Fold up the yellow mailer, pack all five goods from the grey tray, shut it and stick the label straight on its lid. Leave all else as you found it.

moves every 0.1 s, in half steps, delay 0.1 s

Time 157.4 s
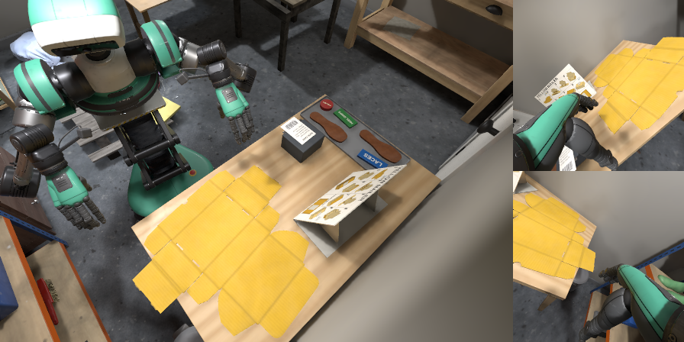C560 R390678324500600500553500415096t515488623i521606624m504606625r487607622l472604602e319691348 L484670386500600500447500585096t515512623i521394624m504394625r487393622l472396602e490685459

hold
B502500502
B508500507
B517500513
R503502497 B525500519
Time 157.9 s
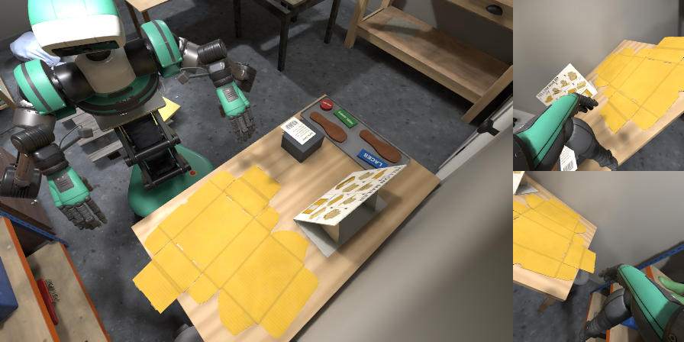C560 R392678323500600500554500416096t515488623i521606624m504606625r487607622l472604602e321691347 L485669386500600500446500584096t515512623i521394624m504394625r487393622l472396602e490685459

B531501524
L503502497 B534501528
B536501528
B534501527
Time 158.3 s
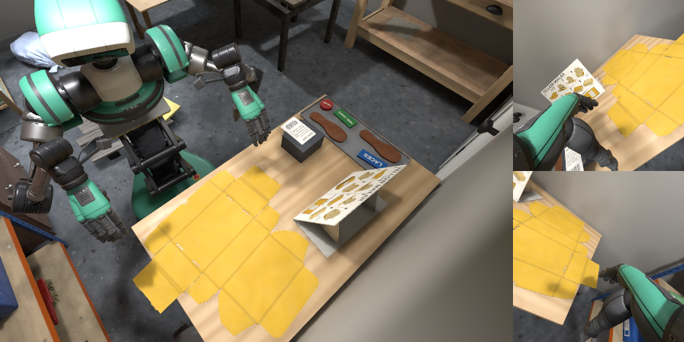C560 R412678313500600500560500420096t515488623i521606624m504606625r487607622l472604602e338691331 L499670383500600500440500580096t515512623i521394624m504394625r487393622l472396602e498685457

B531501524
B525500520
B517500514
B508500507
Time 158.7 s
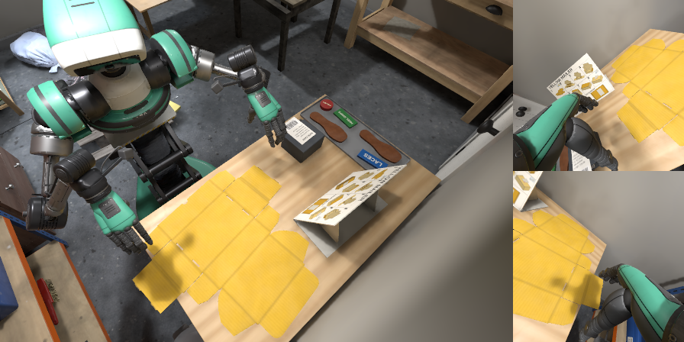C560 R425678308499600500564500424096t515488623i521606624m504606625r487607622l472604602e349691323 L509670382500600500436499576096t515512623i521394624m504394625r487393622l472396602e503685456

hold
hold
hold
hold
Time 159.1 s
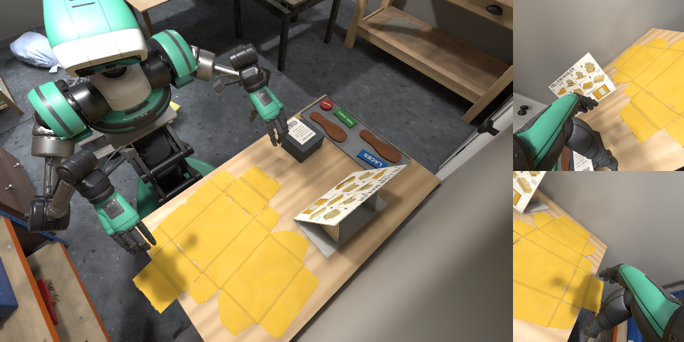C560 R426678308500600500565500424096t515488623i521606624m504606625r487607622l472604602e352691321 L509669383500600500435500576096t515512623i521394624m504394625r487393622l472396602e504685456

hold
hold
hold
R486500504498494496500e471498499 L493502494500506500500r500501500
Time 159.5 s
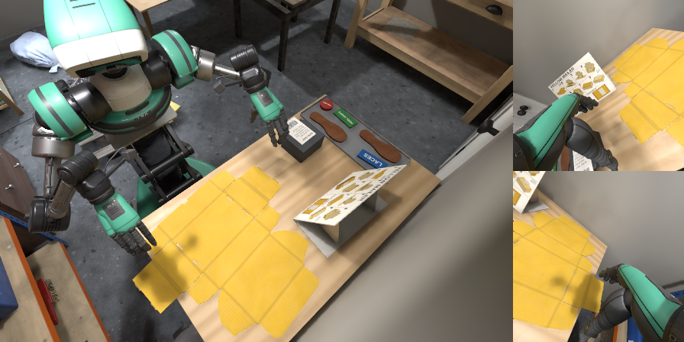C560 R426678307500600500565500424096t515488623i521606624m504606625r487607622l472604602e352691321 L509670382500600500435500576096t515512623i521394624m504394625r487393622l472396602e504685456

R471502503496488491500e435496501 L487506484500514500500r500502500l500501501e502496504
R452504505494482485500e393494508 L478512472500524500500t500495501i500502501m500501500e504492509
R439504510495476483500e375498522 L474514468500530500500t500498501m500502500r500502500e505488511
R432504513494474481500 L472520464500532500500t500494501i500504501m500504500e503490507
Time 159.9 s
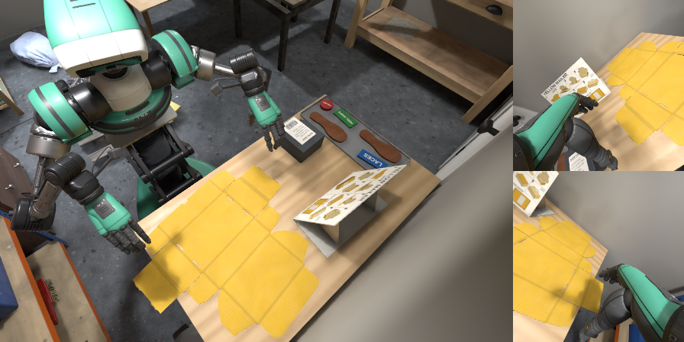C560 R420679308507600497571493430096t515488623i521606624m504606625r487607622l472604602e341691321 L507671379500600500444500583096t515509624i521395625m504394625r488395622l472397603e504684457

R434504512493472479500 L473520461498532501500t500500501i500502501r500502500l500501501e502490504
R437504511493472479500e413544562 L473522461498532501500e500500494
R437504509494472481500e448564567 L472520460498534501500t500501500i500501500m500502500r500502500l500502501e498508484
R437506509494472481500e477582570 L472522460500534500500m500501500
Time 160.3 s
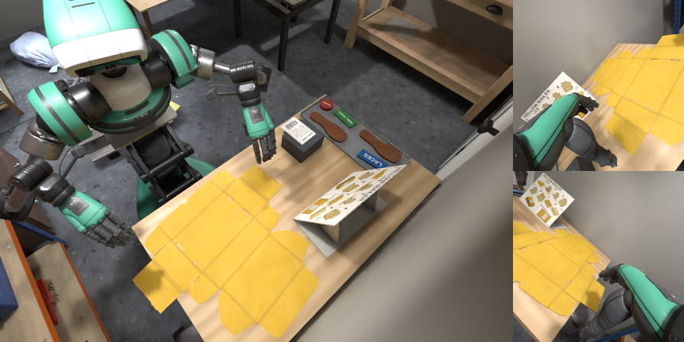C560 R408679311522597495582479446096t515488623i521606624m504606625r487607622l472604602e318695331 L501676371500600500464500593095t515508624i521398625m504398625r488397622l472399604e505682457

R436508507494472481500e496584573 L472518460500534500500t500498500i500502500m500502500r500502500l500501500
R435510510492474482500e508580572 L471520462500532500500
R433510511492474482500 L471518462498532501500t500498500i500501500m500502500r500502500l500499500
R436510512492472482500 L473520461498532501500i500501500
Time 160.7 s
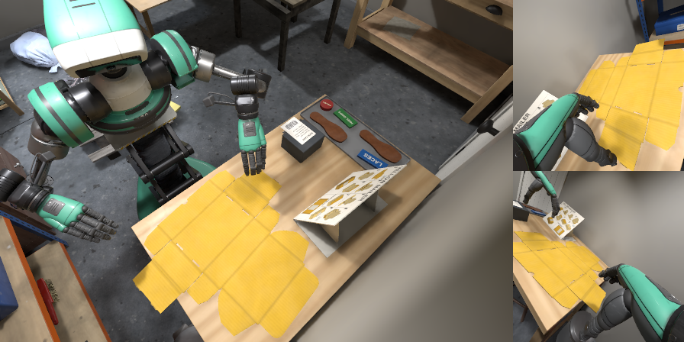C560 R395681312536593495586464463096t515488623i521606624m504606625r487607622l472604602e316712345 L495680363500600501487499599091t515506624i521400626m504400625r488399622l473403606e504685451

R437508509495472483500 L473520461498534501500t500498500i500502500m500502500r500502500l499499499
R437510509495472483500 L473520461499534498500t500494501m500501500
R437510511494472481500 L471520462500532500500t500498500m500502500r500502500l500499500
R443516513495472478500 L471518462500532500500t500496501i500501500l500500501
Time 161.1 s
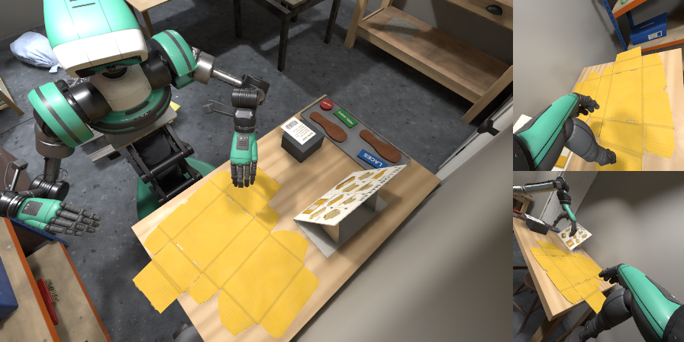C560 R383682314549587498586452482096t515488623i521606624m504606625r487607622l472604602e319721356 L490684355500600501510499599086t515502625i521403626m504401625r488401621l472402605e502687445

R449522517494474476500e514526544 L473518461498532501500t499500500i500502500m500503500r500502500l500502501
R460528523496478474500e504524557 L473522461498534501500t500496500m500501500r500502500
R472534531497480471500e503524570 L473528461500534500500t500500499m500502500r500502500l500501501
R489544535498484470500e523530577 L473536461500534500500t500498500i500501500r500502500
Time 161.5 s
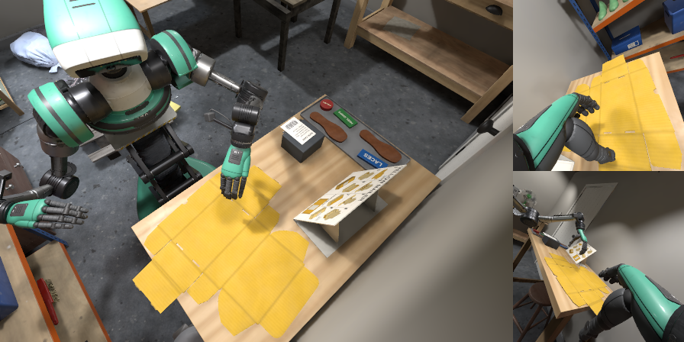C560 R374686319563577503577437497096t515488623i521606624m504606625r487607622l472604602e321727366 L484688347500600500533500594081t515500625i521405626m504404625r488404621l473406607e499688438

R501552539498488468500e542532585 L474542459497532499500t500492501i500506501m500504500r500502500l500499500
R513558542500492468500e538526597 L473556461498530501500t500499500i500499500m500501500
R518560544501494465500e518512607 L472564464500528500500t500495500i500501500m500501500r500502500
R521562545501494465500e506498608 L475574467500526500500t500504499i500499499m500501500
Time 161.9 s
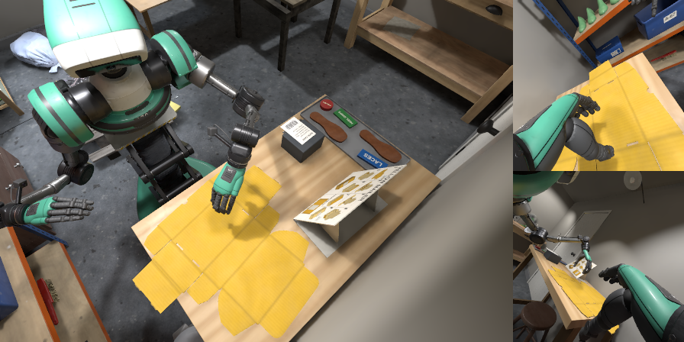C560 R375696327579562507561421503096t515488623i521606624m504606625r487607622l472604602e327733383 L479698339500600500553500585075t515496625i521407626m504406625r488406621l473406607e496690431

R520562544501494467500e501490597 L481574469499522498500t500499500i500499500l499500500
R517552536500496474500e496486573 L485564474498518501500t500503500i500501500
R513538525500498480500e490488550 L488548481498512501500t500502500l500499500
R507520512500498489500e490492524 L494526490
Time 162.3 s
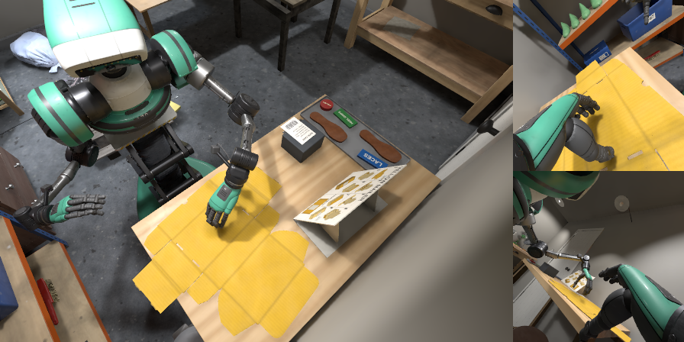C560 R379707335590542510542409505096t515488623i521606624m504606625r487607622l472604602e327731405 L475712333500600500566500575075t515498625i521407626m504407625r488407621l472407608e491695426

L498510496499502498500
R501500502
hold
hold
L500502500
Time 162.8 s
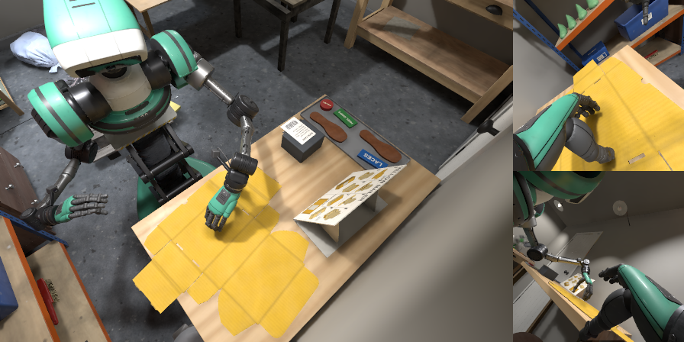C560 R380708336591541511540409505096t515488623i521606624m504606625r487607622l472604602e327731406 L475714332501600500566500575076t515498625i521408626m504407625r488407621l473406607e491695426

L500508500
L500512500
L501512502
L501510502
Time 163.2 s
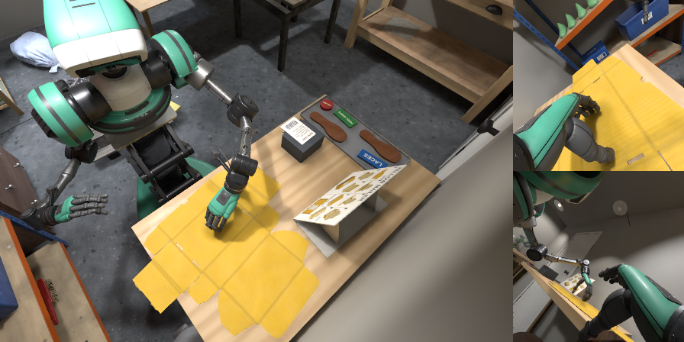C560 R380708336591541511540409505096t515488623i521606624m504606625r487607622l472604602e327731406 L475716332500600500566500575076t515498625i521408626m504407625r488407621l473406607e490696426

L501510502
L500510500
L500510500
hold
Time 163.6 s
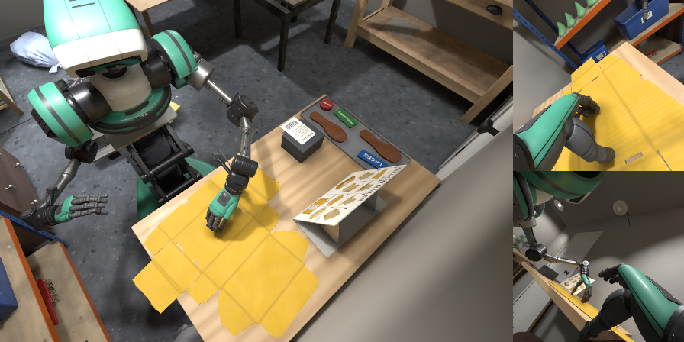C560 R380708336591541511540409505096t515488623i521606624m504606625r487607622l472604602e327731406 L475718332500600500566500575076t515498625i521408626m504407625r488407621l473406607e490697427

L498504501
L498504501
L500506500
L500506500
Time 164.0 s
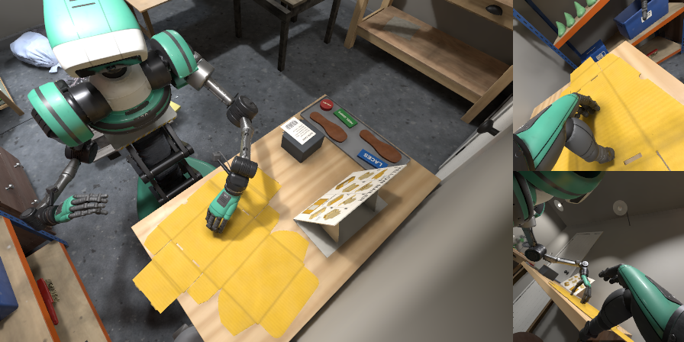C560 R380708336591541511540409505096t515488623i521606624m504606625r487607622l472604602e327731406 L475719333500600500566500575076t515498625i521408626m504407625r488407621l473406607e490697427

L500506500
hold
L500500500
hold
L502500499
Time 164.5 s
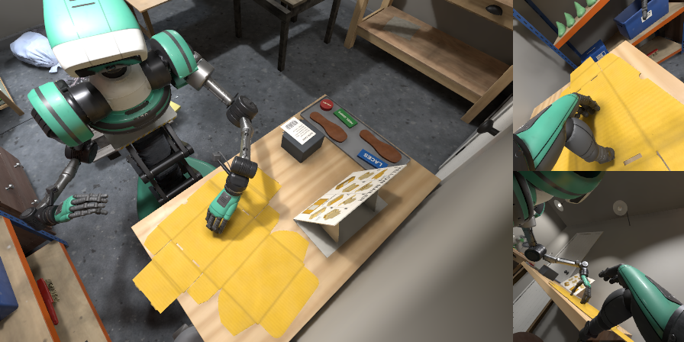C560 R379708336591541511540409505096t515488623i521606624m504606625r487607622l472604602e327731406 L475719332500600499566500575076t515498625i521408626m504408625r488407621l473406607e490698427

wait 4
L501502502m499501501
L501504502
L500506500
L502508499
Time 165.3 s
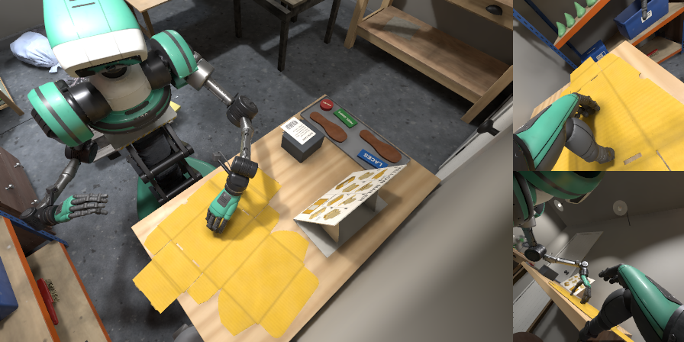C560 R379708336591541511540409505096t515488623i521606624m504606625r487607622l472604602e327731406 L475719332500600499566501575076t515498625i521408626m504408625r488407621l473406607e490698428

hold
L500508500
L496508500
L489508500502502499500
L479508502
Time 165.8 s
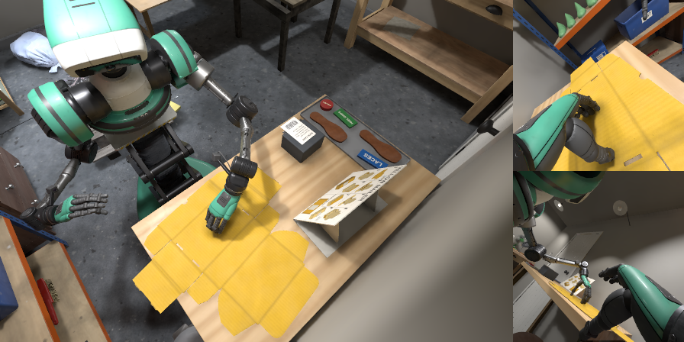C560 R379708336591541511540409505096t515488623i521606624m504606625r487607622l472604602e327731406 L474719332500600499566501575076t515499624i521408626m503409625r488407621l473406607e490698428

L468508502503504501500m501498501
L464508502t500499500
L464508502504504498500m501496501
L464508502502504499500m501496500
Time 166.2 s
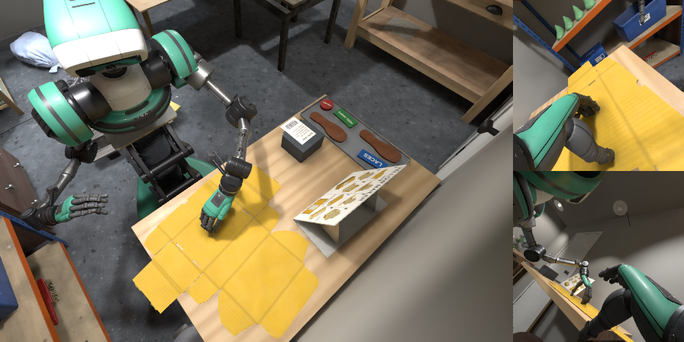C560 R380708336591541511540409505096t515488623i521606624m504606625r487607622l472604602e327731406 L469719332500600499567501574076t515500624i521408626m503411625r488407621l473406607e489699427

L463508500502506499500m502495500
L463508500m502494500
L461508501503504501500
L464508502503504501500
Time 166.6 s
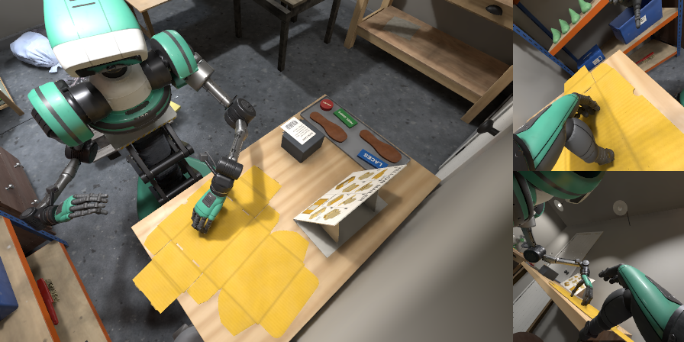C560 R380708336591541511540409505096t515488623i521606624m504606625r487607622l472604602e327731406 L462719332500600499569501572078t514500624i521408626m504408625r488407621l473406607e488700426

L464508502t502497501
L464508502502504499500m501497501
L463508500502504499500t503496500
L463508500503506501500t502497500i500499500m500499501
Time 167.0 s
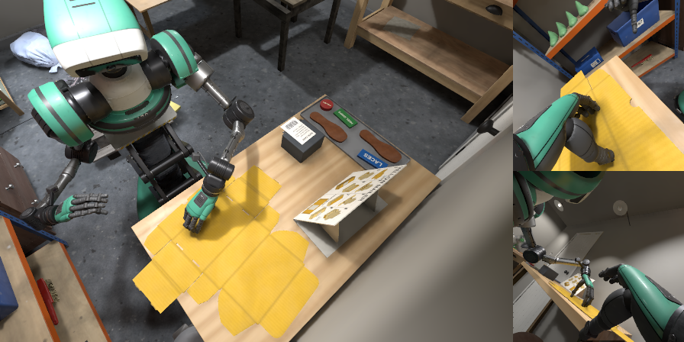C560 R380708336591541511540409505096t515488623i521606624m504606625r487607622l472604602e327731406 L456719333500600499571500571078t514500624i521408626m505407625r488407621l473406607e486701425

L464508502t501494500i500502500m500502500
L464508502502504499500t501489501i500506500m500503500
L462508503502504499500t501491501i500505500
L462508503502504499500t501494500i501501500
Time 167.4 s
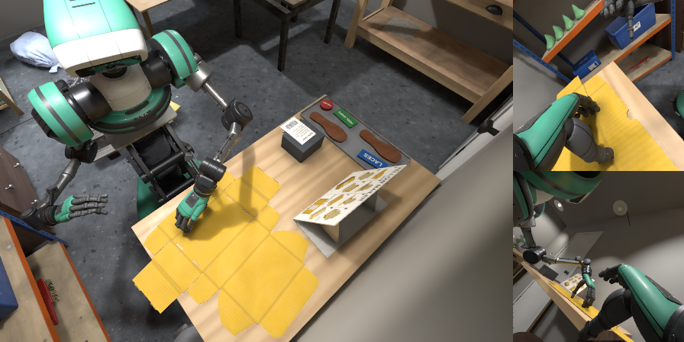C560 R380708336591541511540409505096t515488623i521606624m504606625r487607622l472604602e327731406 L450719333500600499572500569071t514496624i520412626m504410625r488407621l473406607e485701424

L464508502503504501500t501498500i501498500m500499500
L463508500500504500500t502500500i501496500
L463508500500504500500t501502500
L464508502502504499500
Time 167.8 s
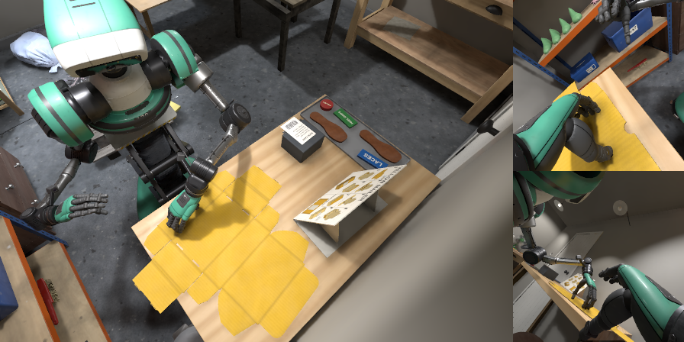C560 R380708336591541511540409505096t515488623i521606624m504606625r487607622l472604602e327731406 L443719333500600499574500567070t513496624i520413626m504409625r488407621l473406607e483702422

L466506501503504501500t502501500i501497500m500499500
L470506502502504499500i501497500
L477508501
L486508502
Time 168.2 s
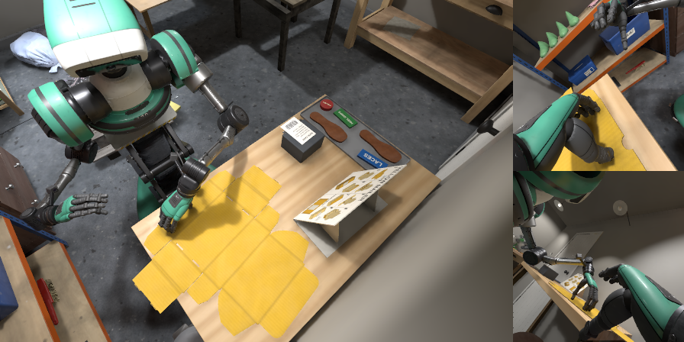C560 R380708336591541511540409505096t515488623i521606624m504606625r487607622l472604602e327731406 L438719333500600499576500566073t515497624i520411626m504409625r488407621l473406607e481702420

hold
L496506502502502499500
hold
hold
R496504484501500497500e485498491
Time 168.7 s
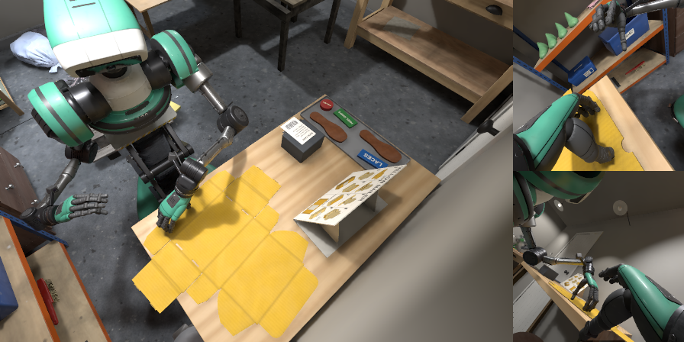C560 R380708336591541511540409505096t515488623i521606624m504606625r487607622l472604602e327731406 L437719333500600499576500565073t515497624i520411626m504409625r488407621l473406607e481703420

R493510468501502493500e471494477
R489518446502504488500e459492463
R485526433500506485500e460492451 L498504501
R484528424500506485500e480500441 L498502501t500501500
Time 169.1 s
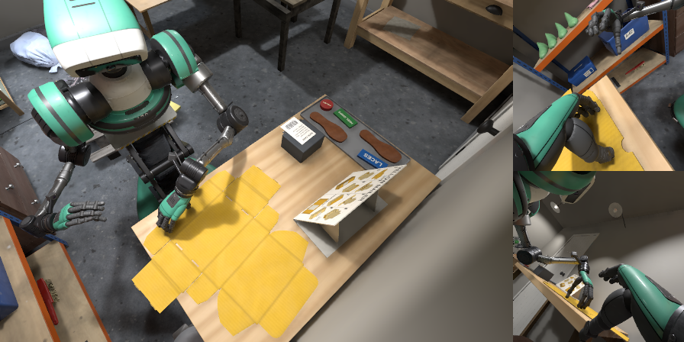C560 R378711326594534509534406504096t515488623i521606624m504606625r487607622l472604602e320729399 L437719333500600499576500565073t515497624i520411626m504408625r488407621l473406607e481703420

R488528425502506484500t500502501i500498501m500498500r500498500l500499501e505508439 L498500501
R499524425502506484500t500505501 Li501498500
R511520428500506485500t500501501 L498498501t500501500i500498500m500499501
R527516430499506487500t500505501i500497501r500496500l500497502 L498496501
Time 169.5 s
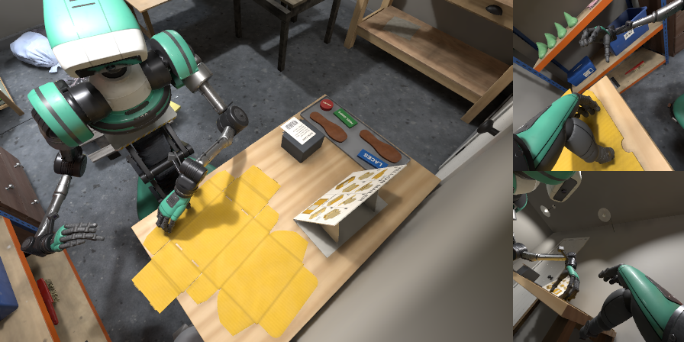C560 R377715313597524507524403502096t515491624i521604625m504605625r488605622l472603603e321731390 L436719333500600500576500565074t515498624i521409626m504408625r488407621l473406607e481702420

R540514434500506489500t500514502i500493502m500496500r500493500l500495503 L500494500
R547510435501504491500t500503500i500497500m500498500r500499500l500501500
R549510434501504491500t500501500i500495500m500493500r500496500l500498501 L500496500
R549512436501506491500i500498499m500495500r500495500l500496502
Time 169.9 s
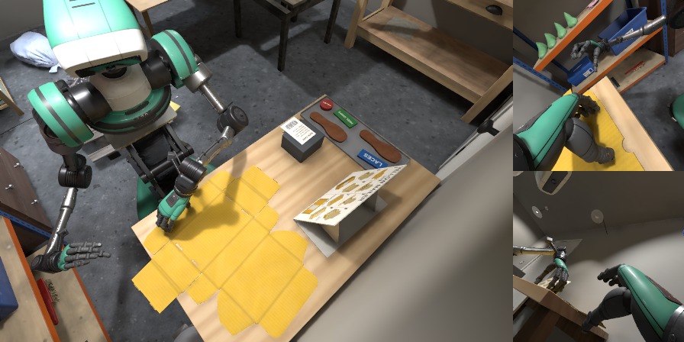C560 R385717299599516504516401501087t515498625i521598626m504602625r488601622l472600604e329733377 L436718333500600500576500565076t515498624i521408626m504407626r488407621l473406607e481702419

R552514437501506491500t500503500i500495500m500493500r500493500l500494503e540494445 L500496500
R556512442501506491500t500507499m500495500r500495500e541492446 L500496500
R561512449499504492500t500507499i500494500m500493500r500493500l501494502e542490450 L500494500
R569512463500504494500t500509499i500490499m500490500r500495500 L501496502
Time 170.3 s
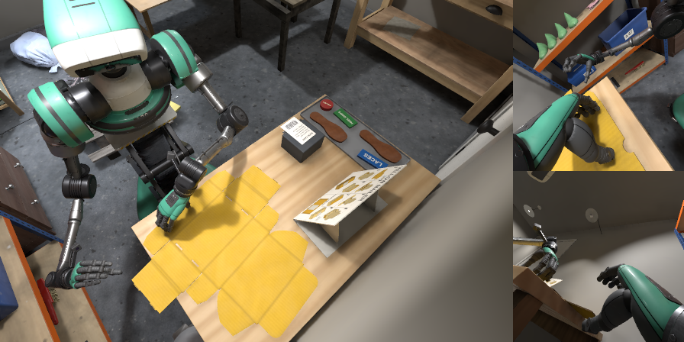C560 R395720287600509501509400500077t515502625i521593626m504594625r488593622l472594607e338732366 L436718333500600500576500565076t515498624i521408626m504407626r488407621l473406607e481702419

R576508475t500508500i500495500m500496500r500495500l500496501 L501496502
R580506489t501522499i500489500m500493500r500494500l500495501 L501496502
R576506496t500502500i500497500m500497500r500496500l500494501
R565506499t500502500i500496500m500495500r500495500l500494500
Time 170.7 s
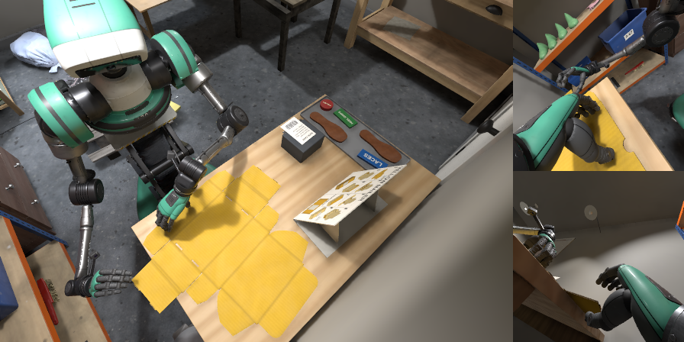C560 R411722282600507500507400500051t516518624i521582626m504585625r488586622l473587609e347730359 L436717333500600500576500565076t515498624i521408626m504407626r488407621l473406607e481702419

R548504500t499498500i500496500m500495500r500495500l500496500 L500498500
R526502500i500495500m500495500r500495500l500496500
Rm500495500r500495500l500497500
Rt500506500i500497500m500498500
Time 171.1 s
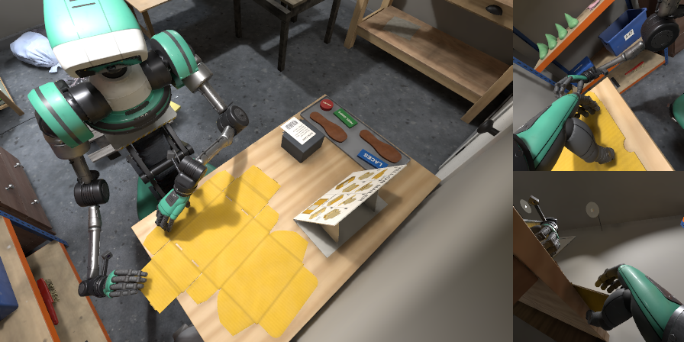C560 R419722282600507500507400500047t515516624i521577625m504580625r488580622l473581609e352730358 L436717333500600500576500565076t515498624i521408626m504407626r488407621l473406607e481701419

Rt500501500i500499500m500498500
Rt500499500
Rt500503500i500495500m500495500r500495500l500496500
Rm500495500
Ri500495500m500495500r500495500l500496500
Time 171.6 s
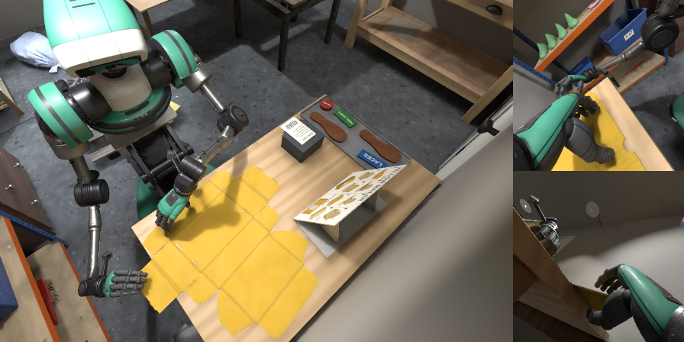C560 R419723282600507500507400500042t515518624i521575625m504576625r488576622l473579609e352730358 L436717333500600500576500565076t515498624i521408626m504407626r488407621l473406607e481701419

Rt500504500i500495500m500495500r500495500l500496500
Rt500504500i500495500m500495500r500495500l500495500
Rt500504500i500494500m500495500r500495500l500495500
Rt500505500i500494500m500495500r500495500l500495500
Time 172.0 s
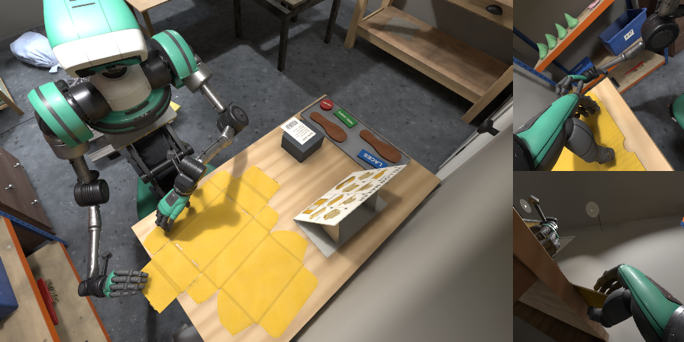C560 R419723282600507500507400500030t515524625i521568626m504569625r488569622l473573609e352730358 L436717333500600500576500565076t515498624i521408626m504407626r488407621l473406607e481701419

Rt500505500i500494500m500495500r500495500l500495500
Rt500505500i500494500m500495500r500495500l500495500
Rt500505500i500494500m500495500r500495500l500495500
Rt500505500i500494500m500495500r500495500l500495500
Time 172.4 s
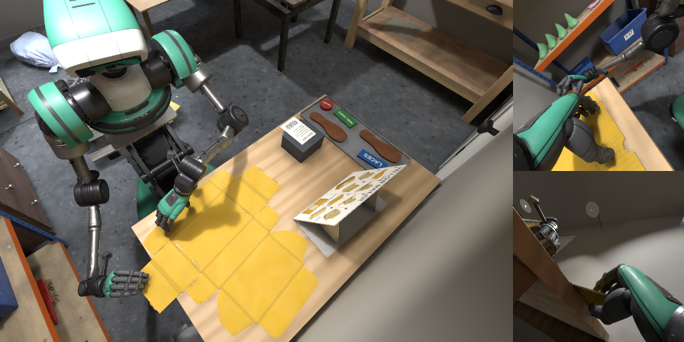C560 R419723282600507500507400500017t515529625i521561626m504563625r488563622l472566609e352730358 L436717333500600500576500565076t515498624i521408626m504407626r488407621l473406607e481701419

Rt500505500i500494500m500495500r500495500l500495500
Rt500505500i500494500m500495500r500495500l500495500
Rt500505500i500495500m500495500r500495500l500495500
Rt500505500i500497499m500495500r500495500l500495500
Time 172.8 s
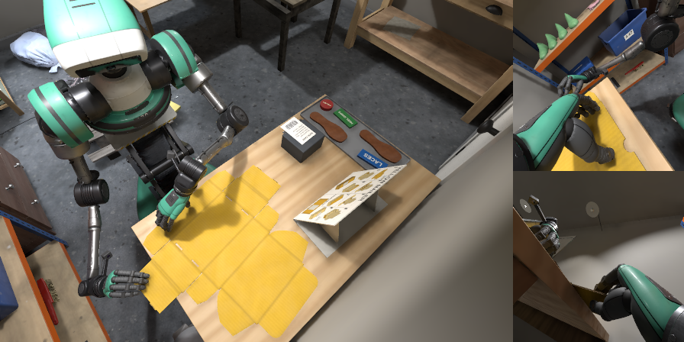C560 R419722282600507500507400500005t515535625i521554626m504557626r488557622l472560609e352730358 L436717333500600500576500565076t515498624i521408626m504407626r488407621l473406607e481701419

Ri500498499m500495500r500495500l500494500
Rt501511496i499492497m500498498r500493500l500492500
Rt502521491i499488495m500497497
Rt503529485i499484493m500496496r501496498
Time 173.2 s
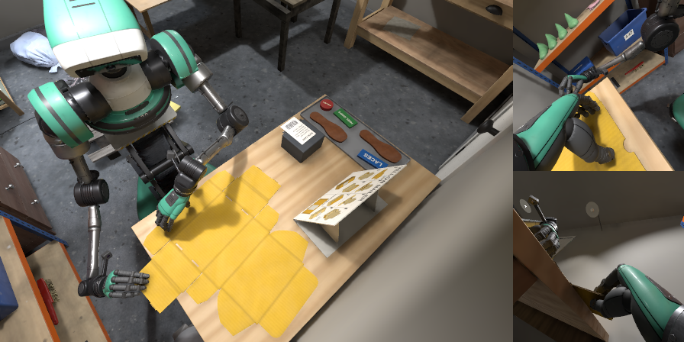C560 R419722282600507500507400500000t515537625i521551626m504552626r488551622l472553610e352730358 L436717333500600500576500565076t515498624i521408626m504407626r488407621l473406607e481701419

Rt503529486m500496498r501495497
Rt503530486i500484493
R498498501r500497498
R490498502t505530486i502484493m500497499
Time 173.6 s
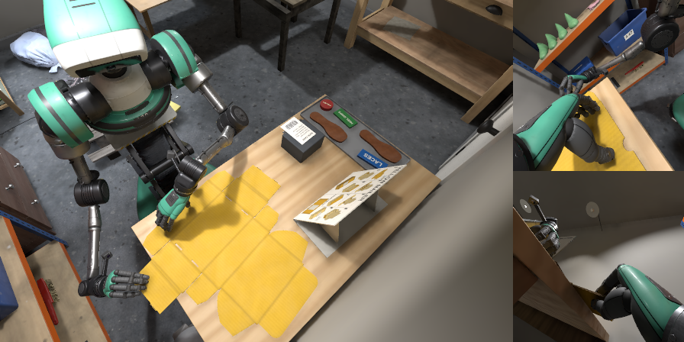C560 R419722282600507500507400500000t514538624i517550625m504551623r488549622l472549609e352730358 L436717333500600500576500565076t515498624i521408626m504407626r488407621l473406607e481701419

R480498504500502500500
R468496507500504500500
R461494510500504500500
R454496510500504500500
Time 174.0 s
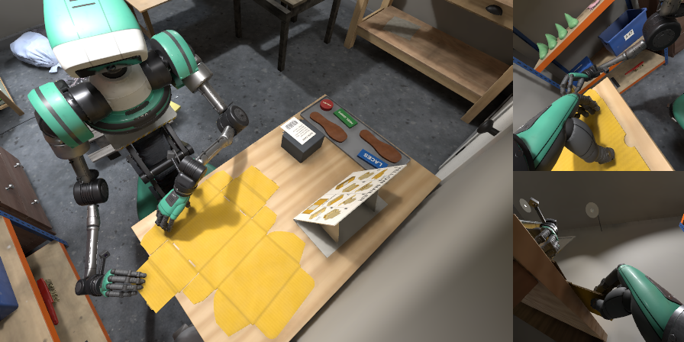C560 R416722283600507498507400500000t515538624i521550626m504551624r487550622l472549609e351731360 L436717333500600500576500565076t515498624i521408626m504407626r488407621l473406607e481701419

R454498510500504500500
R456498509
R456498508500504500500
R456498508
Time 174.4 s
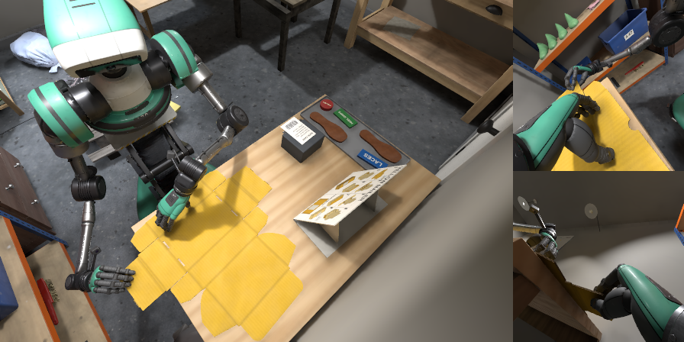C560 R406722285600508495508400500000t515538624i522550626m504551624r487550622l472549609e345732365 L436717333500600500576500565076t515498624i521408626m504407626r488407621l473406607e481701419

R456500509501504497500e474502515
R454500510e473502518
R453500511500504500500
R454498510m501498499r501495498
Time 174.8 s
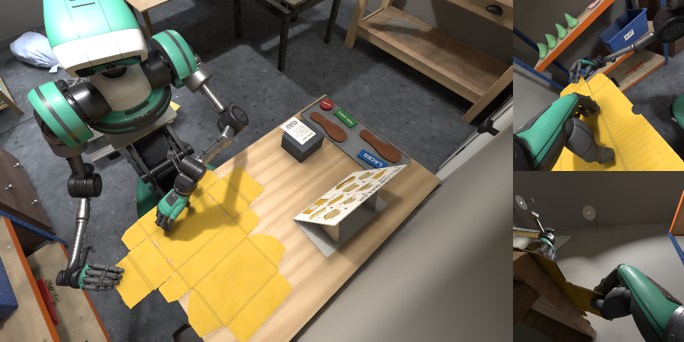C560 R398722286600507493507400500000t515538624i522550626m504551624r487550622l472549609e341733367 L436717333500600500576500565076t515498624i521408626m504407626r488407621l473406607e481701419

R456498509500504500500
R454500508
R453500511500504500500
R453500511500504500500
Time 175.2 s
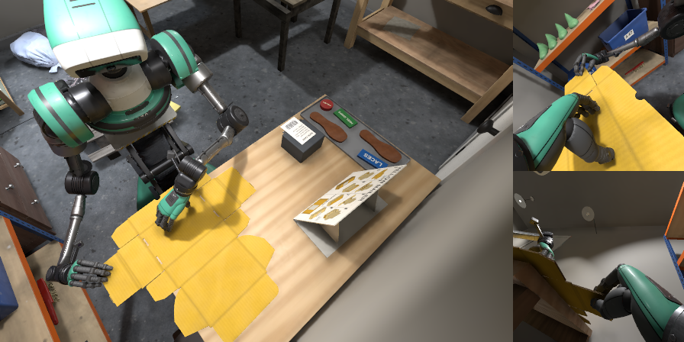C560 R389722288599507490507400500000t515538624i522551626m505551624r487550622l472549609e337733371 L436717333500600500576500565076t515498624i521408626m504407626r488407621l473406607e481701419

R455498512
R457498511502502499500
R458498509500504500500
R464500508
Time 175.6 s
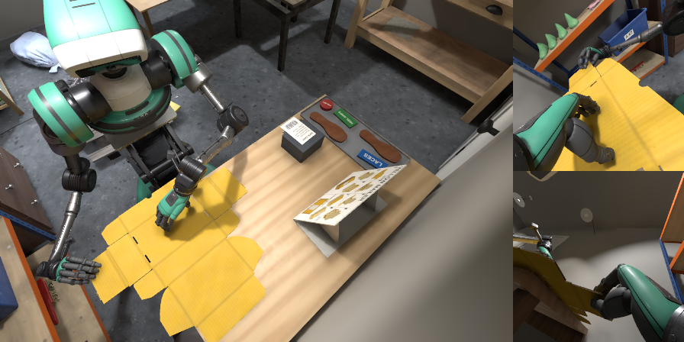C560 R379721290599507488507400499000t515538624i522551626m505551624r487550622l472549609e333733374 L436717333500600500576500565076t515498624i521408626m504407626r488407621l473406607e481701419

R474500504500502500500
R486500502
hold
hold
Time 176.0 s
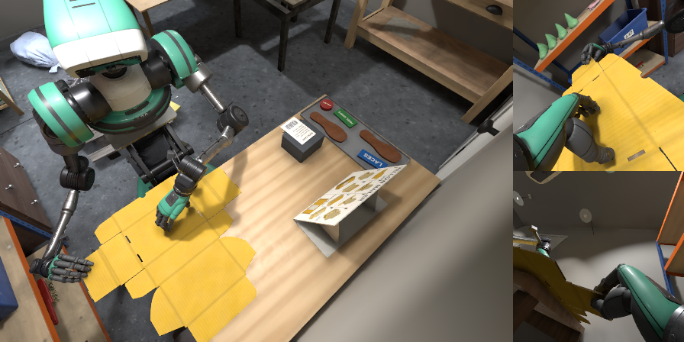C560 R374722291599507486507400499000t516538624i522551626m505551624r487550622l472549609e332733376 L436717333500600500576500565076t515498624i521408626m504407626r488407621l473406607e481701419

Rm500498500r502494497
hold
L498504501t500504500i500496500m500496500r500496500l500497499
L498510501
L500516500
L502518499
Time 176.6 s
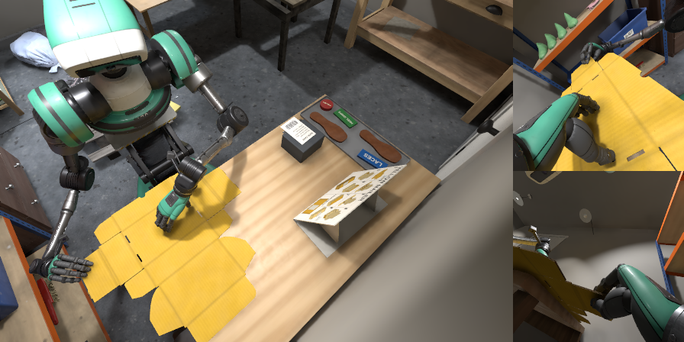C560 R374722291599507486507400499000t516538624i522551626m504551625r488550622l472549609e331733376 L436718333500600500576500565083t515502624i521404626m504404626r488403621l472404606e481702419

L501518502
L501518502
hold
L503514501
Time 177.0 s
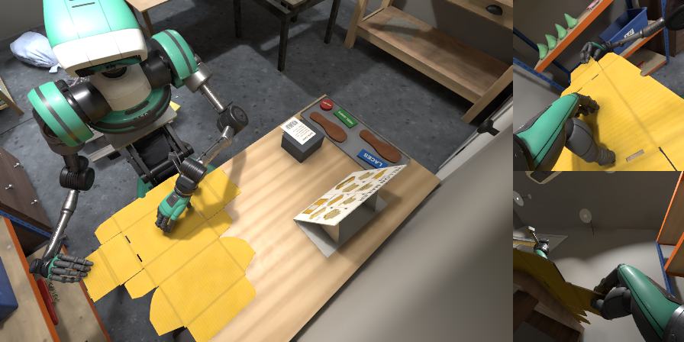C560 R374722291599507486507400499000t516538624i522550626m504551625r488550622l472549609e332733375 L436719333500600499576501565084t515503624i521404626m504404625r488403621l473403606e481703420

L503512501
hold
L501510502m499499501
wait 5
Rt501515495i499491497m500499500r500497499
Rt500501500i500499500m500499500r500499500
Rt500499500i500501500m500501500r500501500l500501500
Rt500499500i500502500m500502500r500502500l500502500
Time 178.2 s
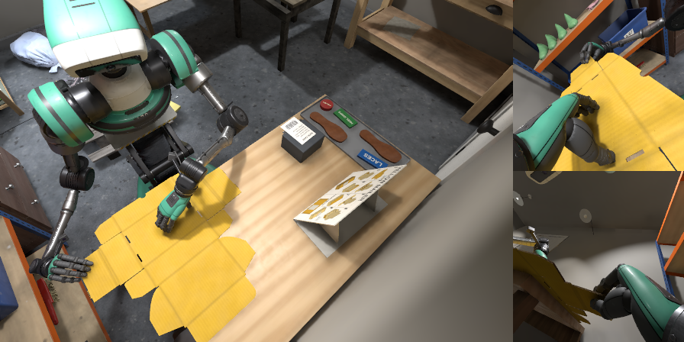C560 R374722291599507486507400499001t515536625i522551626m504552625r488551622l472549609e331733376 L436719333500600499576501565084t515503624i521404626m504404625r488403621l473403606e481703420

Rt500499499i500502500m500503500r500503500l500503500
Rt500498499i500503500m500504500r500503500l500504500 Lm500498502
Rt500492499i499511499m500509500r501508499l500510500
Rt500490500i499514499m500512500r500514500l500518500 Lt501501501
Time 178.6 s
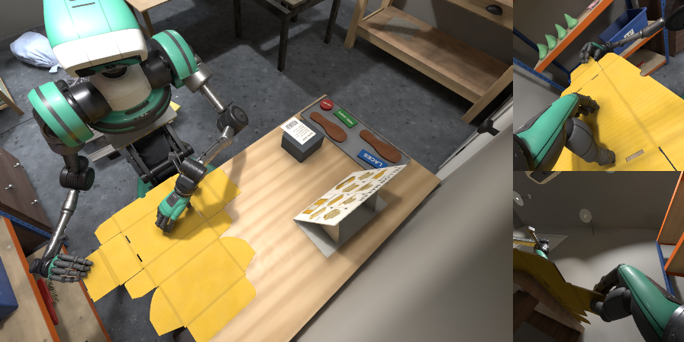C560 R374722291599507486507400499005t515534624i522554626m504555625r488554622l472553609e331733376 L436719333500600499576501565084t515502624i521404626m504404625r488403621l473403606e481703420

Rr500511500l500514500 Lm500498501
Rt500497500r499507500 Lt500500499
Rl500503500 Lt500497500i500501500m500499500
Rt500501500 Lt500491501i500504501m500501500
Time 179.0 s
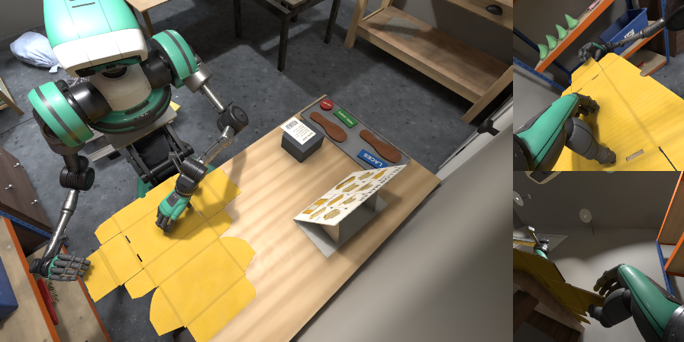C560 R374722291599507486507400499026t515526624i521567625m504566625r488566622l472568609e331733376 L436719333499600498576502565084t515503625i521404626m504404626r488403621l473403606e481703420

Rr500501500 Lt500485502i500508501m500504500
Lt500488501i500505500m500503500
Lt500491501i500501500
Lt500495500m500502500
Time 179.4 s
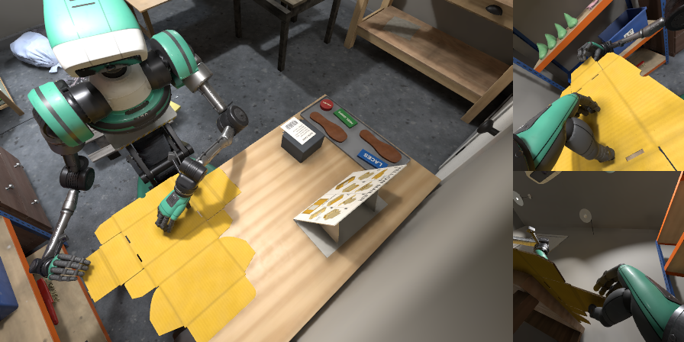C560 R374722291599507486507400499025t515527624i521567625m504566625r488567622l472570609e331733376 L436719333500600499576500565077t515498625i521409626m504404625r488403621l473403606e481703420

L502510499t500497500i500498500
R500500500t500497500i500503500m500504500r500504500l500503500 Lt500500499i500497500m500501500
R497500503 Lt500501500
R490502506t500496500i500503500m500504500l500503500 L500510500t500502500i500496499
R485502511t500492500i500507500m500507500r500507500l500507500
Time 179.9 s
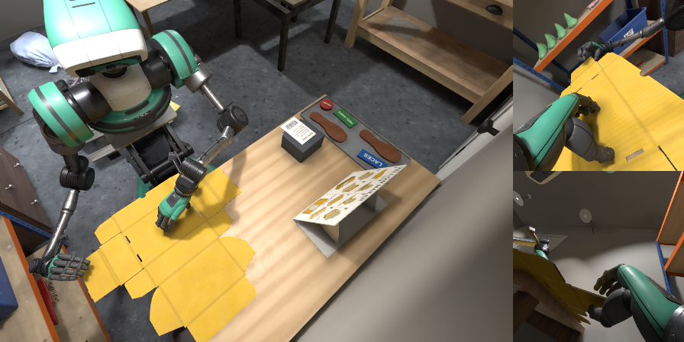C560 R374721292599507486507400499030t515525624i521569625m504569625r488570622l472572609e331733376 L436719333500600499576501565077t515498625i521409626m504404625r488403621l473403606e481703420

R480502515t500497500i500503500m500503500r500503500l501504500 Lt500502500
R480500519t500493500i500507500m500507500r500507500l501507500 Lt500502500m500499501
R479500522t500498500i500502500m500502500r500502500l500502500e484498520
R480498524t500492500i500508500m500507500r500507500l500507500e485498521
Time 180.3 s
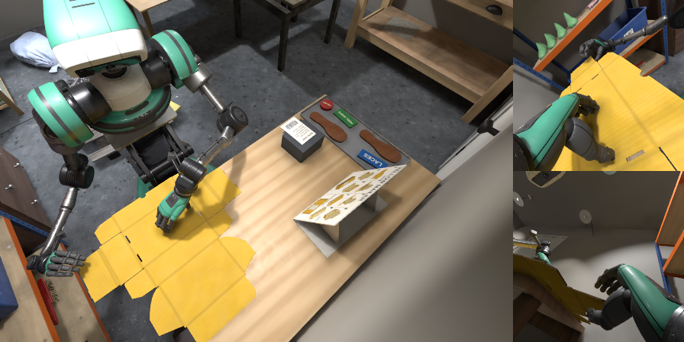C560 R369722295599507486507400499043t515518624i521576625m504576625r488577622l473579610e329733380 L436719333500600499576500565079t515499625i521405625m504405625r488403621l473403606e481703420

R482498529499498498500t500498500i500502500m500502500r500502500l500502500e487498527
R490494543500494500500t500493500i500507500m500507500r500507500l500505500 Lm500499500
R499492559500492500500t500498500i500502500m500502500r500502500l500502500
R508488572501490502500t500493500i500507500m500507500r500507500l500507499
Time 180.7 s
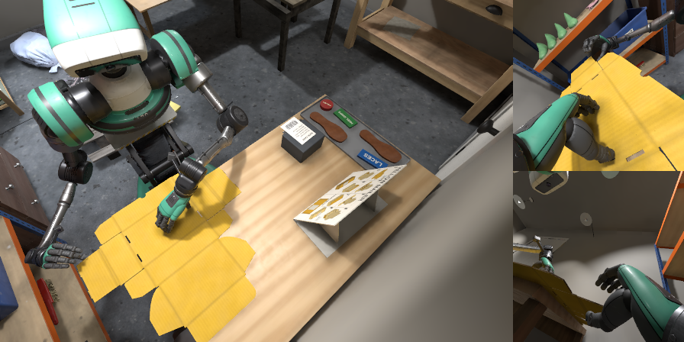C560 R366721302599507488507400499055t515512624i521582625m504582625r488583622l472584610e327733387 L436719333500600499576500565080t515500625i521405625m504405625r488403621l473403606e481703420

R514488581501488502500t500498500i500501500m500502500r500501500l500502499
R527484582501488502500t500493500i500506500m500506500r500506500l501503500 Lt500502499
R542484576500490500500t500490500i500510500m500510500r500510500l501506498
R557482563t500485500i500515500m500515500r500513500l500510497e517494558
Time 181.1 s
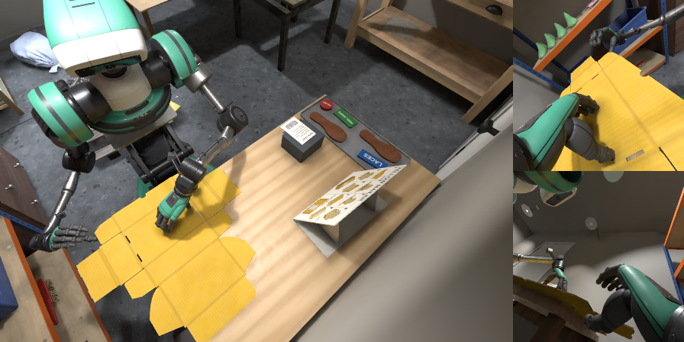C560 R370718318599509495509400499066t515506624i521587625m504587625r487588622l473589609e328732400 L436719333500600499576500565080t515500625i521405625m504405625r488403621l473403606e481703420

R566482555t500483499i500516499m500517500r500514500l499512494e504490552 Lt500502500
R570484549e487484547 L503510501
R569486547r500507500l499509495e476480540
R557488539e483482531
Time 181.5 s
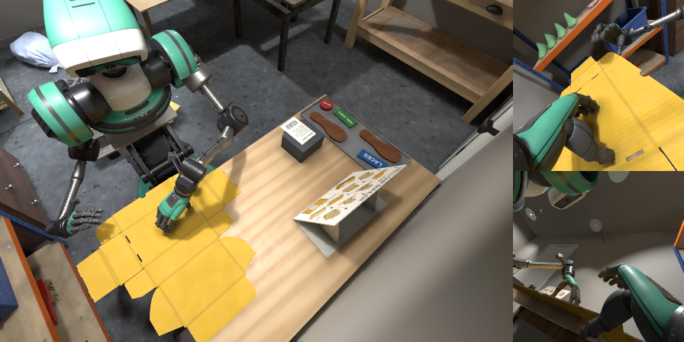C560 R383715330600509497509400500096t515488623i521606624m504606625r487604622l473599605e327729410 L436719333500600499576500565080t515500625i521405625m504405625r488403621l473403606e481703420

R545490529e487488521
R524496516l499504498e491494510
Re494498502
hold
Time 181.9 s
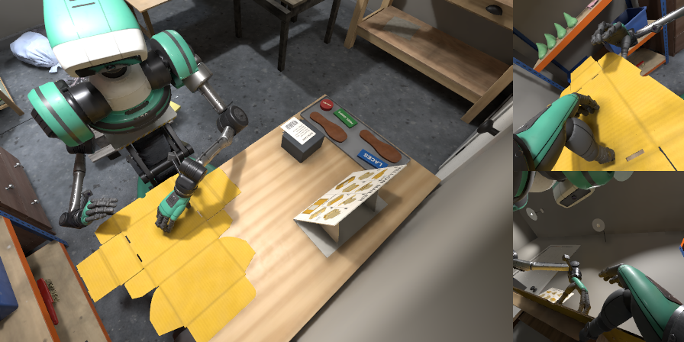C560 R391713335600508496508400500096t515487623i521606624m504606625r487606622l472602603e325728414 L436719333500600499576500565080t515500625i521405625m504405625r488403621l473403606e481703420

hold
hold
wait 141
R501494497
R501490497500498500500
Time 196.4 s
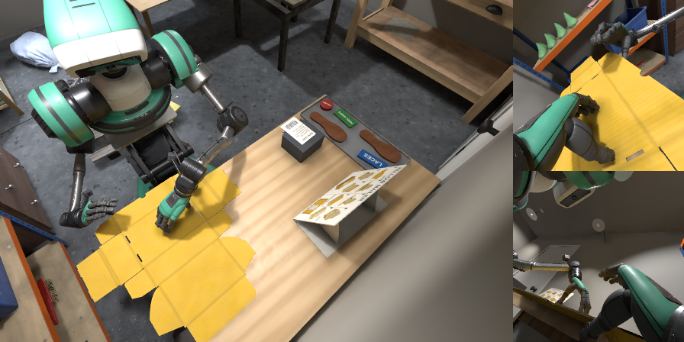C560 R390713335600508497508400500096t515487623i521606624m504606625r487606622l472604602e325728413 L436719333500600499576500565080t515500625i521405625m504405625r488403621l473403606e481703420

R498482496
R498478496
R499476498t500502501
R500476500501498502500t499502501
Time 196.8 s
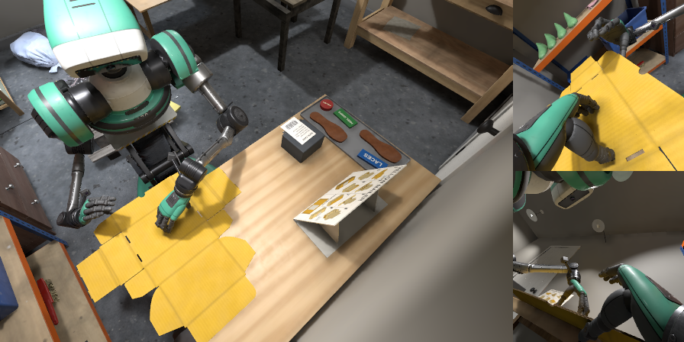C560 R390710334600508497508400500096t516486622i521606624m504606625r487606622l472604602e325728413 L436719333500600499576500565080t515500625i521405625m504405625r488403621l473403606e481703420

R500476500
R501476497t499505501 L501512502
R503476497499498503500t499505502 L501512502
R507476495500498504500t499506502
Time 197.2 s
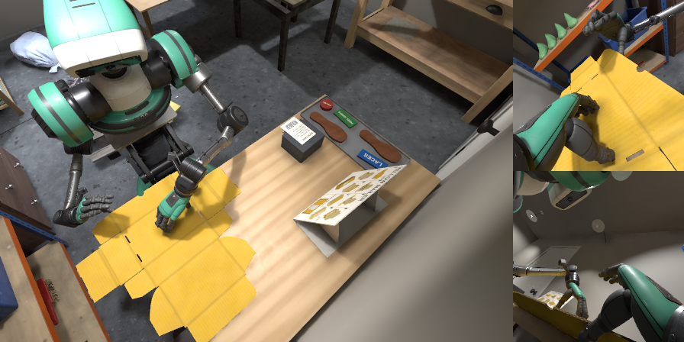C560 R390705334600509499509400500096t516485622i521606624m504606625r487606622l472604602e324727412 L436719333500600499576500565080t515500625i521405625m504405624r488403621l473403606e481703420

R508476494499498507500t499506502 L503512501
R510476492499498509500t499507502 L503510501
R511476491500498511500
R511478491500500511500t499506502
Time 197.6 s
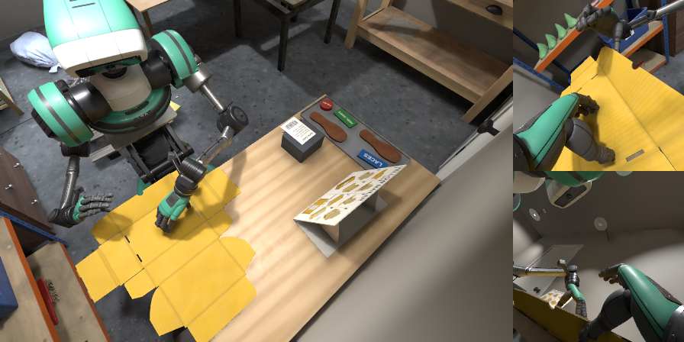C560 R392701333599515501515401500096t515487622i521606624m504606625r487606622l472604602e321728409 L436718333500600499576501565081t515500625i521405625m504405625r488403621l473403606e481703420

R511484491499500509500
R510488494500500506500t499508502e485496485 L501512502
R507492495
Rt499508502
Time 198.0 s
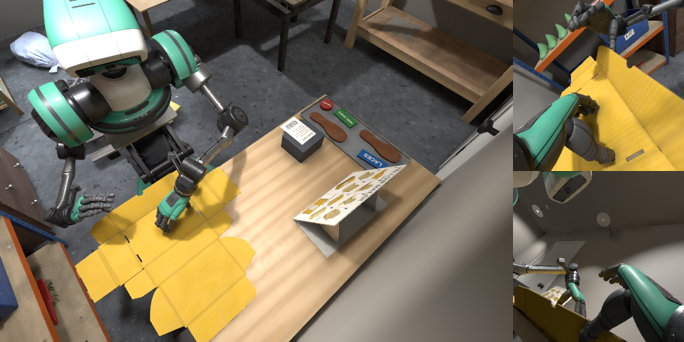C560 R394699332598519501519402500096t515486622i521606624m504606625r487606622l472604602e319727406 L436718333500600499576501565081t515500625i521405625m504405625r488403621l473403606e481703420

hold
Rt499509502 L501510502
Rt499510502
hold
Rt499510502
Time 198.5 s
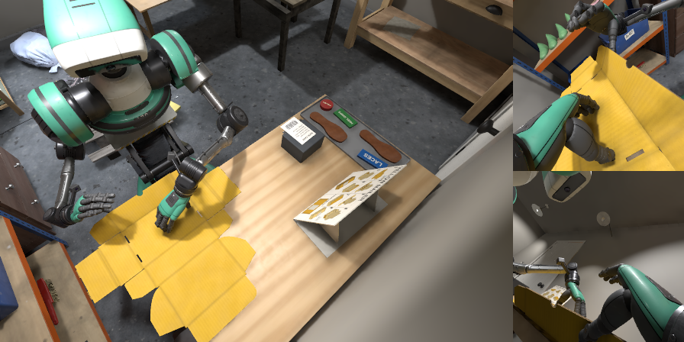C560 R394698332598519500519402500096t515488623i521606624m504606625r487606622l472604602e318727406 L436718333500600499576501565081t515500625i521405625m504405625r488403621l473403606e481702420

Rt498508502
Rt498505501
Rt498504500
L501510502
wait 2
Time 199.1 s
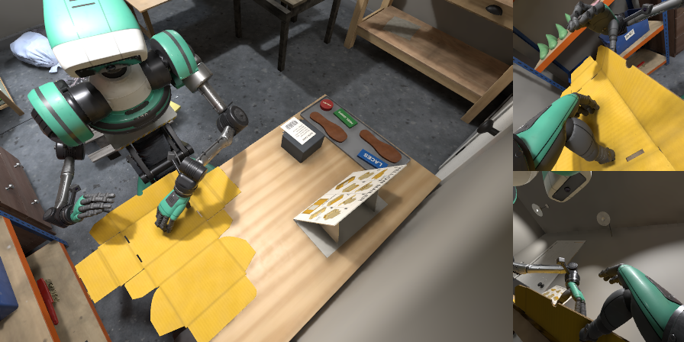C560 R394698332598519501519402500096t515489622i521606624m504606625r487606622l472604602e318727406 L436718333500600499576501565081t515500625i520405625m504405625r488403621l473403606e481702420

R500498500
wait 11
Rt499504501
hold
hold
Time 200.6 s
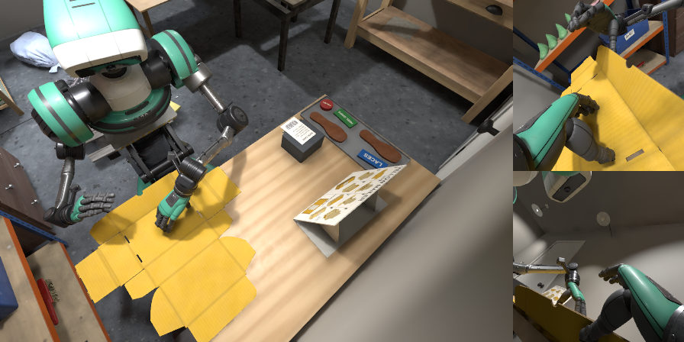C560 R394698332598519501519402500096t515488622i521606624m504606625r487606622l472604602e318727406 L436718333500600499576501565081t515500625i520405625m504405625r488403621l473403606e481702419

hold
hold
hold
hold
hold
Rt498505501
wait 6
L501514502
L501518502
hold
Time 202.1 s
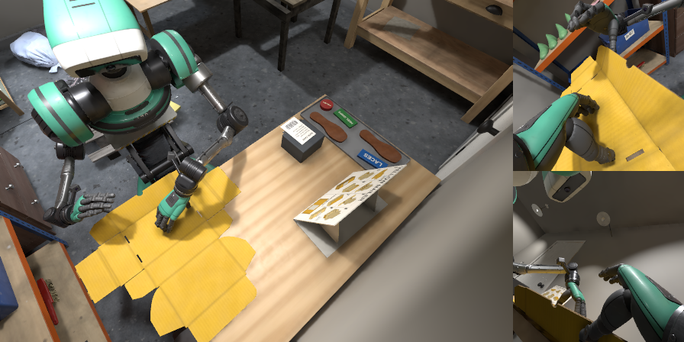C560 R394698332598519500519402500096t515487622i521606624m504606625r487606622l472604602e318727406 L436718333500600499576501565081t515501625i520405625m504405625r488403621l473403606e481703420

L502518504
L502520504
hold
hold
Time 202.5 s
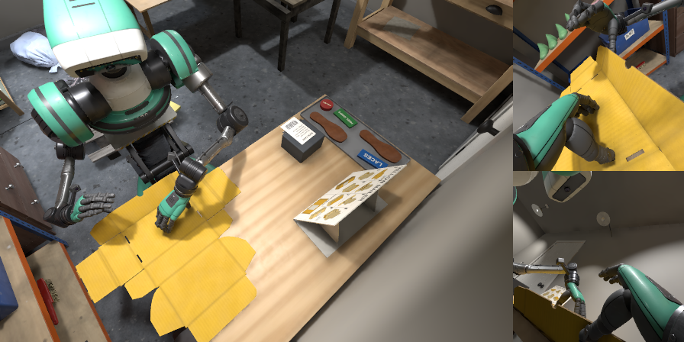C560 R394699332598519501519402500096t515487622i521606624m504606625r487606622l472604602e318727406 L436719333500600499576501565081t515501625i521405625m504405624r488403621l473403606e481703420

L501518502
L501520502
hold
L503520503
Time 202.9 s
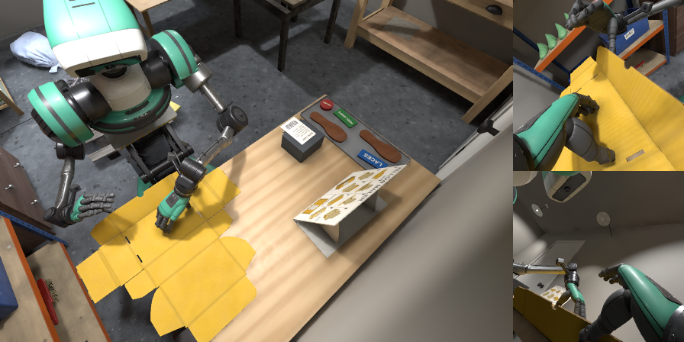C560 R394698332598519501519402500096t515487622i521606624m504606625r487606622l472604602e318727406 L436719333500600499576501565081t515501625i521405625m504405624r488403621l473403606e481703420

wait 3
L503520503
hold
hold
R506494498499500503500
R509490496498500505500
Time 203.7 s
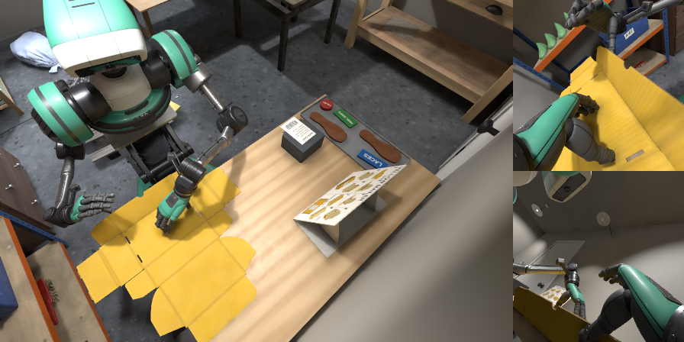C560 R394698332598520500520402500096t515487622i521606624m504606625r487606622l472604602e318727406 L436719333501600499576500565081t515501625i521405625m504405624r488403621l473403606e481703420

R512486493499498507500e480494478
R516484491499498509500e471490471
R519484488500498511500
R520486485498500512500 L503522503
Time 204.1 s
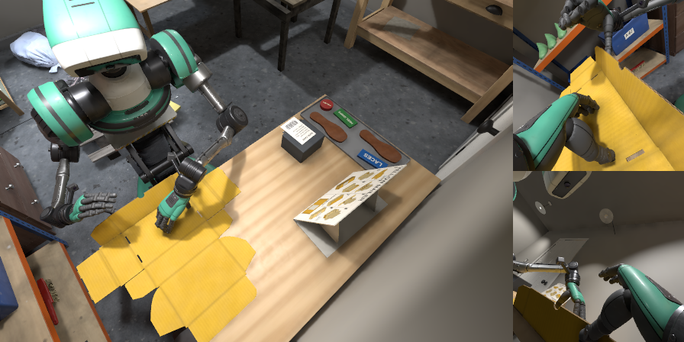C560 R396696331597526502526403501096t515487622i521606624m504606625r487606622l472604602e313725401 L436719333501600499576500565081t515501625i521405625m504405624r488403621l473403606e481703420

R519486483498500512500
R521488483499500509500
R521490483499498509500t497505501
R521494483499498509500
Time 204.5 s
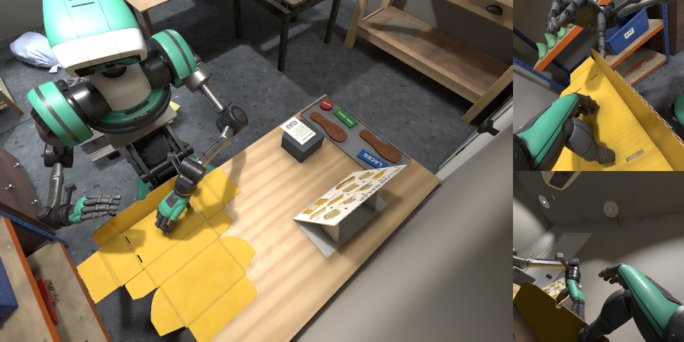C560 R399694328595532502532405501096t516487622i521606624m504606625r487606622l472604602e311725395 L436719333501600499576500565081t515501625i521405625m504405624r488403621l473403606e481703420

R521494483499498509500t496505501
R520496481499500507500
R520498481500500504500
R518500480499500503500t495506501
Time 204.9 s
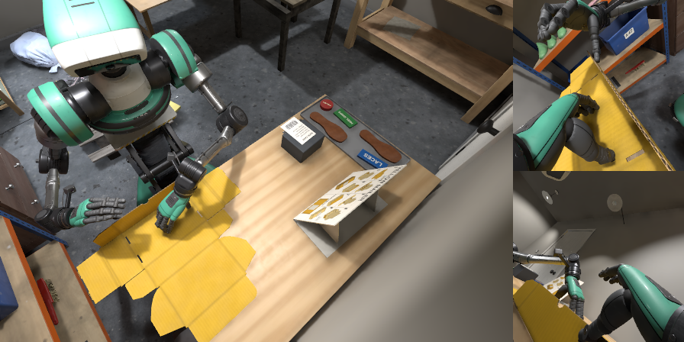C560 R403693325593537503537407502096t517487622i521606624m504606625r487606622l472604602e310724388 L436719333501600499576500565081t515501625i521405625m504405624r488403621l473403606e481703420

R516502482
R514502486498498501500
Rt494504500
R504502494
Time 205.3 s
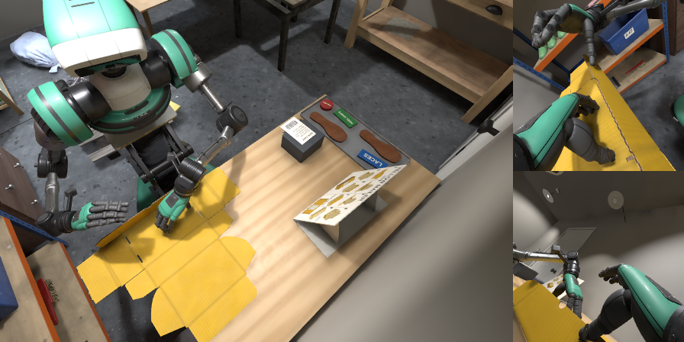C560 R405693322592539504539408502096t516489623i521606624m504606625r487606622l472604602e310724383 L436719333501600499576500565081t515501625i521405625m503405624r488403621l473403606e481703420

hold
Rt495503501
Rt495503501
hold
Rt495502500
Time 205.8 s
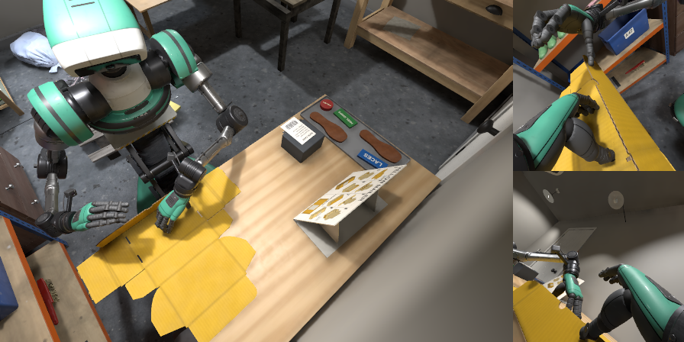C560 R405693322592539504539408502096t515491623i521606624m504606625r487606622l472604602e310724382 L436719333501600499576500565081t515501625i521405625m503405624r488403621l473403606e481703420

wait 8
Rt495502499
hold
hold
Rt494503500
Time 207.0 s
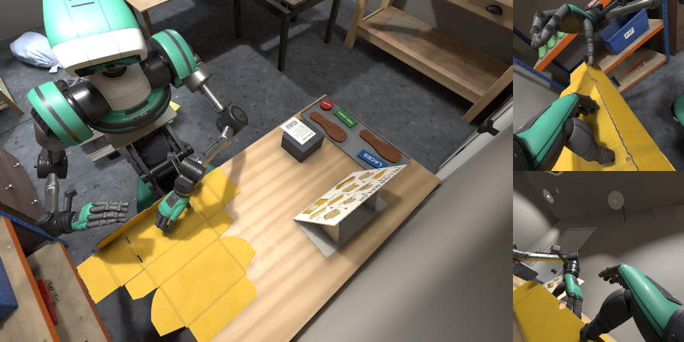C560 R405693322592539504538408502096t515490622i521606624m504606625r487606622l472604602e310724382 L436719333501600499576500565081t515501625i521405625m503405624r488403621l473403606e481703420

Rt496503500
hold
Rt497502500
Rt498501500
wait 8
R496504502501500497500
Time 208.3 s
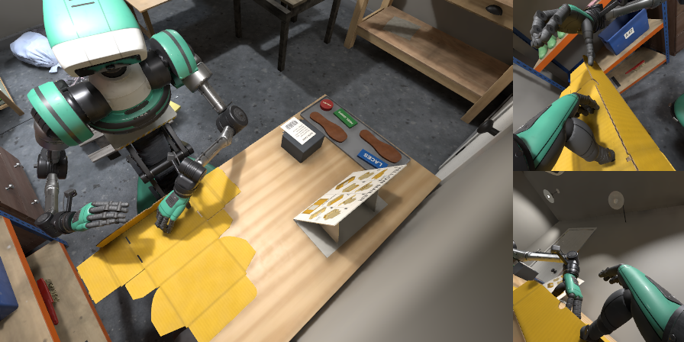C560 R405693322592539504539408503096t515491622i521606624m504606625r487606622l472604602e310724382 L436719333501600499576500565081t515501625i521405625m503405624r488403621l473403606e481703420

R488506507501502497500e493498520
R477508512
R470510510499502498500
R463510505
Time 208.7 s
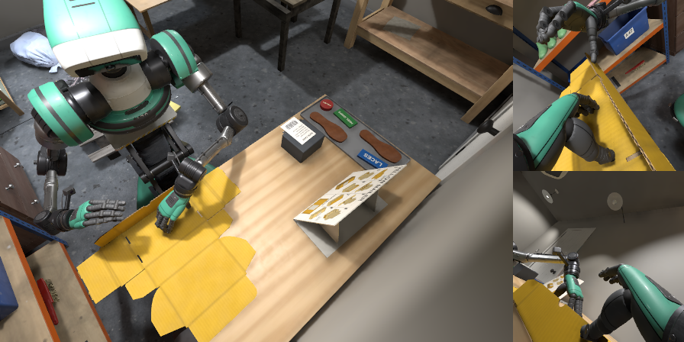C560 R402694324593538503538407502096t515492623i521606624m504606625r487606622l472604602e309724386 L436719333501600499576500565081t515501625i521405625m503405624r488403621l473403606e481703420

R461512499
R460512493
R461512490
R463510483
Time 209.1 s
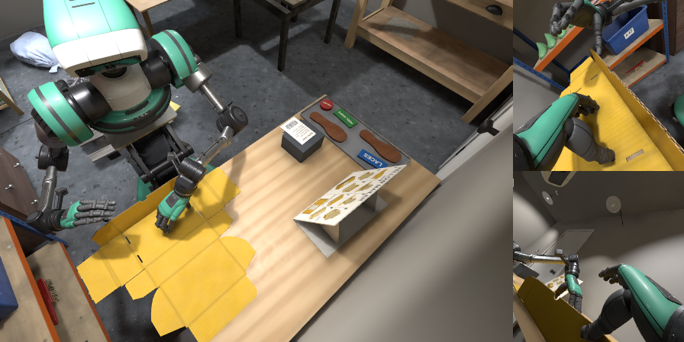C560 R394695324593537503537407502096t514492623i521606624m504606625r487606622l472604602e309724391 L436719333501600499576500565081t515501625i521405625m503405624r488403621l473403606e481703420

R465510478
R469510472e492494486
R471510471t499500500
R477510475
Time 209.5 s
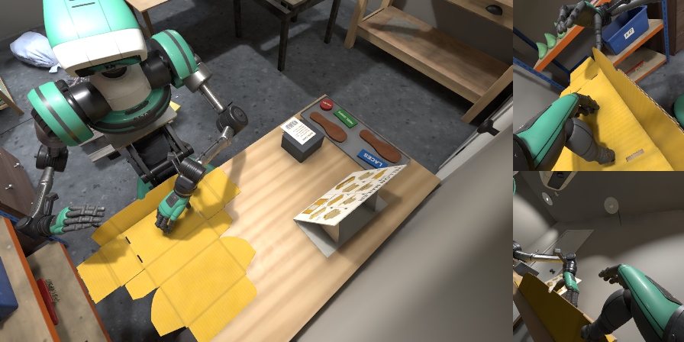C560 R386697319593537503537407502096t514492623i521606624m504606625r487606622l472604602e307723390 L436719333501600499576500565081t515501625i521405625m503405624r488403621l473403606e481703420

R482506484t500501500
R492504490t500501500
hold
Rt500499500
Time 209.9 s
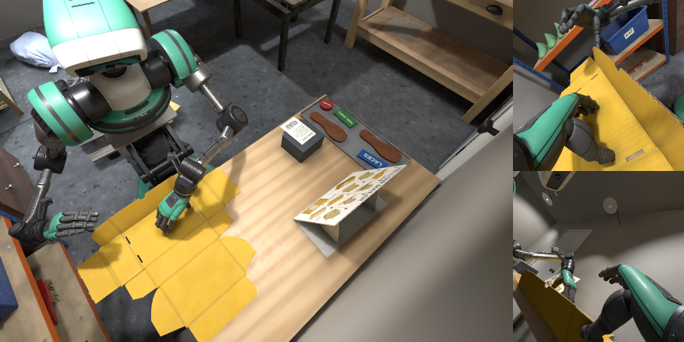C560 R384698317593537503537407502096t514493623i521606624m504606625r487606622l472604602e307723389 L436719333501600499576500565081t515501625i521405625m503405624r488403621l473403606e481703420

Rt500499500
Rt501500500
hold
Rt501499500
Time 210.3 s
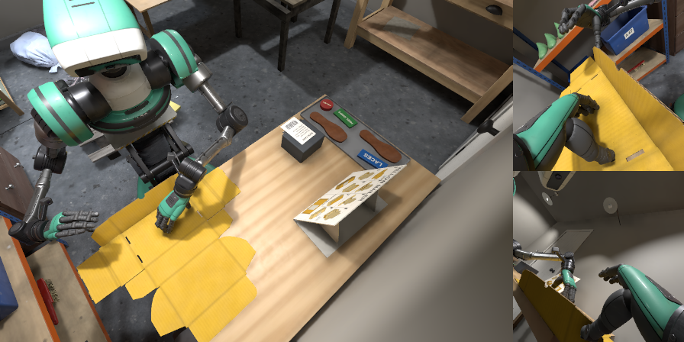C560 R384698317593537503537407502096t515492622i521606624m504606625r487606622l472604602e307723389 L436719333501600499576500565081t515501625i521405625m503405624r488403621l473403606e481703420

R503502497t500497501
Rt500496501
hold
hold
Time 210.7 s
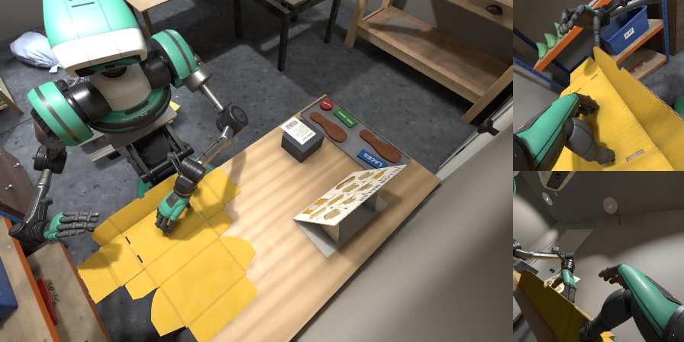C560 R384698317593537503537407502096t515488623i521606624m504606625r487606622l472604602e307723388 L436719333501600499576500565081t515501625i521405625m503405624r488403621l473403606e481703420

hold
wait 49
R506500504
R511500511
R517498519
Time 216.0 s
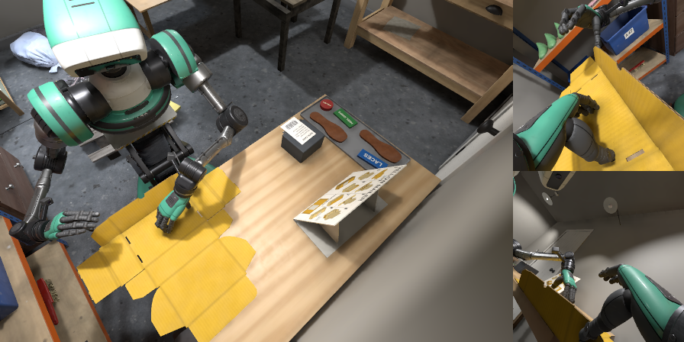C560 R384698318593537503537407502096t515488623i521606624m504606625r487606622l472604602e307723389 L436719333501600499576500565081t515501625i521405625m504405624r488403621l473403606e481703420

R521498524503500501500
R524498527
R526500526
R527500523500498500500e499498513
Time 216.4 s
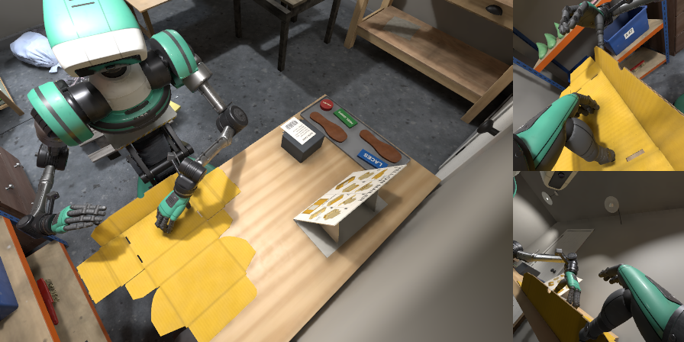C560 R388698323593537503537407501096t515488623i521606624m504606625r487606622l472604602e308723392 L436719333501600499576500565081t515501625i521405625m504405624r488403621l473403606e481703420

R530500520e498498510
R532500519
R533500517
R532496508
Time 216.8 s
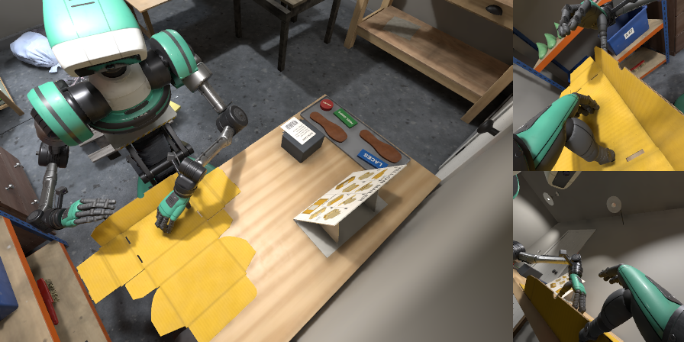C560 R394698327593537504537407501096t515487623i521606624m504606625r487606622l472604602e308723395 L436719333501600499576500565081t515501625i521405625m503405624r488403621l473403606e481703420

R530490500
R528486488
R526486480
R525490472t499503501
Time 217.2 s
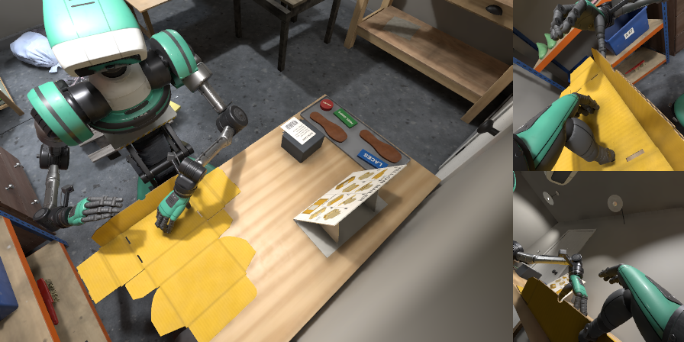C560 R399696327593537504537407501096t516485622i521606624m504606625r487606622l472604602e309724392 L436719333501600499576500565081t515501625i521405625m504405624r488403621l473403606e481703420

R527494471t499504501
R527498471t499505502
R527502471t498506502e507502465
R527508471t498508502
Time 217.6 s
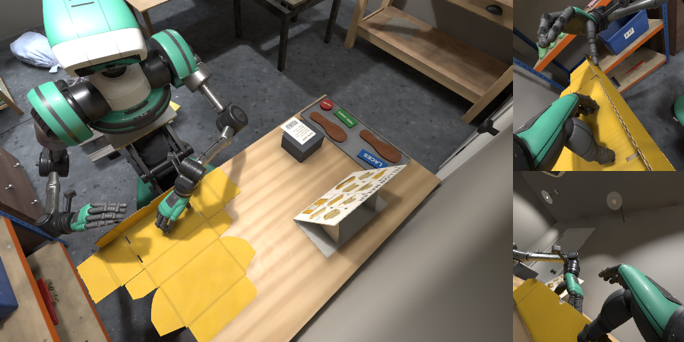C560 R405695321593538504538407501096t518484622i521606624m504606625r487606622l472604602e311725383 L436719333501600499576500565081t515501625i521405625m503405624r488403621l473403606e481703420

R525512472t496509502
R520514476t495509502
R516514482
R511510489t494504501
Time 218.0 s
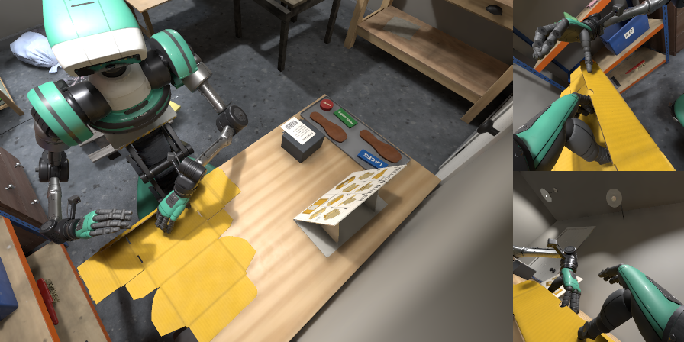C560 R408697317593538504538407501096t518491624i521606624m504606625r487606622l472604602e313725379 L436719333501600499576500565081t515501625i521405625m503405624r488403621l473403606e481702420

Rt494503500
Rt493502500
Rt493502499
Rt493501499
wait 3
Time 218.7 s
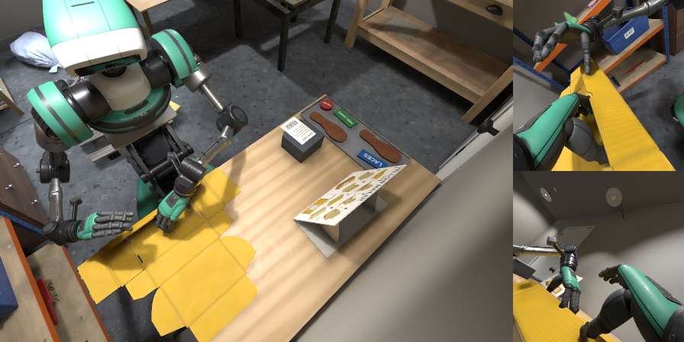C560 R409697317593538504538407501096t516492623i521606624m504606625r487606622l472604602e313726378 L436719333501600499576500565081t515501625i521405625m503405624r488403621l473403606e481702420

hold
hold
hold
Rt494501500
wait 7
Rt494500499
hold
hold
hold
R496498502
R490492508497500499500t495501500
R478490516
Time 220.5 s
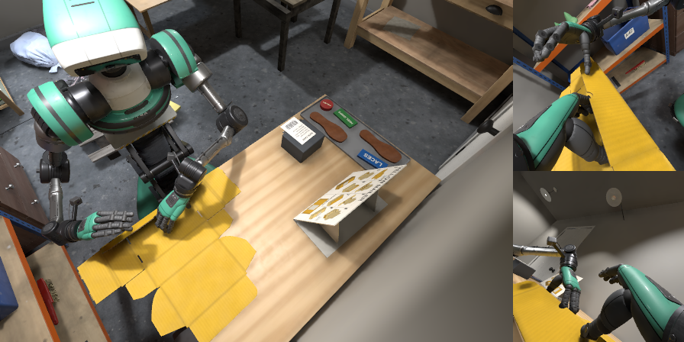C560 R408697317593538504538407501096t514493623i521606624m504606625r487606622l472604602e313726379 L436719333501600499576500565081t515501625i521405625m503405624r488403621l473403606e481702420

R467490520497500499500t498500500
R458494519
R457498516t500499500
R455504506e483492527
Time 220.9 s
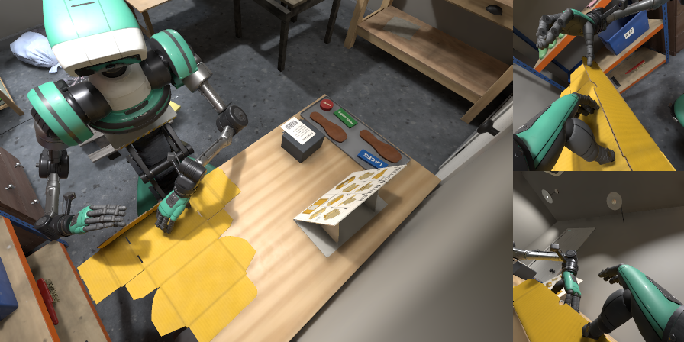C560 R402695321593537503537407502096t512494623i521606624m504606625r487606622l472604602e311725384 L436719333501600499576500565081t515501625i521405625m503405624r488403621l473403606e481702420

R454508498t501499500
R455510486t501499499
R459508480
R463510474t501496500
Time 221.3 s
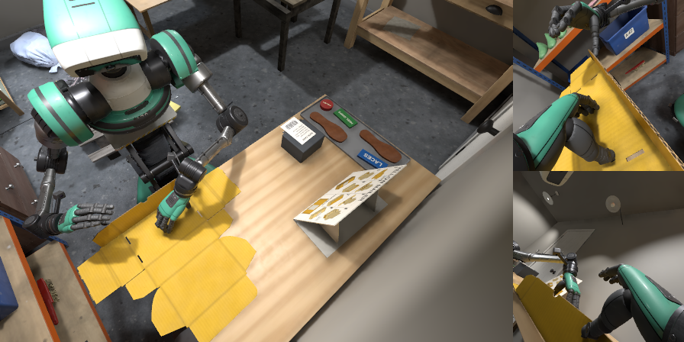C560 R392696321593537503537407502096t514493623i521606624m504606625r487606622l472604602e308724388 L436719333501600499576500565081t515501625i521405625m503405624r488403621l473403606e481703420

R465512473t501495500
R472510475
R481506480
R490504487
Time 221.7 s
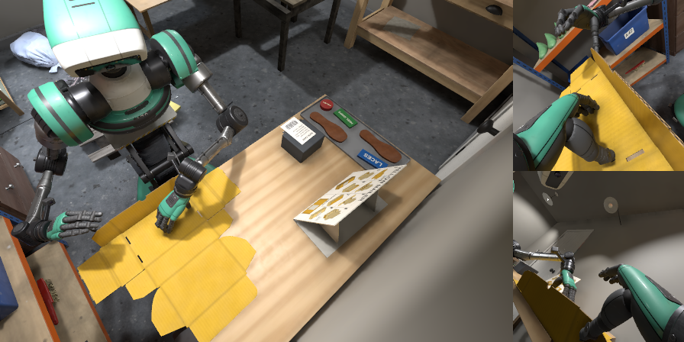C560 R386697316593537503537407502096t515488623i521606624m504606625r487606622l472604602e308723387 L436719333501600499576500565081t515501625i521405625m503405624r488403621l473403606e481703420

hold
hold
R502500499
hold
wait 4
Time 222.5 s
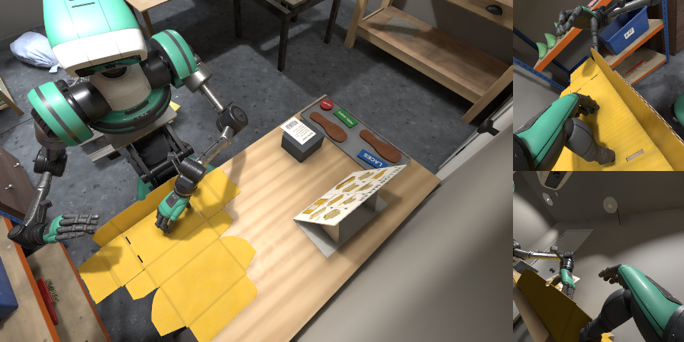C560 R384698315593537503537407502096t515488623i521606624m504606625r487606622l472604602e308723386 L436719333501600499576500565081t515501625i521405625m503405624r488403621l473403606e481703420

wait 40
R495494489506500504500
R488486477515500505500e479484481
R479476465523500508500e470476469
R478474457529500507500e469470463
R488478451532502508500
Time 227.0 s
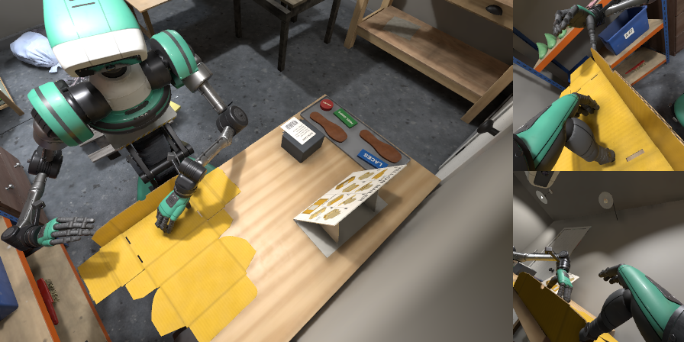C560 R382695311592539507540408494096t515488623i521606624m504606625r487606622l472604602e305721382 L436719333501600499576500565081t515501625i521405625m503405624r488403621l473403606e481703420

R505488448534504510500
R518496449532504510500
R528500447532506510500
R532502448532506510500
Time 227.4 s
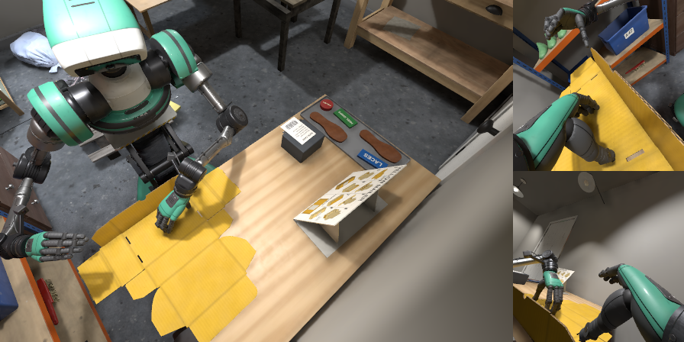C560 R382692302589543515545415474096t515488623i521606624m504606625r487606622l472604602e300715373 L436719333501600499576500565081t515501625i521405625m503405624r488403621l473403606e481703420

R535504449532506510500e486466452
R533504449532506508500e486464452
R533506449532508508500
R532506448532506510500
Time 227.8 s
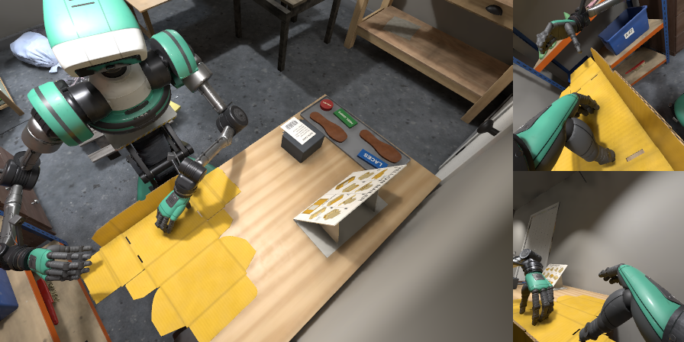C560 R388693292587544522550426454096t515488623i521606624m504606625r487606622l472604602e298708363 L436719333501600499576500565081t515501625i521405625m503405624r488403621l473403606e481703420

R532504448532506510500
R532504448532506510500
R533504449532506510500e514470451
R534506451532506510500e515468453
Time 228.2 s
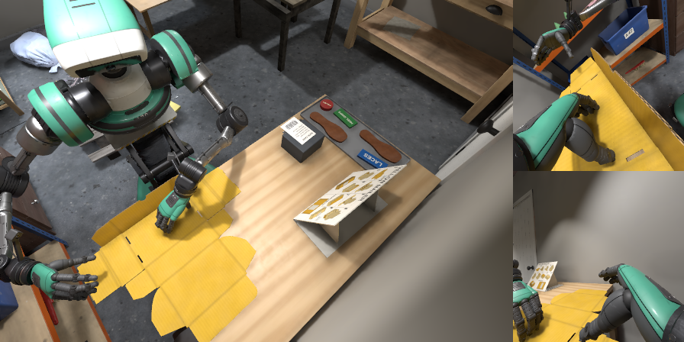C560 R395694281584544530552445435096t515488623i521606624m504606625r487606622l472604602e299699350 L436719333501600499576500565081t515501625i521405625m503405624r488403621l473403606e481703420

R535510455532506510500
R533518460531506513500
R530522462530506514500e516466461
R530526462530508516500e524478464
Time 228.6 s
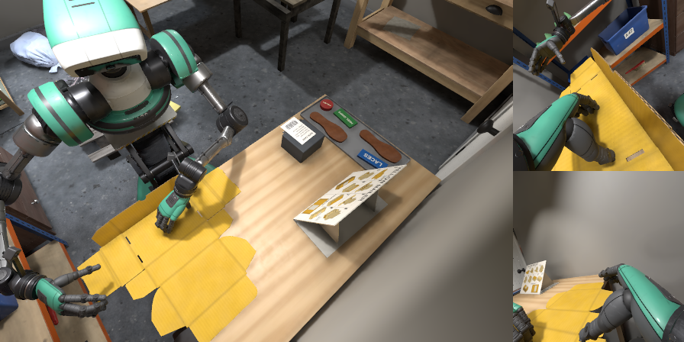C560 R400696274582543537554462425096t515488623i521606624m504606625r487606622l472604602e301693343 L436719333501600499576500565081t515501625i521405625m503405624r488403621l473403606e481703420

R530528464530506516500e529484464
R533528465530506516500
R533528465530506516500
R532526463530506516500
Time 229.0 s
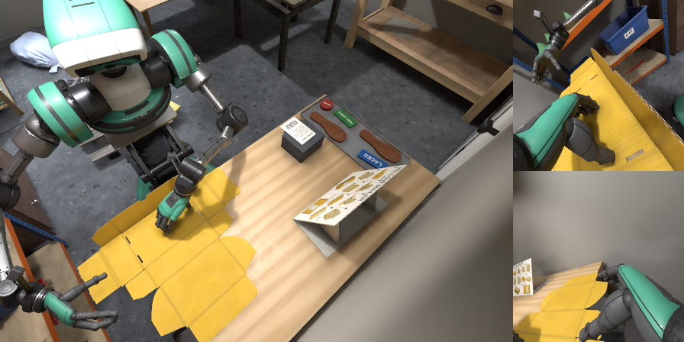C560 R406701267579543543553484417096t515488623i521606624m504606625r487606622l472604602e307690335 L436719333501600499576500565081t515501625i521405625m503405624r488403621l473403606e481703420

R531528465530506516500
R533528465530506516500
R533528465530506516500
R533530465530506516500
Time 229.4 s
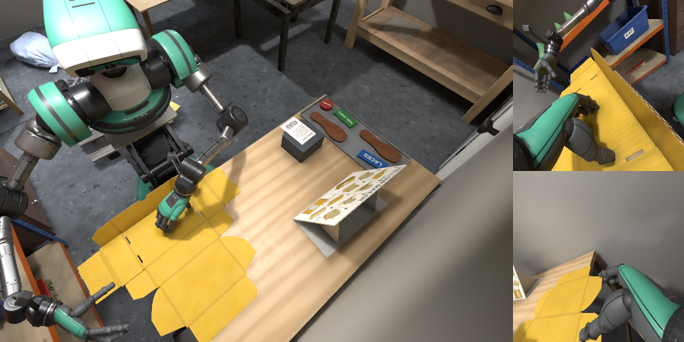C560 R412706261577541549551508414096t515488623i521606624m504606625r487606622l472604602e317690329 L436719333501600499576500565081t515501625i521405625m503405624r488403621l473403606e481703420

R534534467528506516500
R535544470528506516500
R536558477528506516500
R534572484528506514500
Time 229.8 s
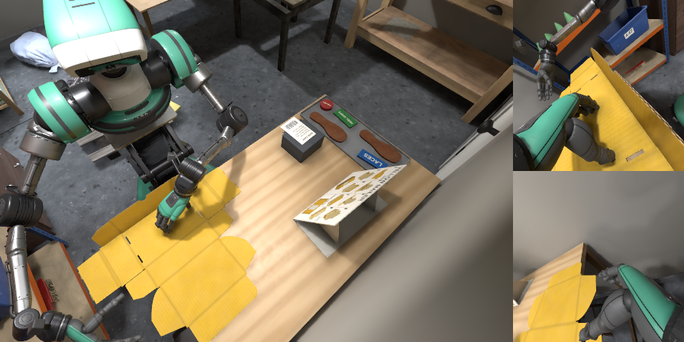C560 R418713254574538555546531417096t515488623i521606624m504606625r487606622l472604602e331690323 L436719333501600499576500565082t515501625i521405625m503405624r488403621l473403606e481703420

R533580491522506512500
R536580509516504508500
R542574528509502505500
R547558550e485528515
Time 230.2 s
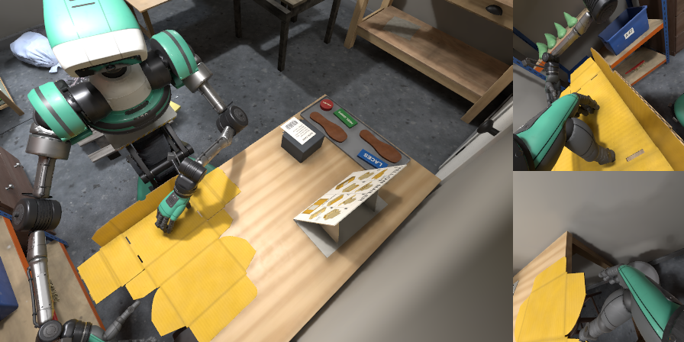C560 R425727253573535559540548422096t515488623i521606624m504606625r487606622l472604602e344692321 L436719333501600499576500565082t515501625i521405625m504405624r488403621l473403606e481703420

R548536563501500502500
R539518562
R531510548
R516504524
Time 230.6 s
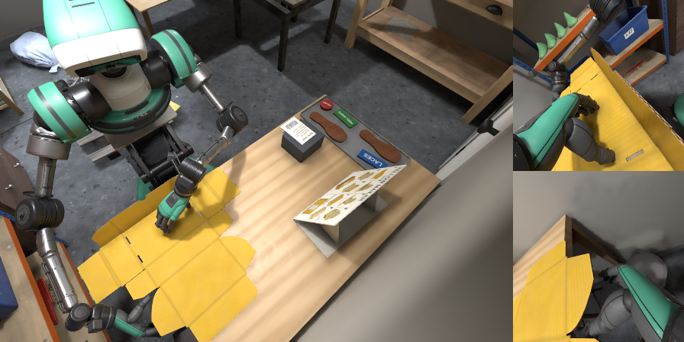C560 R434736265573535559539550423096t515488623i521606624m504606625r487606622l472604602e340697324 L436719333501600499576500565082t515501625i521405625m504405624r488403621l473403606e481703420

R508502508
hold
hold
hold
hold
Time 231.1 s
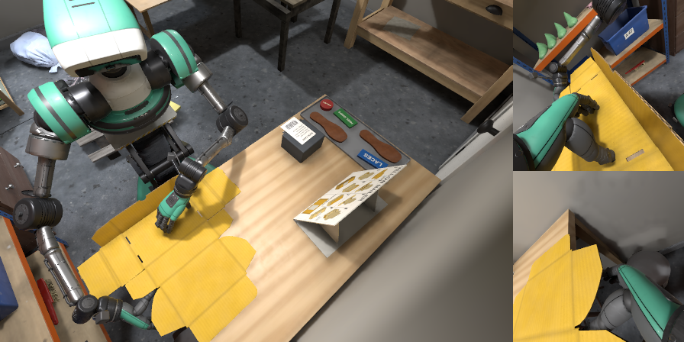C560 R436736268573535559539550423096t515488623i521606624m504606625r487606622l472604602e338698325 L436719333501600499576500565082t515501625i521405625m504405624r488403621l473403606e481703420

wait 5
Rt501499499
Rt501500499
hold
Rt500501500
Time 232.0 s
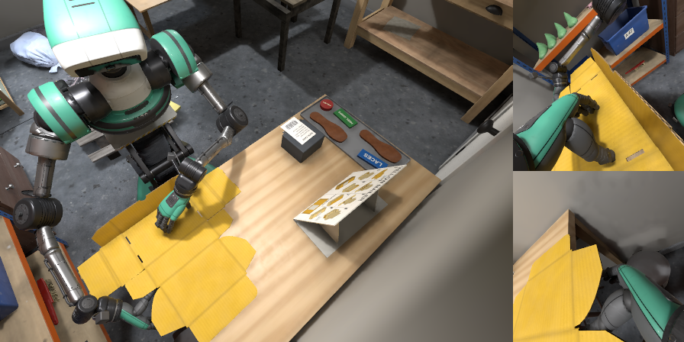C560 R436736268573535559539550423096t516489622i521606624m504606625r487606622l472604602e338698325 L436719333501600499576500565082t515501625i521405625m504405624r488403621l473403606e481703420

Rt500502501
Rt500503501
Rt500502501
Rt500499500
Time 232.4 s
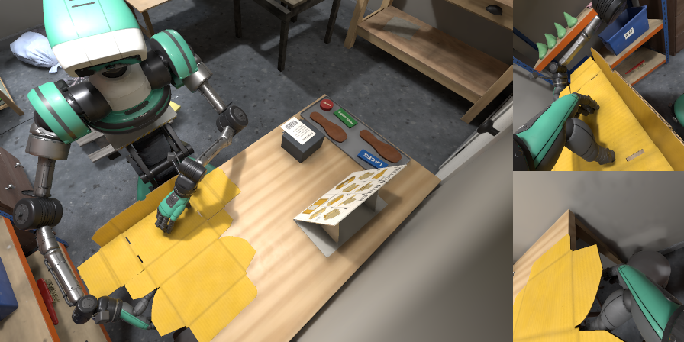C560 R436736268573535559539550423096t516491623i521606624m504606625r487606622l472604602e338698325 L436719333501600499576500565082t515501625i521405625m504405624r488403621l473403606e481703420

Rt500497500
hold
Rt500498500
hold
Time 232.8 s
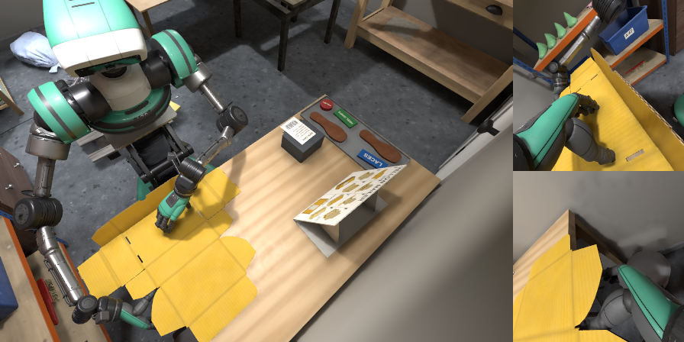C560 R436736268573535559539550423096t515488623i521606624m504606625r487606622l472604602e338698325 L436719333501600499576500565082t515501625i521405625m504405624r488403621l473403606e481703420

hold
R500496500
R499490498502502499500
R499482498
R501476497499500498500
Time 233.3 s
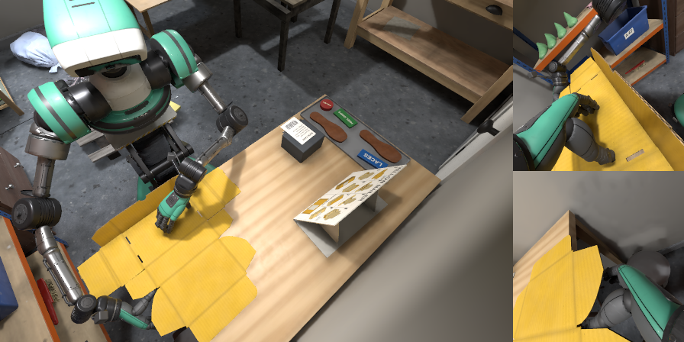C560 R435735268573534559539550423096t515488623i521606624m504606625r487606622l472604602e338697325 L436719333501600499576500565082t515501625i521405625m504405624r488403621l473403606e481703420

R504470498497496493500
R506470498495494489500
R506472500495494489500
R506470500495494487500
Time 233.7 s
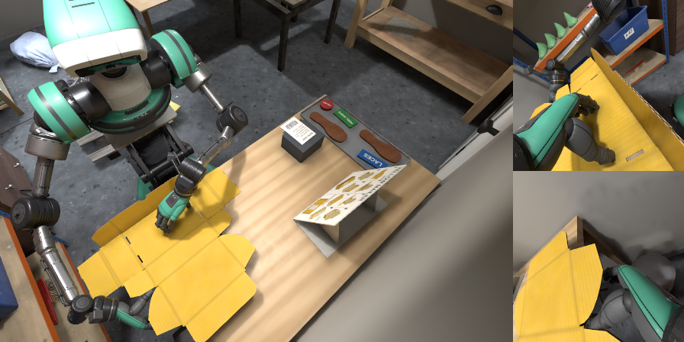C560 R436729268573532560543546422096t512489623i521606624m504606625r487606622l472604602e337697325 L436719333501600499576500565082t515501625i521405625m504405624r488403621l473403606e481703420

R505468502495494487500t504498500
R503470503495492487500t506497499
R500470504495492489500t507496499
R498472505495494489500t508494499
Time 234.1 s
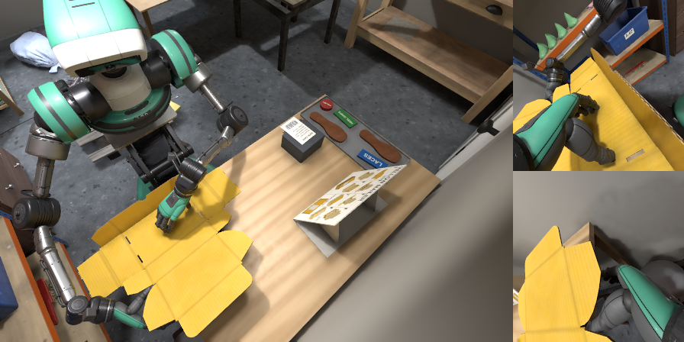C560 R437723268573528562551538423096t511491624i521606624m504606625r487606622l472604602e337698325 L436719333500600499576501565082t515501625i521405625m504405624r488403621l473403606e481703420

R499472507494494490500t508494499
R498472510494494490500t508494499
R496474512494492490500t508494499
R495476513494494490500t508494498
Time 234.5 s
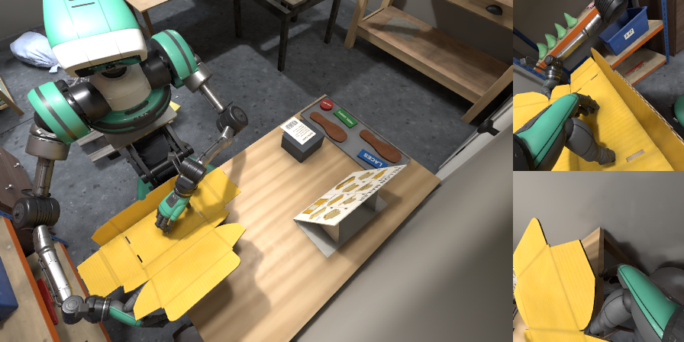C560 R436718270573525564557529423096t513490624i521606624m504606625r487606622l472604602e336698326 L436719333500600499576500565082t515502625i521405625m504405624r488403621l473403606e481703420

R493476514492494490500t509493498
R491476515492494492500t508492498
R490478517493494494500
R488480518493496494500
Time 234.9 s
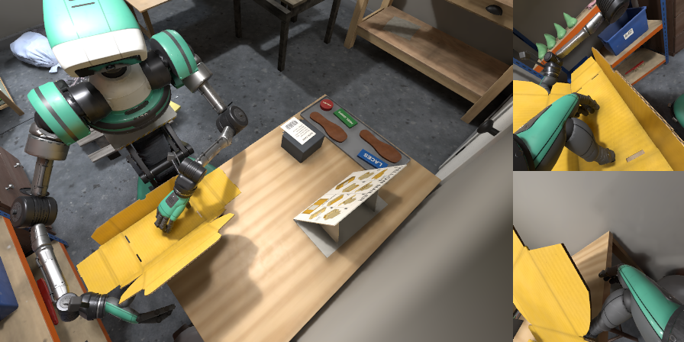C560 R434712273572524565563519424096t517488623i521606624m504606625r487606622l472604602e332699327 L436719333501600499576500565082t515501625i521405625m505405624r488403621l473403606e481703420

R486486519t505493497e468494507
R484488520t504493497e466490506
R483492522t502493497
R483496522t503493497
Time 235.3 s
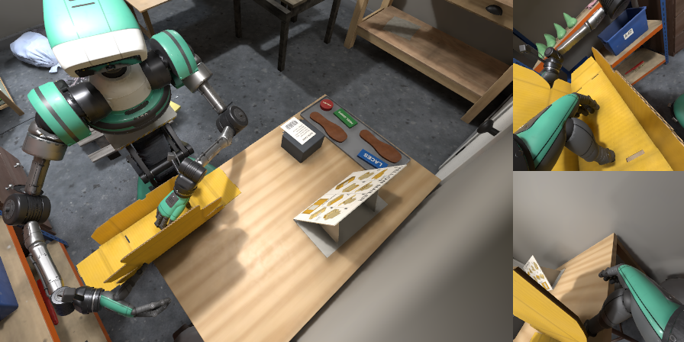C560 R431710277572524565563517424096t519488623i521606624m504606625r487606622l472604602e328699328 L436719333501600499576500565082t515501625i521405625m505405624r488403621l473403606e481703420

R486500519
R488502514t502493498
R495502509
Rt499494498
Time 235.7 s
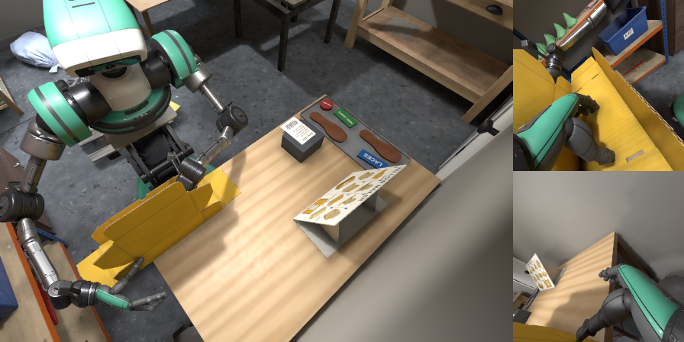C560 R429709280572524565563517424096t520487623i521606624m504606625r487606622l472604602e322698330 L436719333501600499576500565082t515501625i521405625m505405624r488403621l473403606e481703420

Rt497494498
R500504500t496495498
Rt496495498
Rt495495498
Rt495495498
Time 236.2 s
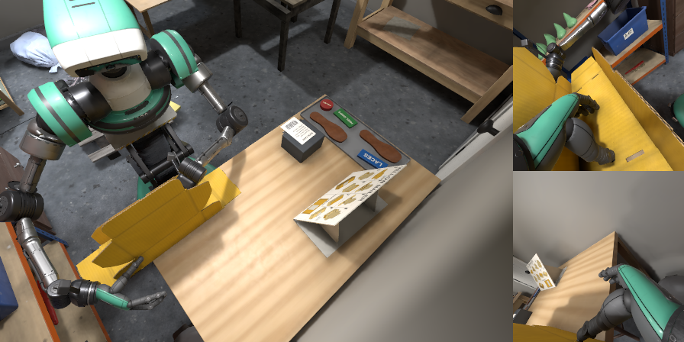C560 R429709281572524566563517425096t518487623i521606624m504606625r487606622l472604602e322697330 L436719333501600499576500565082t515501625i521404625m505405624r488403621l473403606e481703420

R503502497497500499500t495495498
R508496492494500496500t494496498
R515490485489498494500
R523484477485498491500
R530480472483498490500t497497498
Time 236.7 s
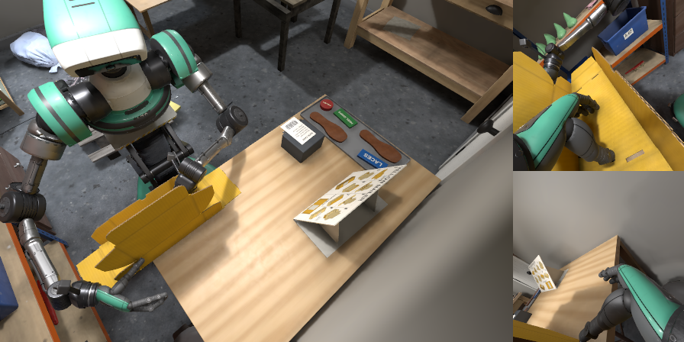C560 R430707279572525565564511424096t514487622i521606624m504606625r487606622l472604602e324698330 L436719333501600499576500565082t514501625i521404625m505405624r488403621l473403606e481703420

R531478470482498488500
R532482467482498488500t501498499
R532488463485496489500t503498500
R535490459485496489500t504499500
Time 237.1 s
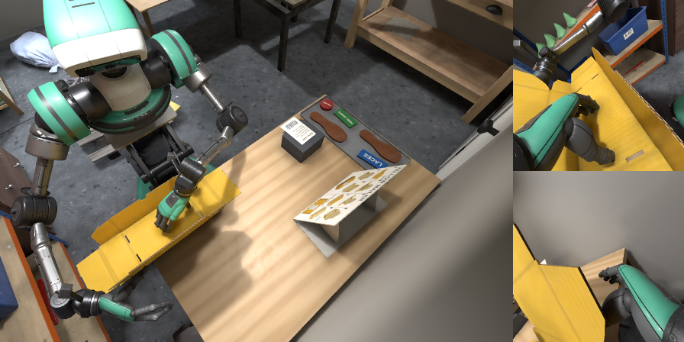C560 R436702273573526563566496425096t511485621i521606624m504606625r487606622l472604602e333700327 L436719333501600499576500565082t514501625i521404625m505405624r488403621l473403606e481703420

R538492461485496489500t504500500
R537494463486498488500t503500500
R537498465486498488500t502500500
R533502469490500491500t501501501
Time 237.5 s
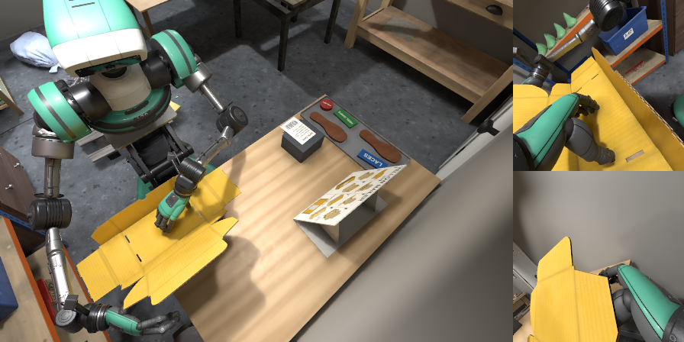C560 R443700265573526563567483428096t515485622i521606624m504606625r487606622l472604602e347699324 L436719333501600499576500565082t514501625i521404625m505405624r488403621l473403606e481703420

R527506476491500495500t500502501
R516506482495500498500
R510504492497500499500
hold
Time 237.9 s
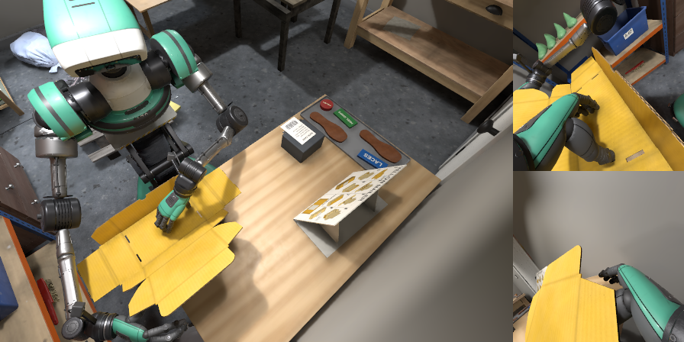C560 R448701261574527562567477430096t515487623i521606624m504606625r487606622l472604602e359694322 L436719333501600499576500565082t514501625i521404625m505405624r488403621l473403606e481703420

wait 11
Rt500501500
hold
hold
Rt499500500
hold
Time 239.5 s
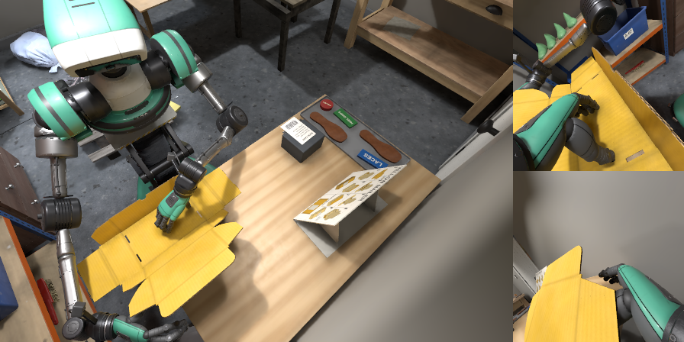C560 R448701261574527561567477429096t515488623i521606624m504606625r487606622l472604602e358694323 L436719333501600499576500565082t514501625i521404625m505405624r488403621l473403606e481703420

hold
hold
hold
Rt501500500
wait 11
Rt499499500
hold
hold
Rt500501500
Lt501497500i500502500m499502501r500502500l500501500
L506510504t501493500i500505500m499503501
L510498509503498503500t501488501i500507501m499504501r500505500l500503501
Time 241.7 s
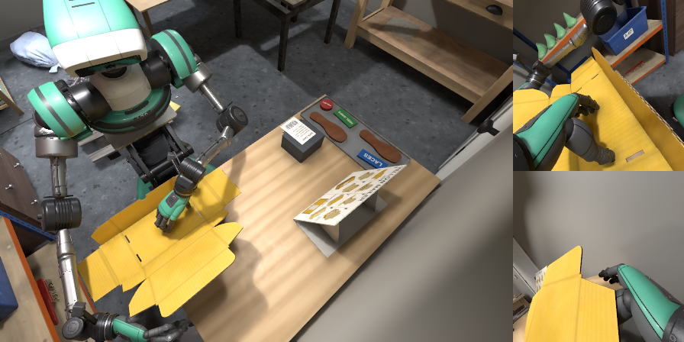C560 R448701261574527561567477429096t515488623i521606624m504606625r487606622l472604602e358694323 L436719333501600499576500565082t514501624i521405625m505405624r488403621l473404607e481703420

L522492526t501479500i500511501m500508501
L534488545t501473498i500515500m500511500r500506500l499501501
L542488559t501475496i500515499m500510499
L543490562t500511500i500497499m500503500r500505500l499502500
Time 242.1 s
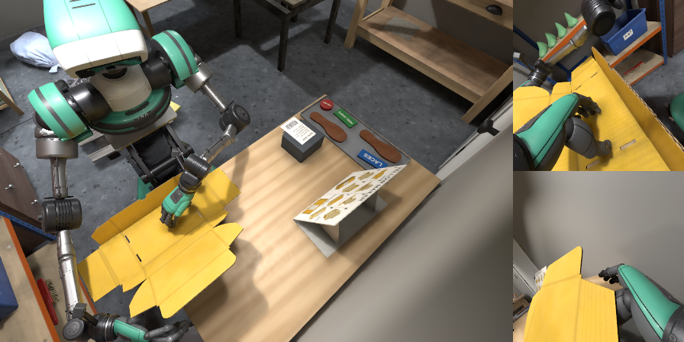C560 R448701261574527561567477429096t515488623i521606624m504606625r487606622l472604602e358695322 L440718337499600500576500565052t515481625i521417626m504412625r488409621l473410609e483703424

L543494562i500492500l500502500
L542496560t499513501i500499500m500505501r500509500l500506501
L546498559t499506500i500499500m500501500r500502500l500501500
L549498555
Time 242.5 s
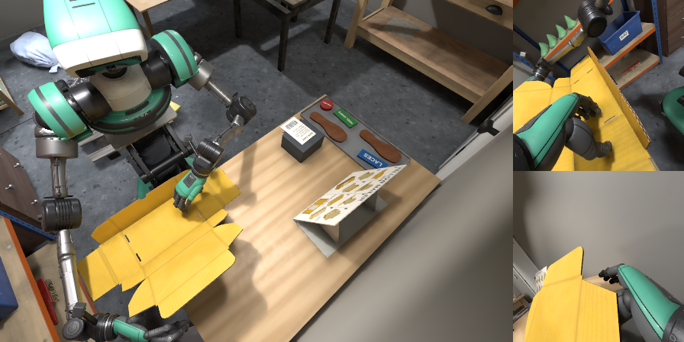C560 R448701261574527561567477429096t515488623i521606624m504606625r487606622l472604602e358694323 L448717350499600500576500565057t515488625i521417625m504416625r488415621l472413609e489705436

L550500553t500503500m500497500l500499500
L549504551t500501500i500499500m500499500r499500500
L550506553r500501500l500501500
L548510554
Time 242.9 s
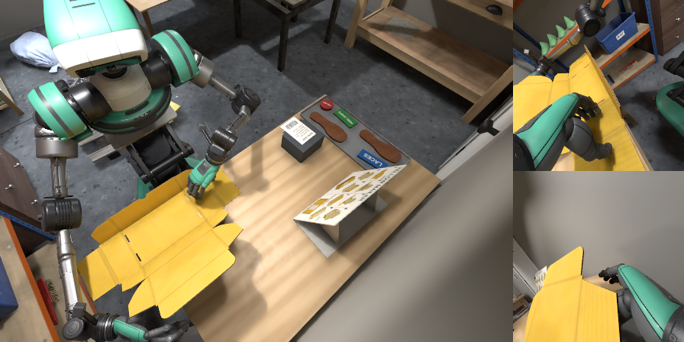C560 R448701261574527561567477429096t515488623i521606624m504606625r487606622l472604602e358694323 L459717362499600500576500565059t515490624i521416625m504416625r487416621l472413609e494705451

L537518541
L518528523
L506524508
hold
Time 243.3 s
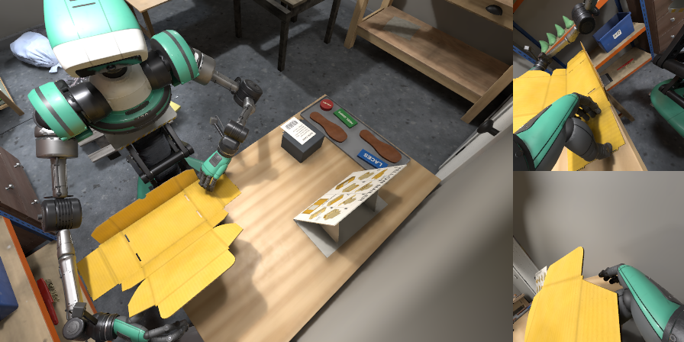C560 R448701261574527561567477429096t515488623i521606624m504606625r487606622l472604602e358694323 L465719369500600500576500565058t515489624i521416625m504416625r488416621l472414609e495704458

L503520501503500501500
Li500501500
Lt501501500
Lm500501501
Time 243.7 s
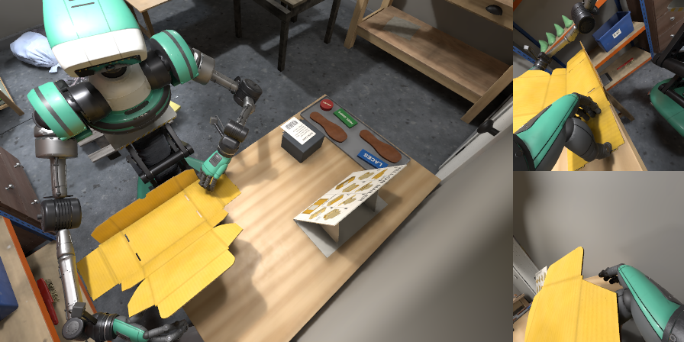C560 R448701261574527561567477429096t515488623i521606624m504606625r487606622l472604602e358694323 L465719369500600500576500565058t514490624i521416625m504416625r488416621l472414609e495704458

hold
Lm501501501
hold
Lt501501501
hold
Lt501501501
Lm500502501
R502500499
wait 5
Rt501499500 Lm500502501
hold
hold
Lt502502500
Rt500501500
hold
hold
hold
hold
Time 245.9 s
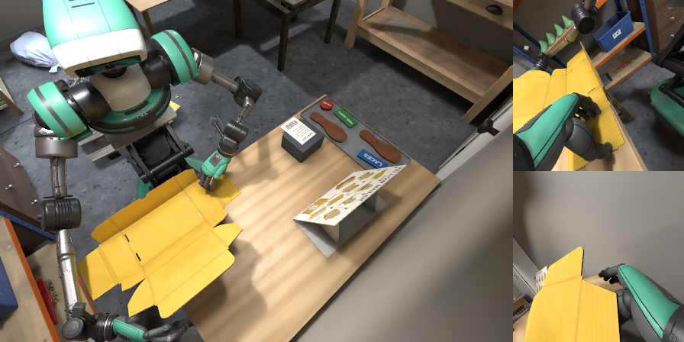C560 R448701261574527561567477429096t515488623i521606624m504606625r487606622l472604602e358694323 L465719369500600500576500565058t515490624i521417625m504417625r488416621l472414609e495704458

Rt499499500
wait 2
Rt500501500
hold
L503522503
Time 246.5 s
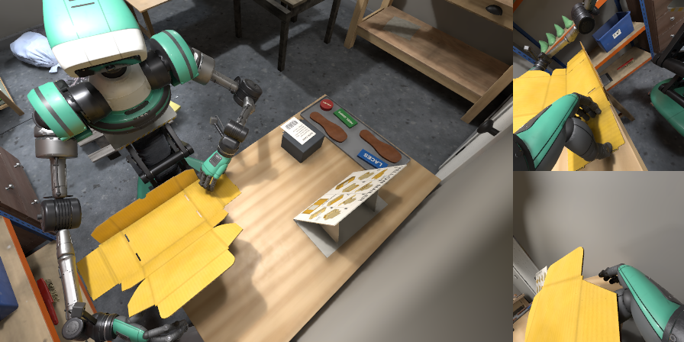C560 R448701261574527561567477429096t515488623i521606624m504606625r487606622l472604602e358694323 L465719369500600500576500565058t515490624i521417625m504417625r488416621l472414609e495704458

L503524503
hold
L503526503
hold
Rt501499500
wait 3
Rt500501500
hold
hold
R501496502497500497500
R500488506493498494500 Lt502501500
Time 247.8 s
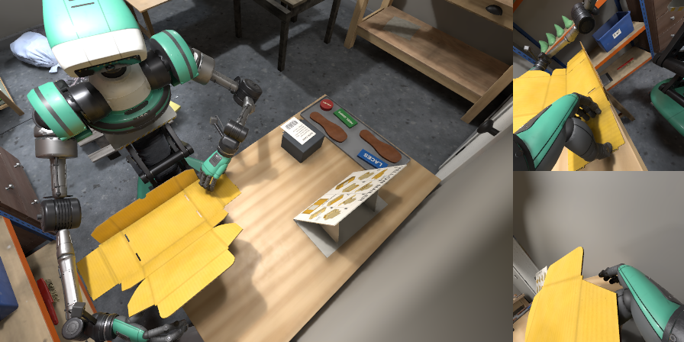C560 R448701261574527561567477429096t516488623i521606624m504606625r487606622l472604602e358694323 L465719369500600500576500565058t515490624i521417625m504417625r488416621l472414609e495704458

R498482512490496491500
R497478514486494488500
R496476517484494487500t499499500
R497472519484492487500
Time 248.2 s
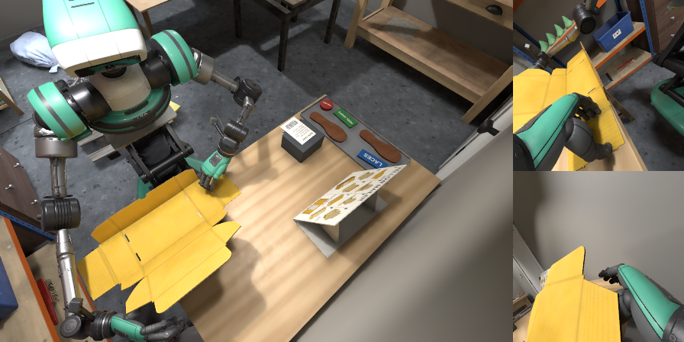C560 R447698263574526561567468433096t515488623i521606624m504606625r487606622l472604602e357696323 L465719369500600499576500565058t515490624i521417625m504417625r488416621l472414609e495704458

R494474518486492486500
R492474518486494486500t500501500
R490476517486496488500e482508503 Lt502501501
R488474518486494488500e479506502
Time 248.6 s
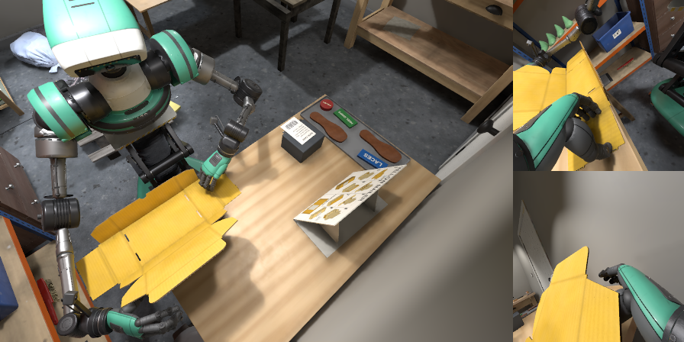C560 R445691268574526562566453441096t515488623i521606624m504606625r487606622l472604602e354698324 L465719369500600499576500565058t515490624i521417625m504417625r488416621l472414609e495704458

R488476518486494488500e484506502
R489478520486494488500
R489478520487496490500t501501500
R486482519489496489500
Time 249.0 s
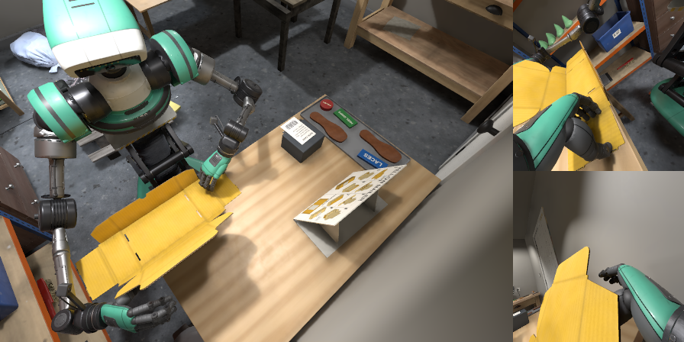C560 R442687271574526562564444447096t515488623i521606624m504606625r487606622l472604602e352699325 L465719369500600500576500565058t515490624i521417625m504416625r488416621l472414609e495704458

R486484519490496491500t501502500
R485486521490496491500t501503500
R486484523490496491500
R486486523489496489500
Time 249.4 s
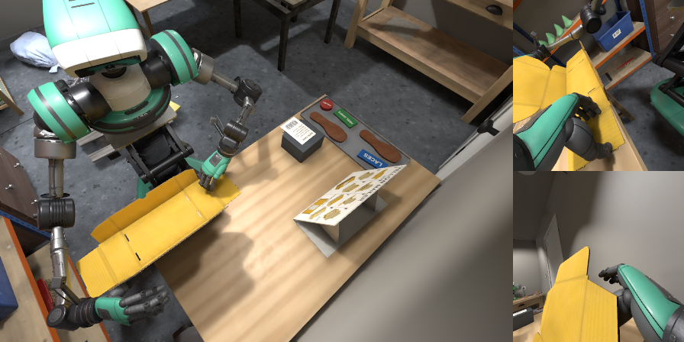C560 R438683276574526562561435454096t516491623i521606624m504606625r487606622l472604602e348703327 L465719369500600500576500565058t515490624i521417625m504416625r488416621l472414609e495704458

R486486523487496490500
R486486523488494492500
R486488523490494491500
R484488524490496491500
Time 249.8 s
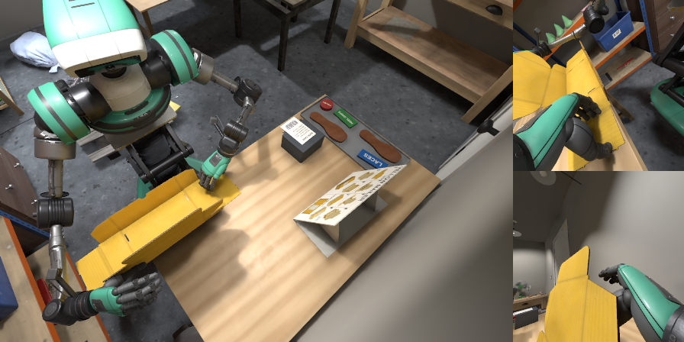C560 R435680281574526562558427462096t516492623i521606624m504606625r487606622l472604602e345705328 L465719369500600500576500565058t515490624i521417625m504416625r488416621l472414609e495704458

R483492527489496489500
R483492527487496490500
R483494527487496490500
R483496527489496489500
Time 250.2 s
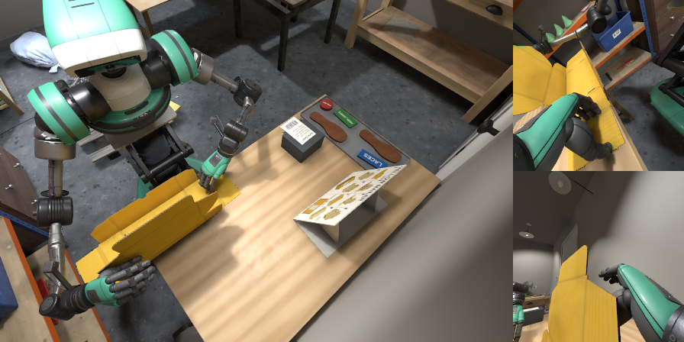C560 R432678285574526562553421469096t515492623i521606624m504606625r487606622l472604602e343707330 L465719369500600500576500565058t515490624i521417625m504417625r488416621l472414609e495704458

R482496525489494489500e484508509
R482498525488494492500e484506509
R483500527488494492500e487508510
R484504528488496492500
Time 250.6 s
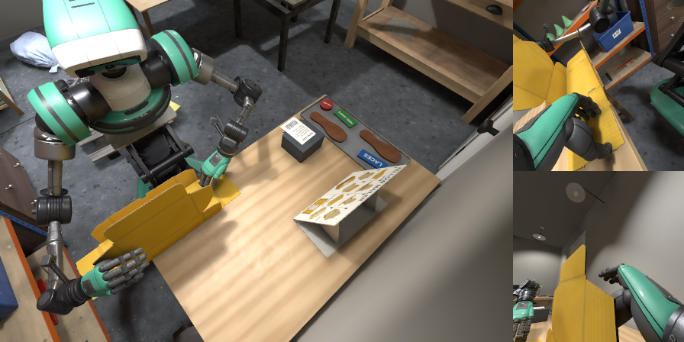C560 R427677290574526562548415478096t515493623i521606624m504606625r487606622l472604602e340709332 L465719369500600500576500565058t515490624i521417625m504416625r488416621l472414609e495704458

R485508526486496493500
R485510526486494493500 Lm499502502
R484510524486494493500t502499500
R484510524486494493500
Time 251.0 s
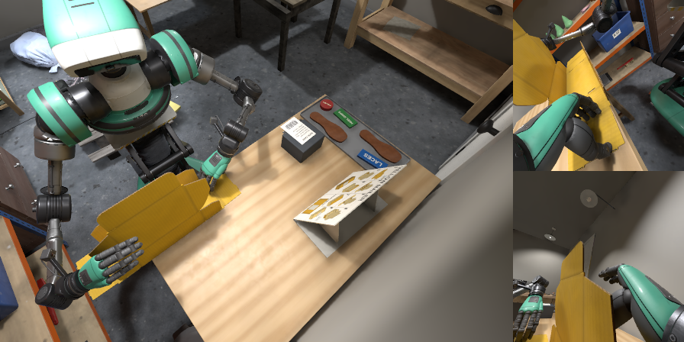C560 R423678296574528562544411487096t515493623i521606624m504606625r487606622l472604602e338712335 L465719369500600500576500565058t515490624i521417625m504417625r488416621l472414609e495704458

R485514521486494493500
R487518521486494493500
R487520521486496493500 Lt503501500m500501501
R487518521487496495500
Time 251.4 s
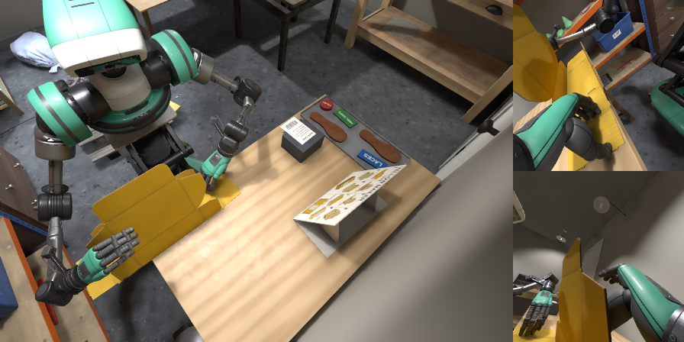C560 R420681301573530561539408498096t516494623i521606624m504606625r487606622l472604602e337714337 L465719369500600499576501565058t515490625i521417625m504417626r488416621l472414609e495704458

R490514517490496496500
R495512513492496497500
R499508507
hold
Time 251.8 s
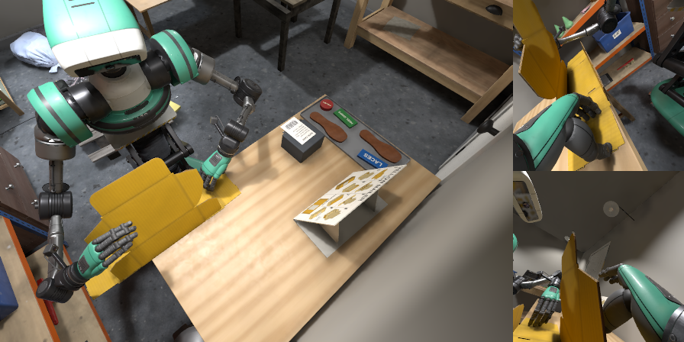C560 R417684305573532561535407507096t516494623i521606624m504606625r487606622l472604602e336715339 L465719369500600499576501565058t515490624i521417625m504417625r488416621l472414609e495704458

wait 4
Rt502497500
Lm500501500
hold
hold
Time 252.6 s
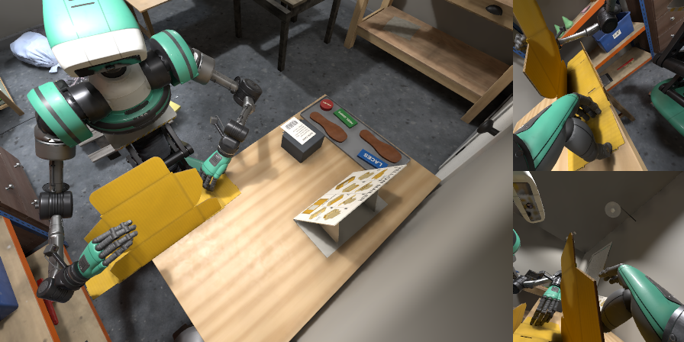C560 R417684305573532561535407507096t516494624i521606624m504606625r487606622l472604602e336715339 L465719369500600499576500565058t515490624i521417625m504416625r488416621l472414609e495704458

Lt503501501
Rt501498499
Li500499500m499501501
hold
Rt501498500
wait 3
Lm500502502
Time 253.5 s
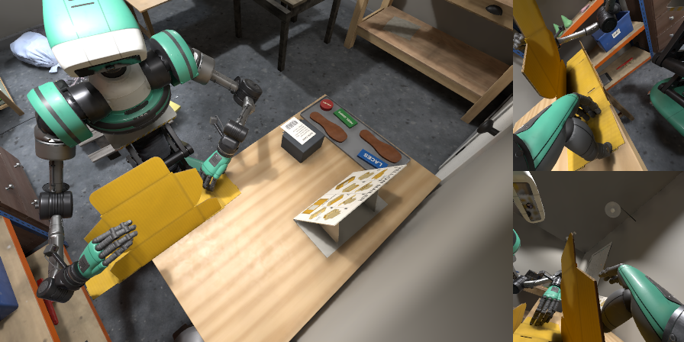C560 R417684305573532561535407507096t516495624i521606624m504606625r487606622l472604602e336715339 L465719369500600500576500565058t515489625i521417625m504416625r488416621l472414609e495704458

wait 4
Rt502497499
hold
hold
Rt502498500
Lt504501500
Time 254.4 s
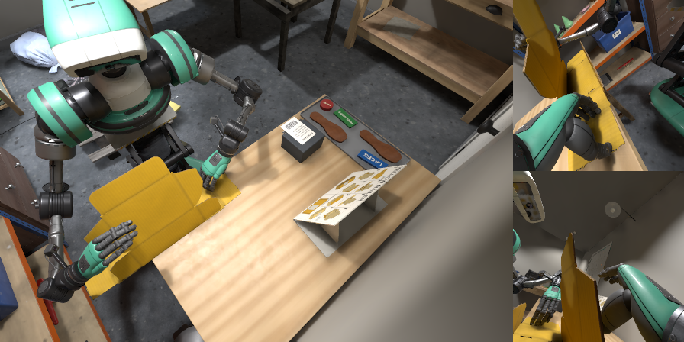C560 R417684305573532561535407507096t516494624i521606624m504606625r487606622l472604602e336715339 L465719369500600499576500565058t515490625i521416625m504417625r488416621l472414609e495704458

hold
Lm500501501
hold
Rt501498499
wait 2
Rt501499500 Lt503501500
hold
Lm499501501
hold
R503502501 Lt503501501
R501506502498500501500 Li500501500
R500512504
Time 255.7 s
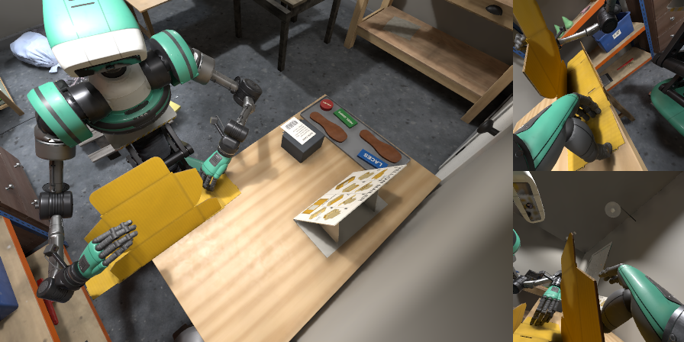C560 R417684305573532561535407507096t516494624i521606624m504606625r487606622l472604602e335716339 L465719369500600499576501565059t515490624i521416625m504417625r488416621l472414609e495704458

R499518507496498502500t501498500
R498522510497498503500e485502506
R498524510497500503500
R499526507498500505500
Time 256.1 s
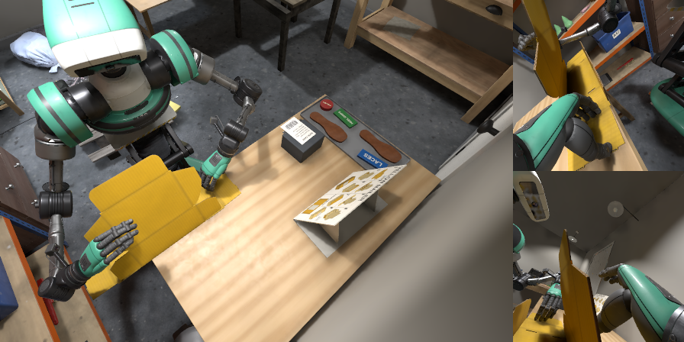C560 R416687306572534561536407510095t516495624i521606624m504606625r487606622l472604602e334716340 L465719369500600500576500565058t515490624i521417625m504417625r488416621l472414609e495704458

R500528506498500505500t501497499
R502528506
R503528503500502506500
R504528500503502507500 Lm500501501
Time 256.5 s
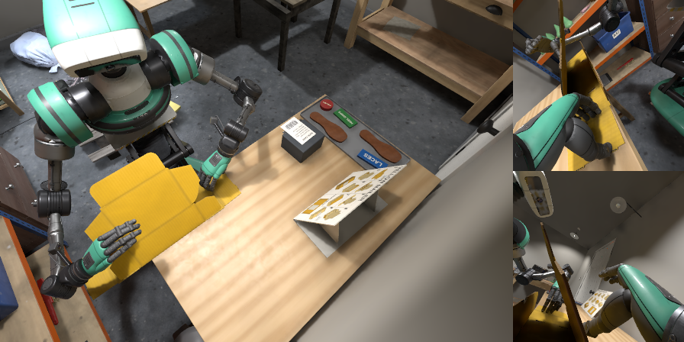C560 R415692308571537560538408511095t516496624i521606624m504606625r487606622l472604602e332717342 L465719369500600500576500565058t515490624i521417625m504417625r488416621l472414609e495704458

R506528500503502507500
R507530497505502507500
R509532496508504508500
R510534494508504508500
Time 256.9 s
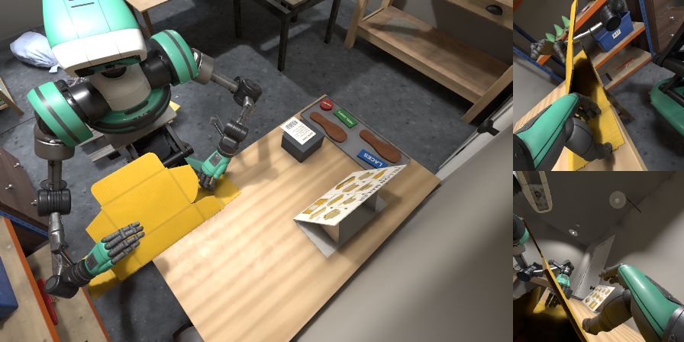C560 R416696308570539559542410509088t516503625i521606624m504606625r487606622l472604602e331717343 L465719369500600500576500565058t515490624i521417625m504417625r488416621l472414609e495704458

R510532494507504506500
R509526496506502504500t501484498 L503526501
Rt501482498 Lt504501500
R507516501t501480498
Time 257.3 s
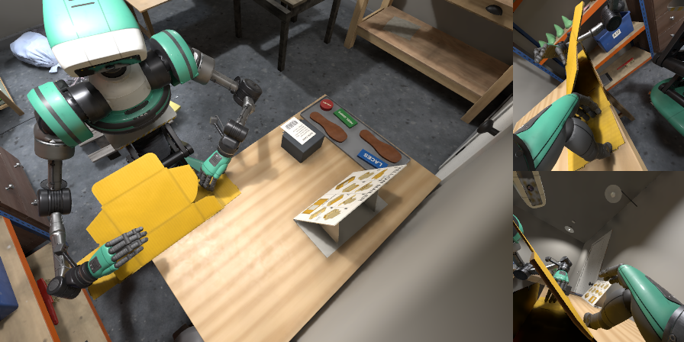C560 R416700306570539559546411504080t517511625i521606624m504606625r487606622l472604602e331718343 L465719369500600500576500565058t515490624i521417625m504417625r488416621l472414609e495704458

hold
Rt500480497
Rt500480497 Lt504500501
hold
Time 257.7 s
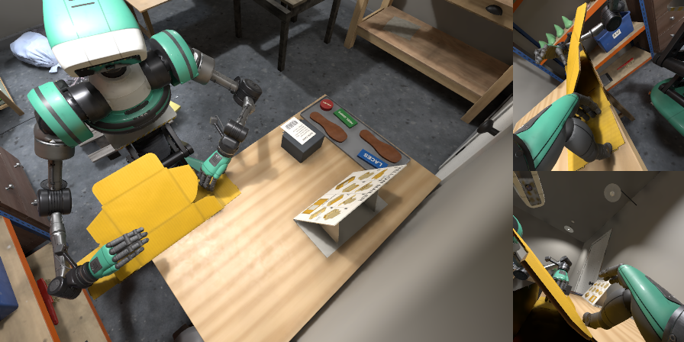C560 R417700306570540560546412504081t519510625i521606624m504606625r487606622l472604602e331718343 L465719369500600499576500565058t515490624i521417625m504417625r488416621l472414609e495704458

Rt500479497
Rt501479497
Rt499480497
Rt499480497
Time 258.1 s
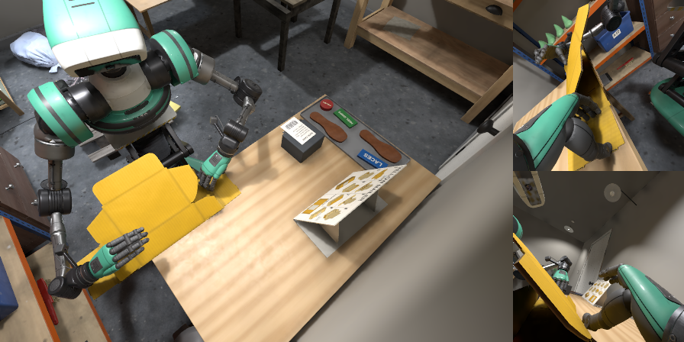C560 R417700306570539560546412504082t519509625i521606624m504606625r487606622l472604602e331718343 L465719369500600500576500565058t515490624i521417625m504417625r488416621l472414609e495704458

Rt499480497
Rt499480497
Rt499480497 Lm500501502
Rt499480497
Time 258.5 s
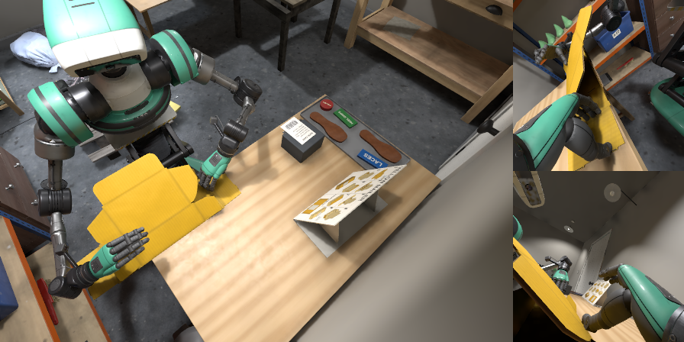C560 R417700306570539560546412504084t520507624i521606624m504606625r487606622l472604602e331718343 L465719369500600500576500565058t515490624i521417625m504416625r488416621l472414609e495704458

hold
Rt498480497
hold
Rt498480496
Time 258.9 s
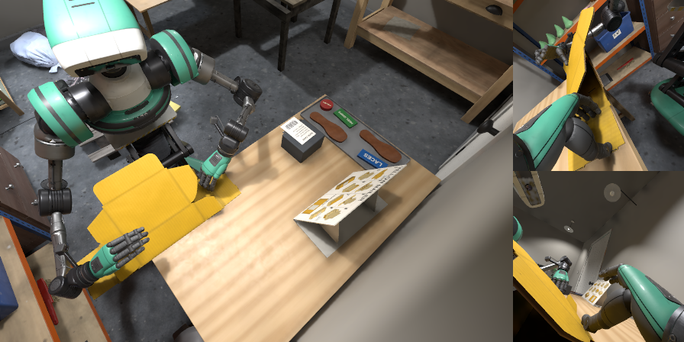C560 R417700306570539560546411504084t520506624i521606624m504606625r487606622l472604602e331718343 L465719369500600499576501565058t515490625i521417625m504417626r488416621l472414609e495704458

Rt498479496
Lm500500501
hold
Rt498479496
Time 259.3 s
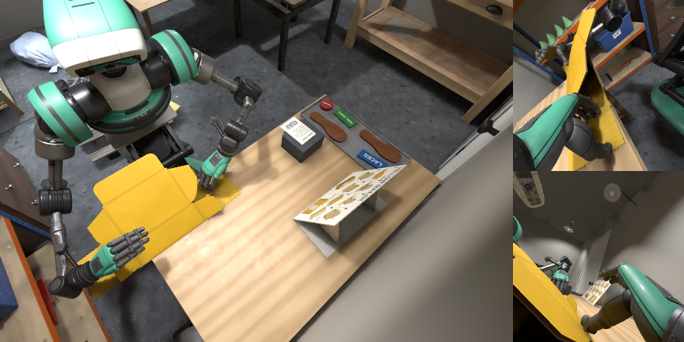C560 R417700307570539560546411504086t520505624i521606624m504606625r487606622l472604602e331718343 L465719369500600499576501565058t515490625i521417625m504417626r488416621l472414609e495704458

hold
Rt497479496
Rt497478495
Lt504501500
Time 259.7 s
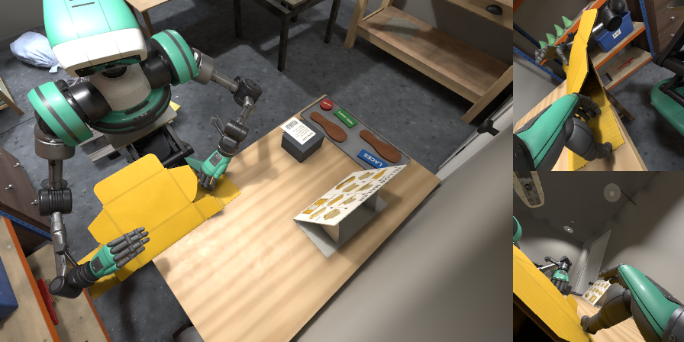C560 R417700307570539560546411504087t520504624i521606624m504606625r487606622l472604602e331718343 L465719369500600499576500565058t515489625i521417625m504416625r488416621l472414609e495704458

Rt496478495
Rt496478495
Rt496477495
Rt496477494 Lm499501500
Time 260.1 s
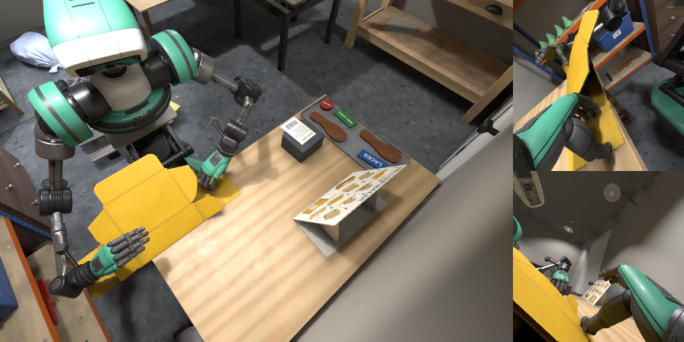C560 R417700307570539560546411503088t520503624i521606624m504606625r487606622l472604602e331718343 L465719369500600499576501565058t515489624i521417625m504416625r488416621l472414609e495704458

Rt496477494 Lt504502500
Rt495476493
Lm500502501
Li500499500
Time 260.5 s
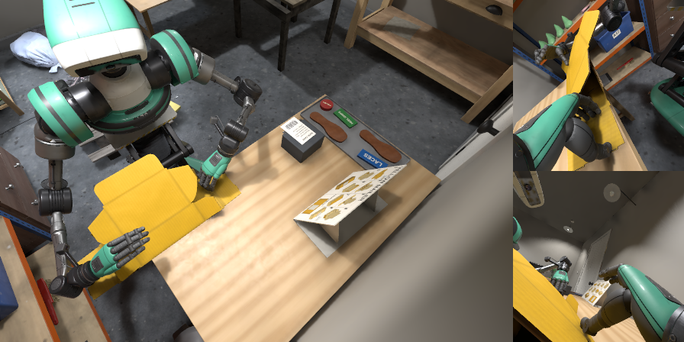C560 R417700307570539560546411503089t519501624i521606624m504606625r487606622l472604602e331718343 L465719369500600500576500565058t515490624i521417625m504416625r488416621l472414609e495704458

Rt499476494 Lt505501501
Rt500477495
Rt501476494
Rt498477493
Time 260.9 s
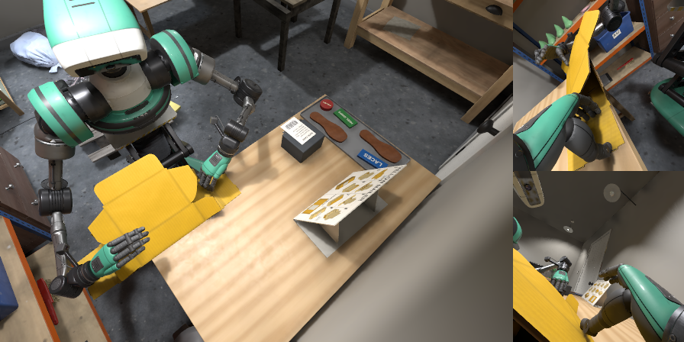C560 R417700307570539560546411503090t519500624i521606624m504606625r487606622l472604602e331718343 L465719369500600500576500565058t515489624i521416625m504416625r488416621l472414609e495704458

Rt497476493
Rt500475493
Rt498475493
Rt498474492 Lt505501501m500502502
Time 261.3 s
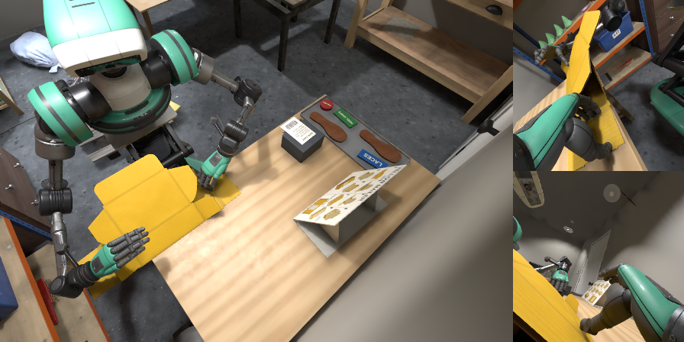C560 R417700307570539560546411503091t519500625i521606624m504606625r487606622l472604602e331718343 L465719369500600500576500565058t515489624i521416625m504416625r488416621l472414609e495704458

hold
Rt498471489
Rt498469488
Rt497467486
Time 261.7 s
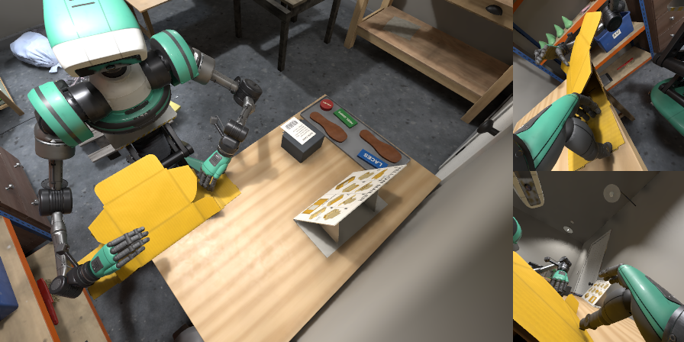C560 R417700307570539560546411503090t520500626i521606624m504606625r487606622l472604602e331718343 L465719369500600499576500565058t515489625i521416625m504416626r488416621l472414609e495704458

Rt496466485
R500512496t496464484
R503504492501500502500t496463482
R508494488t496464482 Lm499502500
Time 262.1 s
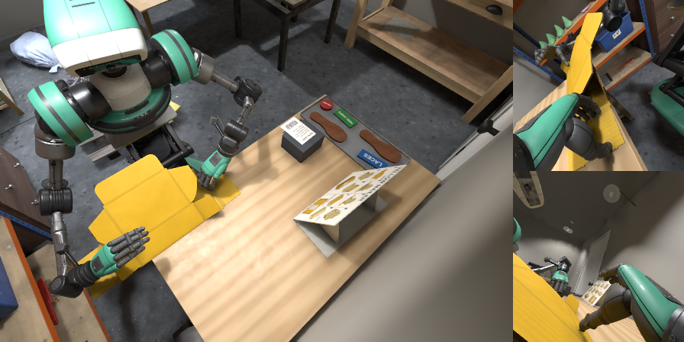C560 R417700307570538560546411503094t519497626i521606624m504606625r487606622l472604602e332718343 L465719369500600499576501565058t515489625i521416625m504416626r488416621l472414609e495704458

R513484484503502501500t499473485 Lt505501500
R518478480508504503500t502482490
R521478472516508506500t503491495e505486485
R525482466521510513500t503499500
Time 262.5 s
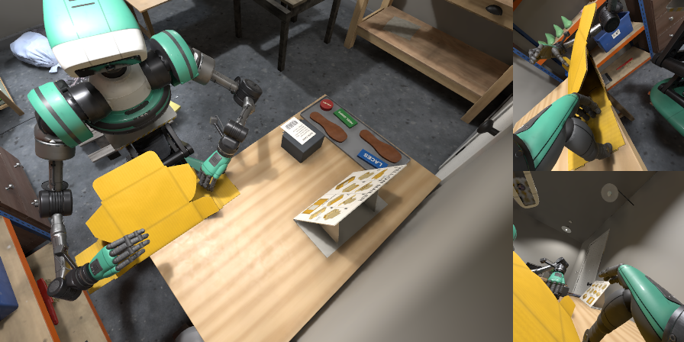C560 R419697304571538560547412501096t513469613i521606624m504606625r487606622l472604602e333717341 L465719369500600500576500565059t515491624i521417625m504418625r488416621l472414609e495704458

R527488461524512516500t502502502
R527494461525512518500t502506503 Lm499500501
R525500461525514518500t501509504 Lt505499500
R524504464525514518500t501509504
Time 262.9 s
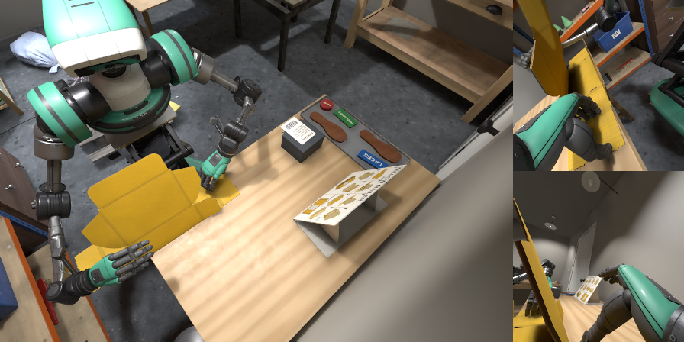C560 R424694296571536561556419483096t516474617i521606624m504606625r487606622l472604602e334713337 L465719369500600500576500565059t515491624i521417625m504418625r488416621l472414609e495704458

R522508465526514520500t501509504 Li500500501
R520508466526512520500t500508504 Lm499499502
R520510464526512520500t499506503 Lt505499501
R520514464526512520500 Li500501500
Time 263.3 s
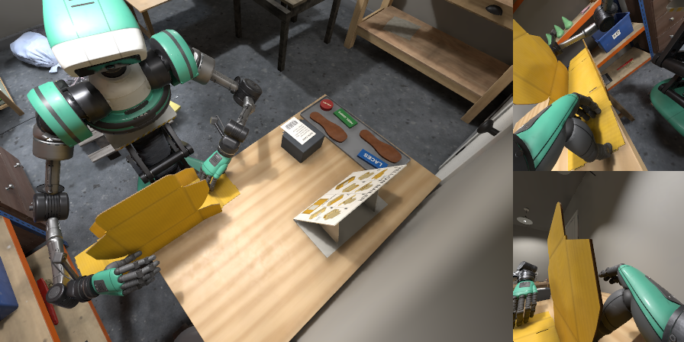C560 R428695290571535561564431465096t516484622i521606624m504606625r487606622l472604602e335711335 L465719369499600499576501565059t515490624i521416626m504417625r488416621l472414609e495704458

R519518466524514520500 Lt505499501
R515522468524514520500
R512524467524512520500
R511526465524512520500e496482484 Lm499498501
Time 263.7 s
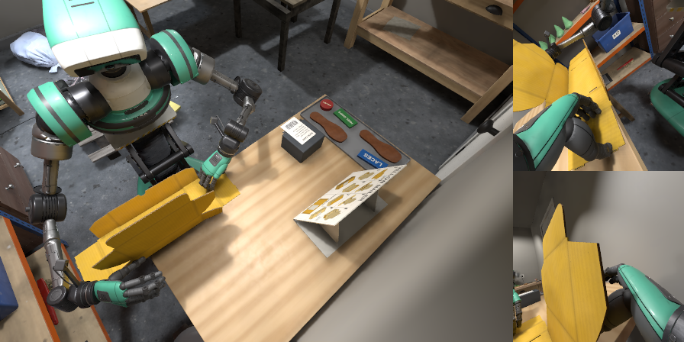C560 R431698283572534561568448448096t515487623i521606624m504606625r487606622l472604602e334708333 L465719369500600500576501565058t515490625i521417626m504418625r488416621l472414609e495704458

R511528463524512520500e496480484 Lt505498500
R504530464522510521500
R499532466517508521500
R491532467514506518500 Lm498498501
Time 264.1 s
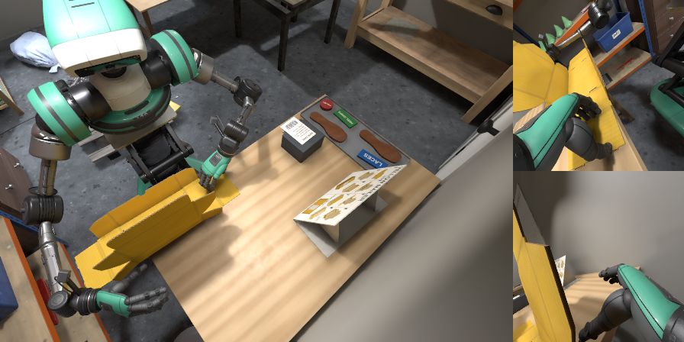C560 R432704276571535561570467437096t515487623i521606624m504606625r487606622l472604602e334704330 L465719369500600500576501565058t515490624i521416626m504417625r488416621l472414609e495704458

R487532469511504517500
R484530468510502518500
R479526470506500515500 Li501501500m499498501
R475522471503498512500
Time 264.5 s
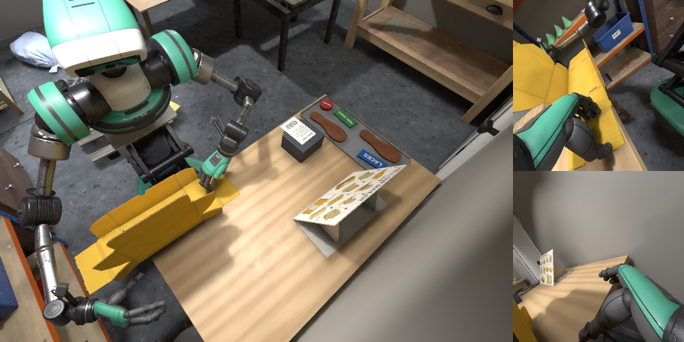C560 R429709271569538562572479433096t515487623i521606624m504606625r487606622l472604602e336702328 L465719369500600500576501565058t515490624i521416626m504417625r488416621l472414609e495704458

R477516477 Lm499498501
R485510485500498504500 Lt504498501i500502500m499498501
R492506492
R498502496
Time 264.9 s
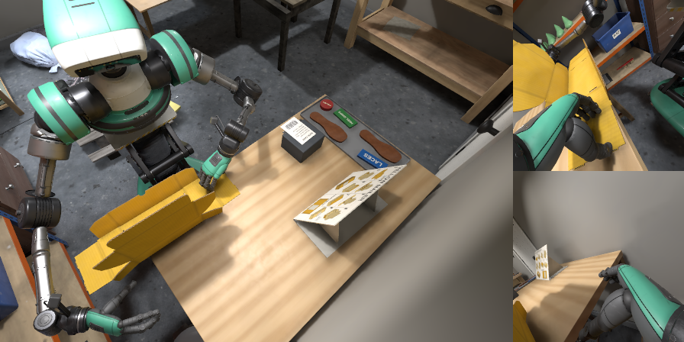C560 R424713267566541564574484434096t515487623i521606624m504606625r487606622l472604602e338699326 L466719369500600500576500565058t515490624i521416625m504417625r488416621l472414609e495704458

hold
hold
Lm500497501
Lt503498500
hold
Li499503500
L501526502
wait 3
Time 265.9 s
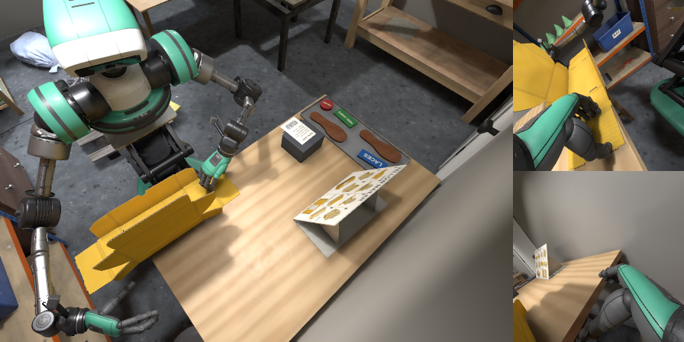C560 R424713266566541563574484434096t515487623i521606624m504606625r487606622l472604602e338699326 L466719369500600500576500565058t515490624i521417625m504417625r488416621l472414609e495704458

hold
Lm501498502
hold
Li500503500
Li500501500
Lt502498500
hold
hold
Li500500499
Li500500499m500498501
Li500499500
Lt501498500
hold
hold
Lt501499501
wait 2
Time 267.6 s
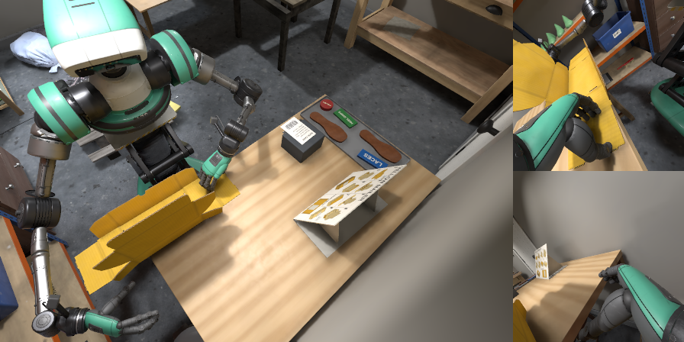C560 R424713266566541564574484434096t515487623i521606624m504606625r487606622l472604602e338699326 L466719369500600500576500565058t515490624i521417625m504416625r488416621l472414609e495704458

hold
Lm500498502
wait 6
Lt501499500
hold
hold
Lt500499500
Lm501498502
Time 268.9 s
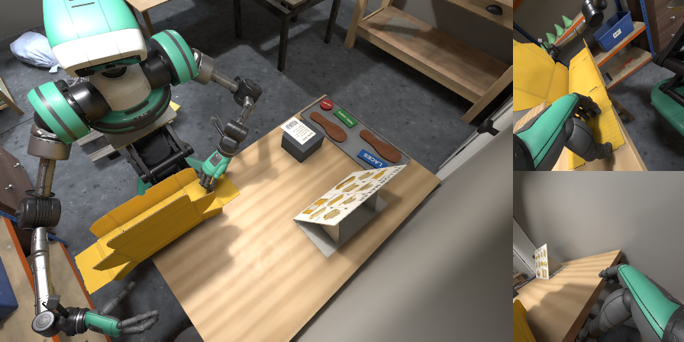C560 R424713266566541564574484434096t515487623i521606624m504606625r487606622l472604602e338699326 L466719369500600499576500565058t515490624i521417625m504416625r488416621l472414609e495704458

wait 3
L500512500i500499500m500497502r500499500l500499500
L497500497t500501501i500497500m500495502r500497500l500497500
L484492476503502501500t500503500i500496500m500494501r500496500
L468488455502504499500i500498500m500494501r500498500
L457486442502506499500t500506500i500496500m500495499r500496500l500497499
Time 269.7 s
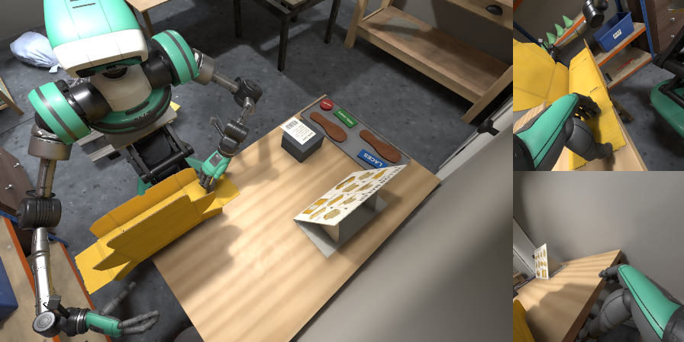C560 R425713266565541564574485434096t515487623i521606624m504606625r487606622l472604602e338699326 L465719368499600500576500565062t515491625i521414625m504413627r488414621l472411609e495704456

L453490439t500503500i500498500m500499499r500498500l500498499
L455492439500504500500t500506500i500494500m500497499r500494500l500495498
L455494439t500503500i500497500m500499499r500497500l500498499
L456496440t500505500i500495500m500496500r500495500l501498499
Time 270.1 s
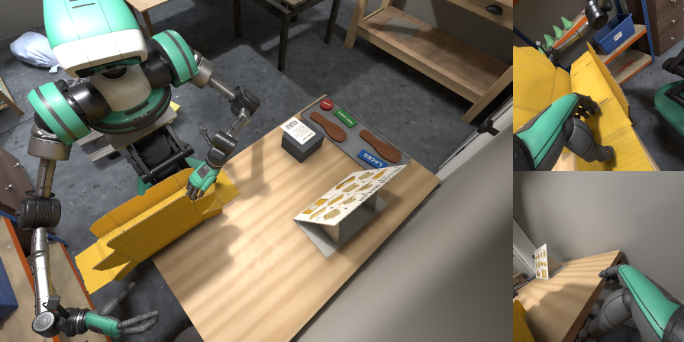C560 R424713266565541564574484434096t515487623i521606624m504606625r487606622l472604602e337699326 L456716356500600502578499563071t515496625i521411625m504409626r488410622l472409608e492704441

L455500443498502501500t500503500i500498500m500498500r500498500l501500500
L453500444t500503500i500497500m500497500r500497500l500499500
L455502443t500503500i500497500m500497500r500497500l500498500
L453504444499500498500t500502500l500497499
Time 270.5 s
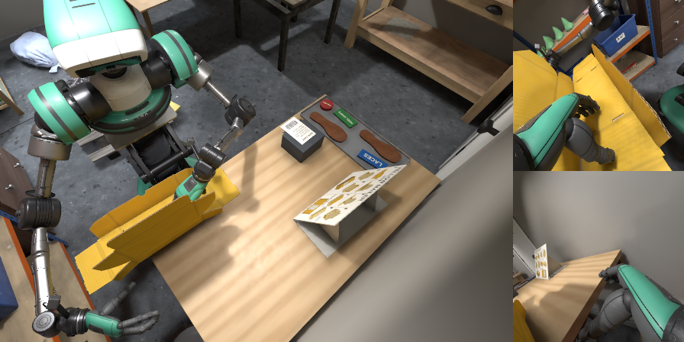C560 R424713266565541564574484434096t515487623i521606624m504606625r487606622l472604602e338699326 L446716342499600502579500561081t515501624i521406625m504406626r488405622l473406607e486702426

L454506447i500499500l500497499
L464514461
L480522478
L492518492
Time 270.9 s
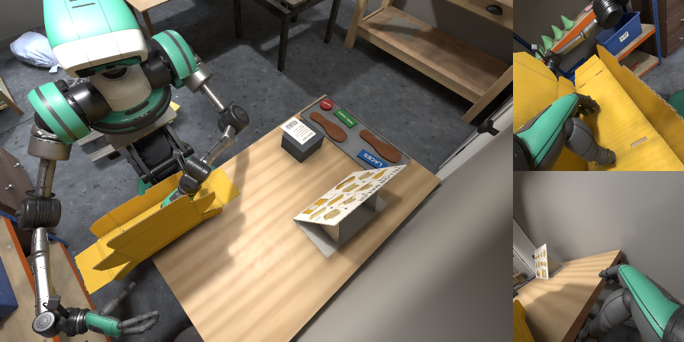C560 R424713266565541564574484434096t515487623i521606624m504606625r487606622l472604602e338699326 L438717333500600502579499561084t515503624i521404625m504404626r488403622l472403606e481701419

L497508499
hold
L500506500
Lm500498500
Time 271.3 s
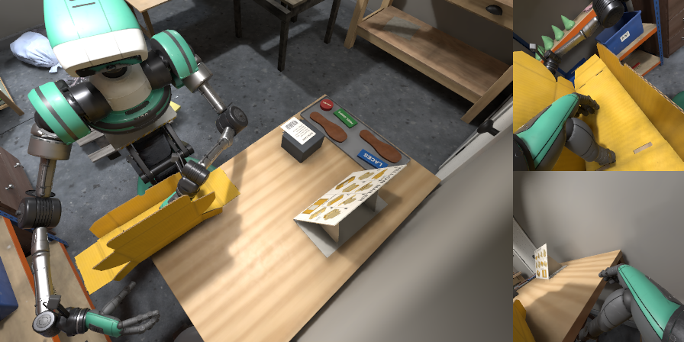C560 R424713266565541564574484434096t515487623i521606624m504606625r487606622l472604602e338699326 L437719332500600501579500561083t515503624i521404625m504405625r488403622l472403606e480702418

hold
Lm500497500
hold
Lm500496501
Lm499496501
hold
Lm499495501
hold
hold
Lm500495500
Lm500495500
hold
Lm499495500
hold
hold
hold
hold
Lm500496501
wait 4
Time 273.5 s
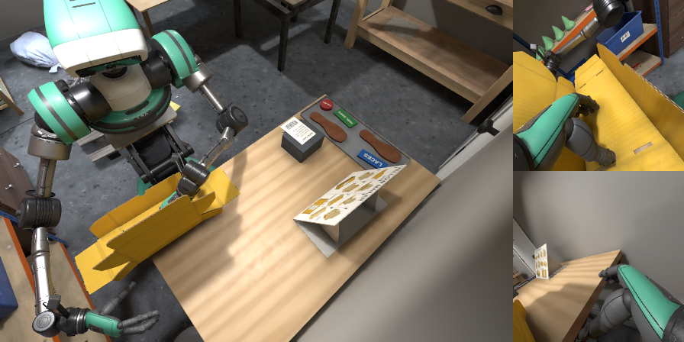C560 R424713266565541564574484434096t515487623i521606624m504606625r487606622l472604602e338699326 L437719332499600500579500561084t515503624i521404625m504403626r488403622l472403606e480702419

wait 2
L500510500
L500514500m500497500
L501516502
L501516502
L501516502
L500518500
hold
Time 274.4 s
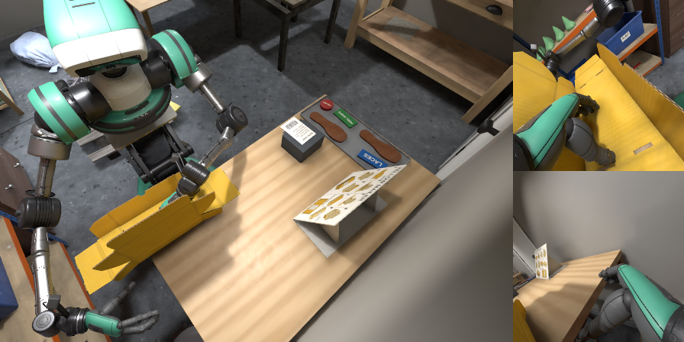C560 R424713266565541563574484434096t515487623i521606624m504606625r487606622l472604602e338699326 L437719332499600500579501562084t515503624i521404625m504404625r488403622l472403606e480702419

L501518502
hold
Lt500499500
Lm501496502
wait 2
Lt500499500
hold
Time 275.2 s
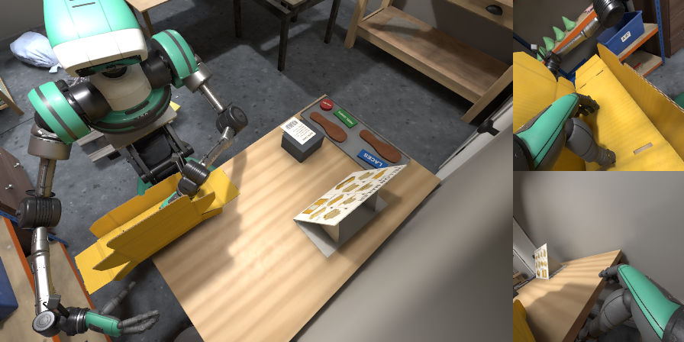C560 R424713266565541564574484434096t515487623i521606624m504606625r487606622l472604602e338699326 L437719332499600499579501562084t515503624i521404625m504404625r488403622l472403606e480702419

hold
Lt500498500
R497502499 Lm500496501
R490502502500502500500
R483502505500506500500 Lt500498501
R473500507500508500500
R470500510500508500500
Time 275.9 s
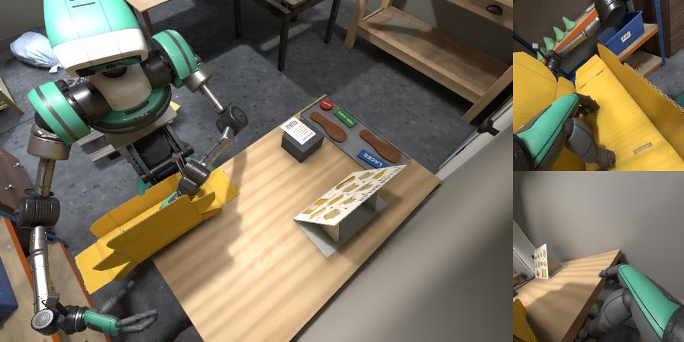C560 R422713267567541562572484432096t515487623i521606624m504606625r487606622l472604602e332701328 L437719332499600499579501562084t515503624i521404625m504403625r488403622l472403606e480702419

R468500511500510500500
R469500513502508499500
R470500517502506499500e449494519 Lt501498500
R474498520503506501500
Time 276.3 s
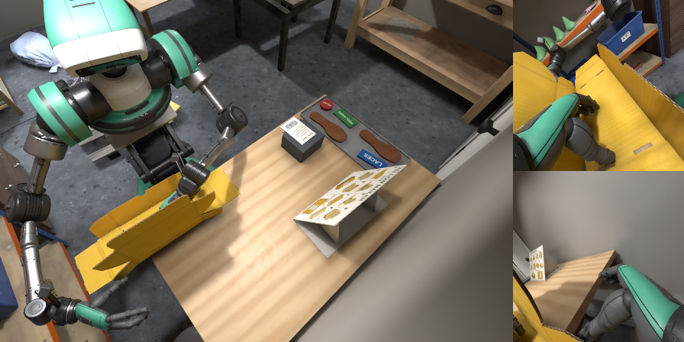C560 R416713270570541558568484428096t515487623i521606624m504606625r487606622l472604602e325701331 L437719332499600499579501562084t515503625i521404625m504404625r488403622l472403606e480702419

R475500523
R478498524503502501500
R481500527503502501500 Lm500497502
R484502528503504503500
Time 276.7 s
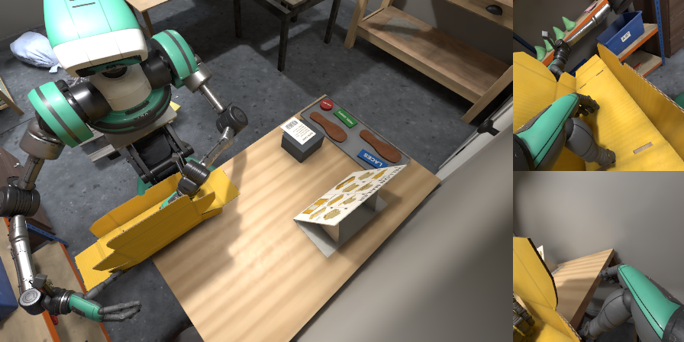C560 R411712274572541556566486426096t515489623i521606624m504606625r487606622l472604602e315699335 L437719332499600499579501562084t515503624i521404625m504403625r488403622l472403606e480702419

R487502531505504502500
R494500533505506502500t501497499
R499500533505508502500 Lm500497501
R503498533504510505500
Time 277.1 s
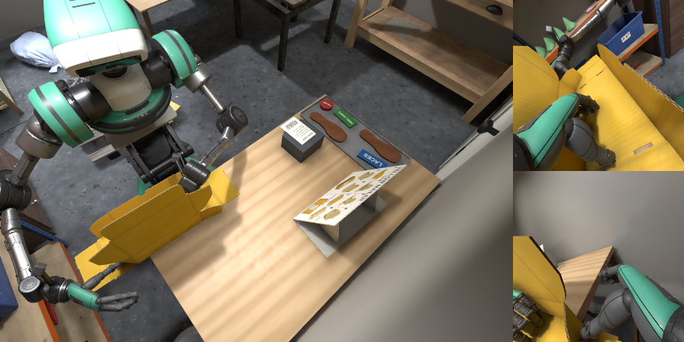C560 R409712280573541554563488424096t514489623i521606624m504606625r487606622l472604602e307697339 L437719332499600499579502562084t515503624i521404625m504404626r488403622l472403606e480702419

R509498533505512507500t502497499
R519496529505514507500
R526496526505514507500
R528498521505516507500 Lt501497501
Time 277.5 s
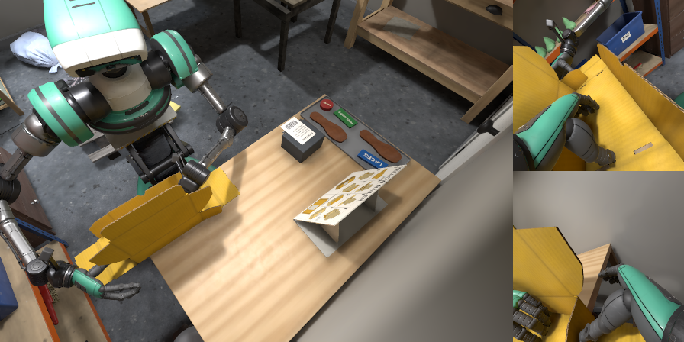C560 R411711287576542549557493418096t515487622i521606624m504606625r487606622l472604602e301692342 L437719332499600499579502562084t515503624i521404625m504404625r488403622l472403606e480702419

R530498516505518507500t502500500e489434483
R534500510503520507500t502501500e496424474
R537502506501518508500t502502500
R533506501502516506500t502503500 L501520502
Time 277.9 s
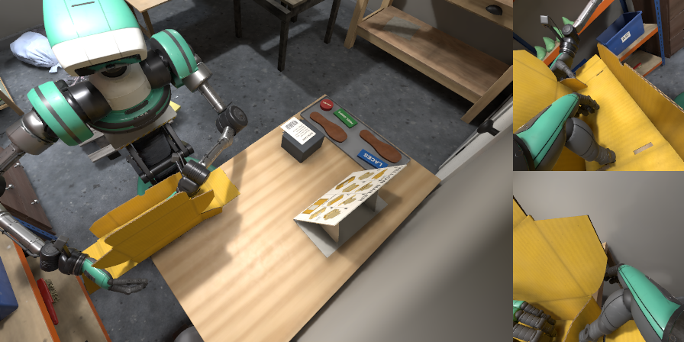C560 R418711291580546540546498411096t516487622i521606624m504606625r487606622l472604602e299677338 L437719332499600499579501562084t515502625i521404625m504404625r488403622l472403606e480702419

R524502494502514504500t502503501
R513502495t503503501
R506502498501504502500t502505502 Lt500498500
R501502497t500504501 Lm500497500
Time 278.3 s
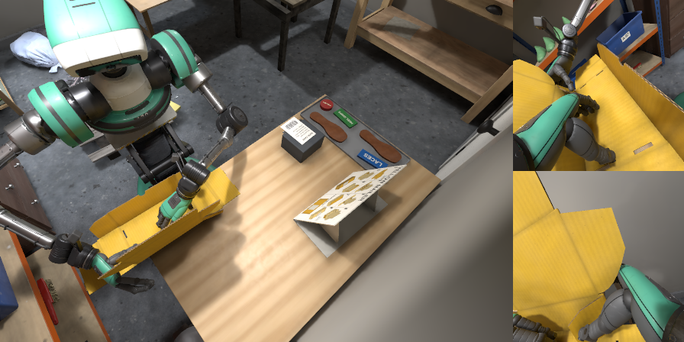C560 R422711290581547535539500408096t517489623i521606624m504606625r487606622l472604602e300673335 L437719332499600499579501562084t515502625i521404625m504404625r488403622l472403606e480702419

Rt498502500
hold
Lm500497501
Rt498501500
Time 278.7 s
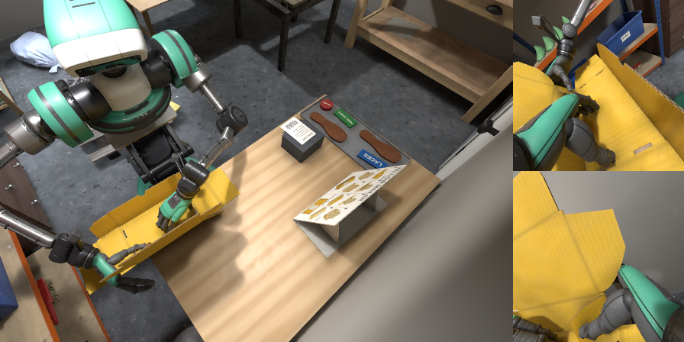C560 R422711290581547534539500408096t517491623i521606624m504606625r487606622l472604602e300673335 L437719332500600500579501562084t515502624i521404625m504403625r488403622l472403606e480702419

Rt498502501
hold
R499502498
Rt499501500 Lm500498502
hold
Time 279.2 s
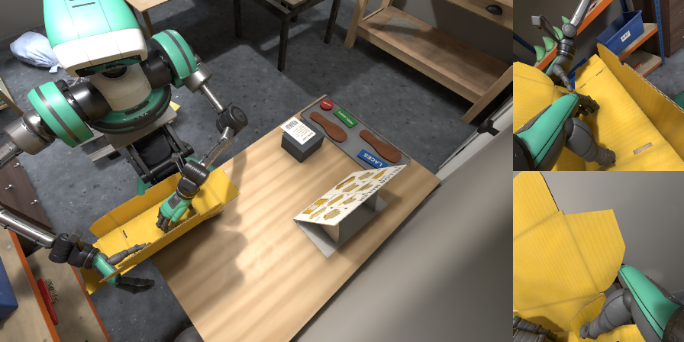C560 R422711290581547534539500408096t516492624i521606624m504606625r487606622l472604602e300673335 L437719332500600500579501562084t515502624i521404625m504403625r488403622l472403606e480702419

Rt499500499
hold
hold
Rt500501501
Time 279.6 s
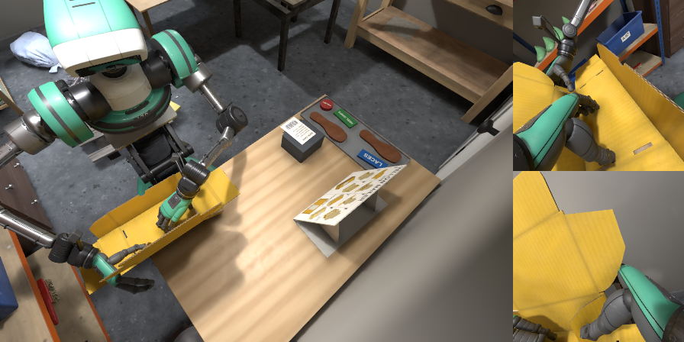C560 R422711290581547534539500408096t515492623i521606624m504606625r487606622l472604602e300673335 L437719332499600499579501562084t515502624i521404625m504404625r488403622l472403606e480702419

Lt501498501m501498502
hold
hold
hold
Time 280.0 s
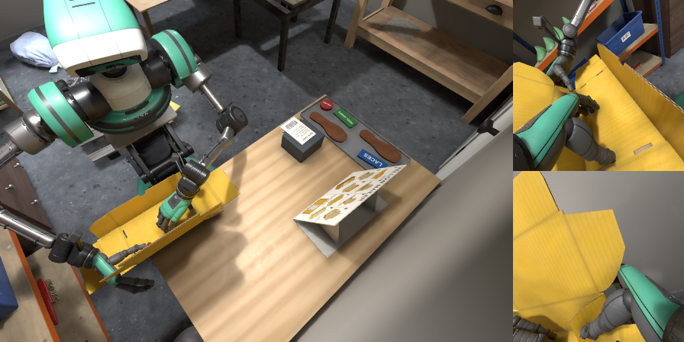C560 R422711290581547534539500408096t515492624i521606624m504606625r487606622l472604602e300673335 L437719332499600499579501562084t515502625i521404625m504404626r488403622l472403606e480702419

Rt500500499 Lt500499500i500501500m500499500
Lt500494501i500504501m500501500
Rt501500500 Lt500490501i500506501m500503500
hold
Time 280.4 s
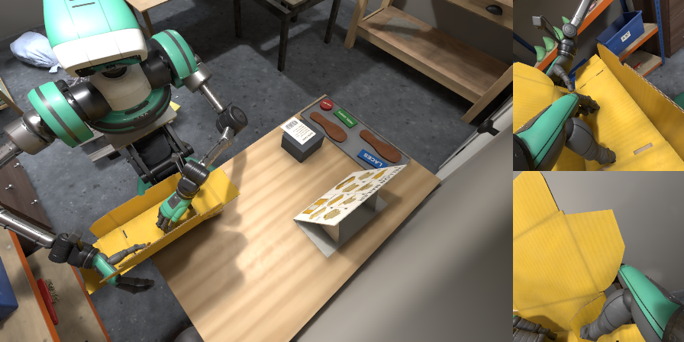C560 R422711290581547534539500408096t515492623i521606624m504606625r487606622l472604602e300673335 L437719332499600499579501562083t515503625i521406626m504404625r488403622l472403606e480702419

Lt500491501i500503500
Rt500501500 Lt500492501i500502500m500502501
Lt500493501
Rt500501500 Lt500494500i500501500
Lt500495500
Lt500496500i500499500
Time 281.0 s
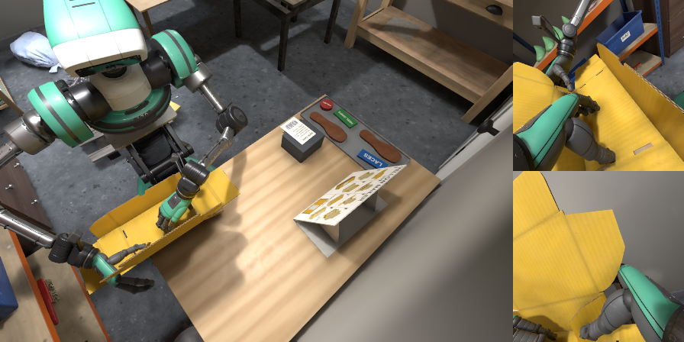C560 R422711290581547534539500408096t516492623i521606624m504606625r487606622l472604602e300673335 L437719332499600500579501562082t515503624i521407626m504404625r488403622l472403606e480702419

Lm500501501
Lt500496501
Lt500497501i500498500
hold
Lt500498500
hold
Lt500497500
hold
hold
Lt500498501
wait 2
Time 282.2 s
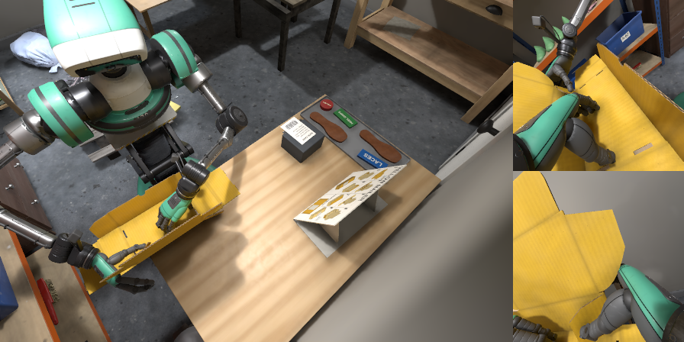C560 R422711290581547534539500408096t516492623i521606624m504606625r487606622l472604602e300673335 L437719332499600500579501561083t515503625i521405626m504404625r488403622l472403606e480702419

hold
Lt500495500i500501500
Lt500493501i500502500m501502501
hold
Lt500495501i500501500m500501501
Lt500496500
Li500499500
Lt500497500
hold
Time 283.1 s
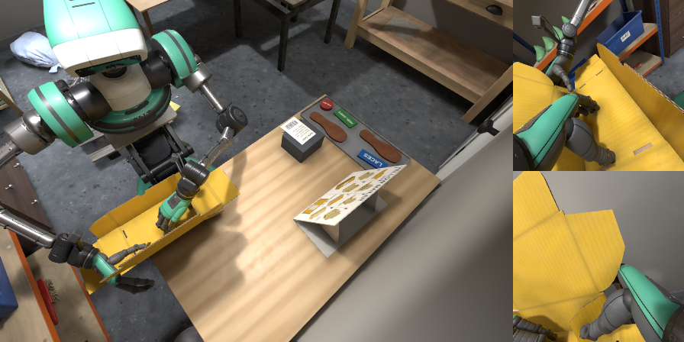C560 R422711290581547534539500408096t516492623i521606624m504606625r487606622l472604602e300673335 L437719332499600500579501562083t515503624i521406626m504404624r488403622l472403606e480702419

Lt500498501
hold
Li500499500
Lm501500501
R495502498500498500500 Lt500496500m501501501
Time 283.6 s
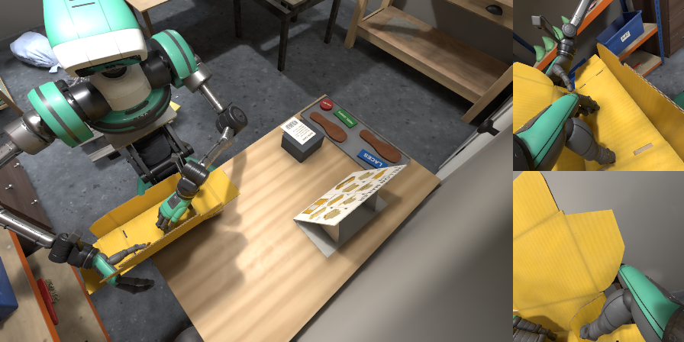C560 R422711290581547534539500408096t516492623i521606624m504606625r487606622l472604602e300673335 L437719332500600500579501561083t515503625i521405626m503404624r488403622l472403606e480702419

R484502498499492498500 Lt500495500i500501500
R471502497498488496500e486504514 Lt500494500i500502500
R460500493497484493500e481534527 Lt500495501
R449500487494484492500e481564538 Lt500496501i500501500
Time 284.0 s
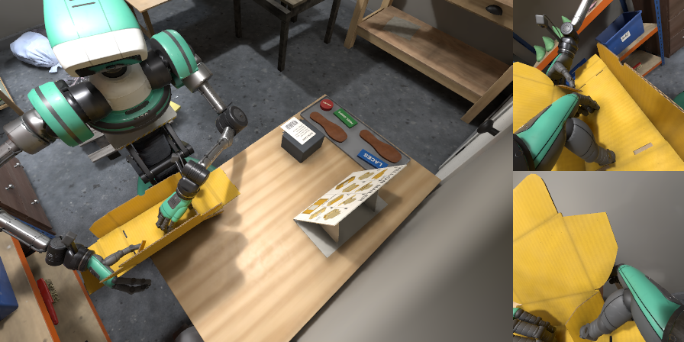C560 R417711290580546540545498411096t516492623i521606624m504606625r487606622l472604602e298674338 L437719332499600500579501562083t515503624i521406626m504404624r488403622l472403606e480702419

R440496480492486492500t500498500e483576544 Lt500497501i500499500m500501501
R434488471490488491500t499496500e488568540 Lt500498500i500499500
R434478467487490490500e495554535
R436470466484492487500e499544529
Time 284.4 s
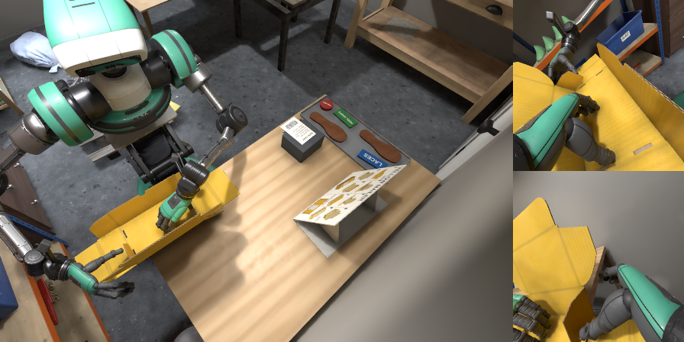C560 R404709285579544543552489415096t515488623i521606624m504606625r487606622l472604602e295688346 L437719332499600500579501562083t515503624i521406626m504404624r488403622l472403606e480702419

R442464476479494487500e499540529
R452468494475496487500
R463468511470496486500 L503520501t500498501
R470468521470496486500
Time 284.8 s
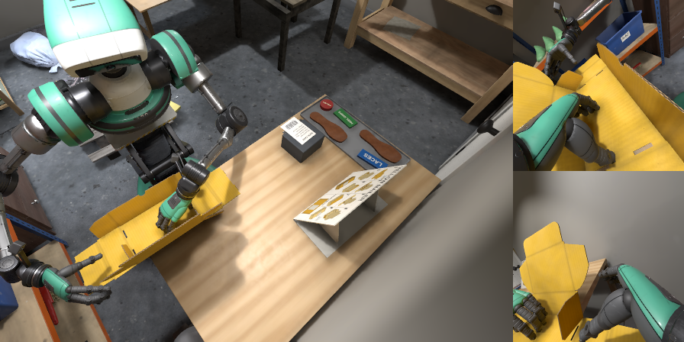C560 R394702283582543538553470421096t515488623i521606624m504606625r487606622l472604602e295696353 L437719332499600500579501561083t515503624i521406626m504404624r488403622l472403606e480702419

R472470527469496487500
R475470528469496487500 Lm500500501
R477470529468496485500 Lt500498500
R478472531470494484500e510534535 Lt500497500
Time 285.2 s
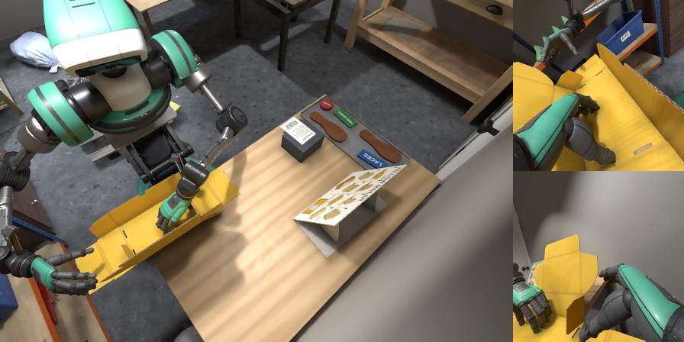C560 R388696289585543530551448431096t515488623i521606624m504606625r487606622l472604602e296705362 L437719332500600500579501561083t515503625i521405626m504404624r488403622l472403606e480702418

R479472533469494487500
R480474536469496487500
R483480544469496489500 Lt500498500
R487488553468496490500
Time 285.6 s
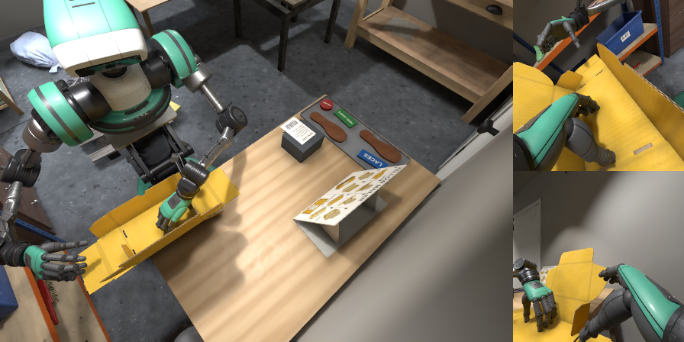C560 R384691295588541524547432444096t515488623i521606624m504606625r487606622l472604602e297710368 L437719332499600500579501561084t515503624i521405626m504404624r488403622l472403606e480702419

R490494558466496492500
R491496562466498492500
R493496561468498492500e519526557
R494496563468496492500e519522557
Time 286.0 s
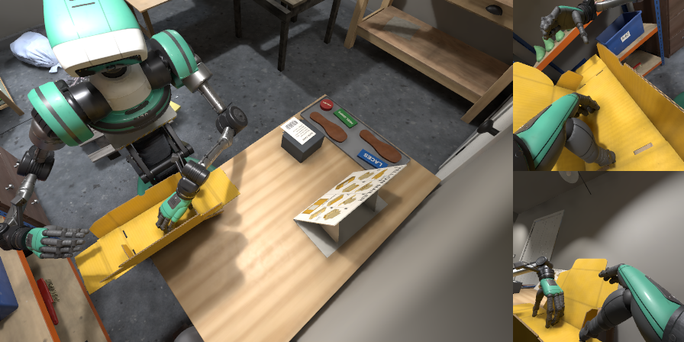C560 R382689307590541515544418462096t515488623i521606624m504606625r487606622l472604602e301717379 L437719332499600500579501561084t515503624i521405626m504404624r488403622l472403606e480702419

R494498563466496492500e523522555
R496500564466496492500e528522558
R510506561469498493500e529520555
R531516554474498496500e531516548
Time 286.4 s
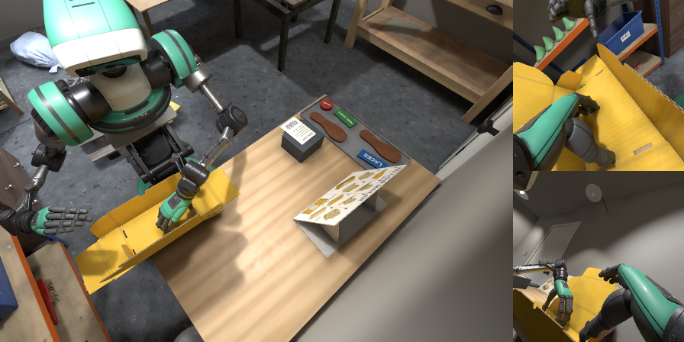C560 R381688320592539507539410483096t515488623i521606624m504606625r487606622l472604602e306722391 L437719332499600500579501561084t515503624i521405626m504404624r488403622l472403606e480702419

R550528547480500498500e528514542 Li500499500
R557534539484500498500e515504537
R553534534487500499500e509500531
R544528527489500500500e503498523
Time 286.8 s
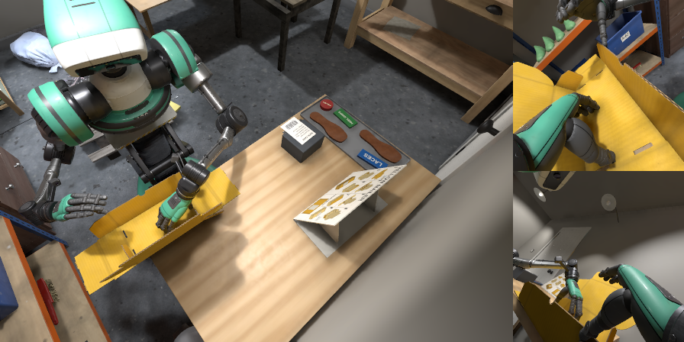C560 R390693330593537501537407496096t515488623i521606624m504606625r487606622l472604602e311724400 L437719332499600500579501561084t515503624i521405626m504404624r488403622l472403606e480702419

R529520518e497496514
R514510507498500501500e494494507
Re496496502
hold
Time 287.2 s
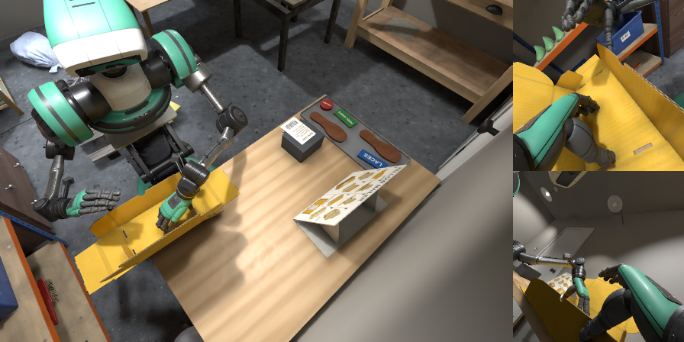C560 R395697333593537499537407500096t515488623i521606624m504606625r487606622l472604602e311723403 L437719332499600500579501561084t515503624i521405626m504404624r488403622l472403606e480702419

R501502497500500500500 Lt500499501
hold
hold
R504498494
R507494491 Lt500497500i500501500
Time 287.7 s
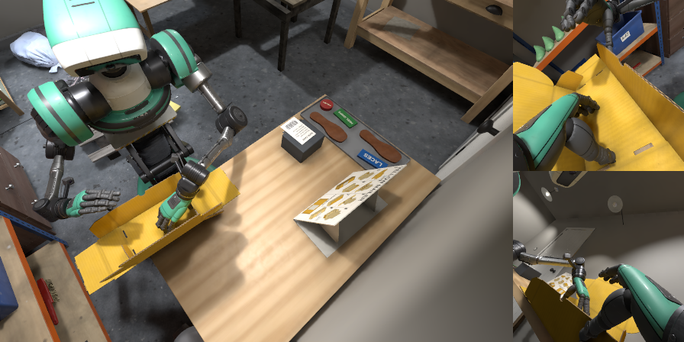C560 R395697333593537499537407500096t515488623i521606624m504606625r487606622l472604602e311723403 L437719332500600500579501561084t515503625i521405626m504404624r488403622l472403606e480702419

R513492484 Lt500495500m500501501
R518492480
R520492476 Lt500496501
R520494474 Lt500497501
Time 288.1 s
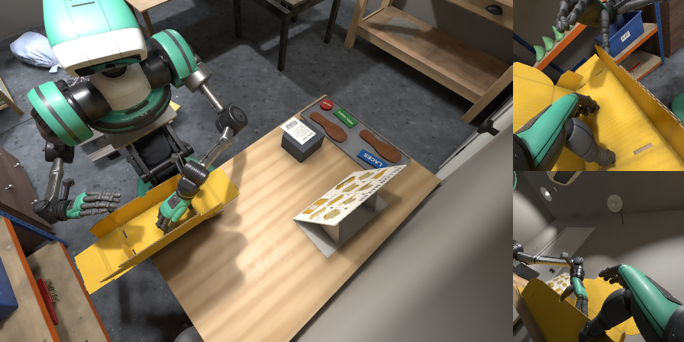C560 R398695330593537499537407500096t515486623i521606624m504606625r487606622l472604602e311725398 L437719332499600500579501561084t515503624i521405626m504404624r488403622l472403606e480702419

R520498474
R520500474t499503501 Li501500500m500500501
R520504474 Lt500498500
R519508473t497504501e502504469
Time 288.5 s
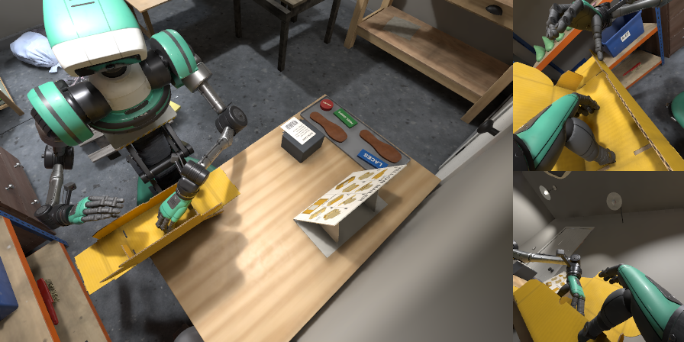C560 R401695326593538500538407500096t517485622i521606624m504606625r487606622l472604602e312726393 L437719332500600500579500562084t515503625i521405626m504404624r488403622l472403606e480702419

R519512473t496505501
R520514474
R519516477t495504501
R517518478
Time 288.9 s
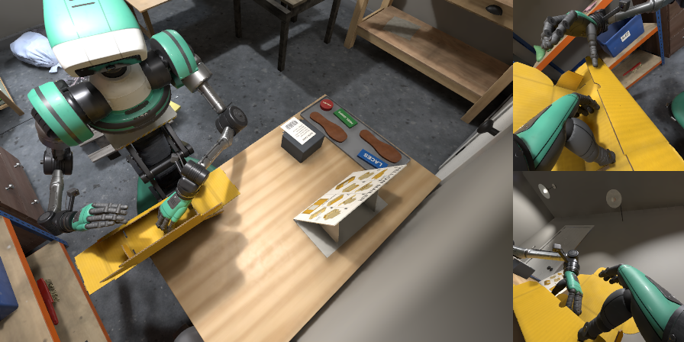C560 R404696322593538500538407500096t517488623i521606624m504606625r487606622l472604602e313727387 L437719332500600500579501562084t515503624i521405625m504404624r488403622l472403606e480702419

R514516481t494502501
R513516484
Rt492500499
R509512490t490499499
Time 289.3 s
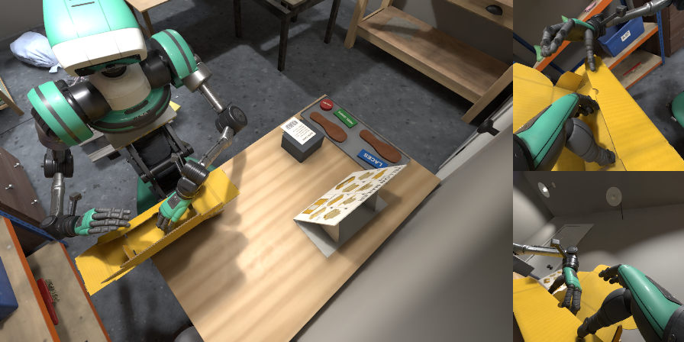C560 R406698319592538500538408500096t520491624i521606624m504606625r487606622l472604602e314727385 L437719332500600499579501562084t514503624i521405625m502404624r488403622l472403606e480702419

Rt489498499
Rt488497498
Rt488496498
Rt487495497 L501520502
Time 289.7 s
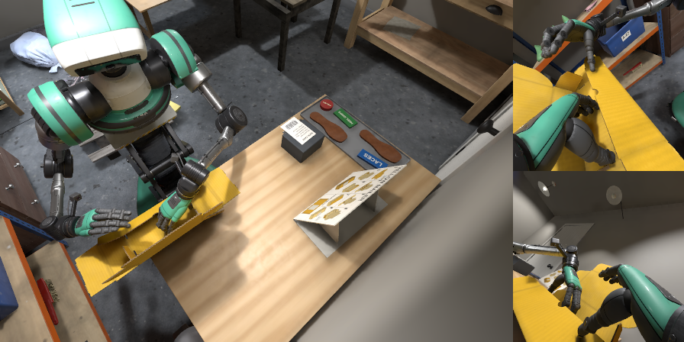C560 R406698319592539500539408499096t519492624i521606624m504606625r487606622l472604602e314727384 L437719332500600499578501562084t514503624i521405625m502404624r488403622l472403606e480702419

Rt487494497
hold
Rt487493496
hold
Rt487492496
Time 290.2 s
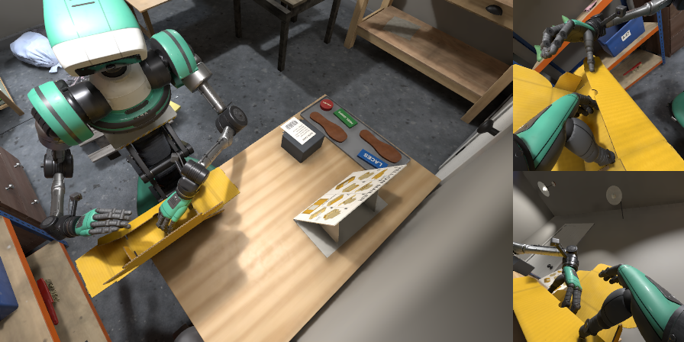C560 R406698319592539500539408499096t516491624i521606624m504606625r487606622l472604602e314727384 L437719332500600499578501562084t514503624i521405625m502404624r488403622l472403606e480702419

Rt487491495
R504508494
R501504502t487491495
R491496510496500495500t488490495
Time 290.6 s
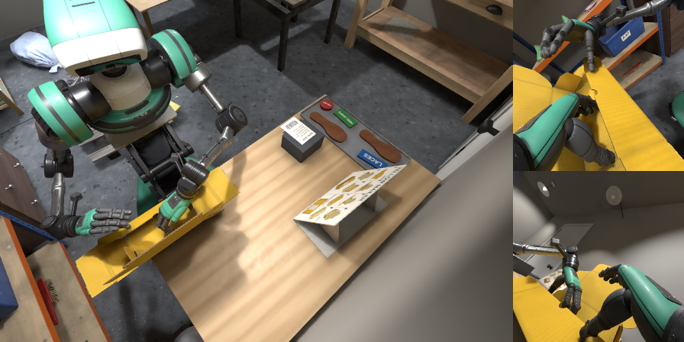C560 R406698320592538500538408499096t514491624i521606624m504606625r487606622l472604602e314727385 L437719332500600499579501562084t514503624i522405625m502404624r488403622l472403606e480702419

R479490517
R466490523t493491496
R461492525t498495498
R458500519500496500500t501498499e484488530
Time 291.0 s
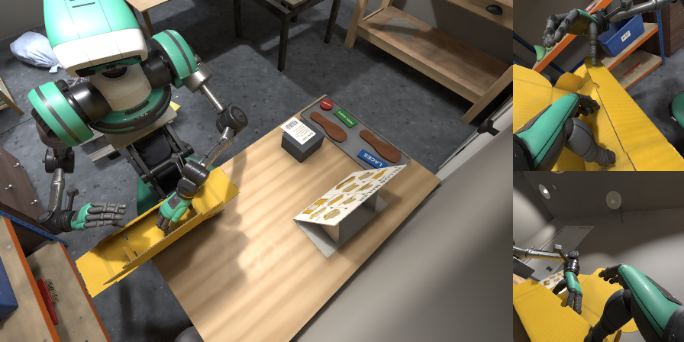C560 R401696323593537499537407500096t505482620i521606624m504606625r487606622l472604602e313727390 L437719332500600500579501562084t515503624i522405625m503404624r488403622l472403606e480702419

R456506508499492503500t503500501e481486512
R453512496500488504500t505503502
R452514488500488504500t505504502
R454516482500488506500t505504502
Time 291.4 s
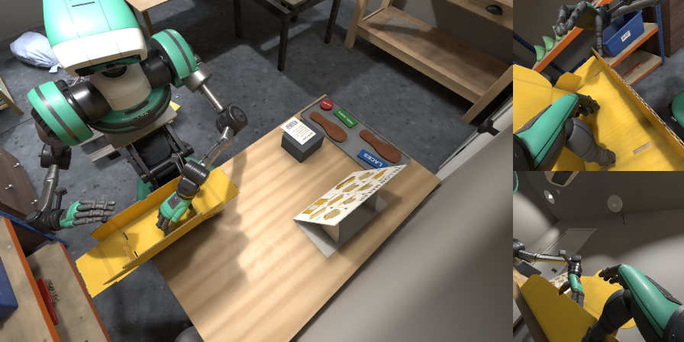C560 R391698324592539504539408503096t510483621i521606624m504606625r487606622l472604602e309724392 L437719332500600500579501562084t515503624i522405625m503404624r488403622l472403606e480702419

R460518476500488506500t504504502
R465518473500490506500t503503501
R473516477500492504500t502502501
R482510484499494503500
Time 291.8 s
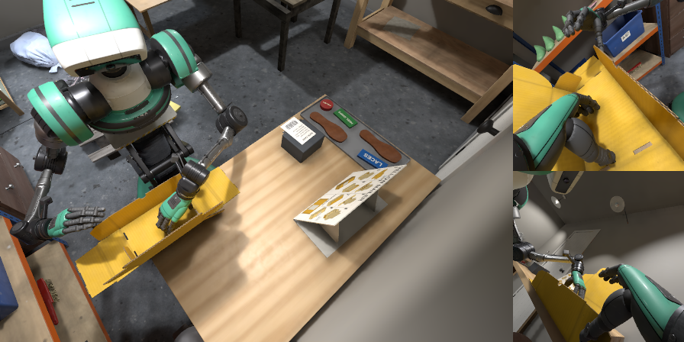C560 R384701321590542510542409506096t514487623i521606624m504606625r487606622l472604602e308723388 L437719332500600500579501562084t515503624i522405625m503404624r488403622l472403606e480702419

R492506490
hold
hold
hold
R503502492503498503500
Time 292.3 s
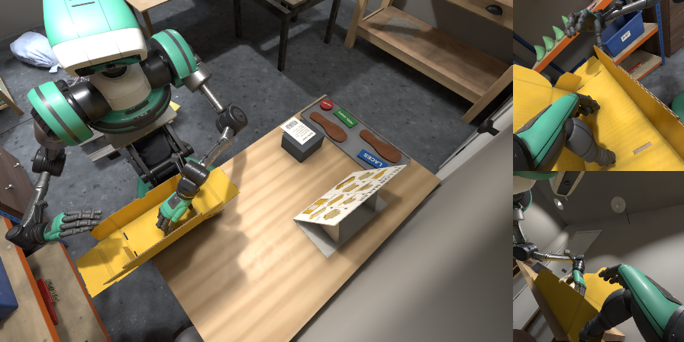C560 R382701319590543511542410507096t515488623i521606624m504606625r487606622l472604602e307723386 L437719332500600500579501562084t515503624i522405625m503404624r488403622l472403606e480702419

R504504483504496505500
R510502476504496505500e491492467
R517498473504498505500
R523496473504500505500
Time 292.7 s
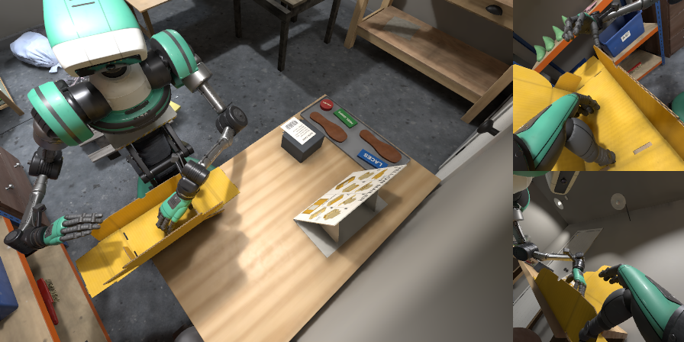C560 R384702316588545515544411506096t515488623i521606624m504606625r487606622l472604602e306722382 L437719332500600500579501562084t515503624i522405625m503404624r488403622l472403606e480702419

R525494472506502504500
R524496475506502504500
R526496478508500503500
R527496482509500505500t498501500
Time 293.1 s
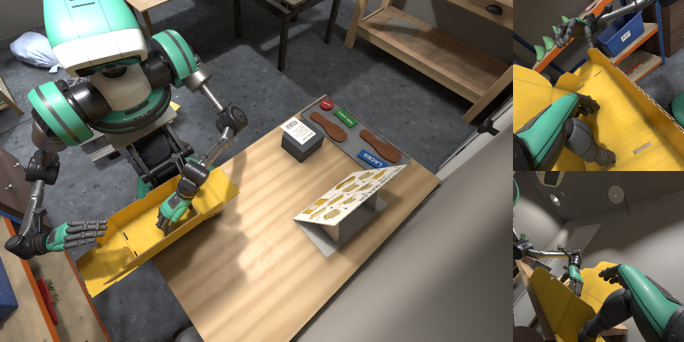C560 R388701312587547516547412502096t517487623i521606624m504606625r487606622l472604602e306721375 L437719332500600500579501562084t515503624i522405625m503404624r488403622l472403606e480702419

R530496483509500505500
R531496485508498508500t497502501
R533496486509496507500t497503501
R533496491509496507500t497504501e496484469
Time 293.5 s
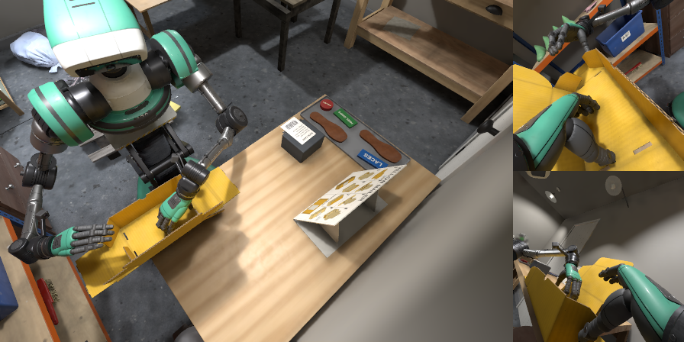C560 R394700309584550520551414497096t516486622i521606624m504606625r487606622l472604602e307719370 L437719332500600500579501562084t515503624i522405625m503404624r488403622l472403606e480702419

R533496495509496507500
R532498500510496509500
R533498501512496508500t499503501
R535500505513496510500
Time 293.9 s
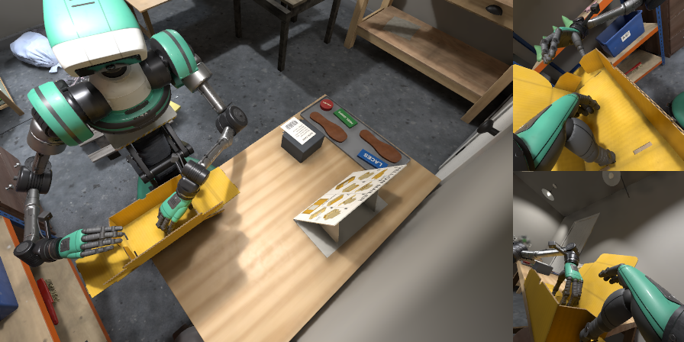C560 R400699309581553527556417493096t514487623i521606624m504606625r487606622l472604602e306716363 L437719332500600500579501562084t515503624i522405625m503404624r488403622l472403606e480702419

R534500508515494509500t500503501
R531504511515494509500t501503501
R530504514515494509500
R527504517515492511500
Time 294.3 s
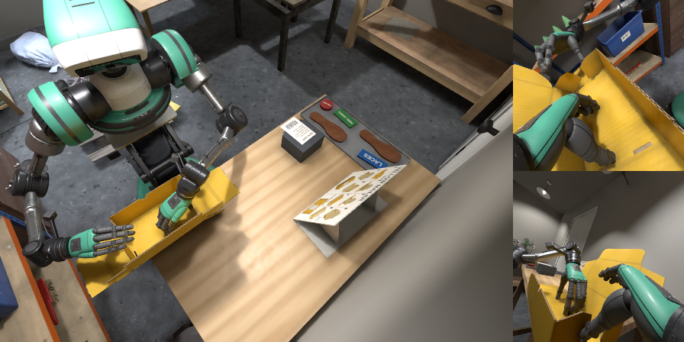C560 R406700311576555535562422488096t514489623i521606624m504606625r487606622l472604602e306714359 L437719332500600500579501562084t515503624i522405625m503404624r488403622l472403606e480702419

R524504520515492511500t501502501
R522506521513492510500t502501500e495484483
R518506523513492510500
R514506518512492508500
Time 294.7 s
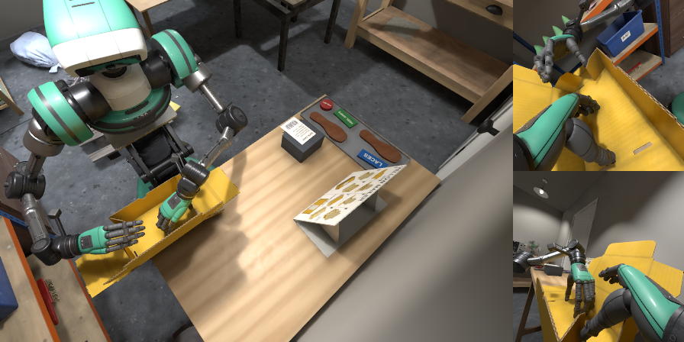C560 R411701317568557546569429484096t514489623i521606624m504606625r487606622l472604602e305710354 L437719332500600500579501562084t515503624i522405625m503404624r488403622l472403606e480702419

R510506513509494505500t502501501
R506506508505498502500
Rt501500500
Rt501499500
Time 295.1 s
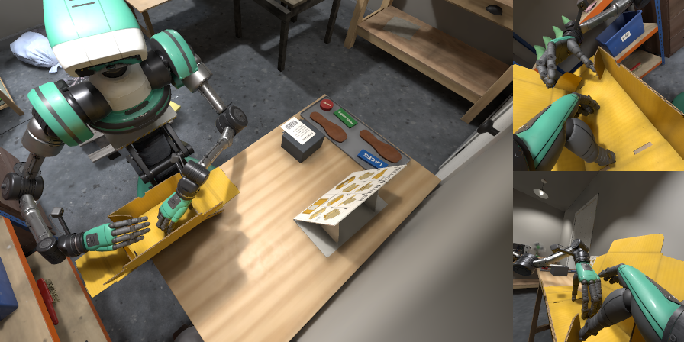C560 R412702319566556550571432483096t515490624i521606624m504606625r487606622l472604602e306710353 L437719332500600500579501562084t515503624i522405625m503404624r488403622l472403606e480702419

hold
hold
R496498486496502495500t501498499
R488494477492506490500t500498499
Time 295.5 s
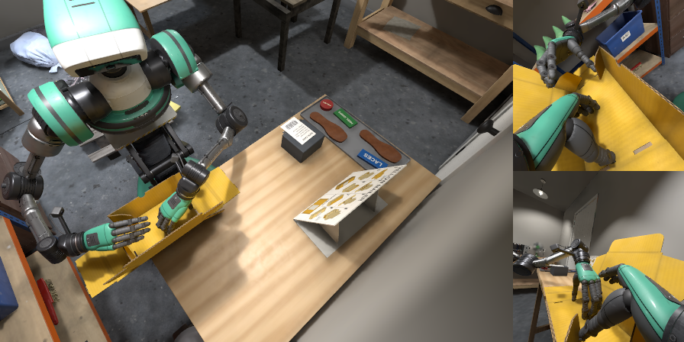C560 R412701318567556549570431483096t516489623i521606624m504606625r487606622l472604602e306710353 L437719332500600500579501562084t515503624i522405625m503404624r488403622l472403606e480702419

R477490464487510484500
R465492458483514481500
R452494457481516480500
R443496461481516480500e501522539
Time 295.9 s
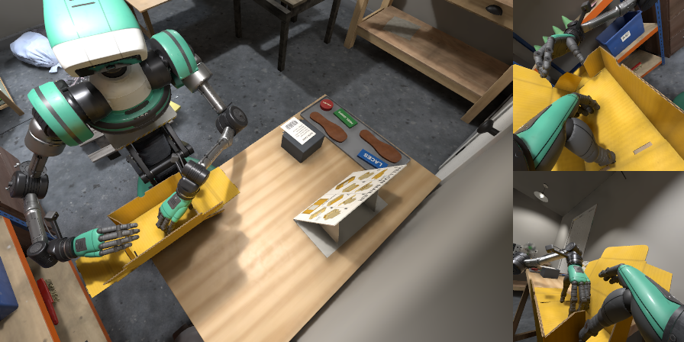C560 R405699310577552537560421486096t516487622i521606624m504606625r487606622l472604602e307715359 L437719332499600500579501562084t515503624i522405625m503404624r488403622l472403606e480702419

R435496473483516479500e499522546
R428496484483518479500t500501501e500526556
R420496496484520478500e500528567
R415494505484520478500e500524574
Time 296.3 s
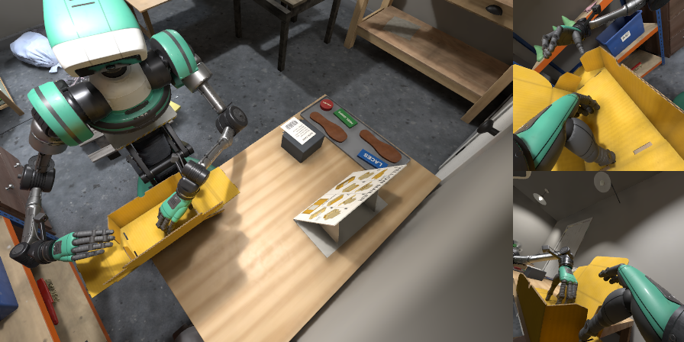C560 R391698306588543520546412489096t516488623i521606624m504606625r487606622l472604602e307720370 L437719332500600500579501562084t515503624i522405625m503404624r488403622l472403606e480702419

R414498512485518480500
R416508516485518480500
R422528520486516482500
R428546524489516483500
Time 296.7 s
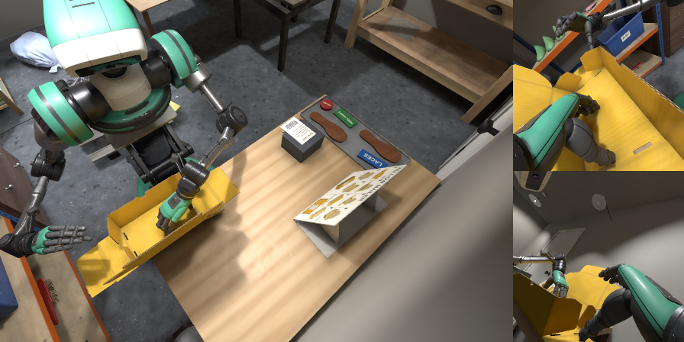C560 R374699309595532504532405494096t516488623i521606624m504606625r487606622l472604602e309724385 L437719332500600500579501562084t515503624i522405625m503404624r488403622l472403606e480702419

R431554527489514485500
R435560525490514487500e520510554
R446568516493512488500e519508535
R460578508495510489500e520508518
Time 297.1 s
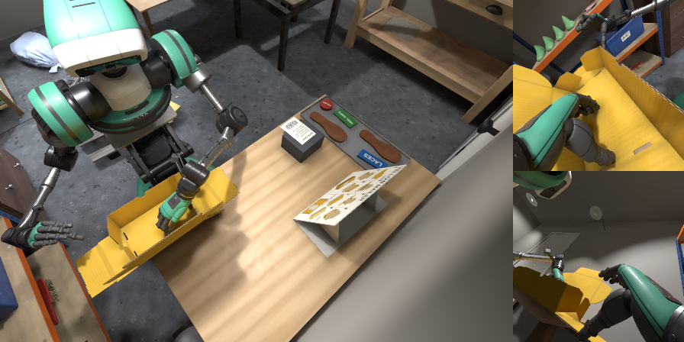C560 R363709313597523493523403497096t516488623i521606624m504606625r487606622l472604602e313726394 L437719332500600500579501562084t515503624i522405625m503404624r488403622l472403606e480702419

R471582497497506488500e522512500
R479586491498504490500e520512485
R480588489499504492500e517512478
R482588488500506494500e516510472
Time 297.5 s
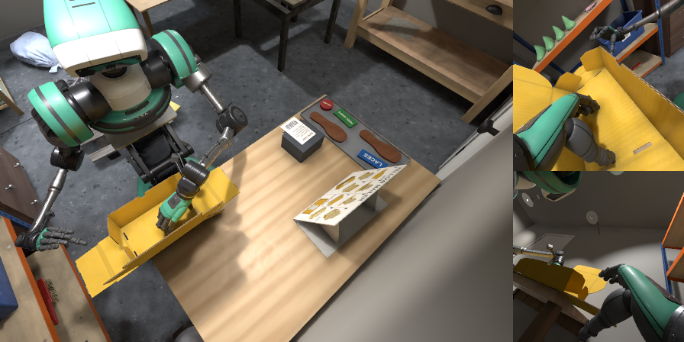C560 R356727312598514487514401499096t516488623i521606624m504606625r487606622l472604602e318729394 L437719332500600500579501562084t515503624i522405625m503404624r488403622l472403606e480702419

R490586482500506494500e517510463
R504578472500504496500
R525560457
R544538445
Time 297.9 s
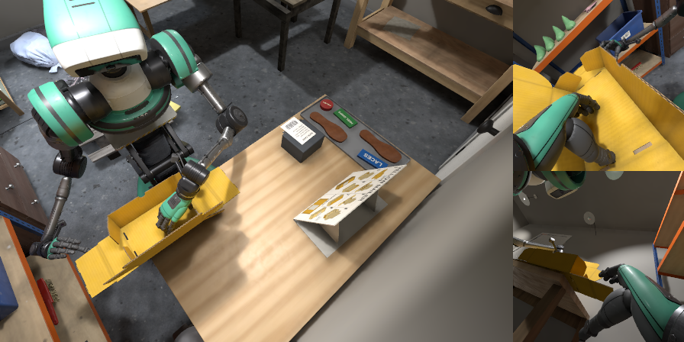C560 R355741308598510484510400498096t516488623i521606624m504606625r487606622l472604602e321731388 L437719332500600500579501562084t515503624i522405625m503404624r488403622l472403606e480702419

R558516437
R559502434
R550494443
R536496457
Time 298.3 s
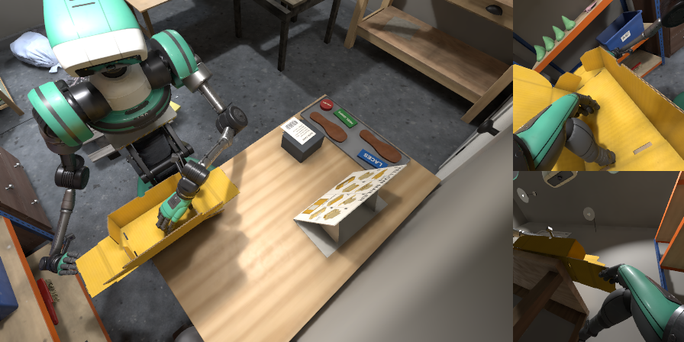C560 R366744296598510484510401498096t516488623i521606624m504606625r487606622l472604602e327732376 L437719332500600500579501562084t515503624i522405625m503404624r488403622l472403606e480702419

R519498477
hold
hold
hold
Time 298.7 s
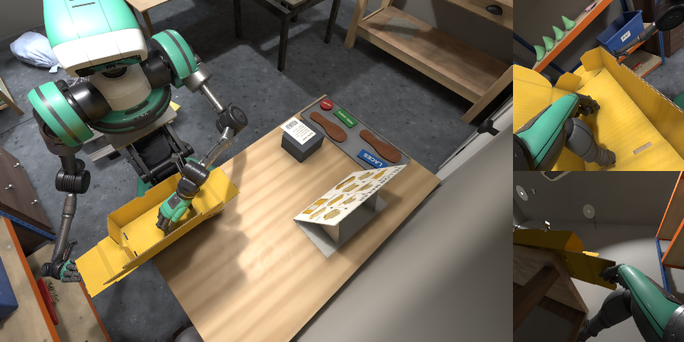C560 R370743292598511484511401498096t516488623i521606624m504606625r487606622l472604602e330732371 L437719332500600500579501562084t515503624i522405625m503404624r488403622l472403606e480702419

hold
hold
R499500498
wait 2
R499492498
R497482499500498500500
R499470498500492500500e486494497
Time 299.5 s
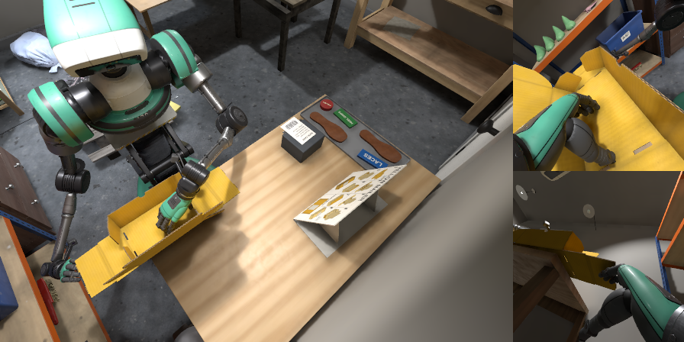C560 R369743292598511484511401498096t516488623i521606624m504606625r487606622l472604602e329732372 L437719332499600500579501562084t515503624i522405625m503404624r488403622l472403606e480702419

R502462495500488500500
R503456492500486500500
R503454492500486500500
R505454491499484498500
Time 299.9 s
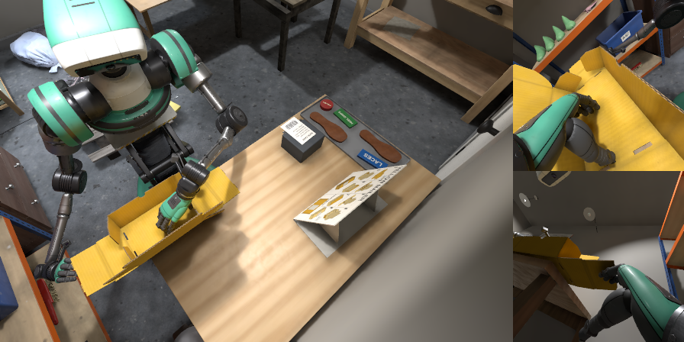C560 R370736292599511490511401499096t516488623i521606624m504606625r487606622l472604602e327730370 L437719332500600500579501562084t515503624i522405625m503404624r488403622l472403606e480702419

R507456495499484498500
R509458496500482500500
R513458499500480500500i500502499
R514456498500480500500i500503499
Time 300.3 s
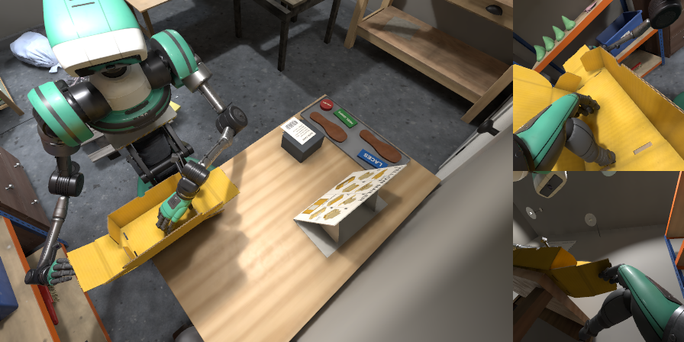C560 R371727292599511502511401501096t516488623i521604625m504606625r487606622l472604602e326729367 L437719332499600500579501562084t515503624i522405625m503404624r488403622l472403606e480702419

R518456501500478500500
R521458504501478502500i500504499e494490476
R524460505501478502500e495490478
R526462506501478502500
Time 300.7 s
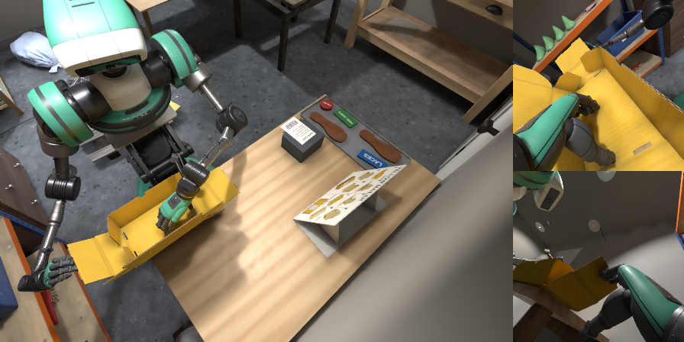C560 R375717293598511518511401503096t516488623i521606624m504606625r487606622l472604602e325726360 L437719332499600500579501562084t515503624i522405625m503404624r488403622l472403606e480702419

R529464507501476502500
R532466508499476503500
R532468508499478503500
R534470510499478503500
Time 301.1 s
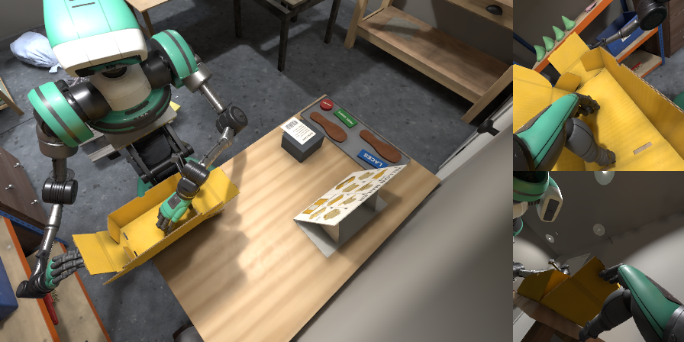C560 R379711295594512532512401504096t516488623i521606624m504606625r487606622l472604602e327725356 L437719332499600500579501562084t515503624i522405625m503404624r488403622l472403606e480702419

R536474513500476504500
R538476514498476505500
R539478516496478506500
R541482515496478506500
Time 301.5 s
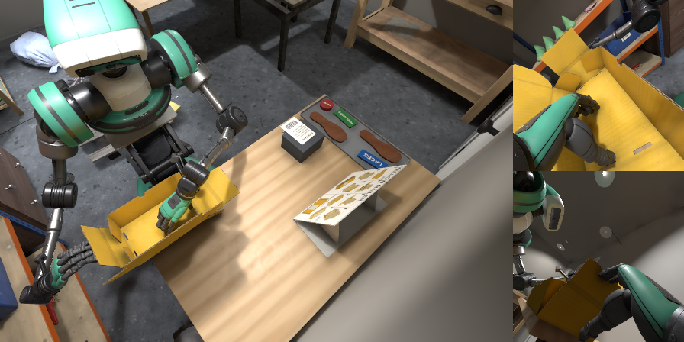C560 R387704299586516549513401508096t516488623i521606624m504606625r487606622l472604602e331723350 L437719332500600500579501562084t515503624i522405625m503404624r488403622l472403606e480702419

R539486516496478506500i500499500
R534488514498482505500
R526492511498486505500
R515496505i500503499e501494491
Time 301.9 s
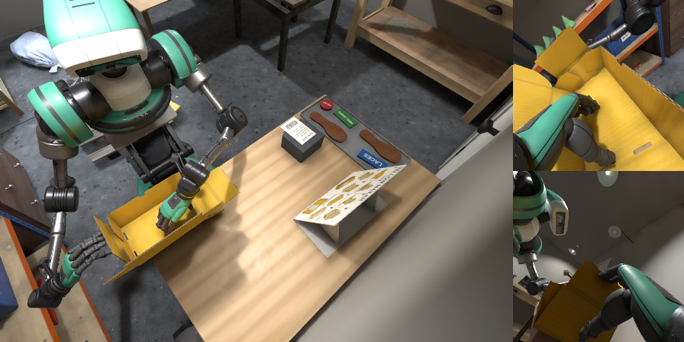C560 R393702302579520559515402512096t516488623i521603625m504606625r487606622l472604602e334722347 L437719332499600500579501562084t515503624i522405625m503404624r488403622l472403606e480702419

Rm499501500
hold
hold
hold
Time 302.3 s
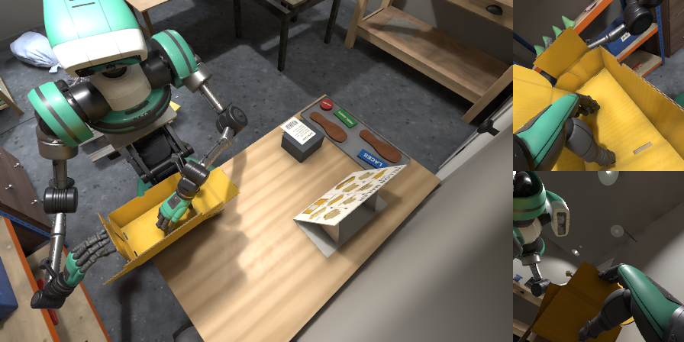C560 R395701303576521561516402513096t516488623i521604625m504606625r487606622l472604602e334721346 L437719332500600500579501562084t515503624i522405625m503404624r488403622l472403606e480702419

R506498504499500503500
R512494508498500505500
R519494514493500509500
R522496517488502514500
R523498519482500520500m501500500
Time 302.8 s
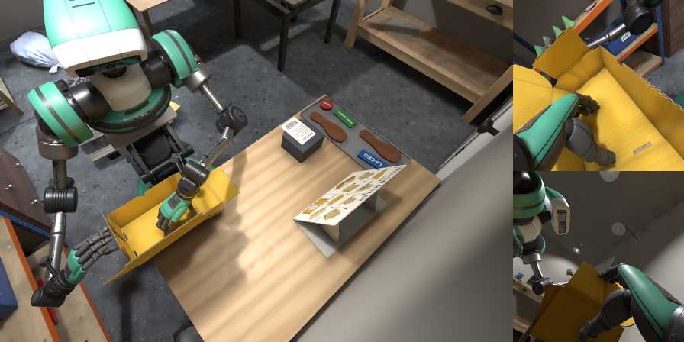C560 R397700305575526560520404517096t516488623i521604625m503607625r487606622l472604602e333721347 L437719332499600500579501562084t515503624i522405625m503404624r488403622l472403606e480702419

R522500517480500526500
R519502514479500528500m501499500
R515504511480500526500i500501500l500499500
R512504508482500520500m500497500
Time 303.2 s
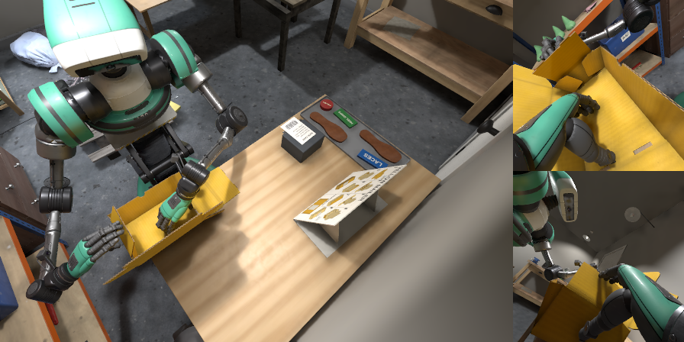C560 R401701308570544556534410528096t516488623i521604625m504608625r487606622l472604602e330719346 L437719332499600500579501562084t515503624i522405625m503404624r488403622l472403606e480702419

R510504504487500516500
R507504501493500509500
Rm501496501
R502502499
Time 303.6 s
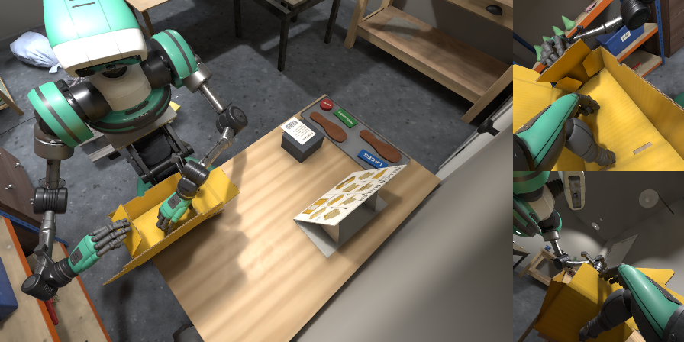C560 R402702310564557551544418536096t516488623i521605624m504607625r487606622l472603602e328717344 L437719332500600500579501562084t515503624i522405625m503404624r488403622l472403606e480702419

hold
Rm500496501
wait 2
R502504499496500506500t500501500i500499500m500495501r500499500l500500501
R504506500490500513500t499503501i500498501m500493501r500497500
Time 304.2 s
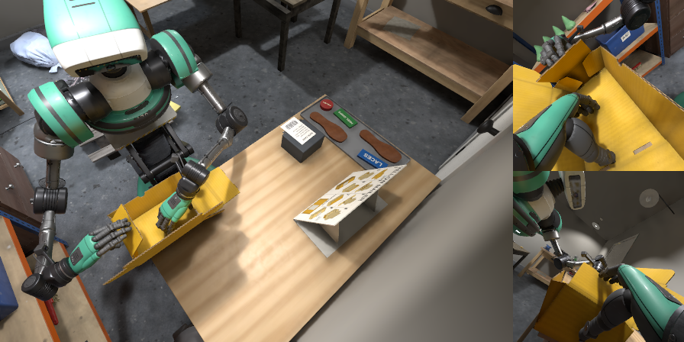C560 R402702310565557551544418536096t516488623i521605624m504606625r487606622l472603602e328717344 L437719332500600500579501562084t515503624i522405625m503404624r488403622l472403606e480702419

R510508502486500519500l500498501
R510510502482500525500t500505501i500496501m500495500l500499501e480478484
R510510502480500526500t500504501i500497501m499500500r500496500l500497502e480474482
R509510501478500526500t500511502i500494501m500498500r500494500l500496503
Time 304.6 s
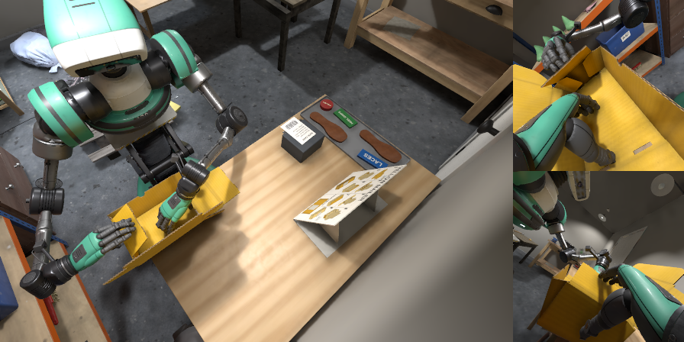C560 R403703310558568546553426542096t515492624i521602625m504603625r487603622l472602603e326715342 L437719332500600500579501562084t515503624i522405625m503404624r488403622l472403606e480702419

R510510502478500526500t500524503i500487503m500493501r500494500l501495503
R510510502479500528500t501528502i499484503m500491501
R507512501479502528500t502534498i499479502m500489501
R506516500479502528500t501524496i499481501r500499500
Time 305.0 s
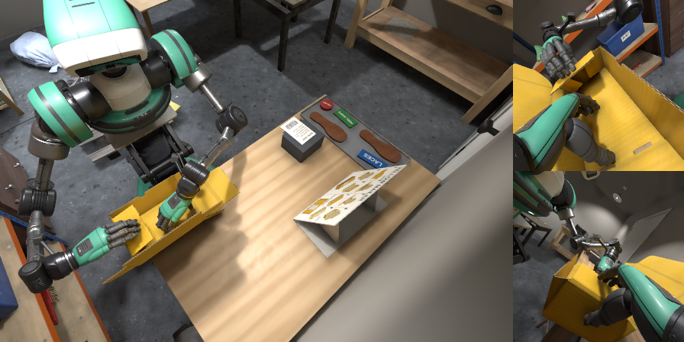C560 R404705311543584534565446553067t515516627i521597627m505599626r488597622l473596606e322708338 L437719332500600500579501562084t514503624i522405625m503404624r488403622l472403606e480702419

R507520501479500528500t501513498i499485501m499493500r500498500l499500500
R509526501478500531500t501515495i500473498m499476499r500496500l500498501
R509532501482500529500t501512495i500473498m500477500r500491500l500494502
R507538501485502526500t500505496i500477498m500480500r500487500l500489502
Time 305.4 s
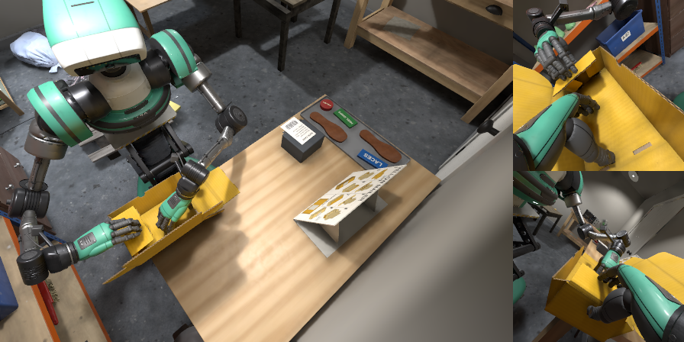C560 R404703311531592522572462559057t516524626i521595626m504598624r488594622l473594608e322704334 L437719332500600499579501562084t514503624i521405625m502404624r488403622l472403606e480702419

R504544498490500522500t500499499i500481500m500483501r500484500l500485501 L502522499
Rt500498499i500483500
Rt500499500
Rt500499500m500486501
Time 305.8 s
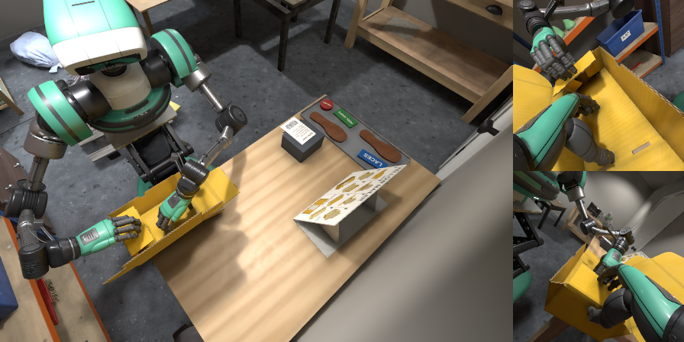C560 R405703311528594519573466560058t516521624i521592625m504594624r487585622l473578609e322703334 L437719332500600499579501562084t513502624i522404625m502403624r488403622l472403606e480702419

Rt500498500i500486500
Rt500497500m500487501
Rt499492501i500491501m500490502r500495500l500502500
Rt500492500i500492501r500501500l500510500
Rt500491500l500508501
Ri500489501m500486502
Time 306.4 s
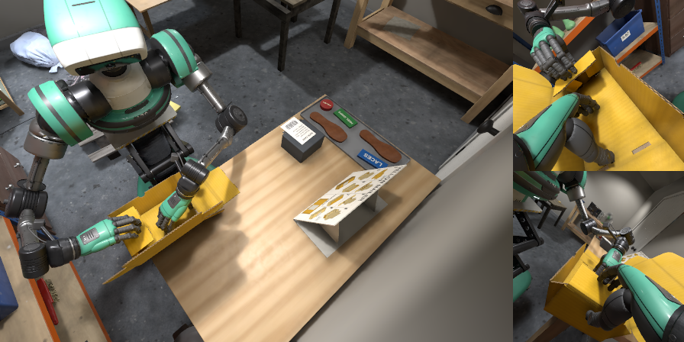C560 R405703311528594519573466560066t515514624i521593624m504595624r487586622l473581609e322703334 L437719332500600499579500562084t513502624i522404625m502403624r488403622l472403606e480702419

R503542497t500501500i500493501m500496502r500499500l500502500
R503540497494500516500t500509500i500490501m500494502
R504534498495500513500t500513499i500488501m500493501l500502499
R504528500496500512500t501514499i500485501m500491502
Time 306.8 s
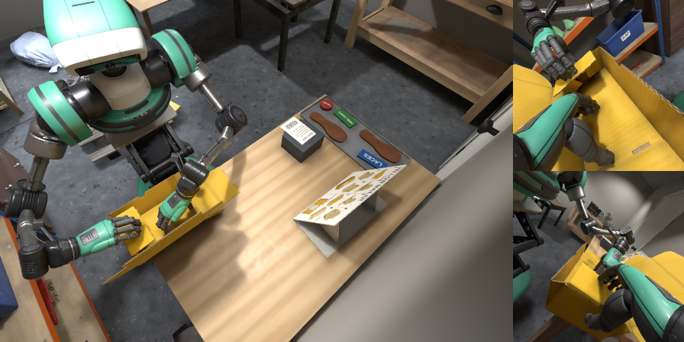C560 R404703311528594519573466560069t515512624i521595624m504597623r487588622l472587610e322703334 L437719332500600499579501562084t513503624i522405625m502404624r488403622l472403606e480702419

R506520500498500510500t500490500i500491501m500488502r500499500l500501500
R504514500497500508500i500490501m500487502r500499500
R504508500496500506500t499485501i500490501m500487502l500501500
R503504501498500505500t500494500i500490501m499487502r500501500
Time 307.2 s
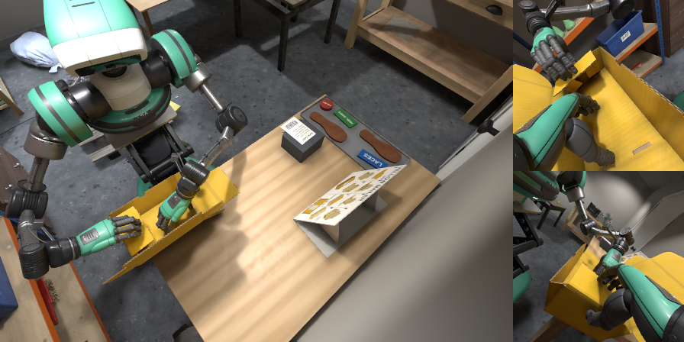C560 R405702311529594519573465559067t515510624i521591625m504593624r487587622l472589609e322703334 L437719332500600499579501562084t514503624i522405626m503404624r488403622l472403606e480702419

R502500499497500503500t500498500m500487501
R501500497499500503500m500488500
R500502496
hold
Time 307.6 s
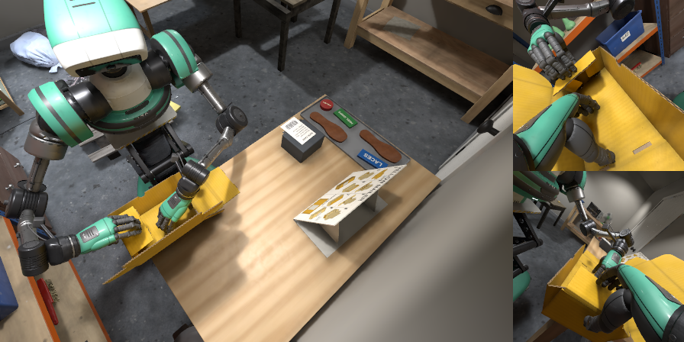C560 R405701312529594519573466559064t515506624i521584626m504587626r487588622l472590609e322703334 L437719332500600500579501562084t514503624i522405626m503404624r488403622l472403606e480702419

Ri500500499
Ri500501500m500494499
Ri500502500
Ri500504500m500495499
R498506496500500500500m500496499
hold
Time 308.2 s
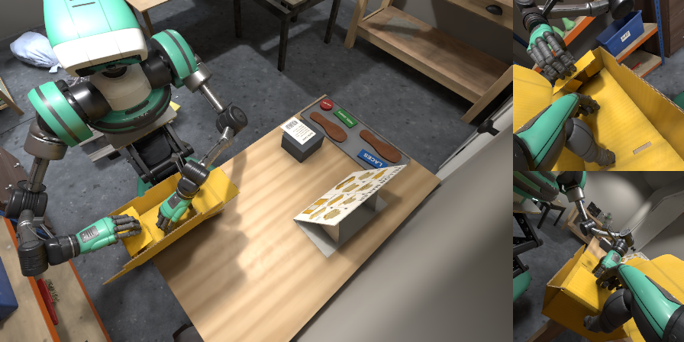C560 R405701312528594519573466560063t515506624i521585626m504585625r487588622l472590609e322703334 L437719332500600500579501562084t514503624i522405626m503404624r488403622l472403606e480702419

Ri500501500m500497500
hold
Rm501498500
R504506494m501498500
R508506488m501499500
R513506484
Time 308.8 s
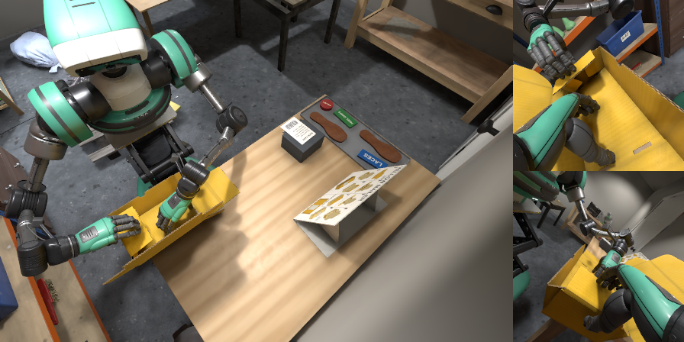C560 R405701311529594518573466560065t515506624i521587625m504585625r487588622l472590609e322703334 L437719332500600500579501562084t514503624i522405626m503404624r488403622l472403606e480702419

R516504480
R516504480m499500501
R514504481
hold
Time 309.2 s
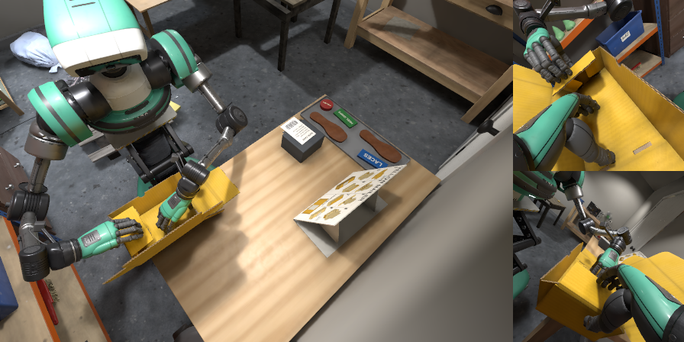C560 R407701309528594519573466560065t515506624i521587625m505585625r487588622l472590609e325702332 L437719332499600500579501562084t514503624i522405626m503404624r488403622l472403606e480702419

Rm499500500
R503504497 L503520501
Rm499500500
hold
L503514503t501498500i499499500m501500501
R501504497m499501501 L506500504
L507480506503498501500t501497501i499501500m501503501r500502500l500502501
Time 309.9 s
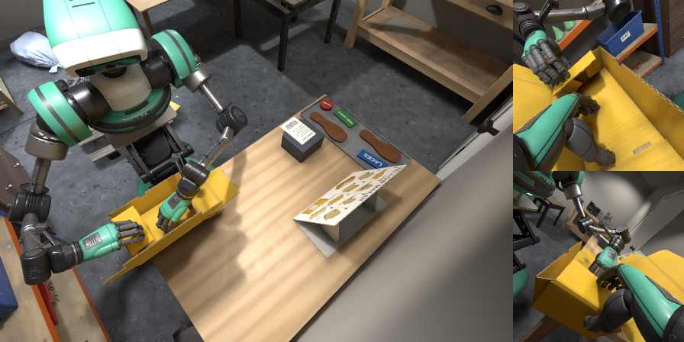C560 R408701307529594519573466560066t515506624i521587625m504587625r487588622l472590609e326702331 L437719332500600500579500562084t514502624i522404625m503403624r488403622l472403606e480702419

L504454509501494502500t500493501i499504500m501505501
Rm500499500 L498434510498486501500t500486501i500508501m500506500r500503500l500503501
L490430508497478503500t501479500i500511501m500506500
L486432504495472504500t500504499i500499500m500501500r500503500
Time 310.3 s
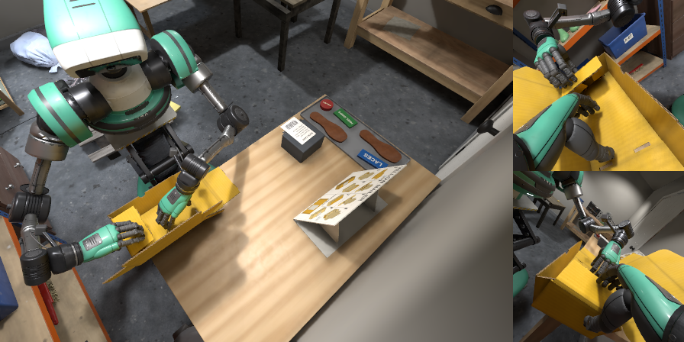C560 R409701307529594519573466560066t515506624i521587625m503588626r487588622l472590609e326702331 L437710334499600500575501567068t515492625i521410626m504409625r488406622l473406607e482699418

L484434502494470507500t500509499i500497499l500501501
L478440505494470507500t499511499i500496499m500499500r500502500l500503501e513480499
L476446506492470506500l500502501
L473458507489470505500t500499500r500502500
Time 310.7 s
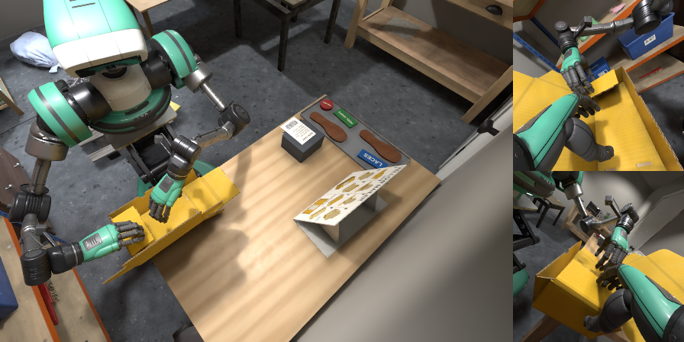C560 R409701307529594519573466559066t515506624i521587625m504588625r487588622l472590609e326702331 L434697334495600495559507580072t515496624i521409625m504409625r488408622l472408608e484696418

L466474507487470505500t500499500i500501500m500501500
L463488509487470505500t500497500
L461496510487472505500t500499500i500501500m500501500
Rm501499500 L461500510484472504500t500497500i500501500r500501500l500501500
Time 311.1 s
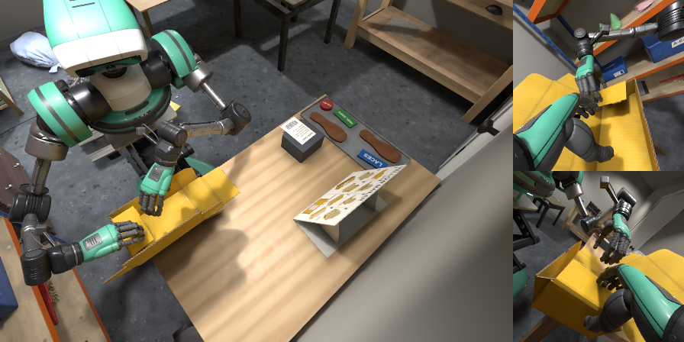C560 R409701307529594519573466559066t515506624i521587625m504588625r487588622l472590609e326702331 L428692335494599486543515589071t515495624i521410625m504410625r488410622l472408608e484697418

L461500510484472504500t500501500i500501500m500501500e494510500
Rm501498500 L461500510484472504500t500501500i500501500m500502500r500501500e494504496
L461498510486472504500t500501500i500501500l500501501e489504489
L459498511486472504500t500497500m500501500r500501500e479508485
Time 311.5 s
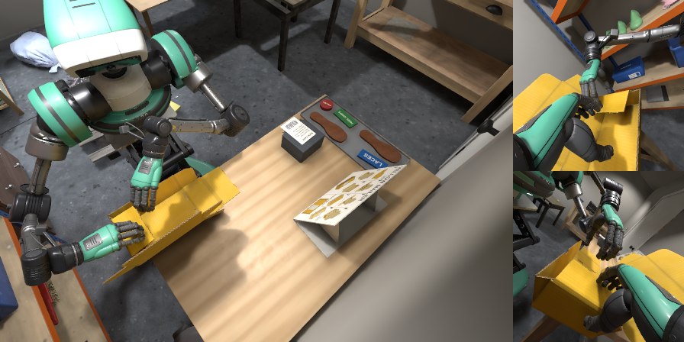C560 R409702307529594519573466559066t515506624i521587625m504588625r487588622l472590609e326702331 L420692337495597474524526593069t515495624i521411625m504411625r488411622l472409608e482699418

L459500511484470504500t500499500i500501500
L457504507484470504500t500497500i500502500m500501500r500502500
Rm500498500 L458510504486472502500t500501500r500501500
L460522497486472502500t500498500r500501500l500501500
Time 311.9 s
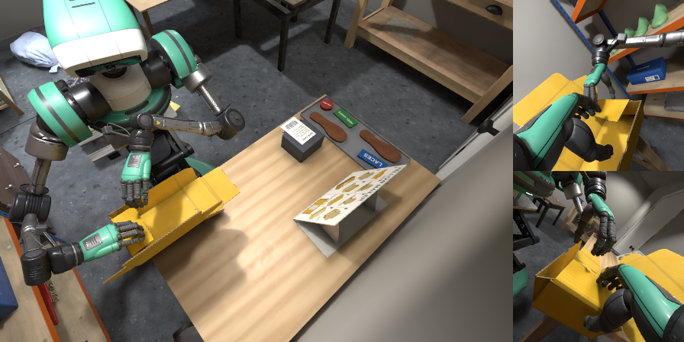C560 R409701307529594519573466559066t515506624i521587625m504588625r487588622l472590609e326702331 L411692338499593462501538593065t515493624i521413625m504412625r488412621l472410609e475702413

L464536491485472500500t499500500m500501500r500501500
L471544488489478500500t500499500
L482540492t500501500
L492530497
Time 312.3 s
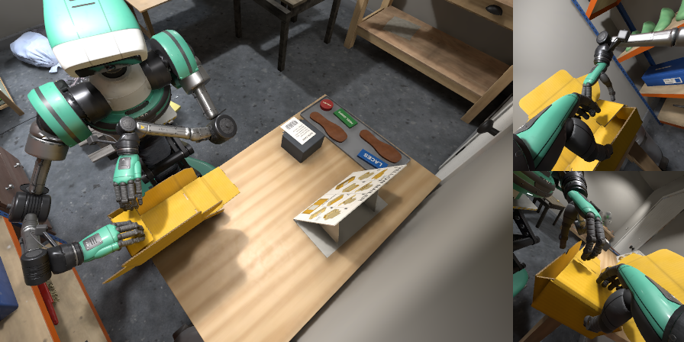C560 R409702307529594519573466559066t515506624i521587625m504588625r487588622l472590609e326702331 L405698337505589455487545588064t515492624i521413625m504413625r488413621l472412609e470705411

L498516501499500498500
L500504500
L500498500500500500500
hold
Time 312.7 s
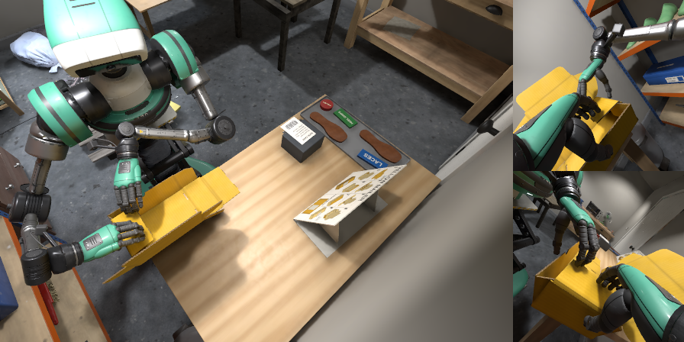C560 R409702307529594519573466559066t515506624i521587625m504587625r487588622l472590609e326702331 L404702336506589455486546588065t515493624i521413625m504413625r488413622l472411609e469706412

Rm500498501 L500500500
L501504497
L504506494
L505508491
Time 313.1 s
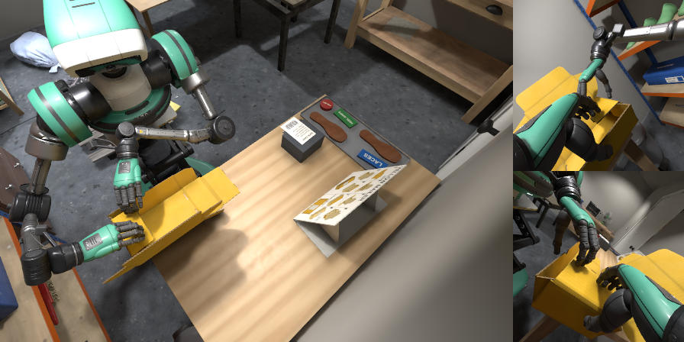C560 R409701307529594519573466559066t515506624i521587625m504587626r487588622l472590609e326702331 L404702336506589455486546588065t515493624i521413625m504413625r488413622l472411609e469706412

L506508493
Rm500498500 L505504496
L504502498
hold
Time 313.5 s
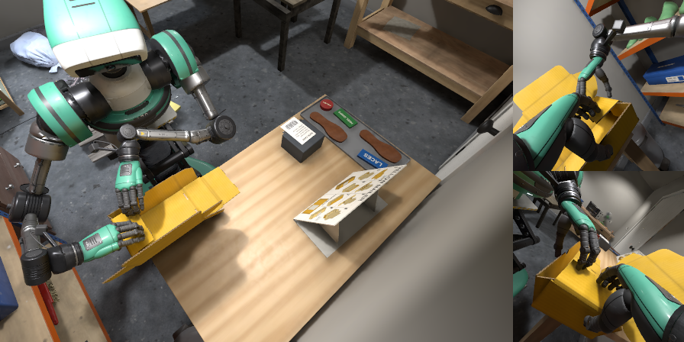C560 R409702307529594519573466559066t515506624i521587625m504588626r487588622l472590609e326702331 L405703335506589455486546588065t515493624i521413625m504413625r488413622l472411609e469706413

hold
hold
R493490494t500498500i500502500m501500499r500502500l500502499 L500502500e504494498
R484480487503502501500i500503500m501501499r500503500 Lm500501500
R474476474510508498500t500497500i500503500m500503500l500503499
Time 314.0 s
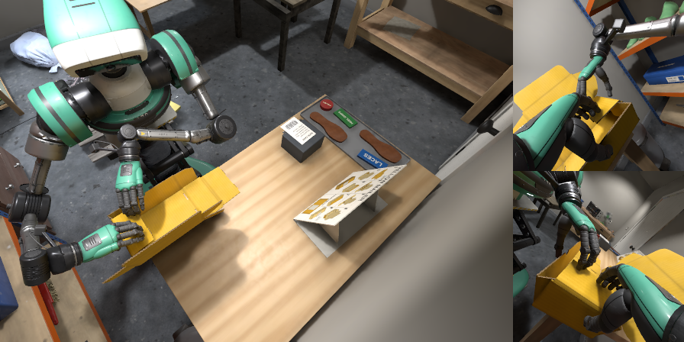C560 R407700306528594519573466559068t515505624i521589625m505587625r487590622l472591608e326701331 L405703335506589454486546588065t515493624i521413625m504413625r488413622l472411609e470706413

R471482467518514497500l500501500
R469490463524520496500m499502500l500501500
R472496464527520497500r500501500
R474498468526520496500m500501500
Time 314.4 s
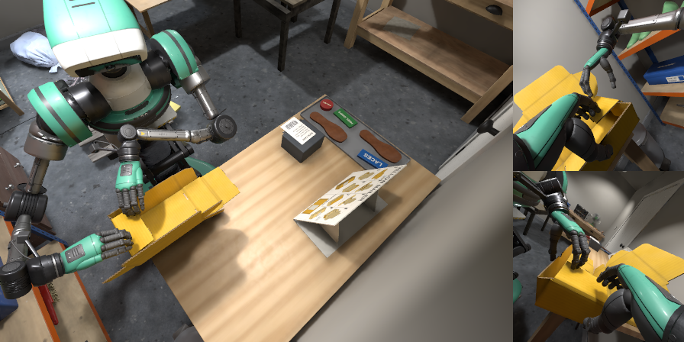C560 R402697299534589530578456544072t515503624i521590625m504590625r487591622l472593608e324701331 L405703335506589454486546588065t515493624i521413625m504413625r488413622l472411609e470706413

R474498470526520496500
R474498470526522496500 L500502500m500502501
R475498467527522497500t500499500i500501500
R476498469527520497500
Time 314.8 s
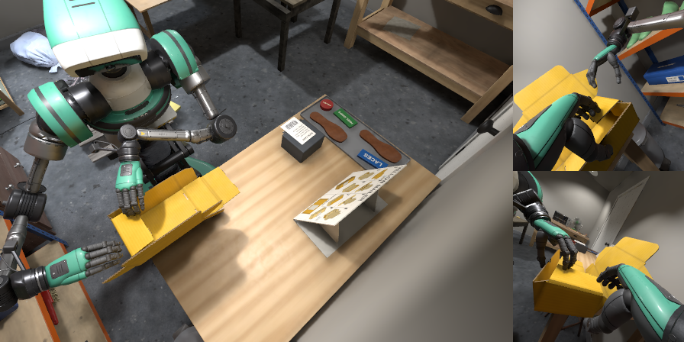C560 R397697294540583539581448526072t515503624i521590625m504591625r487591622l472593608e322702332 L405703335506589454486546588065t515493624i521413625m504413625r488413622l472411609e470706413

R477498471527520497500
R480502474525520498500
R487504475526520500500 Lm499502500
R493508479528518504500
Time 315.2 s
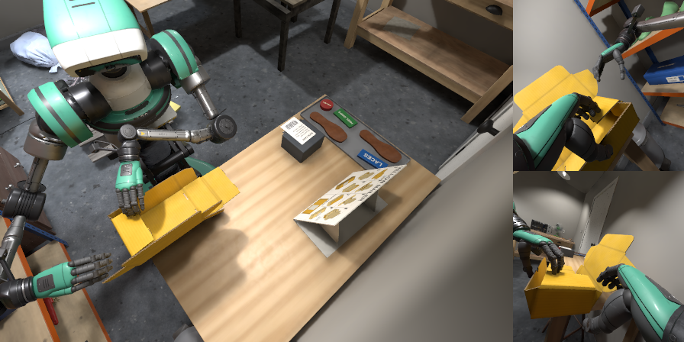C560 R393696289548574547583444504073t515502624i521591625m504591625r487591622l472593608e321702334 L405703335506589454486546588065t515493624i521413625m504413626r488413622l472411609e470706413

R499510483528516506500
R505512485529516507500e493500503
R508514488529516507500e493500503 Lm500502499
R508514488529516507500
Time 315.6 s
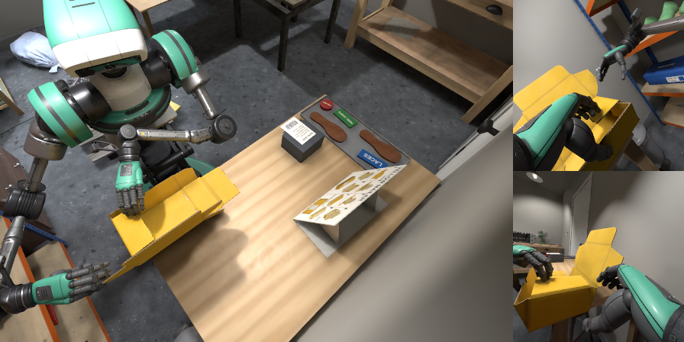C560 R393698285551566556584449483073t515502624i521591625m504591625r487591622l472593608e320703334 L405703335506589454486546588065t515493624i521413625m504413626r488413622l472411609e470706413

R507514491529514507500
R510516492530514509500 L500502500
R512516493530514509500
R512514493528514510500
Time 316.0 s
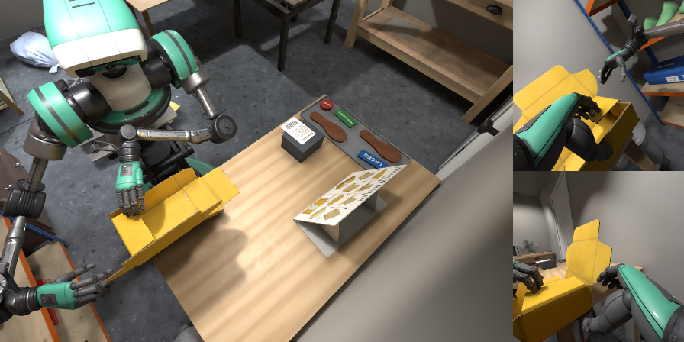C560 R396701284554555564584461463073t515502624i521591625m504591625r487591622l472593608e319703335 L405703335506589454486546588065t515493624i521413625m504413625r488413622l472411609e470706413

R511514491528514510500 Lm501503501
R512514493528514510500
R513516495530514509500
R514518498529514507500
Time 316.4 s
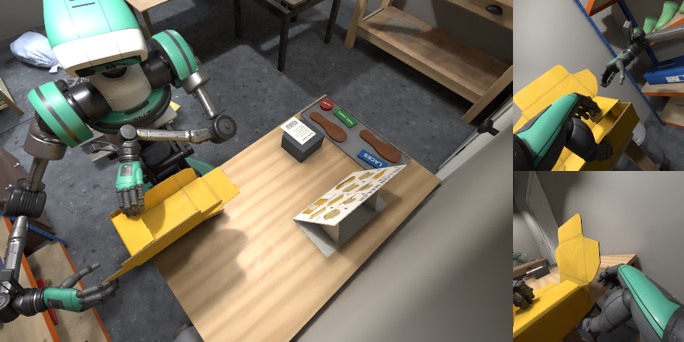C560 R398704282556547568583473450073t515502624i521591625m504591625r487591622l472593608e319704336 L405703335506589454486546588065t515493624i521413625m504414625r488413622l472411609e470706413

R515518500531512507500
R521520509531510507500
R527522517531508507500
R536526530528504506500
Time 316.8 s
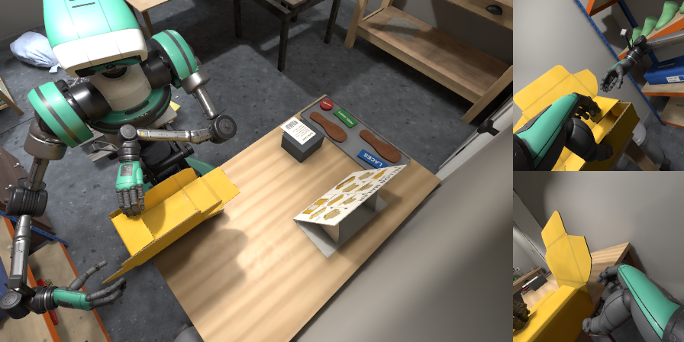C560 R402708284560533573579492439073t515502624i521591625m504591625r487591622l472593608e319706338 L405703335506589454486546588065t515493624i521413625m504414626r488413622l472411609e470706413

R542526539524502505500e495514515 Lm500502500
R539520538514502503500e495512513
R529512527
R515504515
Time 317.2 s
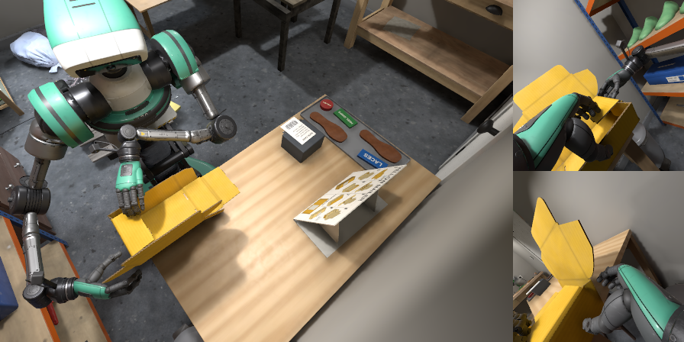C560 R410711291560526576578500438073t515502624i521591625m504591625r487591622l472593608e318709341 L405703335506589454486546588065t515493624i521413625m504414625r488413622l472411609e470706413

Lm499503500
hold
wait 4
R501498502 Lm500502499
hold
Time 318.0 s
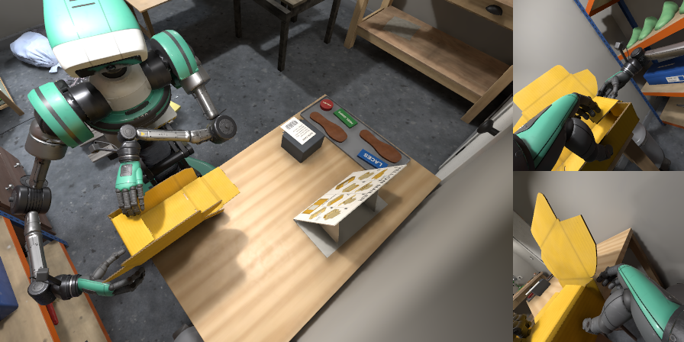C560 R410712292560526576578500438073t515502624i521591625m504591625r487591622l472593608e318709341 L405703335506589454486546588065t515493624i521413625m503414625r488413622l472411609e470706413

Lm501502500
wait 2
R500500500500498500500 Lm500503500
R501500502500494500500 L501500497
R500498506500490500500 L502500495
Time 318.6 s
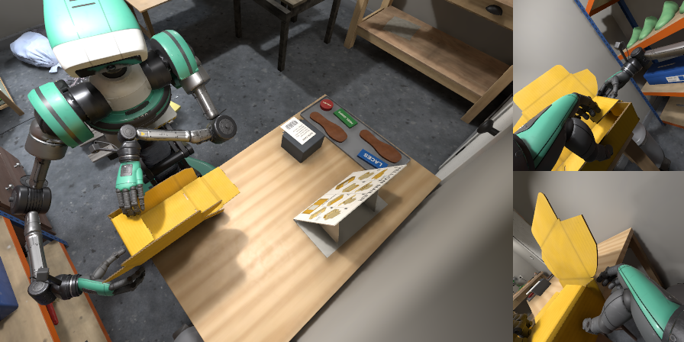C560 R410711292560526576579500438073t515502624i521591625m504591625r487591622l472593608e318709341 L405703335506589455486546588065t515493624i521413625m504413625r488413622l472411609e470706413

R499498509500488500500 L506500493
R499498509500490500500 L508498492500498500500
R498500510500494500500 L508498492m500500501
R496500510 L507498491t500499500
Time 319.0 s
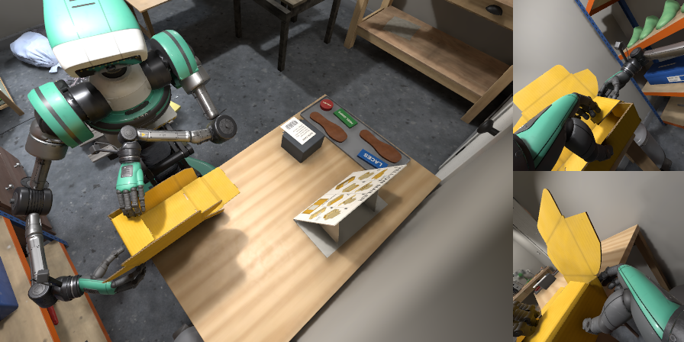C560 R410711294554526580583500444074t515502624i521591625m504591625r487591622l472593608e320709339 L406703333507589454486546588064t515493624i521413625m504416625r488413622l472411609e470706413

R494498511 L508498492499500498500m500499501
R495498513 L508498492
R496498512i500498500 L508496492
R496500510 L506496493m499499500
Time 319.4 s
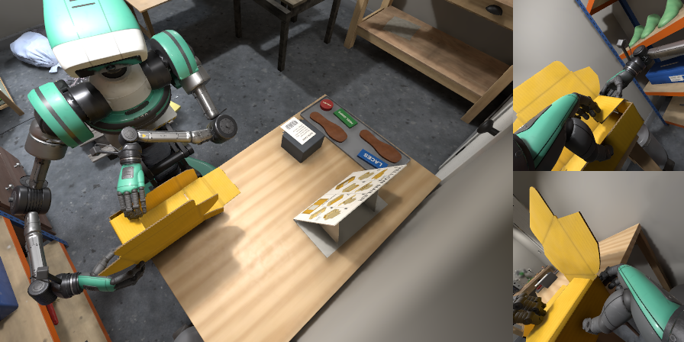C560 R409711296554526580583500444074t515502624i521592625m504591625r487591622l472593608e318709341 L408703332507589454486546587065t515494624i521413625m504415626r488413622l472411609e471705413

R497500508 L506498493t499498500m499499499
R498500505
hold
L500498500
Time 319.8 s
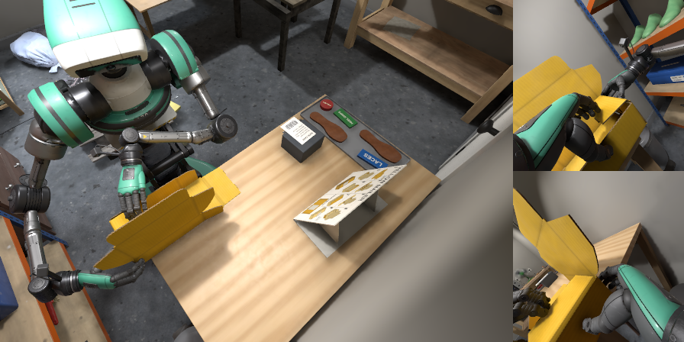C560 R409711297554526580583500444074t515502624i521591625m504591625r487591622l472593608e317709342 L408702331507589454486546587065t515494624i521413625m504413625r488413622l472411609e471705413

Lt500497500
hold
Ri499498500 Lm501500500
hold
Lm501501501
hold
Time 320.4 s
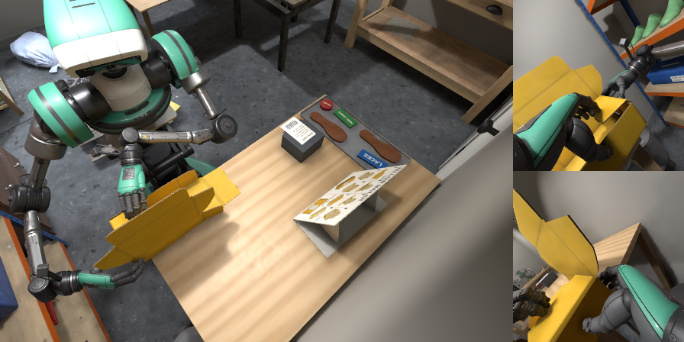C560 R409711297554526580583500444073t515502624i521591625m504591625r487591622l472593608e317709342 L408702331507589454486546587065t515493624i521413625m504413625r488413622l472411609e471705412

Ri500499501
L502504499504500500500
L502506499512500502500
Ri501498500 L502510499514500503500
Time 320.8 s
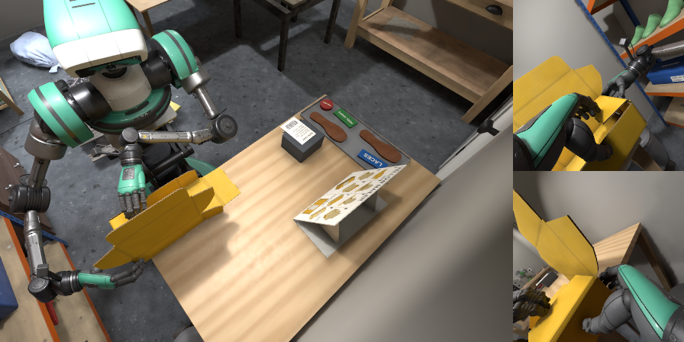C560 R409711297554526580583500444074t515502624i520591626m504591625r487591622l472593608e317709342 L409702331507589455486546588064t515493624i521413625m504414626r488413622l472411609e471705412

L501510497514500503500m499500499
L503512497514500503500i500501500m499501499r500501500
Ri500499500 L500512496513500505500
L500512496511500506500
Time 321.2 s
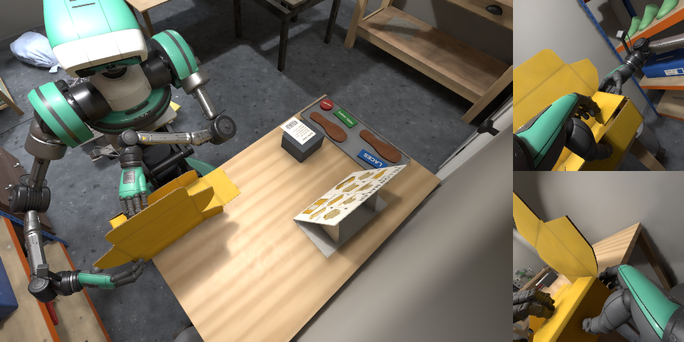C560 R409711297554526580583500444073t515502624i521590626m504591625r487591622l472593608e317709342 L409705331505593465485536592062t515491624i521414625m504414625r488413622l472411609e469705411

L498512496509500507500t499500500i500501500
L498512496509500507500t499500500i500501500l500501500
L498512496509500507500t500501500i500502500
Ri500500499 L498512494509502507500
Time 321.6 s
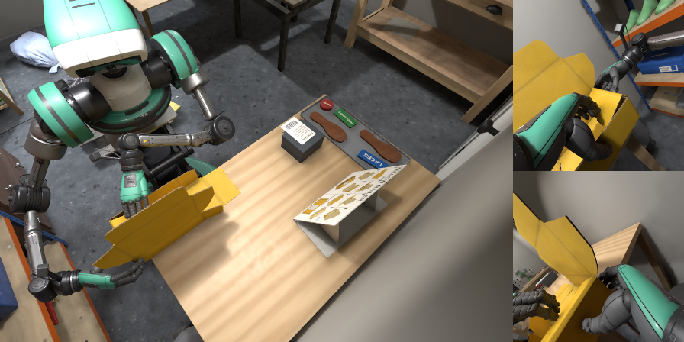C560 R409711297554526580583500444073t515502624i521591626m504591625r487591622l472593608e317709342 L409707330501595470483530594062t515491624i521414625m504414625r488414622l472412609e468706411

L496512495508502508500t501500500r500501500
L494512496508502508500m500501500
L495510498508500508500t500499500
Ri500500501 L494510496508500508500l500501500e497498497
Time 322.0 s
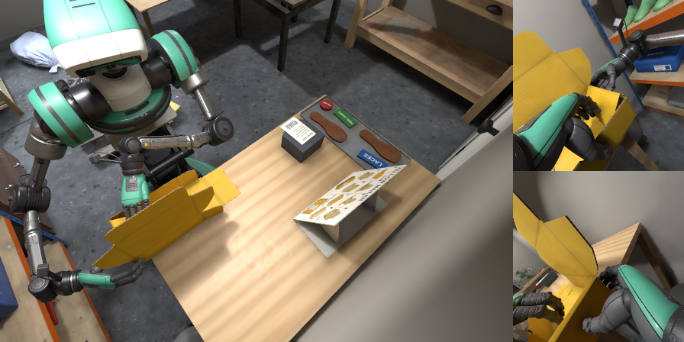C560 R409711297554526580583500444073t515502624i521591625m504591625r487591622l472593608e317709342 L408709329496597476483523596062t515492624i521414625m504415625r488414622l472412609e467707411

L494510496508500508500
L494510496505502507500i501502500
L492512497505502507500
L492510497502502506500
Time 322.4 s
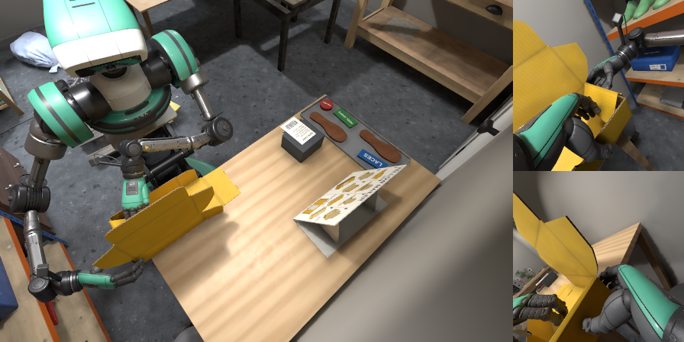C560 R409711297554526580583500444074t515502624i521591626m504591625r487591622l472593608e317709342 L406711329490598480482518597061t515491624i521415625m504415625r488415622l472414609e466707411

L492510497502502506500
L492510497502500506500
Rt501501500 L492512497503500507500
R500500500 L500500500500500500500i501501501
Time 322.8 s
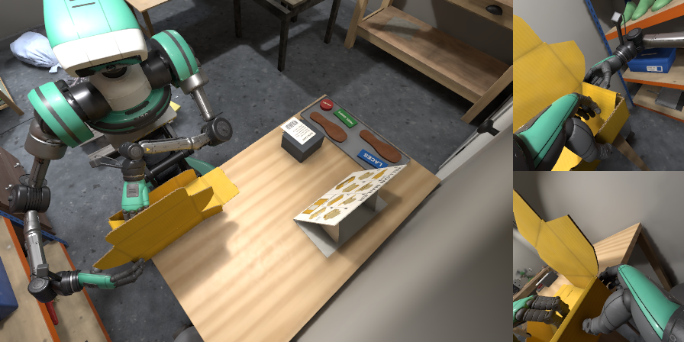C560 R408711297554526580583500445074t514501624i521591626m504591625r487591622l472593608e317709342 L405712328487597481482516597060t515491624i521416625m504415625r488415622l472414609e465708411

L503500501502502499500
R500500500t501502501
hold
Rt501503501 Li501500500
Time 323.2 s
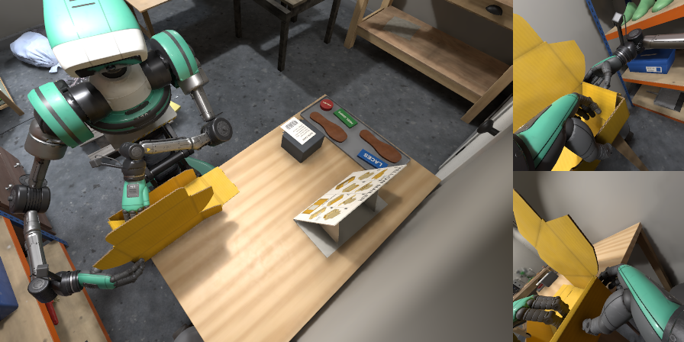C560 R408711297554526580583500445074t515502625i521591626m504591625r487591622l472593608e317709342 L405712328486597482482516597060t515491624i521416626m504415625r488415622l472414609e466708412

hold
Rt501501500 L502502499
Rt500505500i500498500m500499500 L504502498501500502500
Rt501510500i500495500m500497500
Rt501512500i500494500m500496500r500495500l500499500 L505500496i500499500
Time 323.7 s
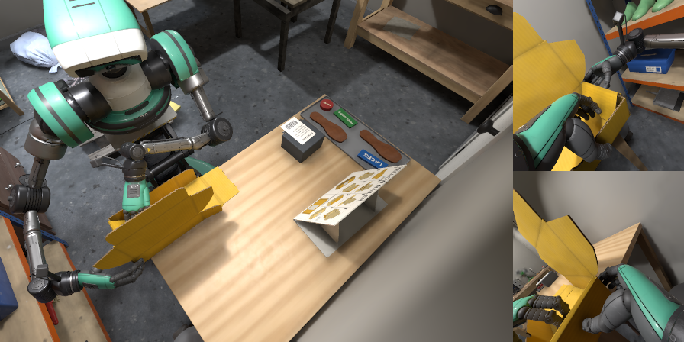C560 R408711297554526580583500445073t515503625i521590626m504590625r487591622l472593608e317709342 L406712328485597482482516597060t515491624i522417626m504415625r488415622l472414609e466708412

Rt501508500i500496500m500498500r500494500l500495501 L504500494
Rt501506500i500496500m500497500r500492500l500492501 L506500493i500498500
Rt501504500m500497500r500494500l500493501 L504500494i500497500
Rt501502500i500497500r500499500
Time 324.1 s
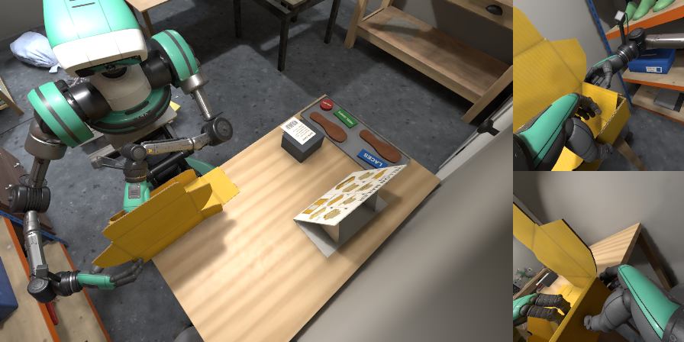C560 R408711297553526580583500445066t514507625i521588625m504588625r487585622l472586609e317709342 L406712327485597482482515597060t515492624i521418626m504415625r488415622l472414609e466708412

Rt501501500 Li500496499
Rt501500500i500498500 Lt500498500
Ri500499500m500499500 Li500496500
Rt501499500 Lt500497500
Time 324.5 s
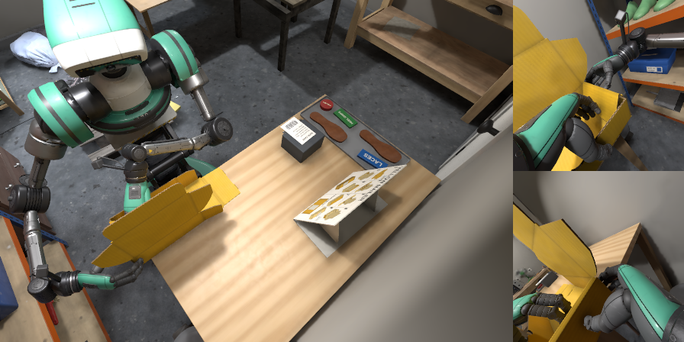C560 R408711297554526580583500444065t514507624i521588625m504587625r487585622l472584609e317709342 L407712327485597482482515597061t515492624i521416625m504415625r488415622l472414609e466708412

hold
hold
L502498499502502499500i501498500
L502496499506502500500
L502492499511502500500t500497500
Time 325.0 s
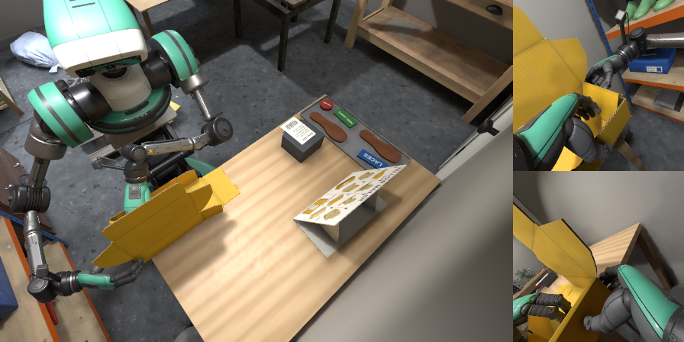C560 R408711297554526580583500444066t515506624i521588625m504587625r487585622l472584609e317709342 L407712327485597482482515597061t515492624i521415625m504415625r488415622l472414609e466708412

L503490497514502498500e500476480
L503488497516504498500e505466476
L504486498517504499500i500499500e504464474
L504486500519504499500t499497501e503466477
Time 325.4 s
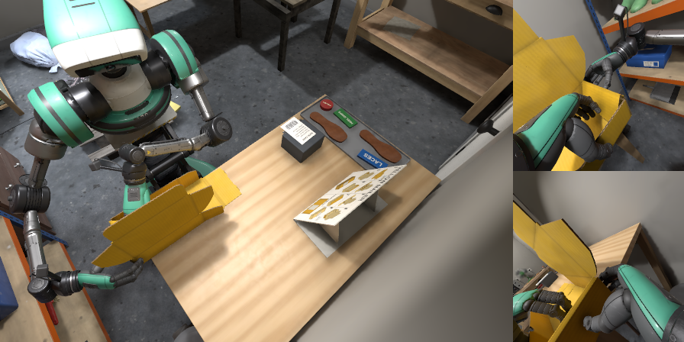C560 R408711297554526580583500444067t515506624i521588625m504587625r487585622l472584609e317709342 L407711327486599493484505599061t515491624i521414625m504415625r488415622l472414609e466702407

L504486498519502499500e501464476
L504486498517504499500i500500501e500464478
L502490499514504498500i500501501e502468484
L502492499511502500500t500498499i500502500m500501500r500506500l500505500e504474488
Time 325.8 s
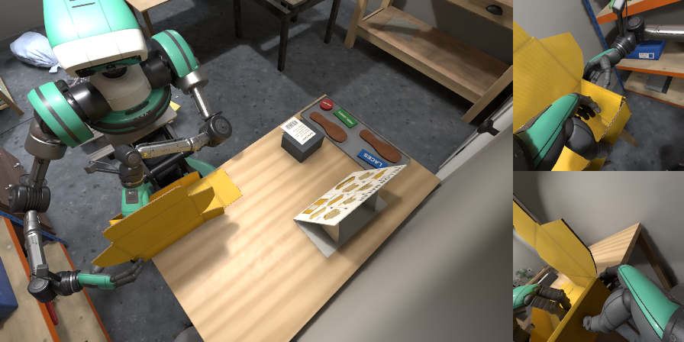C560 R408711297554526580583500444067t515506624i521588625m504587625r487585622l472584609e317709342 L408708327486599504486494599060t515490625i521414625m504415625r488415622l472414609e466697404

L500496500506500500500t500492499i500506499m500502500
Lt501484498i500509499m500504500
hold
Lt500489499i500506500m500506500r500501500l500501500
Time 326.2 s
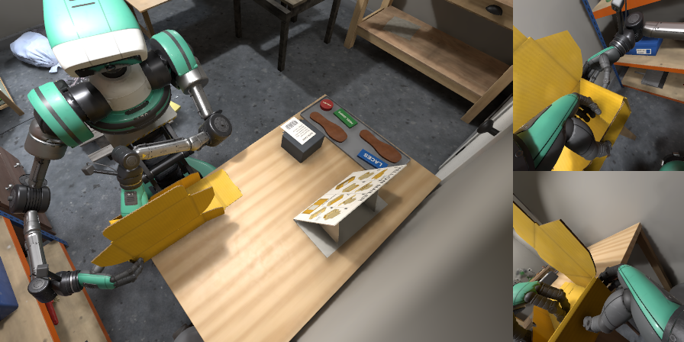C560 R408711297554526580583500444067t515505624i521588625m504587625r487585622l472584609e317709342 L408707327487599509487489599051t515485624i521420625m504417625r488420622l472418609e467693402

Lt500493499m500506500r500507500l500506500
Lt500496499i500501500m500504500
Lt500499500i500498500m500501500l500505500
hold
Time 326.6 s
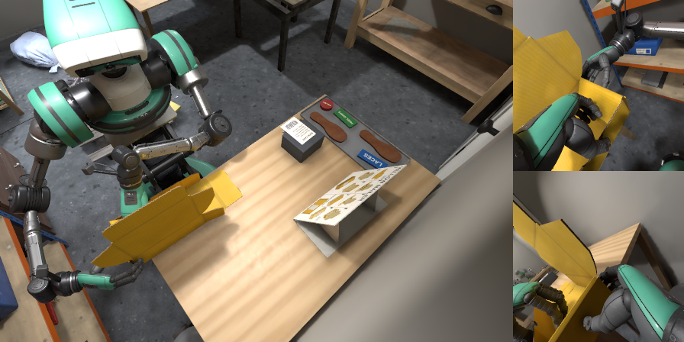C560 R408711297554526580583500444067t515506624i521588625m504587625r487585622l472584609e317709342 L408707328487599509487489599042t515482624i521426625m504424625r488426622l472423609e467694402

L501500497t500499500m500499500
L499502498t500499500i500497501e506492500
L498504496501500502500t500499500e511488500
L498508494500500504500t500499499e511488500
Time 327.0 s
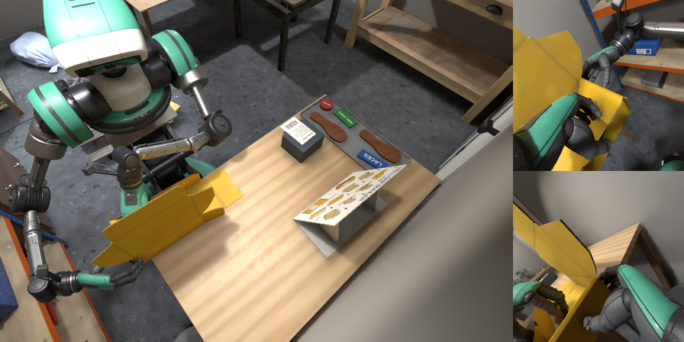C560 R408711297554526580583500444067t515506624i521588625m504587625r487585622l472584609e317709342 L408708327487599509487489599045t515484624i520425625m504423625r488427622l472425609e467693402

L497510493500500504500m500499500e509490501
L495510493500502504500t500499500e509490501
L496508495502502504500e508490499
L494508496500500504500e506492500
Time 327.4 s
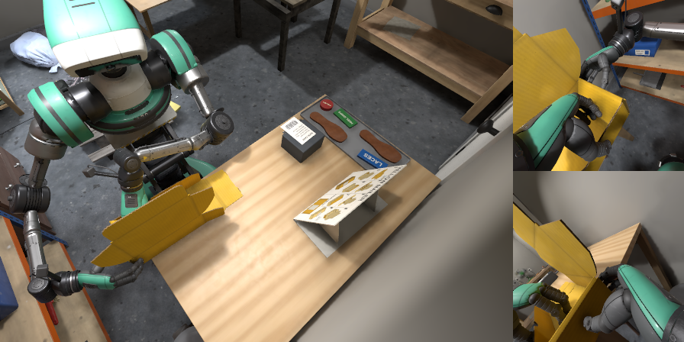C560 R408711297554526580583500444067t515506624i521588625m504587625r487585622l472584609e317709342 L407709326484598509488489599047t515486624i520425626m504422625r488427622l472425609e469691402

L492510497500500506500i501497500e507492501
L492508497e507492501
L493508499500502504500e506490500
L495506498e508490499
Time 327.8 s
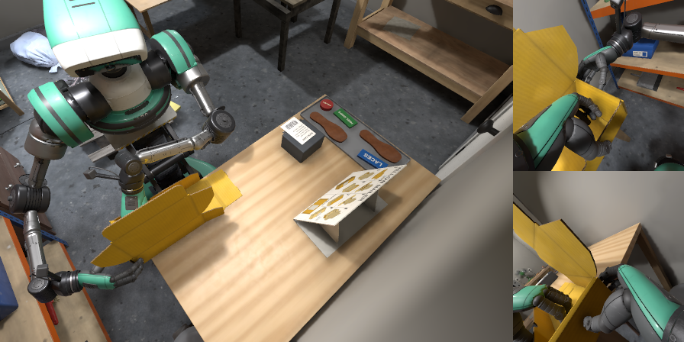C560 R408711297554526580583500444067t515506624i521588625m504587625r487585622l472584609e317709342 L406711326481598510488488599048t515486624i520423625m504422625r488427622l472425609e471688402

L496504500499500503500e506492500
L497502499501500502500
hold
hold
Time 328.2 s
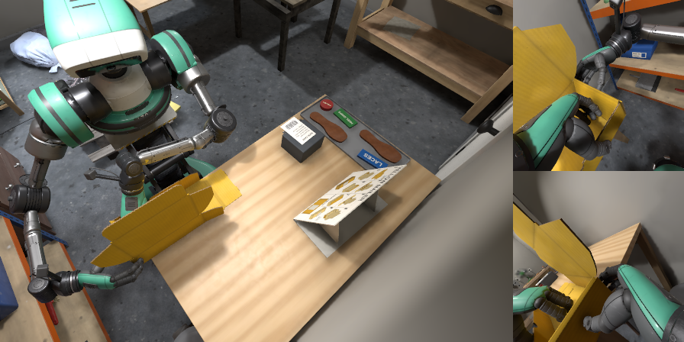C560 R408711297554526580583500444067t515506624i521588625m504587625r487585622l472584609e317709342 L405712325479597510489488599048t515486624i521423625m504422625r488427622l472425609e472687402

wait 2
L498500501
L496502502499500503500
L494504502500500504500
L493504503500502504500
L493504503500502504500
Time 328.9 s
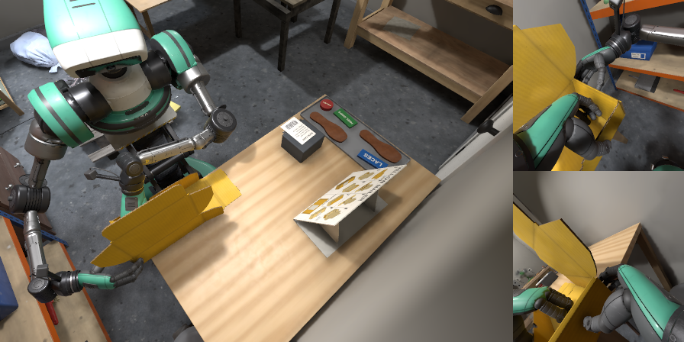C560 R408711297554526580583500444067t515505624i521588625m504587625r487585622l472584609e317709342 L404712326478597510489488599048t515485624i521423625m504422625r488427622l472425609e472688402

Rt500498500i500503500m500504500r500505500l500502500 L493506503500502506500i500501500m500501500r500501500l500501500
Rr500507500l500510498 L493506503500500506500t500505500i500494500m500494500r500488500l500488500
Rm500504500 L493506503498500505500
Rt500498500 L493504503498500505500
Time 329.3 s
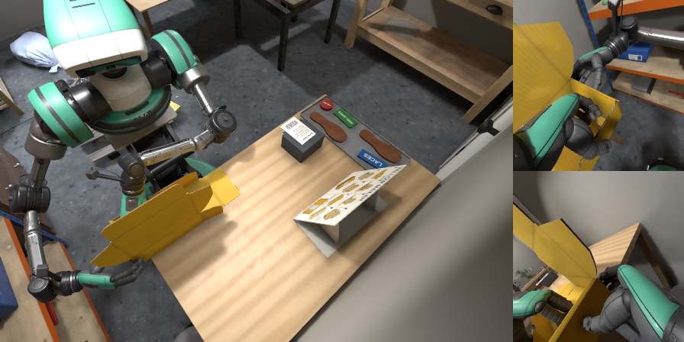C560 R408711297554526580583500444070t515504624i521590625m504589625r487589622l472587609e317709342 L403713326474596510490487599048t515485624i520423625m504421625r488425622l472423610e472690403

Ri500501500l500501500 L493504503
Rt500498500 L492504501497500503500t500502500i501497500
L492504501497502503500i501496500
Rt501499500 L503498501502500499500
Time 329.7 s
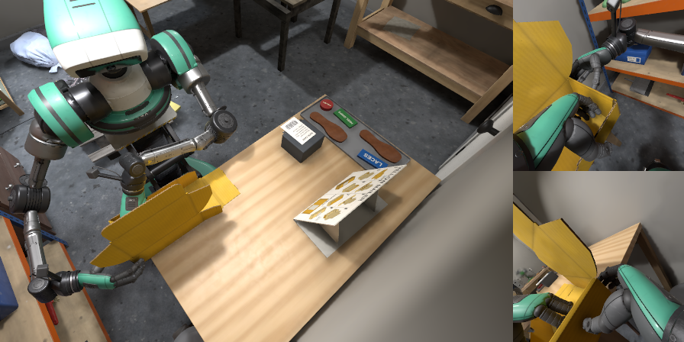C560 R408711297554526580583500445073t514502624i521591625m504591625r487592622l472593608e317709342 L402714326472596508490489599057t515489624i520418625m504416625r488415622l472413609e472691404

Li501496500
Li501496500
hold
Rt501500500 Li501496500
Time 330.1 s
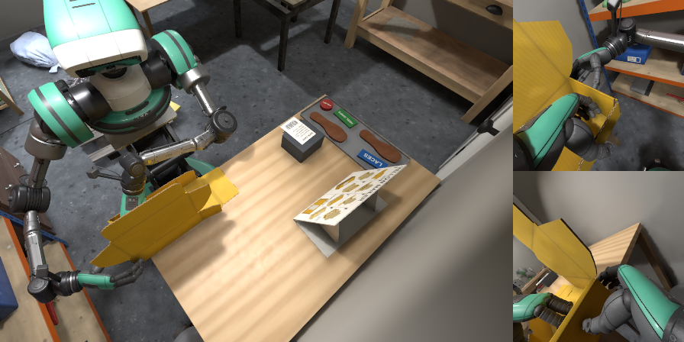C560 R408711297554526580583500445074t515502624i521591625m504591625r487592622l472593608e317709342 L402714327472596509490488599059t515491624i521417625m504416625r488415622l472413609e472691404

L499500498
L497500497498500501500
L496500495497500503500
Rt501500500 L494500496
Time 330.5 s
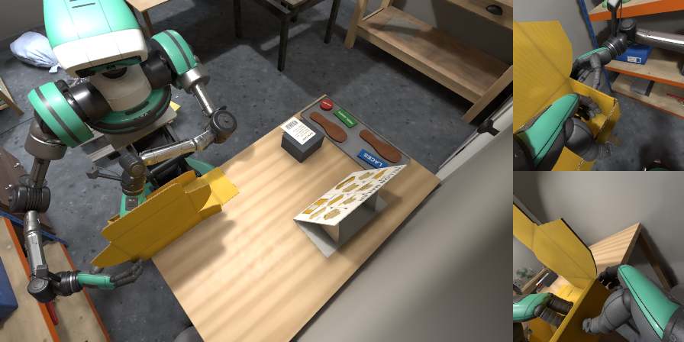C560 R408711297553526580583500445074t515502624i521591625m504591625r487592622l472593608e317709342 L402714326472596508490489599060t515491624i521416625m504416625r488415622l472413609e472691404

Rt501501500 L494500496498500505500
L493500494495500504500
L492500492495502504500i501495500
L491500493497502503500
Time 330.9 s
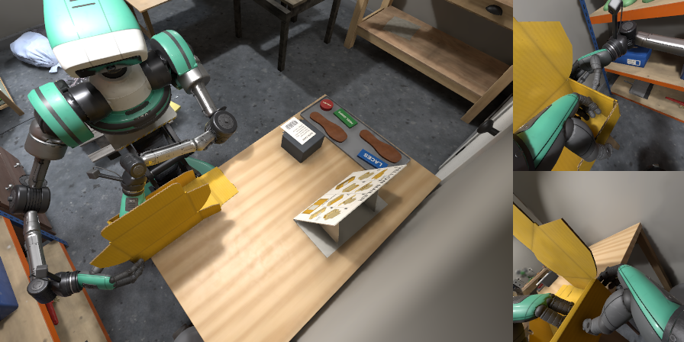C560 R408711297553526581583500445074t514502624i521591625m504591625r487592622l472593608e317709341 L401714325469595506490491599060t515492624i520417625m504416625r488415622l472413609e472692404

Rt502501501
L493500494t499498500
Rt503502501 L492500492497502503500i503493500
L491500493t499497500
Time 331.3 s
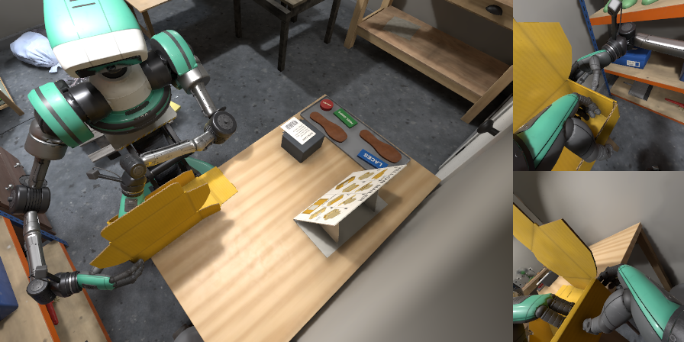C560 R408711297553526581584500445074t514502625i521591625m504591625r487592622l472593608e317709341 L400714324468595505490491599061t515493624i519418625m504416625r488415622l472413609e471693404

L491500493i504492500
R500500500500500500500t504502500 L501498502500500500500t500495500i504491500
Li505491500
hold
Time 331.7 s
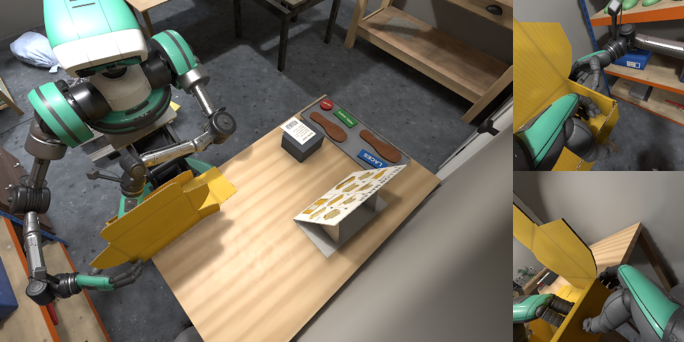C560 R408711296552526581584500446073t515503624i521591625m504591625r487592622l472593608e318708340 L400714325468595505489491599059t515490624i521415626m504416625r488415622l472413609e471693404

Lt499498500
hold
Rt503500500
L497500499499504503500t498499500
R504498505 L497500497t498500500i502495499
R505498507
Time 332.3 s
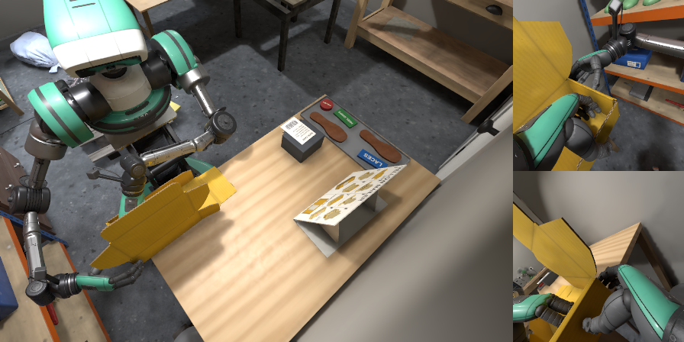C560 R408711296552526581584500446073t515503624i521591625m504591625r487592622l472593608e318708341 L400714325468595505490491599059t516489624i522414626m504416625r488415622l472413609e471693404

L494498496
R507500506 Li502495500
R507500506 L494498496
R508500508t504502501 L494498496t499498501
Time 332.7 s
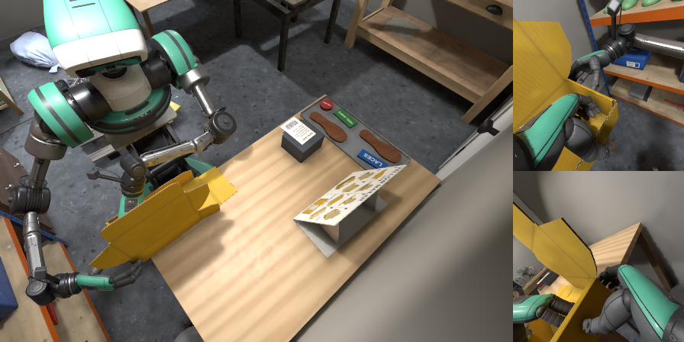C560 R408711296552526581584500446074t515501624i521591625m504591625r487592622l472593608e318708341 L400714324468595505490491599060t514491624i521416625m504416625r488415622l472413609e471693404

L493498494t500498501
R508500510t504503501 L491498495
R509500511 Le500490496
Rt505504501 Lt500495500
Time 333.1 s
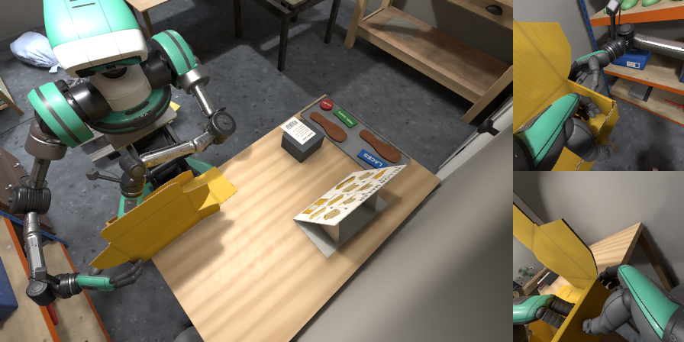C560 R408711296552526581584500446075t514501624i521591625m504591625r487592622l472593608e318708340 L399714324468595505490491599062t514494625i520417625m504416625r488415622l472413609e471693404

Rt506505501 L494496496t501494500
R506502510t507505501
Lt501494500i504492500
Rt508506501
Li505492501
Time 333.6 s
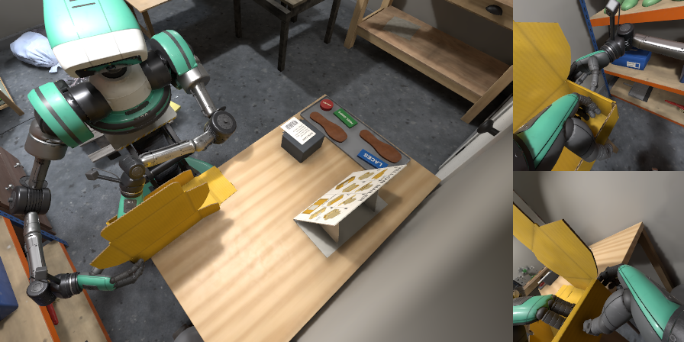C560 R408710296551526582585500447075t513501624i521591625m504591625r487592622l472593608e318708340 L399714324468595505489491599060t515491624i520417625m504416625r488415622l472413609e471692404

Rt508506501
Rt508506501 Li505492500
L494498496t499495501i505491500
Rt509507501 Li506491499
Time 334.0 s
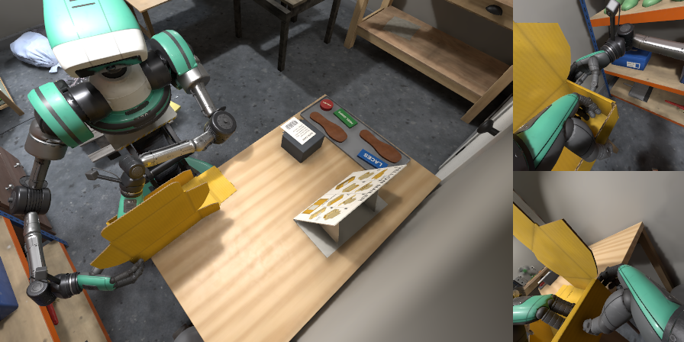C560 R408711296551526582585500447075t514501624i521591625m504591625r487592622l472593608e318708340 L399714324468595505489492599059t515491624i520417626m504416625r488415622l472413609e471692404

L494500496
L494502496
hold
Rt510506501 L494504496t499494500
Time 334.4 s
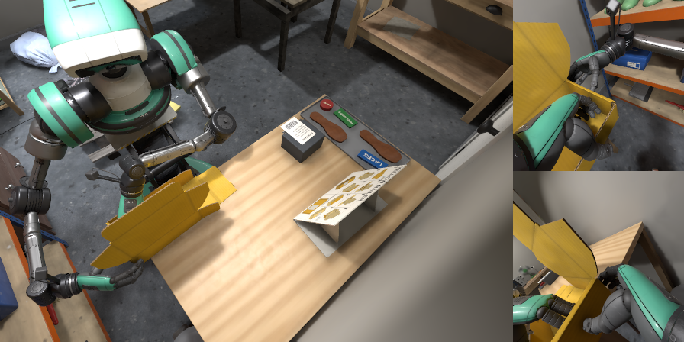C560 R408711296551526582585500447074t514502624i521591625m504591625r487592622l472593608e318708340 L399714324468595504489492599060t515491625i520416626m504416625r488415622l472413609e471692404

hold
L492504497
L492506497i506492500
Rt511506500 L492508497i506492499
hold
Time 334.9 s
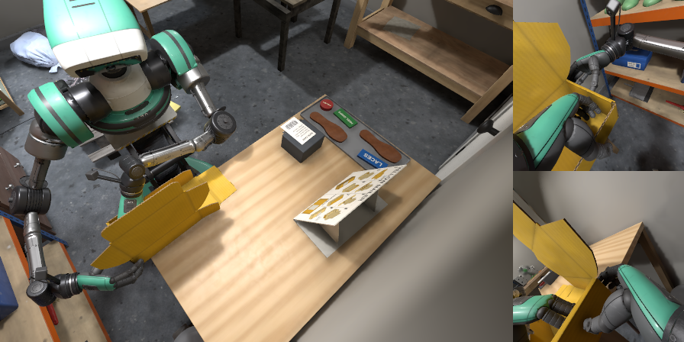C560 R408711296551526582585500447073t513503625i521591625m504591625r487592622l472593608e318708340 L399715324468595504489492599059t515490625i521415626m504416625r488415622l472413609e471692404

L493510499i506492499
Rt512506501 Lt499496500
hold
hold
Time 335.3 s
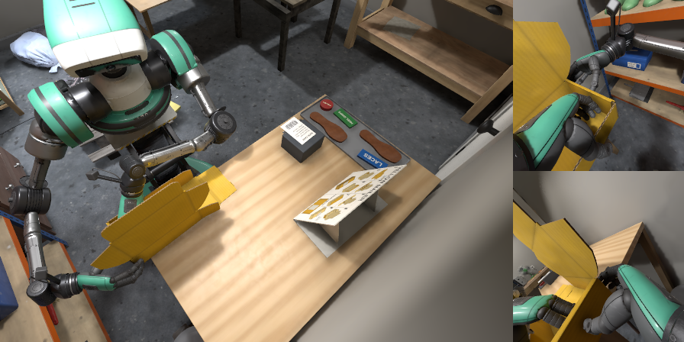C560 R408711296551526582585500447073t514503624i521591625m504591625r487592622l472593608e318708340 L399715324468595503489492599059t515489625i522415625m504416625r488415622l472413609e471692404

Li505493500
Rt513506501
hold
Lt498498499i505494500
hold
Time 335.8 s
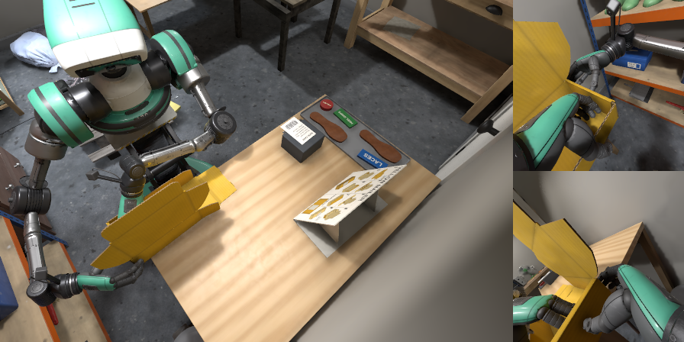C560 R408711296551526582585500447073t514503625i521591625m504591625r487592622l472593608e318708340 L399715324468595503489492599059t515490624i522415625m504416625r488415622l472413609e471693404

Rt513505500
Lt498498500
R509498511t513506500 Li504493500
R512500512 L496506502
R515500515t514506500 L502502504t498498501i504493500
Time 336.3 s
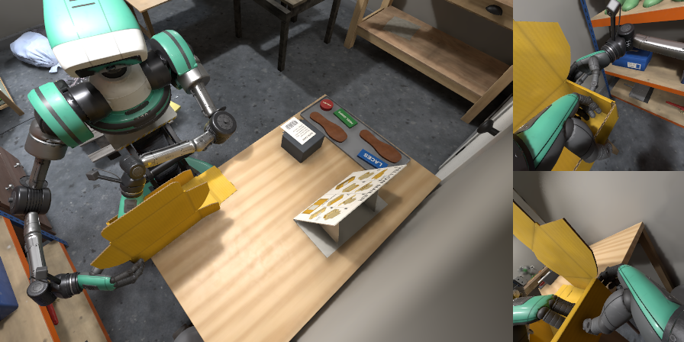C560 R408711297551526582585500447074t514502624i521591625m504591625r487592622l472593608e318708340 L399715324468595503489493599059t515490624i522416626m504416625r488415622l472413609e471693404

R520500518 L505500507
R521498519t513507500 L508500508i503494499
R522498521 L508502510
R523498523t512507501 L509502511
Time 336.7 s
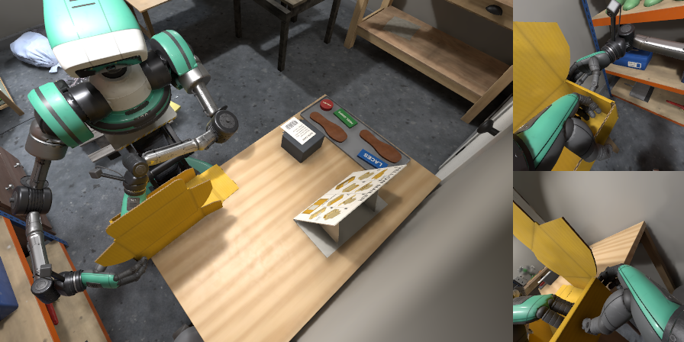C560 R410711298551526582585500447073t516502624i521591625m504591625r487592622l472593608e318709341 L401715326468595504489492599061t514492624i521416626m504416625r488415622l472413609e473693406

R525498524t512506501 L512504512t499496501e515498511
R525498524 L512504512
R523500523 L512504512t500495500
R522500521 L509502511
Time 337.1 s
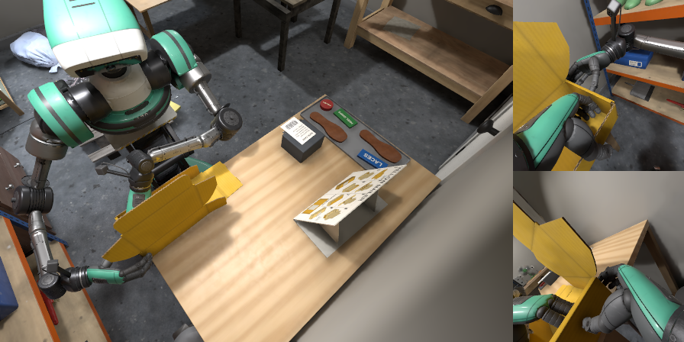C560 R414711301551526582585500447073t516503624i521591625m504591625r487592622l472593608e319710342 L405715329468595503489492599062t514492625i521415625m504416625r488415622l472413609e477693409

R520498522t511505501 L506502508
R519498520 L503502507
R517498519t510504500 L502502506
R515500515 L502502504
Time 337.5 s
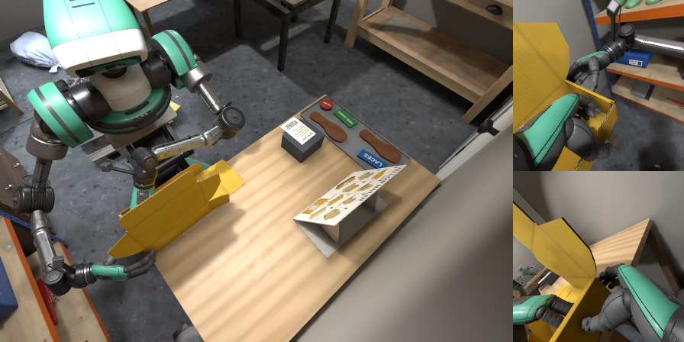C560 R416711303551526582585500447073t516503625i521591625m504591625r487592622l472593608e319711342 L407715331468595504489492599060t515491624i521415625m504416625r488415622l472413609e479694411

Lt499496500
Li504495500
Rt509505501
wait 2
L492504497
L493508499i505495500
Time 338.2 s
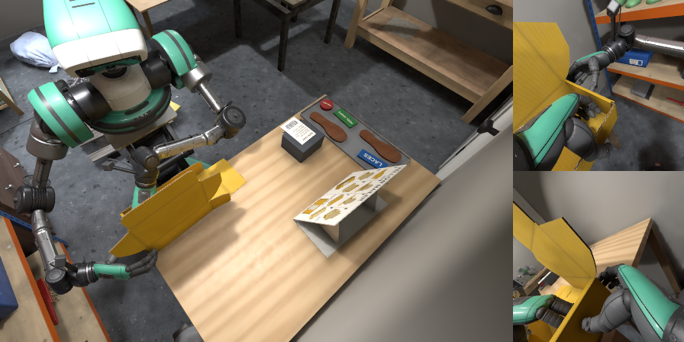C560 R417711304551526582585500447073t516502625i521591625m504591625r487592622l472593608e319711342 L408715331468595504489492599059t515490624i521415625m504416625r488415622l472413609e479694411

Rt509505500 L492510497
L490510498t499497500
L490512498i504496500
L491514499
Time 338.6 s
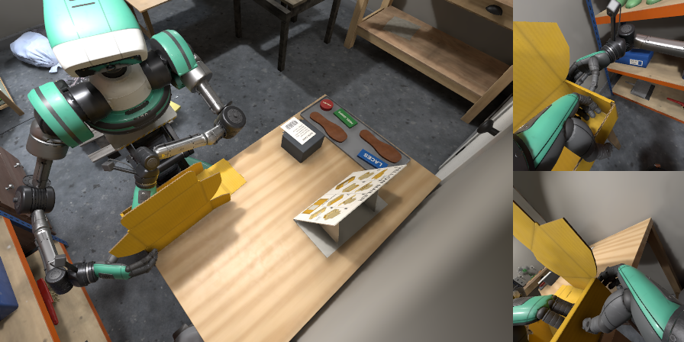C560 R417711304551526582585500447073t515502624i521591625m504591625r487592622l472593608e319711342 L408715331468595503488493599060t515490624i521415626m504416625r488415622l472413609e479694411

L491516499
L491518499t499497501
L490520498
R508500508 L490520498
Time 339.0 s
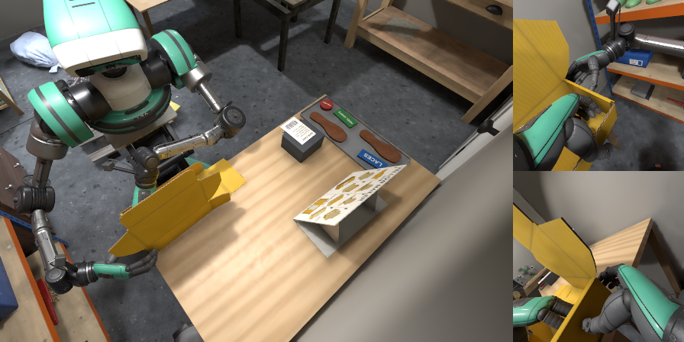C560 R417711304551526582585500447074t515502624i521591625m504591625r487592622l472593608e319711342 L407716331467595503489493599060t515491624i521416626m504416625r488415622l472413609e479694412

Rt509505501 L488522498
L488522498
Lt498494501
Lt498494500
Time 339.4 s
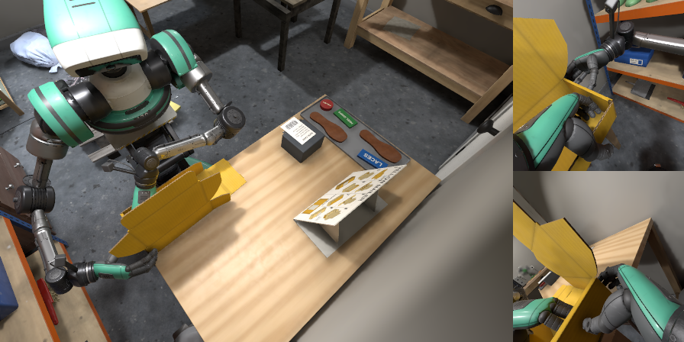C560 R417711304551526582585500447073t515503624i521591625m504591625r487592622l472593608e319711342 L407717332468595503488493599061t516492625i521416626m504416625r488415622l472413609e479695412

hold
Lt498493500
hold
Rt510505500
hold
Lt497495500
Li505494500
Li505494499
R505498507 L493512499
R504498505t510504501 L493510499t498496500
R503498503 L494506500i505493500
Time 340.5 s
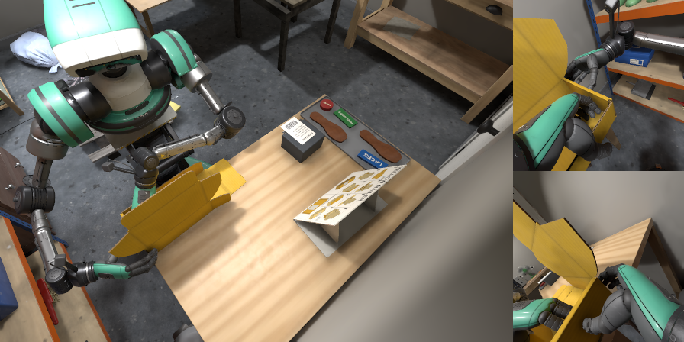C560 R417711304551526582585500447073t515503624i521591625m504591625r487592622l472593608e319711342 L407717332468595503488493599058t515490624i521416625m504416625r488415622l472413609e479695412

R503498501 L496504500t498497500
R501498502 L496500502
R501498502t508504500 L498500501t498498500
R501498502t507504500 L496500502t498499500i504496500
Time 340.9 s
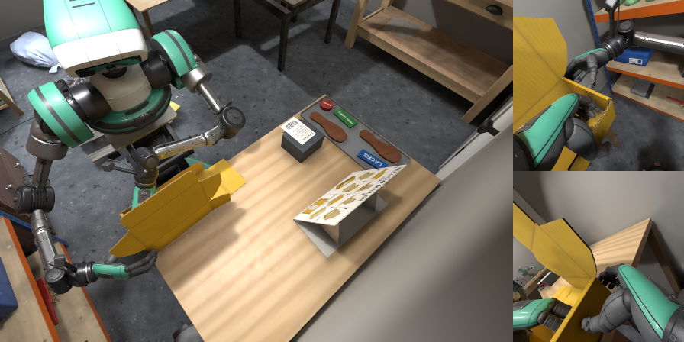C560 R416711304552526581584500446073t518503625i521591625m504591625r487592622l472593608e319711342 L407716332468595504489492599058t515488625i522414625m504416625r488415622l472413609e479695412

Lt498500500i504497500
Rt505504500
Lt498501500i503499500
Rt504504501
Rt503504501 Lt498501499
Li502500499
Rt502505500
Lt499501500i502499500
R500498500500510500500t502505500
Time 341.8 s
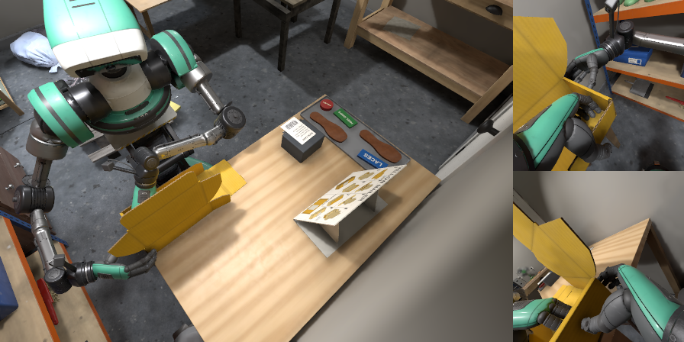C560 R416711304552526581584500446074t517502625i521591625m504591625r487592622l472593608e318711343 L407716332468595505489492599059t514490624i522415625m504416625r488415622l472413609e479695412

R497498499500518500500t501505501
R493498499500528500500 Li502499500
R488496498500536500500t500504501r500499500l500499500
R487496499499540498500t500507500i500497500m500499500 Li501499500
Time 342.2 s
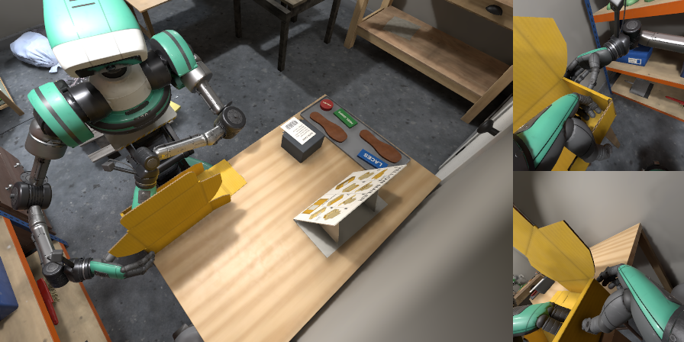C560 R415711303562526574577500436074t515502625i521591625m504591625r487592622l472593608e315711346 L407717332468595505489491599061t514491624i522416625m504416625r488415622l472413609e479695412

R486494502497542497500t500513500i500494500m500497500r500495500l500496501e449500556 Lt500499500
R484494504491540493500t502526498i499488500m500493499e456504561
R484492509485536491500t503532496i499485500m500491499r500494500l500495501
R486492512479528485500t504536491i499480497m500486498r500494500l500495500 Lt501500500
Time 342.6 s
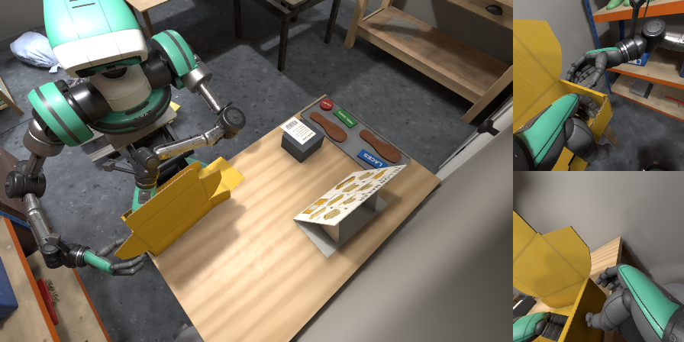C560 R413710302580527554557495418050t514519624i521582625m504586625r487587622l472589609e305712356 L407717332467594505490492599060t514491624i522416625m504416625r488415622l472413609e479695412

R486490512472520484500t503522493i500482497m500486499r500493500l500493500
R489492511467512483500t499478504i501506501m500498501
R493492509465504484500t498474507i501509502m500500502r500494500l500494500
R497494508464496482500t498471506i501510502m500503501r500497500l500497500 Li499499500
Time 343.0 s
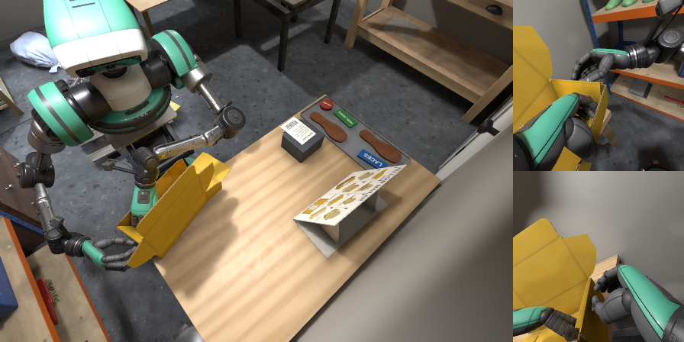C560 R410708304589527538545473415023t516535621i521571625m504575625r487580622l472581609e305718369 L406717332467594505491492599061t515491624i522415625m504416625r488415622l472413609e479695412

R499494509464492482500t500482502i500501500m500499500r500496500l500497500
R499496509465490484500t501484501 Lt500498501
R500496511466488486500i500498500m500498500l500498500
R501496513465488484500t502486501r500499500 Li499499500
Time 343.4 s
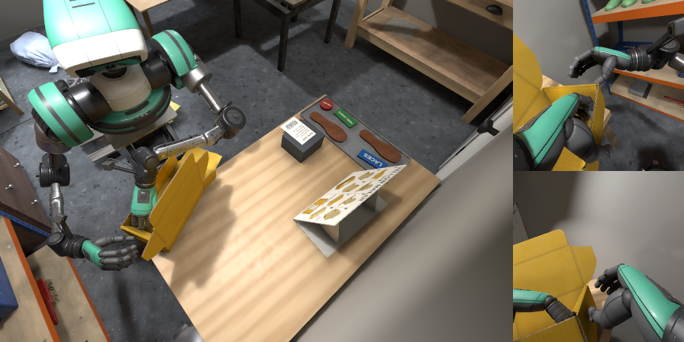C560 R410706305590526536544445429038t513522624i521575625m504575625r487575622l472577609e316727375 L406716333467594505491492599062t515493624i522415625m504416625r488415622l472413609e479695412

R501496513465486484500t502491501r500499500 Lt501496500
R503496512465486484500t503493502
R503496512466486486500t504492502 Lt501495500
R505498511466486486500 Lt500496501
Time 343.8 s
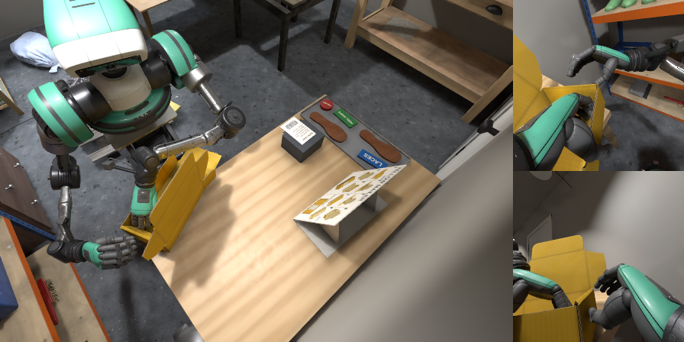C560 R409705306590525537542428446037t512521624i521574626m504574625r487575622l472577609e322730374 L406716333467594504491492599061t515492624i521415625m504416625r488415622l472413609e479695412

R505498511466484486500t505491501
R505500511468482485500 Li501500501
R504500509468482485500t506491501e524500470
R504500509470482484500t507491501e523498467 Lt500495500
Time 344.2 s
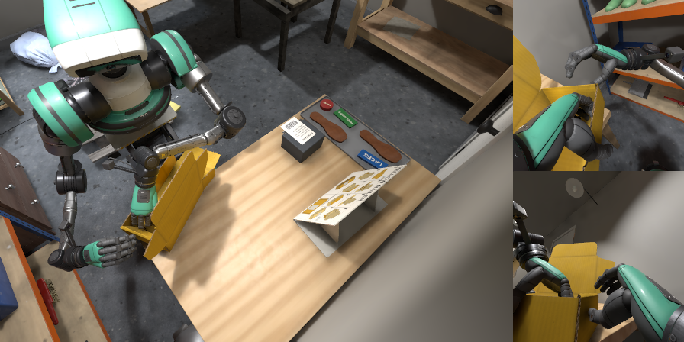C560 R409705307588525540539413468038t512521624i521574626m504574625r487575622l472577609e329731370 L406716333467594504491492599061t515492625i521415626m504416625r488415622l472413609e479695412

R505500507470480484500t507491501
R505500507472476484500t508491501 Li500500499
R505502507472474486500
R504504505475472487500
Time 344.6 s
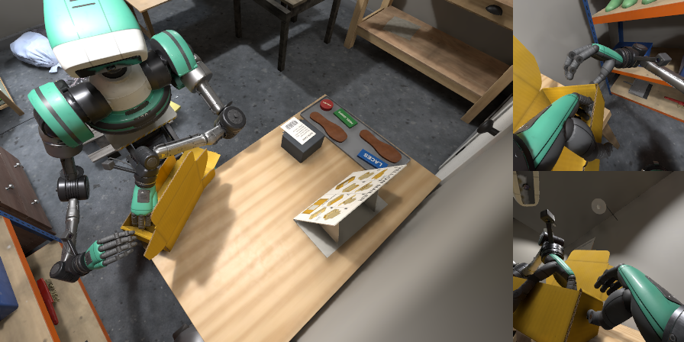C560 R410704308585524546531405493042t514517625i521574626m504574625r487575622l472577609e334730363 L406716333467594504491492599059t515490624i521416626m504416625r488415622l472413609e479695412

R506504504478470488500t507496500 Lm500499500
R504504505483472490500t506498500
R503504503489478494500t505500500 Lt500497500m501499501
R502504504494488496500t505502500 Lt500498500
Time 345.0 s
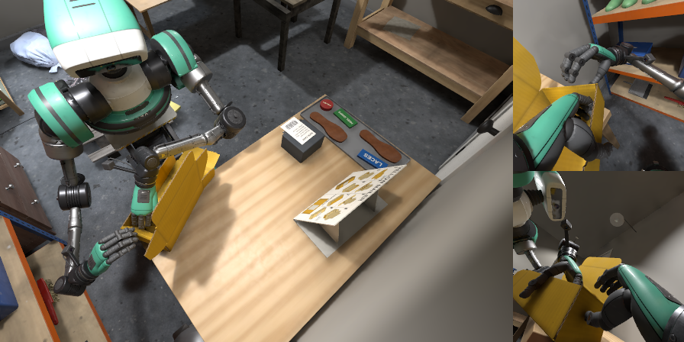C560 R410704309578525557523403512045t516514625i521574626m504574625r487575622l472577609e340727353 L406716333467594504491492599059t515490624i521415625m504416625r488415622l472413609e479695412

Rt504502500
Rt503503500
Lm500499500
Rt503504500 Lt499498500
R503500501501496502500t503505499
R504500500502492504500t502505499
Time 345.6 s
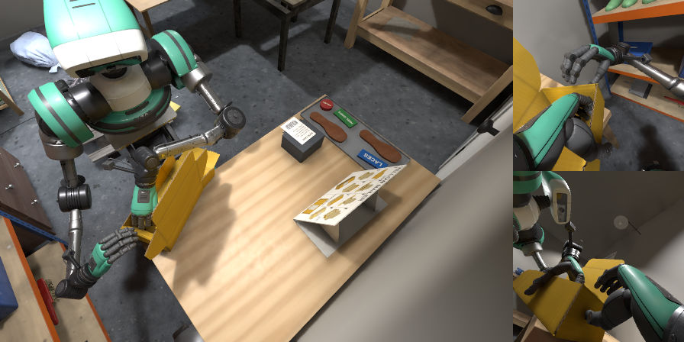C560 R410705309576526559521403515044t516515625i521574626m504574625r487575622l472577609e342726351 L406716333467594504491492599060t515490624i521415625m504416626r488415622l472413609e479695412

R506498500502486506500t502506499
R508498499505482507500 Li500501500m500499499
R508498499504476509500t502507500 Lt500499500
R510500498504474509500
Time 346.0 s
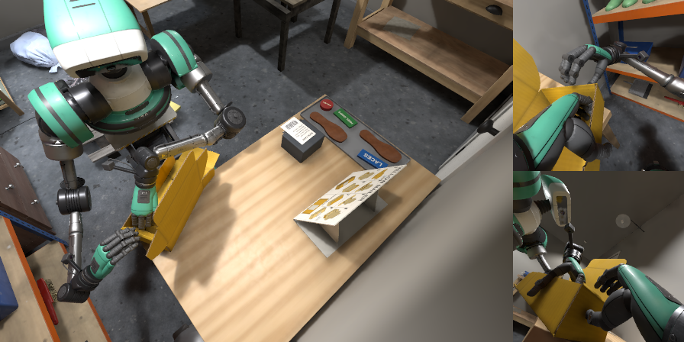C560 R411705309571527565523404516043t516516624i521574626m504574625r487575622l472577609e344724347 L407716332467594505491492599060t515490624i521415625m504416625r488415622l472413609e479695412

R512498497504474509500t502507500 Lt500499501
R512500497504476509500
R510500498504476509500t502506499
R511500500504474509500t501506499e518466464
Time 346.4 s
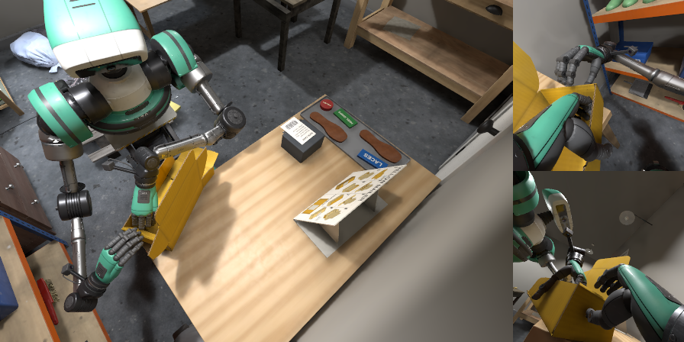C560 R412705309557530577526405518040t516518625i521574626m504574625r487575622l472577609e349719340 L407716332467594504490492599062t515491625i520415625m504415625r488415622l472413609e479695412

R513502501504474509500e501454454 Li501503501m500499501
R512504502503478507500e486446452
R506510500503486507500e485456463 Lt500497500
R502512499t499505500e490474480 Li502503500
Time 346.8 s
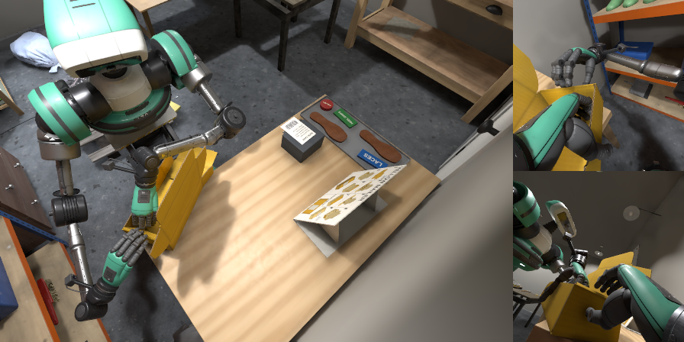C560 R414706309541531586528406521039t517520624i521574626m504574625r487575622l472577609e350710332 L407716332468594504490492599062t515492625i520414626m504415625r488415622l472413609e479695412

R500512500e492490492 Li502504500
R499510503t498501500e493496499 Lt500497500
Rt497499501e493500499
R501508502t497497501 Lm501500500
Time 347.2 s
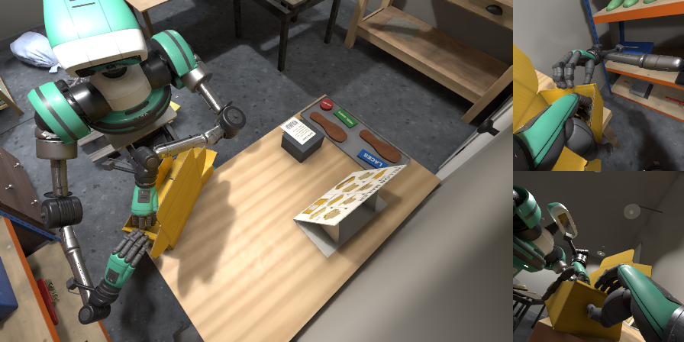C560 R414707309538531587528406521035t518525624i521574626m504576626r487576622l472577609e349706329 L407716332468595504490492599061t516491625i520415626m504415626r488415622l472413609e479695412

R501506502t496495501 Lt499498500i502504500
Rt497495500m500496499r501498499
Rt498495500m500495499 Lt498498499i502505499
Lm500500499
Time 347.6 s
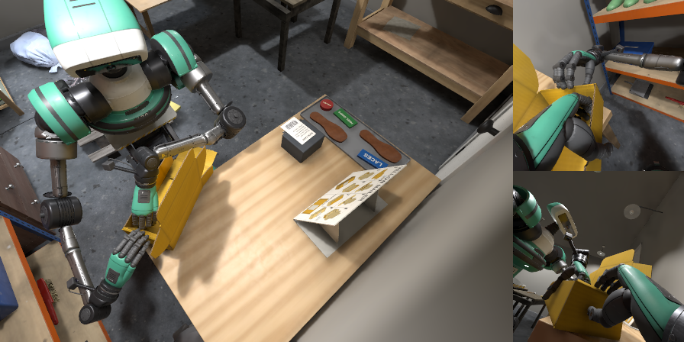C560 R414708309538531587528406521039t514522624i521575626m504577626r487576622l472577609e349706329 L407716332468595504490492599060t516491625i521415626m505416626r488415622l472413609e479695412

Rt501499500m500494499r500498500
Rr500497500
Rm500493499 Lm499499500
L497500499501500502500i502505501
R498508501m500493499 L497500499499496503500t498500501m499498501
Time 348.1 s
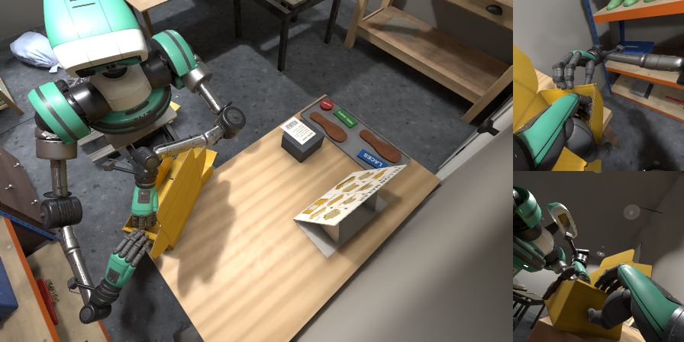C560 R414708309539531587528406521041t514519624i521574626m504577625r488576621l472577609e349707329 L407716332468595504490492599059t515489624i521415625m505417625r488415622l472413609e479695412

R498510501m500493499 L495500498498492501500
Rm500492499r500497500 L494500496496484502500
R498510501m500491498 L493500494497478503500
Rt501500500 L493500494497476503500i500503500
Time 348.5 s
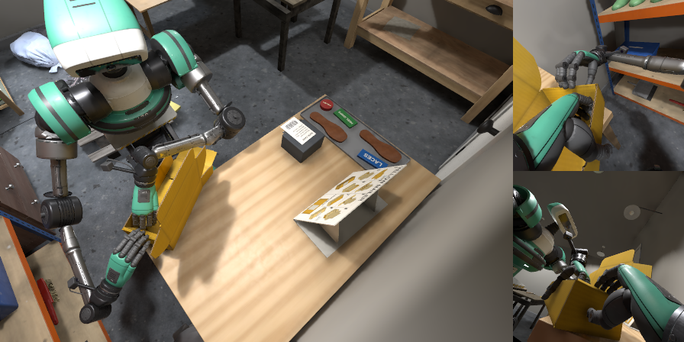C560 R414708309539531587528406521041t514519624i521574626m504577626r488576622l472577609e349706329 L406716332467594499481494598061t513492624i522418626m504415626r488415622l472413609e478696412

R500510500r500496500 L494500492496476502500e490500491
Rm500490497r500495500 L495500489496476502500t501497501i499500500e489498489
Rm500489497 L495500487497474503500t502496501i499498500
Rr500495499 L492502486497474503500i499497500m501500500
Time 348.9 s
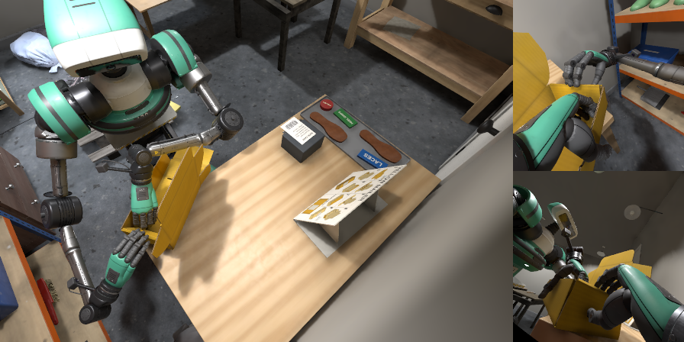C560 R414708309539531587528406521041t514519624i521575626m504577626r488576622l472577609e349706329 L405716331466594492467496594060t513492624i522420626m504415626r488415622l472413609e477696411

Rt502500500m500489497 L491504484497474503500t503498500i499502500r500503500l500503500
Rt503500501m501489497r500494499 L494506481499476503500t502494500i500504500m500502500r500508500l500508500
Rm501488497r500494498 L493504483499476503500t501490499i500507499m500503499
Rt503500501r500493498 L492502486496478502500t500492499i500504499
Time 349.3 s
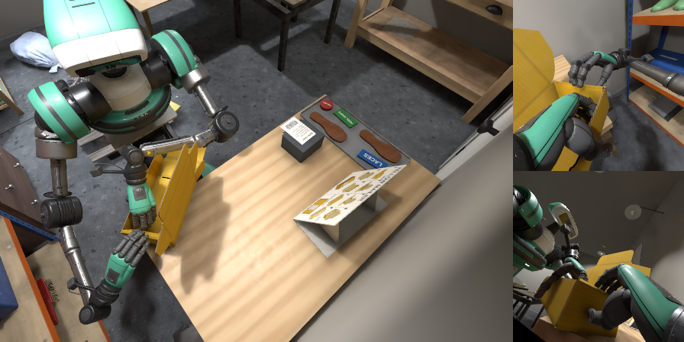C560 R414708309538532587527406522041t514519624i521574626m504577626r488577622l472577609e349706329 L404716328466592484451497587056t515490625i521422626m504415626r488419622l472417609e473698408

Rm500487497 L492500486496482502500t500496500r500501500
Rt503500501 L495502487t500502500i500496500r500498500l500498500
Rt504500500r500493498 L496500491t500505501i500492501m500499501r500495500l500496500
Rm499487496r500492498 Lt500506500i500490501r500494500l501496500
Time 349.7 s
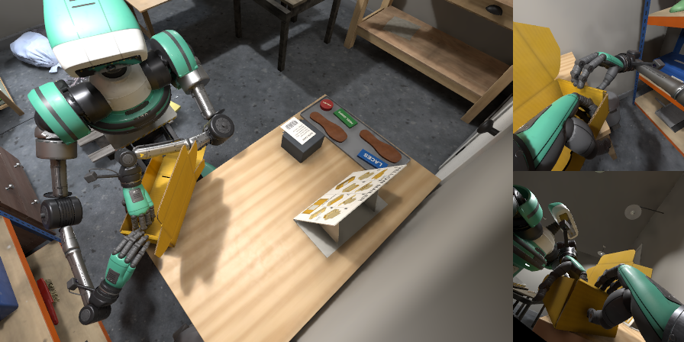C560 R414708308538532587527406522041t514519625i521574626m505576626r488576622l472577609e349706329 L402716325467592478441498581046t515483624i521427625m504418625r488423622l472421609e469698406

L501500497t500505500i500491501r499494500l501496500
Li501492500r499495500l500496500
hold
Li501495500r500497500
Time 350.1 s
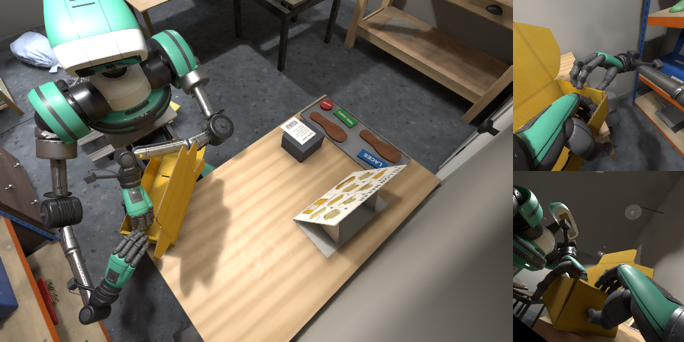C560 R414708308538532587527406522041t514519624i521574626m504575625r488576621l472577609e350706329 L402716325467592478441498581057t515489624i520419626m504417626r488417621l473415609e468698406

Rr500492499 Li501495500
Rt505501500 Lt500501500m500499500r500497500
Rm500487496 L502502499498496501500t500504500i500492499m500496500r500495500l501499500
L503500501498494501500t500501500i500494499m500499500r500497500l500499500
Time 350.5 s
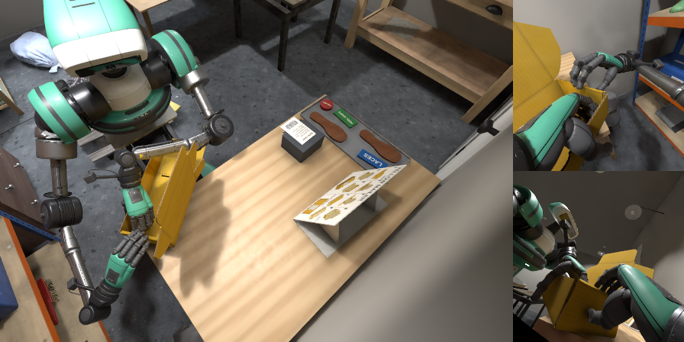C560 R414708308539532587527406522041t514518624i521574626m504575625r487575622l472577609e350706329 L402716325467592478441498581059t515490624i521416626m504417626r488415621l472414609e468698406

Rt505502500 L503500503498488501500t500506500i500489499m500494500r500493500l500495499e501496497
L505500502497484503500t500502500i501494500m500499500r499497501l500499500e502490495
L504500505496482502500t500506500i501490500m500494500r499494500l500495499e502488495
Rt506502501 L504500505496482502500i501493500m500498500r500501500l500499500e500488494
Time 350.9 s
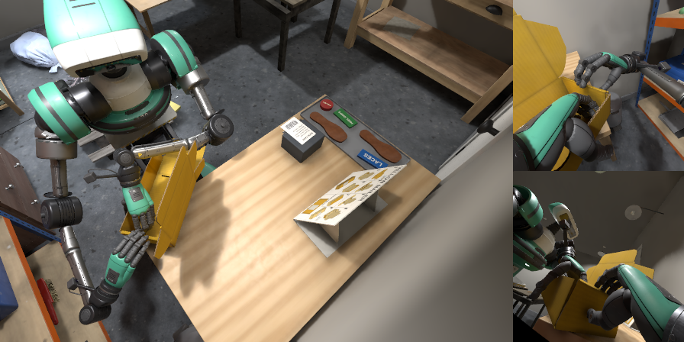C560 R414708308539532587527406522041t514518624i521574626m504575625r487575622l472577609e350706329 L403716325468591474435499576069t515494625i521409625m504412626r488408622l472410609e469697405

L503502503496482502500t500507500i500490499m500493500r500495500l500494498e499486492
Rt506503501 L502502499496482502500t500510500i500487498m500489500r500490500l500491496e498486490
Rt506503500 L502500495498488501500t500514499i500483495m500485500r500485499e497484488
Rm501487497 L500500489i501486494r499487499l500492496e500482489
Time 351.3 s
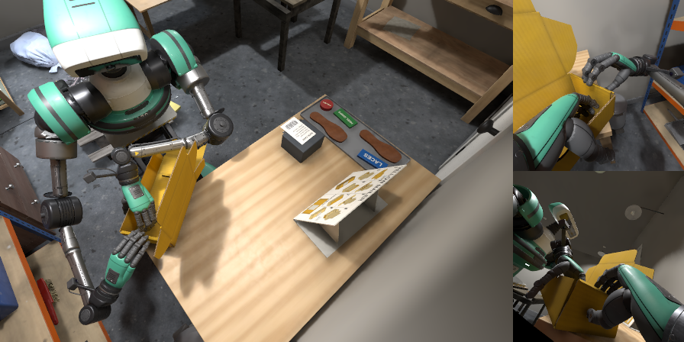C560 R414708308539532587527406522041t514519625i521574626m504575625r487575622l472577609e350706329 L403716326471590467425501566091t515505625i521395624m504402626r488400622l472402606e468694403

L500500489i501492496l500495497e501482491
R500512504 L500500489i502495498r500500501e503480492
L500500489i503498499e502486495
Rm500488496 L501502491i504500501l499498499e501492497
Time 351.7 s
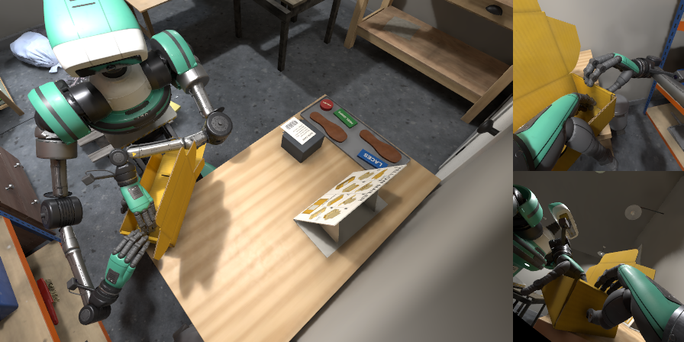C560 R414708308539532587527406522041t515518625i521574626m505574625r487574621l472577609e350706329 L403716325472590466424501565096t515512623i518392622m504394626r487391621l473398603e469691402

Rt506504500 Li504502501r500501500
L500504494501502502500i504504502
Rt506505499m500489496 Li505505502
Rr500494499 Li505506502
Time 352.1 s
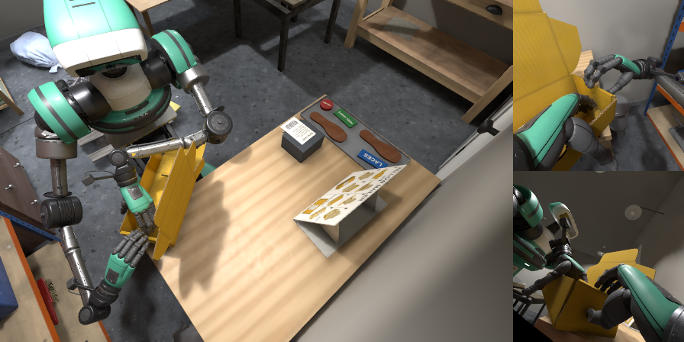C560 R414708308539532587527406522041t515518625i521574626m505574625r487574621l472577609e349706329 L404716324472590465423501564096t515513623i517395623m504394626r488393622l472396602e469690402

Li505507502
Rm499489496 Li506507502
Rm499489496 Li506505502
Rt505505500 Lt500499500
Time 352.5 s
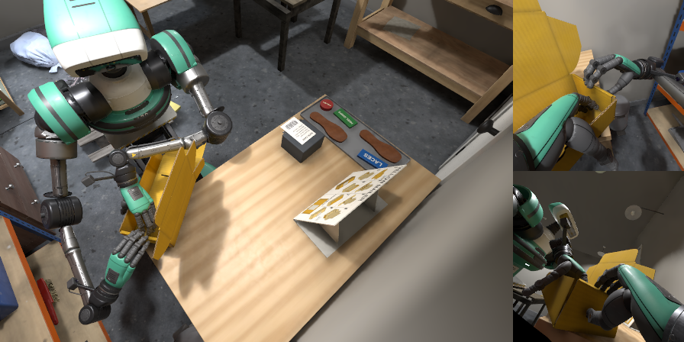C560 R414708308539532587527406522041t516518624i521574626m504574625r487575621l472577609e349706329 L404716324472590466423501564096t515513623i520404626m504394626r488393622l472396602e469690402

Rt505506500 Li505502501
Li504500500
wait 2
Rt504506500r501494499 Lt499501499
Lt499503498i503500500
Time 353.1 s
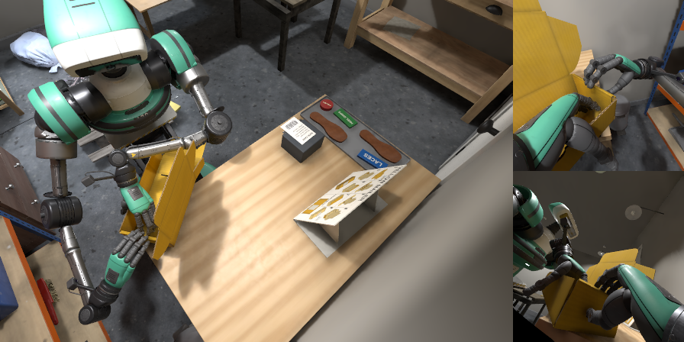C560 R414708308539532587527406522040t516519625i521574626m504575625r488575621l472577609e349706329 L404716324472590466423501564096t515516620i521407627m504394626r488393622l472396602e469690402

Li503499500
hold
Rt504506499r500494500 Li503498500
hold
Rt503506499 Li502497500
Li502496499
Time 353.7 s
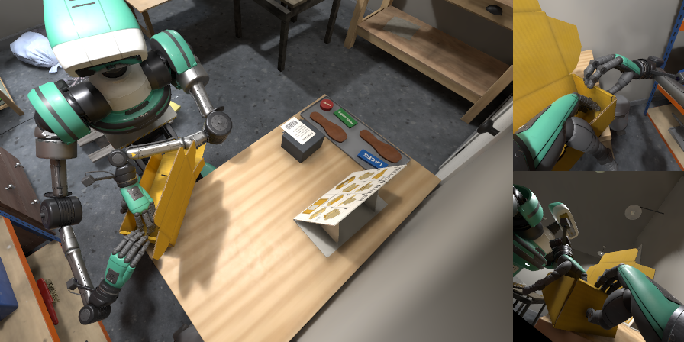C560 R414708308539532587527406522040t516519624i521574626m504575625r488575622l472577609e349706329 L404716324472590466423501564096t515516620i521408627m504394626r488393622l472396602e469690402

Rt503507500r500494499 Li502494499
Li503493498
Li503494499
Rt503506499 Li503494499
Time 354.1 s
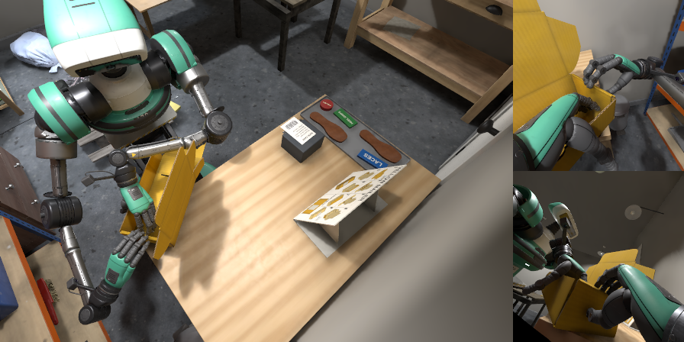C560 R414708308539532587527406522040t515519625i521574626m504575625r488575622l472577609e349706329 L404716324472590466424501565096t515516620i521407627m504394626r488393622l472396602e469690402

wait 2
Li503494499
Rr500494499 Li503493499
hold
Li503492498
Lt500498502i503490497
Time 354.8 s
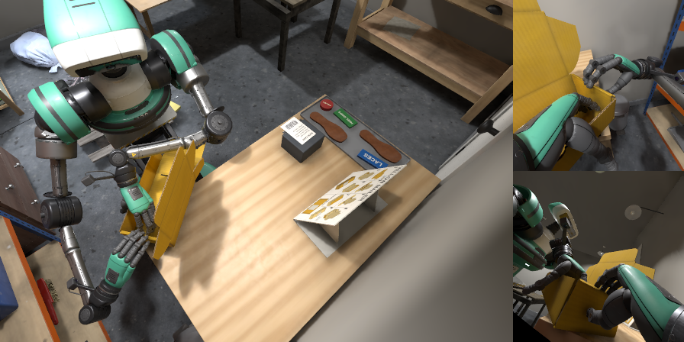C560 R414708308539532587527406522040t515519624i521574626m504575625r488575622l472577609e349706329 L404716324472590466424501565096t515516620i521407627m504394626r488393622l472396602e469690402

Rm501487496e493500499 Lt501497502
R502512504 Lt501497502i503491498
R501514502 Li503492499
R501516502
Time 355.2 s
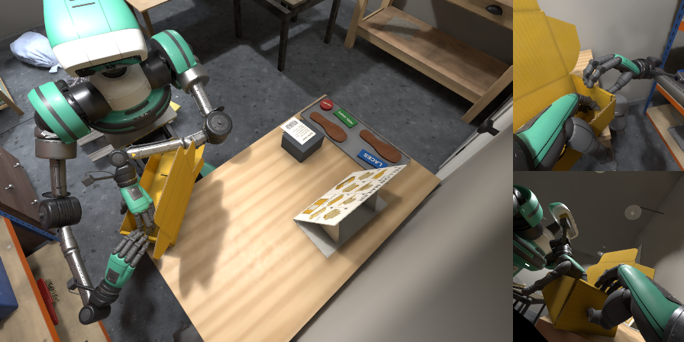C560 R414708308539532587527406522040t515520624i521574626m505575625r488575622l472577609e349705328 L403716324472590466424500565096t515513623i521406626m504394626r488393622l472396602e469690402

R502516504 Li503493499
R502518504t502505500e494500500
Rm499487495e493498499 Li503492498
R502520504
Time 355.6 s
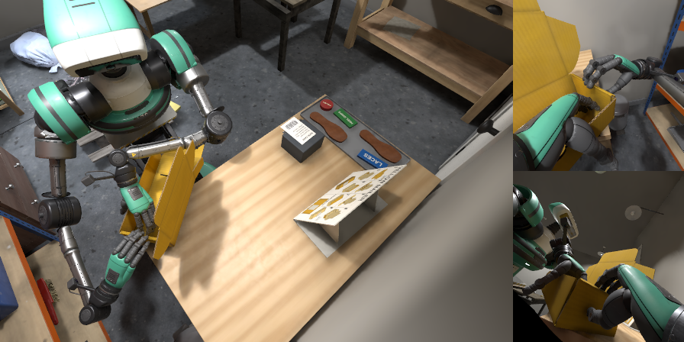C560 R414708308539531587527406522039t515521624i521574626m505576626r488576622l472577609e349705328 L403716324472590466424500565096t516512623i521406627m504394626r488393622l472396602e469690402

R502522504t502503500r500492499 Lt499500500
R502522506m500485495r500491499
R504522505t502501500m500483495
R504522505r500489499e494502500
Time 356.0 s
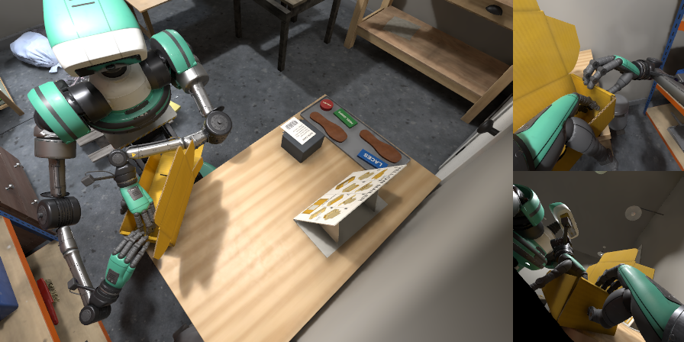C560 R413709308539531586526406522039t515522624i521574626m504578626r487578622l472577609e349705328 L403716324472590466424500565096t515512623i521405626m504394626r488393622l472396602e469690402

R504524505t503500500m500482494e494500500 Li503493499
R504526505m500481494r500488498e494502500
Rt503499501r501487498e496502502
R504528505i499500499m500480493r501486498 Li503492499
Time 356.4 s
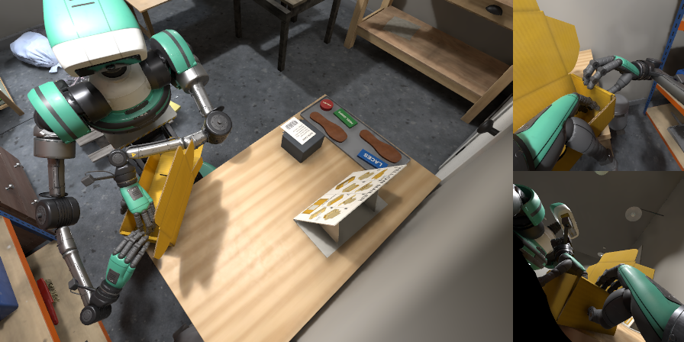C560 R413709308540531586525406522039t515522624i521575626m504578626r487579622l472577609e349704327 L403716324472590466424500565096t515512623i521405627m504394626r488393622l472396602e469690402

R503502497500500500500t503498501m500479493r501485498 L503502497500500500500i503492498
Rt503497501r501484498 Li504490497
R501504497502500504500t502499500m500480493 Li503490497
Ri501500501m501484494 Lt500501499i502492498
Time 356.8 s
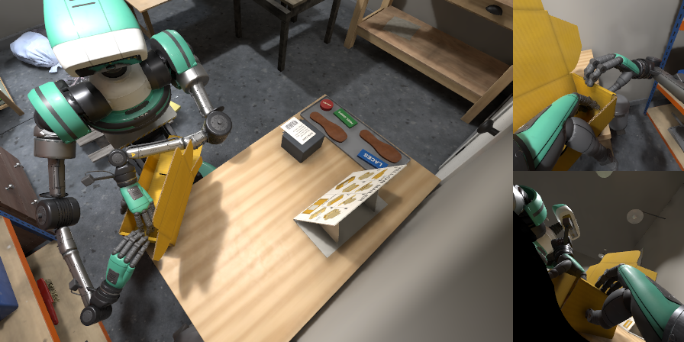C560 R414708308540531586523405523041t516517625i520574625m504572625r487572621l472577609e349703327 L403716325472590466423500564096t515512623i522403626m504394626r488393622l472396602e469691402

Li502495499r499501500
Rt501504499m501486494r501492499 Lt500502498
Lt499502498
Rt500505499m500487495r500493499
Rm500488495r500494499 Lt499500500i501497499
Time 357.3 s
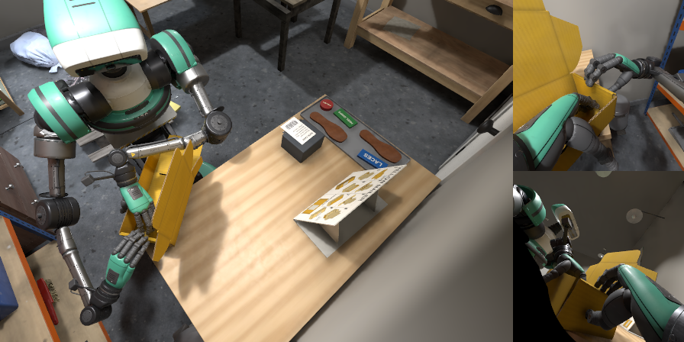C560 R414708308540531586523405523041t516517625i521574626m504571625r488572621l472577609e349703327 L403716325472590466423501564096t515515620i522401626m504394626r488393621l472396602e469690402

Rt500505500 Lr499501500
Rt500506500m500489496r501495499 Li501498500
Rr501495500 Li501499500
Rm500489496 Li501499500r499501501
Rr500495500 Li501498499
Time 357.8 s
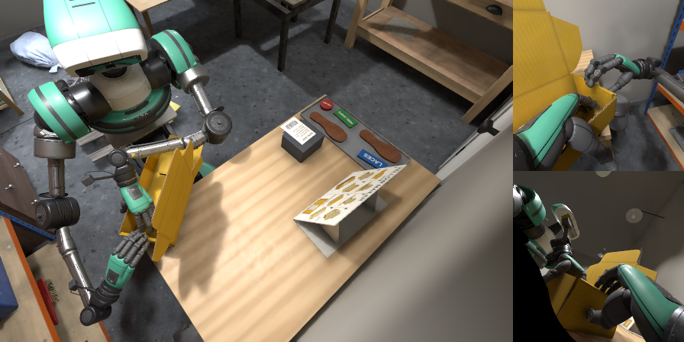C560 R414708308540531586524405523040t515518625i521574626m504573625r488573621l472577609e349703327 L404716324472590466423501564096t515516620i521402626m504394626r487393621l472396602e469690402

Rt500506499i500498499m500492497r500496500l500498500 Li501498500
R500506500499500507500i500497499m500497499r500498500l500493500
R500500500493498509500t500512498i500494499 Li500498500
R502490499488498512500t502523494i499489498m500493498
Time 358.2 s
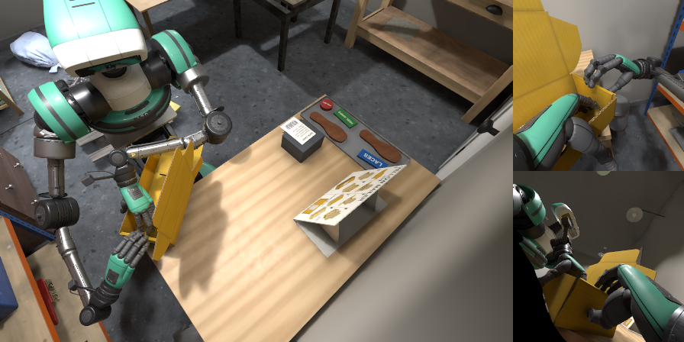C560 R414708308540532586525406524038t515520624i521572625m504574625r487575622l472572609e348703327 L404716324472590466423501564096t515516620i521403626m504394626r487394622l472396602e469690402

R502480499482496514500t504535488i499483496m500489497r500495499 Lr501500500
R503478501479494511500t505537485i499482495m500488497r500494499 Li501497499
R502480506477492507500t506532486i499482494m500487497r500495499 Lt500498502
R502488506476492504500t503514494i500485495m500491498r500496499l500494500 Lt501497503i502496499
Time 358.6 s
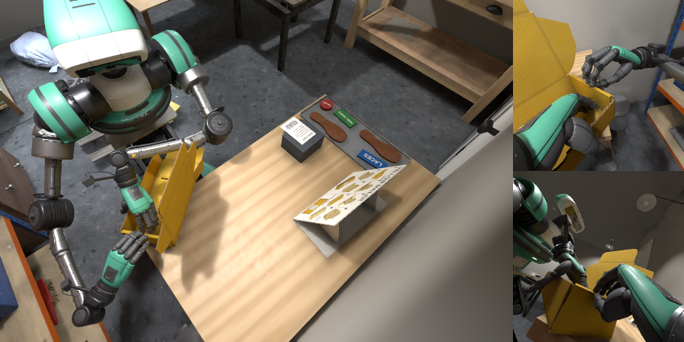C560 R414704308533548581530413539000t516553614i520560623m504562622r488568621l472570609e347699324 L404716324472590466423501564096t515515621i520402626m504394626r488394622l472396602e469690402

R502490506475492502500t502504500i500489497m500494500r500497500l500493500
R502492504476490499500t501499502i500492498m500498501
R499502498504502500500t501495503i499495499m500501501 L500500500500500500500i502497499
Rt500491504i499498500m500503502
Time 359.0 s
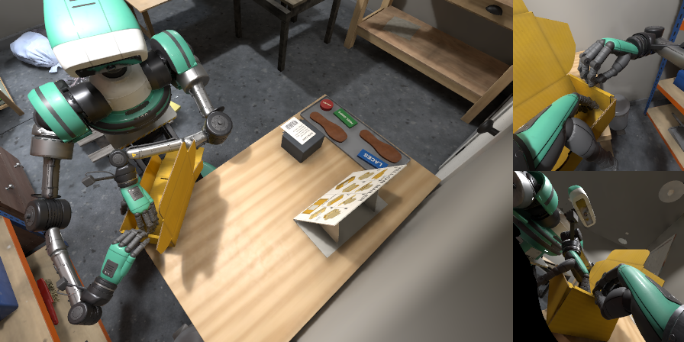C560 R415703309529559575528420553000t516552616i521558623m504558622r488566621l472563609e347696323 L404716324472590466423500564096t515512623i520401626m504394626r488394622l472396602e469691402

Rt500494504i500496499m500499501
Rt500489506i500497500m500499501 Li501501500
Rt500491505i500496499l500501500 Li501502501
Rt499489505i500497499l500495500 Li501503501
Ri500497499l501500500 Li500503501
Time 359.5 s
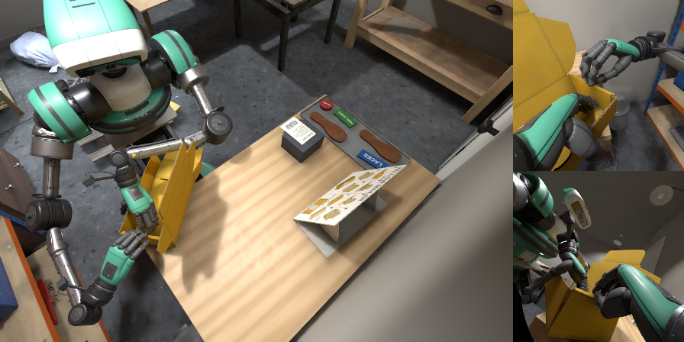C560 R415703308532554578530416546000t516552617i521559625m504559624r488566621l472563609e347697324 L404716324472590466423501564096t516512623i522400625m504394626r488394622l472396602e469691402

Rt499477508i500502501m500502501r500496501 Li500501500
Rt499473509 Li500501500
Rt498469509
Rt498467508 Li500501500
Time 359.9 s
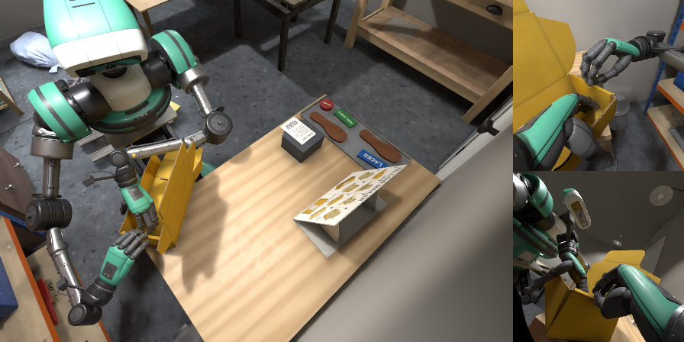C560 R415703308532553578529416545000t516550618i521561625m504561625r488563622l473563609e347697324 L404716324472590466423501564096t516512623i522403626m504394626r488394622l472396602e469691402

Rt498464508 Li499501500
Rt498461507 Li499502501
Rt498458507
Rt498457506 Li500494499
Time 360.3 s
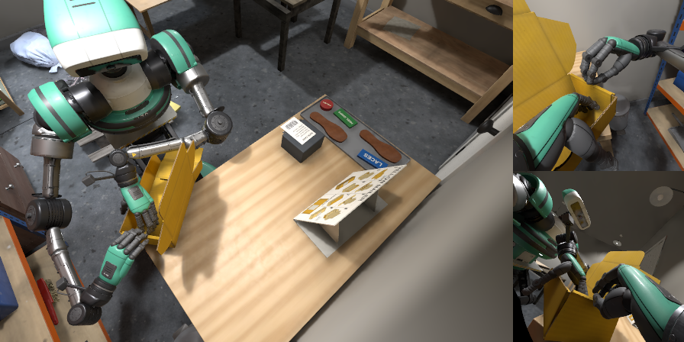C560 R415702308532553578529416545000t516547620i521561625m504561625r488562622l473563609e347697324 L404716325472590466423501564096t516512623i521404626m504394626r488394622l472396602e469691402

Rt498455506 Li500491497
Rt498454505 Li501490497
R498518501t498453505 Li501491497
Li502492498
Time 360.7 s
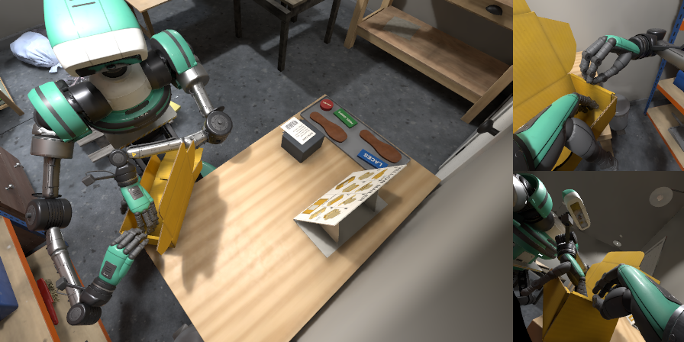C560 R415701308532553578529416545001t516545620i521561625m504561625r488562622l473563609e347697323 L404716325472590466423501564096t516512623i520399625m504394626r488394622l472396602e469691402

Rt499454505 Li502492497
Li502492497
Rt499454504 Li502492496
Rt500454504 Li502493498
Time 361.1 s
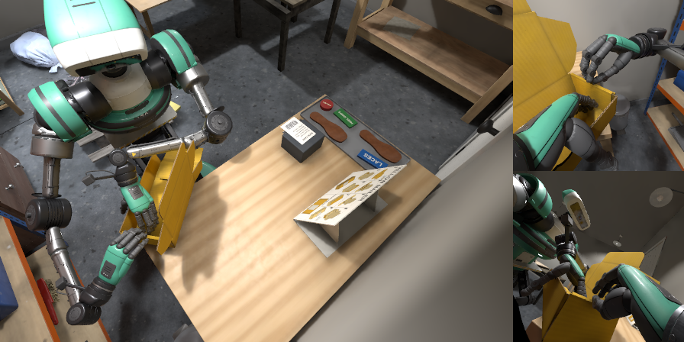C560 R415701308532553578529416545002t516544621i521561625m504561625r488562622l473563609e347697323 L404716325472590466423500564096t516512623i520397624m504394626r488394622l472396602e469691402

Li502497499
Li503499500
hold
Li503502501
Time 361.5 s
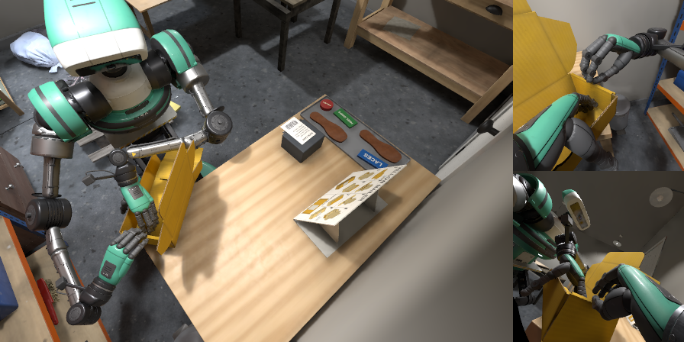C560 R415701308532553578529416545002t516543621i521561625m504561625r488562622l473563609e347697323 L404716325472590466423500564096t516512623i520396624m504394626r488394622l472396602e469691402

Rt500454504 Li502503502
Li502505502
Li503503501
hold
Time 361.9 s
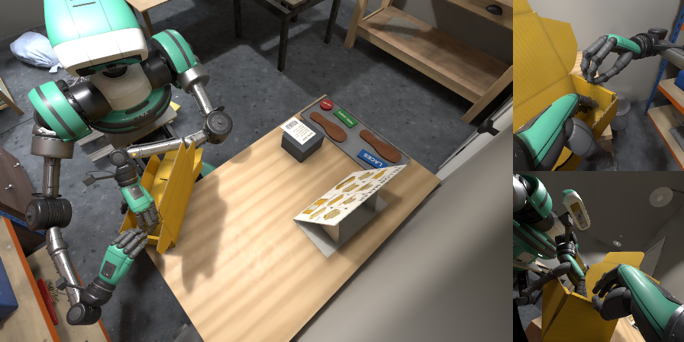C560 R415701308532553578529416545003t517543621i521561625m504561625r488562622l473563609e347697323 L404716325472590466423501564096t516512623i521401626m504394626r488394622l472396602e469691402

Li502500500
hold
Rt500455505 Li501501500
hold
Li501501500
Rt501454504 Li501502501
Li500503501
hold
Li500500499
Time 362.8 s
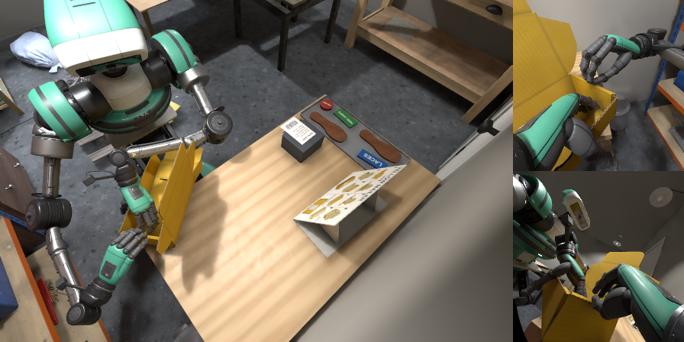C560 R415701308532553578529416545003t517543621i521561625m504561625r488562622l473563609e347697323 L404716325472590466423501564096t516512623i522404627m504394626r488394622l472396602e469691402

Li500492498
Li500490498
Li500493499
Li500491497
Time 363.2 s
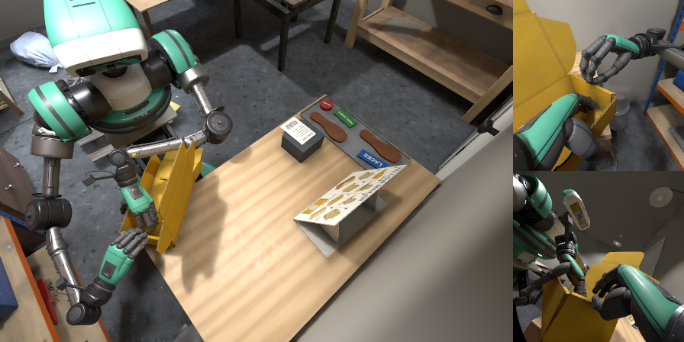C560 R415701308532553578529416545003t517543621i521561625m504561625r488562622l473563609e347697323 L404716325472590466423501564096t516512623i521401626m504394626r488394622l472396602e469691402

Li501492497
Li501491496
Li502492497
hold
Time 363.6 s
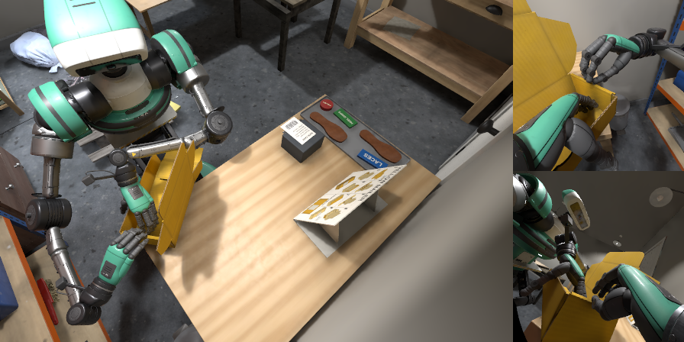C560 R415701308532553578529416545003t517543621i521561625m504561625r488562622l473563609e347697323 L404716325472590466423501564096t516512623i520397625m504394626r488394622l472396602e469691402

Li502495498
Li503496499
Li503498500
Li503500501
Li503501500
Li503500500
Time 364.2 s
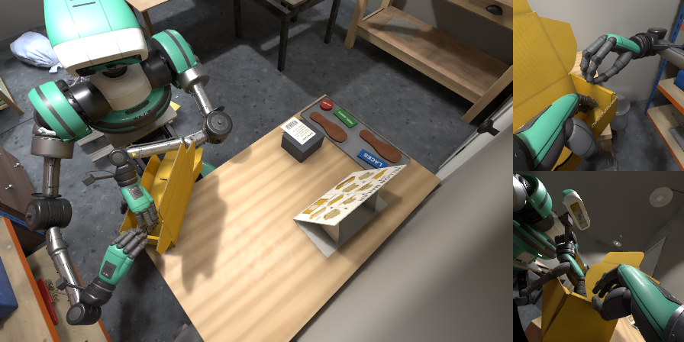C560 R415701308532553578529416545003t517543621i521561625m504561625r488562622l473563609e347697323 L404716325472590466423501564096t516512623i520397625m504394626r488394622l472396602e469691402

Rt500455504 Li503500500
Li503504501
Li503504501
Rt499455504 Li502505502
Li501505502
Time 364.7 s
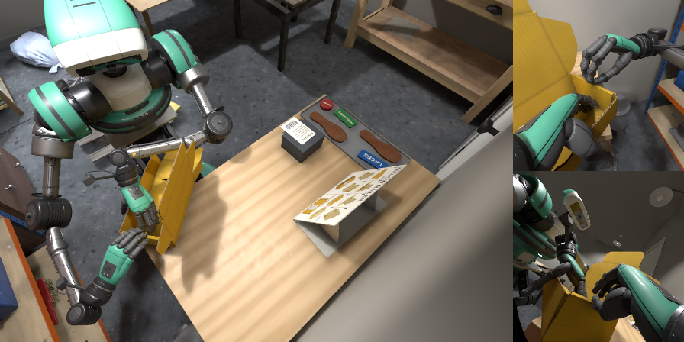C560 R415701308532553578529416545003t517543620i521561625m504561625r488562622l473563609e347697323 L404716325472590466423501564096t516512623i522401625m504394626r488394622l472396602e469691402

hold
Li501501500
Rt498455504
Li500497499
hold
Rt498456505 Li499499500
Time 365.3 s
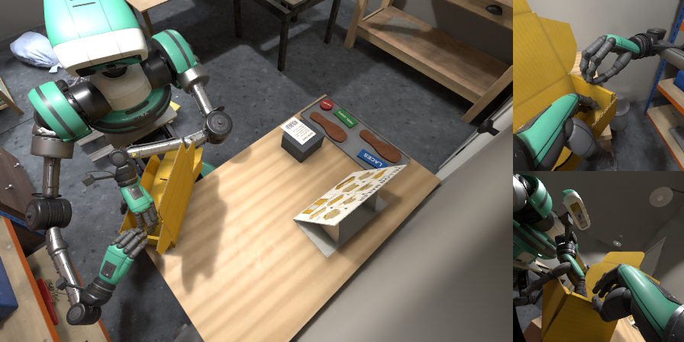C560 R415701308532553578529416545004t516542620i521561625m504561625r488562622l473563609e347697323 L404716325472590466423501564096t516512623i522404626m504394626r488394622l472396602e469691402

Li499499500
hold
Li500495499
Li500492498
R497522499499498503500t498467506i500499500m500499500r500499500l500499500 Li500491497
R497522499495496504500t499485505 Li501492497
R500520500491494504500t499489505e500488494 Li501492497
R502514499483492505500t499486505i500498500e496472486
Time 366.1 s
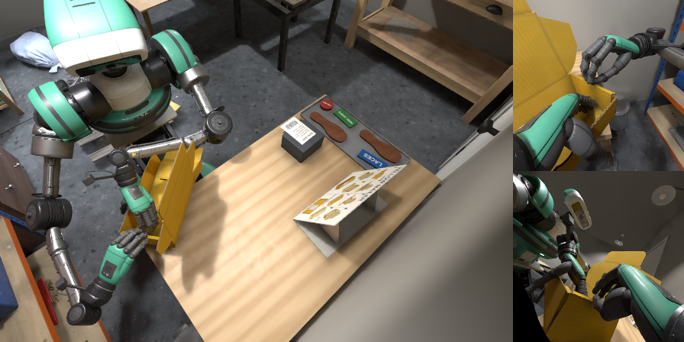C560 R415702308530556577529418549000t516547619i521560625m504560625r488561622l473562609e347696323 L404716325472590466423501564096t516512623i520398625m504394626r488394622l472396602e469691402

R504506500478490505500t499490504i500495499m500498500e497458482 Li502493498
R504504500474486504500t500495503i500493498m500496499e500452480
R504502500474486504500t498483506i500501500m499500500e501452482
R502502499472486505500t498479507m500502500e501456487 Li503496498
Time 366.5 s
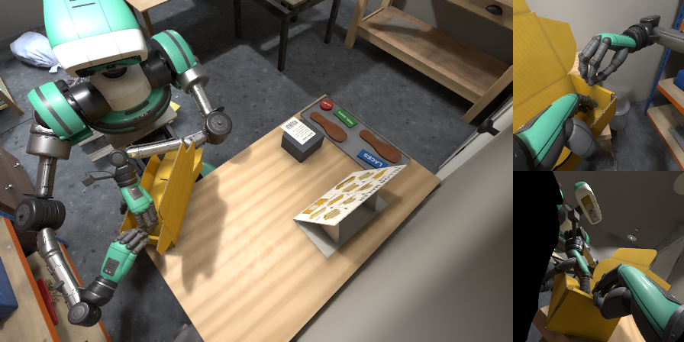C560 R415702308523567570526426562000t517550618i521558625m504557625r488561622l473562609e347689320 L404716325472590466423500564096t516512623i520396624m504394626r488394622l472396602e469691402

R502500499472488505500t497475508e500460489 Li503497499
R503502501472488505500t497473508e502464490 Li502499499
R503504501474488504500t497471507e503470492 Li502503501
R503506501474486504500t496470506e504474494 Li501505502
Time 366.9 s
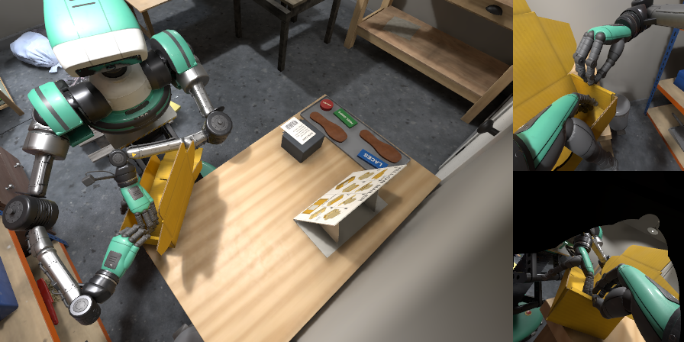C560 R415701308514581557522442578007t516537624i521560626m504560625r488561622l473562609e348679317 L404716325472590466423501564096t515512623i522395623m504394626r488394622l472396602e469690402

R504506498474486504500t497481503e504476494 Li501507503
R502494499477490503500t500507499e505478496 Li500507502
R500494500484492502500t502514498e501484497 Li500504501
R501494502490496502500t502513498 Li499502500
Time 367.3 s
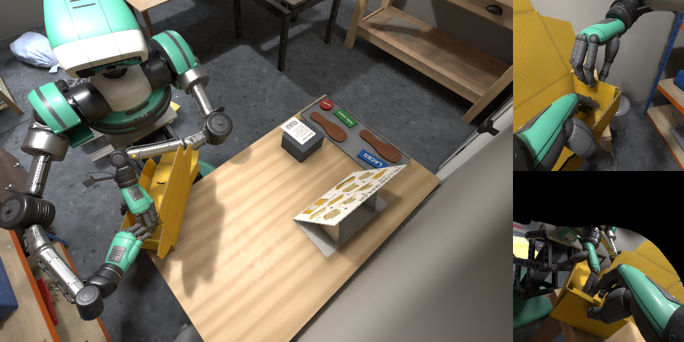C560 R415702307508589545517454587022t514523627i521560626m504560625r488561622l473562609e349676316 L404716324472590466423500564096t516512623i522403626m504394626r488394622l472396602e469691402

R500500500496498502500t501509498
Rt501508498 Li499501500
R500500500t501507498 Lt499500500i500499500r500499499
Rt501506498 Li500499500
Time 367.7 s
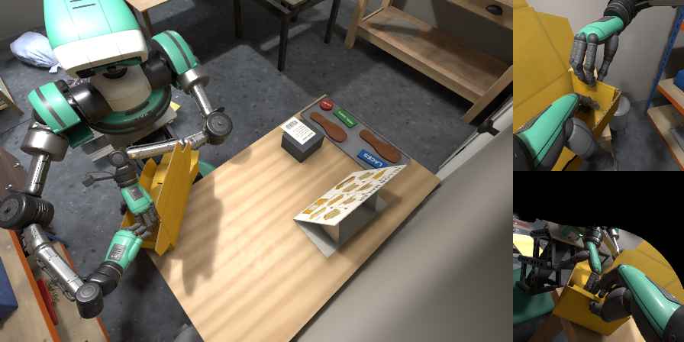C560 R415702307507590543516456589013t515532625i521560626m504560625r488561622l473562609e349675316 L404716324472590466423501564096t516513623i521404626m504394626r488394622l472396602e469691402

Rt501506498 Lr499499500
R501500502 Li500501500r499500500
hold
Rt500505499 Li500499500
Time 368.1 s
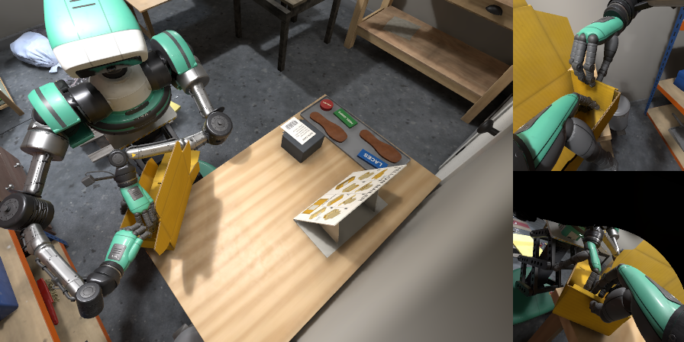C560 R415702307507590543516456589012t515533624i521560626m504560625r488561622l473562609e349675316 L404716324472590466423501564096t515513623i521404626m504394626r488393621l472396602e469691402

Li500499500
hold
Rt500506499
Lr499500501
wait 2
Rt501506498
Lr500501500
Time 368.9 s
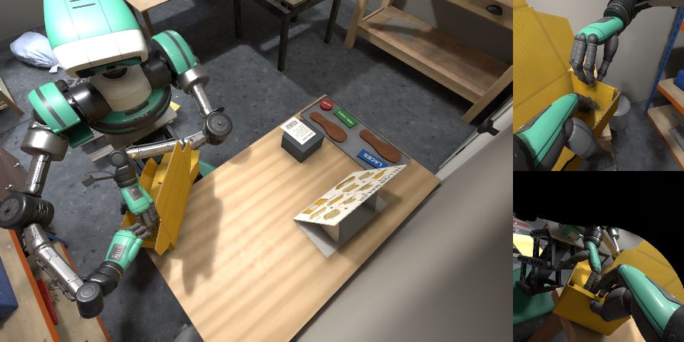C560 R415702307507590543516456589011t515534624i521560626m504560625r488561622l473562609e349675316 L404716324473590466423501564096t515512623i520404627m504394626r488393622l472396602e469691401

hold
Li500499500
hold
Li501498499
Li501497499
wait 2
Lr499500500
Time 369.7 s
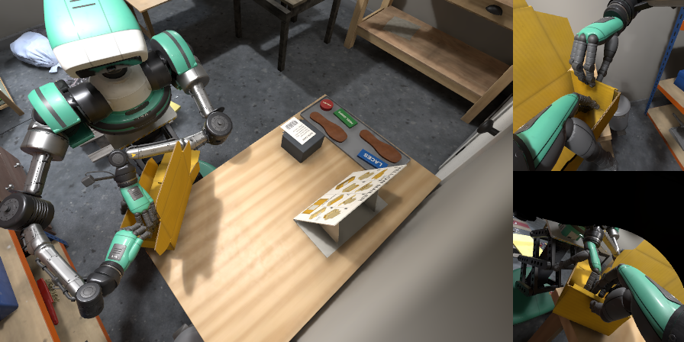C560 R415702307507590543516456589011t515534624i521560626m504560625r488561622l473562609e349675316 L404716324473590466423501564096t515512623i521403626m504394626r488393622l472396602e469691401

Li500499500
hold
Li500500501
Li500501500
Li500500499
Li500499499
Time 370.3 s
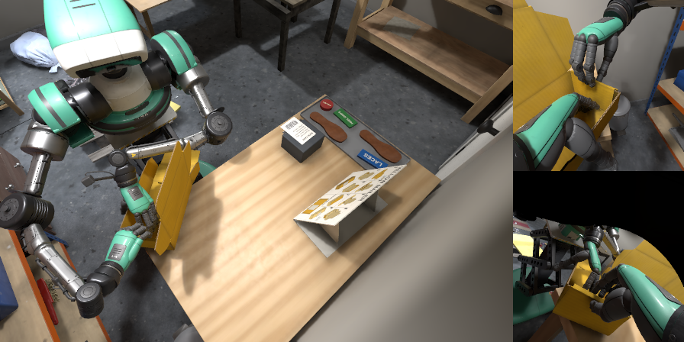C560 R415702307507590543516456589011t515534624i521560626m504560625r488561622l473562609e349675316 L404716324472590466423501564096t515512623i521404626m504394626r487393622l472396602e469691401

Li500499500
Li500501501
hold
Li500499500r500501500
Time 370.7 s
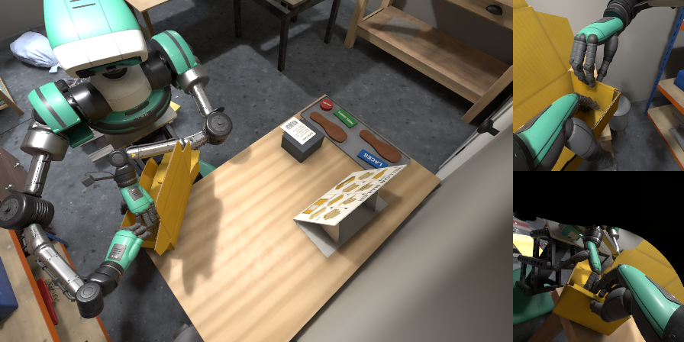C560 R415702307507590543516456589011t515534624i521560626m504560625r488561622l473562609e349675316 L404716324472590466423501564096t515512623i520404627m504394626r487393622l472396602e469691401

hold
Li501497499
hold
Li501497499
hold
Li500499500
hold
Rt501505499
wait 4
Li500499499
hold
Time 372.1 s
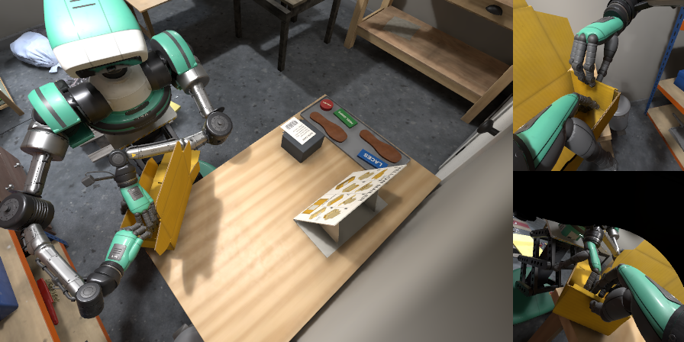C560 R415702307507590543516456589011t515534624i521560626m504560625r488561622l473562609e349675316 L404716324472590466423501564096t515512623i521403626m504394626r487393621l472396602e469691402

Li500499500r500500501
Li500501501
Li500502501
Li501500500
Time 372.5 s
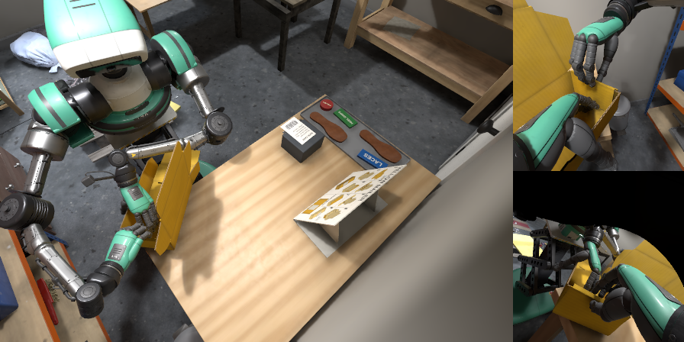C560 R415702307507590543516456589011t515534624i521560626m504560625r488561622l473562609e349675316 L404716324473590466423501564096t515512623i520403626m504394626r488393622l472396602e469691402

hold
Li500498499r499500500
Lr499500499
Li500499500
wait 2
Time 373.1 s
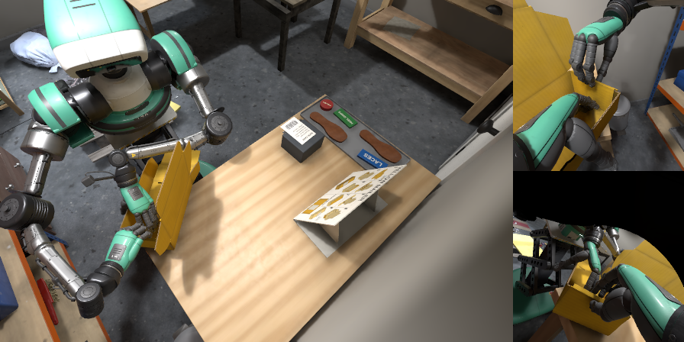C560 R415702307507590543516456589011t515534624i521560626m504560625r488561622l473562609e349675316 L404716324472590466423501564096t515512623i521403626m504394626r487393621l472396602e469691401

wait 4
Rt500505499 Lr500501501
hold
Li501499499
Li501498499
Rt500505498 Li501499500
Li500501501
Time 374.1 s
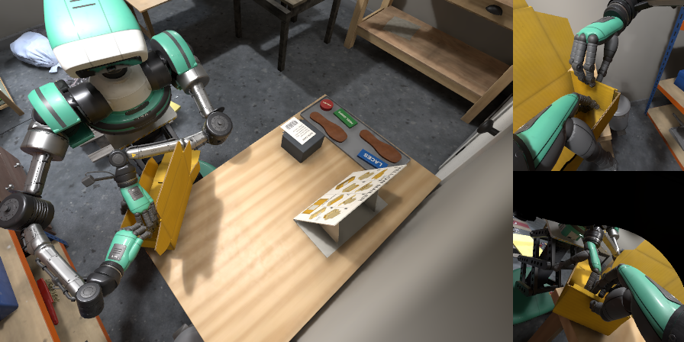C560 R415702307507590543516456589011t515534625i521560626m504560625r488561622l473562609e349675316 L404716324472590466423501564096t515512623i521403626m504394626r488393622l472396602e469691402

Li500502501
Li500499500
Rt500504499
Li500498499
Li500498499
Li500497499
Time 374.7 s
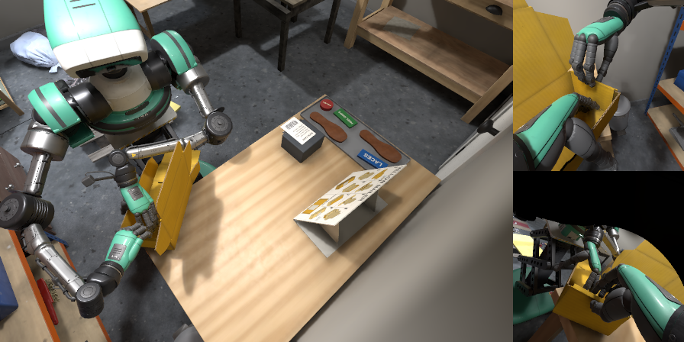C560 R415702307507590543516456589011t515534624i521560626m504560625r488561622l473562609e349675316 L404716324472590466423501564096t515512623i521403627m504394626r487393622l472396602e469691402

hold
Rt501504499
Li501500500
hold
Li500501500
Li501500500
Li501500500
Rt500503500 Li500500501
Li500501500
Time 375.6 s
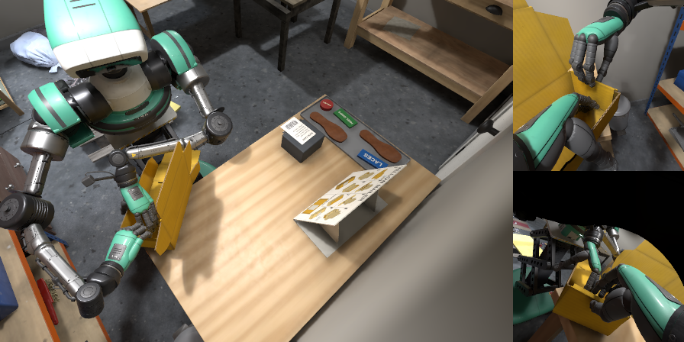C560 R415702307507590543516456589011t515534624i521560626m504560625r488561622l473562609e349675316 L404716324472590466423501564096t515512623i521402626m504394626r488393622l472396602e469691402

Li500501500
Lr500500499
Rt500503499
hold
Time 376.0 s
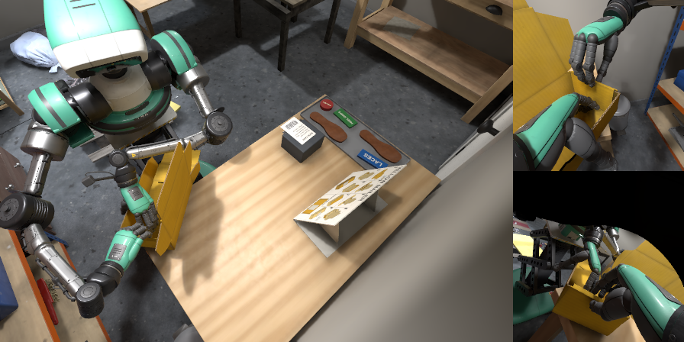C560 R415702307507590543516456589011t515534625i521560626m504560625r488561622l473562609e349675316 L404716324472590466423501564096t515512623i521404626m504394626r487393621l472396602e469691402

hold
Rt500503499 Lr500500501
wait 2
Rt500502499 Li500500501
hold
Li500499499
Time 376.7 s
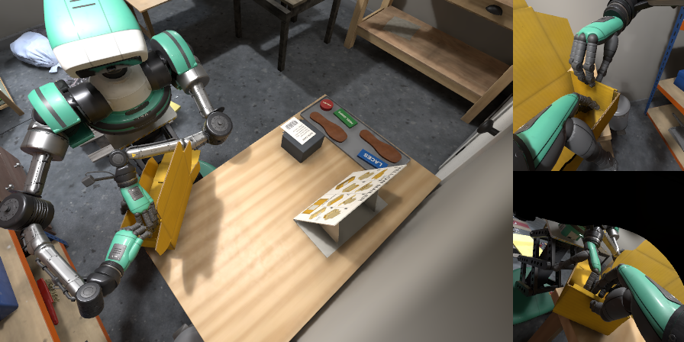C560 R415702307507590543516456589011t515534624i521560626m504560625r488561622l473562609e349675316 L404716324472590466423501564096t515512623i521404627m504394626r488393622l472396602e469691402

Li500498499
Li500496498
hold
Li501496499
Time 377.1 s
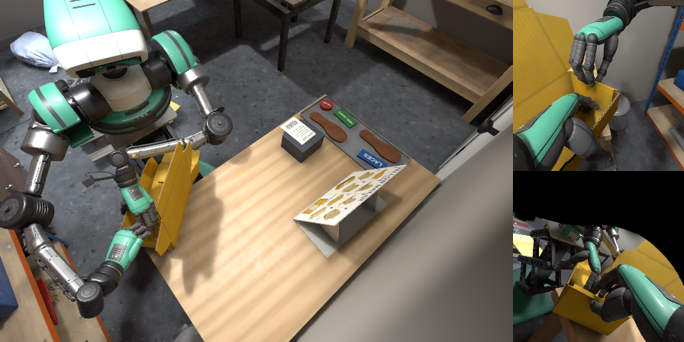C560 R415702307507590543516456589011t515534624i521560626m504560625r488561622l473562609e349675316 L404716324472590466423501564096t515512623i520403626m504394626r488393622l472396602e469691402

Li501498500
Li501499500
Li500501500
hold
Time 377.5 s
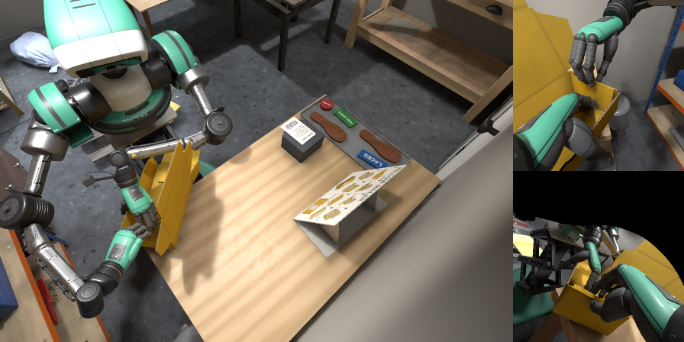C560 R415702307507590543516456589011t515534624i521560626m504560625r488561622l473562609e349675316 L404716324472590466423501564096t515512623i521401626m504394626r488393622l472396602e469691402

Rt501502500 Li500502500
Li500502501
Li500502501
Li501502501r500500499
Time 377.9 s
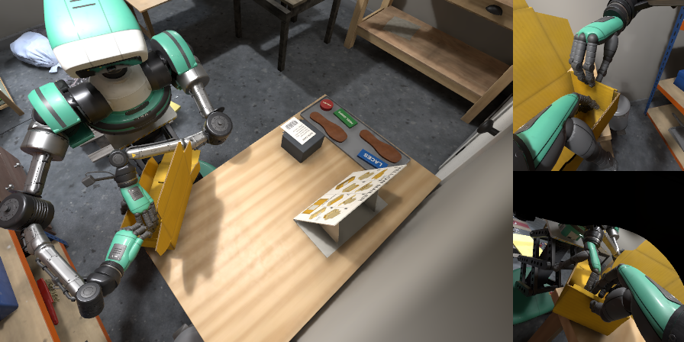C560 R415702307507590543516456589011t515534624i521560626m504560625r488561622l473562609e349675316 L404716324472590466423501564096t515512623i520403626m504394626r488393622l472396602e469691402

hold
Rt500501499 Li501502500
Li500501500
Lt501500500i500501500r500500501
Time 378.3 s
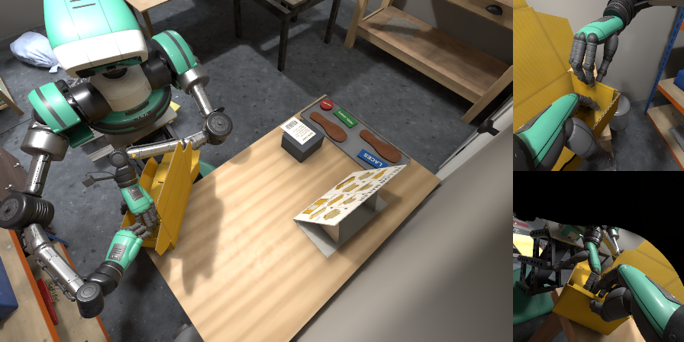C560 R415702307507590543516456589011t515534624i521560626m504560625r488561622l473562609e349675316 L404717324472590466423501564096t515513623i521406627m504394626r488393621l472396602e469691402

Li500501501
hold
R503500501497500499500t500501500i500501500m500501500r500501500l500501500 Li500499500
R510500502492498501500 Li500497499
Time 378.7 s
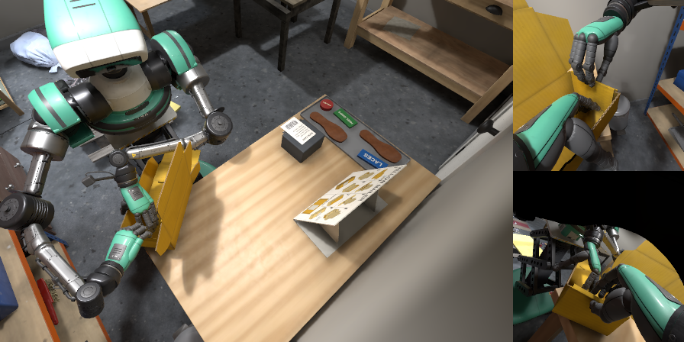C560 R415702307507590543516456589012t515533624i521560626m504560625r488561622l473562609e349675316 L404716324472590466423501564096t515512623i521407628m504394626r488393622l472396602e469691402

R517502504486496502500t500498500i500503500m500503500r500503500l500503500 Li500495498
R526504504477494503500r500502500 Li500495498
R528506506471494503500t500497500r500502500l500503500 Li500497499
R529506507468496502500i500501500 Li500500501
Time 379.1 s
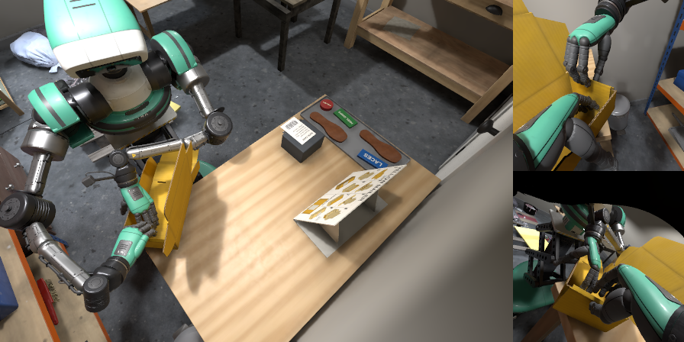C560 R419703307505594532514467593017t515531624i521563626m504563625r488563622l473565609e351674316 L404717324472590466423500564096t516512623i520402626m504394626r488393622l472396602e469691402

R526508506468496502500t499498500i500501500m500501501r500501500 Li501502501
R525508503468496502500i500501500r500501500 Li501502500
R522512502471498503500t499500500m500501500 Li501500499
R516520502479500502500t500501500 Li500499500
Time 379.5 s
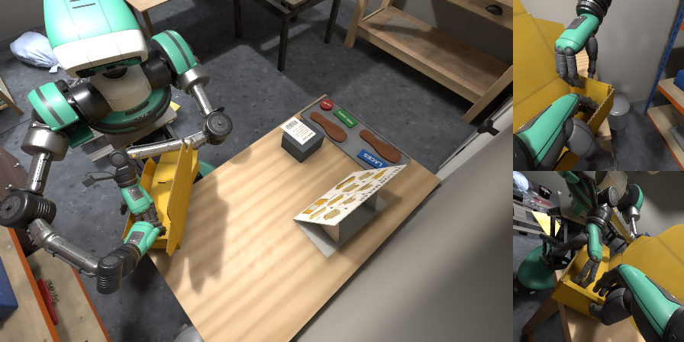C560 R425705307502600509511491599021t515528624i521564626m504564626r488565622l473566609e353671315 L404717324472590466423500564096t516512623i521404626m504394626r488393622l472396602e469691402

R512528502487500501500 Li500498500
R505526502 Li500499500
R503518501 Li500501500
hold
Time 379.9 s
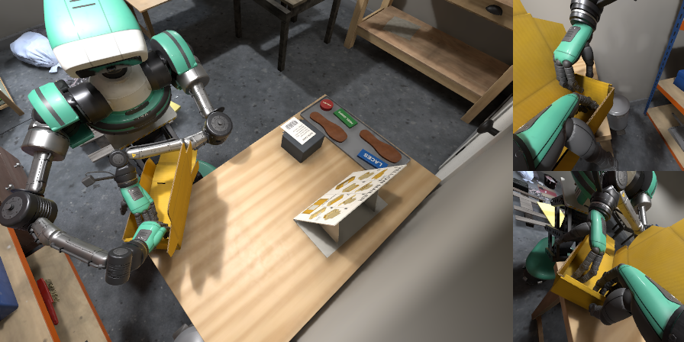C560 R426710307501600503511497599021t515528624i521564626m504564625r488565622l473566609e353672316 L404717324472590466423500564096t516512623i521403626m504394626r488393622l472396602e469691402

Rt500502500 Li501500500
Li500499500
Li500499500
Rt501502500 Li500500501
Li500501500
Rt501502499 Li500500499
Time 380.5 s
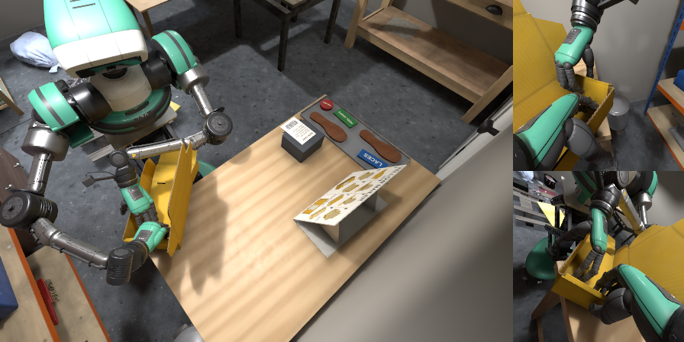C560 R426710307501600503511497599020t515529625i521564626m504564625r488565622l473566609e353672316 L404717324472590466423500564096t516512623i521404627m504394626r488393622l472396602e469691402

Li500499499
Rt500502499i500497500m500498500r500497500l500498500
R499500498t500504499i500498499m500499500r500494500l500494500 Li500500501
R498500496t501512497i500494498m500498499l500495500
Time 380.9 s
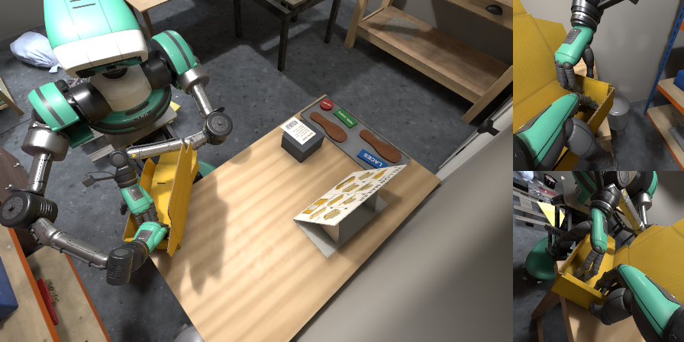C560 R426710307501600503511497599020t515529624i521563626m504564625r488564622l473566609e353672316 L404717324472590466423500564096t516512623i521404626m504394626r488393622l472396602e469691402

R499500492t502520494i499491497m500496498r500497499 Li500494499
R499500492t502521493i499491497m500496498r500495498 Li500491497
Rt501517494i499491497m500496499r501494498l500499500
Rt501513495i500490497m500496499
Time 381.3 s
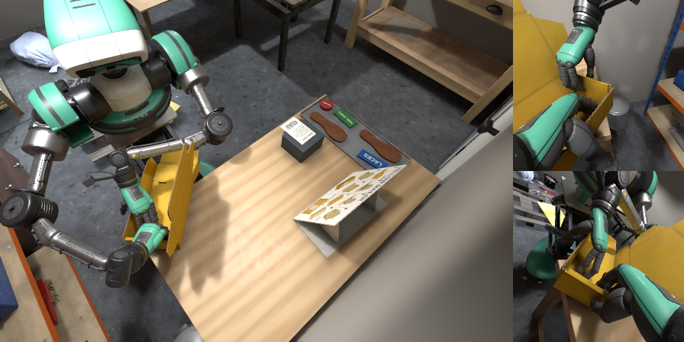C560 R426710306502600503511496599007t516538622i521560624m504561624r487561622l473561609e354672316 L404717324472590466423500564096t516512623i521398625m504394626r488393622l472396602e469691402

Rt501512496
Ri500489497m500497499
Rt500513495m500497499l500499500
Rt500514495i499489496m500496499
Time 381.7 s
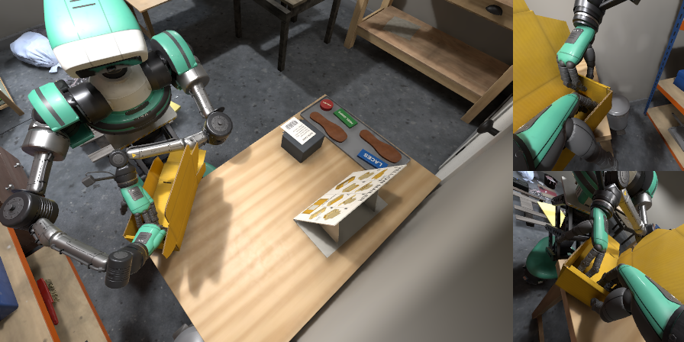C560 R426710306501600503511496599006t516538623i521559625m504560624r488559621l473560609e354672316 L404717324472590466423500564096t516512623i520399626m504394626r488393622l472396602e469691402

hold
hold
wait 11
Rt499514495i500488496m500496499r500497499l500499500
hold
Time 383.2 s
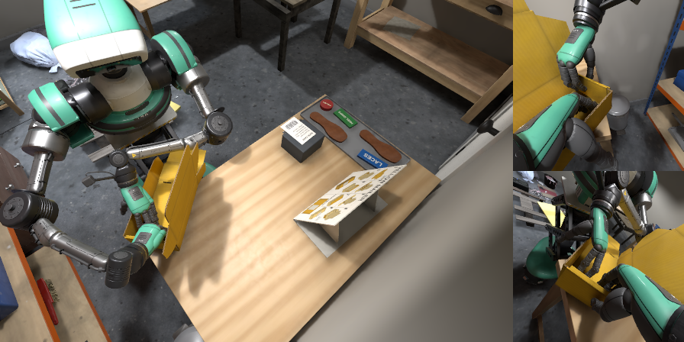C560 R426710306501600503511497599005t516538623i521558625m504559624r488558621l473559609e354672316 L404717324472590466423500564096t516512623i520399626m504394626r488393622l472396602e469691402

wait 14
Rt498515495m501496498r500498500l500499500
hold
hold
hold
hold
hold
hold
hold
Ri499488495r500497499l501499500
hold
hold
hold
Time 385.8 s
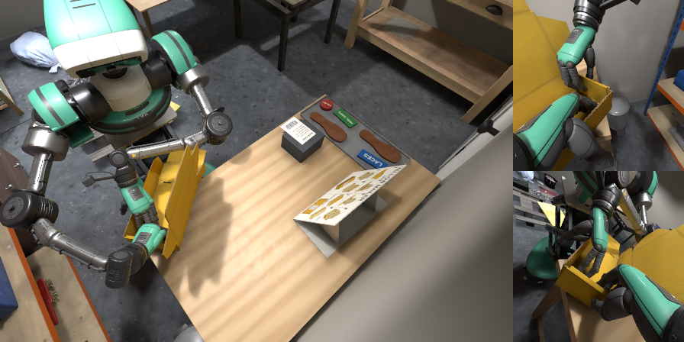C560 R426710306501600503511497599004t515538623i520557625m505558624r487557622l472557609e354672316 L404717324472590466423500564096t516512623i520398625m504394626r488393622l472396602e469691402

hold
hold
hold
hold
hold
hold
hold
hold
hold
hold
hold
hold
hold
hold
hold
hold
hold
Rt498514495i498488495l499499499
hold
hold
hold
hold
hold
hold
hold
hold
hold
hold
Ri500487495l502500500
hold
hold
Rl499500500
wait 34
Rt499514495r500499500
hold
hold
hold
Rr500497499
hold
hold
hold
hold
hold
hold
hold
hold
hold
hold
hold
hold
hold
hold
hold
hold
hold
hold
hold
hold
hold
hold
Rm499497499
hold
hold
hold
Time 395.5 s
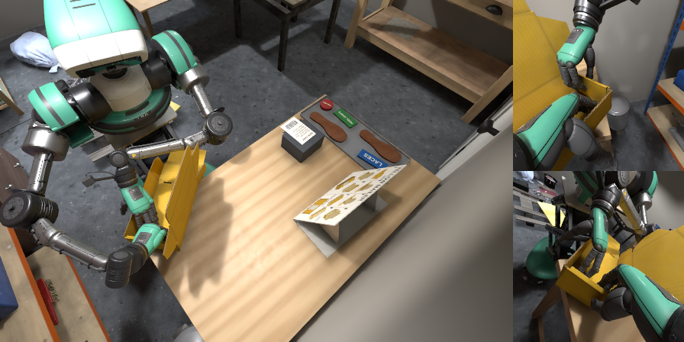C560 R426710306501600503511497599004t515538623i520557625m503558624r487557622l472558609e354672316 L404717324472590466423500564096t516512623i521396625m504394626r488393622l472396602e469691402

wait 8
L498488501t500499501i501499500m500501500r500501500l500501500e503486497
L499474503t500496501i500501500m500504499r500504500l500502501e505472491
L498454505l500502501e508456488
L497444508t500498501i500503501m500501500r500501500l500500501e507446486
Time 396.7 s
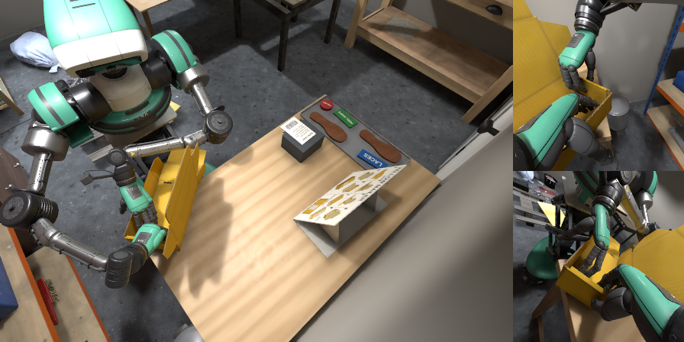C560 R426710306501600503511497599004t515538623i520557625m503558624r487557622l472558609e354672316 L404713324472590466423501564096t515511623i521397625m504397625r488396622l472397603e469688401

L496436506t500497501m500501500r500503500l500502502e507438486
L496438506t499491502i500506501m500503500r500507500l501506503e505434487
R503500501501502502500 L499440503500498496500t499498500i500502500m500502500r500501500l500501501e504432488
R506500500501504502500 L504446500499498492500t500494500i500504499m500507500r500503500l500503501e500430489
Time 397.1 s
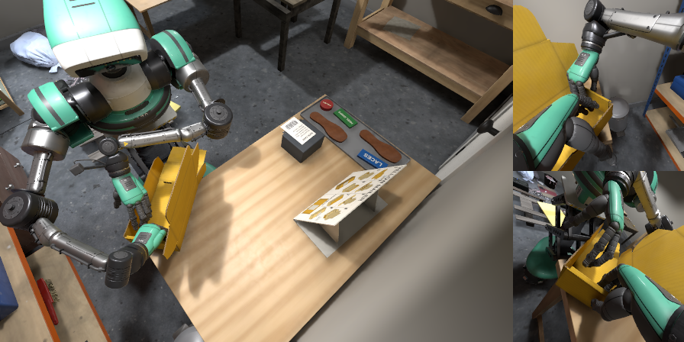C560 R426710306501600503511497599004t515538623i520557625m503558624r487557622l472558609e354672316 L403701326472590466423501564089t515505625i521402626m504399625r488402622l472401605e471677398

R509500501501508502500 L513462495498494486500t500493499i500507499r500504500l500507503e496432491
R511498500500510500500 L520478490499492481500t500493499i500510500m500507500r500507500l500505502e491434493
R515498500501510502500 L522490486499492477500t500493499i500505500m500509500r500510500l500505502e486436493
R518500501503510501500 L524496486499492477500t500491500i500506500r500511500l500506501e482442494
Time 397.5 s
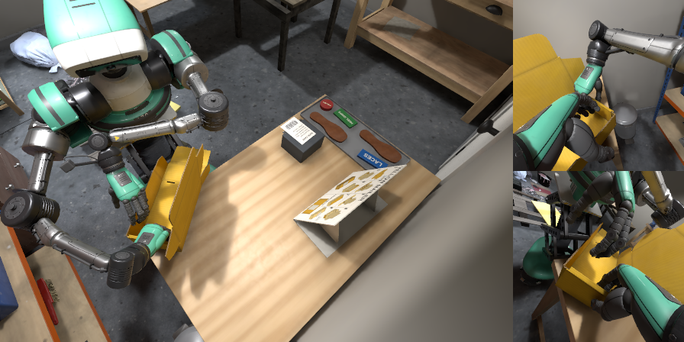C560 R428710306500600504517496599004t514538624i520557625m503558624r487557622l472558609e355672316 L406695324483592464421510561074t515497625i521410625m504406625r488406622l473409609e470663396

R516504502503512501500 L526502485499490477500t500490500i500510500m500510500r500511500e480460493
R516500502500512500500 L526498485499490477500t500494500i500503500m500501500r500505500
R515502500501512502500 L524502486498490475500t501482498i500510500m500506500r500504500l500503500
R516502502501510502500 L524502484498490475500t500499500i500503500m500504500r500504500l500503500
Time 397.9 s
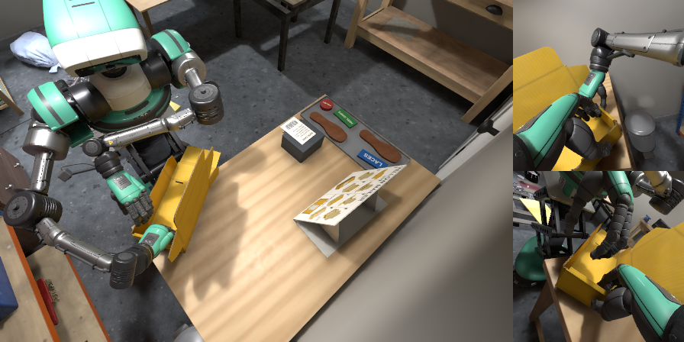C560 R431711306500600505524496597004t514538624i520556625m503558624r487557622l472558609e356672316 L412695321501593463420523556056t515487625i521417626m504415625r488417622l473415609e466654395

R517502499501510502500 L524502484497492477500t500496500i500509500m500510500r500509500l500508500
R518504501501512502500 L524500486497492477500t499497501i500510500m500512500r500512500l500510500
R518504501503512501500 L524500486499492477500t500490500i500512500m500512500r500513500l500510500e479500491
R518504501503512501500 L524500486499490477500t500490500i500512500m500512500r500512499l500510500e478512490
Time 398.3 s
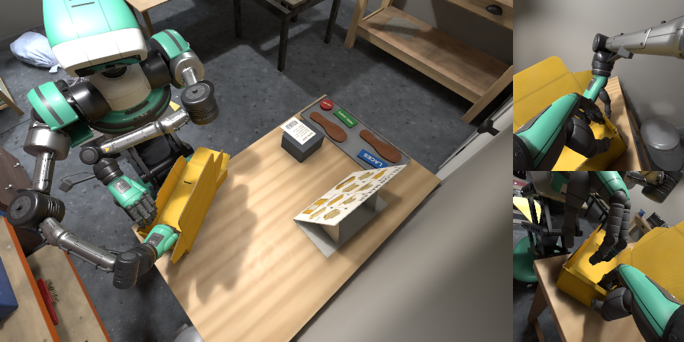C560 R435711306499600505532495595004t514538624i520556625m503557624r487557622l472558609e358672316 L417695318518591462422537550036t515479625i521429626m504427625r488428622l473425610e462652393

R515504500501508502500 L519502488499492481500t500491500i500506500m500510500r500506499l500510500e485518491
R511504500501506502500e504496498 L514500492498494486500t500496500i500505500m500505500r500504500l500505500e491516493
L509500496499498492500t500498500m500501500l500504500
R502504499500502500500 L504498498t501493497i500506498m500502499
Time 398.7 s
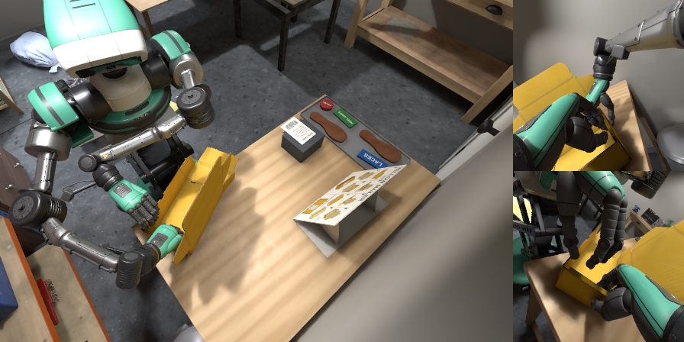C560 R437711306498600507537494593004t514538624i520556625m503557624r487557622l472558609e359672316 L421695316531587463425547546017t515470625i521438626m504437625r488438622l472435610e459655391

Lt500498500i500500499m500502500
Li500499500
hold
Lt504499500i501494502m500499500
Lt527489497i502474502m499485504r499494501l500499500
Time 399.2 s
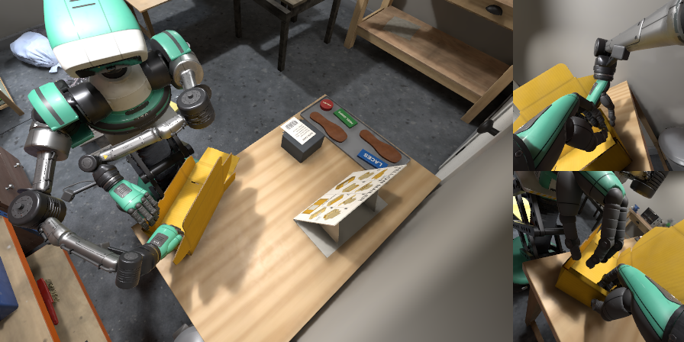C560 R437711306499600506537495593004t514538624i520556625m503557624r487557622l472558609e359672316 L422695316532587462425547546014t515467625i521439625m504439625r488438622l472436610e459655392

Lt545470485i504443491m499452504r498479503l497492500
Lt544454469i504436480m500426489r496447497l492473497
Lt521446458i504449473m501433479r496429478l487452484
Lt497456463i502469478m501453477l491452477
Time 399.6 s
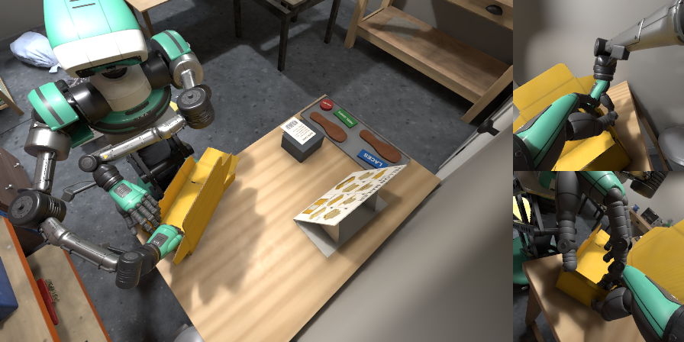C560 R438710306499600507537494593004t514538624i520556625m503557624r487557622l472558609e360672316 L420696316531588463425546548028t566432604i525383618m503394630r485400624l467418609e458656391

Rt503518493i500492497m501498499r501496498 L513488495497496497500t488473477i501481484m501461475r499466479l495470480
Lt491490493i499499499m500473483r499475483l499490490
Lt497506505i493523518m500499499r500490495l499499499
Lt495522513i490555528m499546498r501529504l501516511
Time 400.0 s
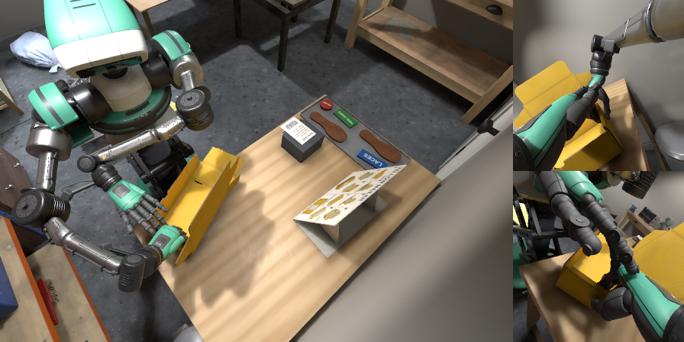C560 R438709306495599510539493592004t516539623i520558625m504558624r487556622l472558609e363671316 L419697317530588464424545547013t558398575i526361602m504378625r484381617l459380587e458656391

Lt485536512i493580520m501574467r504569484l510559513
Lt472544502i497570507m502562452r505570452l518578483
Lt472538493i501540497m502530458r505545450l515559460
Lt481523495i501512498l511522462
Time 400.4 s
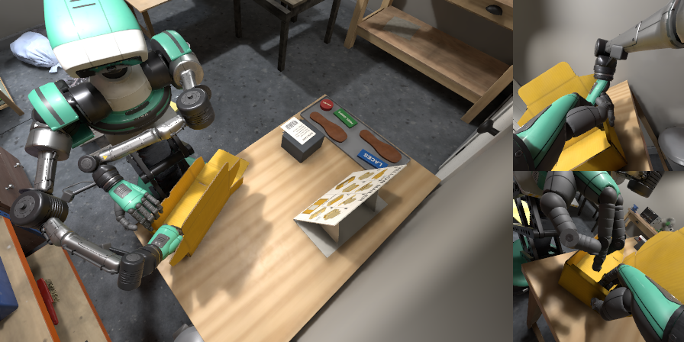C560 R438711307497600508538494592004t516539623i520558625m504558624r487556621l472558609e360672316 L422695316532587463424547546000t542431588i517437628m505451597r488449601l467439599e458655391

Lt490511499i500502499m500502493l503503483
Lt496503499i500502500m500500495r500500494l501500495
Lt498502498i500503499
hold
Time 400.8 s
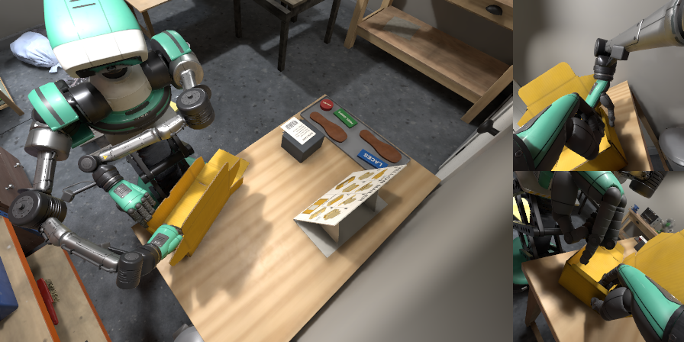C560 R437711306499600507537494593004t516539623i520559625m504558624r487556621l472558609e360672316 L422695316532587462425547546000t522454583i517450625m506456577r490460569l478461561e458655391

hold
Lt499501499
hold
L502502499
L506510500e507514501
L511520500e512524502
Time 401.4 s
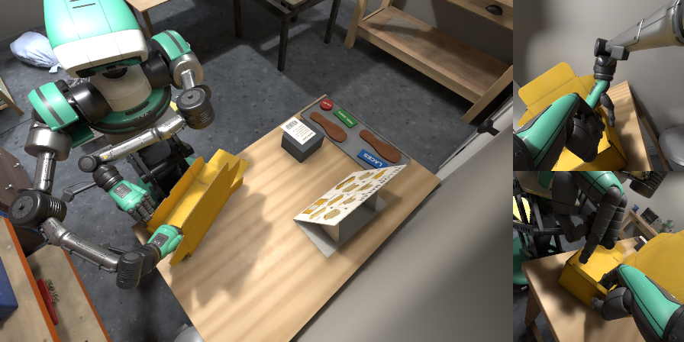C560 R437711306499600507537494593004t516539623i520559625m504558624r487556621l472558609e359672316 L422695316532587462425547546000t521456580i517452624m506456575r490460566l478461560e458655391

L513524501e514528503
L511520500e512522504
L506510500
hold
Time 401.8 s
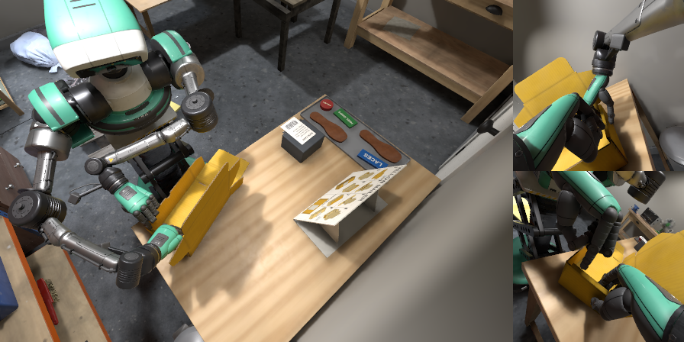C560 R437711306499600507537494593004t516539623i521559625m504558624r487556621l472558609e359672316 L424699316532587462425547546000t521456580i517452624m506456575r490460566l478461560e461660392

Ri500489496r501498500
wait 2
L499500498
L499502498e503514501
L499506498e503522501
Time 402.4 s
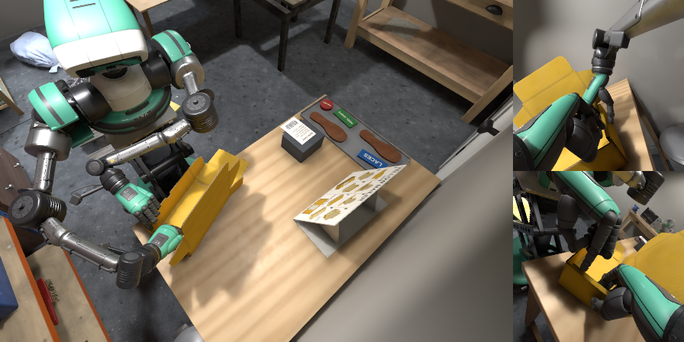C560 R438711306499600506537494593004t516539623i521559625m504558624r488556622l472558609e359672316 L424700316532587462425547546000t521456580i517452624m506456575r490460566l478461560e461660392

L502508499e503524501
L502506499
R497506499 L500506500i500499500
L497508499
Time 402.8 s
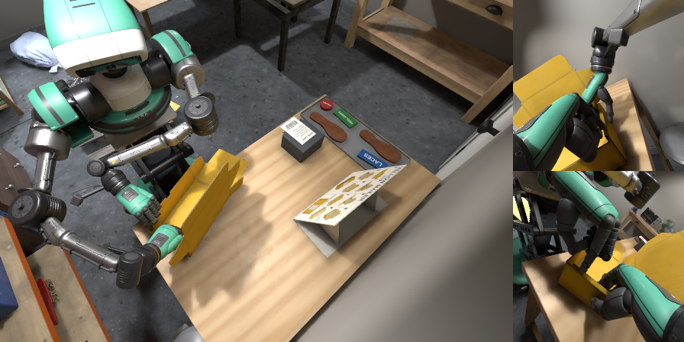C560 R437711306499600506537494593004t516539623i521559625m504558624r488556622l472558609e359672316 L424701316532587462425547546000t521456580i517452624m506456575r490460566l478461560e461664392

L499510498
R500508500 L499512498i499497501
L501514497i500502500
L501516497i499497501
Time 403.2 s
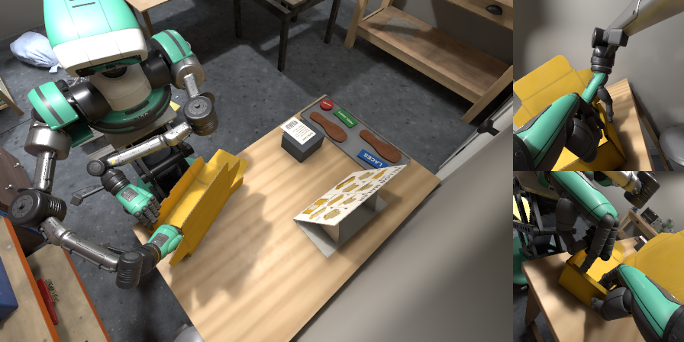C560 R438711307499600506537495593004t516539623i521558625m504558624r488556622l472558609e359672316 L424701316532587462425548545000t521456580i517450625m506456575r490460566l478461560e461664392

Rr500497499 L503518497i500504499e503520501
L503520497i500503499e503526501
L505522496i500502499e503528503
L505522496i501505498
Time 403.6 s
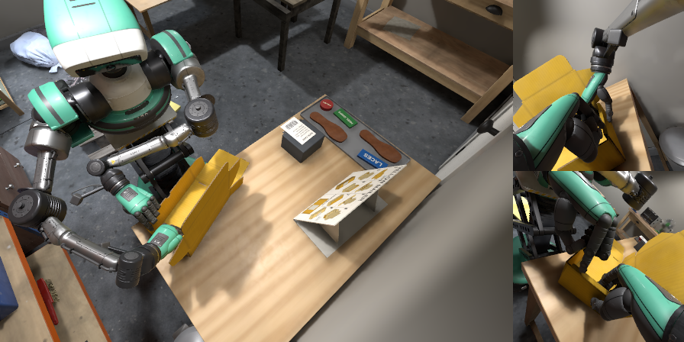C560 R437711307499600506537495593004t516539623i521558625m504558624r488556622l472558609e360672316 L424701316532586461425548545000t521456580i517450625m506456575r490460566l478461560e461667392

L505524496i500503499
L503526497i500502499
L503530497
R499508498 L503532497
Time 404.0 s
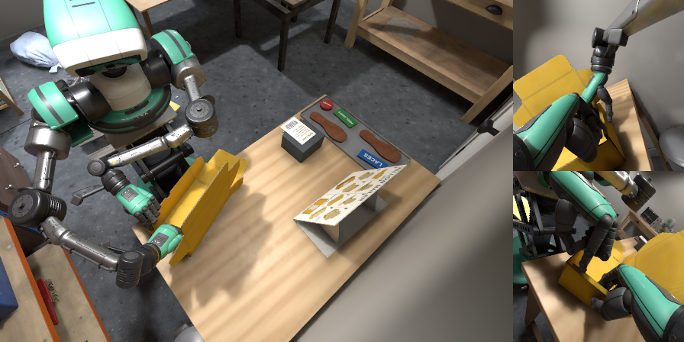C560 R437711307499600506537495593004t516539623i521558625m504558624r488556622l472558609e360672316 L424701316532586461425549545000t521456580i517451625m506456575r490460566l478461560e461668392

L504534498
hold
hold
hold
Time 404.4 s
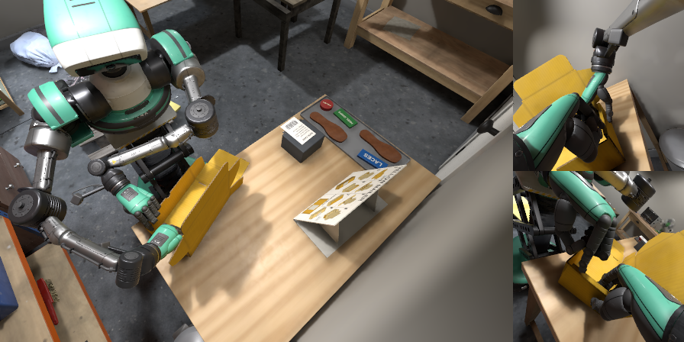C560 R437711307499600506537495593004t516539623i521558625m504558624r488556622l472558609e360672316 L424701316532586460425549545000t521456580i517450625m506456575r490460566l478461560e461668392

hold
Li501504499
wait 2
Li501507498
Rt502524489i499485494m500496498r500496498 L508530492i501508497
Rt504533482i499480491m500493497r500494497l501499500 L506526493i501509497
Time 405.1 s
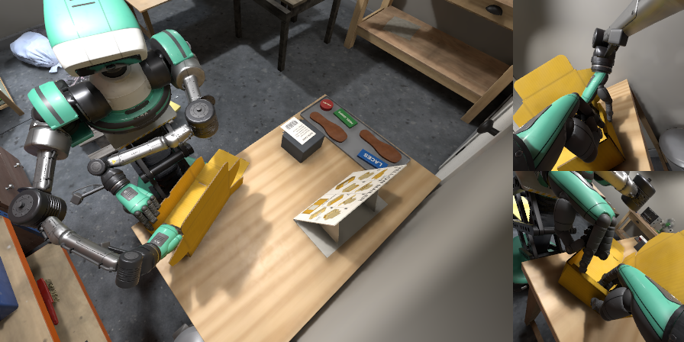C560 R437711307499600506537495593004t516539623i521558625m504558624r488556622l472558609e360672316 L423701316533586460425549545000t521456580i517449626m506456575r490460566l478461560e461668392

Rt504534481 L507520495i501510497
Rt504535480i498478490m500492497 L505516496
Rr501495498l500499500 L505512496i501510496
Rm501492497
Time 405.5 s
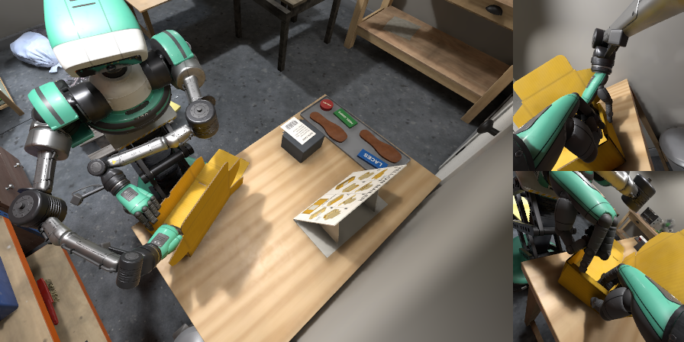C560 R437711306499600506537495593003t517540623i521558625m504557624r487555621l473557609e360672316 L424701316532586461425548545000t521456580i517451625m506456575r490460566l478461560e461668392

R500508500
Li502510496
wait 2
L499514498i501510496
Li501510496
hold
Li501509497
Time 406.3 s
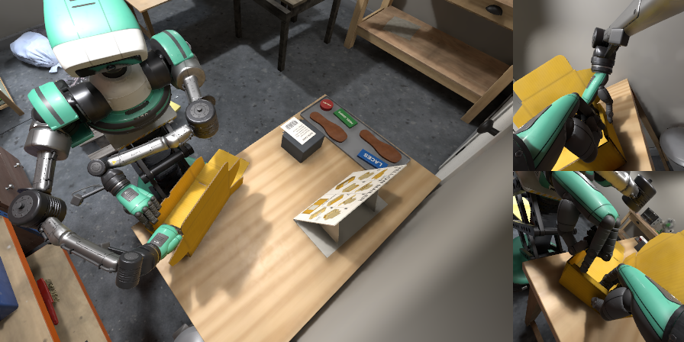C560 R437711307499600506537495593002t516540623i518558625m505557624r487556621l473556609e359672316 L424701316532586462425548545000t521456580i517452624m506456575r490460566l478461560e461668392

hold
Rt504532482i501479490l500499500
Rt503525488i502483494m500494498r501495498 Li501507497
Rt501518493i499487496m500497499r501496499
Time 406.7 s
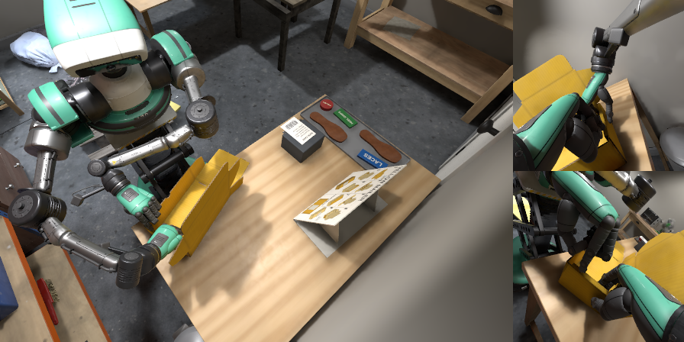C560 R438711307499600506537494593003t518539623i527558625m505557624r487555621l473556609e360672316 L424701315532587462425548545000t521456580i518455624m506456575r490460566l478461560e461668392

Rt497512496i494491497m500499500r500498499 Li501508497
Rt497509497i497492497m500500499l500501500
Rt498507498i498494498m499500500 Li501507497
Rt499505498i499495498r501499500 Li501506498
Rt499504499 Li501505498
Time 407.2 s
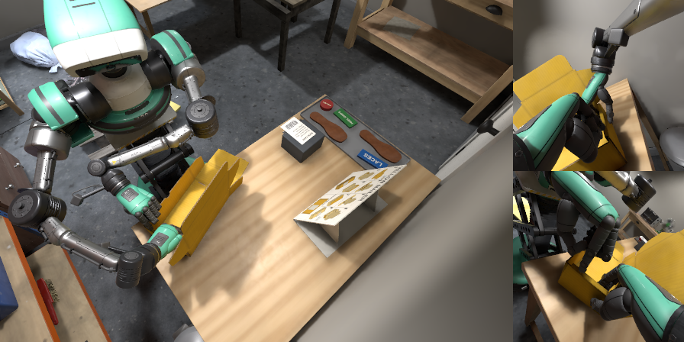C560 R437711307499600506537495593005t516538624i521558626m504558625r487555621l473556609e359672316 L424701316532586462425548545000t521456580i517454624m506456575r490460566l478461560e461668392

Rt499503499i500496499m501500500l499501500
Li501505498
Rt499503499i500497499 Li500504498
Rt499502500
Li501505498
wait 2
Rt500503499 L499516498
L499518498
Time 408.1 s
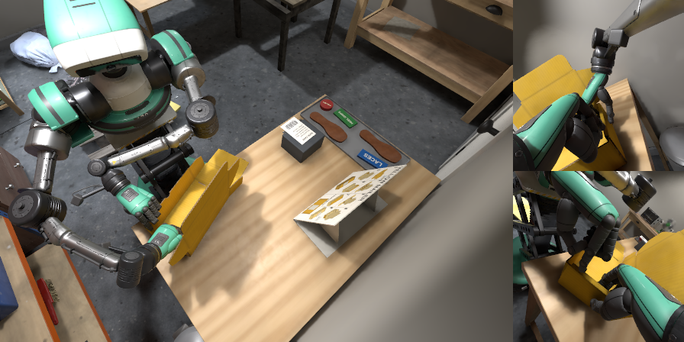C560 R437711307499600506537495593006t516537624i521558625m505558625r488555622l472557609e359672316 L424701316532587462425548545000t521456580i518454624m506456575r490460566l478461560e461668392

L499520498
L499524498
L499526498i500504498
L499530498
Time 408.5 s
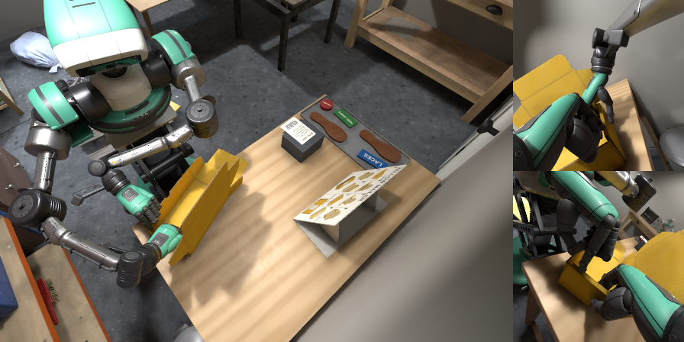C560 R437711307499600506537495593006t516537624i521558625m505558625r488555622l472557609e359672316 L424701316532586461425548545000t521456580i518454624m506456575r490460566l478461560e461668392

L499532498
L501534497i500504498
L501536497i500504498
Li500504498
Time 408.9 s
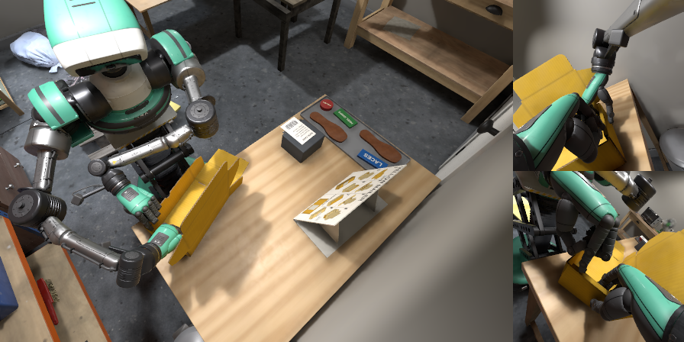C560 R437711307499600506537495593007t515537624i521558625m505558625r488555622l472557609e359672316 L424701316532586460425549544000t521456580i517453624m506456575r490460566l478461560e461669392

L501538497i500504498
L503538497i500503498
hold
Li500503498
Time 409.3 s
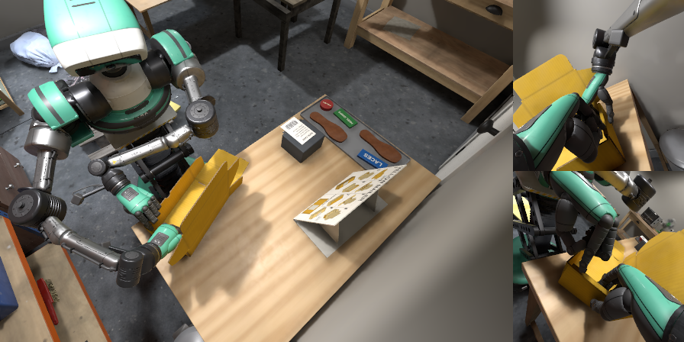C560 R437712307499600506537495593007t515537624i521558625m505558625r488555622l472557609e359672316 L424701316533586460425549544000t521456580i517452624m506456575r490460566l478461560e461669392

Rt502503499m499500500 Li500502499
hold
Li500501499
hold
Li500501499
Rt502510497i500496499m500499500 Li499501499
Rt503517494i500492498m501497499 Li499500499
Rt503522491i499489496m501496498r500498499
Li499500499
R500506496t503521491i499488495m500495498r500497499 Li499500499
Rm500496498 Li499499500
R500508496i500488496
hold
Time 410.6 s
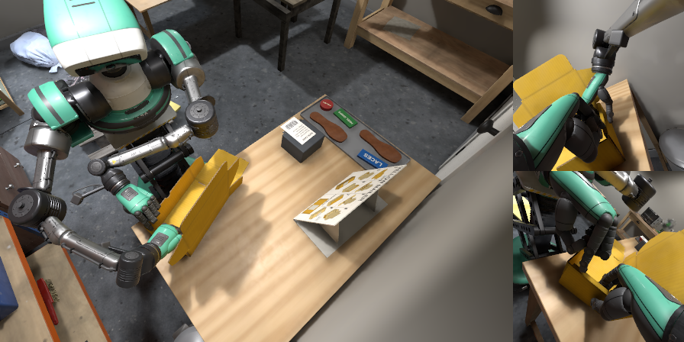C560 R437712307499600506537495593004t516539623i520558625m504557624r487555622l472557609e359672316 L423702316532586460425549545000t521456580i517450625m506456575r490460566l478461560e461669392

hold
hold
Li499499500
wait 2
Rt503517493i500490496m500497499 L508534494
Rt503514495i500492497m500498500r500498499 L509532496i499499500
Rt503511496i500493498m500499500 L512532497
Rt502510497
Rt502509497i499494498 L511534495i499498500
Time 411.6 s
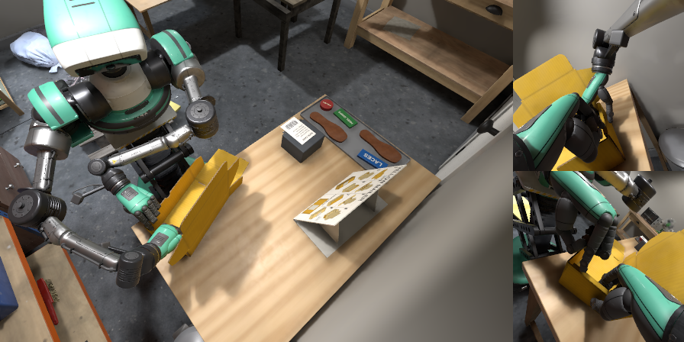C560 R437712307499600506537495593005t516538623i521559626m504558625r487556622l472557609e359672316 L424702316532586460425549545000t521456580i517450625m506456575r490460566l478461560e461669392

Rt502508498m500499500r501499499 L509538496i499498500
Rt502508498 L509540496
Ri500495499 L509544496e502524504
Rt503507498r500499500 Li499498500e502530504
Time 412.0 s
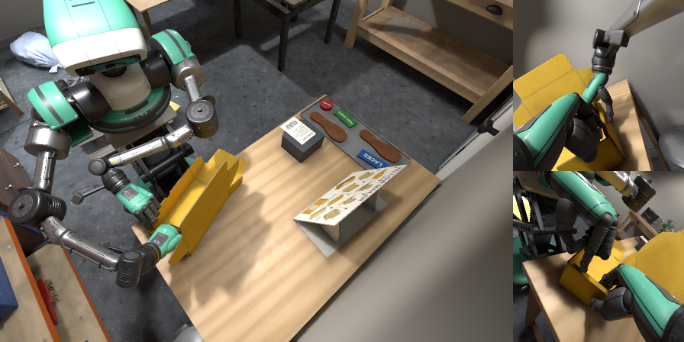C560 R437712307499600506537495593005t516538624i520558626m504558625r488556621l472557609e359672316 L423702316532585459425549545000t521456580i517449625m506456575r490460566l478461560e461670392

Rr499500500 L511544495
hold
Rm500500499r500499500
hold
Ri500495498 Li499500499
Rm500499500
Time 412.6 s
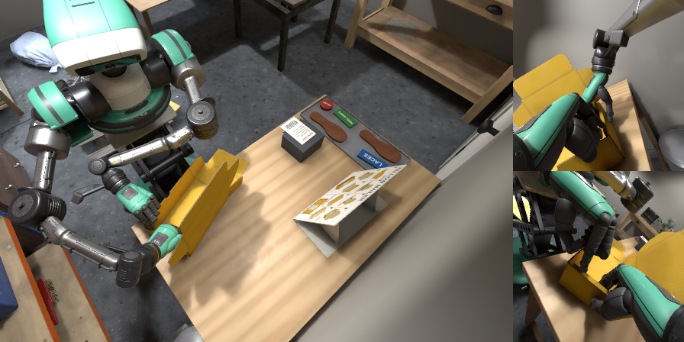C560 R437712307499600506537495593006t516538624i521559626m504558625r487556622l472557609e359672316 L423702317532585459426550545000t521456580i516448626m506456575r490460566l478461560e461671392

R502508495
Li500501499
R504504494
hold
Li500502499
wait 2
Li500502499
Li500502499
Li500502499
Rt501505498i500497499m500500501
Rt500501500i500499500m499500500 L512538493
R504502494t500499500i500501500m500501500r500501500l500501500 L514536492i500503499
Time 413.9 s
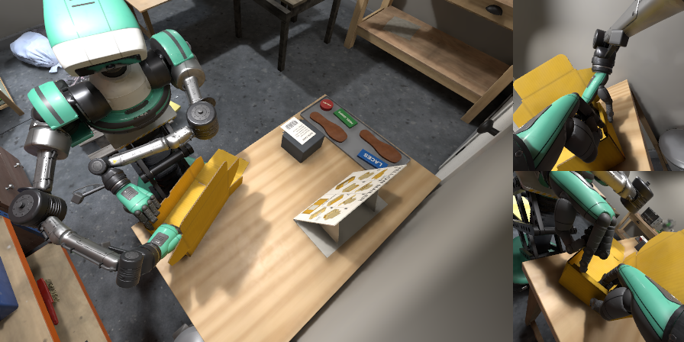C560 R437712307499600506537495593006t517538624i521559626m504558625r487556622l472557609e360672316 L423702317533585459425550544000t521456580i517448626m506456575r490460566l478461560e461671392

R502492495t500499500i500501500r500502500l500502500
R502476495t500501500i500499500r500501500l500501500 L511536495
R501454493t501500500i500500499m500501500l500501500
R502444490503504501500t500497500i500502500m500503500r500503500l500503500 Li499500499
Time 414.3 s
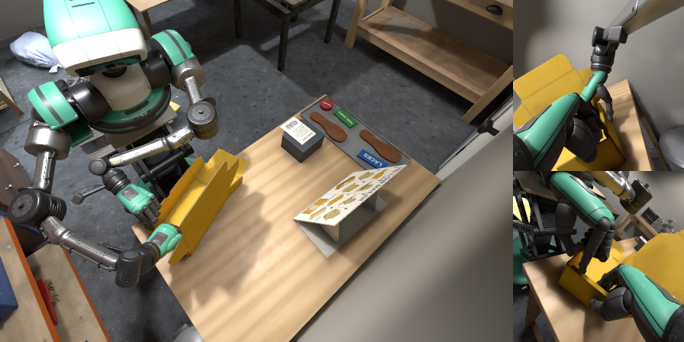C560 R437708307499600506537495593008t516536624i521561626m504560625r487558622l472559609e360671316 L424702316532586460425549545000t521456580i517450625m506456575r490460566l478461560e462671393

R500454485508516499500t500492500i500507499m500507500r500509500l500508500
R498474479514526498500t499496500i500502500m500502500r500506499l500505500
R494492476519532499500t499493500i500504500m500505500r500507500l500507500
R496498476519534499500t499496500i500501500m500502500r500503500 Li499500499
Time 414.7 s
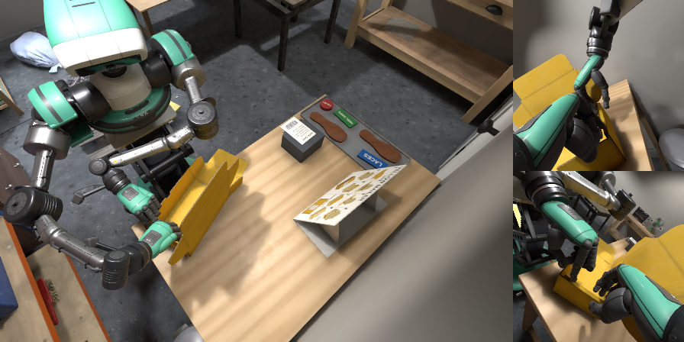C560 R437700305500599511545490589019t516531624i521565625m504565626r487564622l472565609e359669316 L424702316532586460425549545000t521456580i517450625m506456575r490460566l478461560e462671393

R496502476518534497500t499495500i500503500m500504500r500503500l500505500 Li499500499
R496504476518534497500m500502500e461506499 Li499499500
R494506476518534497500t500498500i500502500m500502500r500502500l500502500e459506500
R494506476518534497500t500498500i500502500m500502500r500502500l500502500
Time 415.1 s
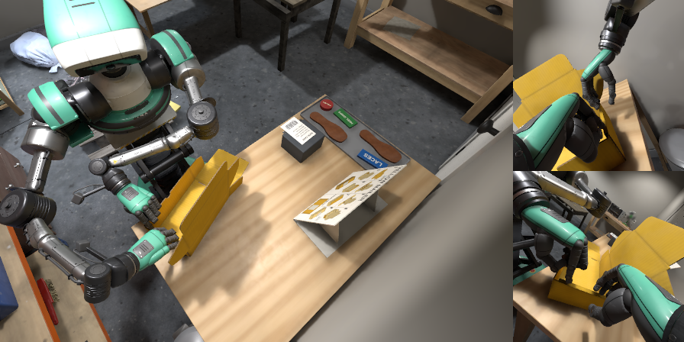C560 R435699301507597524566478571027t515526624i521568626m504568626r487568622l473570609e350671315 L424702316532586460425549545000t521456580i517450625m506456575r490460566l478461560e462671392

R497506477518534497500t500498500
R498508479519534499500t500497500i500502500m500502500r500503500l500503500
R498510479522532500500
R500514478522530502500t500497500i500503500m500503500r500503500l500503500
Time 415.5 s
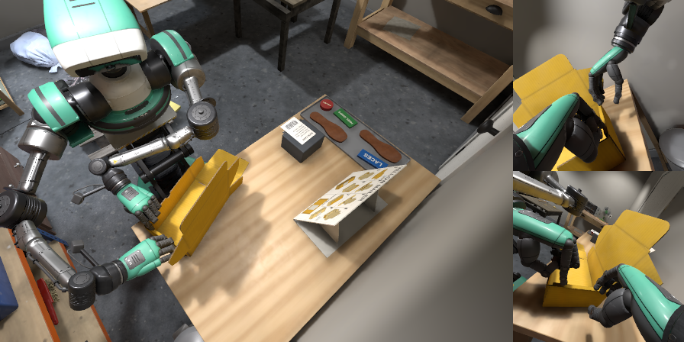C560 R434699299514594532579470553031t515524624i521570626m504570626r487570622l473572609e345673316 L424702316532586460425549545000t521456580i517450625m506456575r490460566l478461560e462671392

R502518480526530504500
R504520483526528506500t500497500i500503500m500503500r500502500l500502500 Li499499500
R506524484527526508500r500502500l500502500
R508526488528522510500t500497500i500502500m500502500r500503500l500503500
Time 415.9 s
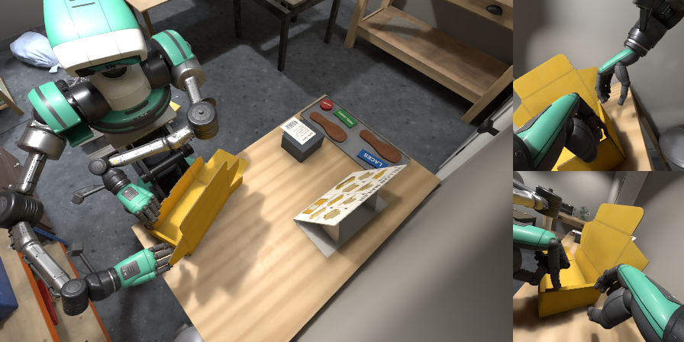C560 R434701296520588544589465530037t515521624i521573626m504573626r487573622l473575609e341676317 L424702316532586460425549545000t521456580i517450625m506456575r490460566l478461560e462671392

R510526487531522511500t500497500i500502500m500502500
R510526487531522511500i500503500m500503500r500502500l500502500
R509526485528524510500t500497501i500503500m500503500r500503500l500503500
R507530486528524510500t500498501e494506502
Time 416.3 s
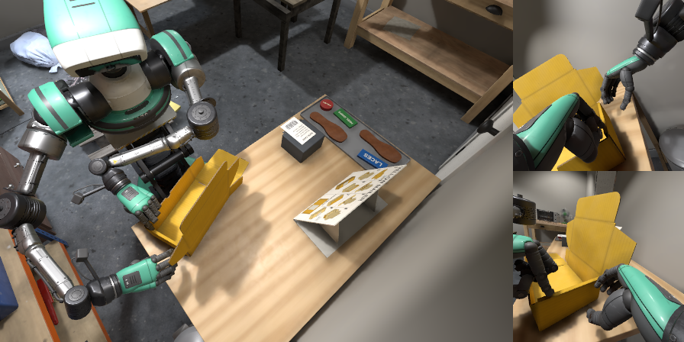C560 R435705295522579557594467509042t515518624i521576626m504576626r487576622l473578609e341679317 L424702316532586460425549545000t521456580i517450625m506456575r490460566l478461560e462671392

R507528486529524512500t500497500i500503500m500503500r500503500l500503500
R510528487531522511500
R513526490531518511500t500496500i500504500m500504500r500504500l500503500
R518524490531516513500t500498500i500502500m500502500r500502500 Li499499500
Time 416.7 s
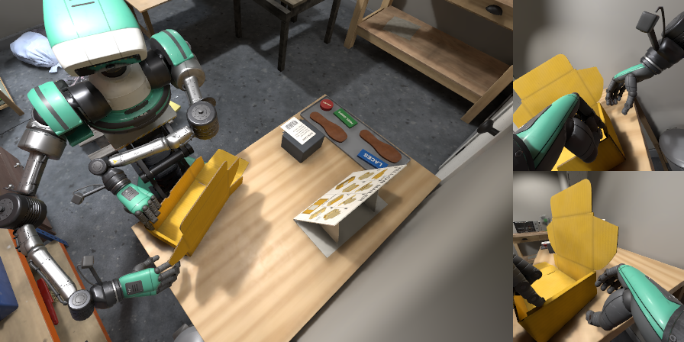C560 R437710293527567569596476485050t515515624i521579626m504580626r487580622l473582609e341681318 L424702316532586460425549545000t521456580i517449625m506456575r490460566l478461560e461671393

R525516492533510517500t500495500i500505500m500505500r501505500l500503501
R531514496534504519500t500497500i500502500m500502500r501502500l500502500
R539508505533498517500t500494500i500505500m500505500r500506500l500503500
R542506513530494516500i500504500r500504500
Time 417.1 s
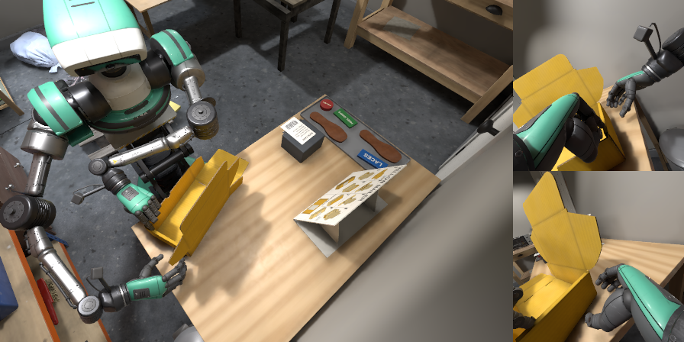C560 R441712293525553581597491476058t514510625i521583626m504584626r488584622l473585609e350683318 L424702316532586460425549545000t521456580i517449625m506456575r490460566l478461560e461671393

R534504520522492510500e552516506
R524504520512492504500e534520508
R512506512504494500500e513514505
Rl500501500
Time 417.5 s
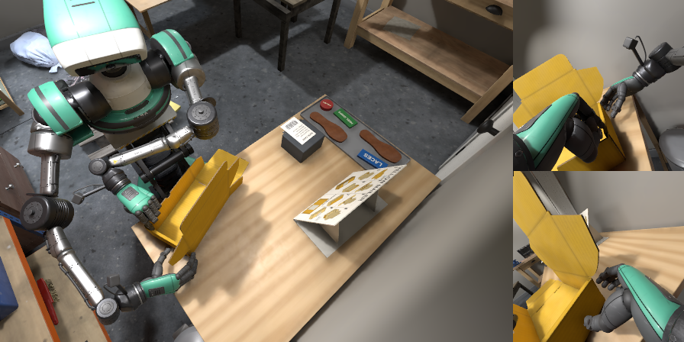C560 R447712298518543589598500480065t514507625i521587626m504587626r488588622l473587609e357685319 L424702316532586460425549545000t521456580i517449625m506456575r490460566l478461560e461671393

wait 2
Rl500501500
hold
R504506494
R505508491
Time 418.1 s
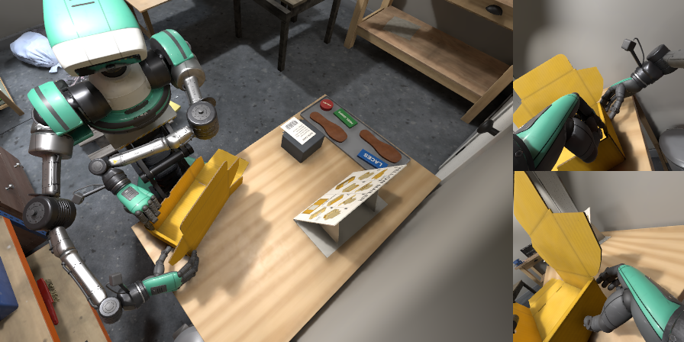C560 R447712299517543589598499481065t514506625i521587626m504587626r488588622l473590609e358685319 L424702316532586460425549545000t521456580i517449625m506456575r490460566l478461560e461671393

hold
hold
R504504494
hold
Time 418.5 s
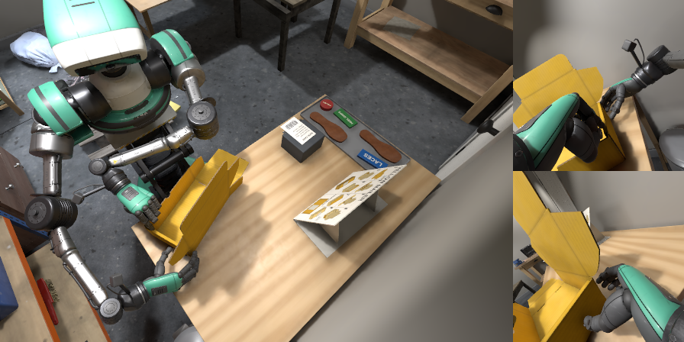C560 R447712298517543589598499481065t514506625i521587626m504587626r488588622l473589609e359685319 L424702316532586460425549545000t521456580i517449625m506456575r490460566l478461560e461671393

hold
R501504497
R497504499
R495504498
R493504499 Li499500499
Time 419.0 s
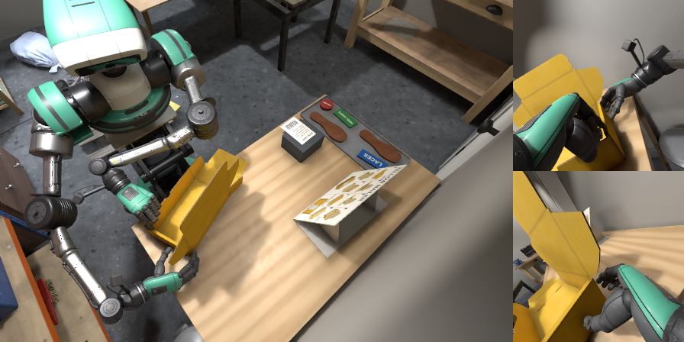C560 R447712298517543589598499481065t514506625i521587626m504587626r488588622l473589609e358685319 L424702316532586460425549545000t521456580i517449625m506456575r490460566l478461560e461671393

R496504500503500501500
R496506500
R497506499
R497504499
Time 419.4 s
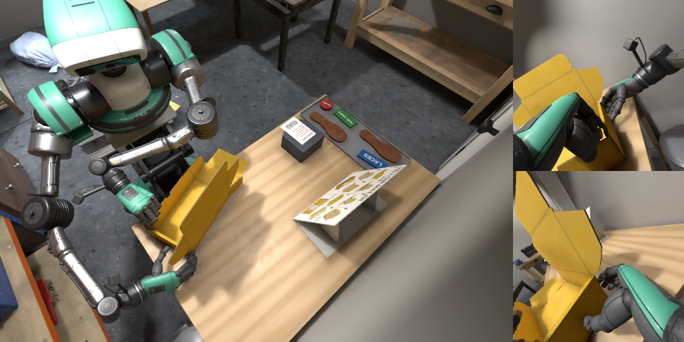C560 R445712299517542589598500481066t514506625i521588626m504587626r488588622l473589609e356686319 L424702316532586460425549545000t521456580i517449625m506456575r490460566l478461560e461671393

R497504499
R497504497i500497500
Ri500496500
Ri500495500
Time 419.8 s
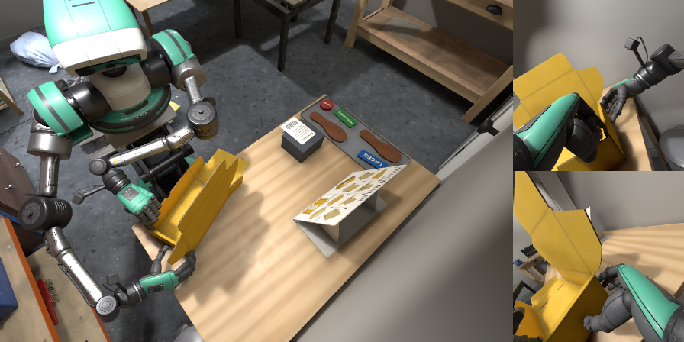C560 R444712299517542589598500481067t514506625i521590625m504588626r488588622l473589609e354686319 L424702316532586460425549545000t521456580i517449625m506456575r490460566l478461560e462671393

R501506497
Ri499495500m501499499 Li500500499
Ri499495500
R500504496i499494500
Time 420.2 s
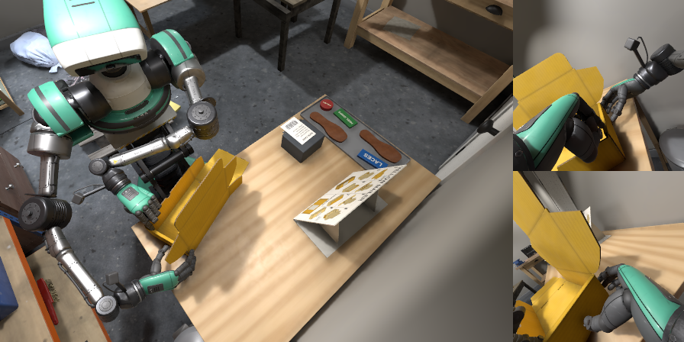C560 R444712300517542589598500481067t514506625i521589625m504587625r488588622l473589609e354686319 L424702316532586460425549545000t521456580i517449625m506456575r490460566l478461560e462671393

hold
hold
hold
R503504481i500496500r500499500 L508526494
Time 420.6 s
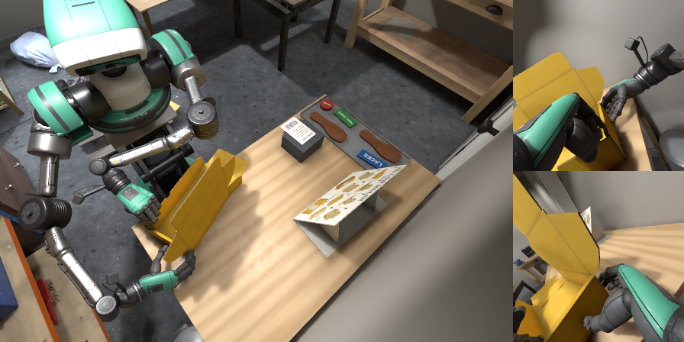C560 R444712300517542589598500481066t514506625i521588625m505587625r488588622l473589609e354686319 L424702316532586460425549545000t521456580i517449625m506456575r490460566l478461560e462671393

R501502465500500500500t501504500m499499500r500495500l500495500 L507518497
R486494450497502499500t501518499i500490500m499495500r500494500l500494500 L506502500
R469484446493506499500t502526497i500488500m500492500r500494500l500495500 L504486505
R462472460481512497500t502535492i500481498m500487499r500495500l500496500 L503470507503506501500i499498500
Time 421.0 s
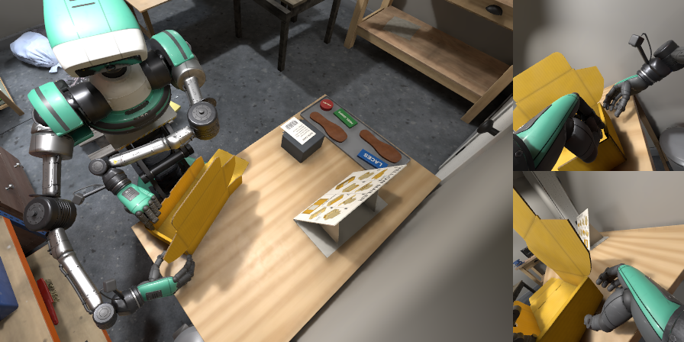C560 R443712293518543589598499480051t515517624i521580625m504584625r488583622l473584609e358684318 L425701316532587462425548546000t521456580i517452624m506456575r490460566l478461560e462671393

R466464481474516496500t499495500i500499500m500498500 L499460509500510500500i499497501
R471462499469520493500t499486503i500503501m500497501r500495500l500496500 L504462509500514500500i500499500
R478464505469520493500t499485504i500503501m500496501r500494500l499494500 L506472508500516500500
R481468506469520493500e406478509 L511480506500518500500e535478516
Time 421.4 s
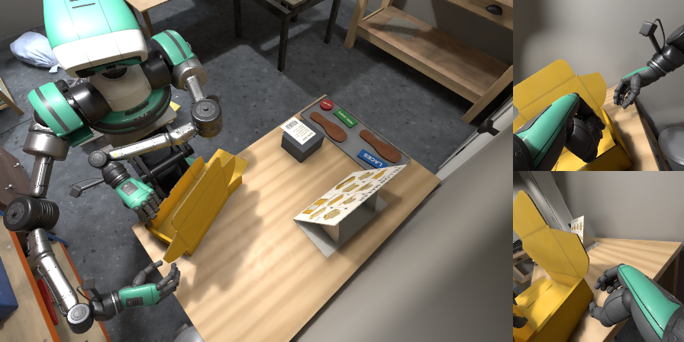C560 R437706288528555579596493472036t515525623i521574625m504578625r488578622l473580609e345682318 L425695318530587460428548550000t521456580i517452625m506456575r490460566l478461560e465668394

R483472507469520493500t500502500i500497500m500498500r500498500l500499500 L511482506500518500500e536472518
R482472508469520493500t500504500i500496500m500496500r500495500l500496500 L511484506500518500500i500498501e534478520
R480468508469520493500t500508498i500496499m500498499r500493500l500493500 L510482504500518500500
R478470509469520493500t500502500i500498500m500498500r500498500l500499500 L510486504500518500500
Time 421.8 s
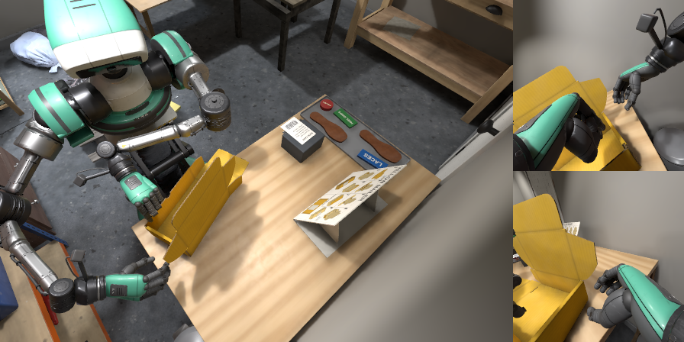C560 R434699289542570558589479460033t515523624i521570625m504571625r488571622l472574609e324676321 L427690319524587457436548560000t521456580i518454624m506456575r490460566l478461560e474663399

R480470510471520493500t500503500i500495500m500495500r500495500l500497500 L512486504501518502500
R484470509471520493500i500497501m500496501r500495500l500495500 L512486504501518502500
R486470508472520494500t500503500i500495500m500495500l500495500 L512484504500516500500
R488476507476516495500t500504500i500495500m500495500r500496500l500495500 L508486503500514500500
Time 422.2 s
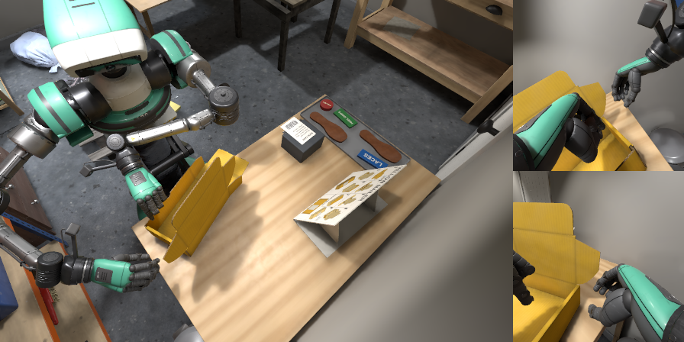C560 R430694290551577538583468454025t515527624i521566626m504567625r488566622l472570609e314672325 L429688319519587455442547566000t521456580i518453624m506456575r490460566l478461560e479662402

R490482508481512497500m500495500l500496500 L505490502500510500500
R495492504490506498500t500504500 L503496501500506500500
Rt500505499i500496499m500498499
Rt500501500i501500500m500499500
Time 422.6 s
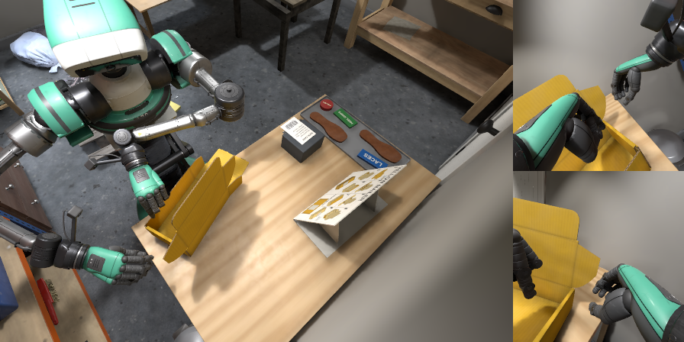C560 R429690290556580523578459452016t515531624i521561626m504562626r488562622l472564609e308668328 L430686320516587453447547571000t521456580i518453624m506456575r490460566l478461560e482662405

R500500500i500501500 L500500500
hold
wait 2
R499498503
R498496505
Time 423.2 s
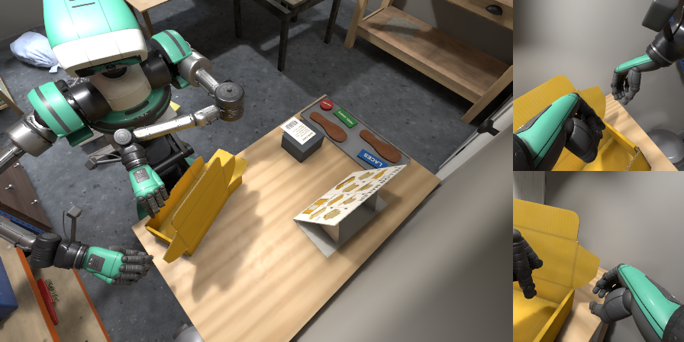C560 R429690290556580523578459452014t515532624i521562625m504561626r488562622l472564609e308668328 L430686320515587453447547571000t521456580i518453624m506456575r490460566l478461560e482662405

hold
hold
R498500501
hold
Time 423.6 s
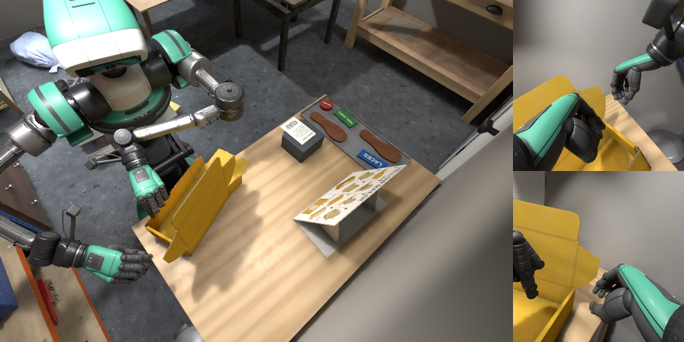C560 R428690291556580523578459452014t515532624i521562625m504561626r488562622l472564609e308668329 L430686320515587453447547571000t521456580i518453624m506456575r490460566l478461560e482662405

hold
B498503500
B491510500
B483521500
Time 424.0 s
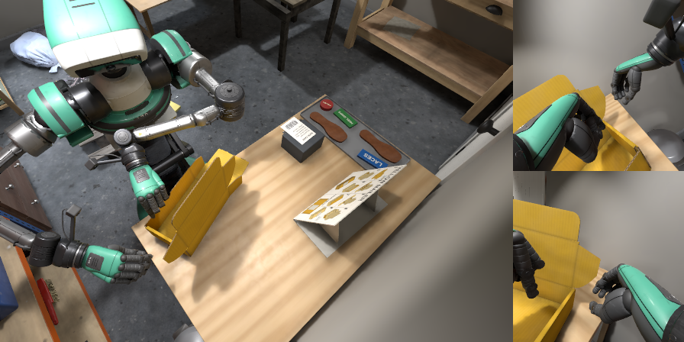C560 R428690292556580523578459452014t515532624i521562625m504561626r488562622l472564609e308668331 L430686321516587454447547571000t521456580i518453624m506456575r490460566l478461560e483662407

B475531500
R503492512 B469538500
B465542500
B465543500
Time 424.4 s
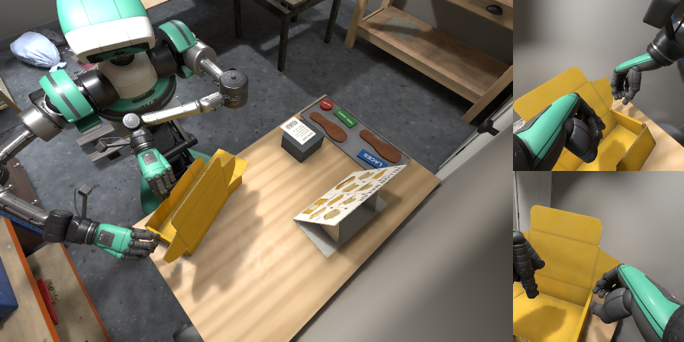C560 R432690311556580523578459452014t515532624i521562625m504561626r488562622l472564609e311668349 L434686340515587453447547571000t521456580i518453624m506456575r490460566l478461560e486662425

B468540499
B472534500
B479526500
B487516500
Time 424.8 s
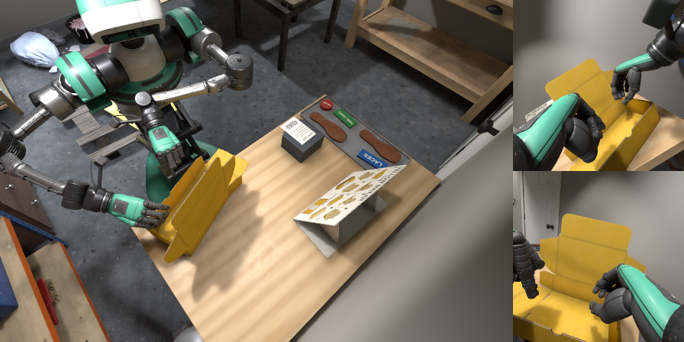C560 R435689328556580523578459452014t515532624i521562625m504561626r488562622l472564609e314668363 L437685357515587453447548570000t521456580i518453624m506456575r490460566l478461560e489662439

hold
hold
hold
hold
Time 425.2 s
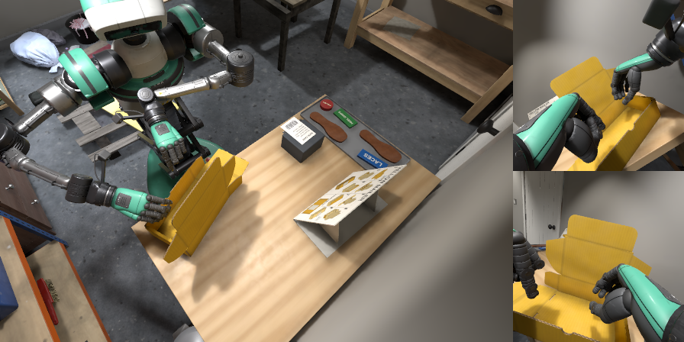C560 R435690330556580523578459452014t515532624i521562625m504561626r488562622l472564609e315668368 L437686359515587453448547571000t521456580i518453624m506456575r490460566l478461560e490662445

hold
hold
hold
hold
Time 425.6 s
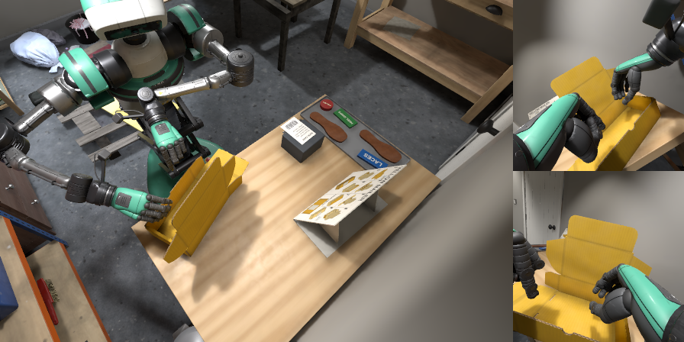C560 R435690331556580523578459452014t515532624i521562625m504561626r488562622l472564609e315668368 L437686360515587453448548571000t521456580i518453624m506456575r490460566l478461560e490662445

Rt503501500i501503501m500501500
Rt524510498i502522502m500512504r499504501l500501500
Rt543529487i504552494m499543504r498526503l496510500
Rt546545471i505568478m500570492r497548499l493524498
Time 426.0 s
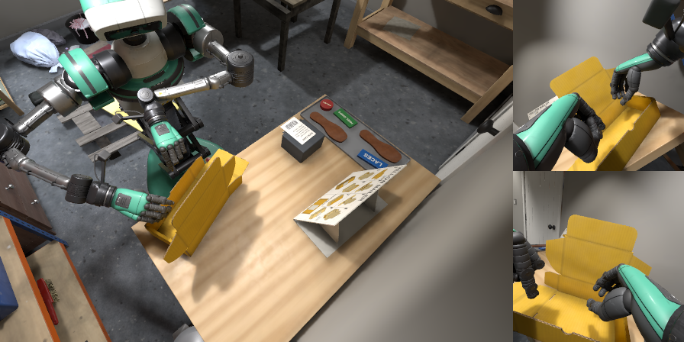C560 R435690330556580523578459452020t530537624i522575627m504568628r487565623l472564609e315668368 L437686359515587453448547571000t521456580i518453624m506456575r490460566l478461560e490662444

Rt524554459i503553475m501574475r496567481l488546486
Rt495548460i502528481m501544478r497556473l490544480
Rt489528476i500509491m501517487l494531479
Rt493510492i499502497m500506494r500508493l499509493
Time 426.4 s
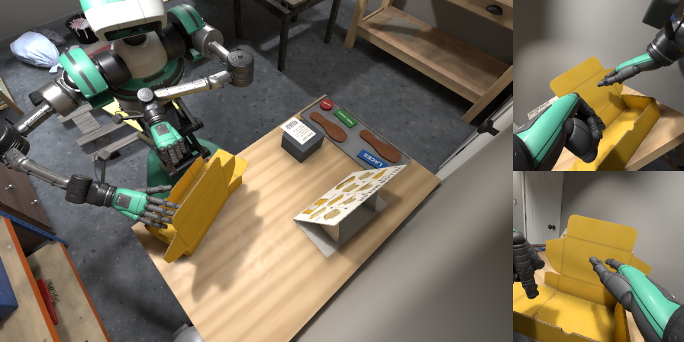C560 R435690330556580523578459452030t563598579i526639603m504647609r483638604l460613595e315668368 L437686359515587453448547571000t521456580i518453624m506456575r490460566l478461560e490662444

Rt499495505i494483514m499485510r500493506l500501498
Rt496480513i491449526m499435517r502454521l502484511
Rt484467512i493421523m501402488r505413502l510443510
Rt469459503i497429508m502418459r507412464l516425482
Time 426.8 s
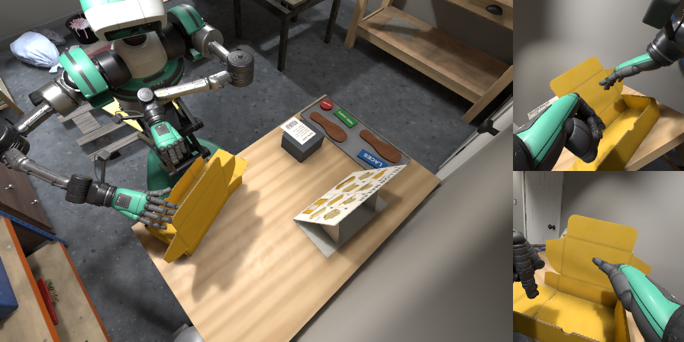C560 R435690330556580523578459452002t559589587i518607623m503605626r484613618l461609597e315668368 L437686359515587453448547571000t521456580i518453624m506456575r490460566l478461560e490662444

Rt469461492i501457497m503461456r505447447l514442460
Rt472461491i501481497l510478461
Rt470459491i501492498
Rt471461492i501492498m500500494r500500496l501500495
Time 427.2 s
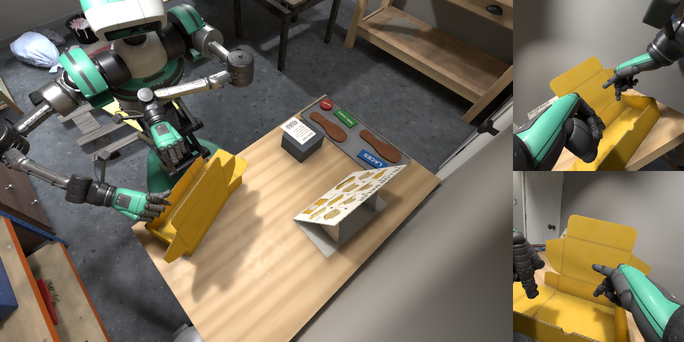C560 R435690330556580523578459452000t552587591i516557627m506543580r490540568l477539562e315668368 L437686359515587453448547571000t521456580i518453624m506456575r490460566l478461560e490662444

R503500501498500501500t472461491i502491498m500499498 L507500506498500501500
R506500500495500504500t471459490m500499498 L521502515493498503500
R513502501492500508500t483458486i501493498m500500498 L542504528485494506500
R522504500488500512500t488468495i500498499 L564508539478490509500
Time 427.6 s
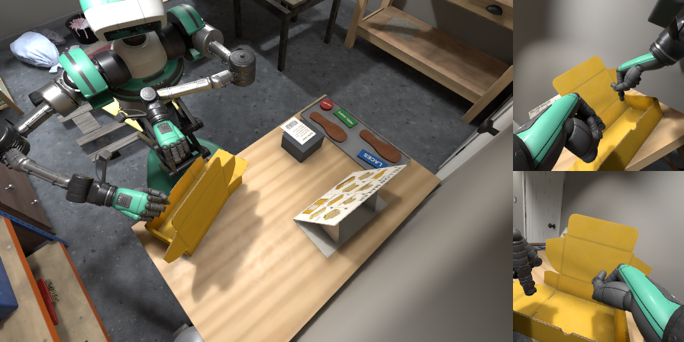C560 R436690330555581521578460453000t532565584i518548625m506543576r490540566l477539560e315668368 L439686361515586450446549569000t521456580i518453624m506456575r490460566l478461560e491663446

R527508502486498514500t493488499i500502501 L577510546474490511500e560522572
R529508501485498515500t493491499i499505502 L583512548473490509500e561520583
R526508500485498515500t493491499 L584514545474494511500e557522595
R524506501485500515500i499507503 L583516539479504511500e555522611
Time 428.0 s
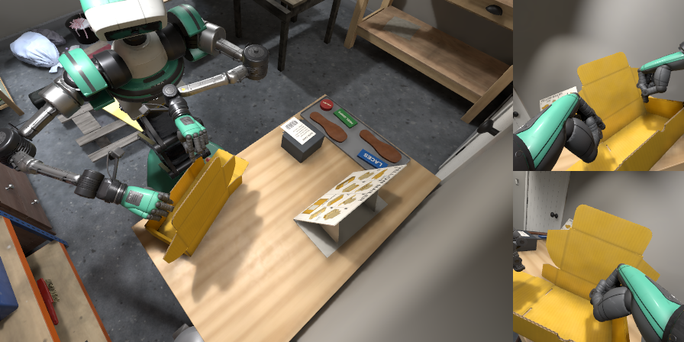C560 R441692330546588514583463457000t531556582i519538620m506543574r490540566l478539560e320669365 L455688369513577437439556555000t521456580i518453624m506456575r490460566l478461560e503667459

R524510501485500515500 L587518531481514512500e552518630
R528512499483500516500 L588520524484522513500e541514641
R527518497485498515500 L588524520486528514500e527510643
R525528498486498514500 L589526517486532514500e513508635
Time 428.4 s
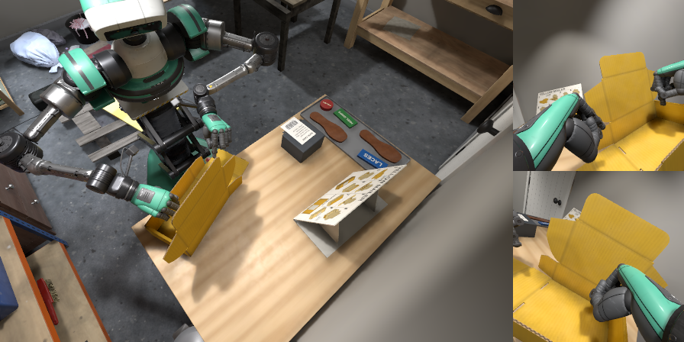C560 R446694329537593504586468462000t531556582i519538620m506543574r490540566l478539560e326670362 L471691375500568427439558555000t521456580i518453624m506456575r490460566l478461560e512671484

R521540498489498511500 L590530508486532514500e502508610
R516548496492500506500 L583532491488534514500
R509554496 L574536474492534512500
R506556498 L564540456494536511500
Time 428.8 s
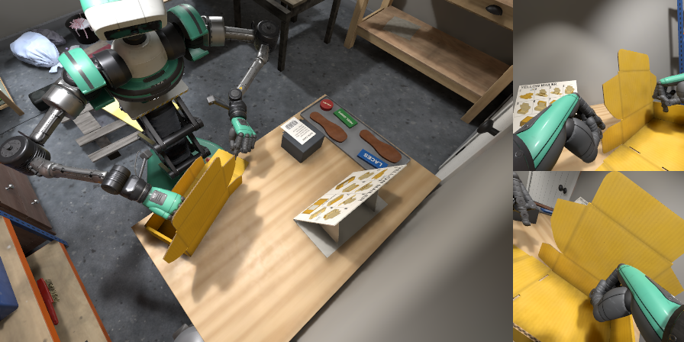C560 R449703329531595498589471464000t531556582i519538620m506543574r490540566l478539560e332672360 L487697375477561425447557563000t521456580i518453624m506456575r490460566l478461560e514673506

R506554500500500500500 L549544445496534510500
R506554500 L527548439498532510500
R506548500 L502546443497526508500
R504536498 L483538455498516505500
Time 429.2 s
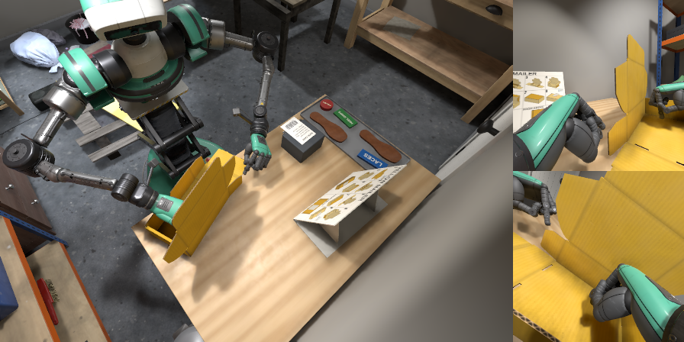C560 R451714328530595498589471464000t531556582i519538620m506543574r490540566l478539560e333675360 L495706365456558431459555573000t521456580i518453624m506456575r490460566l478461560e512681501

R502524499 L480524472499508503500
L488510488
L497502497
hold
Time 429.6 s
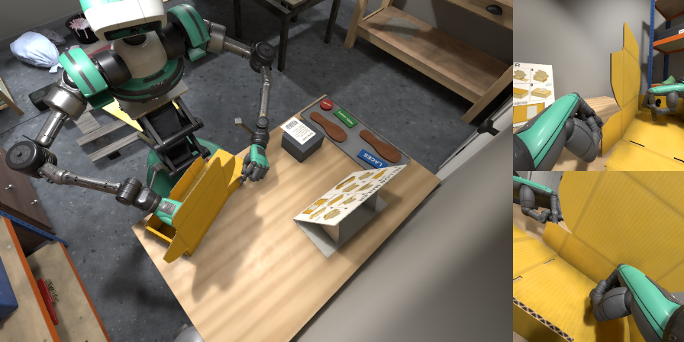C560 R451718328531595498589471464000t531556582i519538620m506543574r490540566l478539560e333677360 L492711360451556434463555575000t521456580i518453624m506456575r490460566l478461560e510688493

hold
R500500500
R500504500
R499510503
R499514503
R498516501
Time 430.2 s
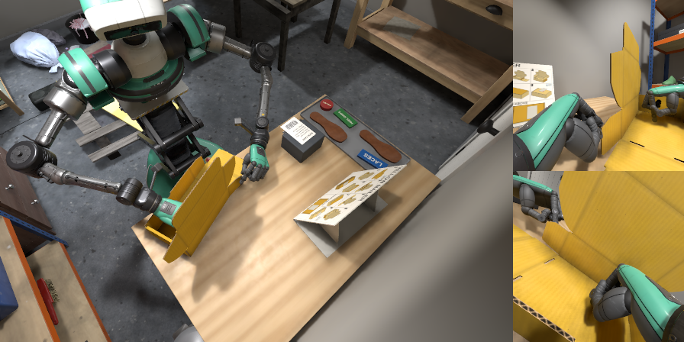C560 R451719328531595498589471464000t531556582i519538620m506543574r490540566l478539560e333678360 L492711360451556433462555574000t521456580i518453624m506456575r490460566l478461560e510688493

R500514500
R498518501
R498520501i498510504
R498522501i498511504
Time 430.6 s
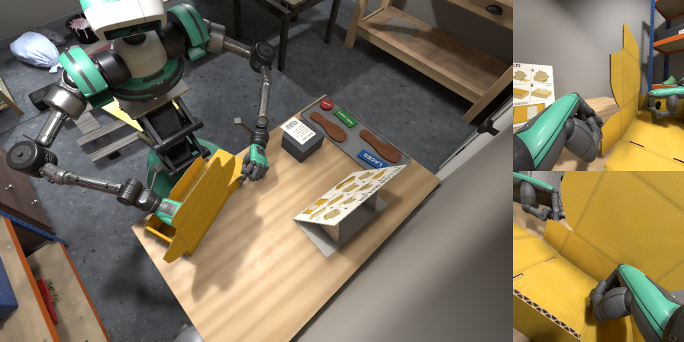C560 R451720328532595498588470465000t531555582i519537620m506543574r490540566l478539560e333678360 L492710361451556433462555574000t521456580i518453624m506456575r490460566l478461560e510688493

Ri497512505
R500524500i497514505
Ri497516506
Ri496517506
Ri496518506
Ri496519506
Ri496520507
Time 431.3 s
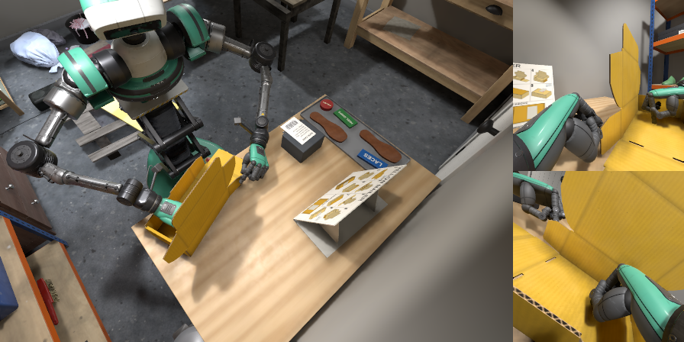C560 R451720328532595498588470465000t531555582i519538620m506543574r490540566l478539560e333678360 L491710361451556433462555574000t521456580i518453624m506456575r490460566l478461560e510688493

Ri496521507 L499500498500496500500
Ri495522507 L493500503500490500500
Ri495524507 L482502510498484501500
Ri495525507 L473504518498476501500
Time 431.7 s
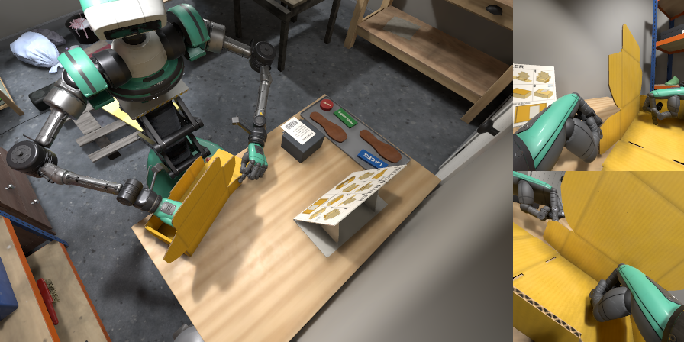C560 R451720328532595498588470465000t531556583i519538620m506543574r490540566l478539560e333678360 L490710362455556430458556572000t521456580i518452624m506456575r490460566l478461560e510689495

Rt493491499i495526508 L463502520498470501500e496516521
Rt491488498i494529508 L455500517497470497500i499500500e495516509
Rt491487499i494531508 L447500507495474493500
Rt491488498i494532508 L446498496498478490500
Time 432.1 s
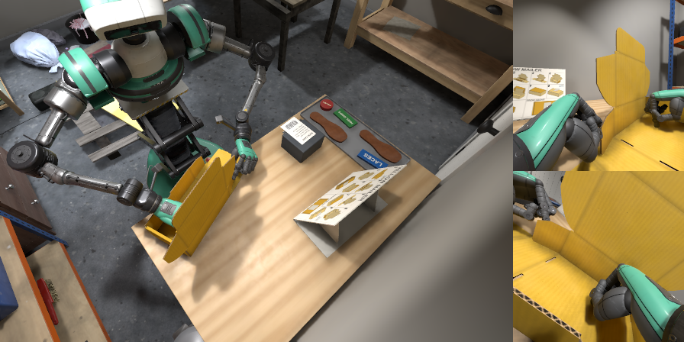C560 R451720328532595498588470465000t531557583i519538621m506543574r490540566l478539560e333678360 L483710365469555422447558562000t521456580i517451625m506456575r490460566l478461560e509691498

Rt491487499i494532508 L448498485500480489500
Rt491488498i493534508 L452498474499482487500
Rt491487499 L456500466501482487500e481520439
Rt491488498 L461498458501478487500e476516428
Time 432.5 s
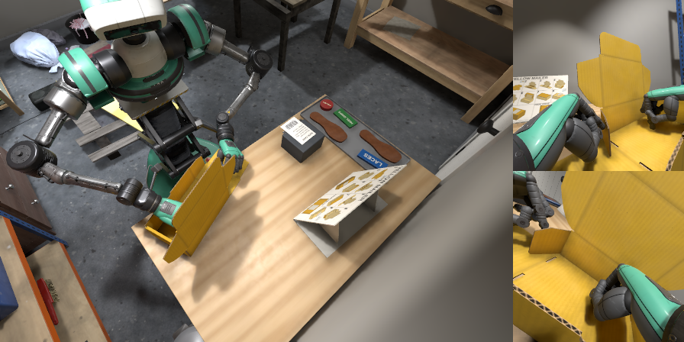C560 R451720329532595498588470465000t531557583i518543623m506543574r490540566l478539560e333678360 L473710362486556418443563553000t521456580i517452625m506456575r490460566l478461560e505697489

Rt491488499 L471498451504476488500
Rt491488498i494531505 L478498446507472491500
Rt491488499i495528505 L487496449510472492500
Rt491488498 L494496459508478494500
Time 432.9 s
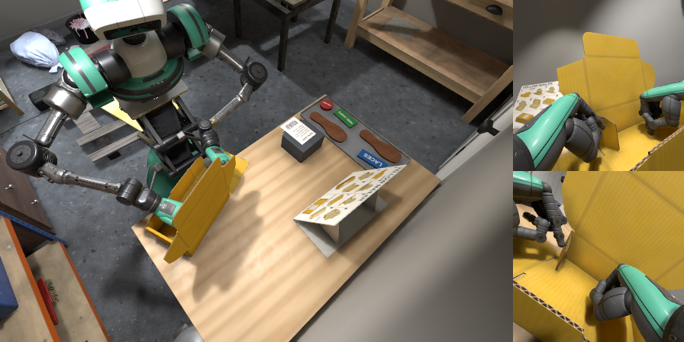C560 R451720329532595498588469465000t531557583i518544623m506543574r490540566l478539560e333678360 L469709354503559419440566545000t521456580i517453624m506456575r490460566l478461560e501699477

Rt491488499 L501498471505484496500
Rt491488498
Rt491488499i495527505
Rt491488498
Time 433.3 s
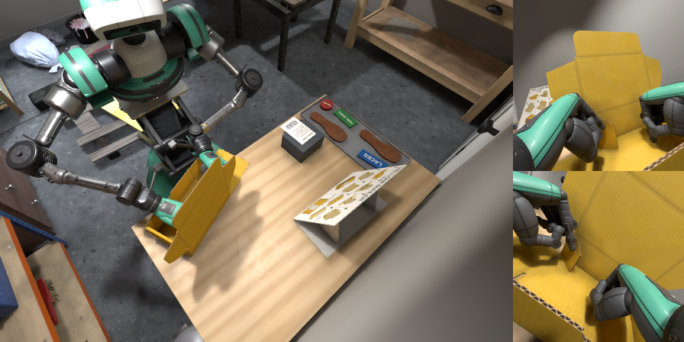C560 R451720329532595498588469465000t531557583i518544623m506543574r490540566l478539560e333678360 L469708350512561421437566542000t521456580i517453624m506456575r490460566l478461560e496700468

Rt491488499
Rt491488498i495526505 Li499498500
Rt491488499
Rt491488498
R501524497t491488499i495525505 Li499497501
Rt491488498 L502504495
Rt491488499 L504506494
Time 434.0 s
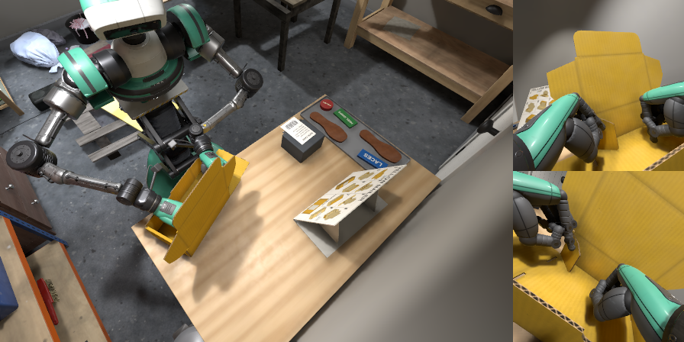C560 R451720329532595498588469465000t531557583i518544623m506543574r490540566l478539560e333678360 L469708350512561421437566541000t521456580i518454624m506456575r490460566l478461560e496700468

Rt491488498 Li499496501
Rt491488499i495524505
Rt491488498 Li499496501
Rt491488499
Rt491488498 Li499495502
Rt491488499i496523505 L502496506502502499500
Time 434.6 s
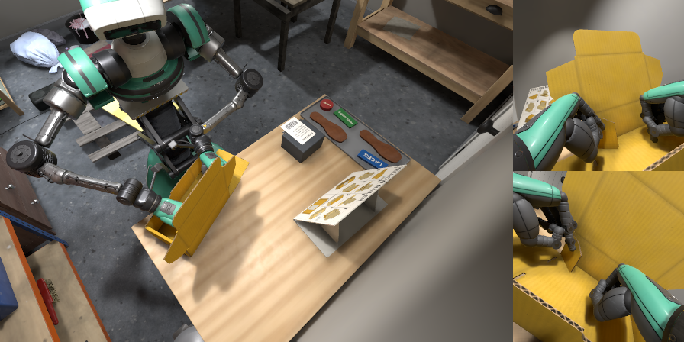C560 R451720329532595498588469465000t531557583i518544623m506543574r490540566l478539560e333678360 L469708349512561421437566542000t521456580i517453624m506456575r490460566l478461560e496700468

Rt491488498 L501484517504504498500
Rt491488499 L499468533504506498500e527480523
Rt491489498i496522505 L496458547505508496500i499497501e533474532
Rt491488499 L489460557504510494500i499497501e531476539
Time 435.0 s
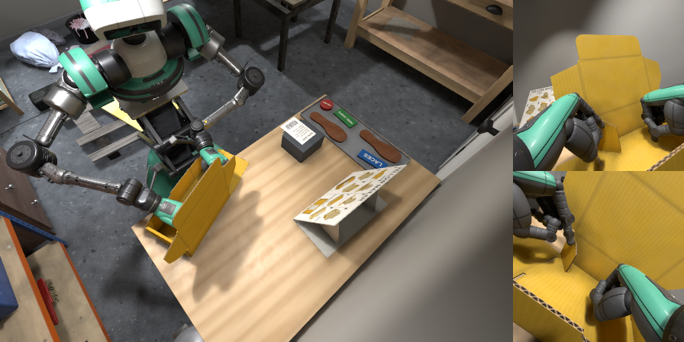C560 R451720329532595498588469465000t531556583i518544623m506543574r490540566l478539560e333678360 L468704355510562422439566544000t521456580i517449625m506456575r490460566l478461560e500697473

Rt491489498 L479470563501510493500i500503499e523486540
Rt491488499i496522505 L467484566498508490500i501505499e516496539
Rt491489498i496521505 L461494568497506488500e511504537
Rt491488499 L459498567495506489500e506506534
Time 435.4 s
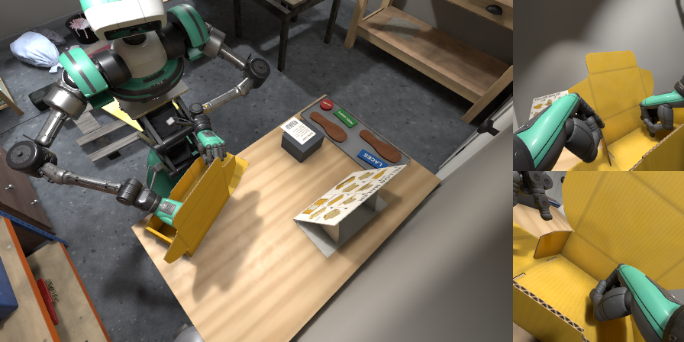C560 R451720329532595498588469465000t531556583i518544623m506543574r490540566l478539560e333678360 L463698368509561422446570548000t521456580i517451625m506456575r490460566l478461560e504696480

Rt491489498 L456502566495508489500e503510533
Rt491488499i496520505 L450510557492506490500e497518523
Rt491489498 L444524547490504491500e485532511
Rt491488499 L446542531486502493500e477540501
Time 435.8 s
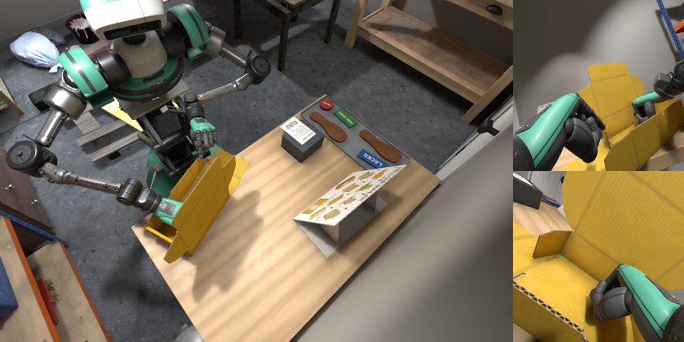C560 R451720329532595498588469465000t531556583i518543623m506543574r490540566l478539560e333678360 L454699381511557418454575546000t521456580i518453624m506456575r490460566l478461560e503699485

Rt491488498i496520505 L455556517487502495500e474540500
Rt491488499 L474560504490502498500e479532502
Rt491489498 L490552496e486520504
Rt491488499i497519505 L501534493498500501500
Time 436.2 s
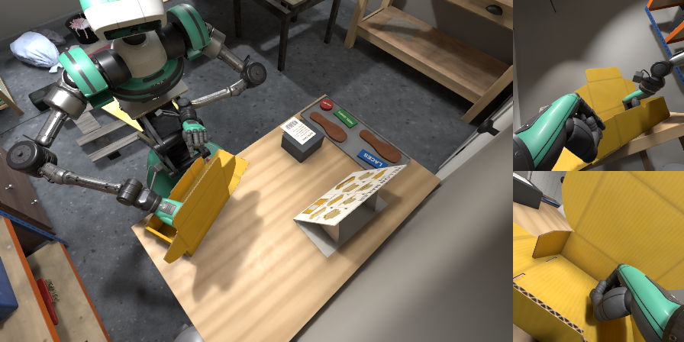C560 R451720329532595498588469465000t531556583i518543623m506543574r490540566l478539560e333678360 L446707384512550414457580541000t521456580i518453624m506456575r490460566l478461560e500705485

Rt491489498 L502516495500500500500
Rt491488499
Rt491489498i497518504
Rt491488499
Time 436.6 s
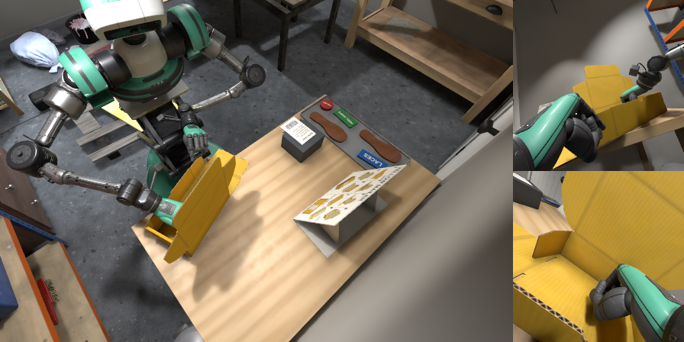C560 R451720329532595498588469465000t531556583i518543623m506543574r490540566l478539560e333678360 L446711384512549414457581540000t521456580i518453624m506456575r490460566l478461560e499706486

Rt491489498
Rt491489499
Rt491489498i497517504 L503500497
Rt491489499 L500498496
Rt491489498
Rt491489499i497516504 L501500497
Rt491489498
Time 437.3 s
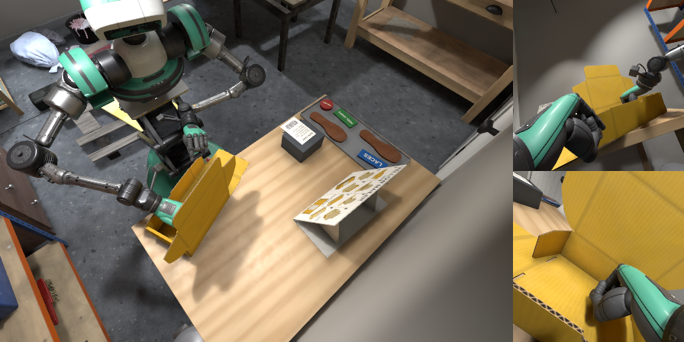C560 R451720329532595498588469465000t531555583i518543623m506543574r490540566l478539560e333678360 L446711384512549414457581540000t521456580i518453624m506456575r490460566l478461560e499706486

Rt491489499
Rt491490498 L505502496
Rt491489499i497517504 L514500492500504500500
Rt491490498 L524498486502510499500
Rt491489499 L539498479503516501500
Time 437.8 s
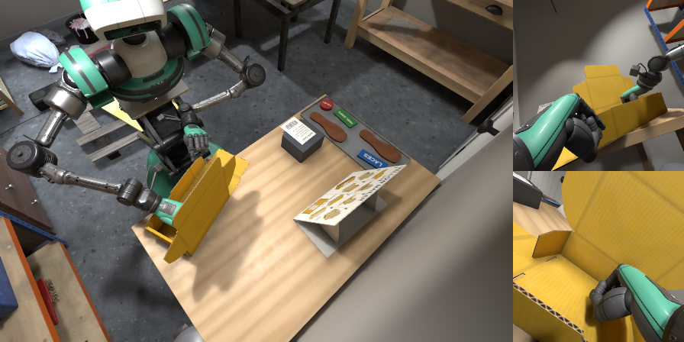C560 R451720329532595498588469465000t531555583i518543623m506543574r490540566l478539560e333678360 L447711383511549414457581541000t521456580i518453624m506456575r490460566l478461560e500705486

Rt491490498 L545498473504520500500
R499524498t491489499 L543496463507524501500e533448521
Rt491490498 L535494455509528501500e529448512
Rt491489499 L531494448508528499500e522456502
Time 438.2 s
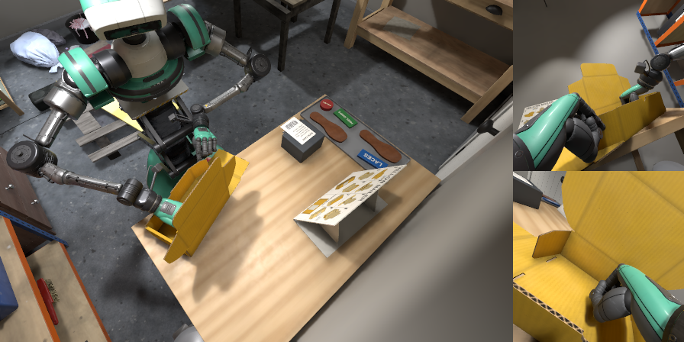C560 R451720329532595498588469465000t531555583i518543623m506543574r490540566l478539560e333678360 L454710379500552414463580548000t521456580i518455624m506456575r490460566l478461560e505698491

Rt491490498 L521496446508528499500e516464491
R499526498t491489499 L510498446510528498500i499497501e512466478
Rt491490498 L497498447514528496500
Rt491489499 L489500453519528494500i499496501
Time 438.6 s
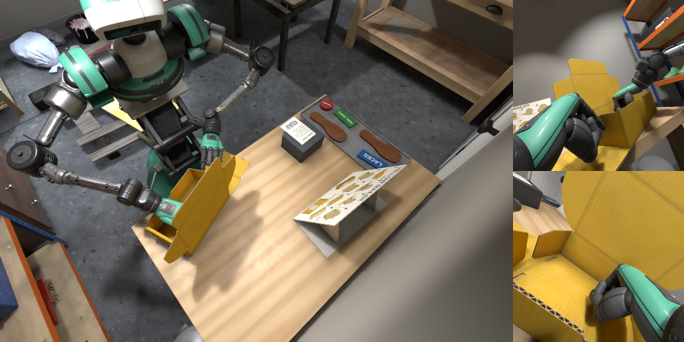C560 R451720328532595497588469465000t531555583i518542622m506543574r490540566l478539560e333679360 L457709368482558420476576560000t521456580i518454624m506456575r490460566l478461560e509688488

Rt491490497 L482498458522526491500i499496501
Rt491489499 L479496465522524491500i499495501
Rt491490497 L478496474520524492500
Rt491489499 L483498481517520493500
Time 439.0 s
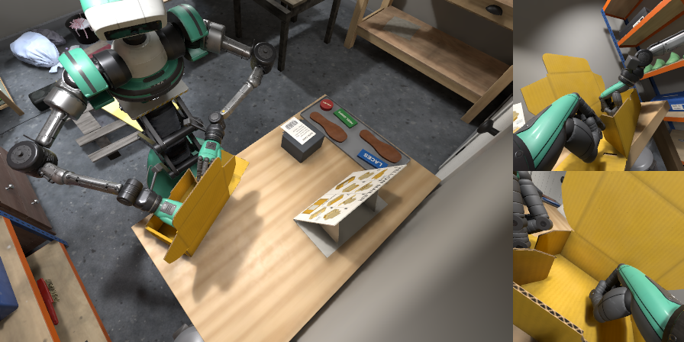C560 R451720328532595498588469465000t531555583i518542622m506543574r490540566l478539560e333679360 L453709361473569433492568573000t521456580i517454624m506456575r490460566l478461560e511676479

Rt491490497 L488500488512514493500i499495502
Rt491489499 Li499494502
Rt491490497
Rt491489499
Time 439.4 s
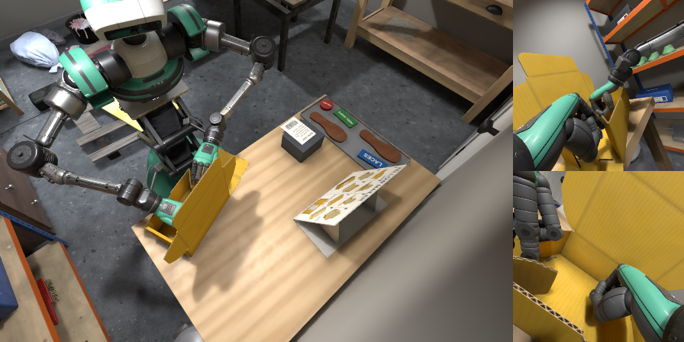C560 R451720328532595498588469465000t531555583i518542622m506543574r490540566l478539560e333679360 L451709359470575441501563578000t521456580i517450625m506456575r490460566l478461560e510670476

Rt491490497
Rt491489499 Li499500500
Rt491490497
Rt491489499 Li500501500
Rt491490497 L506494504496502502500i500502499
Rt491489499 L515482515493506503500
Rt491490497 L526468532486508504500
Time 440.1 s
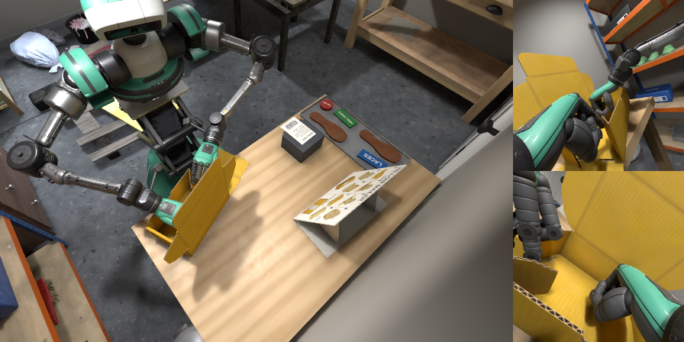C560 R451720328532595498588469465000t531555583i518542622m506543574r490540566l478539560e333679360 L451708360470574440501563578000t521456580i517450625m506456575r490460566l478461560e511671477

Rt491489499 L533456547480510504500i499497501
Rt491490497 L532464556476510504500
Rt491489499 L528484558477510503500i500502500
Rt491490497 L524500557479508502500
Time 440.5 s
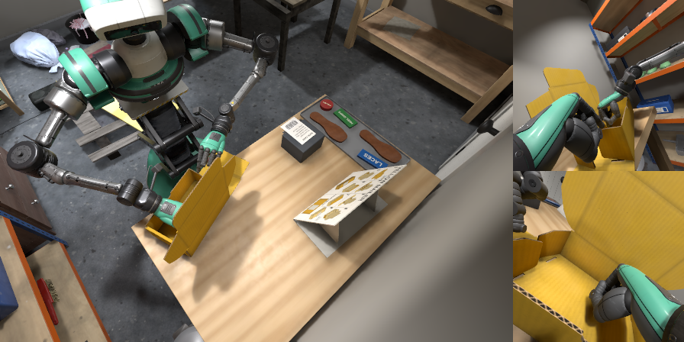C560 R451720328532595498588469465000t531555583i518542622m506543574r490540566l478539560e333679360 L456700369464565433504572569000t521456580i517448626m506456575r490460566l478461560e513678492

Rt491489499 L520510554479506502500
Rt491490497 L517516551481506501500
Rt491489499 L517522547481504501500
Rt491490497 L518522549481504501500
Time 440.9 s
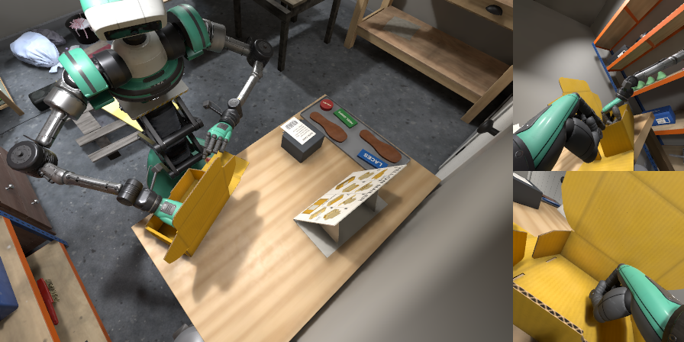C560 R451720328532595498588469465000t531555583i518542622m506543574r490540566l478539560e333679360 L460701380461556427507581558000t521456580i517453624m506456575r490460566l478461560e506696508

Rt491489499 L521526561477504503500
Rt491490497 L524528572471506503500
Rt491489499 L529542575467506503500
Rt491490497 L531554569465506504500
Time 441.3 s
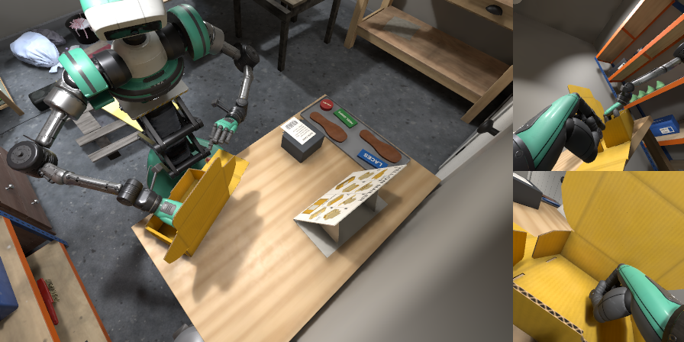C560 R451720328532595498588469465000t531555583i518542622m506543574r490540566l478539560e333679360 L464705395457541419508591542000t521456580i517454624m506456575r490460566l478461560e484717526

Rt491489499 L531564563465504504500
Rt491490497 L527564556467504505500
Rt491489499 L522552543472502505500
Rt491490497 L514536529480502504500
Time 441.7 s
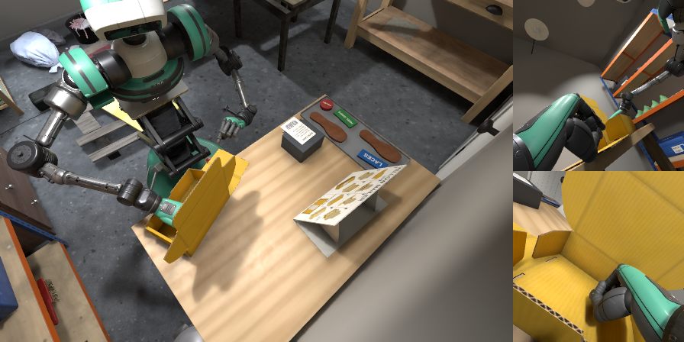C560 R451720328532595498588469465000t531555583i518542622m506543574r490540566l478539560e333679360 L469715406455523414508597522000t521456580i517454624m506456575r490460566l478461560e470724530

Rt491489499 L507520512
Rt491490497
Rt491489499
Rt491490497 L501502497500500500500
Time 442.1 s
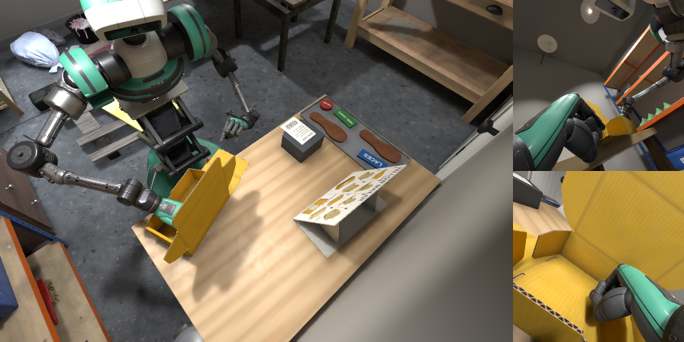C560 R451720328532595498588469465000t531555583i518542622m506543574r490540566l478539560e333679360 L470719410454515412507599513000t521456580i517454624m506456575r490460566l478461560e466726529

Rt491489499 L501502497
Rt491490497
Rt491489499 Lt500499504i499494502m500501501
Rt491490497 Lt499503522i498477505m500498515r500501508l500501502
Rt491489499 Lt497523540i499461504m499483537r499497529l500502519
Rt491490497 Lt495547538i501451498m498451546r498469551l498485542
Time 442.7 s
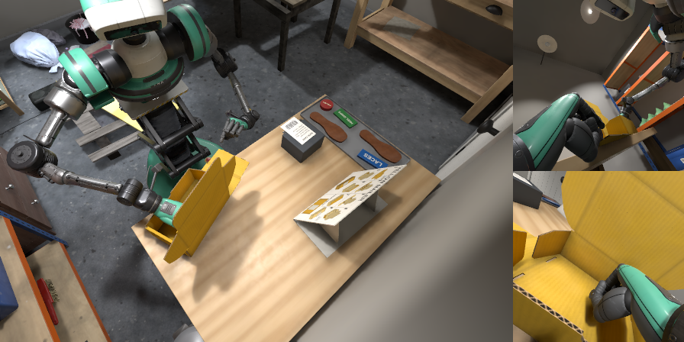C560 R451720328532595498588469465000t531555583i518542622m506543574r490540566l478539560e333679360 L470719410454514412507599513000t520456594i516440628m506456584r490462571l478462562e466726529

Rt491489499 Lt496549521i504466497m499442533r498442546l493451544
Rt491490497 Lt498534504i504479496m500455512r499442524l492437523
Rt491489499 Lt499516498i504489497r500467505l497452500
Rt491490497 Lm500493499r500485498l501482494
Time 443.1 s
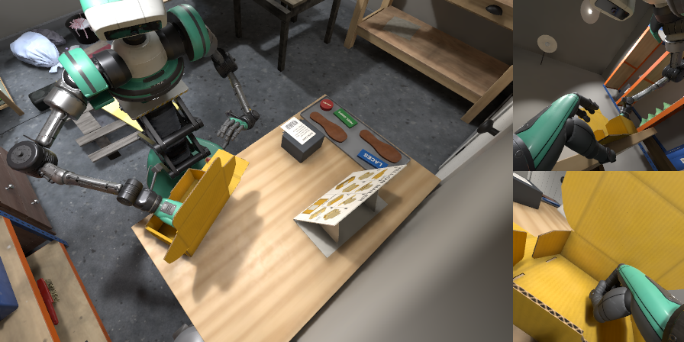C560 R451720328532595498588469465000t531555583i518542622m506543574r490540566l478539560e333679360 L470719410454514412507599513091t516506625i519400626m504400626r488410623l472419610e466726529

Rt491489499 Lr500491499l501492496
Rt491490497
Rt491489499
Rt491490497
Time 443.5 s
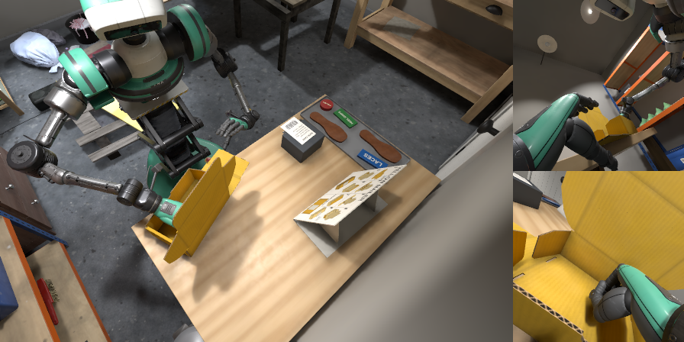C560 R451720328532595498588469465000t531555583i518542622m506543574r490540566l478539560e333679360 L470719410454514412507599513096t515512623i521396625m504393625r488393622l472397603e466726529

Rt491489499
Rt491490497
Rt491489499
Rt491490497
Rt491489499
Rt491490497
Rt491489499
Rt491490497
Rt491489499
Rt491490497
Rt491489499
Rt491490497
Rt491490499
Rt491490497
Rt491489499
Rt491490497
Rt491489499
Rt491490497
Rt491490499
Rt491490497
Rt491489499
Rt491490497
Rt491490499
Rt491490497
Rt491489499
Rt491490497
Rt491490499
Rt491490497
Rt491489499i497518505
Rt491490497
Rt491490499
Rt491490497i497517504
Rt491489499
Rt491490497
Rt491490499
Rt491490497
Rt491490499
Rt491490497
Rt491490499
Rt491490497
Rt491490499
Rt491490497
Rt491490498
Rt491490497
Rt491490498
Rt491490497
Rt491490498
Rt491490497
Rt491490498
Rt491490497
Rt491490498
Rt491490497
Rt491490498
Rt491490497
Rt491490498
Rt491490497
Rt491490498
Rt491490497
Rt491490498
Rt491490497
Rt491490498
Rt491490497 L503508497498500501500
Rt491490498i498517505 L503522497495500504500
Rt491490497 L504542494490500506500
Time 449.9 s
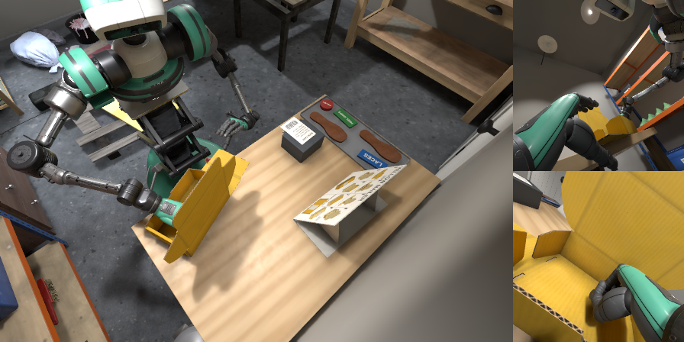C560 R451720328532595498588469465000t531555584i518542622m506543574r490540566l478539560e333679360 L471720410454513412506599511096t515512623i521396625m504393625r488393622l472396603e465727528

Rt491490498 L505562496484500509500
Rt491490497 L505574496480500510500e469528446
Rt491490498 L505580496480500510500e473526435
Rt491490497i497518505 L499574487482500510500
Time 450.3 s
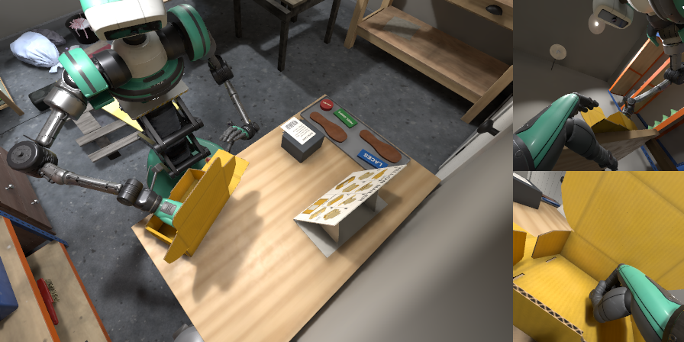C560 R451720328532595497588469465000t531555584i518542622m506543574r490540566l478539560e333679360 L471731410454500411500600500096t515512623i521396625m504393625r488393622l472396603e461730521

Rt491490498 L494562474484500509500
Rt491490497 L484542457488500507500
Rt491490498i497517504 L475522441493500505500
Rt491490497 L471500436
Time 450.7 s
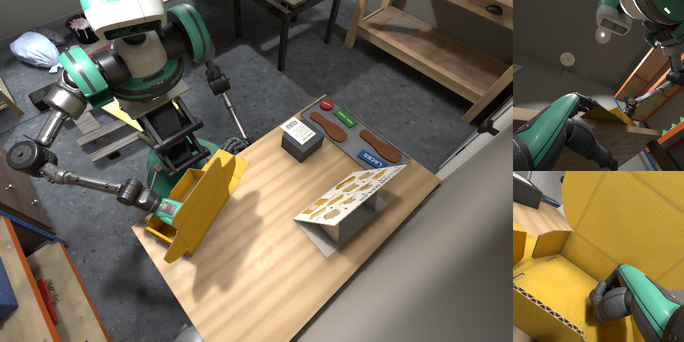C560 R451720328532595497588469465000t531555584i518542622m506543574r490540566l478539560e333678360 L469742405454487412494599489096t515512623i521396625m504393625r488393622l472396603e458734507

Rt491490498 L474478442498500501500e506500472
Rt491490497 L478460453e509498490
Rt491490498 L485446463
Rt491490497 L488438470i500499499m500501500r500501500
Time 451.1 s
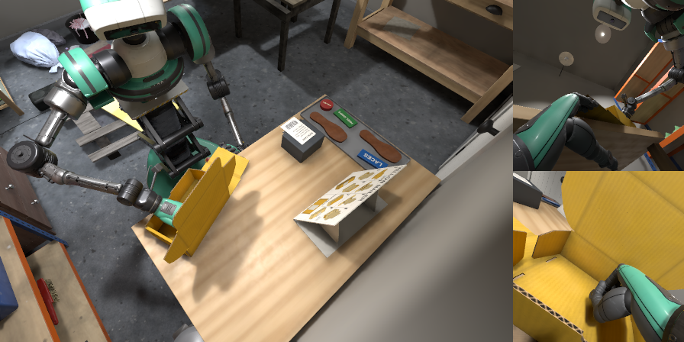C560 R451720328532595498588469465000t531555584i518542622m506543574r490540566l478539560e333678360 L464736394454486412494599487096t515512623i521396625m504393625r488393622l472396603e458734499

Rt491490498 L487436473
Rt491490497 L488436470t500498501i500501500m500504500r500503500l500501501
Rt491490498 L486436467503500501500i500499500
Rt491490497 L487436462504500498500t500496501i500501499m500504500r500504500l500503502
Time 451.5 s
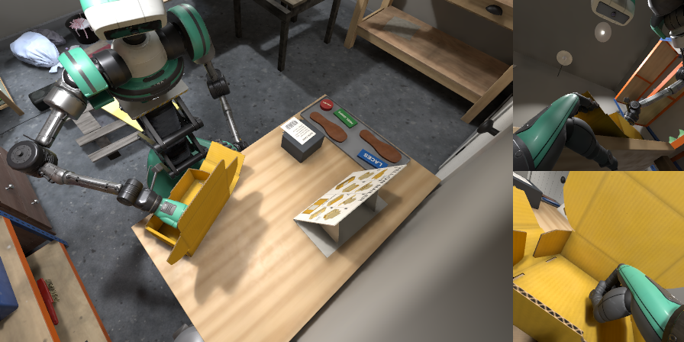C560 R451720328532595497588469465000t531555584i518542622m506543574r490540566l478539560e333678360 L461724389454486412494599487096t515511623i521400626m505399625r488395622l472397603e458734501

Rt491490498 L482438458506500498500t500495502m499500501r500504500
Rt491490497 L480442452507500497500t500490502i500503500m499502500r500507500l501505503
Rt491490498 L477446449509500496500t500487503i500503501m500504501
Rt491490497 L477452445510500494500t500492501i500500499m500503500r499505500l500504502
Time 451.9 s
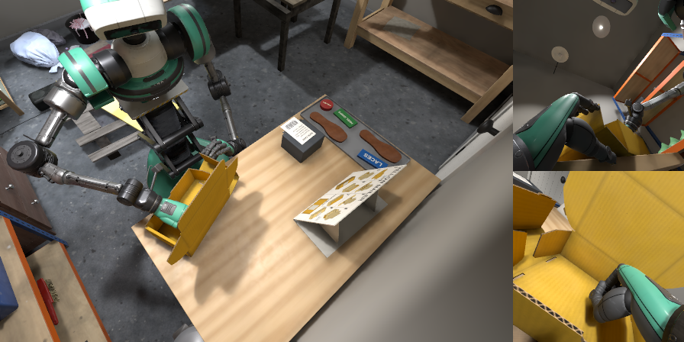C560 R451720328532595497588469465000t531555584i518542622m506543574r490540566l478539560e333678360 L458711381453490412495599491083t515503626i521406628m504402625r488402622l472401605e459734498

Rt491490498 L477460440514500492500t500492501i500501499m500503500l500502501
Rt491490497 L480470441518500490500t500498500i500500499m500500499r500503500l500502501
Rt491490498 L487480453523500488500t499501500m500501500r500501500
Rt491490497 L497490467525498487500t499498500i500500499m500501500l501500500
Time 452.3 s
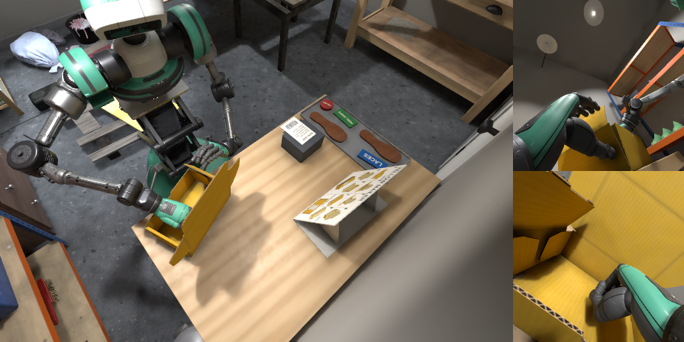C560 R451720328532595497588469465000t531555584i518542622m506543574r490540566l478539560e333678360 L453704370453505412502600504080t517501626i521406627m504405625r487406622l472405607e466731492

Rt491490498 L501502497500500500500t498495500i500502500r500499500l500499500
Rt491490497 Lt497492500m500502500
Rt491490498 Lt498491500i500503500m500502500
Rt491490497 Lt500491500i500504500m500503500
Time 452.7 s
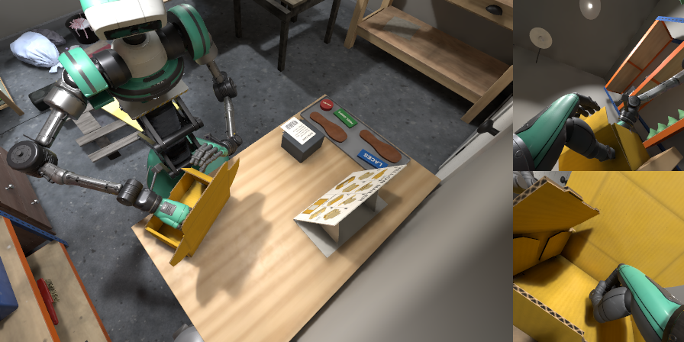C560 R451720328532595497588469465000t531555584i518542622m506543574r490540566l478539560e333678360 L453704370453505412502600505077t516499626i521408626m504407625r487405622l473405607e467731493

Rt491490498 Lt500489500i500504500
Rt491490497 Lt499504499i500495499m500497500
Rt491490498 L501500493502500499500t499507498
Rt491490497 L504500490507500497500t499508498i500496499m500498500r500501500l499500500
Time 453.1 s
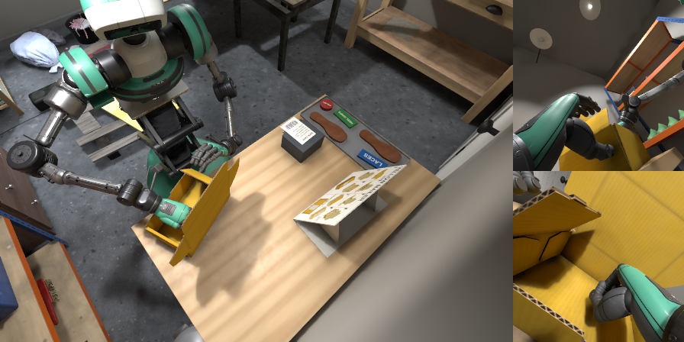C560 R451720328532595497588469465000t531555584i518542622m506543574r490540566l478539560e333678360 L453703370453505412502600505073t516495625i521409626m504407625r487405622l473405607e467731493

Rt491490498 L505502487513498495500t499506499
Rt491490497 L507500486516498491500l500499500
Rt491490498 L505498485516500491500t499502500
Rt491490497 L506500484516500491500t499498500i500501500r500501500l500499500
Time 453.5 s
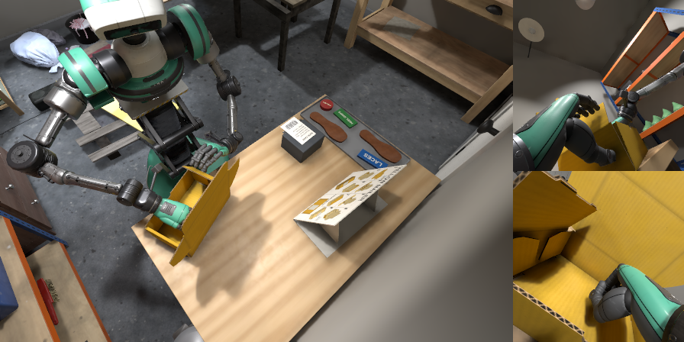C560 R451720328532595497588469465000t531555584i518542622m506543574r490540566l478539560e333678360 L454703368454516413507599514081t516503624i521407625m504406625r487406622l472406607e472729493

Rt491490498i498517505 L506500484516500491500m500501500
Rt491490497 L508500484516498491500t498496500
Rt491490498 L506498484516498491500t498496500i500501500l500501500
Rt491490497 L506498484514500492500t499494501i500502500r500502500
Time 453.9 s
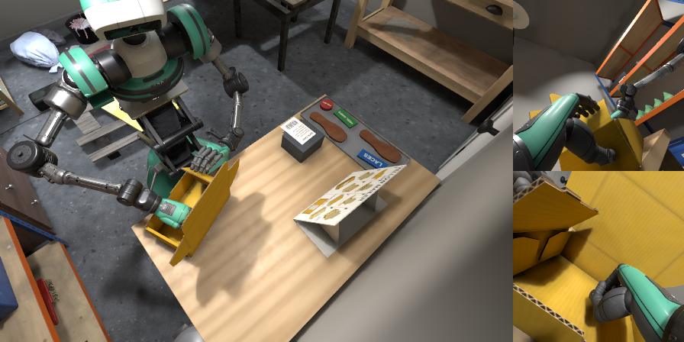C560 R451720328532595497588469465000t531555584i518542622m506543574r490540566l478539560e333678360 L455703366455528415513596525079t516501624i521407625m504407625r487407622l472407608e480725493

Rt491490498 L509498485514500492500t500490501i500505500m500503500
Rt491490497 L509500485515500494500t500488501i500506501m500504500
Rt491490498 L509500485515498494500t500492500m500503500r500502500l499498499
Rt491490497 L507502486514500492500t499490500i500504500m500504500
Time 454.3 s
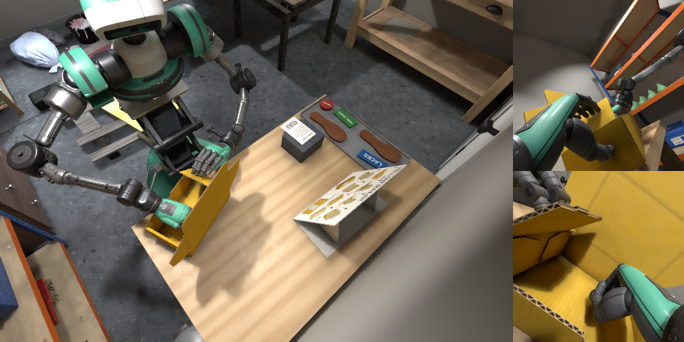C560 R451720328532595497588469465000t531555584i518542622m506543574r490540566l478539560e333678360 L456703363457540419518592536067t517494625i521413626m504410625r488409622l473411609e491717492

Rt491490498 L509500485512500493500t499493500i500502500m500502500
Rt491490497 L511502485512500493500t498497500i500500499
Rt491490498 L511502485512500493500t498499500i500499500
Rt491490497i497517504 L511502485512500493500t497500500i500498500
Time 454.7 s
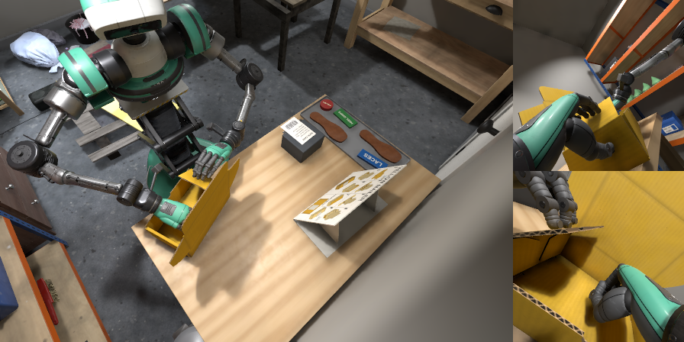C560 R451720328532595497588469465000t531555584i518542622m506543574r490540566l478539560e333678360 L458704362459548422522588543064t518491625i521414625m504412625r488410622l473412609e496711490

Rt491490498 L509502485513500495500t498501500r500501500
Rt491490497 L509504485514500492500t498501500l499498499
Rt491490498 L507504486514500492500t498501500m500501500r500502500
Rt491490497 L509504485514500492500i500502500m500503500l499500500
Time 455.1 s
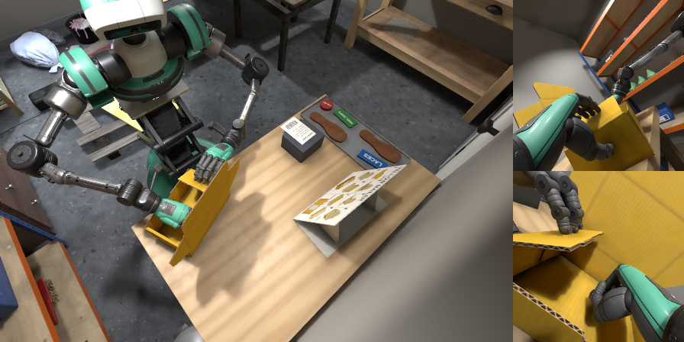C560 R451720328532595497588469465000t531555584i518542622m506543574r490540566l478539560e333678360 L459704360462556427526583550066t517493625i521413626m504412625r488411622l473412610e502702488

Rt491490498 L509504485517500493500t499497500i500501500m500501500r500506500l500502499
Rt491490497 L510504487518500490500t500492500i500503500m500502500
Rt491490498 L510506487520500490500l500501499
Rt491490497 L510506487521500489500i500503500m500502500r500502500l500501500
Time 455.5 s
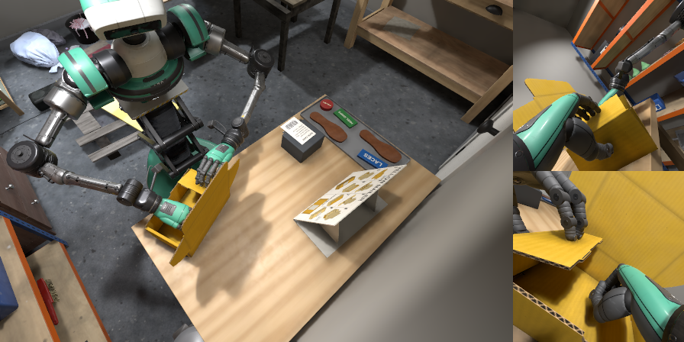C560 R451720328532595497588469465000t531555584i518542622m506543574r490540566l478539560e333678360 L461705358465566433531575559062t516491625i521414626m504413625r488416622l473415609e508690484

Rt491490498 L509506485523500488500t499495500i500504500m500503500r500503500l500502500
Rt491490497 L507508486525500487500t498495499i500505500m500504500r500503500l500503500
Rt491490498 L505510485527500487500t498495499m500504500r500503500
Rt491490497 L505508487527498487500t498495500i499505500m500504500r500503500l500502500
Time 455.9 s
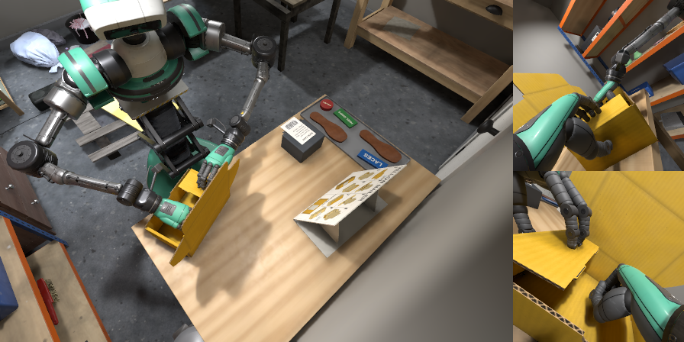C560 R451720328532595497588469465000t531555584i518542622m506543574r490540566l478539560e333678360 L463706357471578445536562569055t517486624i522417626m504415625r488419622l473418609e511672478

Rt491490498 L504508490523498488500t499495500i499505500m500504500r500504500l500503500
Rt491490497 L505508491516500491500t499494500m500504500l500503500
Rt491490498 Li500504500m500504500r500503500l500503500
Rt491490497 Lt499494499i500505499r500503500l500503500
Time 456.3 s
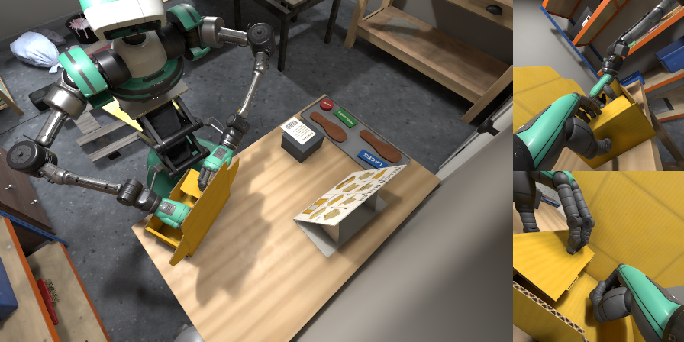C560 R451720328532595497588469465000t531555584i518542622m506543574r490540566l478539560e333678360 L463707356477586456540550577049t517484625i521420626m504419625r488423622l473421609e509656472

Rt491490498 L503504497m500504499
Rt491490497 Lt498495499l500502500
Rt491490498 Lt498497500i500502500m500502500
Rt491490497 Lt498498500i500501500
Rt491490498 L500506496506500498500t499499500m500501500r500501500
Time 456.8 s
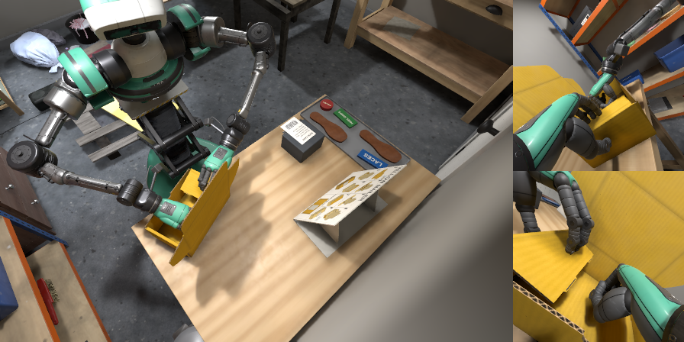C560 R451720328532595497588469465000t531555584i518542622m506543574r490540566l478539560e333678360 L464707356477587456540550577047t517483624i521422625m504420625r488424622l473424609e509655472

Rt491490497 L500510494512500493500t499498500
Rt491490498 L500512494521500489500t499492499i500504500m500502500r500502499
Rt491490497 L498516494527500487500
Rt491490498 L498516496530500483500i499504500
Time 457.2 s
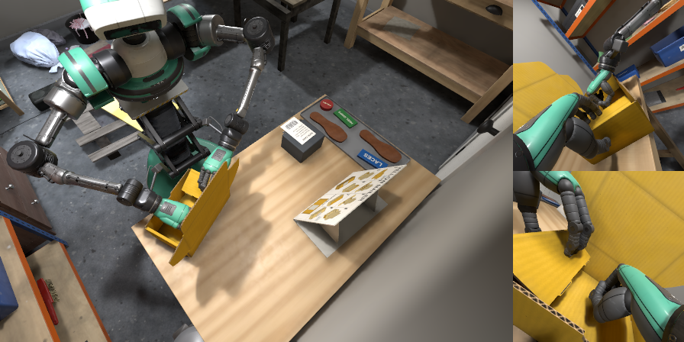C560 R451720328532595497588469465000t531555584i518542622m506543574r490540566l478539560e333678360 L464708356482591464542540581043t516480624i521423625m505422625r488425622l473424609e506648469

Rt491490497 L500516496530500483500i499504500m500503500l500502500e455442460
Rt491490498 L501516497531500485500t500496500i500504500m500502500r500501500e456454462
Rt491490497 L502516499529500486500i500504500r500500501l500502500e457464464
Rt491490498 L501514502527500487500t500496500m500502500l500502500e461470469
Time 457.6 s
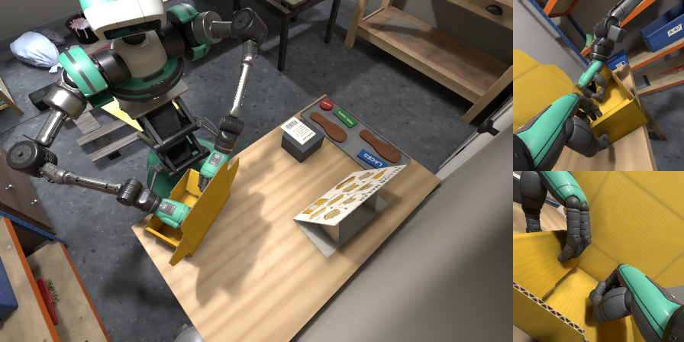C560 R451720328532595497588469465000t531554584i518542622m506543574r490540566l478539560e333678360 L464710357493599485545517588035t516475624i521426625m505424625r488427621l473426609e496635459

Rt491490497 L503516503523500488500t500496500i500504500l500502500e468480474
Rt491490498 L505508502519500488500m500503500r500501500l500503500
R498524501t491490497 L504512505514500492500t500497500i500505500r500502499
Rt491490498 L503508501509500496500t500497499i500505499m499503500l500503500
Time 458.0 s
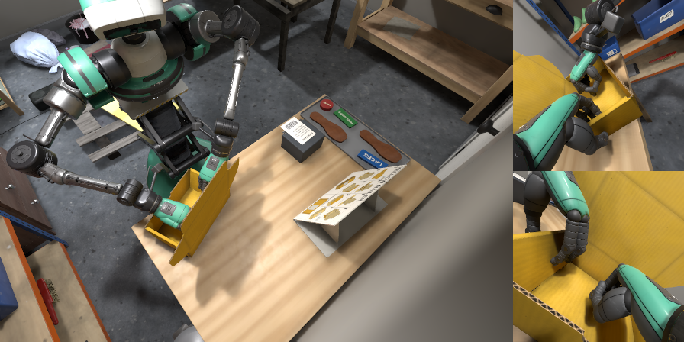C560 R451720328532595497588469465000t531554584i518542622m506543574r490540566l478539560e333678360 L465712358500600497546503589029t516471624i521428625m505426625r488427622l472429609e491632456

R498526501t491490497 Lt500496499i500505499m499503500
Rt491490498 Lt500495499i500505499m500503500l500502500
Rt491490497 Lt500496499i500505500
Rt491490498 Lt500495499i500506500m500503500l500502500
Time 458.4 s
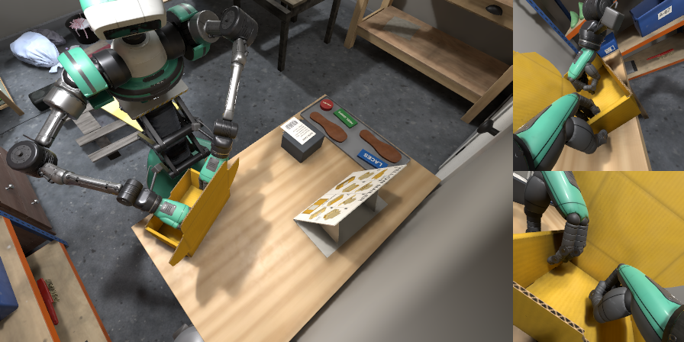C560 R451720328532595497588469465000t531554584i518542622m506543574r490540566l478539560e333678360 L465713359500600500546500589021t516466623i521431625m504430625r488428621l472431609e490631454

Rt491490497 Lt500495498i500506499m500503499l500502500
Rt491490498 Lt500493498i499507498m500504499r500501500l500503500
Rt491490497 Lt500492498i499508498
Rt491490498 Lt501491498
Rt491490497 Lt501490497i500509498m500503499r500501500
Rt491490498 Lt501489496i500510498m500504499
Rt491490497 Lt501488496i500511498m500505499r500501500l500501500
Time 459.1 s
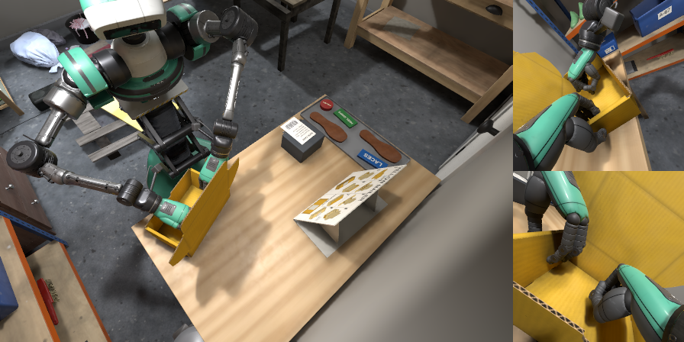C560 R451720328532595497588469465000t531554584i518542622m506543574r490540566l478539560e333678360 L465713359500600500546500589017t516464623i521433625m504432625r488429621l472435609e490631455

Rt491490498 Lt501487496r500501500
Rt491490497 Lt501485495i500512497m500505499r500502500
Rt491490498 L502502499t502484494
Rt491490497 Lt502482493i499514496m500506498l500501500
Rt491490498 L502500499t502481493m500507498r500502500
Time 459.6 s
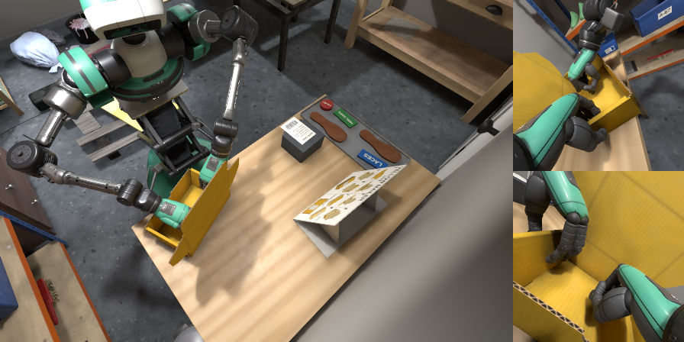C560 R451720328532595497588469465000t531554584i518542622m506543574r490540566l478539560e333678360 L465713359500600500546500589015t516463623i521434625m504433625r488432621l472436609e490631455

Rt491490497 Lt502481492i499515495l500501500
Rt491490498 L503498497t502479491i500516495m501508497r500502500l500501500
Rt491490497
Rt491490498 L501498497t502478490i499516495r500502500
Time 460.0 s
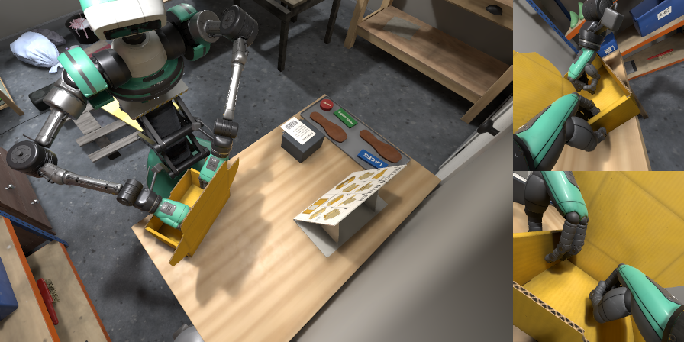C560 R451720328532595497588469465000t531554584i518542622m506543574r490540566l478539560e333678360 L465713359500600500546500589013t516462623i521435625m504434625r488434621l472437609e490631455

Rt491490497 Lt502477489i499516495r500502500l500501500
Rt491490498 Lt503476489m500506498r500503500
Rt491490497 Lt503476489i499515495l500501500
Rt491490498 Lt503476488i499513495m500505499r500503499l501502500
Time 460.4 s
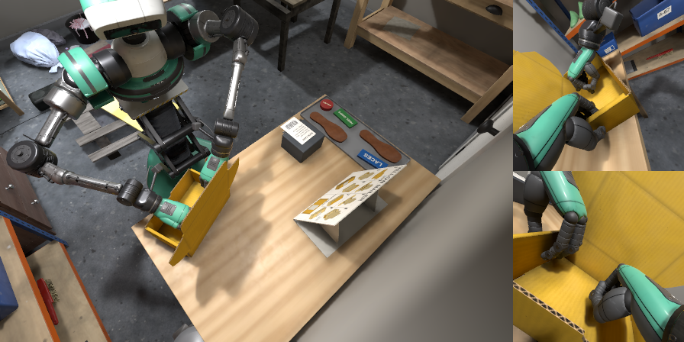C560 R451720328532595497588469465000t531554584i518542622m506543574r490540566l478539560e333678360 L465713359500600500546500589005t516459622i521440624m505439623r488436621l472438609e490631455

Rt491490497 Lt503474487i499514494r500503499
Rt491490498 Lt503473486i499515494m500506498l500502500
Rt491490497 Lt504472485i499516494m500506498
Rt491490498 Lt504471485i499517494m500507498l500502499
Rt491490497 Lt504470483i500517493r500502500l501502499
Rt491490498 Lt504468482i500518492m500508497
R496518502t491490497 Lt504470484i500517493
R494506502t491490498 Lt503472486i499515494m500506497l500501500
R492486506t491490497i498517504 L501498493t503474487i499514495m500506498
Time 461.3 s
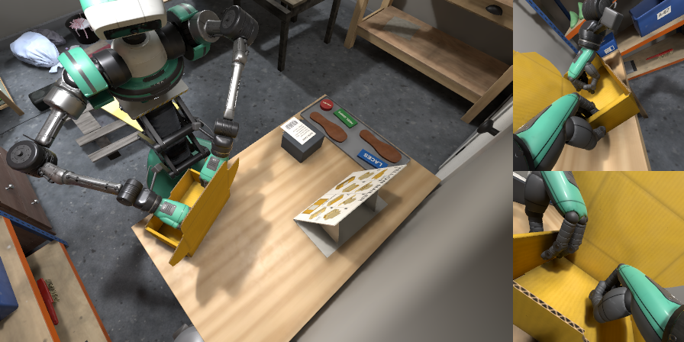C560 R451720328532595498588470465000t531554584i518543623m506543574r490540566l478539560e333678360 L465713359500600500546500589004t516460622i522441625m504441624r488440621l473440609e490631455

R486462508t491490498 L506498493499502498500t503475488i499513495
R483436507t491490497i498513504 L512500497502504499500
R482430510t491490498i499506502 L517500499500508500500t502477489
R485430511t491490497i499505502 L521502498500508500500m501506497
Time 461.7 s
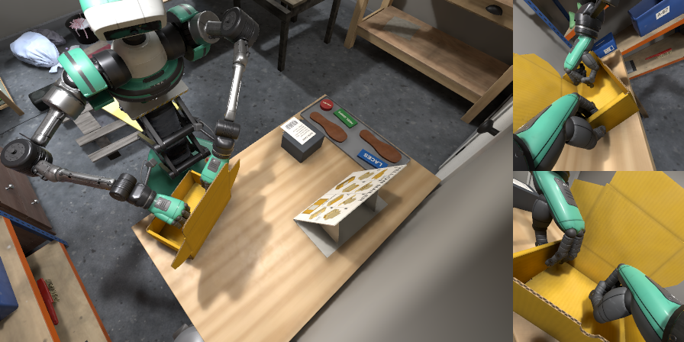C560 R448710330531595498589471464000t531554584i518541622m506543574r490540566l478539560e330675361 L467712358501600500549499587004t516459622i522440625m504440624r488439621l472440609e491633455

R489432509t491491498i499505502 L522504495500508500500t502478490
R495438515502504499500t493493498i499506503 L524502494500508500500
R506450530500510496500 L524502494500508500500
R517466547500518494500 L522502495500510500500
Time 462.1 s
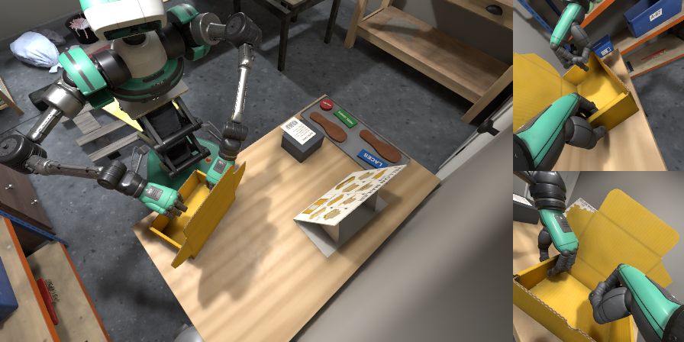C560 R447698333532595497587470462000t531553584i519538621m506543574r490540566l478539560e328671361 L472713357501600500553500585004t516459623i522440625m504440624r488440621l472440609e493637455

R528484558499522492500 L522502495500510500500
R534498562499524492500 L524502496500508500500
R537504563499524492500 L524502496500508500500
R537502563498526490500e540516488 L523502497500508500500i498513495
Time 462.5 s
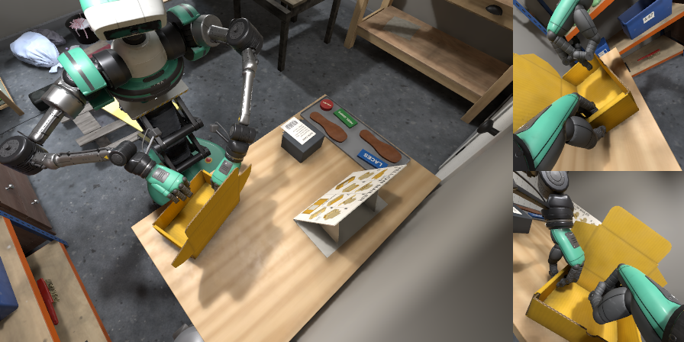C560 R453696345536593491578465449000t531552584i519538620m506543574r490540566l478539560e332674360 L476713356500600500559500581004t516459623i522440625m504440624r488440621l472440609e494641454

R539502562498526490500 L518502497500506500500
R539502562498526490500 L513502499502504499500
R537502563501524491500
R533500558501522491500 L502502499
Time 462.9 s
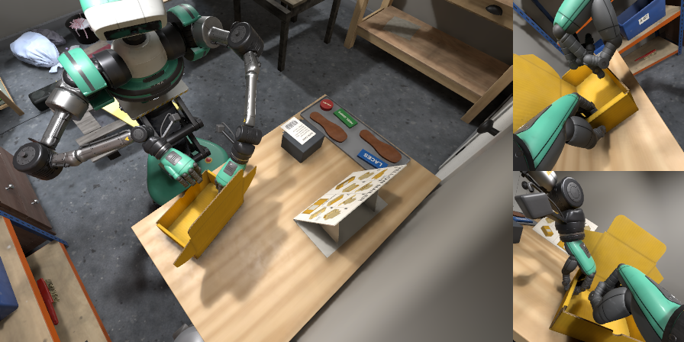C560 R460696355540590484567459438000t531552584i519538620m506543574r490540566l478539560e340677358 L479713356500600500562499579004t516459623i520440625m504440624r488440621l472440609e495643453

R525500546499518492500
R517500530498512494500
R508502514499506498500
Lt501479490
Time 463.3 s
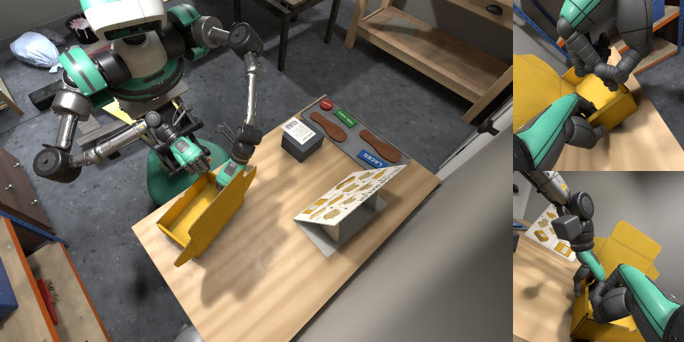C560 R464696363542588479557456431000t531552584i519538620m506543574r490540566l478539560e351682357 L479713356500600501562499579004t516459623i520440625m504440624r488440621l472441609e494643453

hold
R500500500
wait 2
R504506494
R507512486
R508518484
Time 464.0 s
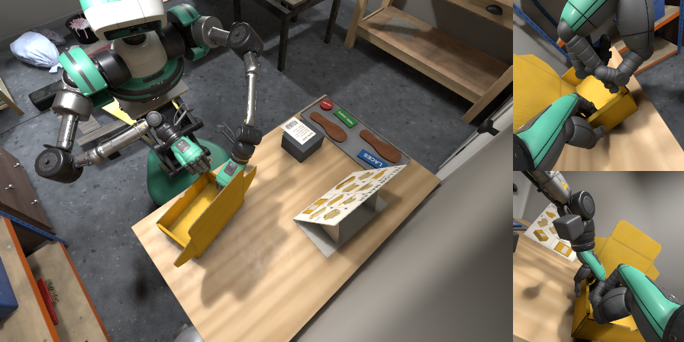C560 R465697363542588479557456431000t531552584i519538620m506543574r490540566l478539560e352682357 L479713356501600501562499579004t516459623i520440625m504440624r488440621l472441609e494643453

R507516486 L500502500
R505516491
R502514495
R501512497e499498498
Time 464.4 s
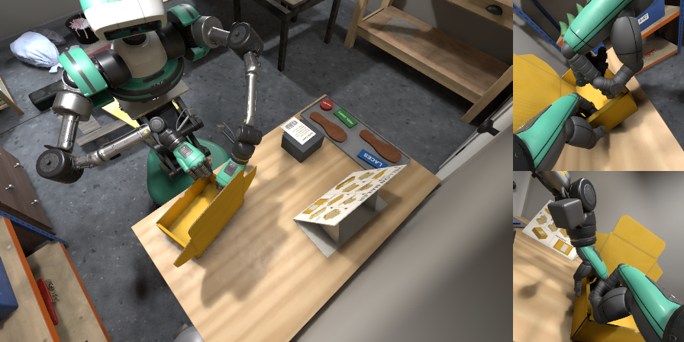C560 R466700360542588479557456431000t531552584i519538620m506543574r490540566l478539560e352683358 L479713356501600501562499579004t516459623i520440625m504440624r488440621l472441609e495643453

R500508500
R500508500
R500510500i498509504
Ri498510504
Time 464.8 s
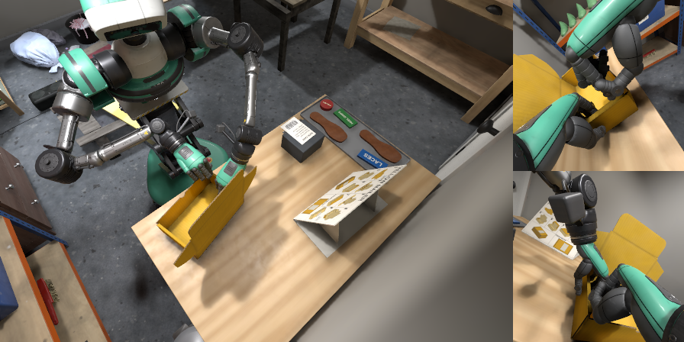C560 R466701360543588479557456431000t531552584i519538620m506543574r490540566l478539560e352683357 L479713356501600501562499579004t516459623i520440625m504440624r488440621l472441609e495644453

Ri498511504
Ri498512505
Ri497514505
R500512500t493493497
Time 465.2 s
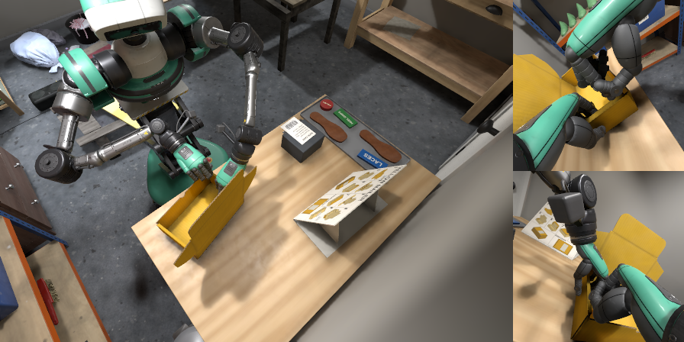C560 R466701360543588479557456431000t531554585i519538620m506543574r490540566l478539560e352683357 L479713356501600501561499579004t516459622i520440625m504440624r488440621l472441609e495644453

Rt493493498i497516506 Lt501480491m500507497
Rt493492496i497518506 Lt500486494i500510496m500506497
Rt492492498i497519506 Lt500490496i500508497m500505498r500500501
Rt492492497i496519506 Lt499493497i500506498m500504498r500499500
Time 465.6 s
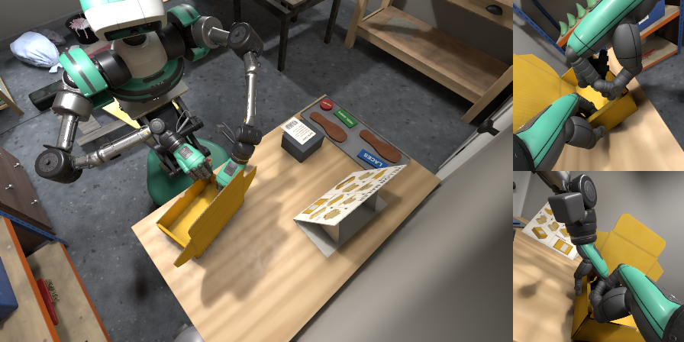C560 R466701360543588479557456431000t531554585i519538621m506543574r490540566l478539560e352683358 L479713356501600501561499579004t516459623i520440625m504440624r488440621l472441609e495644453

Rt492492498i496523507 Lt499495499i500505499m500503499
Rt493492497i496525508 Lt499497499i500504499r500501500
Rt493491497i495526508 Lt499498499m500502499r500499500
R501510497i495526507 Lt499498499i500503499m500501499
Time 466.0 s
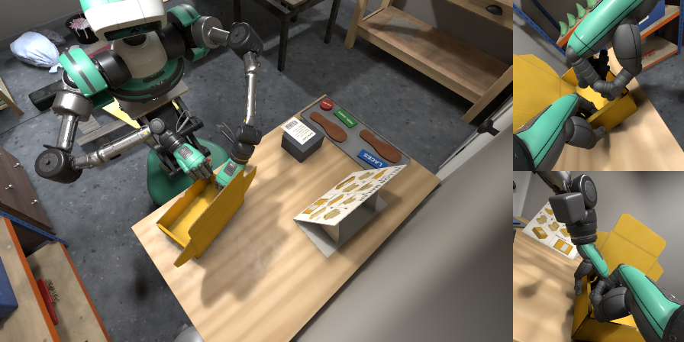C560 R466702360542588479557456431000t531555585i518543623m506543574r490540566l478539560e351684358 L479713356501600501561499579006t515460623i521439625m504440624r488439621l472441609e495644453

Ri496524505
Rt493492496i496526506 Lm500501500
Ri496525506 Lt499498500i500502500r500499501
Rt496496497i501491498
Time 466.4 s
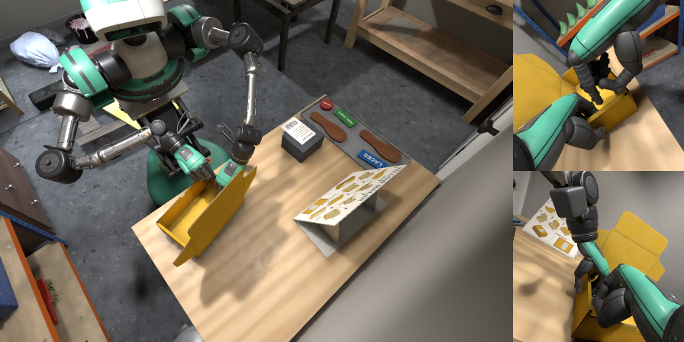C560 R466702360542588479557456431000t524548582i514565628m506543574r490540566l478539560e352684358 L479713356501600501561499579007t515461623i521439625m504439624r488438621l472441609e495643453

R500500500t497497498i503483497 Lm500501500
R500502500i503483496 Lr500501500
R500506500i501493498
R500508500i500497499
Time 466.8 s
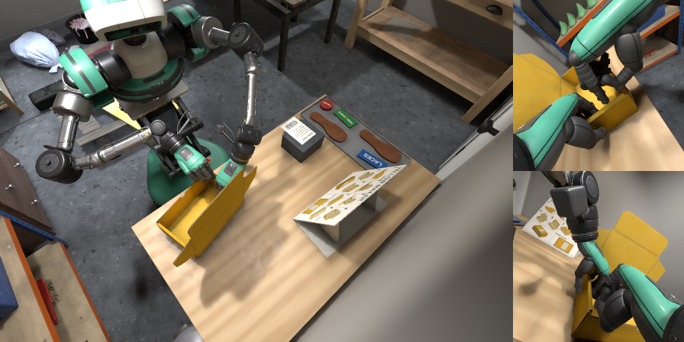C560 R466702360542588479557456431000t521545580i517549625m506543574r490540566l478539560e352684358 L479713356501600501561499579007t515461624i521439626m504439624r488438622l472441609e495643453

R499506503i500497499
R501506502 Lr500501500l500499500
R501506502i500498499
R502506499i500498500 Lt500497499
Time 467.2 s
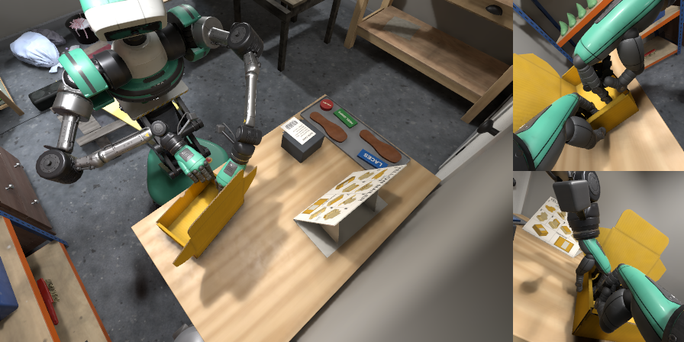C560 R466704360542588479557456431000t521545580i517547624m506543574r490540566l478539560e351684358 L479713356501600501561499579007t515461624i521440626m504440624r488438622l472440609e495643453

hold
R500502500i500499500
Ri500499500
hold
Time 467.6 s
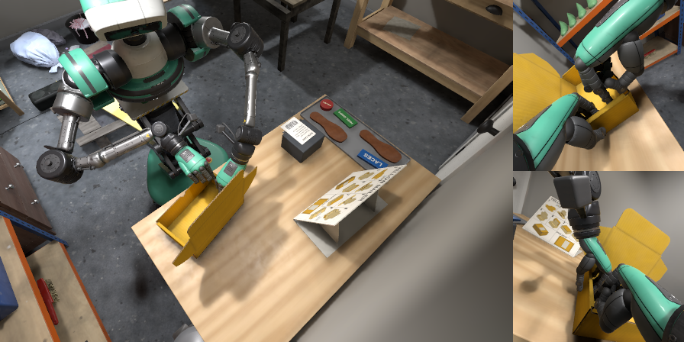C560 R466704360542588479557456431000t521545580i517547624m506543574r490540566l478539560e351685358 L479713356501600501561499579007t515461624i521440626m504440624r488439622l472440609e495643453

Ri500501500
hold
hold
R497484497i500502501 Lt501491497i500504499m501502499r500501500
R491466493 Lt502484494i500508497m501504498r500502499
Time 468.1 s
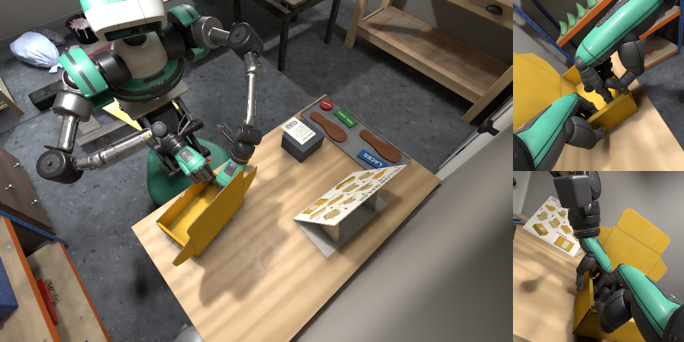C560 R466705360542588479557456431000t521544580i518546624m506543574r490540566l478539560e351684358 L479713356501600501561499579007t515461624i521440625m504440624r488439622l472440609e495643453

R481444486 Lt503480492i500510497m501505498r500503499
R471434482 Lt503482492
R454438473e452460498 Lm500505498
R442454465 L500500500i499510496
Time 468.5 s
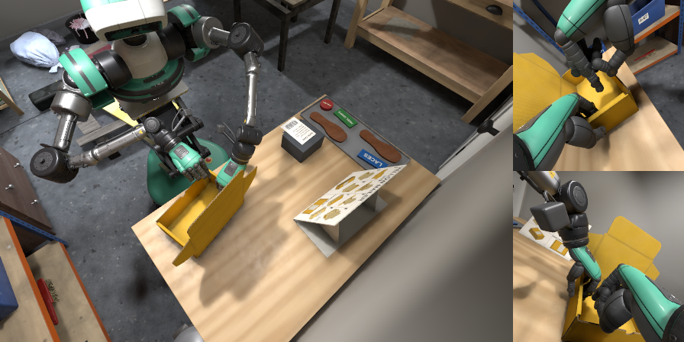C560 R462693357542588479557456431000t521544580i518548625m506543574r490540566l478539560e346679357 L479713356501600501561499579005t515459623i521440626m505440624r488440621l472440609e495644453

R435466458 L507502506500502500500m500506498
R431468455 L518502512
R430470456 L533502521500504500500
R429474458 L544502527500506500500
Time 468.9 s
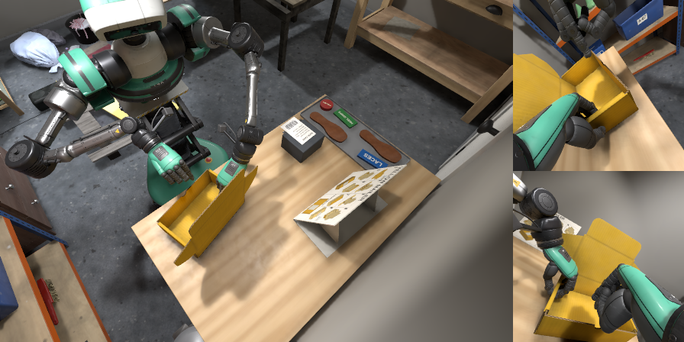C560 R448686349542588479557456431000t521544580i518548625m506543574r490540566l478539560e329672361 L481713357501600500562499578004t516459623i521440625m504440624r488440621l472440609e496644455

R426482462 L548502532500508500500
R419488462 L549500534500508500500
R418492465 L549500534500508500500
R419496467 L548500532500508500500
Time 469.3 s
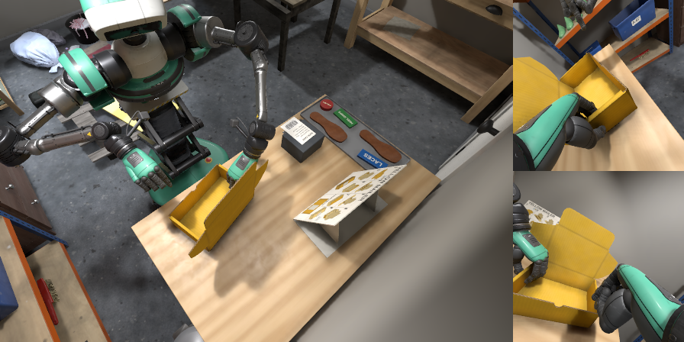C560 R435683342542588479557456431000t521544580i518548625m506543574r490540566l478539560e316667367 L489713362500600500566500575004t516459623i521439625m504440624r488441621l472440609e500645459

R422498468 L547500530500506500500
R424500469 L547500530502506499500
R435498475 L549498529502506499500
R450498479 L548498528500508500500
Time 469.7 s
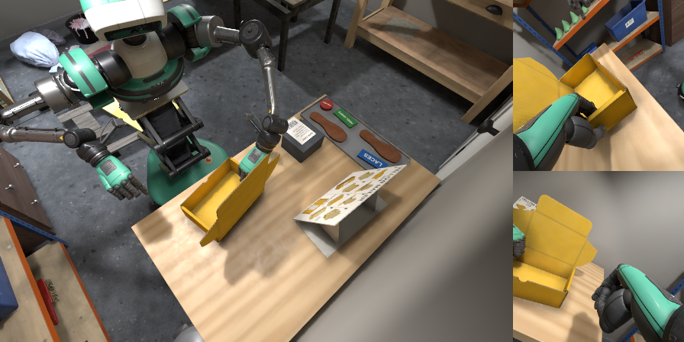C560 R417683334542588479557456431000t521544580i518548625m506543574r490540566l478539560e299657383 L500713369500600500570500572004t516459623i521439625m504440624r488441621l472440609e504648464

R473498487 L548500528500508500500
L546502528500508500500
L545500531502506499500
L547500530502506499500t500484493i500512496m500506497r500500501
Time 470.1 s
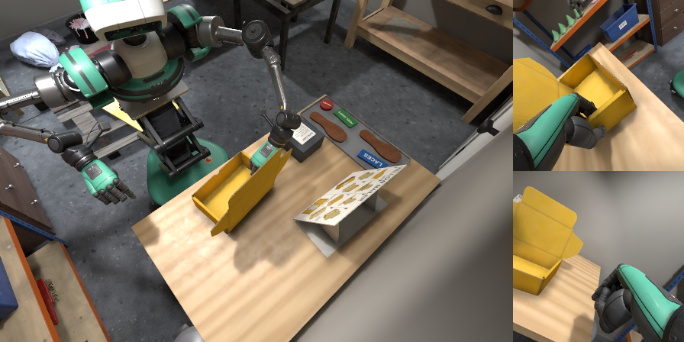C560 R413682332542588479557456431000t521544580i518548625m506543574r490540566l478539560e297655386 L508713374500600500573500568004t517459623i521439625m504440624r488441621l472440609e505649466

L546500528502508499500
R500500500 L546500528500508500500
L538500523r500502499
L529500518500504500500
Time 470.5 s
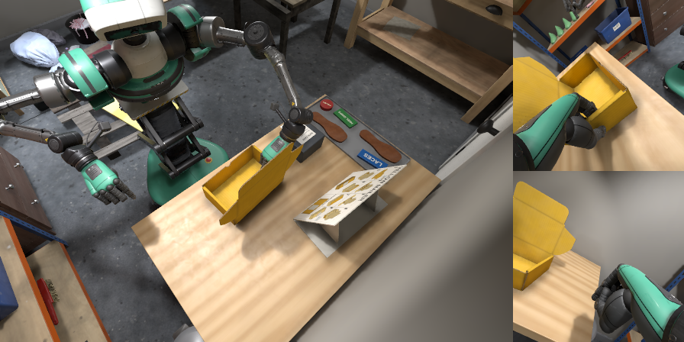C560 R413682332542588479557456431000t521544580i518548625m506543574r490540566l478539560e297655386 L517713380501600500577500564004t516459623i522439625m504440624r488440622l472440609e506651468

L515500509
hold
hold
hold
hold
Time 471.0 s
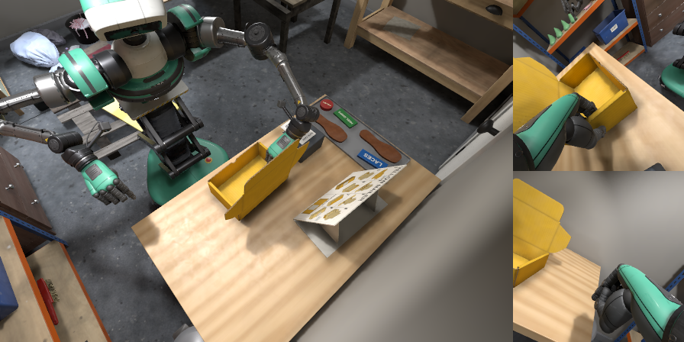C560 R413682332542588479557456431000t521544580i518548625m506543574r490540566l478539560e297655386 L521713382500600500578500563004t516459623i522439625m504440624r487441621l472440609e507653468

L498498501
L496498502
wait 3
Lt500492497i499506498m500503498r500501500
Lt500499500i500501500m500501500r500501500
Lt500501500i500499500m500499500r500499500l500499500
Lt500501500i500498500m500498500r500498500l500498500
Lt500502500i500498500m500497500r500497500l500497500
Lt500502500i500497500m500497500r500496500l500496500
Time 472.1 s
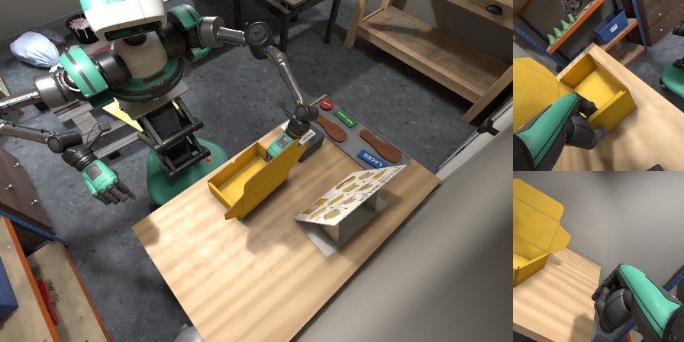C560 R413682332542588479557456431000t521544580i518548625m506543574r490540566l478539560e297655386 L521713382501600500578500563009t516461623i521437626m504438624r487440622l472438609e507652469

Lt499509501i500495500m500495501r500494500l500494500
Lt499509501i500497500m500497501l500495500
Li500499500
Lt500504501l500498500
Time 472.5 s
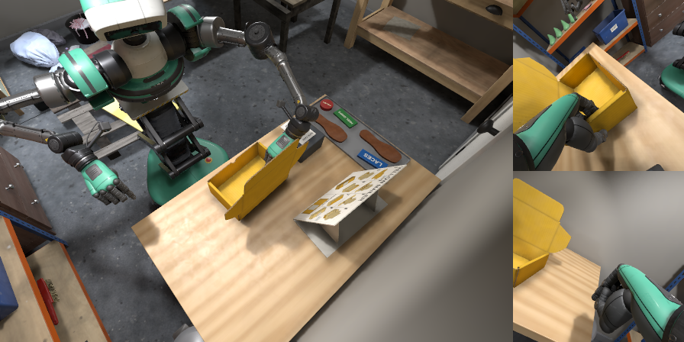C560 R413682332542588479557456431000t521544580i518548625m506543574r490540566l478539560e297655386 L521713382501600500578499563020t516468624i521433626m504434625r487434622l472433609e507652469

L501488502t500504500i500499500m500498500r500498500l500497500
L501470502r500498500
L501442502t500505500i500496500m500496500r500495500l500496500
L501418502t500505500i500495500m500495500r500495500l500496500
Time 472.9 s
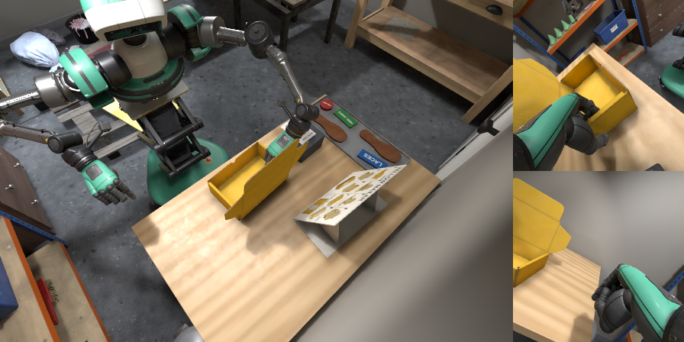C560 R413683332542588479557456431000t521544580i518548625m506543574r490540566l478539560e297655386 L521711383501600500578500563026t515473624i521433626m504432625r487432622l472430609e507651469

L503408512t500505500l500496500
L505416533t500506500i500494500m500494500r500495500l500494500e502454530
Re499508498 L511434558t500504500i500496500m500496500l500496500
L514452581t500506500i500494500m500494500r500494500l500494500
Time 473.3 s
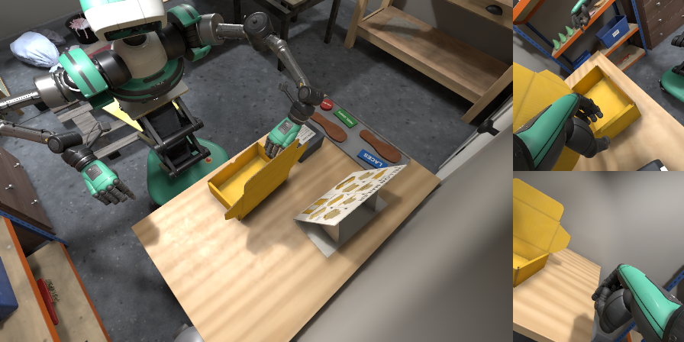C560 R413683332542588479557456431000t521544580i518548625m506543574r490540566l478539560e297655386 L522693387501600500578499563040t515480624i521426626m504426625r487426622l472423609e507641475

L515468593t500504500i500497500m500497500r500497500l500497500
L512476597500498500500t500506500i500494500m500494500r500494500l501496500
L510482598500494500500t500504500i500497500m500497500r500497500l500497500
L509490600501488502500t500505500i500496500m500496500r500495500l500497500
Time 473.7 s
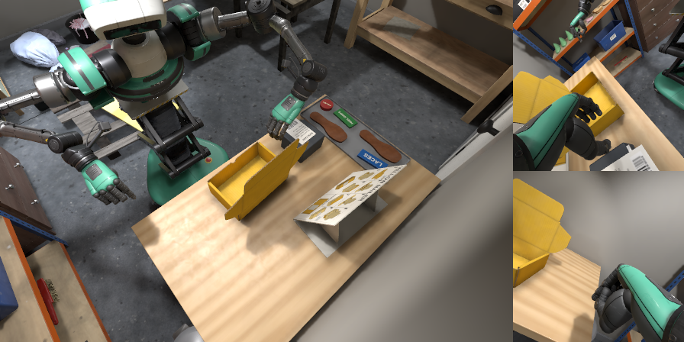C560 R413683332542588479557456431000t521544580i518548625m506543574r490540566l478539560e297656386 L524687402501600500577499563049t515485624i521421626m504421625r487421622l472419609e510639490

L510496602503486501500i500497500m500497500l500496500
L507502601501484502500t500503500m500497500r500497500
L508502598501484502500t500503500i500497500m500497500r500497500l500497500e494542600
L511500599501484502500
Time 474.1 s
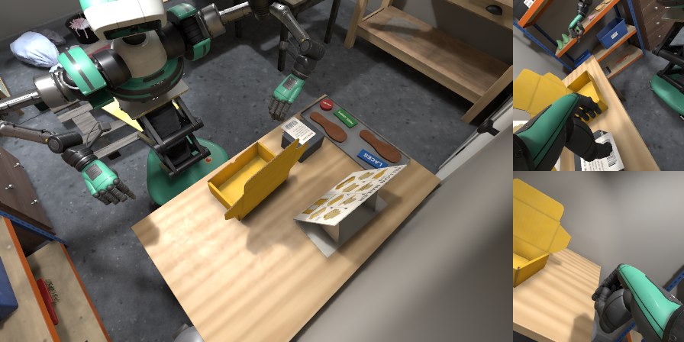C560 R413682332542588479557456431000t521544580i518548625m506543574r490540566l478539560e297656386 L526686425501600499570500571059t515490624i522417626m504416625r487416622l473414609e510643517

L514498600502484499500t500502500i499497500m500498500r500498500l500498500
L512496601502484499500
L510496602501484502500t500502500i500498500m500498500r500498500l501500500
L508496603501484502500l501500500
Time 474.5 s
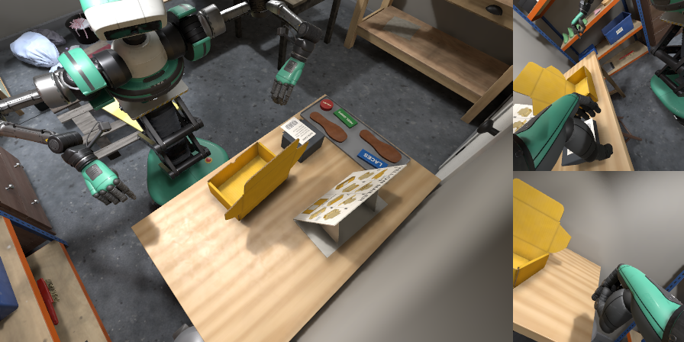C560 R413682332542588479557456431000t521544580i518548625m506543574r490540566l478539560e297656386 L528686442501600499563500578063t515492624i521414626m504414625r487414622l472411609e506651531

L509496605503484501500t500503500i500498500m500497500r500497500l500498500
L510496602503486501500m500498500r500498500
L510496591503486501500i500498500m500498500l499498499
L506494571500490500500l500499500
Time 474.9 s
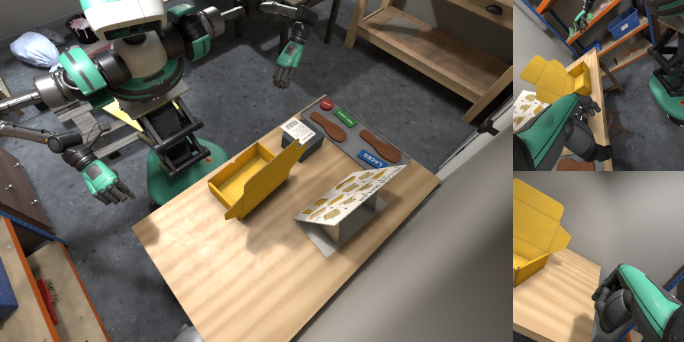C560 R413682332542588479557456431000t521544580i518548625m506543574r490540566l478539560e297656386 L529685463501600499554500584068t515495624i521412626m504412625r487411622l473409609e499664545

L504494546502492499500
L502496521l501500500
R500500500 Ll500500501
hold
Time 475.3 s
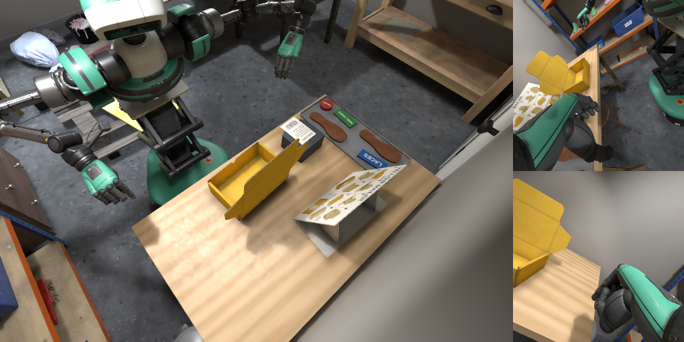C560 R413682332542588479557456431000t521544580i518548625m506543574r490540566l478539560e297656386 L530684473501600500549500587070t515495624i521411626m504411625r487411622l473409608e495670549

hold
hold
B504506495
B511516486
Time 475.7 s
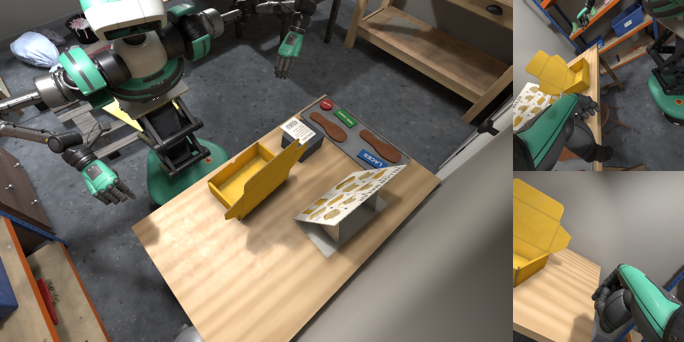C560 R413682332542588479557456431000t521544580i518548625m506543574r490540566l478539560e297656386 L530684473501600500549499587070t515495624i521411626m504411625r487411622l473410609e495670549

L504502500 B521527474
B528536465
B535544458
B539550453
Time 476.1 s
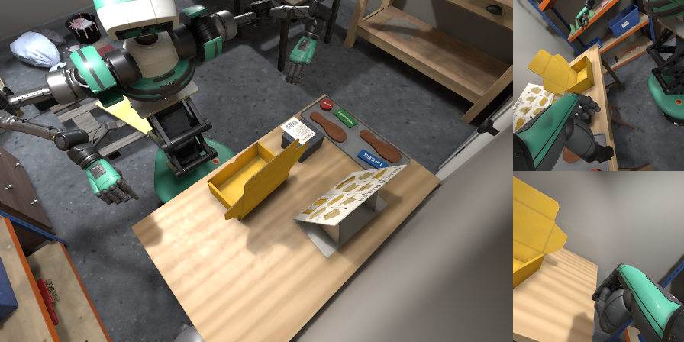C560 R417683331540588475551456426000t521544580i518548625m506543574r490540566l478539560e307656395 L547684461501600500557499582070t515495624i521411626m504411625r487411622l473410609e519670540

B542552450
B541552449
B539549452
B534544458
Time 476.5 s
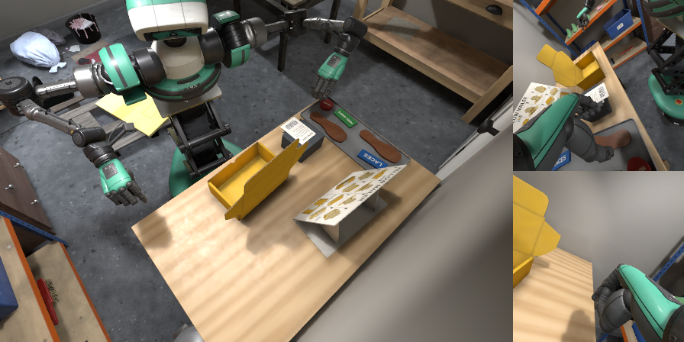C560 R423682329536588470540456419000t521544580i518548625m506543574r490540566l478539560e322656408 L570684439501600500568500574070t515495624i521411626m504411625r487411622l473410609e552670521

B527536466
L494496500500500500500 B519526476
B511514487
hold
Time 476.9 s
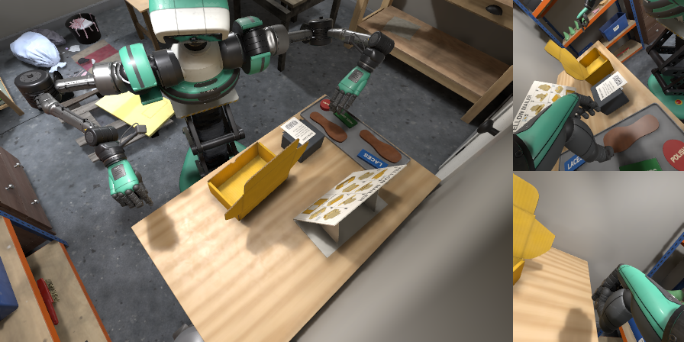C560 R427682327534588468534457417000t521544580i518548625m506543574r490540566l478539560e331656413 L581685427500600500573500569070t515495624i521411626m504411625r487411622l473410609e568669511

hold
hold
hold
hold
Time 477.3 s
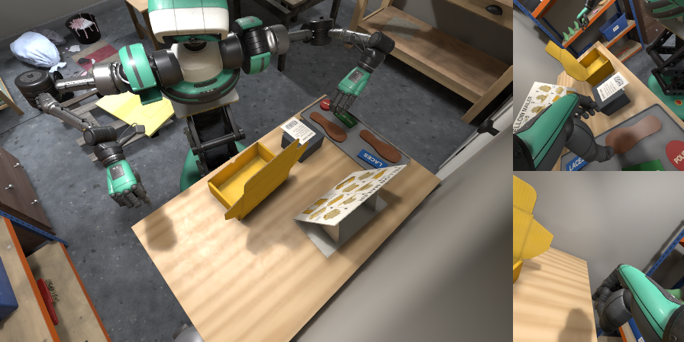C560 R425682327534588467534456417000t521544580i518548625m506543574r490540566l478539560e332656413 L580684427501600500573499568070t515495624i521411626m504411625r487411622l473410609e569669509

hold
hold
L496500502i500499500m500501500l499500500
L495512509t500498500r500501500l499500500
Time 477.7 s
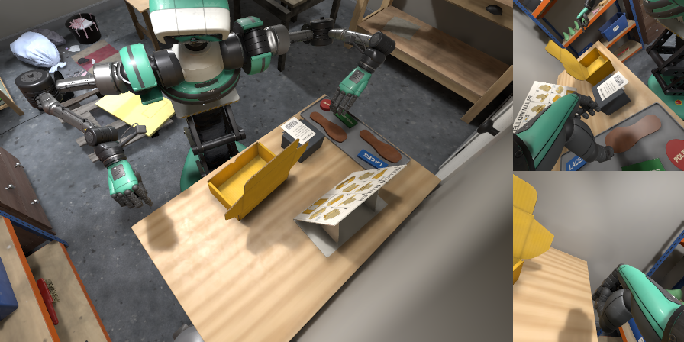C560 R426682327534588468534456417000t521544580i518548625m506543574r490540566l478539560e332656413 L580684427500600500573500568070t515495624i521411626m504411625r487411622l473410609e569670510

L492530516500502500500t501491500i500503500m500502500r500504500l500503500
L485550526499504503500t500496500m500504500
L479564533499504503500t500496500i500504500m500505500r500505500l500501499
L478570535499504503500t500498500i500504500m500505500r500504500l499499499e468546537
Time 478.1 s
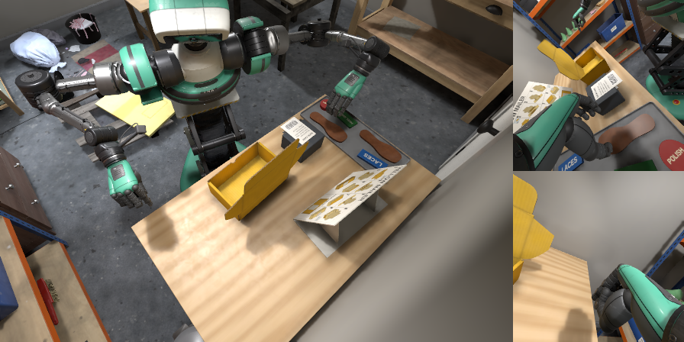C560 R426683327534588468534456417000t521544580i518548625m506543574r490540566l478539560e332656413 L577693431500600500574501567061t515490624i521413626m504415625r487415622l473417611e566675515

L478572531498504501500t500498500i500504500m500504500l499498498e467544535
L487576521i500504500e471534529
L492580512t500495500i500502500l500500498e477524523
L498564505t500489499i500505500m500503500e484514513
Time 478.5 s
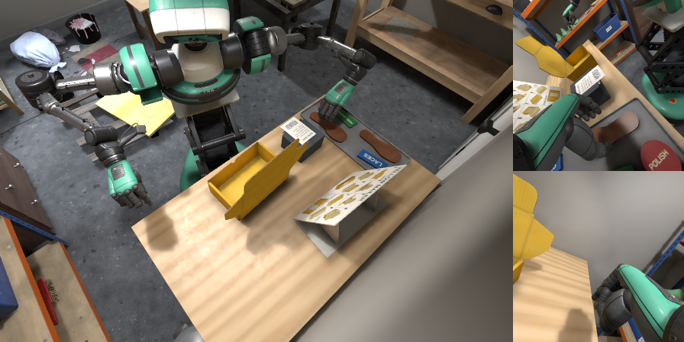C560 R426683327534588468534456417000t521544580i518548625m506543574r490540566l478539560e332657413 L574707436499600499575501566055t515488624i521418626m504418625r487418622l473416609e561681520

L499548503t500501500i500501500m500501500e490508508
L499524503t500504500m500499500
Lm500499500
Lm500499500
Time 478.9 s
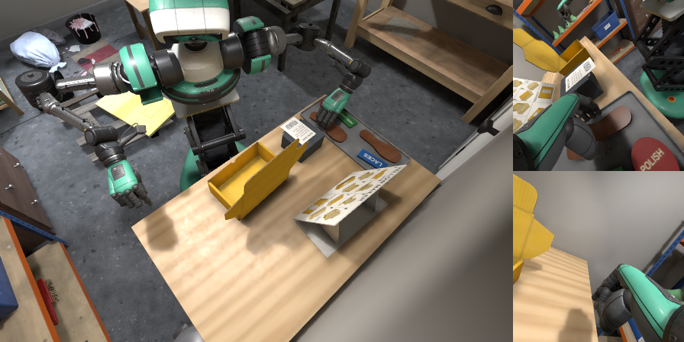C560 R426682327534588468534456417000t521544580i518548625m506543574r490540566l478539560e332656413 L574715436499600499575501566053t515487624i521419626m504419625r487418622l473416609e558684522

hold
L500500500
L499502498
L499508498
L499510498
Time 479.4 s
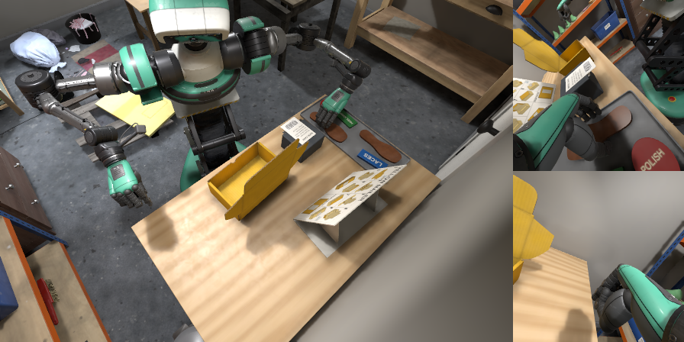C560 R426682327534588468534456417000t521544580i518548625m506543574r490540566l478539560e332656413 L574716436499600499575501566054t515487624i521419626m504419625r487418622l473416609e558683522

L500512500
L500512500
L500512500
L500512500
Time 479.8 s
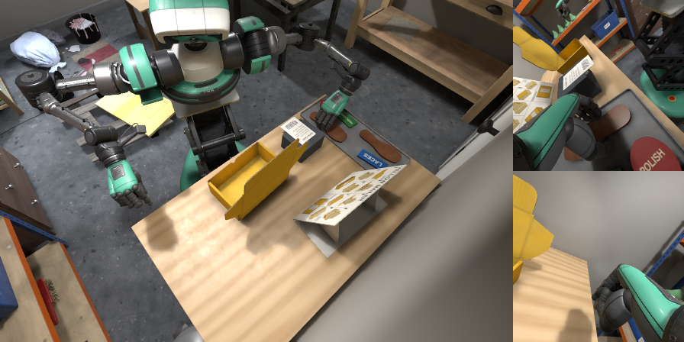C560 R426682327534588468534456417000t521544580i518548625m506543574r490540566l478539560e332656413 L574718436499600499575501566054t515487624i521419626m504419625r487418622l473416609e558683522

L500512500
L500500500
hold
hold
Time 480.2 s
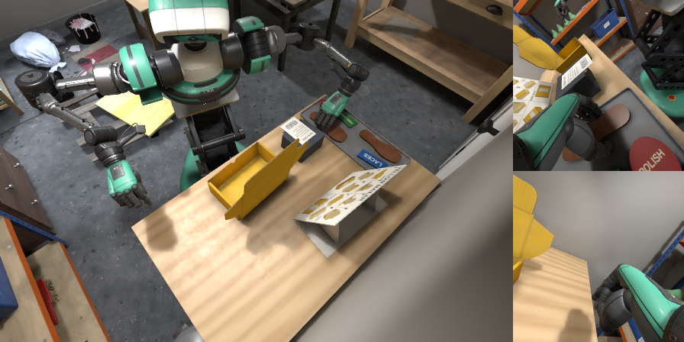C560 R426683327534588468534456417000t521544580i518548625m506543574r490540566l478539560e332656413 L574719436500600499575501566054t515488624i521419626m504419625r487418622l473416609e558683523

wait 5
L500502500t499500500
hold
Lt499499500i500501500l500502500
L502504499t500495500i500505500m500505500r500505500l500506500
Ll500506500
Lt500495500i500505500m500505500r500505500l500506500
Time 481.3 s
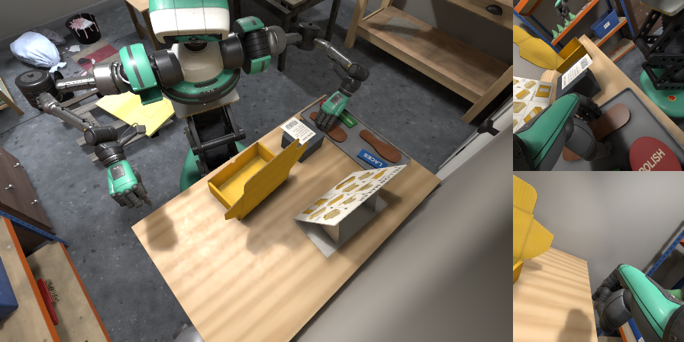C560 R426682327534588468534456417000t521544580i518548625m506543574r490540566l478539560e332656413 L574719436499600499575501566053t515487624i521420626m504420625r487419622l473419609e558683523

L500502500i500506500m500505500r500505500l500506500
Lt499495500i500506500m500505500r500505500l500506500
L500504500499500503500i500506500m500505500r500505500l500505500
Lt500495500i500506500m500505500r500506500l500505500
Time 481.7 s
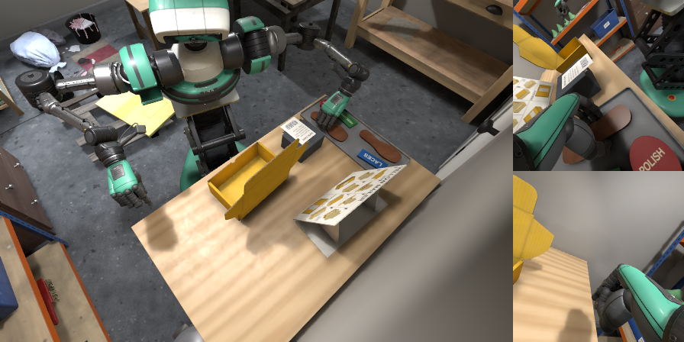C560 R426682327534588468534456417000t521544580i518548625m506543574r490540566l478539560e332656413 L574719436500600499575501566043t515485624i521428626m504427625r487425622l473427609e558683523

Lt500495500i500506500m500505500r500506500l500505500
Lt500499500i500502500m500505500r500506500l500505500
Lm500505500r500500499l500504500
Lt500497500i500503499m500499500r500501499l500504500
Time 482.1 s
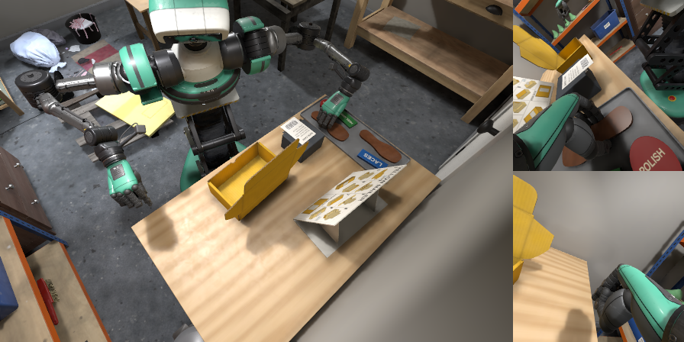C560 R426682327534588468534456417000t521544580i518548625m506543574r490540566l478539560e332656413 L574719436499600499575501566038t515485625i521433626m504433625r487431622l473434609e558683522

Lt500490499i500506499m500500499r500502499
Lt500485498i500508498m500502499r500501500
Lt501482497i500510498m500504499
L500504500r501501500
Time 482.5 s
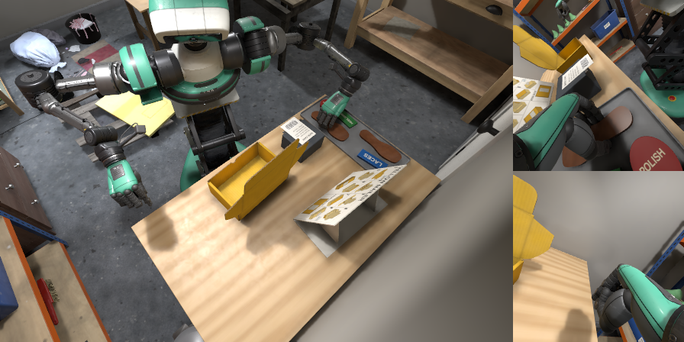C560 R426682327534588468534456417000t521544580i518548625m506543574r490540566l478539560e332656413 L574719436499600499575501566036t515484624i521434626m504433625r487431621l473437609e558683522

Lt501482497m500504499r501502500l500501500
L500502500i499510497
hold
L498496501
L498490501
L501484502
L501478502
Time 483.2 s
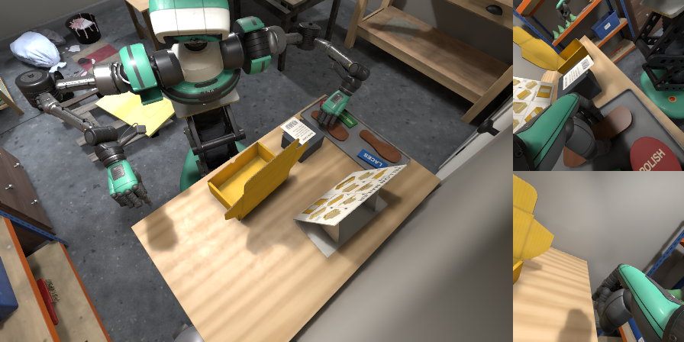C560 R426682327534588468534456417000t521544580i518548625m506543574r490540566l478539560e332656413 L574717436499600499575502566035t515484624i521434626m504433625r488432622l473438609e558683523

L501470502
L500468500
L500480500
L500492500
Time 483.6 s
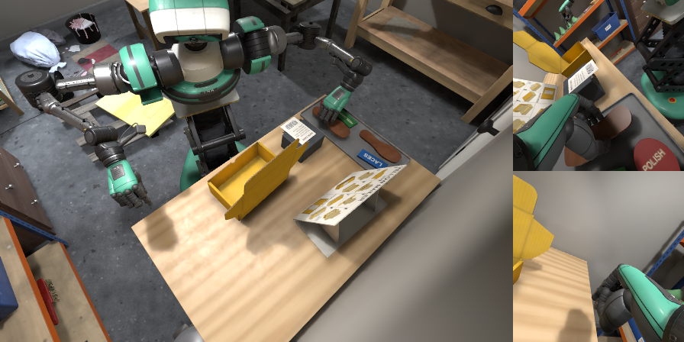C560 R426682327534588468534456417000t521544580i518548625m506543574r490540566l478539560e332656413 L574712436499600499575502566035t515483624i521434626m504433625r488432622l473438609e559682522

hold
hold
L500496500
L500478500e504502494
L502454499e509498490
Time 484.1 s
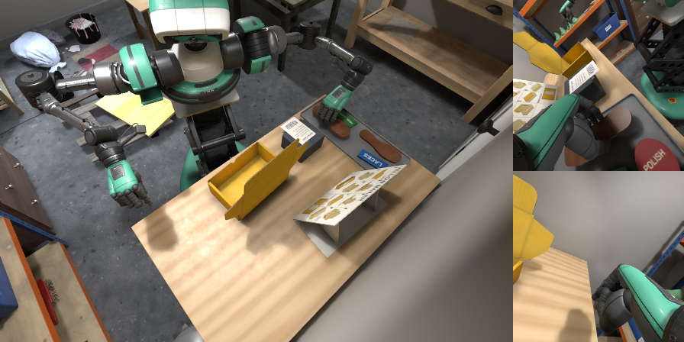C560 R426682327534588468534456417000t521544580i518548625m506543574r490540566l478539560e332656413 L574711436498600499575502566035t515483624i521434626m504433625r488432622l473438609e559681522

L498424494498500501500e515490483
L492404486494500502500r499502499e519482479
L485400469487498505500e522480476
L476412454479496511500
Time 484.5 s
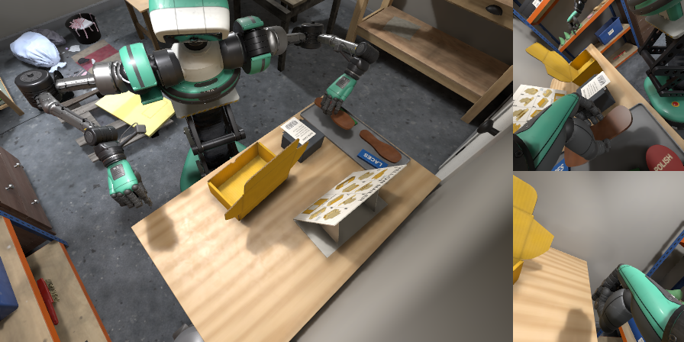C560 R426682327534588468534456417000t521544580i518548625m506543574r490540566l478539560e332656413 L573696434498600496575504566035t515483624i521434626m504433625r488432621l473438609e562680519

L468430440472494516500
L462444435467494520500t501485498i500509498m500504499r500501500l500501500
L460448434466492523500t500494499i500505499m500504499l500503500
L502500504502500499500t499506502i501495502m500500501r500500501l500501500
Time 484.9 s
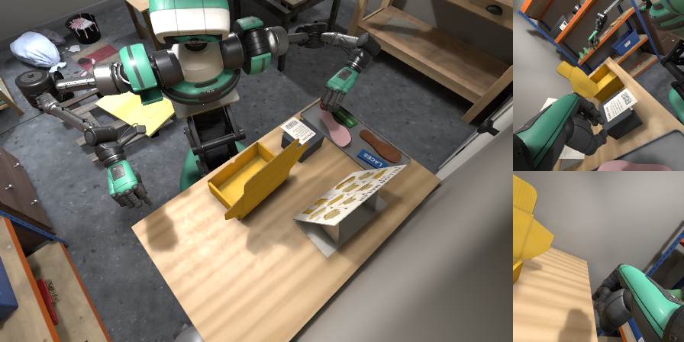C560 R426682327534588468534456417000t521544580i518548625m506543574r490540566l478539560e332656413 L565680420486595474570528566009t516466622i520445623m504438624r487434621l473439609e565677515

Lt499503502i501498502m500502501r500504501l500504500
Lt499502502i500499502m500502501l500504500
Lm500504500r500505500l500504500
Lt500496500i500505500m500504500r500506500l500504500
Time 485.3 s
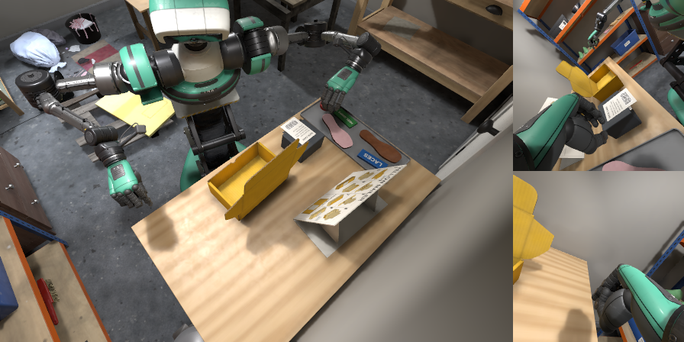C560 R426682327534588468534456417000t521544580i518548625m506543574r490540566l478539560e332656413 L568683424489597480572521566012t515469624i521443625m504440625r487437622l472443609e565676516

Lt500496500i500505500m500504500r500506500l500504500
Li500505500m500504500r500506500
Lt500497501i500504500m500504501r500506500l500501500
Lt500497501m500504500r500506500
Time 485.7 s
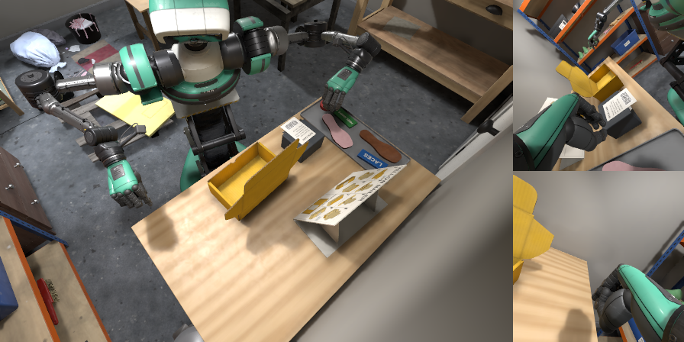C560 R426682327534588468534456417000t521544580i518548625m506543574r490540566l478539560e332656413 L568683424489597480572521566003t515465624i521448626m504445625r487444622l472447609e565676516

Lt499500501i500497501m500504499
Lt499513502i500481503m501510489r502507495l501502499
Lt500529502i499466503m502514471r503516478l507511491
L500500500t500540499i496459499m502508458r503515458l510518471
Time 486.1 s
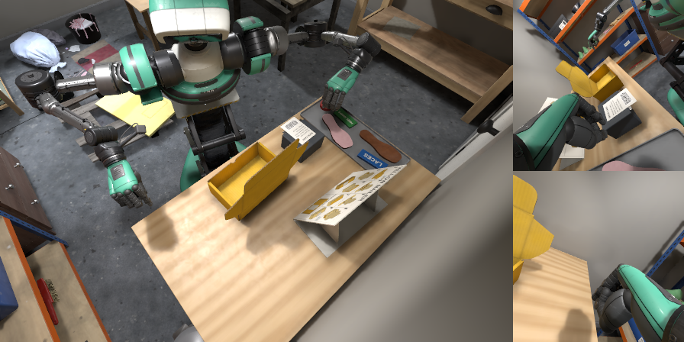C560 R426682327534588468534456417000t521544580i518548625m506543574r490540566l478539560e332656413 L568683424489597481572521566016t515476627i521431629m505458612r489457614l475451607e565676516

Lt501534497i496465496m501500465r501506456l505512458
Li495477495r500495470l500501463
Lt500511498r500494487l498495480
Lm500498497l499497494
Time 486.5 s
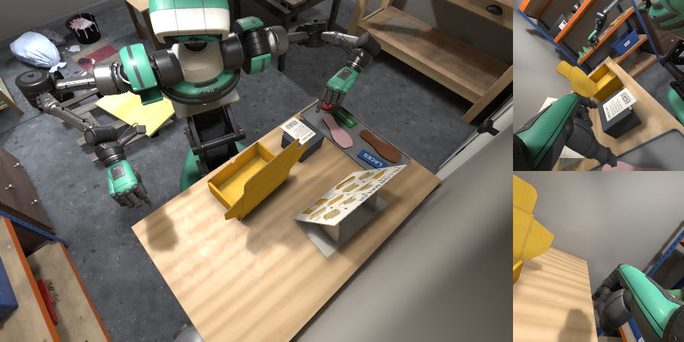C560 R426682327534588468534456417000t521544580i518548625m506543574r490540566l478539560e332656413 L568683424489597480572521566066t515508624i516396624m506458577r490462569l479462563e565676516

Lm500498497l500500498
hold
hold
hold
Lr499500499
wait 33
L499498498498500501500t500497501i500502500
L498496494496500502500t500492502i500503501
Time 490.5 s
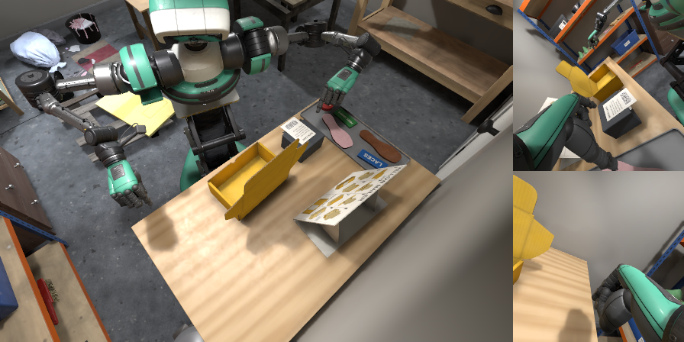C560 R426682327534588468534456417000t521544580i518548625m506543574r490540566l478539560e332656413 L568683424489597481572521566071t515512623i515396624m506456574r490460566l479461560e565676516

L496492491494502500500t500490502i500505501
L494490490492502501500t500490501i500506500
L495488489492502501500t500490499i500509500
L495488489490500502500t500490493
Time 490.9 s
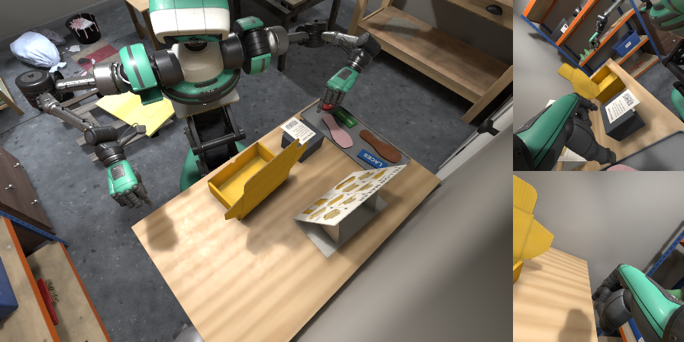C560 R426682327534588468534456417000t521544580i518548625m506543574r490540566l478539560e332656413 L567682422488596476572525564054t515501625i515407627m506456574r490460566l479461560e565676516

L496486486488502503500t500489487i500502498
L492482482486502504500t501490484i500505490
L488470470477502507500t500496491i500509485
L483458459467502509500t499498497i500508490
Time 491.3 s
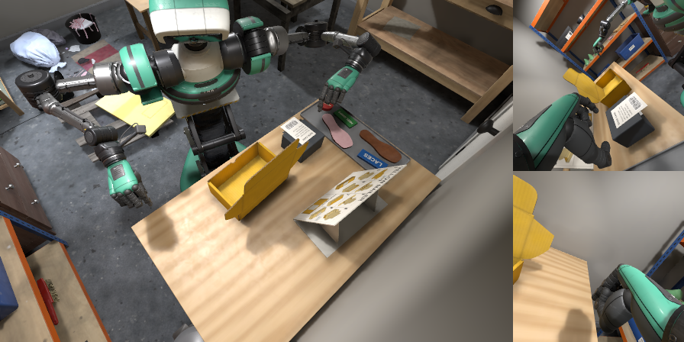C560 R426682327534588468534456417000t521544580i518548625m506543574r490540566l478539560e332656413 L566679419487594470572530562038t516488613i515413624m506456574r490460566l479461560e565676515

L486450456461502510500t500494497i500501503m500500499r500500499l500500499
L488446455461500510500t500498497i500501495m500501500r500499500l501500500
L491444458461498510500t500500501i500501497m500501500
L494440459459496511500t500498500i501506494m500500498r500499498l500500499
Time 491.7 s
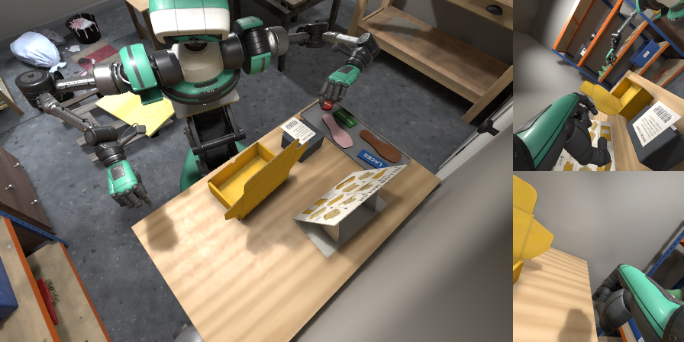C560 R426682327534588468534456417000t521544580i518548625m506543574r490540566l478539560e332656413 L563669410480583448571548552029t516482607i515420617m506456574r490460566l479461559e566676514

L500438463459494511500t500501499i500500496m500499500r501500500l499500500e500496500
L503438466459492511500t500499499i500500499r500501500l499500500
L507436469461490510500t500497499i500502500m500500499r500500499l501500499
L510436472461490510500t500502500i500499498m500500501r500500501l501500500
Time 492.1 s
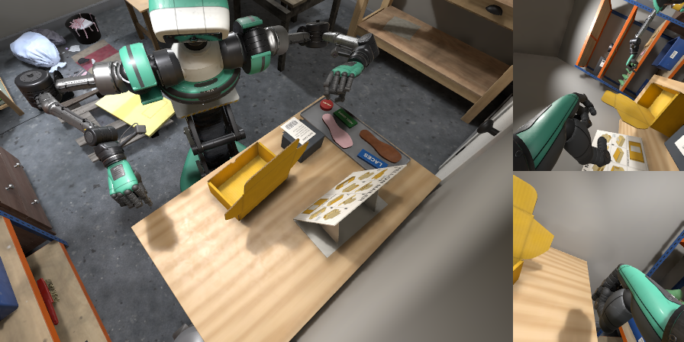C560 R426682327534588468534456417000t521544580i518548625m506543574r490540566l478539560e332656413 L562655400478562425564567536029t516483607i516422610m506456574r490460565l478461559e566675514

L518436475463486509500t500502500i500499497r500500501
L523436477463484511500i500498498l500500501e501498502
L529438481465480510500e500494504
L535442481466478512500
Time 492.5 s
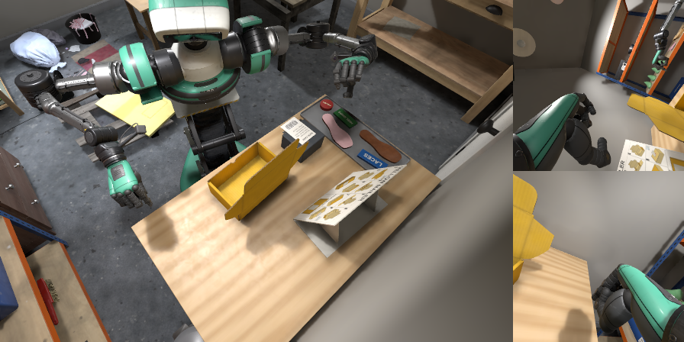C560 R426683327534588468534456417000t521544580i518548625m506543574r490540566l478539560e332657413 L566641395482540410556579524030t516484607i516422608m506456574r490460566l479461559e567675513

L542444482469474513500
L549454482473470513500e501500497
L555462486478468514500e499498503
L560470488482466514500e500500500
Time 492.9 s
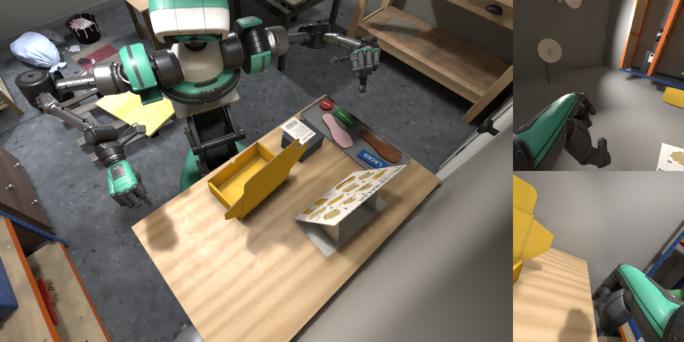C560 R426682327534588468534456417000t521544580i518548625m506543574r490540566l478539560e332656413 L576630391497520402546587516030t516484607i516422608m506456575r490460566l479461559e567674513

L565478490486464514500e499506498
L567488489493462514500e501504497
L570496491500462515500
L570512491507462517500
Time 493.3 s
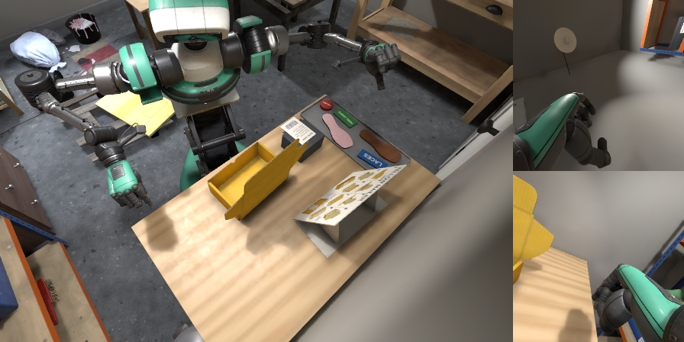C560 R426682327534588468534456417000t521544580i518548625m506543574r490540566l478539560e332656413 L590626388520513403533593519030t516484607i516422608m506456575r490460566l479461559e567674512

L569518493511464515500
L566532497516464513500
L561540501520468511500
L554544504523472508500
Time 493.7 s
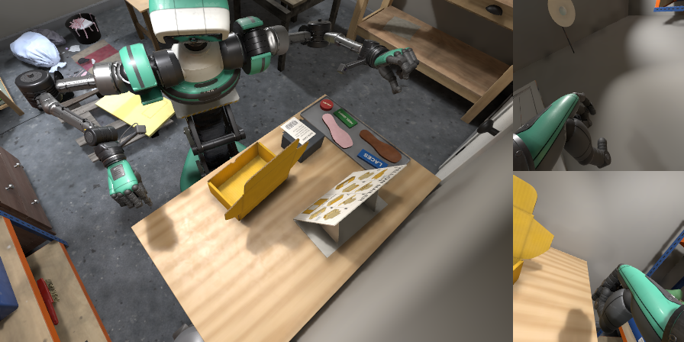C560 R426682327534588468534456417000t521544580i518548625m506543574r490540566l478539560e332656413 L603630387538523410518593531030t516484607i516422608m506456575r490460566l479461559e567673512

L545546505526476506500
L536546504528480504500
L530550505528484506500
L527556508533486506500
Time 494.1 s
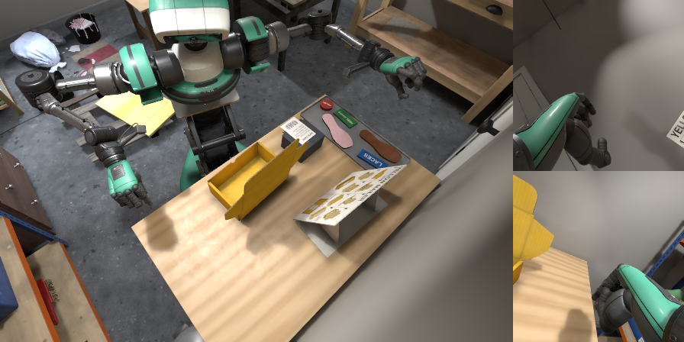C560 R426682327534588468534456417000t521544580i518548625m506543574r490540566l478539560e332656413 L613640389551539423507587549030t516484607i516422608m506456575r490460566l479461559e567664515

L522564512537490506500
L514566514541494505500
L508566514541498505500
L499566513541502505500
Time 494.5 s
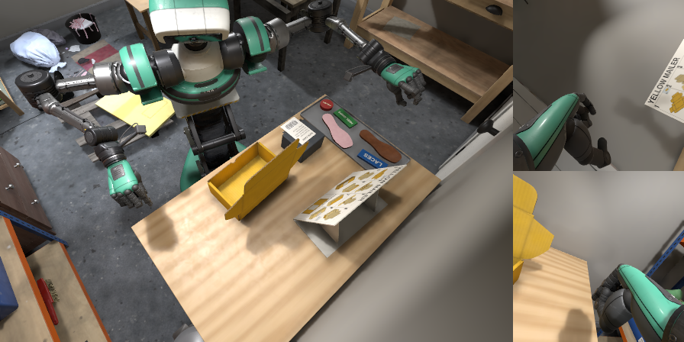C560 R426682327534588468534456417000t521544580i518548625m506543574r490540566l478539560e332656413 L618653391555558439500573569030t516484607i516422608m506456575r490460566l479461559e566656516

L494566516541506505500
L488564518539512505500
L482560518537516506500e503504497
L475554519536518504500
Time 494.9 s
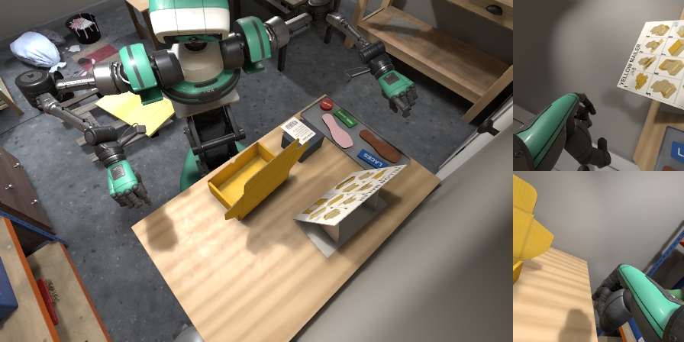C560 R426682327534588468534456417000t521544580i518548625m506543574r490540566l478539560e332656413 L616668396549576457502548588030t516484607i516422608m506456575r490460566l479461559e566653516

L474550520536522504500
L470548521535524505500
L466544523530526505500
L462540524528528506500
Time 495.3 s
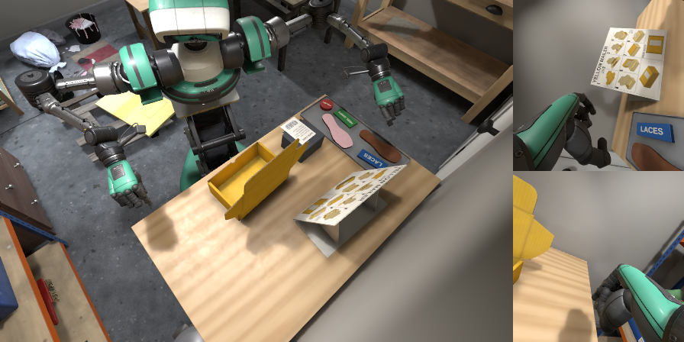C560 R426682327534588468534456417000t521544580i518548625m506543574r490540566l478539560e332656413 L611678399543585469512529595030t516484607i516422608m506456575r490460566l479461559e566653515

L465538525528530506500
L468538526529530507500
L470538528529530507500
L472538531527530508500
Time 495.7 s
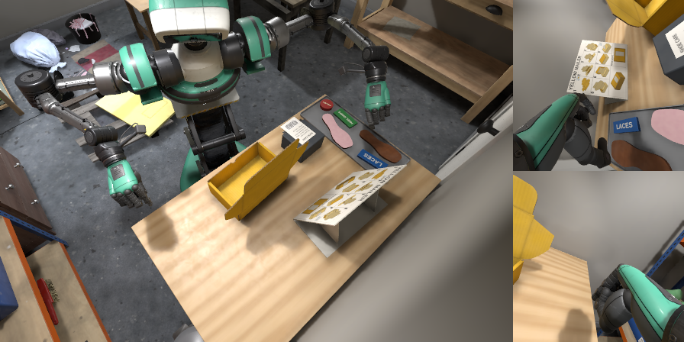C560 R426682327534588468534456417000t521544580i518548625m506543574r490540566l478539560e332656413 L603687406533592480533509594030t516484607i516422608m506456575r490460566l479461559e567654514

L472536531525530509500
L471532534524532510500
L471528534521534509500
L471524534519534509500
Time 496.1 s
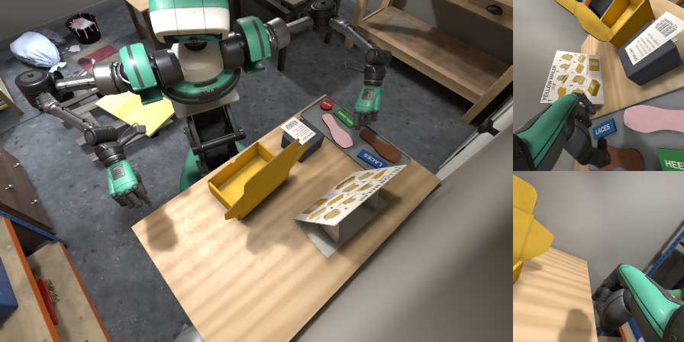C560 R426682327534588468534456417000t521544580i518548625m506543574r490540566l478539560e332656413 L598693411525596488550497586030t516484607i516422608m506456575r490460566l479461559e568655512

L471520534518534512500
L471516534514536514500
L471514536512538514500
L473510533512536514500
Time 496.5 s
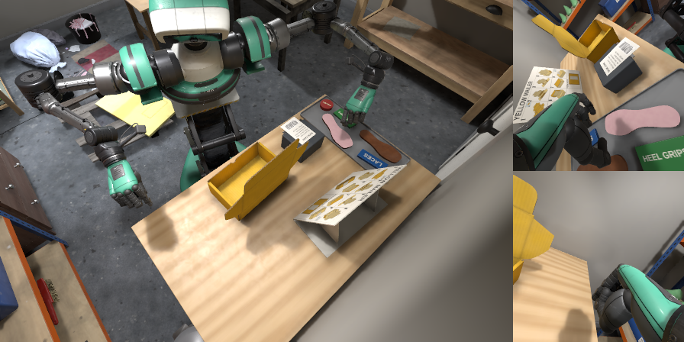C560 R426682327534588468534456417000t521544580i518548625m506543574r490540566l478539560e332656413 L591698419515599495573493568030t516484607i516422608m506456575r490460566l479461559e569656510

L472506531511536515500
L474504530507536517500
L477512529506534515500
L484528520505522511500
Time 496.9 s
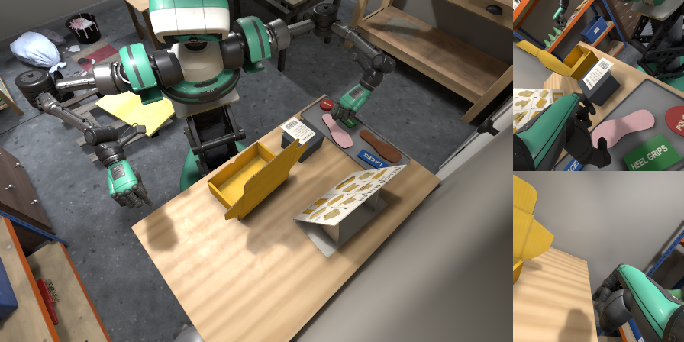C560 R426682327534588468534456417000t521544580i518548625m506543574r490540566l478539560e332656413 L585699425505600498586497550030t516484607i516422608m506456575r490460566l479461559e570657509

L491538510502510506500
L497528503
hold
hold
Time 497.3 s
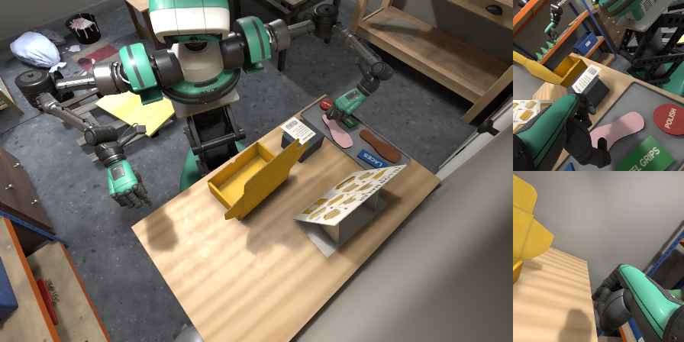C560 R426683327534588468534456417000t521544580i518548625m506543574r490540566l478539560e332656413 L583705428500600499591500541030t516484607i516422608m506456575r490460566l479461559e570658508

hold
hold
L500508500
L500520500
L500538500502502499500
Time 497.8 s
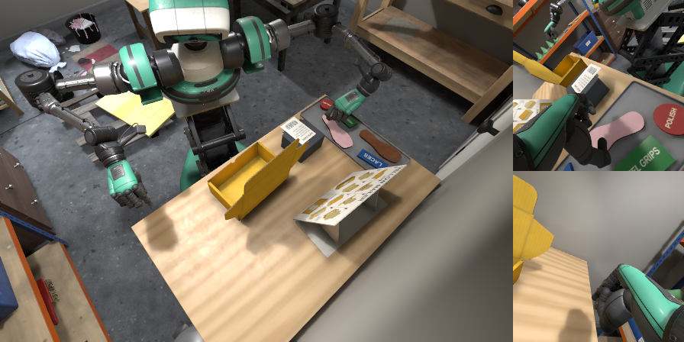C560 R426682327534588468534456417000t521544580i518548625m506543574r490540566l478539560e332656413 L583706428500600499591500541030t516484607i516422608m506456575r490460566l479461559e570658508

L500548500
L500552500
L497548499t500501500
L498540501
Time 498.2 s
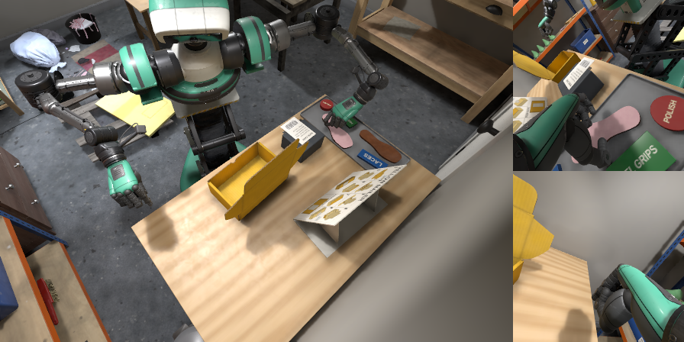C560 R426682327534588468534456417000t521544580i518548625m506543574r490540566l478539560e332656413 L583716428500600500592500540030t516484607i516422608m506456575r490460566l479461559e570658507

L498530501
L501516502
hold
L500498500500500500500
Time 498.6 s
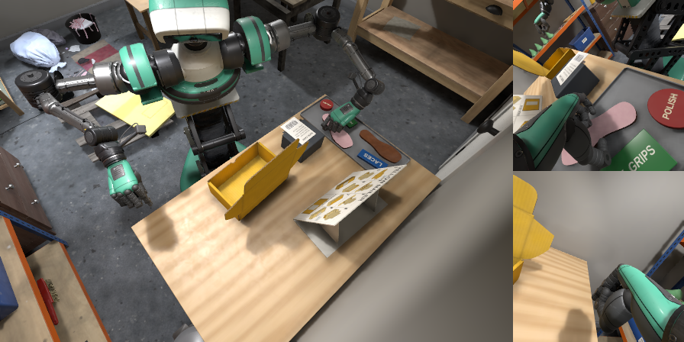C560 R426682327534588468534456417000t521544580i518548625m506543574r490540566l478539560e332656413 L583721428500600500592500540031t516485607i516422608m506456575r490460566l479461559e571659507

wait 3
L500500500
L500504500
L500508500
L500510500
L500510500
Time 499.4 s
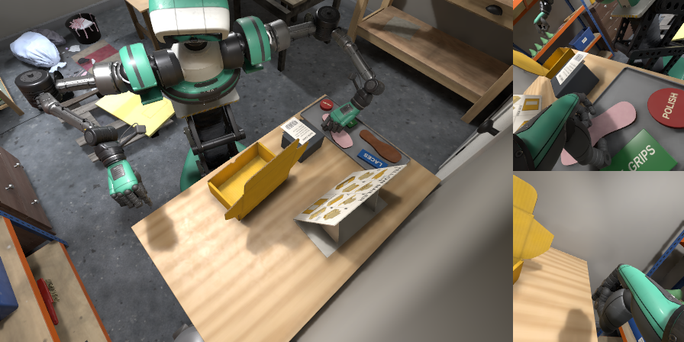C560 R426682327534588468534456417000t521544580i518548625m506543574r490540566l478539560e332656413 L583722428500600500592500540031t516485607i516422608m506456575r490460566l479461559e571659507

L499512498
L499510498
L500500500
hold
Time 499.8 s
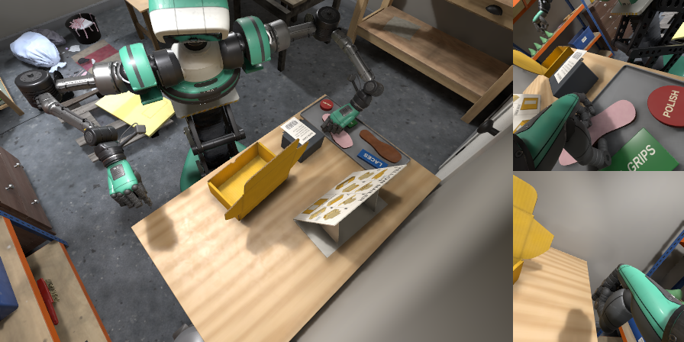C560 R426682327534588467534456417000t521544580i518548625m506543574r490540566l478539560e332656413 L583723428501600500592499540031t516485607i516422607m506456575r490460566l479461559e571659506

Lt500499500
hold
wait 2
Lt500499500i500502500
Lt501496499i501505500
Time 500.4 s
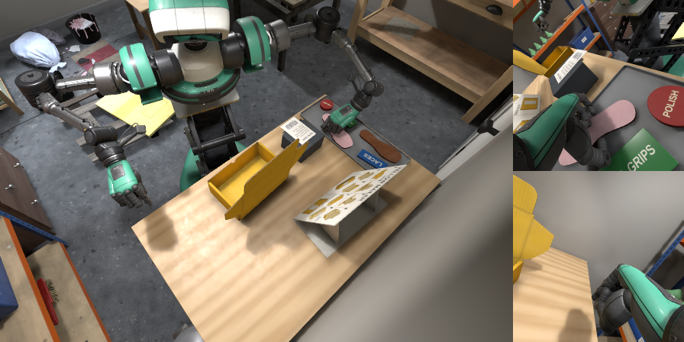C560 R426682327534588468534456417000t521544580i518548625m506543574r490540566l478539560e332656413 L583723428501600500592499540031t516484607i516422608m506456575r490460566l479461559e571659506

hold
Lt501495499i501505500
Lt500496500i500505500
Lt500501500i500501500
Lt500499500i500502499m500500498r500500499l500500499
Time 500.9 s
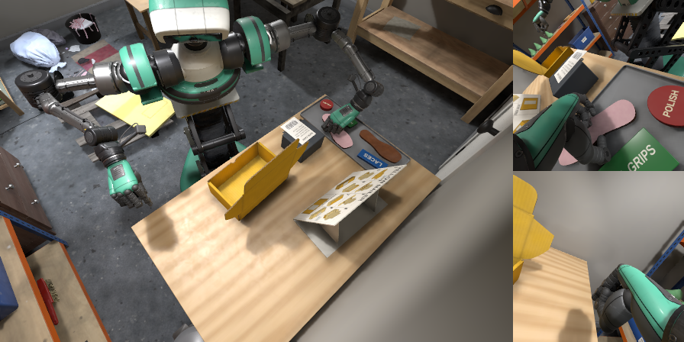C560 R426682327534588468534456417000t521544580i518548625m506543574r490540566l478539560e332656413 L583723428500600500592500540025t516481607i517427608m506456574r490460566l479461559e571659506

Lt500497499i500503498m500500497r500500497l501500497
L500502500i500504499m500500497
Lt500496499m500500497r500500497
L498502501i501505499m500500497r500500497l500500498
L498504501m500500497l500500498
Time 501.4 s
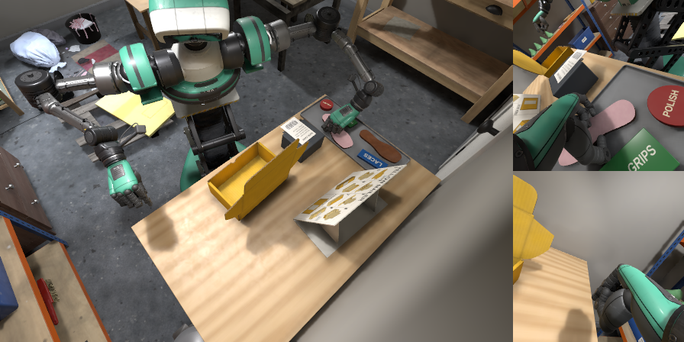C560 R426682327534588468534456417000t521544580i518548625m506543574r490540566l478539560e332656413 L583723428500600500592500540023t516480606i517427607m506456571r490460563l479461557e571659506

Lm500500497r500500497l500499498
L501502502
Lm500500497r500499498l500499498
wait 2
Lm500499499r500499499l500499499
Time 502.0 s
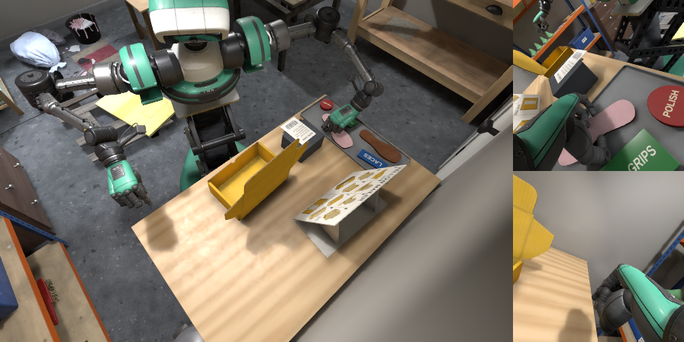C560 R426682327534588468534456417000t521544580i518548625m506543574r490540566l478539560e332656413 L583723428500600500592500540024t516480606i517427607m506455565r490459558l478459553e571659506

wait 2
L500498500r499499499
L498496501
L498490501
L500488500
L500490500
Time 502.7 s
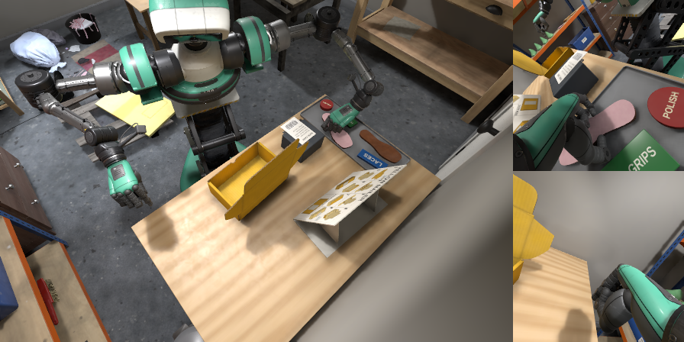C560 R426682327534588468534456417000t521544580i518548625m506543574r490540566l478539560e332656413 L583722428500600500592500540024t516480607i517427608m506455565r490458557l478459552e571659507

hold
L500498500
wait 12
L500490500
L500480500
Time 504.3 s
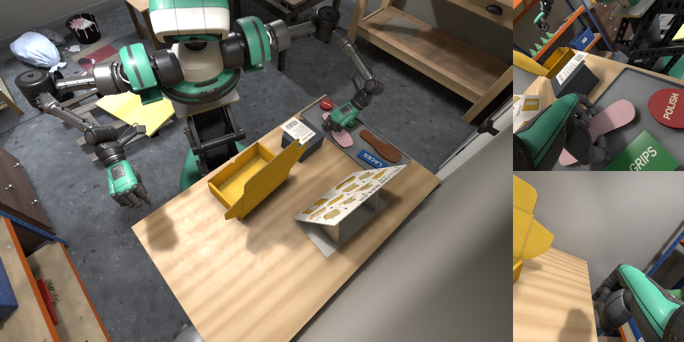C560 R426682327534588468534456417000t521544580i518548625m506543574r490540566l478539560e332656413 L583722428500600500592500540024t516480607i517427608m506455565r490458557l478459552e571659507

L500466500
L500460500
L500456500500498500500
L500456500501496502500
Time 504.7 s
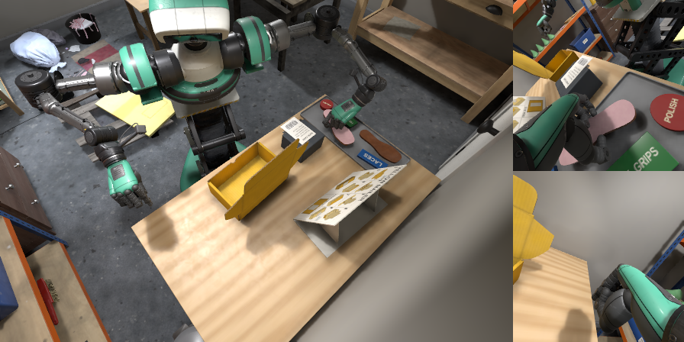C560 R426682327534588468534456417000t521544580i518548625m506543574r490540566l478539560e332656413 L583715428500600500592500540024t516480607i517427608m506455565r490458557l478459552e570658508

L497456499500494500500
L495456498500492500500
L493456499500490500500
L495458498501488502500
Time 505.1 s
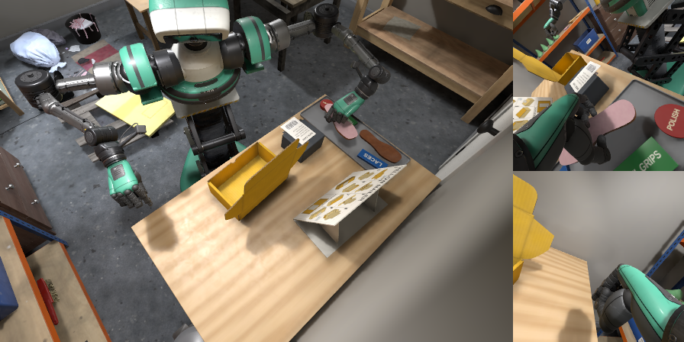C560 R426682327534588468534456417000t521544580i518548625m506543574r490540566l478539560e332656413 L582707427500600500590500544024t516480607i517427608m506455565r490458557l478459552e570657509

L495458498500486500500
L494460496500488500500
L495466498498490501500
L497474499498492501500
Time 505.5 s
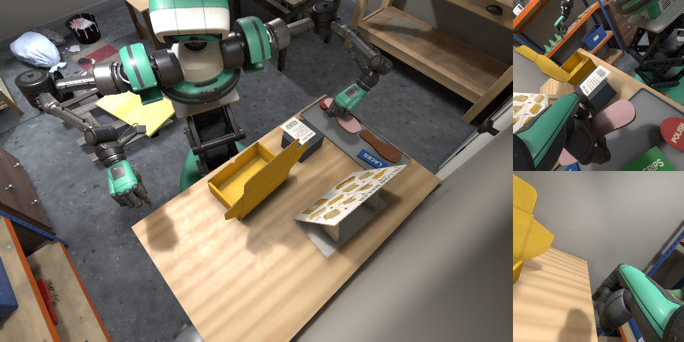C560 R426682327534588468534456417000t521544580i518548625m506543574r490540566l478539560e332656413 L581699427500600500586500551024t516480607i517427608m506455565r490458557l478459552e569656510

L500486500500496500500
hold
L500500500
hold
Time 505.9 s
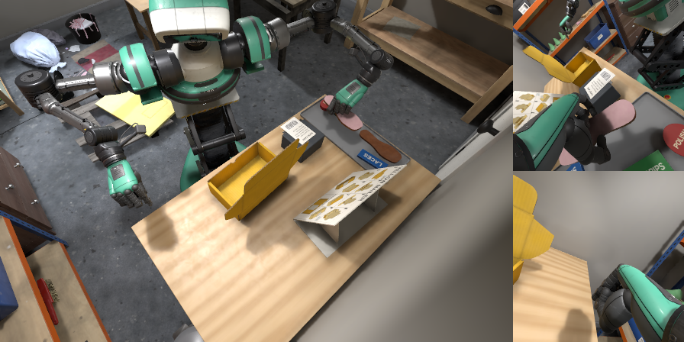C560 R426682327534588468534456417000t521544580i518548625m506543574r490540566l478539560e332656413 L581695427500600500584500554024t516480607i517427608m506455565r490458557l478459552e568655511

hold
L487498495500494500500
L473498487500486500500
L457498479500478500500
L448496474500472500500
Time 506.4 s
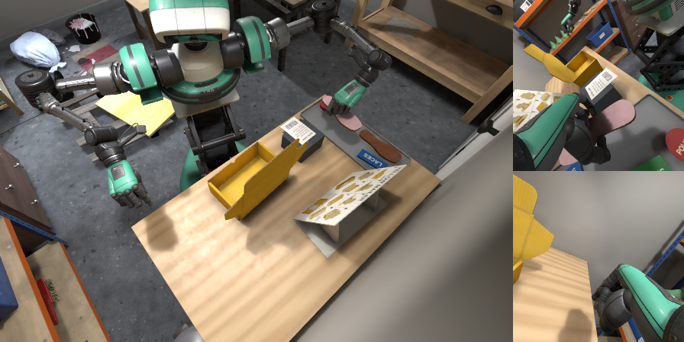C560 R426682327534588468534456417000t521544580i518548625m506543574r490540566l478539560e332656413 L577695425500600500581500559024t516480607i517427608m506455565r490458557l478459552e567654513

L444496469500468500500
L444496469498468501500
L443496472498468501500
L441496473499468498500
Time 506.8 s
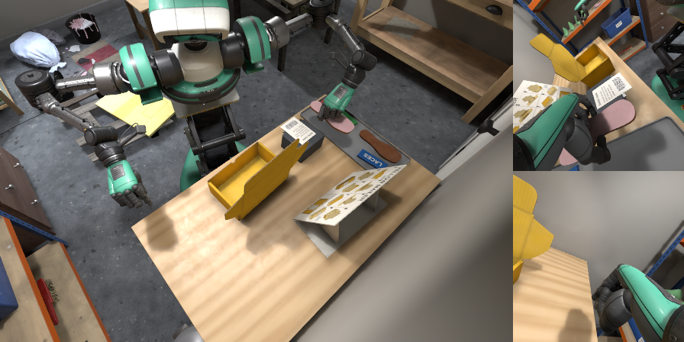C560 R426682327534588468534456417000t521544580i518548625m506543574r490540566l478539560e332656413 L568695420500600501568500573024t516480607i517427608m506455565r490458557l478459552e566652515

L443498472500468500500
L445498473498468501500
L451500471498468501500
L453500470500468500500
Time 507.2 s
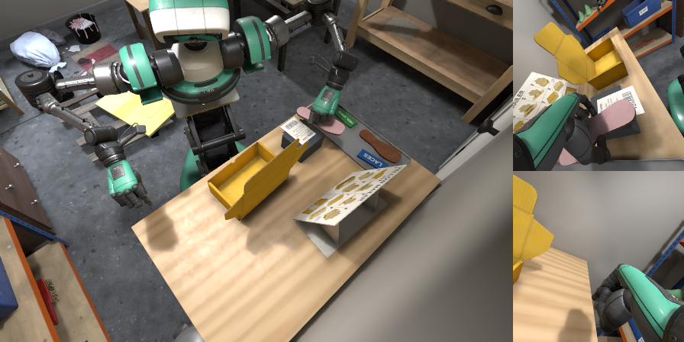C560 R426682327534588468534456417000t521544580i518548625m506543574r490540566l478539560e332656413 L556695414500600501550499586024t516480607i517428608m506455565r490458557l478459552e565650516

L453500470500468500500e513510484
L453500470498468501500e513514479
L453500470497468499500
L451504471500468500500
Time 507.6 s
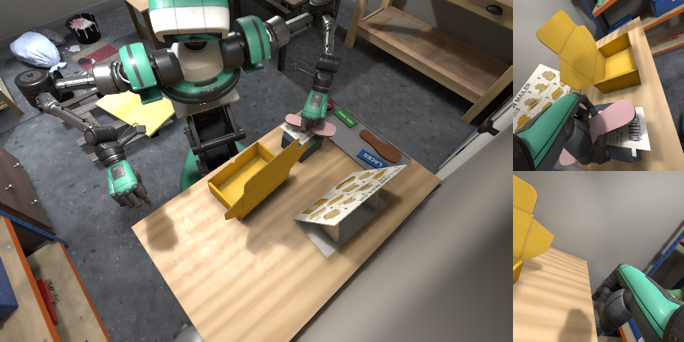C560 R426683327534588468534456417000t521544580i518548625m506543574r490540566l478539560e332656413 L546695407500600500528500596024t516480607i517428608m506455565r490458557l478459552e568653512

L453498470500468500500
L455500471500468500500
L455500469500468500500
L453500465498468501500
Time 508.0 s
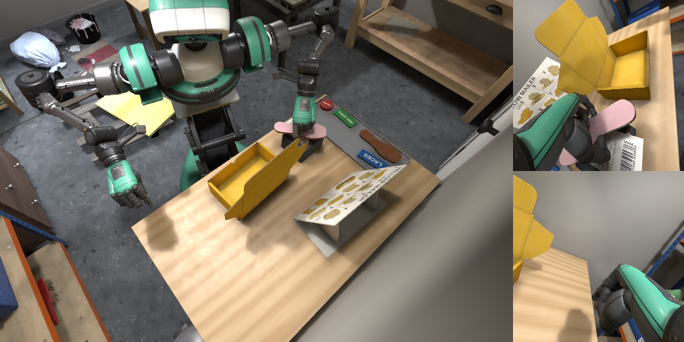C560 R426682327534588467534456417000t521544580i518548625m506543574r490540566l478539560e332656413 L537695401500600501506499600024t516480607i517428608m506455565r490458557l478459552e573661500

L450500462498468501500
L448500459500468500500
L445502456500468500500
L445502456499468498500e484546368
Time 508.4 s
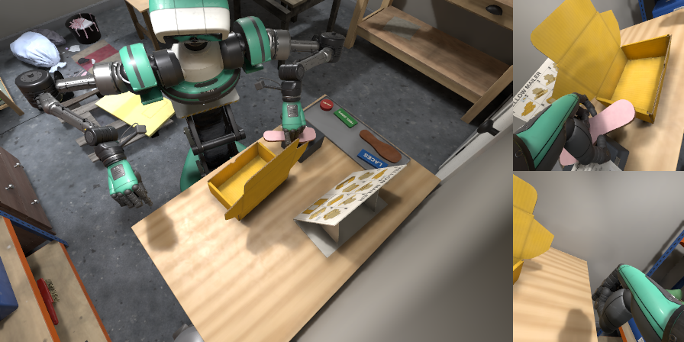C560 R426682327534588468534456417000t521544580i518548625m506543574r490540566l478539560e332656413 L527695393499600500484500599024t516480607i517428608m506455565r490458557l478459552e575676477

L445504456501468497500
L445502456501468497500
L447504455500468500500e463500390
L446502453500470500500e466474402
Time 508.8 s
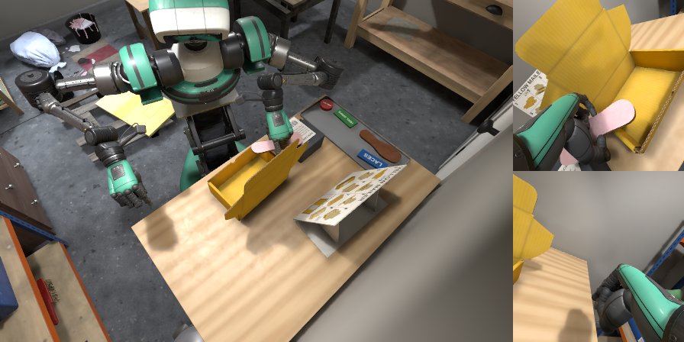C560 R426682327534588468534456417000t521544580i518548625m506543574r490540566l478539560e332656413 L517696385500600500465500594024t516480607i517428608m506455565r490458557l478459552e571681457

L447504446500470500500e462458408
L447506440500472500500e456454410
L453508433500474500500e454450420
L456510431500476500500e451450429
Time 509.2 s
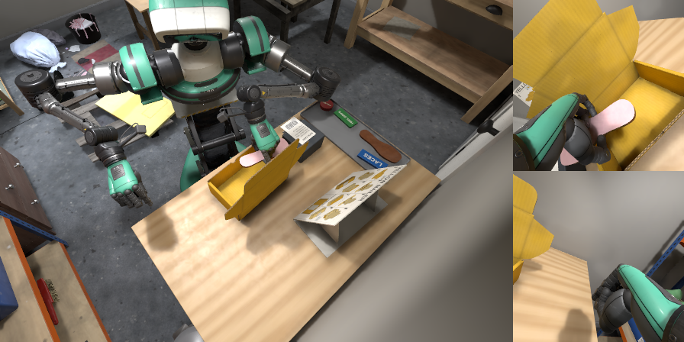C560 R426682327534588467534456417000t521544580i518548625m506543574r490540566l478539560e332656413 L506697375500600500446499584024t516480607i517428608m506455565r490458557l478459552e563674438

L459514433498478501500e451450438
L461522438498480501500e450458447
L475546456498486501500e465488467
L489564474498492501500e481514486
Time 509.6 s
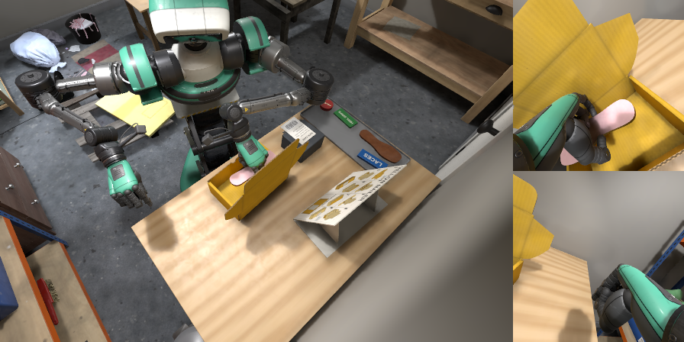C560 R426683327534588468534456417000t521544580i518548625m506543574r490540566l478539560e332657413 L498700361500600501433499574024t516480607i517428608m506455565r490458557l478459552e553665425

L497582493e495534498
L500582500
L499568503500500500500
L498548501
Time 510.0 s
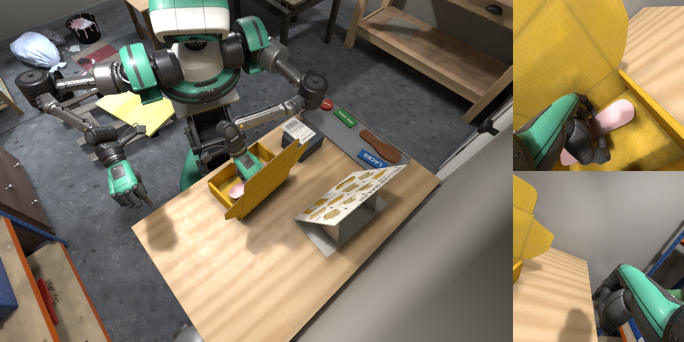C560 R426683327534588468534456417000t521544580i518548625m506543574r490540566l478539560e332656413 L497715358500600500430500572024t516480607i517428608m506455565r490458557l478459552e551669423

L497524499
hold
Lt501496499i500504499
hold
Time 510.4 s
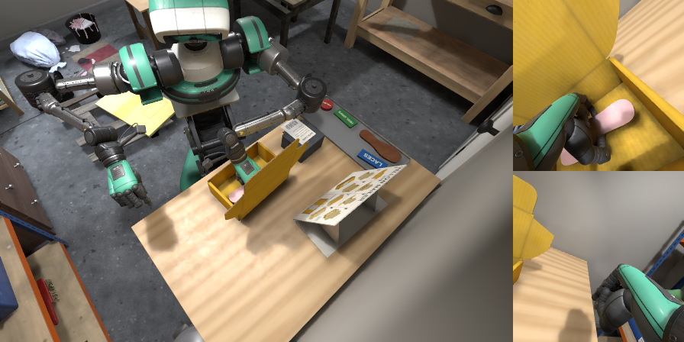C560 R426682327534588468534456417000t521544580i518548625m506543574r490540566l478539560e332656413 L496721358500600500430500572024t516480607i517428608m506455565r490458557l478459552e550672423

hold
hold
L501500502
L500504500
L500508500
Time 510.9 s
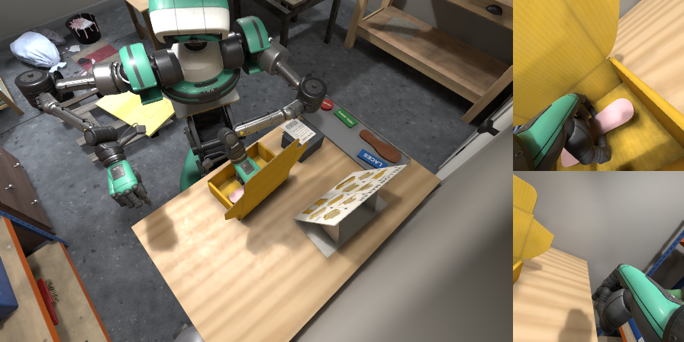C560 R426683327534588468534456417000t521544580i518548625m506543574r490540566l478539560e332656413 L496721358500600500430500572023t517480607i517428608m506455565r490458557l478459552e550672424

L499508498
L499508498
L499508498
L499510498
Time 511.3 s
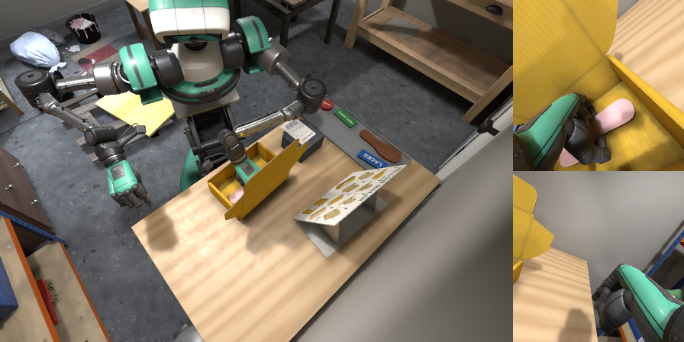C560 R426683327534588468534456417000t521544580i518548625m506543574r490540566l478539560e332656413 L496723357500600500430500572023t517480607i517428608m506455565r490458557l478459552e550673423

L500498500
hold
hold
hold
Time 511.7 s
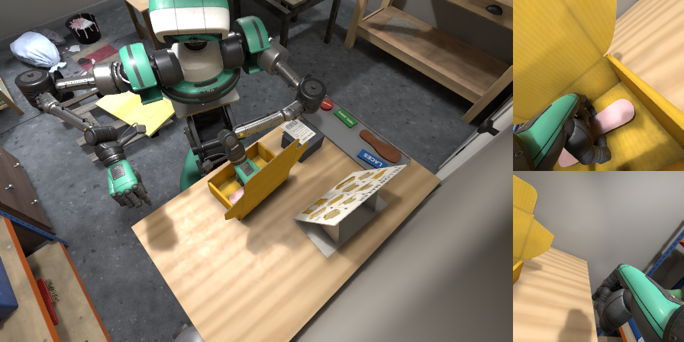C560 R426683327534588468534456417000t521544580i518548625m506543574r490540566l478539560e332656413 L496723357500600500430500572023t517480607i517427608m506455565r490458557l478459552e550673423

hold
hold
Lt499497499
Lt500499500i500502500
Lt500501500i500499500
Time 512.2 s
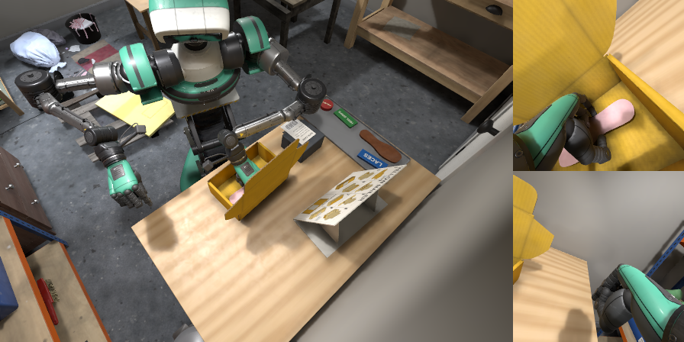C560 R426682327534588468534456417000t521544580i518548625m506543574r490540566l478539560e332656413 L496723357500600500430500572023t517480607i516427608m506455565r490458557l478459552e550673423

hold
Lt500502500i500498500
Lt499503500i499497500
Lt499504501i499496500
Lm500501503r500500502l500500502
Lm500501505r500502503
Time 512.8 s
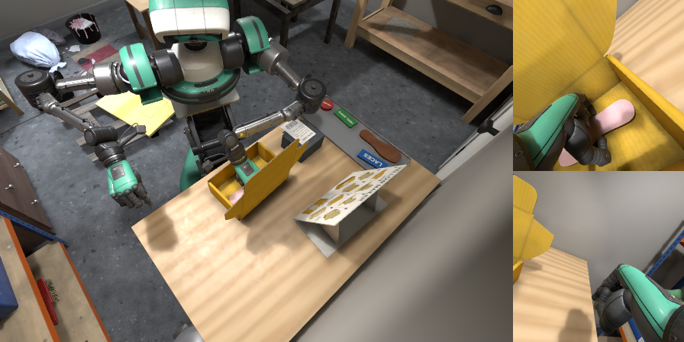C560 R426682327534588468534456417000t521544580i518548625m506543574r490540566l478539560e332656413 L496723357500600500430500572030t516484607i516423608m506455565r490458557l478459552e550673423

Lm500500506r500502506l501503503
Lm500500505l501502503
L500498500r500500502
L500496500r500500501l500500502
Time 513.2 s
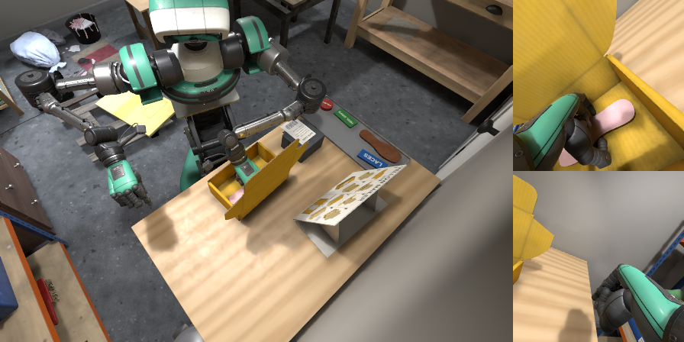C560 R426682327534588468534456417000t521544580i518548625m506543574r490540566l478539560e332656413 L496723357500600500430500572031t516485608i516422608m506456571r490460563l479461556e550673423

L500486500
L501472502r500500501
L502448499l500500501
L502424499m500500501r500500501l501500501
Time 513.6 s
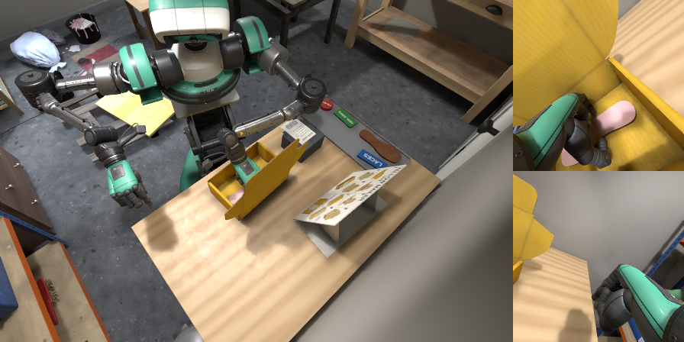C560 R426683327534588468534456417000t521544580i518548625m506543574r490540566l478539560e332656413 L496720357500600500430500572031t516485608i516422608m506456572r490460564l478461558e550671423

L499408498r500500502l501500502e500454494
L498404501m500500502e500430496
L500420500l500500501e500424500
L500440500e499434503
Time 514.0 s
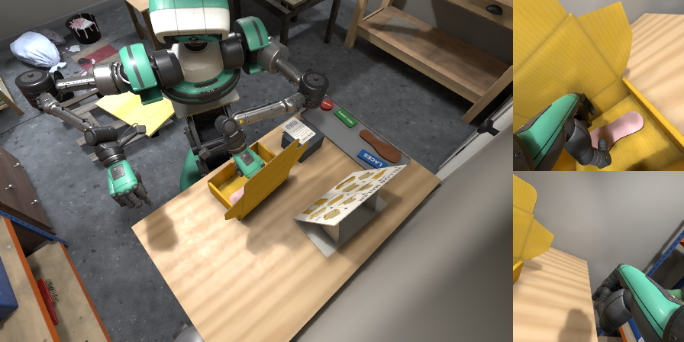C560 R426683327534588468534456417000t521544580i518548625m506543574r490540566l478539560e332656413 L496704357500600500430500572031t516485608i516422608m506456573r490460566l479461559e550664422

L500468500e499462503
hold
hold
hold
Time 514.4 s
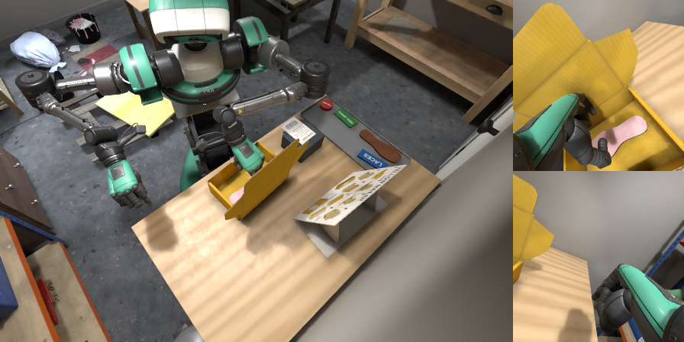C560 R426682327534588468534456417000t521544580i518548625m506543574r490540566l478539560e332656413 L496696357500600500430500572031t516485608i516422608m506456574r490460566l479461559e550655423

hold
L514498518500494500500e512486512
L533498538500486500500e525470529
L554498562500476500500e540452549
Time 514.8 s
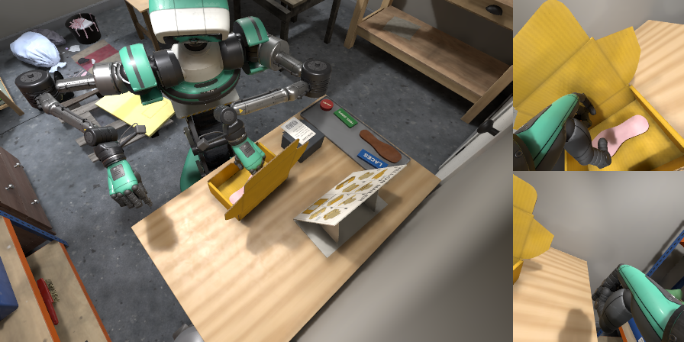C560 R426683327534588468534456417000t521544580i518548625m506543574r490540566l478539560e332656413 L498696359500600500429500570031t516485608i516422608m506456574r490460566l479461559e551654423

L566498576500470500500e542442560
L571494583500468500500e542440569
L572490585502466499500e538444575
L570488586502466499500e534454577
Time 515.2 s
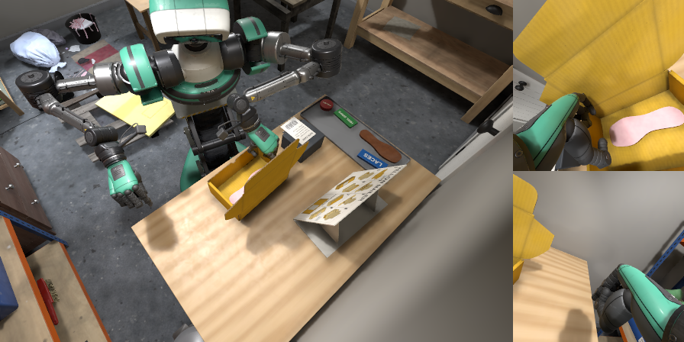C560 R426682327534588468534456417000t521544580i518548625m506543574r490540566l478539560e332657413 L511696374500600499416500554031t516485608i516422608m506456574r490460566l479461559e559644435

L573494587502466499500e531464580
L582494577502466499500e535482583
L591494564502464499500e533492586
L599494552503464501500e528502584
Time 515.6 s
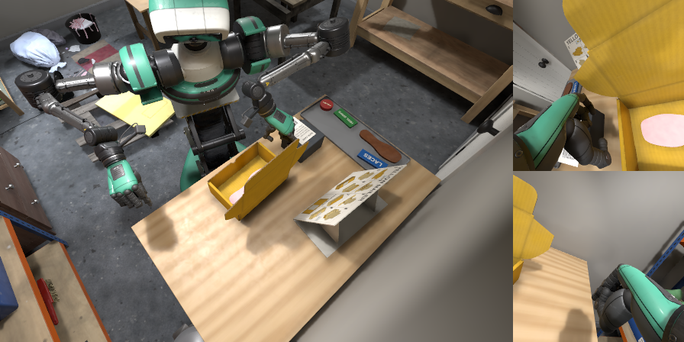C560 R426682327534588468534456417000t521544580i518548625m506543574r490540566l478539560e332656413 L529694391500600499405500530031t516485608i516422608m506456574r490460566l479461559e568636456

L604496541503466501500e527514580
L606494536502466499500e524524574
L608498535501466497500e521532567
L607500538501466497500e518536564
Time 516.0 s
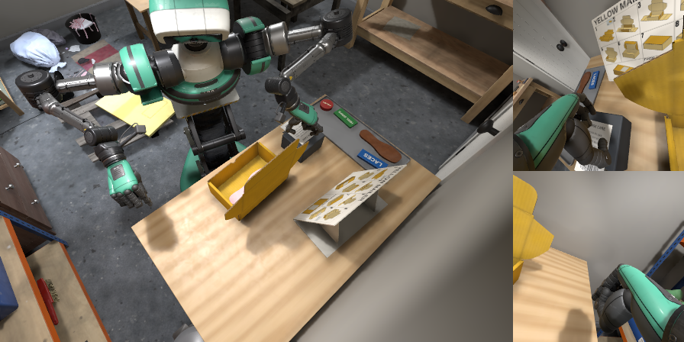C560 R426683327534588468534456417000t521544580i518548625m506543574r490540566l478539560e332657413 L549694399499600500400499507031t516485608i516422608m506456574r490460566l479461559e573641471

L607500538501466497500e514534559
L607502540502466499500e510536556
L609504537502466499500e505532550
L609514528501466497500e504528535
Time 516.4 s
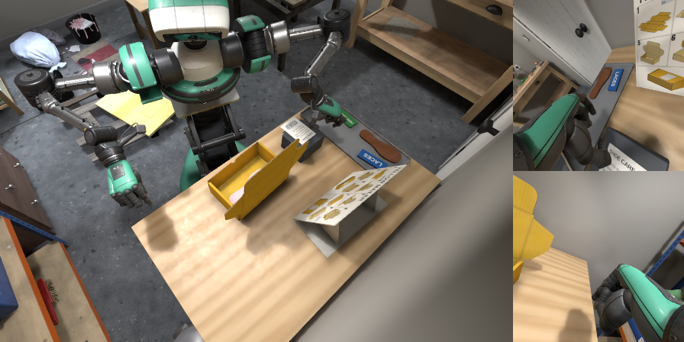C560 R426682327534588468534456417000t521544580i518548625m506543574r490540566l478539560e332656413 L568694406499600500401499487031t516485608i516422608m506456574r490460566l479461559e575646481

L608522516501466497500
L608526505501466497500
L608530500499468498500
L608530499499468498500
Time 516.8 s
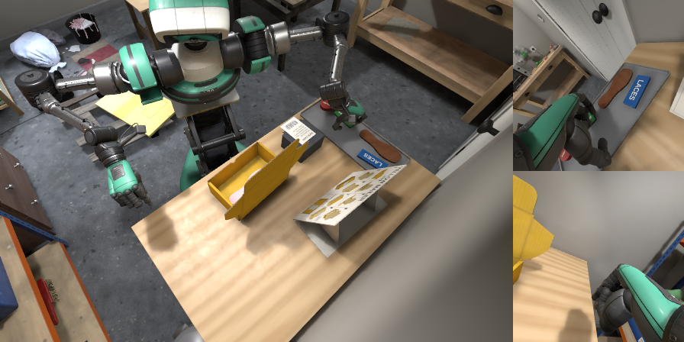C560 R426682327534588468534456417000t521544580i518548625m506543574r490540566l478539560e332656413 L589698409499600500407499464031t516485608i516422608m506456574r490460566l479461559e575651485

L610532498499468498500
L608532499501468497500
L604536500501468497500
L589552500499474498500
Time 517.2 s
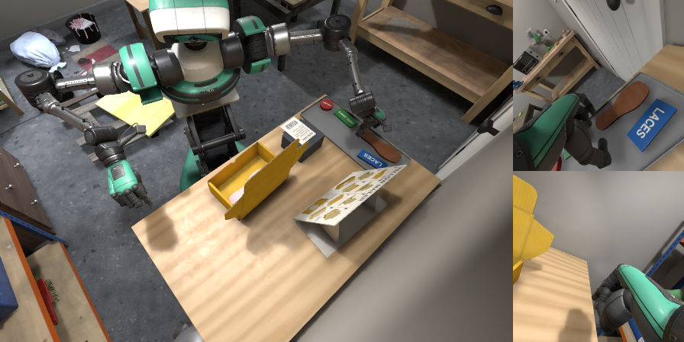C560 R426682327534588468534456417000t521544580i518548625m506543574r490540566l478539560e332656413 L613706409499600501418499442031t516485608i516422608m506456574r490460566l479461559e576652478

L569570499499480498500e498506460
L539572501
L515558500498496496500
L500536500
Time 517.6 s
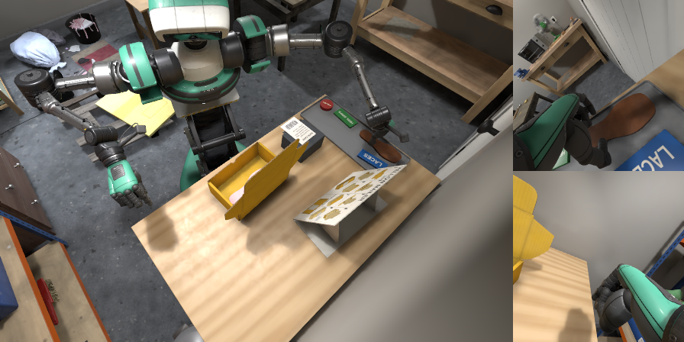C560 R426682327534588468534456417000t521544580i518548625m506543574r490540566l478539560e332656413 L622718409499600500424499435031t516485608i516422608m506456574r490460566l479461559e575653472

L497514499
L500502500500500500500
hold
L500498500
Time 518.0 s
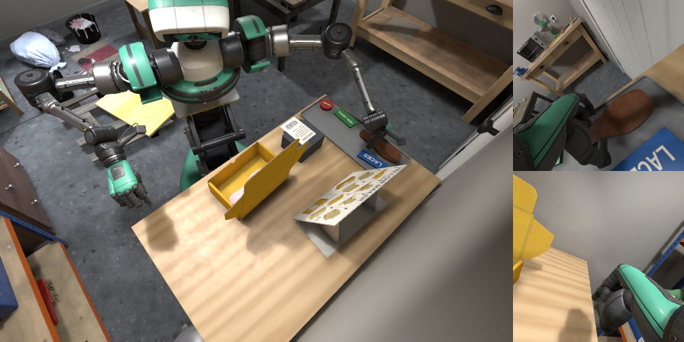C560 R426683327534588468534456417000t521544580i518548625m506543574r490540566l478539560e332656413 L622721410500600500424500435031t516485608i516422608m506456574r490460566l479461559e576654472

L497498497
L496500495
L496504495
L497508497
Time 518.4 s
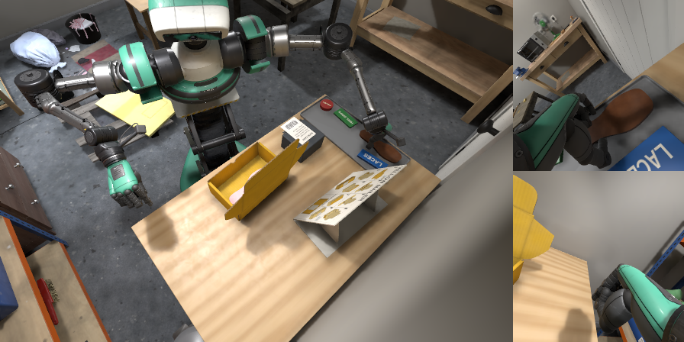C560 R426682327534588468534456417000t521544580i518548625m506543574r490540566l478539560e332656413 L622721409500600500424500435031t516485608i516422608m506456574r490460566l479461559e576654471

L499508498
L500510500
L500510500
L498510501
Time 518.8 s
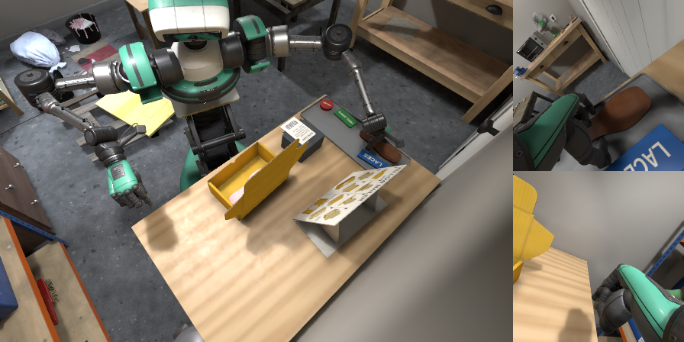C560 R426682327534588468534456417000t521544580i518548625m506543574r490540566l478539560e332656413 L621723409500600500424500435031t516485608i516422608m506456574r490460566l479461559e575655471

L500498500
hold
L503498501
hold
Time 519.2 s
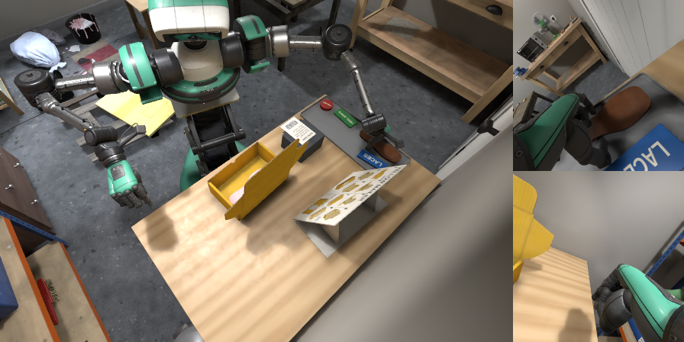C560 R426683327534588468534456417000t521544580i518548625m506543574r490540566l478539560e332656413 L621723408500600500424500435031t516485608i516422608m506456574r490460566l479461559e575655471

hold
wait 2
L497500499t500497500i501502499m500500499r500500499l500500499
L497502499t500496500i501504499m500500497r500500497l501500497
Lt500496499
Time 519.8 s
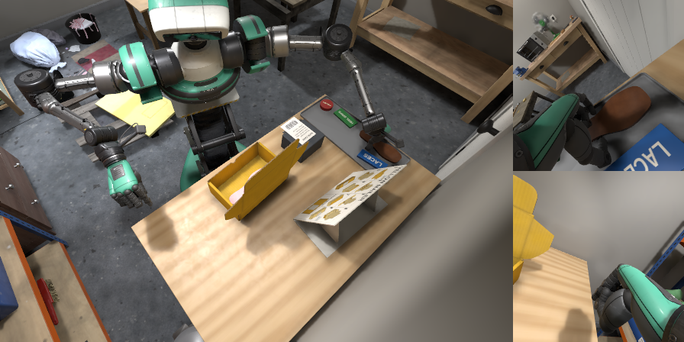C560 R426682327534588468534456417000t521544580i518548625m506543574r490540566l478539560e332656413 L621723408500600500424500435029t516483608i516423607m506456574r490460566l479461559e576655471

Lt500497499i500503500m500500497r500500497l501499497
L500502500t500501499i500499501m500500502r500500502l500500502
Li499499501r500500502
Li499498501l500500503
L500502500r500500501
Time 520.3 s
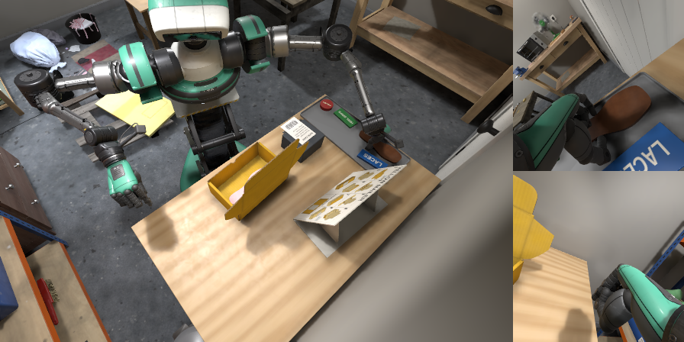C560 R426682327534588468534456417000t521544580i518548625m506543574r490540566l478539560e332656413 L621723408500600500424500435026t516482607i516425608m506456573r490460565l479461558e576655471

Li500499500r500500501
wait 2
Lt500495500i500505500
hold
Li501505500
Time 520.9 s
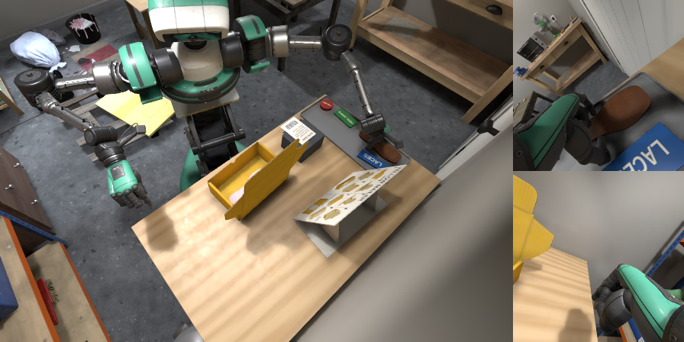C560 R426682327534588468534456417000t521544580i518548625m506543574r490540566l478539560e332656413 L621723408500600500424500435023t516479607i516427608m506456574r490460566l479461559e575655471

Lt500501500i500501500
Lt500499499i500503499m500501498r500500498l500500499
Lt500498499m500500497r500500497l500500497
Lt501496499i501504499m500500497
Lt501496499i501504499m500500497r500500497l501500497
Lm500500497r500500497l501499498
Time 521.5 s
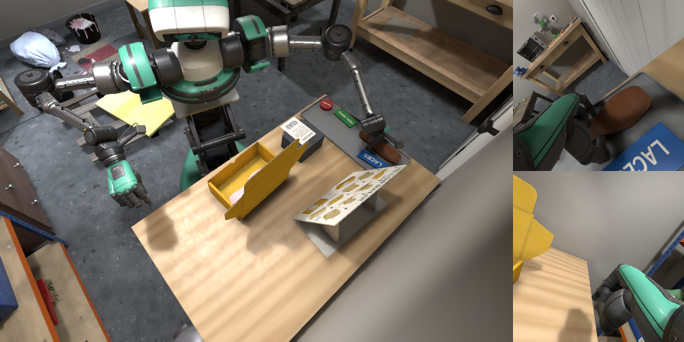C560 R426682327534588468534456417000t521544580i518548625m506543574r490540566l478539560e332656413 L621723408500600500424500435023t516479606i517428607m506456571r490460563l479461557e575655471

Lm500500497l501499498
Lm500500497r500500497l500500498
hold
Lt500496499m500500497r500499498l500499498
hold
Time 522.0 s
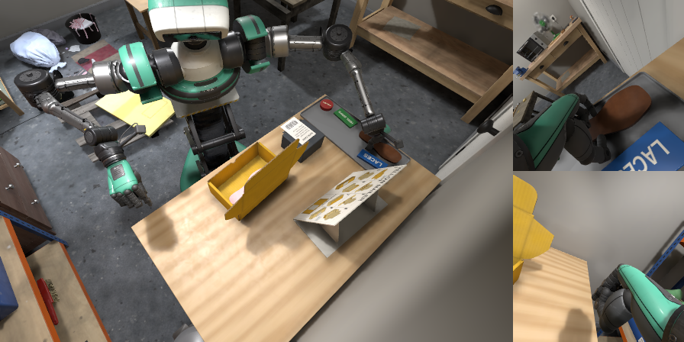C560 R426682327534588468534456417000t521544580i518548625m506543574r490540566l478539560e332656413 L621723408500600500424500435022t517479606i517428607m506456567r490460559l479460554e575655471

hold
L501498502m500499499r500499499
L503496501
L502490499
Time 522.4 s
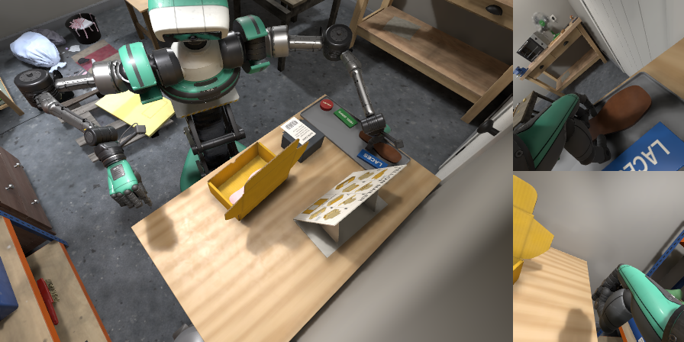C560 R426683327534588468534456417000t521544580i518548625m506543574r490540566l478539560e332656413 L621723409500600500424500435023t517479606i517428607m506455564r490459558l479459552e576655471

L499486498
L497484499
L498484501
L500482500
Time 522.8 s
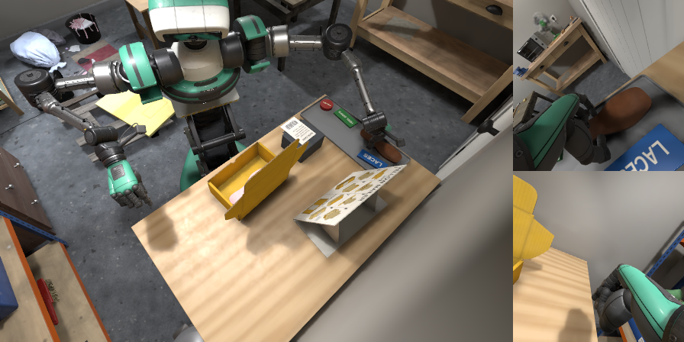C560 R426682327534588468534456417000t521544580i518548625m506543574r490540566l478539560e332656413 L621720408500600500424500435023t517479606i517428607m506455564r490459558l479459552e575654471

L502482499
L502488499
hold
hold
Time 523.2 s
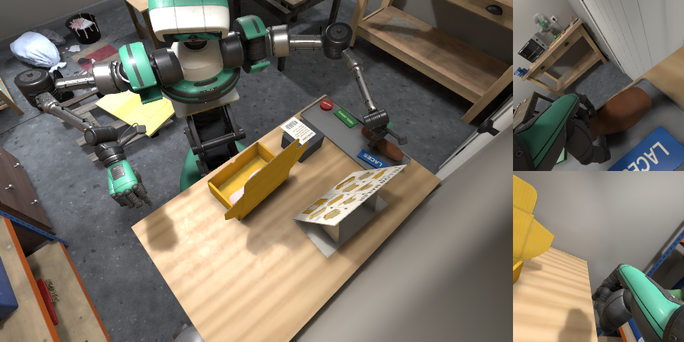C560 R426682327534588468534456417000t521544580i518548625m506543574r490540566l478539560e332656413 L621718408500600500424500435023t517479606i517428607m506455564r490459558l479459552e575654471

L497484497
L494466496
L483444496500504500500
L471436499500508500500
L454442504500514500500
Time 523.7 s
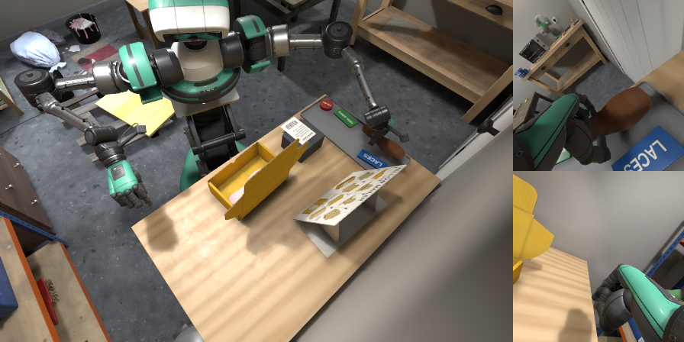C560 R426683327534588468534456417000t521544580i518548625m506543574r490540566l478539560e332656413 L620712407500600500424500435023t517479606i517428607m506455564r490459558l479459552e575653472

L438456508500520500500
L429466512500524500500
L427468513500526500500e499498544
L428470515500528500500
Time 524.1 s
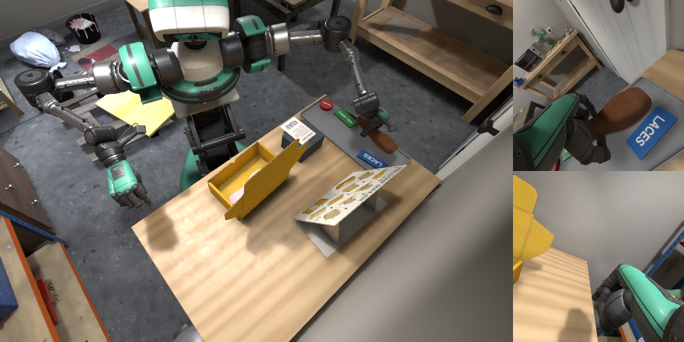C560 R426683327534588468534456417000t521544580i518548625m506543574r490540566l478539560e332655413 L607701409500600499415500447023t517479606i517428607m506455564r490459558l479459552e576652482

L427472517501528502500
L424474516501528502500
L421476513501526502500
L419482508503526501500
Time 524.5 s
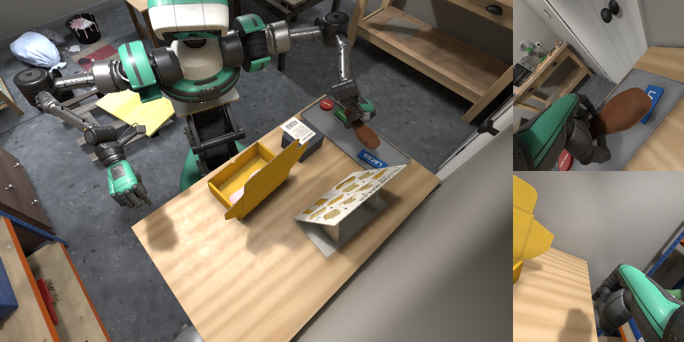C560 R426683327534588468534456417000t521544580i518548625m506543574r490540566l478539560e332655413 L594696412500600499407500463023t517479606i517428607m506455564r490459558l479459552e575653488

L417488504501526502500
L418496500501528502500
L419500499500528500500
L419502499500528500500
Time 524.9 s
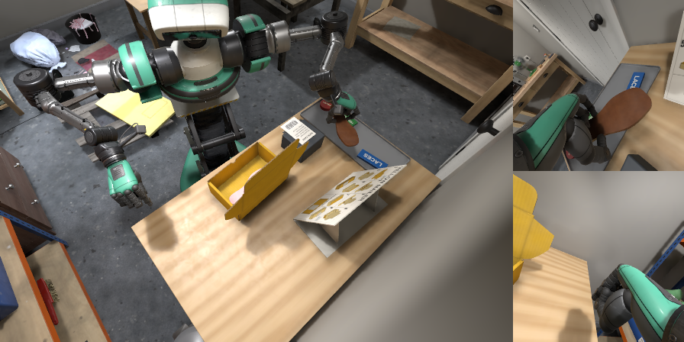C560 R426682327534588468534456417000t521544580i518548625m506543574r490540566l478539560e332655413 L578693413500600499402500480023t517479606i517428607m506455564r490459558l479459552e575653490

L419500499501526502500
L418498500501526502500e498482486
L418498500501526502500e499478481
L420498494501528502500e498476475
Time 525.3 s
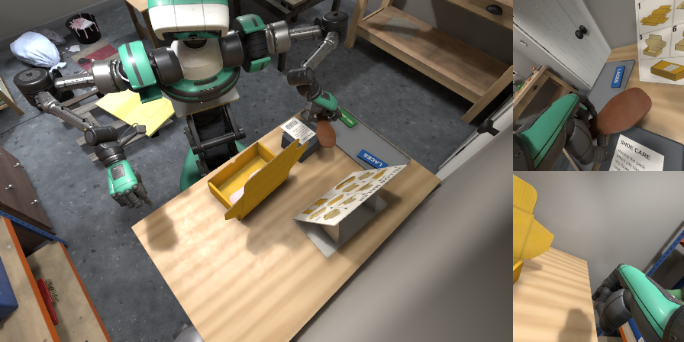C560 R426682327534588468534456417000t521544580i518548625m506543574r490540566l478539560e332655413 L561694412501600500400501499023t517479606i517428607m506455564r490459558l479459552e575652488

L422502485501530502500e498474464
L423500476501530502500
L423500471501530502500
L426500468500532500500
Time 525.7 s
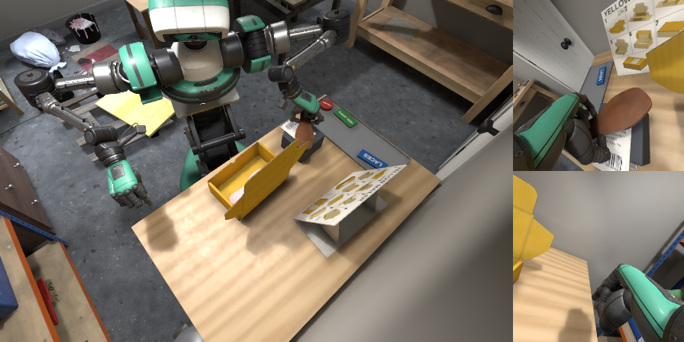C560 R426682327534588467534456417000t521544580i518548625m506543574r490540566l478539560e332655413 L546694410500600500402500519023t517479606i517428607m506455564r490459558l479459552e575646480

L430500466500532500500
L431500464499532503500e484470446
L432500461499530503500e481470445
L434498456498528501500e477472440
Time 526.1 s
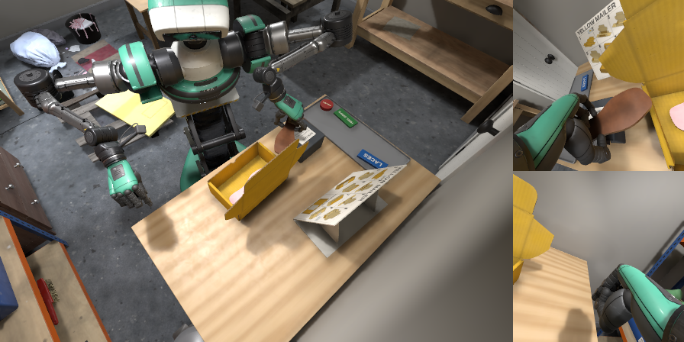C560 R426683327534588468534456417000t521544580i518548625m506543574r490540566l478539560e332655413 L531694403500600500408500540023t517479606i517428607m506455564r490459558l479459552e572640468

L438500450500526500500e475478435
L447502440500522500500e473482435
L453504435499518503500e470488439
L457508433499514503500e471494441
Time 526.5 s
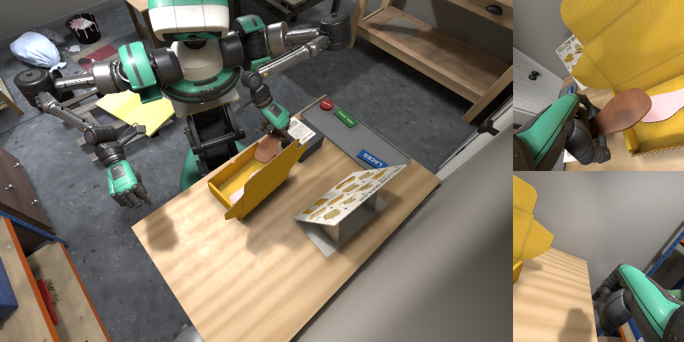C560 R426682327534588467534456417000t521544580i518548625m506543574r490540566l478539560e332655413 L519694393501600500417500555023t517479606i517428607m506455564r490459558l479459552e567635455

L458502431498514501500e467494442
L458502431498514501500e466494445
L459506433498514501500
L465512432498514501500
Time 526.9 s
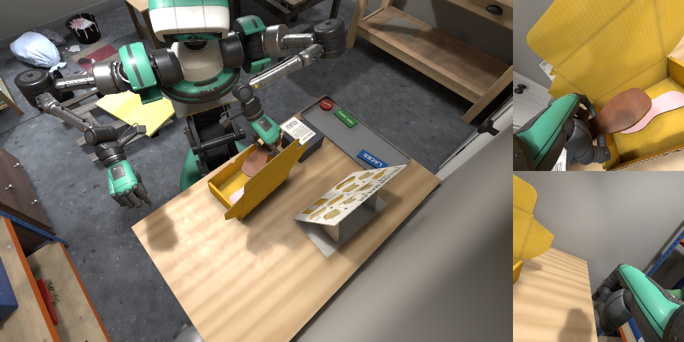C560 R426683327534588468534456417000t521544580i518548625m506543574r490540566l478539560e332656413 L510695379500600501423500564023t517479606i517428607m506455564r490459558l479459552e560634443

L474530437498514501500
L483550449498512501500
L492568464498508501500
L498578484e493530477
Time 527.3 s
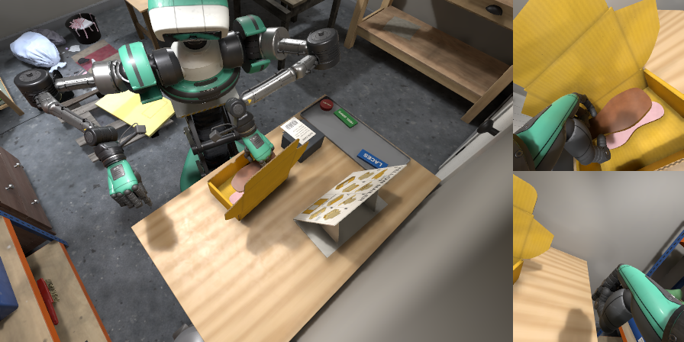C560 R426683327534588468534456417000t521544580i518548625m506543574r490540566l478539560e332656413 L503702366500600500430499571023t517479606i517428607m506455564r490459558l479459552e554638432

L500580496e495528483
L503566501
L503546501
L503528501
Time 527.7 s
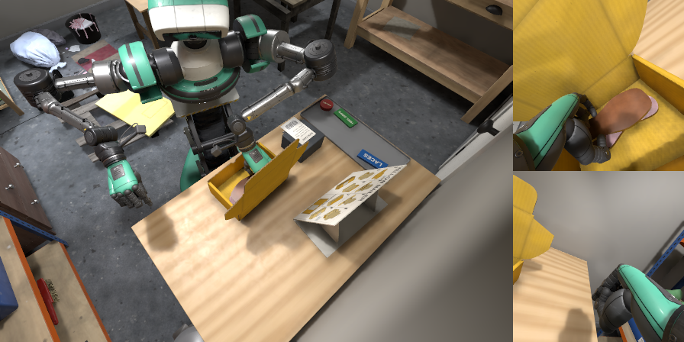C560 R426682327534588467534456417000t521544580i518548625m506543574r490540566l478539560e332655413 L503715364500600500430500572023t517479606i517428607m506455564r490459558l479459552e553642430

L503510501
hold
hold
hold
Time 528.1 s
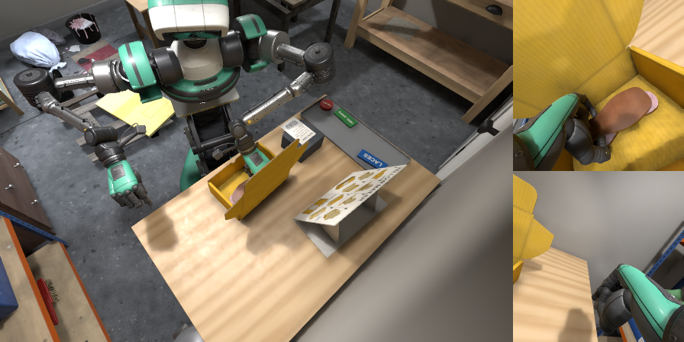C560 R426683327534588468534456417000t521544580i518548625m506543574r490540566l478539560e332655413 L504719365499600500430500572022t517479606i517428607m506455564r490459558l479459552e554644429

hold
L500500500
L499504498
L499508498
L499512498
L497512499
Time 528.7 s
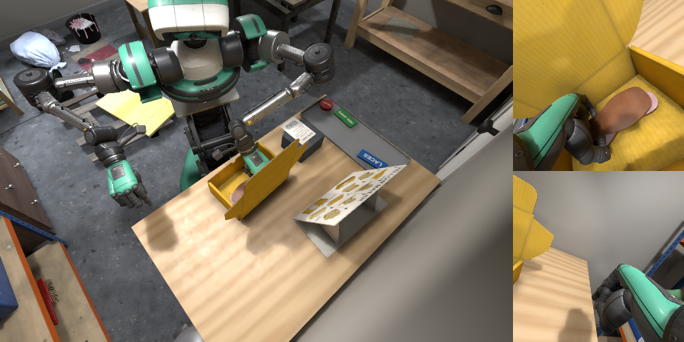C560 R426682327534588468534456417000t521544580i518548625m506543574r490540566l478539560e332655413 L504720364500600500430500572022t517479606i517428607m506455564r490459558l479459552e553644429

L497512499500502500500
L500498500500500500500
hold
hold
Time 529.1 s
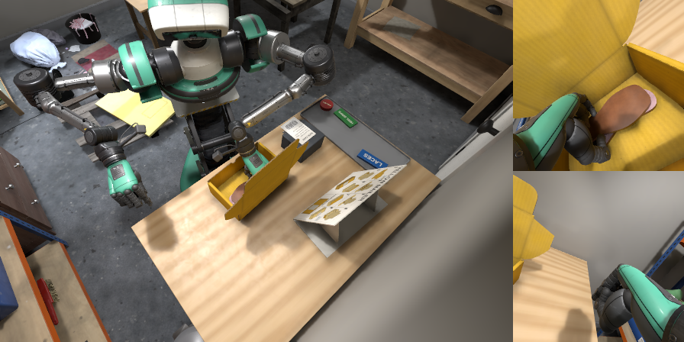C560 R426682327534588468534456417000t521544580i518548625m506543574r490540566l478539560e332655413 L503721364499600500430500572022t517479606i517428607m506455564r490459558l479459552e553645428

hold
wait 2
Lr500499500
L500500500500502500500t500499500i500502500
Lt500501500i500499500r500501500
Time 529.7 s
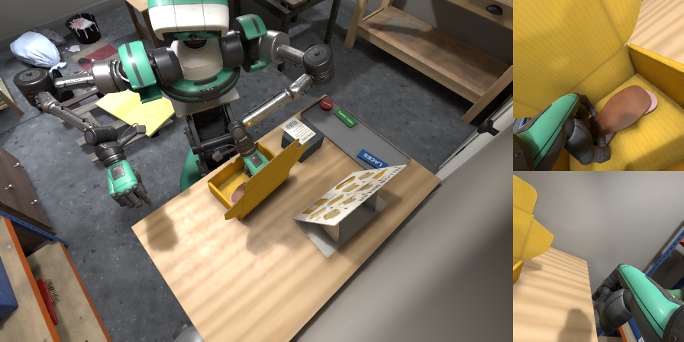C560 R426682327534588468534456417000t521544580i518548625m506543574r490540566l478539560e332655413 L503721364500600500430500572022t517479606i517428607m506455564r490458558l479459552e553645428

L501498502r500501500
Lt500502500i500498500
Lt498503500i500498500
Lt499504501i499496500
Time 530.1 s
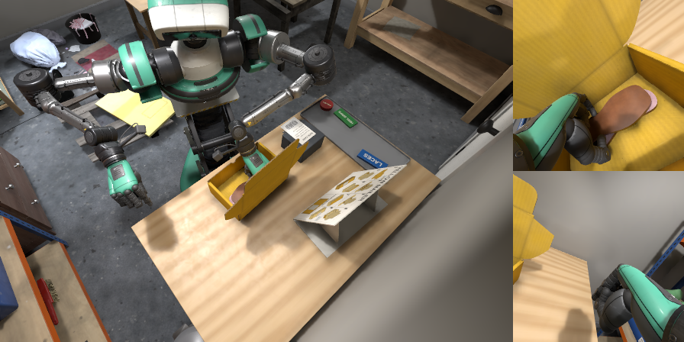C560 R426682327534588468534456417000t521544580i518548625m506543574r490540566l478539560e332655413 L504721364500600500431500572024t517480606i517426608m506455564r490459558l479459552e553645429

Lm500501505r500500503l500502502
Lm500501507r500501504l501502503
Lt500501500i500499500m500501507r500502504l500501505
Lm500500505r500502503l500500504
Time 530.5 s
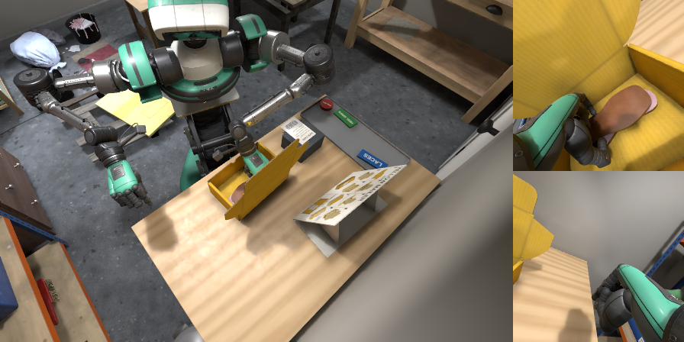C560 R426682327534588468534456417000t521544580i518548625m506543574r490540566l478539560e332655413 L504721364500600500431500572030t516484607i516422608m506456569r491460561l479461555e553645429

L498484501m500500503r500500502
L498462501m500500502r500500502l500500502
L501432502
L502408506m500500501r500500502e504458520
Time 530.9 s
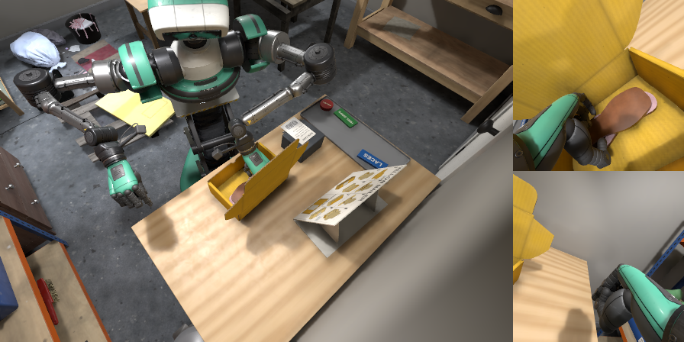C560 R426683327534588468534456417000t521544580i518548625m506543574r490540566l478539560e332655413 L503718364499600500431500572030t516484607i516422608m506456573r491461564l479461558e554644429

L510400518500508500500e517454541
L522408538502518499500r500499501
L536438556502528499500
L548460564502534499500
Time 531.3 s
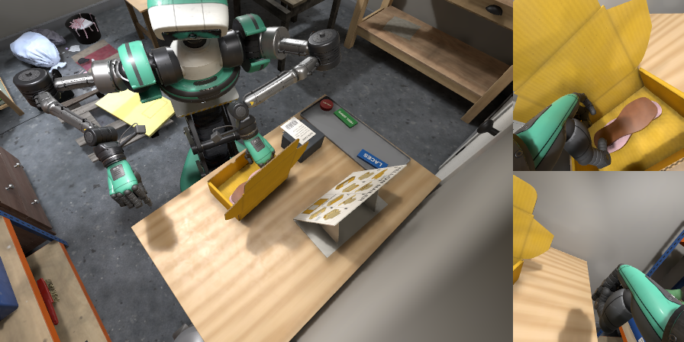C560 R426683327534588468534457417000t521544580i518548625m506543574r490540566l478539560e332655413 L505700368500600500435500576030t516484607i516422608m506457574r491461565l479461559e558636437

L554480567502538499500
L557486559500540500500
L560492551500538500500e545536620
L564496545500538500500e535544620
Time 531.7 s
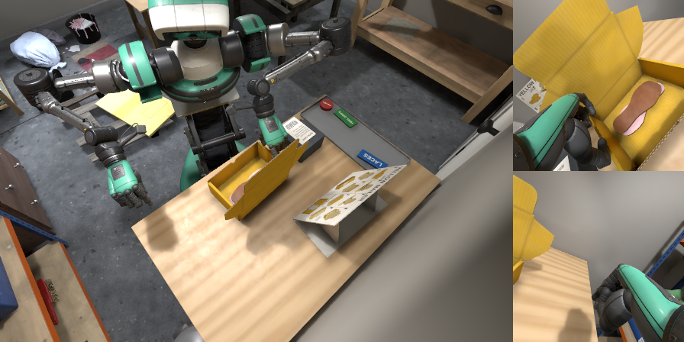C560 R426682327534588468534456417000t521544580i518548625m506543574r490540566l478539560e332655413 L515694380500600500456500590030t516484607i516422608m506457574r491460566l479461559e570640459

L568498543502538499500e523548618
L570498543502538499500
L567500541503538501500
L566498540500540500500
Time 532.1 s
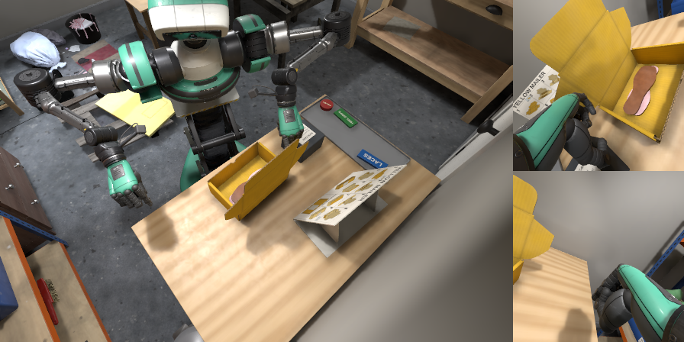C560 R426683327534588468534456417000t521544580i518548625m506543574r490540566l478539560e332655413 L529693389501600500481500598030t516484607i516422608m506457574r491460566l479461559e575649482

L570500538500540500500
L572500537500538500500
L583502528500536500500
L595504519500536500500
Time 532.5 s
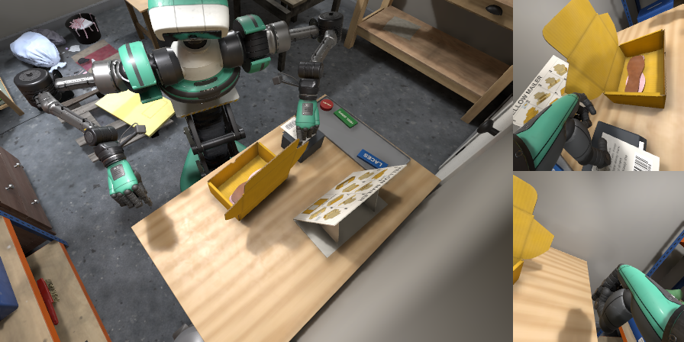C560 R426682327534588468534456417000t521544580i518548625m506543574r490540566l478539560e332655413 L544693398500600500511500599030t516484607i516422608m506457574r491460566l479461559e572661503

L607506508502534499500
L610508500502530499500
L611510497501528497500
L611510495499526498500
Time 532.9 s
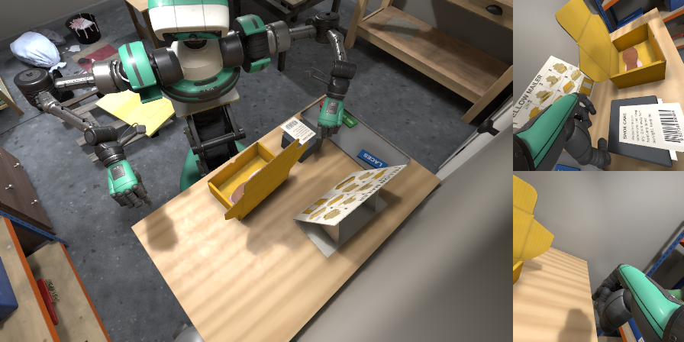C560 R426682327534588468534456417000t521544580i518548625m506543574r490540566l478539560e332655413 L563694399500600501530500595030t516484607i516422608m506457574r491460566l479461559e572661504

L611508495499526498500
L611510495500526500500
L607514492500528500500e512474441
L605520487499526498500e513470427
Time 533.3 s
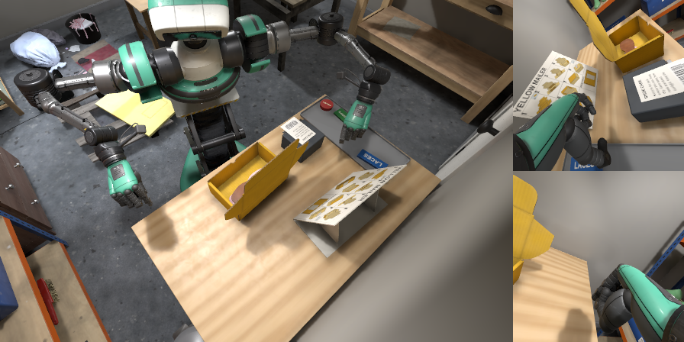C560 R426682327534588468534456417000t521544580i518548625m506543574r490540566l478539560e332655413 L585696399500600500547500588030t516484607i516422608m506457574r491460566l479461559e574659497

L598530475499522498500e509474412
L589546463501518497500e505486392
L577562457501516497500
L566576462501514497500
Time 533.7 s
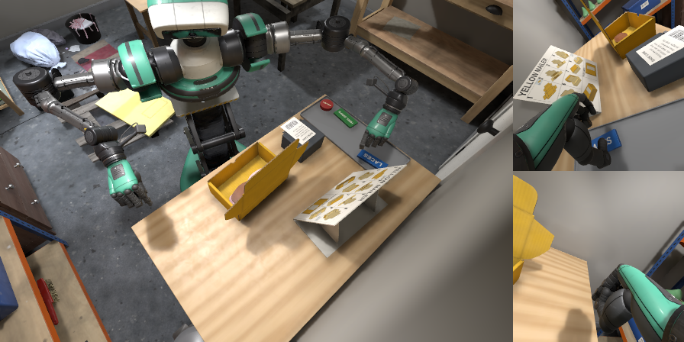C560 R426682328534588468534456417000t521544580i518548625m506543574r490540566l478539560e332655413 L604702394499600500561500580030t516484607i516422608m506457574r491460566l479461559e576654480

L545578477499508498500
L520568492
L504542500
L501518502
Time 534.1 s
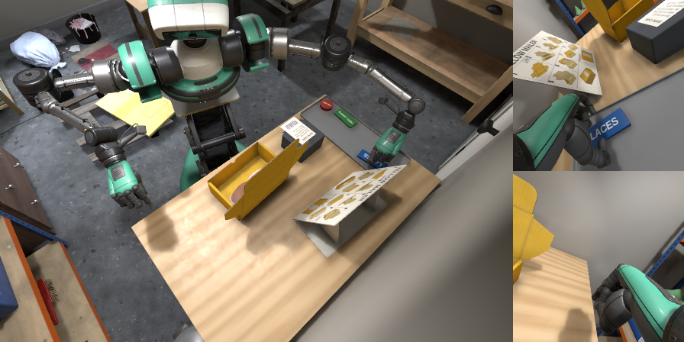C560 R426683327534588468534456417000t521544580i518548625m506543574r490540566l478539560e332655413 L614717389499600500566500575030t516484607i516422608m506457574r491460566l479461559e574659462

hold
hold
hold
L500500500
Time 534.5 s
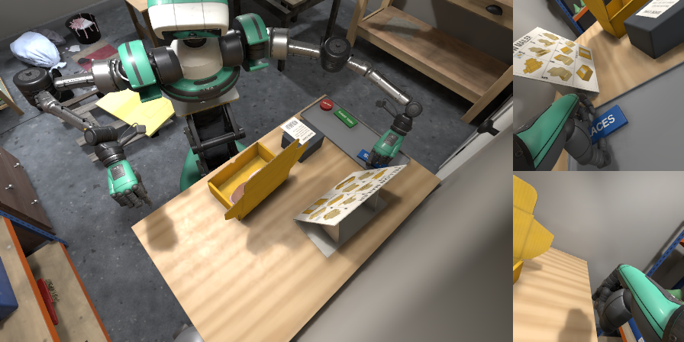C560 R426682327534588468534456417000t521544580i518548625m506543574r490540566l478539560e332655413 L614719389500600500566500575030t516484607i516422608m506457574r491460566l479461559e574660462

L500502500
L499506498
L499510498
L497512499
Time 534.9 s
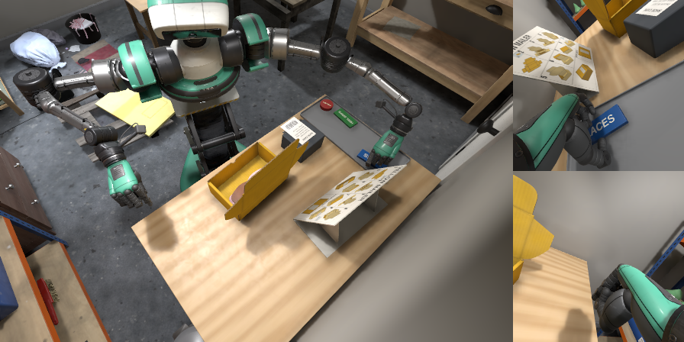C560 R426682327534588468534456417000t521544580i518548625m506543574r490540566l478539560e332655413 L614720389500600500566500576030t516484607i516422608m506457574r491460566l479461559e574661461

L498512501
L500512500
L500512500
L497510499
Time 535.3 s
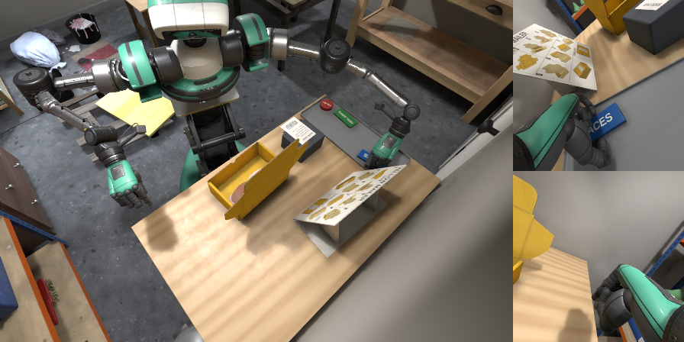C560 R426682327534588468534456417000t521544580i518548625m506543574r490540566l478539560e332655413 L614723388500600500566500576030t516484607i516422608m506457574r491460566l479461559e574662461

L498506501
L500500500
Li500499500
hold
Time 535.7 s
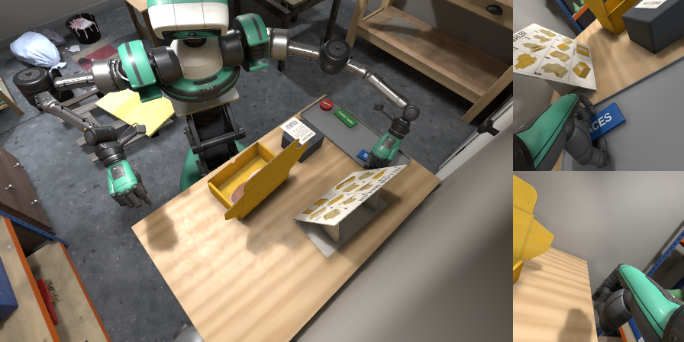C560 R426682327534588468534456417000t521544580i518548625m506543574r490540566l478539560e332655413 L614723388500600500565500576030t516484607i516422607m506457574r491460566l479461559e574662461

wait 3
Lt501498499i500502500
Lt501496499i500505500
Lt501495499
Lt501495500i501505500
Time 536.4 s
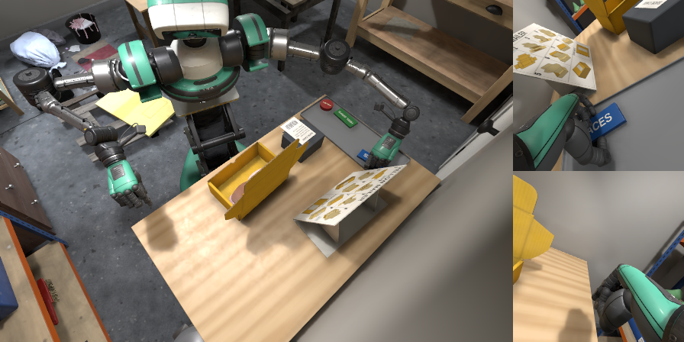C560 R426682327534588468534456417000t521544580i518548625m506543574r490540566l478539560e332655413 L613723388500600500566500575025t516481606i516425607m506457574r491460566l479461559e574662461

L501500502i500505500
Lt500500501i500500501
Lt499500500i500502500m500500499
L500502500t499498499i500503499m500500497r500500497l500500497
Lt500498499
Lt501496499i501505499m500500497l501500497
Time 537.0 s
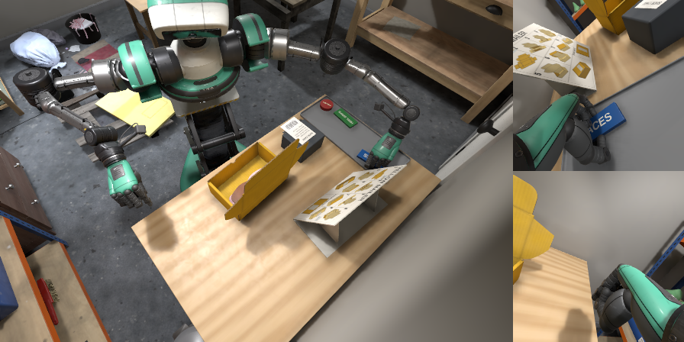C560 R426682327534588468534456417000t521544580i518548625m506543574r490540566l478539560e332655413 L613723388500600500566500576023t516480607i517427608m506456573r491460565l479461559e574662461

Lm500500497r499500497l501499498
Lm500500497l501499498
L500502500t500496499m500500497r500500497l500500498
Lm500500497r500499497l500500498
hold
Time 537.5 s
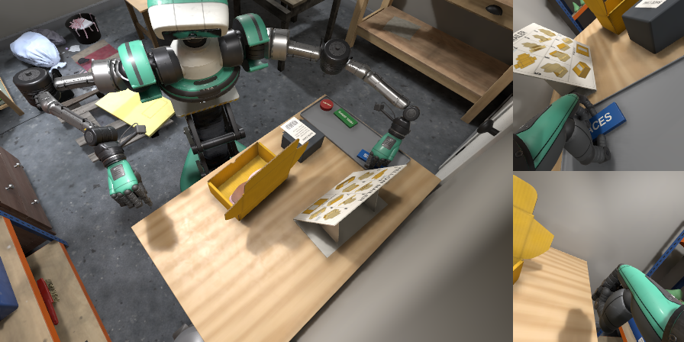C560 R426682327534588468534456417000t521544580i518548625m506543574r490540566l478539560e332655413 L614723388500600500566500576022t517479606i517428607m506456568r490460560l479460554e574662461

Lm500499497l500499499
hold
Lr500499499l500499499
hold
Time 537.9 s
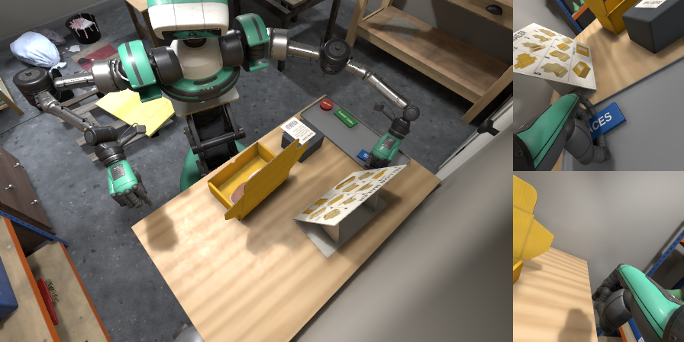C560 R426682327534588468534456417000t521544580i518548625m506543574r490540566l478539560e332655413 L614723388500600500566500576022t517479606i517428607m506455564r490458558l478459552e574662461

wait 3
L500500500
L500496500
L500492500
L500486500
L500482500
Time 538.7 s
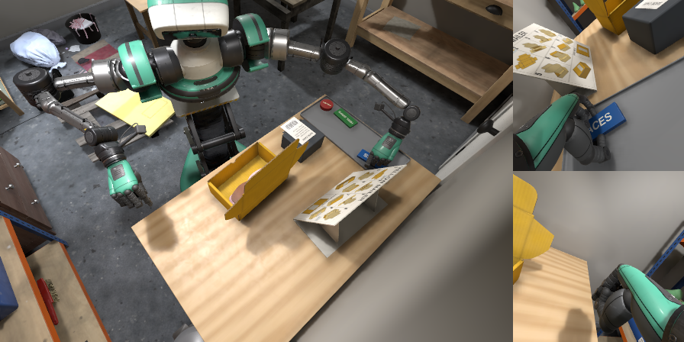C560 R426683327534588468534456417000t521544580i518548625m506543574r490540566l478539560e332655413 L614722388500600500566500576022t517479606i517428608m506455564r490458557l478459552e574662461

L500478500
L500478500
L500478500
hold
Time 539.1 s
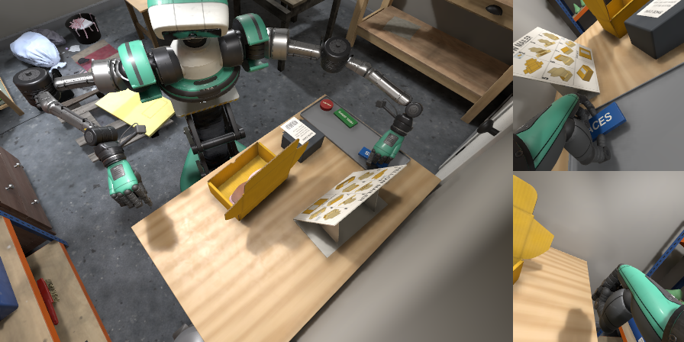C560 R426682327534588468534456417000t521544580i518548625m506543574r490540566l478539560e332655413 L614718388500600500566500575022t517479606i517428608m506455564r490458557l478459552e574661461

hold
hold
L496482506
L489462511
L474442520500498500500
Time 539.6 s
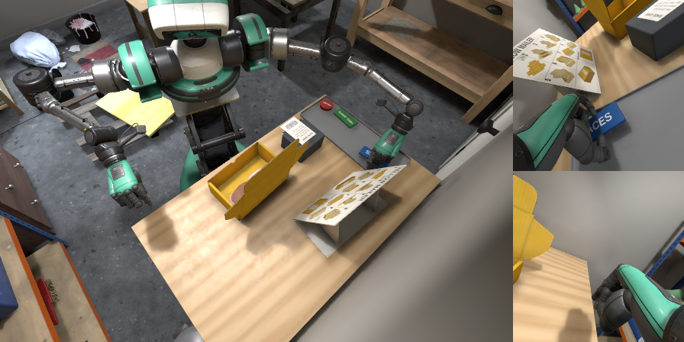C560 R426683327534588468534456417000t521544580i518548625m506543574r490540566l478539560e332655413 L613715389500600500565500576022t517479606i517428608m506455564r490458557l478459552e575659465

L454434525500494500500
L439438530500490500500
L429448532500488500500
L423458534501486502500
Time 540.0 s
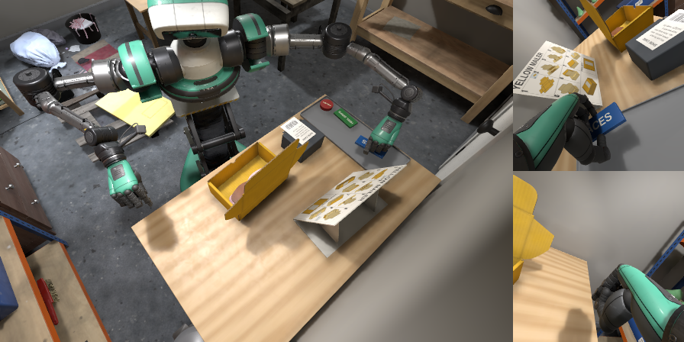C560 R426682327534588468534456417000t521544580i518548625m506543574r490540566l478539560e332655413 L606705393501600500563499578022t517479606i517428608m506455564r490458557l478459552e576656478

L419462534501484502500
L414466527501482502500
L409470521501480502500
L405480511501476502500
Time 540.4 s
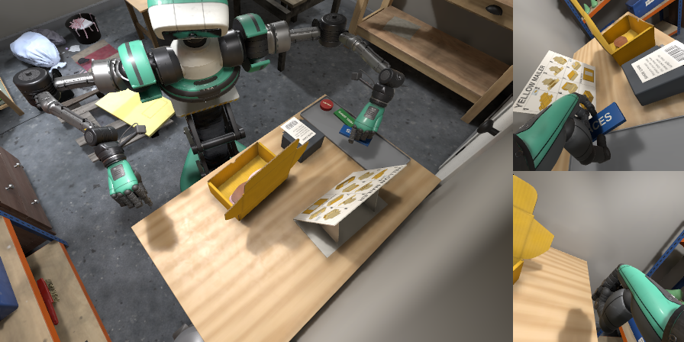C560 R426682327534588468534456417000t521544580i518548625m506543574r490540566l478539560e332655413 L590697399501600500554499584022t517479606i517428608m506455564r490458557l478459552e574657495

L406490502501472502500
L404498499501470502500
L404500499500470500500
L405498501498470501500
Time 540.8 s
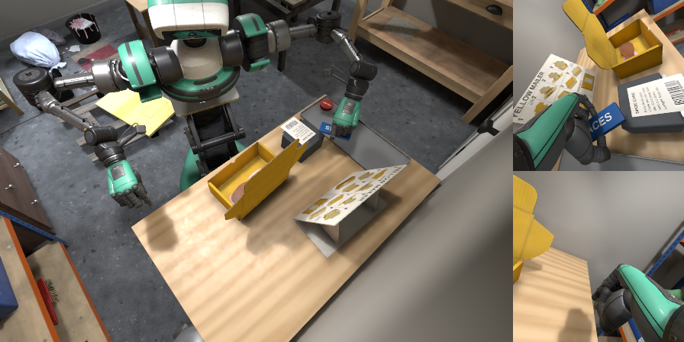C560 R426682327534588468534456417000t521544580i518548625m506543574r490540566l478539560e332655413 L568694400501600501535499594022t517479606i517428608m506455564r490458557l478459552e572660504

L404496499499470503500
L406498498501470502500
L408498493501468502500
L415498483501466502500
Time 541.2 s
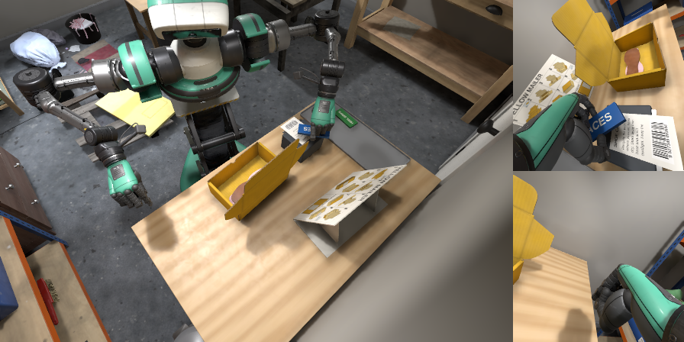C560 R426682327534588468534456417000t521544580i518548625m506543574r490540566l478539560e332655413 L552694400500600501517499599022t517479606i517428608m506455564r490458557l478459552e571660505

L422500474498464501500
Re501500502 L430502466500464500500e517464426
L435504462500464500500
L437500459500464500500
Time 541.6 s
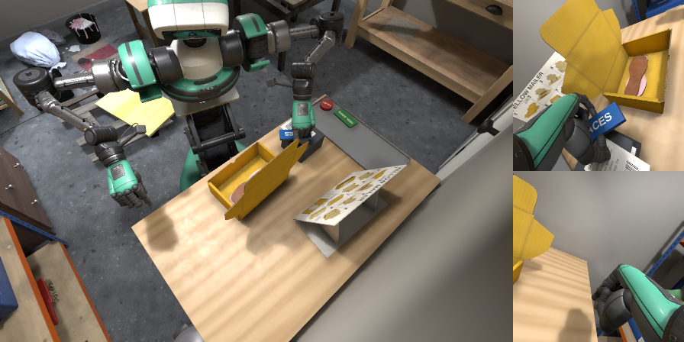C560 R426682327534588468534456417000t521544580i518548625m506543574r490540566l478539560e332655413 L536694396500600501493499600022t517479606i517428608m506455564r490458557l478459552e574656495

L433504459501464502500
L432500457498464501500
L435502458498464501500
L439504456500464500500e466456382
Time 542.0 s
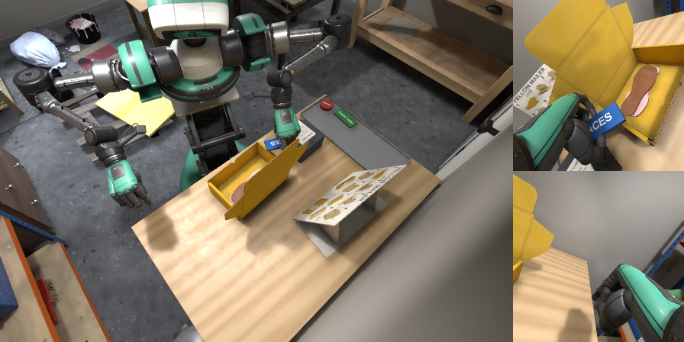C560 R426682327534588468534456417000t521544580i518548625m506543574r490540566l478539560e332655413 L523695387500600501469499595022t517479606i517428608m506455564r490458557l478459552e575647473

L442506455500464500500e457460386
L450508447500464500500t501497499r500499500e448468391
L457516442500464500500
L467534440500466500500
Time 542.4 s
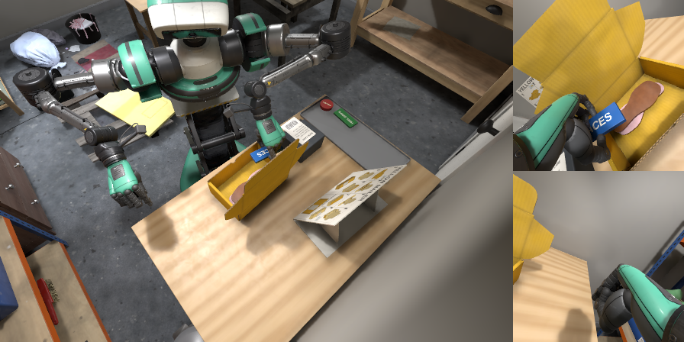C560 R426683327534588468534456417000t521544580i518548625m506543574r490540566l478539560e332655413 L510696376499600501444499583022t517479606i517428608m506455564r490458557l478459552e564639445

L476554447500472500500
L486578467498484501500
L494586485497494499500e484534468
L499576498e492528482
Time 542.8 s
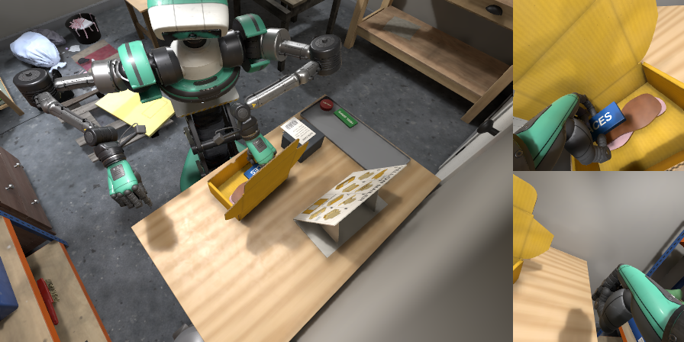C560 R426683327534588468534456417000t521544580i518548625m506543574r490540566l478539560e332655413 L506706367499600501431499572022t518479606i517428608m506455564r490458558l478459552e558642434

L501554502
L501530502
hold
hold
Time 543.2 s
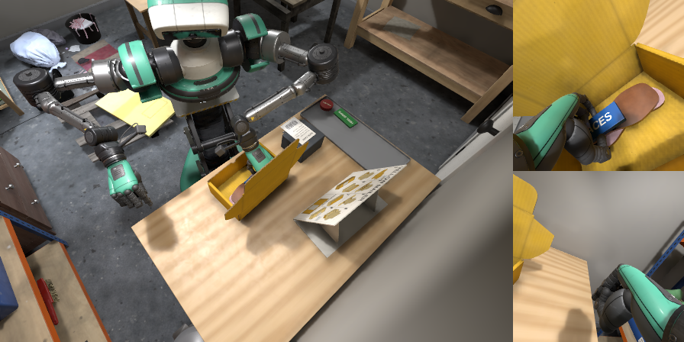C560 R426683327534588468534456417000t521544580i518548625m506543574r490540566l478539560e332655413 L506718367500600500431500572022t518479606i517428608m506455564r490458558l478459552e557647432

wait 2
L501500502
L501504502
L501508502
L500510500
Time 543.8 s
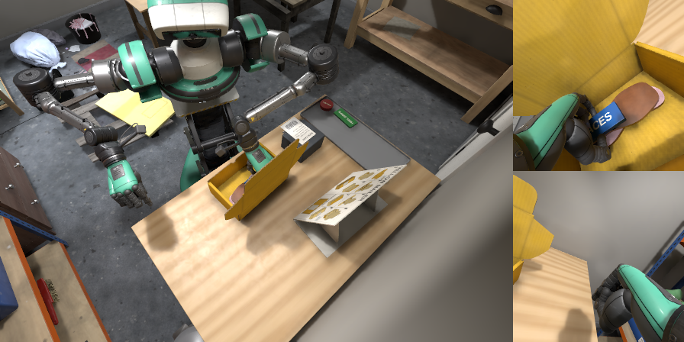C560 R426682327534588468534456417000t521544580i518548625m506543574r490540566l478539560e332655413 L506719367500600500431500572022t518479606i517428608m506455564r490458558l478459552e557647432

L500508500
L500498500
hold
hold
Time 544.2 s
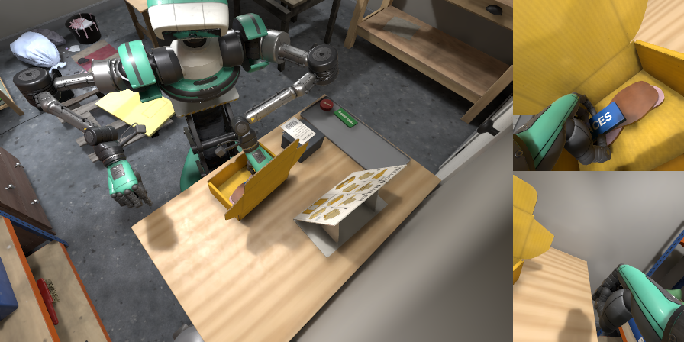C560 R426682327534588468534456417000t521544580i518548625m506543574r490540566l478539560e332655413 L506719367500600500431500572022t518479606i517428608m506455564r490458558l478459552e557648432

hold
hold
hold
L500500500
Lt500499500i500502500
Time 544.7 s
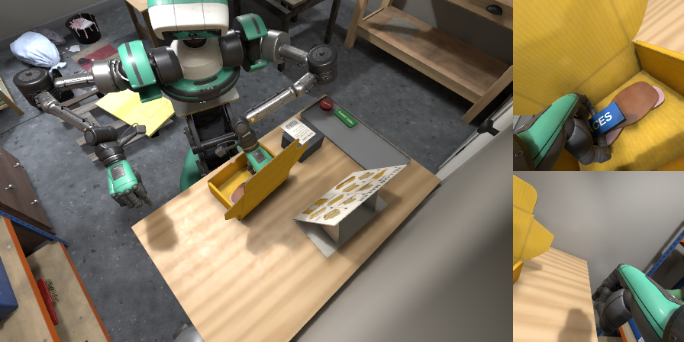C560 R426682327534588468534456417000t521544580i518548625m506543574r490540566l478539560e332655413 L506719367500600500431500572022t518479606i517428608m506455564r490458558l478459552e557648432

Lt500501500i500499500
hold
Lt500502500i500498500
Lt499503500i500498500
Lt499505501i500495500m500500501
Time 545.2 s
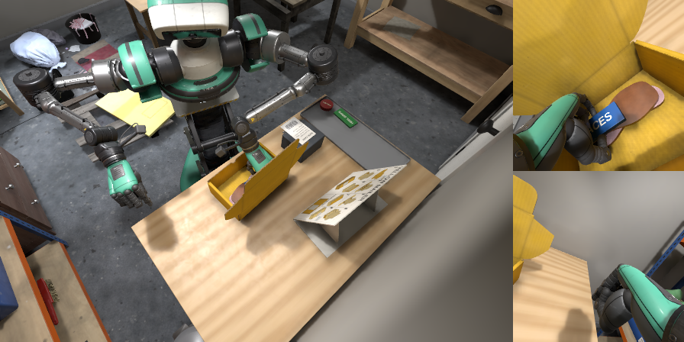C560 R426682327534588468534456417000t521544580i518548625m506543574r490540566l478539560e332655413 L506719367500600500431500572024t518480606i517427608m506455564r490458558l478459552e557648432

Li499496500m500501505r500500503l500501503
Lt499502500m500501507r500500504
Lm500501507l500501504
L500498500m500500505r500502505l500500503
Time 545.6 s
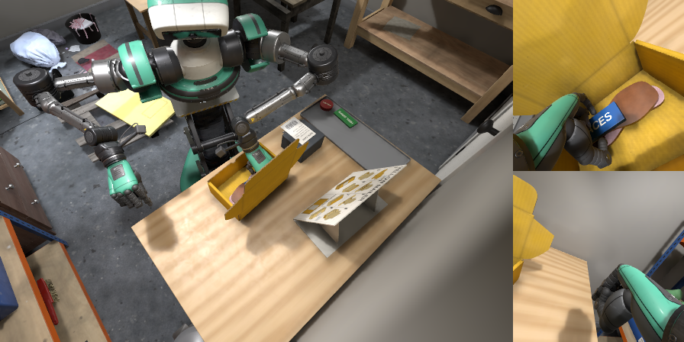C560 R426682327534588468534456417000t521544580i518548625m506543574r490540566l478539560e332655413 L506719367500600500431500572031t517485607i516422608m506456569r490458560l478459554e557648432

L500480500
L501458502r500502503l500500502
L502426504r500500502l501501503
L506404508500502500500e509456527
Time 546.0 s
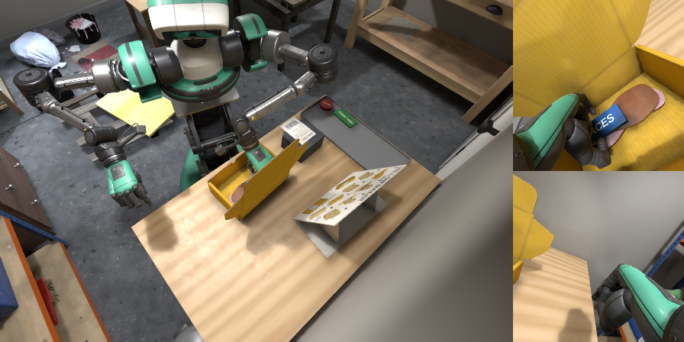C560 R426683327534588468534456417000t521544580i518548625m506543574r490540566l478539560e332655413 L506714367500600500431500572030t516484607i516422608m506456574r490460565l478460558e558645433

L519406525500514500500l501501501
L533426547502528499500
L546454563503536501500
L551468570501538502500
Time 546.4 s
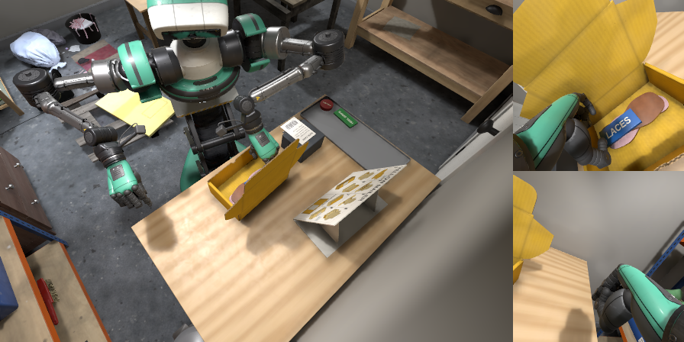C560 R426683327534588468534456417000t521544580i518548625m506543574r490540566l478539560e332655413 L509699372500600500438500578030t516484607i516422608m506456574r490460566l479461560e562640442

L556482568500540500500
L561488563500540500500
L571496555500540500500
L578498552502538499500
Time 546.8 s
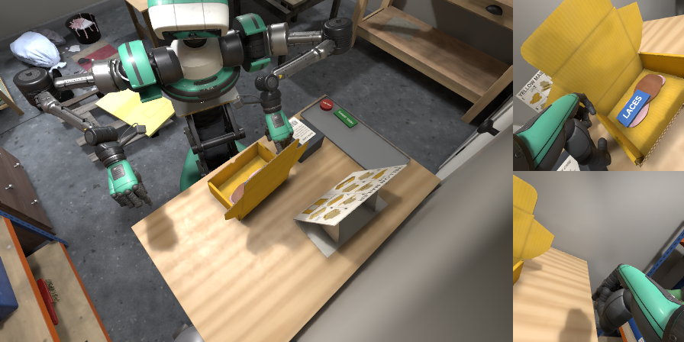C560 R426683327534588468534456417000t521544580i518548625m506543574r490540566l478539560e332655413 L522694387500600500464500593030t516484607i516422608m506456574r490460566l479461559e575648475

L581500549502540499500
L578500548500540500500
L577500546500540500500
L576498548500540500500
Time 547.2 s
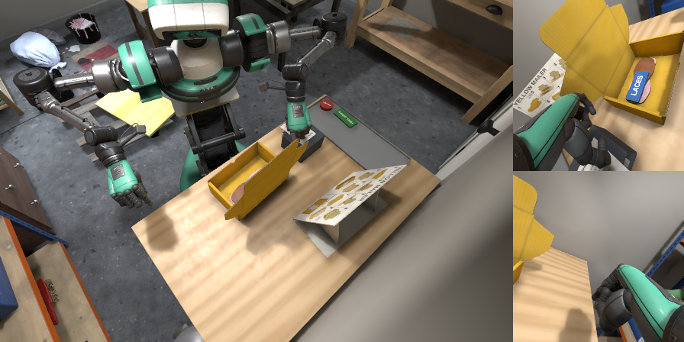C560 R426682327534588468534456417000t521544580i518548625m506543574r490540566l478539560e332655413 L536694395500600500488500599030t516484607i516422608m506456574r490460566l479461559e575656494

L579498549502540499500
L579500549502540499500i500499500e473534561
L577502550502540499500e478530546
L573506550500540500500t500501501i500499501e480526536
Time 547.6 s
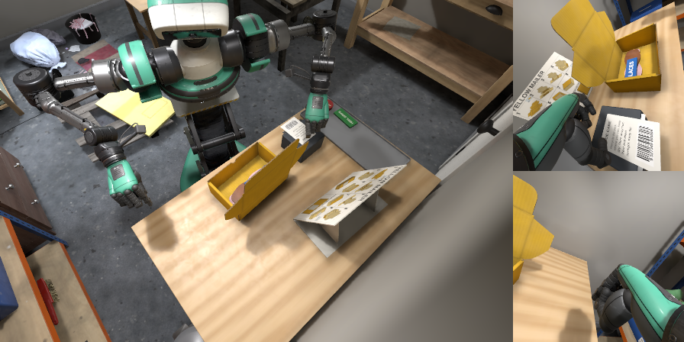C560 R426682327534588468534456417000t521544580i518548625m506543574r490540566l478539560e332655413 L551694405500600500515500599030t516484607i516422608m506456574r490460566l479461559e569663510

L574510554500540500500e483518531
L576518557502540499500e486516523
L577520559502540499500
L574518558502542499500t499501501i499499501
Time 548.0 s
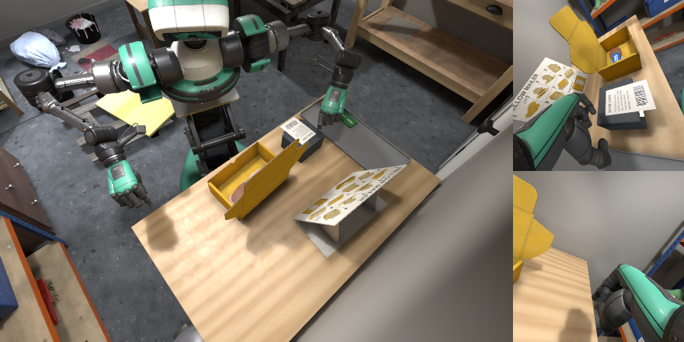C560 R426682327534588468534456417000t521544580i518548625m506543574r490540566l478539560e332655413 L568696417500600500544500590032t516485608i516421609m506456574r490460566l479461559e565668517

L574518558500542500500
L576518557500540500500
L576528557502538499500t500501501i500500501
L576540557501538497500
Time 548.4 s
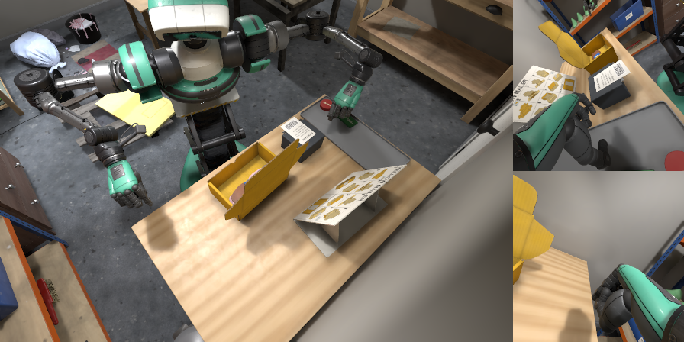C560 R426682327534588468534456417000t521544580i518548625m506543574r490540566l478539560e332655413 L581700428500600499565501576033t515486609i515420610m506456574r490460566l479461559e565668518

L568558554501534497500
L559574549502528499500
L537576532502516499500e504502490
L517564515e502506495
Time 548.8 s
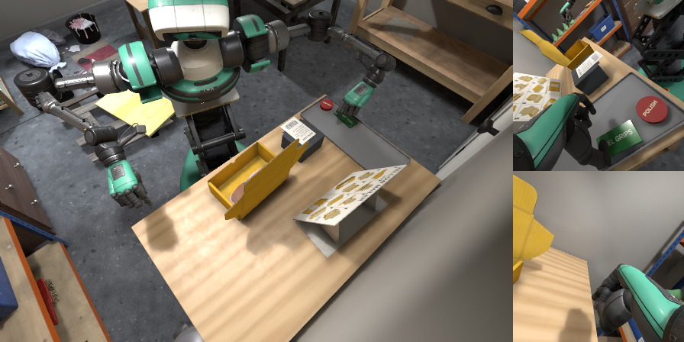C560 R426682327534588468534456417000t521544580i518548625m506543574r490540566l478539560e332655413 L596712440499600500581501558034t515487610i515420611m506456574r490460566l479461559e567667515

L503538503501502497500
L500516500
hold
hold
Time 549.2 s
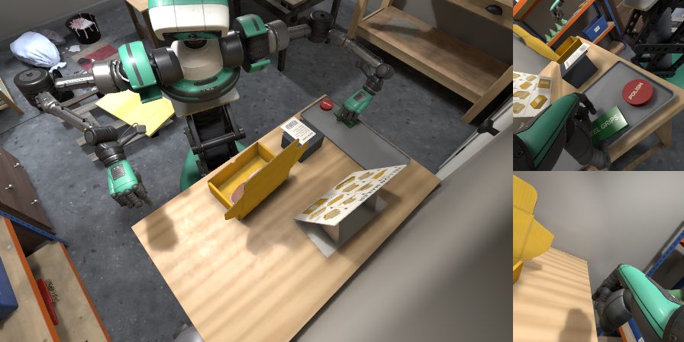C560 R426682327534588468534456417000t521544580i518548625m506543574r490540566l478539560e332655413 L597719441500600500582500557034t515487610i515420611m506456574r490460566l479461559e567667515

L500500500
L500502500
L501504502
L501506502
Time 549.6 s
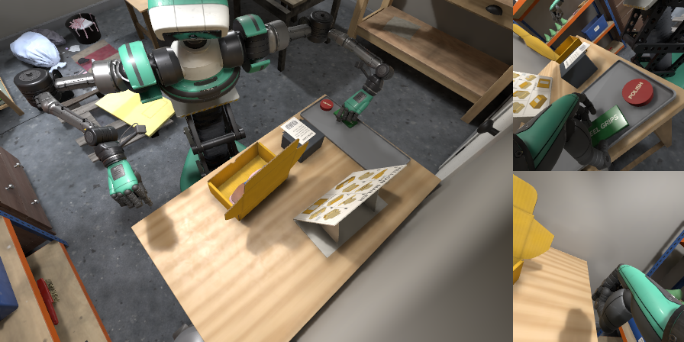C560 R426682327534588468534456417000t521544580i518548625m506543574r490540566l478539560e332655413 L597720441500600500582499557034t515487610i515420611m506456574r490460566l479461559e567667514

L501506502
L497504499
L493502494
L491502493
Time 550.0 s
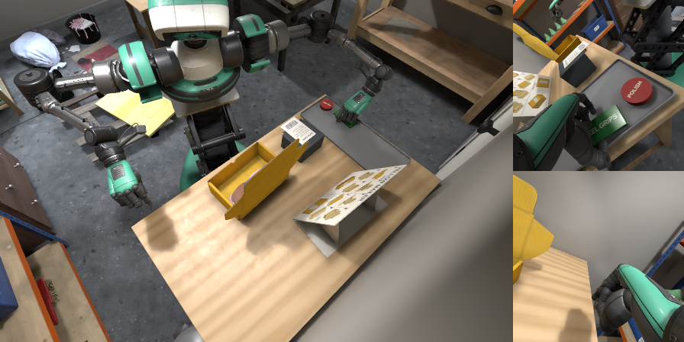C560 R426682327534588468534456417000t521544580i518548625m506543574r490540566l478539560e332655413 L597721441500600500582499557034t515487610i515420611m506456574r490460566l479461559e567667515

L489502494
L489502494
L489502494
L489504494
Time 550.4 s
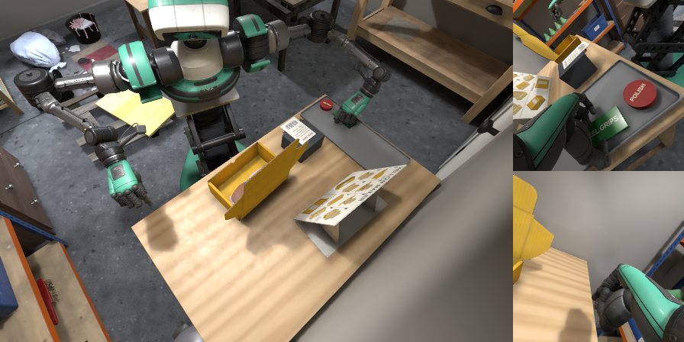C560 R426682327534588468534456417000t521544580i518548625m506543574r490540566l478539560e332655413 L594721439501600500582499557034t515487610i515420611m506456574r490460566l479461559e567667515

L491504493
L491504493
L491502493
hold
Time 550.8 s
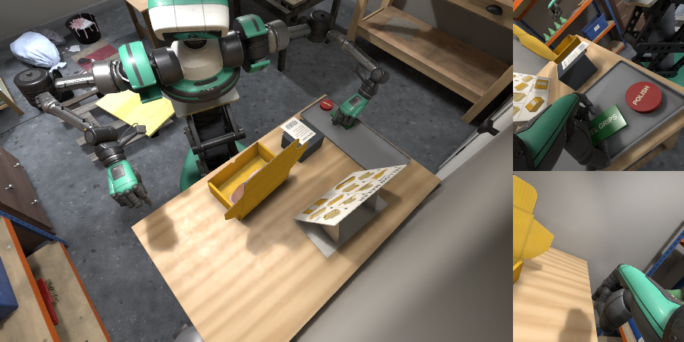C560 R426682327534588468534456417000t521544580i518548625m506543574r490540566l478539560e332655413 L593722438501600500582499557034t515487610i515420611m506456574r490460566l479461559e567667515

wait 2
Lt500499500
L500502500t500497500i500503499m500500499r500500499l500500499
L500504500t500498499i500501499m500500501r499500500l500500501
L500504500t500498500i500502500m500500499r500500499l500500499
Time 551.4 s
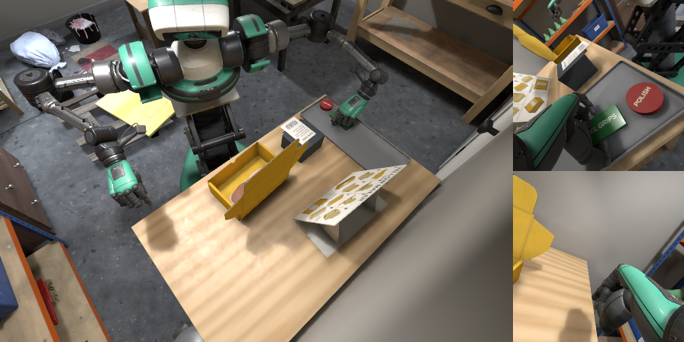C560 R426682327534588468534456417000t521544580i518548625m506543574r490540566l478539560e332655413 L592722438500600500582499557032t515485610i515421610m506456573r490460566l479461559e567667515

L500504500t500497500i500503500m500500497r500500497l500500498
Lt500496499i500504499
Lm500500497r500500497l501500497
Lm500500497r500500497
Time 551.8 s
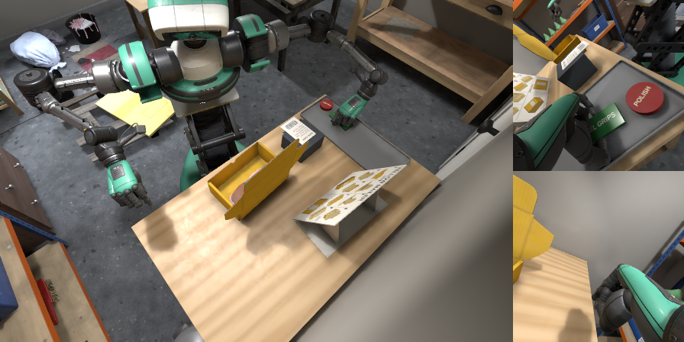C560 R426683327534588468534456417000t521544580i518548625m506543574r490540566l478539560e332655413 L592723437500600500582499557027t515482608i516424609m506456570r490460563l479461557e567667515

L501500502t501497498i501503498m500500497l501499498
Lt501498498i500502498m500500497r500500497l500499498
Lt501500499i500500499r500499498
Lt500501500i500499500m500500502r500499501l500500501
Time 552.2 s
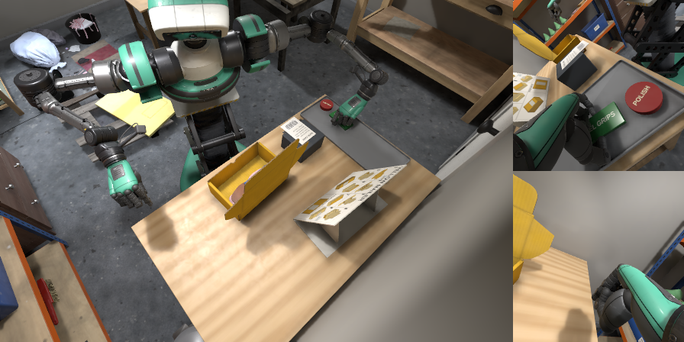C560 R426682327534588468534456417000t521544580i518548625m506543574r490540566l478539560e332655413 L592723438500600500582499557027t516482607i516425607m506456567r490459560l479460554e567667515

Lt500501500m500500504r500500503l500501503
Lm500500504r499500504
Lt500497499i500503499r499500502
L500502500t500495499i500505499m500500498r500499498l500499498
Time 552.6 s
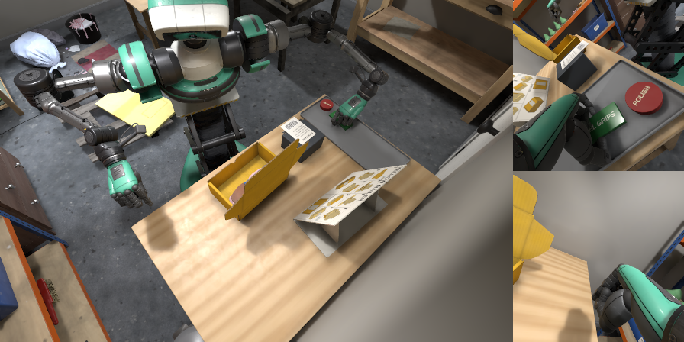C560 R426682327534588468534456417000t521544580i518548625m506543574r490540566l478539560e332655413 L592723438500600500582499557027t516483607i516424608m506456571r490459563l479461557e567667515

Lm500500497
L500502500m500500497r500500497
L500502500m500500497r500500497l500499498
Lt501496499m500500497l500499498
L500504500r500499498l500499498
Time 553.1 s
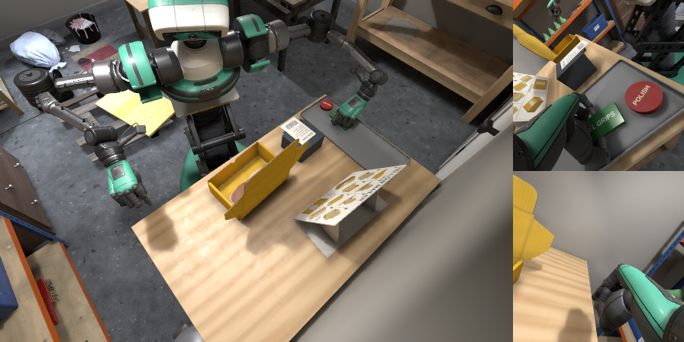C560 R426682327534588468534456417000t521544580i518548625m506543574r490540566l478539560e332655413 L592723438500600500582499557025t516481607i516425607m506456567r490459560l478460554e567667515

hold
L500502500
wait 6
L500498500
L500496500
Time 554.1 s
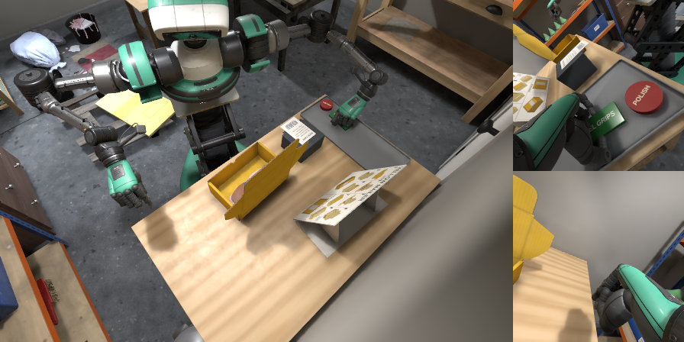C560 R426682327534588468534456417000t521544580i518548625m506543574r490540566l478539560e332655413 L592723438500600500582500557025t517481606i516426607m506456565r490458558l478459552e567667515

L500490500
L500486500
L500482500
L500480500
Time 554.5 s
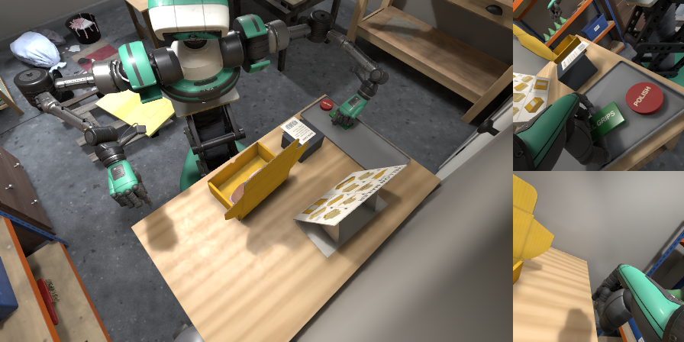C560 R426682327534588468534456417000t521544580i518548625m506543574r490540566l478539560e332655413 L592722438500600500582499557025t517481606i516425608m506456565r490458558l478459552e567667515

L500478500
L500480500
hold
hold
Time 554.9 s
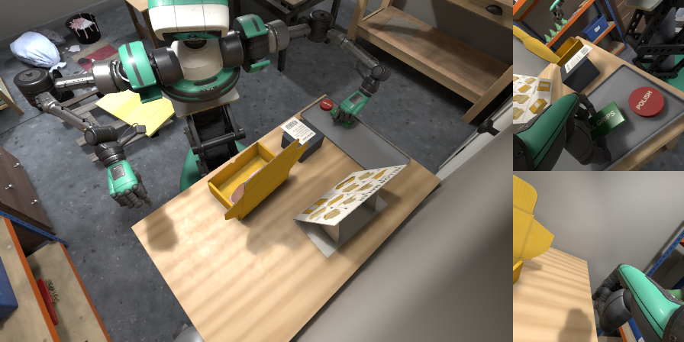C560 R426682327534588468534456417000t521544580i518548625m506543574r490540566l478539560e332655413 L592718438501600500582499557025t517481606i516425608m506456565r490458558l478459552e567667515

hold
L496480495
L488460492
L477436481500498500500
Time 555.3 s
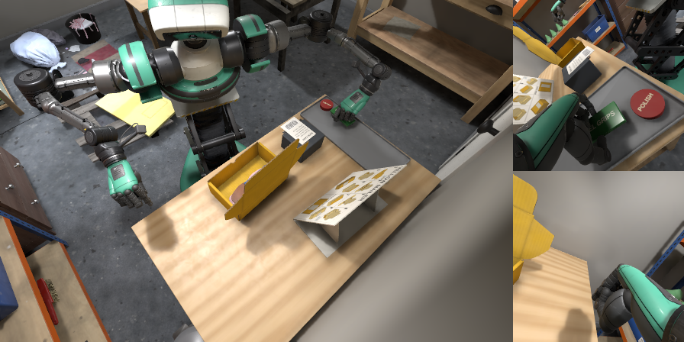C560 R426682327534588468534456417000t521544580i518548625m506543574r490540566l478539560e332655413 L592714437500600500582499557025t517481606i516425608m506456565r490458558l478459552e567667515

L468428474500492500500
L453430461500482500500
L441442451500472500500
L434452445500466500500
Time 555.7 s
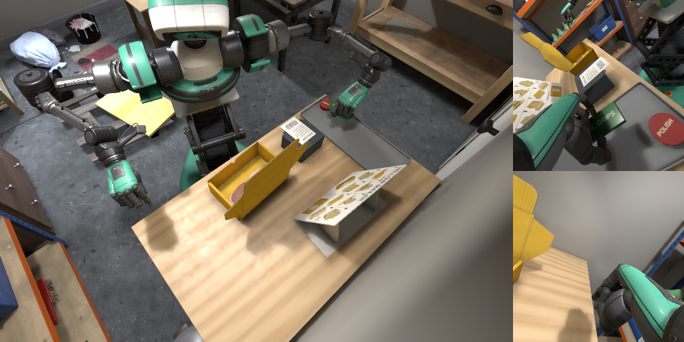C560 R426682327534588468534456417000t521544580i518548625m506543574r490540566l478539560e332655413 L585702431501600501577499563025t517481606i516425608m506456565r490458558l478459552e567666515

L434460445498464501500
L435470447498462501500
L435480447498462501500t499497500i501504499m500499499
L434490450498462501500
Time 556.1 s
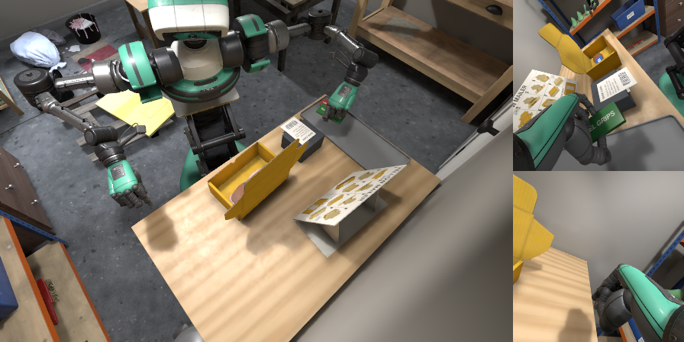C560 R426682327534588468534456417000t521544580i518548625m506543574r490540566l478539560e332655413 L571695420501600501559499581025t517481606i516425608m506456565r490458558l478459552e567665515

L434496451498462501500
L434498456498462501500
L433496459498462501500
L431496459500462500500
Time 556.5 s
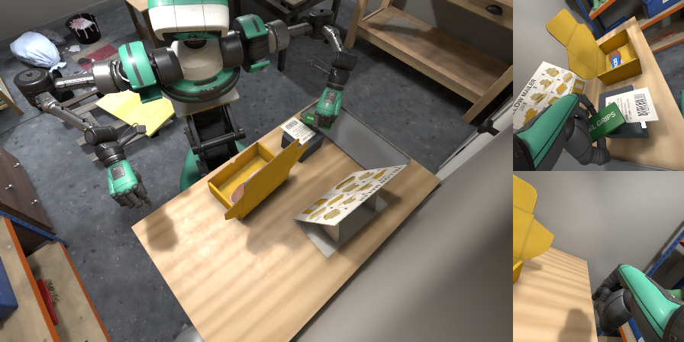C560 R426682327534588468534456417000t521544580i518548625m506543574r490540566l478539560e332655413 L558694410501600500536499593026t516481607i517425608m506455564r490458558l478459552e567664514

L431496459500462500500
L433498459498464501500
L435500458498464501500
L435502458498462501500
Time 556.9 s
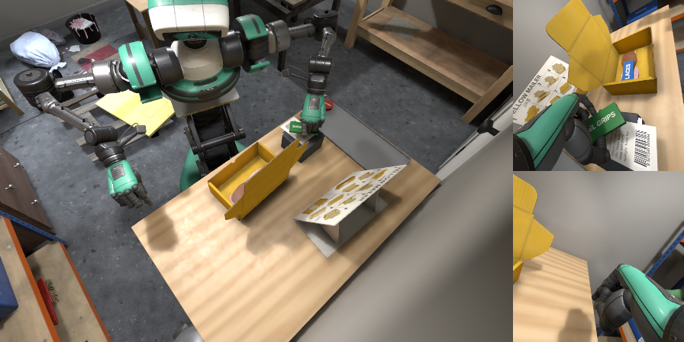C560 R426682327534588468534456417000t521544580i518548625m506543574r490540566l478539560e332655413 L545693402500600500511500599026t516481607i517425608m506455564r490458558l478459552e571661507

Re501500502 L435502458500462500500e521466420
L433504459500462500500e516458409
L434502456500462500500
L432504457499462503500
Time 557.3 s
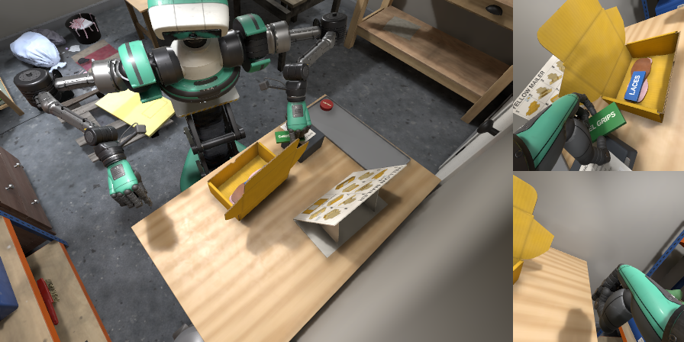C560 R426682327534588467534456417000t521544580i518548625m506543574r490540566l478539560e332655413 L532694393501600501485499599026t516481607i517425608m506455564r490458558l478459552e575655491

L434500456498462501500
L435502458500462500500
L434506456500462500500e467458373
L438508450500462500500
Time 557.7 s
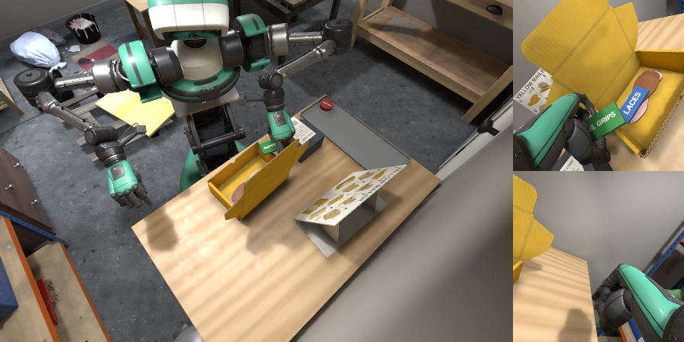C560 R426682327534588468534456417000t521544580i518548625m506543574r490540566l478539560e332655413 L519695385500600501460499592026t516481607i517425608m506455564r490458558l478459552e574647468

L444512443499462498500
L454522437500462500500
L464534435498466501500
L477558451498474501500e456514431
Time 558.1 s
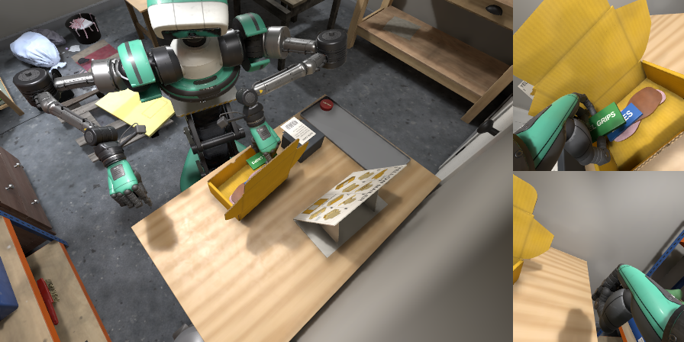C560 R426683327534588468534456417000t521544580i518548625m506543574r490540566l478539560e332655413 L508698373500600501438499578026t516481607i517425608m506455564r490458558l478459552e564642444

L488576472500486500500e473524455
L496574491t501496499i500504499e488526477
L499556498
L501528502498500501500
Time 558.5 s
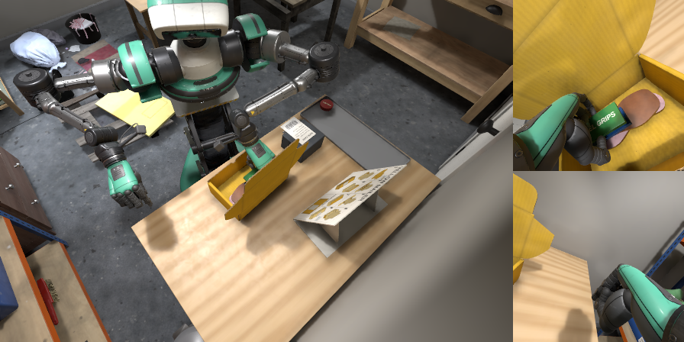C560 R426683327534588468534457417000t521544580i518548625m506543574r490540566l478539560e332655413 L506712367500600501431499572026t516481607i516425607m506455564r490458558l478459552e558646433

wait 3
L500500500
hold
L500504500
L500508500
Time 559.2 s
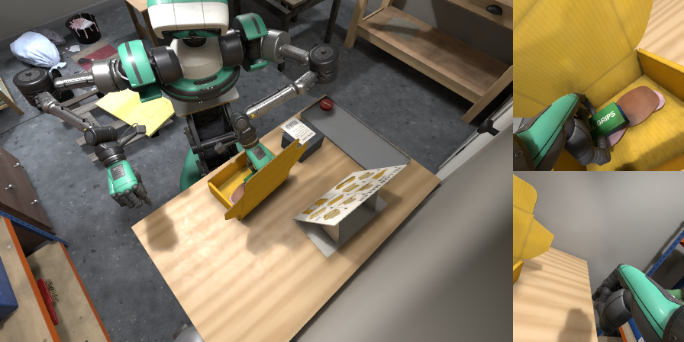C560 R426683327534588468534456417000t521544580i518548625m506543574r490540566l478539560e332655413 L506714367500600500431499572026t516481607i516425607m506455564r490458558l478459552e558648433

L500512500
L500512500
L500510500
L502508499
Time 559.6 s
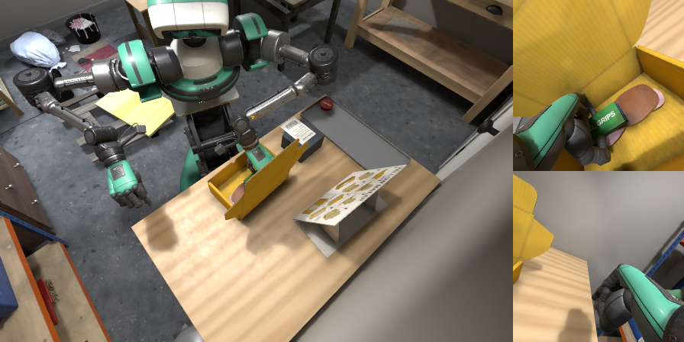C560 R426683327534588468534456417000t521544580i518548625m506543574r490540566l478539560e332655413 L506717367500600501431499572026t516481607i516425607m506455564r490458558l478459552e558649432

L502506499
L500498500
hold
hold
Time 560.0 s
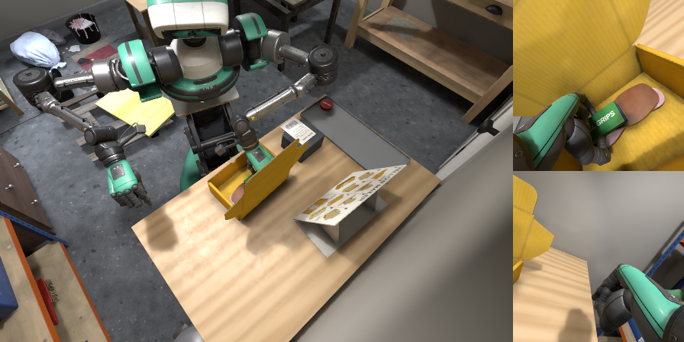C560 R426682327534588468534456417000t521544580i518548625m506543574r490540566l478539560e332655413 L506717367500600500431499572026t516481606i516425607m506455564r490458558l478459552e558649432

hold
hold
hold
Lt500498500i500503500
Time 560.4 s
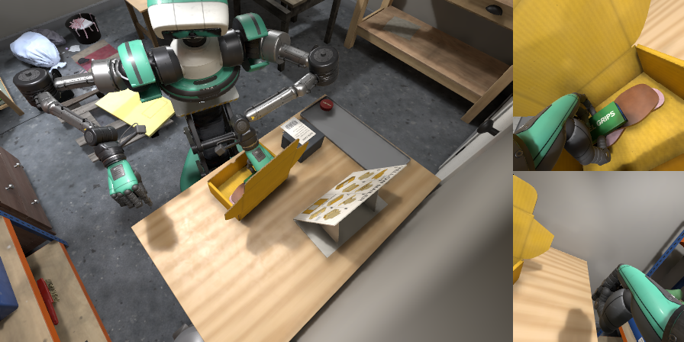C560 R426682327534588468534456417000t521544580i518548625m506543574r490540566l478539560e332655413 L506717367500600500431499572026t516481606i516425607m506455564r490458558l478459552e558649432

Lt500499500i500501500
Lt500501500i500499500
Lt500502500i500498500
Li500498500
Lt499503501i499498500
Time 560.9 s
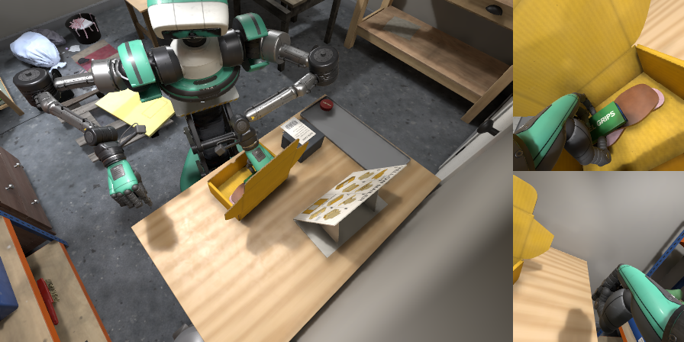C560 R426682327534588468534456417000t521544580i518548625m506543574r490540566l478539560e332655413 L506717367500600501431499572029t516483607i516423607m506455564r490458558l478459552e558649432

Lt499504504i499496503
Lm500501503r500500502l500500502
Lm500501506l500500503
Lt500501500i500499501m500500506r500503504l501502505
L500492500i500500501m500500506r500503504l500501503
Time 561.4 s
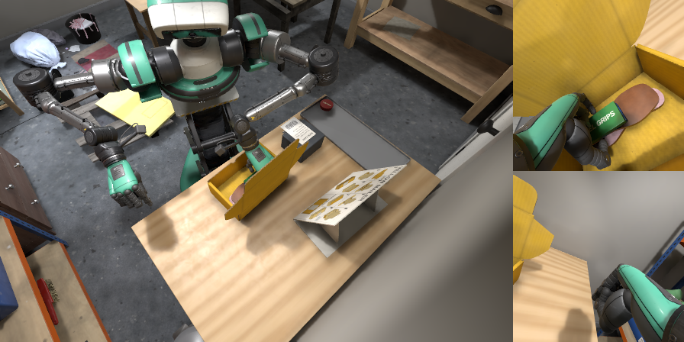C560 R426682327534588468534456417000t521544580i518548625m506543574r490540566l478539560e332655413 L506717367500600501431499572034t515487611i515419610m506456567r490458559l478459554e558649432

L500474500m500500504
L501448502r500500502l500500502
L505420507500502500500r500499503l501501502
L511408517500508500500m500500501l501501502e517458536
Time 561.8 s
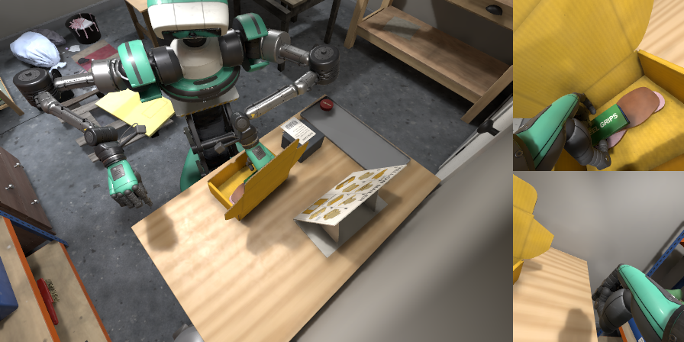C560 R426683327534588468534456417000t521544580i518548625m506543574r490540566l478539560e332655413 L506712367500600500431499572034t516487610i515419611m506456573r490461563l478460557e558647433

L524422538500522500500
L537446558499532498500
L546470570500536500500
L550480568500538500500
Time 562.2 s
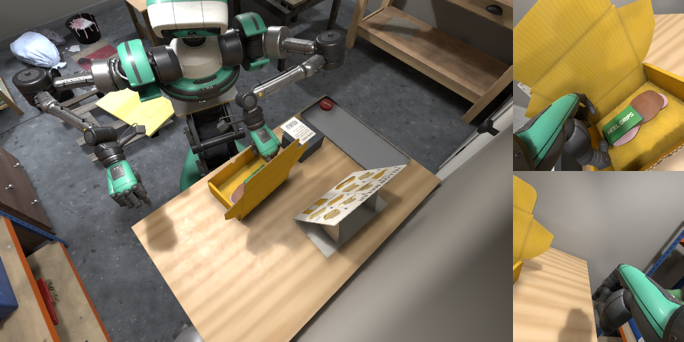C560 R426683327534588468534456417000t521544580i518548625m506543574r490540566l478539560e332654413 L511696376500600500443500582034t516487610i515419611m506456574r490460566l479461559e568642450

L558486562500538500500
L567490557500538500500
L573496552502538499500
L576500553502538499500
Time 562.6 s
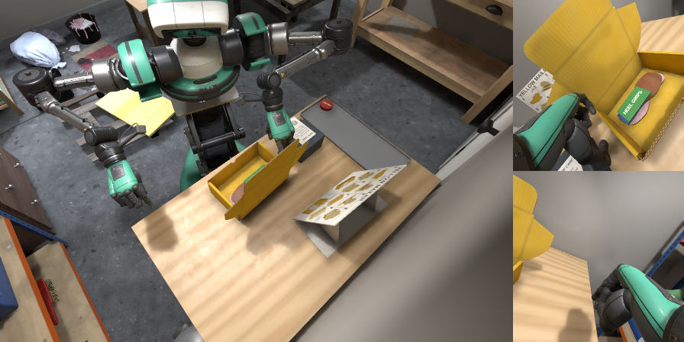C560 R426683327534588468534456417000t521544580i518548625m506543574r490540566l478539560e332654413 L521694387500600499463501593034t516487610i515419611m506456574r490460566l479461559e574647470

L577500555502538499500
L578496557500538500500
L579496556500538500500
L579496556500538500500e468542596
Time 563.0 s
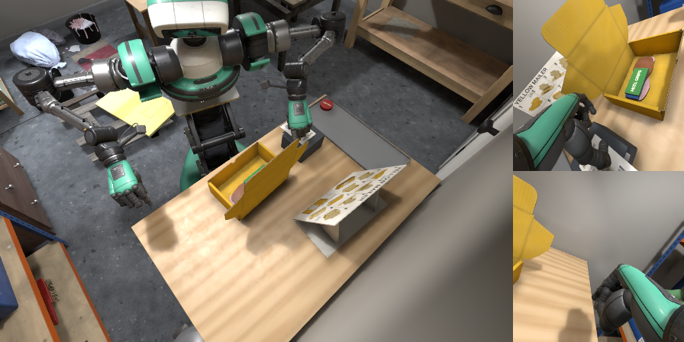C560 R426682327534588468534456417000t521544580i518548625m506543574r490540566l478539560e332654413 L537694398500600500489500599034t516487610i515419611m506456574r490460566l479461559e574656497

L578496558500536500500e466540579
L576496564500534500500e464538569
L573496576502526499500e457534570
L565504588502520499500e452536567
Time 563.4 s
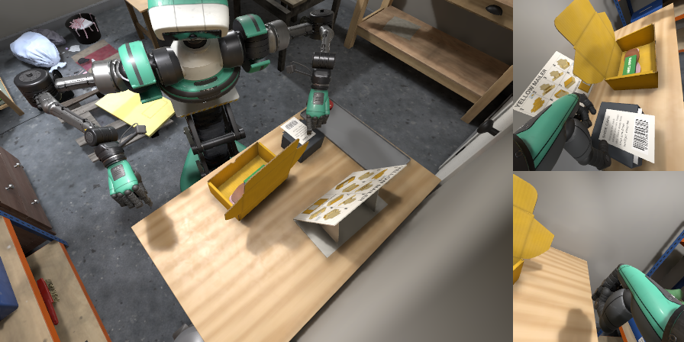C560 R426683327534588468534456417000t521544580i518548625m506543574r490540566l478539560e332655413 L552693409500600499514501599034t516487610i515419611m506456574r490460566l479461559e567665515

L557506595502514499500e447538565
L555510596502510499500e446536557
L552506593502508499500e447532550
L552508593503508501500e449528543
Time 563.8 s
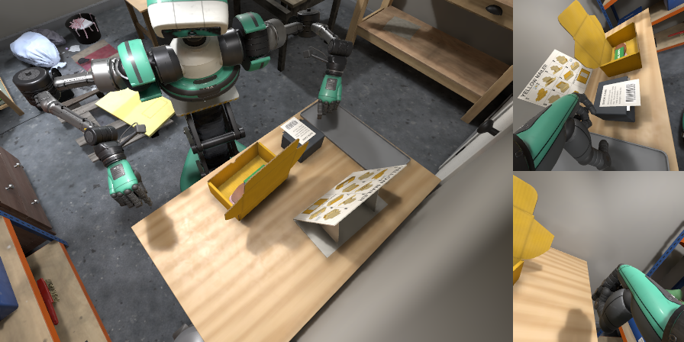C560 R426682328534588468534456417000t521544580i518548625m506543574r490540566l478539560e332655413 L564694428500600499524501597034t516487610i515419611m506456574r490460566l479461559e556672528

L552518593503508501500e452526535
L548530590502506499500e451522533
L542554585e451522529
L535560570e452520526
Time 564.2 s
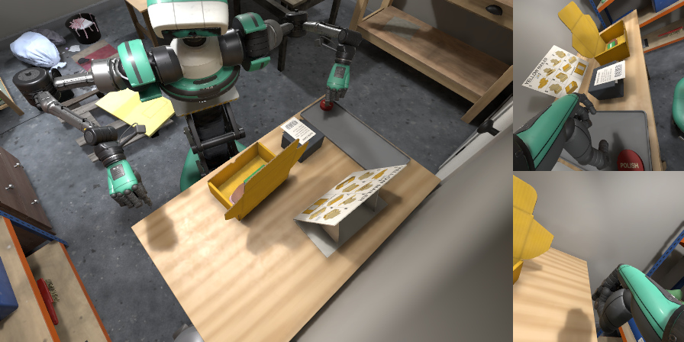C560 R426683328534588468534456417000t521544580i518548625m506543574r490540566l478539560e332655413 L574698446500600499529501596034t516487610i515419611m506456574r490460566l479461559e545678536

L527556554
L516542539
L507522521
L502506506
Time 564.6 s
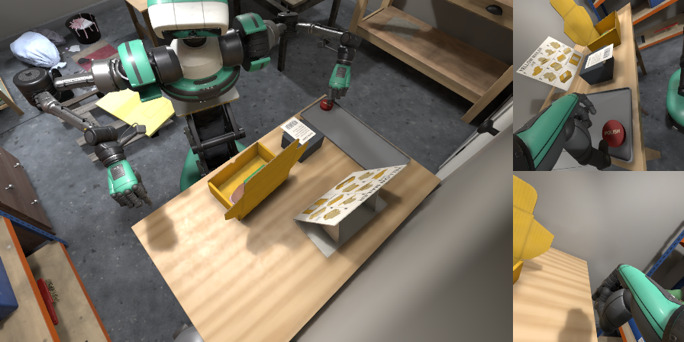C560 R426682327534588467534456417000t521544580i518548625m506543574r490540566l478539560e332655413 L580708458500600499529501596034t516487610i515419611m506456574r490460566l479461559e537681541

hold
hold
hold
Lt500501502i500498503m500500502
Lt501506508i501492509m499498515
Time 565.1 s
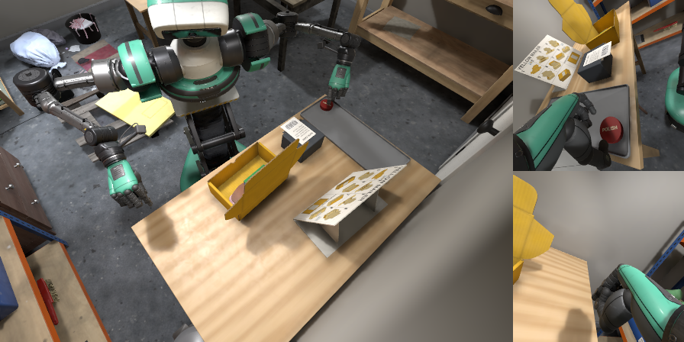C560 R426682327534588468534456417000t521544580i518548625m506543574r490540566l478539560e332655413 L580709459500600500529500596035t516487610i515419611m506456574r490460566l479461559e537681541

Lt503514513i504483513m499485537
Lt499521511i505480509m500453546
Lt500517505i506486503m501442533
Lt498510500i503496501m501459513
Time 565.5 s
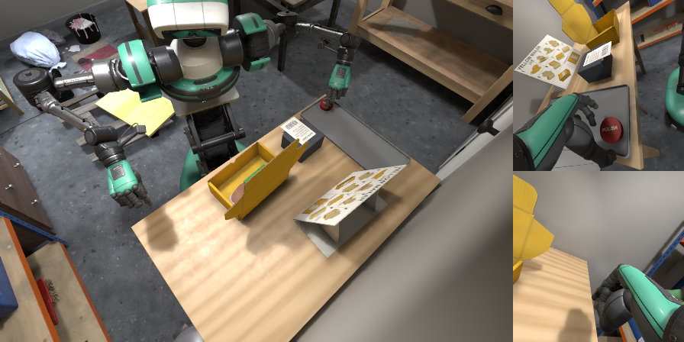C560 R426682327534588468534456417000t521544580i518548625m506543574r490540566l478539560e332655413 L580709459500600500529500596078t516505624i519398625m505428620r490460566l479461559e537681541

Lt499504499i504498500m501478501
hold
Lm500495500
hold
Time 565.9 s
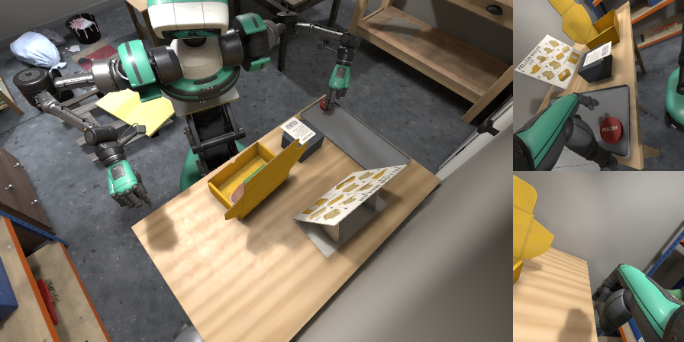C560 R426682327534588468534456417000t521544580i518548625m506543574r490540566l478539560e332655413 L580709459500600500529500596096t515512623i524394624m506394625r490460566l479461559e537681541

Lt500496501i500501500m500501500
L498502501t500493501i500505501m500505500
L496506502t500493501i500505501m500506500
L494510500t500493501i500509501m500509500
L494512500t500494500m500512500
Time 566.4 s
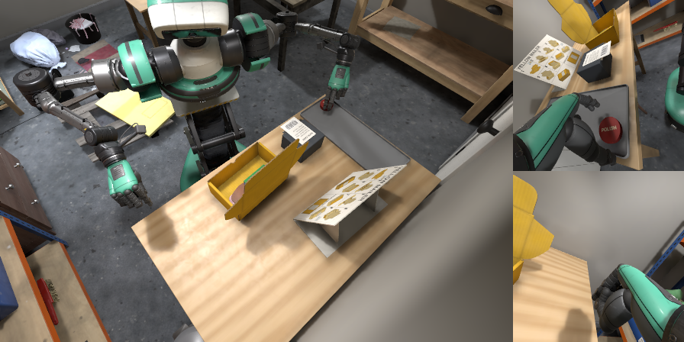C560 R426682327534588468534456417000t521544580i518548625m506543574r490540566l478539560e332655413 L580710459500600500529500596090t515505624i524399625m506399625r490460566l479461559e536681541

L496514500t500490500i500510500m500512500
L498514501t500499500i500499500m500499500
L498514501t500493501i500503500m500501500r500499499l500500499
L501512502t500497500m500503500r500499500l500501500
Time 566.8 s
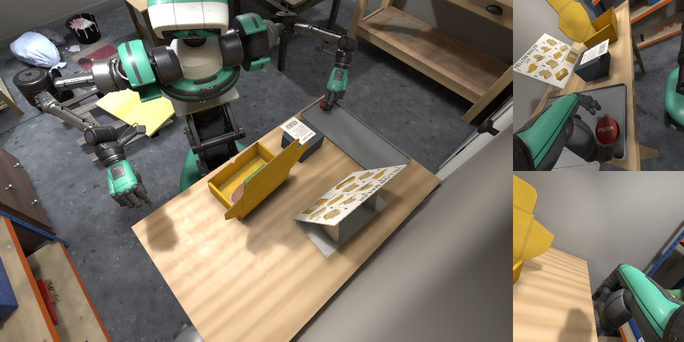C560 R426682327534588468534456417000t521544580i518548625m506543574r490540566l478539560e332655413 L579713459500600500529500596076t515498625i524406626m506408626r490460566l479461559e535681542

L501508502t500497500i500503500m500505500l500500501
Lt500499500i500503500m500504500r500500501l500500501
Lt500499500
Li500503500m500501500
Li500499500m500501500
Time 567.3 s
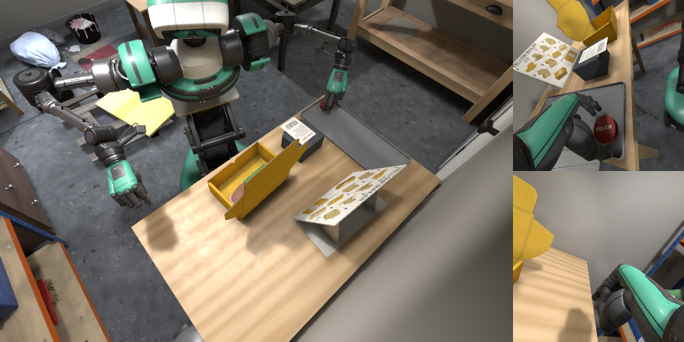C560 R426682327534588468534456417000t521544580i518548625m506543574r490540566l478539560e332655413 L579714459500600500529500596066t515493625i524412626m506413626r490459566l479461560e535681542

L498502501i500501500m500500499
L498506501t500498500i500500499m500502500l500500499
L498510501t500502500i500498500m500499500
L500512500t500501500i500499500m500500501
L499512498i500502500m500499500e497508499
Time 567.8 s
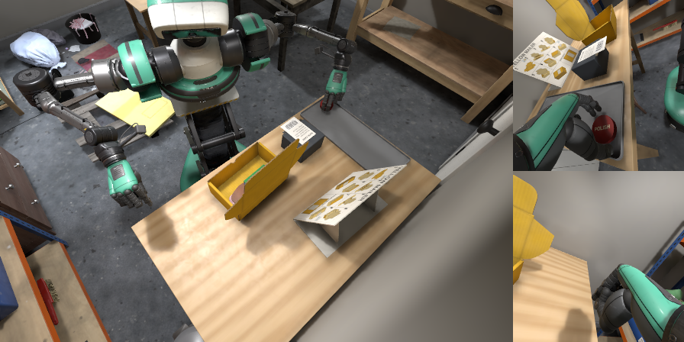C560 R426682327534588468534456417000t521544580i518548625m506543574r490540566l478539560e332655413 L579716459500600500529500596066t515493625i524410626m506414625r490459566l478461559e534682542

L499510498l501500500
L499510498
L500512500
L501510502
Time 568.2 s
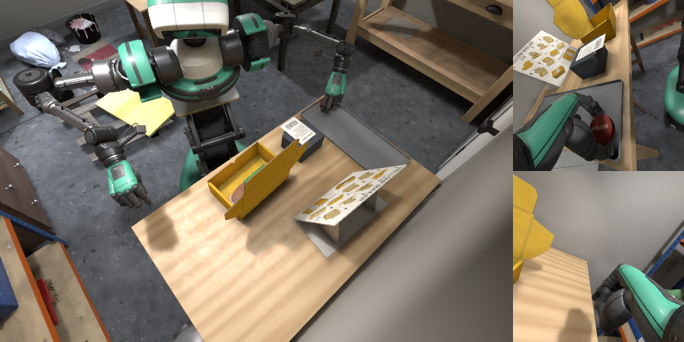C560 R426682327534588468534456417000t521544580i518548625m506543574r490540566l478539560e332655413 L579718459500600500529500596065t515494625i524413625m506413625r490459566l479461559e534683542

L501506502
L500500500i500501500m500501500
Lt500495500i500503500m500503500r500500498l500500499
Lt500491500i499505500m500505500r500500497l500500497
Lt500490499i499505500m500505499
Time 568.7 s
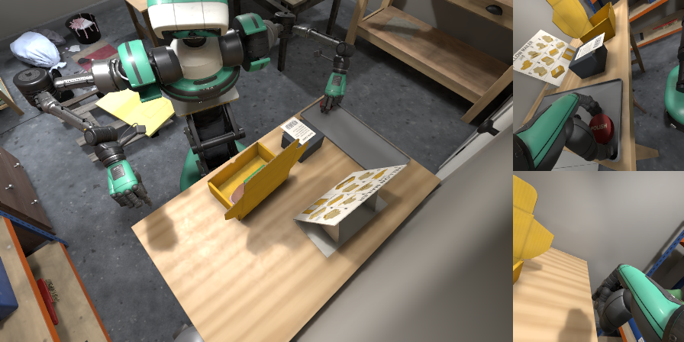C560 R426682327534588468534456417000t521544580i518548625m506543574r490540566l478539560e332655413 L579719459500600500529500596062t515492625i524415625m506415625r490459565l479461559e534683542

Lt500490499r500500497l501500497
L500500500r500500497
Lt500491499i500508499m500509499l501499498
Li500509499r500500497l500500498
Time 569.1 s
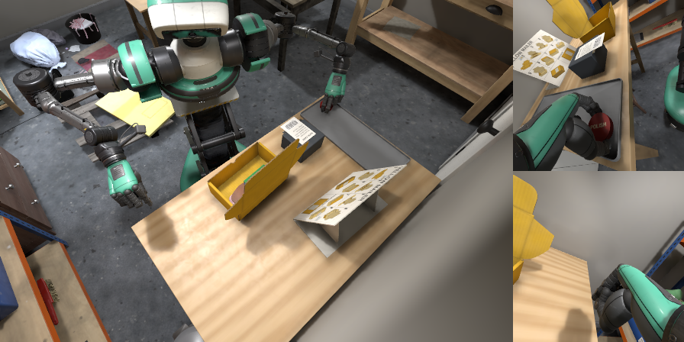C560 R426682327534588468534456417000t521544580i518548625m506543574r490540566l478539560e332655413 L579719459500600500529500596052t515485624i523418625m506418624r491460561l479461555e534682542

Lt501490499i500509499m500510499l500500498
L501498502t501488499r499500497l500500498
Li500506500m500507500l500499498
Lr500499498
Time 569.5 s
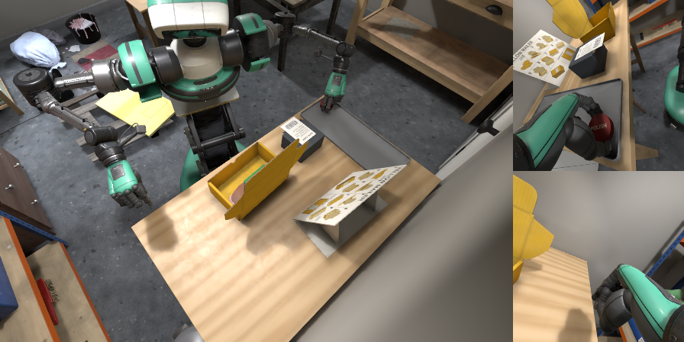C560 R426682327534588468534456417000t521544580i518548625m506543574r490540566l478539560e332655413 L579719459500600500529500596050t515486624i524422625m506421625r490460558l479460553e534682542

L500500500m500506499l500499499
hold
Lr499499499l500499499
hold
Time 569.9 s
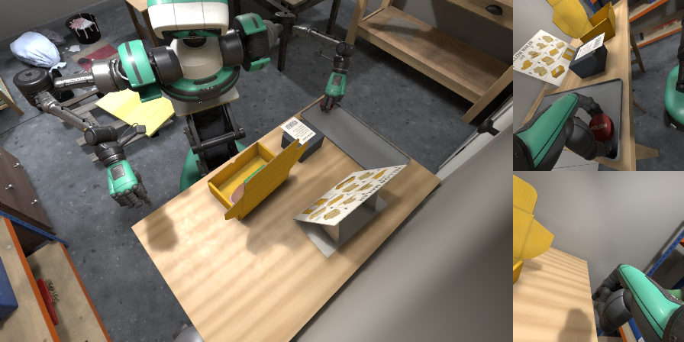C560 R426682327534588468534456417000t521544580i518548625m506543574r490540566l478539560e332655413 L579719459500600500529500596050t515486624i524422626m506421625r490459557l478459551e534683542

hold
L500480500t501487498i499505499r500498499
L499458498
L493436483
L487426462e535488485
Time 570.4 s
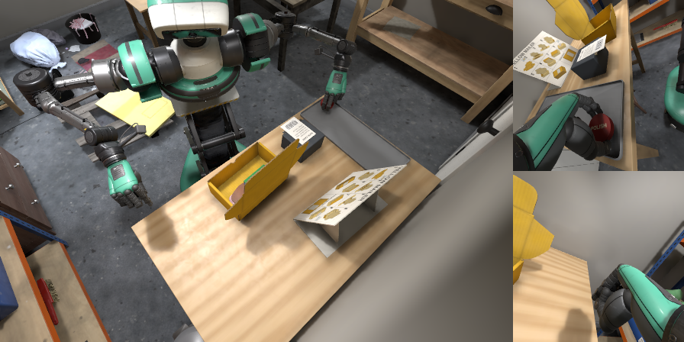C560 R426682327534588468534456417000t521544580i518548625m506543574r490540566l478539560e332655413 L579713459500600500529500596050t516486624i524422625m506421625r490457556l478459551e536681542

L480428441e548486476
L474436426e558482467
L468444422e557476465
L463456422500498500500e555476464
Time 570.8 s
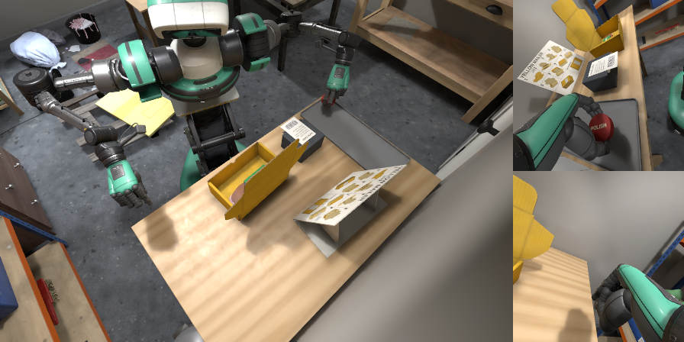C560 R426682327534588467534456417000t521544580i518548625m506543574r490540566l478539560e332655413 L574700447500600500529500596050t516486624i524422625m506421625r490457556l478459551e546677536

L457464418498494501500e551474461
L451480414500490500500e550474460
L451484412500490500500
L451486414498488501500
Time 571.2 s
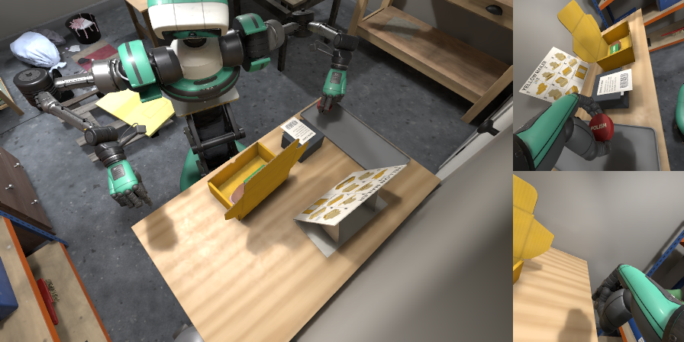C560 R426683327534588468534456417000t521544580i518548625m506543574r490540566l478539560e332655413 L566694430500600501525499597050t516486624i524422625m506421625r490457556l478459551e557672527

L449488415498488501500
L446490416498486501500
L437494422499480498500
L429498428499472498500
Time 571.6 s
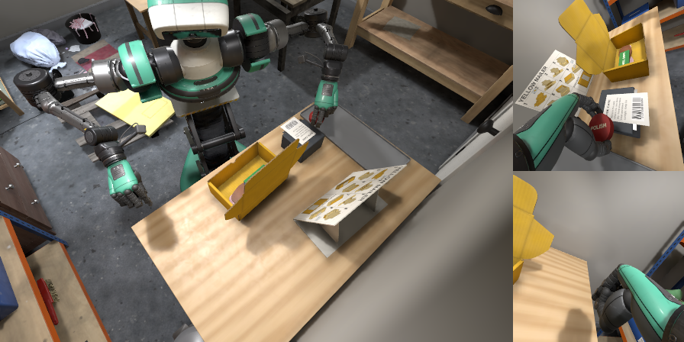C560 R426682327534588467534456417000t521544580i518548625m506543574r490540566l478539560e332655413 L557692415500600501518499598050t516486624i524422625m506421625r490457556l478459551e565666519

L424500436497468499500
L423502441498464501500
L423502445498464501500
L421504444498464501500e526456390
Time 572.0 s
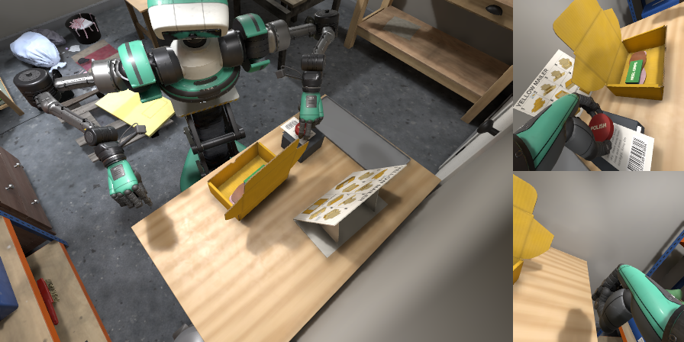C560 R426682327534588467534456417000t521544580i518548625m506543574r490540566l478539560e332655413 L540692400500600501494499600050t516486624i524422625m506421625r490457556l478459551e574658498

L419502445498464501500e516448376
L420500442498462501500e502444363
L422502442500462500500e488450356
L423502439500464500500e472454356
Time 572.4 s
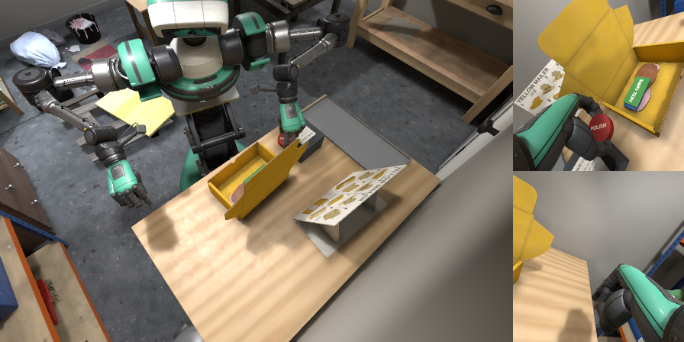C560 R426682327534588467534456417000t521544580i518548625m506543574r490540566l478539560e332654413 L526692390500600501472499596050t516486624i524422625m506421625r490457556l478459551e575650479

L426502436500468500500
L428502430500472500500
L431504427498474501500
L431506427498476501500e431482390
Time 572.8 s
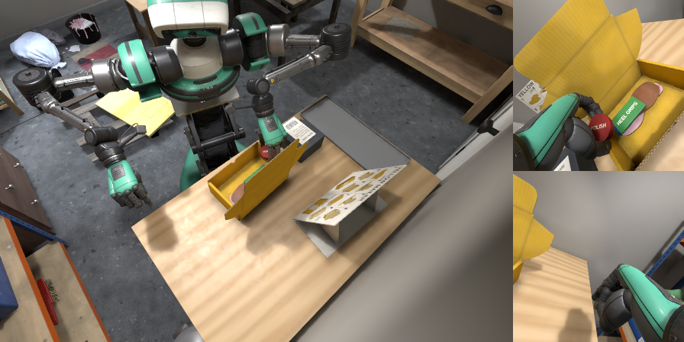C560 R426682327534588468534456417000t521544580i518548625m506543574r490540566l478539560e332654413 L510693375500600501449499586049t516486624i524422625m506421625r490457556l478459551e565641445

L433506426499478498500t499488499m500508498e424484401
L434508425499478498500e419492408
L439516426498478501500e419504419
L447532431498480501500e426516431
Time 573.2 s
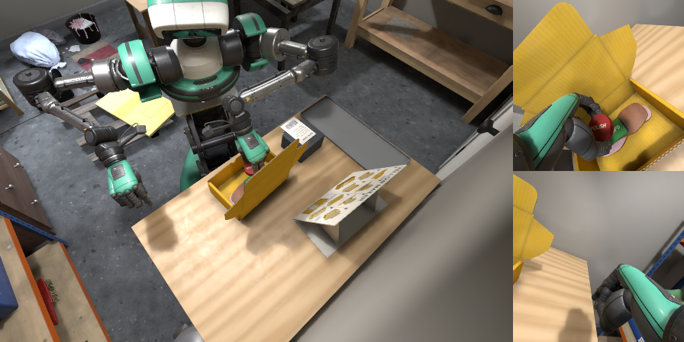C560 R426682327534588467534456417000t521544580i518548625m506543574r490540566l478539560e332655413 L498694362500600501438499578050t515486624i524422625m506421625r490457556l478459551e553639430

L466556449e448526452
L484580472e472536470
L498576490498500501500t501487499
L503562501
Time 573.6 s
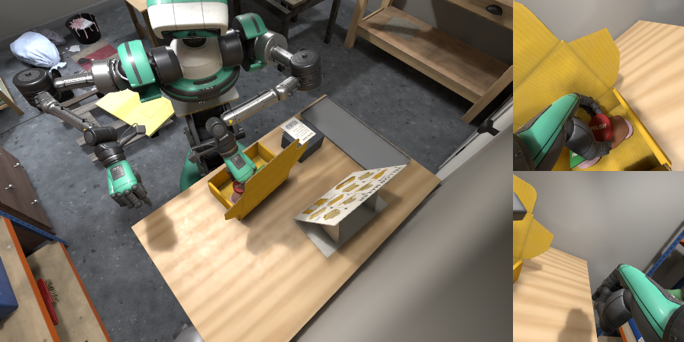C560 R426682327534588467534456417000t521544580i518548625m506543574r490540566l478539560e332655413 L490707351500600501431499572049t515486624i524422625m506421625r490457556l478459551e541646419

L501532502
L501512502
hold
hold
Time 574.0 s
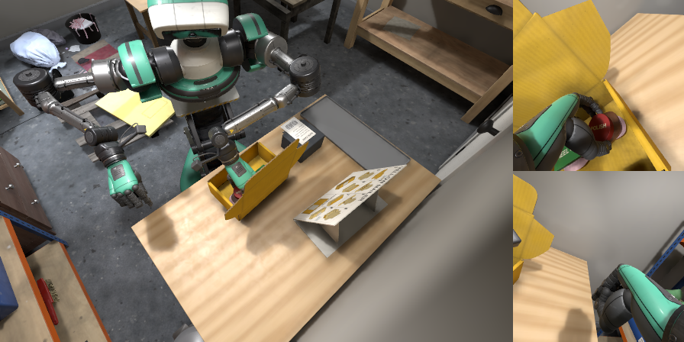C560 R426682327534588468534456417000t521544580i518548625m506543574r490540566l478539560e332655413 L490713351500600500431500572049t515486625i524422625m506421625r490457556l478459551e541648418

hold
L501500502
L500504500
L500508500
L500510500
L500512500
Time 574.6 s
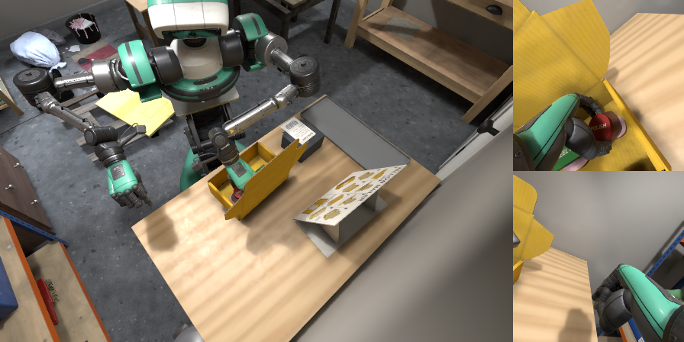C560 R426682327534588468534456417000t521544580i518548625m506543574r490540566l478539560e332655413 L490714351500600500431500572049t515486625i524422625m506421625r490457556l478459551e541648418

L500512500
L502510499
L500498500
hold
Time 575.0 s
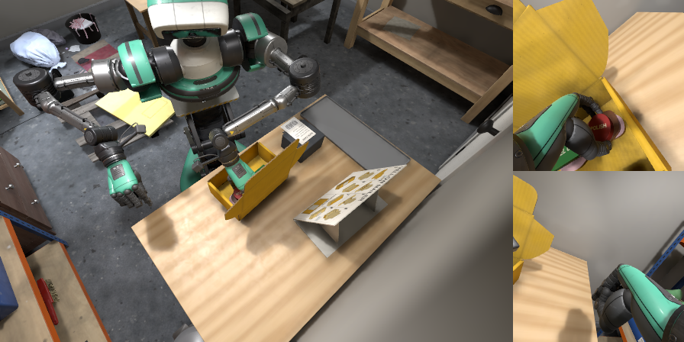C560 R426682328534588467534456417000t521544580i518548625m506543574r490540566l478539560e332655413 L490715351500600500431500572049t515486625i524422625m506421625r490457556l478459551e541649418

hold
hold
hold
hold
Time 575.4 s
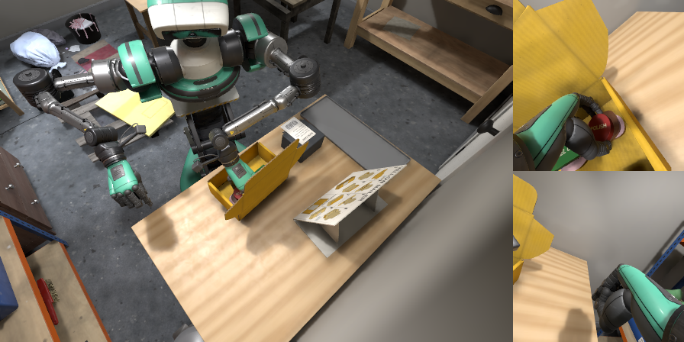C560 R426683327534588468534456417000t521544580i518548625m506543574r490540566l478539560e332655413 L490715351500600500431500572049t515486625i524422625m506421625r490457556l478459551e541649418

L501500502t501493499i499503500m500504499
Lt500499500i500501500m500501500
L503498501t500501500i500499500m500499500
Lt500501500i500498500m500498500
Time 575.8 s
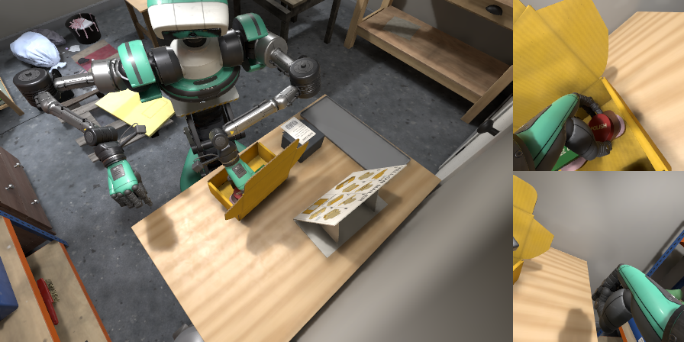C560 R426682327534588468534456417000t521544580i518548625m506543574r490540566l478539560e332655413 L490715351500600500431500572051t515487625i524422625m506421625r490457556l478459551e542649418

Lt500502500i500497500m500498500
Lt500502500i500497500m500497500
Lt500504500i500495500m500496500r500501502l500501501
Lr500502506l500502505
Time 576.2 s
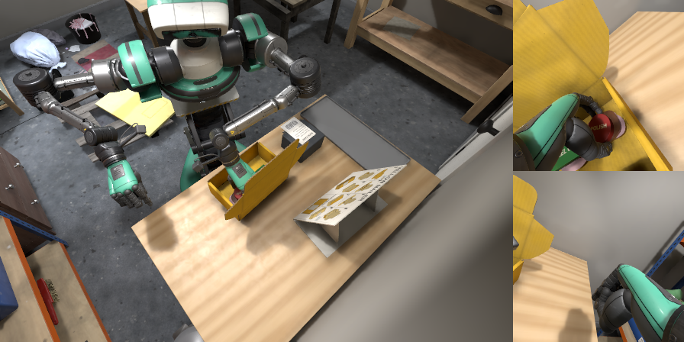C560 R426682327534588468534456417000t521544580i518548625m506543574r490540566l478539560e332655413 L491715351500600500431500572058t515490625i524418625m506417625r490457556l478459551e542649418

Lm500497500r500501504l500501504
Lr500503504l501501506
L500490500m500498500r500502504
L500472500m500498501l501501504
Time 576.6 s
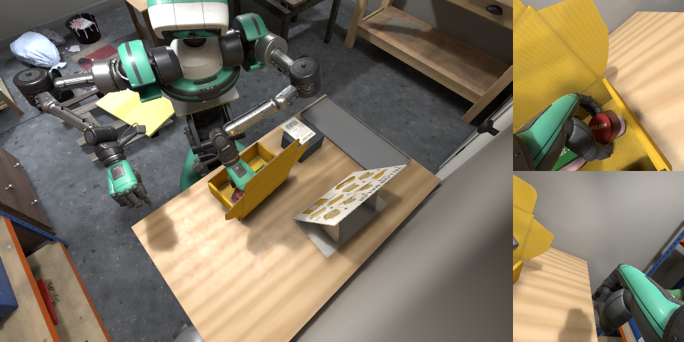C560 R426682327534588468534456417000t521544580i518548625m506543574r490540566l478539560e332655413 L491715351500600500431500572062t515492625i524415625m506415625r490460562l479461556e542649418

L498446501l500500502
L498422501m501500500r500500502
L502406504i500501501m500501500r500499502e501456513
L510400509502504499500t500494500i500504500m500504499r500499500e511452521
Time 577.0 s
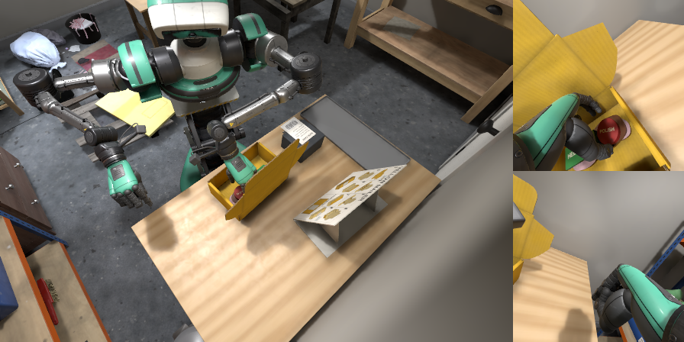C560 R426682327534588468534456417000t521544580i518548625m506543574r490540566l478539560e332655413 L490703351500600500431500572063t515492625i524415625m507414626r490461565l479461559e542646419

L517402521500506500500t500497500m500504500r500499501e521454530
L525410533500510500500t500496500m500504500e534464540
L529408540500512500500t500492499i500504500m500505500r500501500
L534414545502514499500t499500500i500502500m500501500r500501500
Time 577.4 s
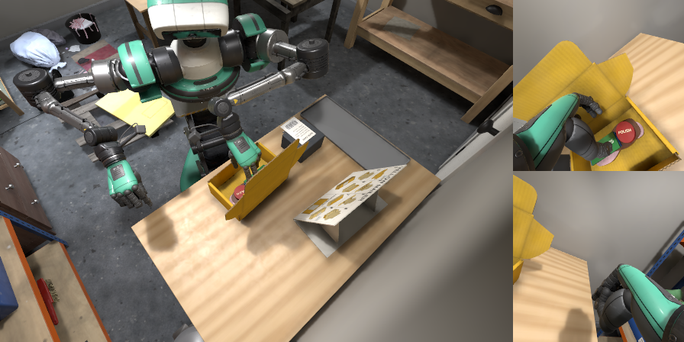C560 R426682327534588468534456417000t521544580i518548625m506543574r490540566l478539560e332655413 L494684355500600500435500576055t516488625i524419625m506418625r490459566l479461559e546637425

L532420541502512499500t499496500i500504500m500504500
L526434532502510499500t500494500i500503500m500504500r500499500
L518456523t500499500i500501500m500501500r500499500
L509478511500502500500t500496500i500503500m500503500
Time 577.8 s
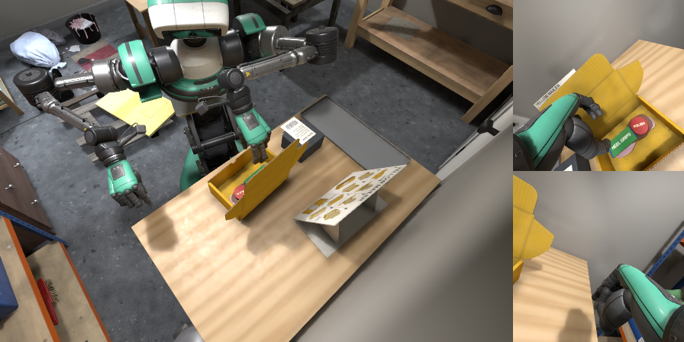C560 R426682327534588468534456417000t521544580i518548625m506543574r490540566l478539560e332655413 L500668364500600500441500581043t515481624i524423625m506423625r490460566l479461559e554632435

Lt500502500i500499500m500501500
Li500499500m500501500
Li500499500m500499500
hold
B498496504
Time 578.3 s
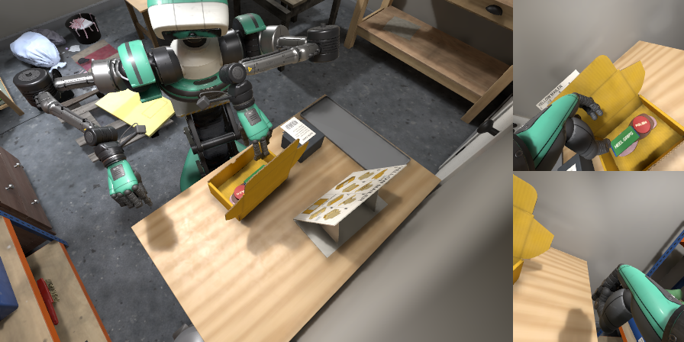C560 R426683327534588468534456417000t521544580i518548625m506543574r490540566l478539560e332655413 L501668364500600500441500581045t515483624i524423625m506423625r490460566l479461559e554631436

B494490512
B490481522
B486473531
B483465539
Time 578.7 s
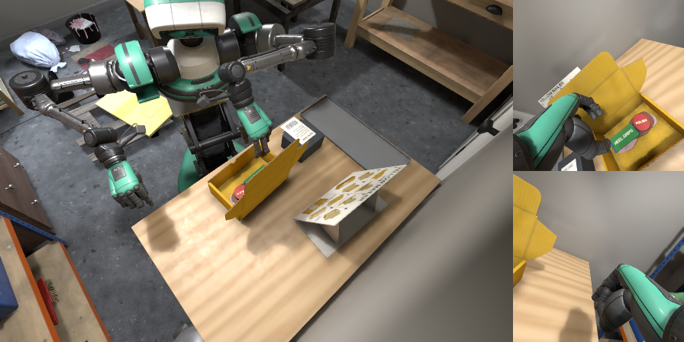C560 R427682327535588469537456418000t521544580i518548625m506543574r490540566l478539560e329655410 L500668367500600500438500578045t515483624i524423625m506423625r490460566l479461559e551631439

B480460545
B479456549
B478455551
B478455552
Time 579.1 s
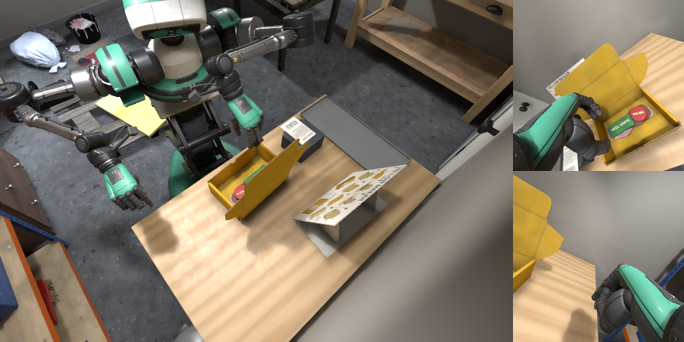C560 R427682327539588474547456423000t521544580i518548625m506543574r490540566l478539560e321655397 L494668375500600500428500570045t515483624i524423625m506423625r490460566l479461559e537631453

B478456550
B480459546
B482465539
B486472532
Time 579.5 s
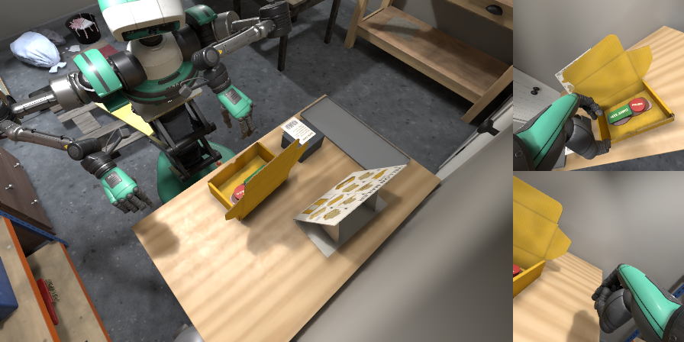C560 R427682326542588479557456431000t521544580i518548625m506543574r490540566l478539560e313655381 L488668383500600500420500559045t515483624i524423625m506423625r490460566l479461559e519631466

B490480523
B494489513
hold
hold
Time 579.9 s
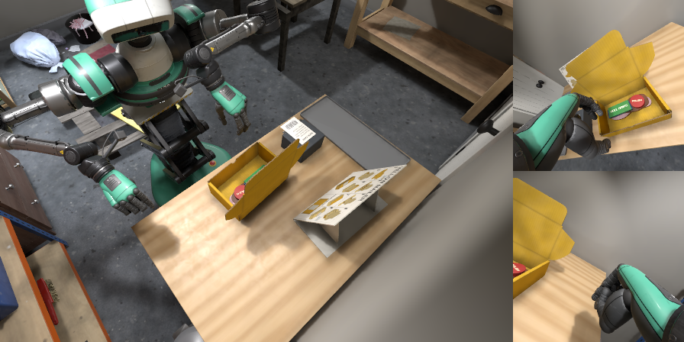C560 R427683326543588482561456434000t521544580i518548625m506543574r490540566l478539560e309655373 L485668386500600500416500555045t515483624i524423625m506423625r490460566l479461559e510631472

hold
hold
hold
hold
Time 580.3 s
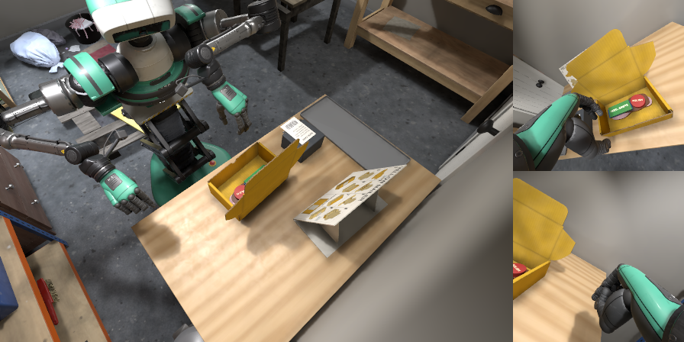C560 R428683326543588481561456434000t521544580i518548625m506543574r490540566l478539560e310655373 L485668386500600500416500555045t515483624i524423625m506423625r490460566l479461559e510631472

hold
hold
R507500497502498495500 L507490497496502502500
R514500492506494489500 L512478493494506502500
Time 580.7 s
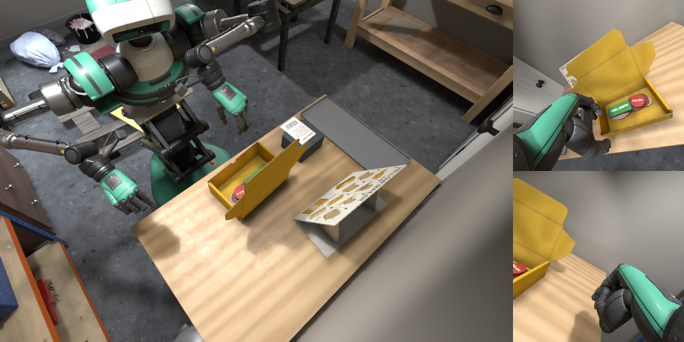C560 R428682326543588482561456434000t521544580i518548625m506543574r490540566l478539560e309655373 L485668386500600500416500555045t515483624i524423625m506423625r490460566l479461559e510631472

R521500487511490480500 L523466488489510505500
R524498484514488477500 L527462487487510505500
R516498487510492483500 L520472492491506504500
R507498495503496492500e504486498
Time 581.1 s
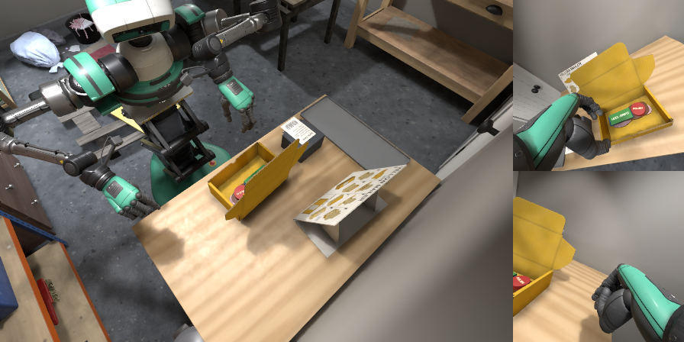C560 R432682323555583492560454434000t521544580i518548625m506543574r490540566l478539560e311656371 L490661384497600493420501560045t515483624i524423625m506423625r490460566l479461559e511632475

Re501476502 L500498500
R498500501e502472504
Re503474503 L500500500
Re503472503
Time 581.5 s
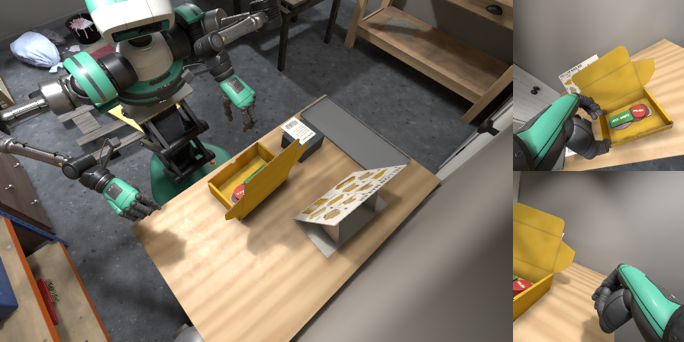C560 R433683323556582492560453435000t521544580i518548625m506543574r490540566l478539560e311651371 L490661383496600493420501560045t515483624i524423625m506423625r490460566l479461559e512633476

Re503466503
Re505464502
R498498501e506462504
Re509460505
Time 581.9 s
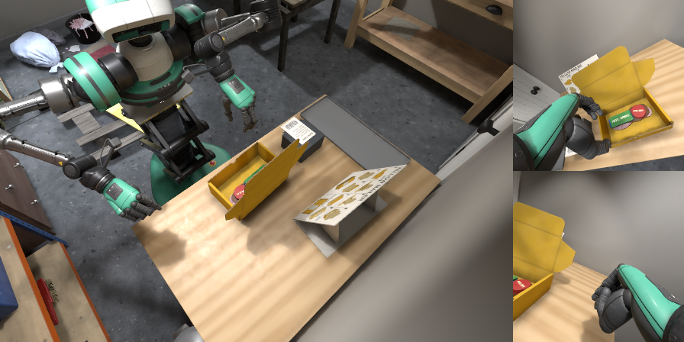C560 R433682323557582492559453435000t521544580i518548625m506543574r490540566l478539560e312644372 L490660383496600492420502560045t515483624i524423625m506423625r490460566l479461559e511632476

Re511458506
Re511460506
Re511464506
Re510466504
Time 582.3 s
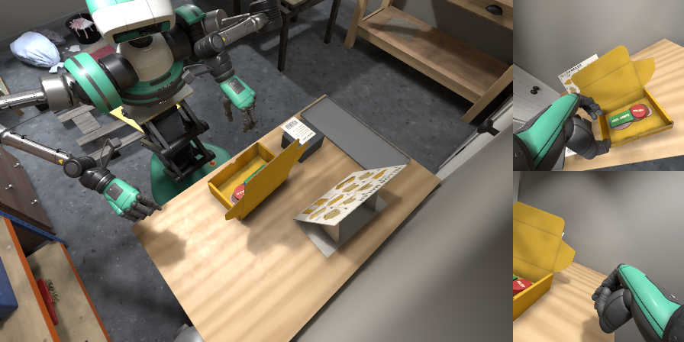C560 R433682323556582492559453435000t521544580i518548625m506543574r490540566l478539560e314638373 L490661383496600493420502560045t515483624i524423625m506423625r490460566l479461559e512632476

Re510470504
R500498500e510474504
Re510478504
Re509478505
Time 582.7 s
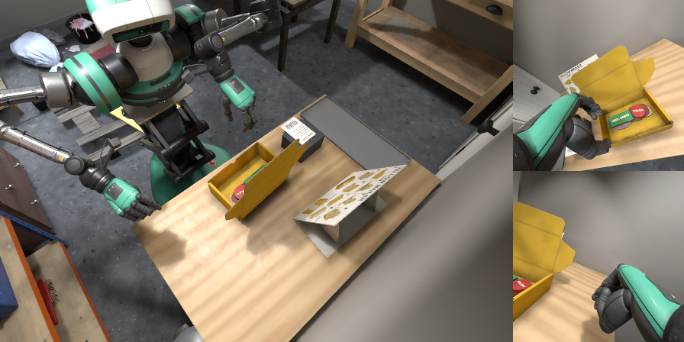C560 R433682323557582492559453435000t521544580i518548625m506543574r490540566l478539560e317631374 L490661383496600493420502560045t515483624i524423625m506423625r490460566l479461559e512632476

Re508480503
Re508484503
Re508484503
Re508486503
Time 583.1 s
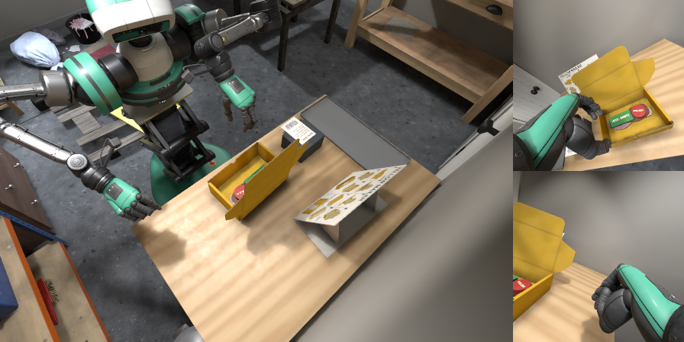C560 R433682323557582492559453435000t521544580i518548625m506543574r490540566l478539560e318628375 L490661383496600492420502560045t515483624i524423625m506423625r490460566l479461559e512632476

Re508484503
hold
Re508486503
Re510484502
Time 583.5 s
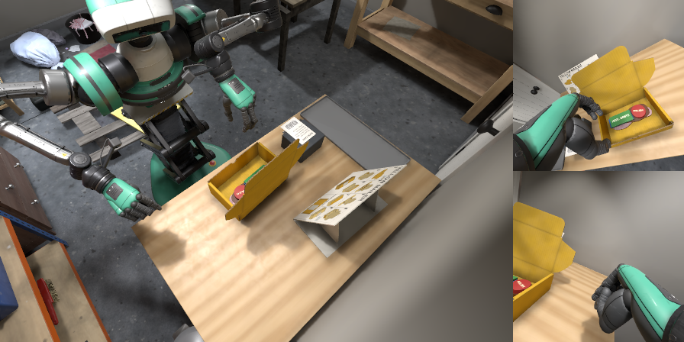C560 R433682323557582492559453435000t521544580i518548625m506543574r490540566l478539560e319625375 L490661383496600492420502560045t515483624i524423625m506423625r490460566l479461559e512632476

R502500499501498497500 L504496498498502501500
R515498494507494486500 L515480494493506503500
R525500487514488477500 L527464487489510505500
R534498482516486472500 L534454482486512508500
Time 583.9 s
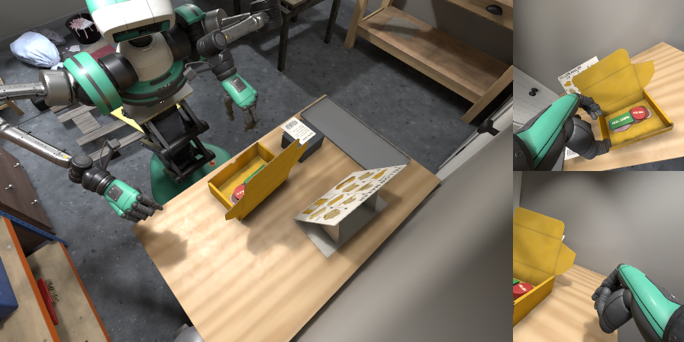C560 R436682322563578498558451435000t521544580i518548625m506543574r490540566l478539560e318631372 L492657382494599489422503563045t515483624i524423625m506423625r490460566l479461559e512633478

R535498479516486472500 L535454481486514508500
R536500483514486472500 L538454482485512506500
R532500482514486472500e507624469 L535458481487510505500e503500512
R527500482514488472500e510636478 L534468477489508505500
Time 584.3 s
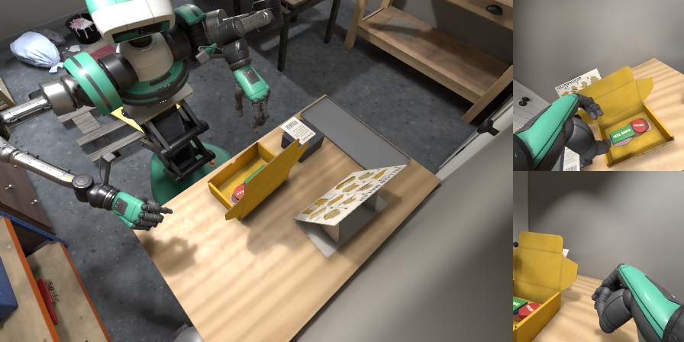C560 R442681320575566511556448435000t521544580i518548625m506543574r490540566l478539560e318647366 L499649378489598481427505568045t515483624i524423625m506423625r490460566l479461559e513634480

R525502483515488474500e522626484 L534478473493506503500
R531502485513488475500e535610485 L534486468
R537500485513486473500e547604487 L537488465
R542508481514486472500 L543500463498500501500
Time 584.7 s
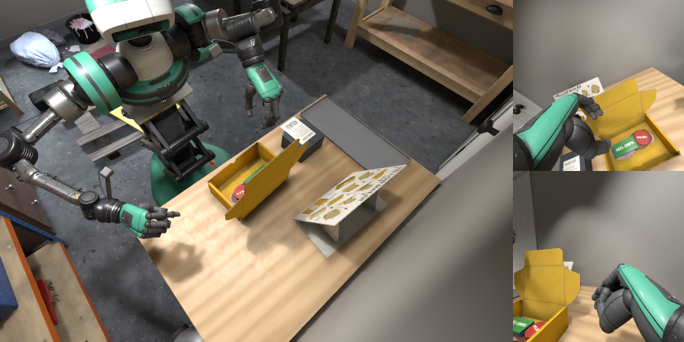C560 R449681316584548526552445435000t521544580i518548625m506543574r490540566l478539560e324677361 L506645372486597478430506571045t515483624i524423625m506423625r490460566l479461559e513634477

R553500476516486472500 L546496459
R566500477512490478500 L543496458
R580500480507494486500 L541496457
R588498478 L539498458
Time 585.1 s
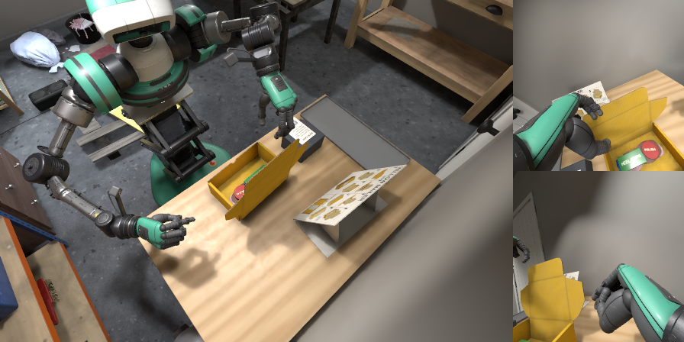C560 R462681312588532537548443434000t521544580i518548625m506543574r490540566l478539560e341692358 L515644363486596477430506571045t515483624i524423625m506423625r490460566l479461559e510635470

R591498475 L541504457
R581496477 L537506463
R564498482 L528508473
R537498489 L515504485
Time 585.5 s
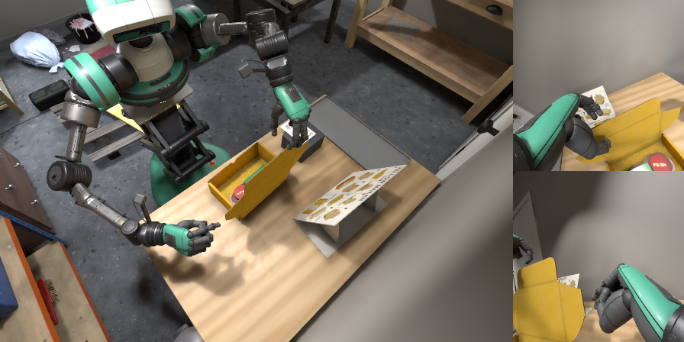C560 R479681308587531538549443434000t521544580i518548625m506543574r490540566l478539560e358693353 L523645355486596477430506571045t515483624i524423625m506423625r490460566l479461559e507635462

R513498495 L506502493499500498500
hold
R497500499
hold
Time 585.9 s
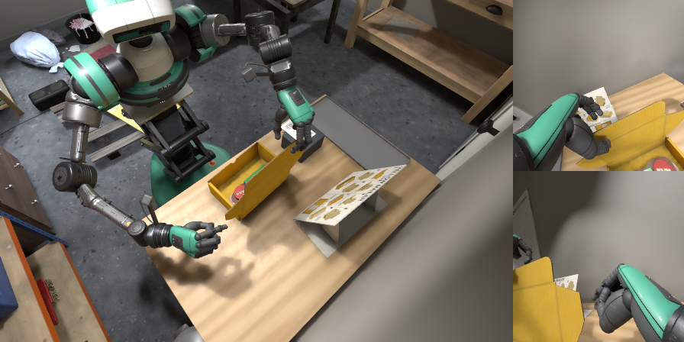C560 R481681308588531537548443434000t521544580i518548625m506543574r490540566l478539560e359692353 L523646355486596477430507571045t515483624i524423625m506423625r490460566l479461559e507636461

hold
Lt500499500m500501500
L498504501t500498500
L498512501t500494499i500503500m500503499r500500499l500500499
L497522499t500498500i500502500m500502500r500501500l501500500e505502507
L498526496t500494500i500507500m500507500
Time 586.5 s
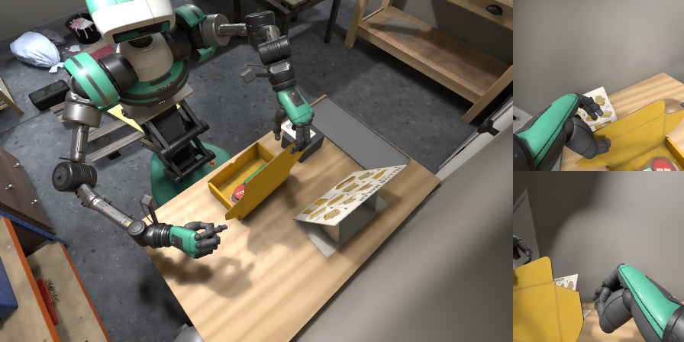C560 R481681308588531536548443434000t521544580i518548625m506543574r490540566l478539560e359692353 L523647355486596477430507571042t515481624i524424625m506424625r490459566l479461559e507636462

L496528495t500490500i500511500m500511500r500500501l500500501
R500500500 L496530495t500489500i500512500m500512500
L496524495t500490500i500510500m500510500
L497518497t500497499i500502499m500501499r500500499
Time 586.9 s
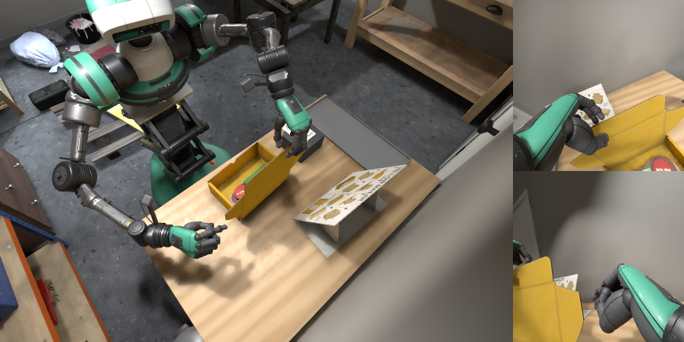C560 R481681308588531536548443434000t521544580i518548625m506543574r490540566l478539560e359692353 L523653354486596477430507571022t515472624i524435625m506435625r490460566l479461560e508638463

L497510499t500501500i500502500m500501500r499500500
Lt500501500r499500500
Lt500495499i500503500m500504500r500500499l500500499
Lt500499500i500502500m500501500r501500500l501500500
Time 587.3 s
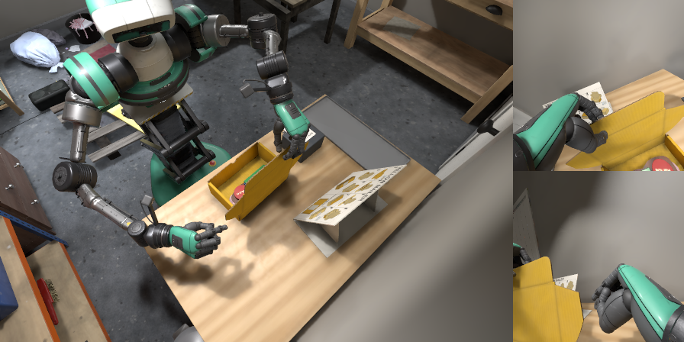C560 R481681307588531536548443434000t521544580i518548625m506543574r490540566l478539560e360692353 L522655353486596477430507571015t515469624i524439625m506438625r490460566l478461560e509639463

Lt500497500i500505500m500505500
Lt500498501
Li500505500m500505500
Lt500496500i500505500m500505500
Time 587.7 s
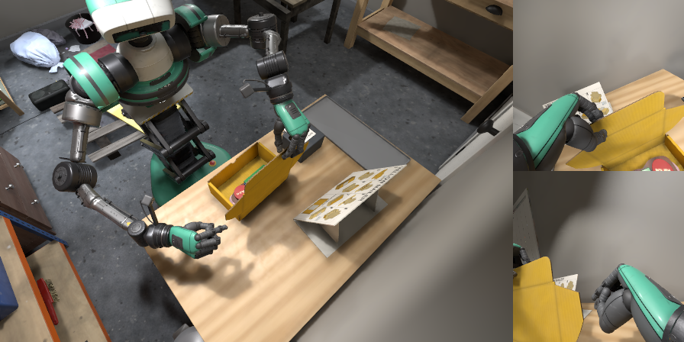C560 R481681307588531536548443434000t521544580i518548625m506543574r490540566l478539560e360692353 L522655353486596477430507571007t515465624i524443626m506443625r491460566l479461560e509639463

Lt500495500i500505500m500505500
Lt500495500m500504500
Lt500497499i499502499m500501499
Lt501492497i498505498m499503498r499500498l500500498
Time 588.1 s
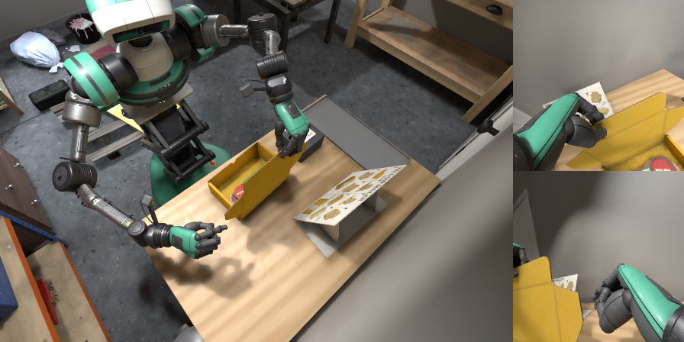C560 R481681307588531536548443434000t521544580i518548625m506543574r490540566l478539560e360692353 L522655353486596477430507571000t515463625i524447626m507448626r491460566l479461560e509639463

Lt501487495i498507497m499505497r500500497
Lt501486495m499506497l500500497
L501498502t501486495i498508497m500507497r500500497
Lr500500497l501500498
Lr500500497l501499498
Lr500500497l500499498
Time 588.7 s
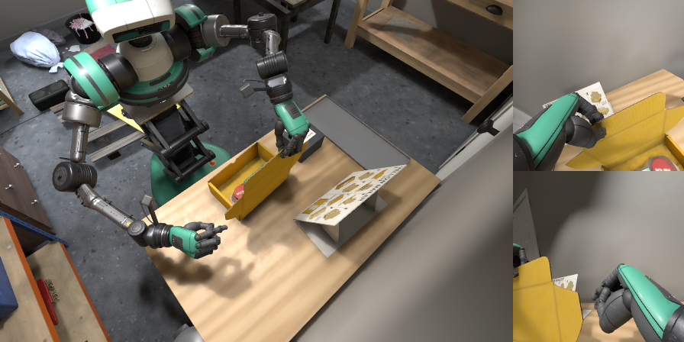C560 R481681307588531536548443434000t521544580i518548625m506543574r490540566l478539560e360692353 L522655353486596477430507571000t515461624i523448626m507448625r491460560l479460555e509639463

hold
Lr500499497l500500498
L499496503
Ll500499498
hold
Lr499499499l500499499
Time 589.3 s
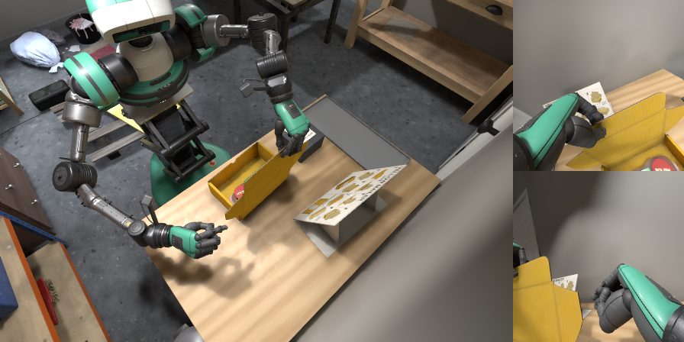C560 R481681307588531536548443434000t521544580i518548625m506543574r490540566l478539560e360692353 L522655353486596477430507571000t515461624i523448626m507448625r491459557l479459552e509639463

hold
L499498503499500498500
L497498503496500495500r500499499l500500499
L493500505489498489500
L490502508483500485500
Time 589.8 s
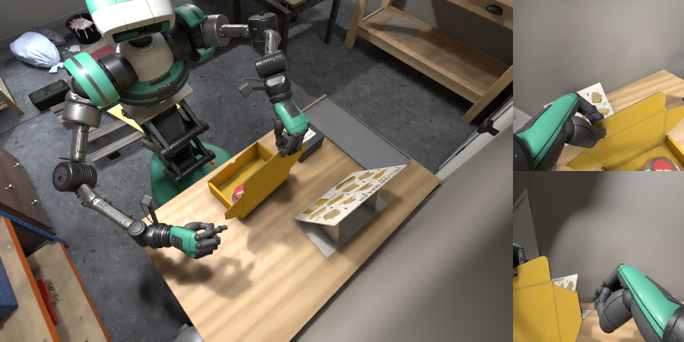C560 R481681307588531536548443434000t521544580i518548625m506543574r490540566l478539560e360692353 L522655354489596475430510570000t515461624i523448626m507448625r490458556l478459551e509639464

L487502510482500484500
L488502512482500484500
L485504511485500485500
L488506512485500485500
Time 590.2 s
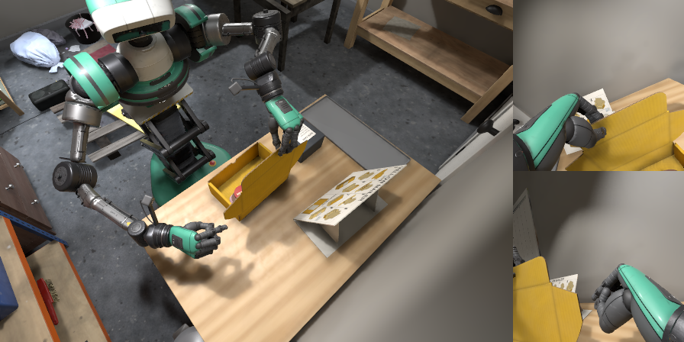C560 R481681307588531536548443434000t521544580i518548625m506543574r490540566l478539560e360692353 L520655355500593464431526568000t515461624i523448626m507448625r490458556l478459551e513641471

L489506509486500486500
L489508509486500486500e509504527
L489510509486500486500
L489512511487500484500
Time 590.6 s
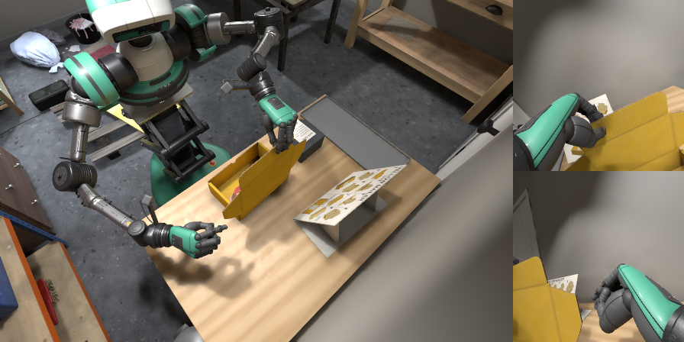C560 R481681308588531536548442434000t521544580i518548625m506543574r490540566l478539560e360692353 L518655357509588454435540564000t515461624i523447626m507448625r490458556l478459551e515642476

L491514510487500484500
L490516508488500486500
L492516508486500486500
L492520508486500486500
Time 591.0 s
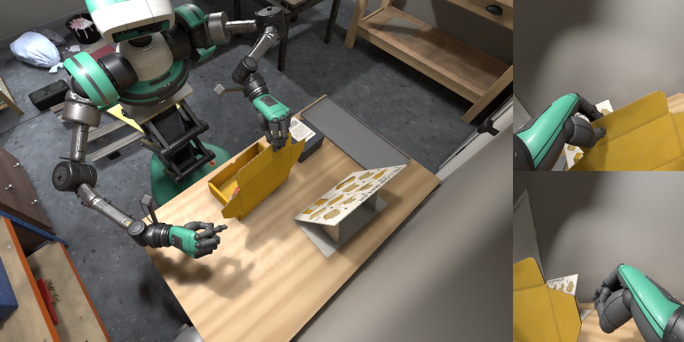C560 R481681308588531536548442434000t521544580i518548625m506543574r490540566l478539560e360692353 L516656359518582445440553559000t516460624i524447626m507448625r490458556l478459551e517644481

L493522505486500486500
L493524505488500486500
L495526504487500484500t500489496i498511496m499508496r500499500
L495528504487500484500
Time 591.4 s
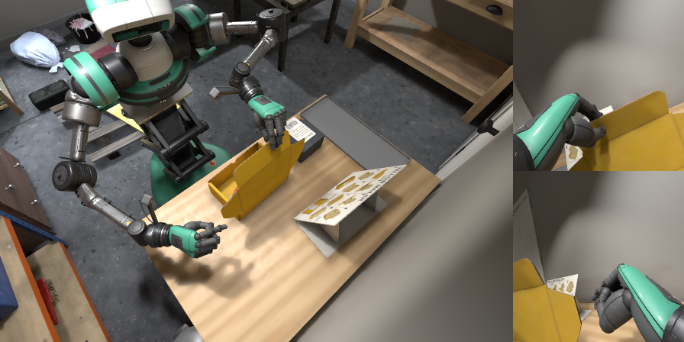C560 R481681308588531536548442434000t521544580i518548625m506543574r490540566l478539560e360692353 L515656361526573437446565553000t516460624i524446626m507447626r490458556l478459551e518648484

L496530502488500486500e505522507
L505500496504500505500e499494498
hold
hold
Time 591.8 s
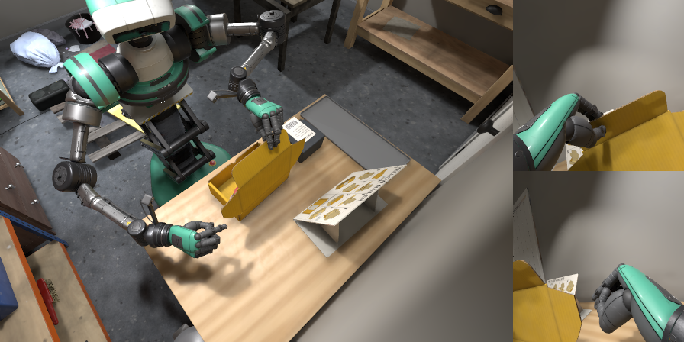C560 R481681307588531536548442434000t521544580i518548625m506543574r490540566l478539560e359692353 L515657361528571435447568551000t516460624i524446626m507448625r490457556l478459551e518649485

hold
hold
hold
hold
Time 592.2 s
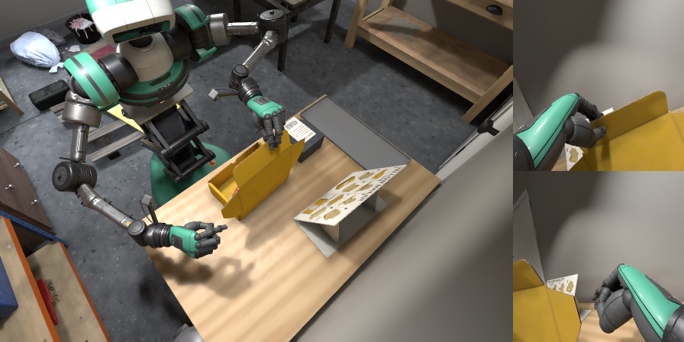C560 R481681308588531536548442434000t521544580i518548625m506543574r490540566l478539560e359692353 L515657361528571435447568551000t516460624i524446626m507448625r490457556l478459551e518649485

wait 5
Lt500484494i497513495m498510494
Lt502475489i495517492m498515491
L499502498499500498500t502474488i495518492
L500504500496500495500t502474488
L501506502492500490500i498519491
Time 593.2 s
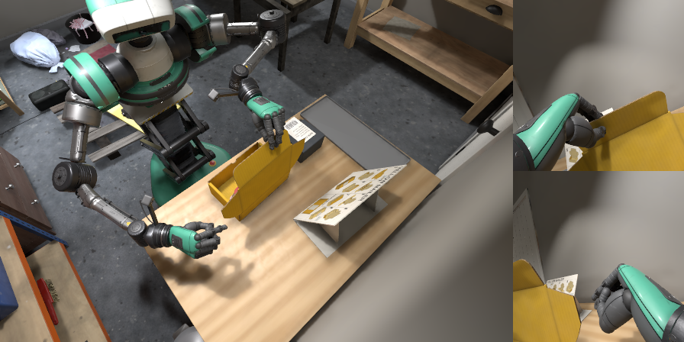C560 R481681307588531536548442434000t521544580i518548625m506543574r490540566l478539560e359692353 L514657361528571435448568551000t515459623i520447626m505448625r490457556l478459551e518649485

L500508504488500486500i502520491
L497510503484500483500
L494510502482500484500t500474488i495517493m499515491
L494512502482500482500
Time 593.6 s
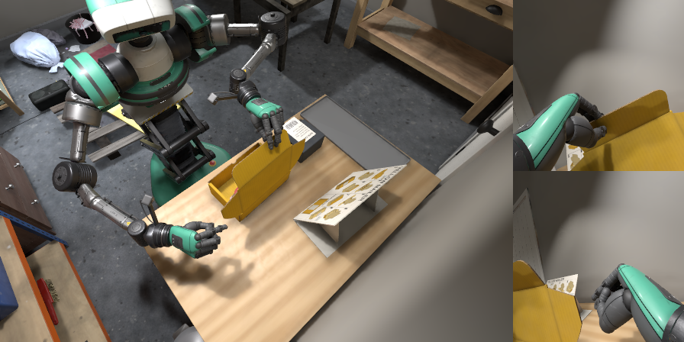C560 R481681308588531536548442434000t521544580i518548625m506543574r490540566l478539560e360692353 L514657361533563430454576546000t517460624i525448626m506449625r490457556l478459551e519652486

L495512504483500481500i494516493
L493512505483500481500
L493512505482500482500t498472487i491514494e501522502
L493512505481500480500
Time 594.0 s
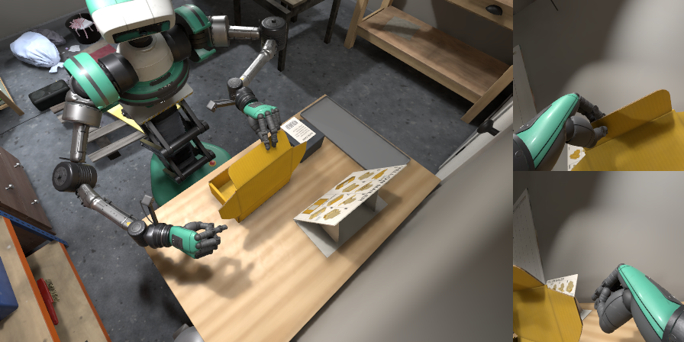C560 R481681308588531536548442434000t521544580i518548625m506543574r490540566l478539560e359692353 L513659362540551424463585537000t519461624i529449626m507449625r490457556l478459551e519658487

L495514504481500480500t498473487i493515493m498514491
L496516506482500482500i497518491
L498516505485500485500
L497516503486500486500
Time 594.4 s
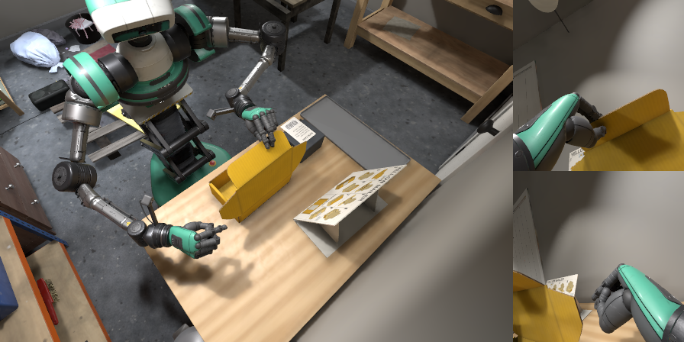C560 R481681308588531536548442434000t521544580i518548625m506543574r490540566l478539560e360692353 L511661363545534417475594525000t517460624i524447626m505448625r490457556l478459551e519664487

L497516503488500488500t499475488i495517493
L497520503489500489500
L499520503492498490500
L501520502492498490500i498519491m500516490
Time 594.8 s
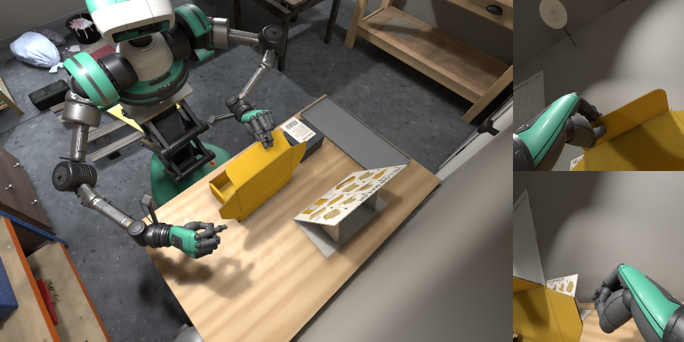C560 R481681308588531536548442434000t521544580i518548625m506543574r490540566l478539560e360692353 L510662364547525415482597518000t516459623i521447626m505448625r490457556l478459551e519666487

L503520501492498490500
L503522501492500492500e498510494
L503522501493500494500t499476489i496517492e498508494
L502520499493500494500
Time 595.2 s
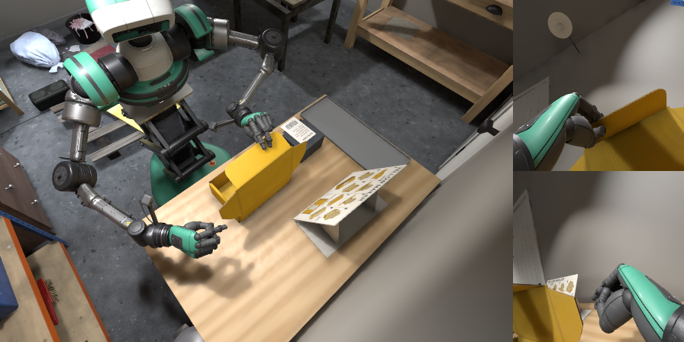C560 R481681308588531536548442434000t521544580i518548625m506543574r490540566l478539560e360692353 L510665365549516414489599512000t516459623i524448626m505448625r490457556l478459551e519669486

L504520498493500494500
L504520498495498493500
L504520498496498495500
L504520498496500495500t498474488
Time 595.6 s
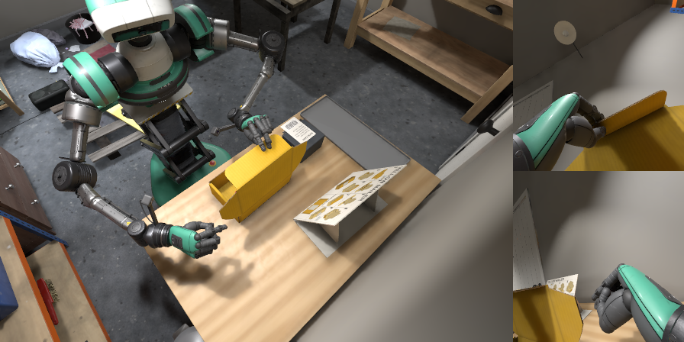C560 R481681308588531536548442434000t521544580i518548625m506543574r490540566l478539560e360692353 L510667365550509414494600507000t516460624i524448626m505448625r490457556l478459551e518672484

L504522500496500495500
L504522500496500495500
L506518498497500497500
hold
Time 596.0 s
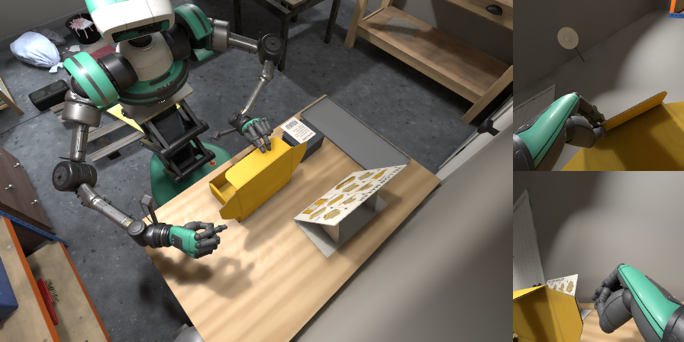C560 R481681308588531536548442434000t521544580i518548625m506543574r490540566l478539560e360692353 L510670365549504413497600503000t515461624i524449625m505448625r490457556l478459551e518673484

hold
hold
hold
R500498500503498503500 L504502500507498506500
R499494503506498508500 L507494501514498512500
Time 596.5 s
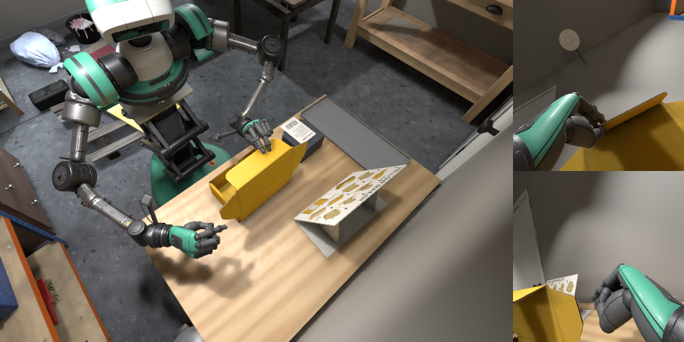C560 R481681308588531536548443434000t521544580i518548625m506543574r490540566l478539560e360692353 L510670365549503413498600502000t515461624i524449625m505448625r490457556l478459551e518674483

R497488503511498515500 L509484501521496519500
R495486504514496518500 L509478501528496525500e508466518
R493484505515494520500e481434480 L506474500529498529500e508458514
R492486506516494522500e483428481 L507474497529500529500
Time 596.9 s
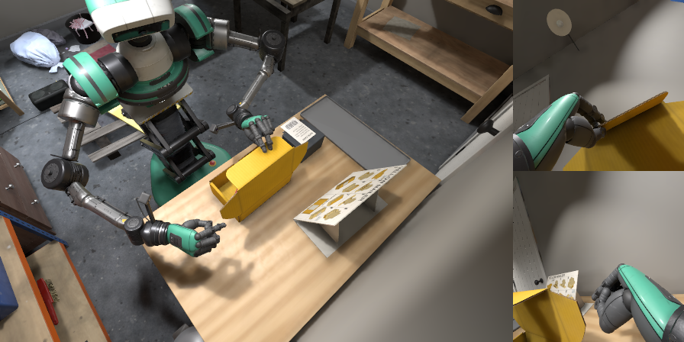C560 R480679309583536541555453431000t521544580i518548625m506543574r490540566l478539560e357685351 L511667365549522416484597516000t515461624i524449625m505448625r490457556l478459551e519670486

R492484506516496522500e485424485 L507476497529500529500
R494484507516496522500e490414487 L507474497529500527500t499479491i497511495m500511494
R493484505516496522500e497404488 L503478503524500520500t499492497i499504498m500504498
R493486503516496522500e503402492 L498480512517500515500t500501500i500499500m501500500
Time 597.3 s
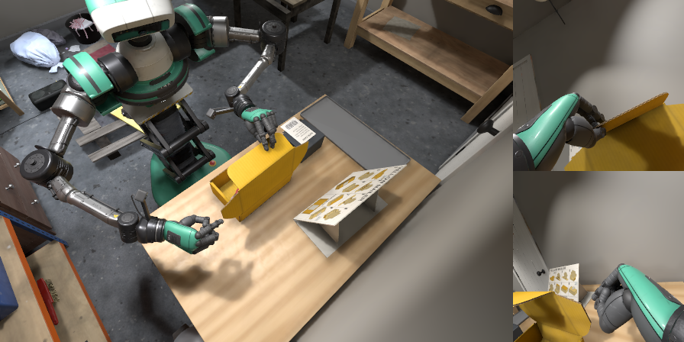C560 R478676310576543548563469429000t521544580i518548625m506543574r490540566l478539560e354670347 L512663364542546422466588534000t514462624i524450625m503449624r490457556l478459551e519662488

R493486503516496522500e509402501 L489476526i500498500m501498500
R492488508516494522500e517406504 L482472540502500506500m500499500
R492484508515494520500e521406509 L487470547496498512500t500500499m500499500
R492490506513496521500e529418512 L497480545497496523500t500503500i500497500m500496500e498498522
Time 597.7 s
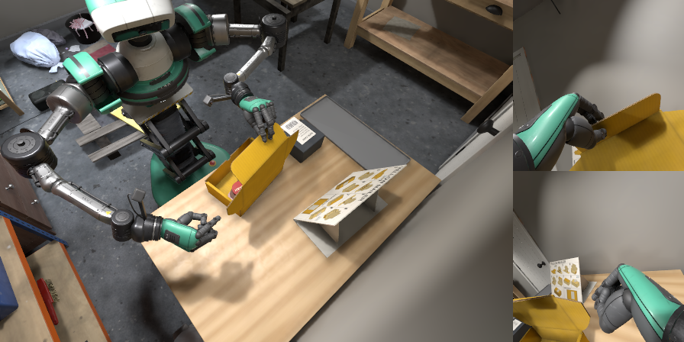C560 R476674312567547557569489428000t521544580i518548625m506543574r490540566l478539560e357647347 L509659371539553425460583538002t515464624i524446626m504447625r490457556l478459551e520657493

R494484500511496517500e528430514 L514480533496496532500t500510499i499488499m500489500r500502504l500500503e499494533
R496496500509498516500e524454512 L522494526496496536500t500516500i500481500m501484501r500501503l500501503e500502530
R497494499e514474507 L524492520493496540500t500512500i500484500m501485501r500502507l501502506e498498527
L523500519495496539500i500492500r500500504l500501503
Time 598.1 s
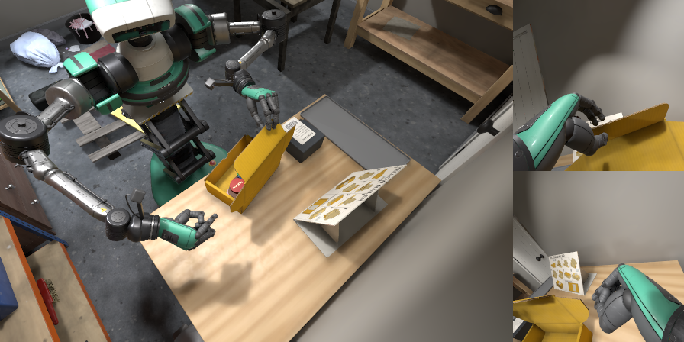C560 R475671312562550561570500429000t521544580i518548625m506543574r490540566l478539560e361638349 L512656376529557424443574534028t515476624i524432625m505434625r490458559l478459554e520657498

L523496519495496539500m501496500r500500504l500500503
L523494519495496539500r500500502l500500502
L523496519495494539500r500500502
L523496519494494537500r500501502l501501502
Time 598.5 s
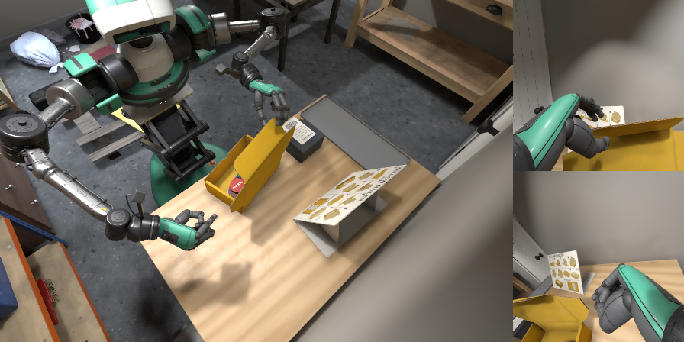C560 R475672312562550561570500429000t521544580i518548625m506543574r490540566l478539560e361637350 L516656380515560422423557529037t515479624i524428625m506428625r490459564l478460558e519657503

L523496519494494537500
L524498520495496539500
L524498520495496539500e494494528
L524498520495496539500
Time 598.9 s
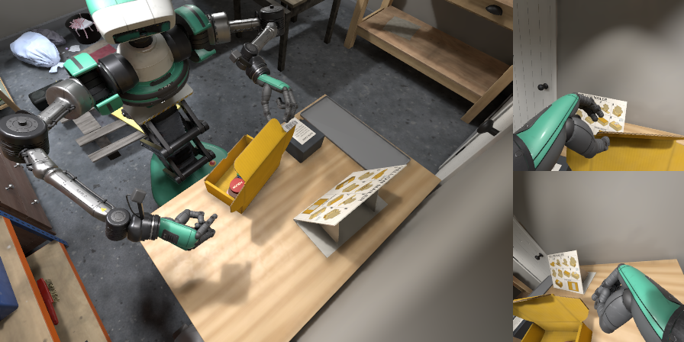C560 R475672312561550561570500429000t521544580i518548625m506543574r490540566l478539560e361637350 L520655383502559419410536524037t515479624i524428625m506428625r490460566l479461559e519657508

L524498520494496537500
L524500520495496539500
L529504518496500536500
L537510517497506534500
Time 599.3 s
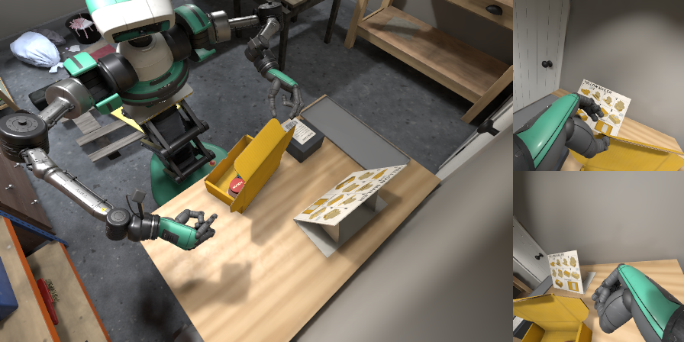C560 R475672312561550561570500429000t521544580i518548625m506543574r490540566l478539560e361637350 L525655388487554417403508521037t515479624i524428625m506428625r490460566l479461559e517657514

L546526507498520520500
L556536499499532509500
L562546492501538502500
L563544491500540500500
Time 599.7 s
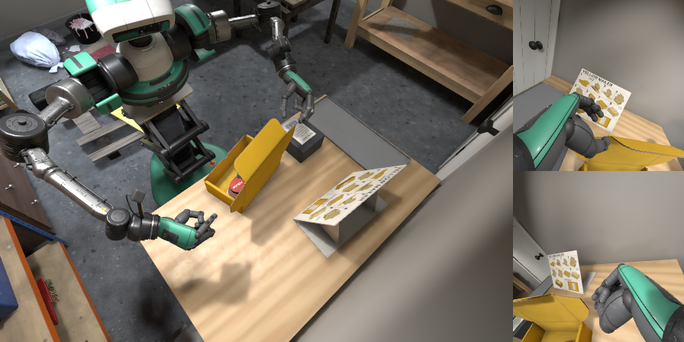C560 R475672312561550561570500429000t521544580i518548625m506543574r490540566l478539560e361637350 L533660388469551420407499535037t515479624i524428625m506428625r490460566l479461559e516659518

L563546489499540498500
L561542490499538498500
L550536490497532499500
L534528494497524499500
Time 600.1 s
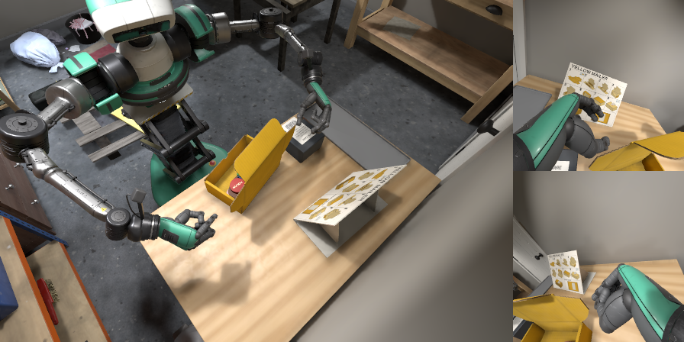C560 R475672312561550561570500429000t521544580i518548625m506543574r490540566l478539560e361637350 L545669387449551431419499559037t515479624i524428625m506428625r490460566l479461559e518663513

L516516498
hold
L500498500502500499500
hold
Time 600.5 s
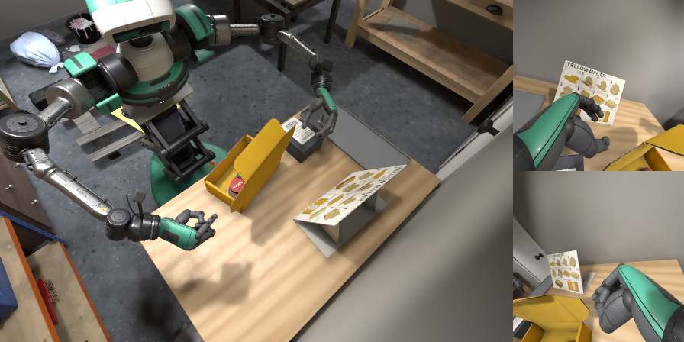C560 R475672312561550561570500429000t521544580i518548625m506543574r490540566l478539560e361637350 L548672386444551435424500565037t515479624i524428625m506428625r490460566l479461559e519666508

L500500500500500500500
hold
hold
Rt500500502i499503501m500500501
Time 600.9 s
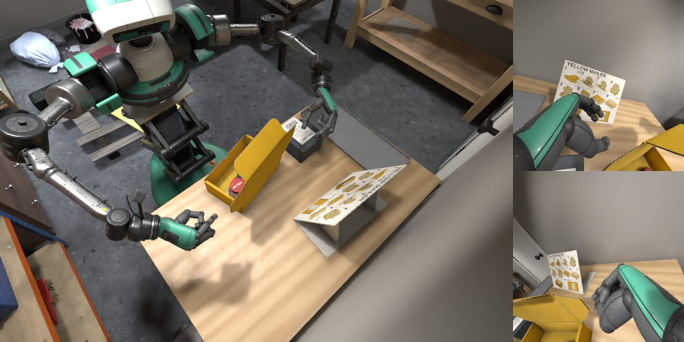C560 R475672312561550561570500429000t521544580i518548625m506543574r490540566l478539560e361637350 L548672386444551435424499565037t515479624i524428625m506428625r490460566l479461559e519666508

Rt499498518i499517504m500501512
Rt497481539i501536504m499514535
Rt495458541i503543501m499537546l501500500
Rt495448524i505535497m501557536
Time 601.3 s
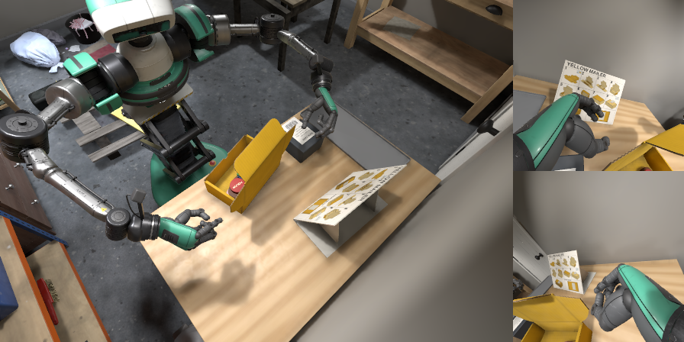C560 R475672312561550561570500429010t519536610i517573629m505549599r490540566l478539560e361637350 L548672386444551435424499565037t515479624i524428625m506428625r490460566l479461559e519666508

Ri506525495m502549516
Rt499482497m501528502
Rt500493498m500511499
hold
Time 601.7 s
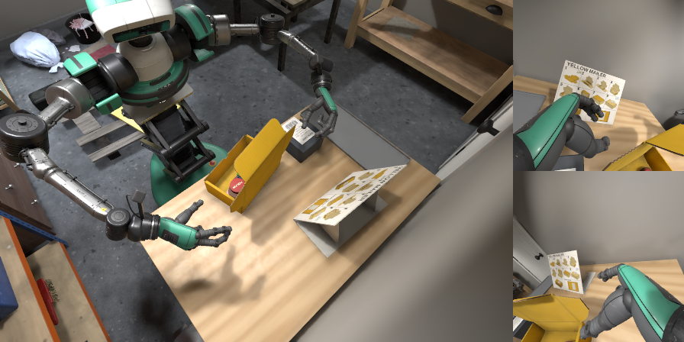C560 R475672312561550561570500429096t515491624i523603625m506604625r490540566l478539560e361637350 L548672386444551435424499565037t515479624i524428625m506428625r490460566l479461559e519666508

hold
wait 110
R503500503500496500500t500503501i500499500m500497500 L496498506i500499500
R506500504500494500500t500508501i500497500 L492498512500498500500t500501500i500498500m500499500
R510498509500492500500t500508501i500496500m500494500 L486498523500494500500
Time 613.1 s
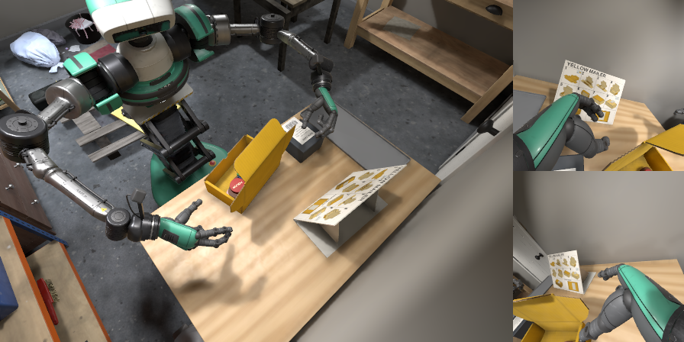C560 R475672312561550561571500429096t515488623i524603625m506606625r490540566l478539560e362637350 L548672386444551435424499565037t515479624i524428625m506428625r490460566l479461559e519666508

R513498510500490500500t500507500i500496499m500492500 L482498529501494502500t500502500i500498500m500498500
R515498509500488500500t500506500i500495498m500488500 L479498533501494502500
R516500508501488502500t500508500m500488500 L479500533500494500500t501502500i500498500m500498500
R516500508501488502500t500507500i501492499m500488500 L478500531500494500500
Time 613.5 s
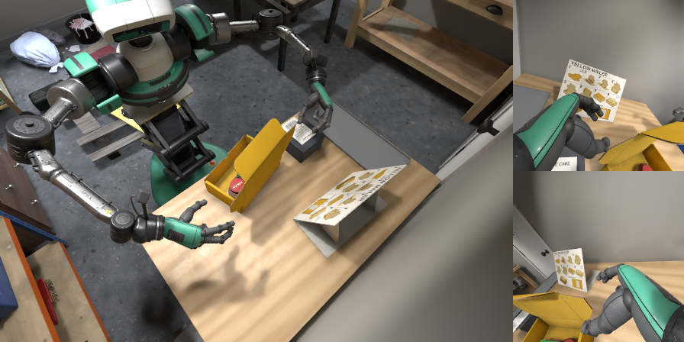C560 R478672314556550566576500435079t515499624i523593626m506594625r490540566l478539560e367638349 L544672392447551432421499561041t514481624i524425625m506426626r490460566l479461559e516664518

R516502513500488500500t500508500m500494500 L477500529499494503500t500502500m500498500
R517504515500490500500t500511500i500489500m500492500 L475506519501494502500t500501500
R518508518500490500500t500512500m500495500 L474512506500496500500
R519510520t500505500i500494500m500495500 L478512494500498500500e498492505
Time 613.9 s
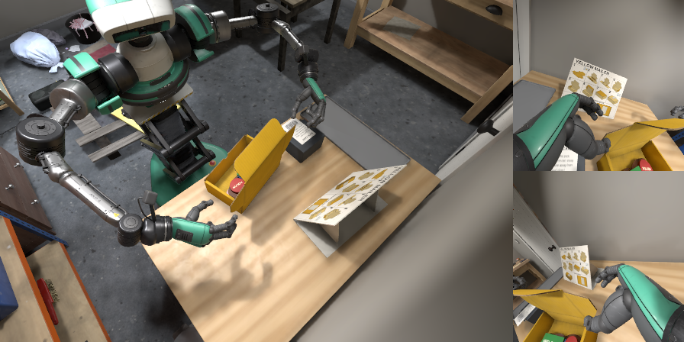C560 R481672316551550570581501441062t515508624i524585625m506585625r490540566l478539560e371639349 L540672397449550430419499558044t515482624i524424625m506424626r490460566l479461559e514664523

R517512519t500504500i500495500m500495500 L487508490
R510508513t500502500m500495500 L492502492
Rt500504500m500498500l501500499 L497502497
Rt500501500m500499500l501500500
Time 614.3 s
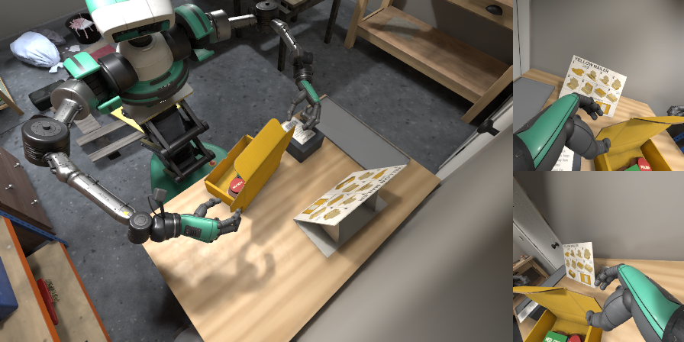C560 R484674320549550571582501443046t515516624i524577625m506577625r490540566l478539560e373640349 L537674395450550429418499557044t515482624i524424625m506423626r490460566l479461559e514663524

Rt500504500i500498500m500498500l500500499
Rt501511499i500494500m500494499r500500497l500500498
R501500502t500499500i500500501m501500500r500501500l500501500 L497500499t500499500m500501499
R503504507t500505500i500497500m500497500r500501500l501500500 L496504495t500493499i499503500m500504499r500500499
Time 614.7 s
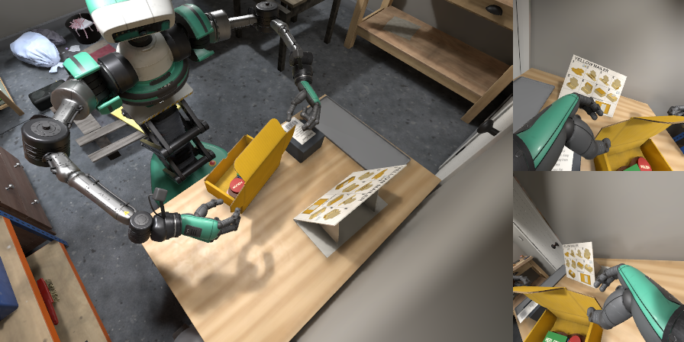C560 R484674320549550571582501443035t516523624i524573625m506573625r490540565l478539558e373640349 L537674395450550430418499557044t515482624i524424625m506423626r490460566l479461559e514663524

R507508512t499499501m500499501r500500502l500500501 L492508492t500498500i500502500m500502500r500500501
R510514518t500503501i500494500m500496501 L488510488t500496500i500504500m500504500
R512514519t500504500i500490500m500492500 L485512485t500493500i500508500m500508500r500500501
R513514521t500505500i500493500m500495500 L484512483t500490500i500511500m500511500
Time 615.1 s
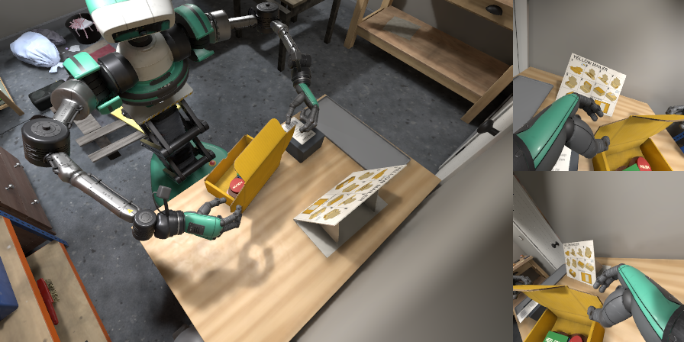C560 R485676322549550571582501443032t515523625i524570625m506571626r490540566l478539559e373640349 L535676394450550430418498557036t515478624i524427625m506427625r490460566l479461559e514663523

R512510519t500505500i500494500m500494500l501500500 L487512484t500490500i500511500m500511500
R509508516t500505500i500495500m500495500 L490510487t500499500i500501500m500501500
R506506510t500505500i500495500m500495500 L492506490t501489497i499505499m500505498r500500498l500500499
Rt500505500m500495500 L496502495t500499500i500503500m500503500r499500500l500500501
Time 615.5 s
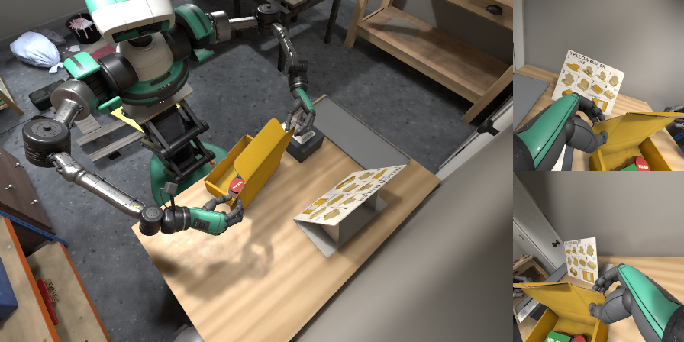C560 R488679326549550571582501443018t515530625i524562626m506563625r490540566l479539559e374640349 L533678390450550430418499557018t515469624i524437625m506437625r490460566l479461559e515664521

Rt500505499i500498499m500498499r500500499 Lt500499501
Rt501511496i499494498m500494497r500500497l500500498 Lt499504501i500499500m500499501r500500501l500500501
Rt500504500i500496500m500495500r500501500l500500501 Lt500492498i499504499m500503499r500500498l500500498
Rm500497501r500500501l500500501 Lt500499500i500502500m500502500r501500500l500500499
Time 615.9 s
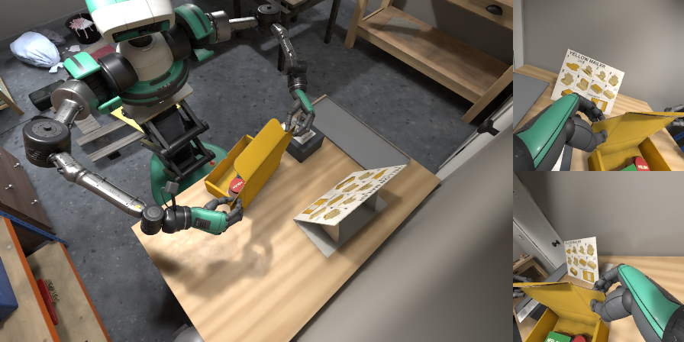C560 R488679326549550571582501443004t516539623i523557624m506558624r490540565l479539558e374640349 L533679390450550430418498557012t515467624i523440625m506440625r490460566l479461560e515664520

Ri500504501m500498502 Lt500498501i501503501m500504501
Rt499503500i500504500m500496500 Lt500500502i501502501m500503501r500500501l500500501
Rt500505500m500495500 Lt500497500i500504500m500505500
Rt500505500m500499500 Lt500495500i500506500m500506500
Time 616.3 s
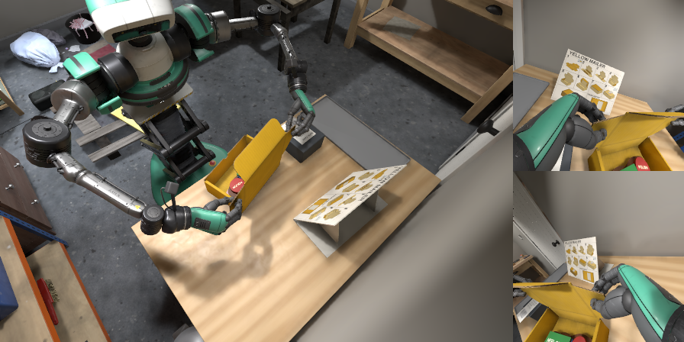C560 R488679326549550571582501443003t515539624i523560625m506554626r490540566l479539560e374640349 L533679390450550430418498557004t515463625i524444626m506445626r490460566l478461559e515664520

Rt500505498i500497499m500497498l500500499 Lt500494500i500506500
Rt502516493i499491498m499491495r500500497l500500498 Lt500497499i499502499m500502499
Rt503526487i498486495m499485491l501500497 Lt502485493i498507496m499506495r500500498l501500498
Rt504527486i498488495m498484491r500500497 Lt503474487i496512493m499512492r500500497
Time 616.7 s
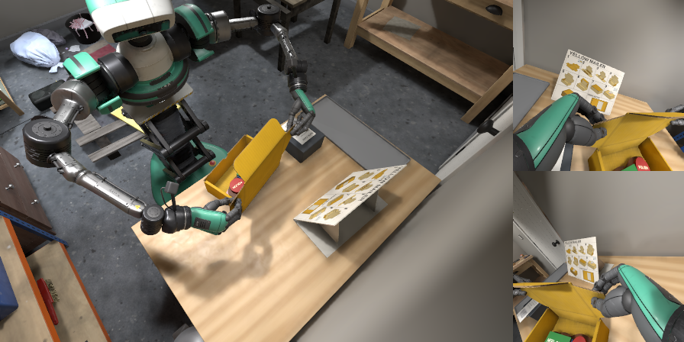C560 R488679326549550571582501443000t516542624i523555624m507554625r490540564l478539558e374640349 L533679390450550430418498557000t515461624i524447626m506448625r490460566l479461559e515664520

Rt503527486m497483491r500500497l501501497 Lt504470485i496514493m499514492l501500497
Rr500500497 Lt503472486r500500497l501500497
Rr500500497l501501498 Lr500500497
Rr500500497l500500498 Lr500500497l500500498
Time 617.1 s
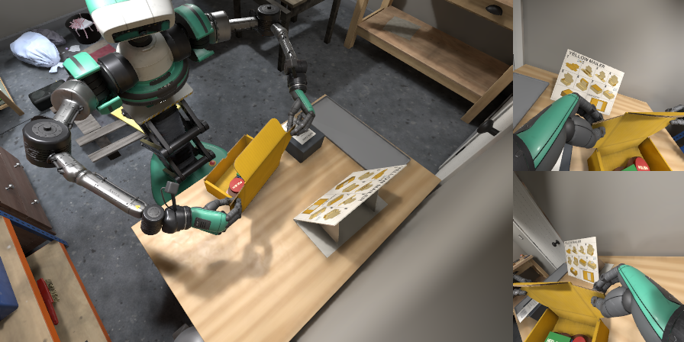C560 R488679326549550571582501443000t516542623i524555624m508554625r490540561l479540555e374640349 L533678390450550429418499557000t514460623i521447625m503448625r490460562l479461556e515664520

Lr500500497l500500498
R497498499503500501500r500501497l500500498
Lr500499497l500499498
hold
Rr500501499l500501499
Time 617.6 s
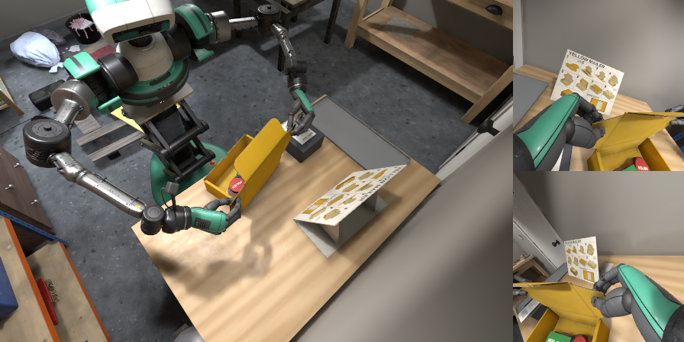C560 R488679326549550572582502443000t516542623i524555624m508554625r490541558l479540553e374640349 L533678390450550429418499557000t514460623i521447625m502448625r490460559l479461553e515664520

Lt504473487r500499499l500499499
R497498499498506501500 L500502504502494499500
R497500499497512499500m496483490r499501499l500501499 L498502505502488499500
R496498500497520499500 L497502508501480502500m503514492r499499499l500499499
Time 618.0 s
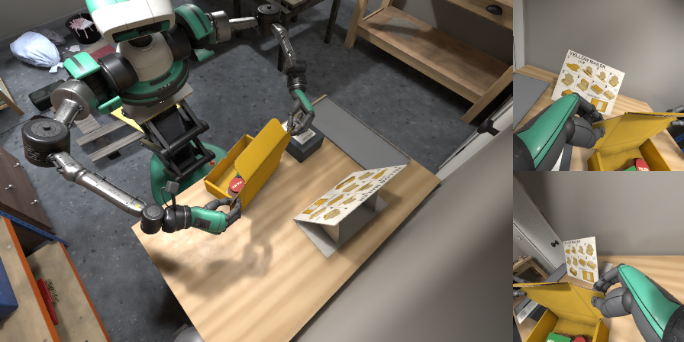C560 R488679326550550570581502441000t516542623i524555624m508554626r490542557l478541552e373640349 L532678390452550428417499555000t514460623i521447625m502448625r490459557l478459552e515664520

R494498500500526500500 L495502509501474502500
R494498500500530500500 L496504510502470499500
R492500501500532500500 L493502509502468499500
R490500502498532501500 L494502507500468500500
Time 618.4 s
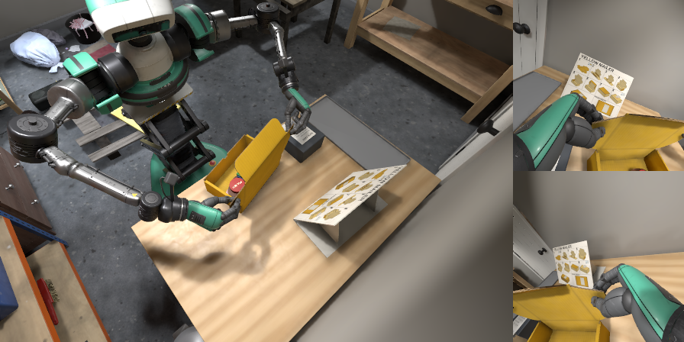C560 R488679327562550560570501428000t516542623i524555624m509554626r490542556l478542551e367637349 L532678391465551421409499541000t514460623i521447625m503448625r490458556l478458551e515663522

R491498504498532501500 L494502507500468500500
R493498503497532499500t503526487m496481489r500501500 L494502507500470500500
R493500503499532498500 L492502508500468500500t503473487r500499499
R491500504500530500500 L492504508500468500500
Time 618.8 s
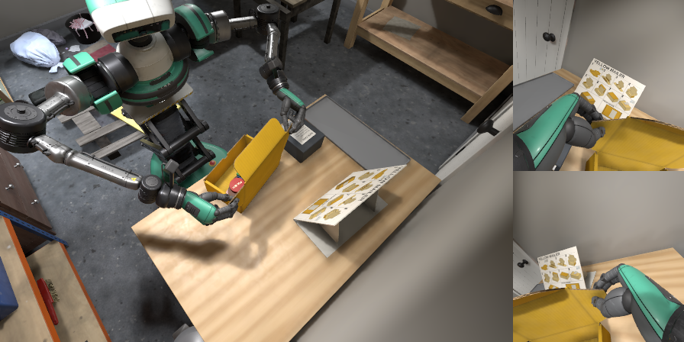C560 R487679327575551543550499414000t515543623i524554624m507555626r490543556l478542551e362629353 L530678391484550415402499518000t513460623i521448625m503447625r490458556l478458551e515665521

R490500506500530500500 L490504506500468500500
R490500508500532500500e490490506 L490504506500468500500e510500472
R490500508500532500500e487502501 L489504505501468502500t503474487m501517490
R491500510501530502500e490506498 L487504505503470501500
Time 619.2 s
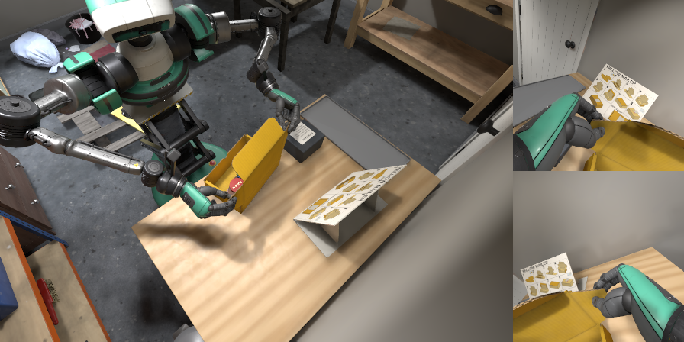C560 R485679329582550529534499406000t514543623i524554624m507556627r490543556l478542551e361627354 L529678392500550413400500500000t513459623i521448625m504446626r490457556l478458551e516665517

R492500512501528502500t506526488i498491497m498479487e494508496 L484504504503472501500
R493500514501526502500e498510494 L484502502500474500500
R494502516500524500500e502512495 L486502502500474500500
R494502516502522499500e506512493 L485502500500478500500
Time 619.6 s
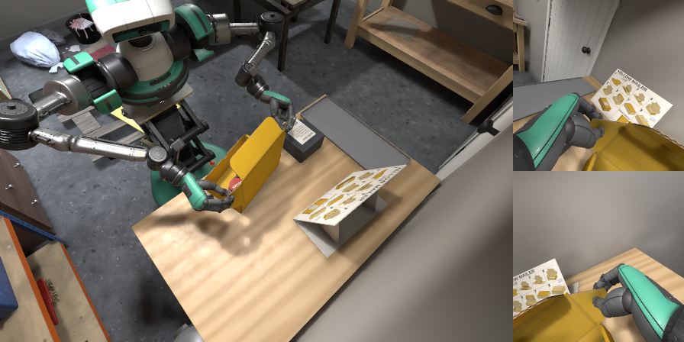C560 R484679330585551513516499401000t513543623i524554624m507556627r490543556l478542551e360628353 L527678393516550415402500482000t513459623i521448625m508445626r490457556l478458551e518666510

R496502517502518499500t507525488i498491496m498477486e508512494 L484502498500480500500
R498502516500516500500e509508496 L483502496500484500500t504475489m497519489
R501504517500514500500e513510495 L482502494501486502500
R501502519501512502500e513508495 L482502494501486502500
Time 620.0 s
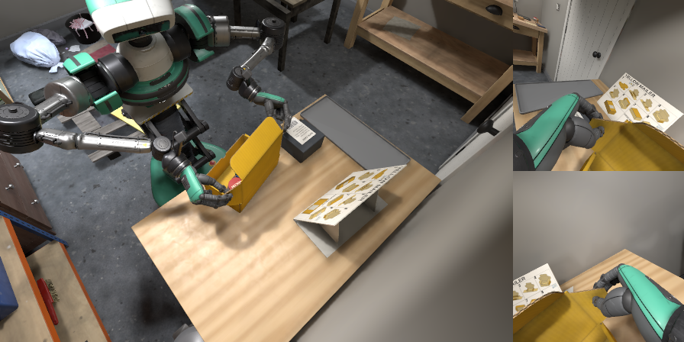C560 R482679333586550502503499400000t514544623i524554625m506556627r490543556l478542551e360631352 L525678393527550418405500469000t513458623i521447625m507445626r490457556l478458551e519667502

R503502518503512501500e516506496 L482502492500488500500
R502504516502510499500e514506496 L482504494500490500500
Re510506498
R505502507
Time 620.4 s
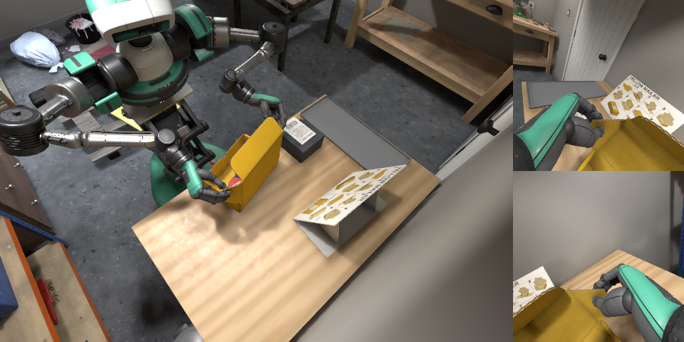C560 R482679335586550494494499400000t514543623i524555625m506556627r490543556l478542551e363632351 L522678393534550420408500461000t513458623i521447625m506446626r490457556l478458551e520667495

hold
hold
Rt507524488i497490495m498478486
L498504496500500500500
hold
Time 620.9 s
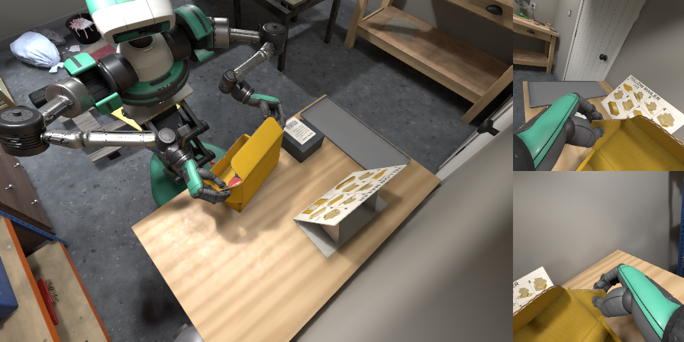C560 R482679335586550494494499400000t515543623i523555624m506555626r490543556l478542551e363632351 L522678393534550420408500461000t513458623i521447625m506446626r490457556l478458551e520667495

hold
Rt507521490i499491496m498481488 L498504494t504479490i500512495m499516490
R507504506t506518492i500493497m498482490 L496504491t504482492i500510496m499515491
R508504508501500502500t506515494i500494498m498484491e507510495 L497504488501500502500t503484494i500509497m499513493
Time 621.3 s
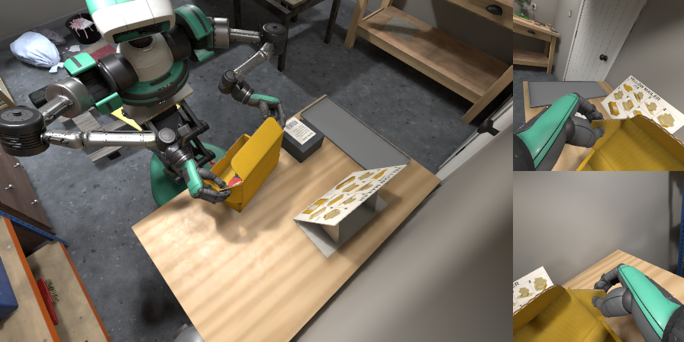C560 R482679335586550495494499400000t515543623i523555624m507555626r490543556l478542551e363632351 L522678392534550420408500461000t513459623i523447625m505446625r490457556l478458551e520668494

R506502508503502501500t505514494i499495498e507512495 L496504484t502485494i499507497
R505502507502502499500t504513495e507510495 L496504484t502486495m502511494
R505502507t503513495i499496498e506506498 L493504483t502487495i499506498
R505500507500502500500t502512496e506506498 L495504483
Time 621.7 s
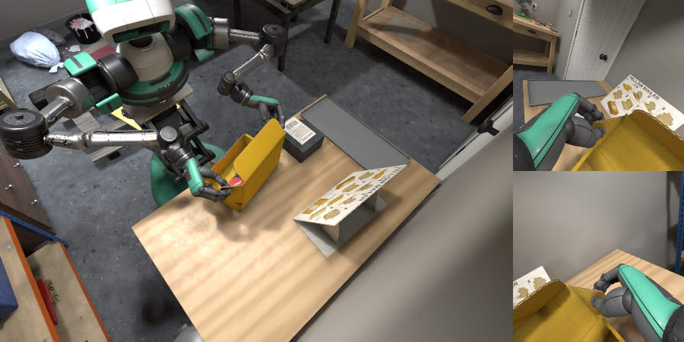C560 R482679336586551493492499400000t517542624i523555624m509554625r490543556l478542551e363634350 L521678390534550421408500460000t515460624i524446625m507447625r490457556l478458551e519667491

R506502508i499496499e507510497 L495504483t500487495
R508500508502502499500i499497499m496486492e507508497 L498502484t499488495i498507497
R507500506t502513495m496487493e506504498 L498502484500504500500
R505502507502502499500e507506497 L496504484
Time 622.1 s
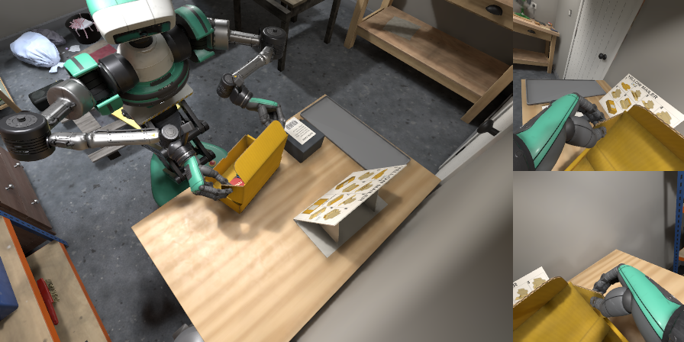C560 R483679337586551492490500400000t517541624i523555624m509553625r490543556l478542551e364636350 L521678388534550421408500460000t516461624i524446625m508448624r490457556l478458551e519668489

R504502509500504500500e512506497 L496504484501506502500i498506498m498509496
R506502508500504500500m498488494e512506497 L498504484t499486495m498508496
R508502508502504499500e512506497 L500504485
R507502506502502499500e510506498 L499504483500504500500
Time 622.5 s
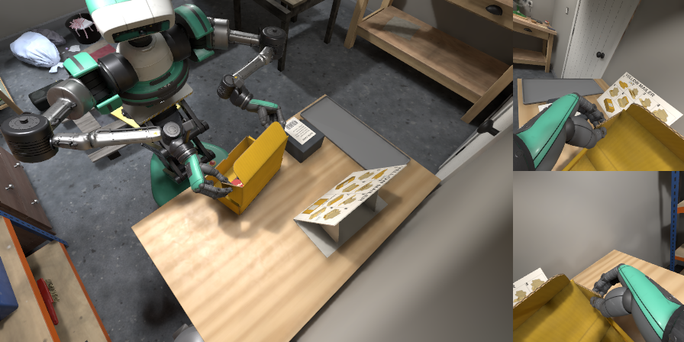C560 R483679338585551489487500401000t517541624i523556624m507553625r490543556l478542551e366637349 L521678386532550420408499462000t516461624i524446626m507448624r490457556l478458551e519668488

R507502506500504500500t501513495e512506497 L499504481500506500500
R505500507500504500500e510506498 L499504481
R507500506e513506499 L499504481501506502500
R508500508502502499500e510506498 L499506481501508502500
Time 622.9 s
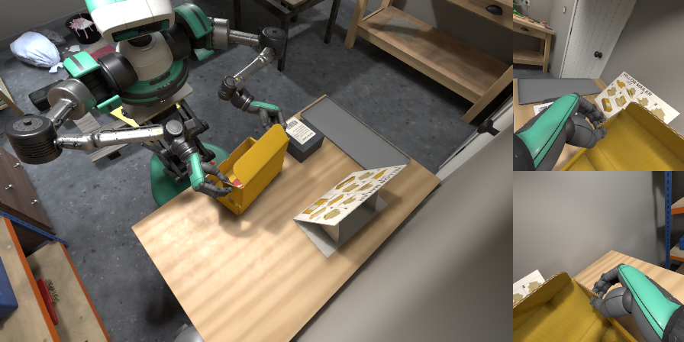C560 R483679338585551485483500402000t518540624i523556624m507553625r490543556l478542551e367638349 L521678383532550419407500463000t516461624i524445626m507448624r490457556l478458551e519667487

R508500508502502499500t499513495i500497499m498488494e513506499 L499504481500508500500
R508502510500502500500e514508498 L497506482500508500500
R510500509500502500500e514508498 L496504480501508502500
R511500506501502497500e513506499 L495504478501508502500
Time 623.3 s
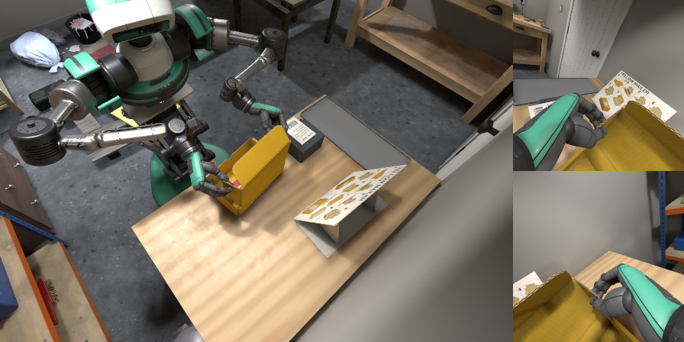C560 R483679338584551482479500402000t518540624i524556624m508554625r490543556l478542551e369639349 L522678381530550419406500466000t516461624i524445626m507447625r490457556l478458551e519668486

R511500506501500497500e513506499 L495504478500508500500t498487496i499509497
R512500508501500497500e513506499 L493504479500510500500
R513498510502500499500e514506498 L493504479
R514500512501500497500t497513495e514510498 L492506480501510502500
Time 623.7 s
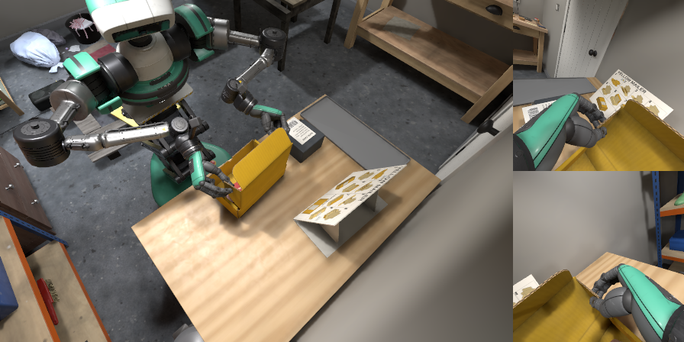C560 R483679337583551478474500403001t518540624i524557625m508555626r490543556l478542551e371640349 L523678379528550418405500468001t516461624i525444626m507446625r490457556l478458551e519667486

R514500512501500497500e513510499 L491502478501510502500
R515500509501498497500e512514497 L491504478499512503500
hold
R513500510501494497500
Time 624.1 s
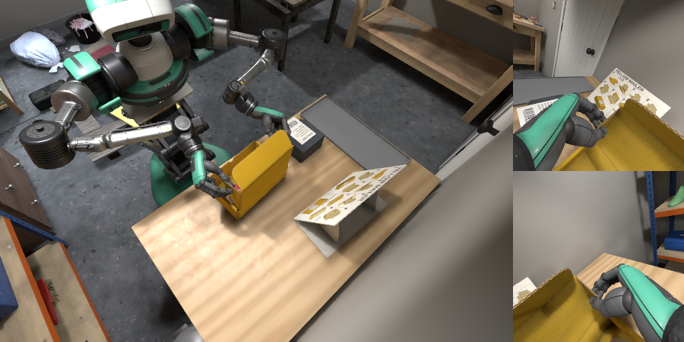C560 R484679337582551474470500405001t518540624i524558625m508556626r490543556l478542551e374643348 L523679377526550418405500470002t517461624i525443627m507445625r490457556l478458551e519668485

hold
Rt496512495
hold
hold
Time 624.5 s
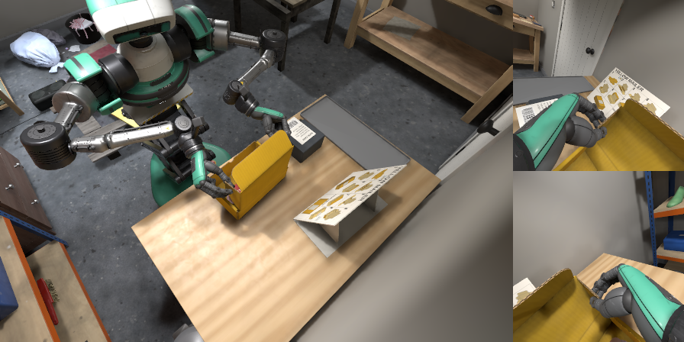C560 R484679337582551474470500405002t518540624i524558625m508556626r490543556l478542551e374642348 L523678377526551418405500470002t517461624i525443627m507445625r490457556l478458551e519668485

hold
R512500512501494497500t496512496m497487494 L489502489500506500500t497488495i497510496m498510495
R509502516501498497500t495511496e508510499 L486504493500502500500t497489496m498510496
R507504517501500497500e510516498 L483508496500498500500m499509496
R503506518502502499500t497510497m499488495e513512499 L481510497499496503500t498490497
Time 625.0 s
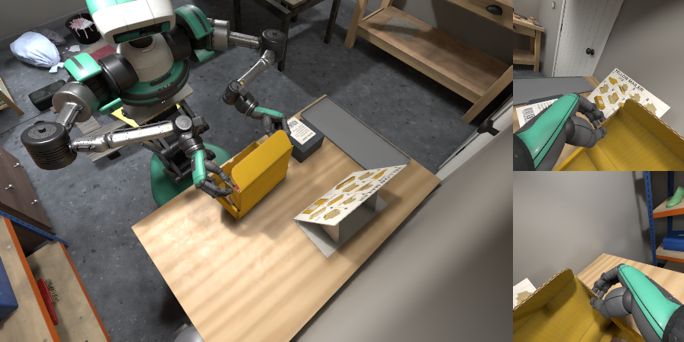C560 R483679338582551472468500405001t516540624i524558625m506556626r490543556l478542551e375644348 L522678377527550418405500468002t515461624i524443626m506446625r490457556l478458551e518667484

R503508518502504499500t498509497m500489495e514512498 L482512499499496503500
R502510516502504499500e514514498 L483512501501496502500
R502510514e508514499 L485512500
R502508514499498498500m499488494e504512498 L485512500500502500500i498509497
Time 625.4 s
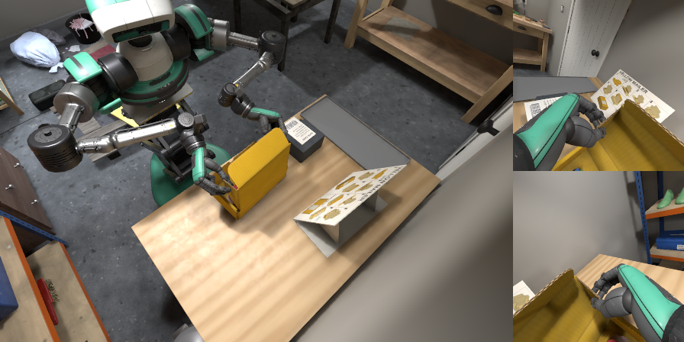C560 R482680339580550468463500407001t515540624i524558625m506556626r490543556l478542551e377646348 L521679378532550419407500463002t515461624i525443626m507445626r490457556l478458551e518668481

R500510515m499487494e501512497 L484512502
R500510515e501514497 L484514502
R500510515502496499500i499495499e499514498 L486514502501504502500t500491497
R502510514e499512498 L487512501501502502500
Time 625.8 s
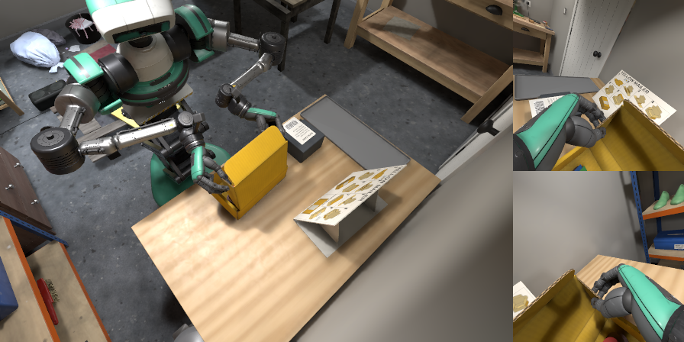C560 R481681341580549466462499408002t515540624i524558625m507556626r490543556l478542551e377649347 L519681380533549419407501462002t515461624i525443626m507445626r490457556l478458551e518669482

R500510515e497510499 L487514501
R499514513e499514498 L486516502
R501512513e499512498 L487514501
R501514513e499514498 L487516501
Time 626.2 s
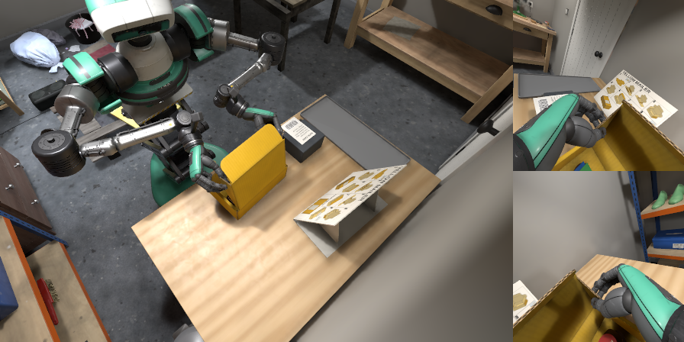C560 R479682343581549466461499408002t514540624i524558625m507556627r490543556l478542551e376651347 L517682381534548419408501461002t515461624i525443626m507445626r490457556l478458551e518670482

R503514512e499514498 L489516500
R503512512e500514500 L489516500
R501516513t501509497m498488493e499516498 L487520501
R501514513500496500500e499514498 L489518500501504502500
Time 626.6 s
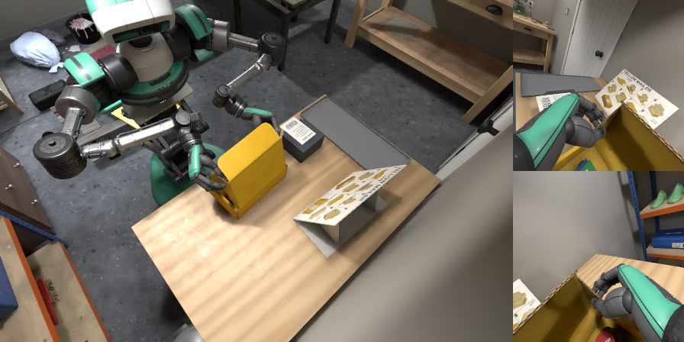C560 R478683344581549466462499408002t514540624i524559625m507556627r490543556l478542551e376653346 L516683382534548419408501462002t515461624i525443626m507445626r490457556l478458551e518670483

R501516513e499516498 L489520500
R502512510e498512501 L490516498t501490497i497510497
R502514510e497514499 L491518499501504502500
R502514510502496499500e497516499 L491518499
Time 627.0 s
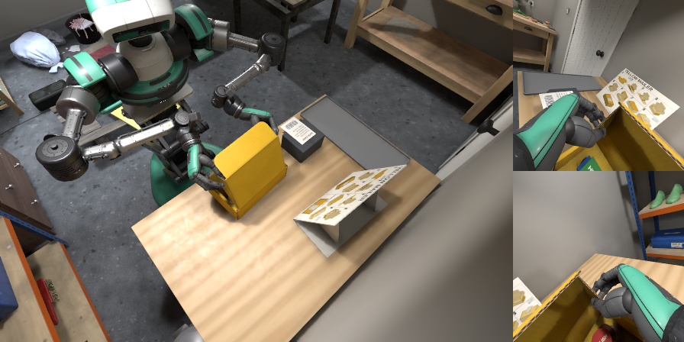C560 R477685346581548465461499408002t515540624i524559625m505555625r490543556l478542551e375655346 L515685384534548419408501462002t515461624i525443626m507445626r490457556l478458551e518671483

R502516510i499493498m500490495e497520497 L491520499
R503510507e497514499 L494514496503504501500
hold
hold
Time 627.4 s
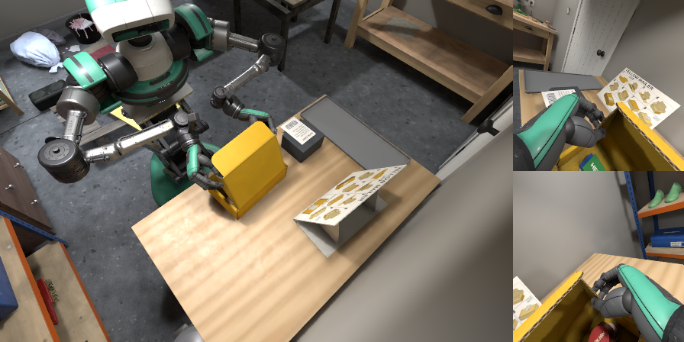C560 R476687347581547465461499408002t515540624i525559625m505555625r490543556l478542551e375658346 L513687385534547419408501462002t515461624i524443626m507446626r490457556l478458551e518672484

hold
R508506503
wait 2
L497508493501504502500t501491497
R506508504t500508498m501491497 L496512495t501492497m498508496
R504512505500494500500i498494498m501492497e496516500 L494514496t501493498m499507497
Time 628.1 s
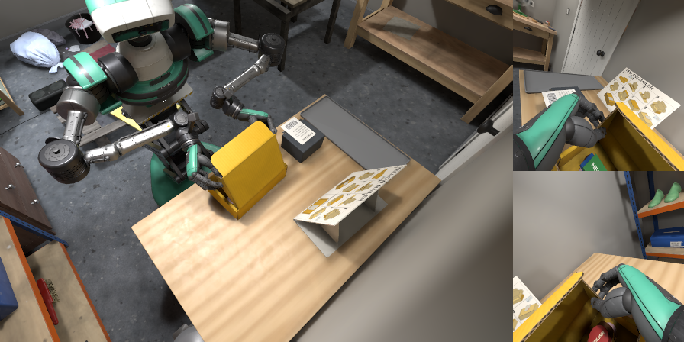C560 R476687347581547465461499408002t515540624i525559626m505555625r490543556l478542551e375659346 L513687385534547419408501462002t515461624i524443626m507446626r490457556l478458551e518672484

R503516507t499507498e493522499 L495516498i498509497
R503516507503494501500e493522499 L495516498503506501500t500494498m500505498
R503516507503494501500e493518499 L496516500
R503516507503492501500e491518499 L496518500501506502500
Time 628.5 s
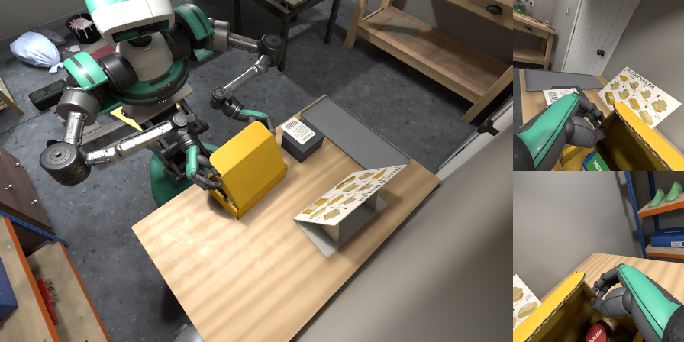C560 R475688347581547466462498407002t515539625i524559625m507555626r490543556l478542551e374662346 L513688385534547418407502462003t516462624i524443626m507446625r490457556l478458551e518673484

R503516507e491516499 L496516500502506504500e498516512
R502516506t501508498e492516501 L496516500e496520512
R502516506502494499500e492516501 L496516500501506502500e496520510
R502516506e490516502 L496518500e498516510
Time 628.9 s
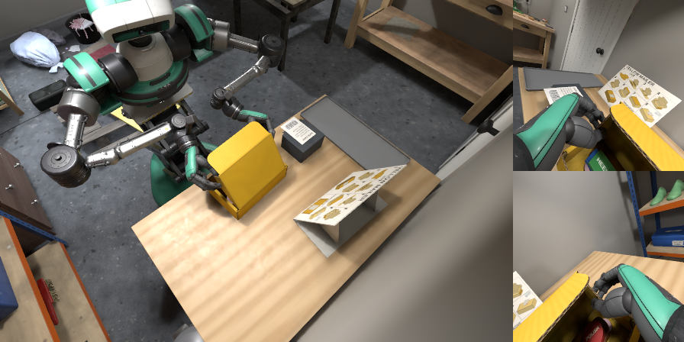C560 R474691348582548467464499407003t515539625i524559625m507555626r490543556l478542551e372665346 L512691386532547418407501464003t516462624i524443626m506446625r490457556l478458551e518676487

R502516506501492502500e492518501 L496518500503506501500e498516510
R502516506e492516501 L497516497e498516510
R504516505e492518501 L497516497501506502500e497518508
R504514505502494499500e492518501 L495516498e497518508
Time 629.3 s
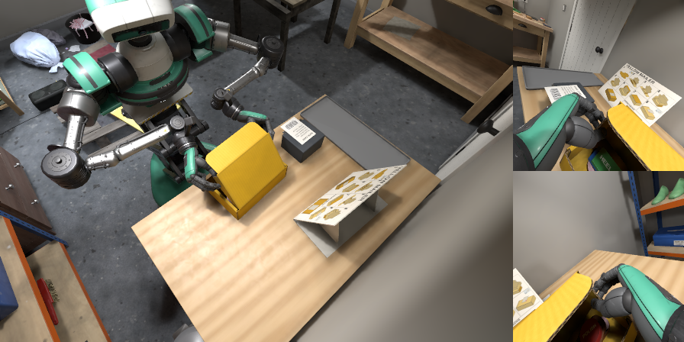C560 R473693349582548469466498406003t515538625i524559625m507555626r490543556l478542551e371668346 L512693387531547417406502466003t516462624i524443626m506446625r490457556l478458551e517678488

R504512505e494514500 Le497514508
Re496508502 L497510497
hold
hold
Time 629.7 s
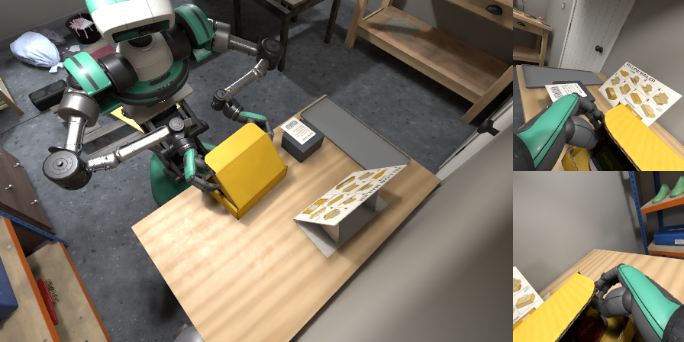C560 R472694349583547469466498406003t515538625i524559625m507555626r490543556l478542551e369671346 L511694388530547417406502467003t516463624i524443626m506446625r490457556l478458551e517681489

hold
Rt501506498i499496499m499494497 L501504497t500491498i498510497
Rt500502499i500499499m500498499 L502504499t500489497i497511496m499506498
R506504504t500499500i500501500m500501500 Lm499506497
R500504506e496514502 Lt501489496
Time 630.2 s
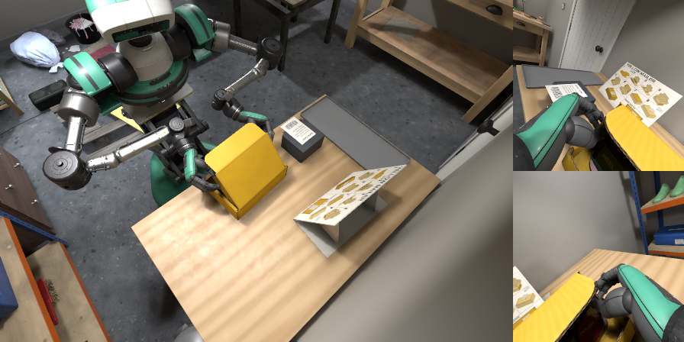C560 R473695349583547470467498406005t515538625i524560625m507556626r490543556l478542551e369671346 L512694388530547417406502467002t515462624i524444626m506446626r490457556l478458551e517681490

R485502515t500499500i500501500m500502500e484524502 Li498511496
R469502524500494500500t500498500i500501500m500502500e465526504
R453498522501486502500t500493499i500504499m500507499r500499501l500499501
R446496511504478505500t500488499i500510499m500512498r500500503
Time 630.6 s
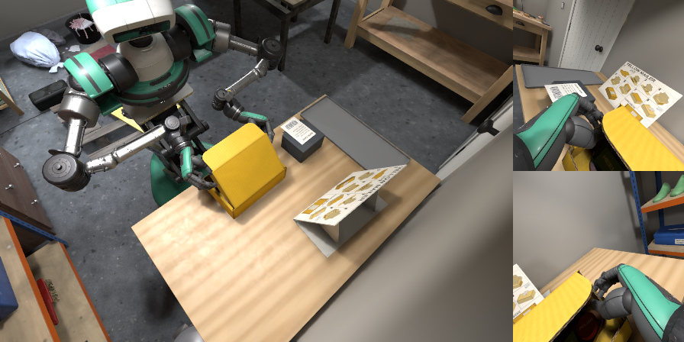C560 R467695353584548474471498404012t515535625i525564626m507560626r490543556l478542551e363674347 L512695388529547417405501467000t515461624i524445626m506448625r490457556l478458551e517681490

R448492489508470510500t500491500i499511499m500509499r500499504l501498505
R457486470510468513500i499505500m500504500r500497505l501499503
R466480460510468518500i499498500r500498506l501499506
R475474461511468521500i500499501r500499506l500499505
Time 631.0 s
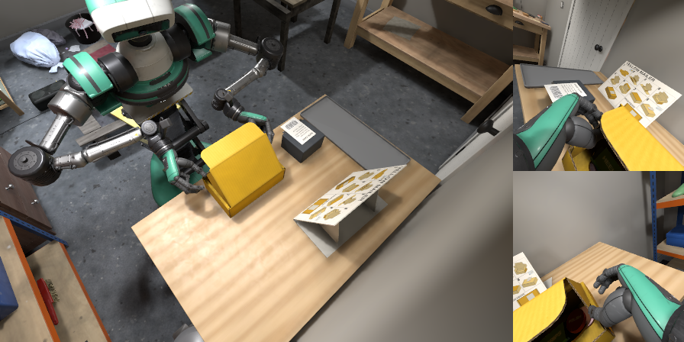C560 R458693350582557494491503400029t515525625i523572625m507568625r490540562l479540556e341667350 L511695388529547417405501468000t515461624i524446626m506448625r490457556l478458551e517681490

R480474463510470524500i500497501
R486472467508472525500t500501500i500501500l500500502
R494470474500476526500
R506468482492478527500t500499500i500501500m500502500
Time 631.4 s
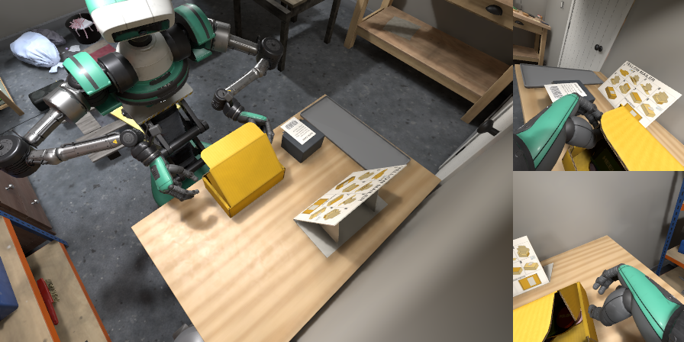C560 R455689344573568511508508401028t515526625i523570625m507568625r490540566l478539560e334663353 L511695388529547417405501468000t515461624i524446626m506448625r490457556l478458551e517681490

R514470492484480530500t500496500m500504500 Lm500504499
R520470496482484529500m500503500
R522468500480484530500t500495500i500502500m500504500 L500502500
R522470500480484530500t500498500i500501500m499501500e555476481
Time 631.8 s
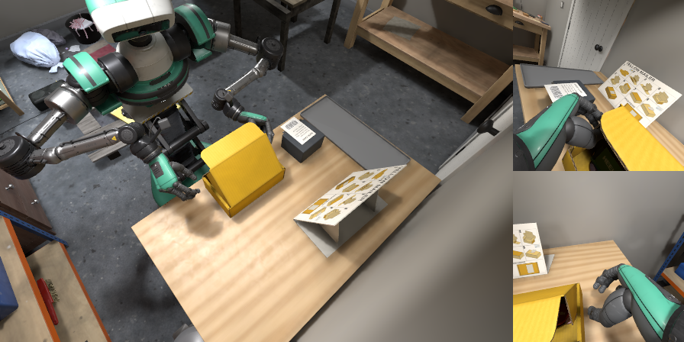C560 R457683343556582511520500402033t515523625i523571626m507571625r490540566l478539560e340660350 L511695388529547417405501468000t515462624i524446626m506448625r490457556l478458551e517681490

R522470500480484530500t500496500i500504500m499504500
R522470500480486530500t501499500i500501500m500501500
R523468499480486530500t501495500i500505500m500505500
R523470499479486528500t500498500i500501500m500501500
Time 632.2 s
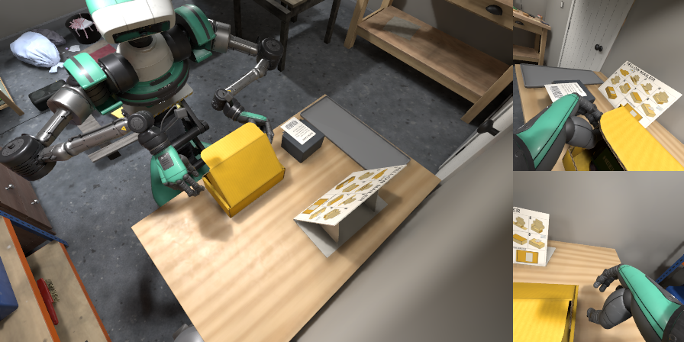C560 R461677342537593504531492405039t515520625i524574626m506574625r490540566l478539560e351655347 L511695388529547417405501468000t515462624i524446626m506448625r490457556l478458551e517681490

R522472500479486528500t500495500i500505500m500505500
R520472500479484528500t500499500i500501500m500501500
R522472502482484529500t500495500i500505500m500505500
R526474504486482530500t500498500i500501500m500501500
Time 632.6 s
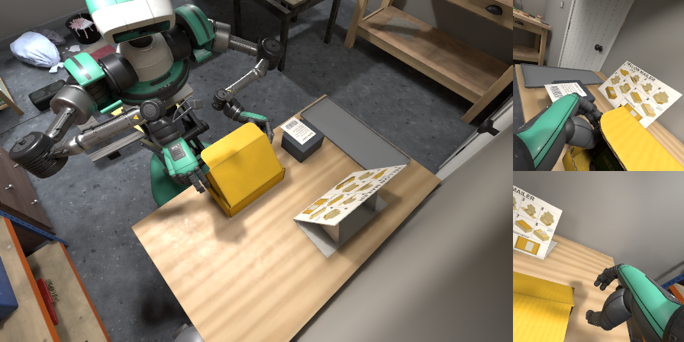C560 R464672342518598494543487411047t515516625i524578626m506578626r490540566l478539560e363650346 L511695388529547417405501468000t515462624i524446626m506448625r490457556l478458551e517681490

R535482516498482527500t500495500i500505500m500505500
R545490529513480525500t500498500i500501500m500501500e565476510
R550496538523482523500t500495500i500505500m500505500e568480513
R552498541526482520500t500498500i500502500m500502500e570484517
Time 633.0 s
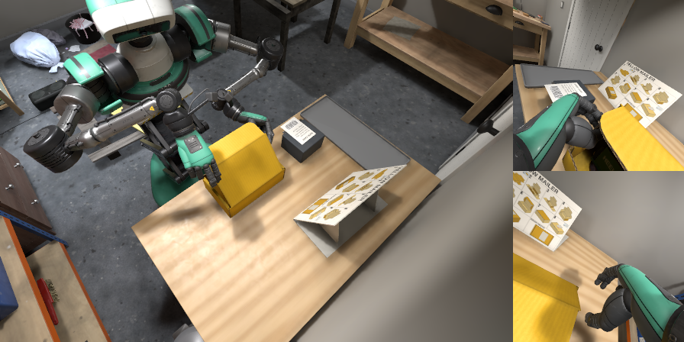C560 R472669347498600499557501418056t515511625i524582626m506582626r490540566l478539560e379644348 L511695388529547417405501468000t515462624i524446626m506448625r490457556l478458551e517681490

R552498541527482519500t500496500i500504500m500504500
R550498542527482519500
R550506542527482519500t500496500i500503500m500503500
R551506546526484520500m500502500
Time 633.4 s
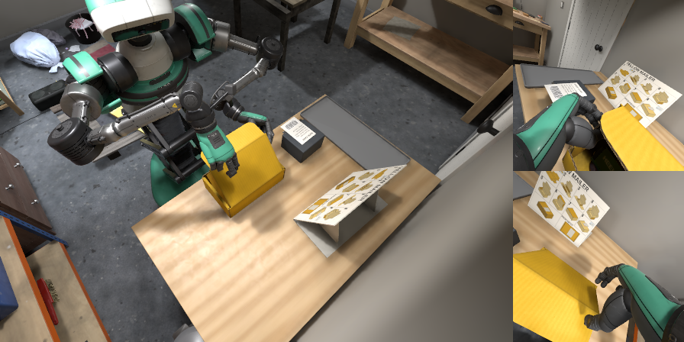C560 R480668355485598515565521427063t515508625i524586626m506586626r490540566l478539560e390643352 L511695388529547417405501468000t515462624i524446626m506448625r490457556l478458551e517681490

R553516545523490519500
R551526546518496518500
R543528536514498514500
R530522526510500509500
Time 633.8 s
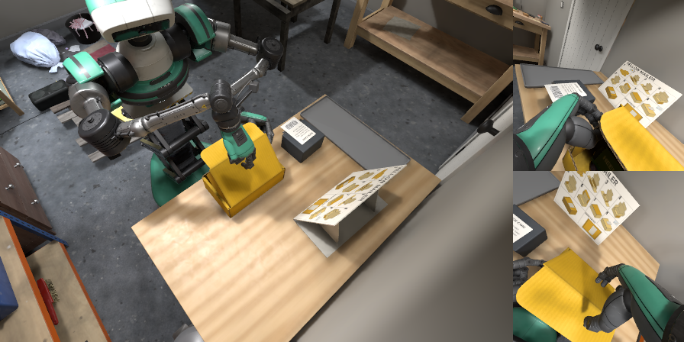C560 R490672365471591528565541435066t515506625i524587626m506587625r490540566l478539560e405643359 L511695388529547417405501468000t515462624i524446626m506448625r490457556l478458551e517681490

R516510513
hold
R500500500500500500500
hold
hold
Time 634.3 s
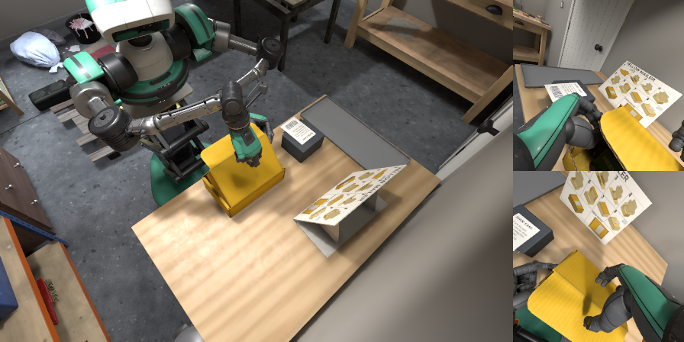C560 R493674367468590531564545437066t515506625i524587626m506587625r490540566l478539560e411644363 L511695388529547417405501468000t515462624i524446626m506448625r490457556l478458551e517681490

R498500501499502498500
R494500502497504499500
R491500504497506497500i500501500m500499500
R490500506497506497500t500506500i500498500m500497500r500500499l501500499
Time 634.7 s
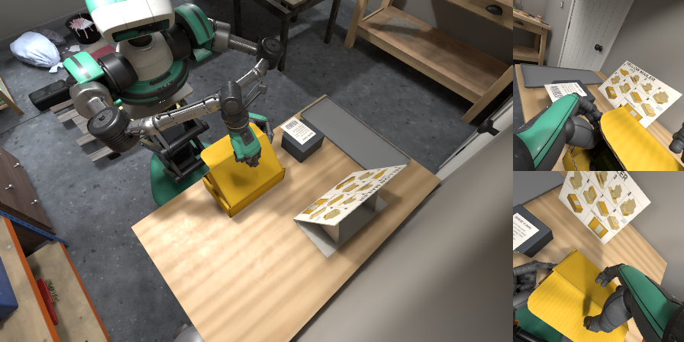C560 R493674368469590530563544436066t515506625i524587626m506587625r490540566l478539560e410644362 L511695388529547417405501468000t515462624i524446626m506448625r490457556l478458551e517681490

R488502507496508495500t501500500i500501500m500499500e481496486
R488502507496508495500t500506500i500498500m500497500l500500499
R488502507496508495500t500499500i500500499m500501500r500500501l500500501
R488500507496508495500i500499500r500500501l500500501
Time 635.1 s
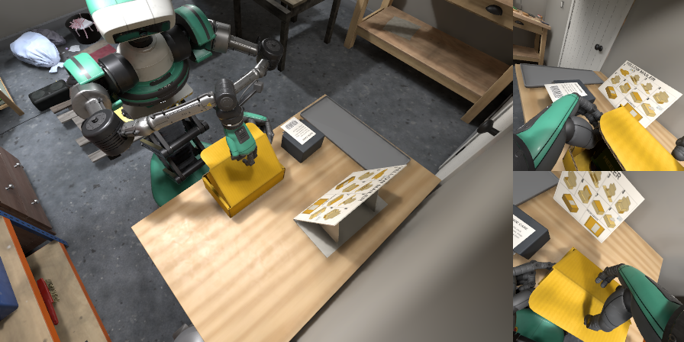C560 R490675369474592529560539430060t515510625i524586626m506585626r490540566l479539559e406644359 L511695388529547417405501468000t515462624i524446626m506448625r490457556l478458551e517681490

R488502507494506496500t500499500i500501500m500500499
R490506508494504496500i500499500m500499500
R492506508493504494500t500499500i500500499 Lt500489497m500503498
R494508507493502494500t500500499i500500499
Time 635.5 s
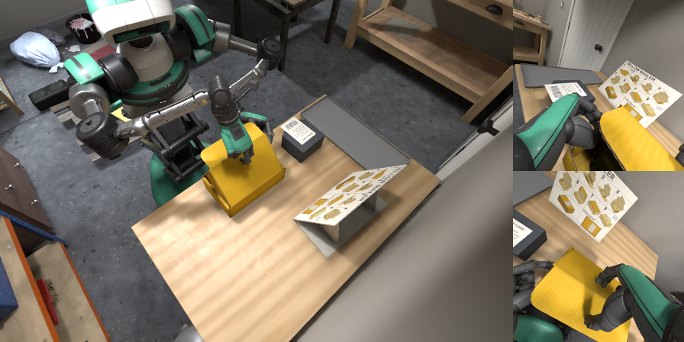C560 R489675370478594527559535427062t515509625i524586625m506585625r490540566l479539560e404644358 L511695388529547417405501468000t515462624i524446626m506448625r490457556l478458551e517681490

R495506504493500494500t500506499i500497500m500496499r500500498l500500499
R497506503t500501500i500498501m500499500r500500499l500500499
hold
Rr500500501
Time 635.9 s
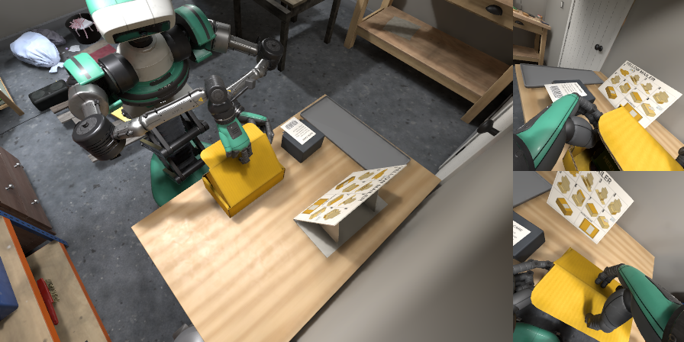C560 R488676371481596523560529425058t515510624i524584625m506584625r490540565l479539559e402645356 L511695388529547417405501468000t515462624i524446625m506448625r490457556l478458551e517681490

Rl500500501
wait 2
Lt501492498i499506498m500502499
Lt500498499i500502499m500501499
Lt500501500i500499500m500499500
Lt500501500i500499500m500498500
Lt500502500i499498500m500498500
Lt500502500i500497500m500497500
Rm500500501 Lt500504500i500494500m500494500r500501502l500501501
Lt500502500i500496500r500501504l500501504
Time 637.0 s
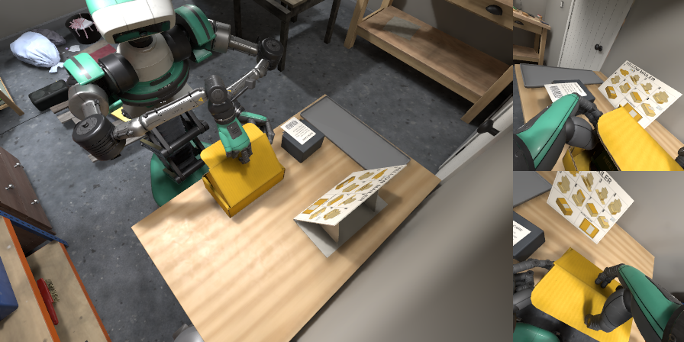C560 R488677371481596523560529425060t515509625i524584626m506584625r490540566l479539560e402645356 L511695388529547417405501468006t514465625i524443626m506445625r490457556l478458551e517681490

Lr500502507l500501503
Ll501502505
Lt501502500i500498500m500497500r500500502l501500503
L498502501t501503500i500496500m500496500r500500502l500499503
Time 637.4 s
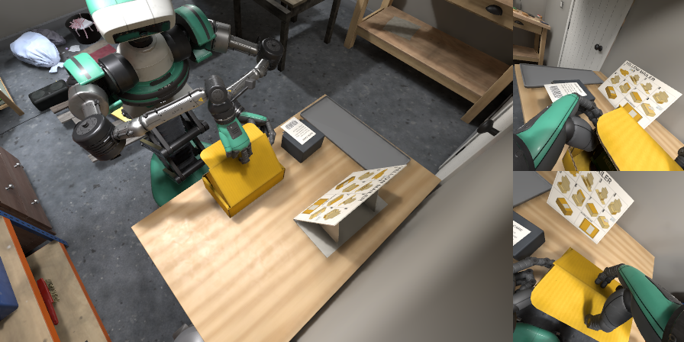C560 R488677371481596523560529425060t515509625i524584626m506584626r490540566l479539560e402645356 L511695387529547417405501468012t515467625i524440626m506440625r490460562l478460556e517681490

L496502506i500498500m500497500r500500502l500500502
L490502517501502502500t500506500i500494500m500494500l500500502
L484500530501506502500r500500502
L481500543503510501500l500500501
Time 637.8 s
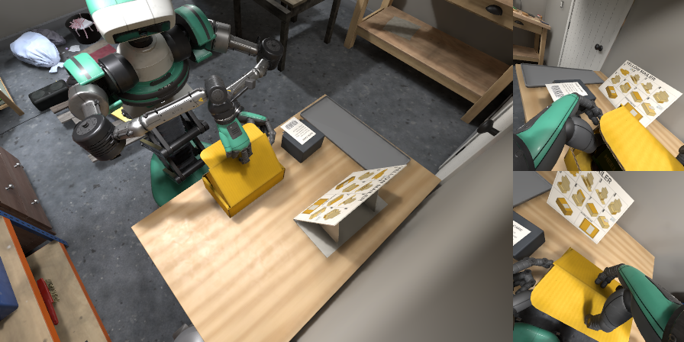C560 R488677371481596523560530425060t515509625i524584626m506584626r490540566l479539560e402645356 L510695390528548417405500469022t515472625i524435625m506434625r490459564l478460558e517681493

L486496549503516501500e502478568
Rm501499500 L509492548508524503500r500500501e501458597
L530488542514530507500l501501500
L542484533519532509500
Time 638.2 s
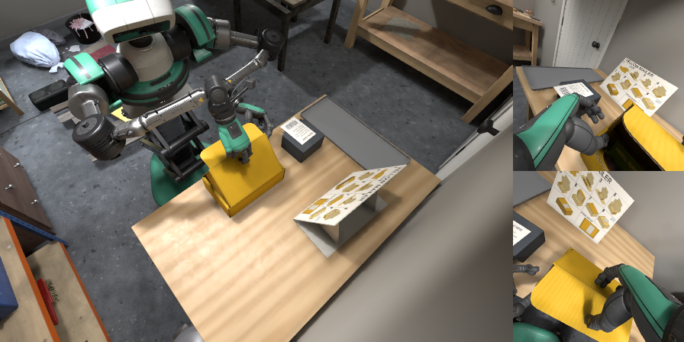C560 R488677371481595523560530426060t515509625i524584626m506584626r490540566l479539560e402645357 L508695398519550415402500479027t515474625i524432626m506432625r490459566l478460559e517677504

R499500503500500500500 L541480526521532509500l501501500
R498500501 L541476520521530509500
L539476516521528509500
Rm499499500 L531480513518524508500
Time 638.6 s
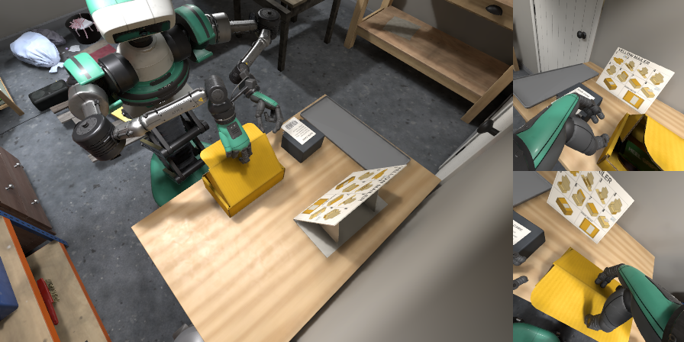C560 R488677371481596523560529425060t515509625i524584626m507584626r490540566l479539560e402645356 L515692403497562422400496500027t515474625i524432626m506432625r490460566l479461559e514668522

Rm499499499 L522486510513516505500
L511492506507508501500
hold
hold
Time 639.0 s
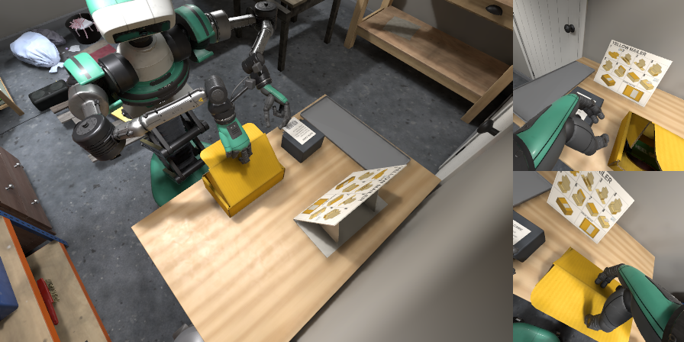C560 R488677371481596523560530425060t515509625i524584626m506584625r490540566l479539560e402645356 L520689406486569429401491511027t515474625i524432626m506432625r490460566l479461559e513664527

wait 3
L497502499
Rm499500501
hold
hold
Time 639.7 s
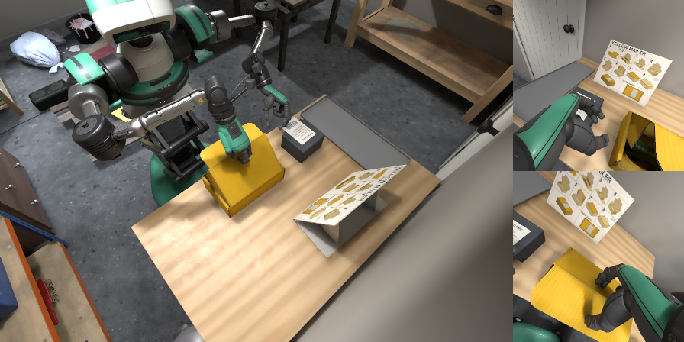C560 R488677371481595523560530425060t515509625i524584626m506584625r490540566l479539560e402645356 L520690406486569429401492511027t515474625i524432626m506432625r490460566l479461559e513664527

R502500499501500502500t500503500i500498500m500497500 L500498500
R502500499502500504500i500499500m501498500l500500499
R504500498502500506500t501508499i500497499m501496499r500500497l500500498
R502498499502498506500t501509499i500496499m500495499l501500497 L500500500
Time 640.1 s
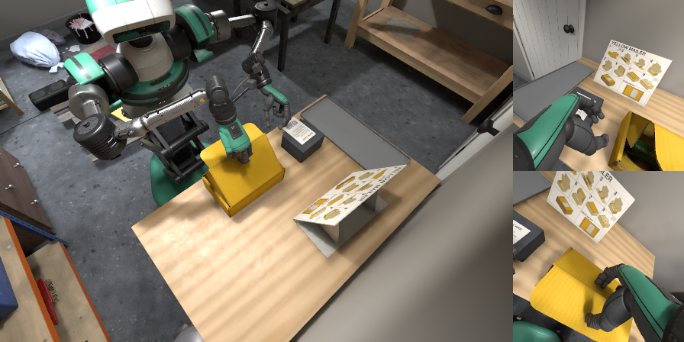C560 R488677371480595524559531426056t515511625i524583626m506583625r490540566l478539559e402645357 L520690405486569429401492511027t515474625i524432626m506432625r490460566l479461559e513664527

R503498497502498506500t500508499i500495499m500494499r500500497
R502498499502498506500t500506500i500495500m500494500r500500497l501501497
Rt500505500i500496500m500494500r500500497
Rt500505500i500496501m500494500r500500497l500500498
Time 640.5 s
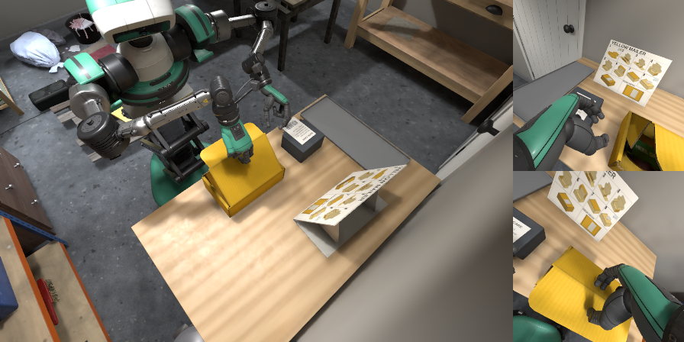C560 R489676370476594525559535427040t516521624i524576625m506577625r490540561l479540555e405644358 L520690405486569429401492511027t515474625i524432626m506432625r490460566l479461559e513664527

Ri500496500r500500497l500500498
Rt500502500i500498500m500497500l500500498
Rt500499500m500499500r500501499l500501499
R498502501497500499500i500501500
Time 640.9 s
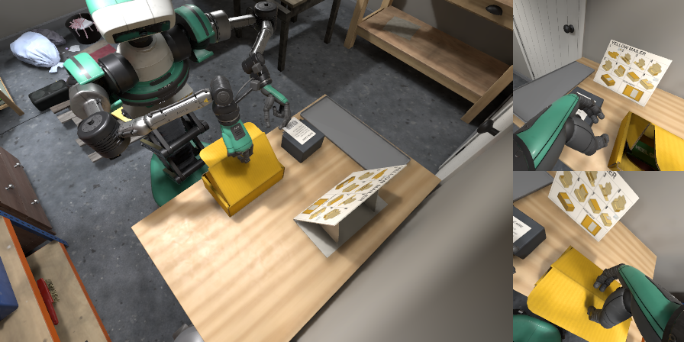C560 R489676370476594525559535427036t515523624i524573625m506575625r490540559l479540553e405644358 L520690405486569429401492511027t515474625i524432626m506432625r490460566l479461559e513665527

R498504501495500498500t500496500i500503500m500501500r500500503l500500502
R496506502491500493500t500494500i500504500m500503500l501498503
R496508502486500488500t500494500i500504500m500504500r500500503l500499505
R495508504483500485500t500494500r500500502
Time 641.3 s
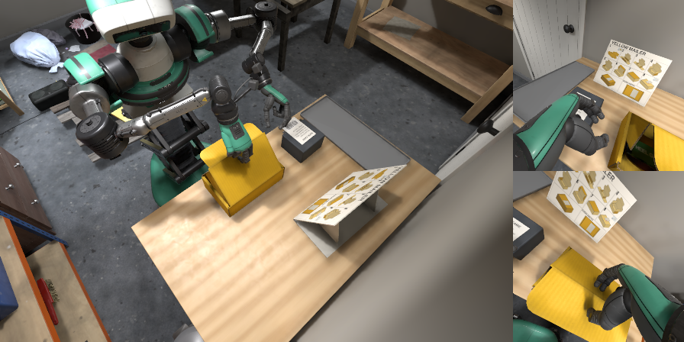C560 R488677370479596521560529425043t515519624i524577625m506576625r490540561l479539556e404644358 L520690405486569429401491511027t515474625i524432626m506432625r490460566l479461559e513665527

R495508504481500486500r500500502
R495508504481500486500t499497501r500500502l500500502
R495510504483500485500t499498501r500500502
R495510504483500485500r500500502e482496492
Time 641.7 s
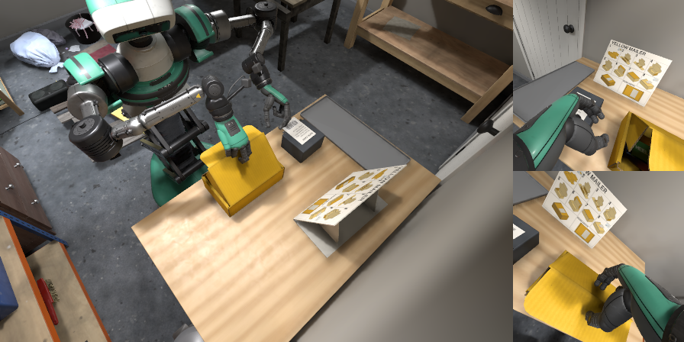C560 R488679371488599508562514423049t515514624i524578625m506578625r490540564l478539559e400645356 L520690406486569429401492511027t515474625i524432626m506432625r490460566l479461559e513664527

R495512504484500487500
R497512503484500487500t500502500r500500501
R497516503484500487500t499502500
R498514501485500489500t499503500
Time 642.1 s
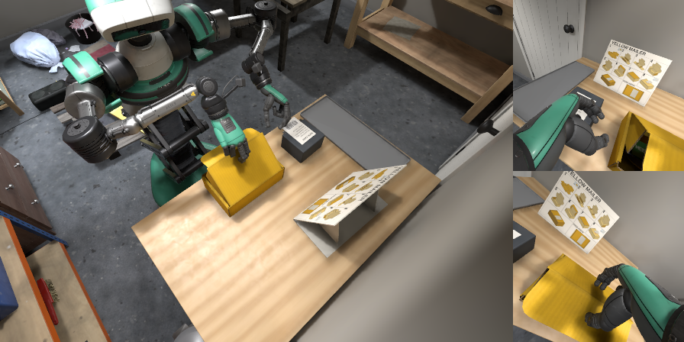C560 R487681371498600497563499422051t515512625i524578625m506578625r490540566l478539560e397644354 L520690406486569429401492511027t515474625i524432626m506432625r490460566l479461559e513664527

R500514500487500490500
R499516498490502491500t500504499
R500514500491500493500t500504499
R502512499491500495500
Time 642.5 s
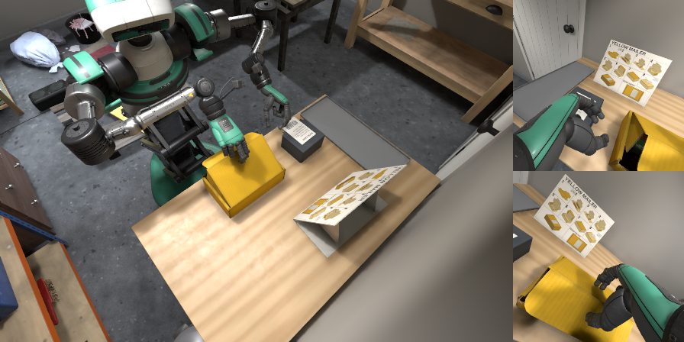C560 R487684371505599488562488422049t514515624i524578625m506578625r490540566l478539560e395645353 L520690406486569429401492511027t515474625i524432626m506432625r490460566l479461559e513664527

R502508499494500496500t500503500
hold
hold
hold
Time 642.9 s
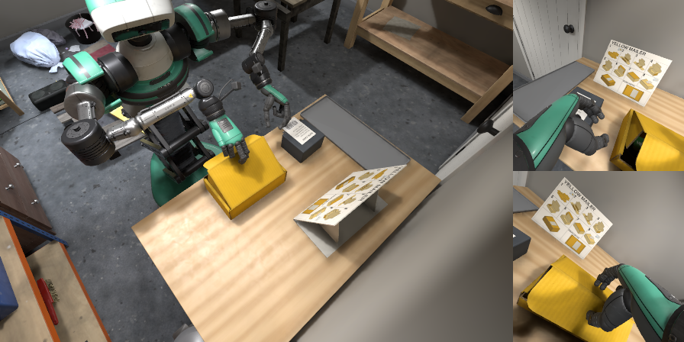C560 R488684371507599486562485423048t515516624i524578625m506578625r490540566l478539560e395646353 L520690406486569429401492511027t515474625i524432626m506432625r490460566l479461559e513664527

Rt501502500
hold
Rt501502501
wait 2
L504498498501506497500
L507498497504512494500
L513496495506520489500
L516496496509524485500
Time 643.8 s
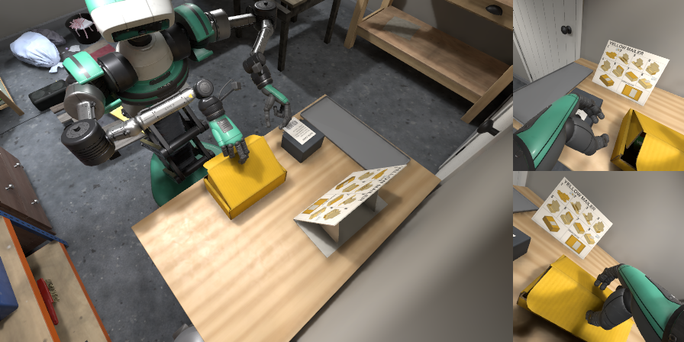C560 R488684371507599486562485423048t515516625i524578625m506578625r490540566l478539560e395646353 L520689405485570430401493515027t515474625i524432626m506432625r490460566l479461559e512664527

Rt501501499 L517494495510526483500
L517494495510526483500
L517494495510528483500
L516494496510528483500
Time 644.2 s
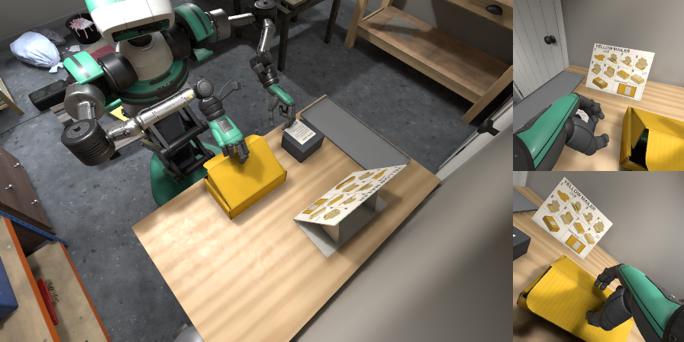C560 R488684371507599486562485423048t515515624i524578625m506578625r490540566l478539560e395646353 L523689405481576438405502532027t515474625i524432626m506432625r490460566l479461559e512663527

Rt500502500 L516492496510526483500
L517494493510526483500
L517494493510526483500
L516496496510528483500
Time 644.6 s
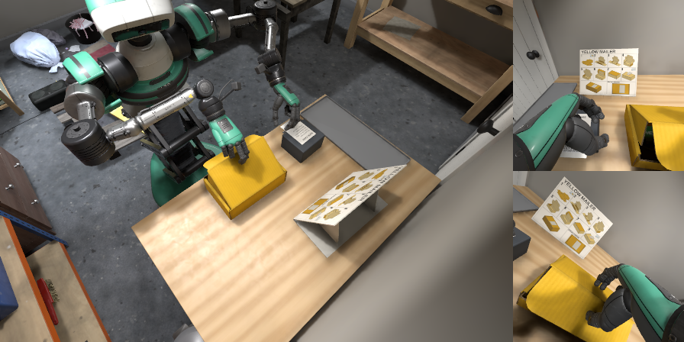C560 R488684371507599486562485423048t515515624i524578625m506578625r490540566l478539560e395646353 L527688404480583448414510549027t515474625i524432626m506432625r490460566l479461559e513663527

L516494496510528483500
L516494496510526483500
L517494493510526483500
L517496493510526483500
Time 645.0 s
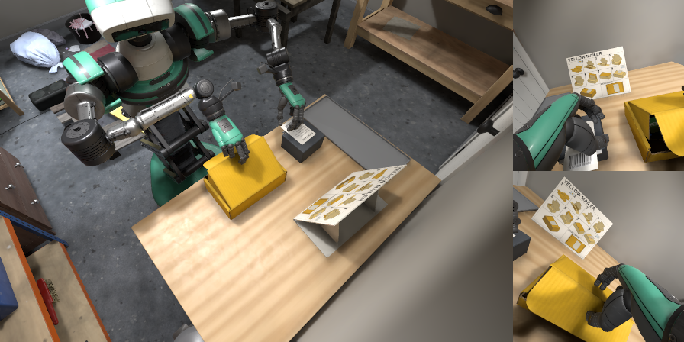C560 R488684371507599486562485423048t515515624i524578625m506578625r490540566l478539560e395646353 L530687404481589458426515566027t515474625i524432626m506432625r490460566l479461559e514663524

L515496494510528483500
L514496496510528483500
Rt501503500 L514494496510526483500
Rt501503501 L514494496510526483500
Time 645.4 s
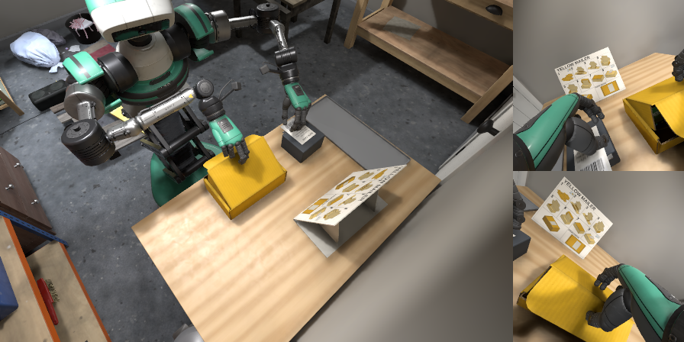C560 R488684371507599486562485423048t515515624i524578625m506578625r490540566l478539560e395646353 L533686403485593468442518580027t515474625i524432626m506432625r490460566l479461559e515663521

L515496494510526483500
L516496496510528483500
L515496494510528483500e508492477
L515494494510526483500
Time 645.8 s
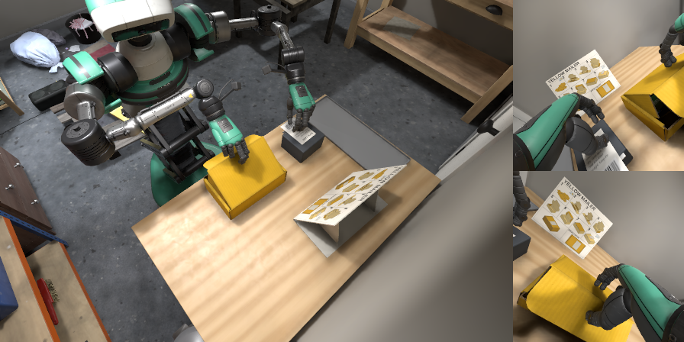C560 R488684371507599486562485423048t515515625i524578625m506578625r490540566l478539560e395646353 L536686402492597478463518591027t515474625i524432626m506432625r490460566l479461559e517662516

L514496492509526481500
L512496493510526483500
Rt500502499 L510498492510528483500
L510496492510528483500
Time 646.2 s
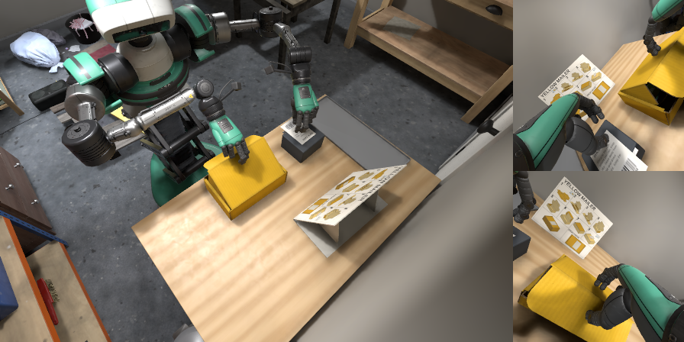C560 R488684371507599486562485423047t515516625i524578625m506578625r490540566l478539560e395646353 L539685401500599485480515597027t515474625i524432626m506432625r490460566l479461559e518662512

L508498488510526483500
L507498486510526483500
L505500485512526482500
L505500485510526483500
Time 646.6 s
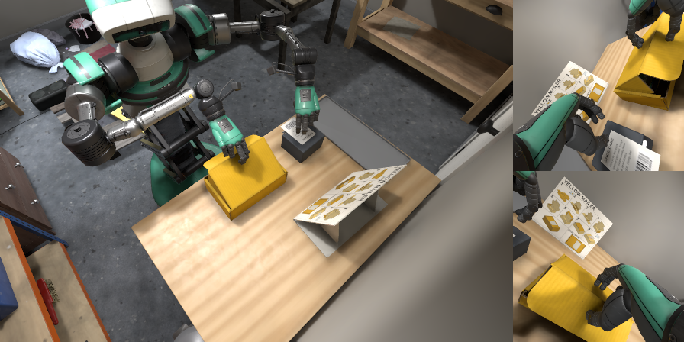C560 R488684371507599486562485423047t515516624i524578625m506578625r490540566l478539560e395646353 L541685399509599491500509600027t515474625i524432626m506432625r490460566l479461559e519661506

L500502480510526483500
L497504477510528483500
Rt500501500 L490508470510528483500
L487510464510526483500
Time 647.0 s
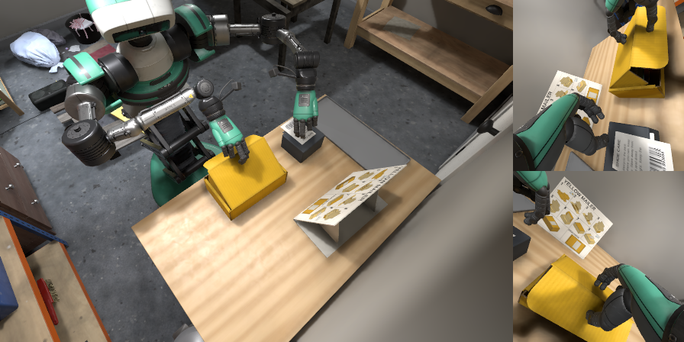C560 R488684371507599486562485423047t515516624i524578625m506578625r490540566l478539560e395646353 L542685396520598496519500598027t515474625i524432626m506432625r490460566l479461559e520661499

L482512462510526483500
Rt499500500 L481510460510526483500e498488453
Re498494501 L481510460510528483500
L481510460510528483500
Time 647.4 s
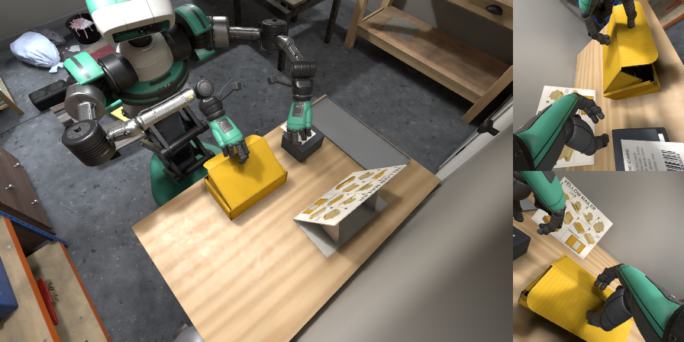C560 R488684371507599486562485423047t515516624i524578625m506578625r490540566l478539560e395646353 L539687389531595498536490593027t515474625i524432626m506432625r490460566l479461559e520660490

L481510460509528481500
R500502500 L483512459510526483500
L483510459510526483500
L481512460510526483500
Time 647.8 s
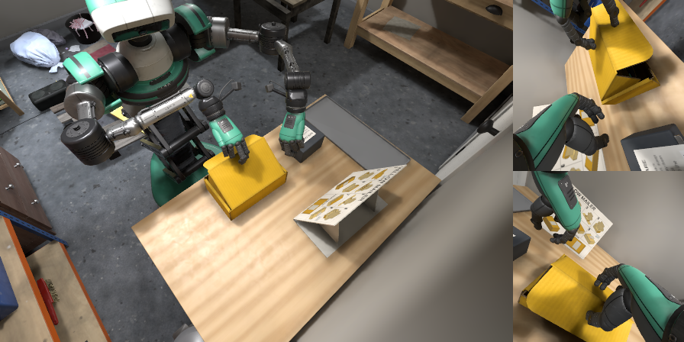C560 R488684371506599486562485423048t515515624i524578625m506578625r490540566l478539560e395645353 L536689381542591498552478583027t515474625i524432626m506432625r490460566l479461559e518658480

L479510461509528481500
L477512460510526483500
L467520457510526483500
L457530453509524485500
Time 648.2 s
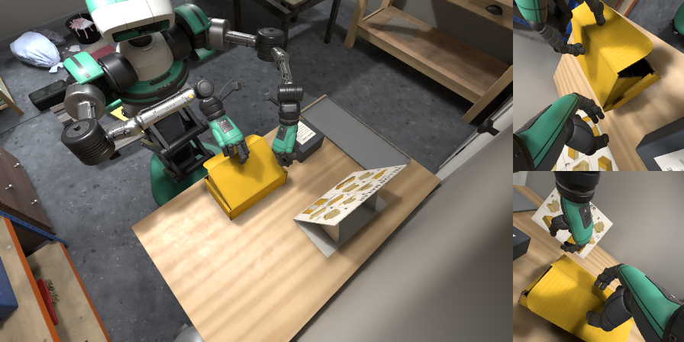C560 R488684371506599486562485423048t515515624i524578625m506578625r490540566l478539560e395645353 L533691373552585496562466570027t515474625i524432626m506432625r490460566l479461559e515657470

L442538455504516490500
L436542460502506495500
L441540479
Rt501503500 L455536497i502490502e500508500
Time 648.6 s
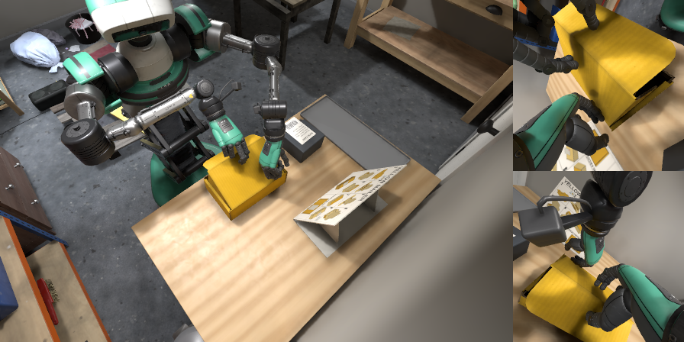C560 R488685371506599486562485423049t514514624i524578625m506578625r490540566l478539560e395645353 L523697364558581493567458561023t515474625i522440623m506432625r490460566l479461559e512659461

L474530506i503484504
Rt502503500 L490524506i504478505
Rt501500500 Li505474506
Li505471506
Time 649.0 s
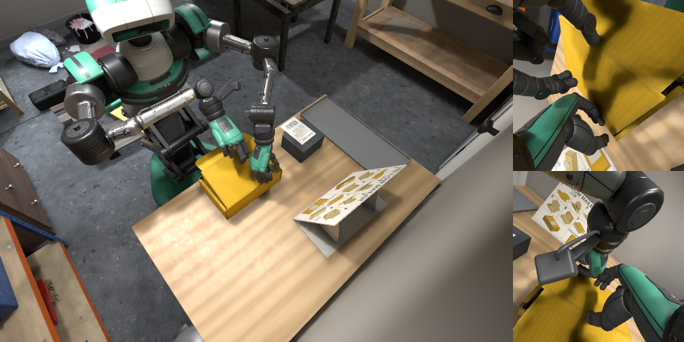C560 R488685371507599486562485423047t515516624i524578625m506578625r490540566l478539560e395646353 L517699363558581492567458562020t515474625i521447621m506432625r490460566l479461559e511659461

Rt500499500 Li506468506
Li507465506
L497522503i507463505
R499498498 L498518501i508461505
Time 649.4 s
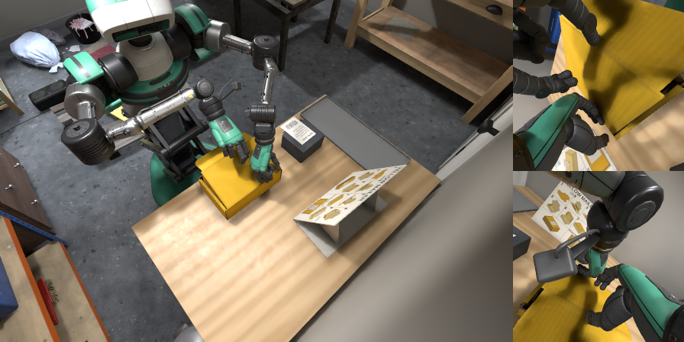C560 R488685371507599485562484423048t515516624i524578625m506578625r490540566l478539560e395646353 L517699363558581492567458562021t515474625i522445621m506432625r490460566l479461559e512659461

R496496500 L499508498i509459504
R489490500499498498500 L500498489501500508500i509457503
R481486501497498497500 L498494479500498515500i508461501
R477482503497498497500 L501488471497494523500i503488499
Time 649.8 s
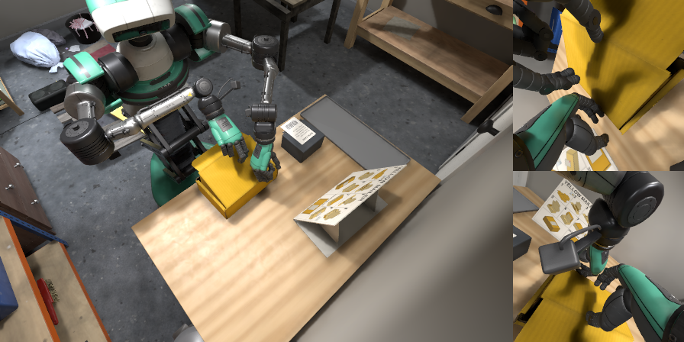C560 R487684372507599485562484423050t514513624i524578625m506578625r490540566l478539560e394645353 L517698362556582493568459561035t515474625i527417627m506432625r490460566l479461559e511659460

R476480506497498497500 L498490470494492528500i498507501
R479480507 L497498471492490532500i494524501
R483484505497500499500 L497504471492492532500i495525500
R491492504 L497506471493492531500i497518499
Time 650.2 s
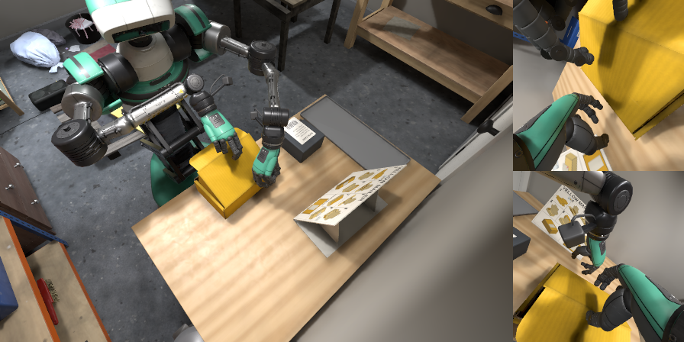C560 R482679372510598483562481424048t515515624i524578625m506578625r490540566l478539560e390644352 L516697356538592492571477567034t515474625i526419627m506432625r490460566l479461559e507661454

R496498502 L495508472493492531500
L490510472493490529500i499503499
L485516469492492527500
L475522471494494522500
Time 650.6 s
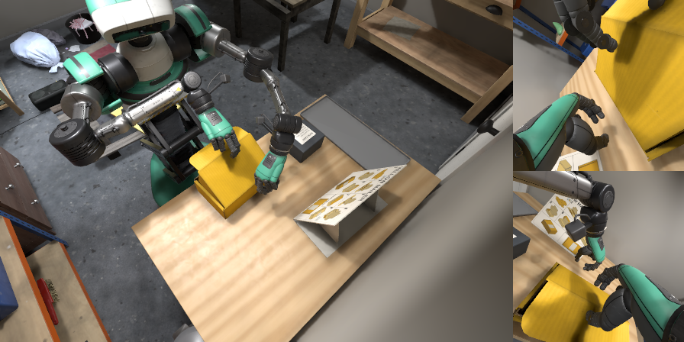C560 R481679373510598483562481424048t515515624i524578625m506578625r490540566l478539560e390643352 L515699350521597489570493571028t515474625i524431626m506432625r490460566l479461559e504663450

L465528478
L463530489
L469524504
L483514511
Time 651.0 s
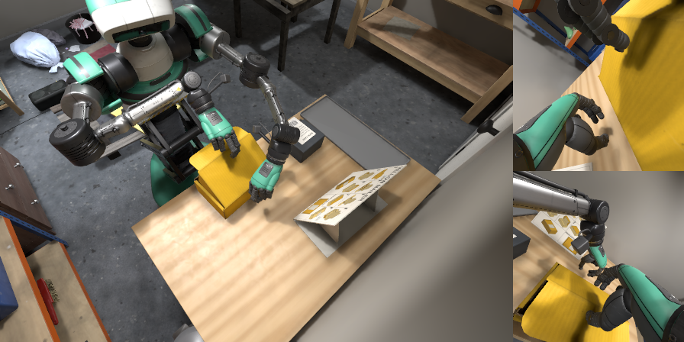C560 R481679373509598483562481424048t515515624i524578625m506578625r490540566l478539560e390643352 L507705346512599487568501573027t515474625i524432625m506432625r490460566l479461559e502668448

R500500500 L493506509
hold
hold
hold
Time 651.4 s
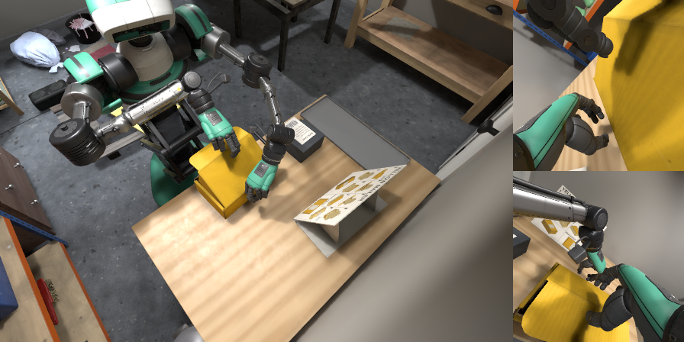C560 R481679373509598483562481424048t515515624i524578625m506578625r490540566l478539560e390643352 L506706347512598487568501573027t515474625i524432625m506432625r490460566l479461559e504669450

R493498503500494500500 L497498503500498500500e508494508
R485498506500488500500 L492498508500496500500
R487498505 L492498512500494500500
R493500503500494500500 L491498510500494500500
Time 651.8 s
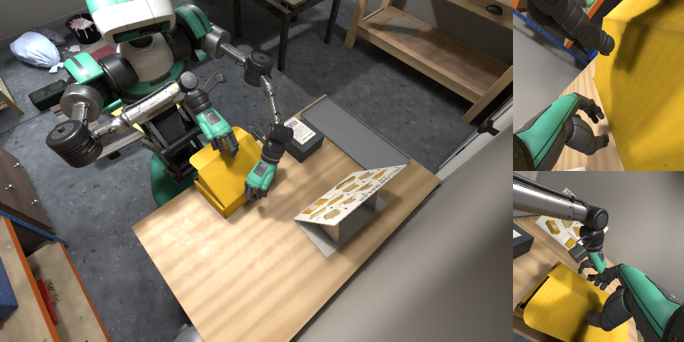C560 R479679373510598483566481428048t515515624i524578625m506578625r490540566l478539560e387644351 L505706348512598488567501574027t515474625i524432625m506432625r490460566l479461559e505668452

R493504503500496500500 L494498511500494500500
R492510506500494500500e488500496 L493500509500496500500
R492514506e490500498 L496500506500496500500
R493518505
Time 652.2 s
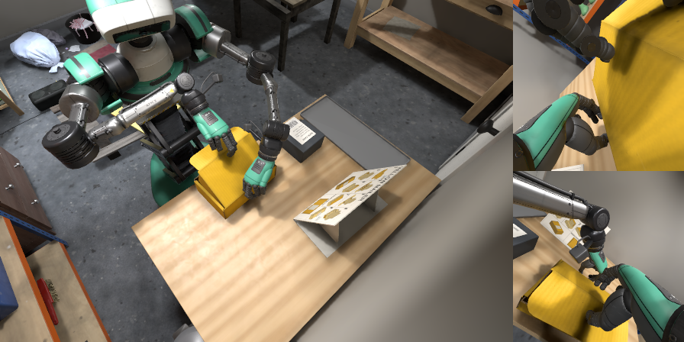C560 R478680374511598483568480430047t515516624i524578625m506578625r490540566l478539560e386644350 L504706350513598488564501577027t515474625i524432625m506432625r490460566l479461559e507669454

R496520502
R498524501
R499520498
R501520497
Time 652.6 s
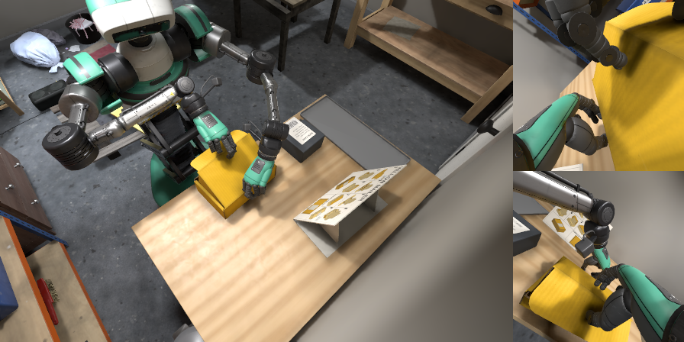C560 R477684375511598484569481430048t515515624i524578625m506578625r490540566l478539560e385646349 L504706350512598488564501577027t515474625i523432625m506432625r490460566l479461559e507669455

R505520496
R508520494
R509518490t499501500
R509516490
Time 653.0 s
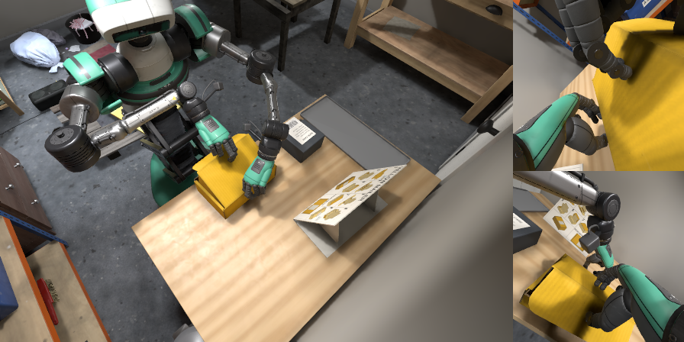C560 R478687374511598484569481430050t515513624i524578625m506578625r490540566l478539560e386647349 L504706350513598488564501577027t515474625i523432625m506432625r490460566l479461559e507669455

R505512491t500504500
hold
Rt500506500
Rt500507500 Li501500501
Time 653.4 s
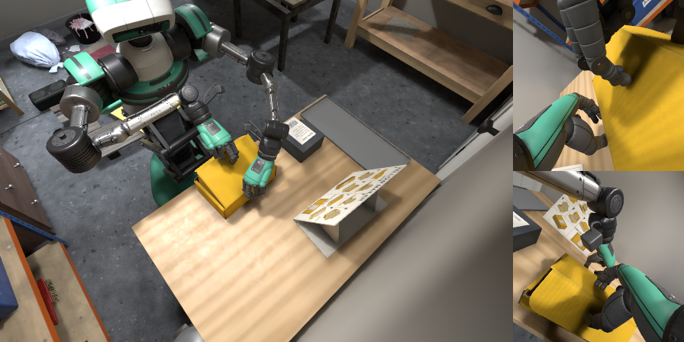C560 R479689373511598484569481430052t515511624i524578625m506578625r490540566l478539560e386648349 L504706350513598488564501577027t515474625i523432625m506432625r490460566l479461559e507669455

Rt500507500
Rt500508500 Li501500500
Rt500508500
Rt500508500
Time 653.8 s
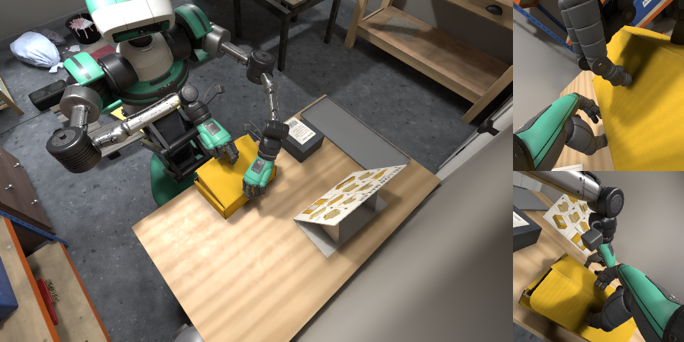C560 R479689373511598484569481430050t515513625i524578625m506578625r490540566l478539560e386648349 L504706350513598488564501577028t515474625i524431626m506432625r490460566l479461559e507669455

Rt500509499 Li501501500
hold
hold
hold
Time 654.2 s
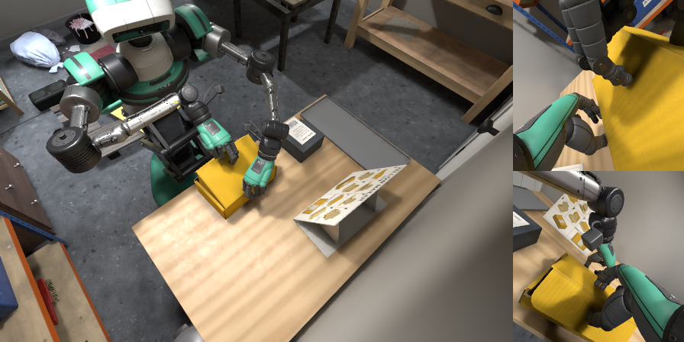C560 R479689373511598484569481430049t515515624i524578625m506578625r490540566l478539560e386649349 L504706350513598488564501577028t515474625i524432626m506432625r490460566l479461559e507669455

Rt500508499
Li500501499
R504500494
R507500491t500508500
R509500490
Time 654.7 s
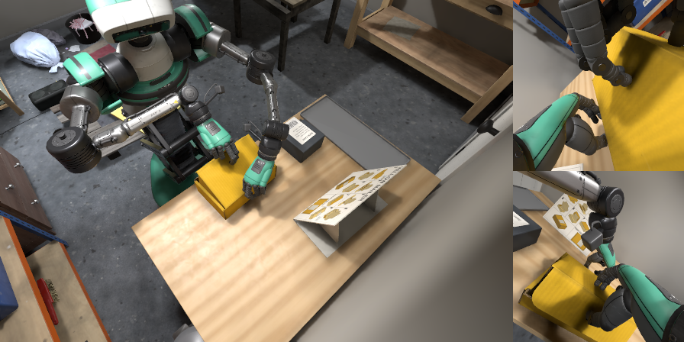C560 R479689372511598484569481430048t515515624i524578625m506578625r490540566l478539560e386649349 L504706350513598488563501577027t515474625i524432625m506432625r490460566l479461559e507669455

R509500490
R509502490
R508502488
R508502488 Li500500501
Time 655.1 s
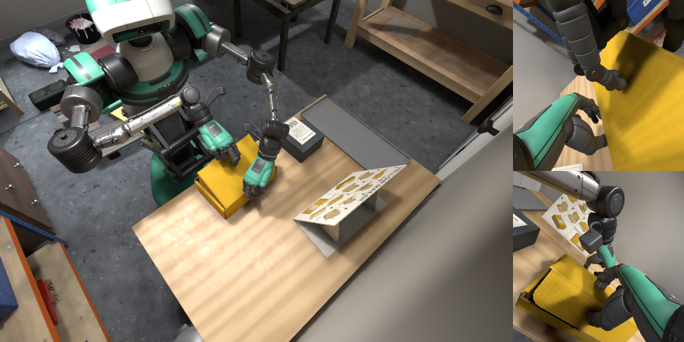C560 R481689371511598484569481430049t515514625i524578625m506578625r490540566l478539560e386649349 L504706350513598488563501577027t515474625i524432625m506432625r490460566l479461559e507669455

Rt500510499
hold
Li501501500
Rt500510498
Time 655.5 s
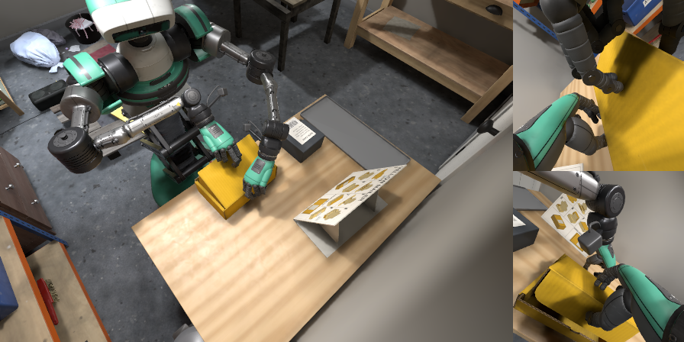C560 R481690371511598484569481430049t515514625i524578625m506578625r490540566l478539560e386649349 L504706350513598488563501577028t515474625i523431626m506432625r490460566l479461559e507669455

Li501502499
Rt500510498
Rt500509499 Li502502499
hold
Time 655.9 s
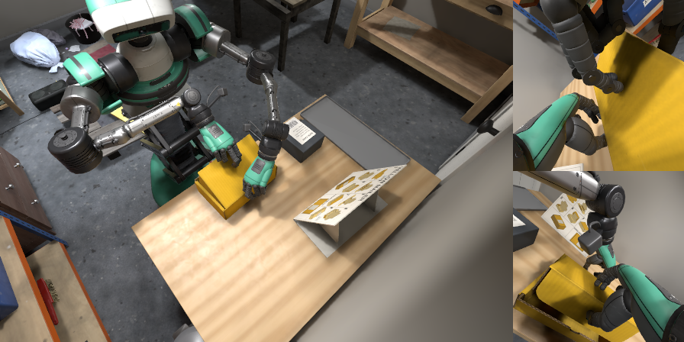C560 R481690370511598484569481430047t515516624i524578625m506578625r490540566l478539560e386649349 L504706350513598488563501577027t515474625i523432625m506432625r490460566l479461559e507669455

R501500497
Rt500508500 Li501501500
R500506500494500496500
R499512503490500491500
R495516504489500489500e496502500
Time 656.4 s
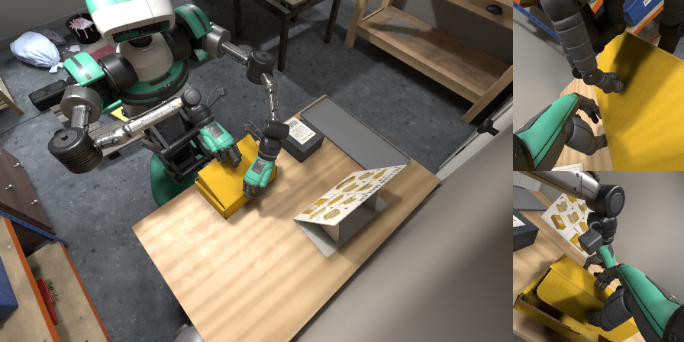C560 R481690371511598483569480430047t515517624i524578625m506578625r490540566l478539560e386649349 L504706350513598488563501577027t515474625i524432625m506432625r490460566l479461559e507669455

R494516502488502488500t501507500e495502498
R494516502488502488500t501506500
R496520502489500489500t501505500
R498516501489500489500 Li501501501
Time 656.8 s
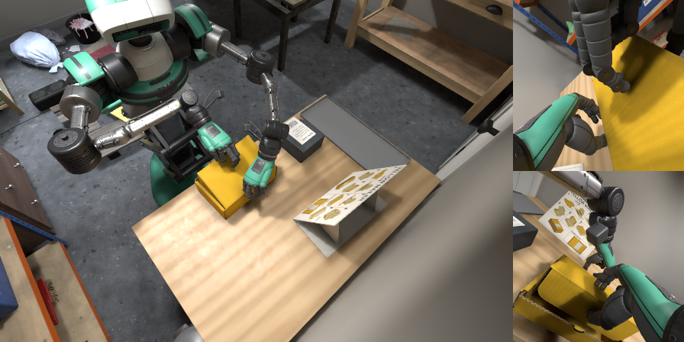C560 R480693372518595476566470432046t515518624i524578625m506578625r490540566l478539560e386650349 L504706350513598488563501578027t515474625i524432625m506432625r490460566l479461559e507669455

R496516502489500489500t501505500
R498512501491500493500t501505500
Rt501504499
Li501502499
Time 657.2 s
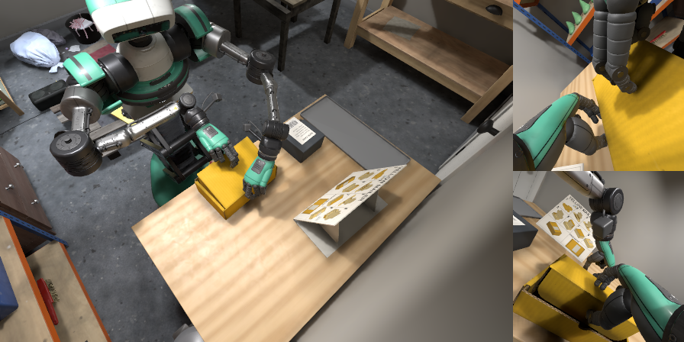C560 R480695372524592470565462434046t515517625i524578625m506578625r490540566l478539560e386652349 L504706350513598488563501577028t515474625i524431626m506432625r490460566l479461559e507669455

hold
Rt500504500
hold
Rt500504500
Rt500504500
hold
R500500500503500501500t500499500i500504500m500504500
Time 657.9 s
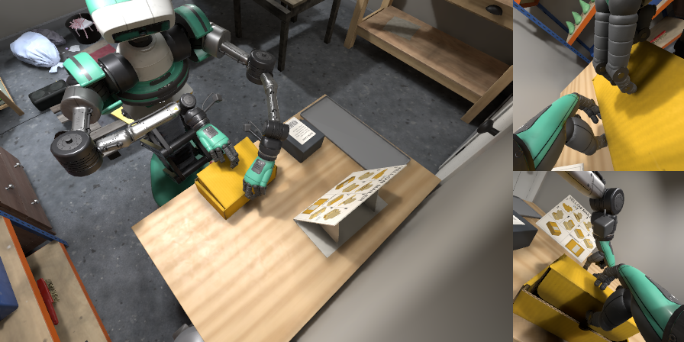C560 R480696372524592469565461434047t515516624i524578625m506578625r490540566l478539560e386652349 L504706350513598488563501577027t515474625i524432625m506432625r490460566l479461559e507669455

R496500502507500506500t500498500
R494500502511502511500t500496500i500505500m500505500
R493500505512502512500t500494500i500506500m500506500 Li500501499
R494500507512500512500i500504500m500504500
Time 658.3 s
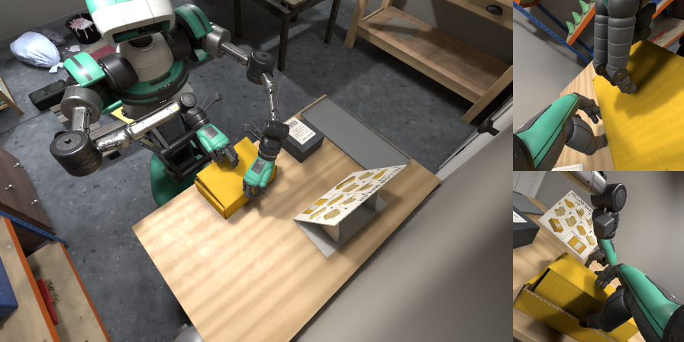C560 R479696373519595474566468432057t515511624i524583625m506583625r490540566l478539560e386652349 L504706350512599488563501577027t515474625i524433625m506432625r490460566l479461559e507669455

R493498509511500511500t500491500i500507500m500507500
R492498508510500509500t500497500i500502500m500502500 Li500499500
R492502508509500507500t500493500i500506500m500506500
R494506507507500506500t500498500i500502500m500502500e498494501 Li500499501
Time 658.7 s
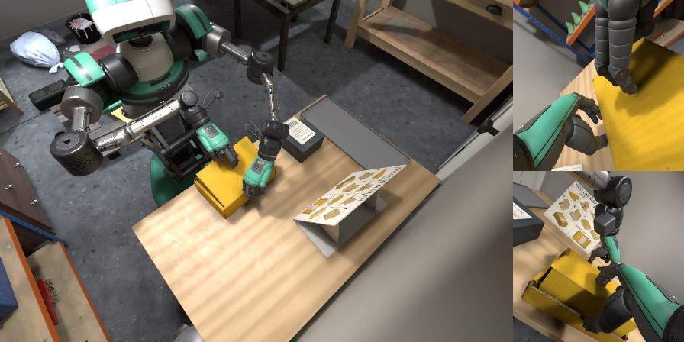C560 R477696374513597481568478430070t515504624i524590625m506590625r490540566l478539560e386651349 L504706350512598488564501577027t515474625i524433624m506432625r490460566l479461559e507669455

R494510507507500506500t500495500i500505500m500504500 Li500499501
R496512506m500502501 Li500499501
R495516504t500498500
R499516503503500503500
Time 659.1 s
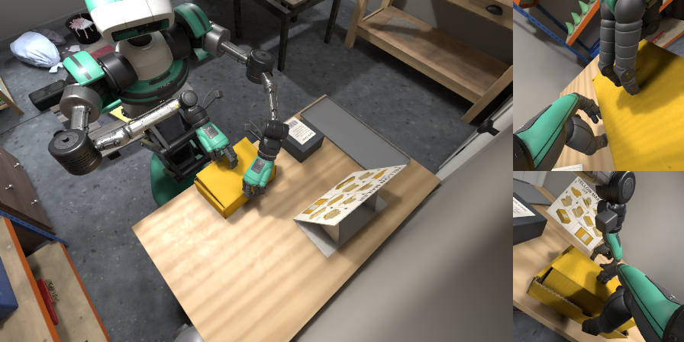C560 R476697376510598484568482429081t515499624i524595625m506596625r490540566l478539560e386651349 L504706350512598488564501577027t515474625i524432626m506432625r490460566l479461559e507668455

R499516503
hold
R498508501502498504500i500499500
hold
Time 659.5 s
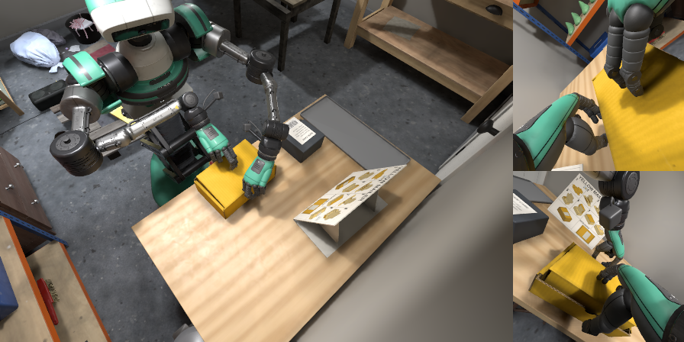C560 R476699376509598485569483429081t515499624i524595625m506596625r490540566l478539560e386652349 L504706350512598488564501577028t515474625i524431626m506432625r490460566l479461559e507668455

Rm500498500
hold
Rm500498501 Li500500499
Rm500498501
Rm500497501
hold
R500506500
R501510502
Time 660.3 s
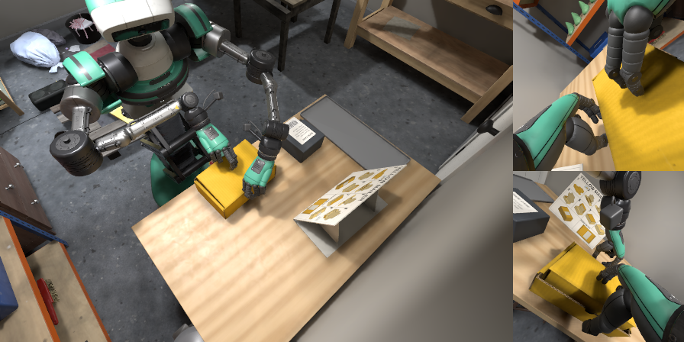C560 R476699376509599485569483430081t515499624i524595625m506595626r490540566l478539560e386652349 L504706350513598488564501577027t515474625i524432625m506432625r490460566l479461559e507668455

R501512502m500497500 Li500500501
R498514501
R498514501
R498514501
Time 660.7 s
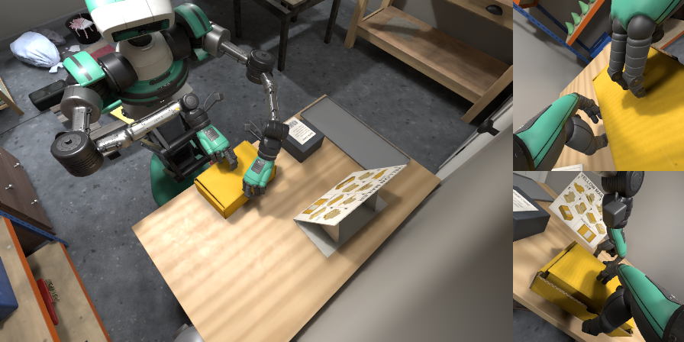C560 R476701376509599486569484430080t515499624i524595625m506595625r490540566l478539560e386652349 L504706350512598488564501577027t515474625i524432626m506432625r490460566l479461559e507668455

R498512501 Li501500500
R500512500
R500512500
R498512501m500497500
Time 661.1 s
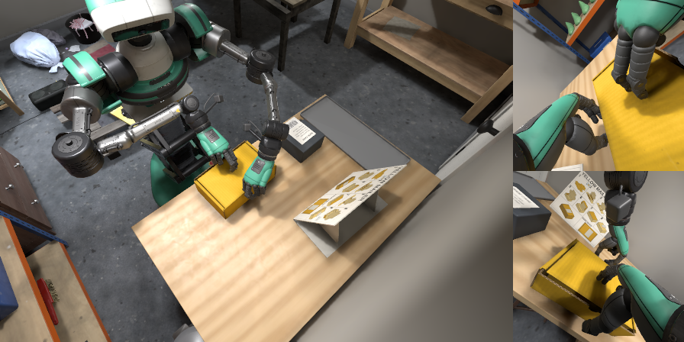C560 R476703376509599486569484430080t515499624i524595625m506594625r490540566l478539560e386653349 L504706350513598488564501577028t515474625i524432626m506432625r490460566l479461559e507668455

R498512501
R496514502
R496514502 Li499500500
Rm500497501
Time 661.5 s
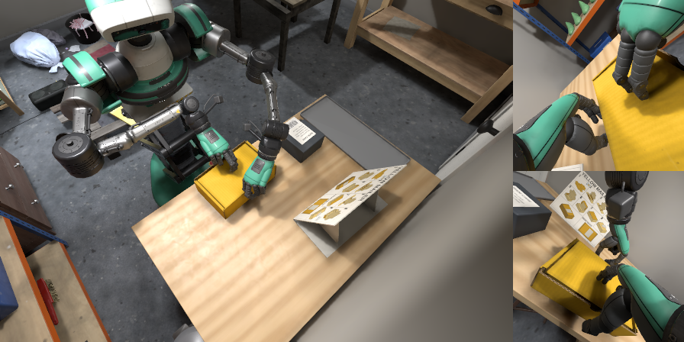C560 R476703376510598485569482430081t515499624i524595625m506595624r490540566l478539560e386654349 L504706350513598488564501577028t515474625i524431626m506432625r490460566l479461559e507668455

R500500500501500502500m500496502
Li500501499
R502500499503500501500
R500502500
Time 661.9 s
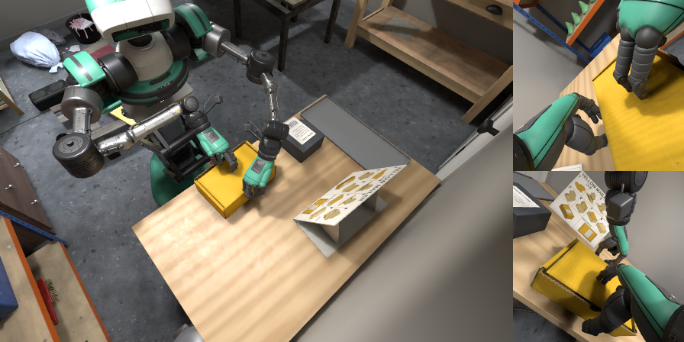C560 R476703376509598485569482430080t515499624i524595625m506594626r490540566l478539560e386654349 L504706350512598488564501577027t515474625i523432625m506432625r490460566l479461559e507668455

Li500499500
hold
R498500501m500498500
R498496501
R500486500
R502474499501500502500
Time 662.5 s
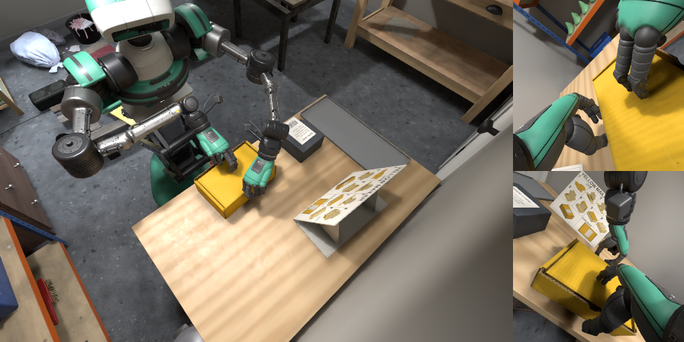C560 R476703376509598485569483430079t515499624i524595625m506593626r490540566l478539560e386654348 L504706350512598488564501577027t515474625i523432625m506432625r490460566l479461559e507668455

R499466498m500502499
R496466495
R492470490
R488474486m500501500
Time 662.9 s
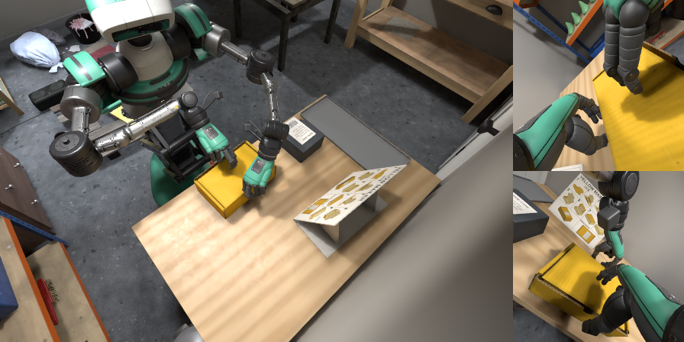C560 R476697375508599486569484430080t515499624i524595625m506593625r490540566l478539560e385652349 L504706350512598488564501577027t515474625i523432625m506432625r490460566l479461559e507668455

R483474485
R480476484
R481480486
R486484488
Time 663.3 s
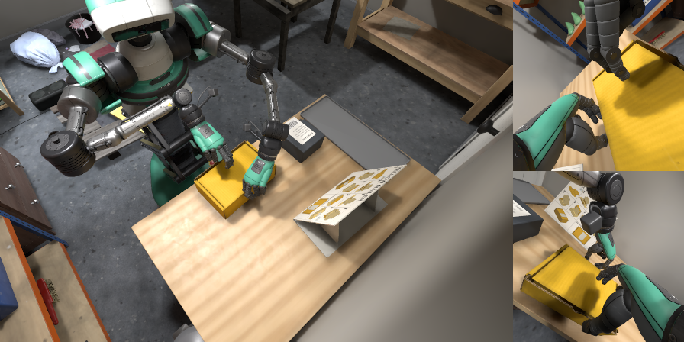C560 R473692373508599486569484430080t515499624i524595625m506594625r490540566l478539560e381650348 L504706350512598488564501577027t515474625i523432625m506432625r490460566l479461559e507668455

R490488491
hold
hold
hold
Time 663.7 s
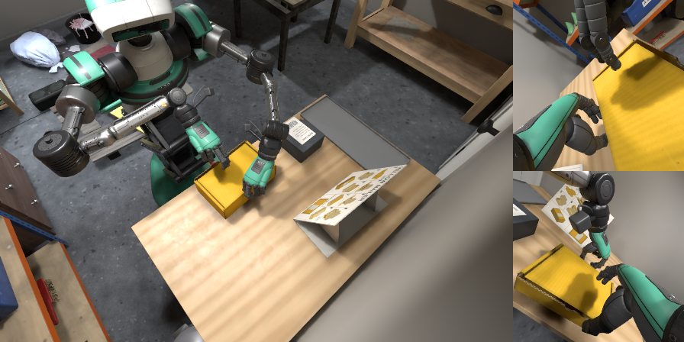C560 R470690371508599486569484430080t515499624i524595625m506594625r490540566l478539560e377650347 L504706350512598488564501577027t515474625i523432625m506432625r490460566l479461559e507668455

R501500497502498499500t500501500i500498500m500499500 L501482497
R501500493502492499500t500503500i500496500m500497500e487496499 L504464498498498501500
R501498487502488499500i500497500m500498500 L512444514492494501500
R500498485501484502500t500507501i500496501m500496500r500500498l501500498 L523442534485488500500
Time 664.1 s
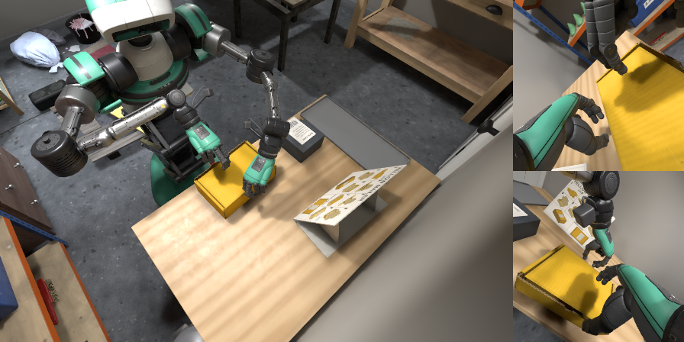C560 R471690370509599487572484432076t515501624i524592625m506593625r490540566l478539560e376650347 L504702350512598487563502577027t515474625i523432625m506432625r490460566l479461559e507667454

R503494486501480502500t500504500i500497500m500496500r500500501l501500500 L531446550477484501500
R503496486502480499500t500503500i500497500m500498500r500500499l500500499 L533460558473482503500
R502498484502480499500t500499499i500499500m500498500r500500501l500500501 L531468563474482504500e535510605
R501498482502482499500t500503500i500495500m500495500 L528468562473482503500
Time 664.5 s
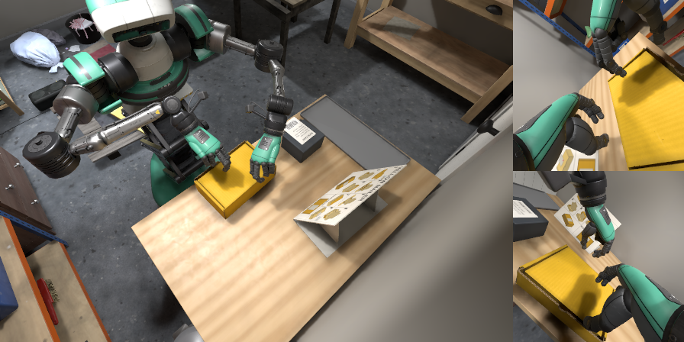C560 R471689366510599489581485443068t515506625i524588625m506589625r490540565l479539559e370651346 L511691361514595471553518583027t515474625i523432625m506432625r490460566l479461559e516668475

R500498480502482499500t500504500 L525470561473482503500
R501500482503480501500i500499500m500499500 L523480562473480503500
R501498482503480501500t500508500i500497500m500497500r500500498l500500498 L520484559474480504500
R501496482502480499500t500503500i500495500m500495500r499500500l500499500 L514488559473482503500
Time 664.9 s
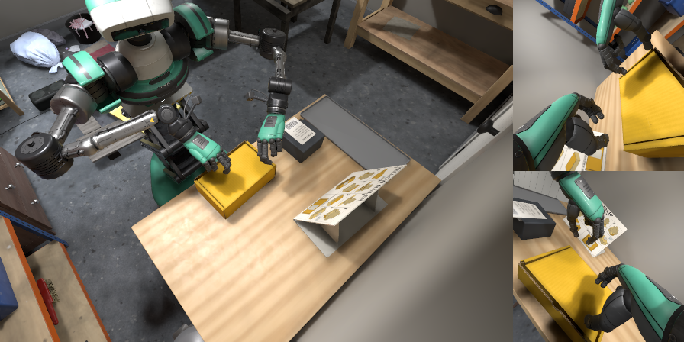C560 R472689363511599492587487453061t515509625i524585625m506585625r490540566l479539560e366652346 L515686371517589457542532585027t515474625i523432625m506432625r490460566l479461559e519670490

R501496482502482499500t500504500i500495500r500500501l500500501 L507494560475482502500
R501498482502482499500t500504500i500495500m500495500r500500501l500500501 L506498560475482502500
R499498483502482499500i500496500m500496500 L506502560473480503500
R501498482502480499500t500501500i500499500m500499500 L504504561473480503500
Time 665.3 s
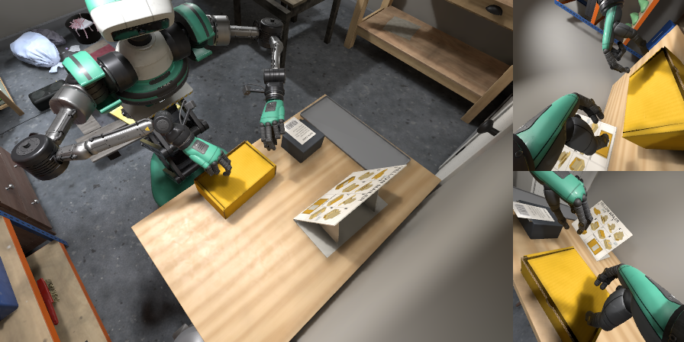C560 R472689360512599495592487464049t515515625i524578625m506579625r490540566l479539560e362653346 L517685382523580444531548582027t515474625i523432625m506432625r490460566l479461559e517671509

R501496482502480499500t500505499i500497499m500497499r500500498l500500498 L501504560473482503500
R501496482503482501500t500504500i500495500m500495500r500501500l501500500 L499504559473482503500
R502498484503484501500t500504500r500500501 L498504553476484504500
R503498486502484499500t500499500i500500501m500499500r500500501l500500501 L498504546479486502500
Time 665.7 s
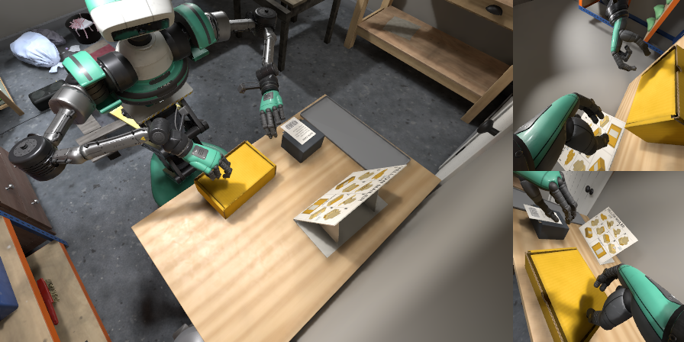C560 R472688356512599497596488477040t515519624i524574625m506575625r490540565l479539559e360654346 L518685394530568433520564574027t515474625i523432625m506432625r490460566l479461559e512671527

R501500487502486499500t500505500i500499500m500499500r500500499l500500499 L501504543481486501500e472494548
R502498488500488500500t500502500i500496500m500497500r499500500l499500500 L502504540483486501500e476484542
R502498488500488500500t500504500i500496500m500496500r500500501l501500500e500498500 L506504541486484502500
R502496490500488500500t500503500i500497500m500498500r501500500l501500500 L507502538486486502500
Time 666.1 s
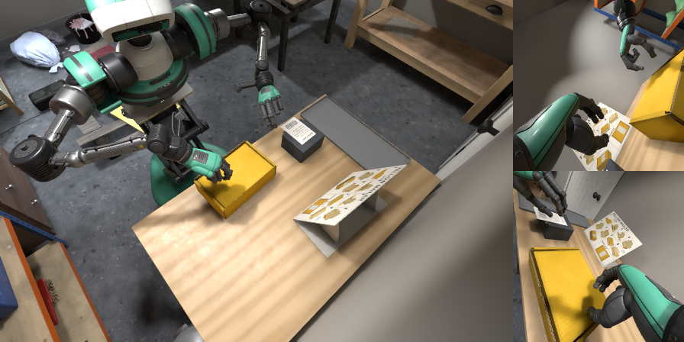C560 R473688354512599499598488486034t516522624i524571626m506572625r490540566l478539559e359655346 L518685403535560428512573567027t515474625i523432625m506432625r490460566l479461559e506670537

R501496487502486499500t499500500r501500500 L502504540481486501500
R501500487503484501500t499504500i500496500m500496500 L494508544475488502500t500501500m500499501e498392494
R503500481503482501500t500504500i500495500r499500500 L498510546470484502500e497432497
R503498481502482499500t500505500i500495500m500495500 L505516548471482503500t500501500i500499501m500499500
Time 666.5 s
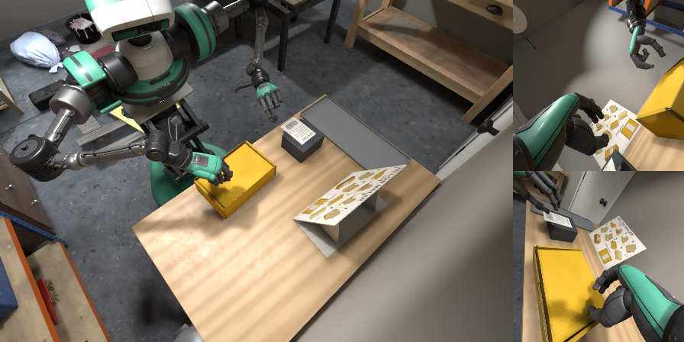C560 R473688351512599502599488498026t515526624i524567626m506568625r490540566l479539559e360655346 L518686412543548423505583555029t515475625i523432625m506431626r490460566l479461559e504650540

R504498483502482499500t500505500i500496500m500496500 L511522547471480503500t500501500
R504498483502480499500t500502500m500499500 L514524544473480503500t500501500m500499500
R502498484503480501500t500506498i500496499m500497499r500500498l500500499 L516528543473478503500t500502500i500499500m500498500
R501496482503480501500t500503500i500496500m500497500r500500501l500500501 L517530541473478503500t500501500m500499500
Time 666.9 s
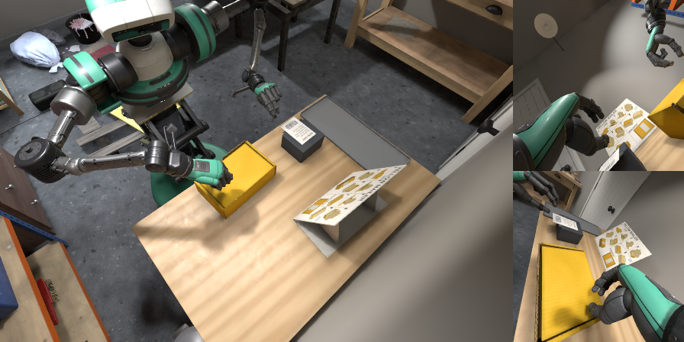C560 R474687347512599505599488511017t515531624i524562625m506564625r490540565l479539559e362657346 L520690420552534422497592538031t515476625i523430626m506430626r490460566l479461559e504654540

R503498481500482500500t500503500i500496500m500496500r500500501l500500501 L519532540473478503500t500502500i500498500m500498500
R504498483500482500500i500496500m500496501r500500501l500500501 L518534538473480503500t500501500i500499500m500499500
R502498484503482501500t500503500i500496500m500496500 L521540535473480503500t500502500i500498500m500498500
R503498486503480501500t500503500i500496500m500495500 L522546528475480502500
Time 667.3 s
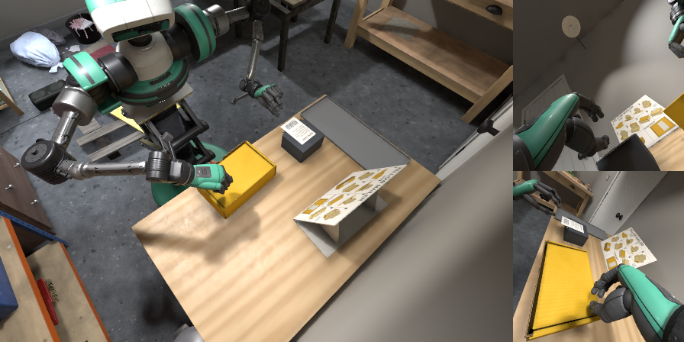C560 R475687344510599507597488522010t515533624i524558625m506560625r490540566l479539560e365658346 L523695427561522424492597521034t515477625i523429626m506429625r490460566l479461559e503664542

R501498487502484499500t500504500i500495500m500495500 L524546510483486501500
R500500489502488499500t500504500i500494500m500495500e511496500 L520540492492494501500
R500498494t500504500i500496500m500495500 L512526488
R499498498500496500500t500504500m500496500
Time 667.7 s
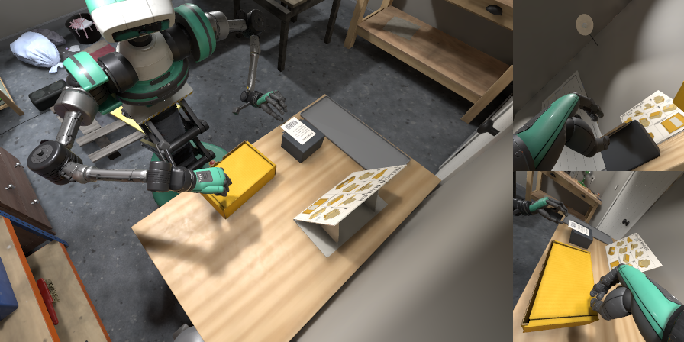C560 R475687342510599510594488532000t515538624i524552626m506554625r490540566l479539560e368659346 L528703429567514427490599510036t515478625i523428626m506428625r490460566l479461559e499681542

Rt500504500 L500500500
Rt500501500
R500500500t500504499i499497499m500497499r500500499l500500499
Rt500508497i499495498m500495498r500500497l501500497
hold
Rt501508497r500500497l501501497
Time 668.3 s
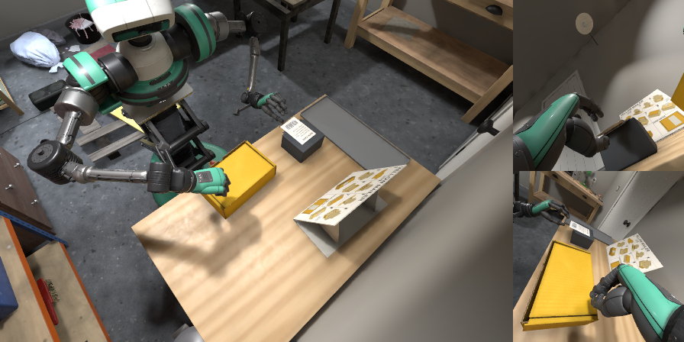C560 R475687342510599510594488533000t515541624i524550625m506550625r490540565l479539559e369658346 L528704428566515427490599511036t515479625i523428626m506428625r490460566l479461559e499683541

Rr500500497l501500497
Rr500500497l500500498 L500498500
Rr500500497l500500498
Rr500501497l500500498 L503498501
Rl500501498
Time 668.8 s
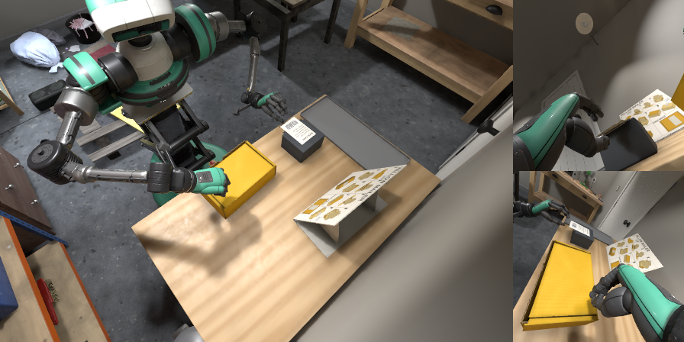C560 R475687342510599510594488533000t515542624i524550625m507550625r490540560l479539555e369658346 L528704428566515427490599511036t515479625i523428626m506428625r490460566l479461559e499683541

Rr500501498l500501498
Rr500501498
Rl500501499 L499500498t500499500i500501500m500501500
Rr500501499l500501499 L502500495499500498500
Rl500501499 L508502488497500497500t500496500i500504500m500504500
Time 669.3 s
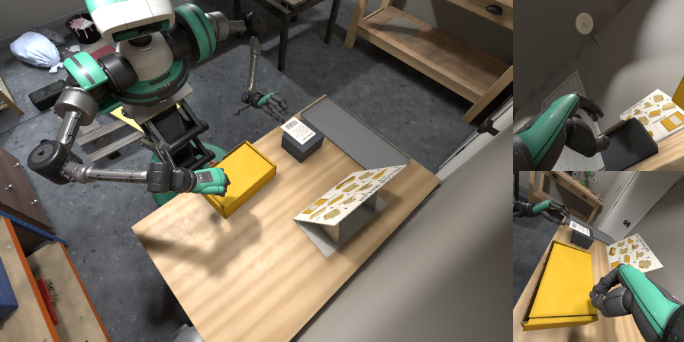C560 R475687342510599510594488533000t515542624i524550625m507550625r490541557l478541552e369658346 L529704428566515427490599511036t515478625i523428626m506428625r490460566l479461559e499683541

Rr499501499 L515504483494500496500t501495499i500503499m500502499r500500499
Rr499501499 L518504480493500494500t500499500i500502500m500501500r500501500
L519504477495500493500t500499500i500501500m500501500r500501500
Rr500501499 L517504478496500495500t500496500i500503500m500503500r500500499
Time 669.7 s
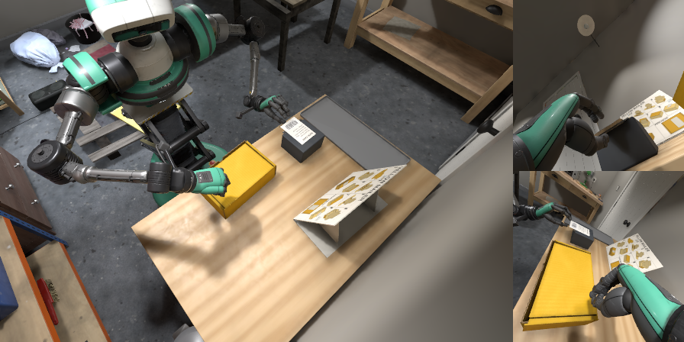C560 R475687342510599510594488533000t515542624i524550625m507550625r490542556l478542551e369658346 L531704425567510426493599507029t515474624i523431625m506430625r490460566l479461559e498689539

L512502482496500495500t500497500i500504500r500499500
Rr500501500 L507502491497500497500i500502500m500501500
L502500495t500494498i500504499m500503499r500500499l500499499
Lt500499500i500501500m500503500r500500501l500500501
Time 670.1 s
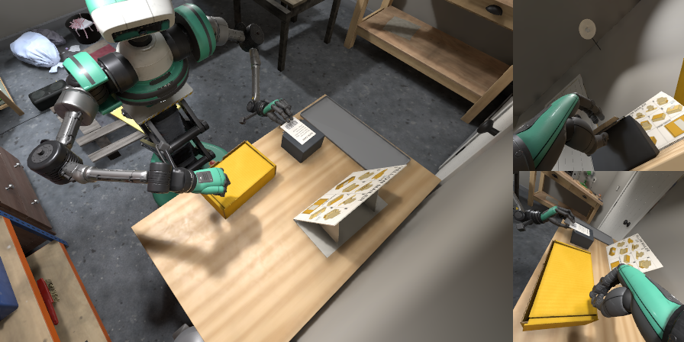C560 R475687342510599510594488533000t515542624i524550625m507550625r490543556l478542551e369658346 L534705421567506426496600504023t515472624i523434625m506433625r490460566l479461559e497695536

Lt500497500i500502500m500501500r500500499l500500501
Lt501494499i500503499m500502499r500500498l500500498
Lt500501500i501500500m500500501r500500501l500499500
Lm500500501r500500501l500500501
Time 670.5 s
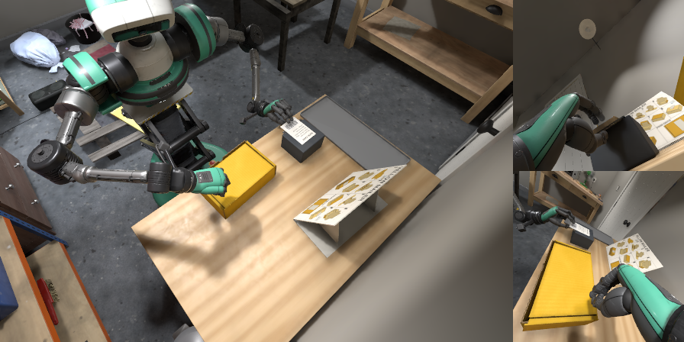C560 R475687342510599510594488533000t515542624i524550625m507550625r490543556l478542551e369658346 L534705421567506426496600504017t515468624i523437625m506435625r490460565l479461559e497695536

Lt499503501i500499501
Lt500498501i500504500m500505500
hold
Lt500495500i500505500m500506500
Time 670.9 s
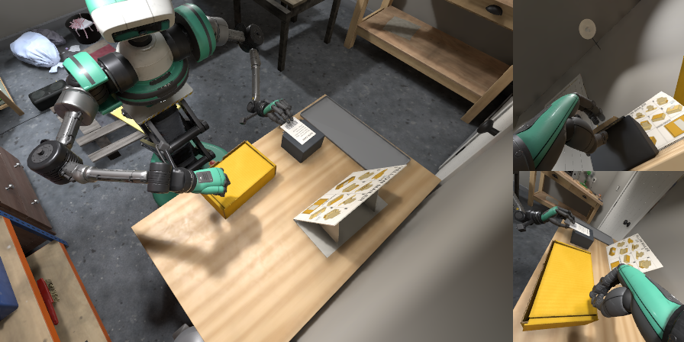C560 R475687342510599510594488533000t515542624i524550625m507550625r490543556l478542551e369658346 L534705421567506426496600504017t515469624i524437625m506436626r490460566l479461560e497695536

Lt500495500i500505500m500506500
Lt500495500i500505500m500505500
Lt500496500i500505500m500506500
Lt500495500i500505500m500506500
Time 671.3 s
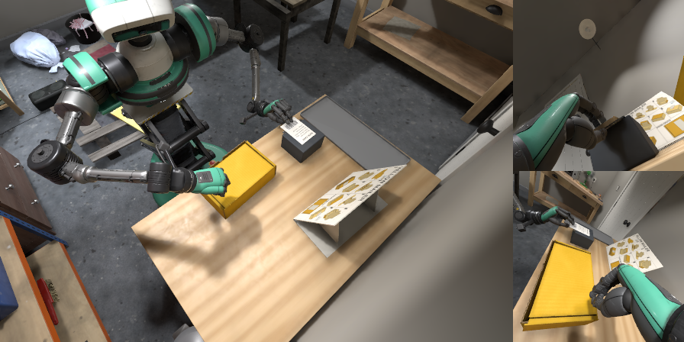C560 R475687342510599510594488533000t515542624i524550625m507550625r490543556l478542551e369658346 L534705421567506426496600504004t515463625i524444625m506444626r490460566l479461560e497695536

Lt500495500i499505500m500502500
Lt500499499i499501499m500502498
Lt500494497i499503498m499504497r500500499l500500499
Lt501490495i498505497m499507496r500500497l501500497
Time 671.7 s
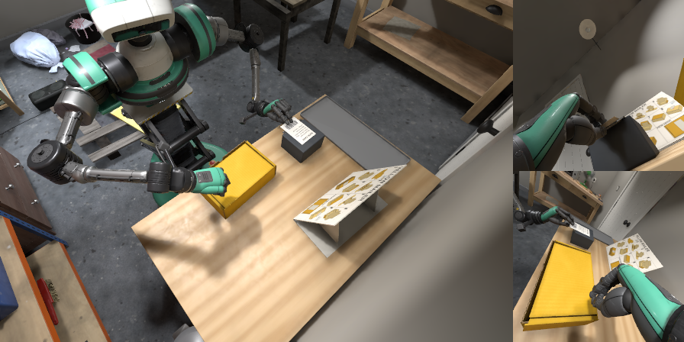C560 R475687342510599510594488533000t515542624i524550625m507550625r490543556l478542551e369658346 L534705421567506426496600504000t515460625i524447626m507447626r490460566l479461560e497695536

Lt501488496i498506498
Lr500500497l501499497
L499500503i499506498r500500497l501500497
L500498504t501490496
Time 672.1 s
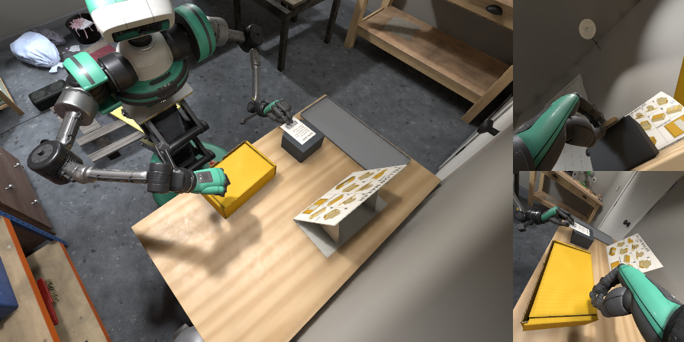C560 R475687342510599510594488533000t515542624i524550625m507550625r490543556l478542551e369658346 L534705421567506426496600504000t515459624i523447625m506447625r490460563l479461557e497695536

L498494505r500500497l500500498
L495492509l500500498
L493490509r500499497l500500498
L491490510l500499498
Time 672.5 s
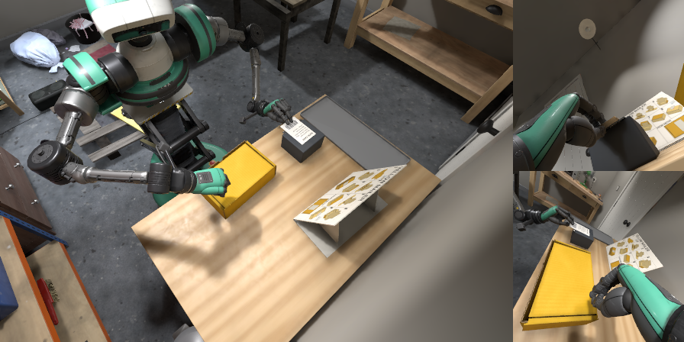C560 R475687342510599510594488533000t515542624i524550625m507550625r490543556l478542551e369658346 L534704421567506426496600505000t515459624i524448625m506448625r490460559l479461554e497693537

L498502501
L505506496r499499498l500499499
hold
hold
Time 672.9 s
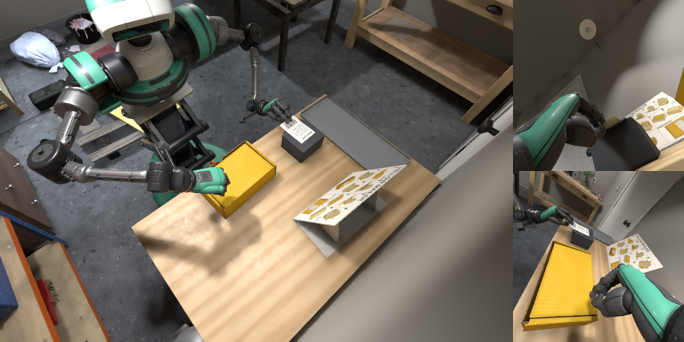C560 R475687342510599510594488533000t515542624i524550625m507550625r490543556l478542551e369658346 L533704422567506426496600504000t515459624i524448625m506448625r490459557l479459552e497694537

Lr500498499l500499499
hold
L499496503
L497488503
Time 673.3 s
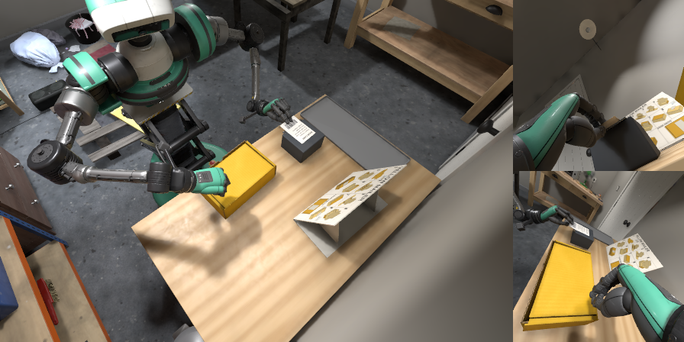C560 R475687342510599510594488533000t515542624i524550625m507550625r490543556l478542551e369658346 L534704422567506426496600504000t515459624i524448625m506448625r490457556l478458551e497694537

L495476504
L493464505
L488456503
L482456499
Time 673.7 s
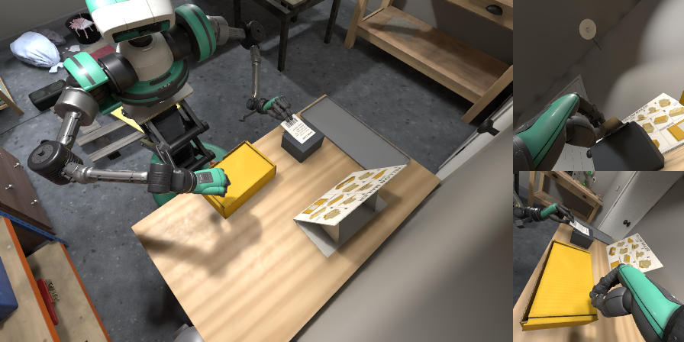C560 R475687342510599510594488533000t515542624i524550625m507550625r490543556l478542551e369658346 L533700422567506426496600505000t515459623i524448625m506448625r490457556l478458551e498691537

L481460491
L479464487
L479468487
L483474490t500490497m500505498
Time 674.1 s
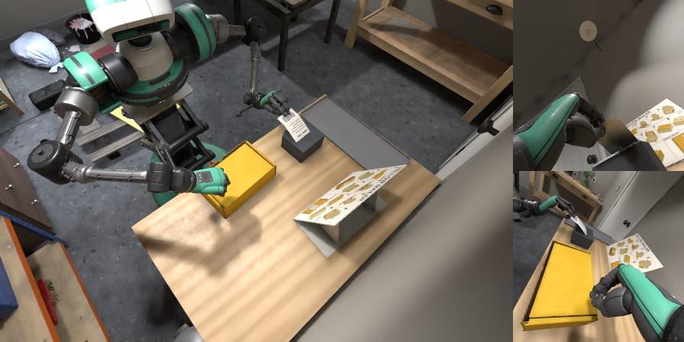C560 R475687342510599510594488533000t515542624i524550625m507550625r490543556l478542551e369658346 L530692421567506426496600505000t515459623i524448625m506448625r490457556l478458551e499688538

L491484493
L497492497
hold
hold
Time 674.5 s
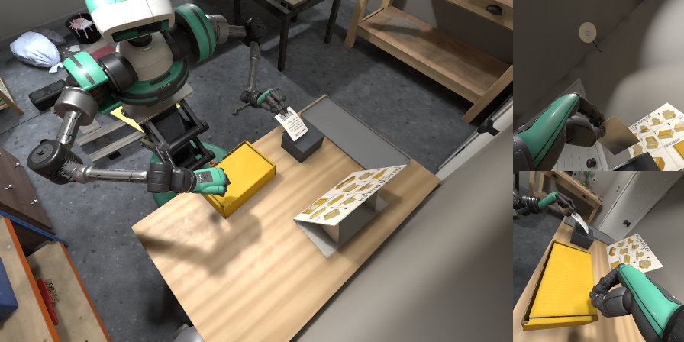C560 R475687342510599510594488533000t515542624i524550625m507550625r490543556l478542551e369658346 L527689419567506426496600504000t515459624i524448625m507448625r490457556l478458551e499688538

hold
hold
L492496490
L481494480
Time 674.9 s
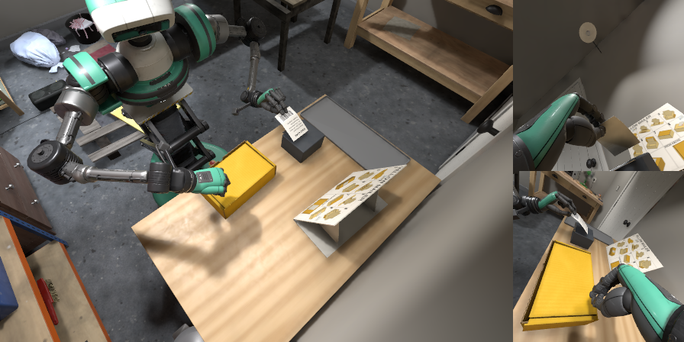C560 R475687342510599510594488533000t515542624i524550625m507550625r490543556l478542551e369658346 L527689419567506426496600504000t515459624i524448625m507448625r490457556l478458551e499688538

L467488466
L459486459
L453486455
L452490453501500502500
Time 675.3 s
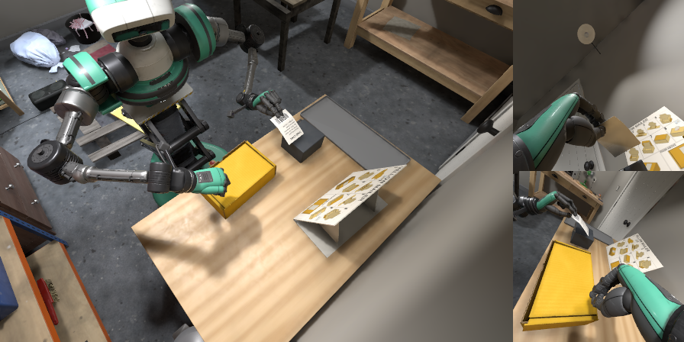C560 R475687342510599510594488533000t515542624i524550625m507550625r490543556l478542551e369658346 L521687412567506426496600504000t515459624i524448625m507448625r490457556l478458551e496699532

L450494453503500503500
L450496453503498503500e484550450
L450498453503498503500
L451500451504498505500
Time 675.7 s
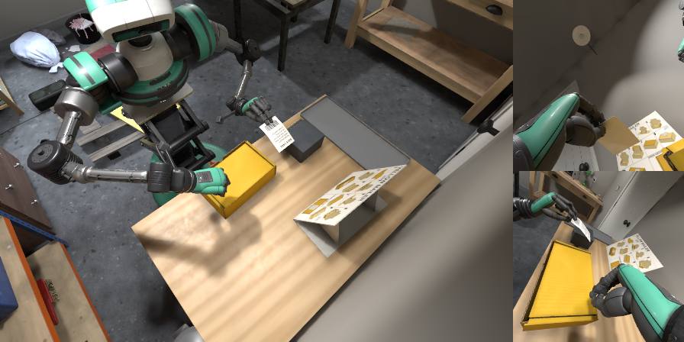C560 R475687342510599510594488533000t515542624i524550625m507550625r490543556l478542551e369658346 L512686404568508427494600506000t515459624i524448625m507448625r490457556l478458551e493708525

L450502452506500504500
L450498452506500504500
L450496452504500505500
L450496452504498505500
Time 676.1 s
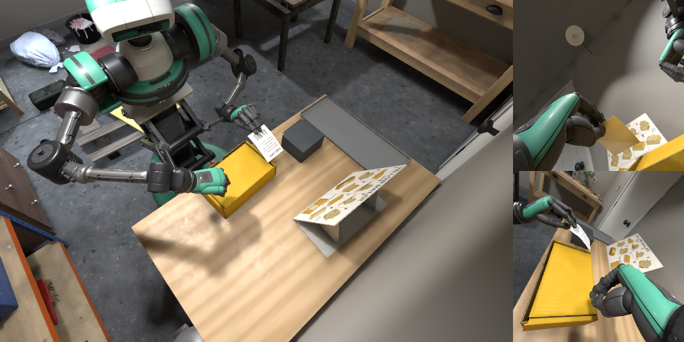C560 R475687342510599510594488533000t515542624i524550625m507550625r490543556l478542551e369658346 L501686393569513429491599509000t515459624i524448625m507448625r490457556l478458551e486720510

L450498452503498503500
L451500451503500503500e472524438
L452504453503500503500e475518441
L452504457
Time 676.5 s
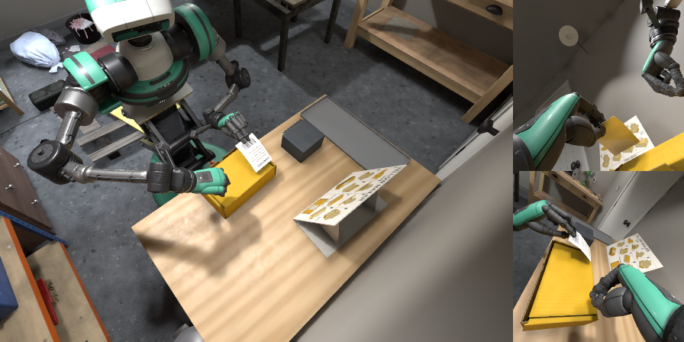C560 R475687342510599510594488533000t515542624i524550625m507550625r490543556l478542551e369658346 L491686383569517430488599512000t515459624i524448625m507448625r490457556l478458551e480725497

L452506457
L454508456
L462508461
L473506472
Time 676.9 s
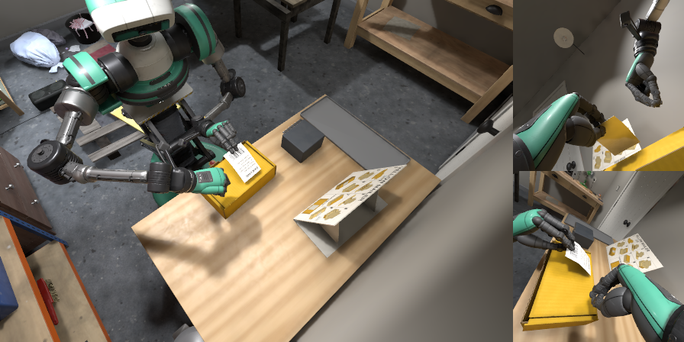C560 R475687342510599510594488533000t515542624i524550625m507550625r490543556l478542551e369658346 L483687375570517430488598512000t515459624i524448625m507448625r490457556l478458551e476727490

L486502486
L496500495
hold
hold
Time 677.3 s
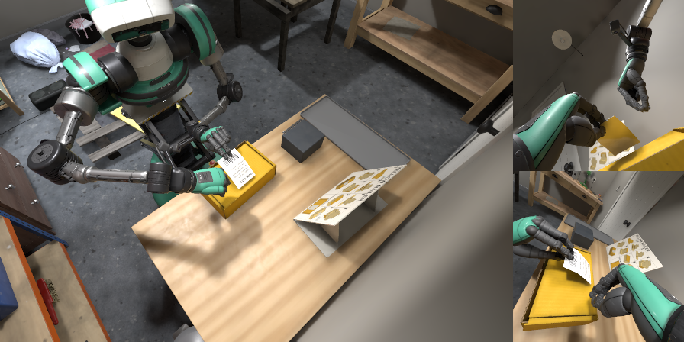C560 R475687342510599510594488533000t515542624i524550625m507550625r490543556l478542551e369658346 L480688371569517430488598512000t515459624i524448625m507448625r490457556l478458551e473728485

R506500504 L500502500
R512502508 L499504498
R521506513 L498508496501500502500
R527508517 L498508496
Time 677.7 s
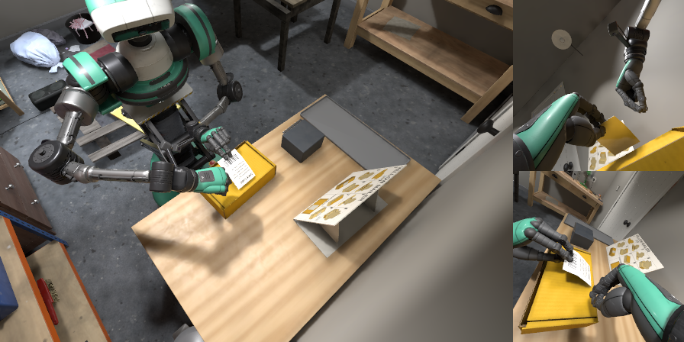C560 R476687343510599510594488533000t515542624i524550625m507550625r490543556l478542551e370658346 L479689371569518430488598512000t515459624i524448625m507448625r490457556l478458551e473728486

R529508518 L497510499
R530506520 L497510499
R530506520 L500508500503500503500
R528506521 L500506500507500506500
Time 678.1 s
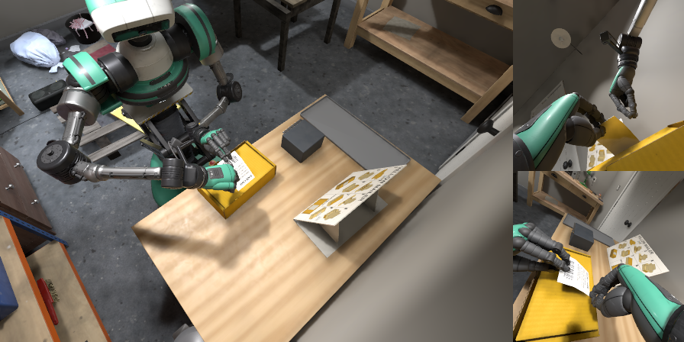C560 R482689347510599510594488533000t515542624i524550625m507550625r490543556l478542551e374659346 L479691371569518430487598513000t515459624i524448625m507448625r490457556l478458551e472728485

R527506519 L499506503508500508500
R526506522 L498506501510500509500
R524508522 L500506500510500509500
R525510524 L500504500510500509500
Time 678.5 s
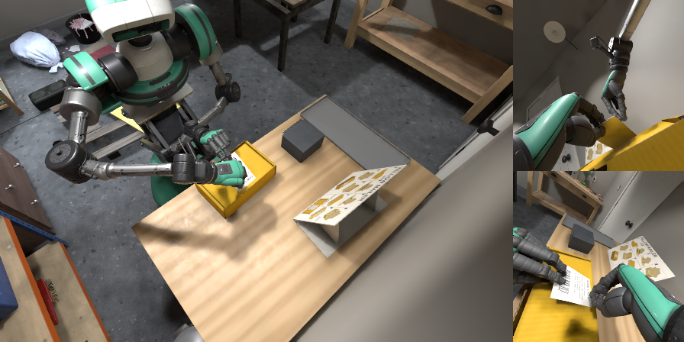C560 R488690351510599510594488533000t515542624i524550625m507550625r490543556l478542551e379659347 L479692371568527432481596519000t515459624i524448625m507448625r490457556l478458551e471729486

R523510525e519496503 L498506501510500509500
R523508525e517494504 L498504501509500511500
R517506521 L501504502508500510500
R513506516 L501502502507500506500
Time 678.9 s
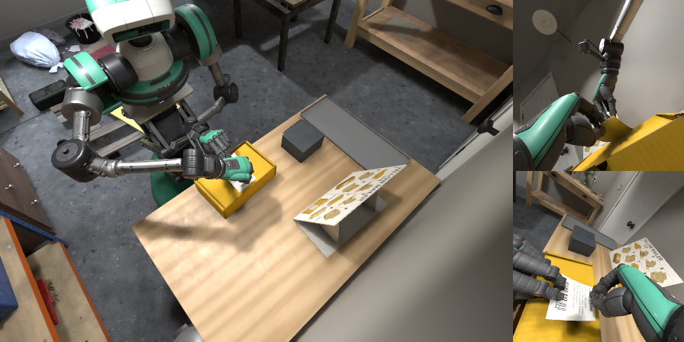C560 R493692356510599510594488533000t515542624i524550625m507550625r490543556l478542551e384659348 L479694371565536434474593525000t515459624i524448625m507448625r490457556l478458551e468729485

hold
R503500503
hold
hold
hold
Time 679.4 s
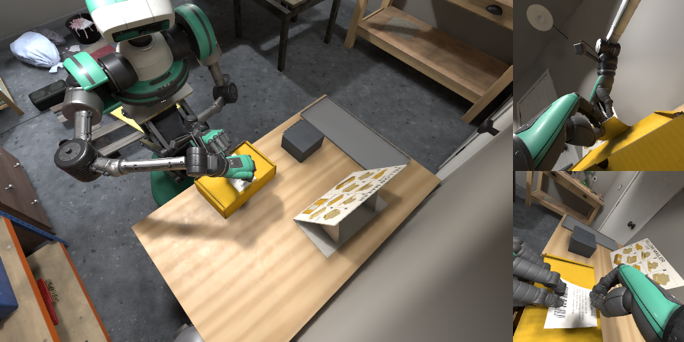C560 R494693357510599510594488533000t515542624i524550625m507550625r490543556l478542551e385659348 L479694371565538434473592527000t515459624i524448625m507448625r490457556l478458551e468730485

R500502500
R500506500
R500510500
R499512498
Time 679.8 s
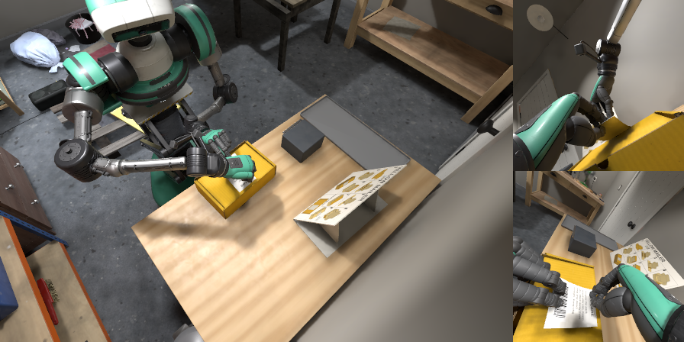C560 R494693357510599510594488533000t515542624i524550625m507550625r490543556l478542551e385659348 L479694371565538434473592527000t515459624i524448625m507448625r490457556l478458551e468730485

R499512498
R499510498
R500510500
R500512500
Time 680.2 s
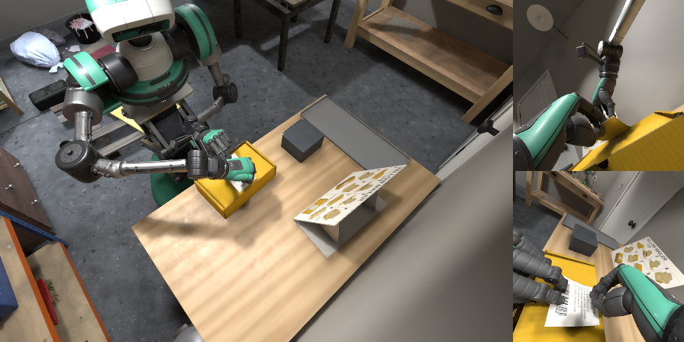C560 R494696357510599510594488533000t515542624i524550625m507550625r490543556l478542551e384661348 L479694371565538434473592527000t515459624i524448625m507448625r490457556l478458551e468730485

R500512500
R501512502
R501512502
R501512502
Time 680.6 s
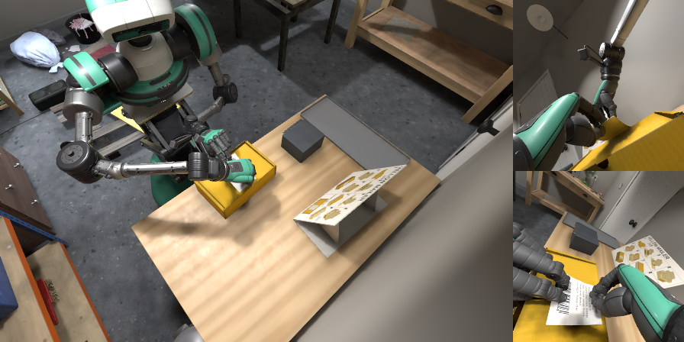C560 R494698357510599510594488533000t515542624i524550625m507550625r490543556l478542551e384662348 L479694371565538434473592527000t515459624i524448625m507448625r490457556l478458551e468730485

R500510500
R500512500
R498514501
R497518499 Lt499489496m499506498
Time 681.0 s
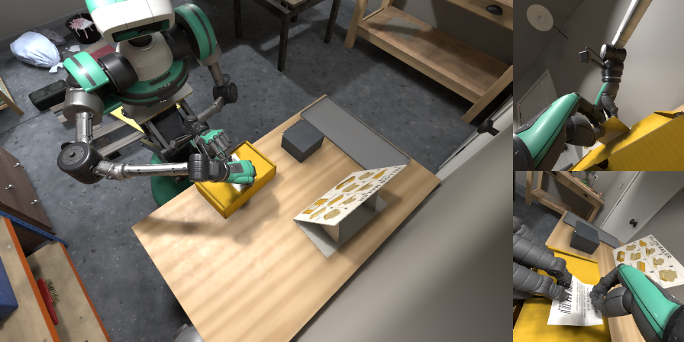C560 R494700357510599510594487533000t516542624i524550625m507549625r490543556l478542551e384663348 L479694371565538434473592527000t515459624i523448625m507448625r490457556l478458551e468730485

R500500500 L500500500
hold
R500500500
hold
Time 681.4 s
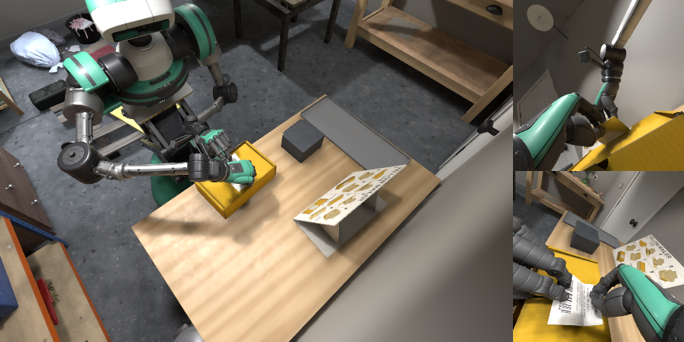C560 R494700357510599510594488533000t516542624i524550625m507549625r490543556l478542551e384663348 L479694371565538434473593527000t514459624i523448625m507448626r490457556l478458551e468730485

hold
hold
R499502498m499497498 L500498500t500493498i500503499m499504498
L499496503t500499500i500501500m500501500
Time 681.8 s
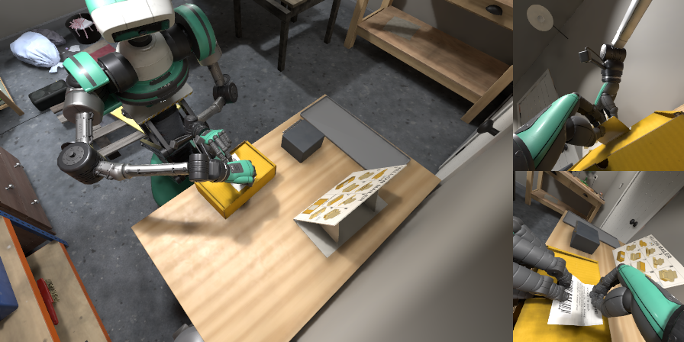C560 R494700357510599510594488533000t516542624i524550625m507549625r490543556l478542551e384663348 L479694371565538434473592527000t514459624i523448625m506448626r490457556l478458551e468730485

R499504498 Lt500501500i500499500m500499500
Li499500500
L496498502i500499500
L495500504
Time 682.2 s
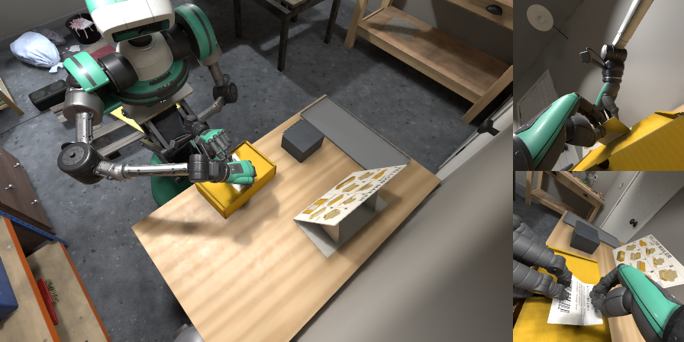C560 R494700357510599510594487533000t516542624i524550625m506549624r490543556l478542551e384663348 L479694371565538434473592527000t515461624i524447625m506447626r490457556l478458551e468730485

L489500511t500503499i500495500m500496500
L484498518t500501499i500497500r500501502l500501501
R500502500 L480498524t500507499i500492500m500491500r500502504l500502504
L480498524t500503500i500497500m500496500r500501504l500501503
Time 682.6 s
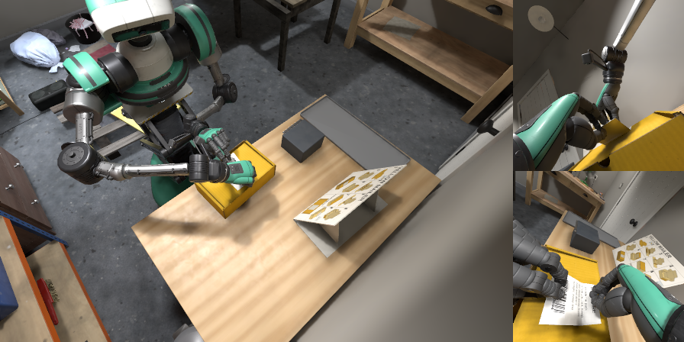C560 R494700356510599510594488533000t516543623i524550625m506549624r490543556l478542551e384663348 L477694373565538434473592527005t515465624i524444625m506444626r490457556l478459551e467730487

Rt500506498 L483496527t500508499i500493500m500493499
L486494530t500504499i500497500m500497499r500500502l501502503
L492494532t500508499i500494500m500494500r500500502l501502503
L495492530l501501503
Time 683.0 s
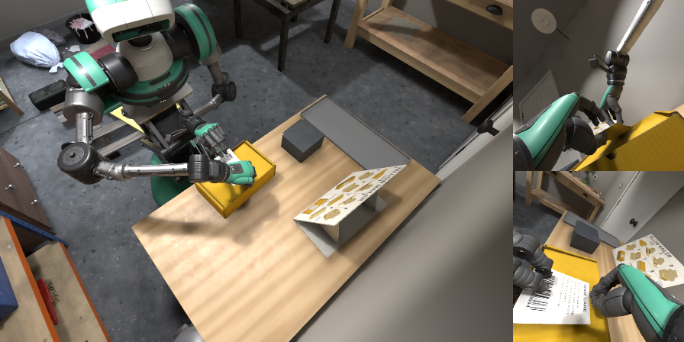C560 R494700356510599510594488533000t516542623i524550625m506549624r490543556l478542551e384663348 L473693379565538434473592527021t515473623i524437625m506437625r490459561l478461555e466731492

L499494529t501506500i500496500m500496500r500500502
L500494530t501505501i500496500m500497500r500500502l500500502
L500492530r500500502
L498492531t500500501m500498500r500501503
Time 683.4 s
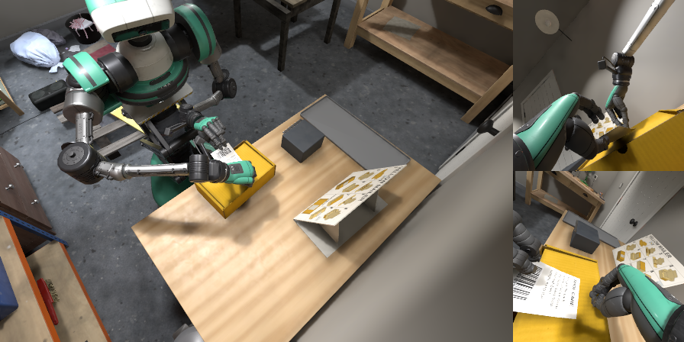C560 R494700356510599510594488533000t516542623i524550625m506549624r490543556l478542551e384663348 L473692384565538434473592527032t515479623i524433625m506432625r490459563l479461558e466731496

L499492524m500499500l500499501
L501494517t500497500
L502496510t500497500
Lt500497500
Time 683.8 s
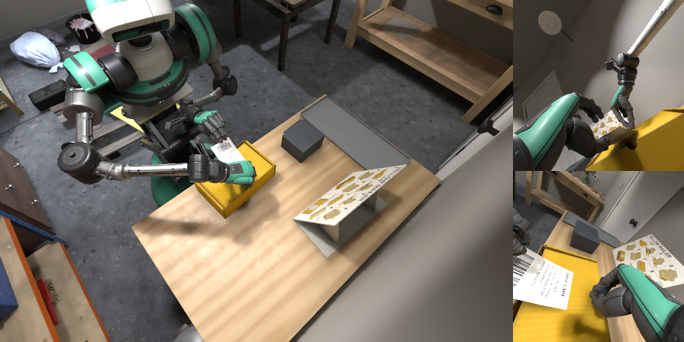C560 R494700356510599510594488533000t516542623i524550625m506549624r490543556l478542551e384663348 L473691389565538434473592527033t515479624i524431625m506431625r490460566l478461559e467730500

L500500500t500497500
hold
Lt499498500
hold
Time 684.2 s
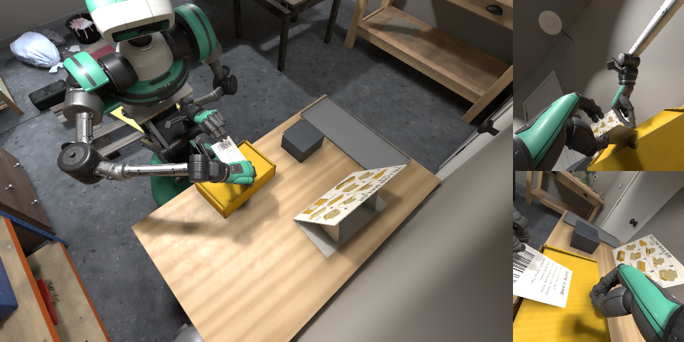C560 R494700356510599510594488533000t516542623i524550625m506549624r490543556l478542551e384663348 L473691390565538434473592527030t516476624i524431625m506431625r490460566l478461559e467730500

hold
hold
R500490500t500505498i499497499m500498499 L498502501i500501500m500501500
R498478501t500502499i499500499m500501500r500500503l501498502 L498506501t501496499i500502500m500502499r500500499e507498501
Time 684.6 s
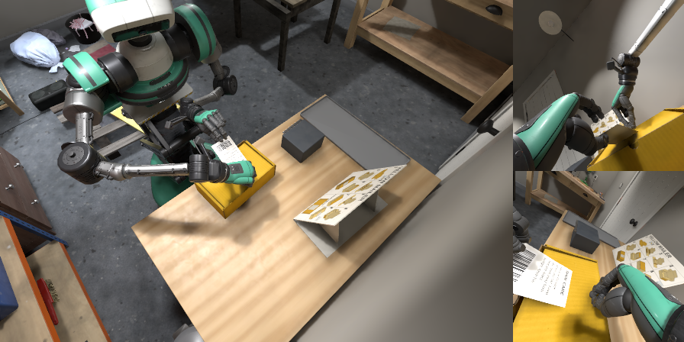C560 R494700356510599510594488533000t516542623i524550625m506549624r490543556l478542551e384663348 L473691390565538434473592527029t515475624i524431625m506431625r490460566l478461559e467730500

R495466498498494501500t500493501i500508500m500509501r500496506l500499505 L498508501t501491498i500504499m500504498r500500497l501500498
R491466495497490503500t500496501i500505500m500506501r500496507l500498505 L499508503m500504499
R490472491495486504500t500491501i500509501m500509501r500498506 L497508503t501492498i499503499m500504499r500500497l501500497
R486480488493482505500t500497500i500503500m500503500r500500504l500500502 L497508503t500498500i500501500m500501500r500500497
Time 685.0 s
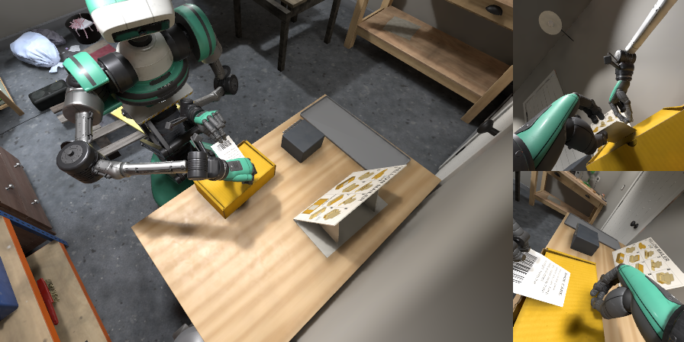C560 R493695356508599509593489536002t515538624i524555625m506556625r490540562l478540555e385661348 L473692390565538434473592527018t516468623i524434624m506434624r490460564l479461558e467730501

R484486487493480505500t500493500i500507500m500507500l501500502 L499508503t500497499i500501500m500501500r500500497l501500498
R484486487492480508500t500498500i500502500m500502500 L498506501t500497499i500501500m500501500r500500497l500500498
R484486487494482507500t500493500i500507500m500506500l501500502 L498504501t500495499i500504500m500504500r500500497l500500498
R484484487493482505500t500498500i500502500m500502500 Lt500496499l500500498
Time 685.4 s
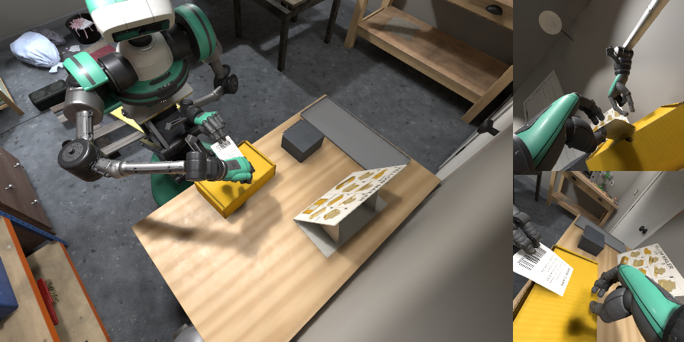C560 R490692353504600505588494548014t515532624i524562625m506562625r490540565l479539558e387659349 L472694390565538434473592527013t516463622i523436624m506436624r490460560l479461555e467730502

R483484485493482505500t500493500i500507500m500507500 Lt500496499i500503499m500503499r500499497l500499498
R484484487492482506500t500498500i500502500m500502500 Li499503499m500503499l500499498
R484484487492482508500t500493500i500507500m500507500 Lt500497500
R485486489494482507500t500498500i500501500m500502500 Lr499499499l500499499
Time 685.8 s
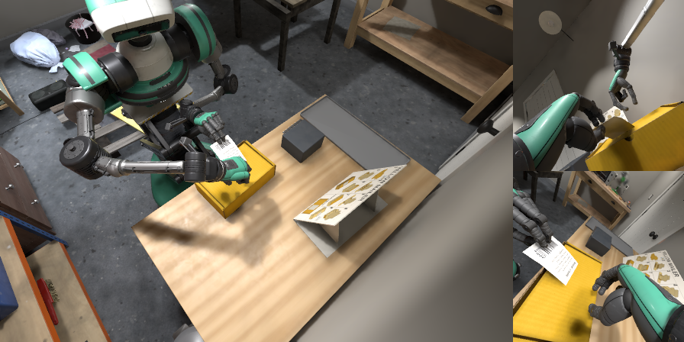C560 R486689350499600500580501560025t515527624i524567625m506567625r490540566l479540559e389657349 L472694390565538434473592527003t516459621i523441623m506441623r490459557l479460552e467730502

R487488490495484504500t500493500i500506500m500507500 Li500501500m500501500l500499499
R491492493495488504500t500489500i500510500m500510500 Lt500498500i500502500m500502500r500498499l500499499
Rt500485500i500515500m500515500
Rt500483500i500517500m500517500 Lt500498500i500502500
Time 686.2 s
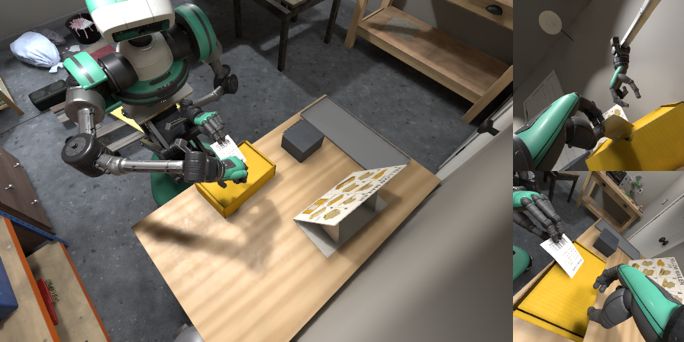C560 R484687348497600497574505567039t515520624i524574626m506575625r490540566l479540559e391656350 L472694390565538434473592527000t516457621i523442623m506442623r490458556l478459551e467730502

Rt500482500i500518500m500517500 Li500502500m500502500
Rt500486500i500514500m500513500 Lt500497499
Li500503500m500503500
Lt500496499
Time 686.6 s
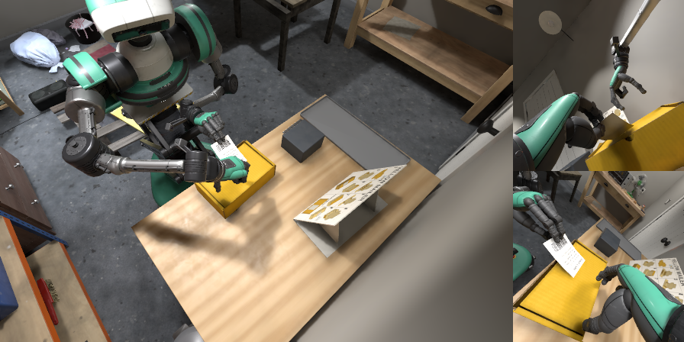C560 R484687348496600496574506567085t515497624i524598626m506597626r490540566l479540559e391655350 L472694390565538434473592527000t516456621i523443624m506444623r490457556l478458551e467730502

Rt500499500 L500496500497500499500
L498490501493500494500t500495499i500503499m499502499
L498480501488500488500m499503499
L498472496484500483500t500494498i500504499
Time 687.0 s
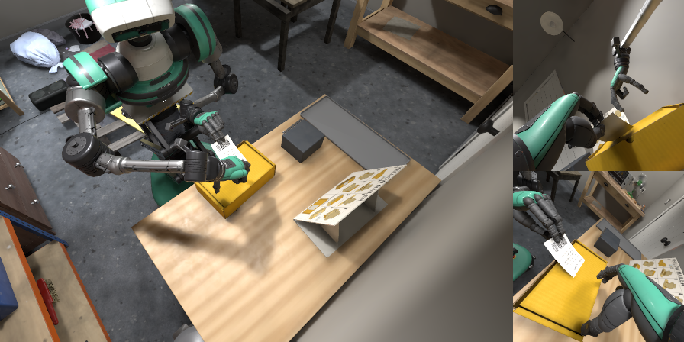C560 R484687348496600496574506567088t515495624i524599626m506598626r490540566l479540559e391655350 L472693390566535433476594524000t516456622i523444624m506444624r490457556l478458551e468730502

L504472488484498483500
L507478475488494488500i499504499m500504499
L512486467492492492500
L513492462494492496500
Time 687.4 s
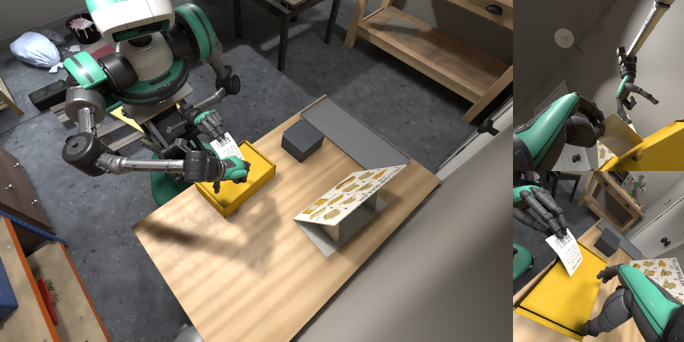C560 R484687348496600496574506567088t515495624i524599626m506598626r490540566l479540559e391655350 L473687387571521433485598515000t516456622i523444625m506445624r490457556l478458551e469730496

L514496460497492497500t501493498i499504499
L514498460499494498500
L514500462499496498500i499505498
L514502462t501492497m500504498
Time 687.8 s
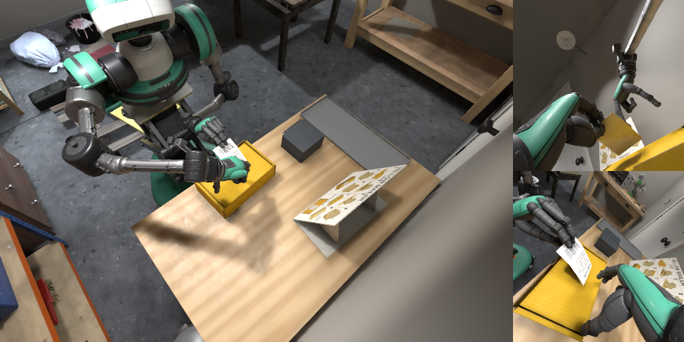C560 R484687348496600496574506567088t515495624i524599626m506598626r490540566l479540559e391655350 L476686379574519436486598512000t516456623i523444625m506445624r490457556l478458551e468730488

L512504467500498500500
L511504474
L507504486
hold
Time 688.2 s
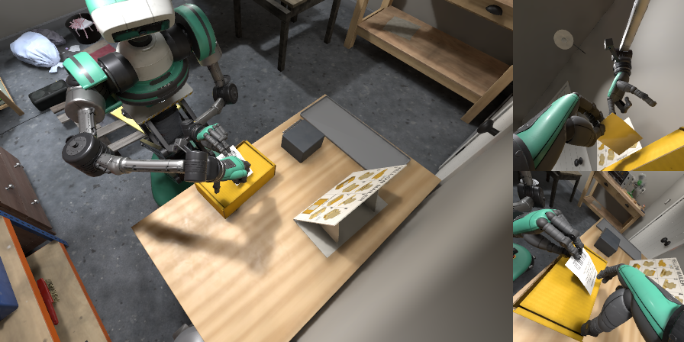C560 R484687348496600496574506567088t515495624i524599626m506598626r490540566l479540559e391655350 L478687373575518437486598512000t516456623i523445625m506445624r490457556l478458551e468729484

L500500500
hold
hold
R500502500 L500502500
R500504500 L497504499
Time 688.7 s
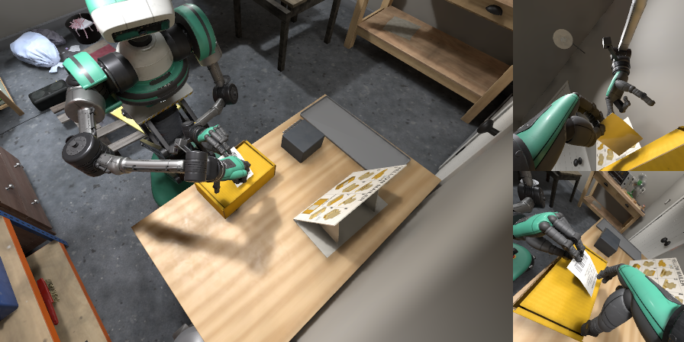C560 R484687348496600496574506567088t515495624i524599626m506598626r490540566l479540559e391655350 L479687373575518437486598512000t516456623i523445625m506445624r490457556l478458551e468729483

R500508500e498496501 L497510499
R500510500e497498499 L498512501
R500510500 L500512500
R500512500 L500514500501500502500
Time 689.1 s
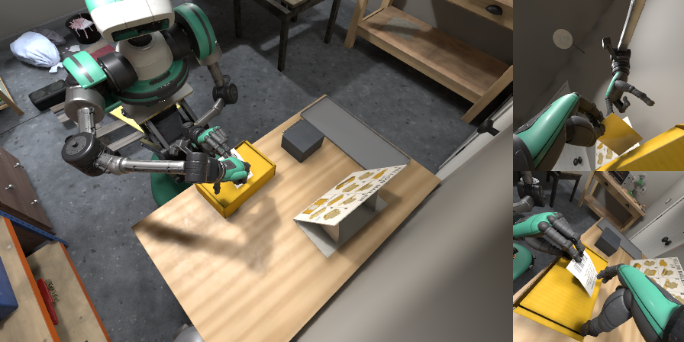C560 R484688348496600496574506567088t515495624i524599626m506598626r490540566l479540559e391656350 L479689373575518437486598512000t516456623i523445625m506445624r490457556l478458551e468729484

R500508500 L499508498504500505500
R500510500 L500510500508500508500
R499510503 L498508501509500507500
R499510503 L498506501508500510500
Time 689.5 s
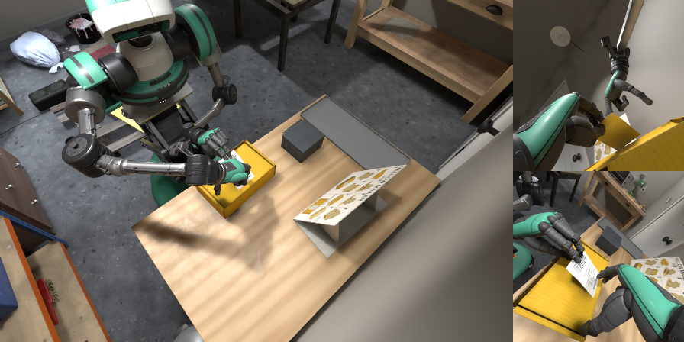C560 R484690348496600496574506567088t515495624i524599626m506598626r490540566l479540559e391656350 L479692372575522437483598514000t516456623i523445625m506445624r490457556l478458551e467730484

R499510503 L498504501508500510500e495500498
R500512500 L500504500510500509500
R500512500 L500504500510500509500
R500512500 L500504500508500510500
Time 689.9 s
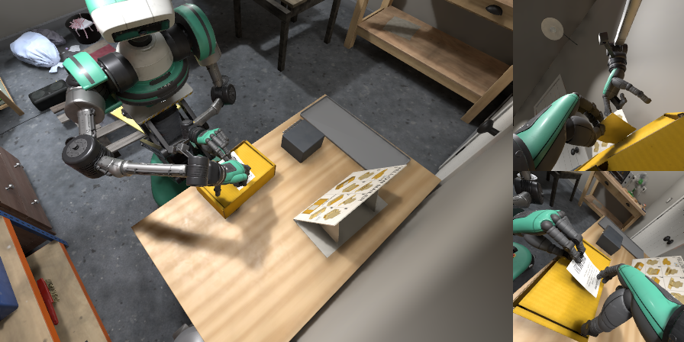C560 R484692348496600496574506567088t515495624i524599626m506598626r490540566l479540559e390657350 L478693372573530439478595520000t516456623i523445625m506445624r490457556l478458551e465730484

R500506500 L498504501508500508500
R502504499 L498504501507500506500
hold
R501502502
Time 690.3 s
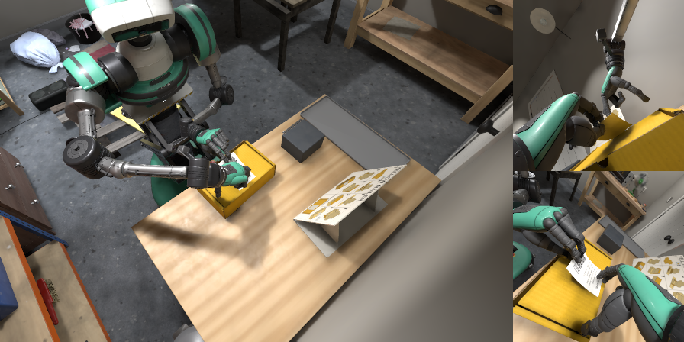C560 R484694348496600496574505567088t515495624i524599626m506598626r490540566l479540559e390658350 L478694372571538441472593526000t516456623i523445625m506445624r490457556l478458551e463730484

hold
hold
hold
R498504501 L500500500501502497500
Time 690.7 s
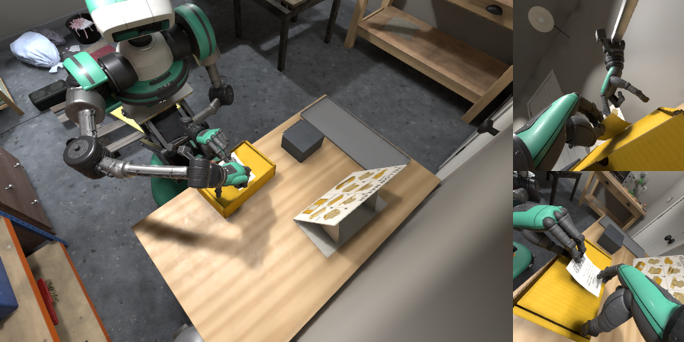C560 R484695348496600496574506567088t515495624i524599626m506598626r490540566l479540559e390658350 L478695372571538441472592526000t516456623i523445625m506445624r490457556l478458551e463730483

R498508501 L502500499503504497500
R498510501 L502500499503504497500
R499510503 L502500499503504497500
R499510503 L500500500503504497500
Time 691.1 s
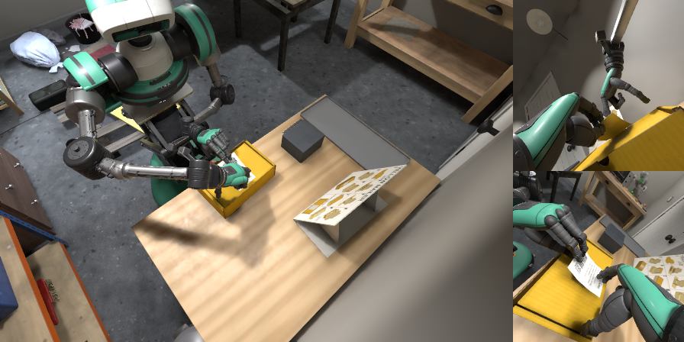C560 R484696348496600496574506567088t515495624i524599626m506598626r490540566l479540559e390659350 L478695372570538440474592528000t516456623i523445625m506445624r490457556l478458551e464730484

R498510501 L500498500503504497500
hold
hold
hold
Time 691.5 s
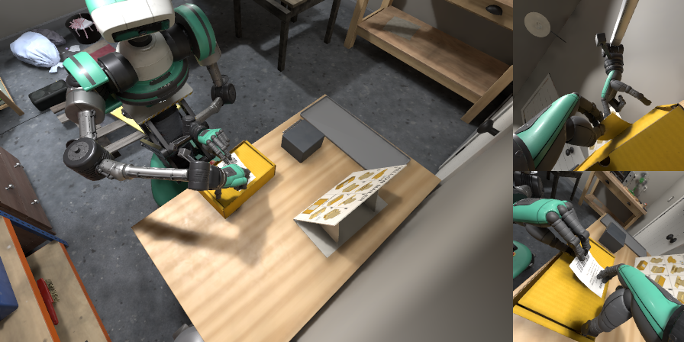C560 R483698348496600496574506567088t515495624i524599626m506598626r490540566l479540559e389660349 L478695372570538439477592530000t516456623i523445625m506445624r490457556l478458551e465730485

hold
R500504500
R500508500
R498510501
R498510501
R498510501
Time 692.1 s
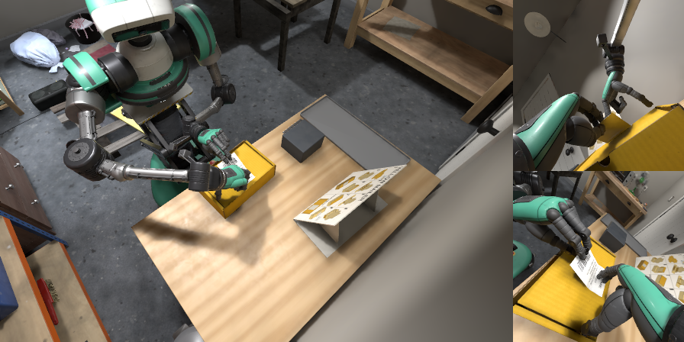C560 R483699348496600496574505567088t515495624i524599626m506598626r490540566l479540559e389661349 L479695372570538439477592530000t516456623i523445625m506445624r490457556l478458551e465730485

R500512500
Rm500501500
R499510498
hold
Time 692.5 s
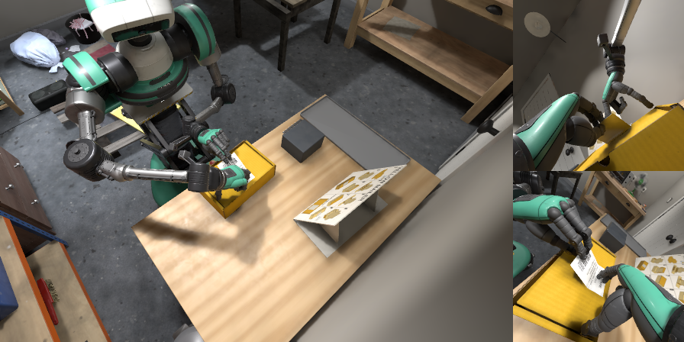C560 R484700348497600497574504568088t515495624i524599626m506598625r490540566l479540559e389661349 L479695372570538439477592530000t516456623i523445625m506445624r490457556l478458551e466730485

R497510499
hold
hold
R500510500
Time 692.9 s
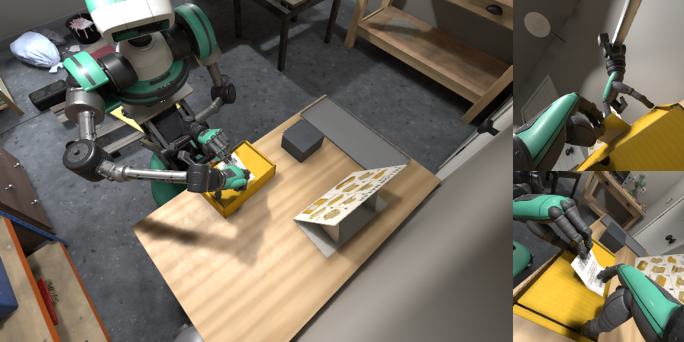C560 R483700348498600497574504568088t515495624i524599626m506598624r490540566l479540559e388661349 L479695372570538439477592530000t516456623i523445625m506445624r490457556l478458551e466730485

Rm500501502
hold
hold
Rm500502501 Lt501496498i500502499m500502499
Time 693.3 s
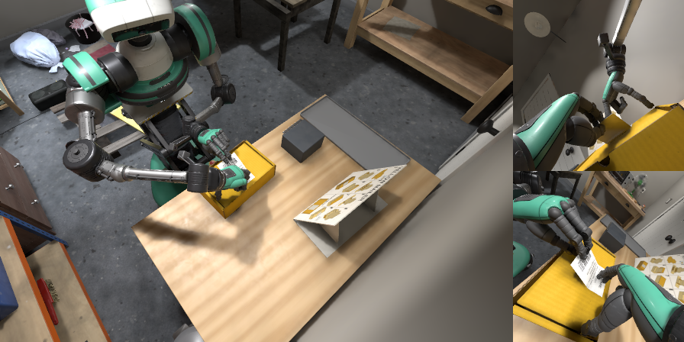C560 R483700348498600497574504568088t515495624i524599626m506598625r490540566l479540559e389661349 L479695372570538439477592530000t516456623i523445625m506445624r490457556l478458551e466730485

Lt501500500i500501500m500501500
Lt500501500i500499500m500499500
Rm500503501 Lt500501500i500498500m500498500
Lt500502500i500497500m500497500
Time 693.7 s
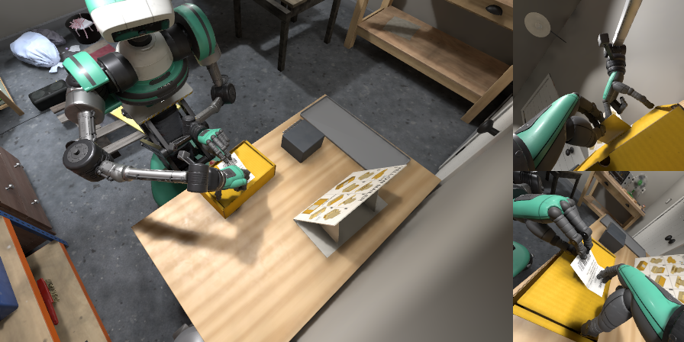C560 R483700348498600497574504567088t515495624i524599626m506598625r490540566l479540559e388662349 L478694372570537439477592530000t516458623i523444625m506445625r490457556l478458551e466730485

L502500499t500502500m500497500
Li500499500
Li500501500
Lt500506500i500497500m500496500r500501502l500501501
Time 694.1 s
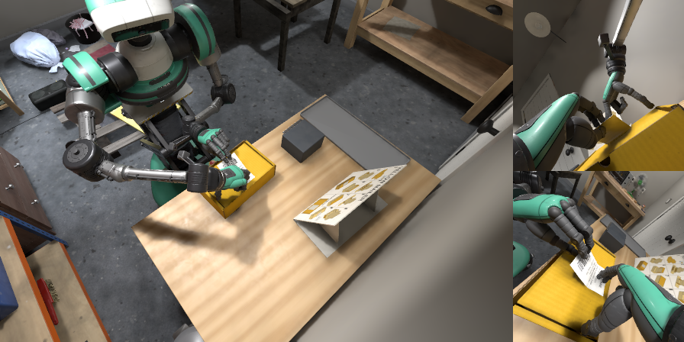C560 R483700348498600497574504567088t515495624i524599626m506598625r490540566l479540559e388662349 L478694372570537439477592530004t516460623i523442625m506442624r490457556l478458551e466730485

L502498499t499509501i500496501r500502504l500501504
L500498500t499511501i500495501m500495501r500501503l500501503
L501496502t498510501r500501506l501501505
Rm500503501 L501498502t498508501i501498500l501501504
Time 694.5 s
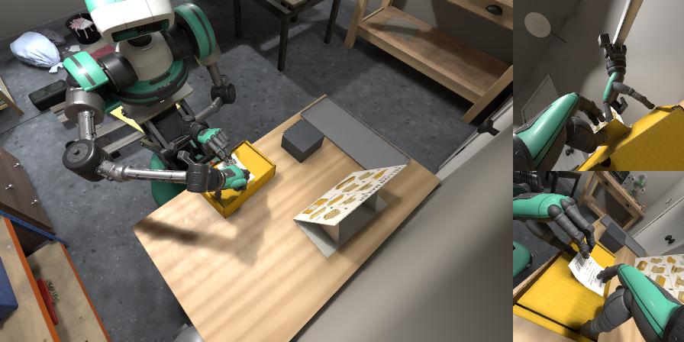C560 R483700348498600497574504567088t515495624i524599626m506598625r490540566l479540559e388662349 L478694372570537439477592530019t516471624i523437626m506436625r490459560l478460555e465730485

Lr500501505l501501504
hold
Lt498501500i500499500r500500502l500500502
Lt498499500
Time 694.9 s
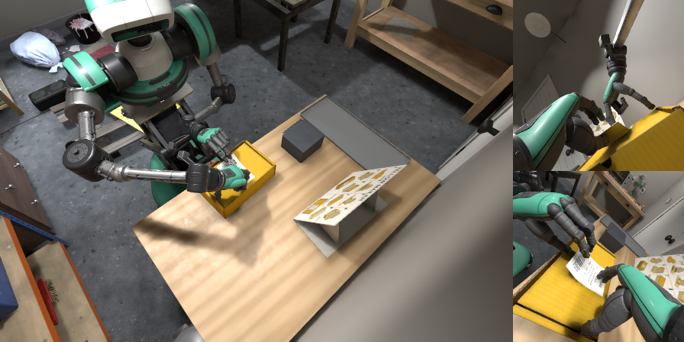C560 R483700348498600497574504567088t515495624i524599626m506599625r490540566l479540559e388662349 L478694372570537439477592530024t516475625i524436625m506436625r490460565l479461559e465730485

hold
Lt497498500
Lt497498500
Lt499497500
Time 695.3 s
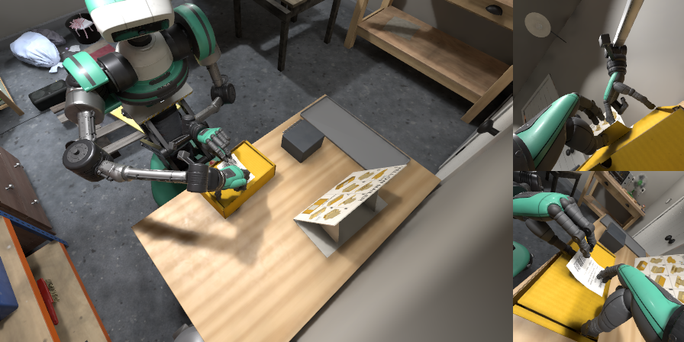C560 R483700348498600497574504567088t515495624i524599626m506598626r490540566l479540559e388662349 L478694372570537439477592530022t513473625i524436625m506436625r490459566l479461560e465730485

Rm500503500 L502502499t501498500
Lt502498500
hold
hold
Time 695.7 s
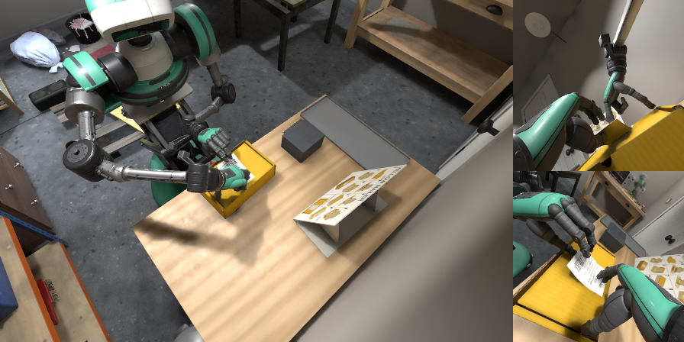C560 R483700348498600497574504567088t515495624i524599626m506599625r490540566l479540559e388662349 L478694372570537439477592530020t514471625i524436625m506436625r490459566l479461560e465730485

Rm501502501 L500502500
L497502503
L494502507
L493500509
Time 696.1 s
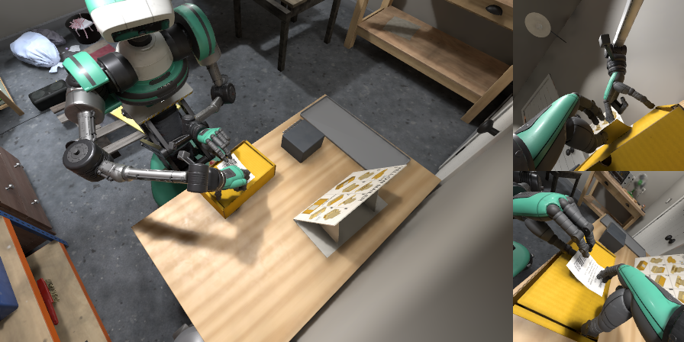C560 R483700348498600497574504567088t515495624i524599626m507598625r490540566l479540559e388662349 L478694373570538439477592530020t515471625i524436625m506436625r490459566l479461560e465730486

L493500509
L492500508
Rm500502501 L492500508
L492500508
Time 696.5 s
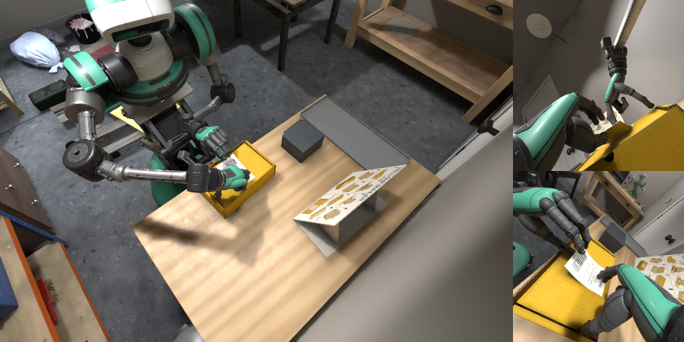C560 R483700348498600497574504567088t515495624i524599626m507598625r490540566l479540559e388662349 L476694375570537439477592530020t515471625i524436625m506436625r490459566l479461560e464731487

L490502508
L490502508
L493500509
L495500509
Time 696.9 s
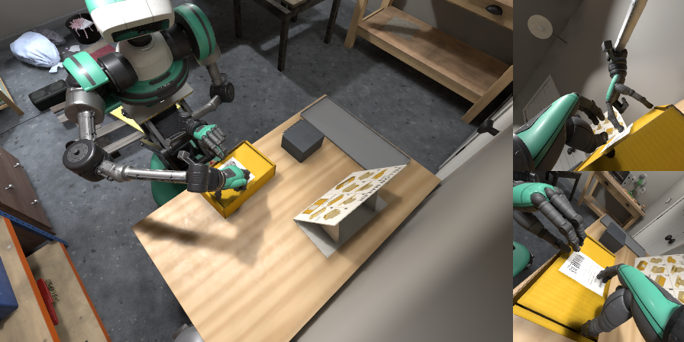C560 R483700348498600497574504567088t515495624i524599626m506598625r490540566l479540559e388662349 L474694377570538439477592530020t515471625i524436625m506436625r490459566l479461560e464731488

L492500508
L492502506
L493500505
hold
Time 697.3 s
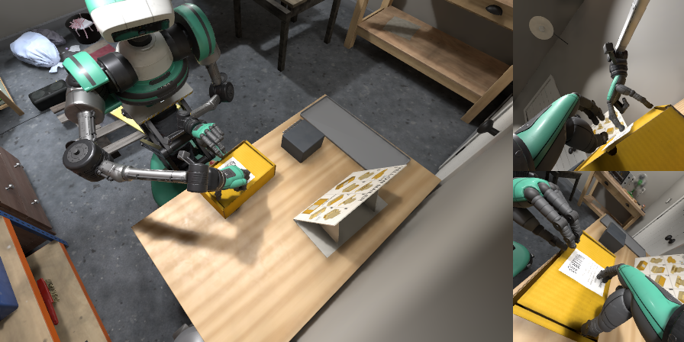C560 R483700348498600497574504567088t515495624i524599626m506598625r490540566l479540559e388662349 L472694378570537439477592530020t515471625i524436625m506436625r490459566l479461560e463731490

L498500501
hold
hold
R500502500 L496504506
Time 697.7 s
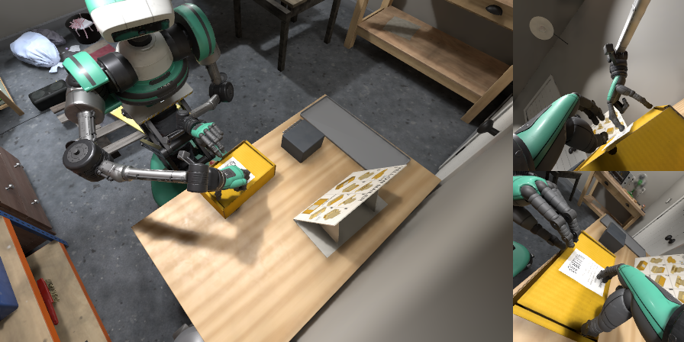C560 R483700348498600497574504567088t515495624i524599626m506598625r490540566l479540559e388662349 L472694379570537439477592530020t515471625i524436625m506436625r490459566l479461560e463731490

R500492500 L489508515
R497484503 L480514526
R491478510 L476518530501500502500
R481482521m500499500 L480530524500502506500
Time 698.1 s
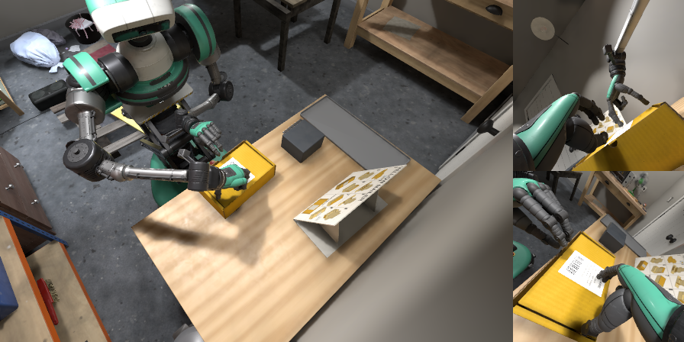C560 R483697349496600496574505567089t515495624i524599626m507600626r490540566l479540559e388660349 L469697383570538439476592530020t515471625i524436625m506436625r490459566l479461560e462732494

R473490529m500498499 L490542513499504509500
R471502529 L498552505498506512500
R474510526 L502550504498506510500e513496521
R484516518 L506540500499504507500
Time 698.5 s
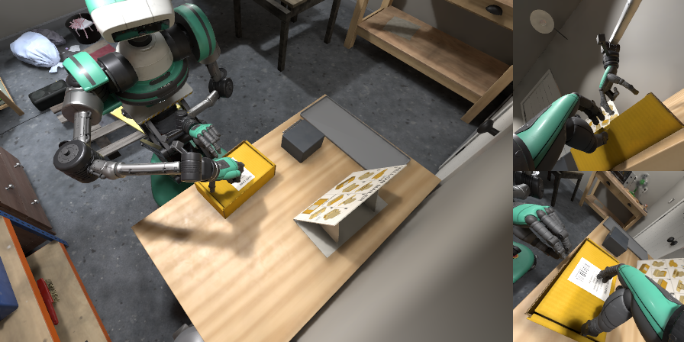C560 R477697355496600496574506567088t515495624i524599626m506598625r490540566l479540559e382661347 L467706385565542436471591530020t515471625i524436625m506436625r490459566l479461560e462732499

R493516509 L509528496
R499510503 L507516495501500502500
hold
hold
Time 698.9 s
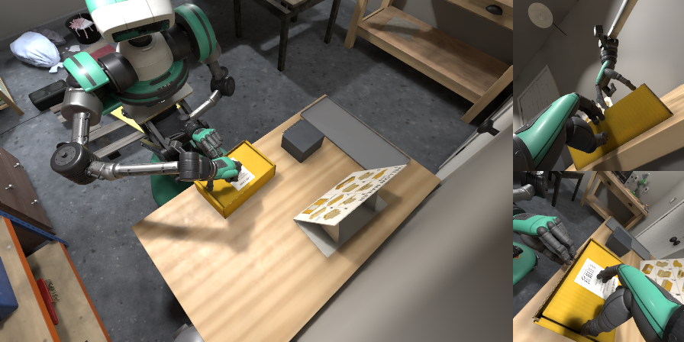C560 R476699356496600496574506567088t515495624i524599626m506598625r490540566l479540559e381662347 L468710384563543436470590530020t515471625i524436625m506436625r490459566l479461560e464731500

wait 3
L498498501
hold
hold
L498500501
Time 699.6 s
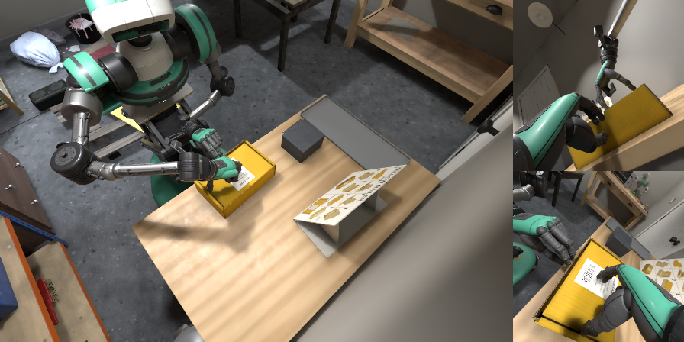C560 R476699356496600496574506567088t515495624i524599626m506598625r490540566l479540559e381662347 L468710384564543436470590530020t515471625i524436625m506436625r490459566l479461560e463731500

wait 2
R498502501
R498506501
R500510500
R500512500
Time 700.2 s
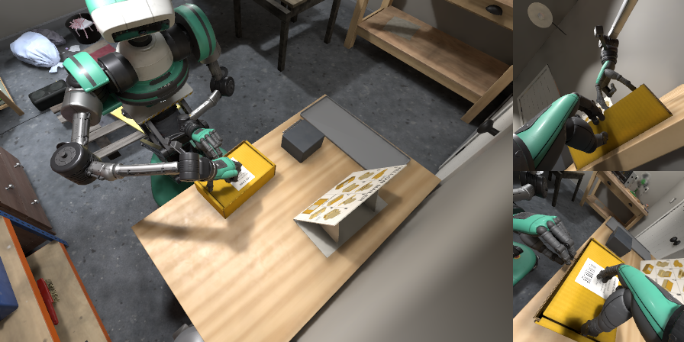C560 R476700356496600496574505567088t515495624i524599626m507598625r490540566l479540559e380662347 L468710384564543436470590530020t515471625i524436625m506436625r490459566l479461560e463731500

R499514498
R499514498
hold
Rm499501502
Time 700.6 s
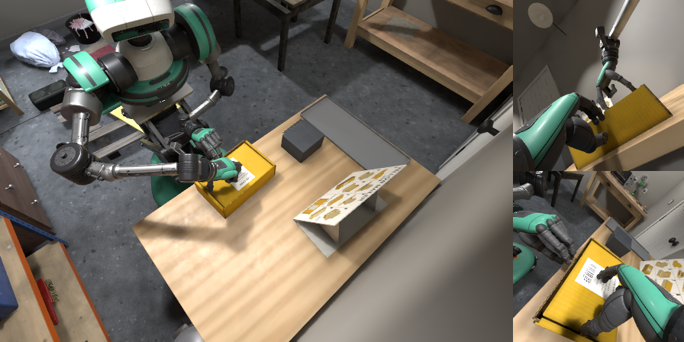C560 R476700356498600497574504567088t515495624i524599626m507598624r490540566l479540559e380663347 L468710384564543436470590530020t515471625i524436625m506436625r490459566l479461560e463731500

hold
hold
Rm499502502 L502500499
hold
Rm500503501
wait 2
R499504498
R498494501m499503501
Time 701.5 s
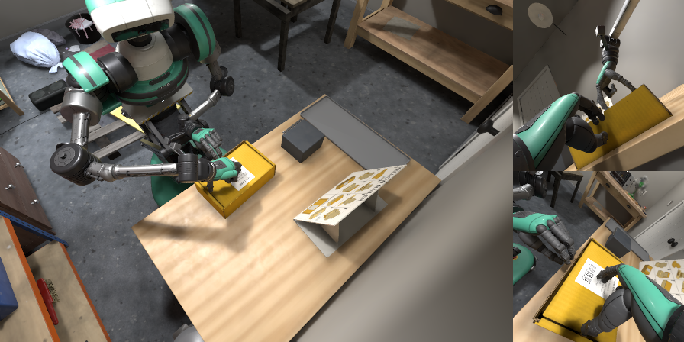C560 R476700356498600497574503568088t515495624i524599626m506597625r490540566l479540559e380663347 L468710384564543436470590530020t515471625i524436625m506436625r490459566l479461560e463731500

R495486504m500503501
R491480510m500502500
R481482517m500499499
R473490524m500498499
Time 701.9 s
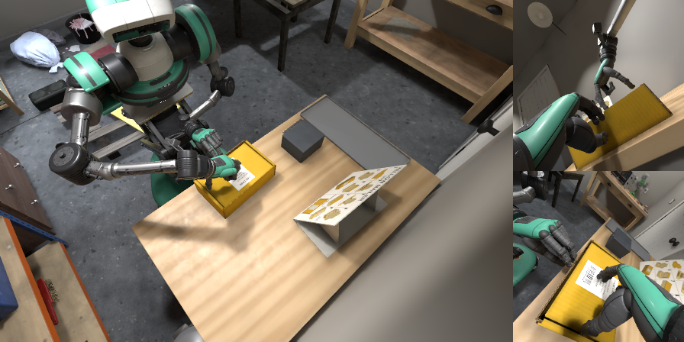C560 R475698357496600496574505567089t515495624i524599626m506601626r490540566l479540559e380662347 L468710384564543436470590530020t515471625i524436625m506436625r490459566l479461560e463731500

R471502525
R475510523
R485516515
R493516509
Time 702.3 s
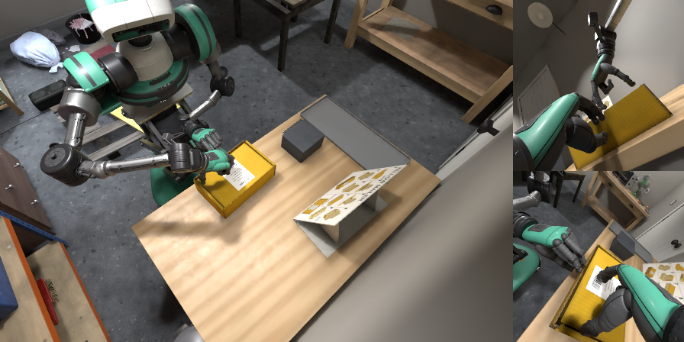C560 R470698362496600496574506567088t515495624i524599626m506599625r490540566l479540559e374662346 L468710384563543436470590530020t515471625i524436625m506436625r490459566l479461560e463731500

hold
hold
R500500500
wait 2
R500502500
R500506500
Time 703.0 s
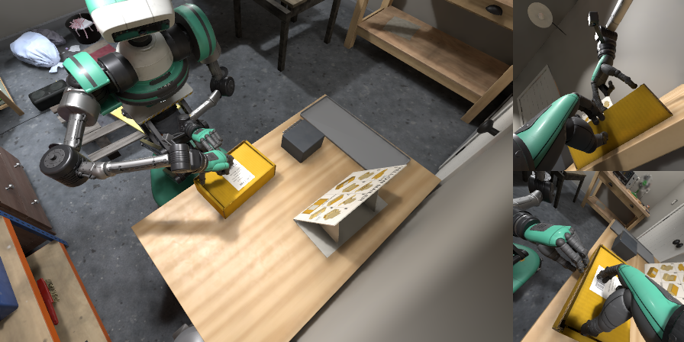C560 R469700362496600496574506567088t515495624i524599626m506599625r490540566l479540559e373663346 L468710384564543436470590530020t515471625i524436625m506436625r490459566l479461560e463731500

R499510498
R497514499
hold
hold
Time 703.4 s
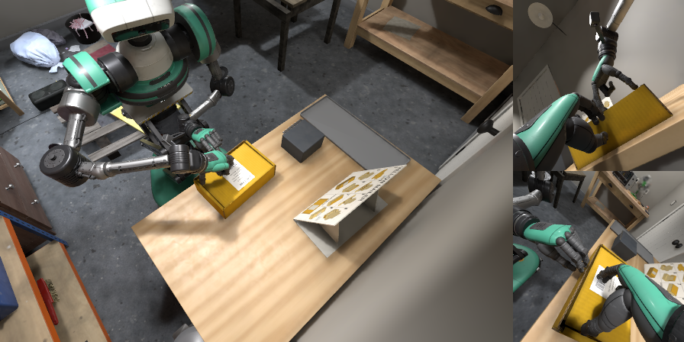C560 R469701362497600496574504567088t515495624i524599626m506599624r490540566l479540559e373664346 L468710384564543436470590530020t515471625i524436625m506436625r490459566l479461560e463731500

hold
R499512498
Rm501499502
hold
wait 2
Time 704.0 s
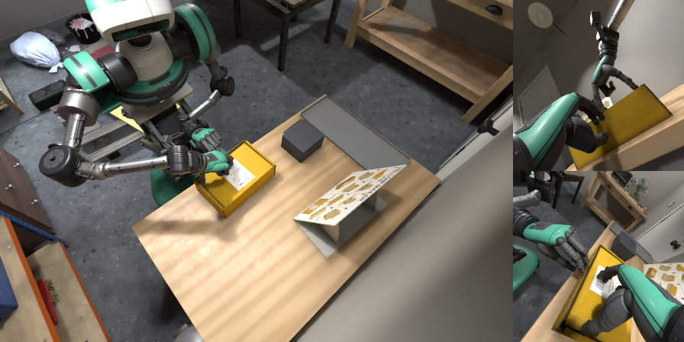C560 R469701362498600497574503567088t515495624i524599626m506599625r490540566l479540559e372664346 L468710384564543436470590530020t515471625i524436625m506436625r490459566l479461560e463731500

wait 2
R500510500 L503500497
R498508501
R498506501 L505498496
R497506499
R496506502
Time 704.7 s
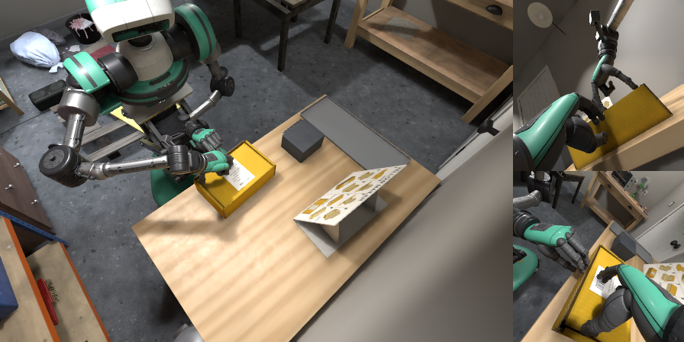C560 R469700362498600497574504567088t515495624i524599626m506598625r490540566l479540559e372664346 L468710384564543436470590530020t515471625i524436625m506436625r490459566l479461560e463731500

R495506504 L502500499
R493506505
R494506507
R492506508
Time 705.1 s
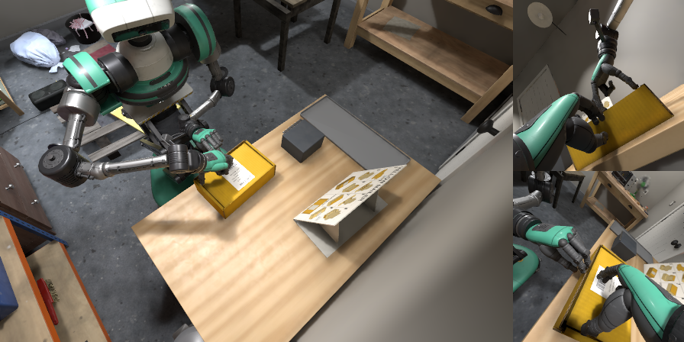C560 R469700363498600496574504567089t515495624i524599626m506599626r490540566l479540559e372664346 L468710384563543436470590530019t515471625i524436625m506436625r490459566l479461560e463731499

R492506508m501498501
R493506505
R495506504 Li500498501m500499500
Rm502498500
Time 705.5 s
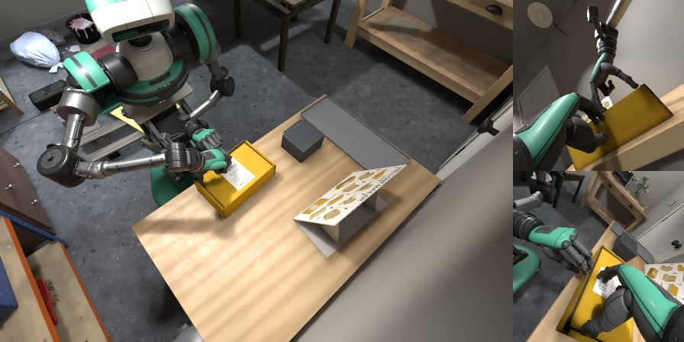C560 R468700364497600496574504567088t515495624i524599626m506599626r490540566l479540559e371664346 L468710384564543436470590530019t515471625i524436625m506436625r490459566l479461560e463731499

hold
Li501498500
hold
Rm501499500
hold
Li500498501
hold
Li500497501
R500496500
R501482502m500499501
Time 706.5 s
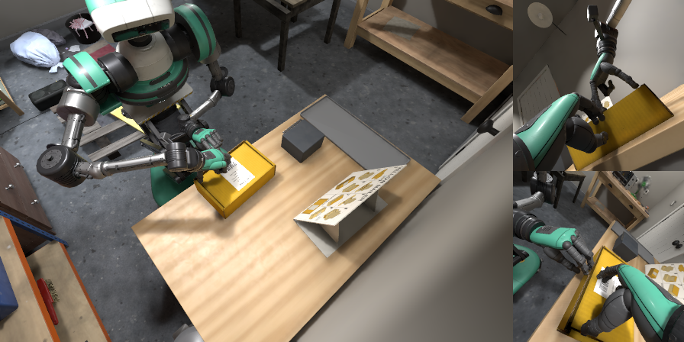C560 R467700364497600496574505567088t515495624i524599626m507598625r490540566l479540559e371664346 L468710384564543436470590530020t515470625i524436625m506435625r490459566l479461560e463731499

R516474502500498500500
R538474502504498498500m499501500 Li500498500
R559484501505500496500
R570490501504500494500 Li500500499
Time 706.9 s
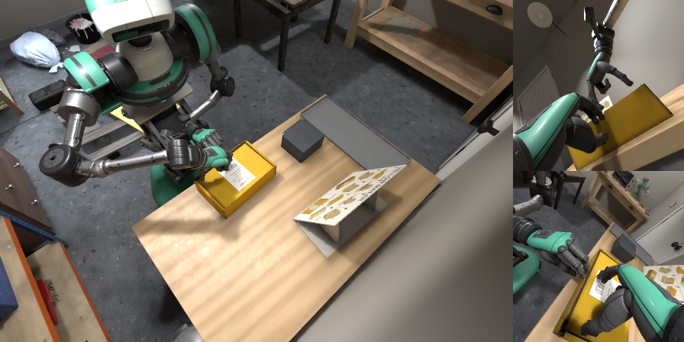C560 R470697364497600497573504568088t515495624i524599626m507597626r490540566l479540559e375663346 L469710383564543436470590530021t515470625i524434626m506435625r490459566l479461560e463731499

R572496501504500494500 Li500502500
R569496499506500493500 Li500502500
R569496499506500493500e560496519
R570496501506500493500e560494520
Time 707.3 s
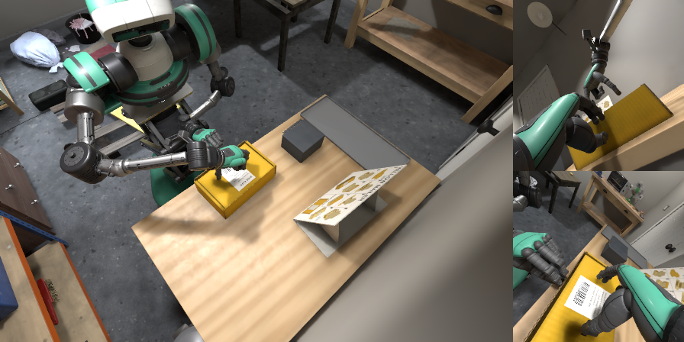C560 R485695364500600501573499568088t515495624i524599626m506598626r490540566l479540559e387663349 L469710383564543436470590530020t515470625i524435626m506435625r490459566l479461560e463731499

R571496503504500494500
R570498501504502494500
R556502500504502494500
R532516500
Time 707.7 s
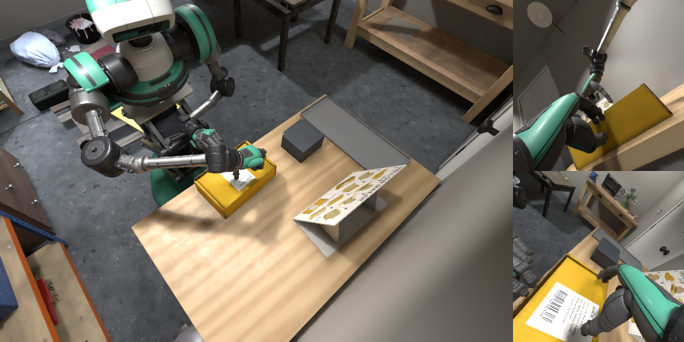C560 R499695365504600505573494568088t515495624i524599626m506598626r490540566l479540559e400662354 L469710383564543436470590530020t515470625i524436626m506435625r490459566l479461560e463732499

R511522500
R502514499499500498500
hold
hold
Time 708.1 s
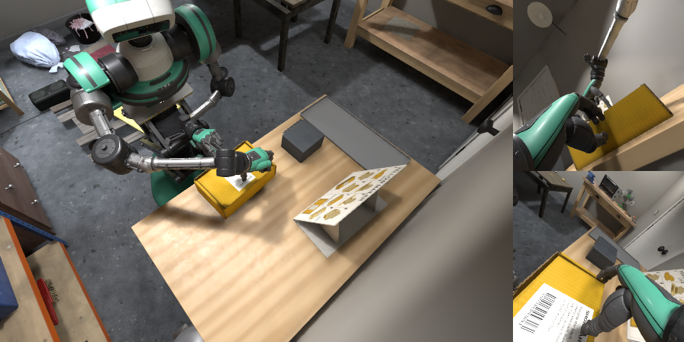C560 R503698365506600506573492567088t515495624i524599626m506598626r490540566l479540559e404664356 L469710383564543436470590530020t515470625i524436626m506435625r490459566l479461560e463732499

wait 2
R500502500
R500504500
R500504500
R500504500
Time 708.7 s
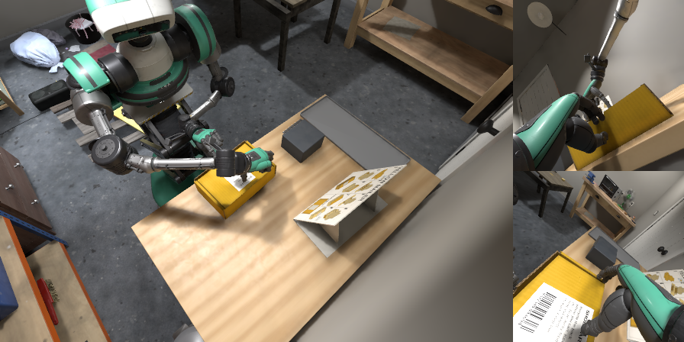C560 R503698365506600506573491567088t515495624i524599626m506598626r490540566l479540559e404664356 L469710383564543436470590530020t515470625i524436626m506435625r490459566l479461560e463731499

R498504501
R498504501
R500504500
hold
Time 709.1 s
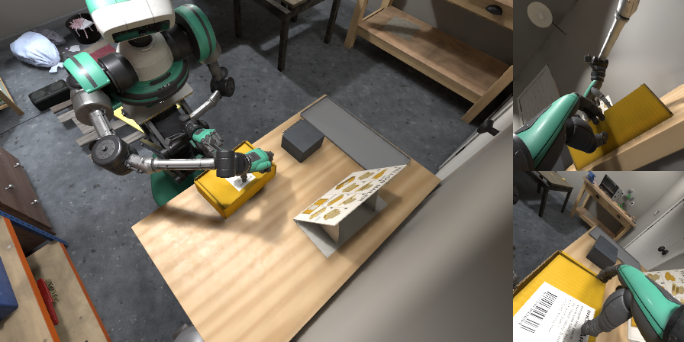C560 R503699365506600506573491567088t515495624i524599626m506598626r490540566l479540559e403665356 L469710383564543436470590530020t515470625i524436626m506435625r490459566l479461560e463732499

R501504502
R499504503
R497504503
R493504505
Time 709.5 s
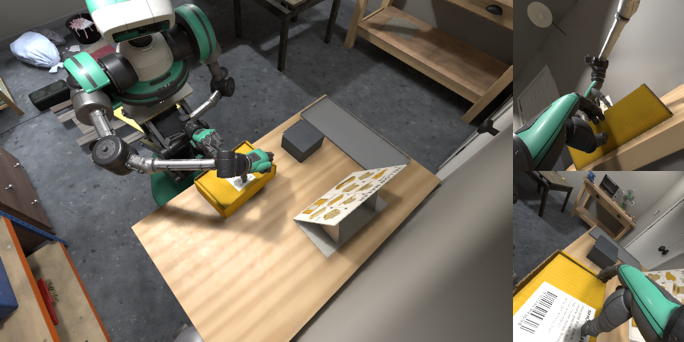C560 R503700365506600506573492567088t514495624i524599626m506598626r490540566l479540559e403665356 L469710383564543436470590530020t515470625i524436626m506435625r490459566l479461560e463731499

R492504508
R492504508t502501500
R492504508t503501500
R492502508
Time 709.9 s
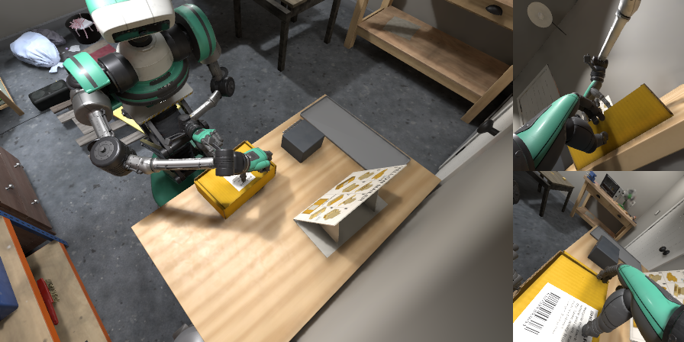C560 R502700366506600505573492568089t513495624i524599626m506598626r490540566l479540559e402666355 L469710383563543436470590530020t515470625i524436626m506435625r490459566l479461560e463731499

R494502507t504501501
R496502506
Rt504501501
hold
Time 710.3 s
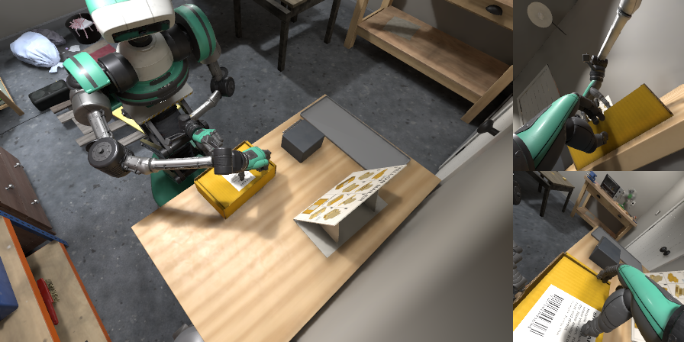C560 R501700367506600505573492568089t514495624i524599626m506598626r490540566l479540559e401666354 L469710383564543436470590530020t515470625i524436626m506435625r490459566l479461560e463731499

hold
R500504500t503502500
R500508500
R498510501
R499512503
hold
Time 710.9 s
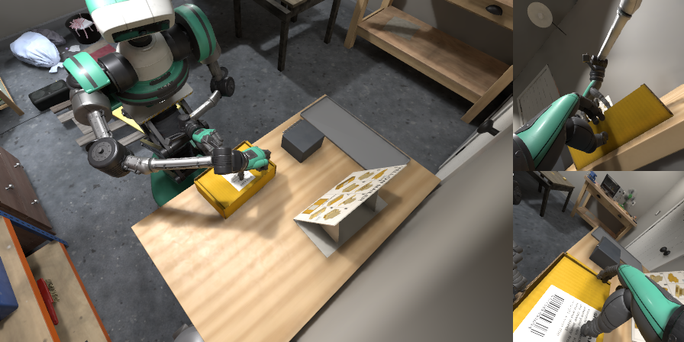C560 R501700367506600505573492568089t515494624i524599626m506598626r490540566l479540559e401666354 L469710384564543436470590530020t515470625i524436626m506435625r490459566l479461560e463731499

R500512500t504503501
R498512501
R495514504t504504501
R490514508
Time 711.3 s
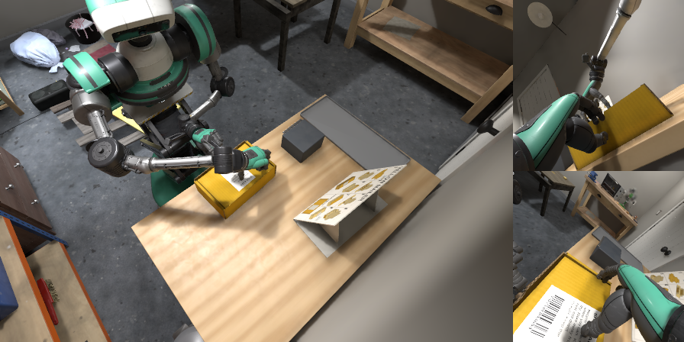C560 R501700368505600505573493568090t514494624i524599626m506598626r490540566l479540559e401666354 L469710384564543436470590530020t515470625i524436626m506435625r490459566l479461560e463731499

R486514512t506505501
R482514518
R479514522t509505502
R477514523t509505502
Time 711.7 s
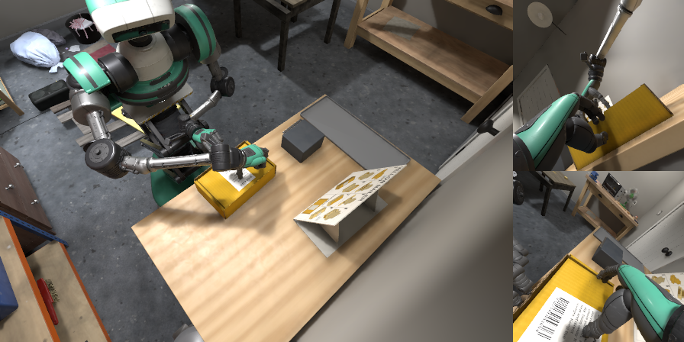C560 R499700370505600504573493568089t512494624i524599626m506598626r490540566l479540559e399666353 L469710383563543436470590530020t515470625i524436626m506435625r490459566l479461560e463731499

R477514523t510506502
R477514523t510506501
R477514523t510506501
R478514524t510506501
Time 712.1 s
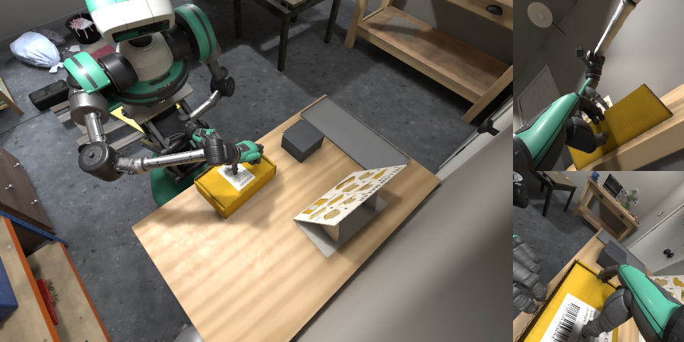C560 R495700374505600504573493568089t513494624i524599626m506598626r490540566l479540559e394667351 L469710383563543436470590530020t515470625i524436626m506435625r490459566l479461560e463731499

R476514525t510506501
R477514523
R479514522t509506501
R482514518
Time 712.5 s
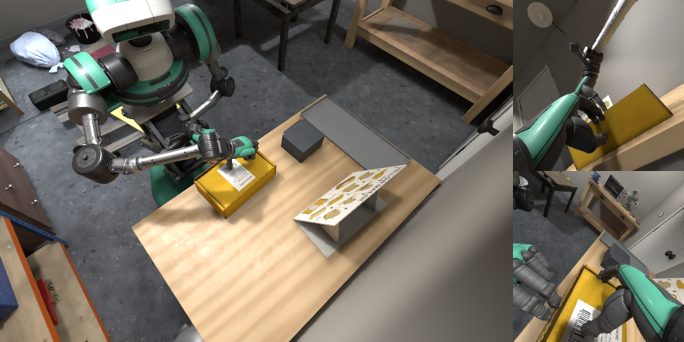C560 R490700378506600504573493568088t515495624i524599626m506598626r490540566l479540559e390668350 L469710384563543436470590530020t515470625i524436626m506435625r490459566l479461560e463731499

R484514518
R488514512
hold
R497512503t508504501
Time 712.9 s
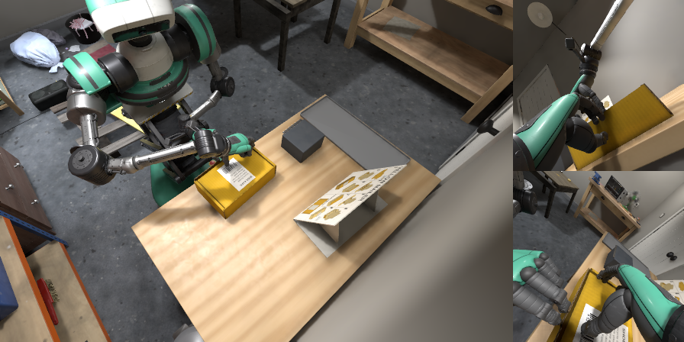C560 R488701381505600504573493568087t515496624i524599626m506598626r490540566l479540559e388668349 L469710384564543436470590530020t515470625i524436626m506435625r490459566l479461560e463731499

hold
hold
R497500503 L494498507t500501500i500499500
R496484502t508502502i500501500m500501500 L486496514t500503500i500498500m500498500
R492460497 L478496526i500497500
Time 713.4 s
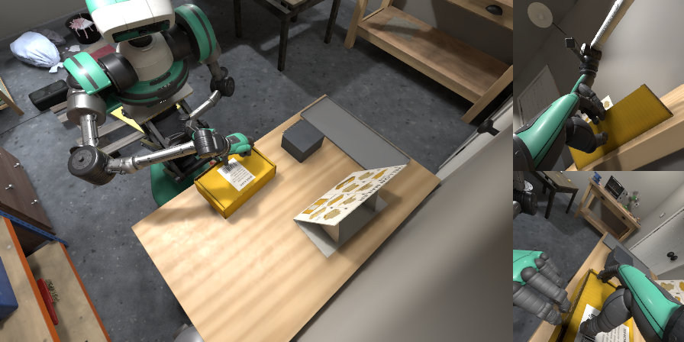C560 R487700381505600505573493568086t520498625i524599626m506598626r490540566l479540559e388668349 L468710384563543436470590530021t515471625i524435626m506435625r490459566l479461560e463732500

R486440488502504499500t496497500i500501500m500502500 L475492534i500498500
R476442478500508500500t493496499 L486494538t500506500i500494500m500494500
R464454465499510503500t493495499i500501500m500502500e464474491 L498496538t500502500i500498500m500498500
R456464457499510503500e455476491 L510498535t500506500i500494500m500494500
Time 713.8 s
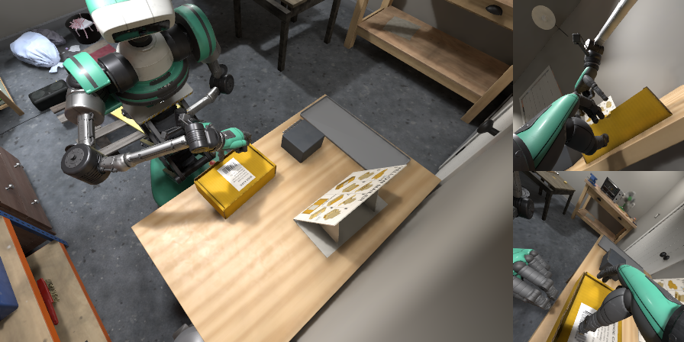C560 R484690378506600505575492565090t518495625i524600626m507600626r490540566l479540559e385665348 L464709391563543436470590530030t515476625i524431626m506431625r490459566l479461560e462731504

R456466456499510503500t498497499i500502500m500502500 L516498532t500501500i500499500m500499500
R454470456499512503500 L518498532t500507500i500494500m500493500
R455468454499512503500t500498500i499501500m500502500 L519500529t500501500i500499500m500499500
R455470454497512503500t500499500 L519500529t500506500i500494500m500494500
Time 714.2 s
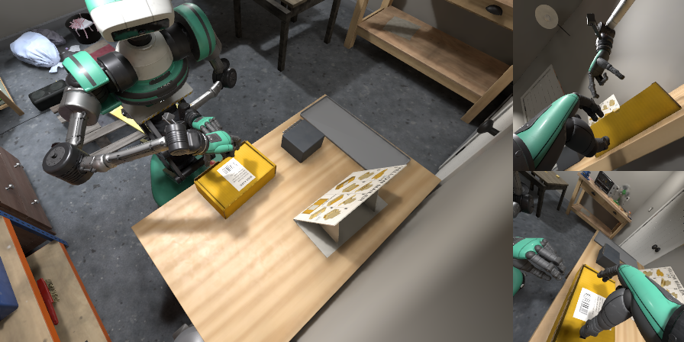C560 R475683369505600504580494559096t515491624i524603625m507602626r490540566l479540559e376661346 L467708398563543436470590530039t515480625i524426626m506426625r490459566l479461560e465729512

R455470454497512503500t500499500i500501500m500502500 L519498529t500501500i500499500m500499500
R452470457497512503500 L519496531t500507500i500494500m500494500e525486529
R452470457500512504500t500498499i500502499e459484500 L519496531t500501500i500499500m500499500
R452470457500512504500 L519498531t500506500i500494500m500494500
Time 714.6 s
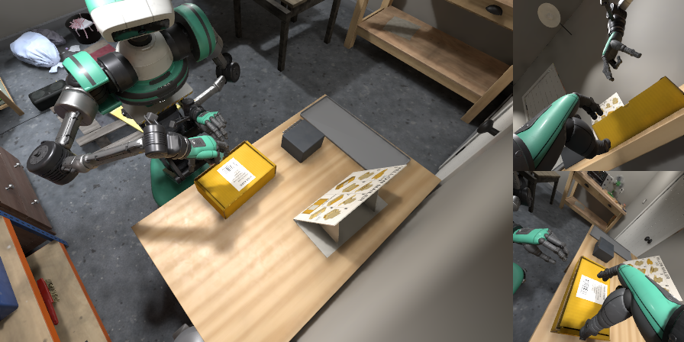C560 R465678360503600502585496552096t515490624i524602625m507604626r490540566l479540559e367659346 L471708404563543436470590530048t514485625i524422626m506422625r490459566l479461560e469726518

R453468455499510503500t500498500i500503499m500502500 L519496529t501501500i500499500m500499500
R454470456497510503500 L517498530t501507500i500493500m500494500
R456468457497512503500i500505499 L518496527t500502500i500498500m500498500
R464474465499510503500 L514498524t500507500i500493500m500493500
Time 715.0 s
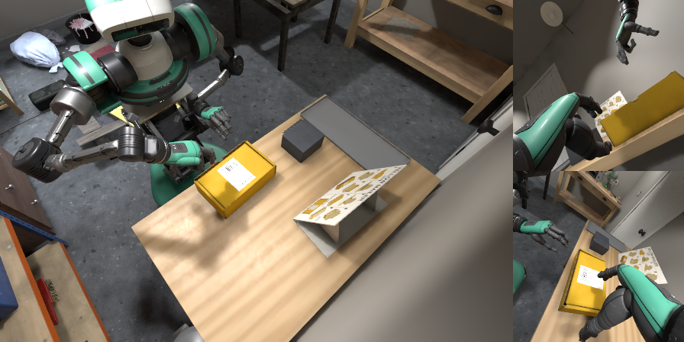C560 R455671350501600500590499545096t515488623i524604625m507606626r490540566l479540559e358656346 L475707410563543436470590530059t515490625i524416626m506416625r490459566l479461560e475720526

R472480475499506503500 L512498519t500510500i500490500m500490500
R486490486 Lt500515500i500485500m500485500
Lt500517499i500487500m500483500
R500500500 L500500500t500513498i500491499m500487500
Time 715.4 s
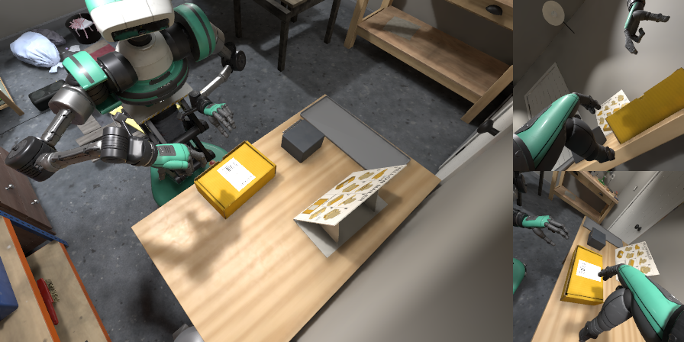C560 R451668346500600500591500542096t515488623i523606624m507606626r490540566l479540559e356655347 L477707413563543436470590530084t515502625i524403626m507404626r490459566l479461560e476718528

Li500494498
hold
hold
hold
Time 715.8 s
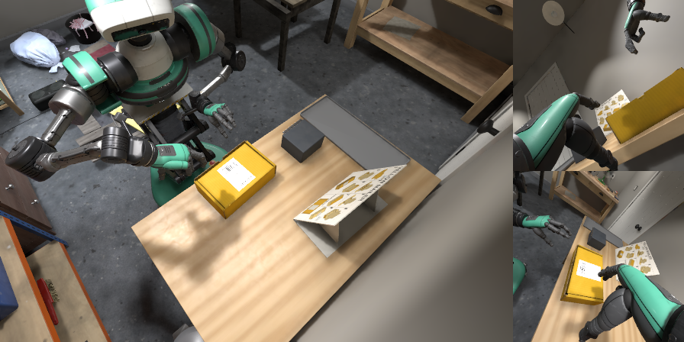C560 R451668347500600500591500542096t515488623i523606624m507606626r490540566l479540559e356655347 L477707413564543436470590530096t515512623i524399626m507394626r490459566l479461560e476718528

hold
hold
hold
hold
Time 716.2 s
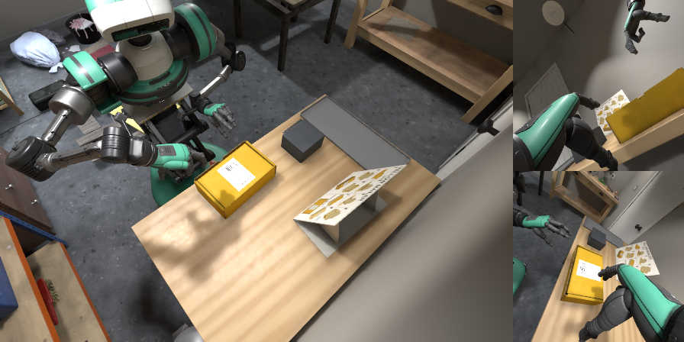C560 R451668347500600500591500542096t515488623i523606624m507606626r490540566l479540559e356655347 L477707413564543436470590530096t515512623i524399626m507394626r490459566l479461560e476718528

hold
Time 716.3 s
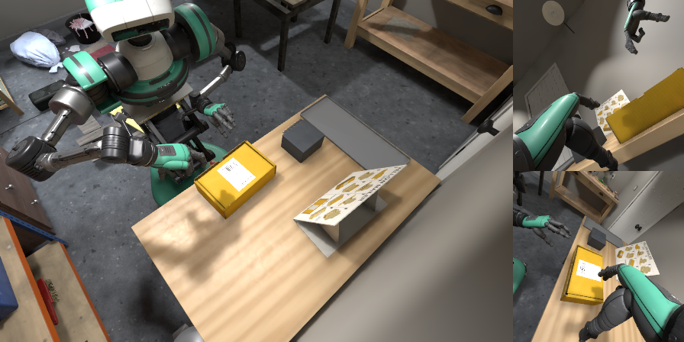C560 R451668347500600500591500542096t515488623i523606624m507606626r490540566l479540559e356655347 L477707413564543436470590530096t515512623i524399626m507394626r490459566l479461560e476718528

hold
hold
hold
hold
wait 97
done
